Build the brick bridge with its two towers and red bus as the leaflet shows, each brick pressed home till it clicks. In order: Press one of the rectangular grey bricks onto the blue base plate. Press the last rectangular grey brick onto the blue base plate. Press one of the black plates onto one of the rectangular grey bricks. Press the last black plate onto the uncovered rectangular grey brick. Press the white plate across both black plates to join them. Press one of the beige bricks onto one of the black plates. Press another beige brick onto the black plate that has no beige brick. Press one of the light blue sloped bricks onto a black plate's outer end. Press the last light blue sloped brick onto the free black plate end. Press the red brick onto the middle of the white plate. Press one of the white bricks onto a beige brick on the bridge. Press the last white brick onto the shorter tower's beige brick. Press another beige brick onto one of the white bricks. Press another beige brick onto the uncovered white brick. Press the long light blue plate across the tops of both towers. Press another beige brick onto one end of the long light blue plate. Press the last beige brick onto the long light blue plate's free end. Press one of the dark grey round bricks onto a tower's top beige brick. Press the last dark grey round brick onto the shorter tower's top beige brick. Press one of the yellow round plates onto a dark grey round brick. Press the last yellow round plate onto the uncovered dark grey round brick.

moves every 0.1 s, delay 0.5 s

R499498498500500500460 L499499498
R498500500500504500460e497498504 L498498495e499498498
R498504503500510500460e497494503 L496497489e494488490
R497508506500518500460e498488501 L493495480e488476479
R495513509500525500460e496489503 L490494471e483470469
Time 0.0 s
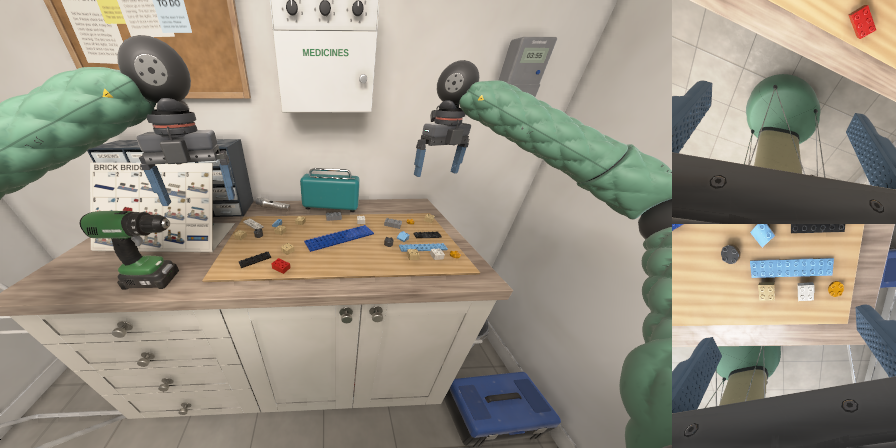C531 R572550407500600500597500525110e660549335 L431548357500600500597500525110e333547299

R494516512501529500500e493497508 L487493463e481468461
R492522517501530500500e490504512 L484493456e479465451
R492524519500529500500 L484494456e482470451
R492527519500530500500 L485496458e484485458
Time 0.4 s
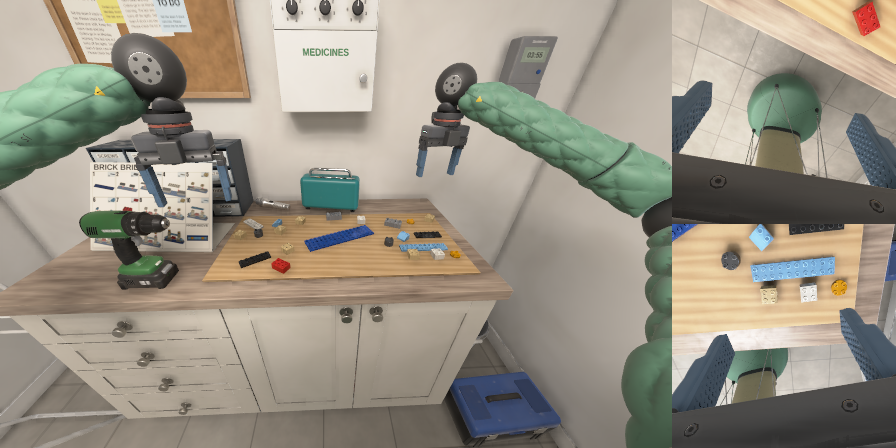C531 R571552409500600500599500515076e660547334 L430547354500600500597500525110e332544296

R492526519500530500500 L488500465e488500472
R492525519501530500500 L490503472
R492526519501530499500 L493505481
R491525518500530500500 L496506489
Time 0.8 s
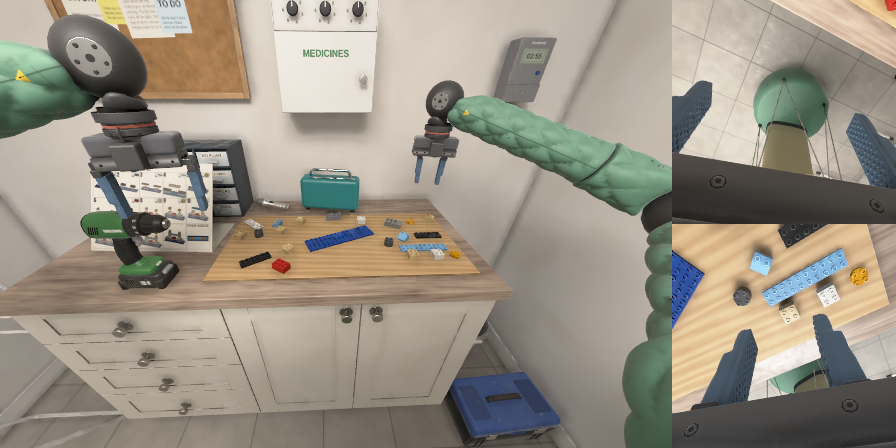C531 R568562417500600500594500467047e658545337 L423545336500600500597500525110e321526272

R492524518500530500500 L498504495
R493526518501530500500
R493526517501529500500 L500499498
R493526517501529500500e485506514 L500499498
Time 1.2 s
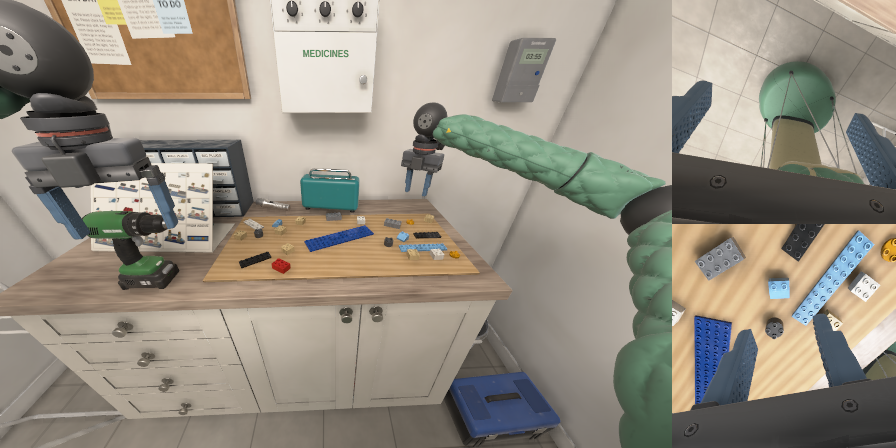C531 R566573425500600500574500432047e656548340 L419546325500600500597500525110e317526263

R492526517501530500500
R492525517500530500500
R493524515500530500500
R494523513501529500500
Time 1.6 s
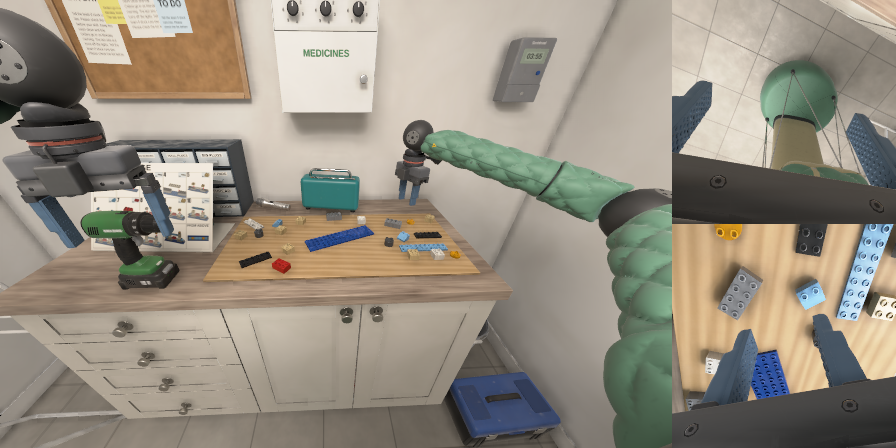C531 R562586434500600500532500405047e651552345 L419548323500600500597500525110e316527260

R496520510501525500500
R497515507501517500500
R497510504500511500500
R498506501
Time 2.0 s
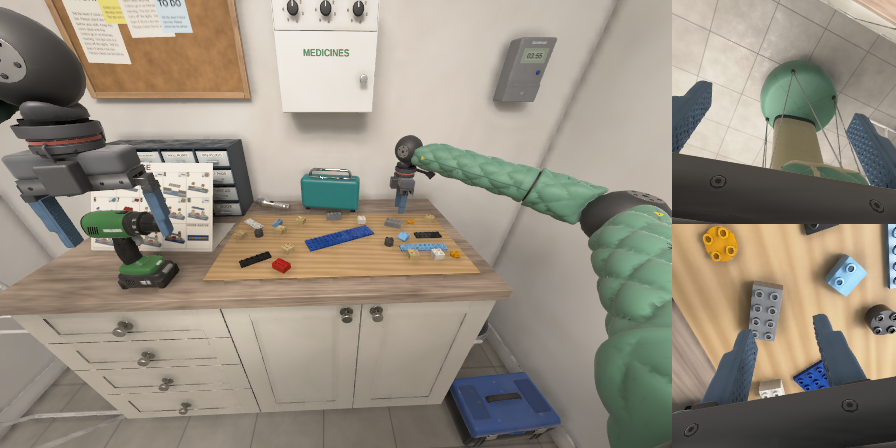C531 R560596441500600499493499400047e647554349 L419547323500600500597500525110e316527260

R499503500
hold
hold
hold
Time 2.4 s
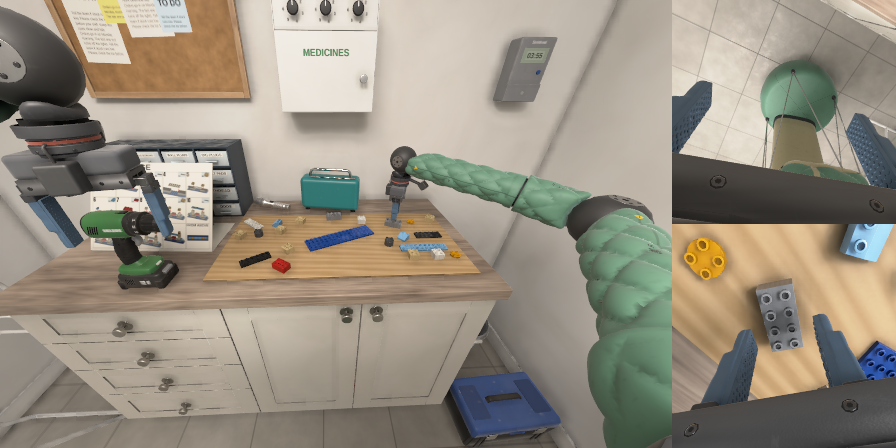C531 R558605445500600500461500408047e644557351 L419547323500600500597500525110e316527260

hold
hold
R499497497 L499498498
L499498497
R499497498
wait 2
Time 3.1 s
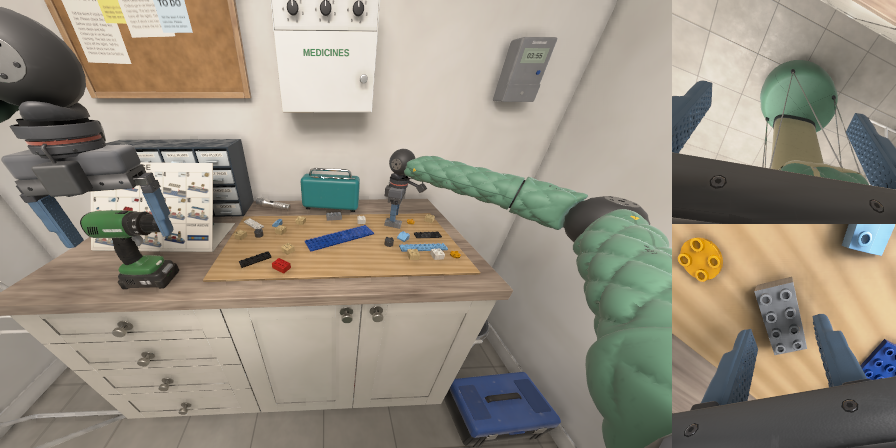C531 R558607446500600499459499409047e643558352 L419547323500600500597500525110e316527260

R501503500
R502508501
R502511500
R500511499
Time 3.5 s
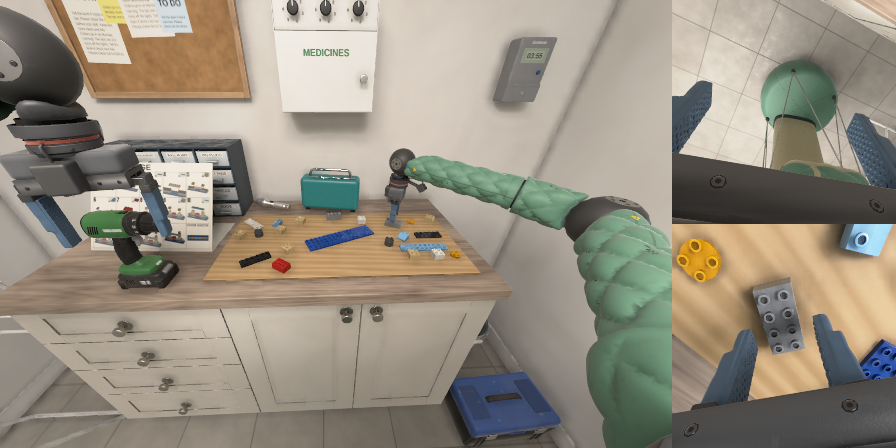C531 R558606445500600499459499409047e643558352 L419547323500600500597500525110e316527260

R500510499
R499508499
hold
R499500498
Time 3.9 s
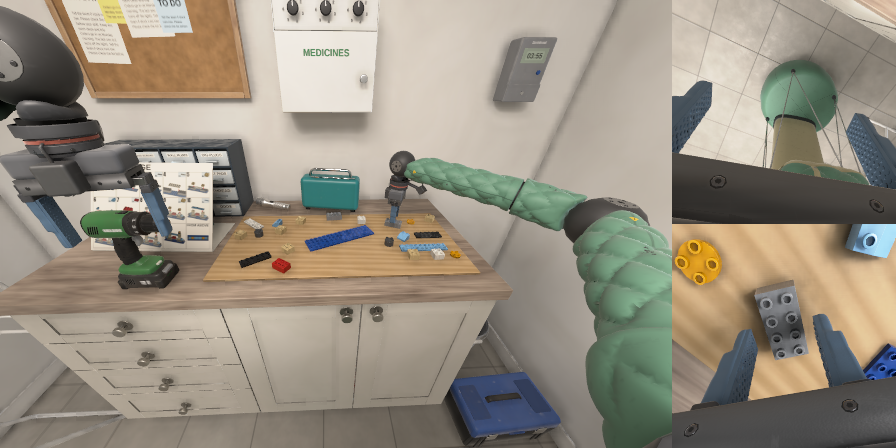C531 R558610446500600499459499409047e643560352 L419547323500600500597500525110e316527260

hold
hold
R500498499501500500460
R500498499501500500460
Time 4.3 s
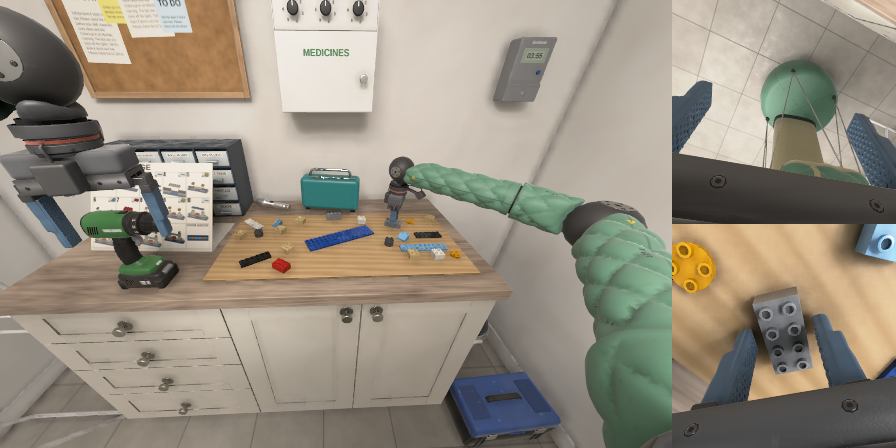C531 R558614446500600499459499409047e643561352 L419547323500600500597500525110e316527260

R500498499500500500460
R500498499500500500490
R499497499500500500490
R499492498500500500490e493496506
R496486497500499500500
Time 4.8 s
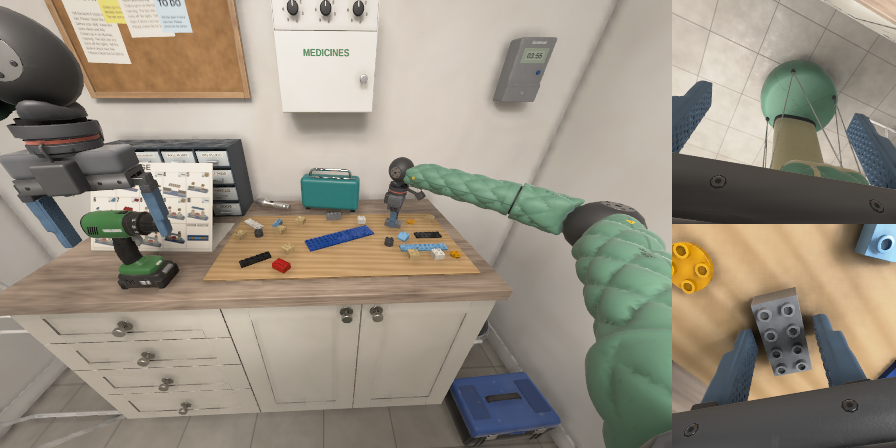C531 R558614446500600500459500409043e643561351 L419547323500600500597500525110e316527260

R487482494500494500500
R476482490500487499500
R465485486500479499500
R458488482500473500500
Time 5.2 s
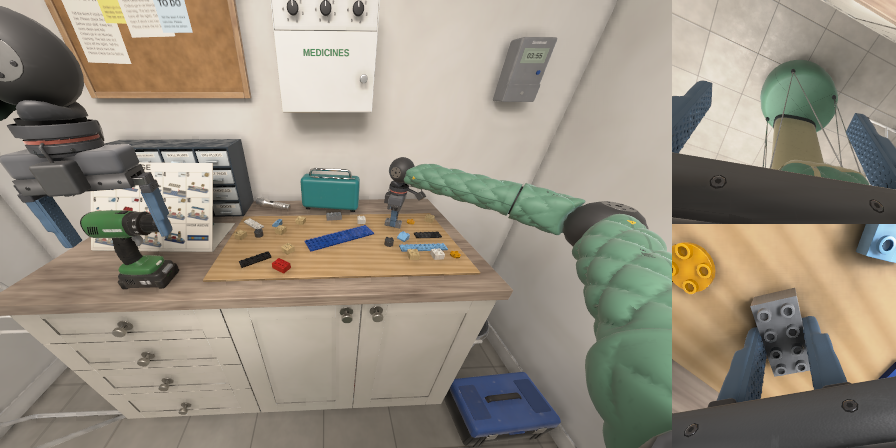C531 R558613446500600500459500409031e643560351 L419547323500600500597500525110e316527260

R453492480500470500500
R455495481500471500500
R458498483500471501500e476500516
R463501484499472501500
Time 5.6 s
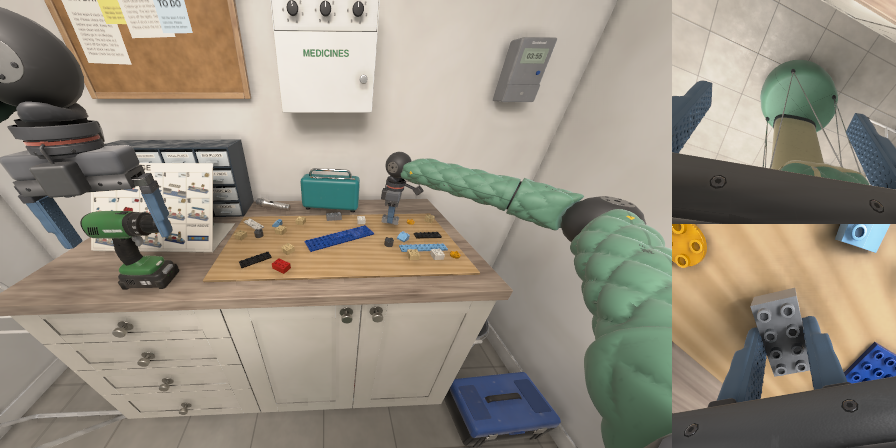C531 R553608444500600500468500405031e641558353 L419547323500600500597500525110e315527260

R470504487500478500500
R477507490500485500500
R487507494500492500500
R494506496
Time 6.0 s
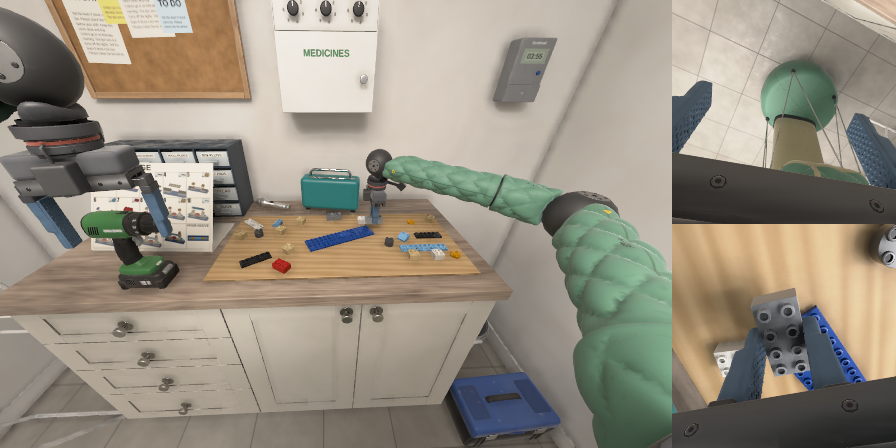C531 R534605436501600500510500400031e634558359 L419547323500600500597500525110e316527260

hold
hold
hold
hold
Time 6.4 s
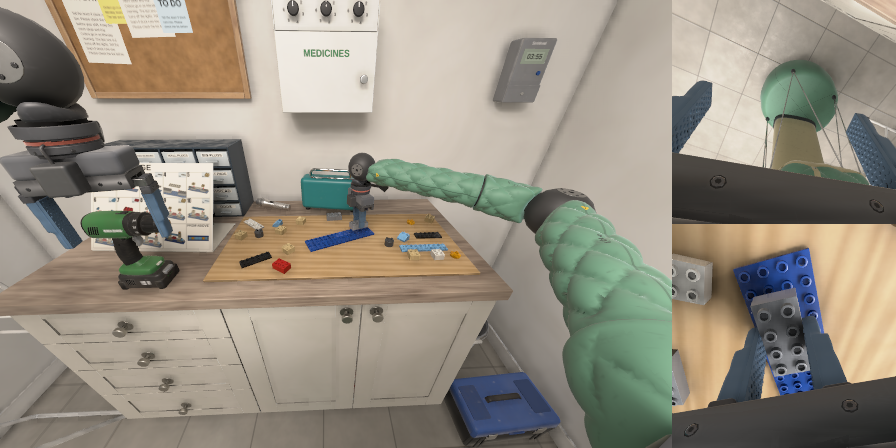C531 R520608431500600500543500410031e627559363 L419548323500600500597500525110e316527260

hold
R501499500
hold
R501499499
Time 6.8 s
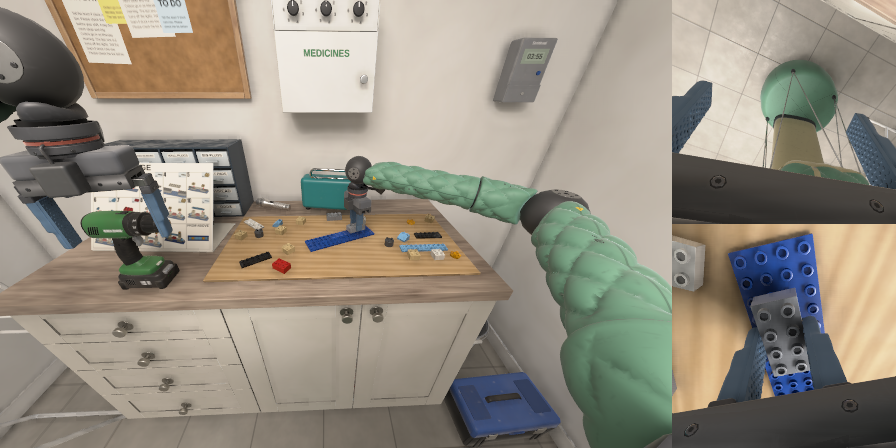C531 R519609430500600500544500410031e627559363 L419548323500600500597500525110e316527260

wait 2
R500500498500501500500
R500502497
R501502497500501500500
R501502498
R500502499
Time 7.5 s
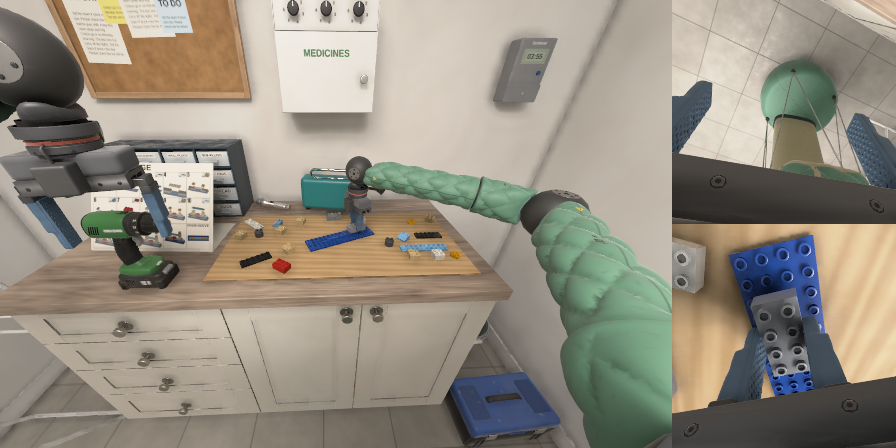C531 R520609431500600500544500410031e627559363 L419548323500600500597500525110e316527260

R500502499
R500501499
R500501499
R500501499
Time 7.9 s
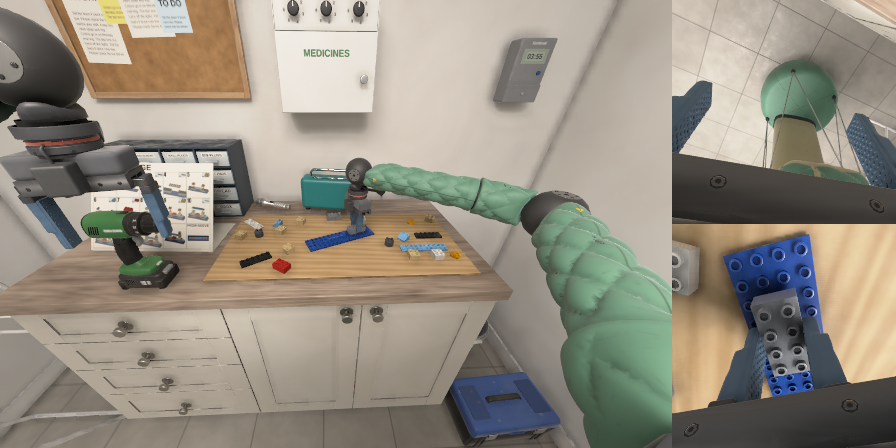C531 R520610430501600500543500410031e627560363 L419548323500600500597500525110e316527260

hold
hold
R500503499
R500506499
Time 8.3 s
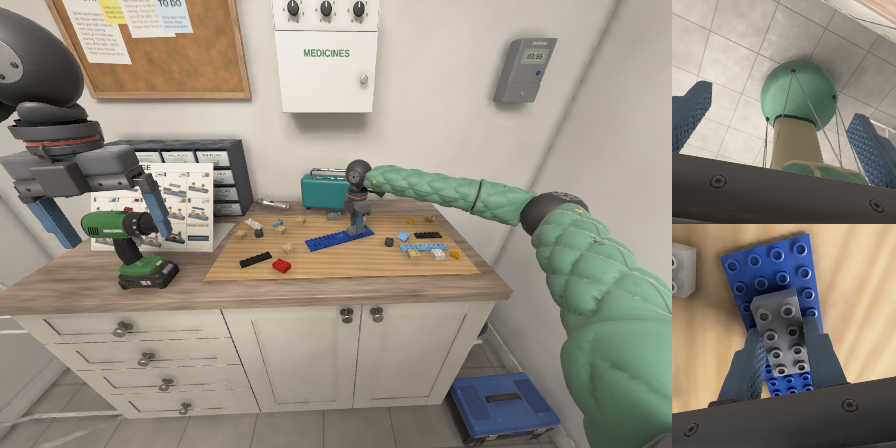C531 R520612430501600500542500409031e627560363 L419548323500600500597500525110e316527260

R501508499
R501510499
R501512499
R500512499
hold
R500510499
R501506499
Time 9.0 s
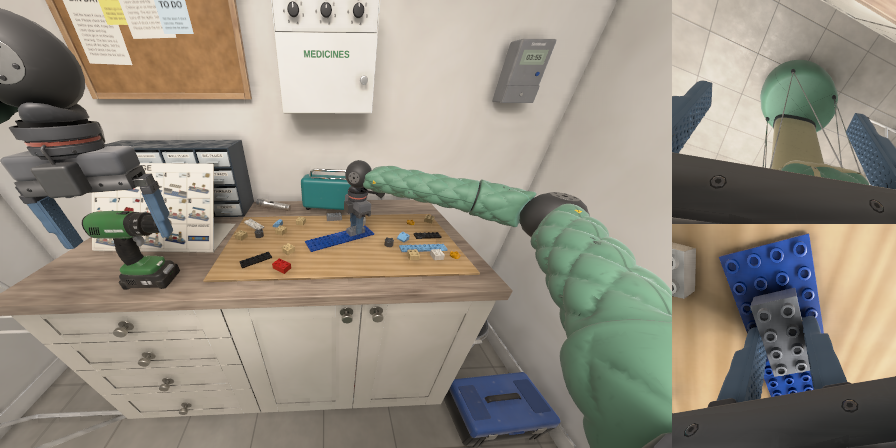C530 R520613431500600500542500409031e627561364 L419548323500600500597500525110e316527260

R501501499
R501499499
hold
hold
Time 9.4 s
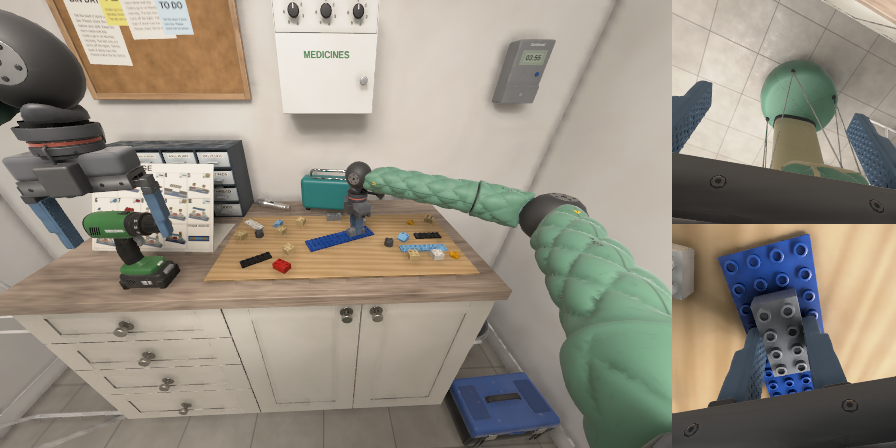C530 R519613431500600500542500409031e627561364 L419548323500600500597500525110e316528261

hold
R500499498500500500516
hold
hold
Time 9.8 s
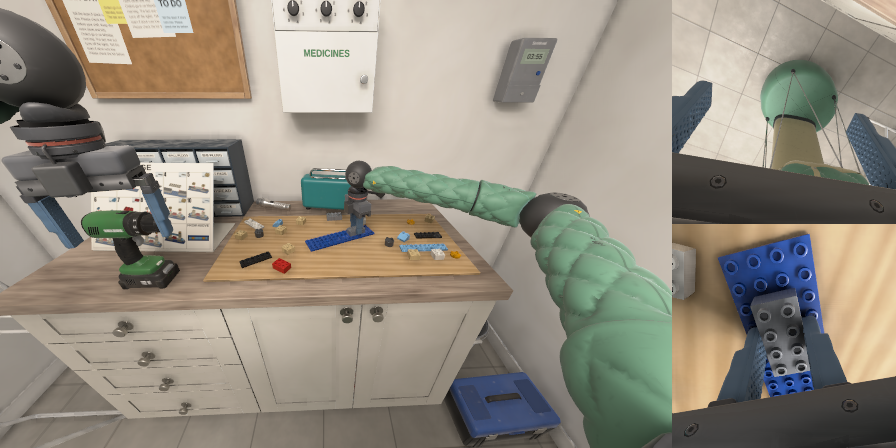C531 R520612430501600500543500410031e627561363 L419548323500600500597500525110e316527260

hold
R500498499
R500491499
R499484501500501500500
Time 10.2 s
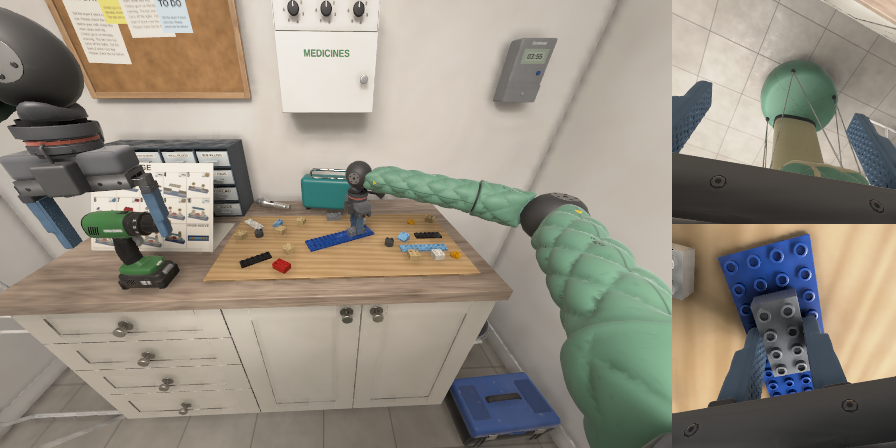C531 R520613430500600500543500409037e627561363 L419547323500600500597500525110e316527260

R492480511500503500500
R483481522500505500500
R473485534500509500500e457493522
R468490541500511500500e449494524
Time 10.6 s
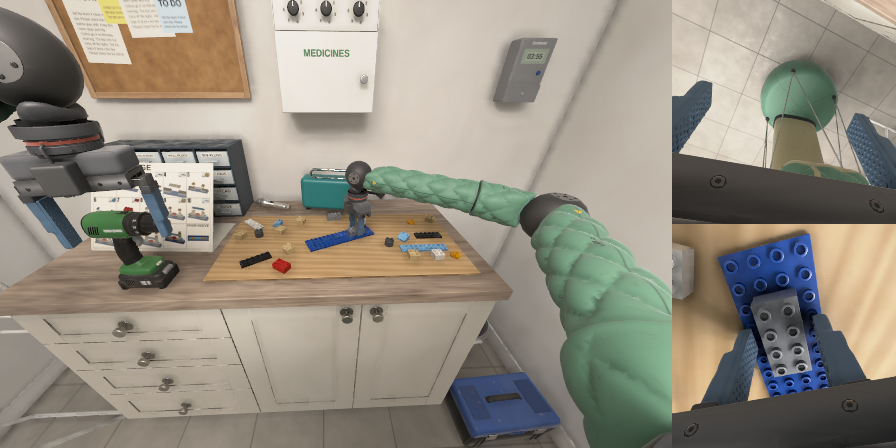C531 R519612430501600500543500410047e627561363 L419548323500600500597500525110e316527260

R469495541501512500500
R472498536501511500500
R478503529501509500500 L502498498
R484506522501507500500
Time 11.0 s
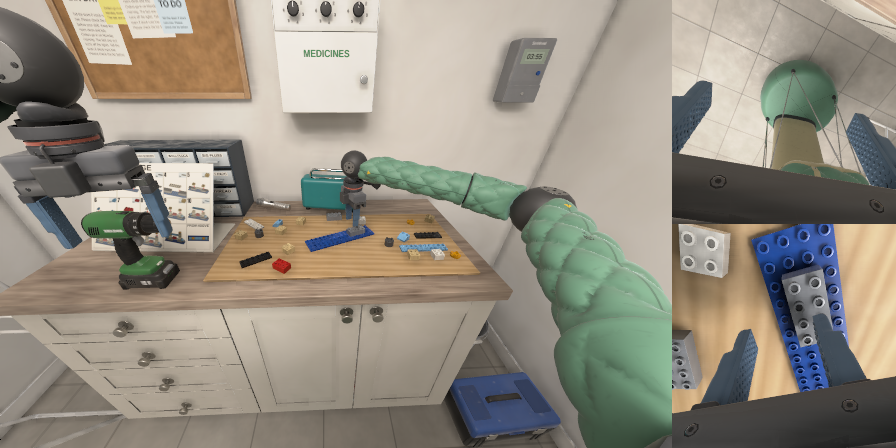C531 R514605437500600500537499407047e621558366 L419547323500600500597500525110e316527260

R491508513
R497507506
R500504502
hold
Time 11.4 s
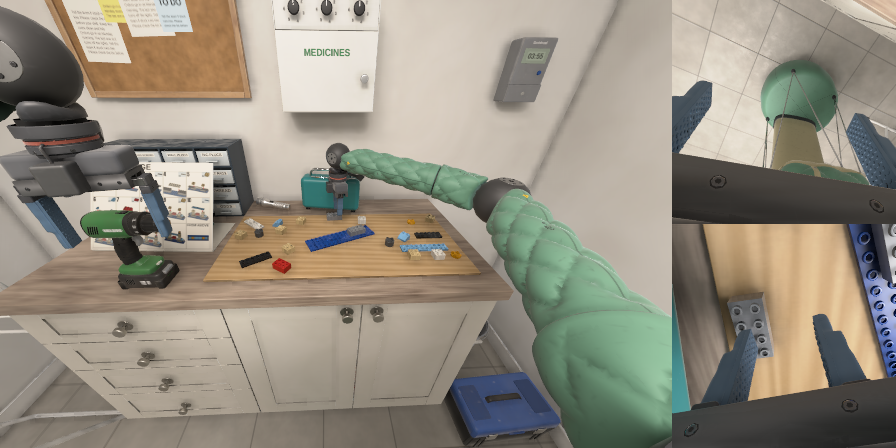C531 R501604454500600499521499402047e603556374 L419547322500600500597500525110e316527259

hold
hold
hold
hold
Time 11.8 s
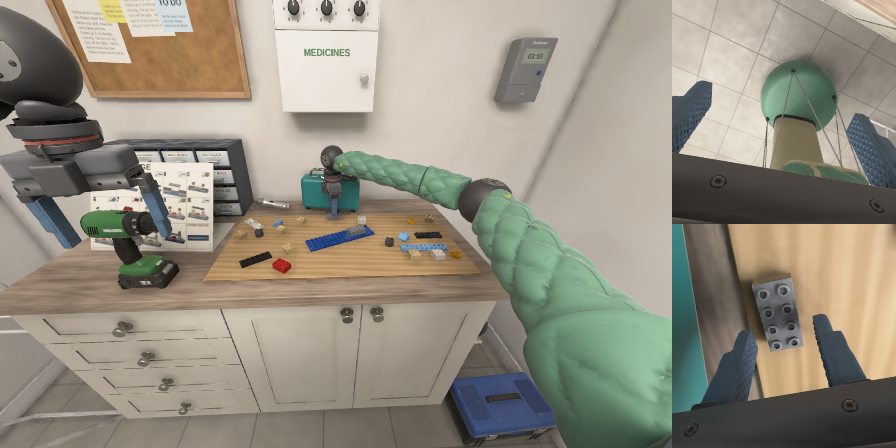C531 R498607459500600499517499401047e594557377 L419547322500600500597500525110e316527259

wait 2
R505502500500502500500
R507505501500504500500
R505509501
R502511500
R501511499
R501508499
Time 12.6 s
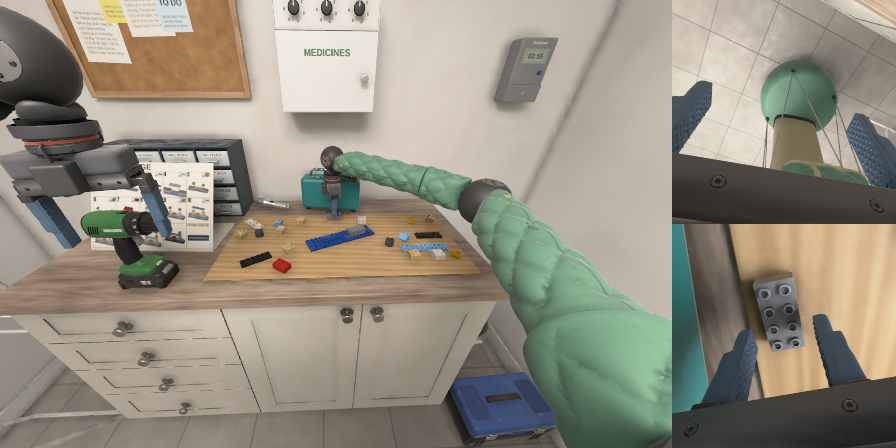C531 R498607459500600500517500401047e595558377 L419547322500600500597500525110e316527259

R501504499
hold
hold
hold
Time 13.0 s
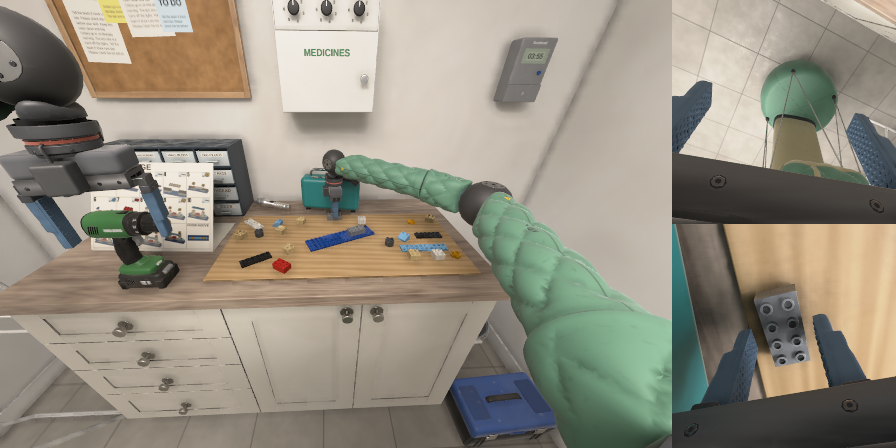C531 R499611460500600500513499401047e595559377 L419547322500600500597500525110e316527259

R501499499500500500460
R501499499500500500460
R501499499500500501460
hold
R501498499
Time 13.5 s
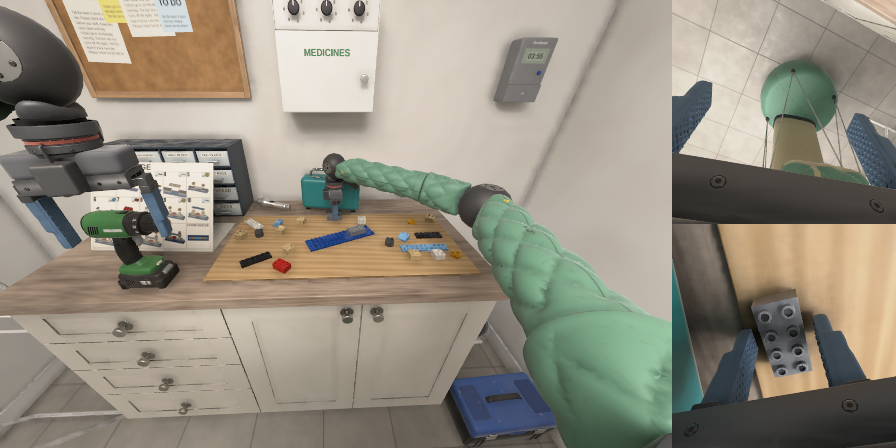C531 R499614460501600500513499401047e595561376 L419547322500600500597500525110e316527259

hold
R501498499500500500469
hold
R501494498
R500487496
R498482486501499500500
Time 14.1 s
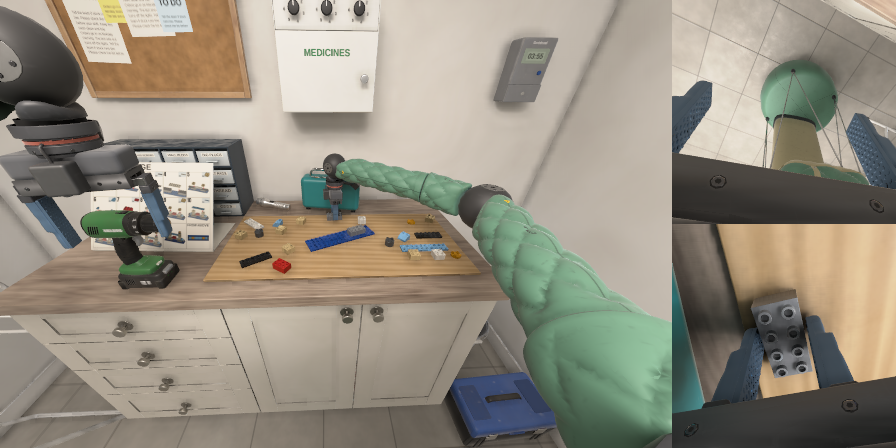C531 R499614460500600499513500401031e595561376 L419547322500600500597500525110e316527259

R495482470500496500500
R493485455500492500500
R491489443500489500500
R490494439499487500500
R490499441499486500500e509501497
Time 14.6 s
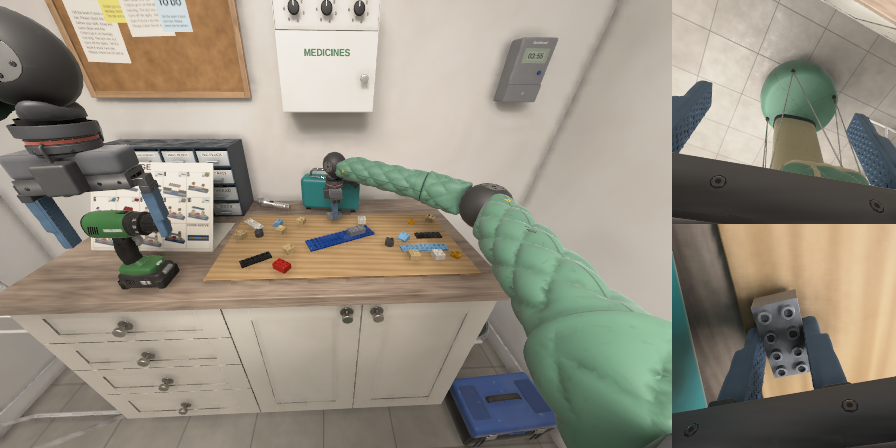C531 R499611459500600500513500401031e597559376 L419547322500600500597500525110e316527259

R492504451499488500500
R494507462499491500500
R496508473499494500500
R498508484
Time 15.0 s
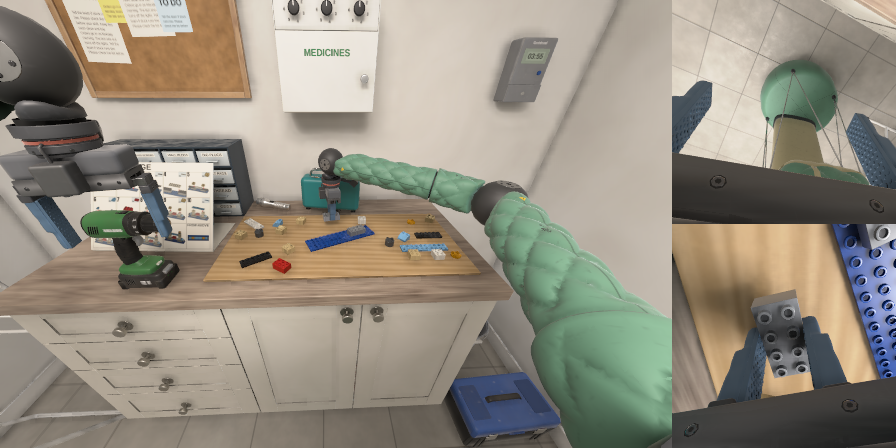C531 R496606442500600501524501403031e603558374 L419547322500600500597500525110e316527259

R500506492
hold
hold
hold
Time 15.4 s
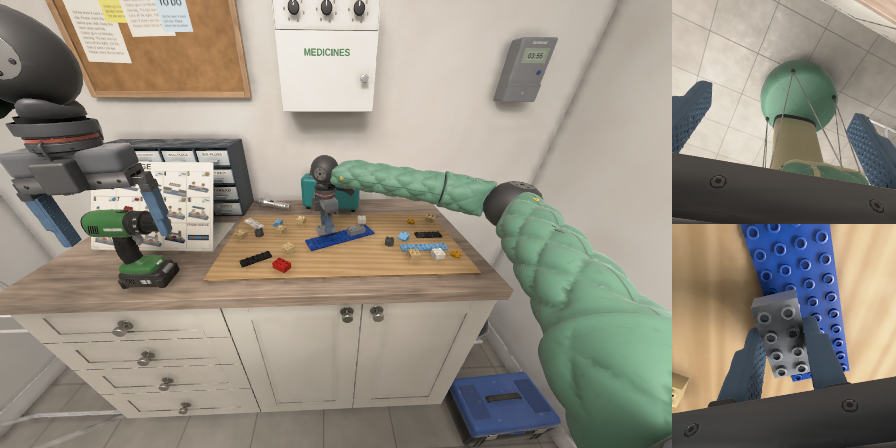C531 R491607420500600501541501409031e609558372 L419547323500600500597500525110e316527260

R501500499
R501501499
R501502499
R501502499
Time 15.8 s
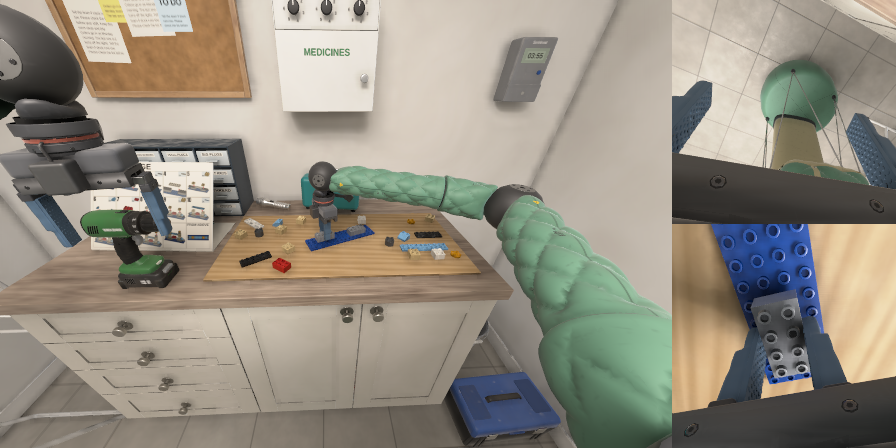C531 R491610417500600500542500409031e609559372 L419547323500600500597500525110e316527260

R501502499
R501502499
R501501499500499500500
hold
R501500499500500500500
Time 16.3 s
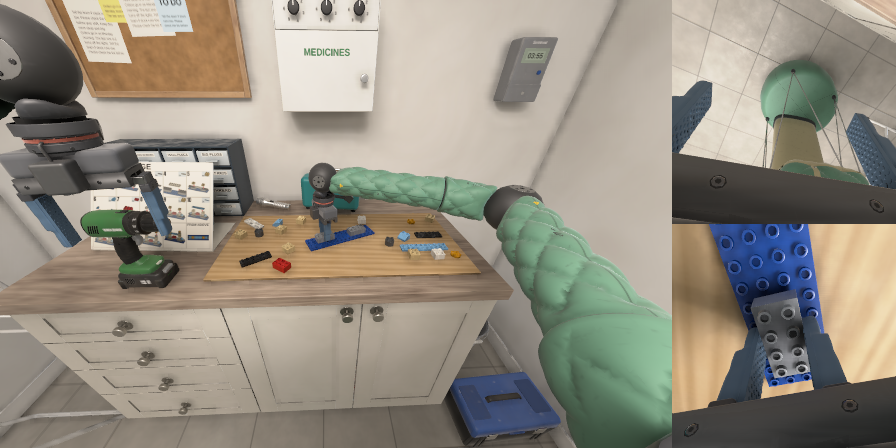C531 R491611417500600500542500409031e609560372 L419547323500600500597500525110e316527260

hold
R501501499
R501503499
R501506499
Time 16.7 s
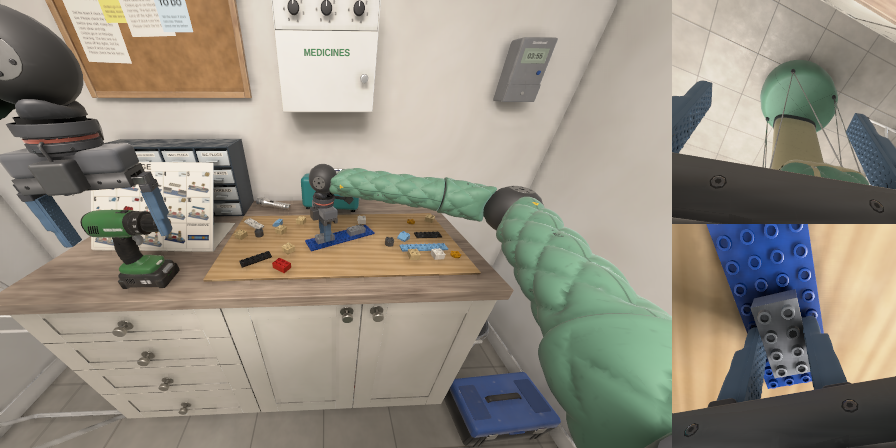C531 R491611417500600500543500410031e609560372 L419547323500600500597500525110e316527260

R501508499
R501510499
R501512499
R501512499
hold
R501510499
R501505499
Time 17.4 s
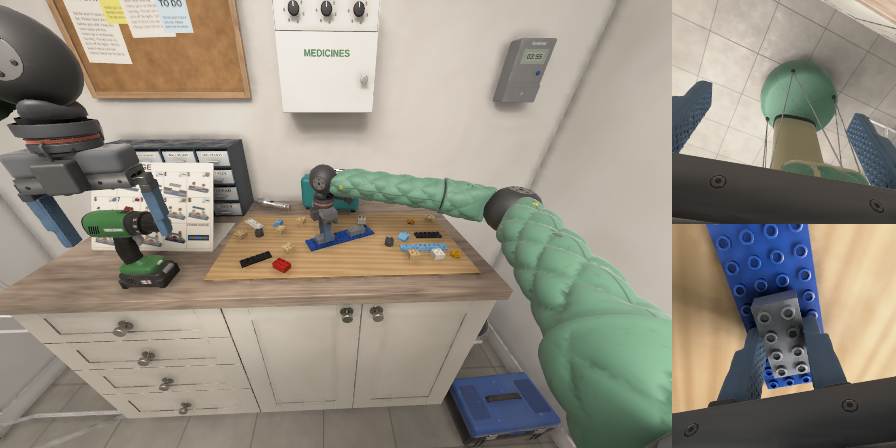C530 R491612417500600500543500410031e609561373 L419547323500600500597500525110e316527260

R501500499
R501499499
hold
hold
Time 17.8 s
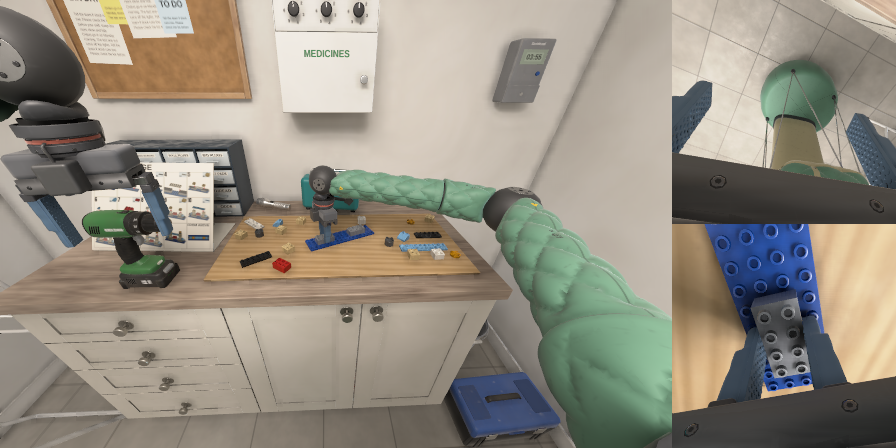C530 R491612418500600500543500410031e609561373 L419547323500600500597500525110e316527261

hold
R501499498500500500516
hold
R501499499
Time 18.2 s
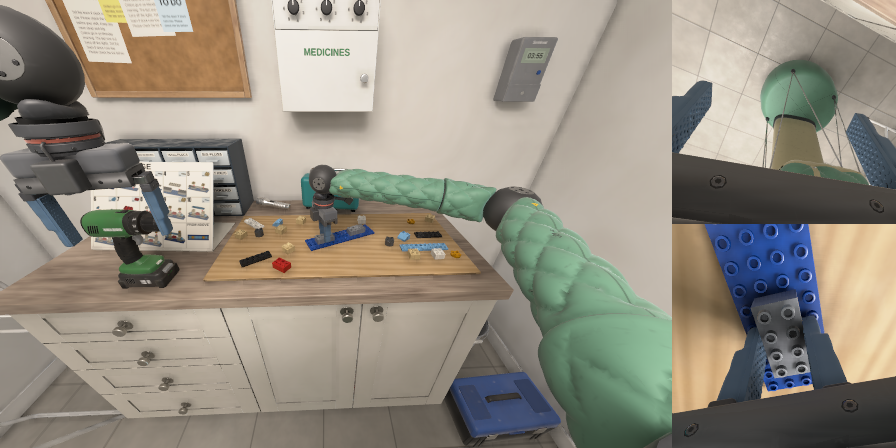C531 R491612417500600500543500410031e609561372 L419547323500600500597500525110e316527260

hold
R501497499
R500490499
R497483498
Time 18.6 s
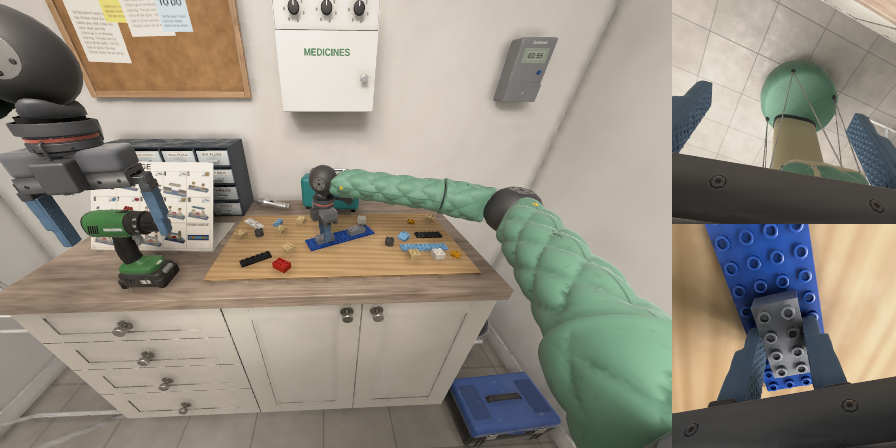C531 R491612417500600500543500410046e609561372 L419547323500600500597500525110e316527260

R485481492500499500500
R470483485500498500500
R455486479500497500500
R446489475500496500500e451495515
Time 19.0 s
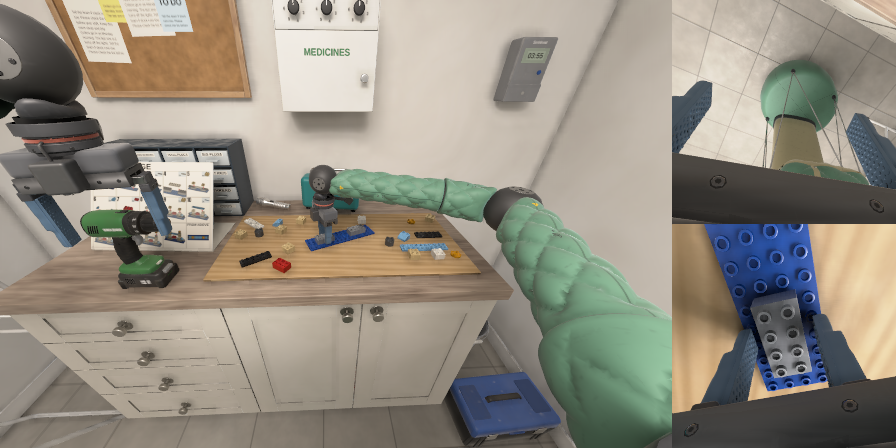C531 R491611416500600500543500410047e609560372 L419547323500600500597500525110e316527260

R442493473500496500500
R444495473500496500500
R448499475500496500500
R455502478500496501500
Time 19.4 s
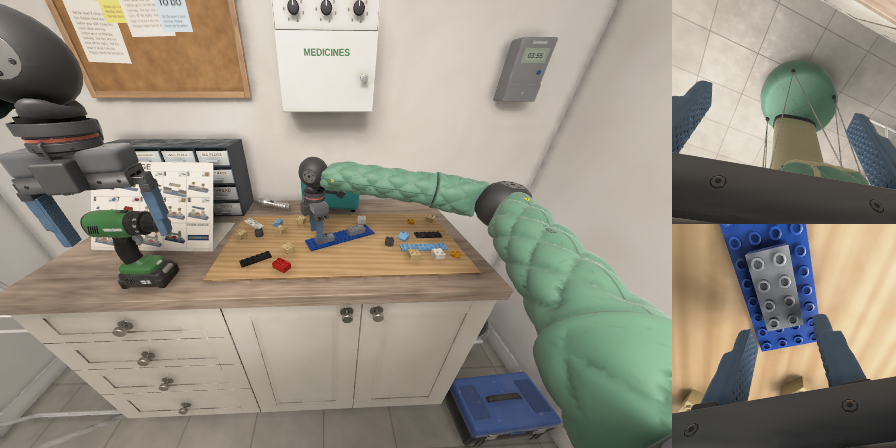C531 R482604413500600500544500410047e604558374 L419547323500600500597500525110e316527260

R464505482500497501500
R473506486500498501500
R484507491
R492506495
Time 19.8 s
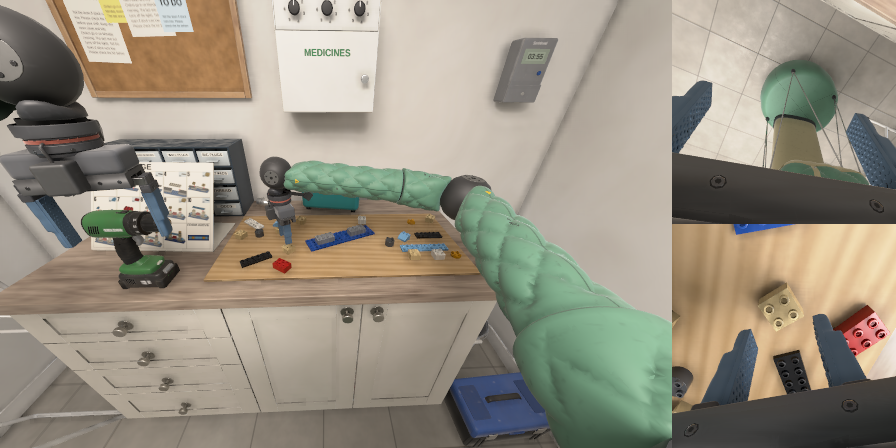C531 R454603400501600500550500414047e579556380 L419547323500600500597500525110e317527260

R497503498
hold
hold
hold
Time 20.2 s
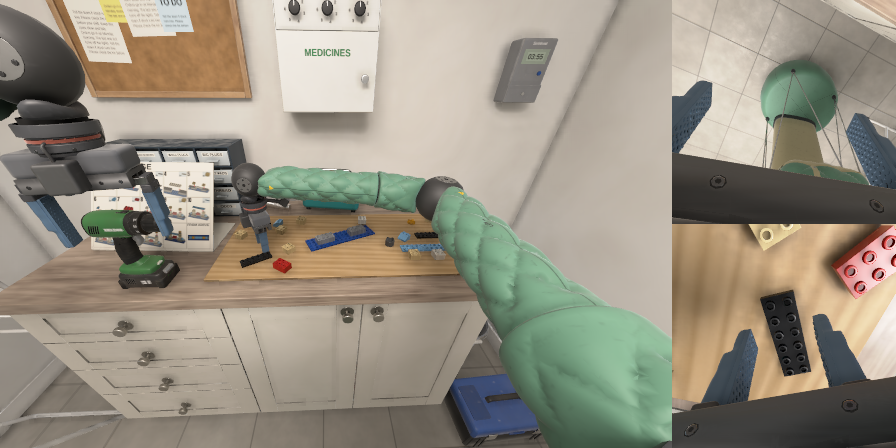C531 R442605395500600500553500415047e569557381 L420547323500600500597500525110e317527260

R501505499
R501511499
R501515499
R501515499
R501512499
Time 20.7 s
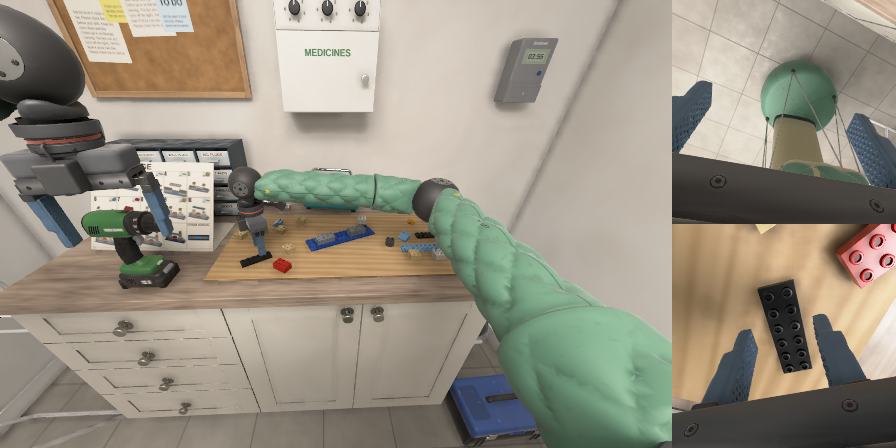C531 R441607394500600500553500415047e566558382 L420547323500600500597500525110e317527260

R501508499
hold
hold
hold
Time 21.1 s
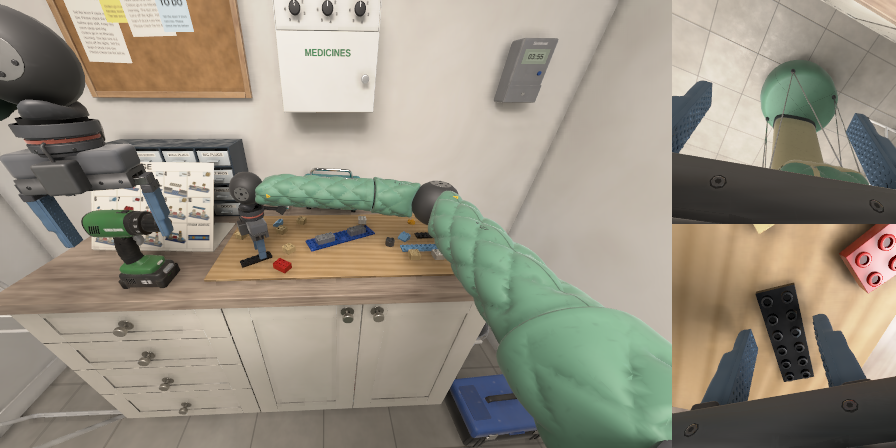C531 R441612394500600500553500415047e566562382 L420547323500600500597500525110e317527260

R501499499500500500460
R501499499500500500460
R501499499500500500460
R502499499500500500490
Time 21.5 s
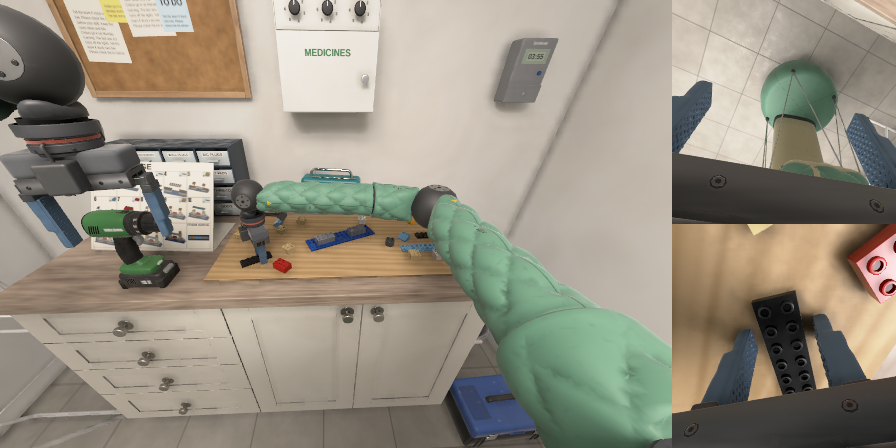C531 R441616394500600500553500415047e567563381 L420547323500600500597500525110e317527260

R502498500500500500490
R502491500500500500490
R505482501
R516475505500501500500
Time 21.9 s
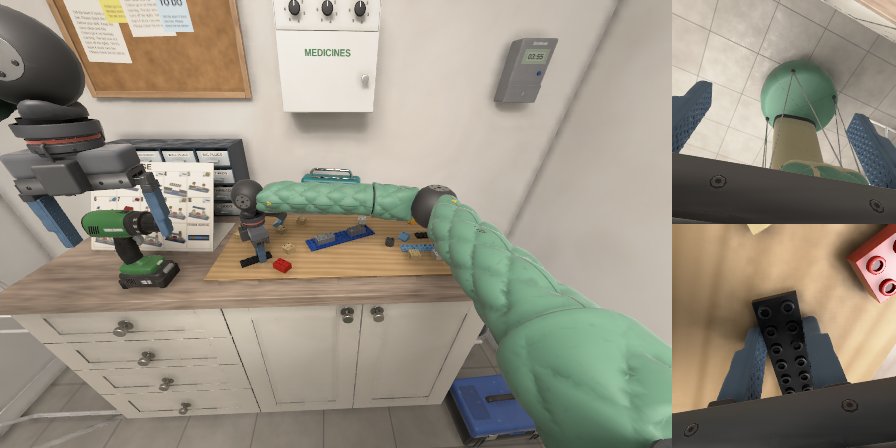C531 R440616394500600500553500415031e566563382 L419547323500600500597500525110e317527260

R529473511500502500500
R545476519500503500500
R555483523500504500500e542493495
R561488527500504500500e547495492
R560494526500504500500e544499490
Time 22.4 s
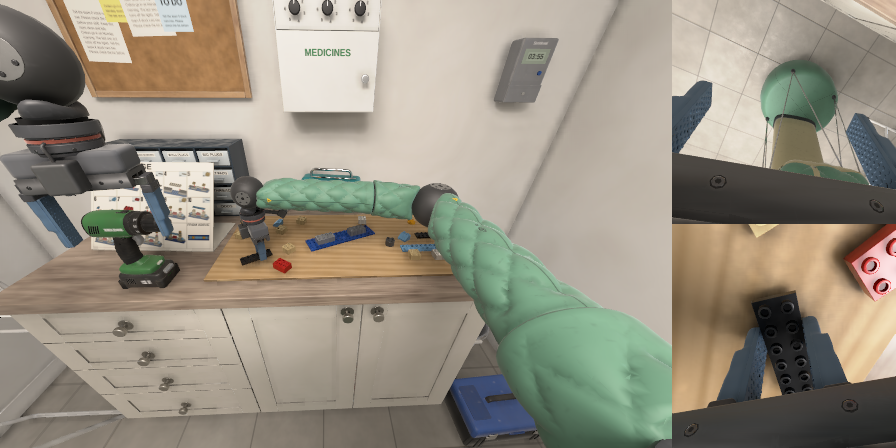C531 R441612394500600500553500415031e567561381 L420547323500600500597500525110e317527260

R555500524499504500500
R549503521500504500500
R540505517500503499500
R530508512500502499500
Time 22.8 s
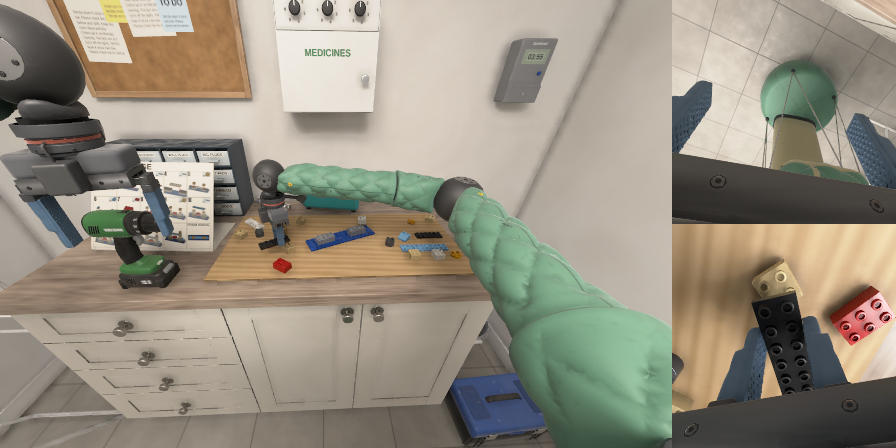C531 R458603402500600500549500413031e583557380 L420547323500600500597500525110e317527260

R519508507
R510507504
R504503501
hold
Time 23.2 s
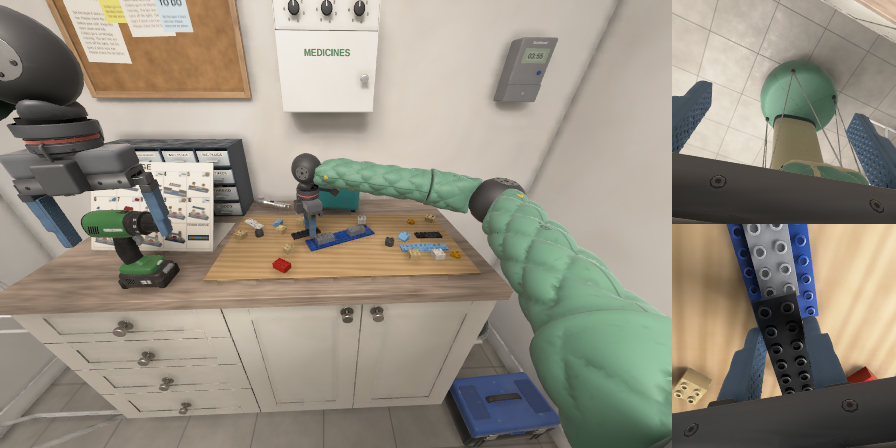C531 R484603414500600500544500410031e605557374 L419547323500600500597500525110e316527260

hold
hold
R500500499
R500500499500501500500
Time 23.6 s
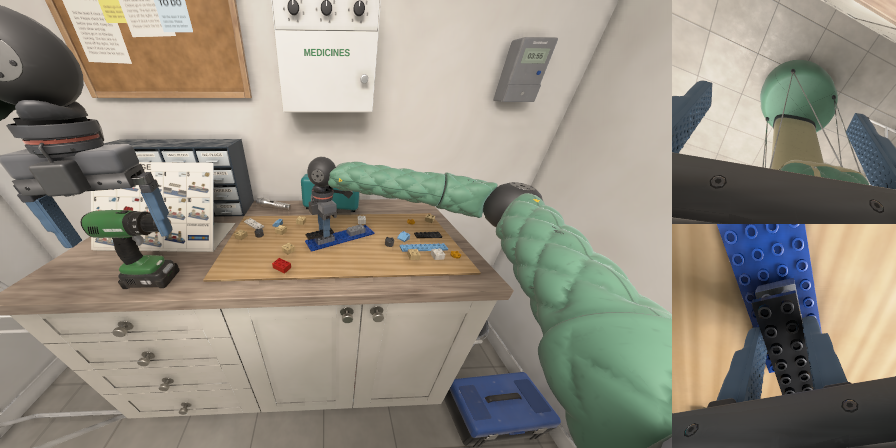C531 R490607417500600500543500410031e609558372 L419547323500600500597500525110e316527260

R500501499
R500501499
R501502499
R501502499
hold
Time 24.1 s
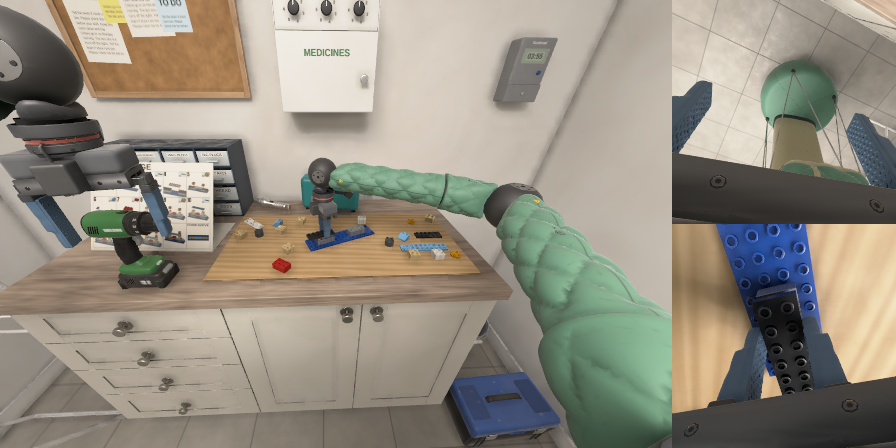C531 R491607417501600500543500409031e609559372 L419547323500600500597500525110e316527260

hold
R501500499
R501499499
hold
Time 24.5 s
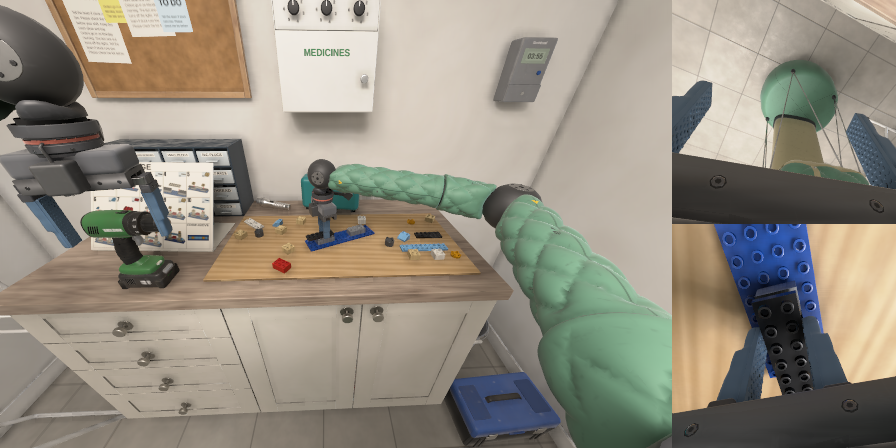C531 R491608417501600500542499409031e609559372 L419547323500600500597500525110e316527260

hold
R501500498
hold
R502501499
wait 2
R502500500
R502499500500499500500
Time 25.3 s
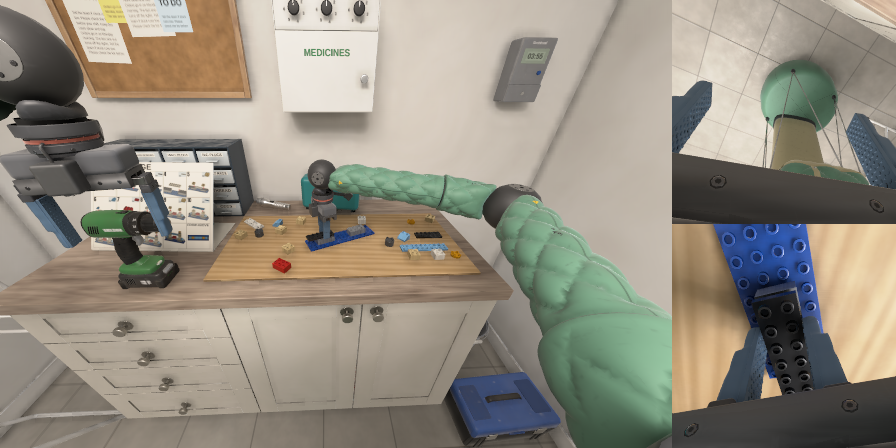C531 R490608417501600500542499409031e609559372 L419547323500600500597500525110e316527260

hold
hold
R501499499
R501500499
hold
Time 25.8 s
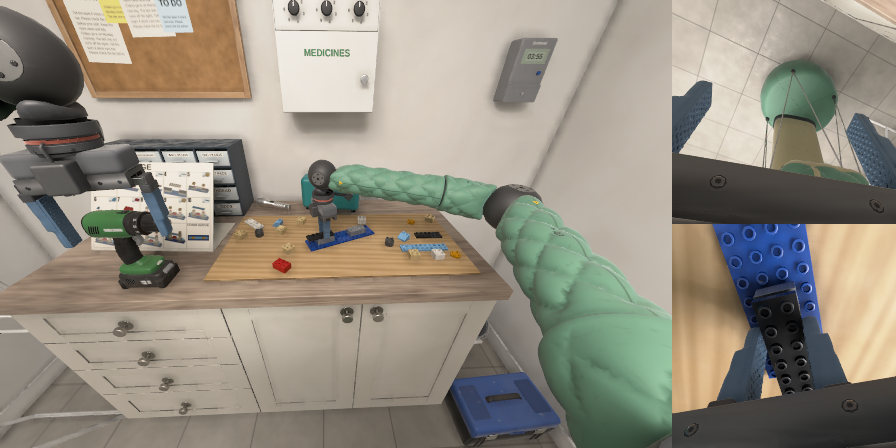C531 R491608417500600500542500409031e609559372 L419547323500600500597500525110e316527260

hold
R501503499
R501506499
R501508499
R501510499
R501512499
R501513499
hold
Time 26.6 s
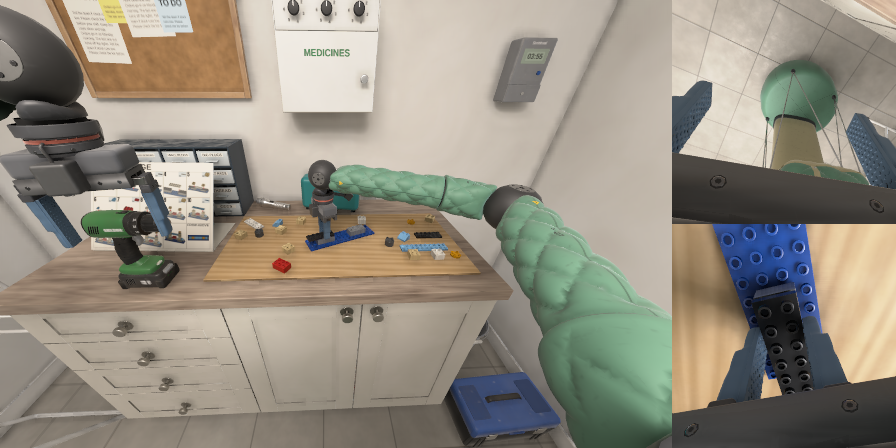C531 R491609417500600500543500410031e609560372 L419547323500600500597500525110e316527260

hold
R501505499
R501500499
R501499499
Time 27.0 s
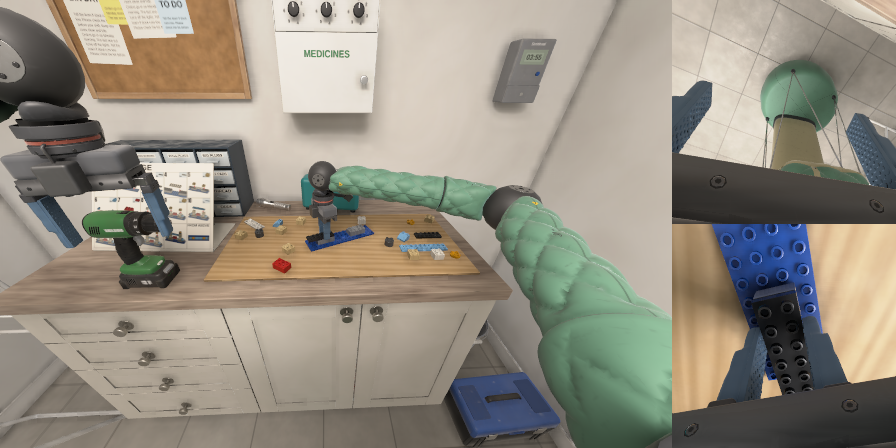C530 R491609417500600500543500410031e609560373 L419547323500600500597500525110e316527261

hold
hold
hold
R502499498500500500515
hold
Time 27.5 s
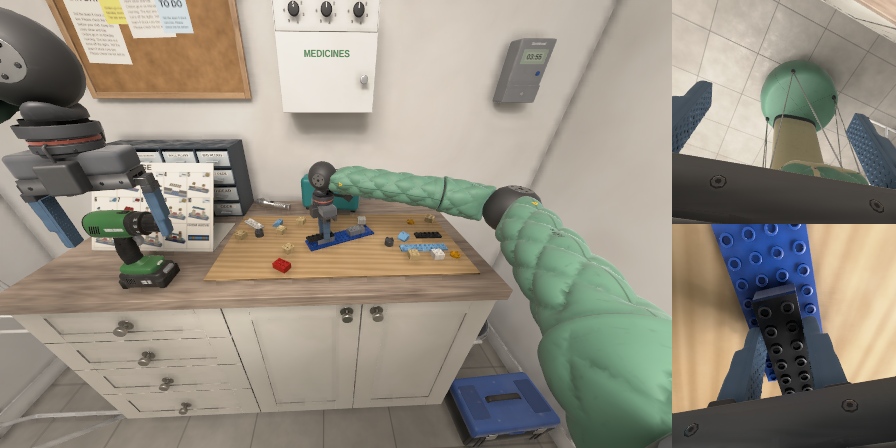C531 R491609417500600500543500410031e609560372 L419547323500600500597500525110e316527260

hold
hold
R501497499
R503491500
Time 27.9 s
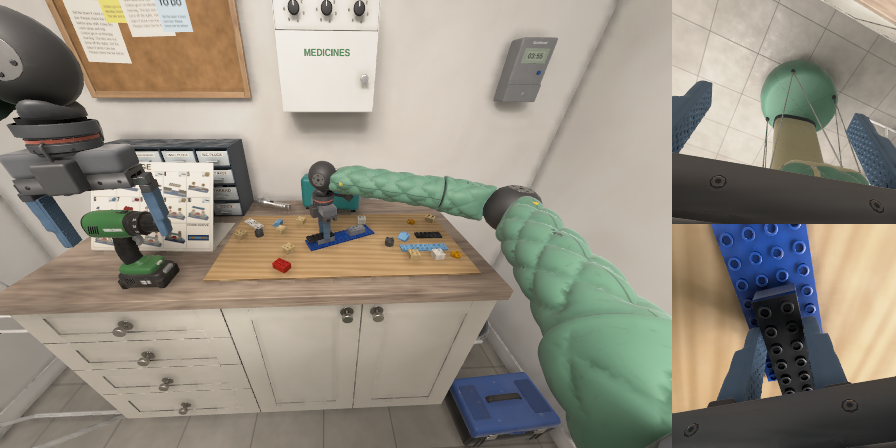C531 R491609417500600500543500410031e609560372 L419547323500600500597500525110e316527260

R507485500
R519481501500502500500
R533481502500504500500e520492492
R547483504500505500500e530493486
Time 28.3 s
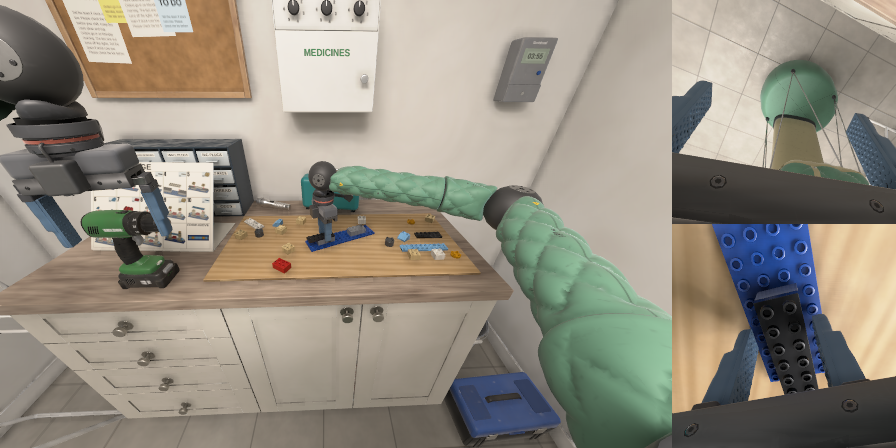C531 R491609417500600500543500410046e609560372 L419547323500600500597500525110e316527260

R557487505500507500500e538498481
R561492506500508500500e540502478
R562495506500508500500e539501476
R560498506500507500500e536501476
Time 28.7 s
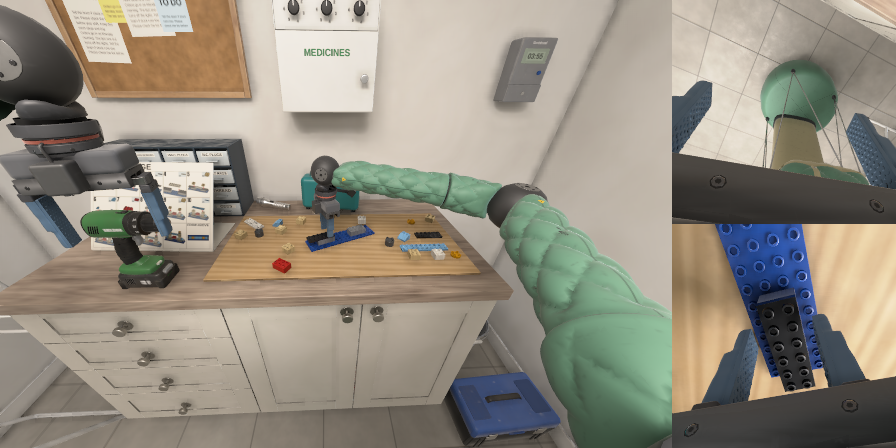C531 R496603417500600500541500409046e615557369 L419547323500600500597500525110e317527260

R560499506500507500500
R561500506500508500500
R560503505500508500500
R560505505500507500500
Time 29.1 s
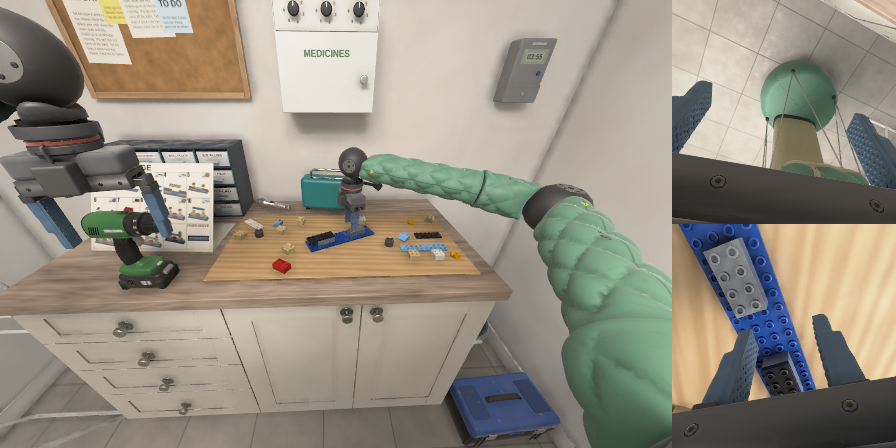C531 R520599420500600500531500405046e634556359 L419548323500600500597500525110e316527260

R560506505500507499500e526502476
R555506505500508499500e520500479
R548507504500508500500
R537508503500505500500
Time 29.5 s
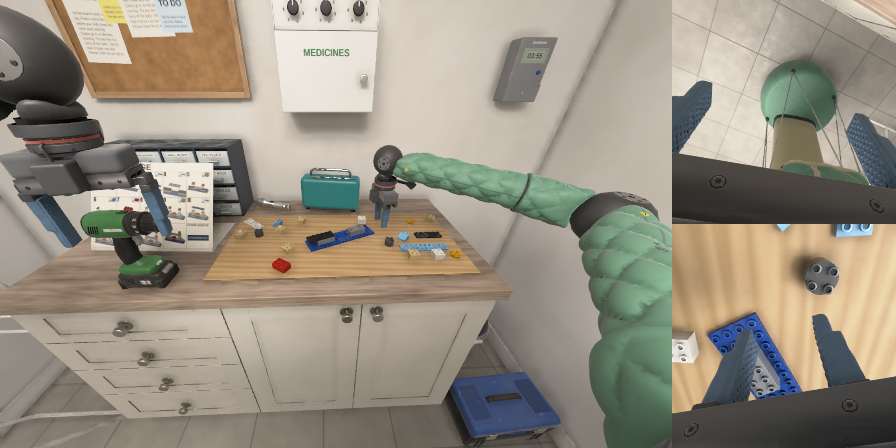C531 R543599422500600500522500402046e646556349 L419547323500600500597500525110e316527260

R528508502500503499500
R518506501500502499500
R510504500500501500500
R504501499
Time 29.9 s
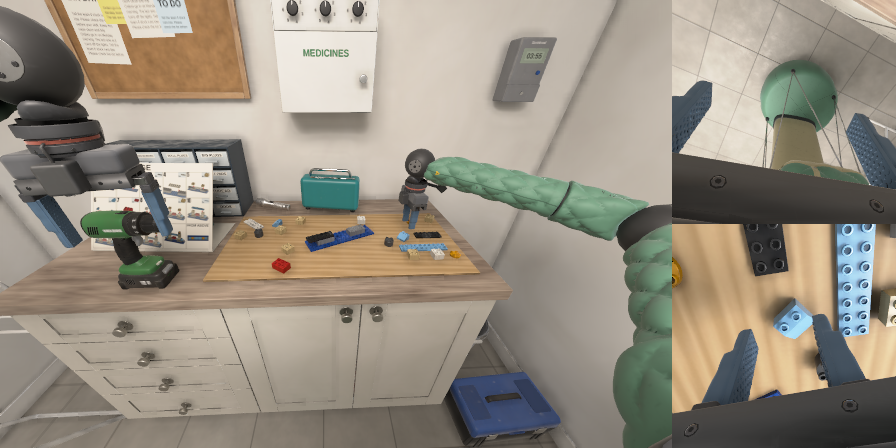C531 R568602425500600500510500401046e659557337 L419547323500600500597500525110e316527260

hold
hold
R499498499
hold
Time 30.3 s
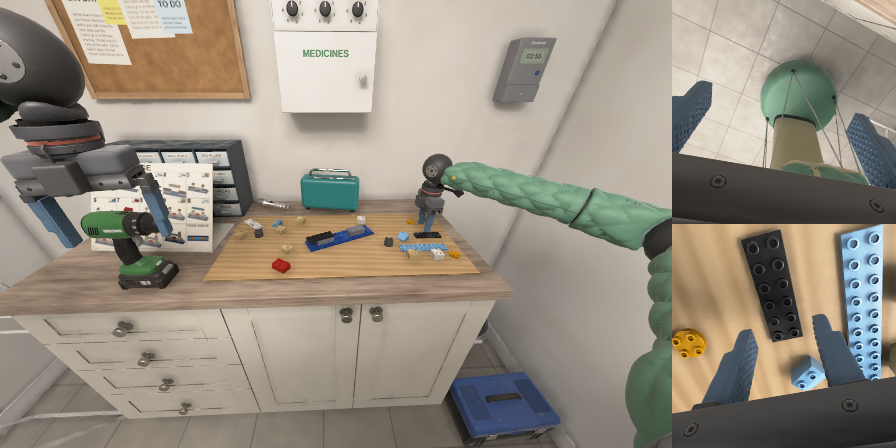C531 R581607426500600500505500400046e664558331 L419547323500600500597500525110e315527260

hold
R498498499
R497498498
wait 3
R500504500
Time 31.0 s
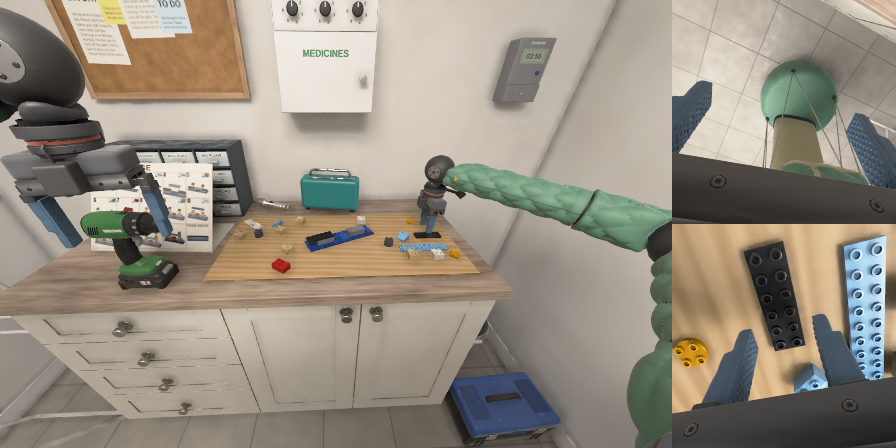C531 R583607427500600500504500400046e664558330 L419547323500600500597500525110e315527260

R500511501
R499514500500499500500
R499514500
R500512499
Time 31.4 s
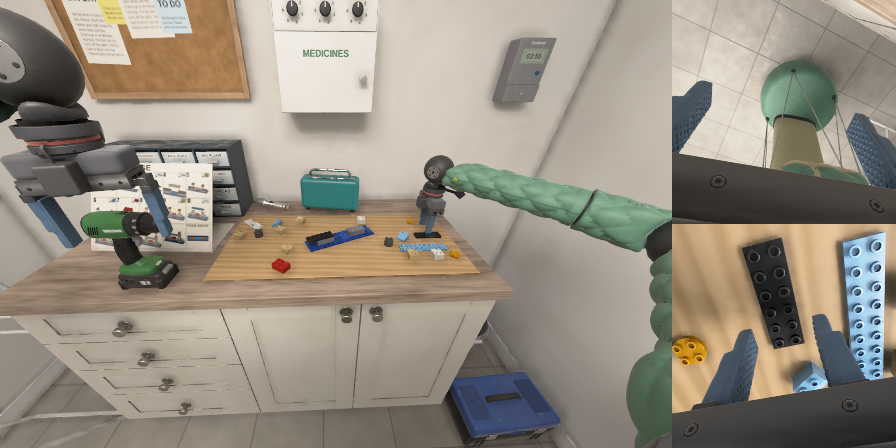C531 R582607426500600500504500400046e664558330 L419547323500600500597500525110e315527260

R500508499
hold
hold
hold
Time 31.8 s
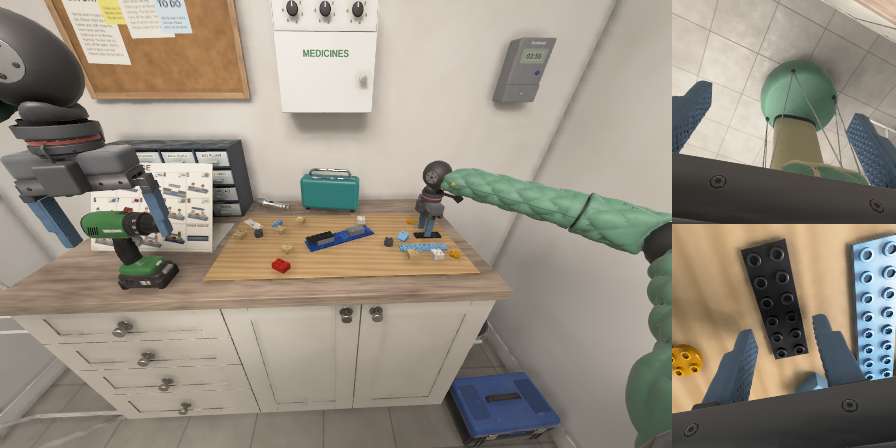C531 R582612427500600499505499400046e664560330 L419547323500600500597500525110e315527260

R499499499500500500460
R499499499500500500460
R499499498500500500460
R499499498500500500469
hold
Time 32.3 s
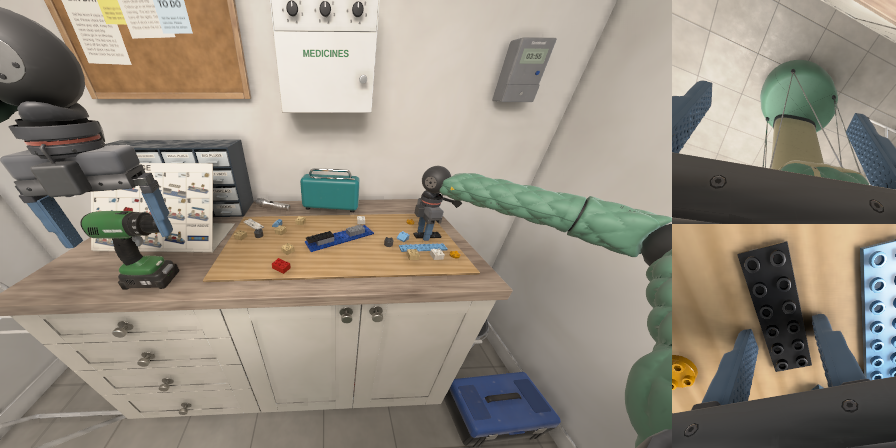C531 R582616427500600500505500400046e664561330 L419547323500600500597500525110e315527260

hold
R499494499
R499487499
R494478499500499500500
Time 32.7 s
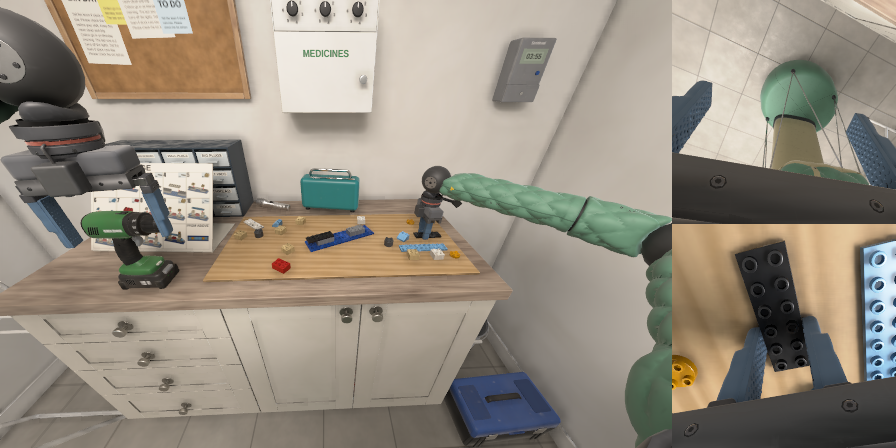C531 R582616427500600500505500400031e664561330 L419547323500600500597500525110e315527260

R485472499500497500500e490491513
R469473501501494499500
R452480502500491499500
R441489502500490500500
R438492502500490500500
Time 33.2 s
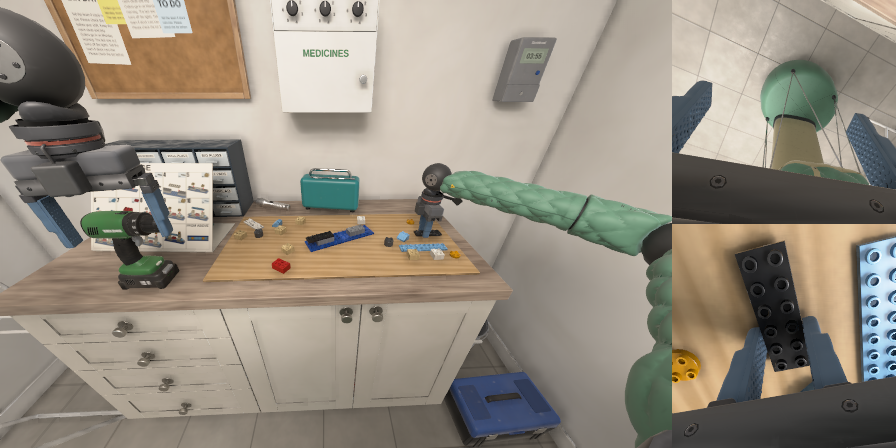C531 R582613427500600499505499400031e664560330 L419547323500600500597500525110e315527260

R437495502500489500500e461499537
R437497502500489500500
R440498501500490501500
R446501501500490501500
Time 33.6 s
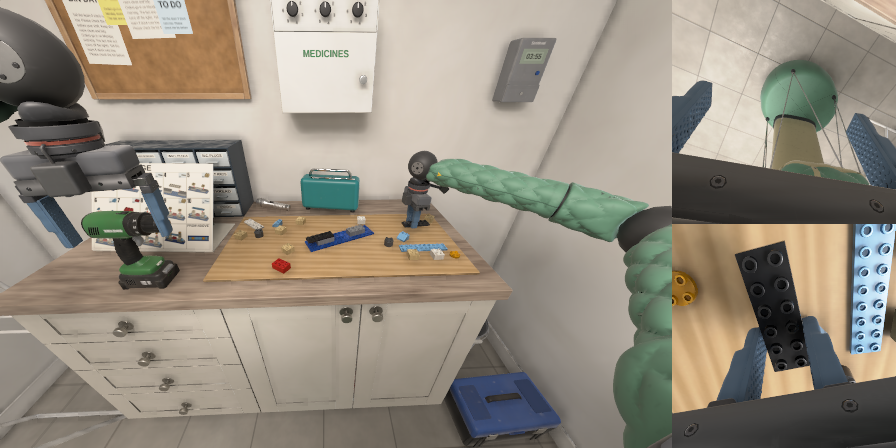C531 R566604428500600500516500401031e658557338 L419547323500600500597500525110e315527260

R455504501501491500500
R465505501501494500500
R475506500500496500500
R487507499
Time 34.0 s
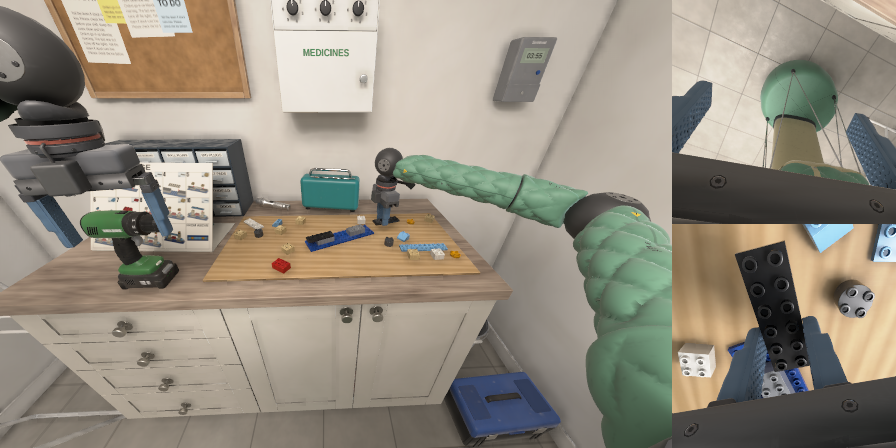C531 R537603430500600499533499406031e639557355 L419547323500600500597500525110e316527260

R495505499
R499502499501500501500
R500499499
hold
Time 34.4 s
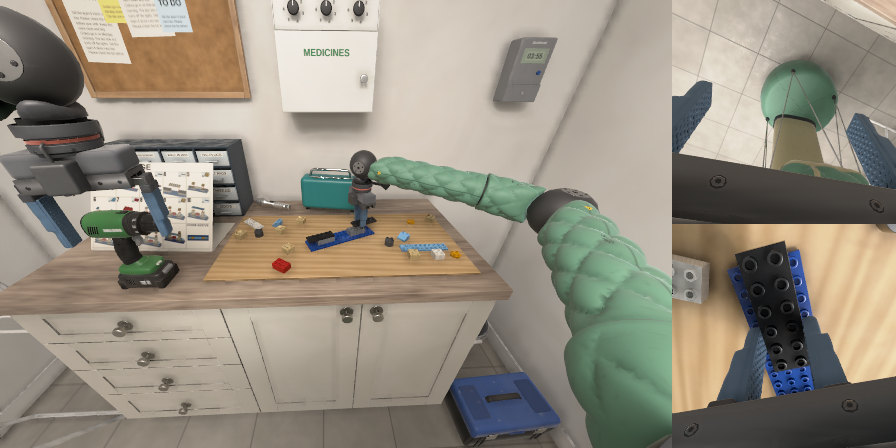C531 R522605430501600500542499409031e629558362 L419547323500600500597500525110e316527260

hold
hold
hold
R502499499
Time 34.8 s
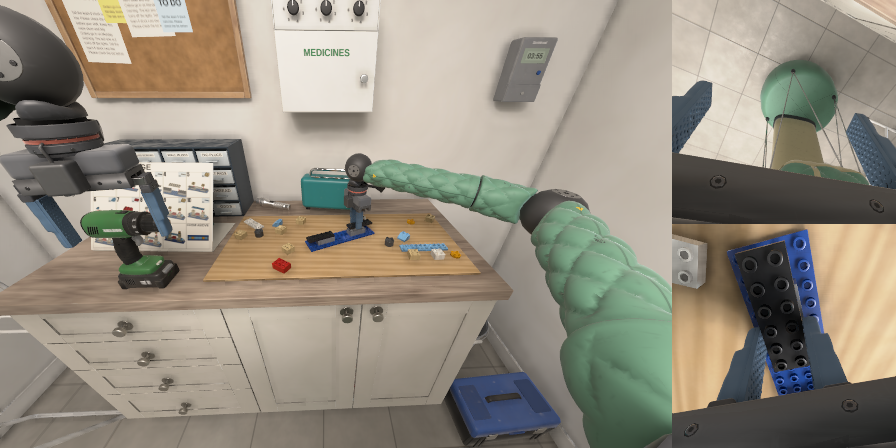C531 R519607430500600500543500410031e626559363 L419547323500600500597500525110e316527260

hold
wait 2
R500499499
R500500498500499500500
R500501498e495498503
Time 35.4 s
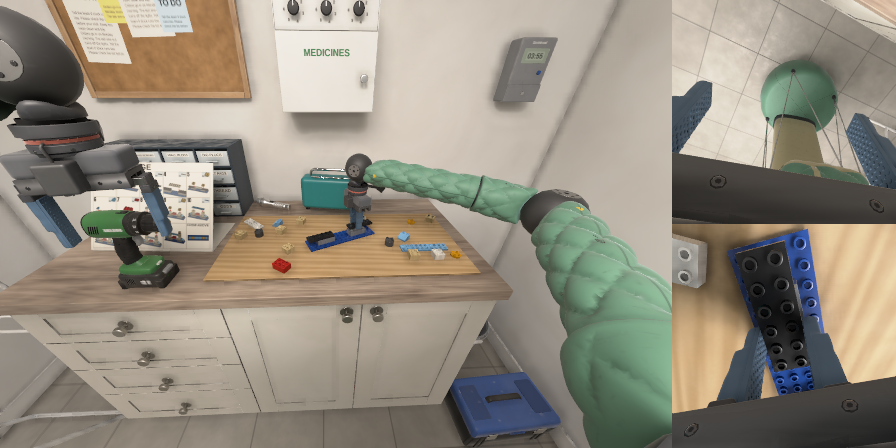C531 R519607430500600500543500410031e627559363 L419547323500600500597500525110e316527260

R501501498e495498503
R501501499e493503504
R501502499
R500500499
hold
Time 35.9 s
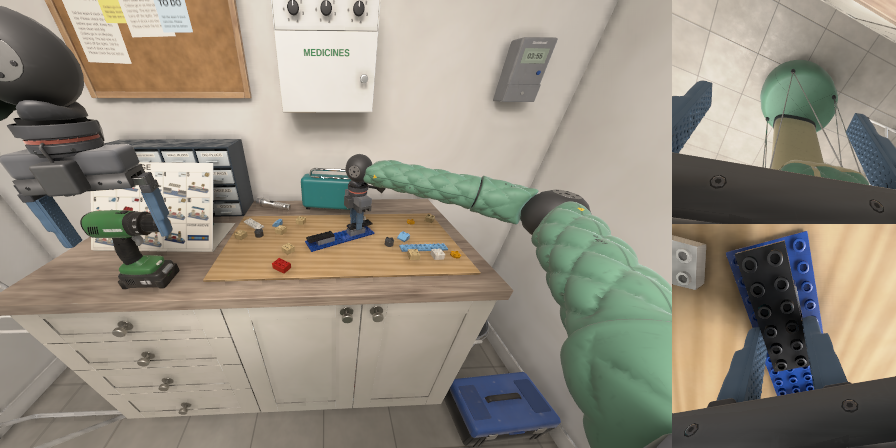C531 R519608430500600500543500410031e627559363 L419547323500600500597500525110e316527260

hold
R500503499
R500506499
R501508499
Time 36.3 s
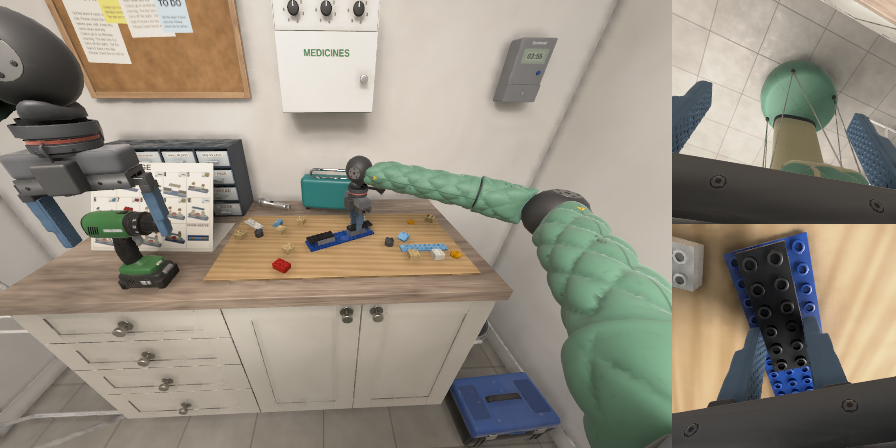C531 R519609430500600500543500410031e627559363 L419547323500600500597500525110e316527260

R501510499
R501512499
R501513499
hold
R500510499
R501505499
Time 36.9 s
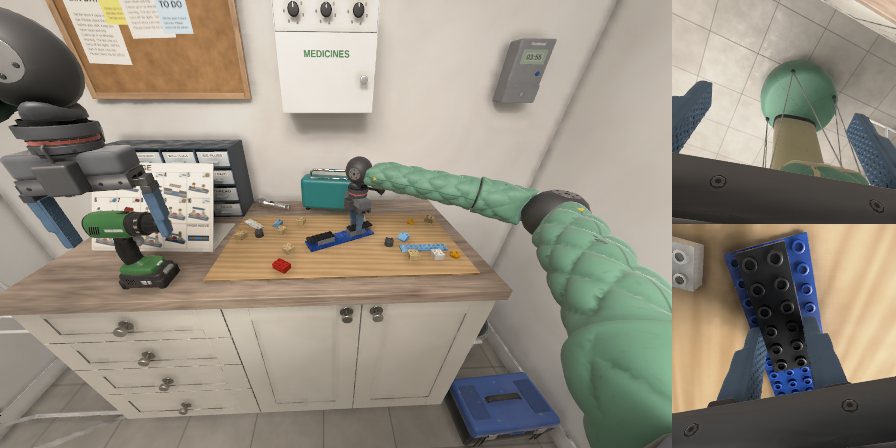C530 R519609431500600501543501410031e627559364 L419547323500600500597500525110e316527260

R501500499
R501499499
hold
hold
hold
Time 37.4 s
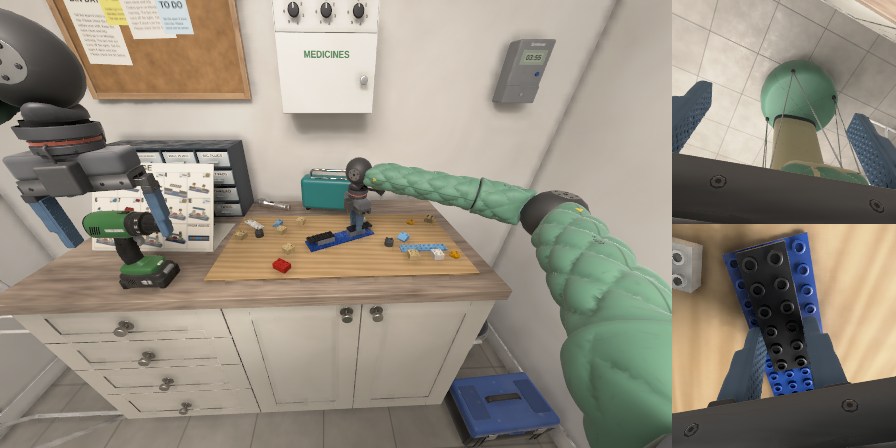C530 R519610431500600500543500410031e627560364 L419548323500600500597500525110e316527261

R500499498500500500515
hold
hold
hold
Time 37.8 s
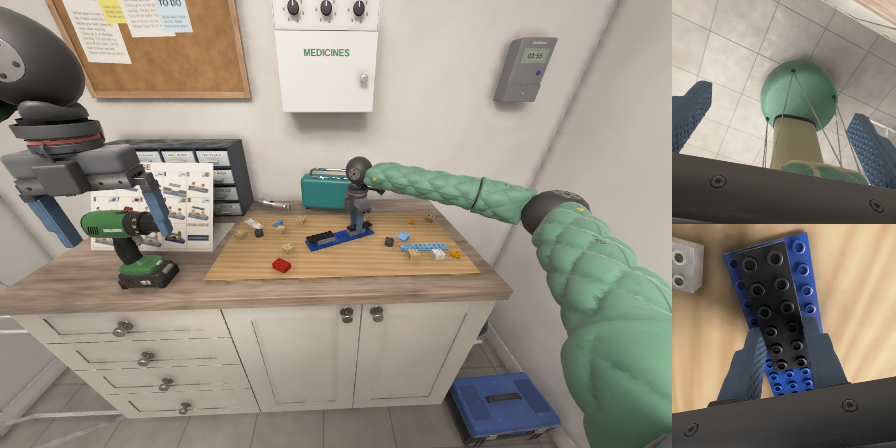C531 R519609430500600500543500410031e627559363 L419547323500600500597500525110e316527260

R501497499
R501490499
R499483499500501500500
R489479500500504500500
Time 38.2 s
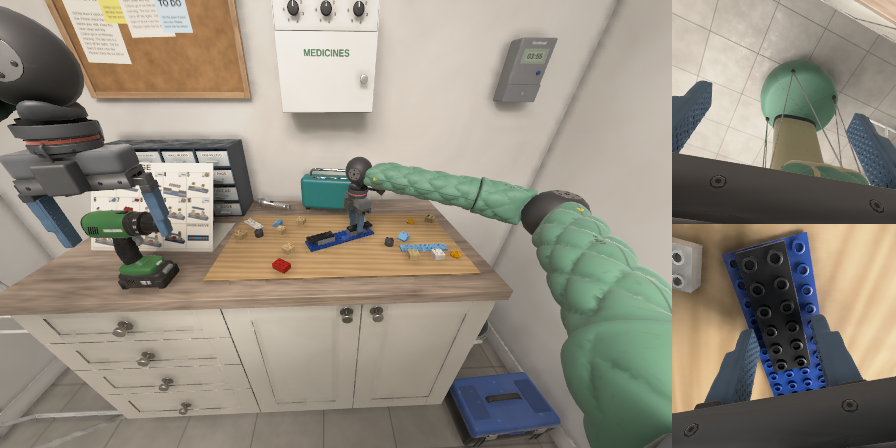C531 R519610430500600500543500410046e627560363 L419547323500600500597500525110e316527260

R477478502500508500500
R459482505500514500500
R446489508500518500500e447496525
R440495508500519500500e441495525
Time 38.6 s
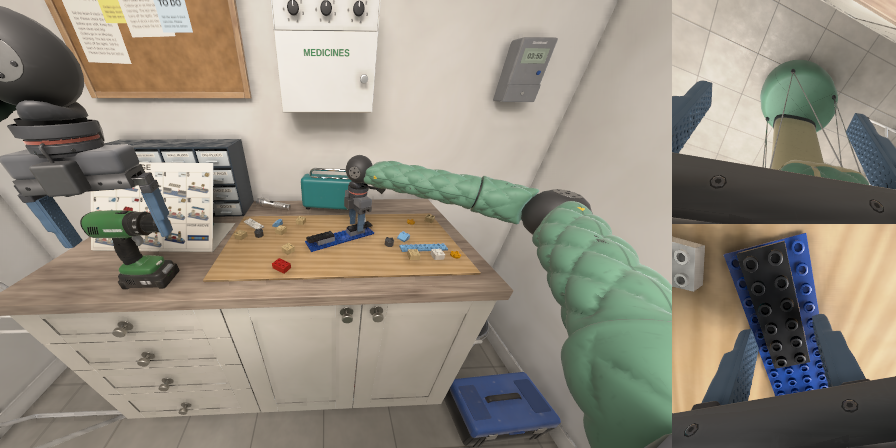C531 R519606430500600500543500410046e627558363 L419547323500600500597500525110e316527260

R441496508500519500500e441499522
R441498507501519500500e438502520
R440499507501519500500e437502517
R441501507501519500500e436501514
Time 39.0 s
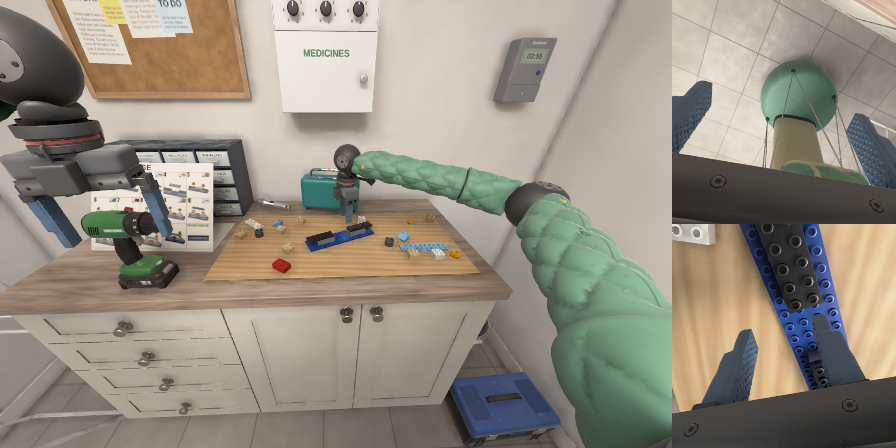C531 R503600433500600500525500403046e613556370 L419547323500600500597500525110e316527260

R442500508501519501500
R442502508501519501500
R442503508501519500500
R441504508501519500500
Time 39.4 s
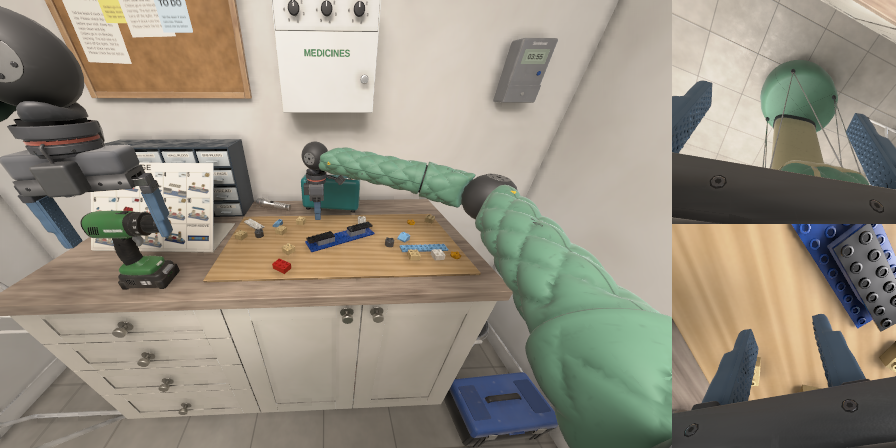C531 R481599436500600499500499400046e596554376 L419547323500600500597500525110e316527260

R443505508501519500500
R448506507501518501500
R454506506501517501500
R463507505501514501500
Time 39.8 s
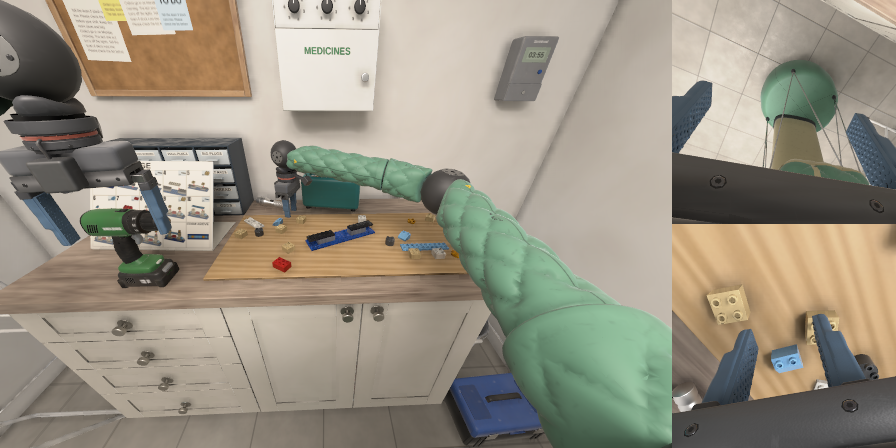C531 R455599440500600499472499404046e571552381 L419546323500600500597500525110e317526260

R473507504501510500500
R483506503501505500500
R491504501
R497502500
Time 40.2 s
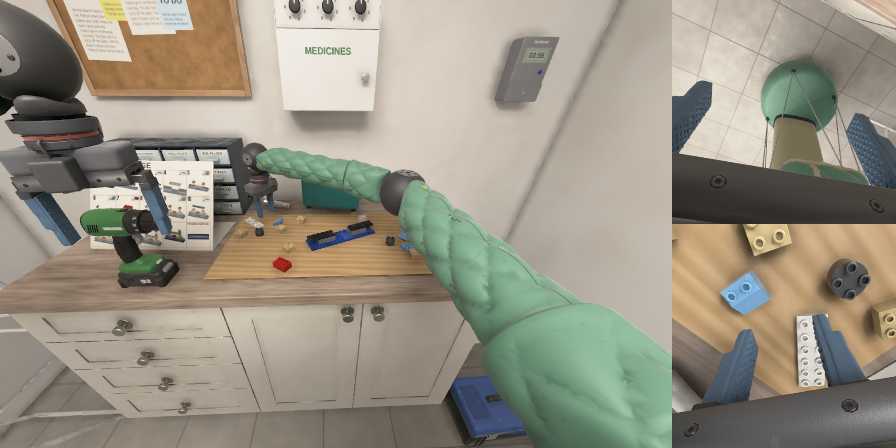C531 R429603444500600499444499417046e539553380 L420546322500600500597500525110e318526260

hold
hold
hold
hold
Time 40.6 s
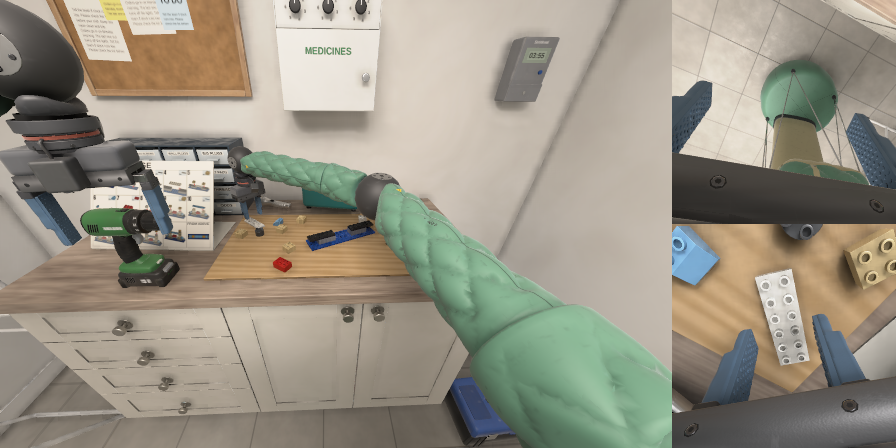C531 R420606445501600500436500423046e529554378 L420546322500600500597500525110e318526260

hold
R503498499
hold
hold
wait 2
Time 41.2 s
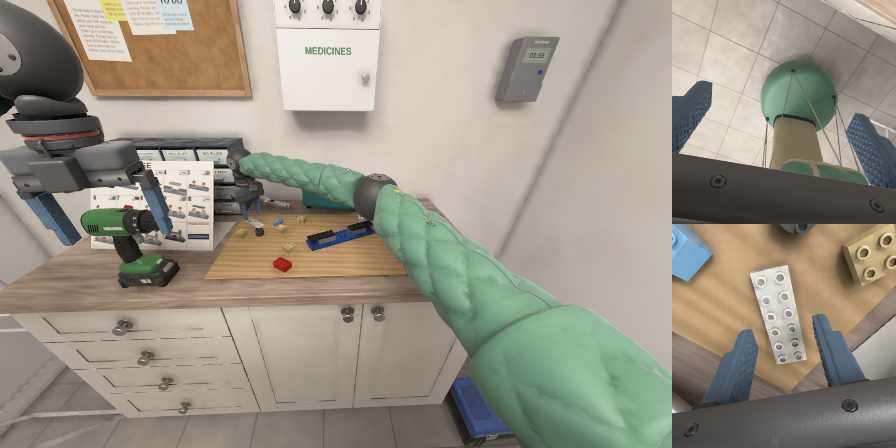C531 R419606445500600500436500423046e527554378 L420546323500600500597500525110e318526260

R500508501500501500500
R499517503
R500518502
R501512500
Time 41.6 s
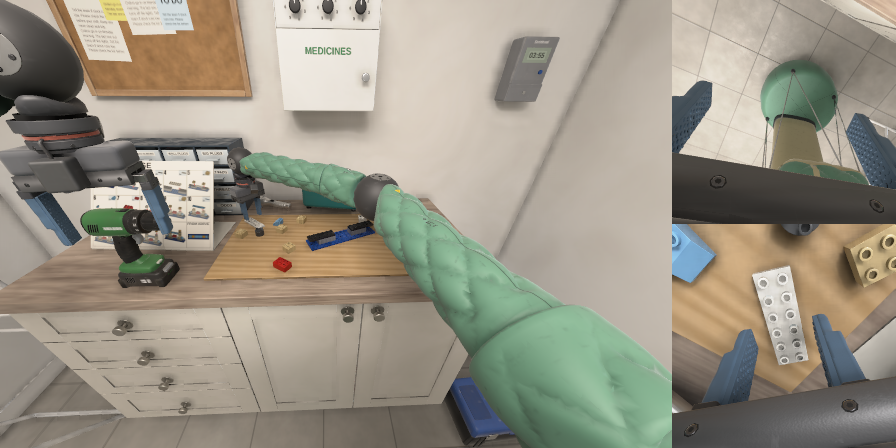C531 R419606445500600500436500423046e528554378 L420546323500600500597500525110e318526260

R502507499
R502504498
hold
R501499499
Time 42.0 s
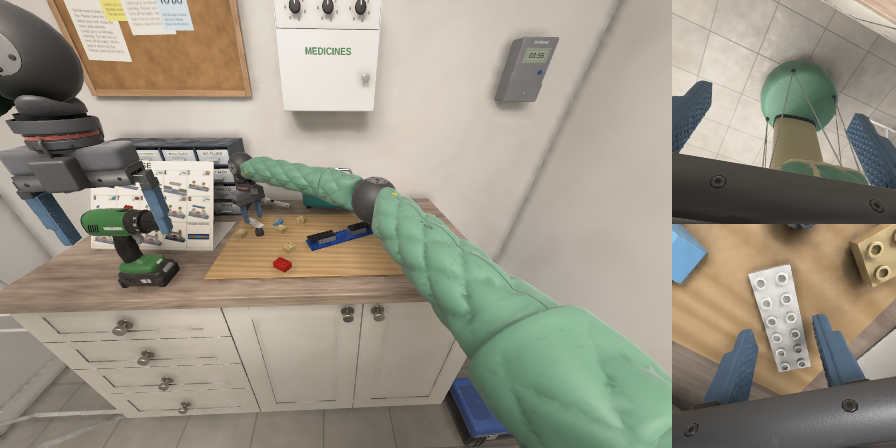C531 R419612446500600500436500423046e526557377 L420546323500600500597500525110e318526260

hold
hold
R501499499500500500460
R501499499500500500460
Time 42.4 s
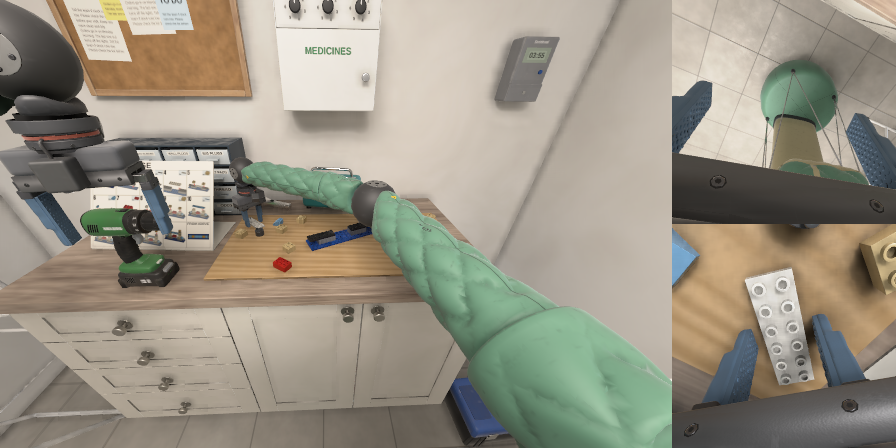C531 R419615446500600500436500423046e527559378 L420546322500600500597500525110e318526260

R501499499500500501460
hold
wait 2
R501499499500500500469
hold
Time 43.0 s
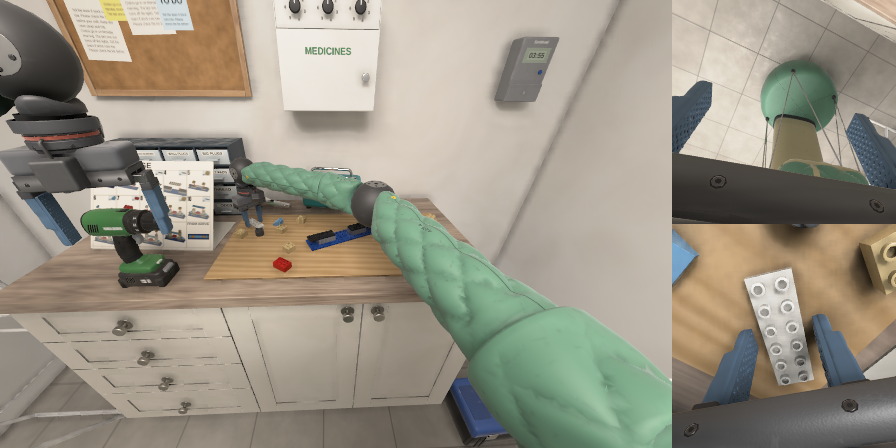C531 R419615446500600500436500423046e526559378 L420546323500600500597500525110e318526260

R501497499
R502491499
R503482498
R511474496
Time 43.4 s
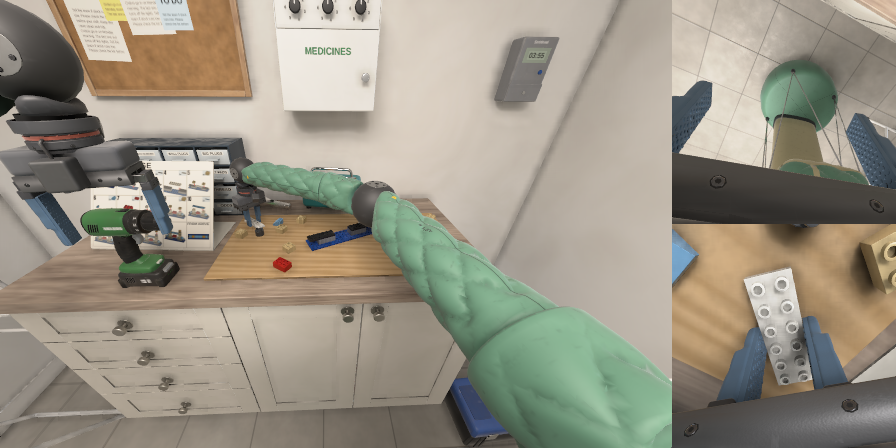C531 R419615447500600500436500423031e527559378 L420546323500600500597500525110e318526260

R522470493
R539476490500495500500
R553482486499488500500
R560488485499482500500
R562491484499477500500
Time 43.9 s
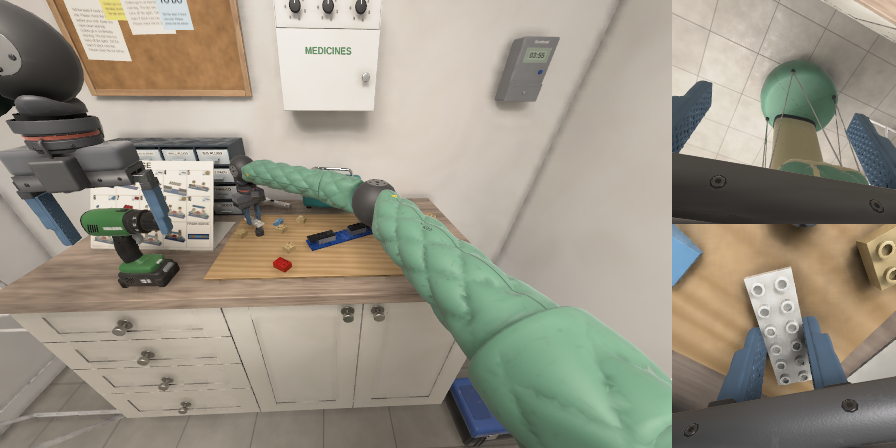C531 R419612446500600500436500423031e527557378 L420546323500600500597500525110e318526260

R561494483499474500500
R561496483499474499500
R560498483499474499500
R561499483499473500500
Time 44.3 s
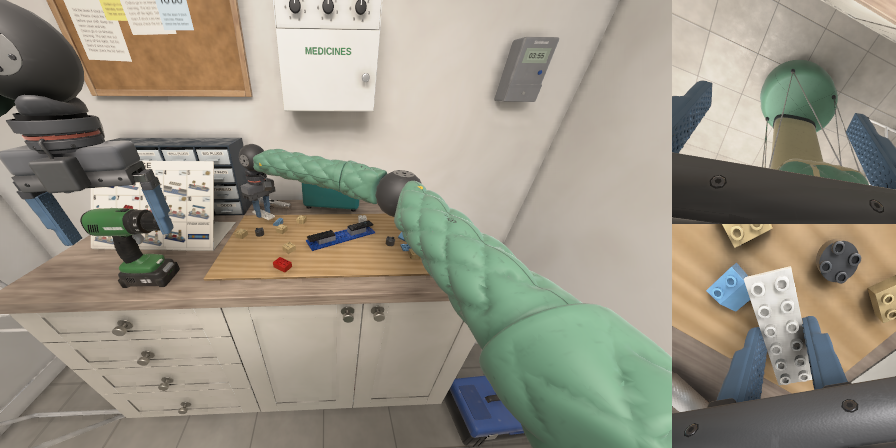C531 R434602442500600501442500418031e546553381 L420546323500600500597500525110e318526260

R561500484499474500500
R561502484499474500500
R556504485499474500500
R550505487499476499500
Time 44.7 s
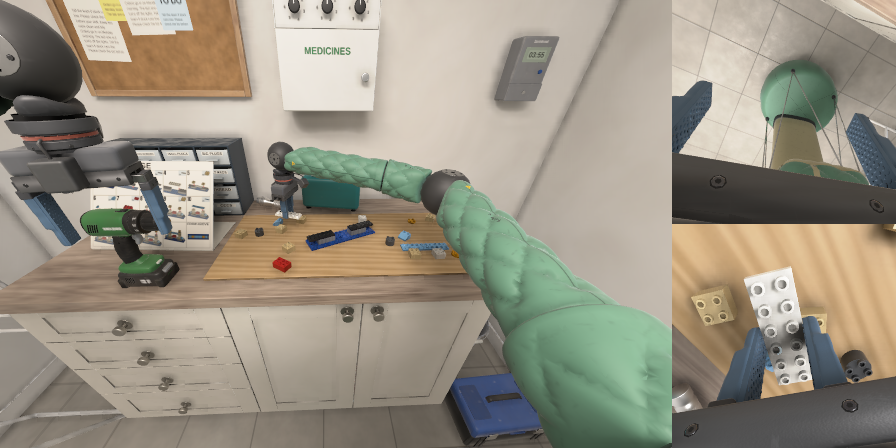C531 R463599435500600501480501402031e581553380 L419546322500600500597500525110e317526260

R541507489499480499500
R531508491499486500500
R520507494500493500500
R512505496
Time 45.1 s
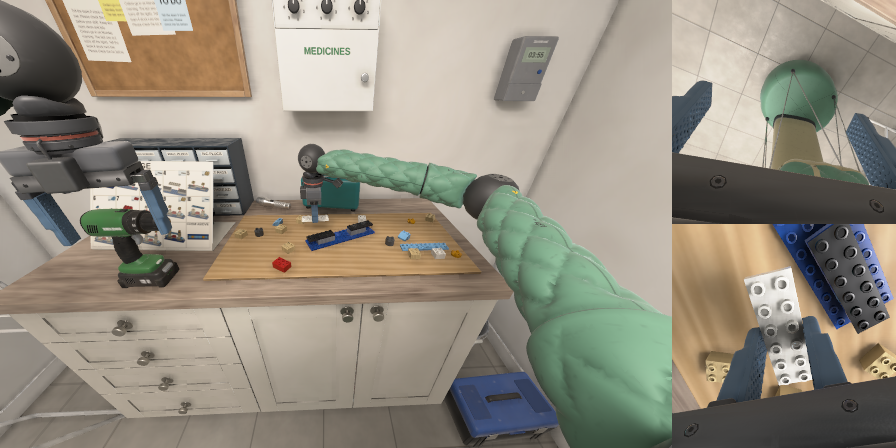C531 R488600428499600501518501402031e605555373 L419546323500600500597500525110e316527260

R505502498
hold
hold
hold
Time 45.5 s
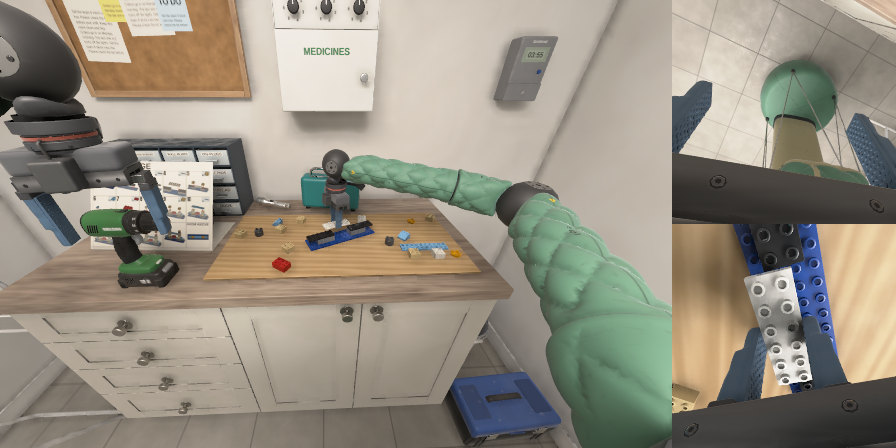C531 R503603424500600500543500410031e618557368 L419546323500600500597500525110e316527260

hold
hold
R500498499
hold
R500499499
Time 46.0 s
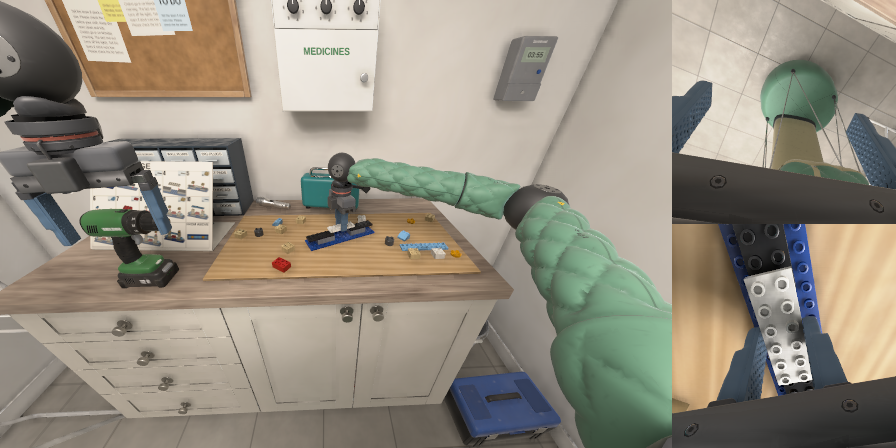C531 R505605424500600500544500410031e619558368 L419546323500600500597500525110e316527260

R500499499e494498503
Re494498503
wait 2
R501499499
R501501498500499500500
R501501498
R501501499
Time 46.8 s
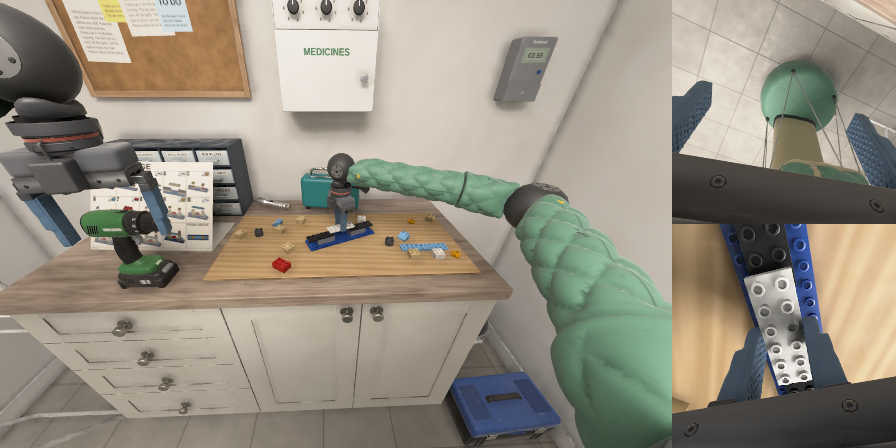C531 R505605424500600500544500410031e618557368 L419547323500600500597500525110e316527260

R501502499
R500502499
R500501499
hold
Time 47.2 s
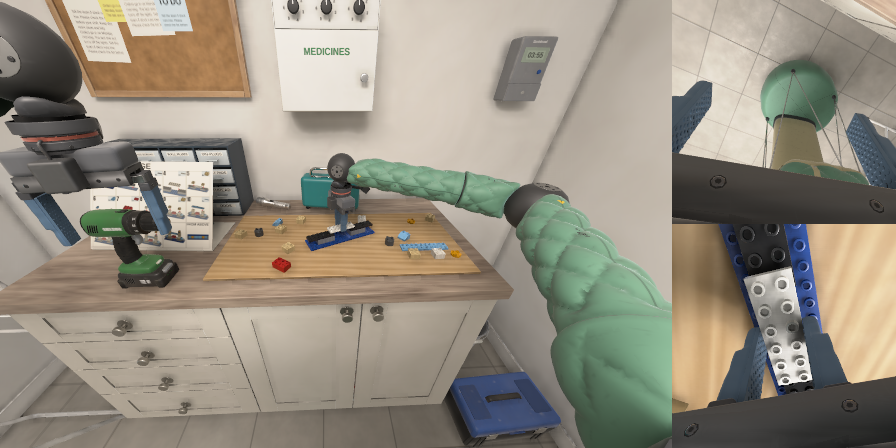C531 R505605423500600500544500410031e619557368 L419546323500600500597500525110e316527260

hold
R501500499
R501499500
hold
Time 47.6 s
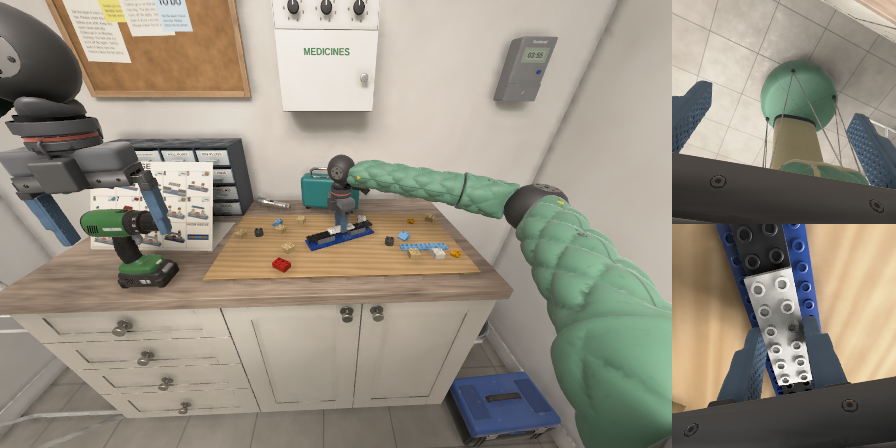C531 R505606423500600500544500410031e619557368 L419547323500600500597500525110e316527260

R501499499500499500500
R501500499
R501501499
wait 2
R500504499
R500506499
R501507499
R501507499
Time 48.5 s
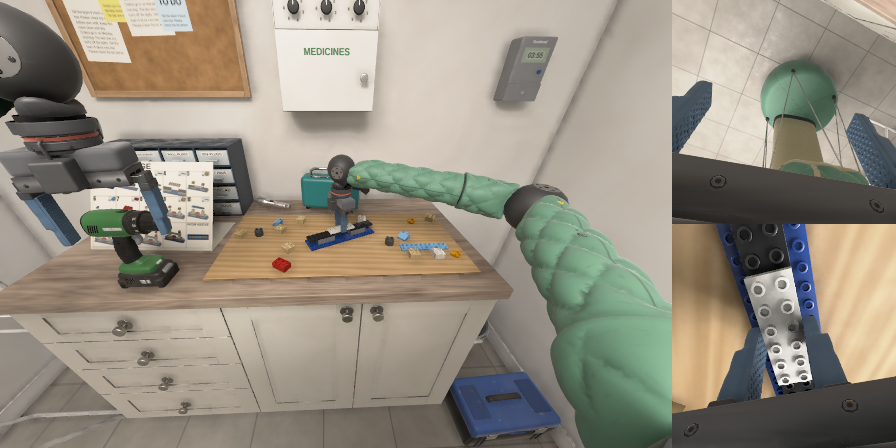C531 R505606424500600500545500411031e619557368 L419546323500600500597500525110e316527260

R501507499
hold
R501504499
R501501499
R501500499
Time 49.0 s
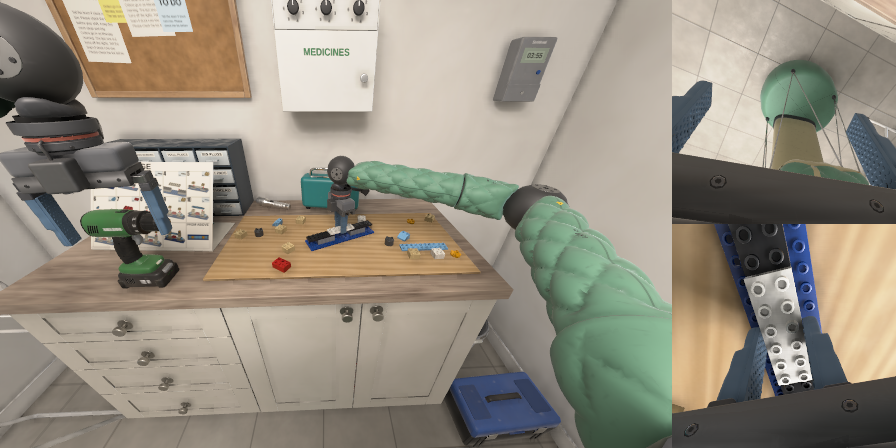C531 R505607424500600500545500411031e618558368 L419547323500600500597500525110e316527260

hold
hold
R501498499
hold
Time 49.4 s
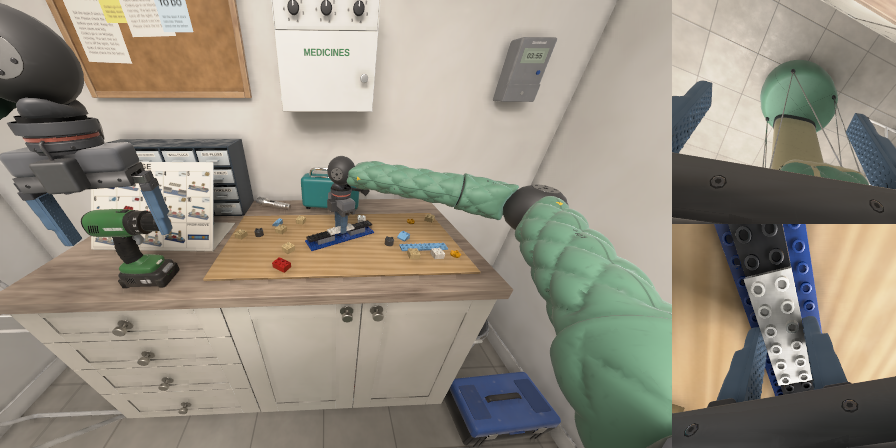C531 R505607424500600500545500411031e618558368 L419547323500600500597500525110e316527260

hold
hold
R501498498500500500515
hold
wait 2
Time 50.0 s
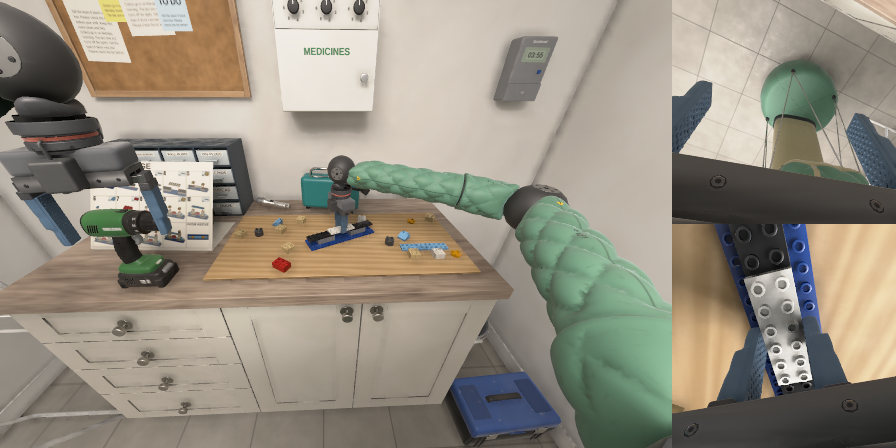C531 R505607424500600500545500411031e619558368 L419546323500600500597500525110e316527260

hold
R499495499
R496489498
R486486493500499500500
R474486488500497500500
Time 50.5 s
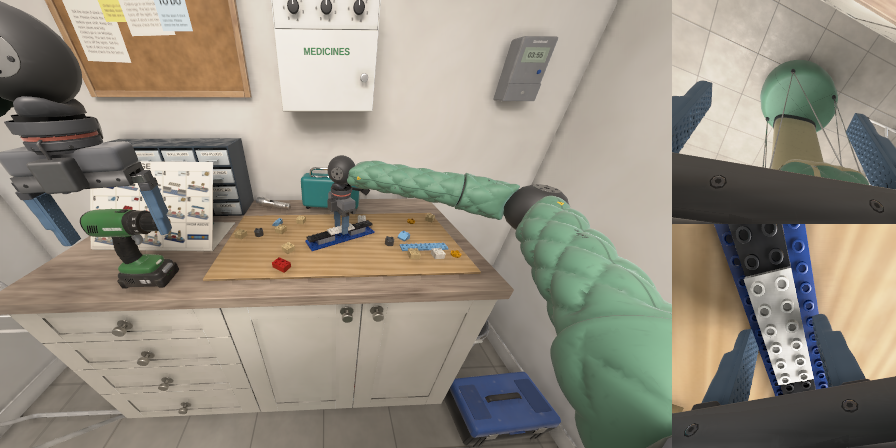C531 R505607423500600500545500411046e619558368 L419546323500600500597500525110e316527260

R462489482500495500500
R455493479500493500500
R450497476500492500500
R451500477500492500500e458500514
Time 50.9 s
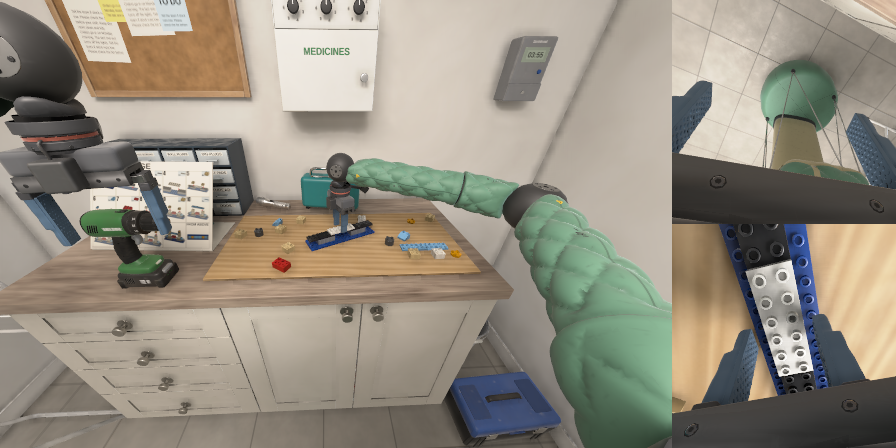C531 R504604423500600500545500411046e618557368 L419546323500600500597500525110e316527260

R454503478500492500500
R459505480500492501500
R468506484500494501500
R475508488500495501500
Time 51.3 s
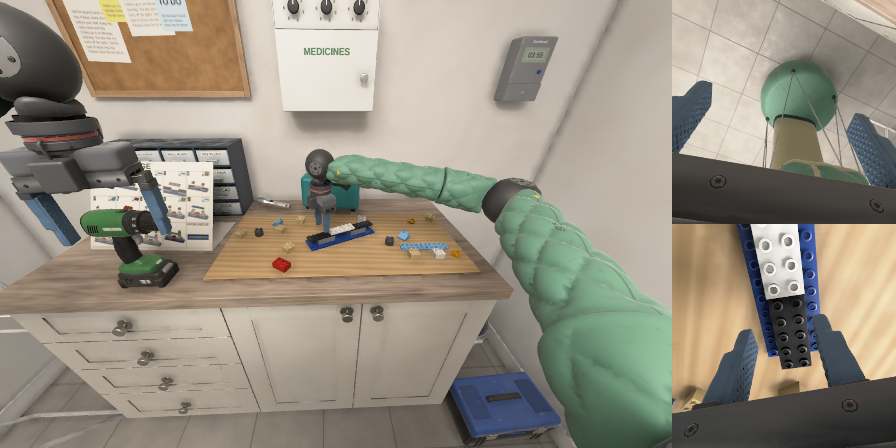C531 R484601414501600500554499416046e603556374 L419546323500600500597500525110e316527260

R484509492
R493507495
R499503498
hold
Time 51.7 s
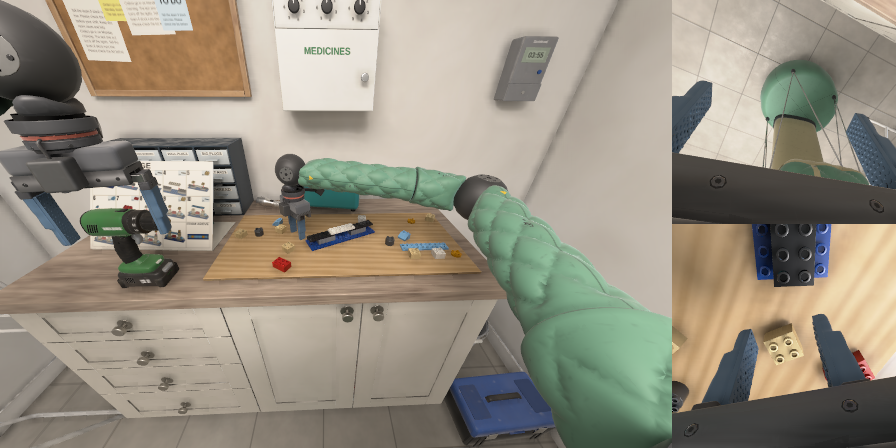C531 R466603406500600500563499422046e589556378 L419546323500600500597500525110e317526260

hold
hold
hold
hold
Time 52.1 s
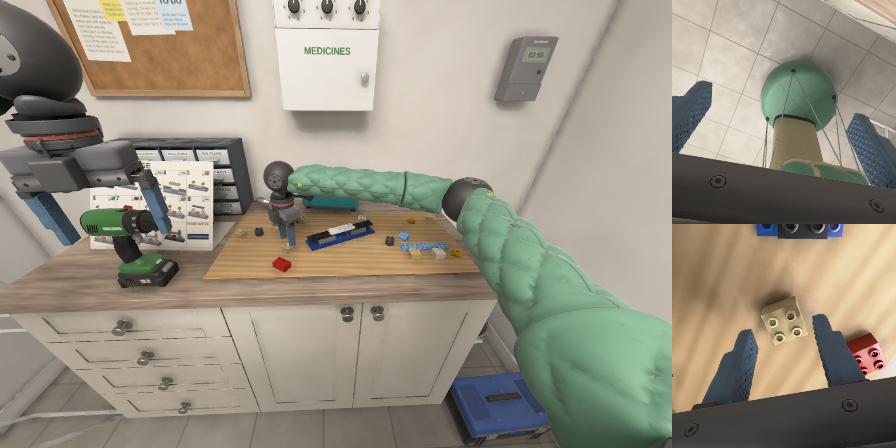C531 R461606404500600500565500424046e585558379 L419546323500600500597500525110e317526260

hold
R502499499
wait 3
R501501499500493500500
R500504499500487500500
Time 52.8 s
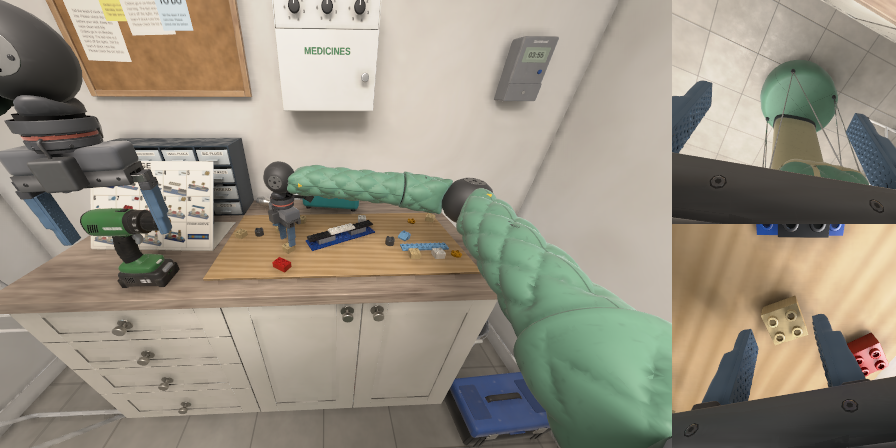C531 R461606404500600500565500424046e585558379 L419546323500600500597500525110e317526260

R500509499500490500500
R501511499
R502511499
R502509499
R501504499
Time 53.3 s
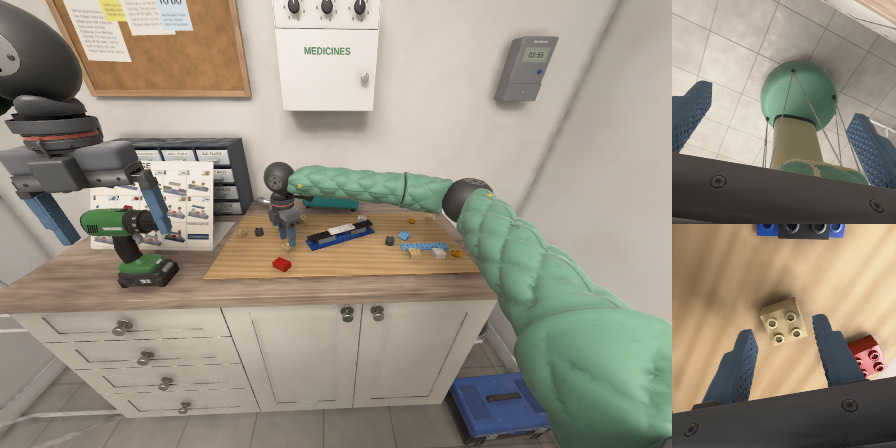C531 R461607404500600500568500426046e585558379 L419546323500600500597500525110e317526260

hold
hold
hold
R501499499500500500460
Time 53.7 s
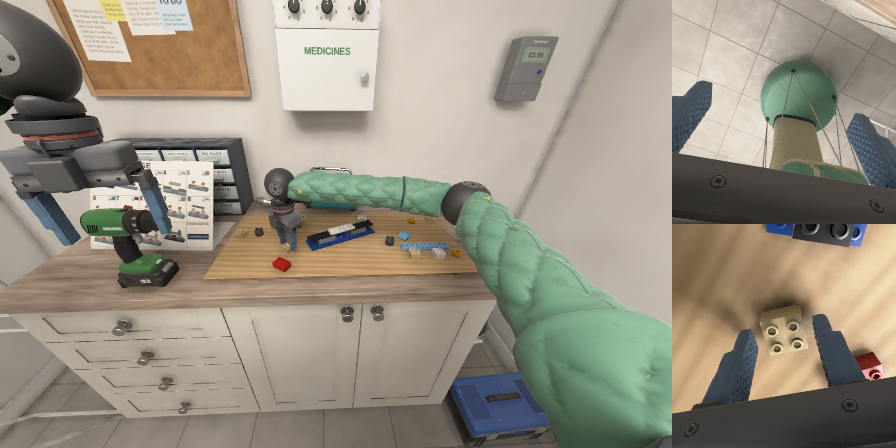C531 R461612404500600499574500433046e585561379 L419546323500600500597500525110e317526260

R501499499500500500460
R501499499501500500460
hold
R501498499500500500500
hold
R501498499500500500467
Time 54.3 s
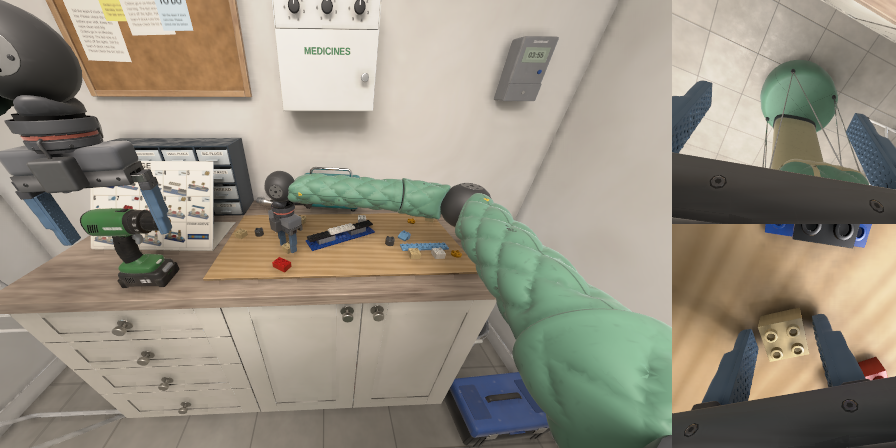C531 R461613404500600499574499433046e585561379 L419546323500600500597500525110e317526260

hold
R502498499
R502492500
R503483500
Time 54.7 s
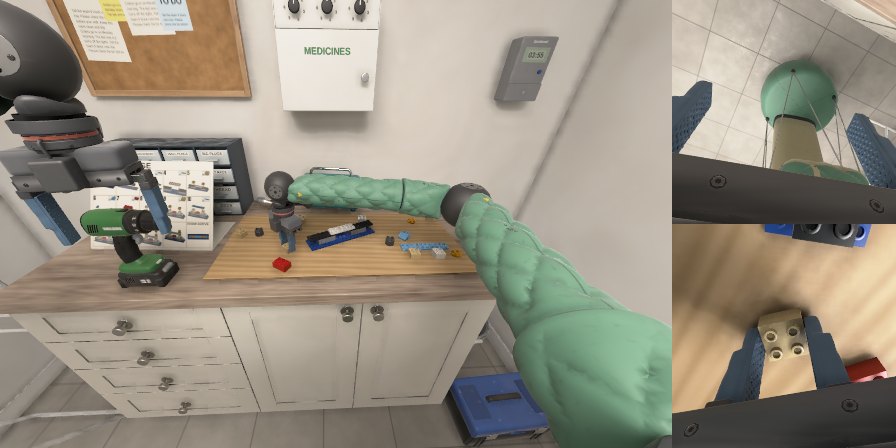C531 R461613404500600500574500433031e585561379 L419546323500600500597500525110e317526260

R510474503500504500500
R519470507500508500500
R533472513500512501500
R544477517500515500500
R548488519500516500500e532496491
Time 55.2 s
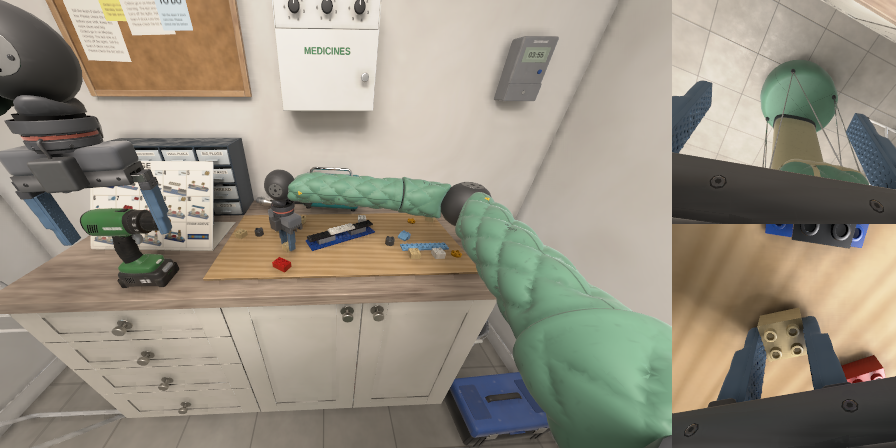C531 R461610404500600500574500433031e585559379 L419546323500600500597500525110e317526260

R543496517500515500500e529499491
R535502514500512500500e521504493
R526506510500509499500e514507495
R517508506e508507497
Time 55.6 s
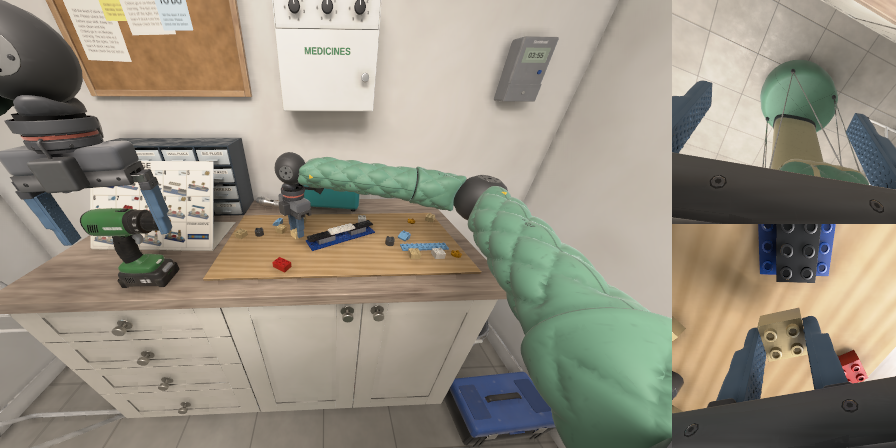C531 R474599409500600500561500421031e596555377 L419546323500600500597500525110e317526260

R509507503e503506499
R503503500500500500500e497504501
hold
R501498499
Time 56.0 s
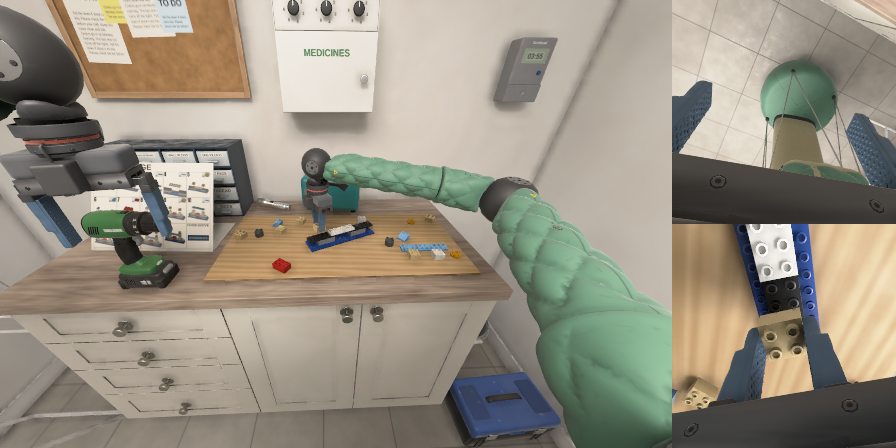C531 R489600416500600500546500411031e607555373 L419547323500600500597500525110e316527260

hold
R501499499
R501501499
R501503499
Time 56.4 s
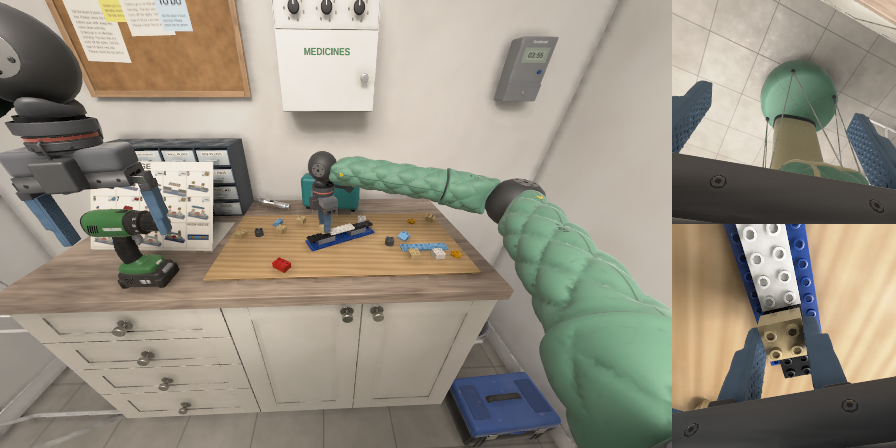C531 R491602416500600500545500411031e609555372 L419547323500600500597500525110e316527260

R501503499
R501503499
R501503499
R501503499
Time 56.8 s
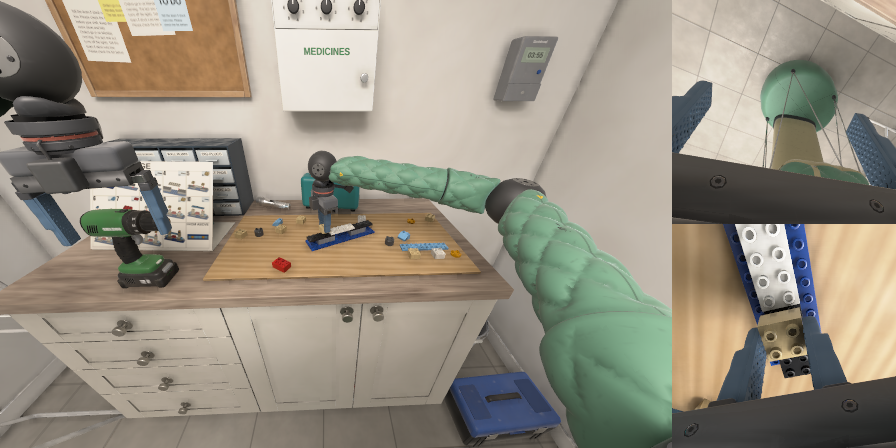C531 R491602417500600500545500411031e609556372 L419546323500600500597500525110e316527260

hold
hold
hold
R501500499
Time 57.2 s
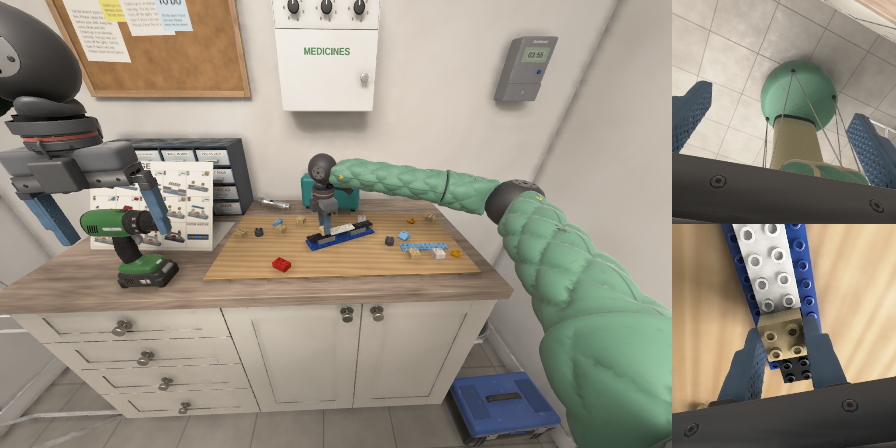C531 R491604416501600500545499411031e609556372 L419546323500600500597500525110e316527260

R501499499
hold
hold
R501500498
R501501498
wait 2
R501503499
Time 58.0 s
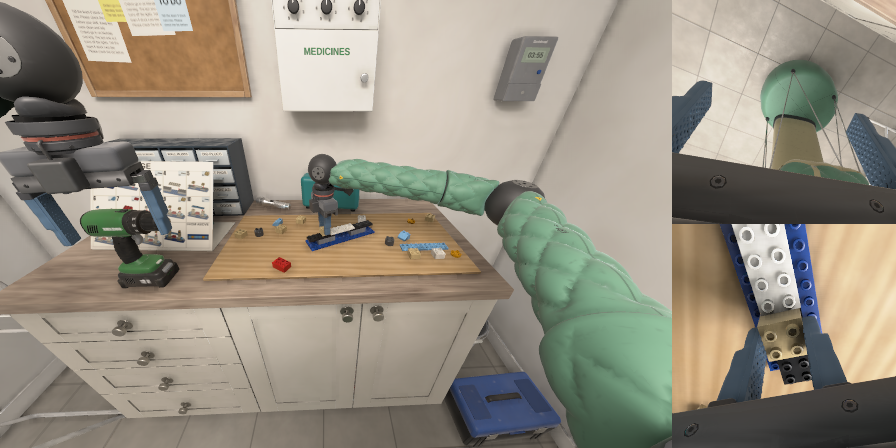C531 R491604417501600500545499411031e609557372 L419546323500600500597500525110e316527260

R501505499
R501507499
R501508499
hold
hold
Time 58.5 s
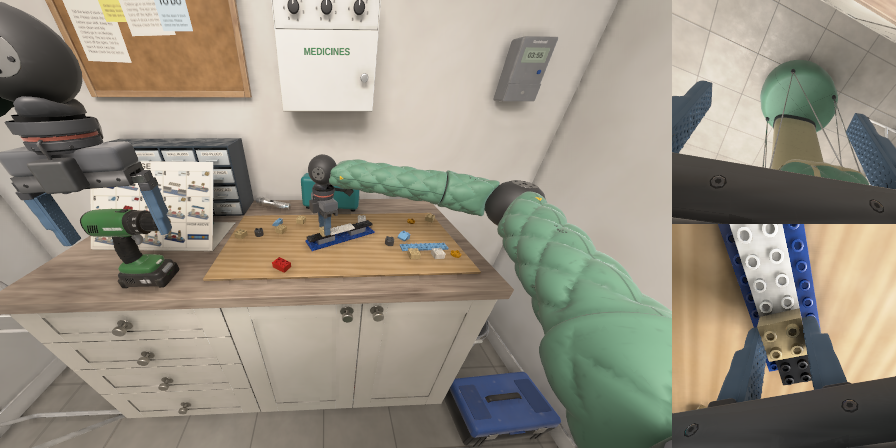C531 R491605416501600500545500411031e609557372 L419546323500600500597500525110e316527260

R501503499
R501500499
R501499499
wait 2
R501498499
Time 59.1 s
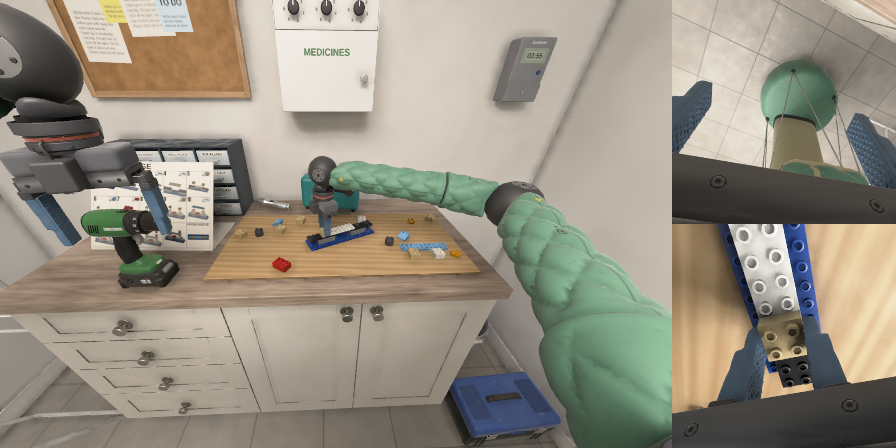C531 R491605417500600500545500411031e609557372 L419547323500600500597500525110e316527260

hold
hold
hold
R501498499500500500516
hold
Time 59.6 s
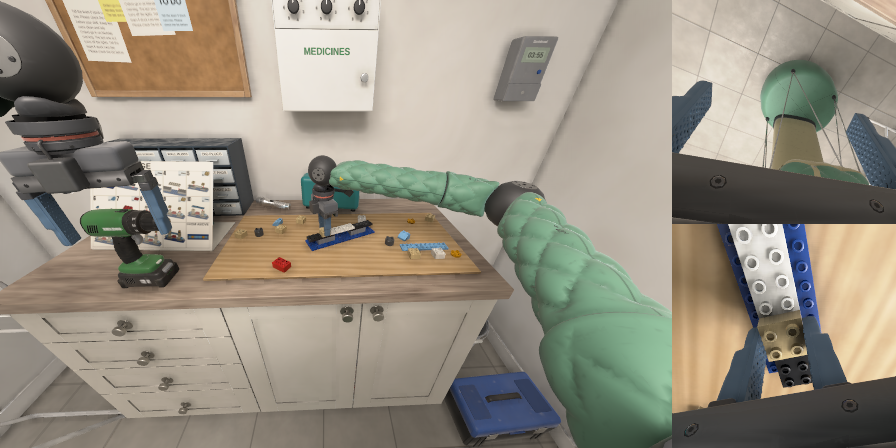C531 R491605416500600500545500411031e609557372 L419546323500600500597500525110e316527260

hold
R501499499
hold
R501494499
R501487500
R496479505500496501500
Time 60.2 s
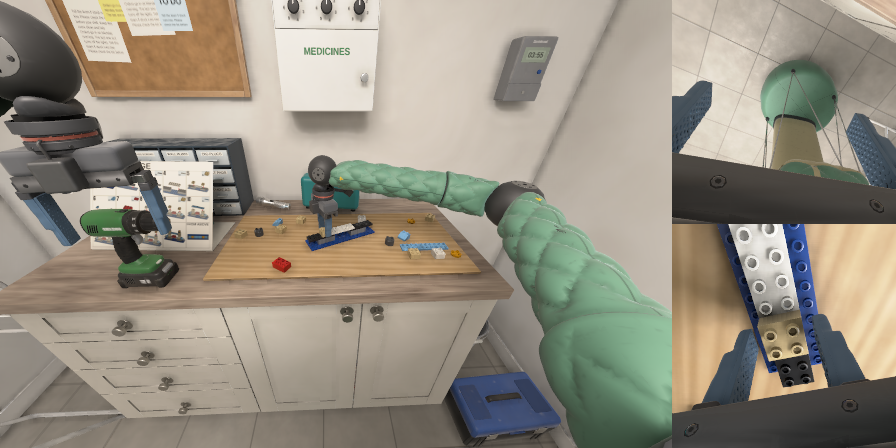C531 R491605416501600500545499411047e609557372 L419546323500600500597500525110e316527260

R491475512500492501500
R481480524500486500500
R472490534500482500500
R467499540500480500500
R469507540501480500500
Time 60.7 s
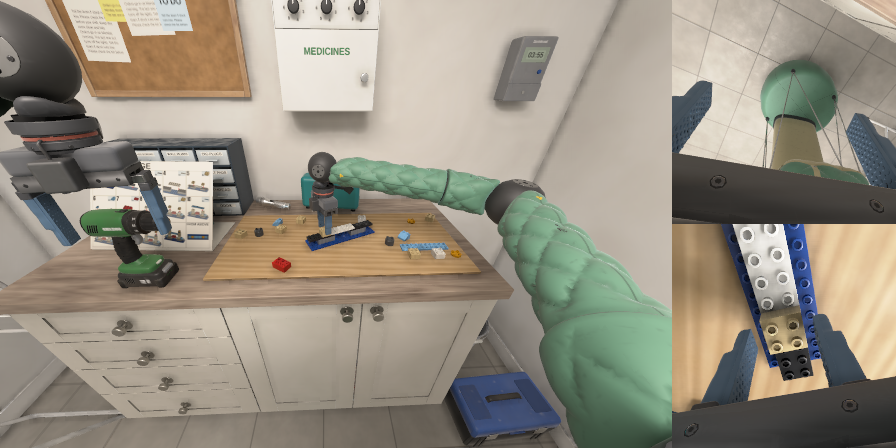C531 R490600417500600500547500412047e608555372 L419546323500600500597500525110e316527260

R472511537501480500500
R476513532501481500500
R481514525501484501500
R486515518501488501500
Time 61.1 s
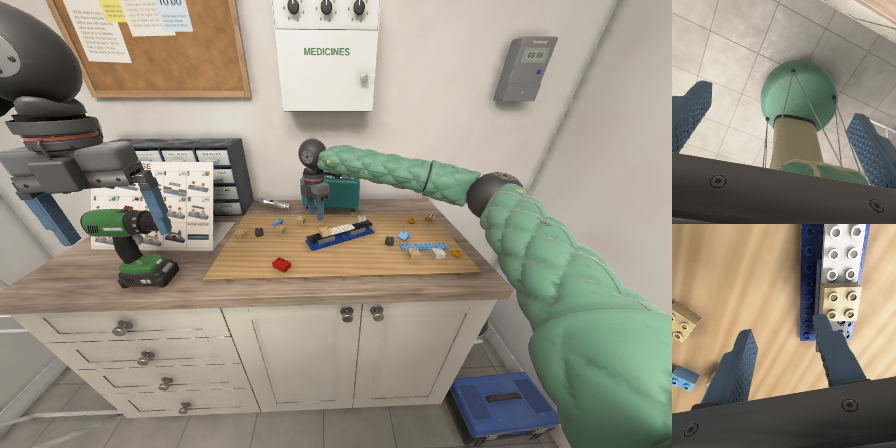C531 R481595429500600499564499423047e598553376 L419546323500600500597500525110e316527260

R493513511501493500500
R497510505
R499504501
hold
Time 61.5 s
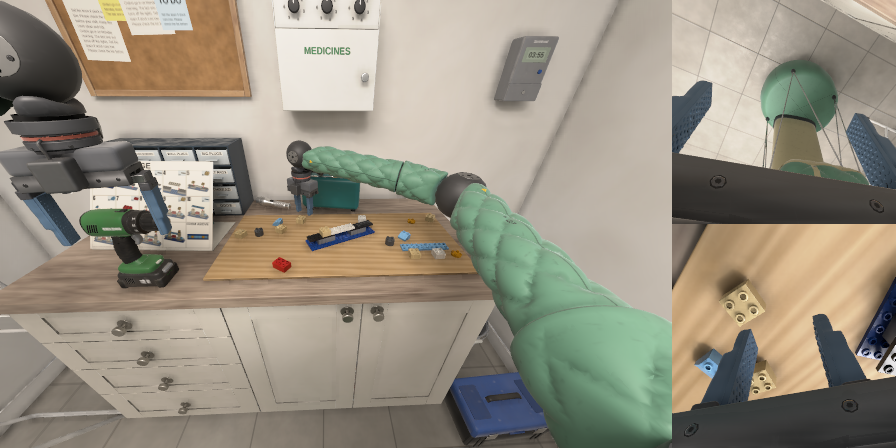C531 R469602445500600499585499447047e578555380 L419546322500600500597500525110e317526260

hold
R501500502500495500500
R500502505500489500500
R500503505500487500500
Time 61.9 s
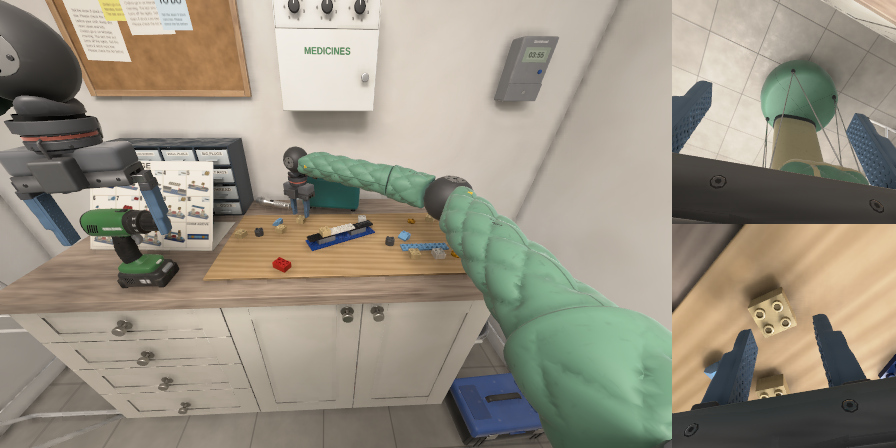C531 R466606448501600499588499452047e574557381 L419546322500600500597500525110e317526260

R500504505500488501500
R501507503500493501500
R501510500
R501510499
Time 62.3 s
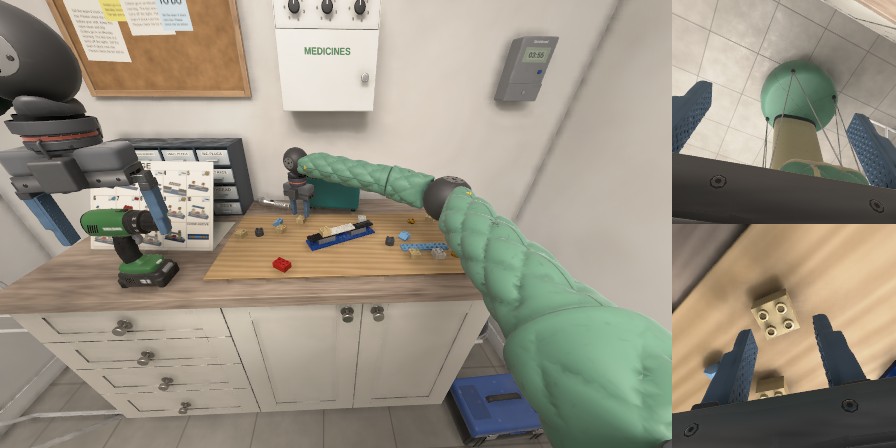C531 R466607449501600500590499457047e573557381 L419546322500600500597500525110e317526260

R501508499501500500500
R501504499
hold
hold
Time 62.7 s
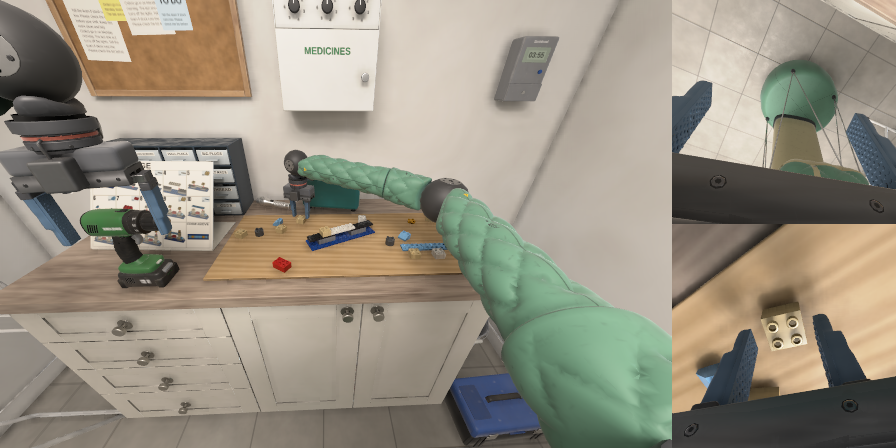C531 R466610451500600499595500470047e572559381 L419546322500600500597500525110e317526260

R502499499500500500460
R502499499500500500460
R501499499500500500460
R501498499500500500490
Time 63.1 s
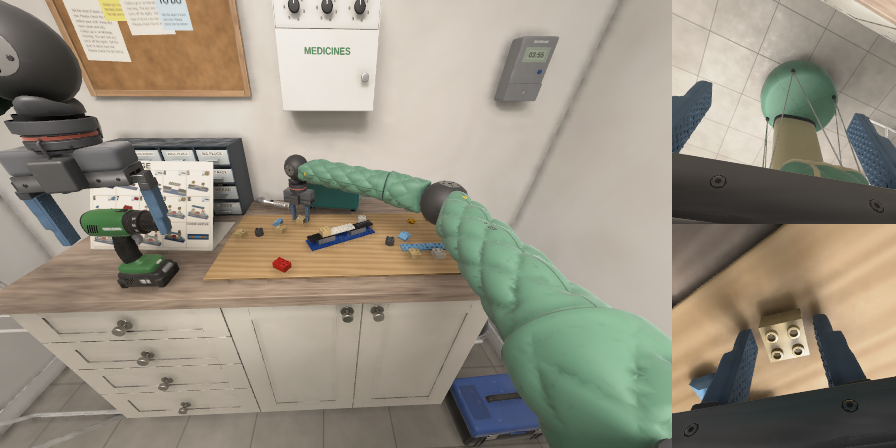C531 R465613451500600500595500470047e572560381 L419546322500600500597500525110e317526260

R501497499500500500490
R501493499500500500490
R503489498
R510485496
R519483493
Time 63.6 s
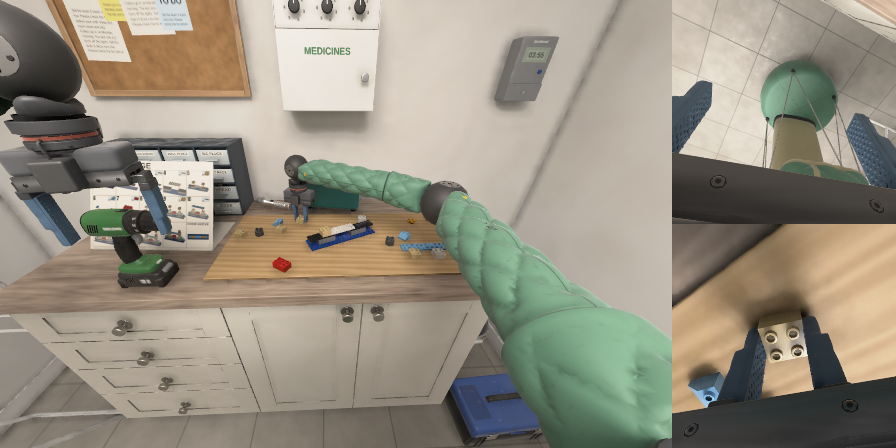C531 R465613451500600500595500470031e572560381 L419546322500600500597500525110e317526260

R528483490
R534485487500501500500
R536487486499506500500
R537489485499512500500
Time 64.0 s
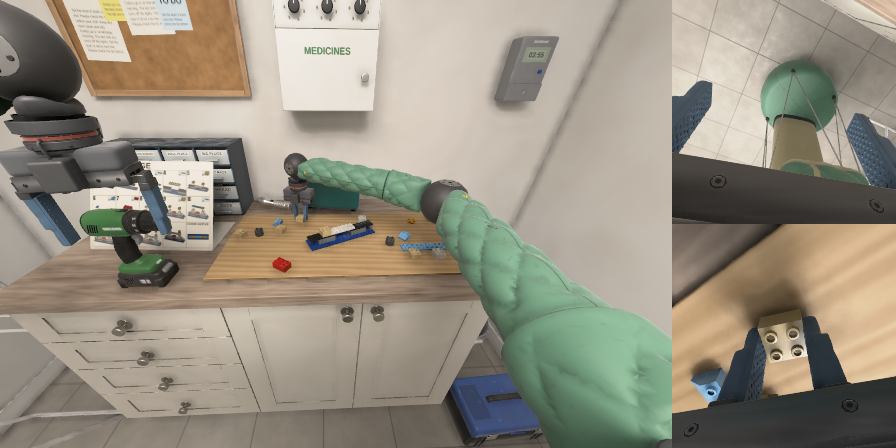C531 R466611451500600500595500470031e572559381 L419546322500600500597500525110e317526260

R538491485500519500500e532499492
R538492486500524500500e531498491
R537493486499526500500
R538494485499527500500
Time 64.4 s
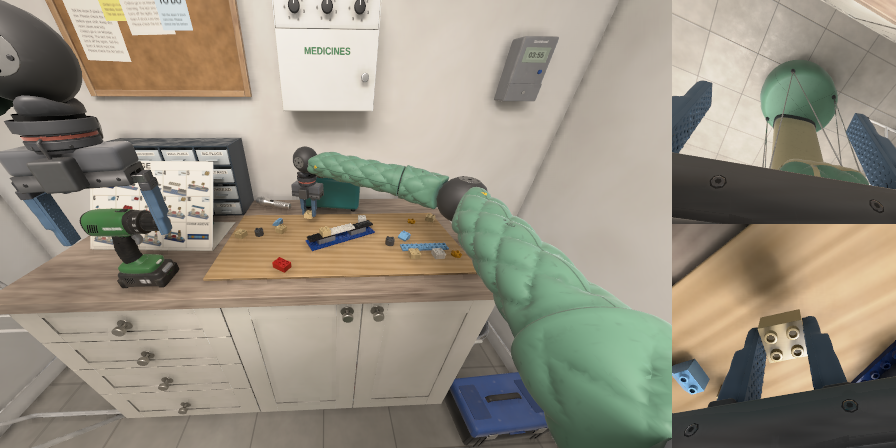C531 R478604446500600501595500468031e588556378 L419546322500600500597500525110e317526260

R538494486500526500500
R537496486500525500500
R534498486499520500500
R531499487499514500500
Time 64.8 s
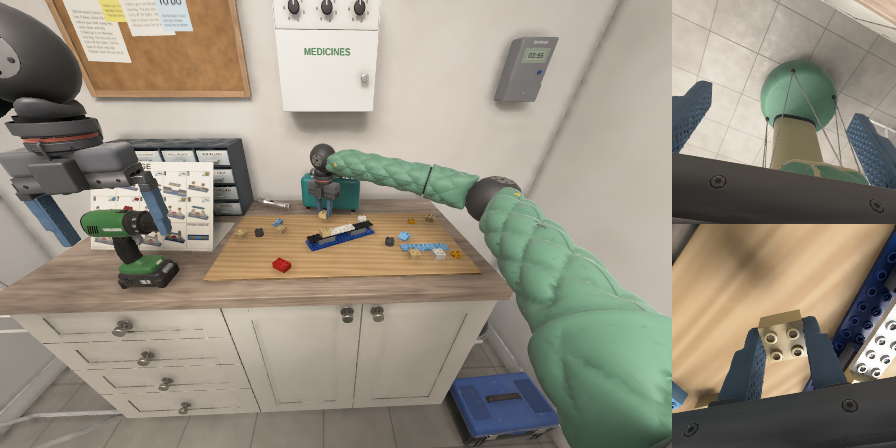C531 R494601441500600501581500441031e604555374 L419546323500600500597500525110e316527260

R525502490500507500500
R519504493
R511505495
R506504497
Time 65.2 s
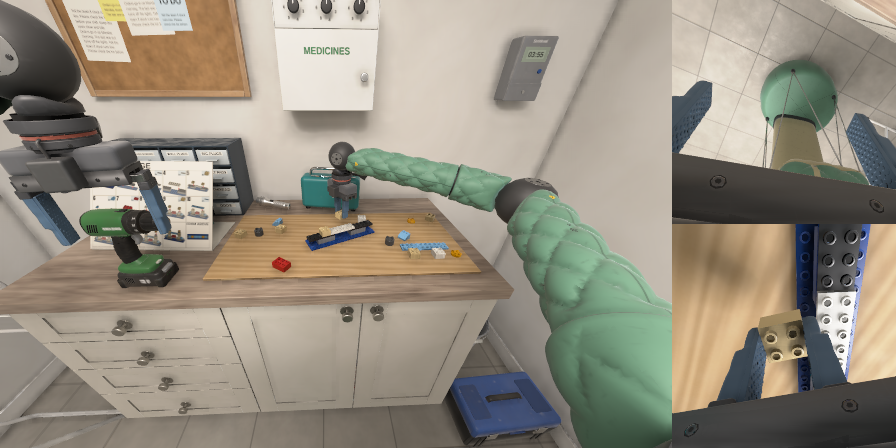C531 R509599435500600500553500415031e619555368 L419546323500600500597500525110e316527260

hold
hold
hold
hold
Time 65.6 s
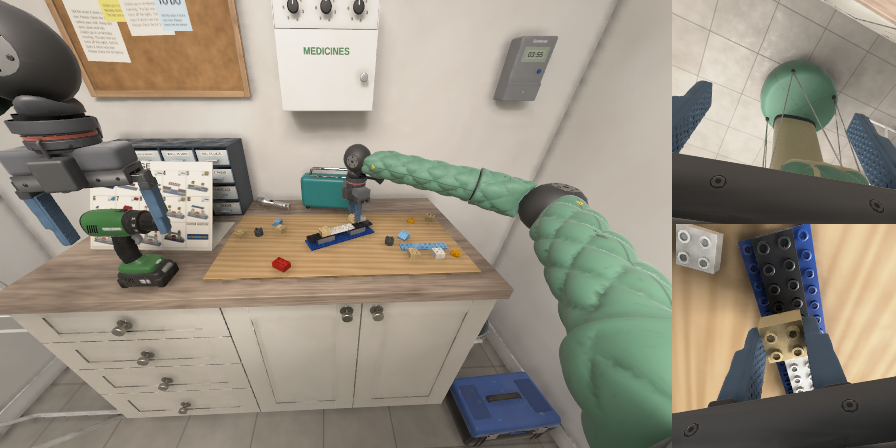C531 R519601431500600500545500411031e626556364 L419546323500600500597500525110e316527260

hold
R499498499
hold
hold
hold
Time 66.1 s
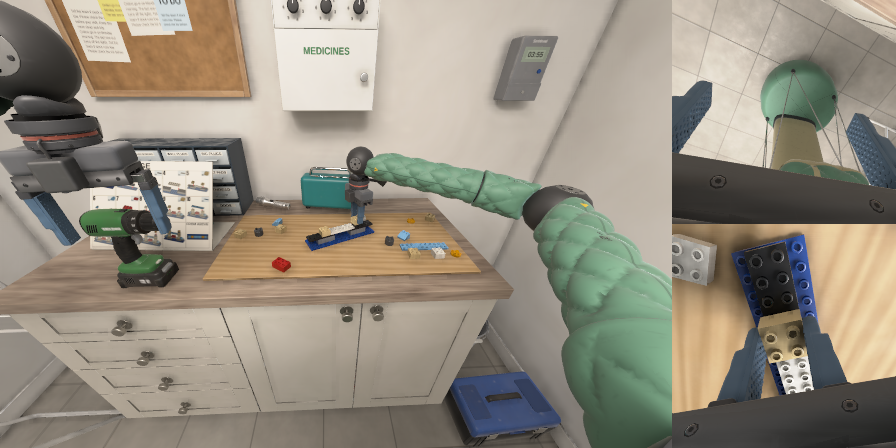C531 R520602431500600500545500411031e627556363 L419546323500600500597500525110e316527260

R501501499
R501503499
R500503499500499500500
R500503499
R500503499
R500503499
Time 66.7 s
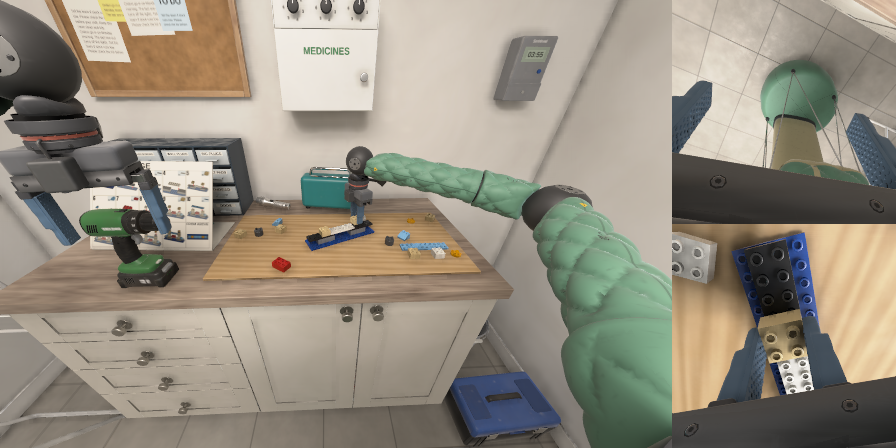C531 R520602431500600500545500411031e627557363 L419546323500600500597500525110e316527260

hold
hold
R501503499
R501505499
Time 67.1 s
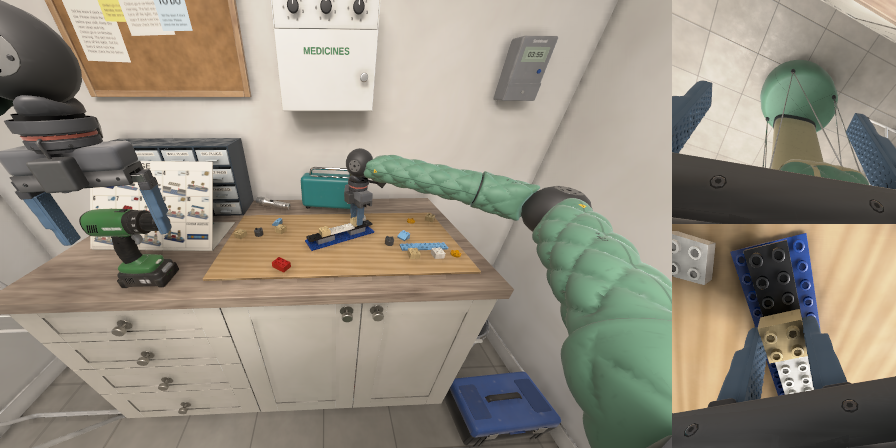C531 R520604431500600500546500411031e627557363 L419546323500600500597500525110e316527260

R500506499
R500508499
hold
hold
R501502499
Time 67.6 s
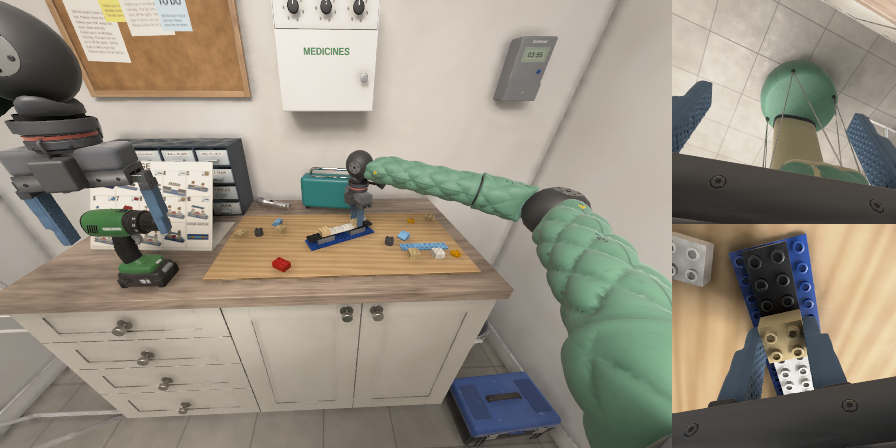C531 R520604431500600500546500411031e627558364 L419546323500600500597500525110e316527260

R501500499
R501499499
hold
hold
R500499499500500500516
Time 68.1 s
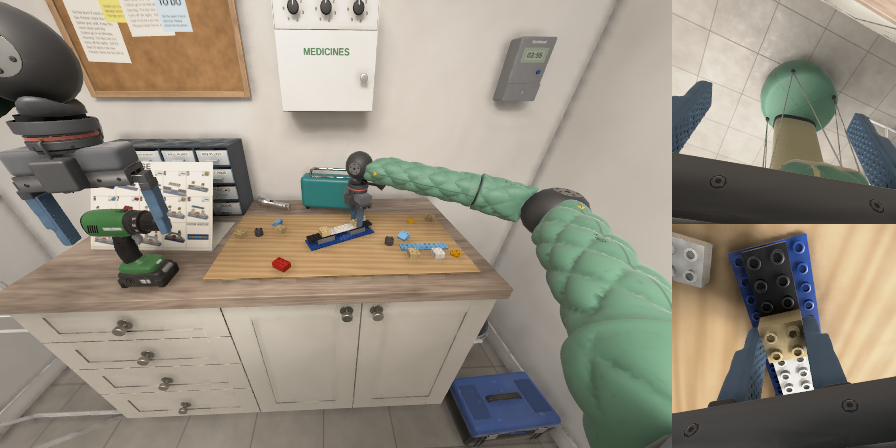C531 R520605431500600500546500411031e626558364 L419546323500600500597500525110e316527260

hold
hold
hold
hold
hold
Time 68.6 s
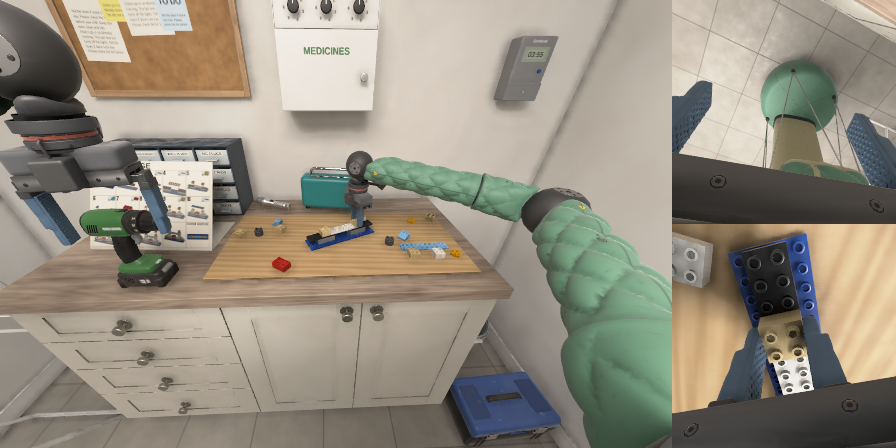C531 R520605431500600500546500411031e627558363 L419546323500600500597500525110e316527260

R501494499e495498503
R501487499e494494504
R504479498500499500500
R509472497500498500500
R523476494500496500500
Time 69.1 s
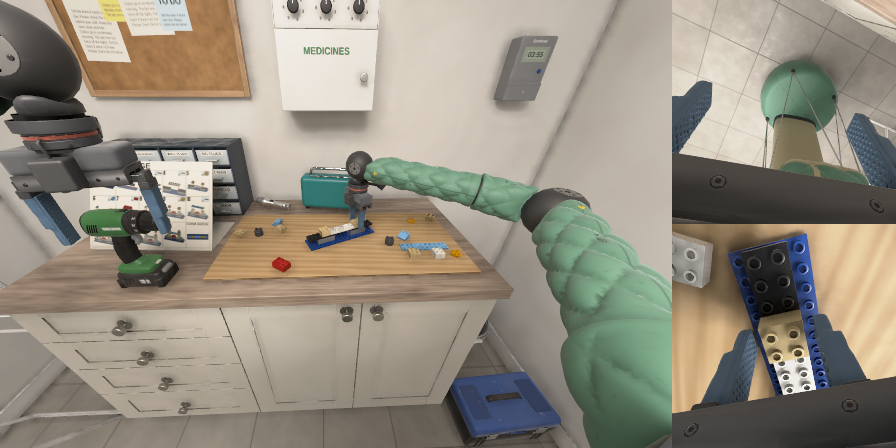C531 R520605431500600500546500411047e627558363 L419546323500600500597500525110e316527260

R542487491500493500500
R555500489500492500500
R560507488500492500500
R556511489500492500500e534506473
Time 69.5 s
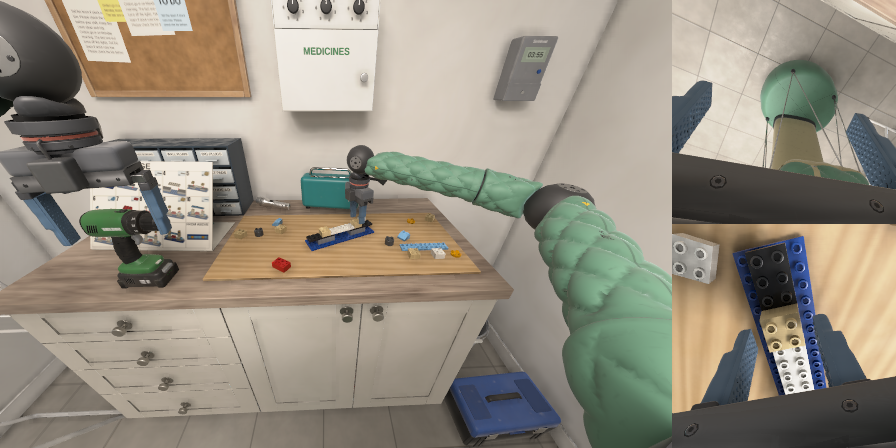C531 R521599431500600500547500412047e627555363 L419546323500600500597500525110e316527260

R547513490499493500500e527504475
R538514492499494500500
R529514494500495500500
R520512495500496500500
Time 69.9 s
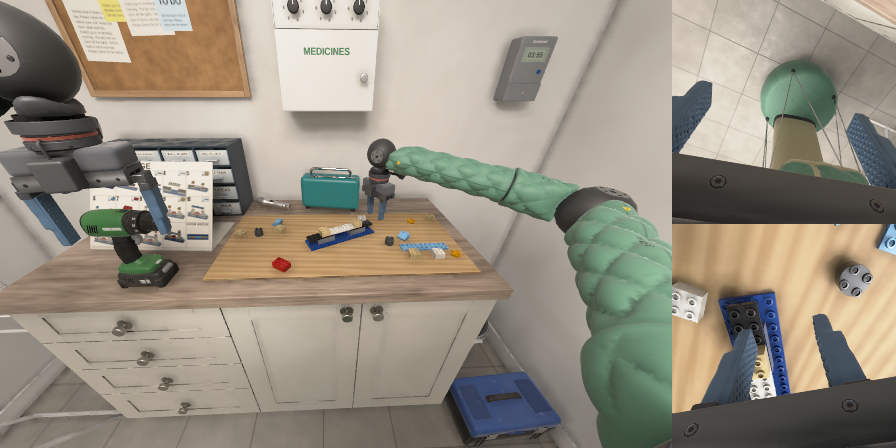C531 R542596426500600500556500417047e644555351 L419546323500600500597500525110e316527260

R511510496
R503505498
hold
R500499499
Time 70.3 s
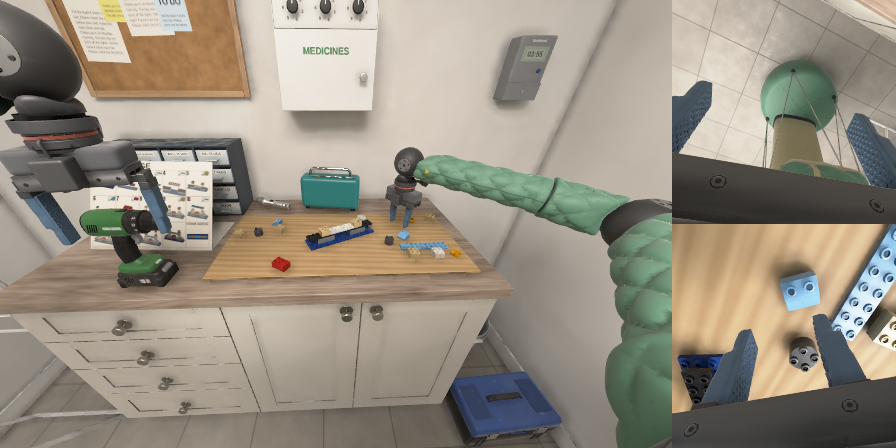C531 R559602423500600500564500423047e655557341 L419546323500600500597500525110e316527260

hold
hold
R499504498
R500510498500501499500
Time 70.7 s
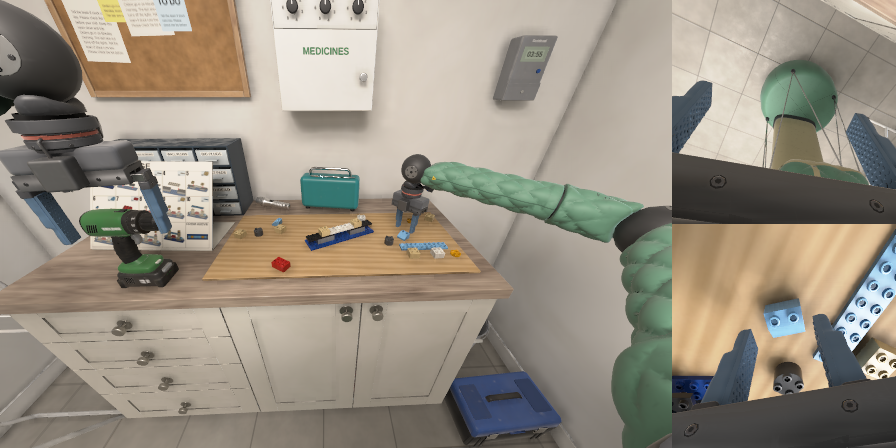C531 R562606423500600500565500424047e657558339 L419546323500600500597500525110e316527260

R500513499
R500512499501501500500
R500510499
R500506499
R499503498
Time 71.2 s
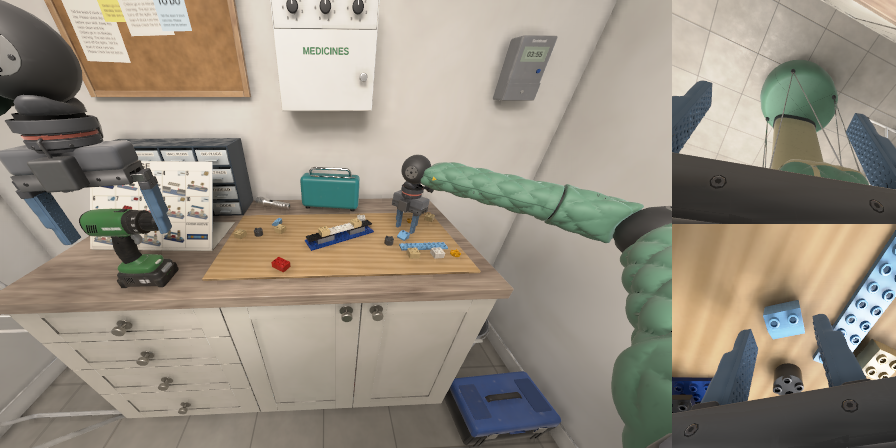C531 R563607423500600500565500424047e657558339 L419546323500600500597500525110e316527260

hold
R499498499
hold
hold
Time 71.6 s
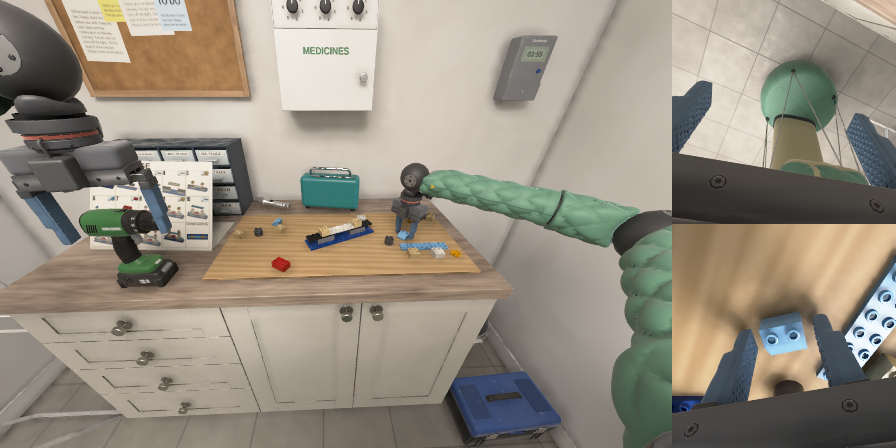C531 R563613423500600500564500423047e657560338 L419546323500600500597500525110e316527260

hold
R500498499500500500460
R500498499500500500460
R499498499500500500460
R499498498500500500490
R499494498500500500490
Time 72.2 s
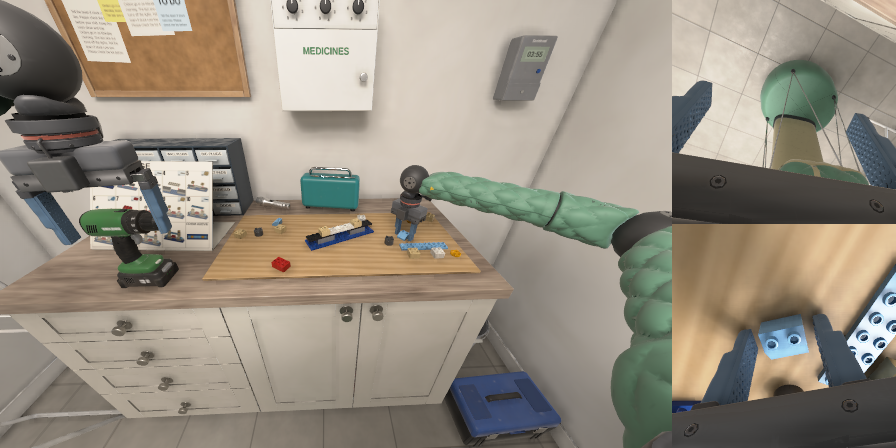C531 R563614423500600500564500423047e657560338 L419546323500600500597500525110e316527260

R500487499500500500490
R494479498
R485473497500501500500
R469474495500503500500e480491521
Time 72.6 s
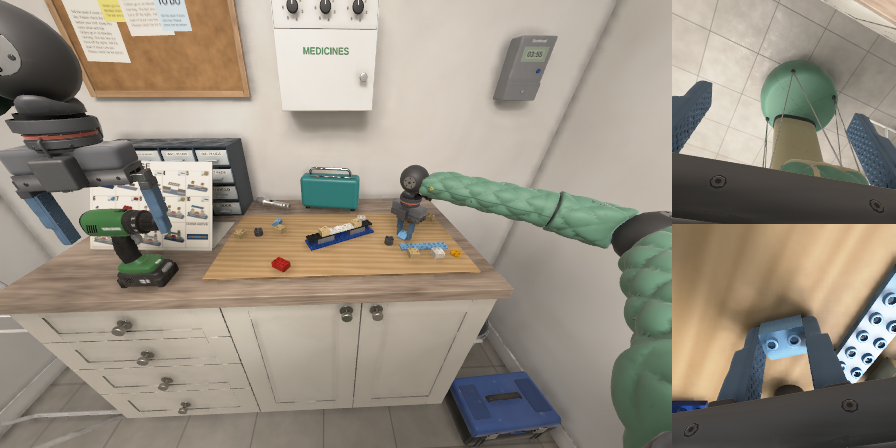C531 R563614423500600500564500423031e657560338 L419546323500600500597500525110e316527260

R452479494500504500500
R443484492500504499500
R440487492500504500500
R439488491500504500500e458496533
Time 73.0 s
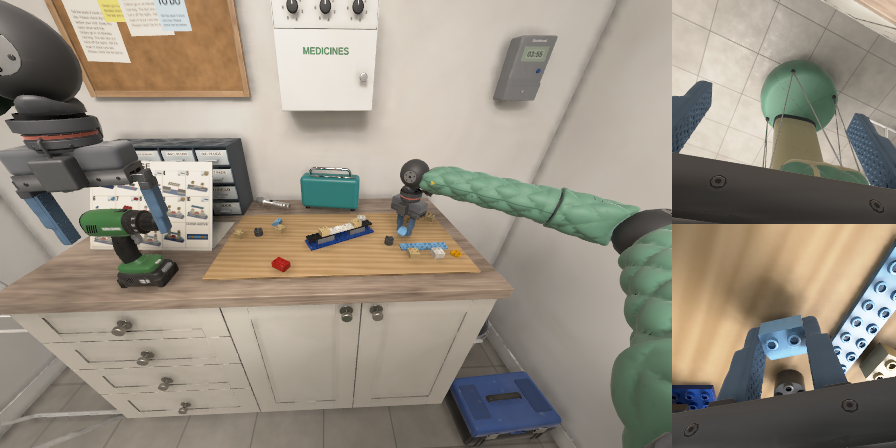C531 R561608422500600500564500423031e657559339 L419546323500600500597500525110e316527260

R440490491500504500500e456496532
R440491491500505500500e454498531
R440492491500505501500e452498529
R439492491501504501500
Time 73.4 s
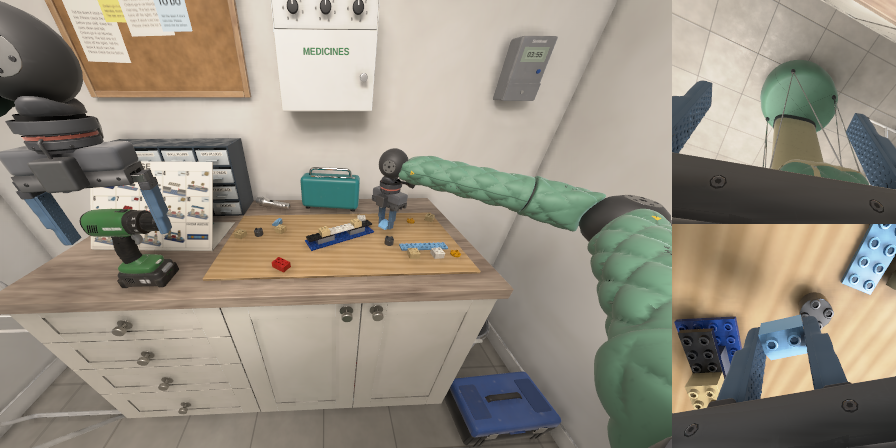C531 R541600420501600500559499420031e647556348 L419546323500600500597500525110e316527260

R439493491501504500500
R443493492500504500500
R451498492500504500500
R467507495500504501500
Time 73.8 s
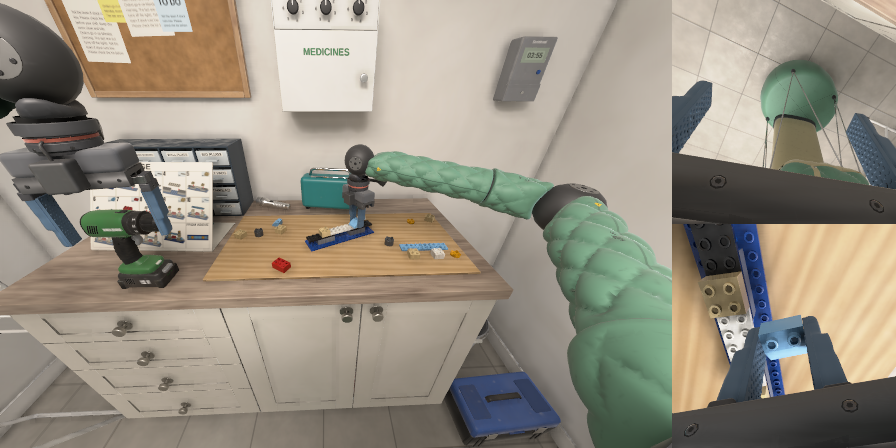C531 R515598417501600499554499416031e630555361 L419547323500600500597500525110e316527260

R486518497501503501500
R500522499
R503517499
R501509499
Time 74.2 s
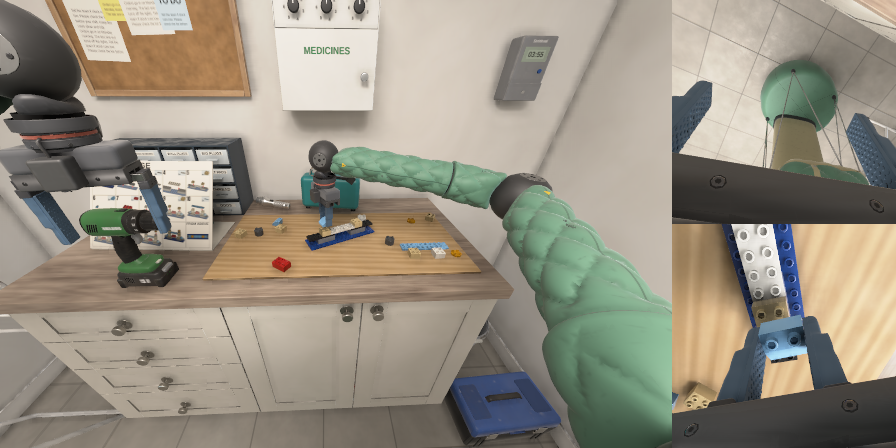C531 R490594414501600499548499413031e611552371 L419546323500600500597500525110e317526260

R500503499
hold
hold
hold
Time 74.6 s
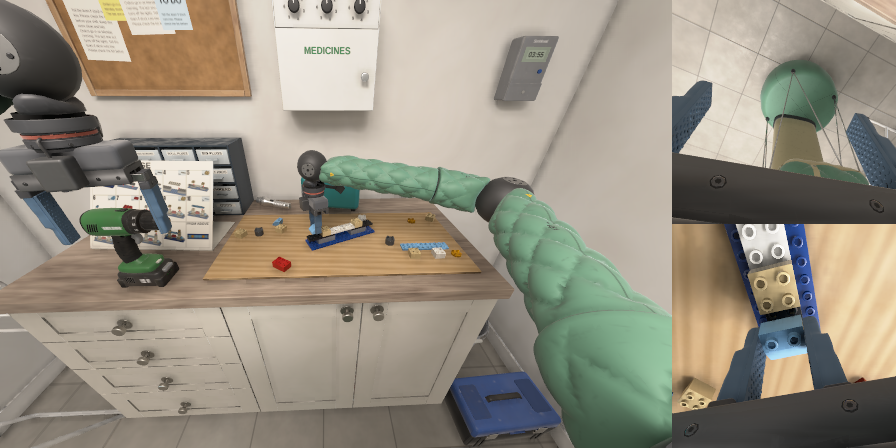C531 R484602413500600500545500411031e604555374 L419546323500600500597500525110e317526260

hold
hold
R503499500
hold
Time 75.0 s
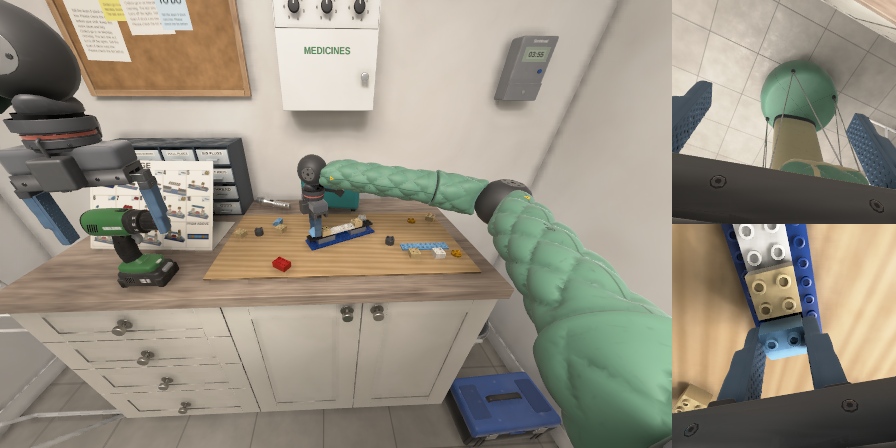C531 R484604413500600500545500411031e604557374 L419546323500600500597500525110e317526260

hold
R501498499
hold
hold
R503499499
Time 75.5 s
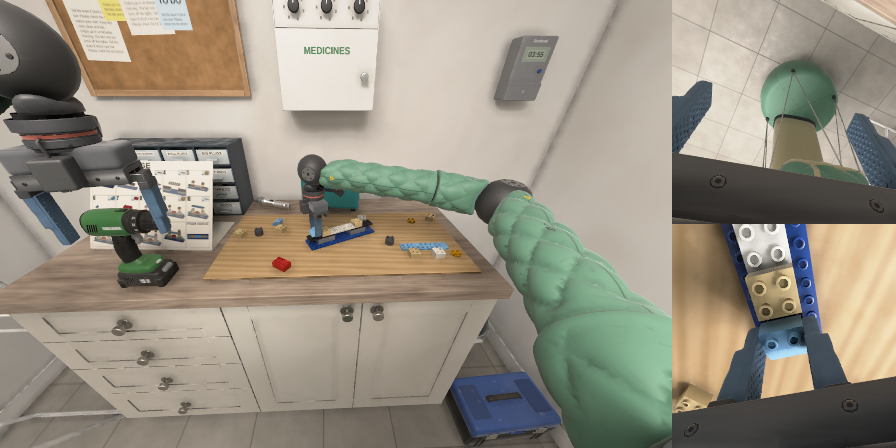C531 R484604413500600500545500411031e604557374 L419546323500600500597500525110e317526260

R504500500
R504500500
R503500500
R502500499
R501501499
R501502499
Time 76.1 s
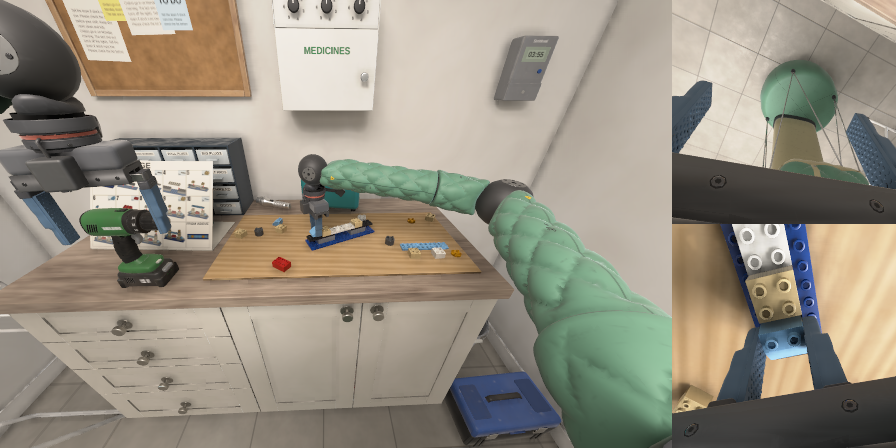C531 R484604413500600500545500411031e605557374 L419546323500600500597500525110e317526260

R501502499
R501501499
hold
hold
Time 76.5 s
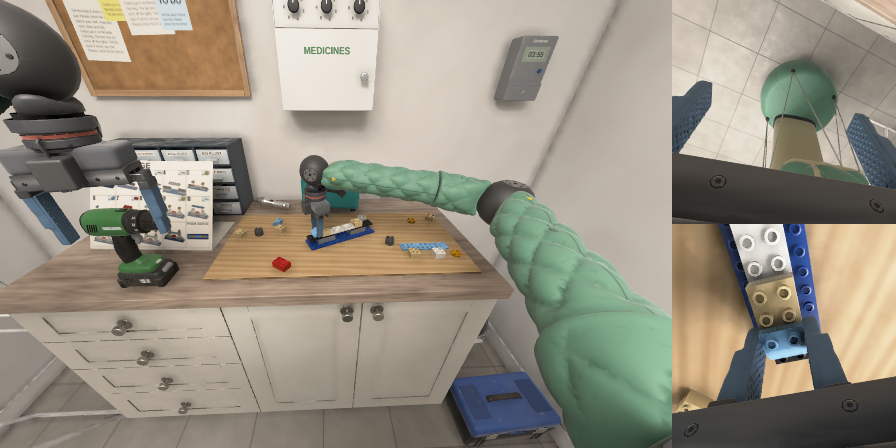C531 R485604413500600500545500411031e605557374 L419546323500600500597500525110e317526260

R501503499
R501505499
R501507499e494504502
R501508499e494504502
R501506499e497504501
hold
R501503499
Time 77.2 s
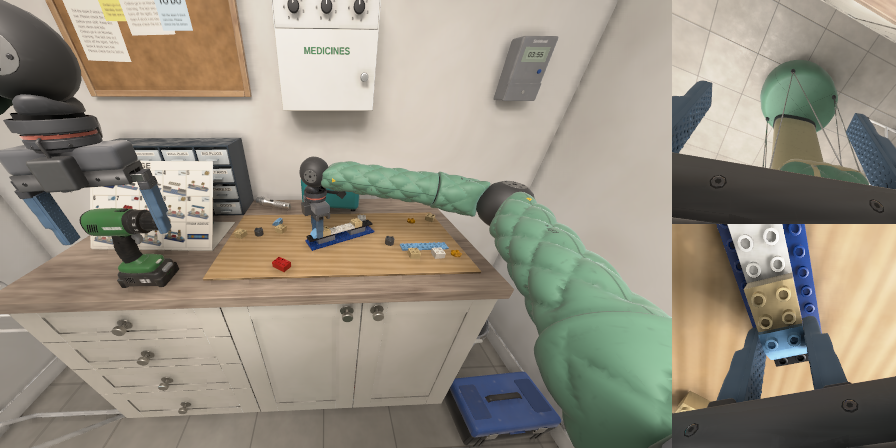C531 R485605413500600500545500411031e605558374 L419546323500600500597500525110e316526260

R501500499
R501499499
hold
hold
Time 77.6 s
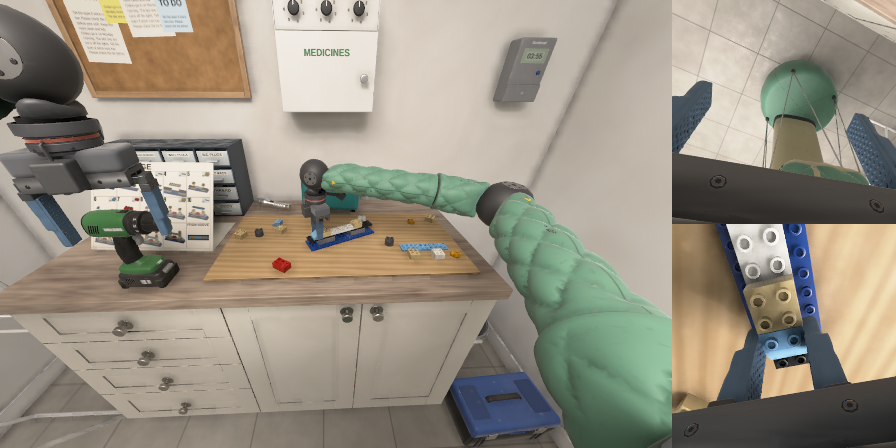C531 R485607414500600500545500411031e605558374 L419547323500600500597500525110e316527260

R501499499500499500515
hold
hold
hold
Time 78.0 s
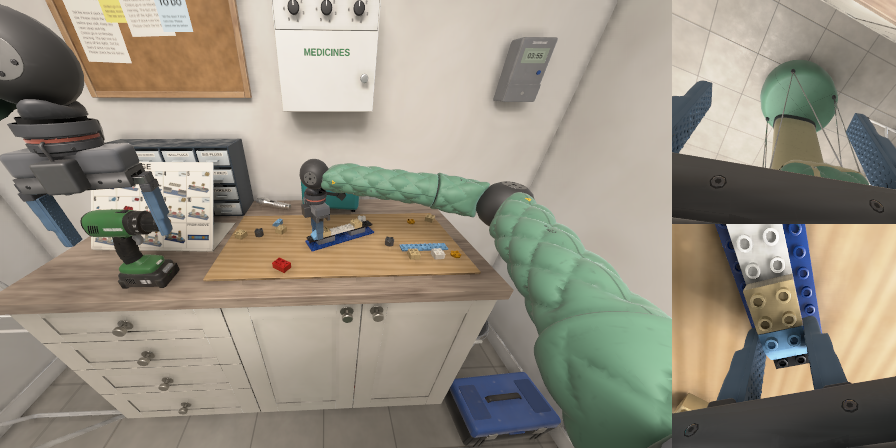C531 R485607413500600500545500411031e605558374 L419547323500600500597500525110e316527260

R502498499
R502491499
R501483500500501500500
R498475502500504500500
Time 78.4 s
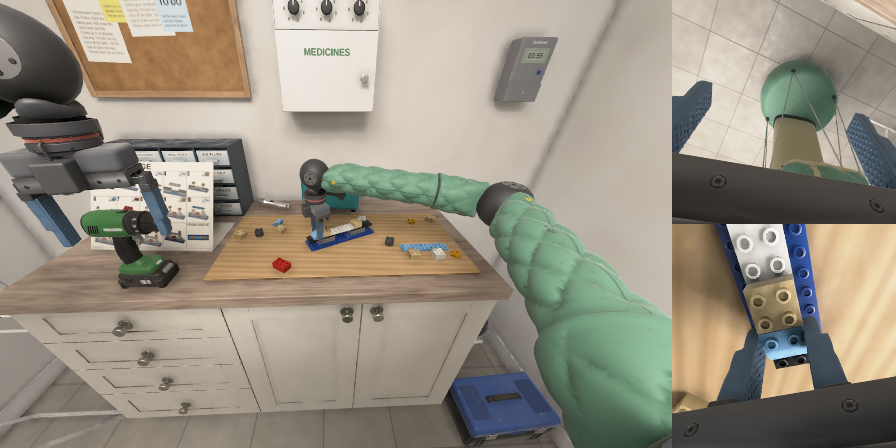C531 R485607413500600500546500411044e605558374 L419547323500600500597500525110e316527260

R492470506500507500500
R478478516500511500500
R463490527500515500500
R456500533500517500500
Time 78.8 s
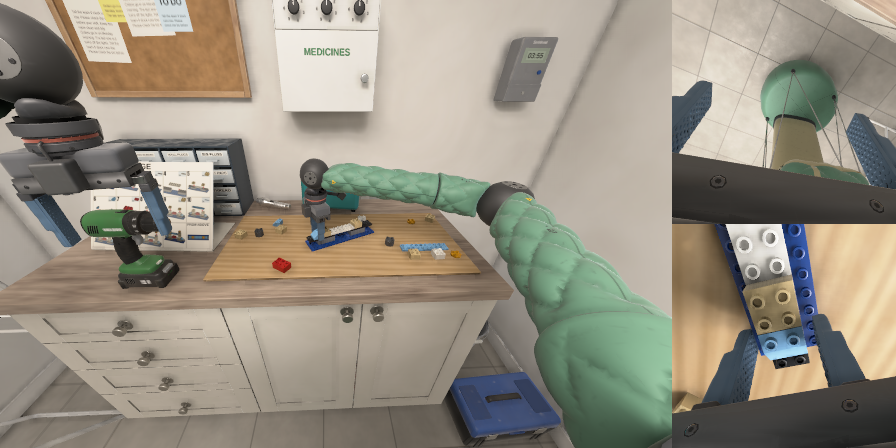C531 R485606413500600500546500411046e605558373 L419547323500600500597500525110e316527260

R456504534500517500500
R457507533501517500500
R458509532501516500500
R462511530501516501500
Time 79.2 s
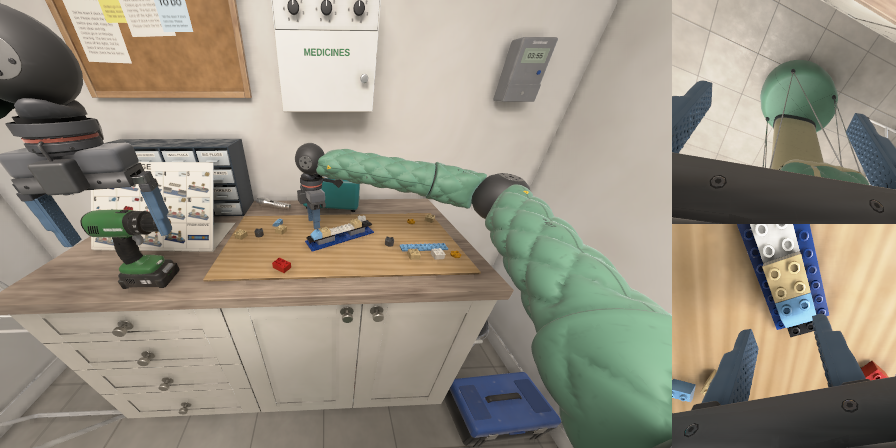C531 R480596417500600500536500407046e599553376 L419547323500600500597500525110e316527260

R466513526501516501500
R474513521501513500500
R482512515502508500500
R490510509502504500500
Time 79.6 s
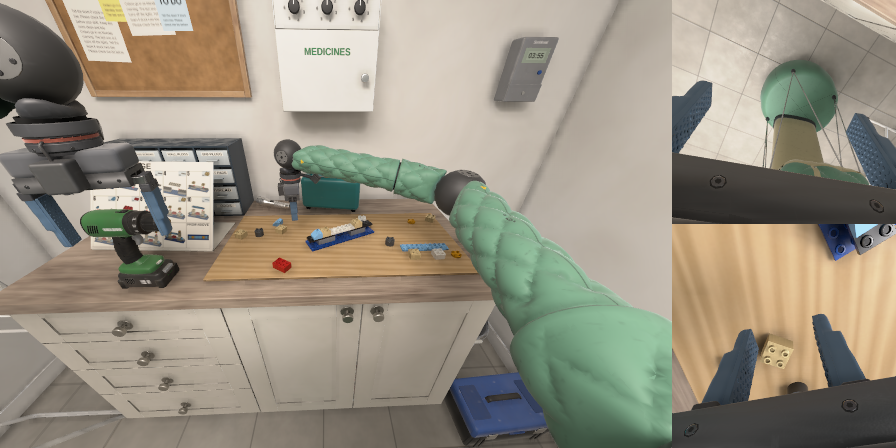C531 R459598433501600499509499400046e571553381 L419547323500600500597500525110e317527260

R496508504
hold
R501500500500500501500
hold
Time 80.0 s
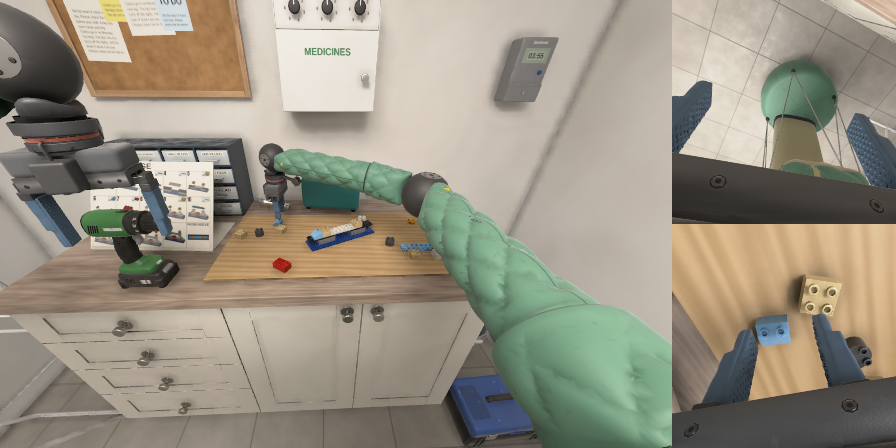C531 R445604444501600499488499401046e555555381 L420547322500600500597500525110e317526260

R501499499
hold
hold
R502504499500503500500
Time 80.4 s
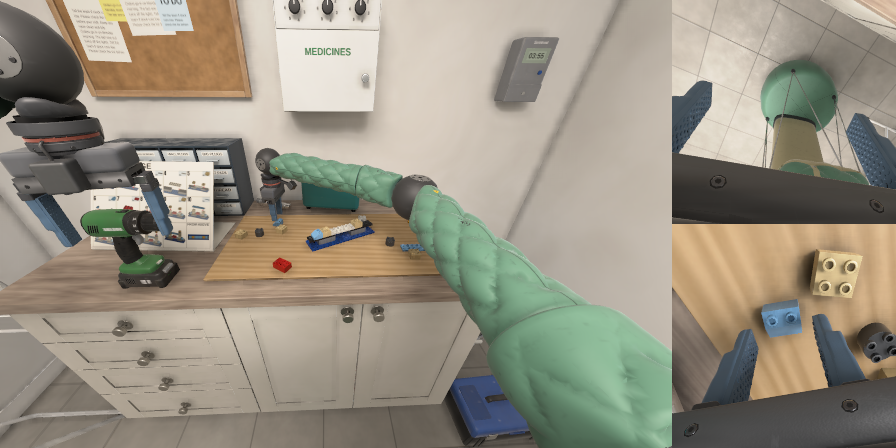C531 R443607446500600500486500401046e553556381 L420547322500600500597500525110e317526260

R503510499500505500500
R503513500500505500500
R502513500500504500500
R501510499
R501507499
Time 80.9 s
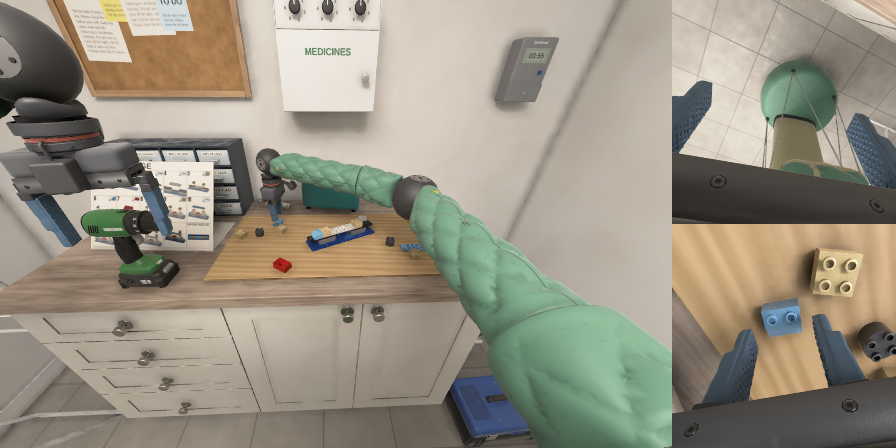C531 R443607446500600500486500401046e553557381 L420547322500600500597500525110e317526260

hold
R502500499
hold
hold
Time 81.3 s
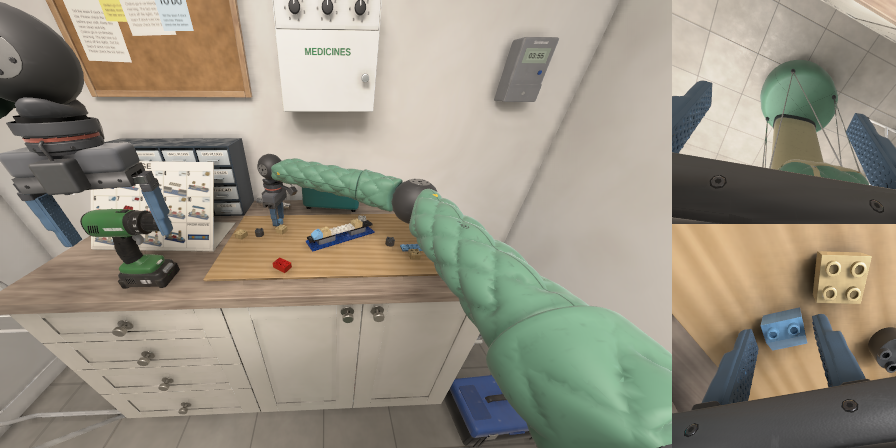C531 R443613446500600499479499402046e553560381 L420547323500600500597500525110e317526260

R501498499500500500460
R501498499500500500460
R501498499501500500460
R501499499501500500490
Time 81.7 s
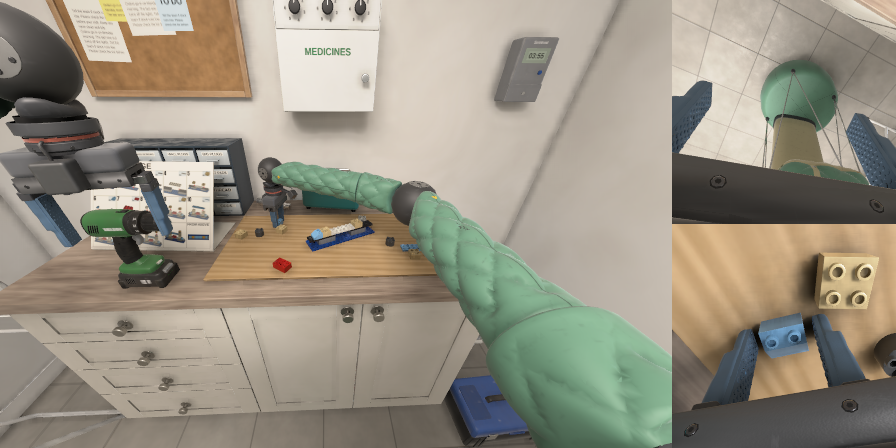C531 R444615446500600499479500402046e553561381 L420547322500600500597500525110e317526260

R501498499500500500490
R501493499500500500490
R502487499500501501500
R503479499500506501500
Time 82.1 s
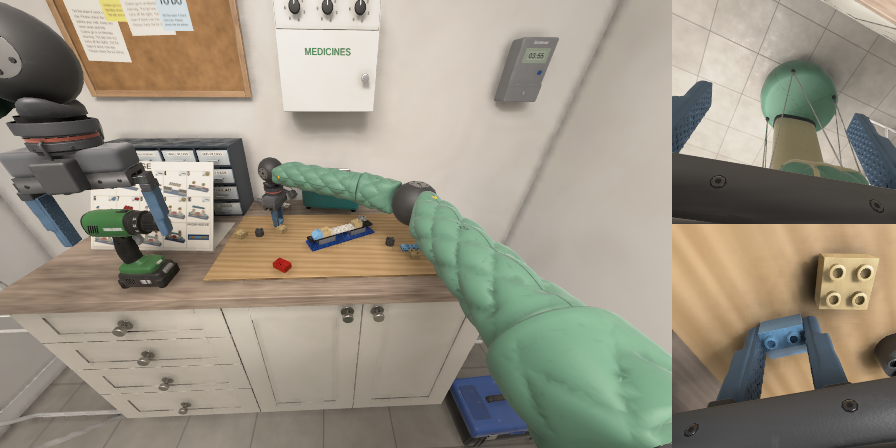C531 R444615446500600500479500402031e553560381 L420547322500600500597500525110e317526260

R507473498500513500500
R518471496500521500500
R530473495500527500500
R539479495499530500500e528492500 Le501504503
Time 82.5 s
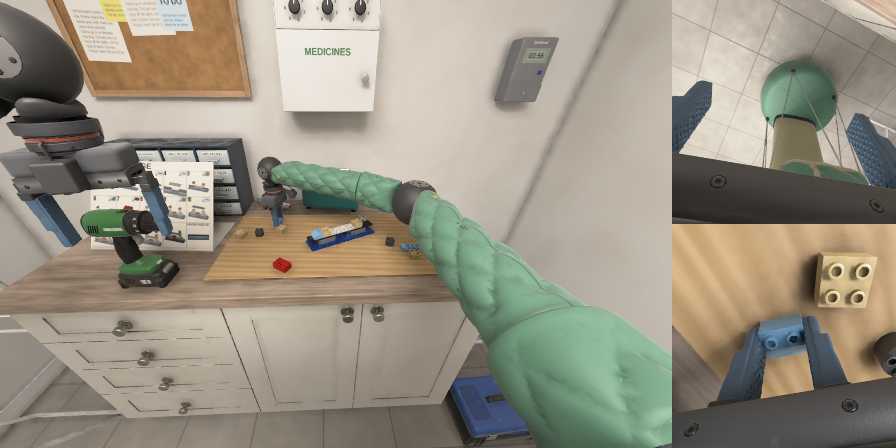C531 R443613446500600500479500402031e553560381 L420547322500600500597500525110e317526260

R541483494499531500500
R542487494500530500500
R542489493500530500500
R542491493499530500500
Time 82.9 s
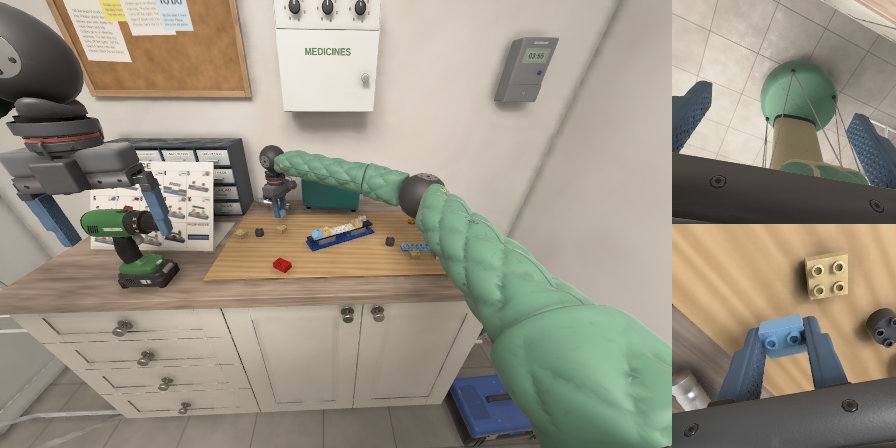C531 R449603445500600500457500410031e557555382 L420547322500600500597500525110e317526260

R542492493499530500500
R543493494500529499500
R543494494500529499500
R543494494500530500500
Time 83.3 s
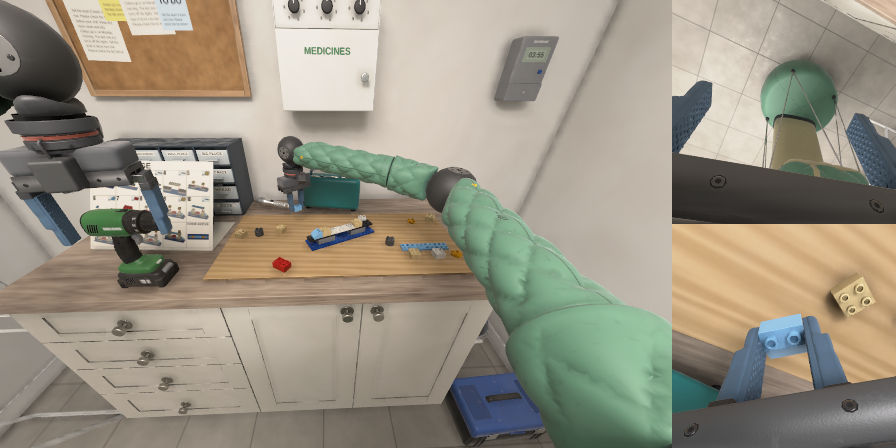C531 R468596443500600500418500443031e578551380 L419546322500600500597500525110e317526260

R544495493500530500500
R544496493499530500500
R542497493499529500500
R543498494500530500500
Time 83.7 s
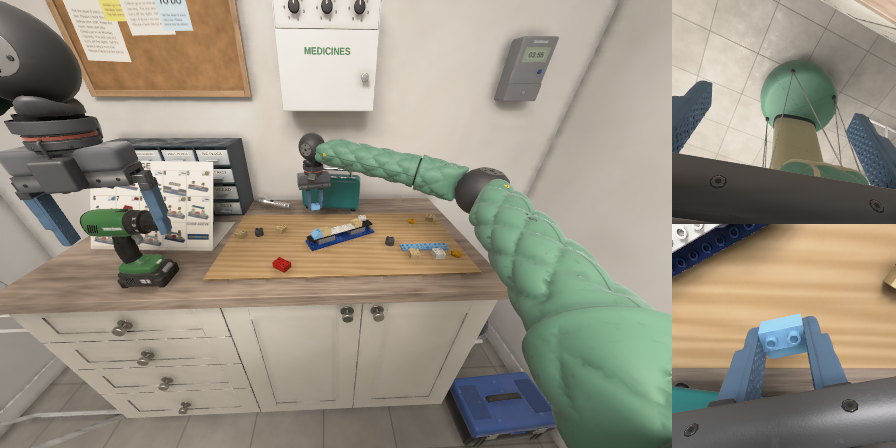C531 R483593440500600500402500479031e591551378 L419546323500600500597500525110e317526260

R544499494500530500500
R544500493500530500500
R541503493500530500500e528502485
R531511495500530500500
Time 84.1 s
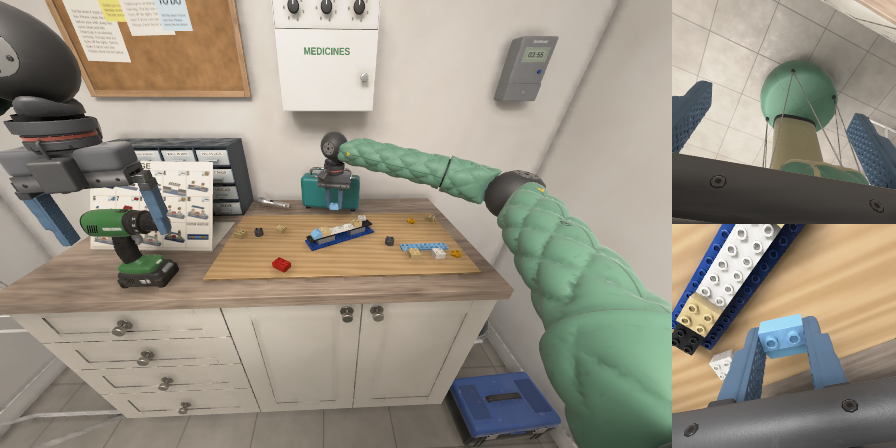C531 R504592437500600500404500529031e611551371 L419546323500600500597500525110e316526259

R520518496499528500500
R508521498499522499500
R502520499500515499500
R499514499500508500500
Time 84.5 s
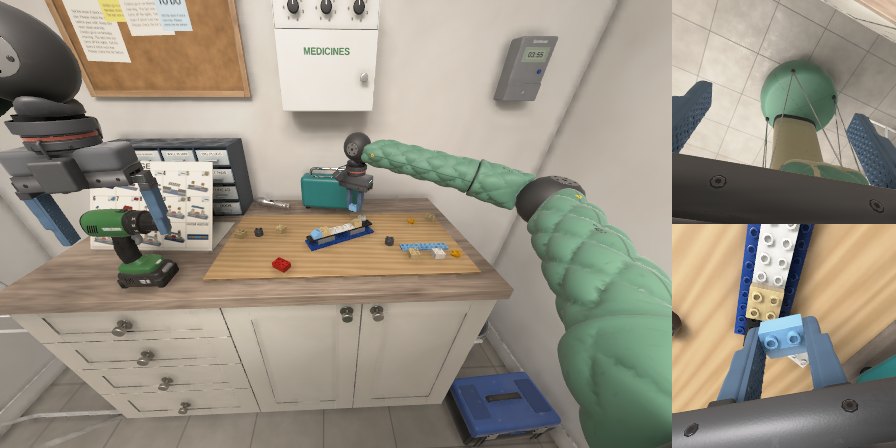C531 R520592435500600500423499563031e622552365 L419546323500600500597500525110e316526260

R500507499
hold
R500500498501500500500
R500499499
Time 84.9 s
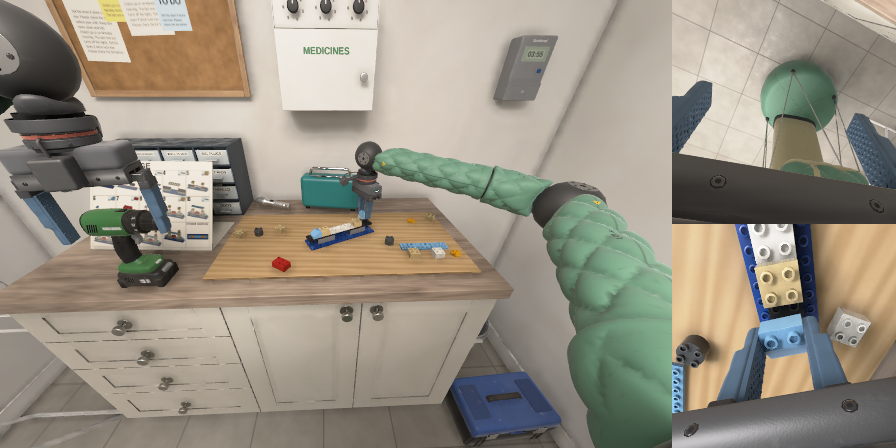C531 R527600435500600500451500587031e630554361 L419546323500600500597500525110e316526260

hold
hold
hold
R499498498
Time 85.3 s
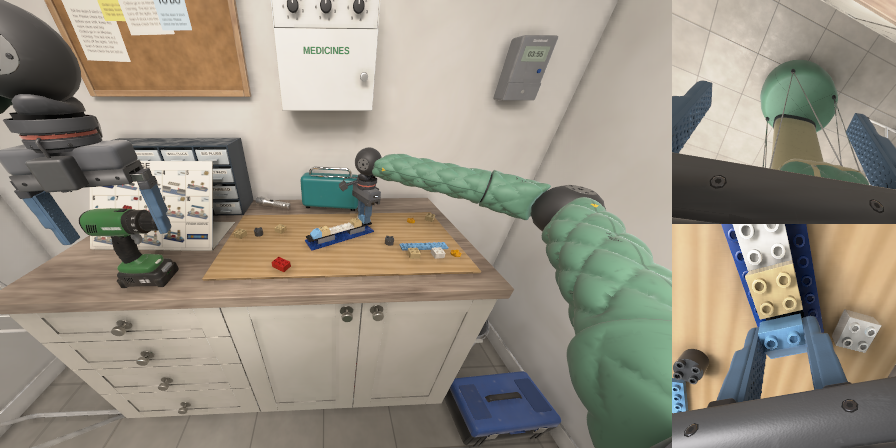C531 R527603434500600500455500589031e630556361 L419546323500600500597500525110e316526260

R498498498
hold
hold
hold
R499499499500499500500
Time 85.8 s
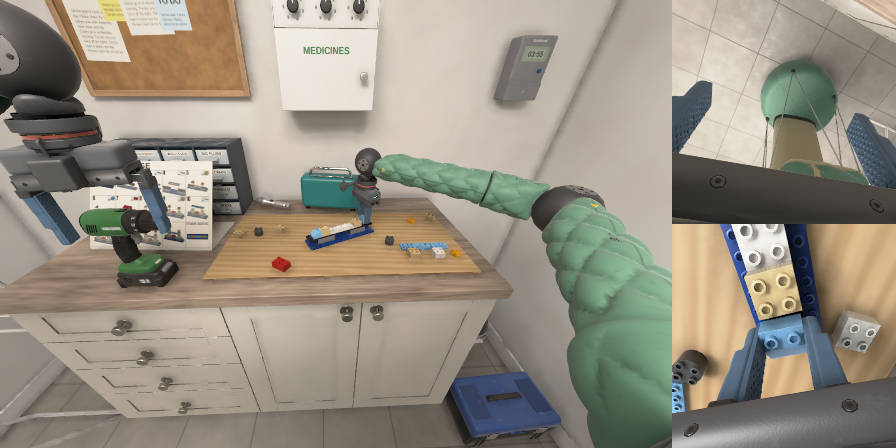C531 R527604434500600500455500589031e630556361 L419546323500600500597500525110e316526260

R497499499500498500500
R497500499
R499500499500499500500
R500500499
R500501499
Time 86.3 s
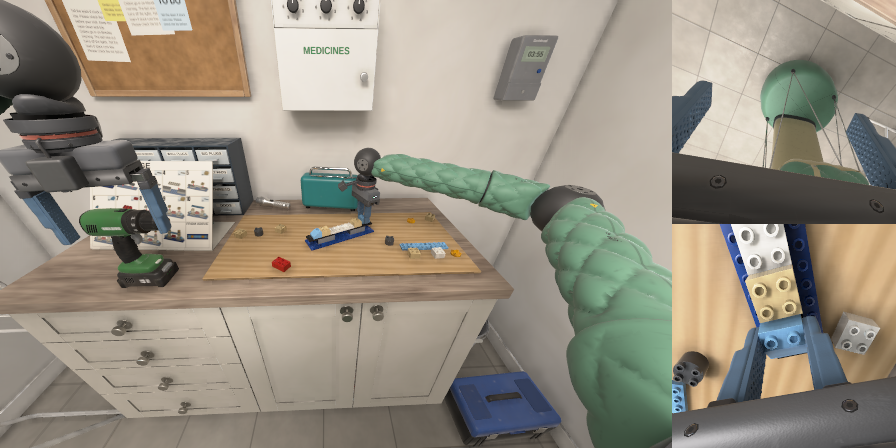C531 R526603434500600500455500589031e630556361 L419546323500600500597500525110e316526260

R500502499
R500502499
hold
hold
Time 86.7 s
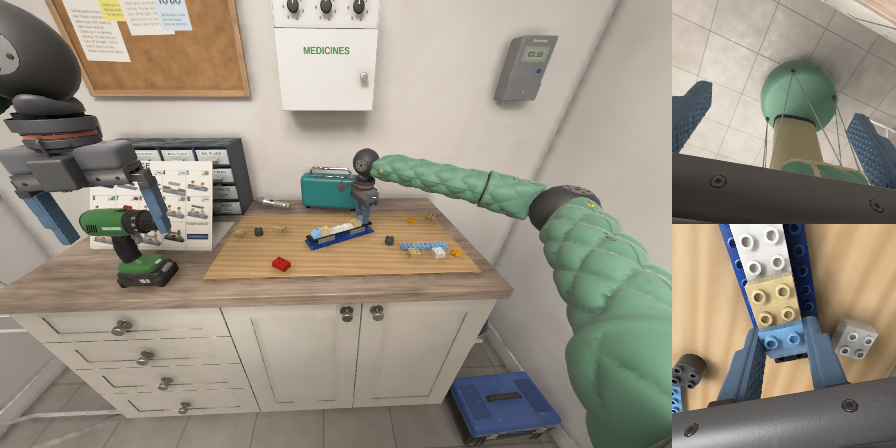C531 R525604434500600500453500588031e629556362 L419546323500600500597500525110e316526260

R500500500
R500499500
hold
hold
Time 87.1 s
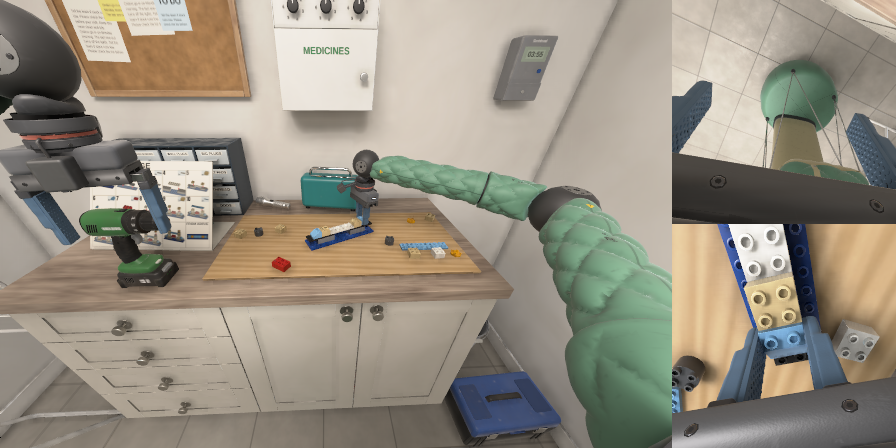C531 R525605435500600500453500588031e629556362 L419546323500600500597500525110e316526260

hold
R500500499
hold
hold
R500503499
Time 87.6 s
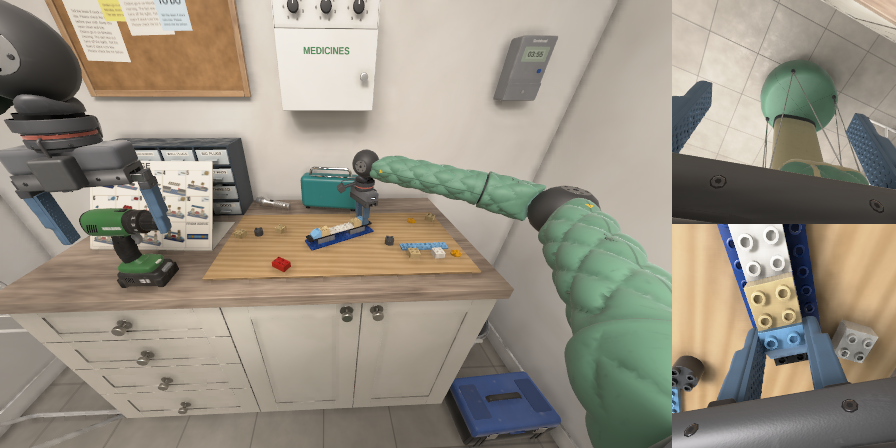C531 R525605435500600500453500588031e629556362 L419546323500600500597500525110e316526260

R500505499
R500507499
R500508499
R500506499
hold
R500503499
R500500499
hold
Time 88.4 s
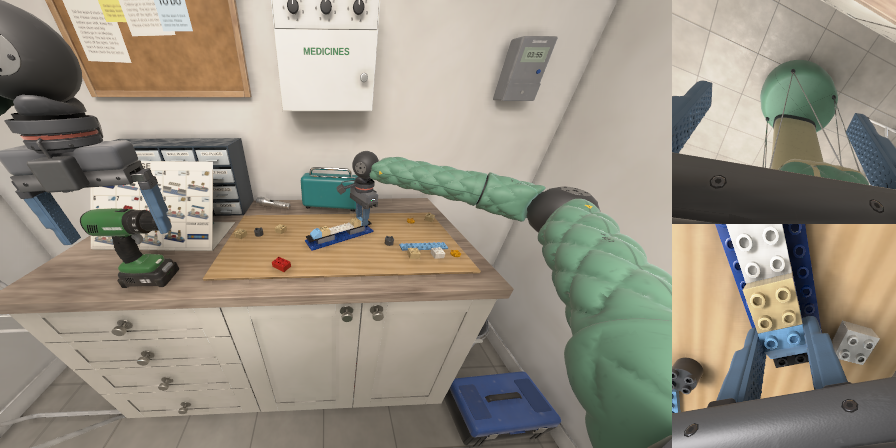C531 R525606435500600500453500588031e629557362 L419546323500600500597500525110e316526260

hold
hold
R500498498
hold
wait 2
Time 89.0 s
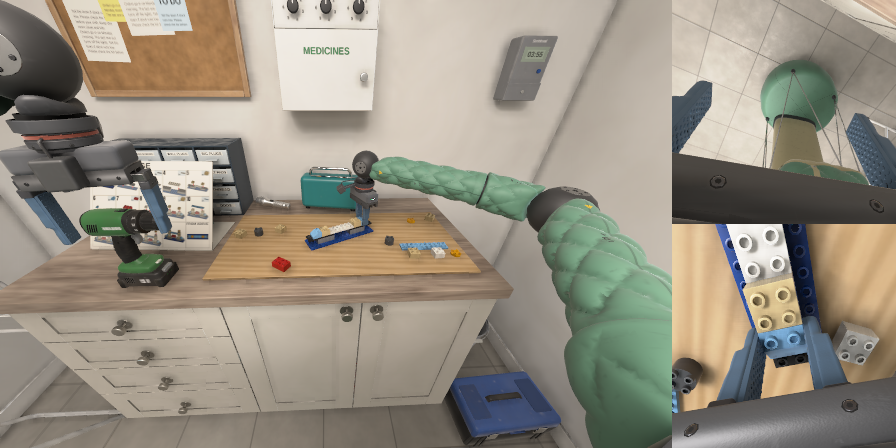C531 R525606435500600500453500588031e629557362 L419546323500600500597500525110e316526260

R501498499500500500515
hold
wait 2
R500497499
R500492499
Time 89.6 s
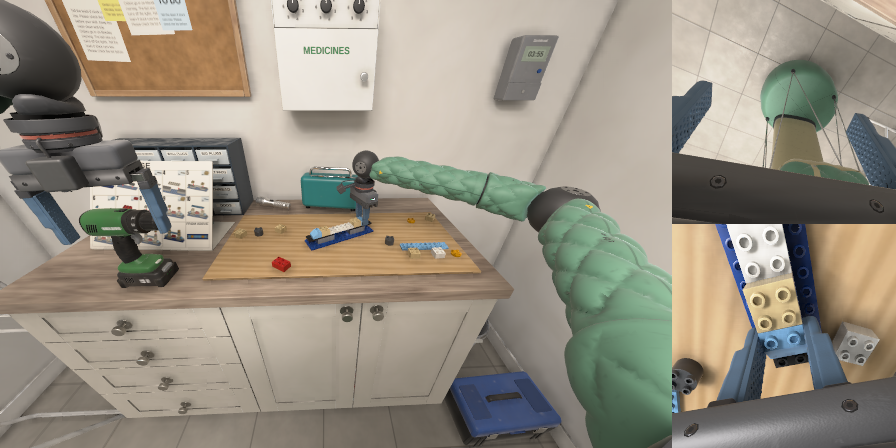C531 R525606435500600500453500588031e629557362 L419546323500600500597500525110e316526260

R498486497500497500500
R493480493500491500500
R485478487500484500500
R476481480500476500500
R469487474500470500500
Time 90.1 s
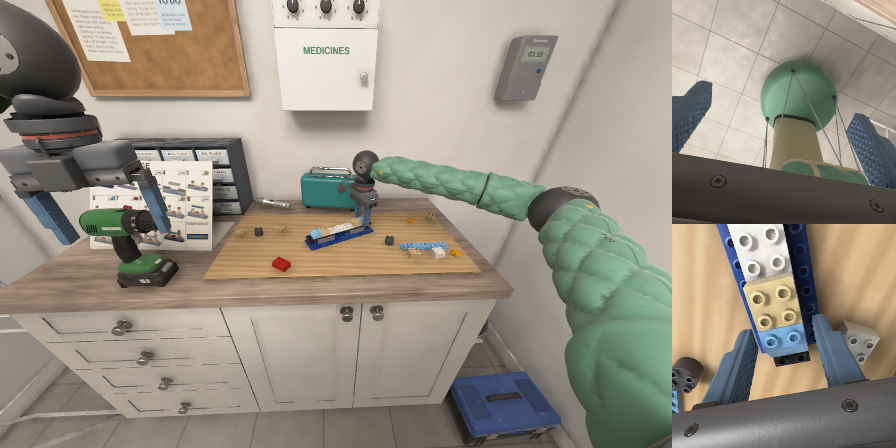C531 R525605435500600500453500588046e629556362 L419546323500600500597500525110e316526260

R465492472500469500500
R465495471500469500500
R466498471500470500500e476500512
R466499471500470500500e475499512
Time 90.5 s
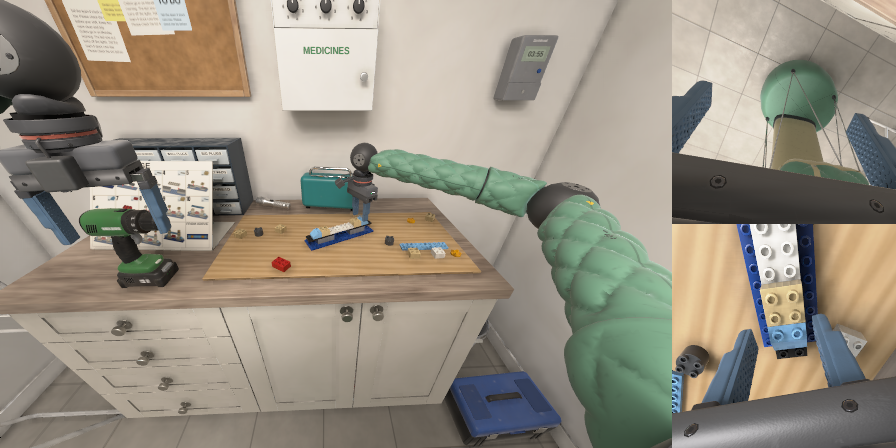C531 R522598432500600500442500582046e627554363 L419546323500600500597500525110e316526260

R465500471500469501500
R465502471499469501500
R466504471499469500500
R466504471500469500500
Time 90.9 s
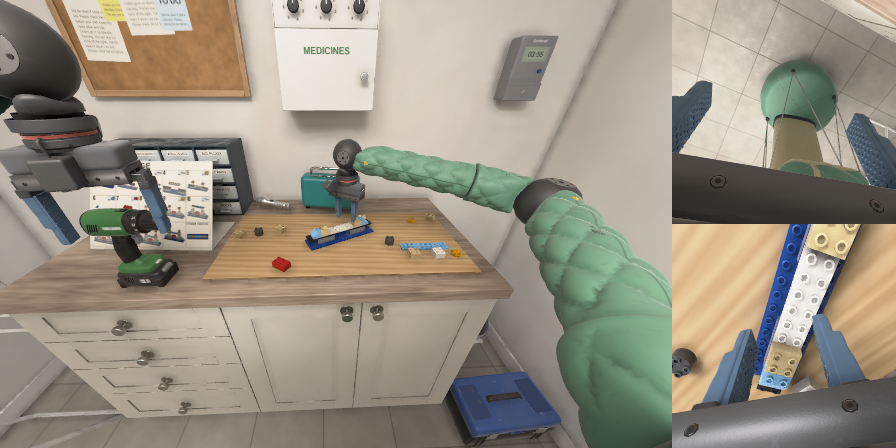C531 R506595419500600500409500542046e619553367 L419546323500600500597500525110e316526260

R466505472500469500500
R466506472500469501500
R467507472500470501500
R468508472500469500500e469506510
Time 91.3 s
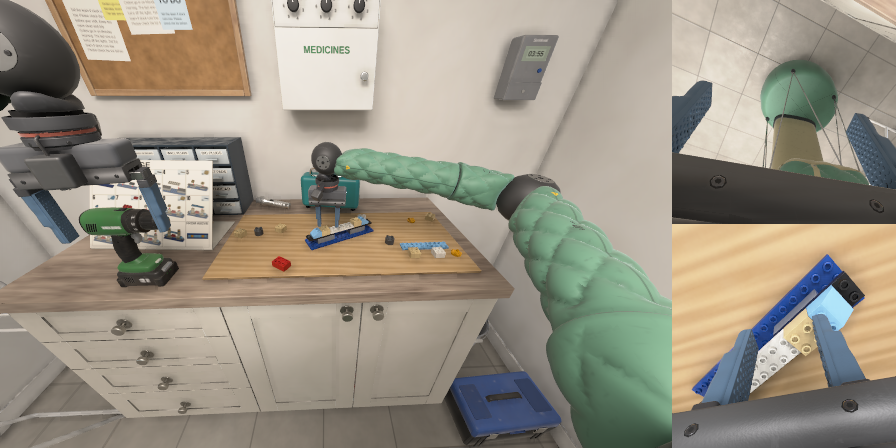C531 R490595407500600500400500497046e609553372 L419545323500600500597500525110e316526260

R471509475500470500500e470505509
R476509478500473501500e475507506
R482510483499480500500
R487507488500487500500
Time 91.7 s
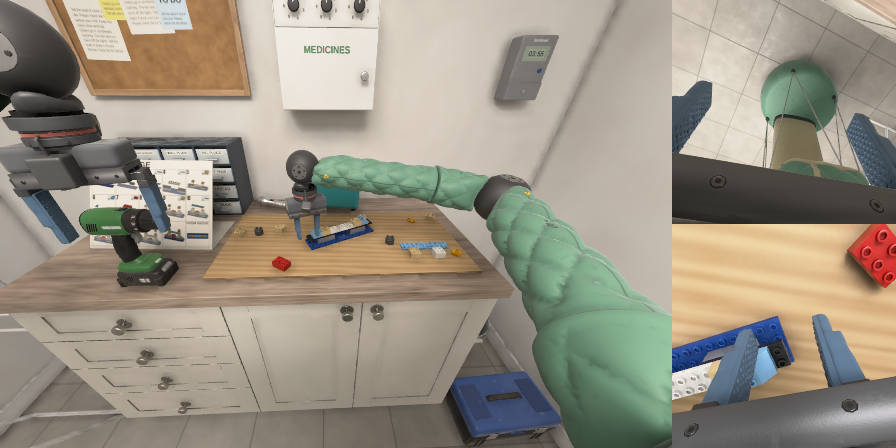C531 R475598395500600500412500452046e598555376 L419545323500600500597500525110e317526260

R492506492500494501500
R497504495
R500501498500500500500
hold
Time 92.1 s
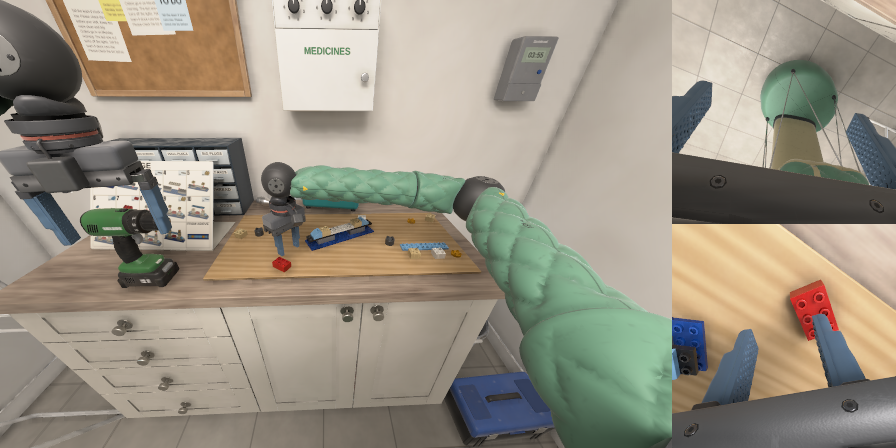C531 R463603385500600500440500420046e588557379 L419546323500600500597500525110e317526260

hold
hold
hold
hold
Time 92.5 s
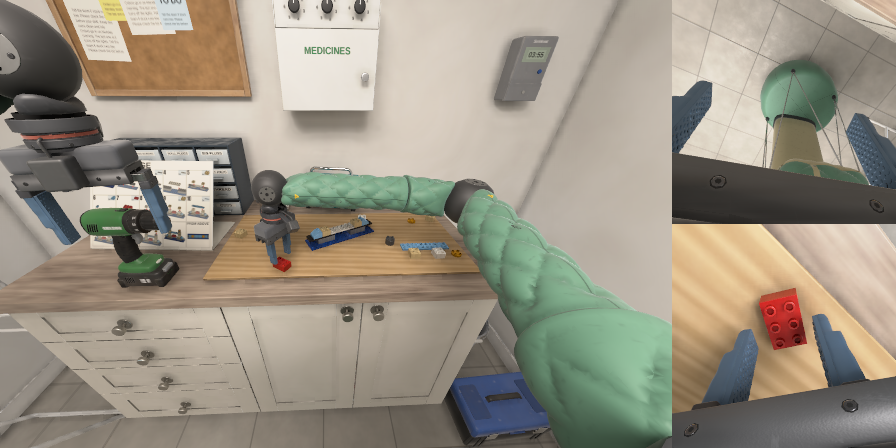C531 R460606382500600500447500415046e586558379 L419546323500600500597500525110e317526260

R502499500
R503499500
hold
R501498499
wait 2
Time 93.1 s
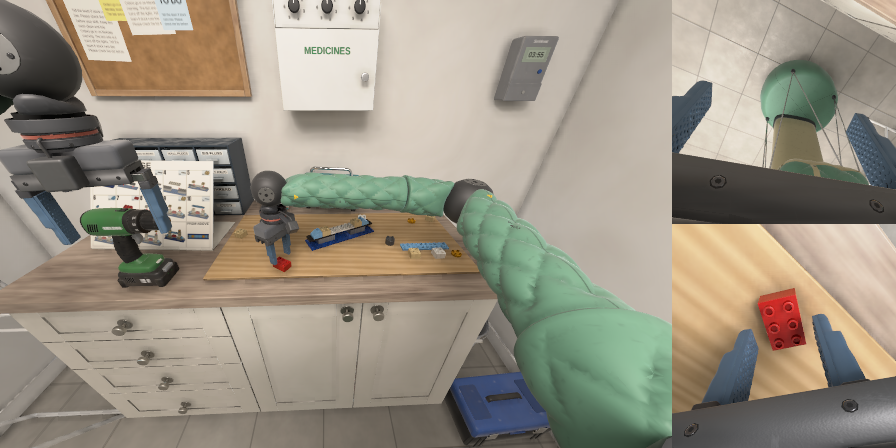C531 R460606382500600500447500415046e585558379 L419546323500600500597500525110e317526260

R501503499
R501507499
R501510499500501500500
R501511499
R501510499
R501506499
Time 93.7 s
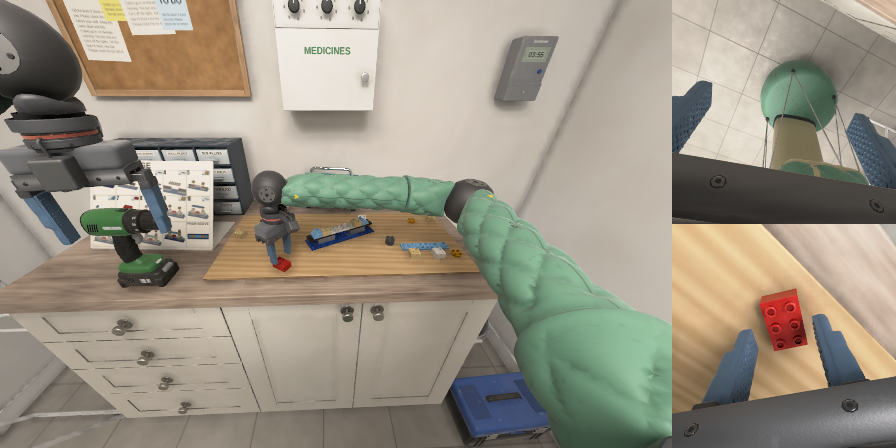C531 R460606383500600500447500415046e586559379 L419546323500600500597500525110e317526260

R501503499
hold
hold
hold
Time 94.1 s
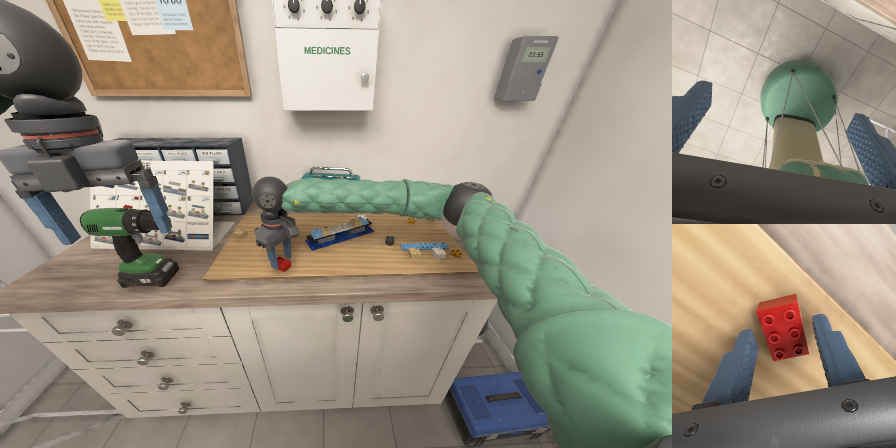C531 R460610382500600500446500416046e586561379 L419546323500600500597500525110e317526260

R501498500500500500460
R501498500500500500460
R501499499500500501460
R502499499500500501469
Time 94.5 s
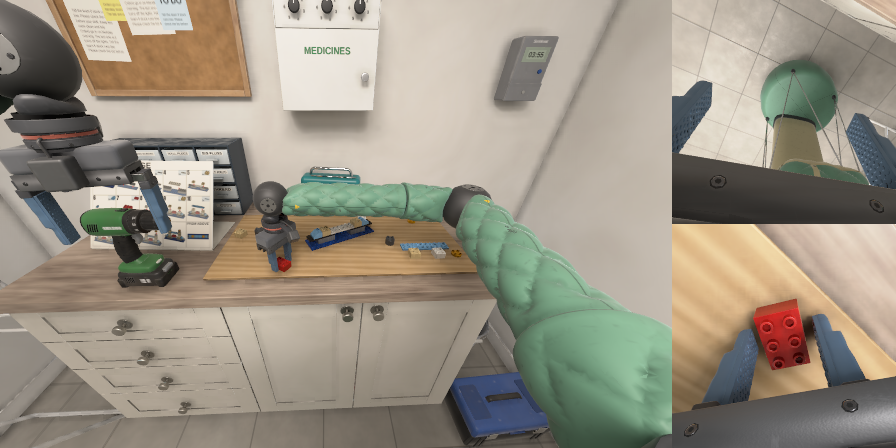C531 R460613382500600500446500416046e586562379 L419546323500600500597500525110e317526260

hold
R501499499
R501496499
R501489500
R505481503500498500500
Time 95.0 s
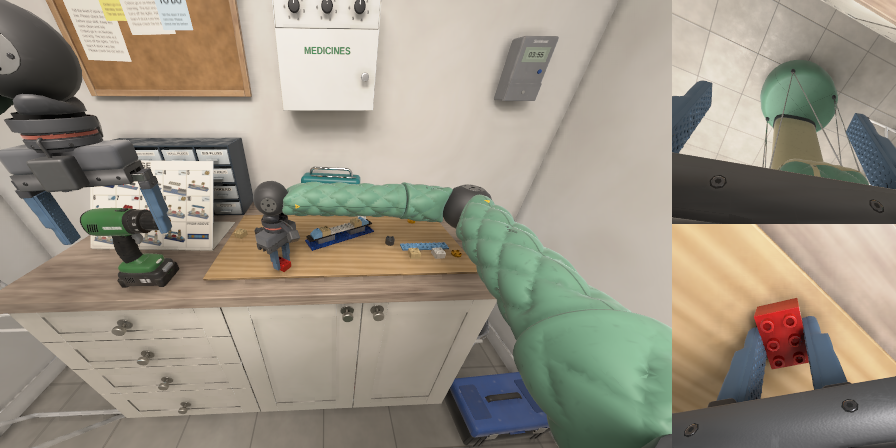C531 R460613383500600500446500416031e586562379 L419546323500600500597500525110e317526260

R513474510500492500500
R522471519500485500500
R532473528500478500500
R539476535500474500500
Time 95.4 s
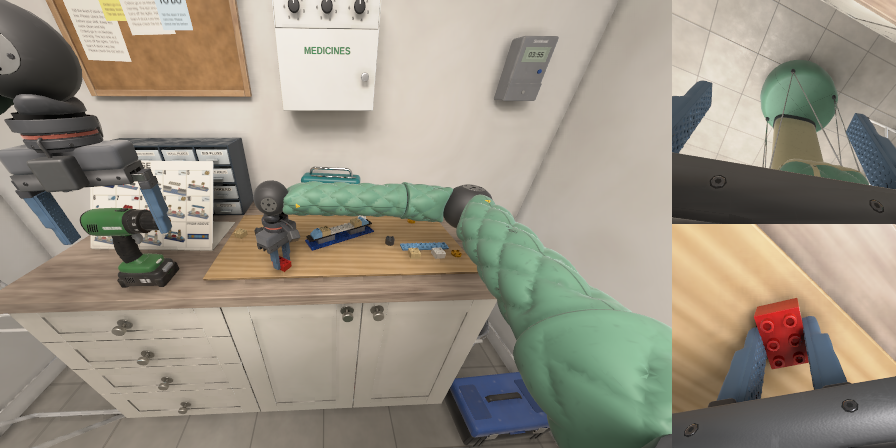C531 R460612383500600500446500416031e586562379 L419546323500600500597500525110e317526260

R542481537500473500500e527494492
R544485539500472500500e527494491
R545490540500471500500
R543496538500472500500
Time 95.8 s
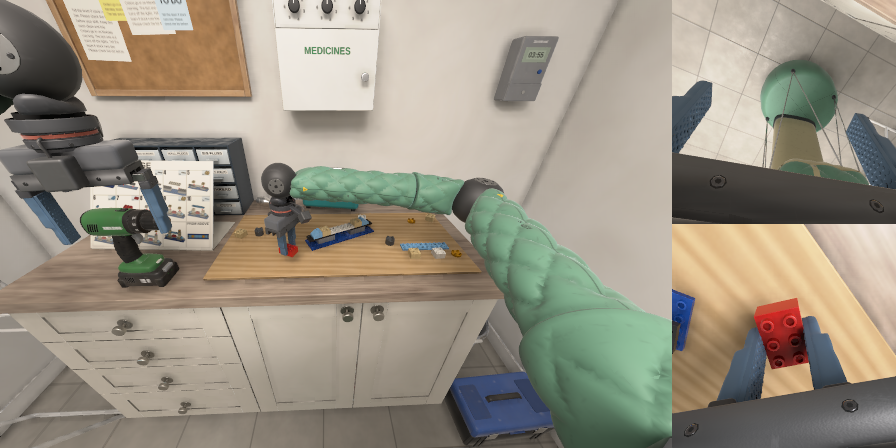C531 R467601389500600500461500408031e591557378 L419546323500600500597500525110e317526260

R539500535501473500500
R534506529501475500500
R525511521500481500500
R517513514500487500500
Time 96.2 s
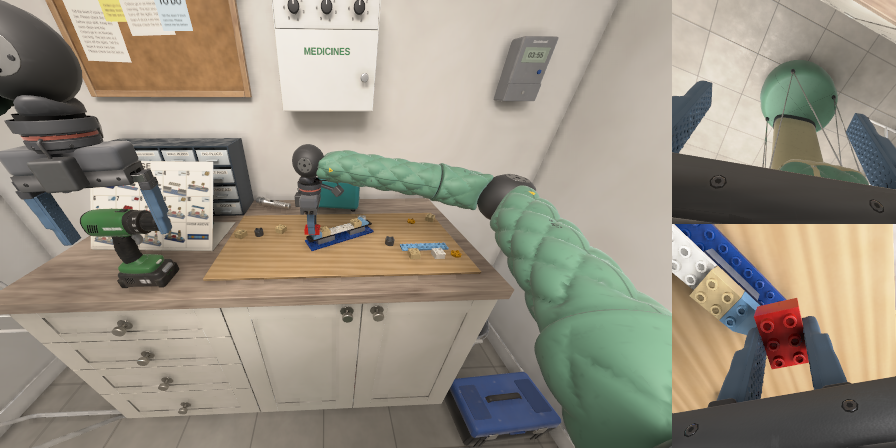C531 R487593408500600499507499400031e607553373 L419546323500600500597500525110e317526260

R509513507
R503509502
hold
hold
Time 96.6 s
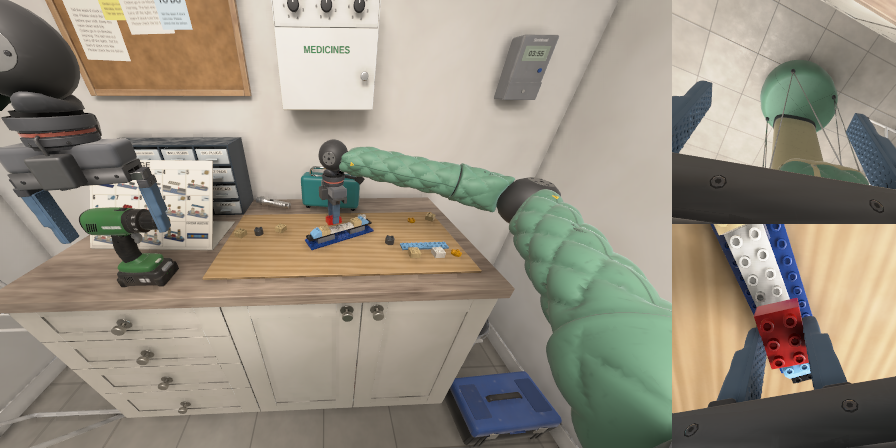C531 R501596421500600499542500409031e616555369 L419545323500600500597500525110e316526260

R501498499
hold
R501499499
R500500499
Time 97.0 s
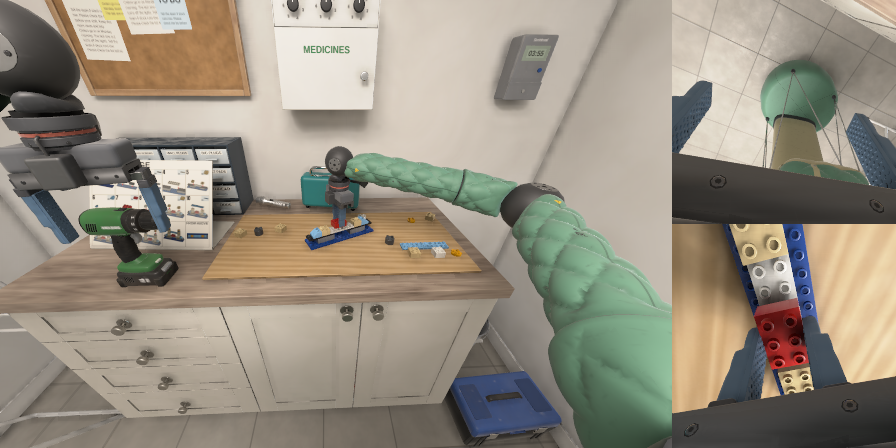C531 R503600423500600500547500411031e617557368 L419545323500600500597500525110e316526260

R500501499
R501501499
R501502499
R501502499
R501502499
hold
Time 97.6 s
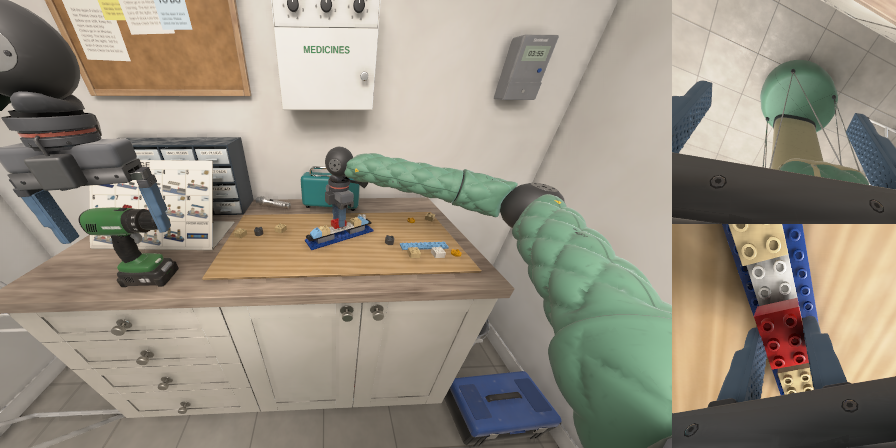C531 R503600423500600500546500411031e617557369 L419545323500600500597500525110e316526260

hold
R501500499
R500499499500501500500
hold
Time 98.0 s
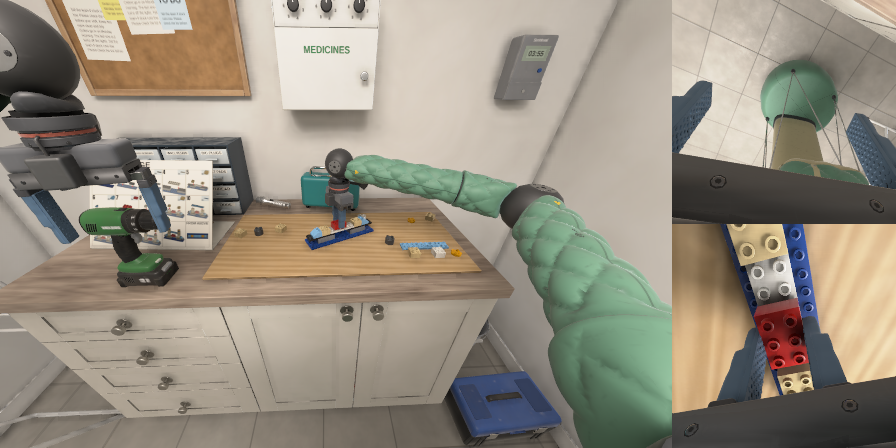C531 R503602423500600500546500411031e617558369 L419545323500600500597500525110e316526260

hold
R501500499
hold
R501501499
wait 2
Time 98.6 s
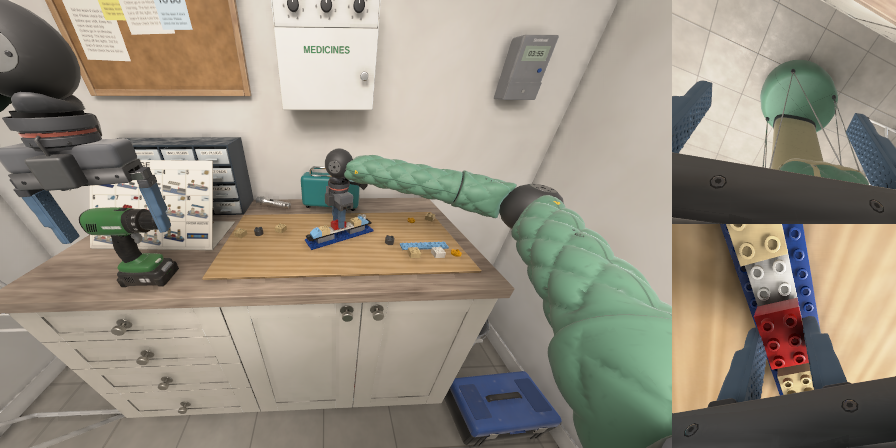C531 R503602423500600500546500411031e617558369 L419545323500600500597500525110e316526260

R501503499
R501505499
R501507499
R501509499
R501510499
R501509499
hold
R501508499
R501504499
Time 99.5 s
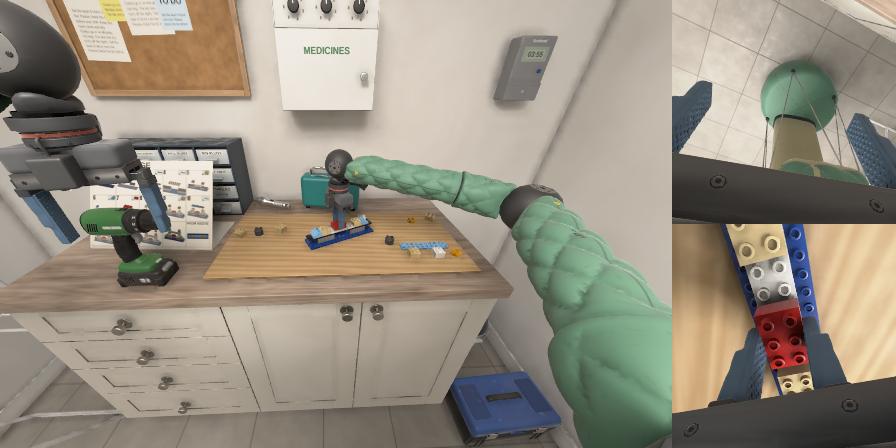C531 R503603424500600500546500411031e617558369 L419545323500600500597500525110e316526260

R501501499
R501500499
hold
hold
R501498498
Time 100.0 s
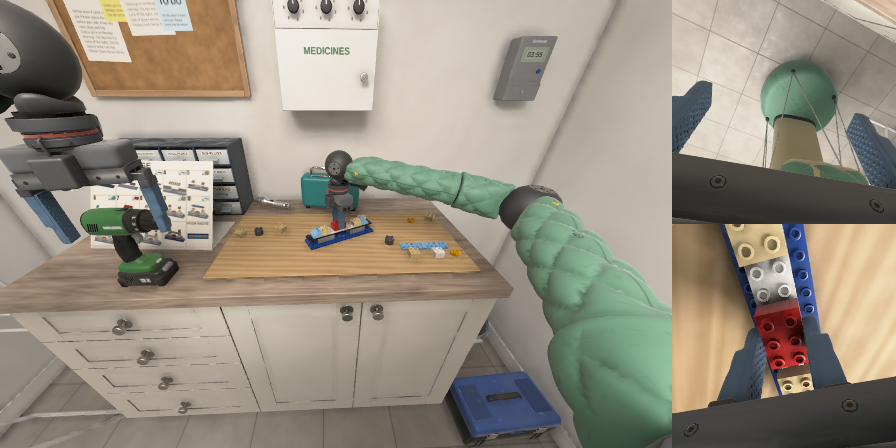C530 R503603424500600500546500411031e617558369 L419546323500600500597500525110e316526261

R501498498500500500500
R501498499
hold
R501498499500500500516
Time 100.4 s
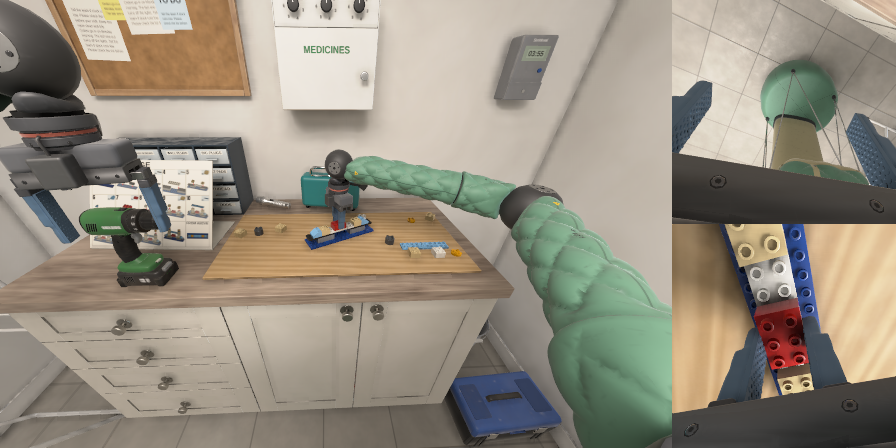C531 R503602423500600500546500411031e617558369 L419545323500600500597500525110e316526260

hold
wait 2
R500496499
R500490500
R504483499500498500500
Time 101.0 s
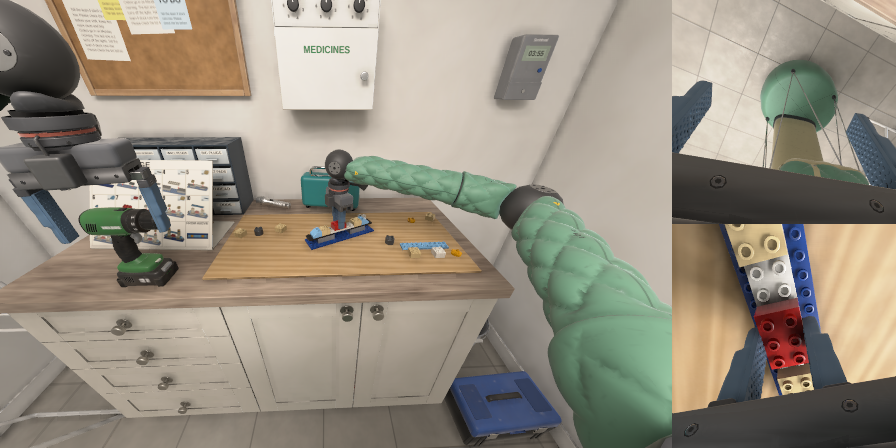C531 R503602423500600500546500411031e617558368 L419545323500600500597500525110e316526260

R511476496500494500500
R523476492500488500500
R540483486500482500500
R552494482500479500500
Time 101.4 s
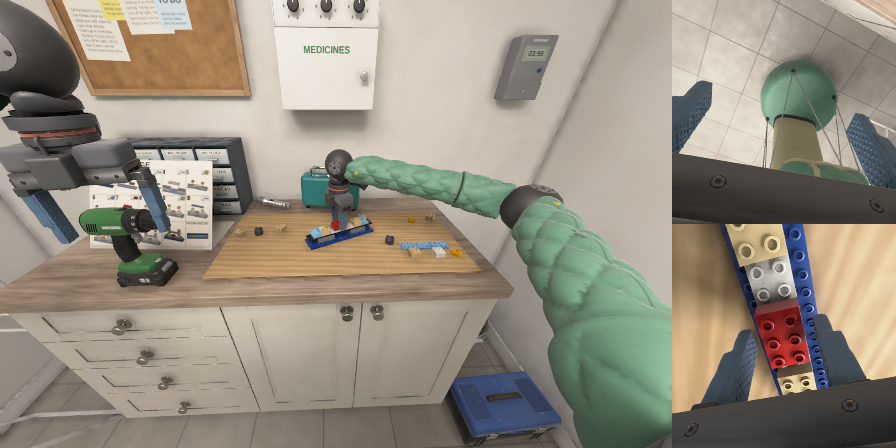C531 R503601423500600500546500411047e617557369 L419545323500600500597500525110e316526260

R558500481500478500500
R559503481499477500500
R557505481499477500500e541503468
R555505481499478500500
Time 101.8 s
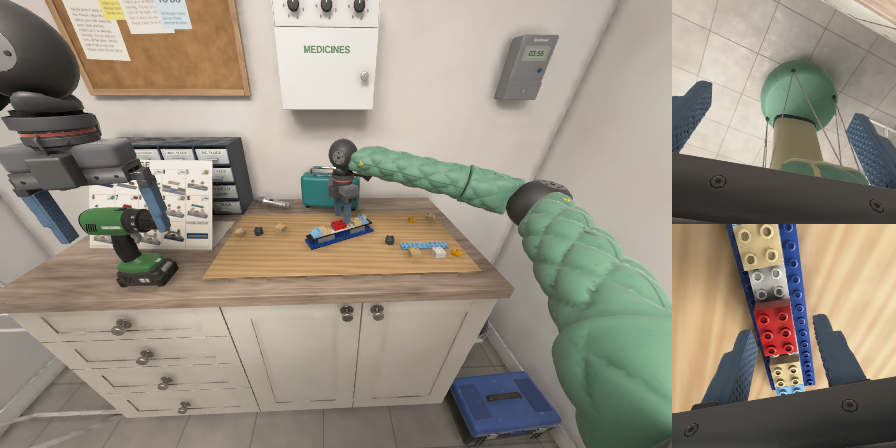C531 R508593422500600500554500416047e621555366 L419545323500600500597500525110e317526260

R557506481500477500500
R555508481500478500500
R554509481500478500500
R553510481500477499500
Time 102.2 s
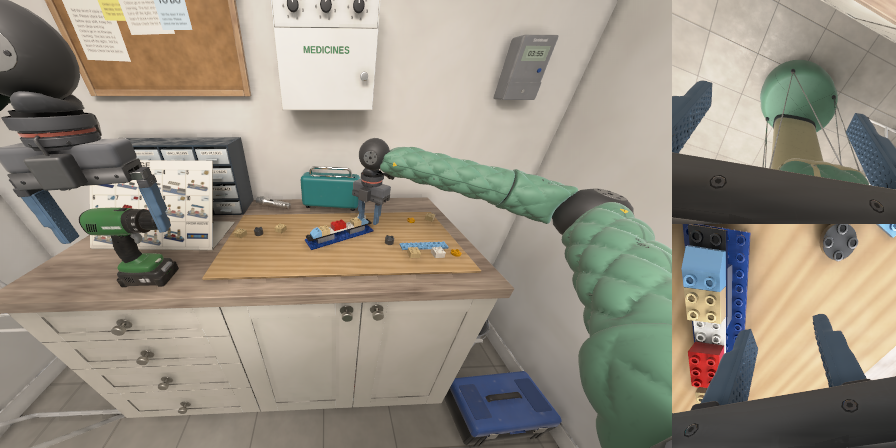C531 R534593413500600500581500441047e645556350 L419545323500600500597500525110e316526260

R548510483500478499500
R541510485499481500500
R532510489499485500500
R523509491500490499500
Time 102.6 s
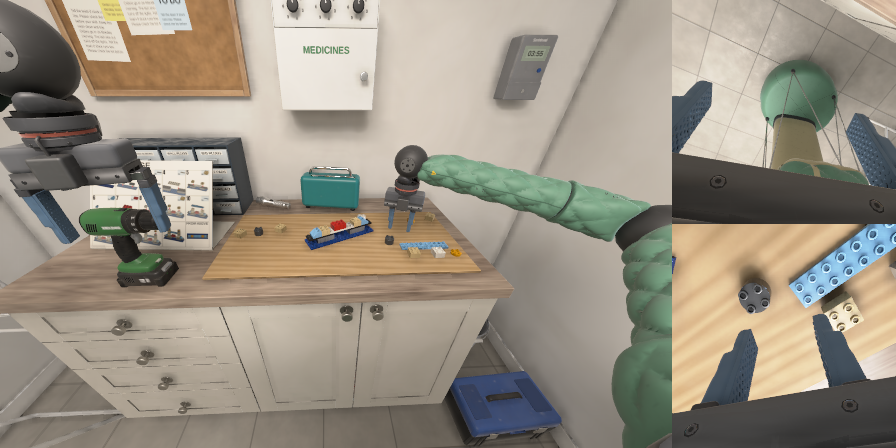C531 R558597405500600500596501471047e664558331 L419545323500600500597500525110e316526260

R513507494500495499500
R508505496
hold
hold
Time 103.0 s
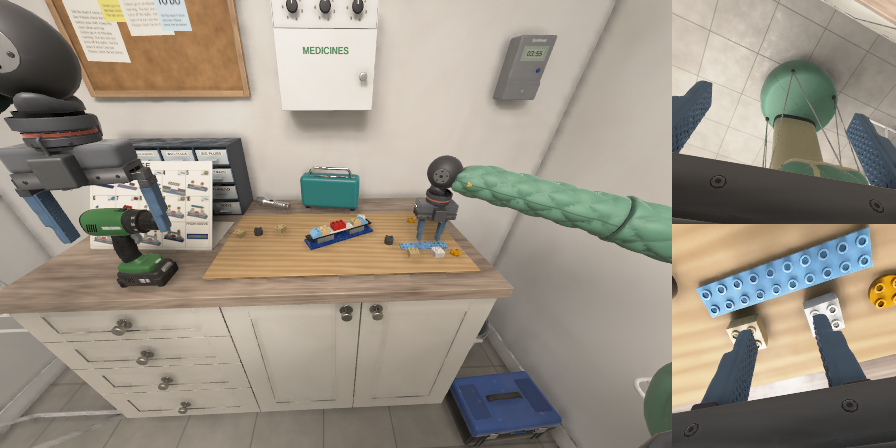C530 R578602399499600500600501502047e674559316 L419545323500600500597500525110e316526260

hold
hold
hold
R498498499
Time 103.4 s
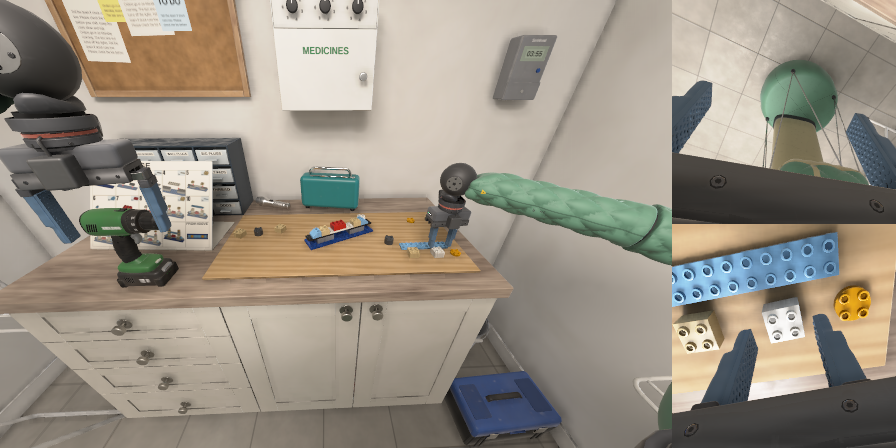C531 R584606397500600500600500509047e676559312 L419545323500600500597500525110e316526260

R497498498
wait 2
R499498499
hold
R499501499e498495504 Le500496502
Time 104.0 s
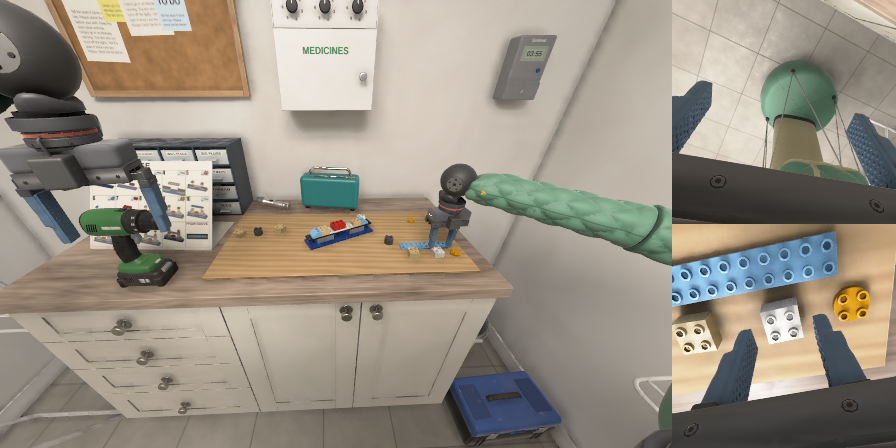C531 R583605397500600500600500509047e676559312 L419545323500600500597500525110e316526260

R500506499
R500509499
R500511498
R499509499
R499507499
R499504499
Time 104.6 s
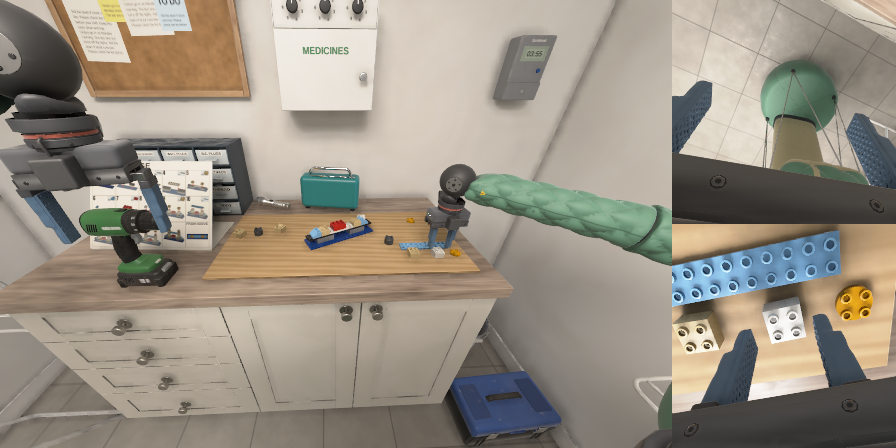C531 R583608397500600500600500509047e676559312 L419547323500600500597500525110e315526260

hold
hold
hold
R500498499500500500460
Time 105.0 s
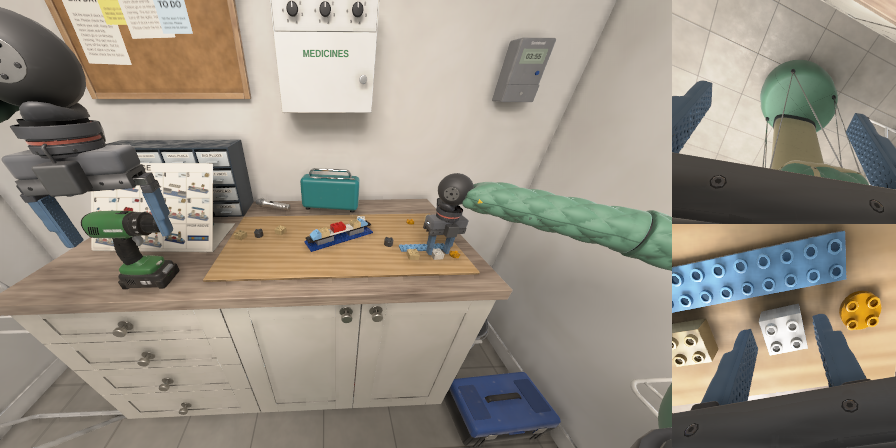C531 R583613397500600500600500509047e676560312 L419547323500600500597500525110e315527260

R500498499500500500460
R499498499500500500460
R499498499500500500490
R499494499500500500490
R499487499500500500490
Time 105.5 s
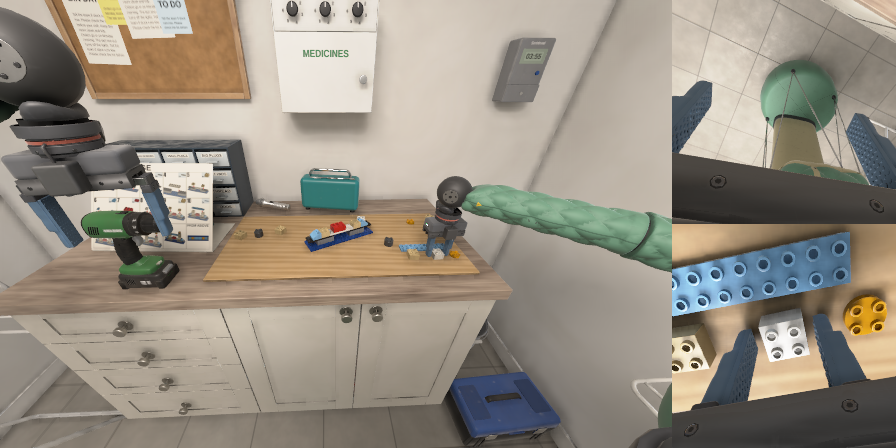C531 R583614397500600500600500509047e676560312 L419547323500600500597500525110e315527260

R493478502501503500500
R484472507501509500500
R473470513500515500500
R461473519499521500500
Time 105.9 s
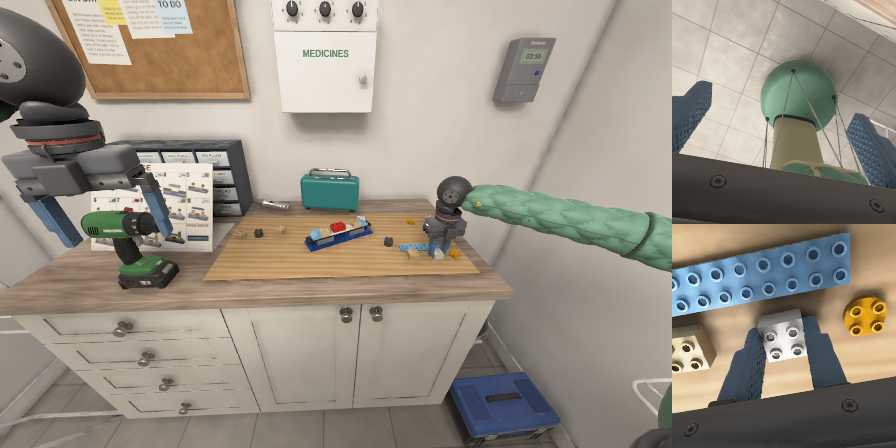C531 R583614397500600500600500509031e676560312 L419547323500600500597500525110e315527260

R453477524500525500500
R449482526500527499500e460497551 Le501500503
R449487526501526500500
R447489526501526500500
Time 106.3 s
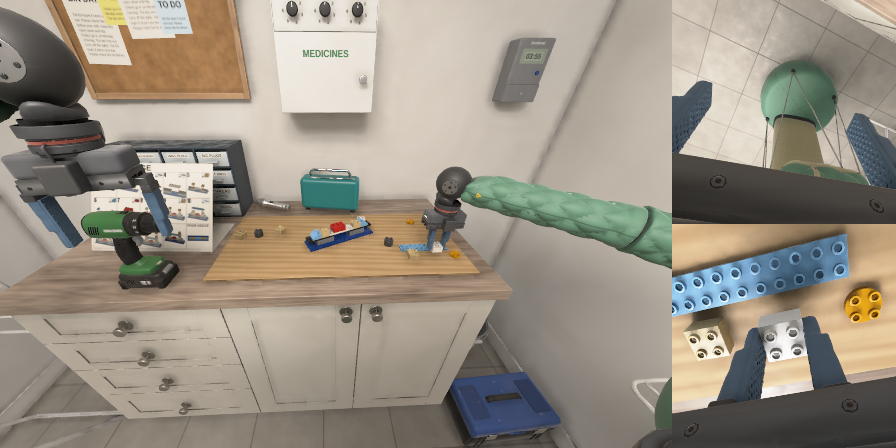C530 R580606399500600501600500503031e674559315 L419547323500600500597500525110e315527260

R447493526501527500500
R447496527501527500500
R450499526501526500500
R454501523501525500500e455500533 Le501501503
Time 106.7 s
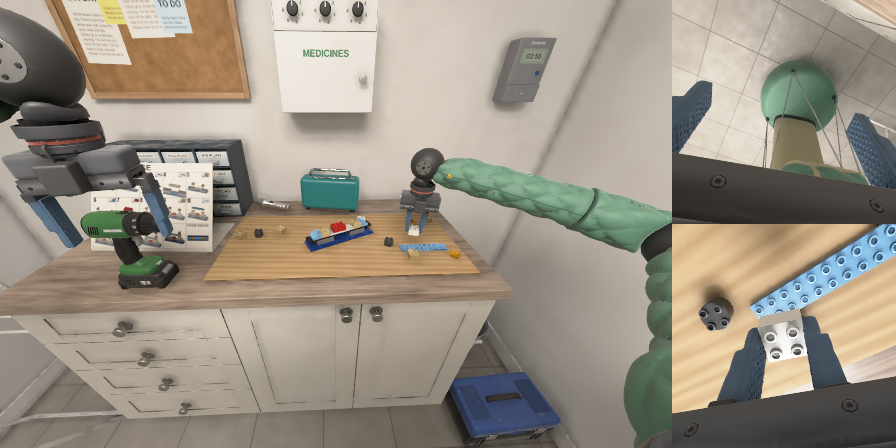C531 R559596410500600499593499463031e657558339 L419547323500600500597500525110e316526260

R462503519501522500500 Le501505505
R470505515501517500500
R481507510500510500500
R488507505
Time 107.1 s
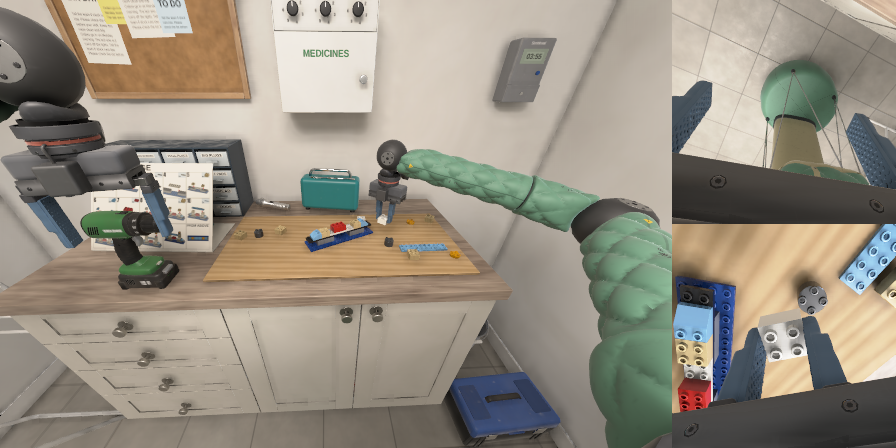C531 R536595422500600499571499430031e638559356 L419547323500600500597500525110e316526260

R495504502501501501500
hold
hold
hold
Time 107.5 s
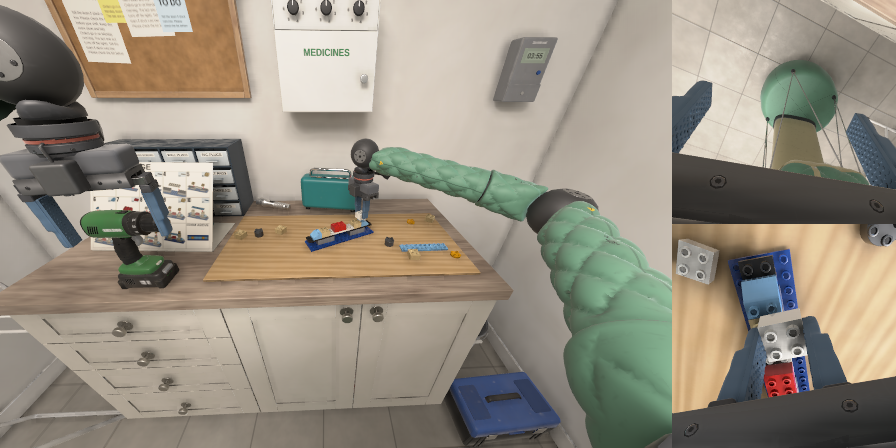C531 R522596430501600500549499413031e628558363 L419547323500600500597500525110e316527259

R500499499
hold
hold
R502499499
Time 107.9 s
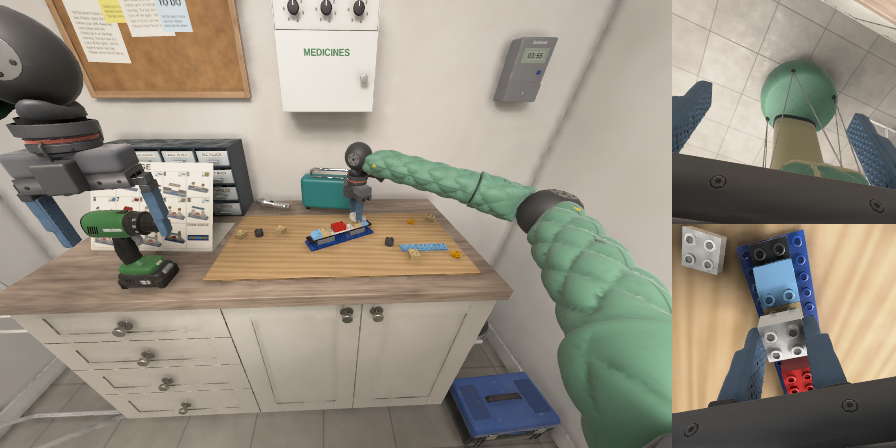C531 R519598432500600500546500411031e625559364 L419547323500600500597500525110e316527259

hold
R501499499
hold
hold
R500500499500499500500
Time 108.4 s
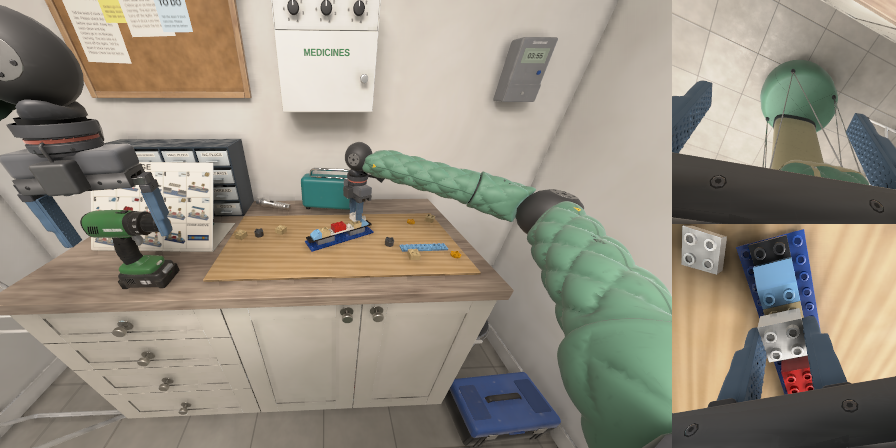C531 R519599432500600500546500411031e625559364 L419547323500600500597500525110e316527259

R500501498500498500500
R501501498
R501501499
R500501499
R500502499
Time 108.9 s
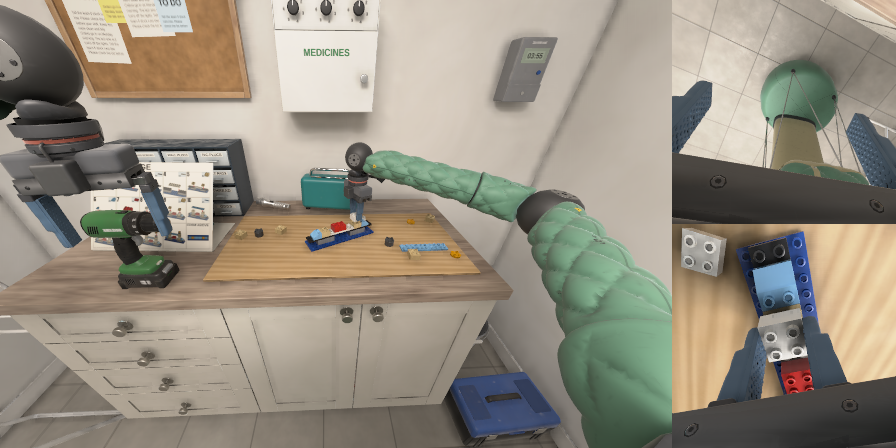C531 R519599432500600500546500411031e625560364 L419547323500600500597500525110e316527260

hold
hold
R500503499
R500505499
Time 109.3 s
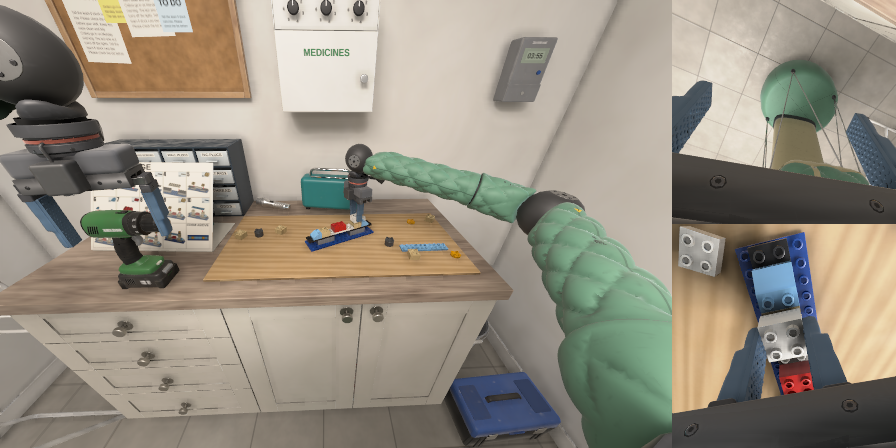C531 R519600431500600500547500412031e625560364 L419547323500600500597500525110e316527260

R500507499
R501508499
R501506499
hold
R500503499
R500500499
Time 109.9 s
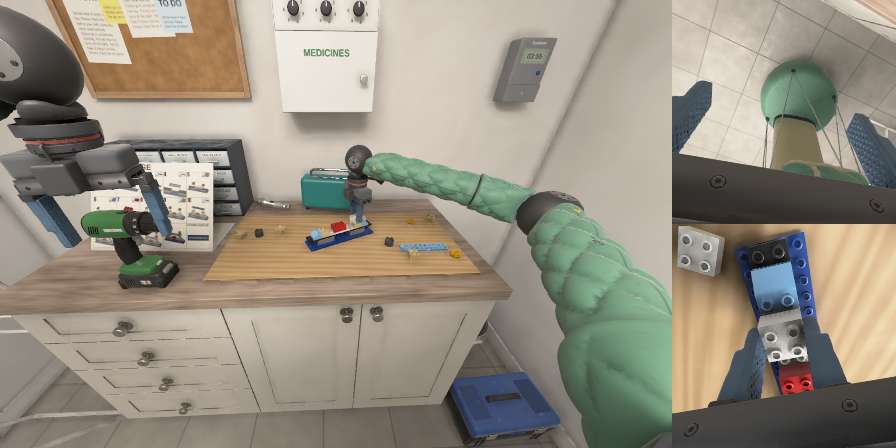C531 R519601432500600500547500412031e625560364 L419547323500600500597500525110e316527260

hold
R501499498
R501499498
hold
R500499499500500500516
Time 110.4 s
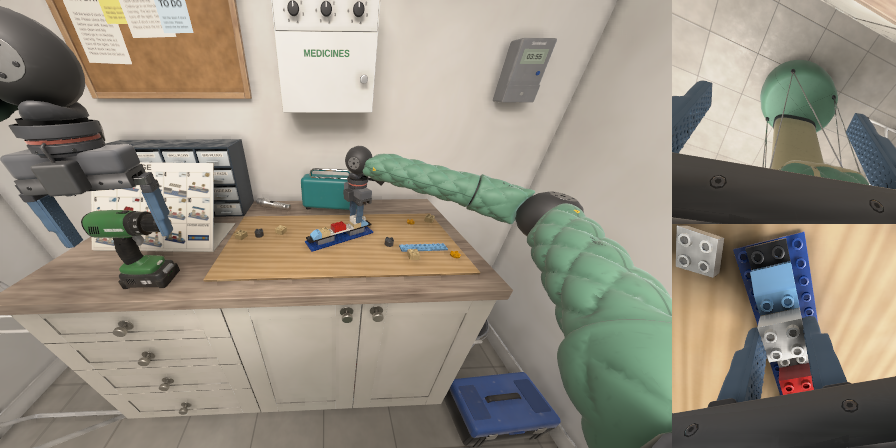C531 R519601432500600500547500412031e625561364 L419547323500600500597500525110e316527260

hold
hold
hold
hold
R501495498
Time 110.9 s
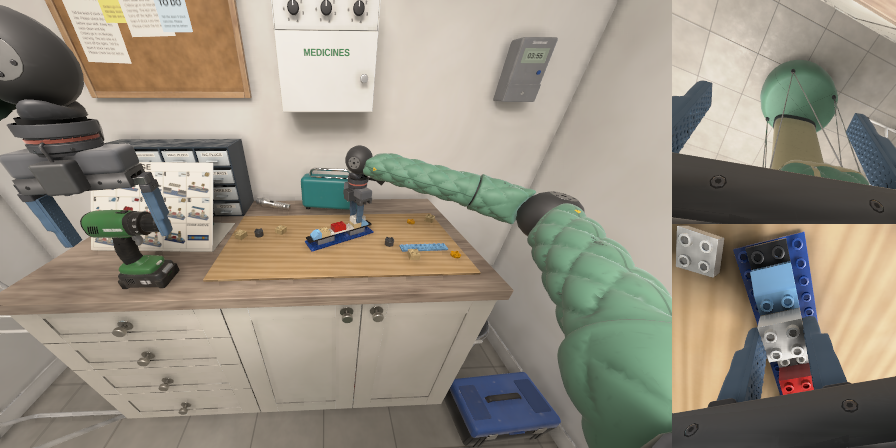C531 R519601432500600500547500412031e625561364 L419547323500600500597500525110e316527260

R501490498500499500500
R501484500500494500500
R501481503500487500500
R505482511500480500500
R508488518500475500500
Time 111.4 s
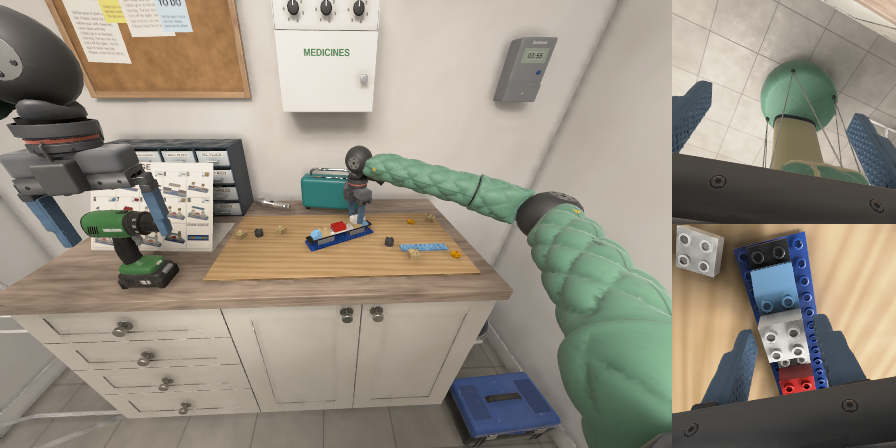C531 R519601432500600500547500412047e625561364 L419547323500600500597500525110e316527260

R510499522500473500500
R510508524500472500500e489501506
R510514524500472500500
R509515521501473500500
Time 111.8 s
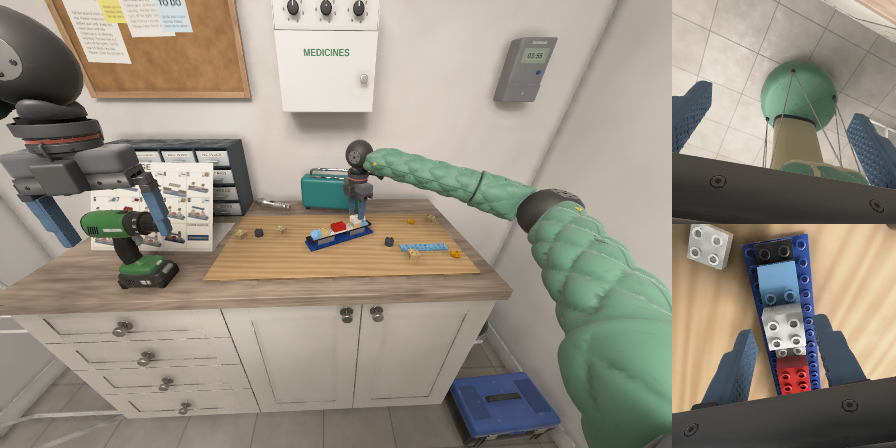C531 R519596432500600500555500417047e625559364 L419547323500600500597500525110e316527260

R508516517501473500500
R507515514501474500500
R505514511500479500500
R504511508500486500500
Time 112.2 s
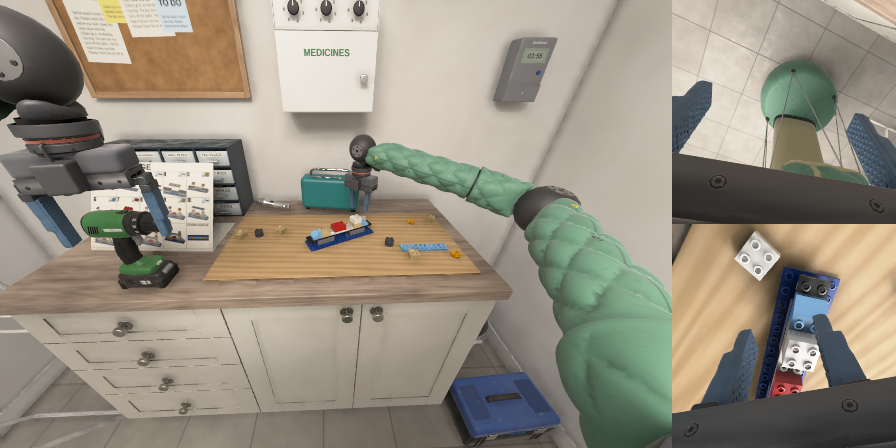C531 R523596443500600499586500449047e622558366 L419547323500600500597500525110e316527260

R502508504501493500500
R501504501501498500500
hold
R500499499500500500500
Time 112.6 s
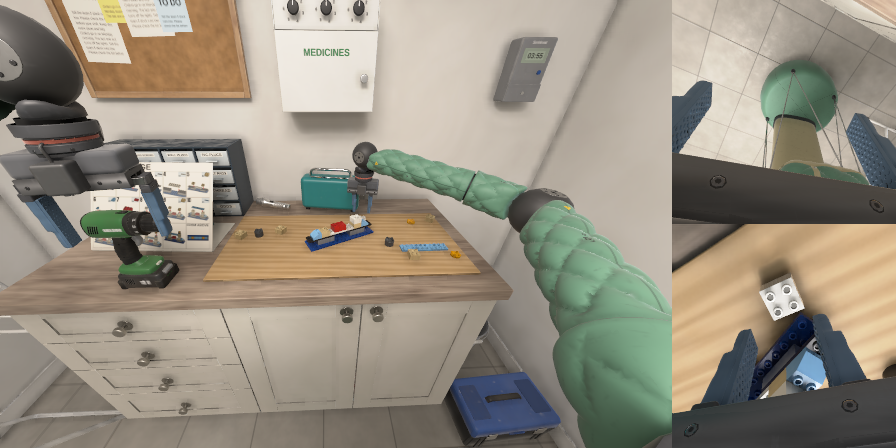C531 R526603450500600500598500482047e621560366 L419547323500600500597500525110e316527259

hold
hold
R500504499
R500509498
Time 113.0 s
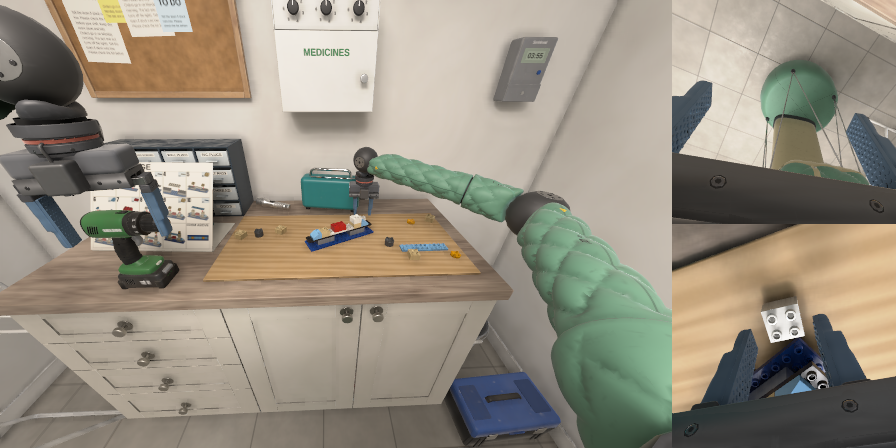C531 R527607452500600500600500496047e620562366 L419547323500600500597500525110e316527259

R500512498
R500510499
R500508499
R501505499
R501502499
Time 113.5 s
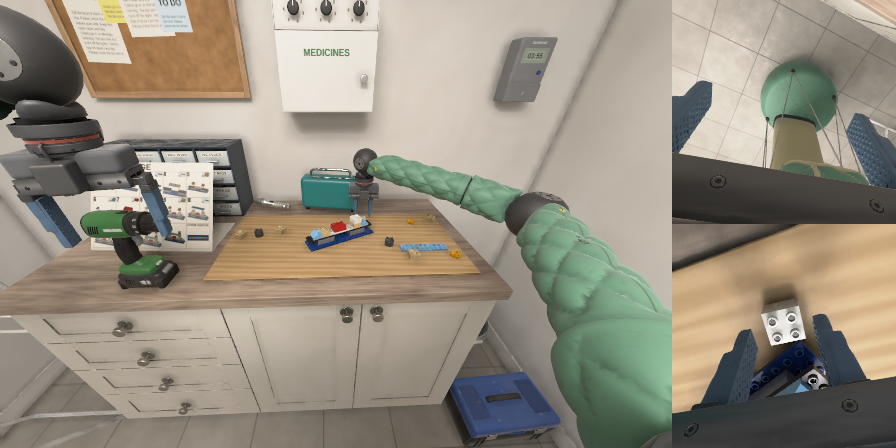C531 R527609452500600500600500496047e620563366 L419547323500600500597500525110e316527259

hold
R500499499
hold
R500499499500500500460
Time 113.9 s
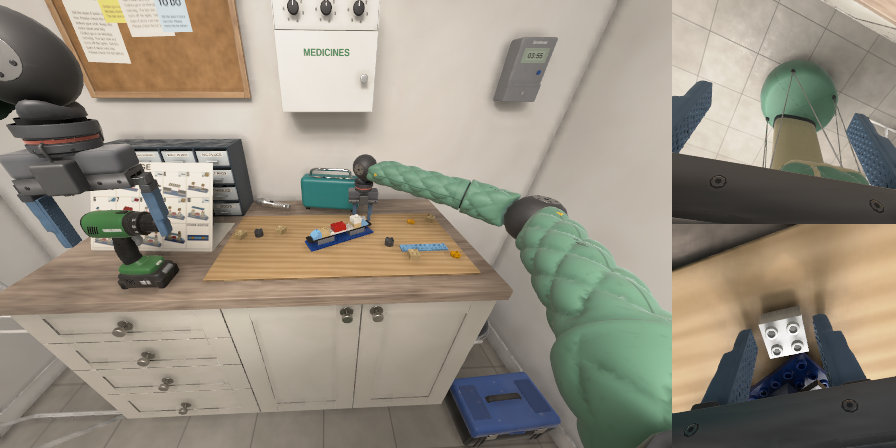C531 R527613452500600500600500496047e620564366 L419547323500600500597500525110e316527259

R500498499500500500460
R500498499500500500460
R501498499500500500469
R501497499
R500491499
R499482498
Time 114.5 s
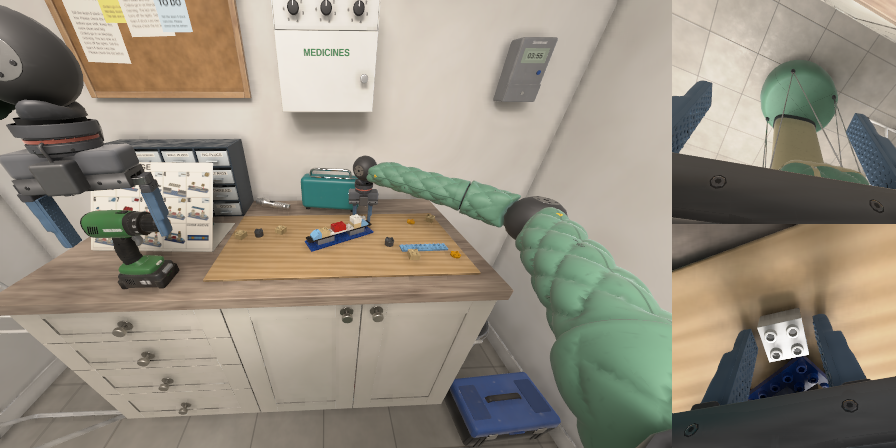C531 R527614452500600500600500496036e620565366 L419547323500600500597500525110e316527259

R498471496500506500500
R494462493500513500500
R485455485500520500500
R476456476500525500500
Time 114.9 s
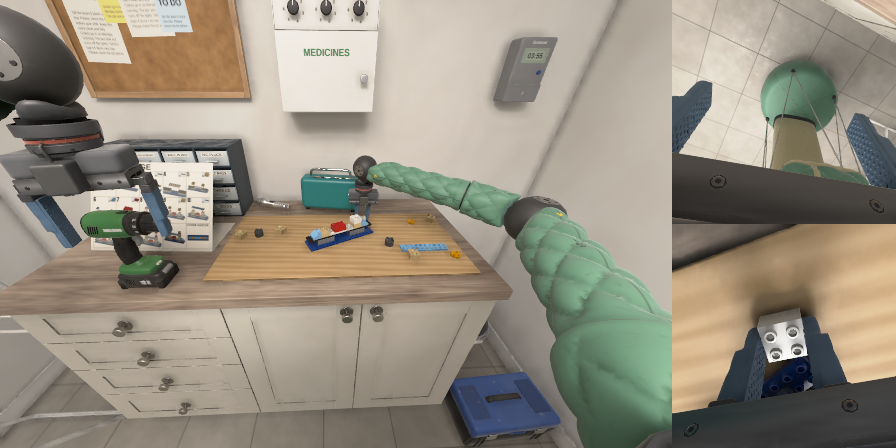C531 R527614452500600500600500496031e620564366 L419547323500600500597500525110e316527259

R467465467500528500500e485488507
R461480461500528500500e483493508
R458493458500529500500e481500509
R459503458499529500500e480506508
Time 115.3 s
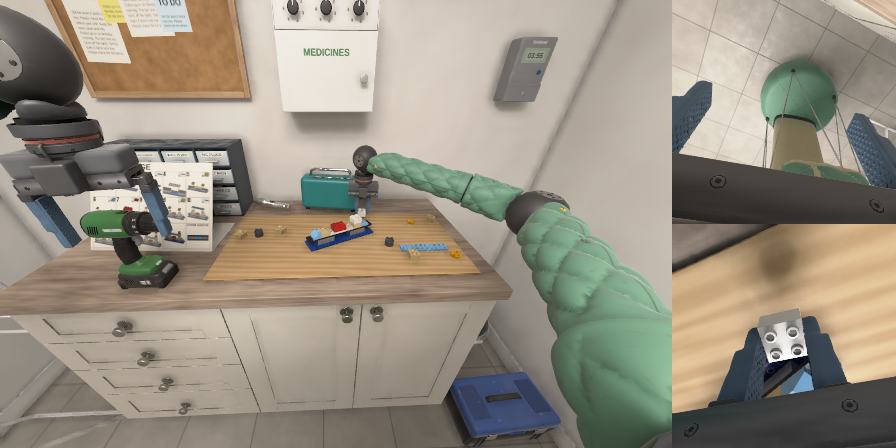C531 R525601450500600500598500483031e619559367 L419547323500600500597500525110e316527259

R462510462499528500500e479508510
R467513467500526500500e481508508
R475514474500521501500
R482514480500515501500
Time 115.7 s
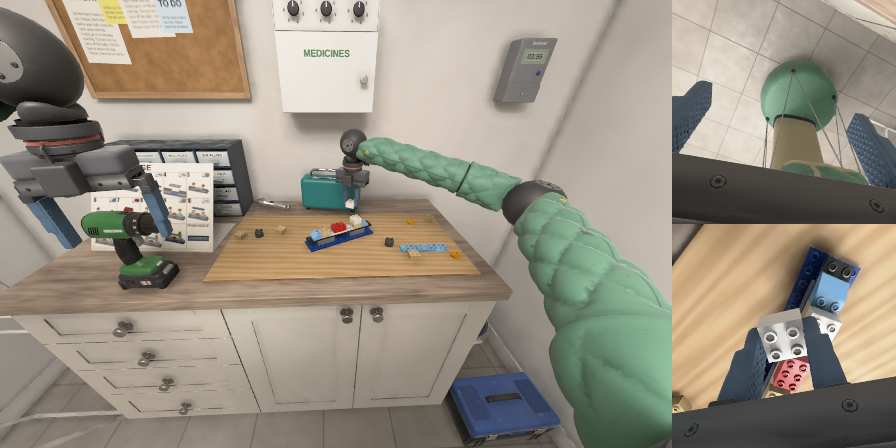C531 R513590438500600501586500449031e616555369 L419548323500600500597500525110e316527259

R490512487500508500500
R495509493
R499504498
R501501499500500501500
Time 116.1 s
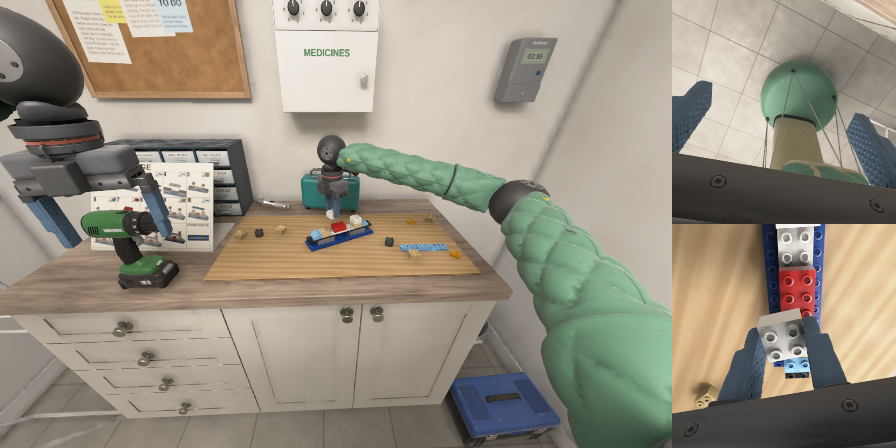C531 R496593423501600500558500419031e610556371 L419547323500600500597500525110e316527259

hold
hold
hold
hold
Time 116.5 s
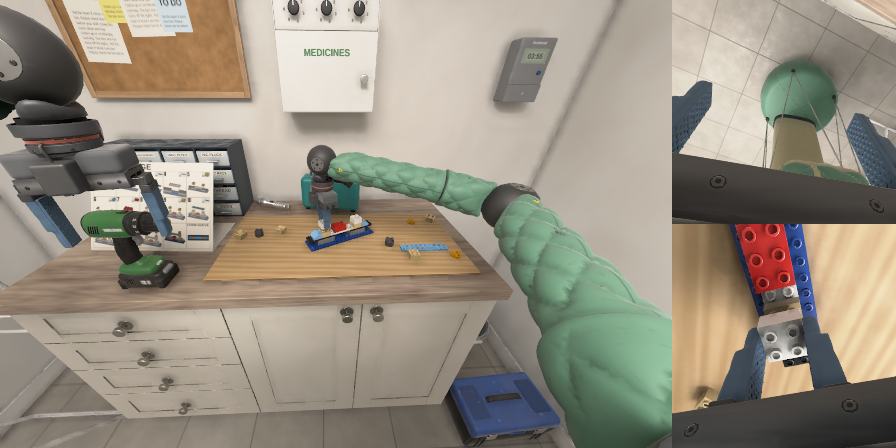C531 R490598417501600500546500411031e608559373 L419547323500600500597500525110e316527260

hold
R501498500
hold
hold
hold
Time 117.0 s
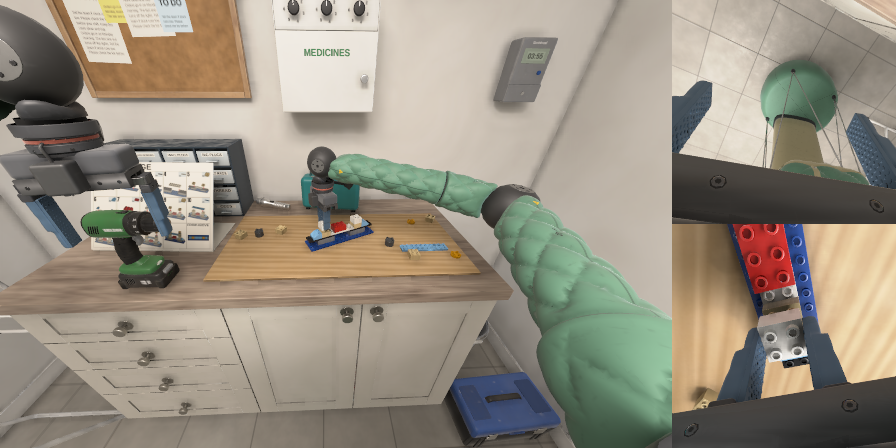C531 R490599417500600500546500411031e608559372 L419547323500600500597500525110e316527259

R502500498
R502501498
R501501498
R501501499
R501502499
R501502499
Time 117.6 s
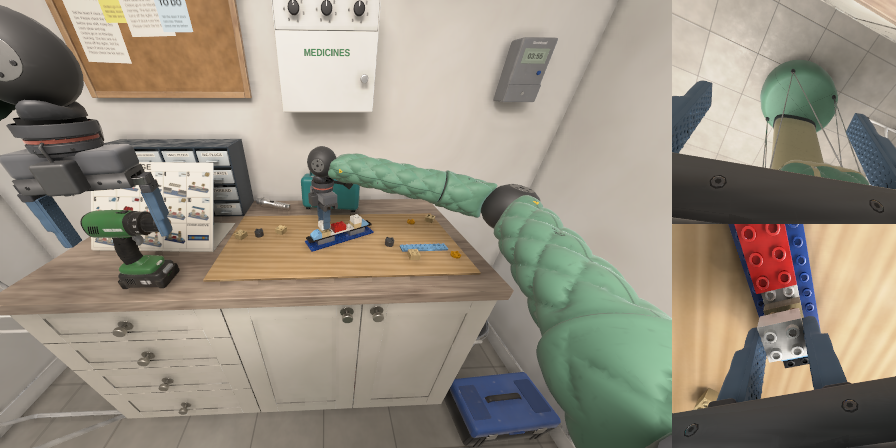C531 R491599417500600500546500411031e608559372 L419547323500600500597500525110e316527260

R501501499
hold
hold
R501502499
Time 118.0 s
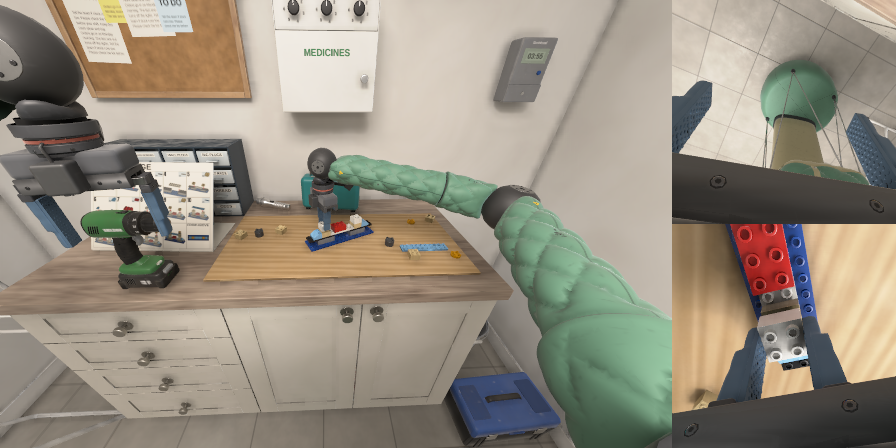C531 R491600417500600500546500411031e608560372 L419547323500600500597500525110e316527260

R501504499
R501506499
R501507499
R501506499
hold
R501502499
R501499499
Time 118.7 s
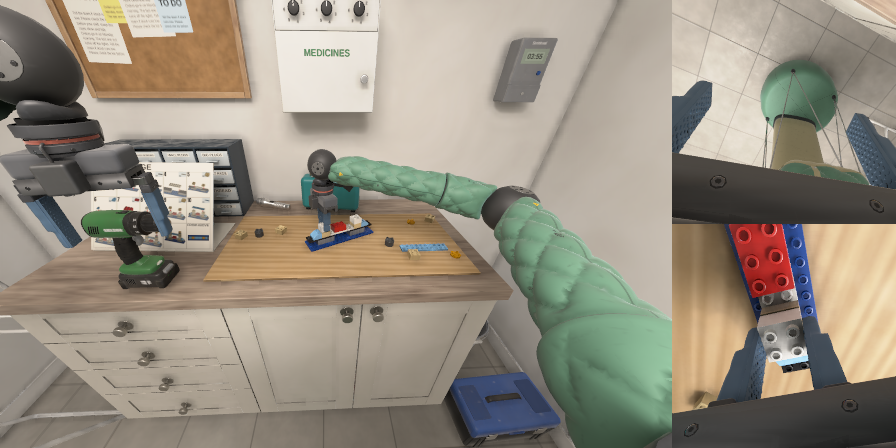C531 R491601417500600500546500411031e608561373 L419547323500600500597500525110e316527260

hold
R501498499
hold
hold
R501498499500500500515
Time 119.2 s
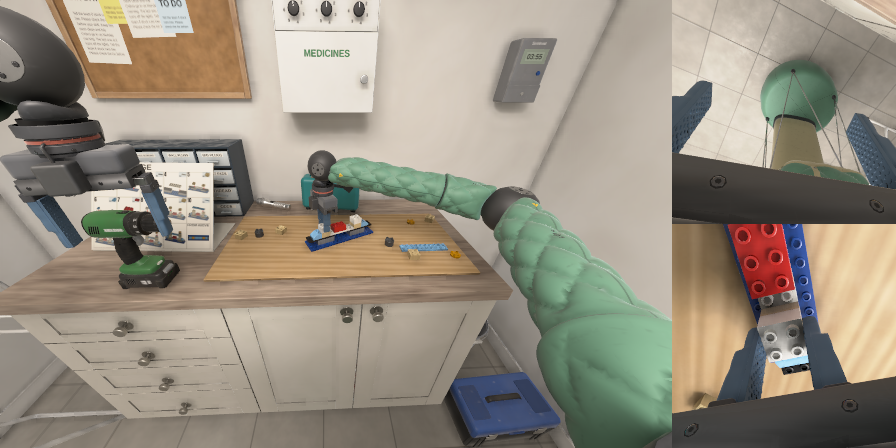C531 R490601417500600500546500411031e608561373 L419547323500600500597500525110e316527260

hold
hold
hold
hold
hold
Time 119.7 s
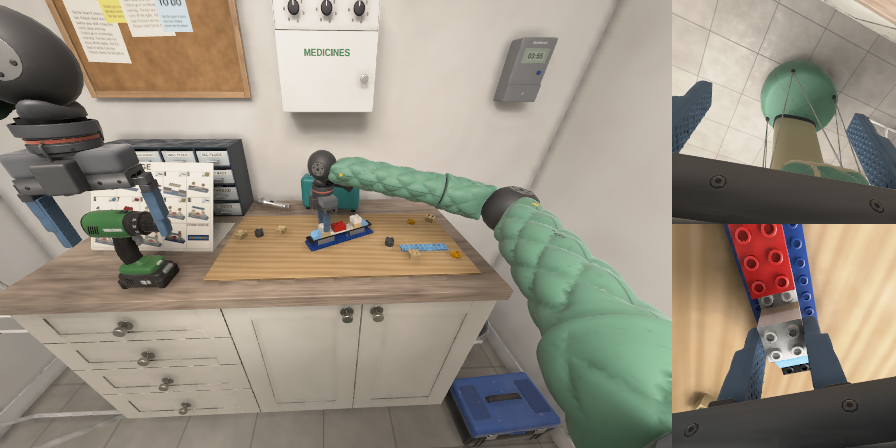C531 R491601417500600500546500411031e608561372 L419547323500600500597500525110e316527259

R501496499
R501491499
R499485500
R495479502
R485480505
R474486509
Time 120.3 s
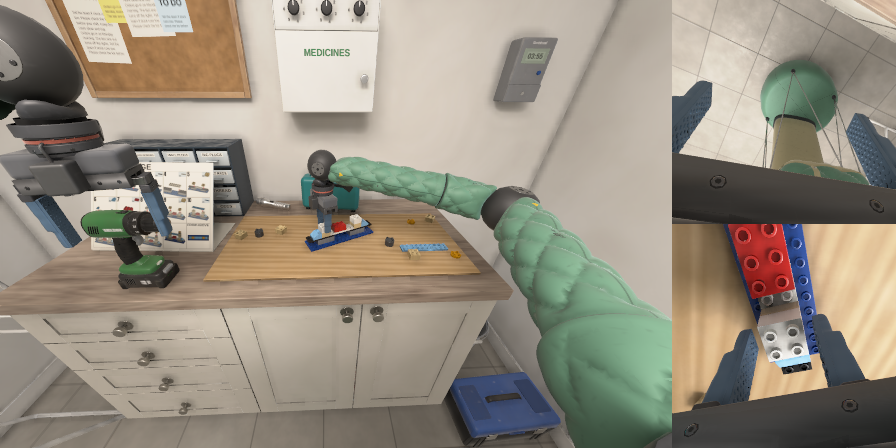C531 R491601417500600500546500411046e608560372 L419547323500600500597500525110e316527259

R466493513500497500500
R463499514500491500500
R464505513500483500500
R466508513501476500500
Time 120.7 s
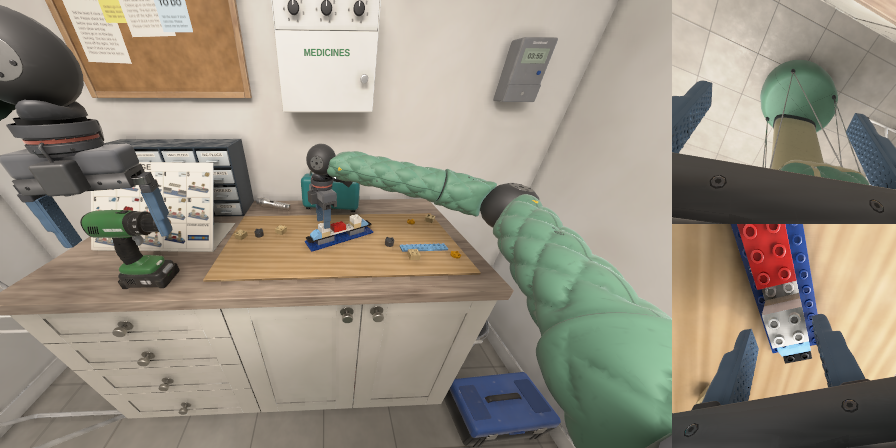C531 R489594418500600500546500411046e604557374 L419547323500600500597500525110e316527260

R467510513501473501500
R468512513500472501500
R469514512500475500500
R472515510501481500500
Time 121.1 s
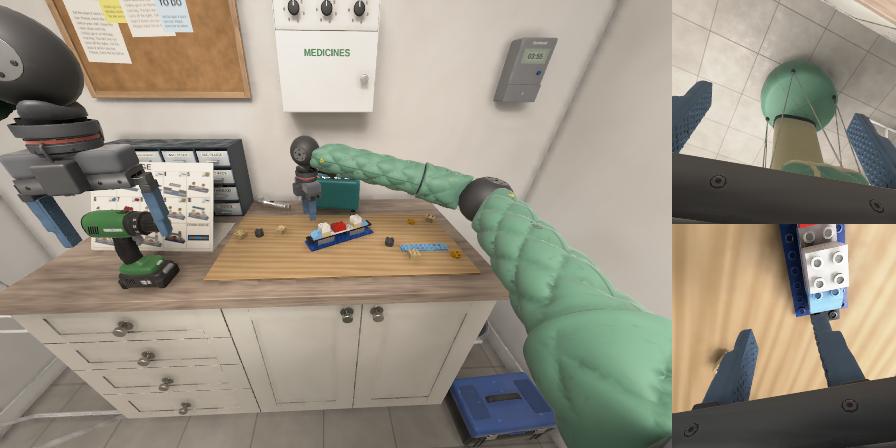C531 R474593423500600499554499416046e589556378 L419547323500600500597500525110e317527260

R477515508501489500500
R484513506501495501500
R491510503
R496507501
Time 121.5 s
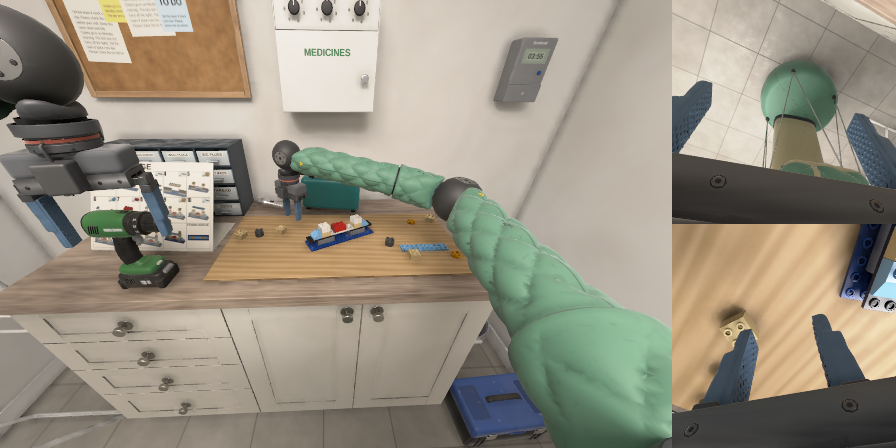C531 R459598429500600499583499444046e573558381 L419547323500600500597500525110e317526260

R499503500
hold
R501499499
hold
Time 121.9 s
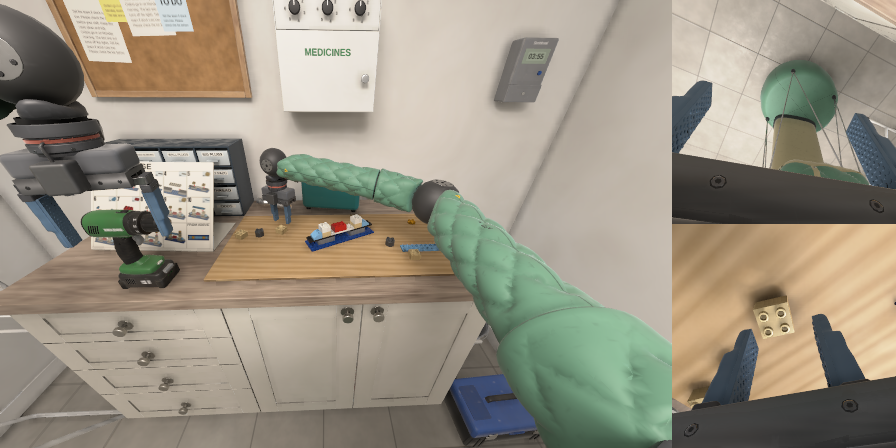C531 R451604433501600500590499456046e566560381 L419547323500600500597500525110e317526260

hold
R501504499
R501509499
R501512499
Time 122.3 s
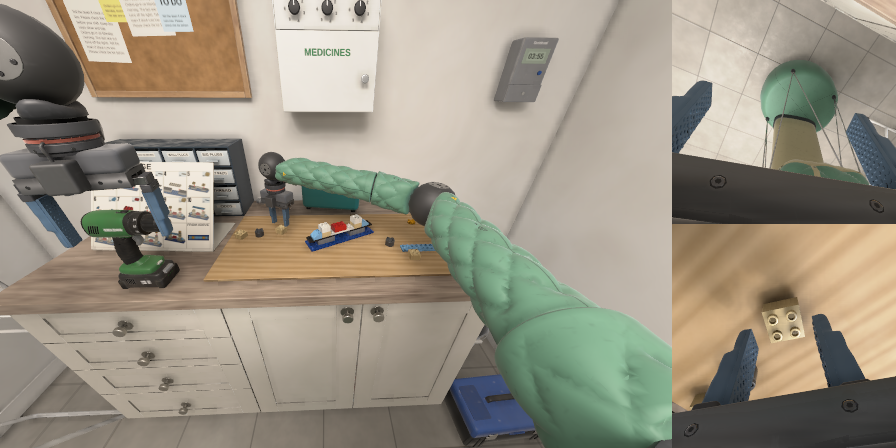C531 R449607433500600500590500456046e565561381 L419547323500600500597500525110e317526260

R501511499500501500500
R501509499
R501506499500500500500
hold
hold
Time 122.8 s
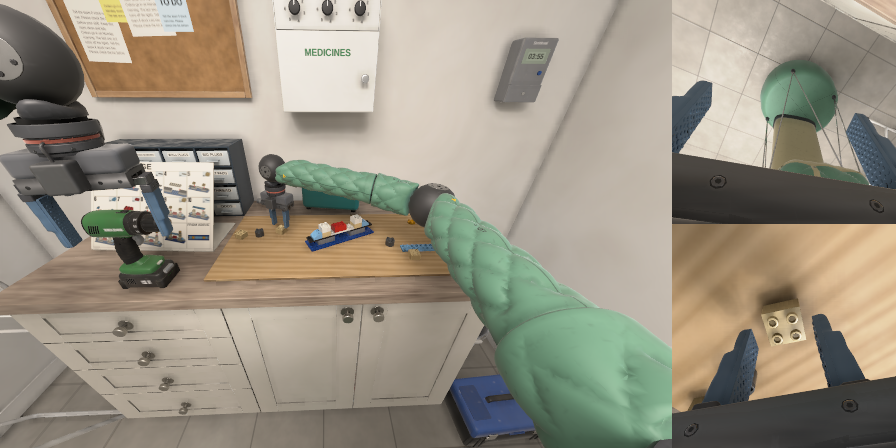C531 R449609433500600500590500456046e565562381 L419547323500600500597500525110e317526260

hold
hold
R501499499500500500460
R501499499500500500460
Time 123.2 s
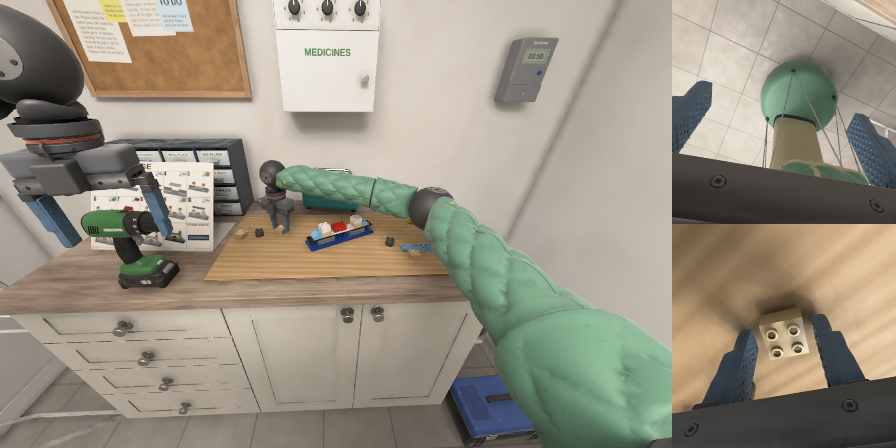C531 R449614433500600500590500456046e565565381 L419547323500600500597500525110e317526260

R501498499500500500460
R502498499500500500460
R501498499500500500490
R501498499500500500490
R501497499500500500490
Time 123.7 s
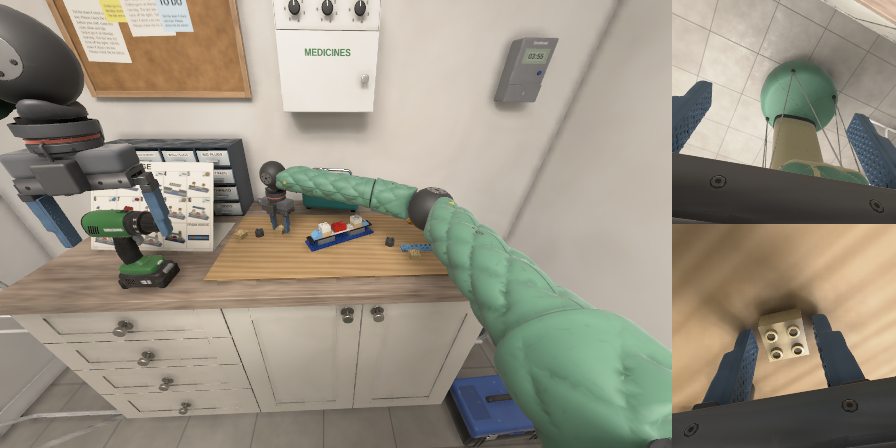C531 R449614433500600500590500456046e565565381 L419547323500600500597500525110e317526260

R503491499
R505484498500501501500
R514477494500505501500
R525472490500509500500
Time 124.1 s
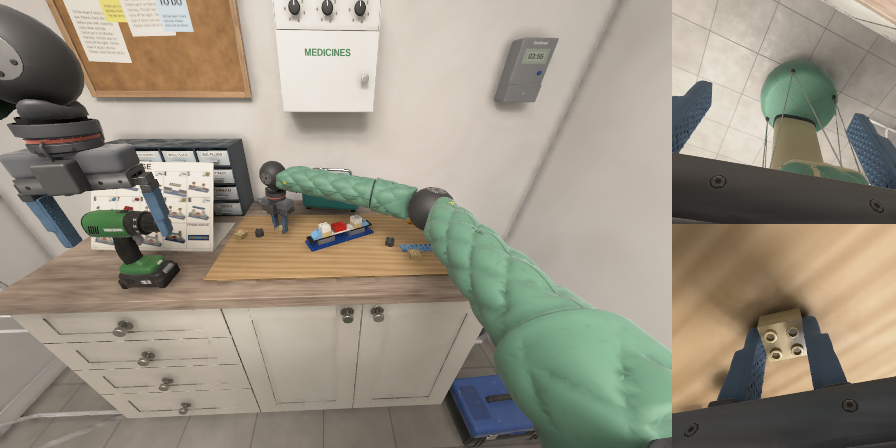C531 R449614433501600500590499456031e564565381 L419547323500600500597500525110e317526260

R537468486500515500500
R545467482500519500500
R549470481499521500500
R551473480499522500500
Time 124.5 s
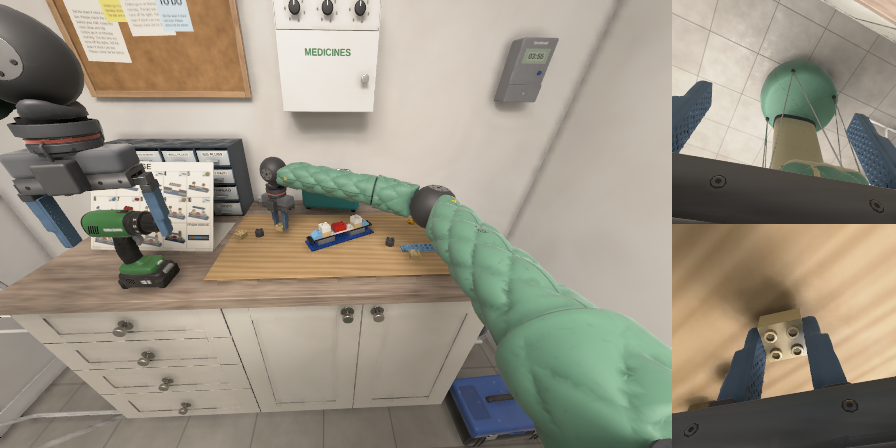C531 R451608432500600500588500453031e568562381 L420547322500600500597500525110e317526260

R548480481499521500500e541494490
R543487483499520499500
R535498486499516499500
R526507489500511500500
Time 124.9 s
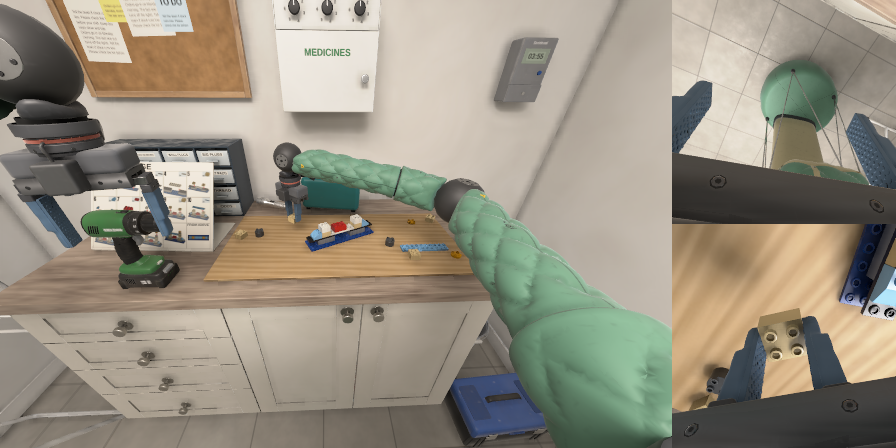C531 R469595425500600501573501432031e586557379 L419547323500600500597500525110e317526260

R516510494500506500500
R507508497
R502505498
hold
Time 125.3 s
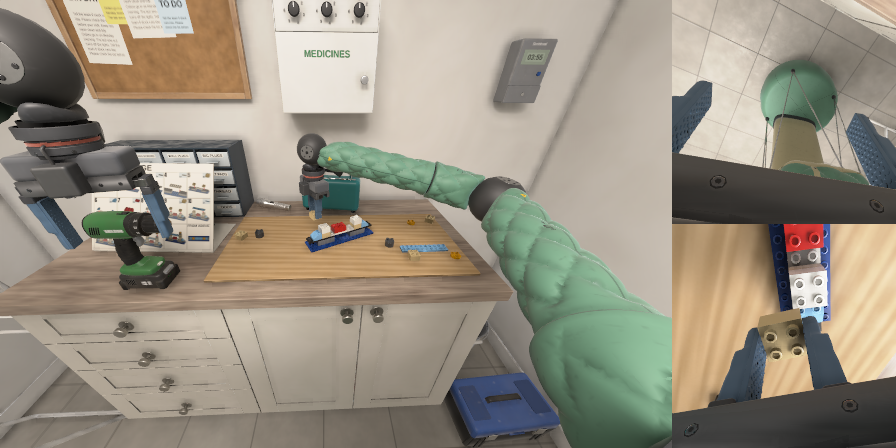C531 R485590419500600500553500415031e600555375 L419548323500600500597500525110e316527260

hold
hold
R501499499500499500500
R500500499
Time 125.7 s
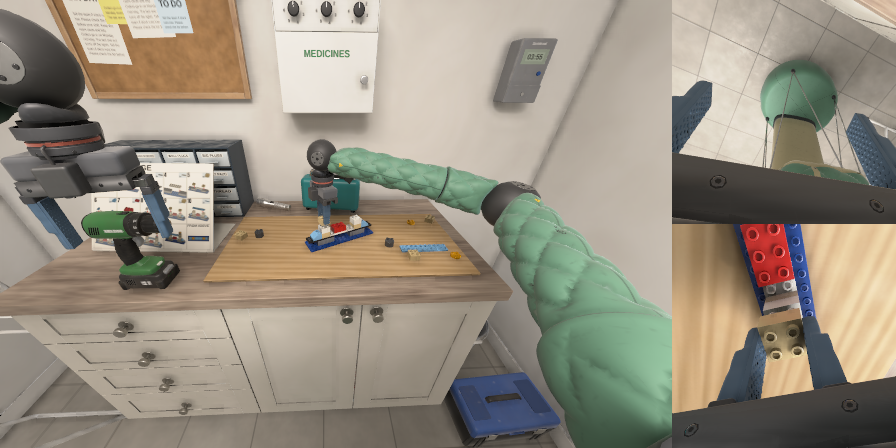C531 R491595417500600500546500411031e608558373 L419548323500600500597500525110e316527259

R500502499
R501502499
R501502499
R501502499
hold
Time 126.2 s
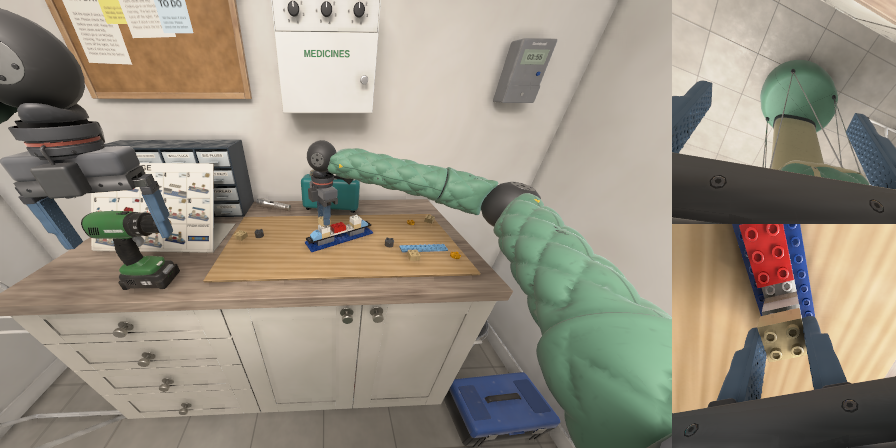C531 R490595417500600500547500412031e607558373 L419548323500600500597500525110e316527259

hold
R501503499
R501505499
R501507499
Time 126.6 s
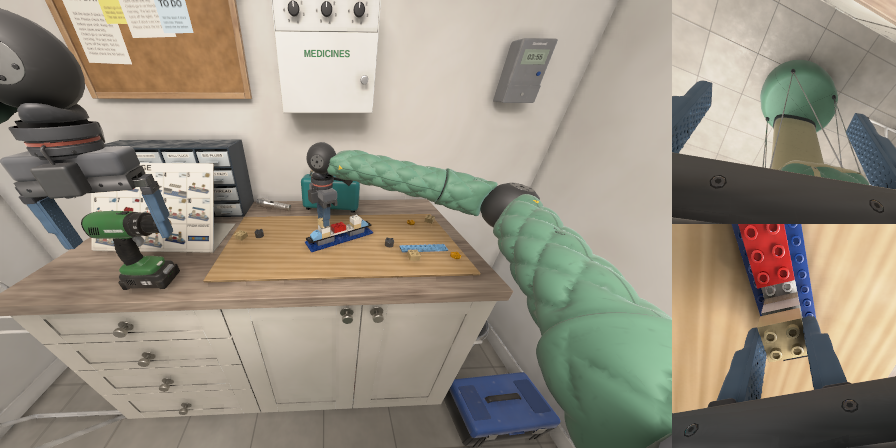C531 R490596417500600500547500412031e607559373 L419548323500600500597500525110e316527259

R501509499
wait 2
R501506499
R501503499
hold
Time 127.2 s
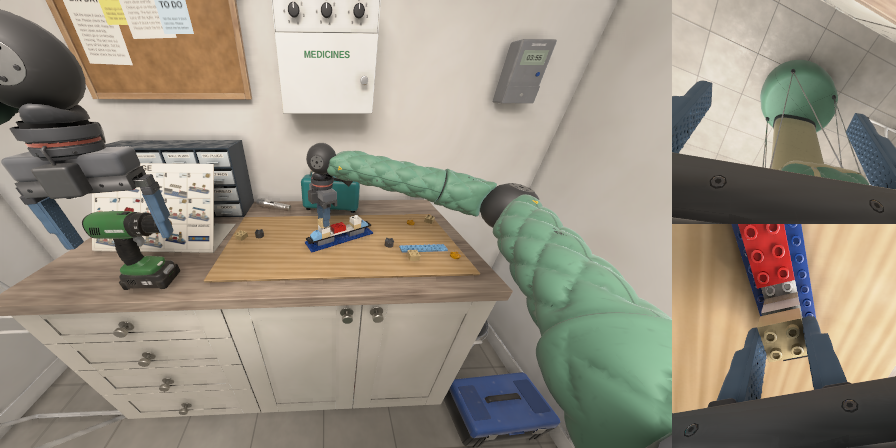C531 R490596417500600500547500412031e607559373 L419548323500600500597500525110e316527260

hold
hold
R502500499
R502499499
hold
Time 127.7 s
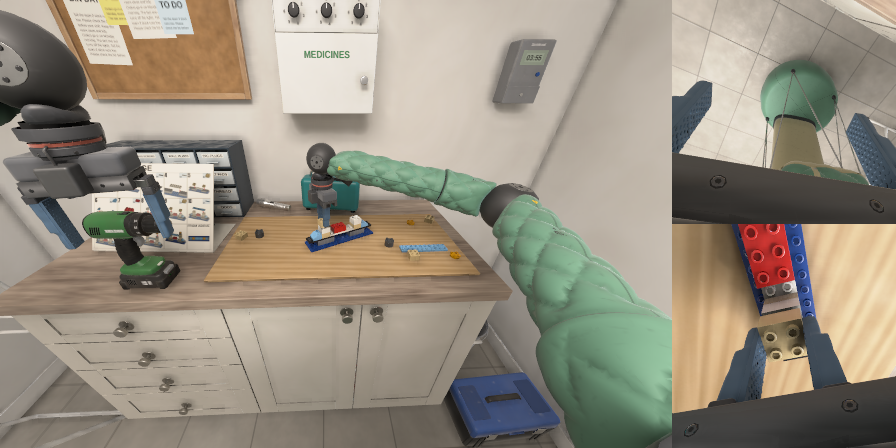C531 R490596417500600500547500412031e607559373 L419548323500600500597500525110e316527260

hold
hold
R501500498
hold
hold
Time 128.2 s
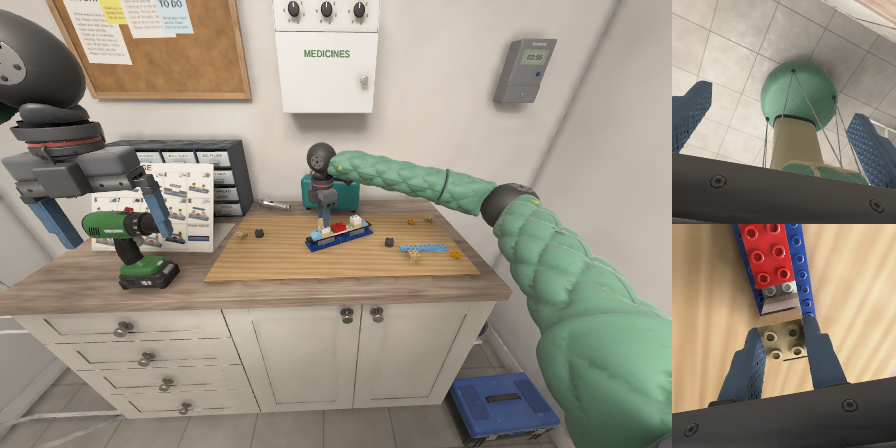C531 R490596417500600500547500412031e607559373 L419548323500600500597500525110e316527260

hold
R501502499
R501504499
R501506499
R501507499
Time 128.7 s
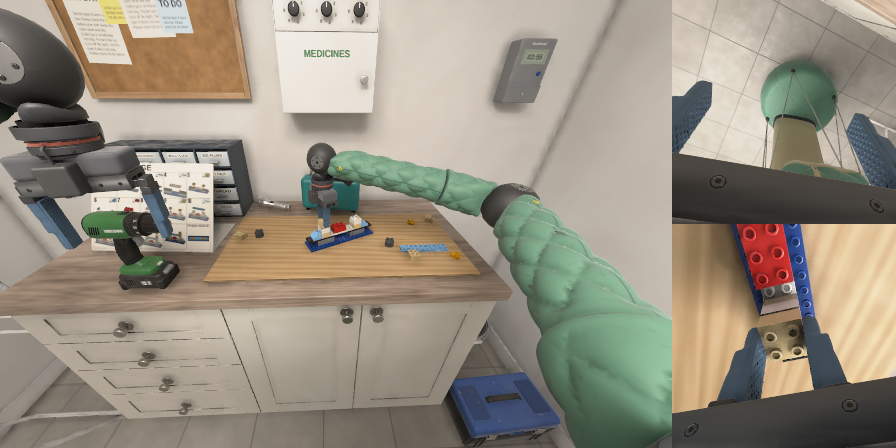C531 R490596417500600500547500412031e608559373 L419548323500600500597500525110e316527259

R501506499
hold
R501502499
R501499499
R501498499
hold
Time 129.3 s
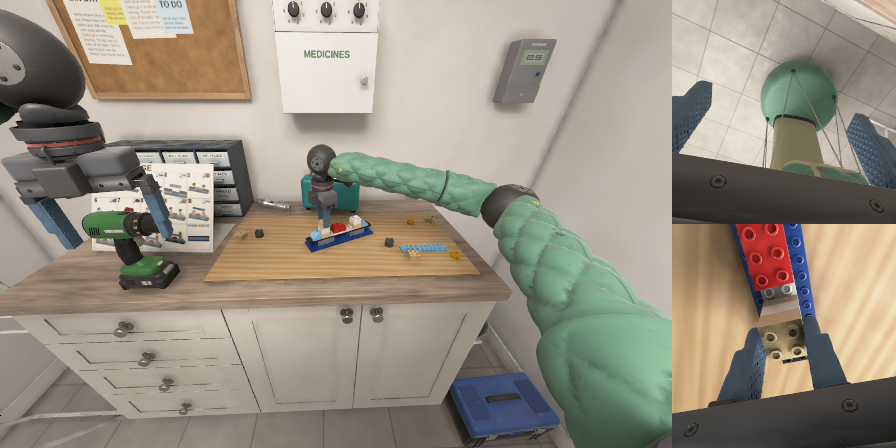C531 R490597417500600500547500412031e608559373 L419548323500600500597500525110e316527260

hold
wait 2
R501498499500500500516
hold
hold
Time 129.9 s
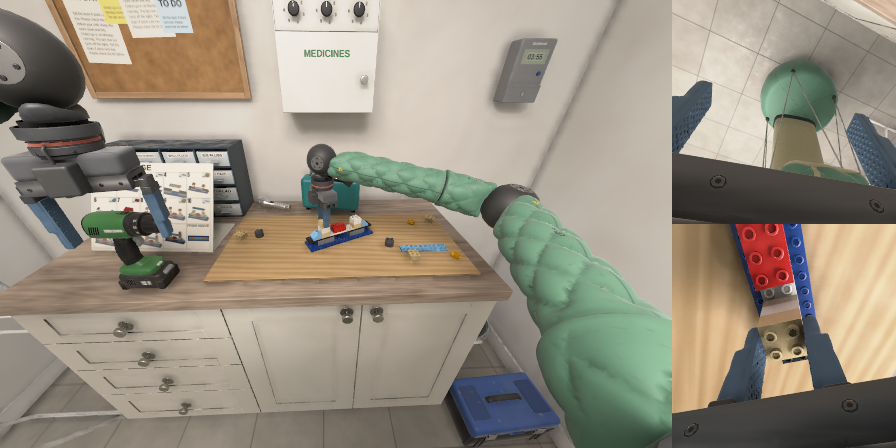C531 R490597417500600500547500412031e608559372 L419548323500600500597500525110e316527259

hold
hold
hold
R501495499
R501487499
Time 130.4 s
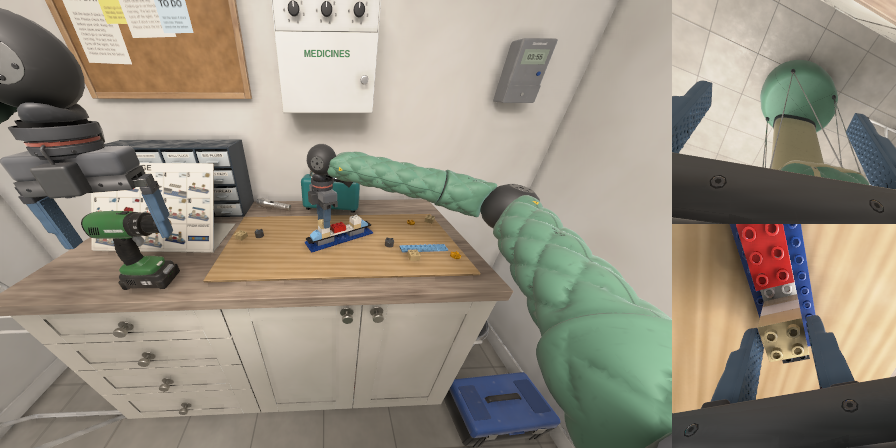C531 R490597416500600500547500412047e608559373 L419548323500600500597500525110e316527259

R506479498500497500500
R515475496500492500500
R531480491500486500500
R549492486500480500500
R559504484500477501500
R562510483499476501500e551506472
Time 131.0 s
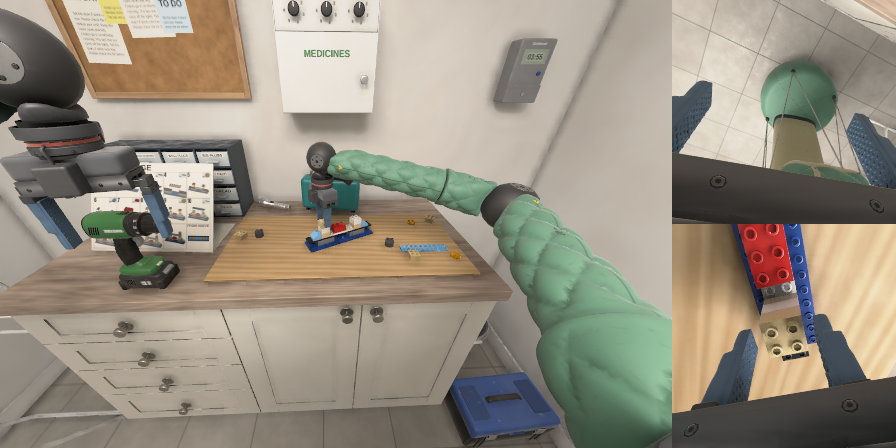C531 R491594416500600500547500412047e608557372 L419548323500600500597500525110e316527259

R560512483499475500500
R561513483500475499500
R559514483500476500500
R559517483499476500500
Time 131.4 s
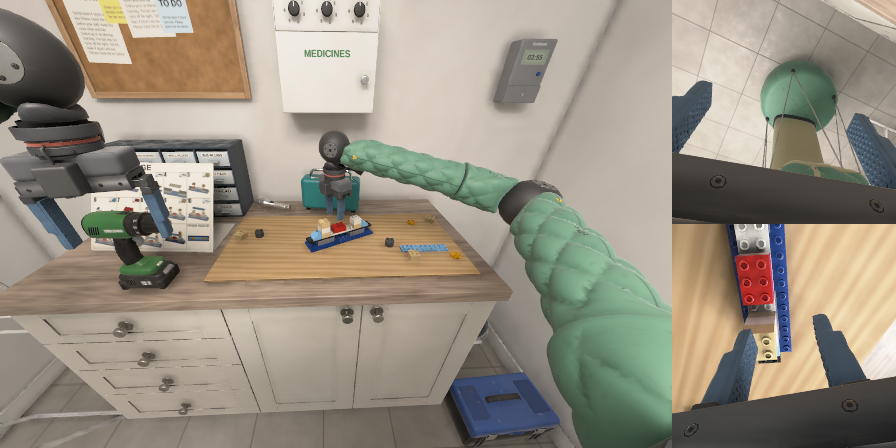C531 R506588412500600501567500426047e625557364 L419548323500600500597500525110e317527260

R557518484499475500500
R550517485500476499500
R542516487500479499500
R533515490500484500500
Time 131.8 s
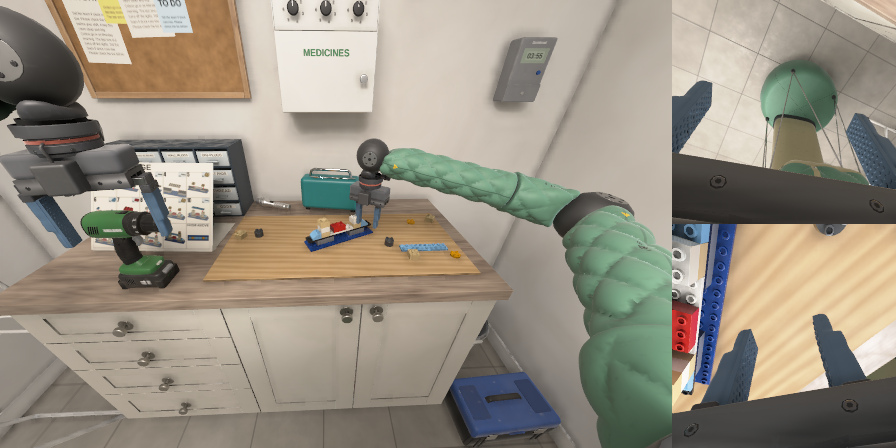C531 R529592406500600501587500452047e642558353 L419547323500600500597500525110e316527260

R522512493500490500500e511501485
R512509495e504499494
R505505497
hold
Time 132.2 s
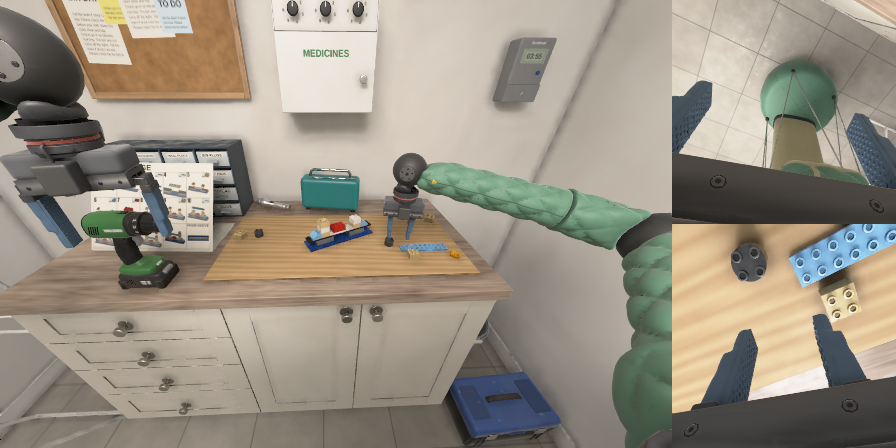C531 R555601399500600500599500490047e663561332 L419547323500600500597500525110e315527260

R500498499
hold
hold
hold
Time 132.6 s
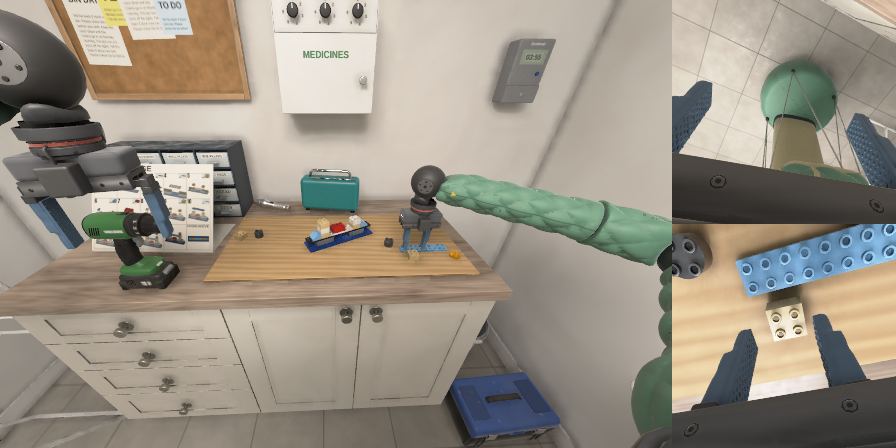C530 R563607397500600500600500502047e667561326 L419548323500600500597500525110e315527260

hold
R498498498
R497498498
hold
hold
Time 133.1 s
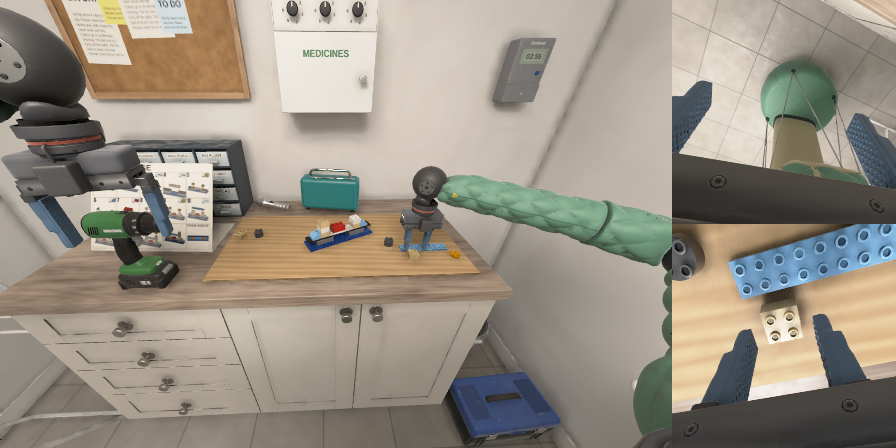C531 R564607397500600500600500502047e668561325 L419547323500600500597500525110e316527260

hold
R500504499
R500509499
R500511499
R499511499
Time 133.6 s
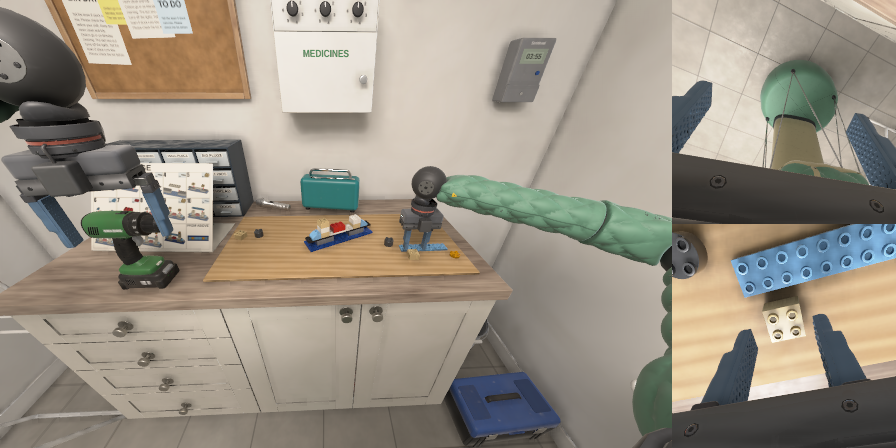C531 R563607397500600500600500502047e668561326 L419547323500600500597500525110e316527260

R499509498
R499506498
hold
hold
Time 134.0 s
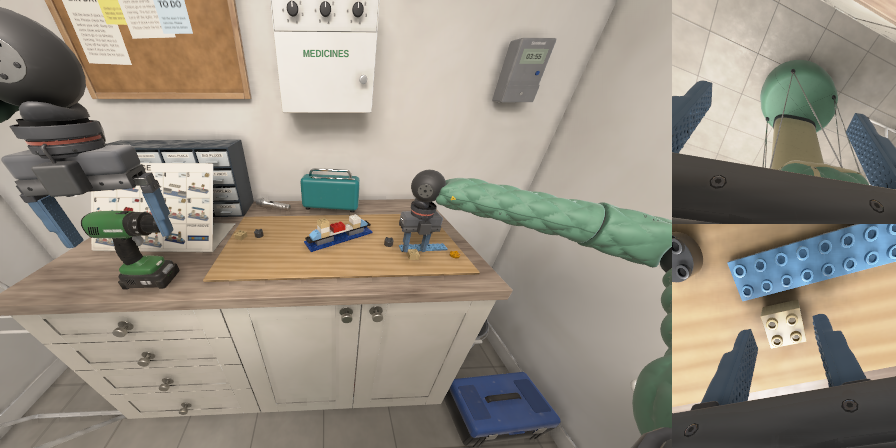C531 R563611397500600500600500502047e668562326 L419547323500600500597500525110e316527260

R500498499
hold
hold
hold
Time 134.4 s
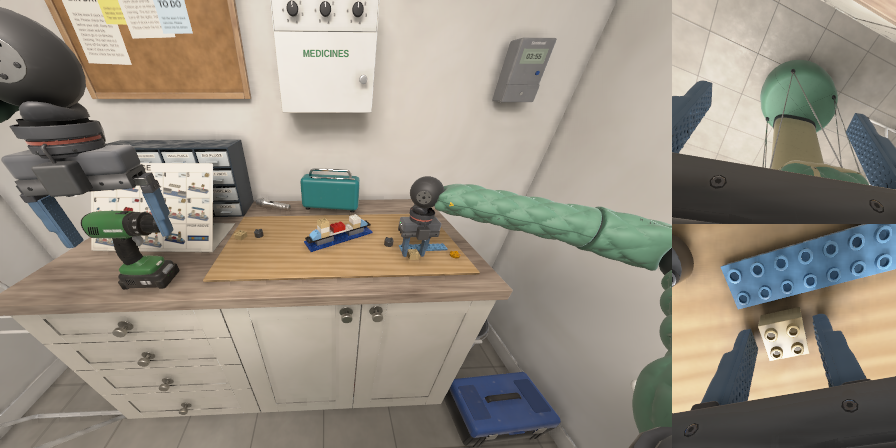C531 R563614396500600500600500502047e668563325 L419547323500600500597500525110e316527260

R499498499500500500460
R499498499500500500460
R499498499500500500460
R499498499500500500460
R499498499500500500490
R500498498500500500490
R500495498500500500490
R499488499
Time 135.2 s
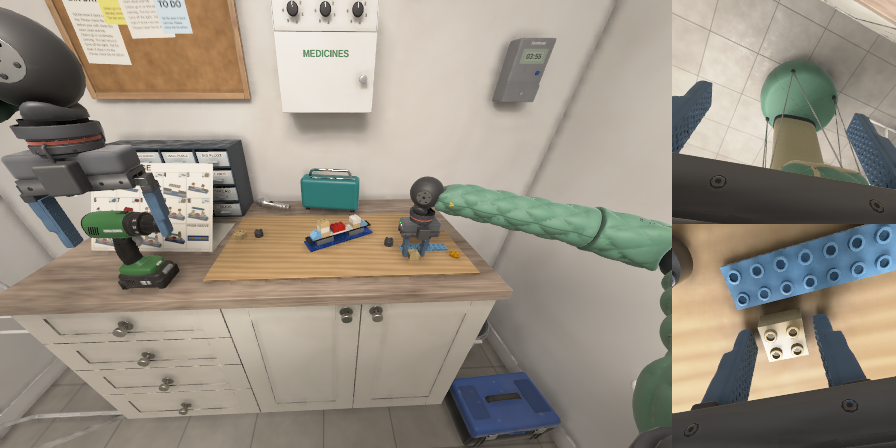C531 R563614397500600500600500502043e668563325 L419547323500600500597500525110e316527260

R494479503500503500500
R486473509500509499500
R476471517500517499500
R466471525500525500500e466495540
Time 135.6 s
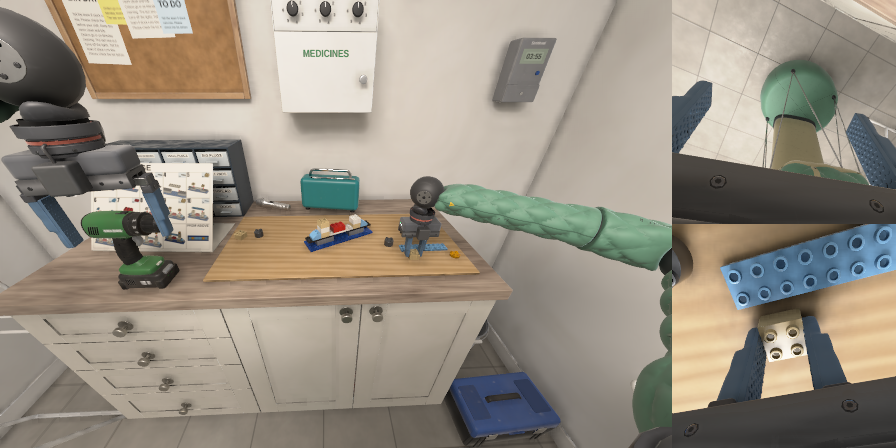C531 R563614396500600500600500502031e668563325 L419547323500600500597500525110e316527260

R460475529500529500500e461494543
R457478531501530500500
R456482532501529500500
R457485532501529500500
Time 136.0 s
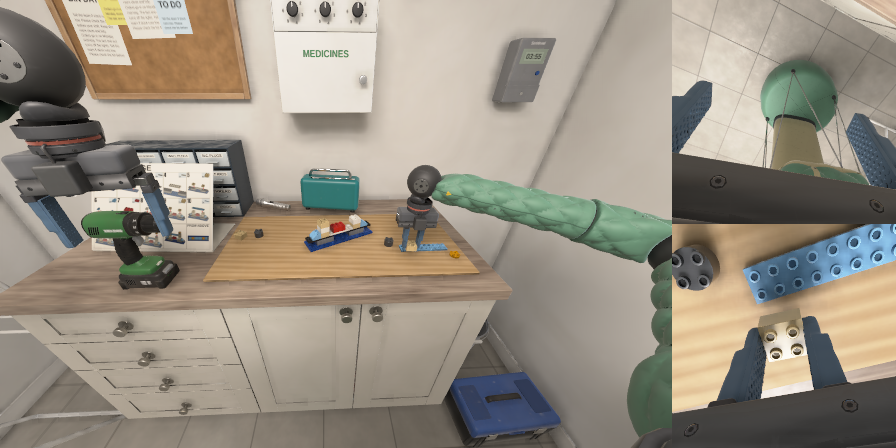C530 R558604401500600500599500488031e663562332 L419547323500600500597500525110e315527260

R458489530501529500500
R461492528501529500500
R467496525501526500500
R474500520501519500500e469499519
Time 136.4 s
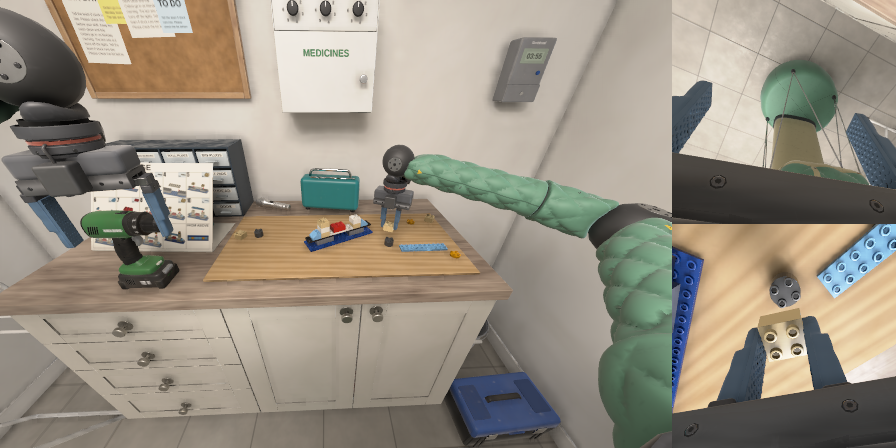C531 R540595415500600499585500447031e646559349 L419547323500600500597500525110e316527260

R482503513501511500500
R490505506501505500500
R496505502
R500501501500500500500
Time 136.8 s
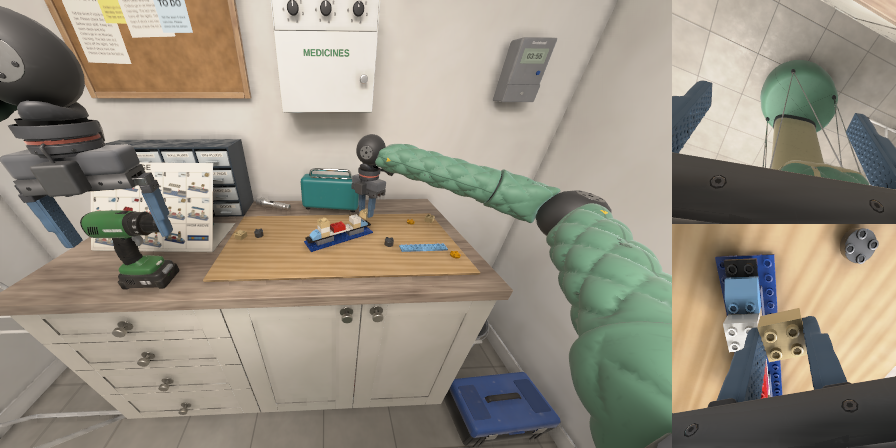C531 R524592427500600499555499417031e630558361 L419547323500600500597500525110e316527260

hold
hold
hold
hold
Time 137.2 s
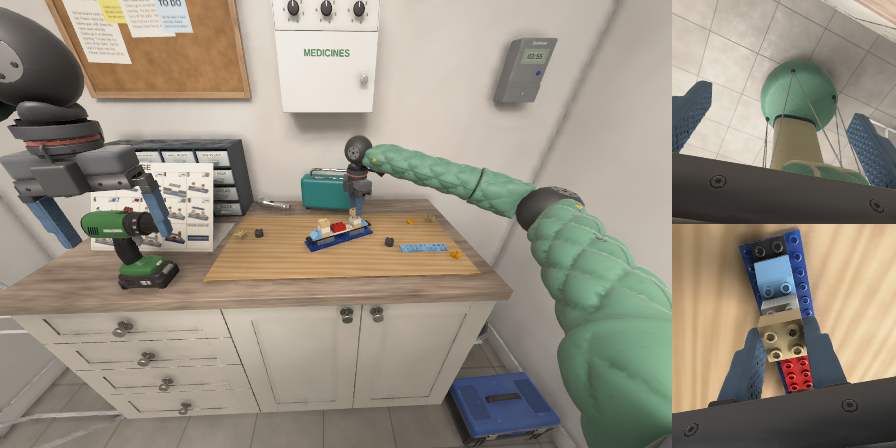C531 R518594431500600500546500411031e624558365 L419547323500600500597500525110e316527259

hold
R502499498
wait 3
R501499499
R501500499
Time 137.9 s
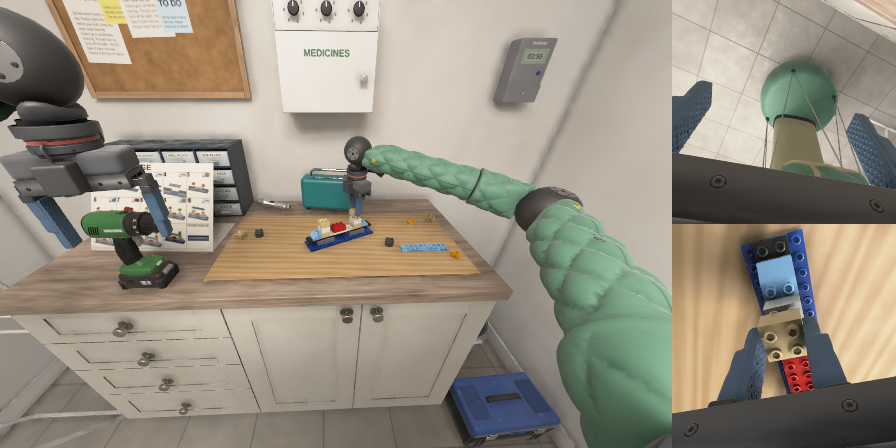C531 R518594432500600500546500411031e624558365 L419547323500600500597500525110e316527260

R500501499
R500502499
R500502499
R501502499
hold
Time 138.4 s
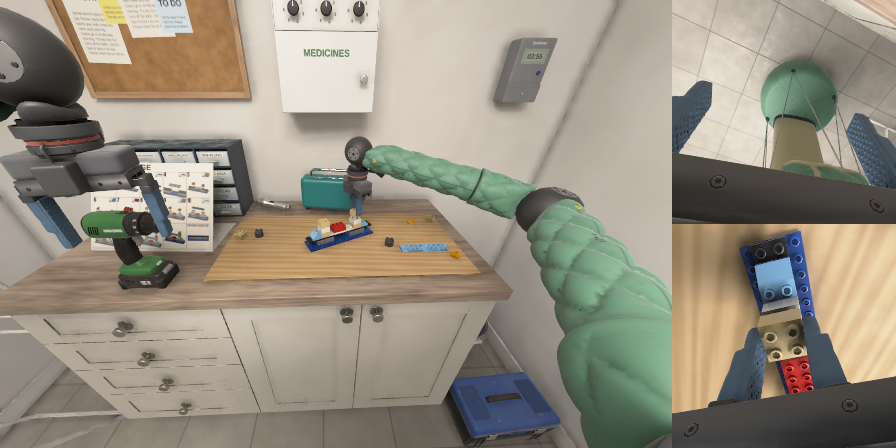C531 R519595431500600500546500411031e624558365 L419547323500600500597500525110e316527259

hold
R501503499
R501505499
R501506499
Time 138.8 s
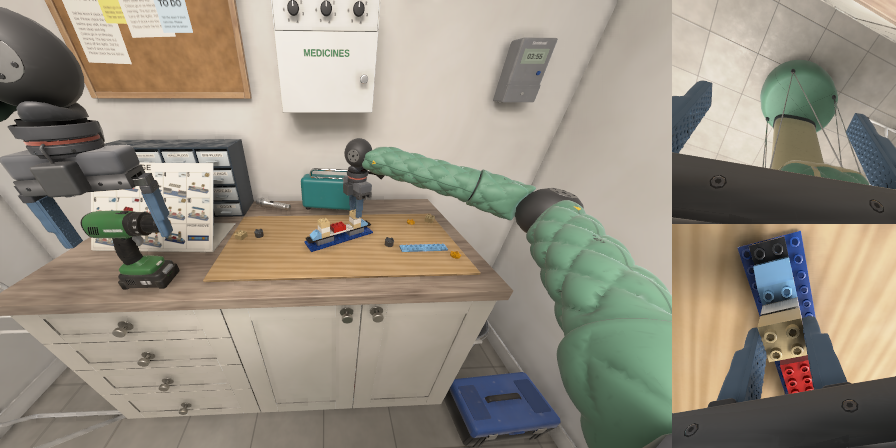C531 R518596432500600500547500411031e624559365 L419547323500600500597500525110e316527260

R501507499
R501506499
R501505499
R501502499
R501500499
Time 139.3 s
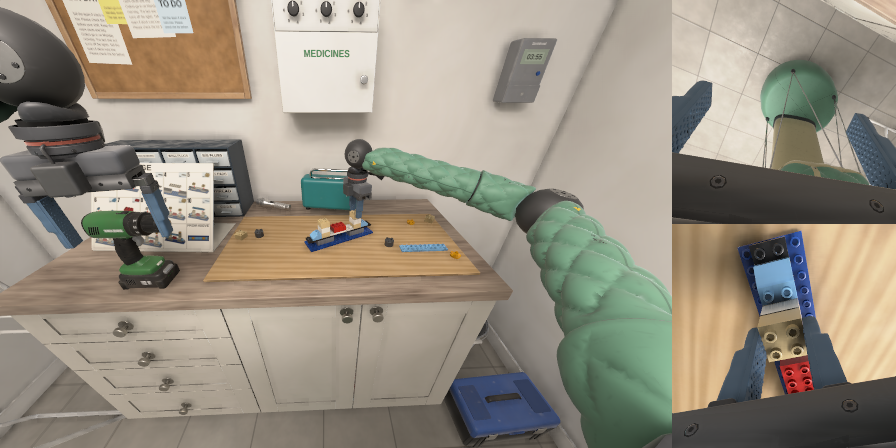C531 R519597432500600500547500412031e624559365 L419548323500600500597500525110e316527260

R501499499
hold
hold
R501499499500500500516
hold
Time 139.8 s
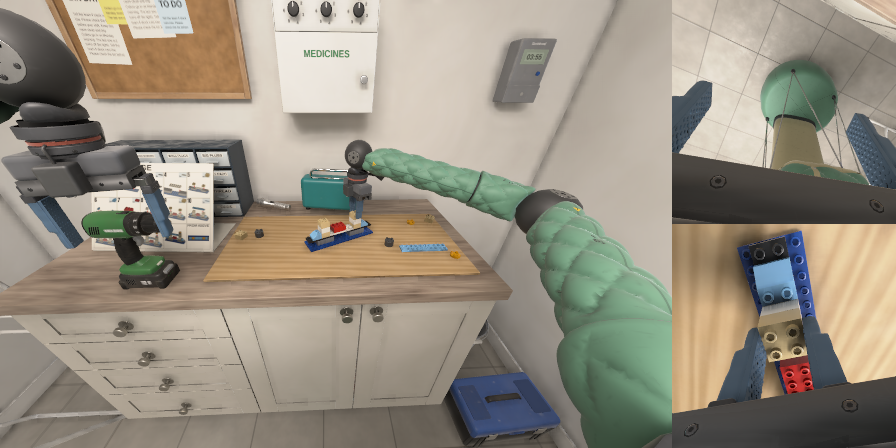C531 R518597432500600500547500411031e624559365 L419548323500600500597500525110e316527260

hold
hold
R500494499
R500486498
R505479496500502500500
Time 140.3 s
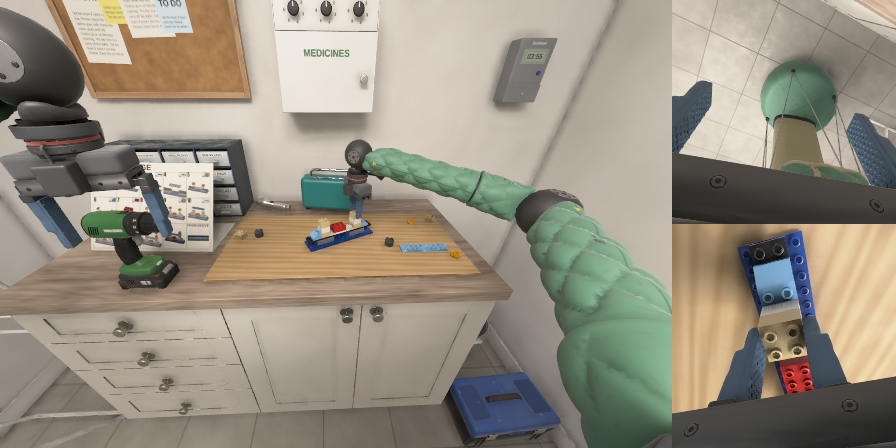C531 R519597432500600500547500412034e625559365 L419547323500600500597500525110e316527260

R513475493500504500500
R529481488500507500500
R546495481500509500500
R557507476500511500500
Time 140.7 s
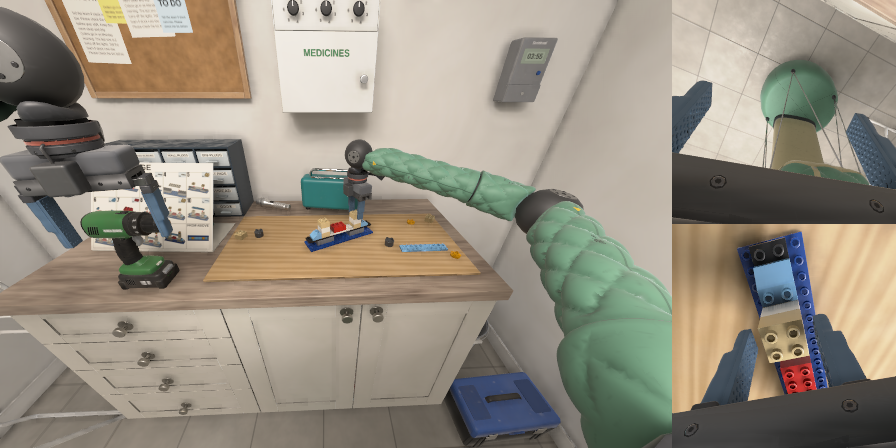C531 R519596432500600500547500411047e624559364 L419547323500600500597500525110e316527259

R559513475500512500500
R558516476500512500500e543505464
R556518476500511500500e542504461
R553519477499511500500
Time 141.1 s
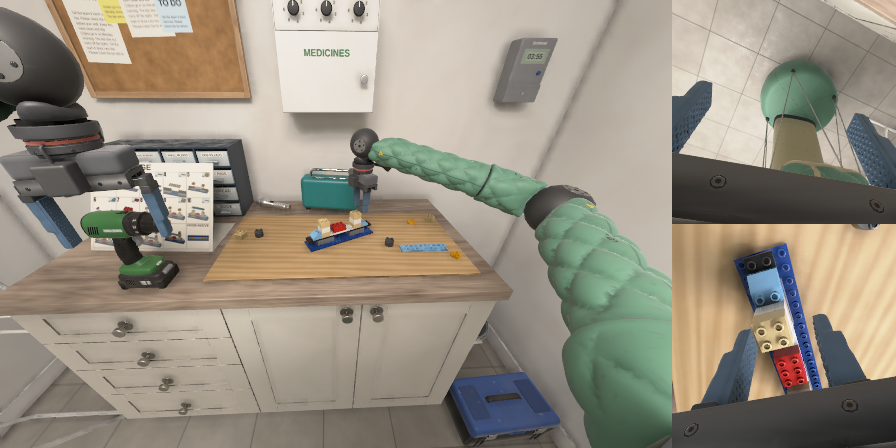C531 R525588429500600500541500409047e630556361 L419548323500600500597500525110e316527259

R548520479499512500500
R538518483500510500500
R530516486500507500500
R521514490500504500500
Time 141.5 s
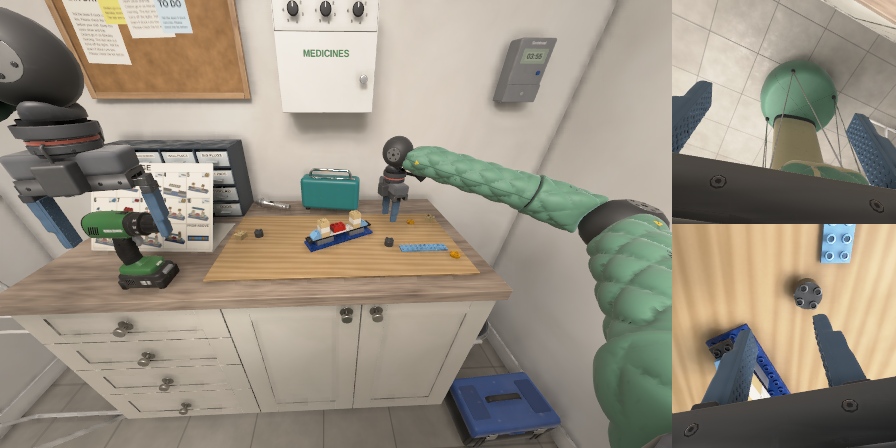C531 R549593419500600500525500403047e650558346 L419547323500600500597500525110e316527260

R510510494500502500500
R504506497
R501502498
hold
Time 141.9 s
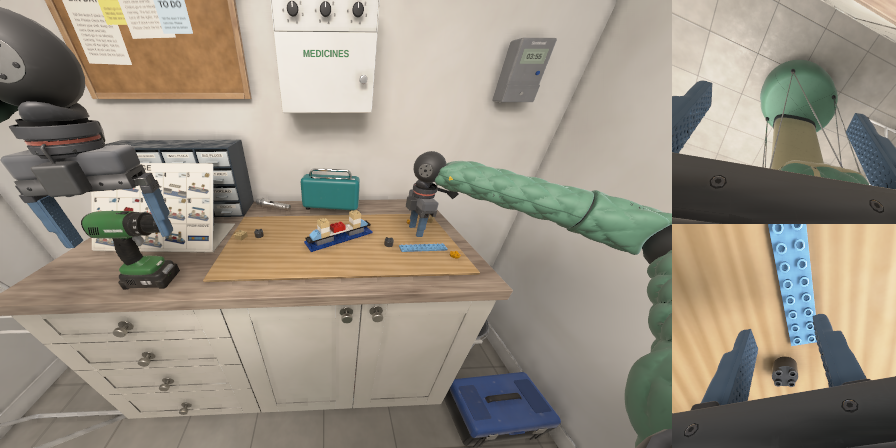C531 R571603410500600500508500400047e667561326 L419547323500600500597500525110e315527260

hold
R499497499
hold
hold
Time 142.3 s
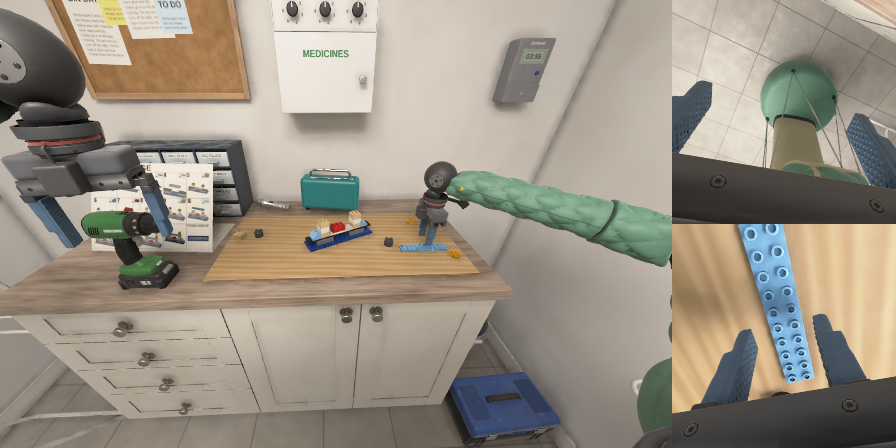C531 R576607408500600500505500400047e670561323 L419547323500600500597500525110e315527260

R497498499
hold
hold
R499498499
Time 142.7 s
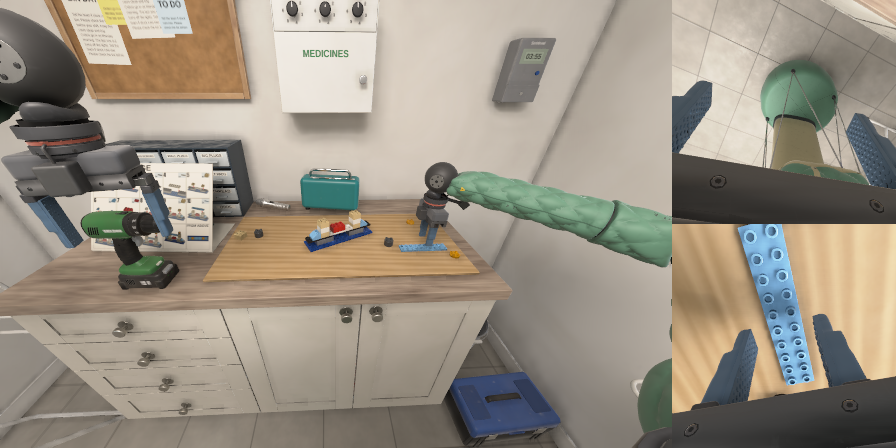C531 R576607408500600500505500400047e670561323 L419547323500600500597500525110e315527260

hold
hold
R500502499
R500509499
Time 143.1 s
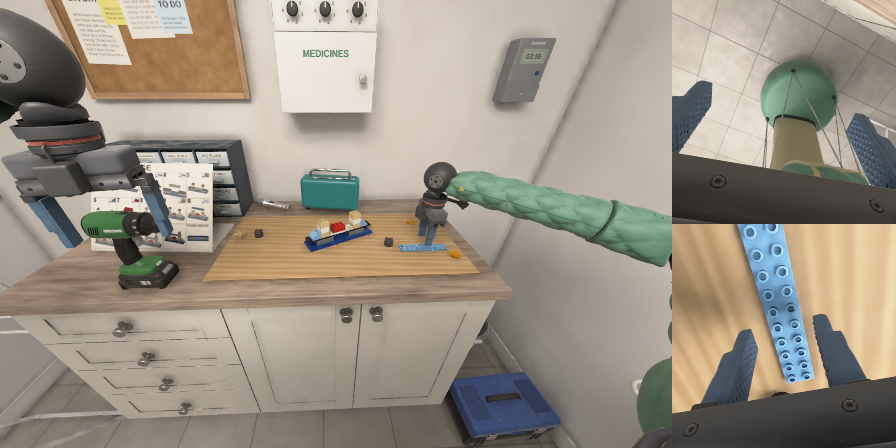C531 R575607408500600500505500400047e669561323 L419547323500600500597500525110e315527260

R500513499
R500514499
R500513499
R499509498
R499503498
hold
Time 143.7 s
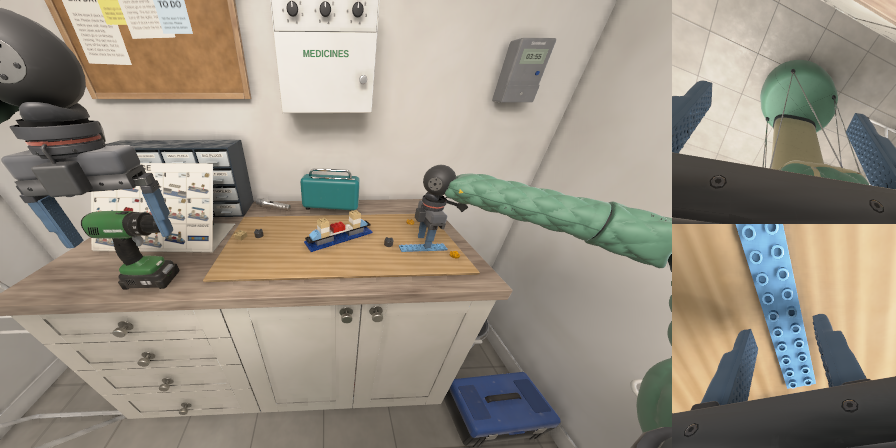C531 R575610408500600500505500400047e669562323 L419547323500600500597500525110e316527260

hold
hold
R500499499
hold
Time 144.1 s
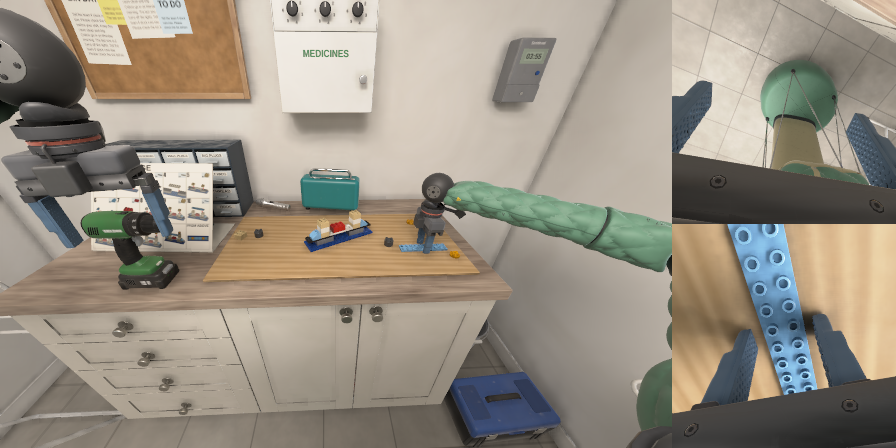C531 R576616408500600500505500400047e669563323 L419547323500600500597500525110e315527260

R500499499
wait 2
R500499498500500499460
R500499498500500499460
R499499499500500500460
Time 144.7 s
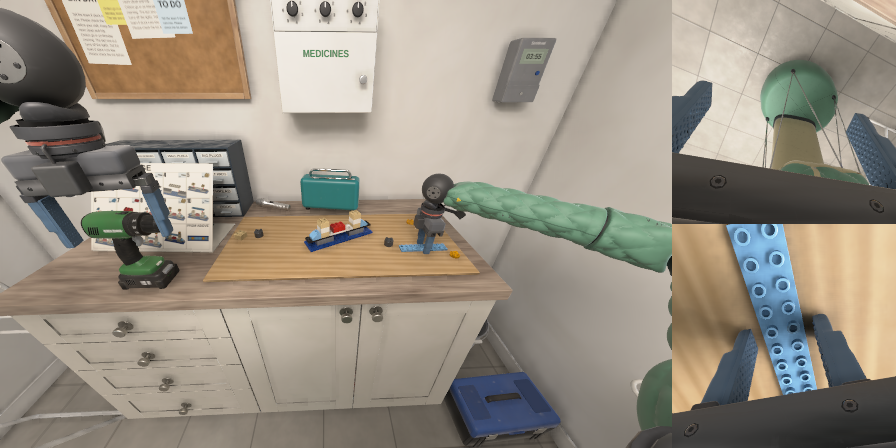C531 R576616408500600500505500400046e670563323 L419547323500600500597500525110e316527260

R499499499500500500490
R499496499500500500490
R499489499500500500490
R497480499500499500500
R488472501500497500500e491492514
R477468504500495500500e482493524
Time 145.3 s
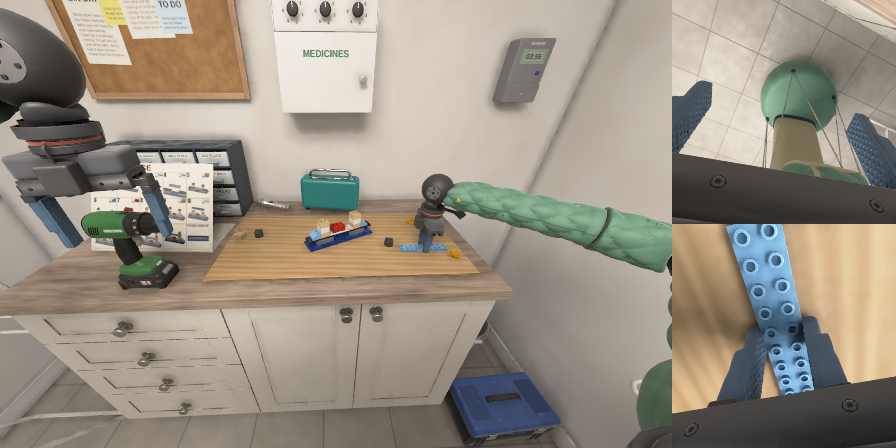C531 R576616408500600500505500400031e669563323 L419547323500600500597500525110e316527260

R461467508500493500500e472496536
R449471510500491500500e466496542
R443475512500490500500
R441474513500490500500
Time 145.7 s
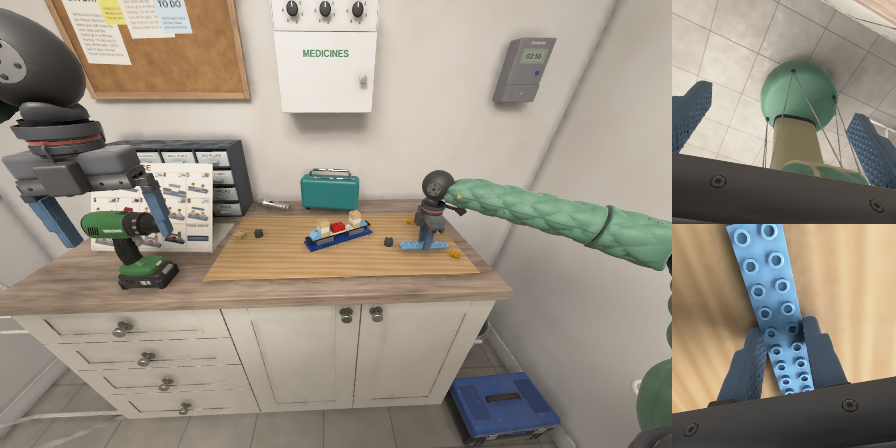C531 R575612408500600500505500400031e669563323 L419547323500600500597500525110e315527260

R442478511500491500500
R441480511501491500500
R440483512501490500500
R442486512500490500500e447495536
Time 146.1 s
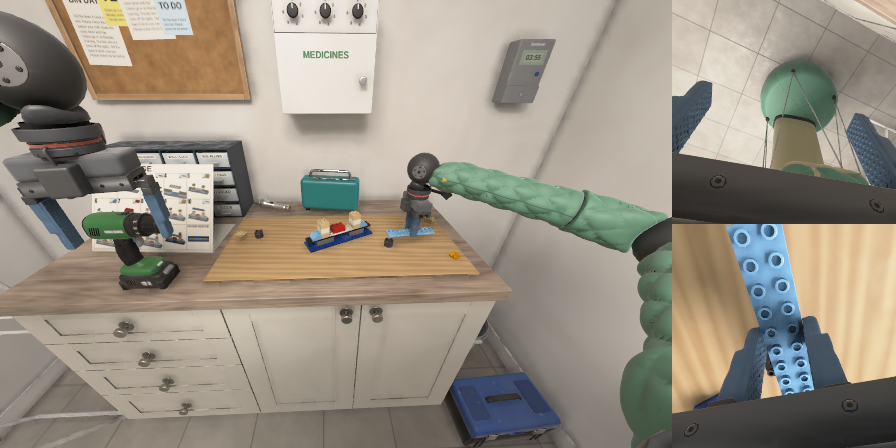C530 R560600412500600500515500401031e660560336 L419548323500600500597500525110e315527260

R447491511500491500500e452496530
R453496509501492501500e456498525
R463504507501493501500
R473507505
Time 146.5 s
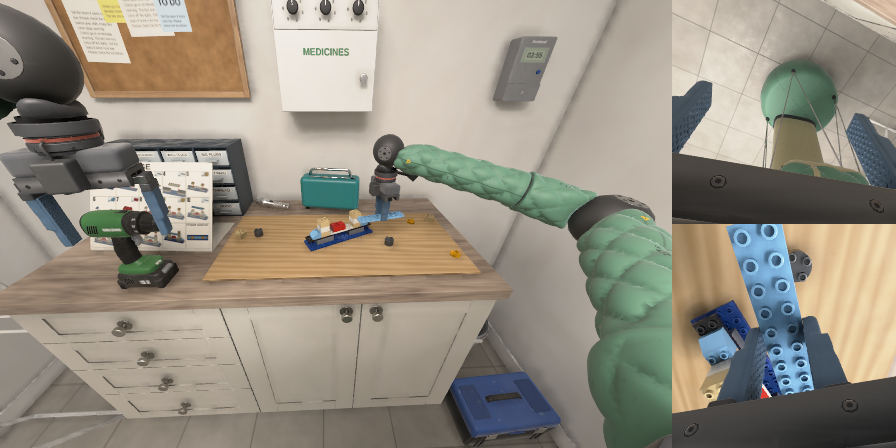C531 R535590417500600500529499404031e641557353 L419547323500600500597500525110e316527260

R486509502500498500500
R495507500
R500503500
R501500499
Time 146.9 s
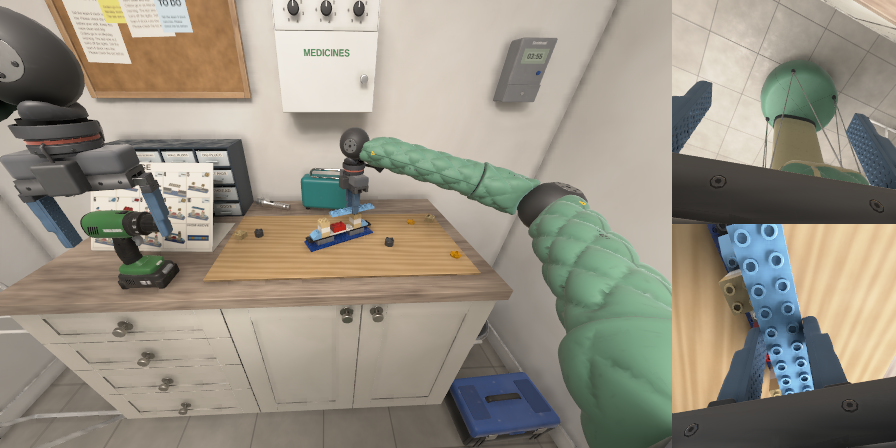C531 R510587423500600500544499410031e619555367 L419547323500600500597500525110e316527260

hold
hold
hold
hold
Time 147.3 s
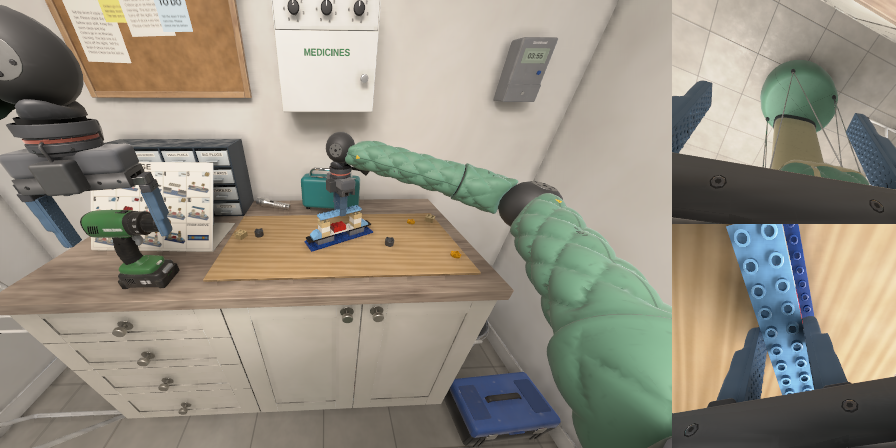C531 R504590424501600499546499411031e616556369 L419547323500600500597500525110e316527259

R502499499
hold
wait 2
R502499500
R502500500
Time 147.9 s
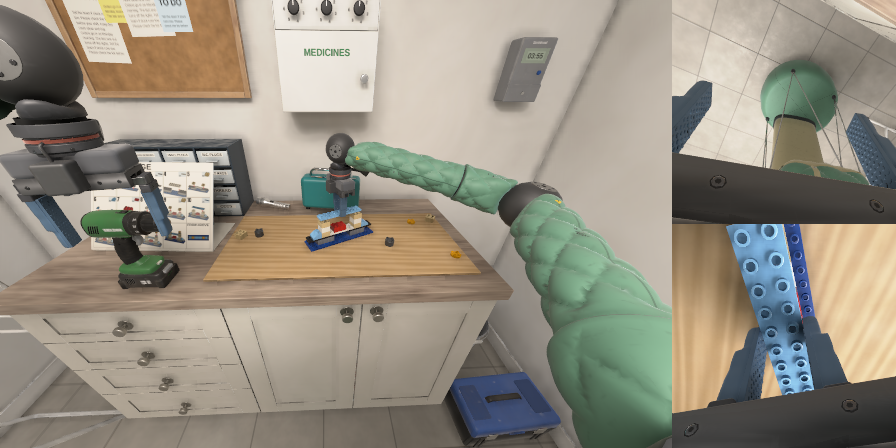C531 R504591424500600500546499411031e616557369 L419547323500600500597500525110e316527259

R501501499
R501501499
R501502499
R501502499
hold
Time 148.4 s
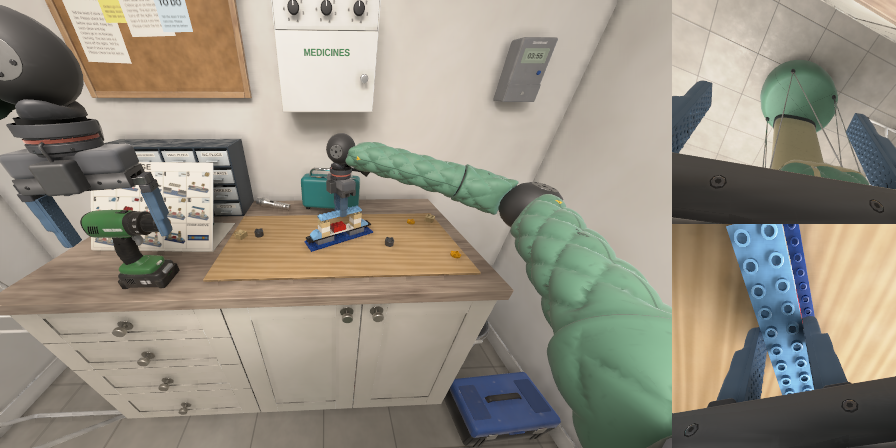C531 R505591424500600500546499411031e616557369 L419547323500600500597500525110e316527260

hold
R500500498
R500499498
hold
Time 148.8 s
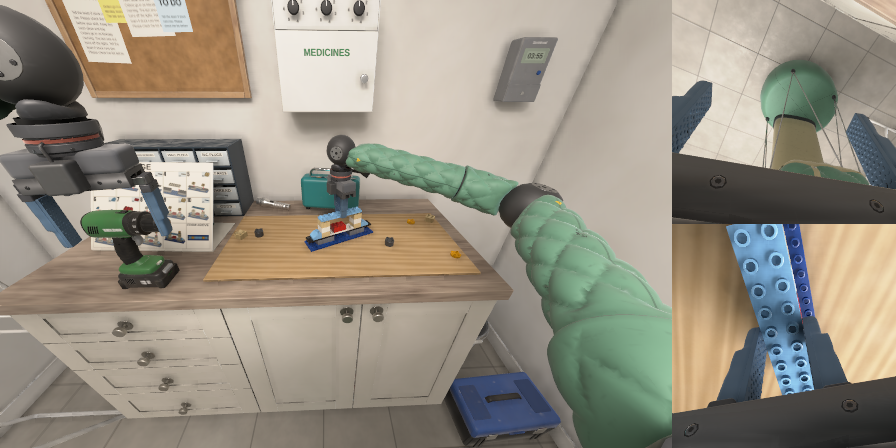C531 R505592425500600500546500411031e616557369 L419547323500600500597500525110e316527260

hold
R500499499
R500500499
hold
R501501499
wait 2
R501503499
R501506499
R501508499
R501510499
R501512499
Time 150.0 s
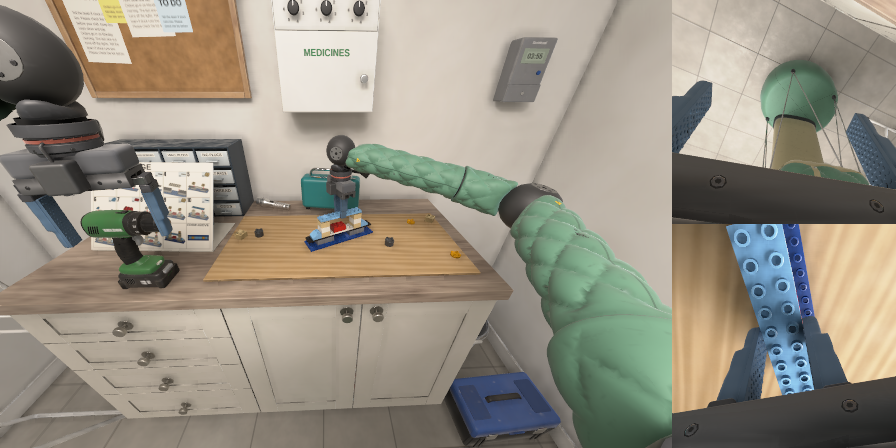C531 R504592424500600499546499411031e616557369 L419547323500600500597500525110e316527260

R501513499
hold
R501510499
R501505499
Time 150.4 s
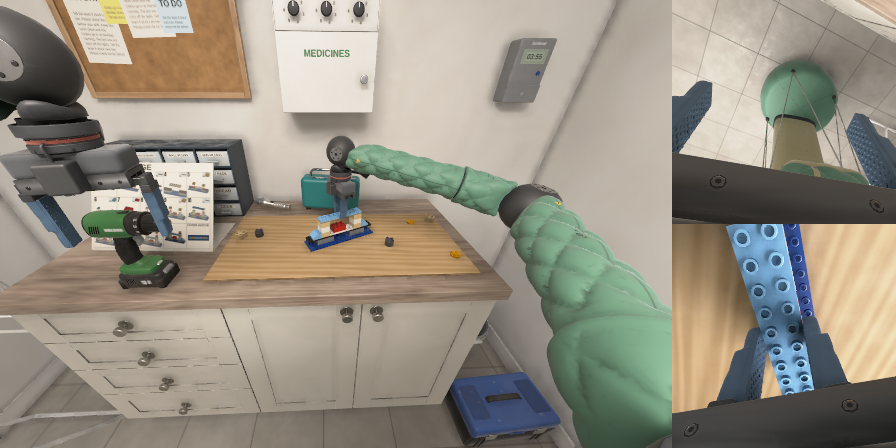C530 R504593425500600500546500411031e616558369 L419547323500600500597500525110e316527260

R501500499
R501499499
hold
R501499498
hold
R501499498500500500515
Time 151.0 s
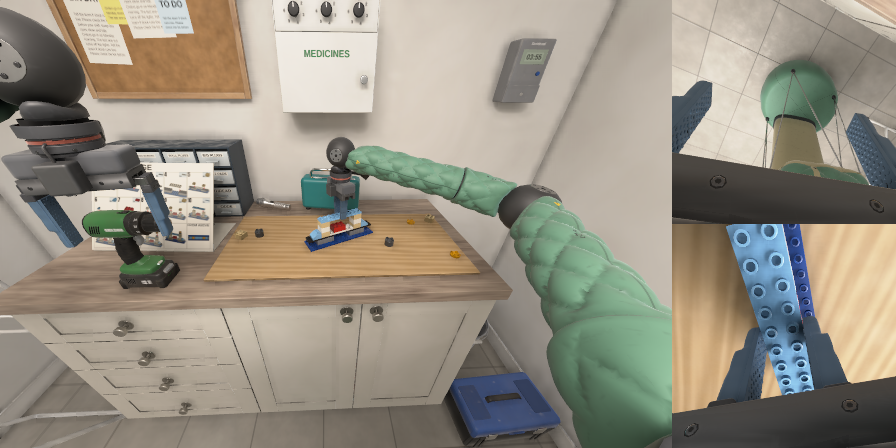C530 R504593425500600500546500411031e616558369 L419547323500600500597500525110e316527260

hold
hold
hold
R501497499
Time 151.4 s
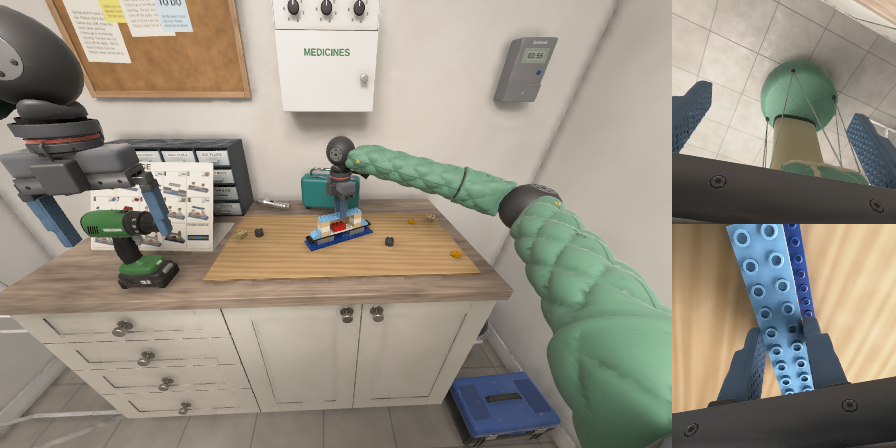C531 R504593424500600500546500411031e616558369 L419547323500600500597500525110e316527260

R503492500
R507486501
R518483505500499500500
R531483509500497500500
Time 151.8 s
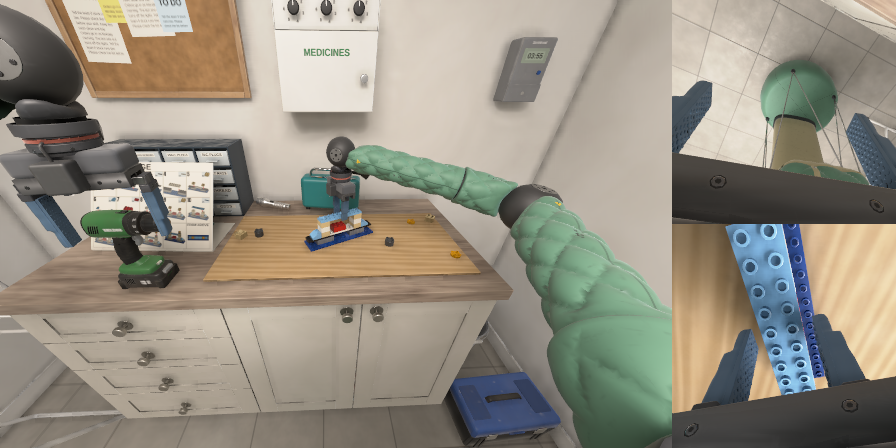C531 R505593424500600500546500411046e616558369 L419547323500600500597500525110e316527260

R544487514500495501500
R554493517500493501500e527497485
R557498517500492500500
R556500517500492500500
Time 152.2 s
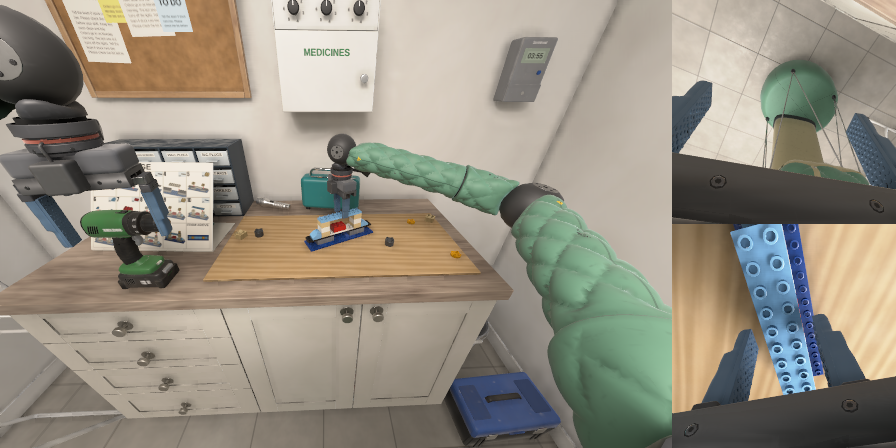C531 R507590425501600500547499412046e618556368 L419547323500600500597500525110e316527259

R556504518500493500500
R556506518500493499500
R555507518501492499500
R556508517501492500500
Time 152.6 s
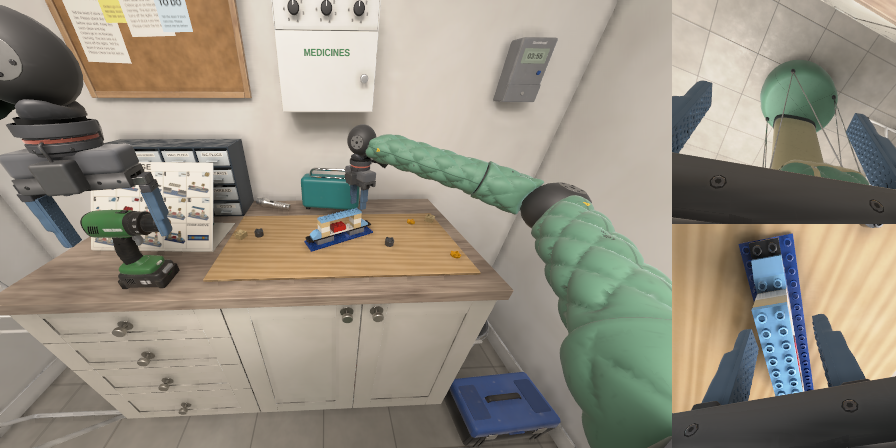C531 R526586431500600500554500416046e631555361 L419547323500600500597500525110e316527259

R555510517500493500500
R555512517500493500500e513503489
R553514517500492500500
R551515516501492499500
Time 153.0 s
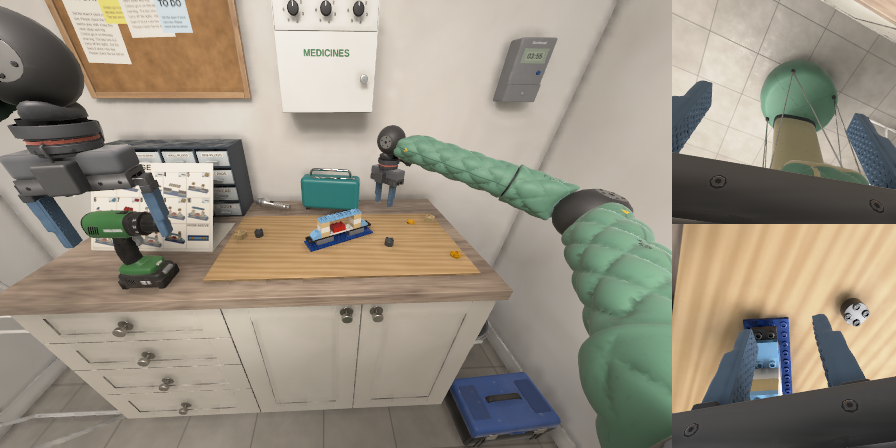C531 R550588439500600499563499422046e642556353 L419547323500600500597500525110e316527260

R547518515501493499500
R540517512500493500500
R532517509500494500500
R522515507
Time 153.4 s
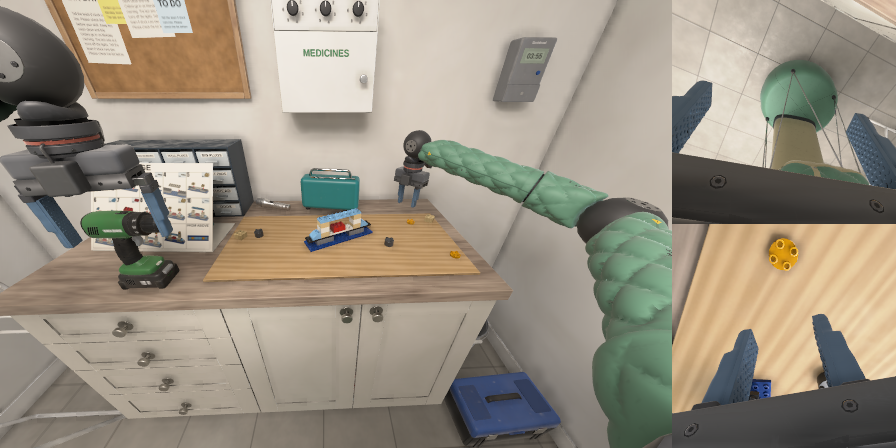C531 R571593446500600499571500429046e648558347 L419547323500600500597500525110e316527260

R512511503501499499500
R506507501
R502503500
R500500499500500500500
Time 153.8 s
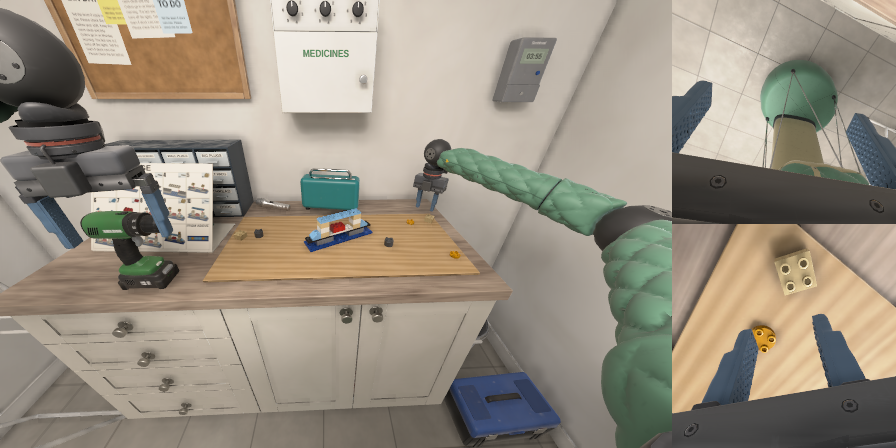C531 R594602454500600499579500439046e653561342 L419547323500600500597500525110e315527260

hold
hold
hold
hold
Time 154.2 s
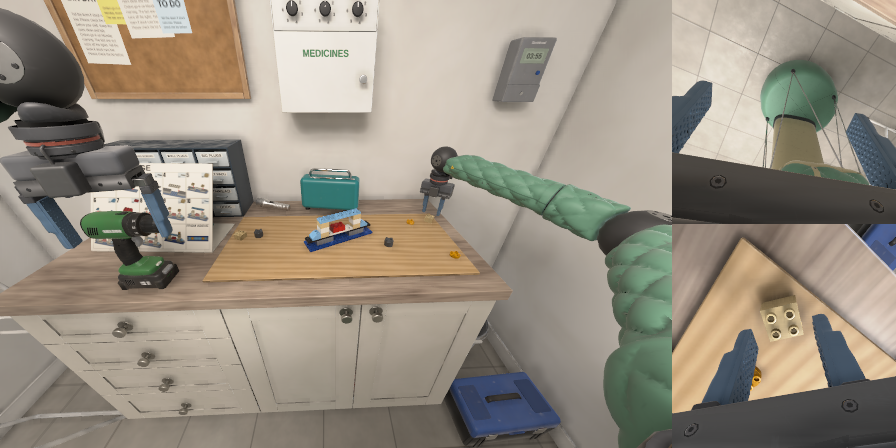C531 R599607456500600500580500440046e654562341 L419548323500600500597500525110e315527259

R498496498
hold
R498497499
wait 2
R499503499500499500500
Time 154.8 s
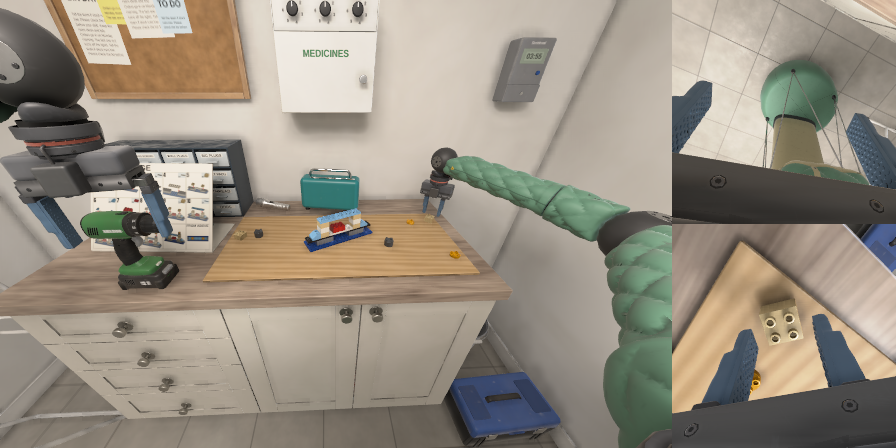C531 R599608456500600500580500440046e654562342 L419548323500600500597500525110e315527259

R499508499
R499511499500499500500
R499511499
R499509499
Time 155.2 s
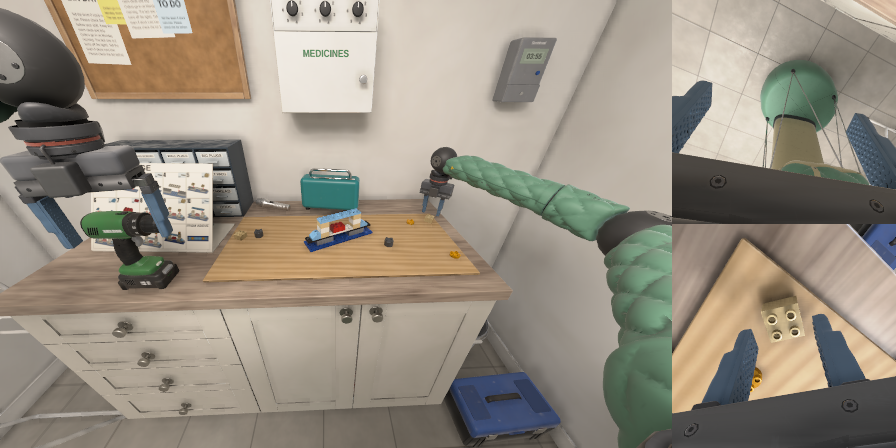C531 R598607456500600500580500440046e654562342 L419548323500600500597500525110e315527259

R500506498
hold
hold
hold
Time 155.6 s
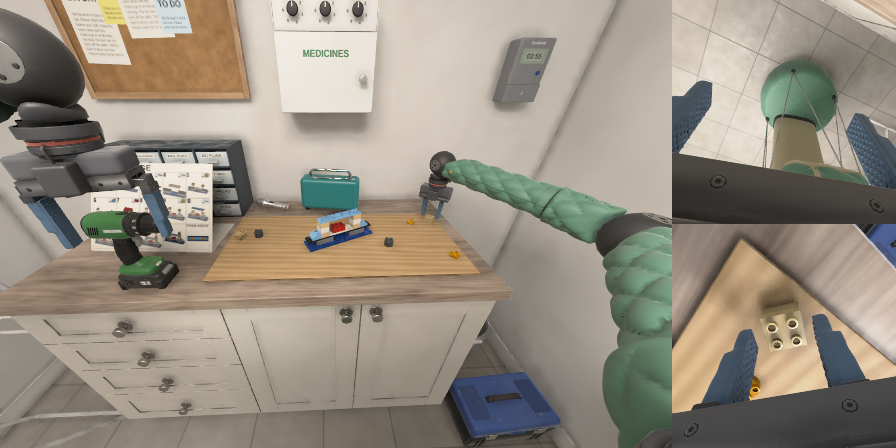C531 R598612456500600500581500441046e654563342 L419548323500600500597500525110e315527260

R499498499500500500460
R499498499500500500460
R499498499500500500460
R499498499501500500469
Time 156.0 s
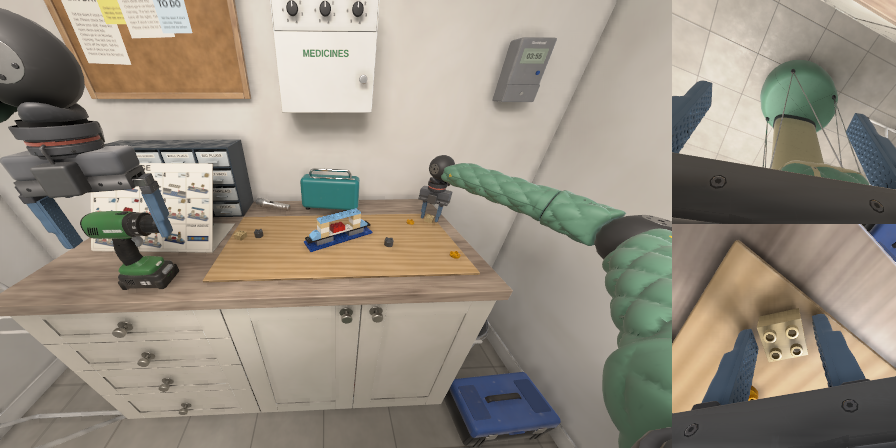C531 R598614456500600500581500441046e654564341 L419548323500600500597500525110e315527259

hold
R500498498500500500500
R499494498
R497486498
R488477496
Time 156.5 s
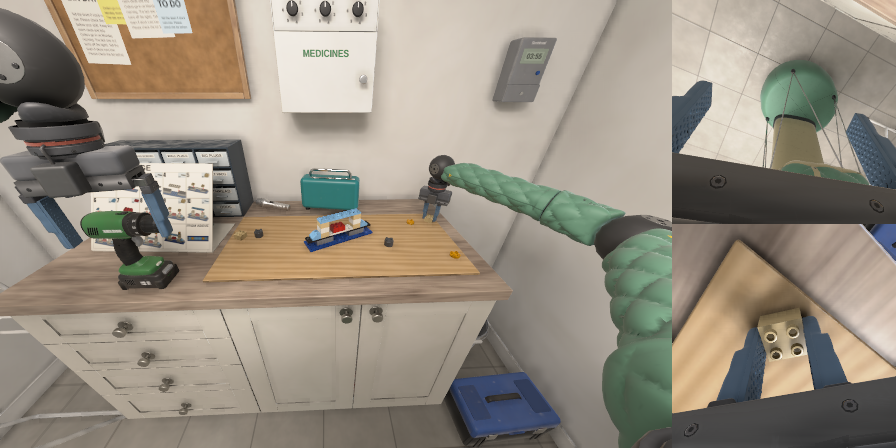C531 R598614456500600500581500441031e654564341 L419548323500600500597500525110e315527259

R476472492e489491512
R462471488
R450470484
R442471482500502500500
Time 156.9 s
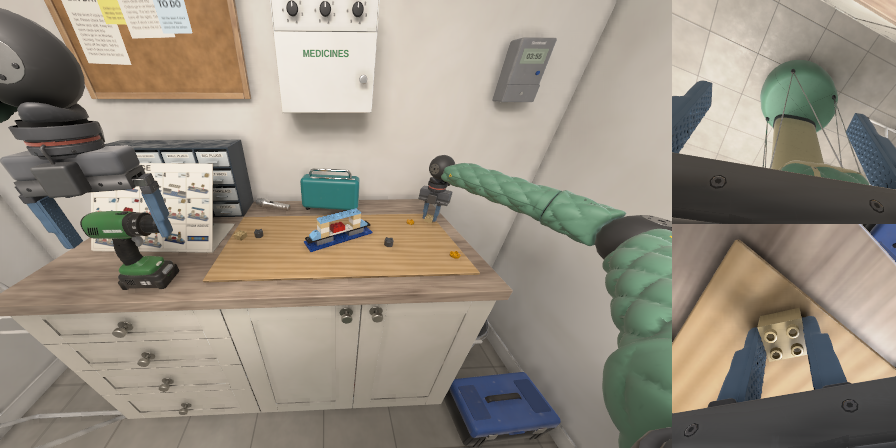C531 R598613456500600500581500441031e654564341 L419548323500600500597500525110e315527259

R441476481500507500500
R439478481500512500500
R439480481499517500500e472495523
R438482480499520500500e469495524
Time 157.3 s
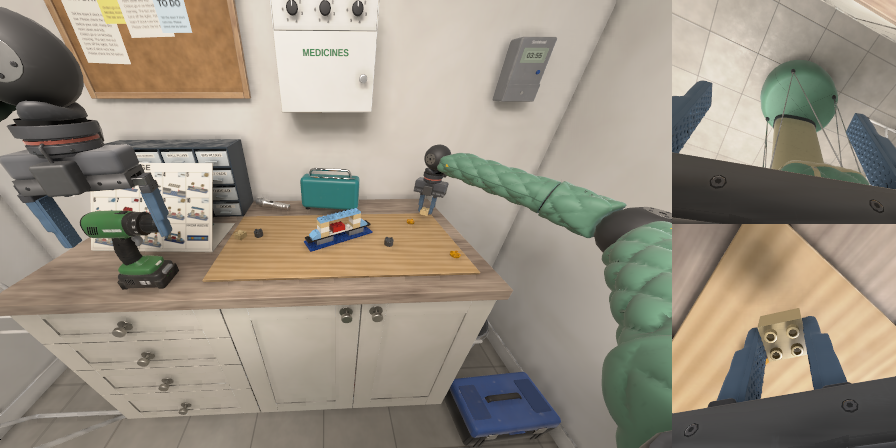C531 R586602452500600500581500441031e651559345 L419547323500600500597500525110e315527259

R436485479500521500500e466497525
R439487481500518500500e465498524
R443490482500513500500e466498522
R454495485500508501500e471500518
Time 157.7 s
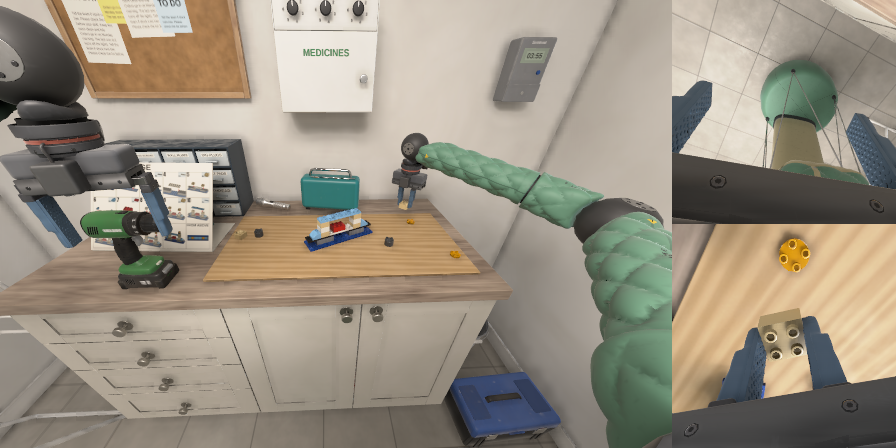C531 R563593445500600500575500434031e645558350 L419547323500600500597500525110e316527260

R462498487
R474501491
R484504494500500500500
R493503497
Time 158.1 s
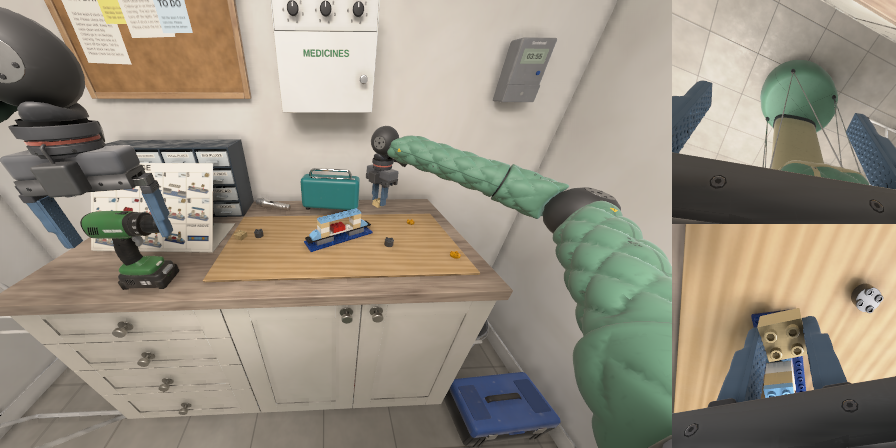C531 R534587437501600500551499414031e630555361 L419548323500600500597500525110e316527260

R498500498
hold
hold
hold
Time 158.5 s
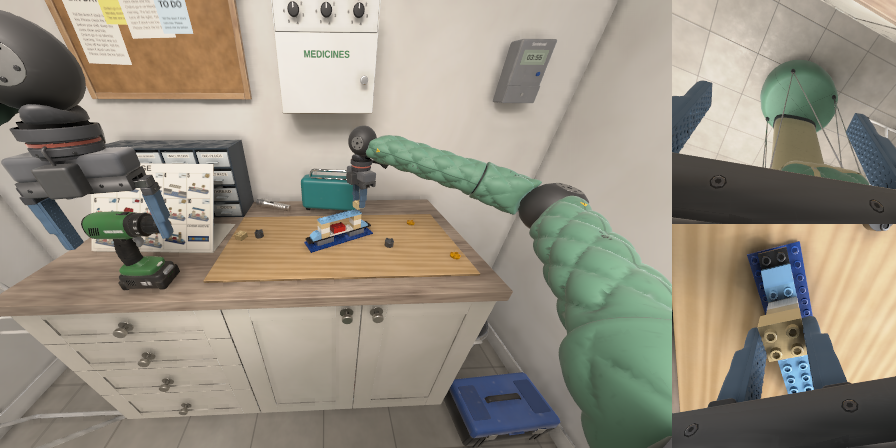C531 R519588432500600500546500411031e624556365 L419548323500600500597500525110e316527259

hold
hold
R502500500
hold
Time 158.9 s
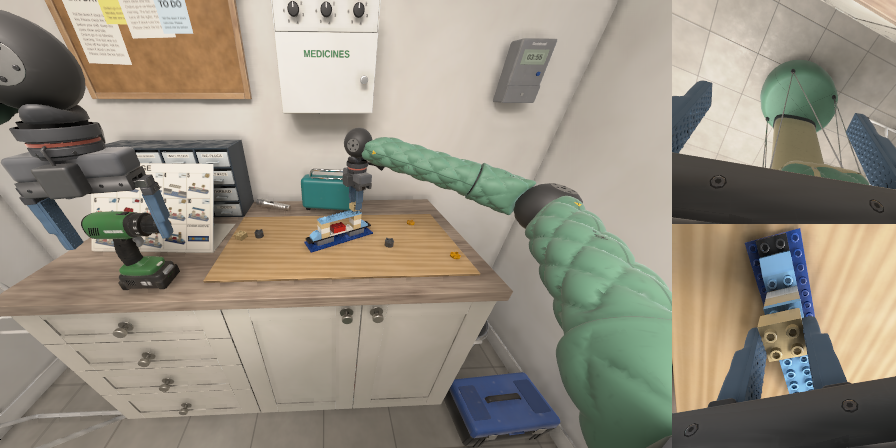C531 R518588432500600500546500411031e623556365 L419548323500600500597500525110e316527259

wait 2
R501499498500499500500
R501500497500498500500
R501501498500498500500
R501502499
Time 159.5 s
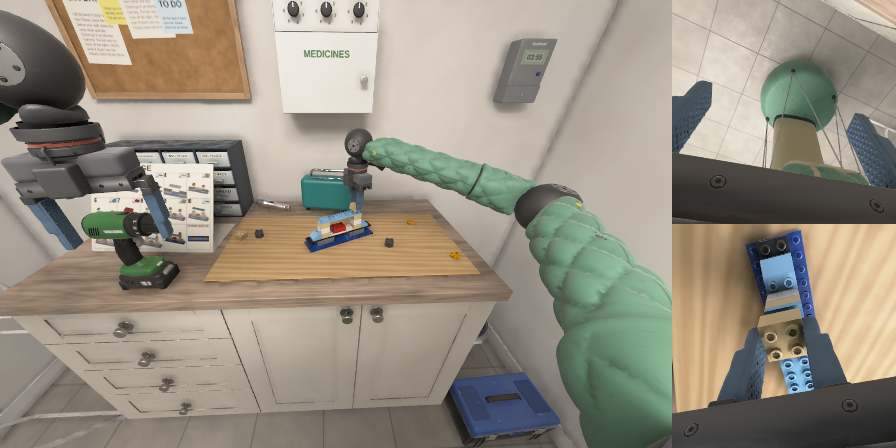C531 R518589432500600500546500411031e623556365 L419548323500600500597500525110e316527259

R501502499
R500502498
hold
hold
hold
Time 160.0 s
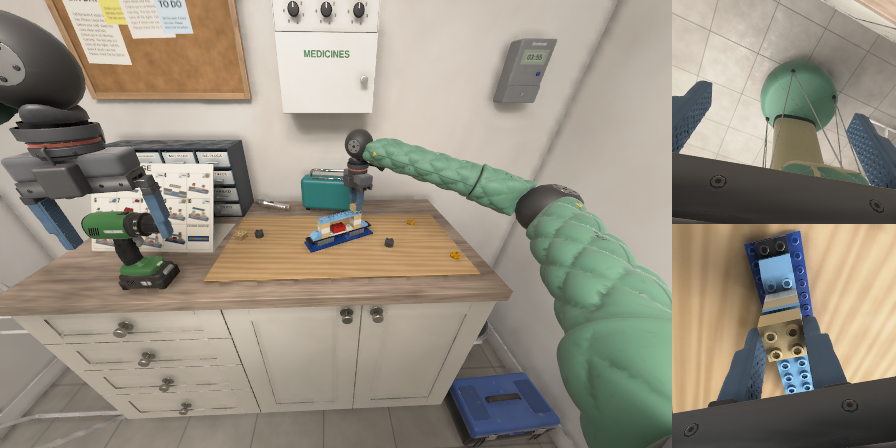C531 R519589432500600500548499412031e624557365 L419548323500600500597500525110e316527259

R500500499
R500499499500501500500
hold
R500499499501501500500
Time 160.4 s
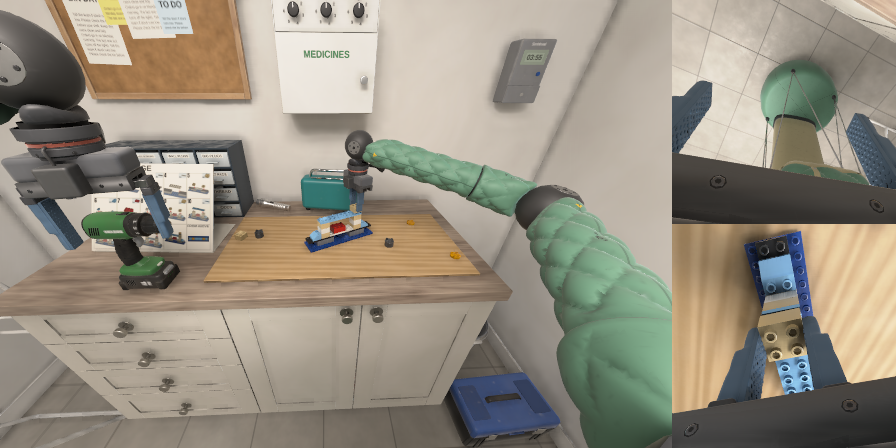C531 R519590432500600500548500412031e624557365 L419548323500600500597500525110e316527260

hold
R500500498
R500501499
R501500499
hold
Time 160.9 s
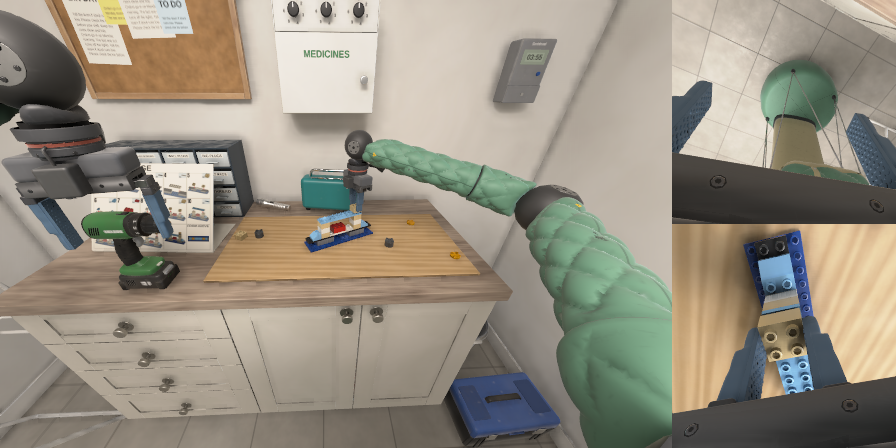C531 R518590432500600500547500412031e624557365 L419548323500600500597500525110e316527259

hold
R501502499
R501505499
R501506499
R501507499
R501506499
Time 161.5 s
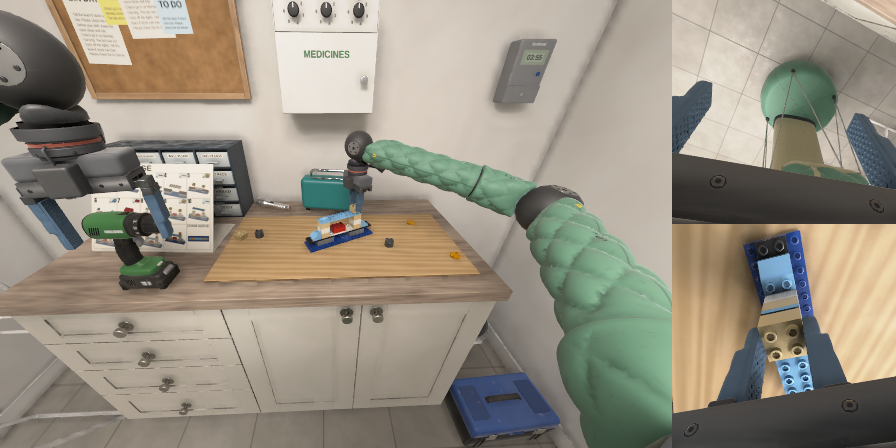C531 R518590432500600500547500412031e624557365 L419548323500600500597500525110e316527260

R501505499
R501502499
R501500499
R501499499
R501499499500500500500
hold
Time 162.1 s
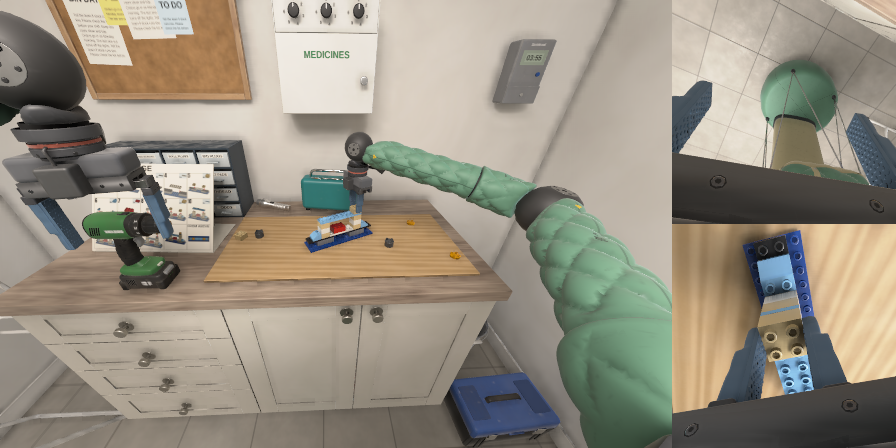C531 R518591432500600500547500412031e624558365 L419548323500600500597500525110e316527260

hold
R501499499500500500516
hold
hold
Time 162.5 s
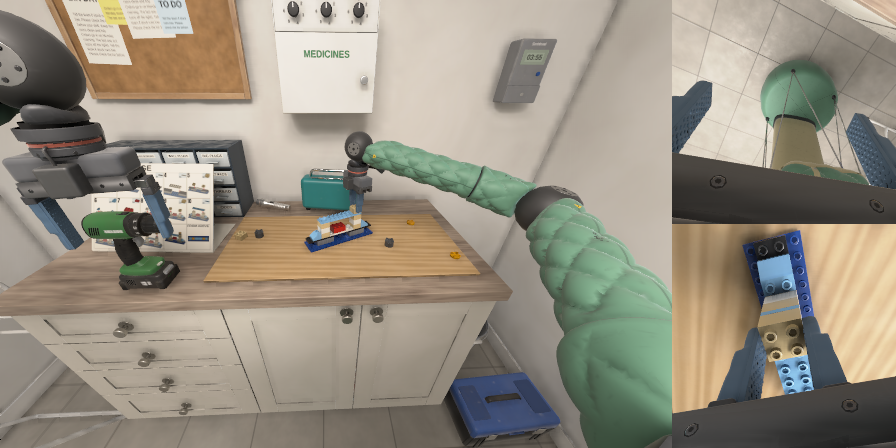C531 R518591432500600500547500412031e624558365 L419548323500600500597500525110e316527260

hold
R500494498
R499486498
R491479498500499500500
R479474498500497500500
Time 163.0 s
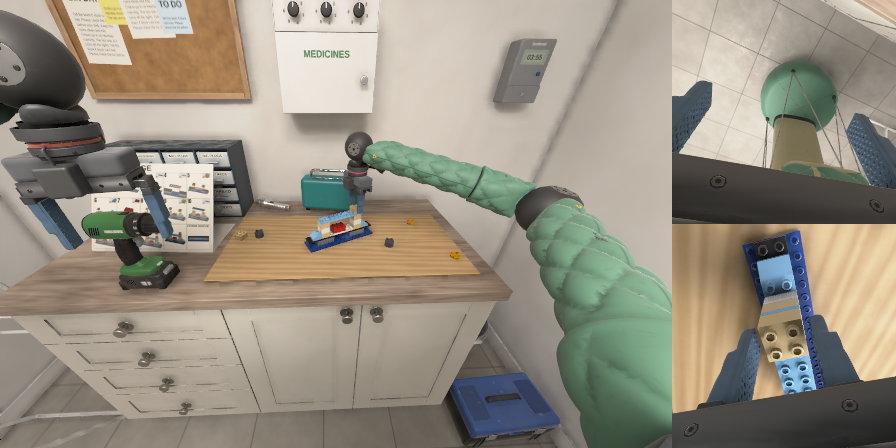C531 R519591432500600500547500412047e624558365 L419548323500600500597500525110e316527259

R464476497500494500500
R449484497500491500500
R440495496500490500500e448496521
R437502495500489500500e444498520
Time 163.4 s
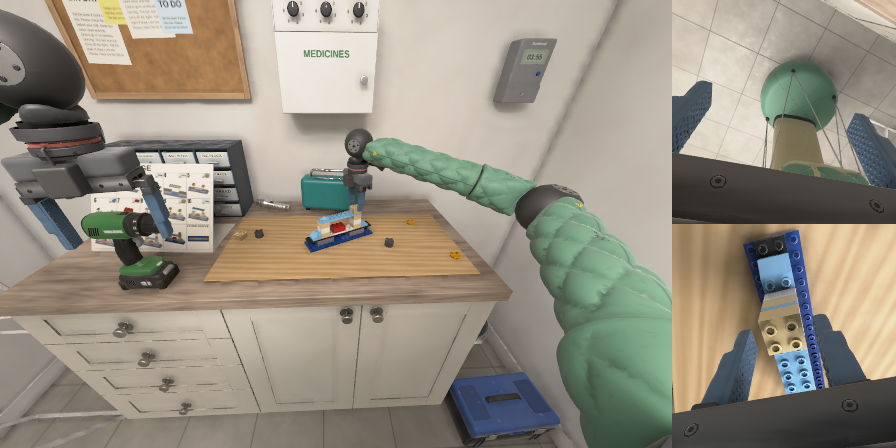C531 R518588431500600500547500412047e624557365 L419548323500600500597500525110e316527259

R439506495501489500500e445501517
R438511495501489500500
R440513495500490501500
R441516495500490501500
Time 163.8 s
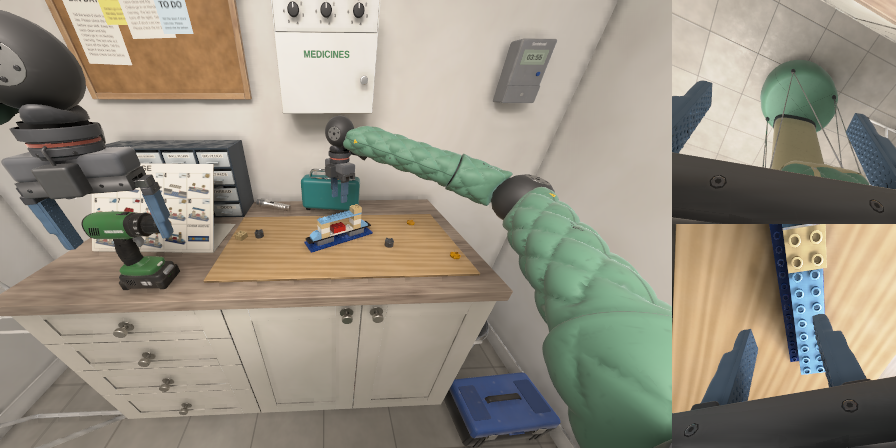C531 R497580431500600499558499418047e606552373 L419548323500600500597500525110e316527260

R442518496501489500500
R442519496501489500500
R441520495500489501500
R443521496500490501500
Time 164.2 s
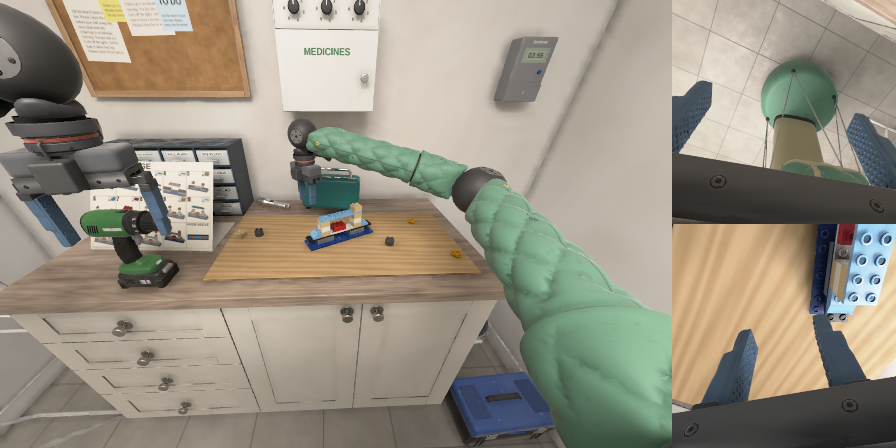C531 R470583429500600499570499429047e584551379 L419547323500600500597500525110e317526259

R446522496501490501500
R451522496501490501500
R461518497501491501500
R469515497501493500500
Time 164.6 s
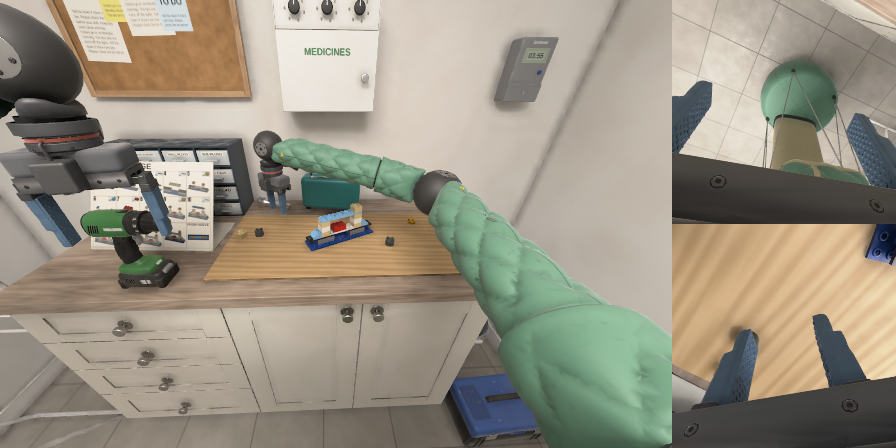C531 R444592427501600499581499441047e561554382 L419547323500600500597500525110e317526260

R478512498500496500500
R487508498500498501500
R495504499
R499501499
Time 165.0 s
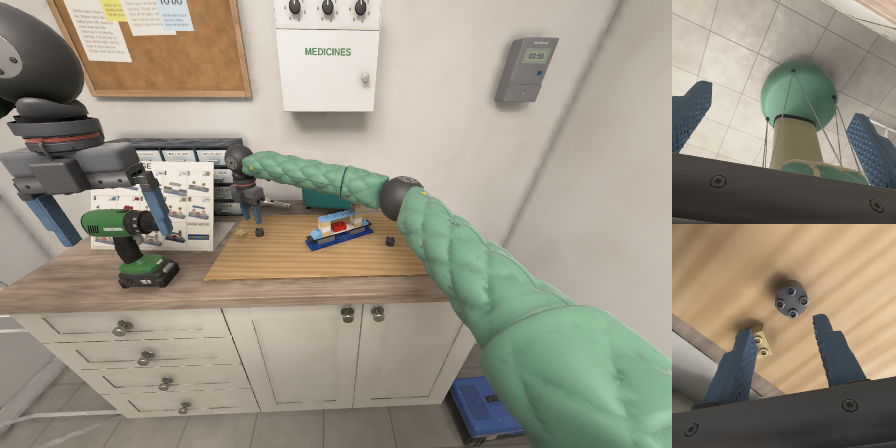C531 R423602426500600500588499453047e541558380 L420547323500600500597500525110e318526260

hold
hold
R501503498500499500500
R501509497500497500500
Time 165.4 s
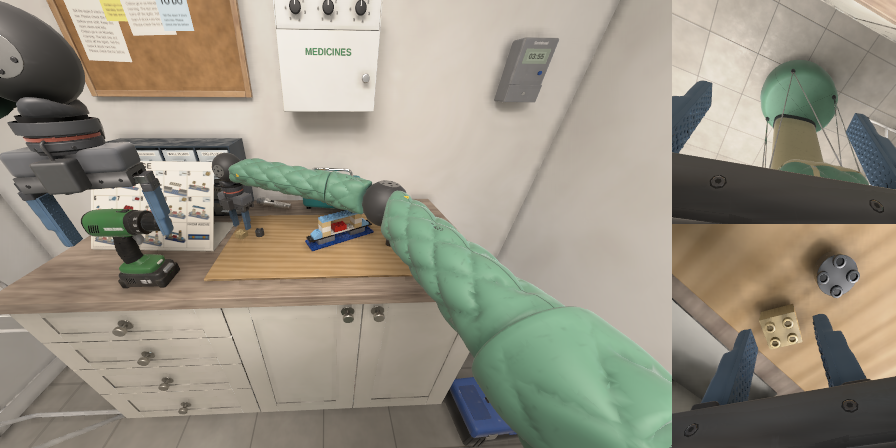C531 R416606426500600500590500457047e534559379 L420547323500600500597500525110e318526260

R502512498
R502510499500498500500
R501508499
R501505498
hold
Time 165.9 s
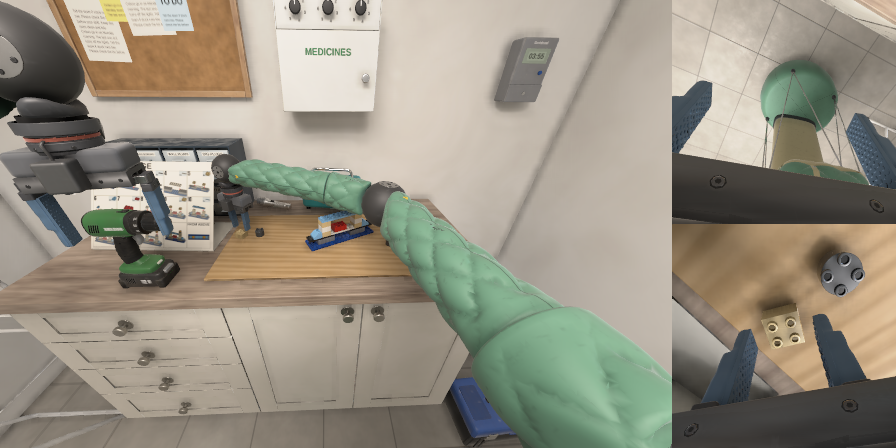C531 R415608426500600500591500458047e533561379 L420547323500600500597500525110e318526260

R501499499
hold
hold
R502499499501500500460
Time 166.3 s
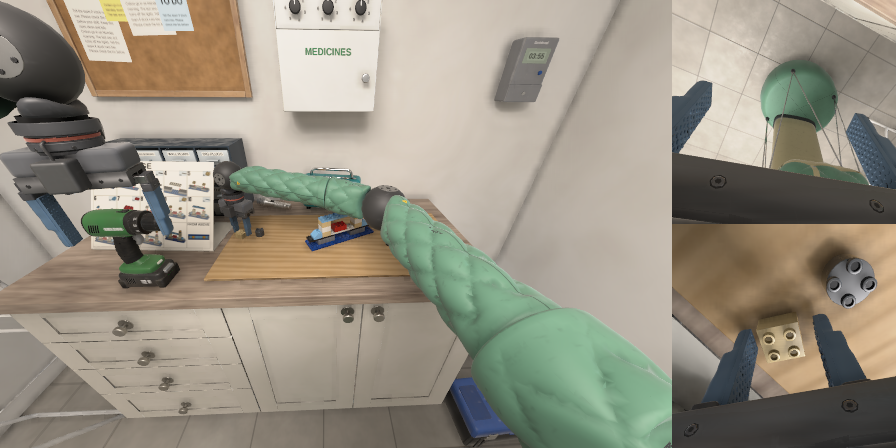C531 R415613425500600500592499461047e533563379 L420547323500600500597500525110e318526260

R502499499501500500460
R501498499500500500460
hold
R501498499500500500490
R502498499500500500490
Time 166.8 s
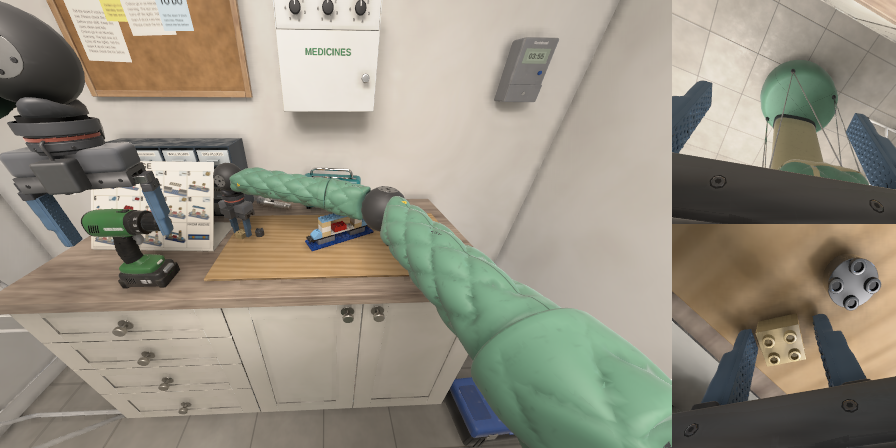C531 R415614425500600500592500461047e534563379 L420547323500600500597500525110e318526260

R502497499500500501490
R504491499
R508484498500501500500
R519478497500504500500
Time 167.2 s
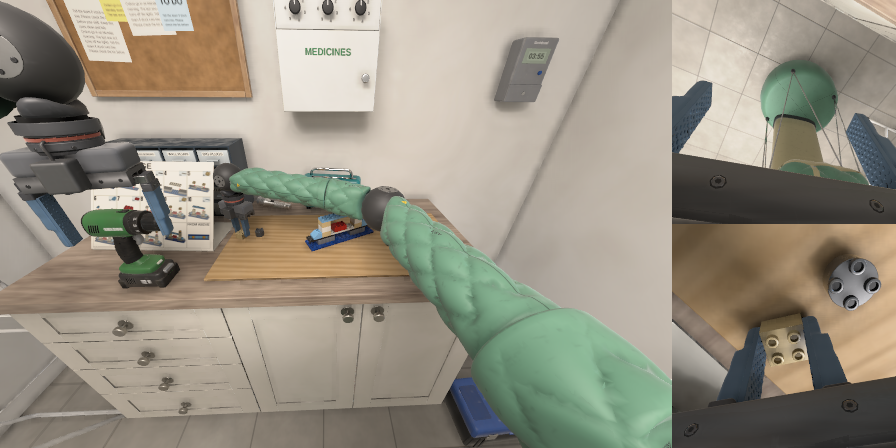C531 R415614425501600500592499461031e533563379 L420547323500600500597500525110e318526260

R532475497500507500500
R545472496500510500500
R554471494499513500500
R558471493499515500500
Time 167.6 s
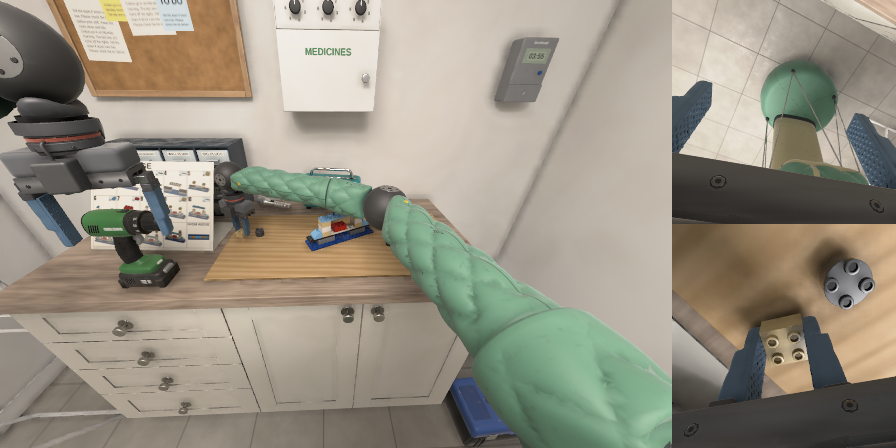C531 R417611425500600500592500460031e535562379 L420547323500600500597500525110e318526260

R558473493499516500500
R558475493499516499500
R560477493499516499500
R561479494500515500500
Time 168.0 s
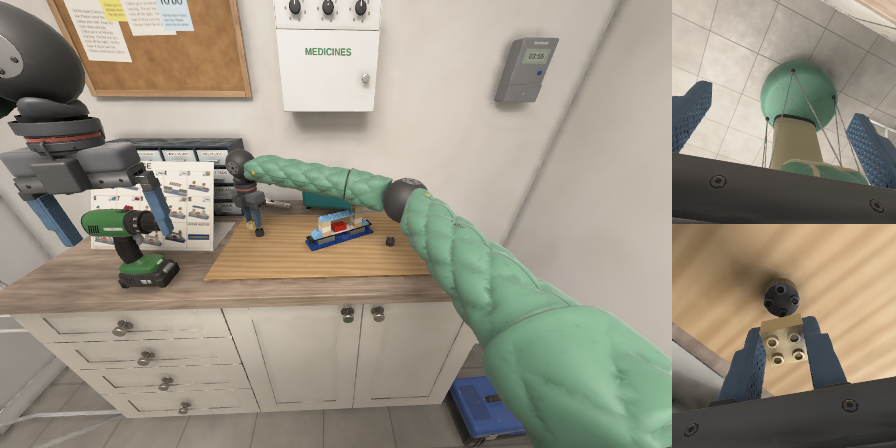C531 R431601424500600501586500450031e547558381 L420547323500600500597500525110e318526260

R561481494500515500500
R556487494499515500500
R550492494499514499500
R541499495499511499500
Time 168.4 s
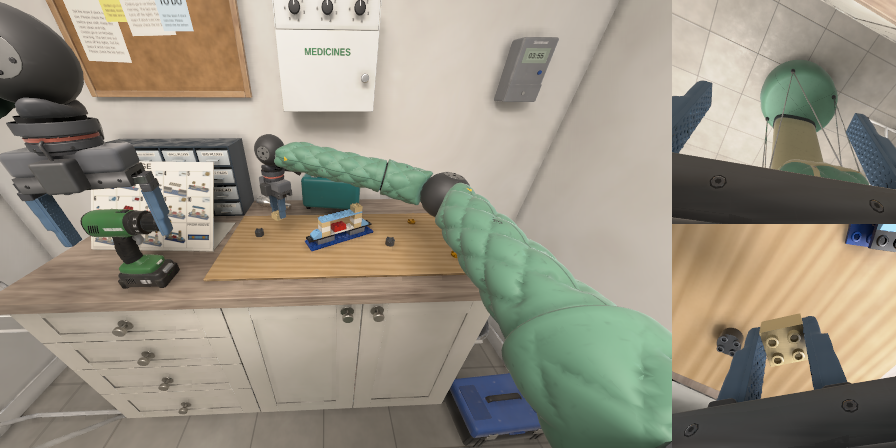C531 R455590421500600500572500431031e571555381 L419547323500600500597500525110e317526260

R532504496500508500500
R520508498500504500500
R510508498
hold
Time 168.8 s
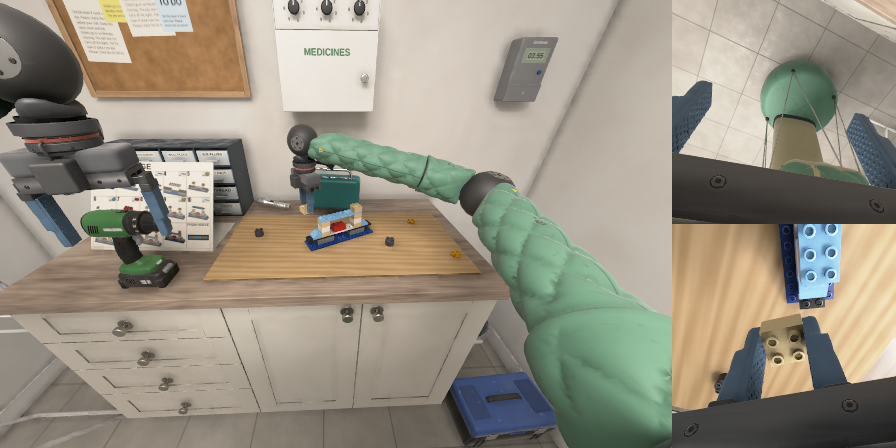C531 R482584418500600500553500415031e598553376 L419547323500600500597500525110e316527260

R501500499
hold
hold
R501500499500501500500
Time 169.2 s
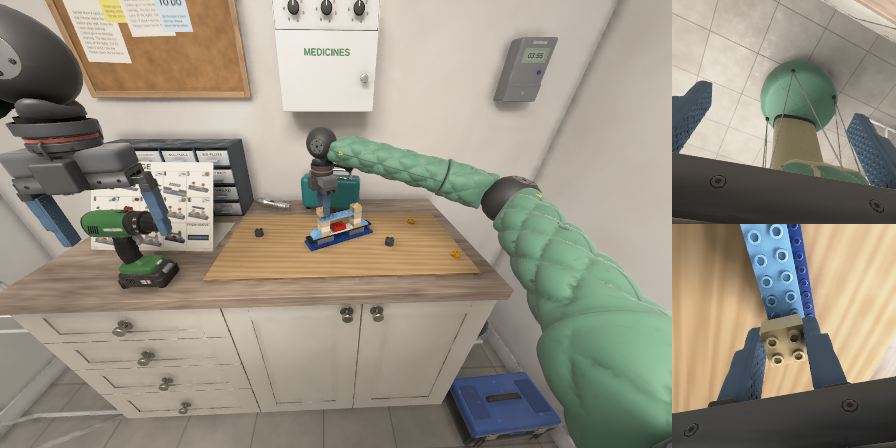C531 R491586418500600500547500412031e606554373 L419547323500600500597500525110e316527260

R501501499
R501502499
R501502499
R502502499
R502501499
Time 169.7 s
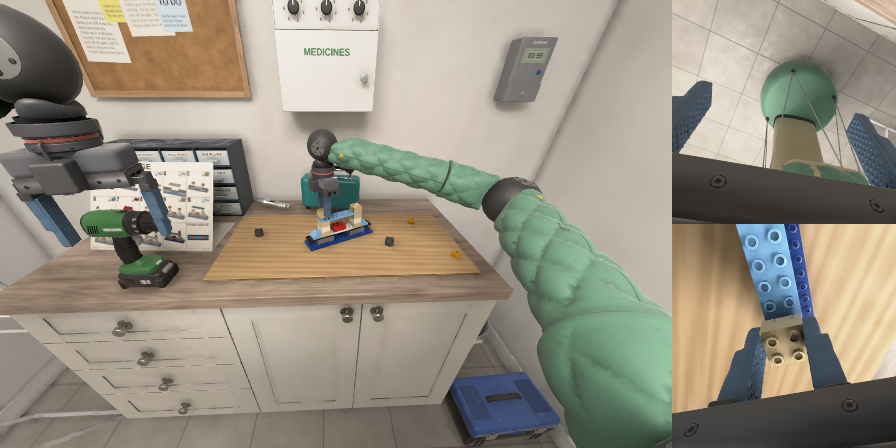C531 R491587417500600500546500411031e607555373 L419547323500600500597500525110e316527260

R501501499
hold
hold
R501503499
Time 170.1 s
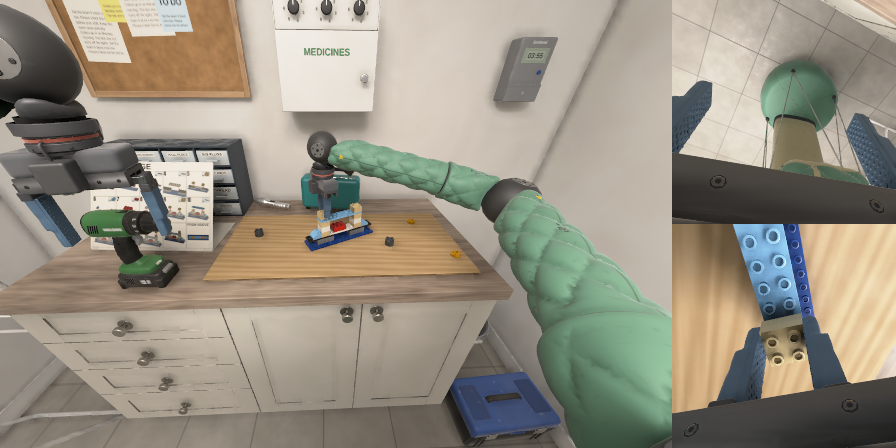C531 R491589417500600500546500411031e607556373 L419547323500600500597500525110e316527260

R501506499
R501508499
R501509499
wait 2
R501502499
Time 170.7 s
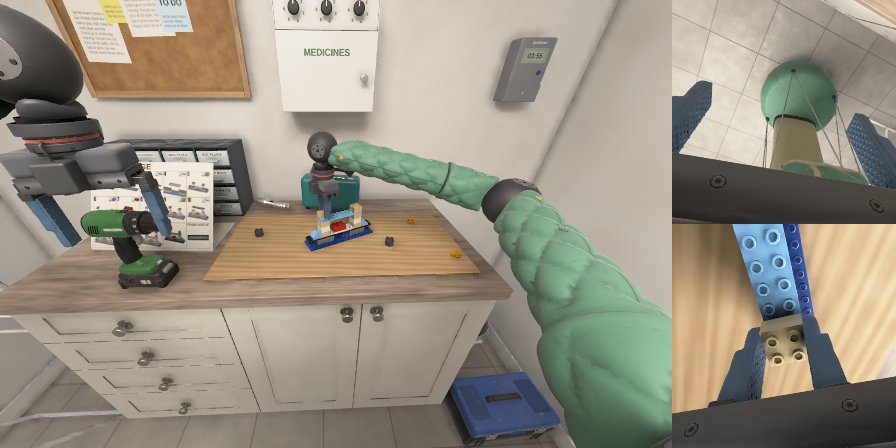C531 R491589418500600500546500411031e607556373 L419547323500600500597500525110e316527260

R501499499
hold
hold
R501499499
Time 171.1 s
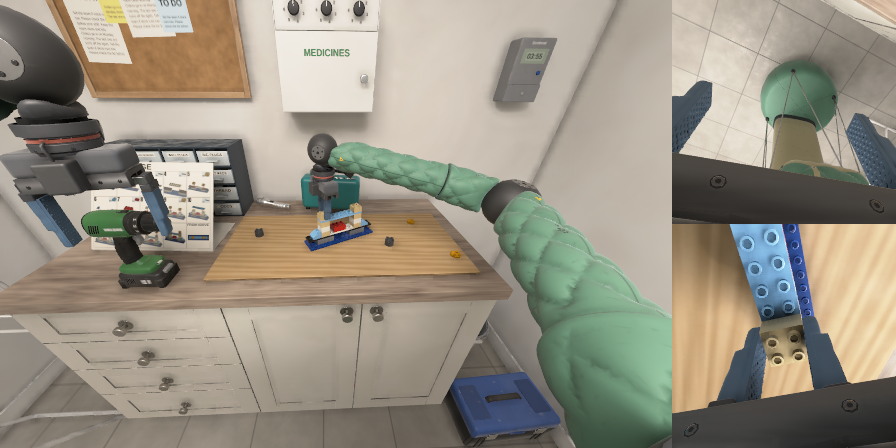C531 R491590418500600500546500411031e607557373 L419547323500600500597500525110e316527260

hold
R501499499500500500516
hold
hold
hold
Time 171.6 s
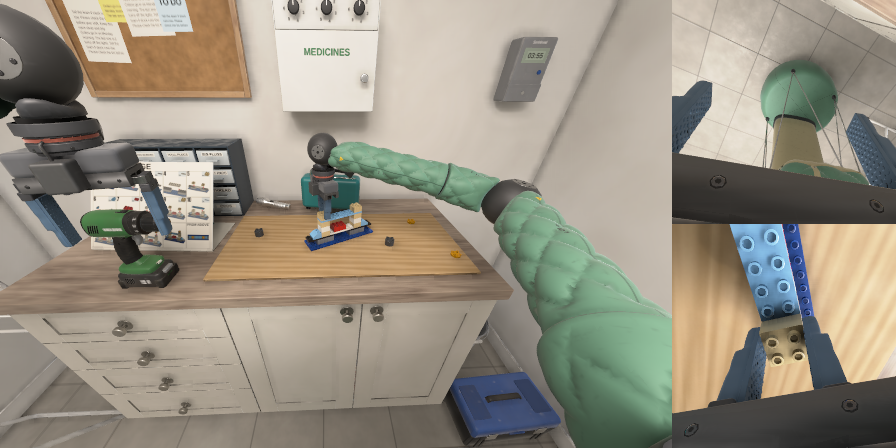C531 R491590417500600500546500411031e607556373 L419547323500600500597500525110e316527260

R501497499
R501489499
R500482499
R491477501500502500500
R479479503500504500500
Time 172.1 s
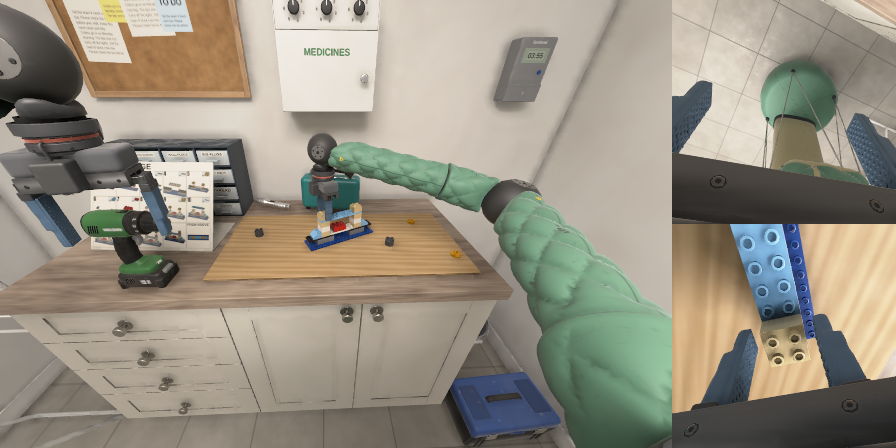C531 R491590417500600500546499411047e607556373 L419547323500600500597500525110e316527260

R460493506500506500500
R445509508500508500500
R437519508501509500500
R437521509501509500500
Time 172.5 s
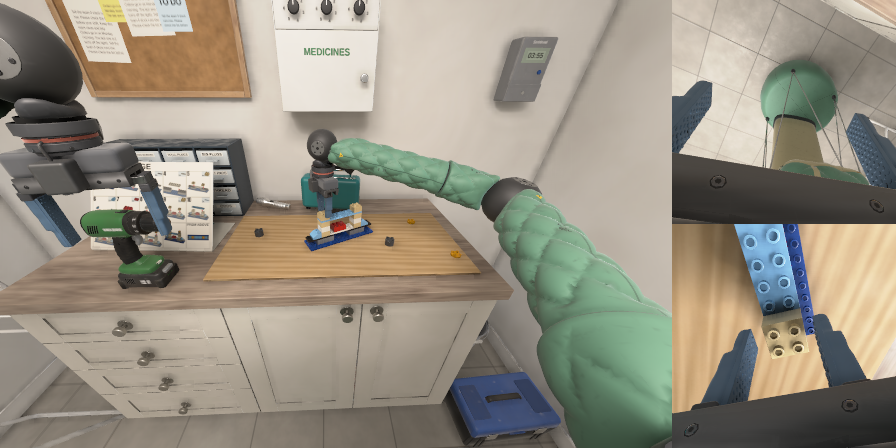C531 R491586417500600500546500411047e607555373 L419547323500600500597500525110e316527259

R440523508501509501500
R443525507501508501500
R447526507501508500500
R453524507501508500500
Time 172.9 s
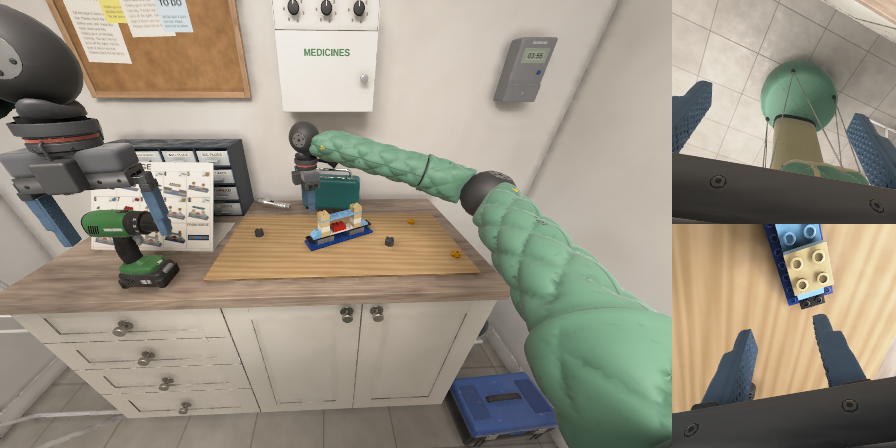C531 R475583420500600499538499408047e591553378 L419547323500600500597500525110e316527260

R465521506501507501500
R474519504501505501500
R485514502
R493510500
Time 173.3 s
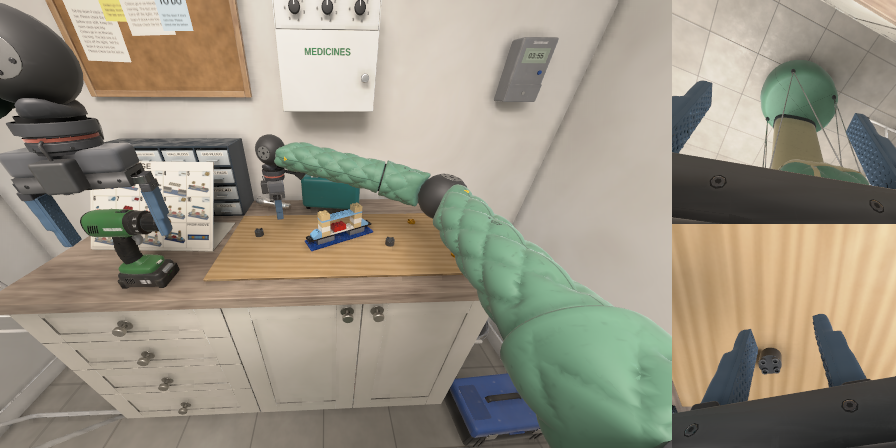C531 R449594424501600499526499403047e567556381 L419547323500600500597500525110e317526260

R498504500
hold
hold
hold
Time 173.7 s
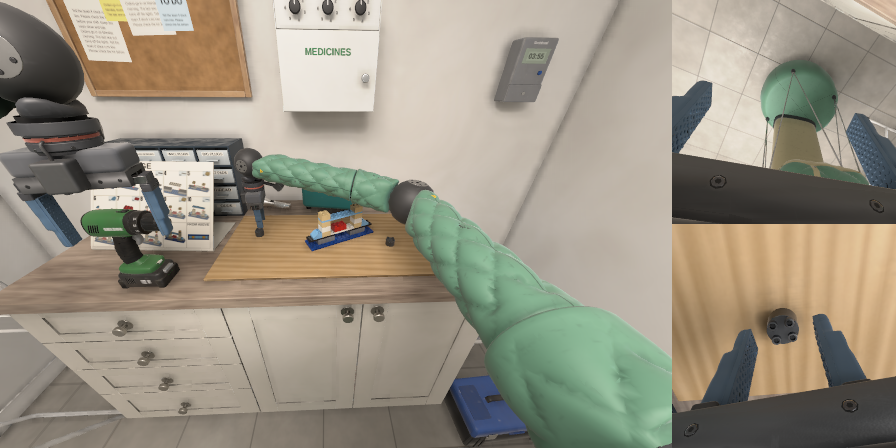C531 R432604427501600500516499401047e550560381 L420547323500600500597500525110e318526260

hold
hold
R502498499
hold
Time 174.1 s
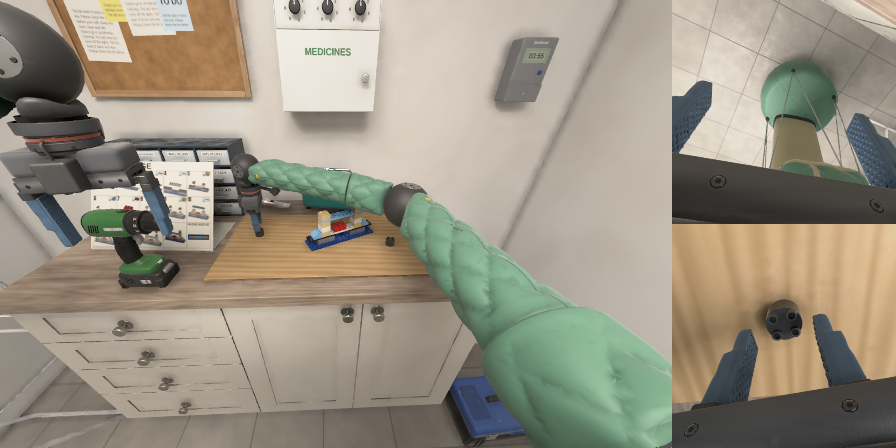C531 R430607427500600500516500401047e548561381 L420547323500600500597500525110e317526260

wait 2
R502504499500501500500
R502509499
R502512499
R502511499
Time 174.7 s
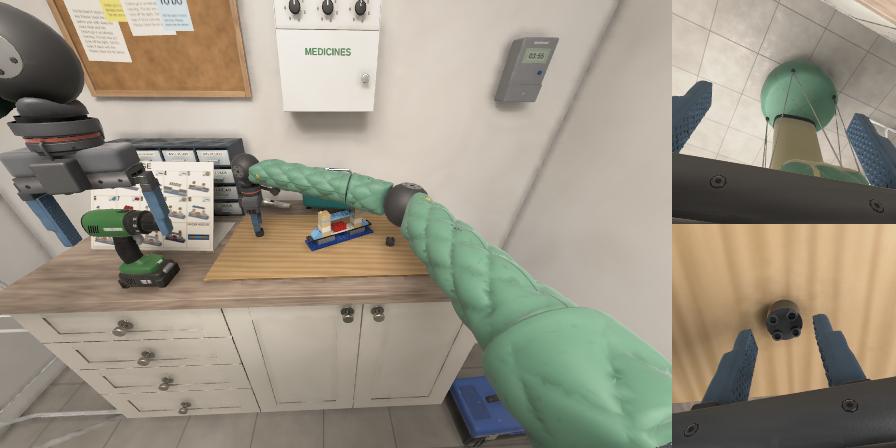C531 R430607427500600500516500401047e548561381 L420547323500600500597500525110e317526260

R501509499
R501506499
R501503499
hold
hold
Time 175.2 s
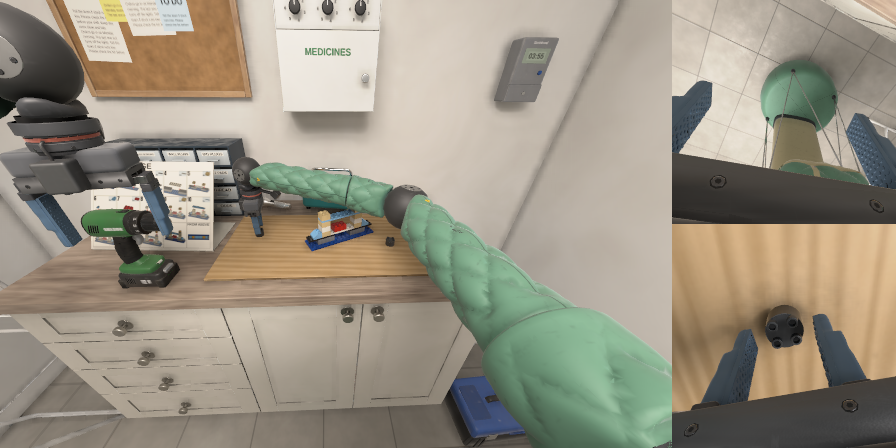C531 R430610427500600500515500401047e548563381 L420547323500600500597500525110e317526260

hold
R501498499500500500460
R501498499500500500460
R501498499500500501460
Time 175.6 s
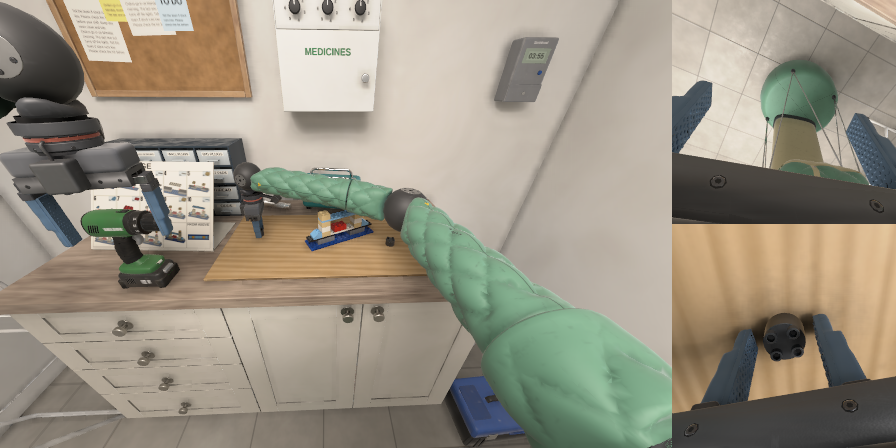C531 R430614427500600500515500401047e548565381 L420547323500600500597500525110e317526260

R502498499500500501460
R502498499500500500490
R501498499500500500490
R501494499500500500490
R504487499
R511479498500499500500
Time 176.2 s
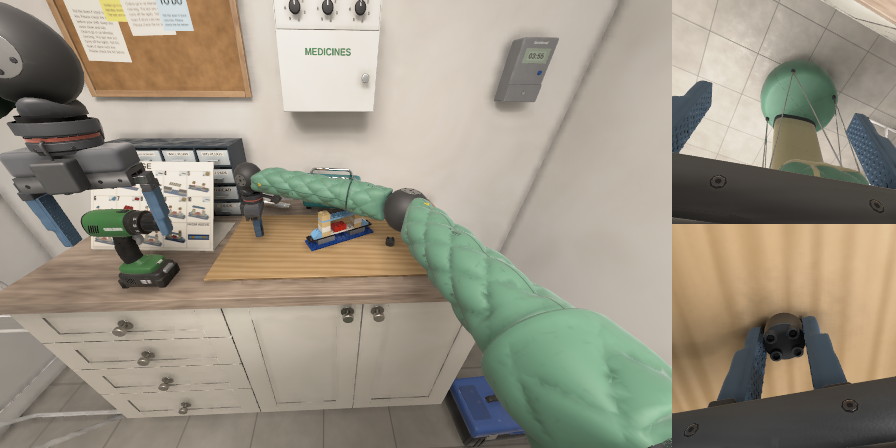C531 R430614427500600500515500401030e549565381 L420547323500600500597500525110e317526260

R523473495500497500500
R536468493500495500500
R546464492500493500500
R552463491499492500500
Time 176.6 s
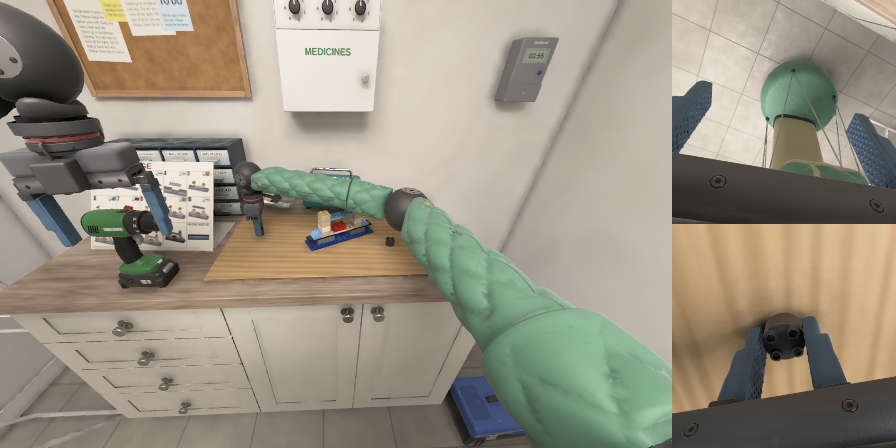C531 R431611427500600500515500401030e549564381 L420547323500600500597500525110e317526260

R556465490499491500500
R556467490499491500500
R557470490499491500500
R556475491499491499500
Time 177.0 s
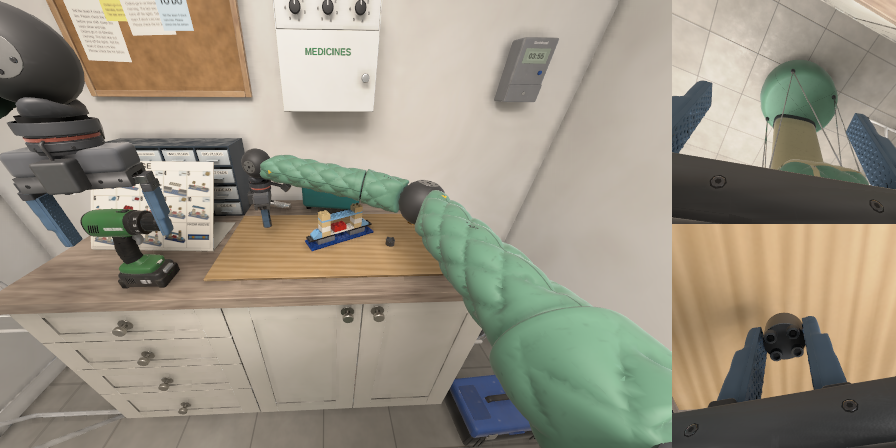C531 R442601425500600501520501402030e558560382 L420547323500600500597500525110e317526260

R552479491499491499500e540492490
R546486492500492500500
R537497493500494500500
R527504496499496499500
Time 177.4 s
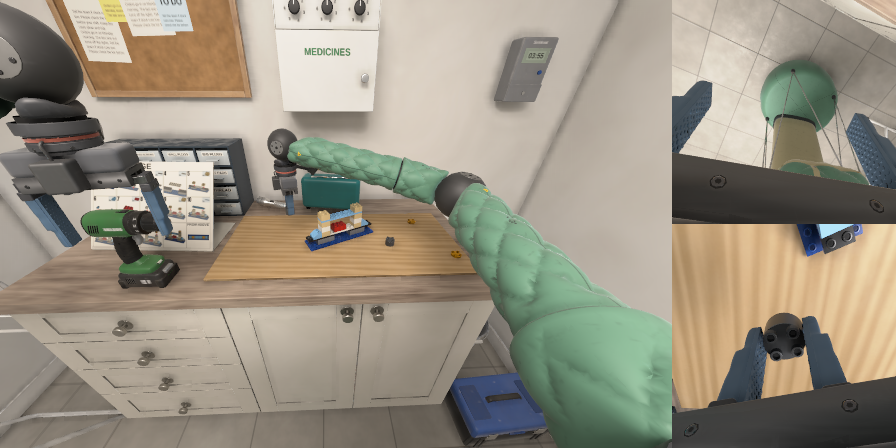C531 R468585421499600500535501406030e586553379 L419547323500600500597500525110e317526260

R513508498
R505507498500500500500
hold
hold
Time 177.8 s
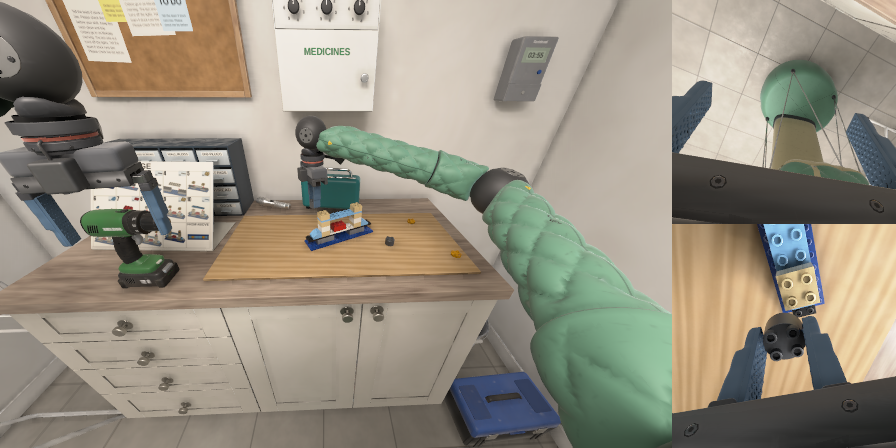C531 R487579418500600501546501411030e603551374 L419546323500600500597500525110e316526260

R501498499
hold
hold
hold
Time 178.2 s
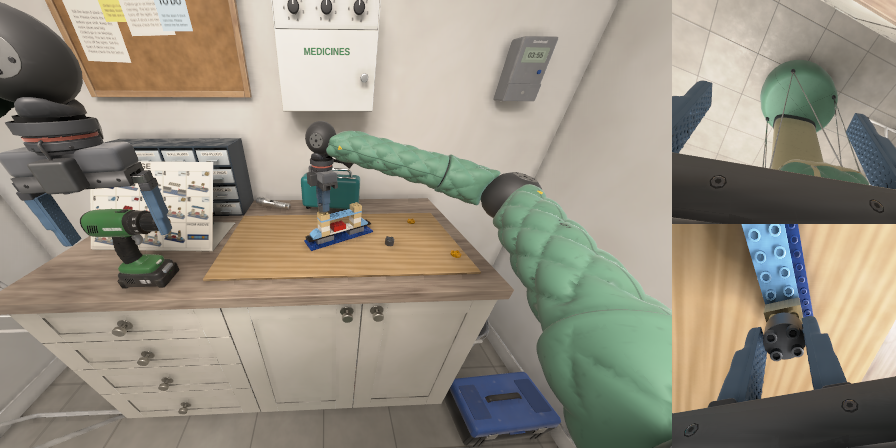C531 R491582417500600500547500412030e606552373 L419547323500600500597500525110e316526259

R500499499
hold
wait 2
R502500499
R502501499
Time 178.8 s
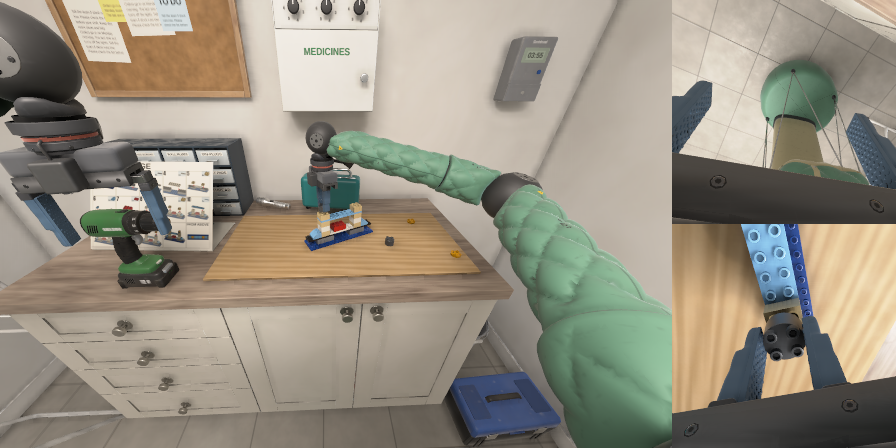C531 R490582417500600500547500412030e606552373 L419547323500600500597500525110e316526260

R502502499
R501501499
R501502499
R501502499
hold
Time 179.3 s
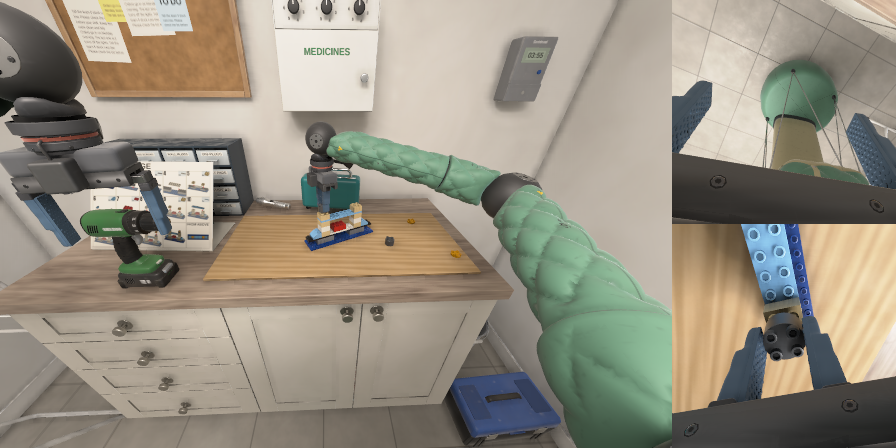C531 R490583417500600500547500412030e606553373 L419547323500600500597500525110e316526260

hold
R501500500
R501499500
hold
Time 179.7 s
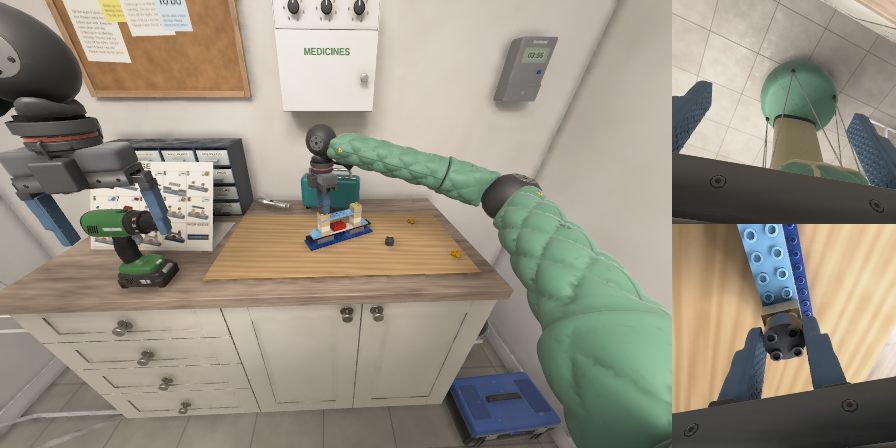C531 R490584417500600500547500412030e606553373 L419547323500600500597500525110e316526260

hold
R501500499
R501501499
hold
R501501500
hold
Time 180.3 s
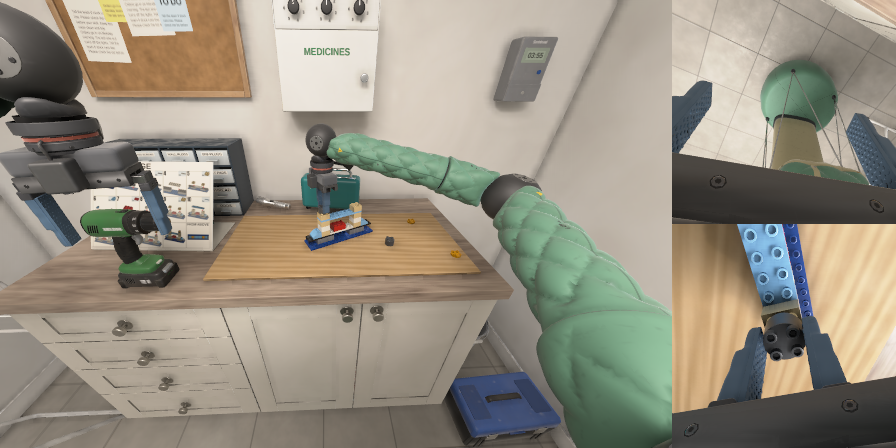C531 R490584417500600500547500412030e606553373 L419547323500600500597500525110e316526260

hold
R501500500
R501499500
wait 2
R502500499
R502501499
hold
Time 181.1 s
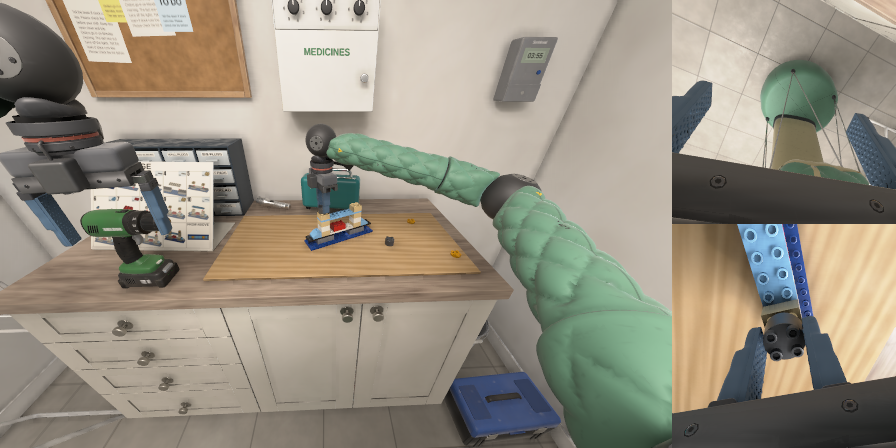C531 R490584418500600500547500412030e606553373 L419547323500600500597500525110e316527260

R501501500
hold
hold
R501504500
R501506500
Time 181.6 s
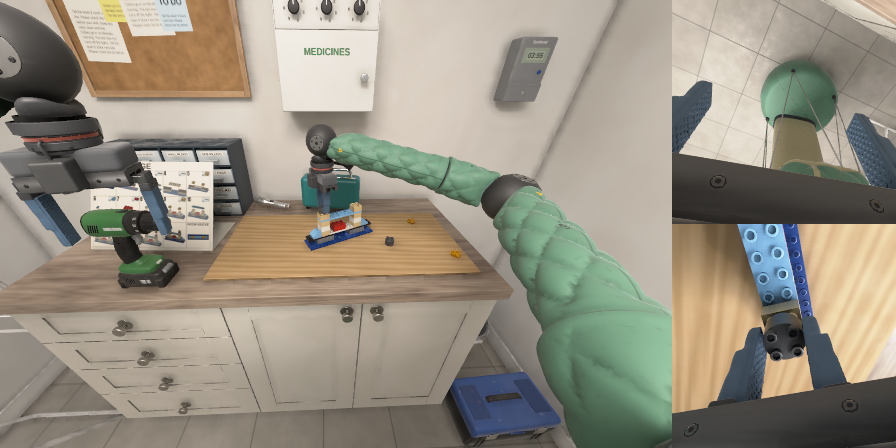C531 R490584418500600500547500412030e606553373 L419547323500600500597500525110e316526260

R501507499
R501507499
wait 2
R501504500
R501501500
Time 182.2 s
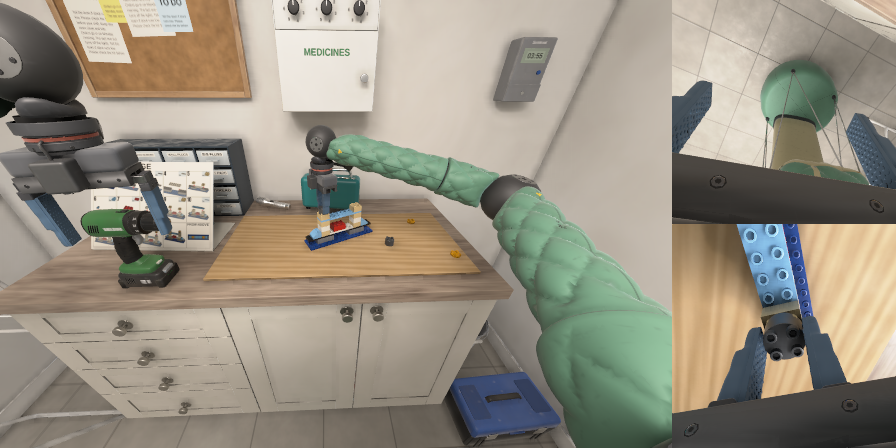C531 R490585418500600500547500412030e606554374 L419547323500600500597500525110e316527260

hold
R502500499
hold
hold
R501498499
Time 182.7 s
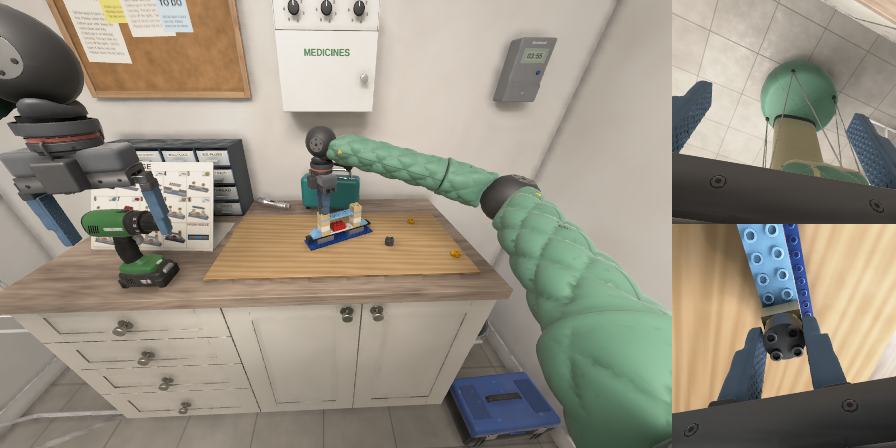C531 R490585418500600500547500412030e606554374 L419547323500600500597500525110e316527260

hold
hold
hold
R502498498500500500516
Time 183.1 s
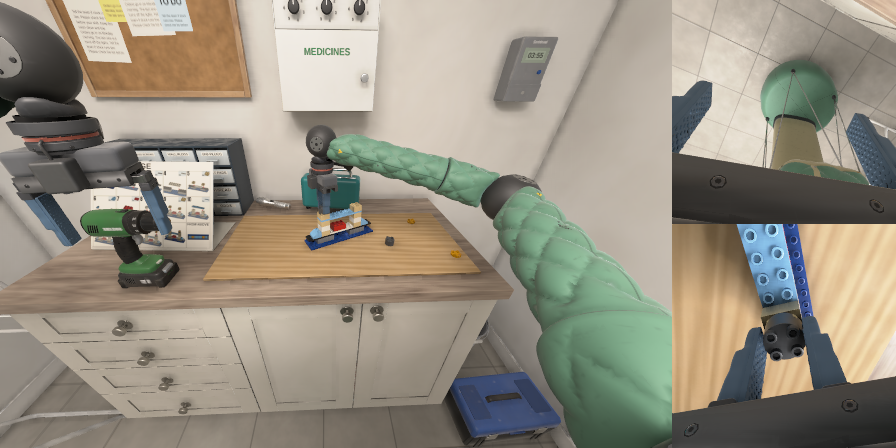C531 R490584418500600500547500412030e606554373 L419547323500600500597500525110e316526260

hold
R501499499
hold
R501498499
R501493499
R502485500
R510477499500503500500e503482498
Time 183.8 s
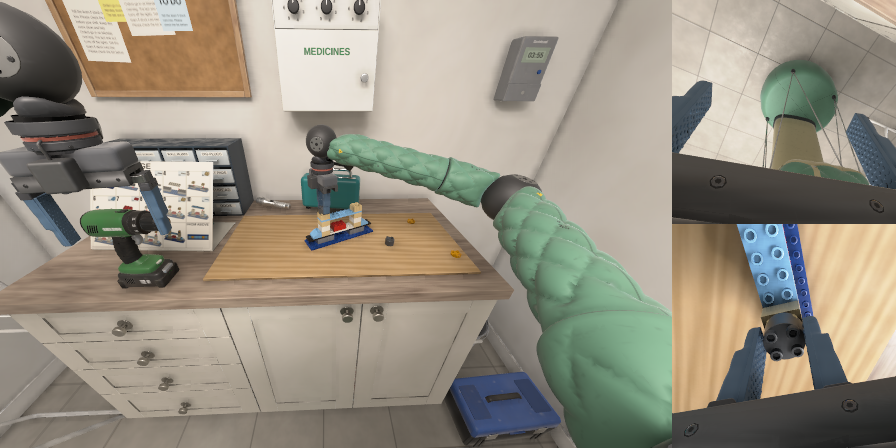C531 R491584417500600500547500412041e606553373 L419546323500600500597500525110e316526260

R522473498500508500500e514474493
R540483496500512500500e531485486
R555502495500515500500
R562518495500518500500
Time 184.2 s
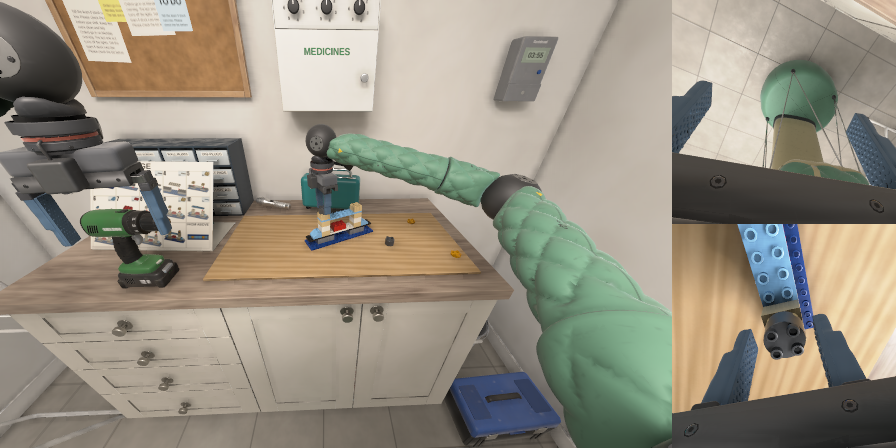C531 R490584417500600500547500412046e606553373 L419547323500600500597500525110e316526260

R561527496500519500500
R556532496500518500500
R554535495500518500500
R549535495500518500500e534515475
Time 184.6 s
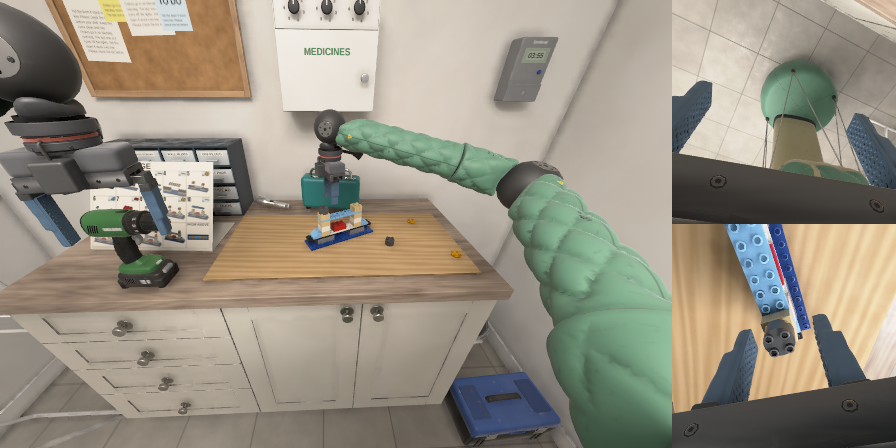C531 R503576417501600500535500406046e620546367 L419547323500600500597500525110e317526260

R541532496500517500500e528513478
R532527497500514500500e519511484
R524524497499510500500e512510489
R515518498500505500500
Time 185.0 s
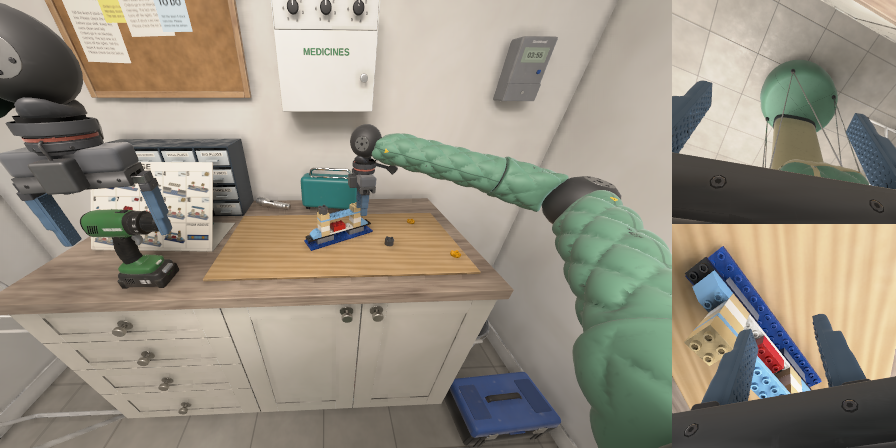C531 R524586415500600500511500401046e635551358 L419547323500600500597500525110e316527260

R507511499
R503505499
hold
hold
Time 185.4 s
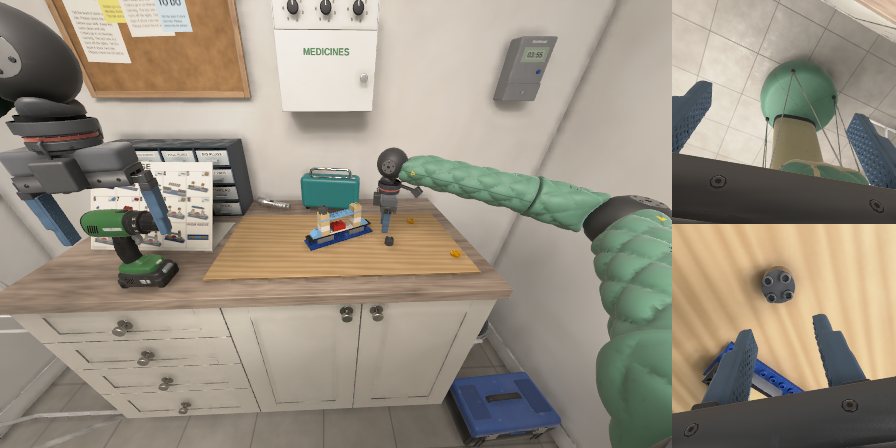C531 R544602414500600500484500401046e651557345 L419546323500600500597500525110e316526260

R499498498
hold
hold
R498498498
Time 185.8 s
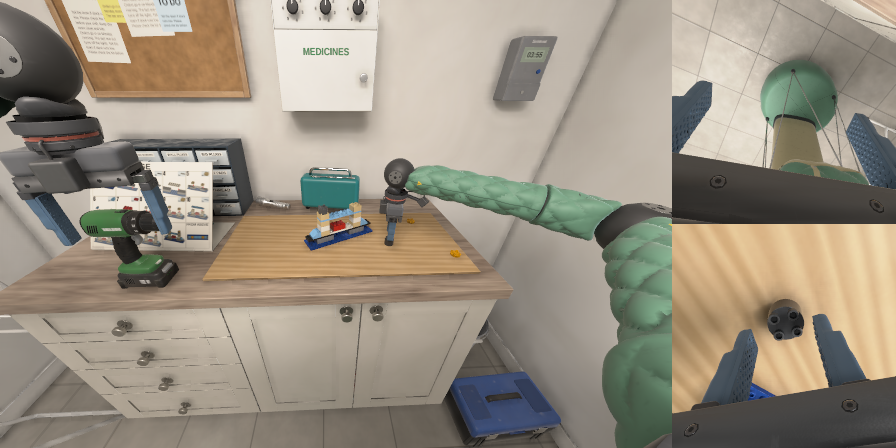C531 R548607414500600500482500402046e653558343 L419546323500600500597500525110e316526260

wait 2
R500499499
R500503499
R501508498
R501510498
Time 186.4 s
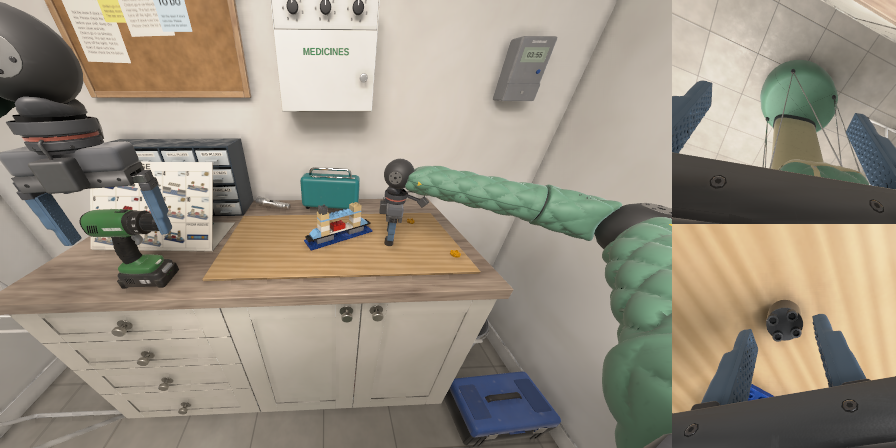C531 R547607414500600500482500402046e652558344 L419546323500600500597500525110e316526260

R501511499
R500509499
R499505499
R499502499
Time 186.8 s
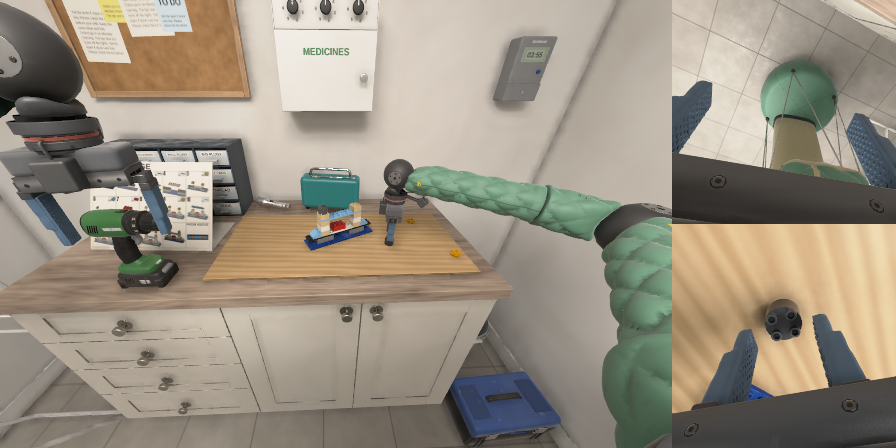C531 R547608414500600500482500402046e653559343 L419546323500600500597500525110e316526260

hold
hold
hold
hold
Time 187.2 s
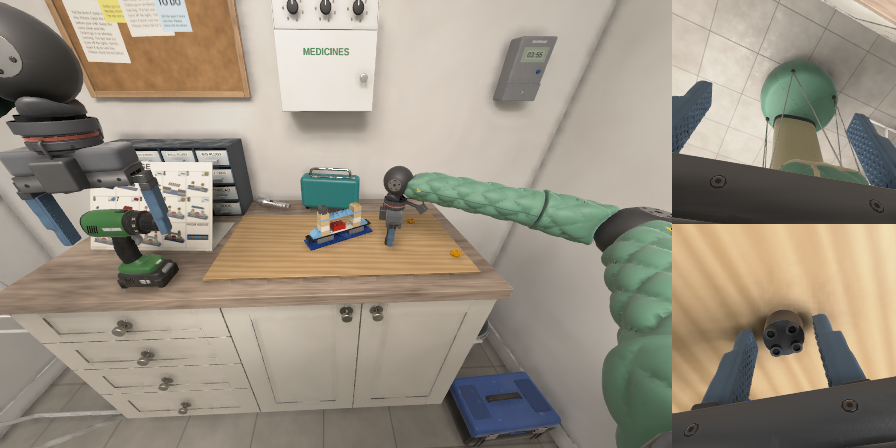C531 R547613413500600500482500402046e653561343 L419546323500600500597500525110e316526260

hold
R501498499
hold
R500498499
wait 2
R499498499500500500460
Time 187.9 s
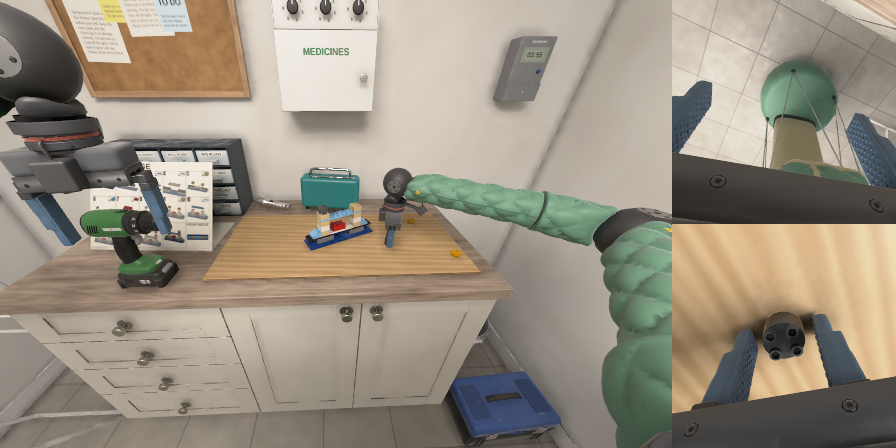C531 R548613413500600500482500402046e653561343 L419546323500600500597500525110e316526260

R500498499500500500460
R500498499500500500460
R500499499500500500462
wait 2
R500495499
R500490499
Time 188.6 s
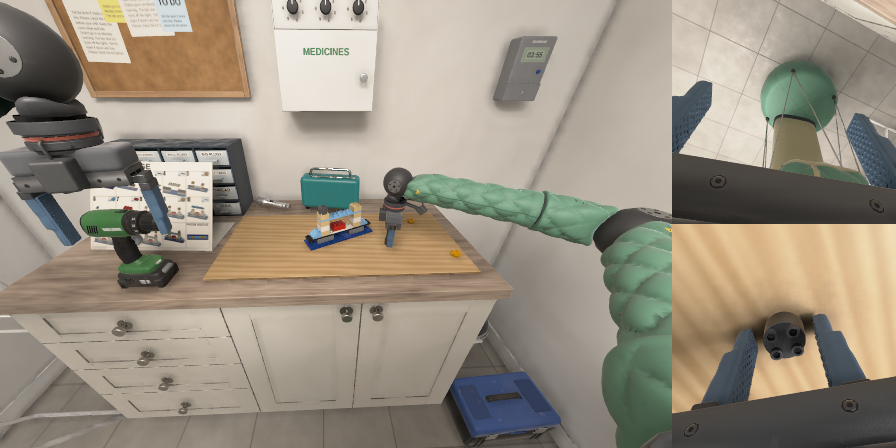C531 R548613414500600500482500402038e653561343 L419546323500600500597500525110e316526260

R499483499
R499476499
R495468501e491490509
R489463505e485488514
R483462510500497499500e479487519
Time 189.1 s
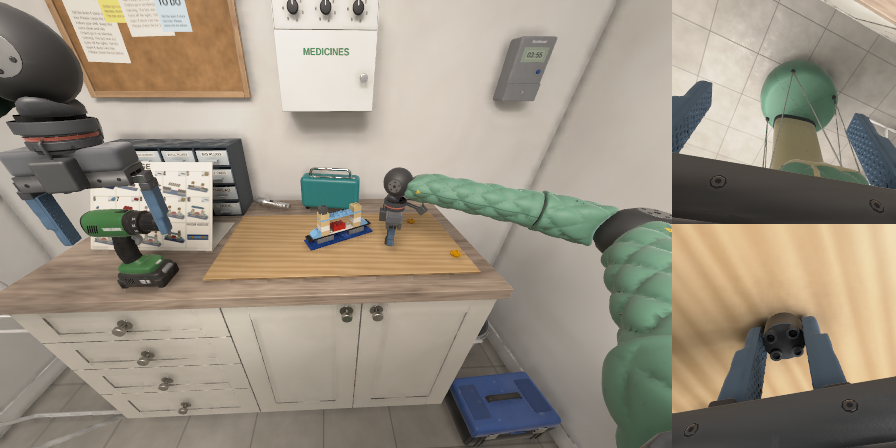C531 R548612414500600500482500402030e653560343 L419546323500600500597500525110e316526260

R479465513500491499500
R476468514500482500500
R473470515500475500500
R472473517500471500500
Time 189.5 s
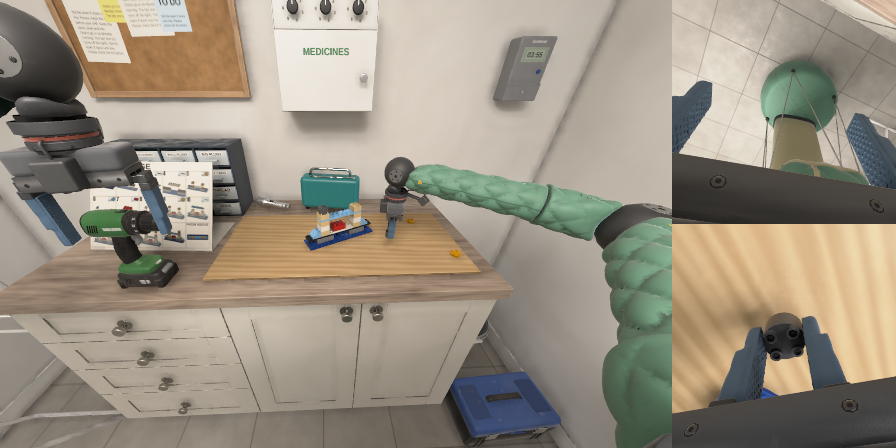C531 R546602414500600500482500402030e650556345 L419546323500600500597500525110e316526260

R470475518501470500500
R470480518501474500500
R471488517500481500500
R477496514500488500500e472497516
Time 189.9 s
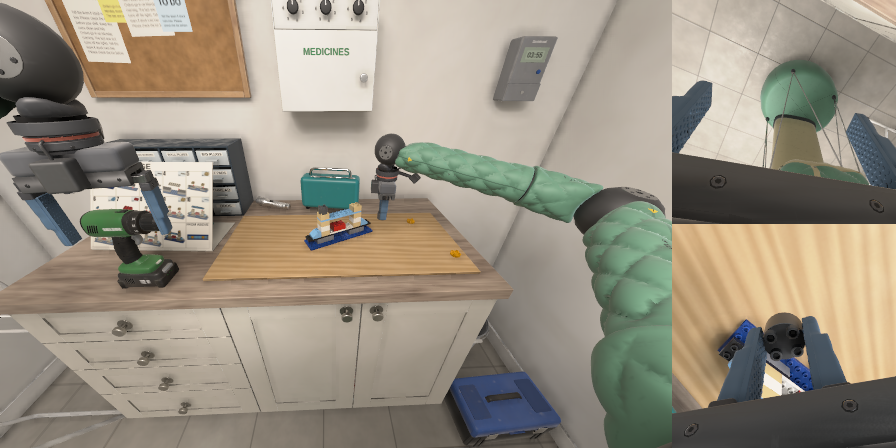C531 R539589420500600500496500400030e644552352 L419546323500600500597500525110e316526260

R484505510
R491509506
R496508502
R499504499
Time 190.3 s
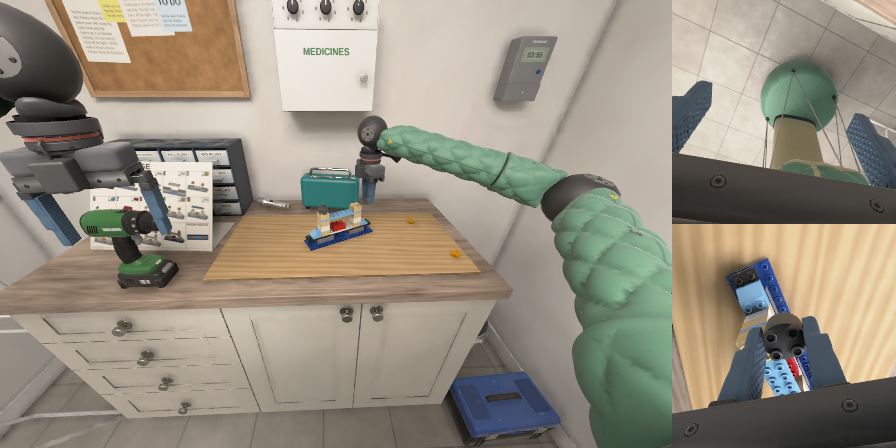C531 R526579428501600500537500407030e630549361 L419546323500600500597500525110e316526260

hold
R501499499
hold
hold
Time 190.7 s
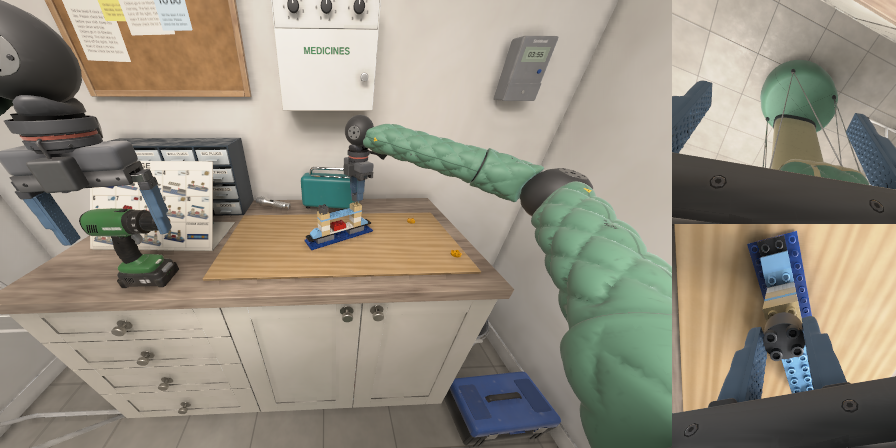C531 R518580433501600500547499412030e623548365 L419546323500600500597500525110e316526260

hold
hold
R501499499
hold
R501499498
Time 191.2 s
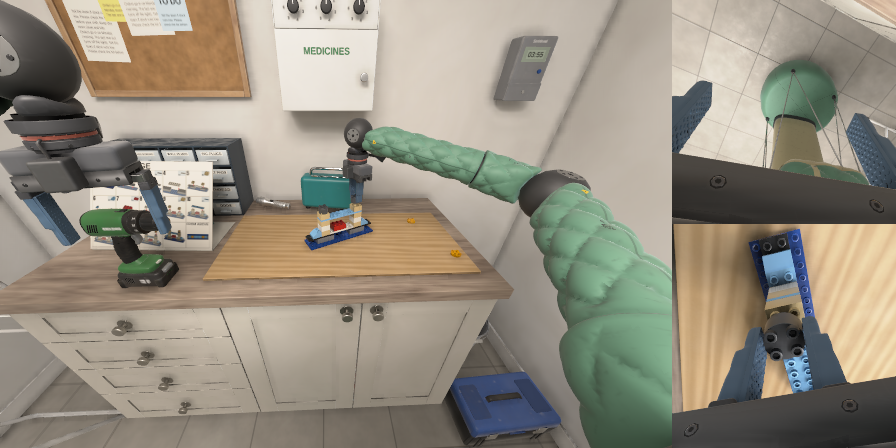C531 R518582433501600500547500412030e623548365 L419546323500600500597500525110e316526260

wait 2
R501499499
R502501498
R502501498
R501501499
R501502499
R501502499
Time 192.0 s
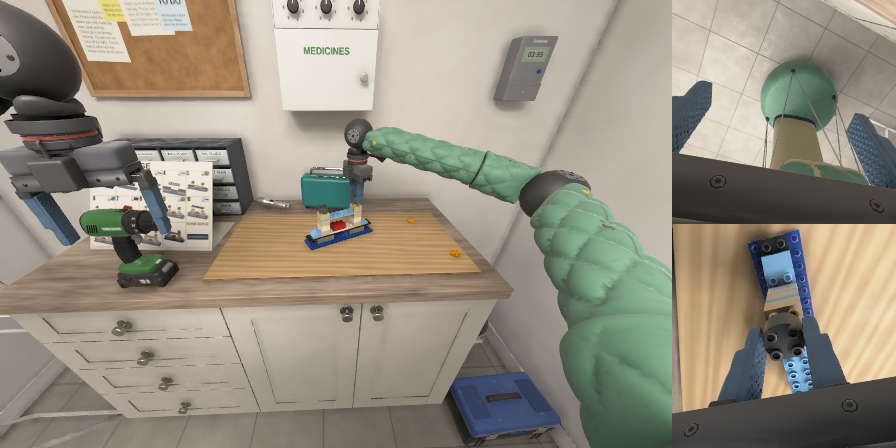C531 R518582433501600500547500412030e623548365 L419546323500600500597500525110e316526260

R500501499
hold
hold
R501503499500499501500
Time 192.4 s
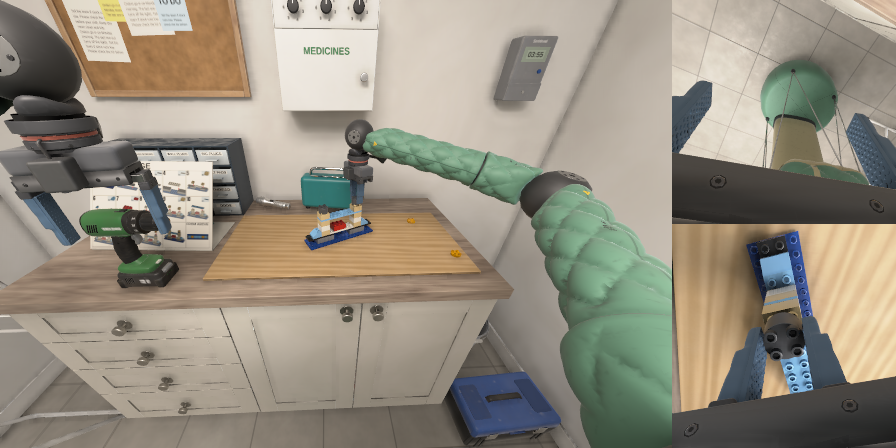C531 R519583433501600500547500412030e623549365 L419546323500600500597500525110e316526260

R501505499
R501507499500500500500
R500508499
R500506499
hold
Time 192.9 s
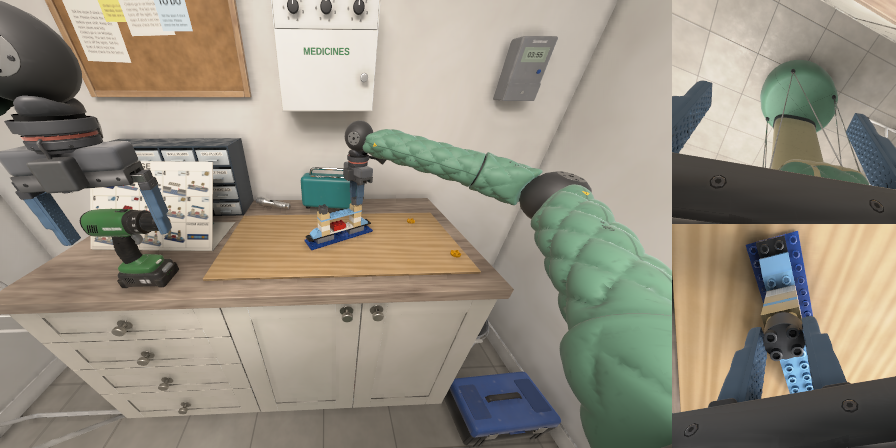C531 R519583433500600500547500412030e624549365 L419546323500600500597500525110e316526260

R501503499
R501500499
hold
hold
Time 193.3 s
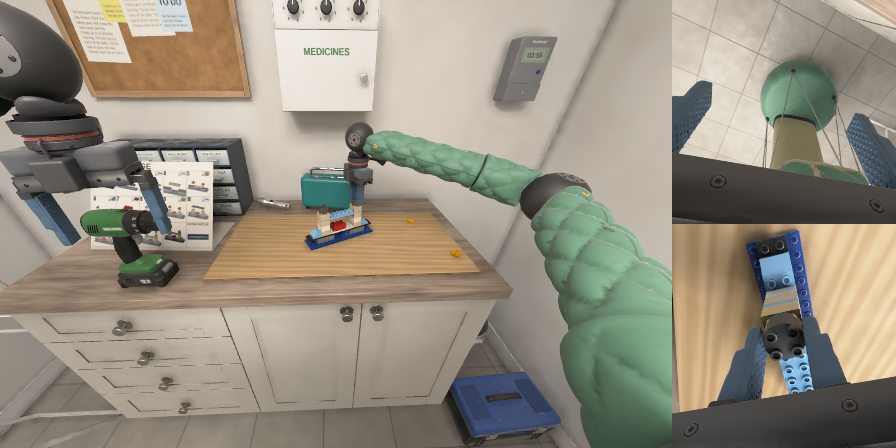C531 R519584433500600500547500412030e624550365 L419546323500600500597500525110e316526260

hold
R501498499
hold
hold
hold
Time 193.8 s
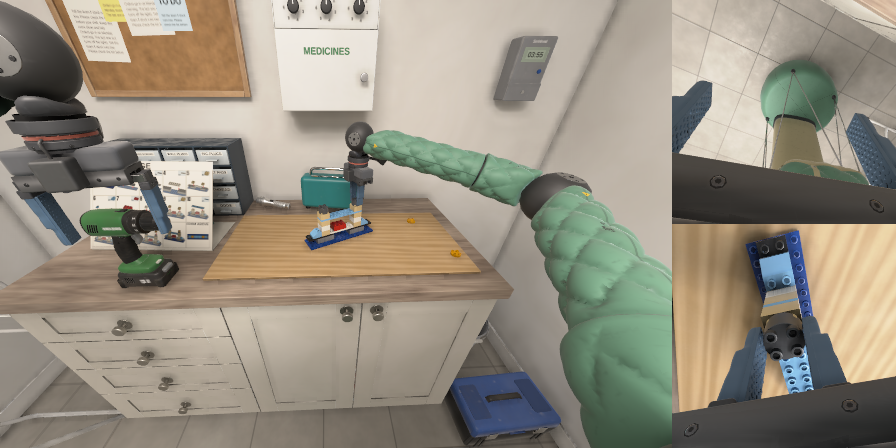C531 R519584433500600500547500412030e624550365 L419546323500600500597500525110e316526260

R501498498500500500516
hold
R500498499
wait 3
R501496499
R501489499
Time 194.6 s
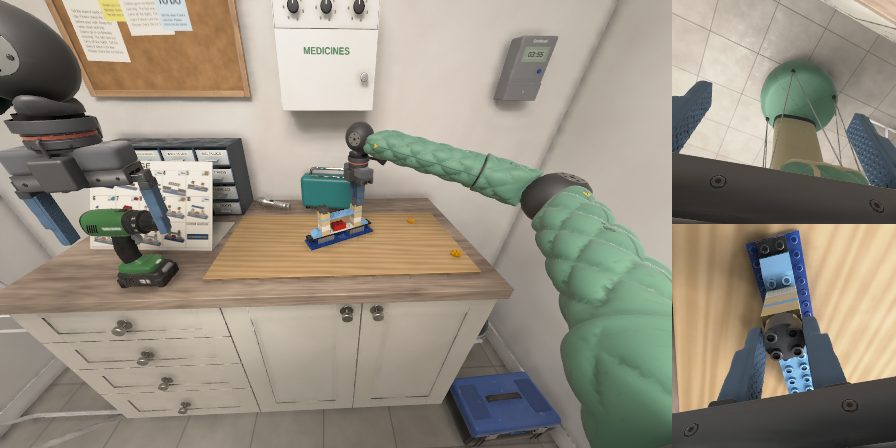C531 R519584432500600500547500412043e624550365 L419546323500600500597500525110e316526260

R507483501500501500500
R521482505500503500500
R537487510500506500500
R552498515500509500500
R560510518500511500500
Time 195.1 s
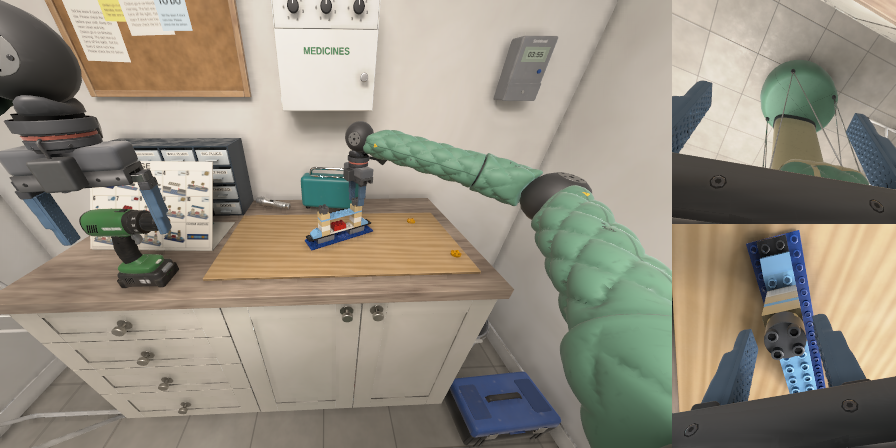C531 R519583433500600500547500412046e624549365 L419546323500600500597500525110e316526260

R562518519500511500500
R560523518500511500500e522510485
R558527518500512500500e520508485
R553528516501511500500e516511488
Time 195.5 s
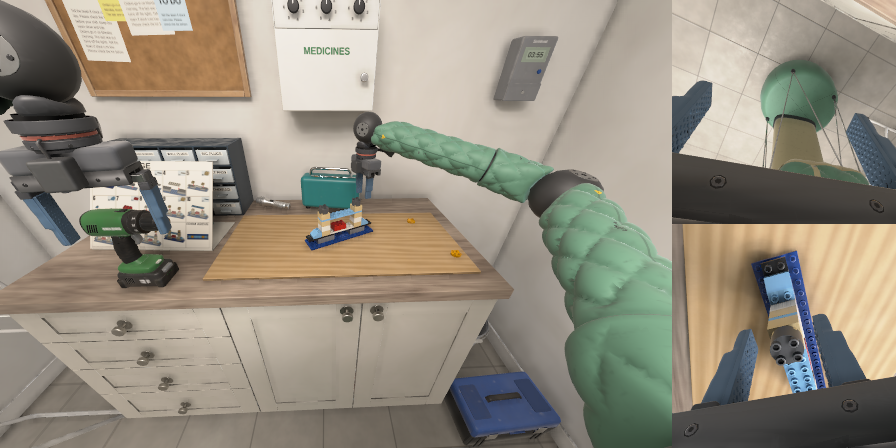C531 R527577435500600500543500410046e628548362 L419546323500600500597500525110e317526260

R547529514501511499500
R538528511500510499500
R528529507500508500500
R517523504501505500500
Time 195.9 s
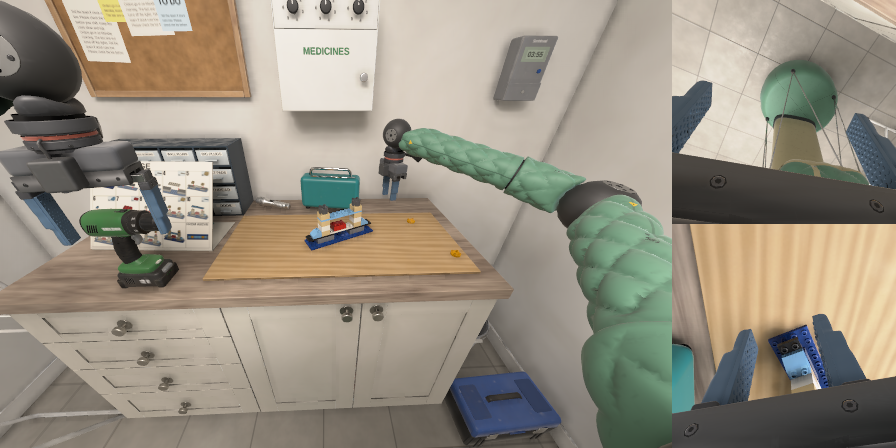C531 R556586444500600499526499403046e642552352 L419546323500600500597500525110e316527260

R508515502
R502508500
R500503499
hold
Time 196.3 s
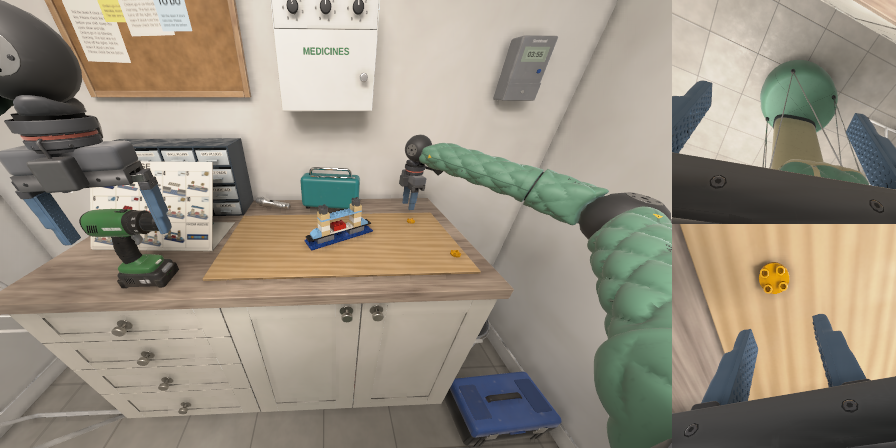C531 R575599450500600499510499401046e648557347 L419546323500600500597500525110e316526260

hold
hold
hold
R498498498
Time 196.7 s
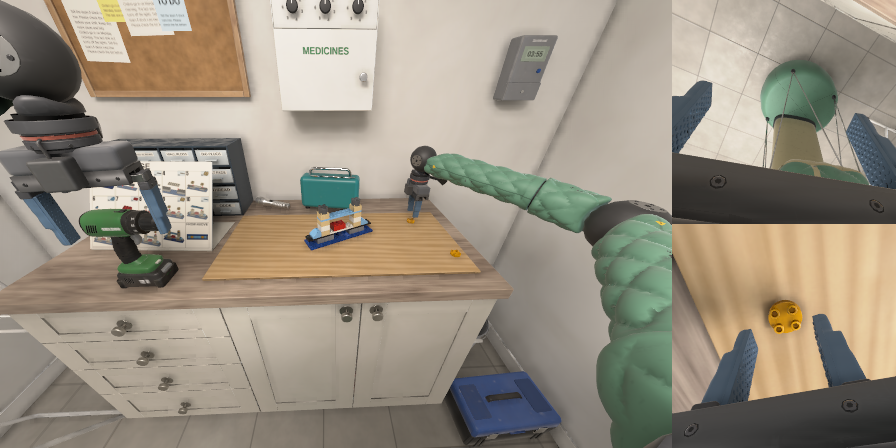C531 R578606451500600500507500400046e649558346 L419546323500600500597500525110e316526260

R497497498
hold
hold
hold
R500505499
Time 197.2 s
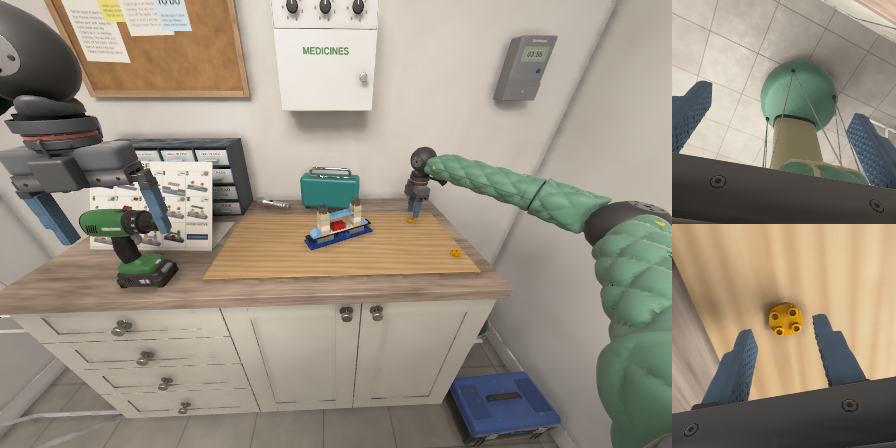C531 R578606451500600500507500400046e649559346 L419546323500600500597500525110e316526260

R500511499
R499514499
R499514498
R499512498
R500507499
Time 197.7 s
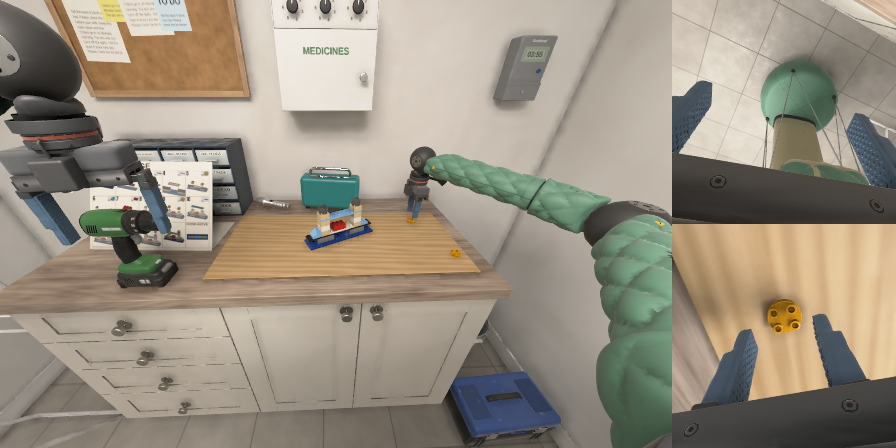C531 R578606451500600500507500400046e649559346 L419546323500600500597500525110e316526260

hold
R499499498
hold
hold
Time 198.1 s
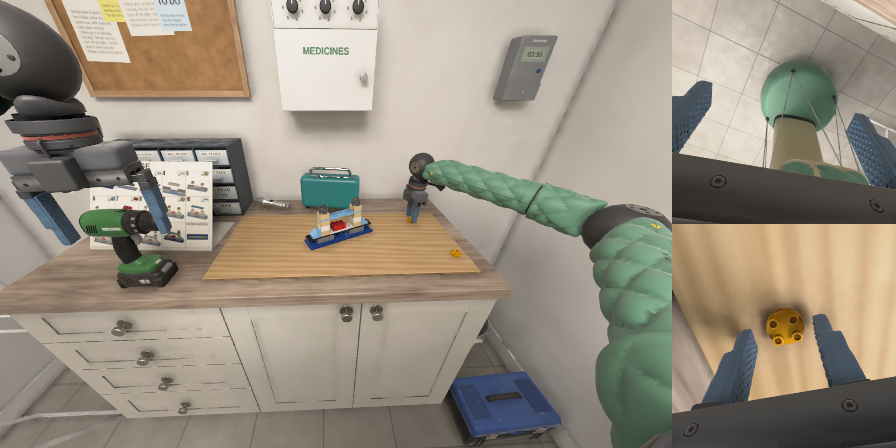C531 R578612451500600500507500400046e649561346 L419546323500600500597500525110e316526260

R500499499500500500460
R500499499500500500460
R500499499500500500460
R499498499500500500470
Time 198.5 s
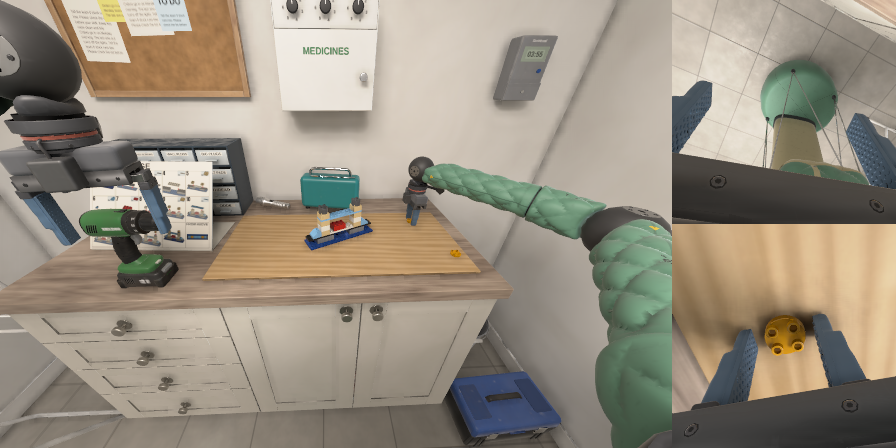C531 R578615451500600500507500400046e649562346 L419546323500600500597500525110e316526260

R499497499
R497491498
R494482497
R484473494500498500500
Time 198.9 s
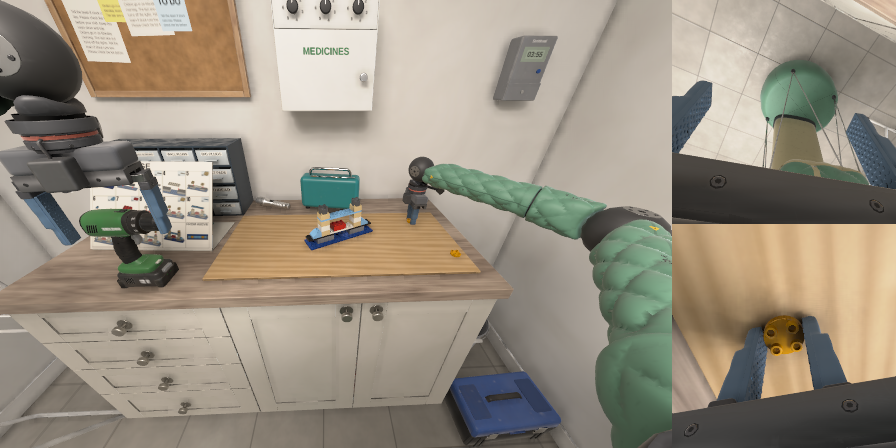C531 R578615451500600500507500400031e649562346 L419546323500600500597500525110e316526260

R472467490500495500500e486488513
R461463486500492499500
R451459484500490500500
R447460483499489500500
R447462483499489500500
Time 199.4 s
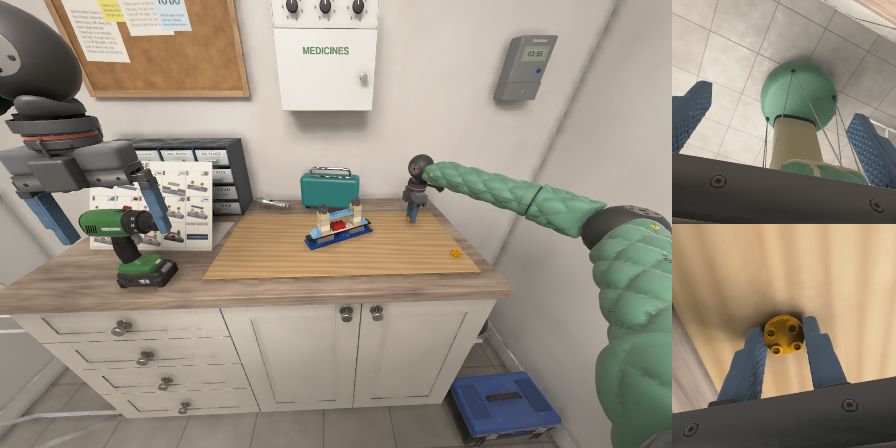C531 R576610451500600500508500400031e648560347 L419546323500600500597500525110e316526260

R445463482500489500500
R445467481500489500500e467488522
R449473482500489500500e468488520
R452478484500490500500
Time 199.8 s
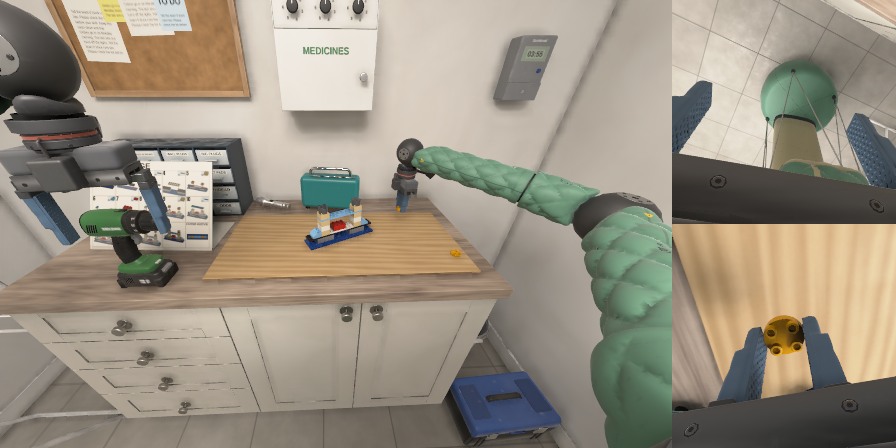C531 R561596446500600500518500402031e644555351 L419546323500600500597500525110e316526260

R461489487500492500500
R470497489500494501500
R483505493
R493507496
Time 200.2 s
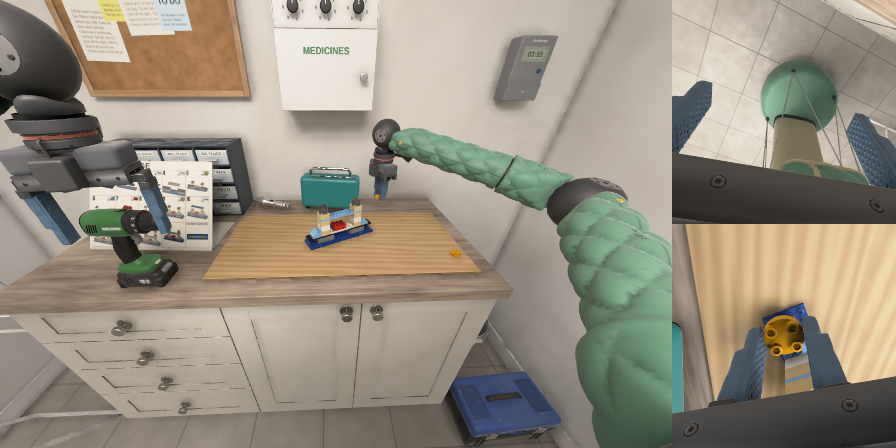C531 R535580438500600500536500407031e630548361 L419546323500600500597500525110e316526260

R499504498500500500500
hold
R500499499
hold
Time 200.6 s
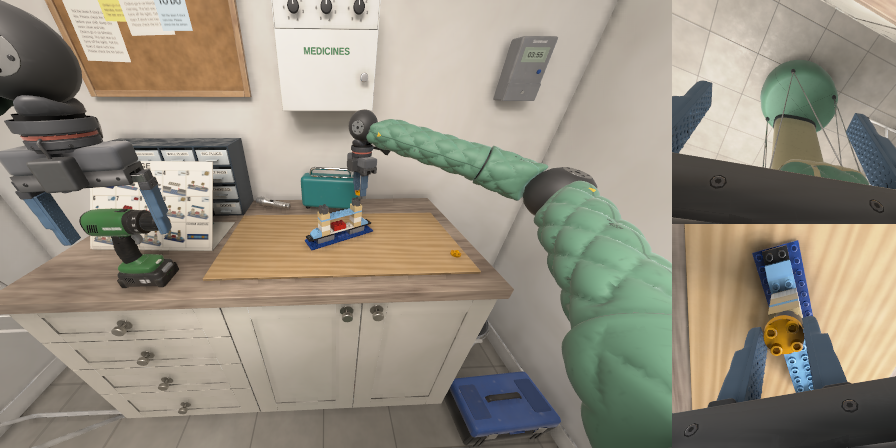C531 R520576433500600500546500411031e624547365 L419546323500600500597500525110e316526260

hold
hold
R502499499
R503499499
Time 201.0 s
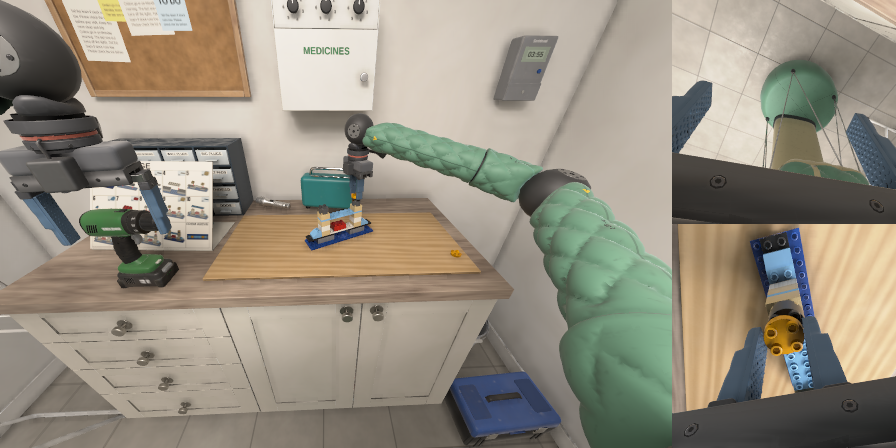C531 R518579433500600500546500411031e622548365 L419546323500600500597500525110e316526260

hold
hold
hold
R500500498
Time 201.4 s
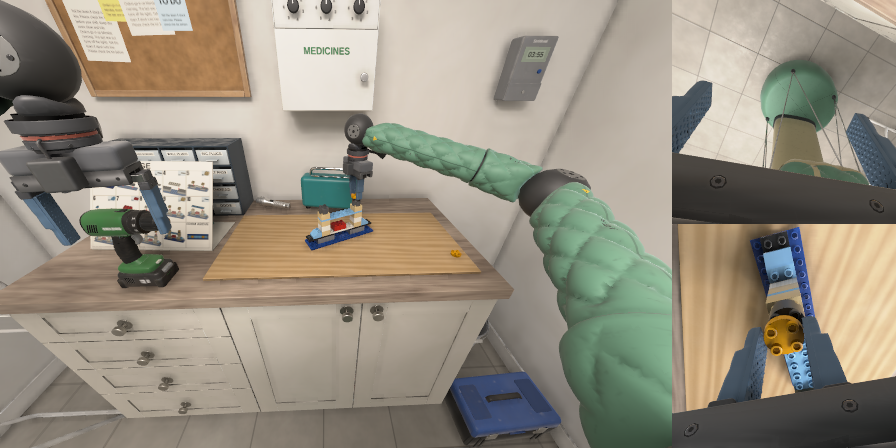C531 R518579433500600500546500411031e623548365 L419546323500600500597500525110e316526260

hold
R501501498
R501501499
R501502499
R500502499
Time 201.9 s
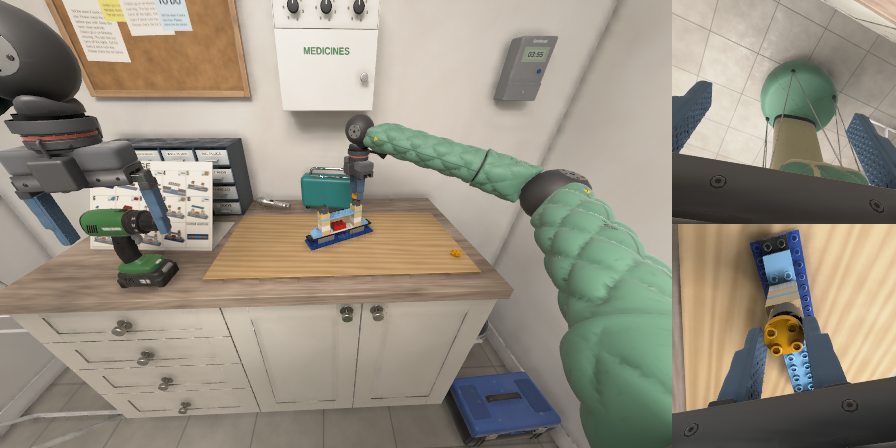C531 R519579433500600500546500411031e623548365 L419546323500600500597500525110e316526260

hold
hold
R500500499
R500499499
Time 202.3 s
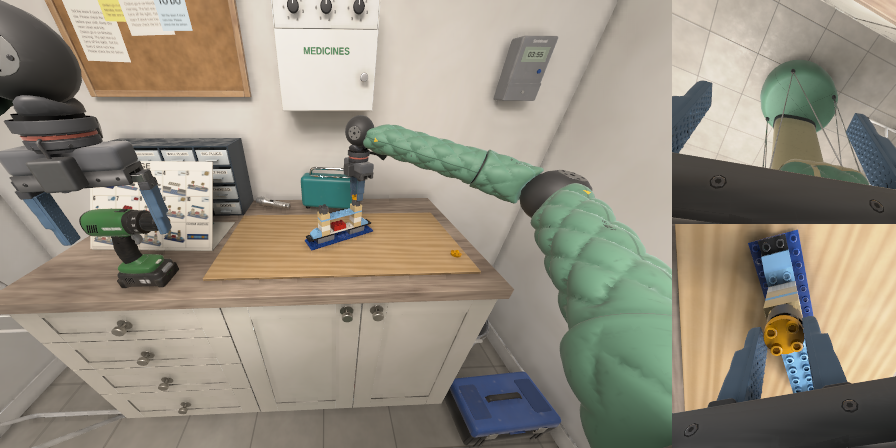C531 R519580433500600500546500411031e623548365 L419546323500600500597500525110e316526260

R500499499500501500500
hold
R500500499
hold
R500501499
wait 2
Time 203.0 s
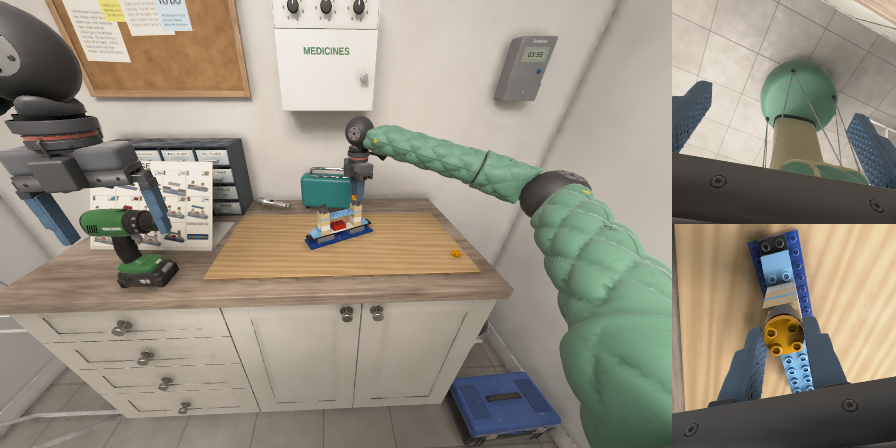C531 R519580433500600500546500411031e623549365 L419546323500600500597500525110e316526260

R500503499
R500505499
R500507499
R500508500
R500506500
hold
R500503499
R500500499
hold
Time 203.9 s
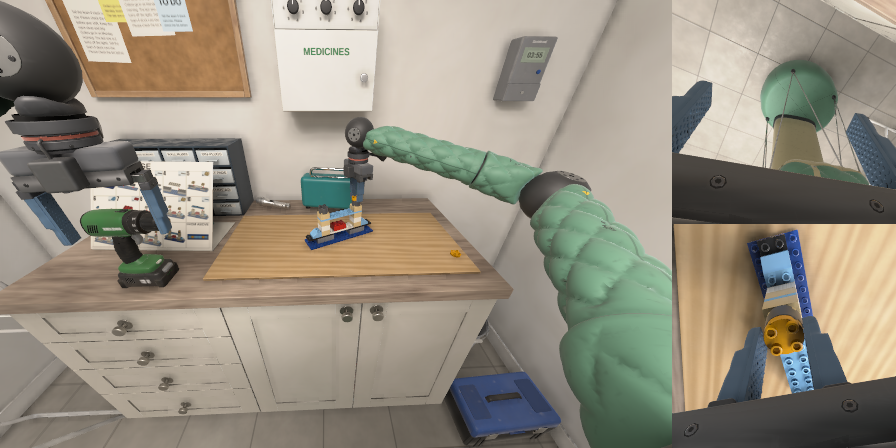C531 R519581433500600500546500411031e623549366 L419546323500600500597500525110e316526260

hold
R501500499
hold
R501500499500500500515
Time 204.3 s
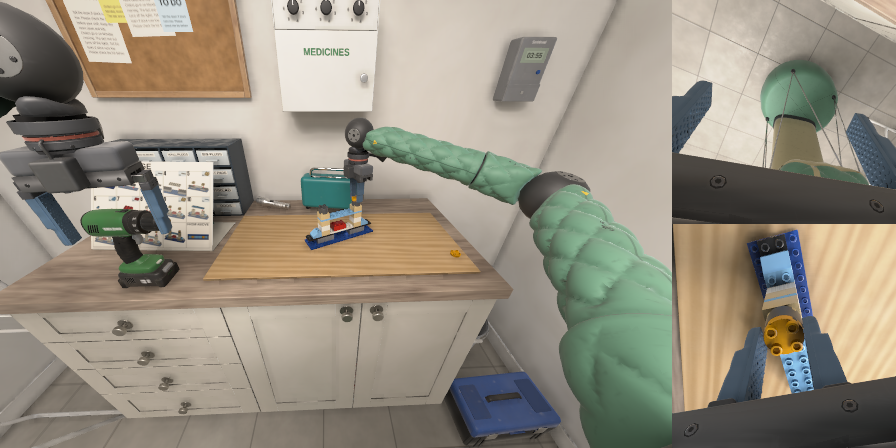C530 R519581433500600500546500411031e623549366 L419546323500600500597500525110e316526260

hold
hold
R500498499
R500496498
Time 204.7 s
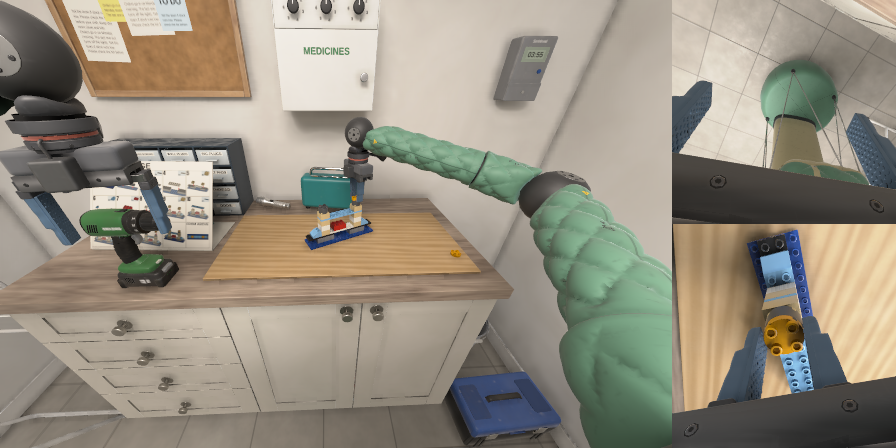C531 R519581433500600500546500411031e623549365 L419546323500600500597500525110e316526260

R502490498
R505483497
R515478493500502500500
R528478487500504500500
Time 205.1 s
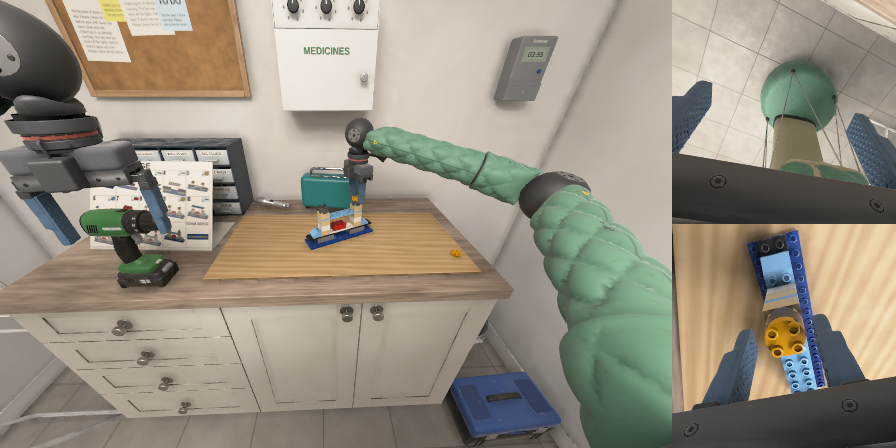C531 R519582433500600500546499411046e623549365 L419546323500600500597500525110e316526260

R543487481500506501500e531498481
R553499476500508500500e541503473
R558509475500509500500e543507469
R557515475500508500500
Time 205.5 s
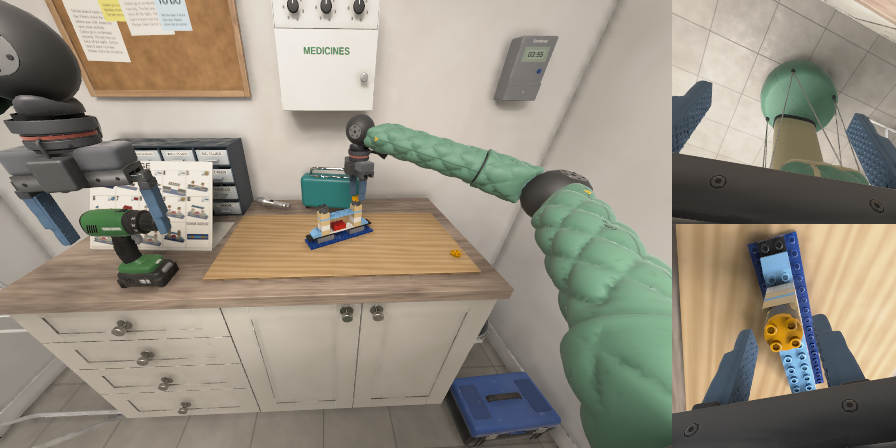C531 R520577432500600500545499411046e625547364 L419546323500600500597500525110e316526260

R555519476500508500500
R554522476499508500500
R553523476499508500500
R551524476500508500500
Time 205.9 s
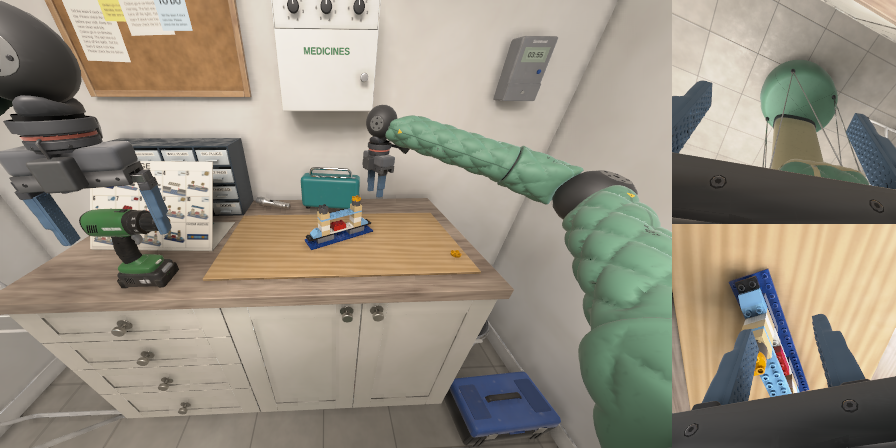C531 R536573425500600500538500407046e638547355 L419546323500600500597500525110e316526260

R551526477500509500500
R550528477500509500500
R545527479500508500500
R539525482499507499500
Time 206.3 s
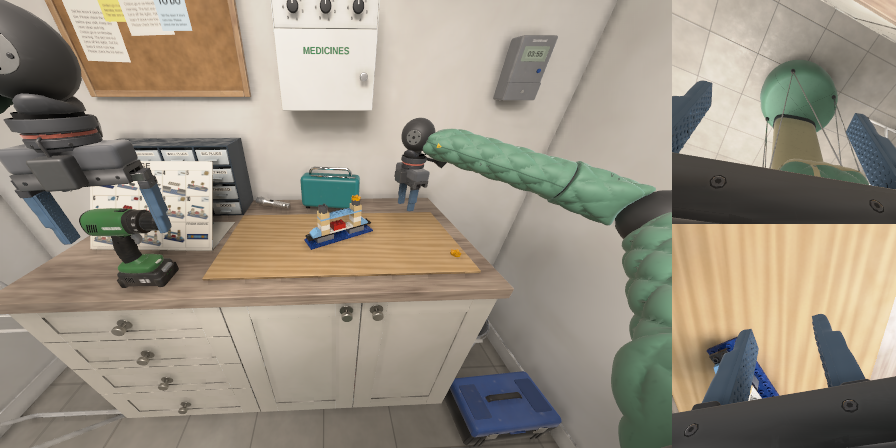C531 R563582414500600500525500403046e662552333 L419546323500600500597500525110e316526260

R531521485499506499500
R523517489500505500500
R515512492
R508508495
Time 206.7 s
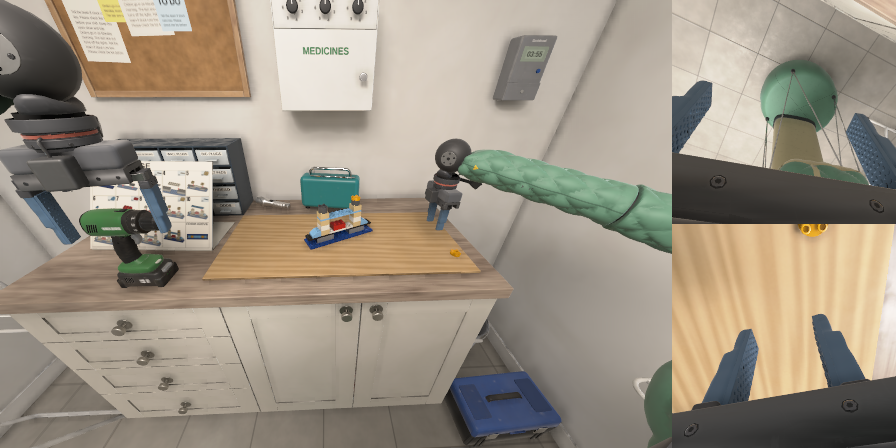C531 R582593405500600500513500401046e673556318 L419546323500600500597500525110e316526260

R503503497
hold
hold
hold
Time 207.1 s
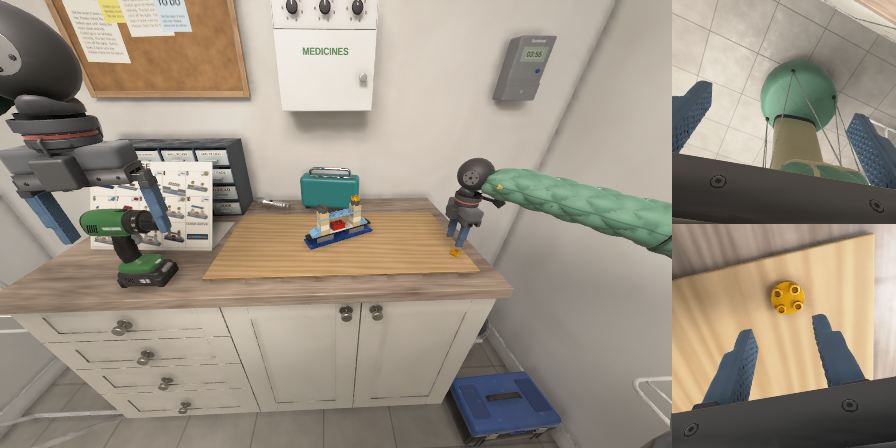C530 R597604399500600500503500400046e681557303 L418546323500600500597500525110e315526260

hold
R499498499
R498498499
hold
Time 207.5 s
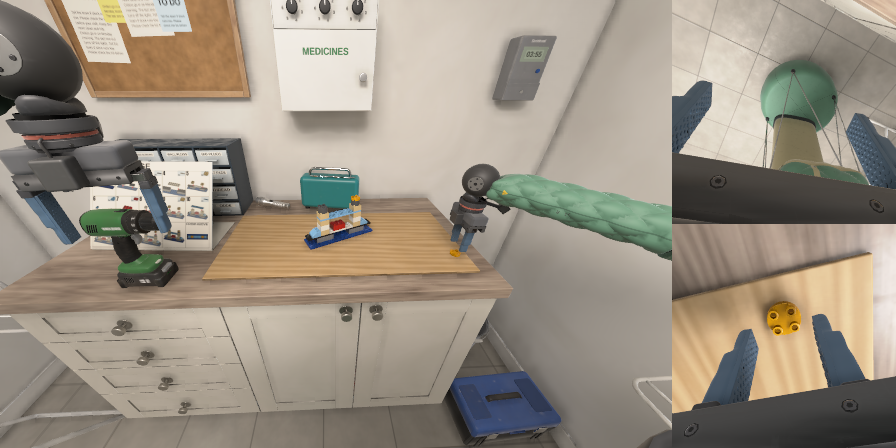C530 R599606398500600500504500400046e681557302 L419546323500600500597500525110e315526260

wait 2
R499504498e498496505
R500511498
R500514499
R500515499
R499510499
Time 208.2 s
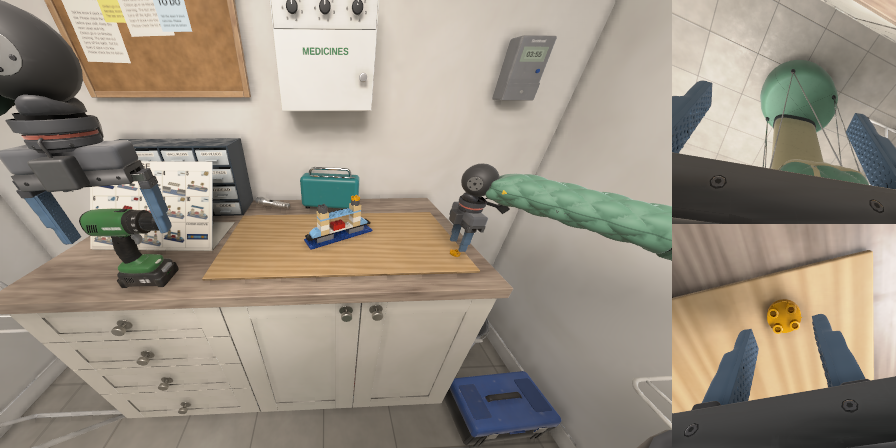C530 R598606398500600500504500400046e681557303 L419546323500600500597500525110e315526260

R499506499
R499503499
hold
hold
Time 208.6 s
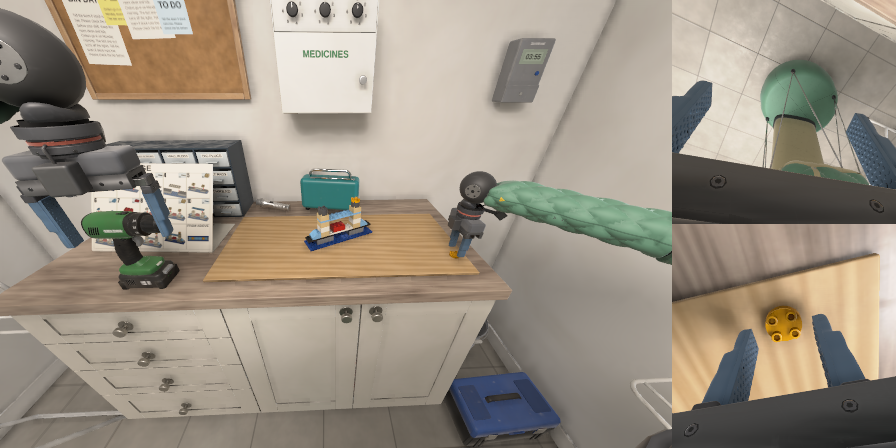C530 R599612398500600500504500400046e681558302 L419547323500600500597500525110e315527260

hold
R499499498500499500460
R499499498500499500460
R499499499500500500460
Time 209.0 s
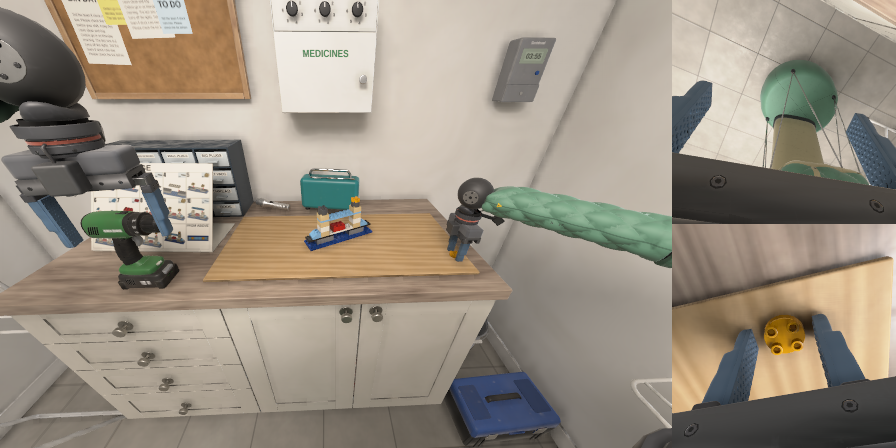C530 R599616398500600500504500400046e681559302 L419547323500600500597500525110e315527260

R499499498500500500460
hold
hold
R499497499
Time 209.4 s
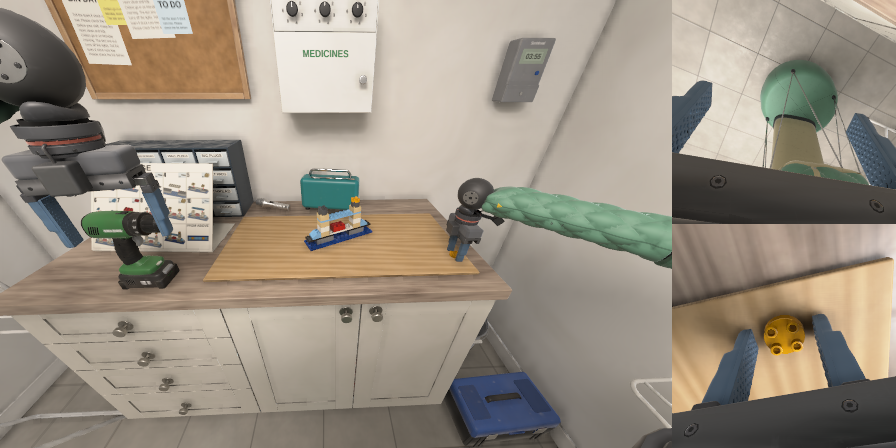C530 R599616398500600500504500400046e681559302 L419547323500600500597500525110e315527260

R496492500
R491485501
R478479503500499500500
R464476505500497500500
R451473507500495499500
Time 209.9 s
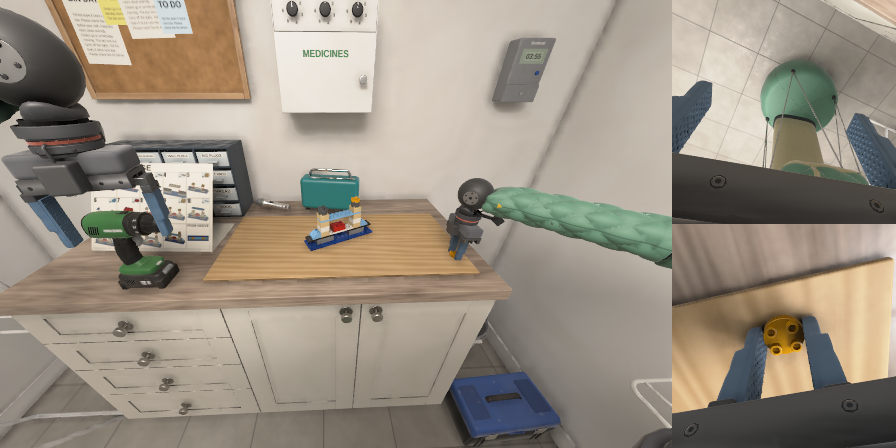C530 R599616398500600500504500400031e681559302 L419547323500600500597500525110e315527260

R444471509500493500500
R440471510500493500500e467496552
R440472510500493500500e464494551
R439472510500493500500e458494552
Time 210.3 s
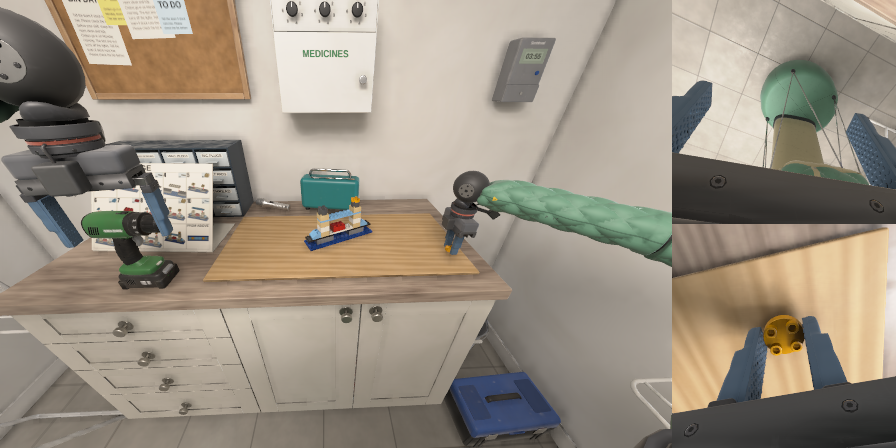C530 R592610400500600500505500400031e679558306 L418547323500600500597500525110e315527260

R440474509500493500500e457495549
R439475509500493500500e453493548
R439476510500493500500
R437477510501493500500
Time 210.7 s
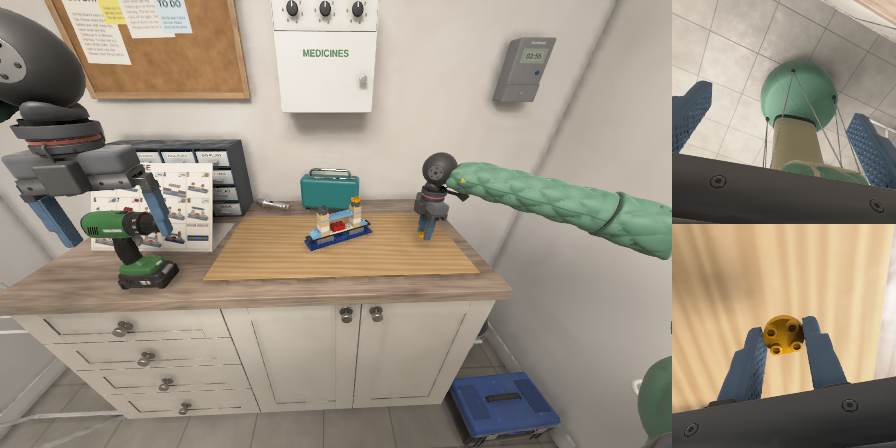C531 R565597404500600500517500401031e665557329 L419547323500600500597500525110e316527260

R437478510501493501500
R437481510500493501500
R438483510500493500500e442490535
R443487509501493500500
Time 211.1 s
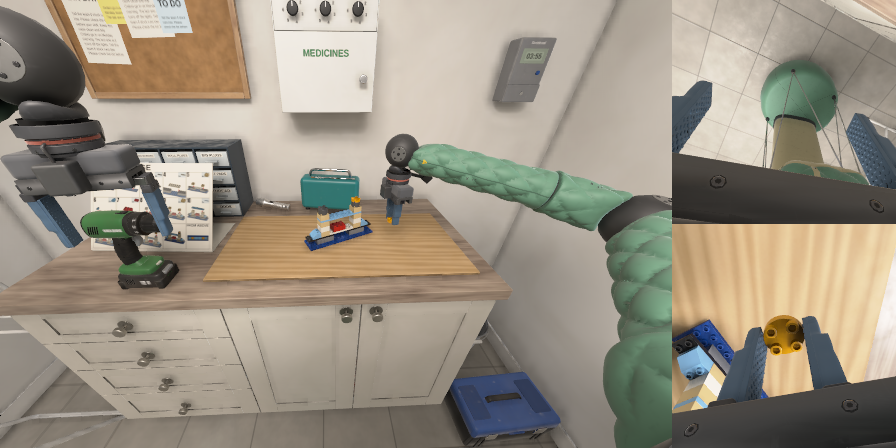C531 R539586409501600499527499404031e647553349 L419547323500600500597500525110e316527260

R448492508501493501500
R459499506500494501500
R469503505500496500500
R481506503
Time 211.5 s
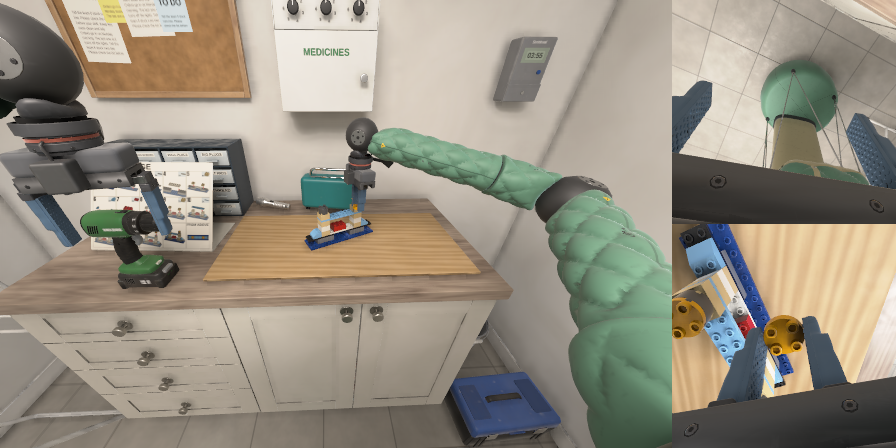C531 R512578414501600499537499407031e624549364 L419547323500600500597500525110e316527260

R490507501
hold
R501500499
hold
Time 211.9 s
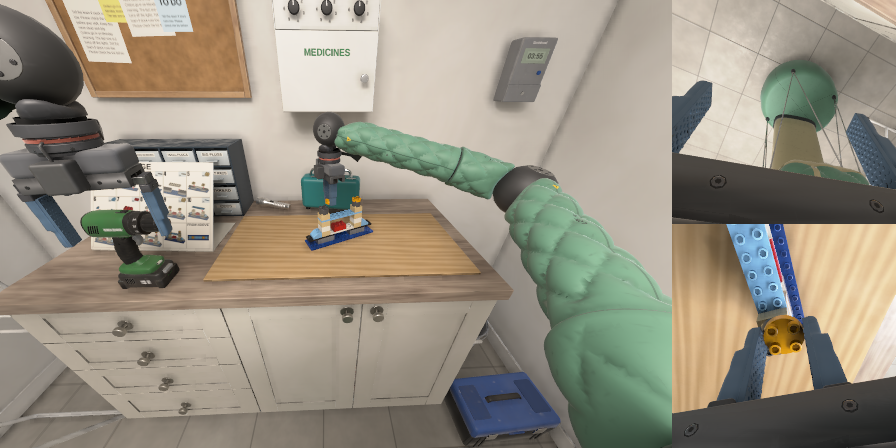C531 R494577417500600499544499410031e611548371 L419547323500600500597500525110e317527260

hold
hold
hold
R503499500
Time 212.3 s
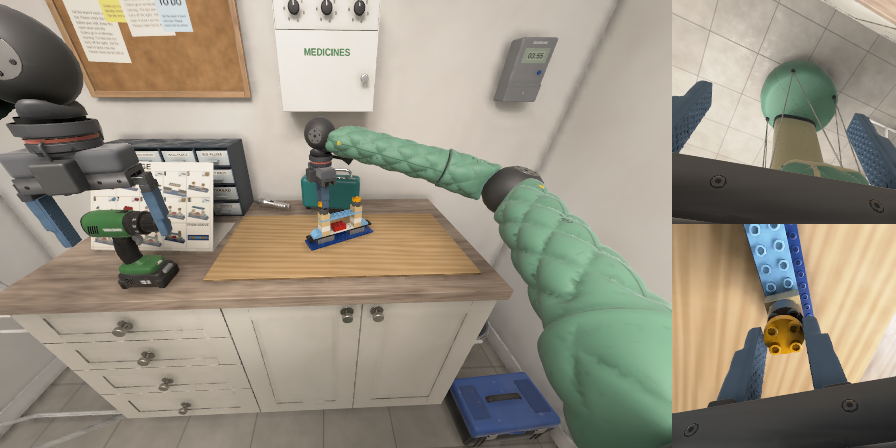C531 R490580418501600499545499411031e605549373 L419547323500600500597500525110e316527260

hold
R503499499
hold
hold
R501498499500495500500
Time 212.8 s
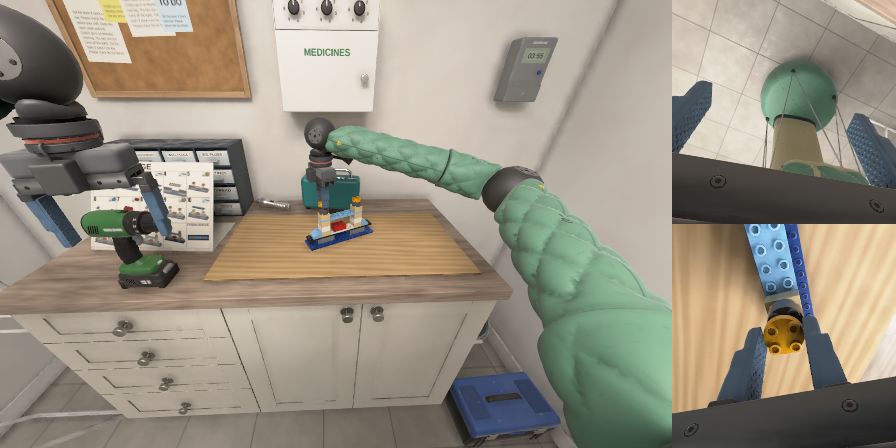C531 R490580418501600500545499411031e606549373 L419547323500600500597500525110e316527259

R501498498500490500500
R501498498500493500500
hold
hold
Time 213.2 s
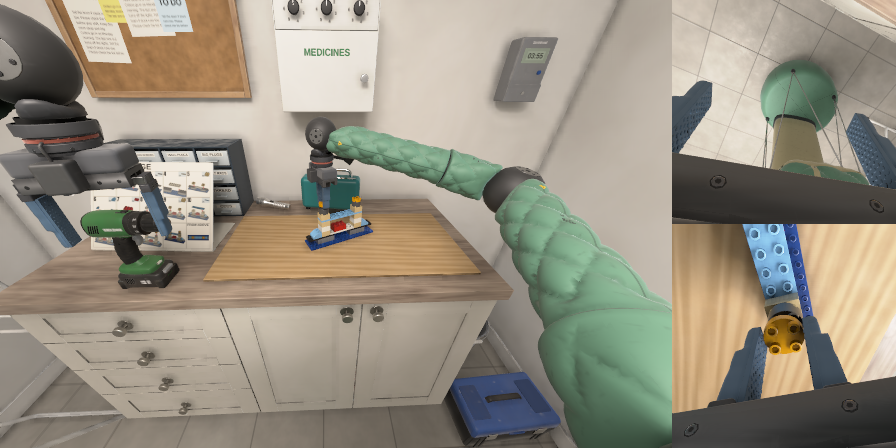C531 R490580418500600500545499411031e606549373 L419547323500600500597500525110e316527260

R501500499500499501500
R502501499
R502501499
R501501499
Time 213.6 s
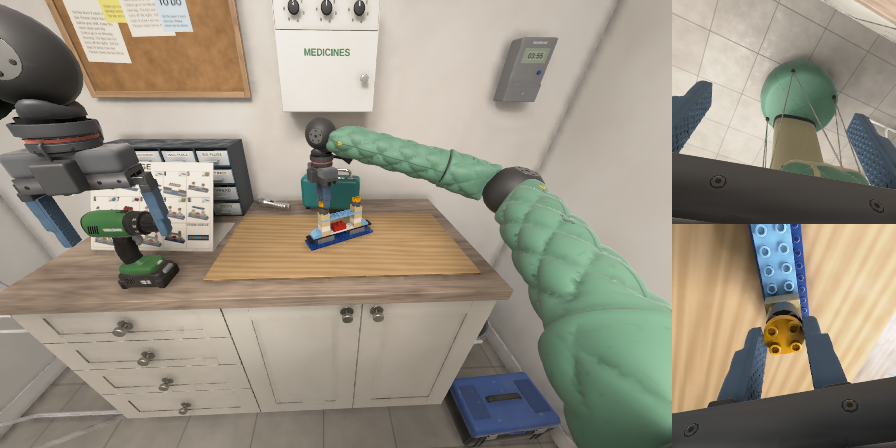C531 R490579418501600499553499415031e606549373 L419547323500600500597500525110e316527260

R501502499
R501502499
R501501499
hold
hold
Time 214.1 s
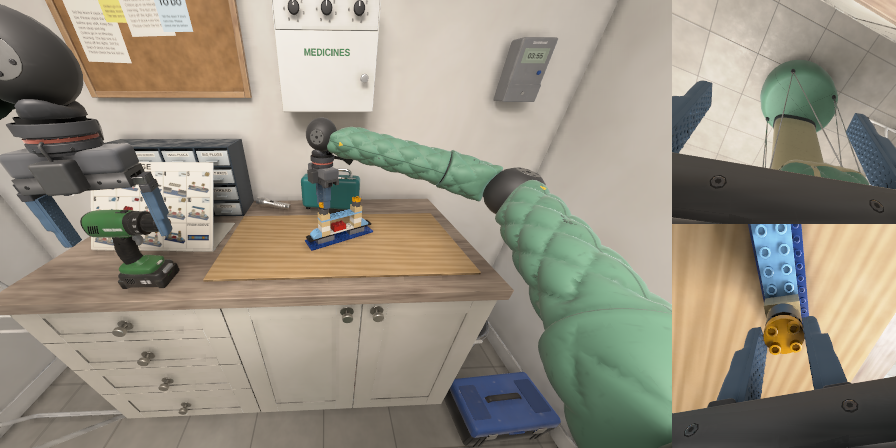C531 R491580418500600499554500416031e606550373 L419547323500600500597500525110e316527260

R501503499
R501505499
R501507499
R501508499
R501506499500500500500
hold
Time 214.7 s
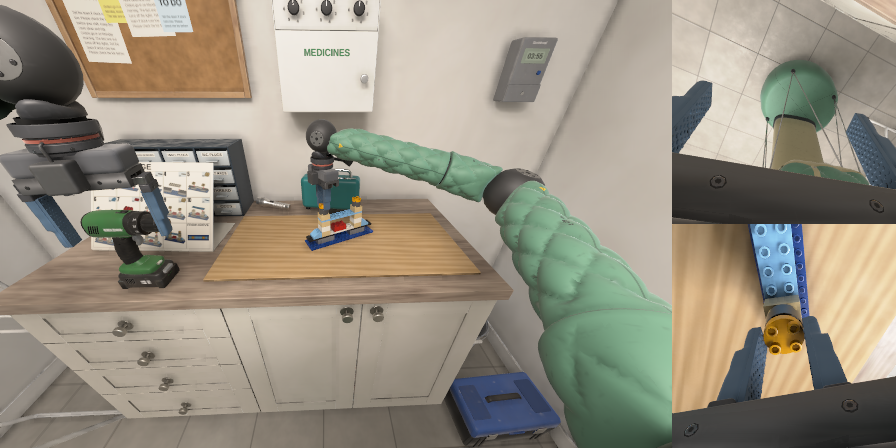C531 R490581418500600500554500416031e606550373 L419547323500600500597500525110e316527260

R501503499
R501500499
R501499499
hold
hold
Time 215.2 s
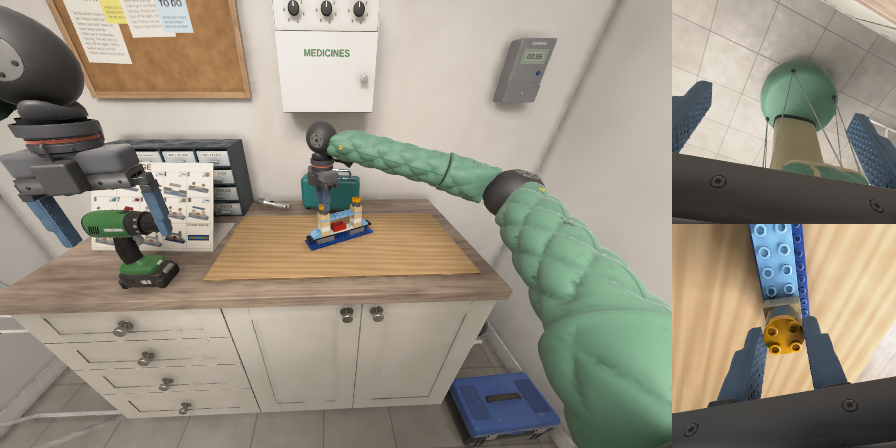C531 R490582418500600500554500416031e606550373 L419547323500600500597500525110e316527260

R501499499500500500540
R501499499500500500540
R501499499500500500540
R501499499500500500540
R501499499500500500540
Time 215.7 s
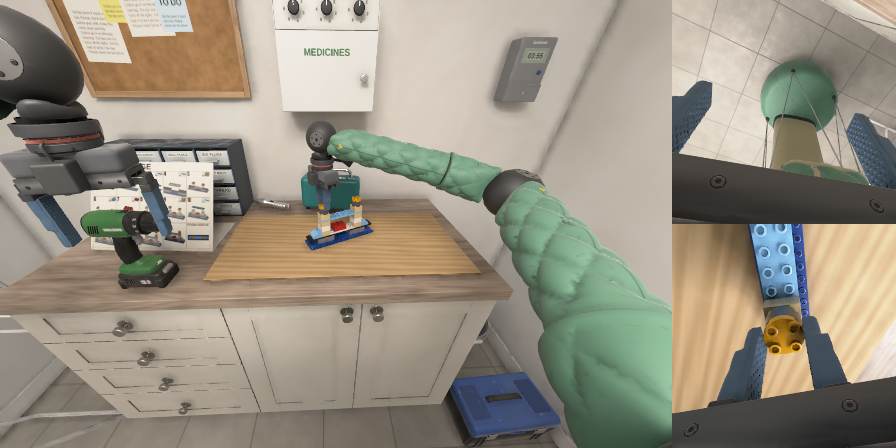C531 R490582418500600500554500416031e606550373 L419547323500600500597500525110e316527260

R501499499500500500539
hold
hold
R502497499
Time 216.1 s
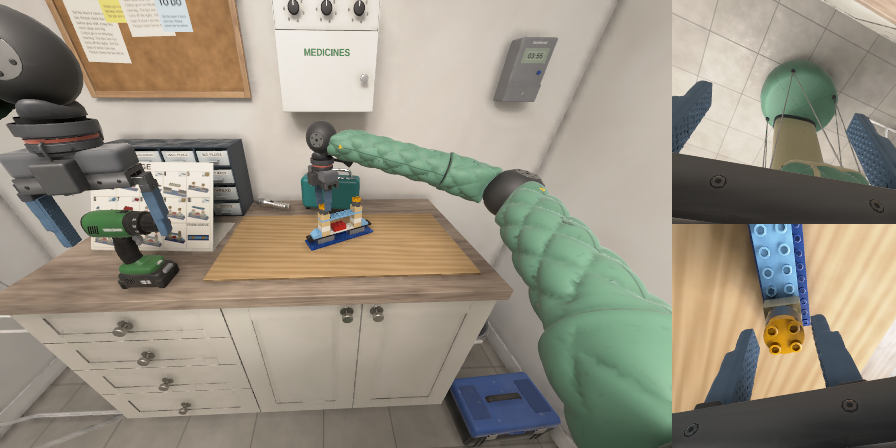C531 R490582418500600500554500416065e606550373 L419547323500600500597500525110e316527260

R502490499
R503482497
R510476488e504490498
R519475476e516479492
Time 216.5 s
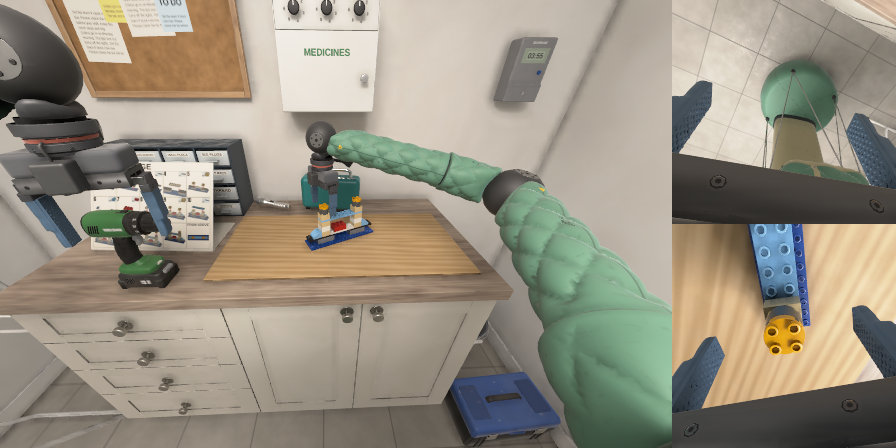C531 R490582418500600499554499416110e606550373 L419547323500600500597500525110e316527260

R530475464e529474485
R536479456e537484481
R537485456
R534491459
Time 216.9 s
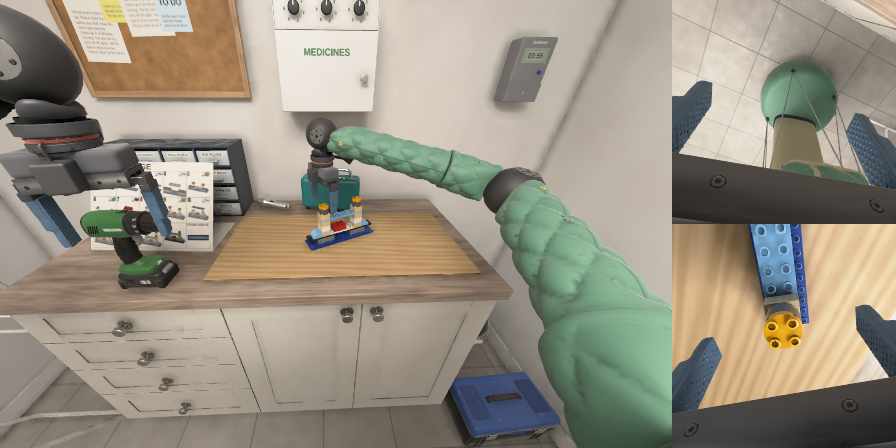C531 R491577417500600499554499416110e608547372 L419547323500600500597500525110e316526259

R527498467
R520502474
R513505483
R507506491
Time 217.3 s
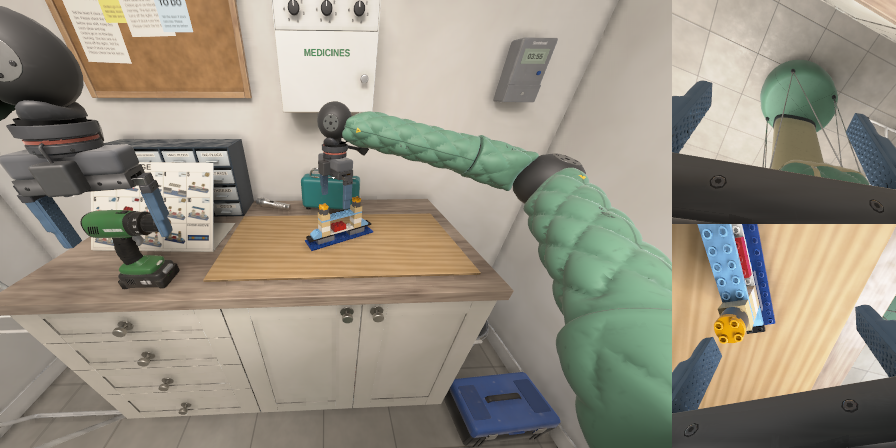C531 R504568401500600500554500416110e624539364 L419547323500600500597500525110e316527260

R503504496
hold
hold
hold
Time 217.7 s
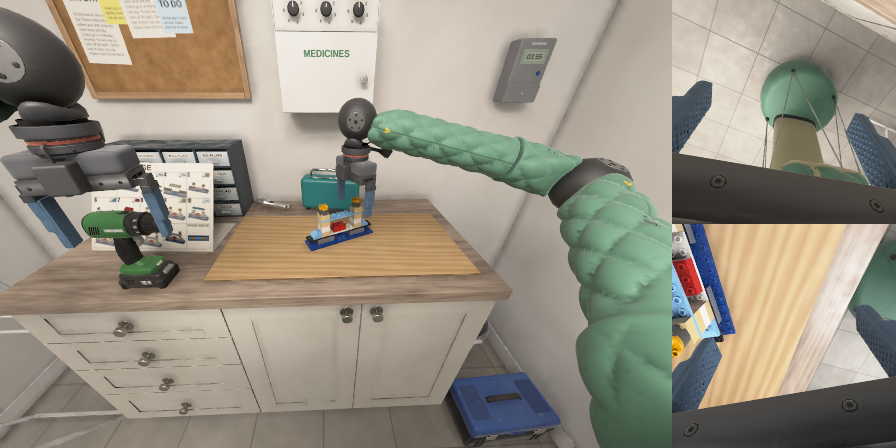C531 R514568388500600500554500416110e634541358 L419547323500600500597500525110e316527260

hold
R499498498
hold
hold
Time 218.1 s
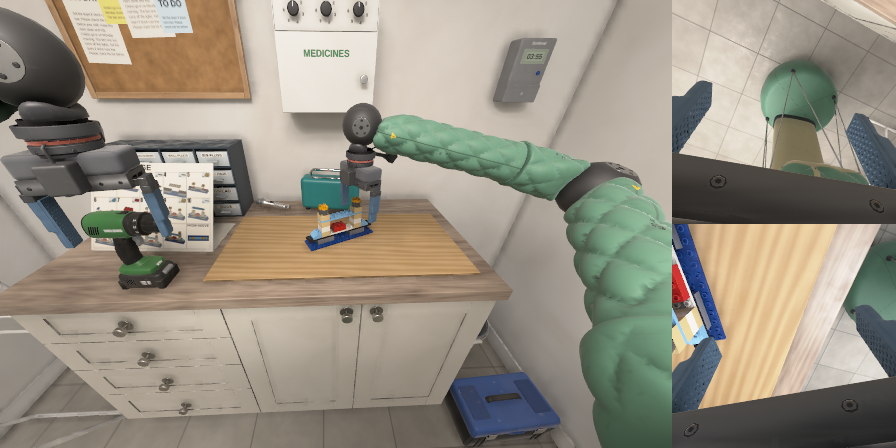C531 R515570387500600499554500416110e634542358 L419547323500600500597500525110e316527260

hold
hold
hold
hold
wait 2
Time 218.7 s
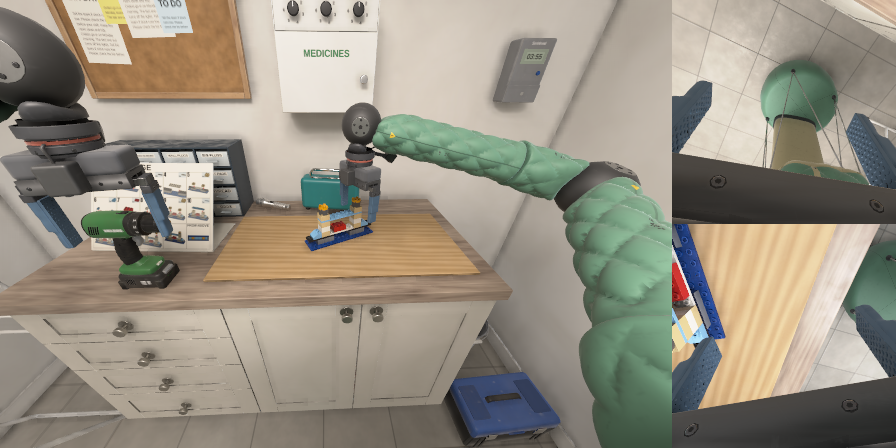C531 R515570387500600499554500416110e634542358 L419547323500600500597500525110e316527260

hold
hold
hold
hold
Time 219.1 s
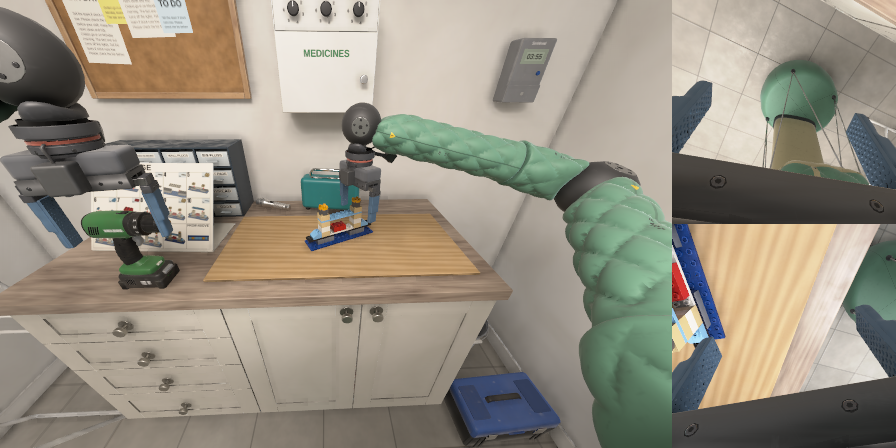C531 R515570387500600499554500416110e634542358 L419547323500600500597500525110e316527260

hold
hold
hold
hold
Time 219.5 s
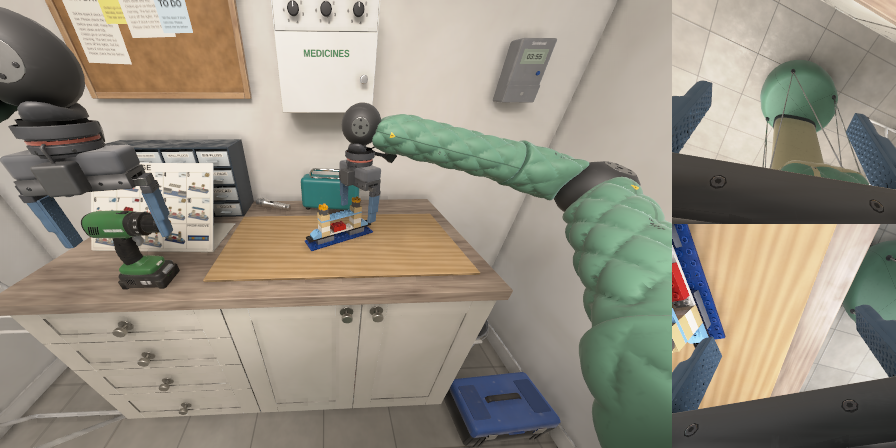C531 R515570387500600499554500416110e634542358 L419547323500600500597500525110e316527260

done
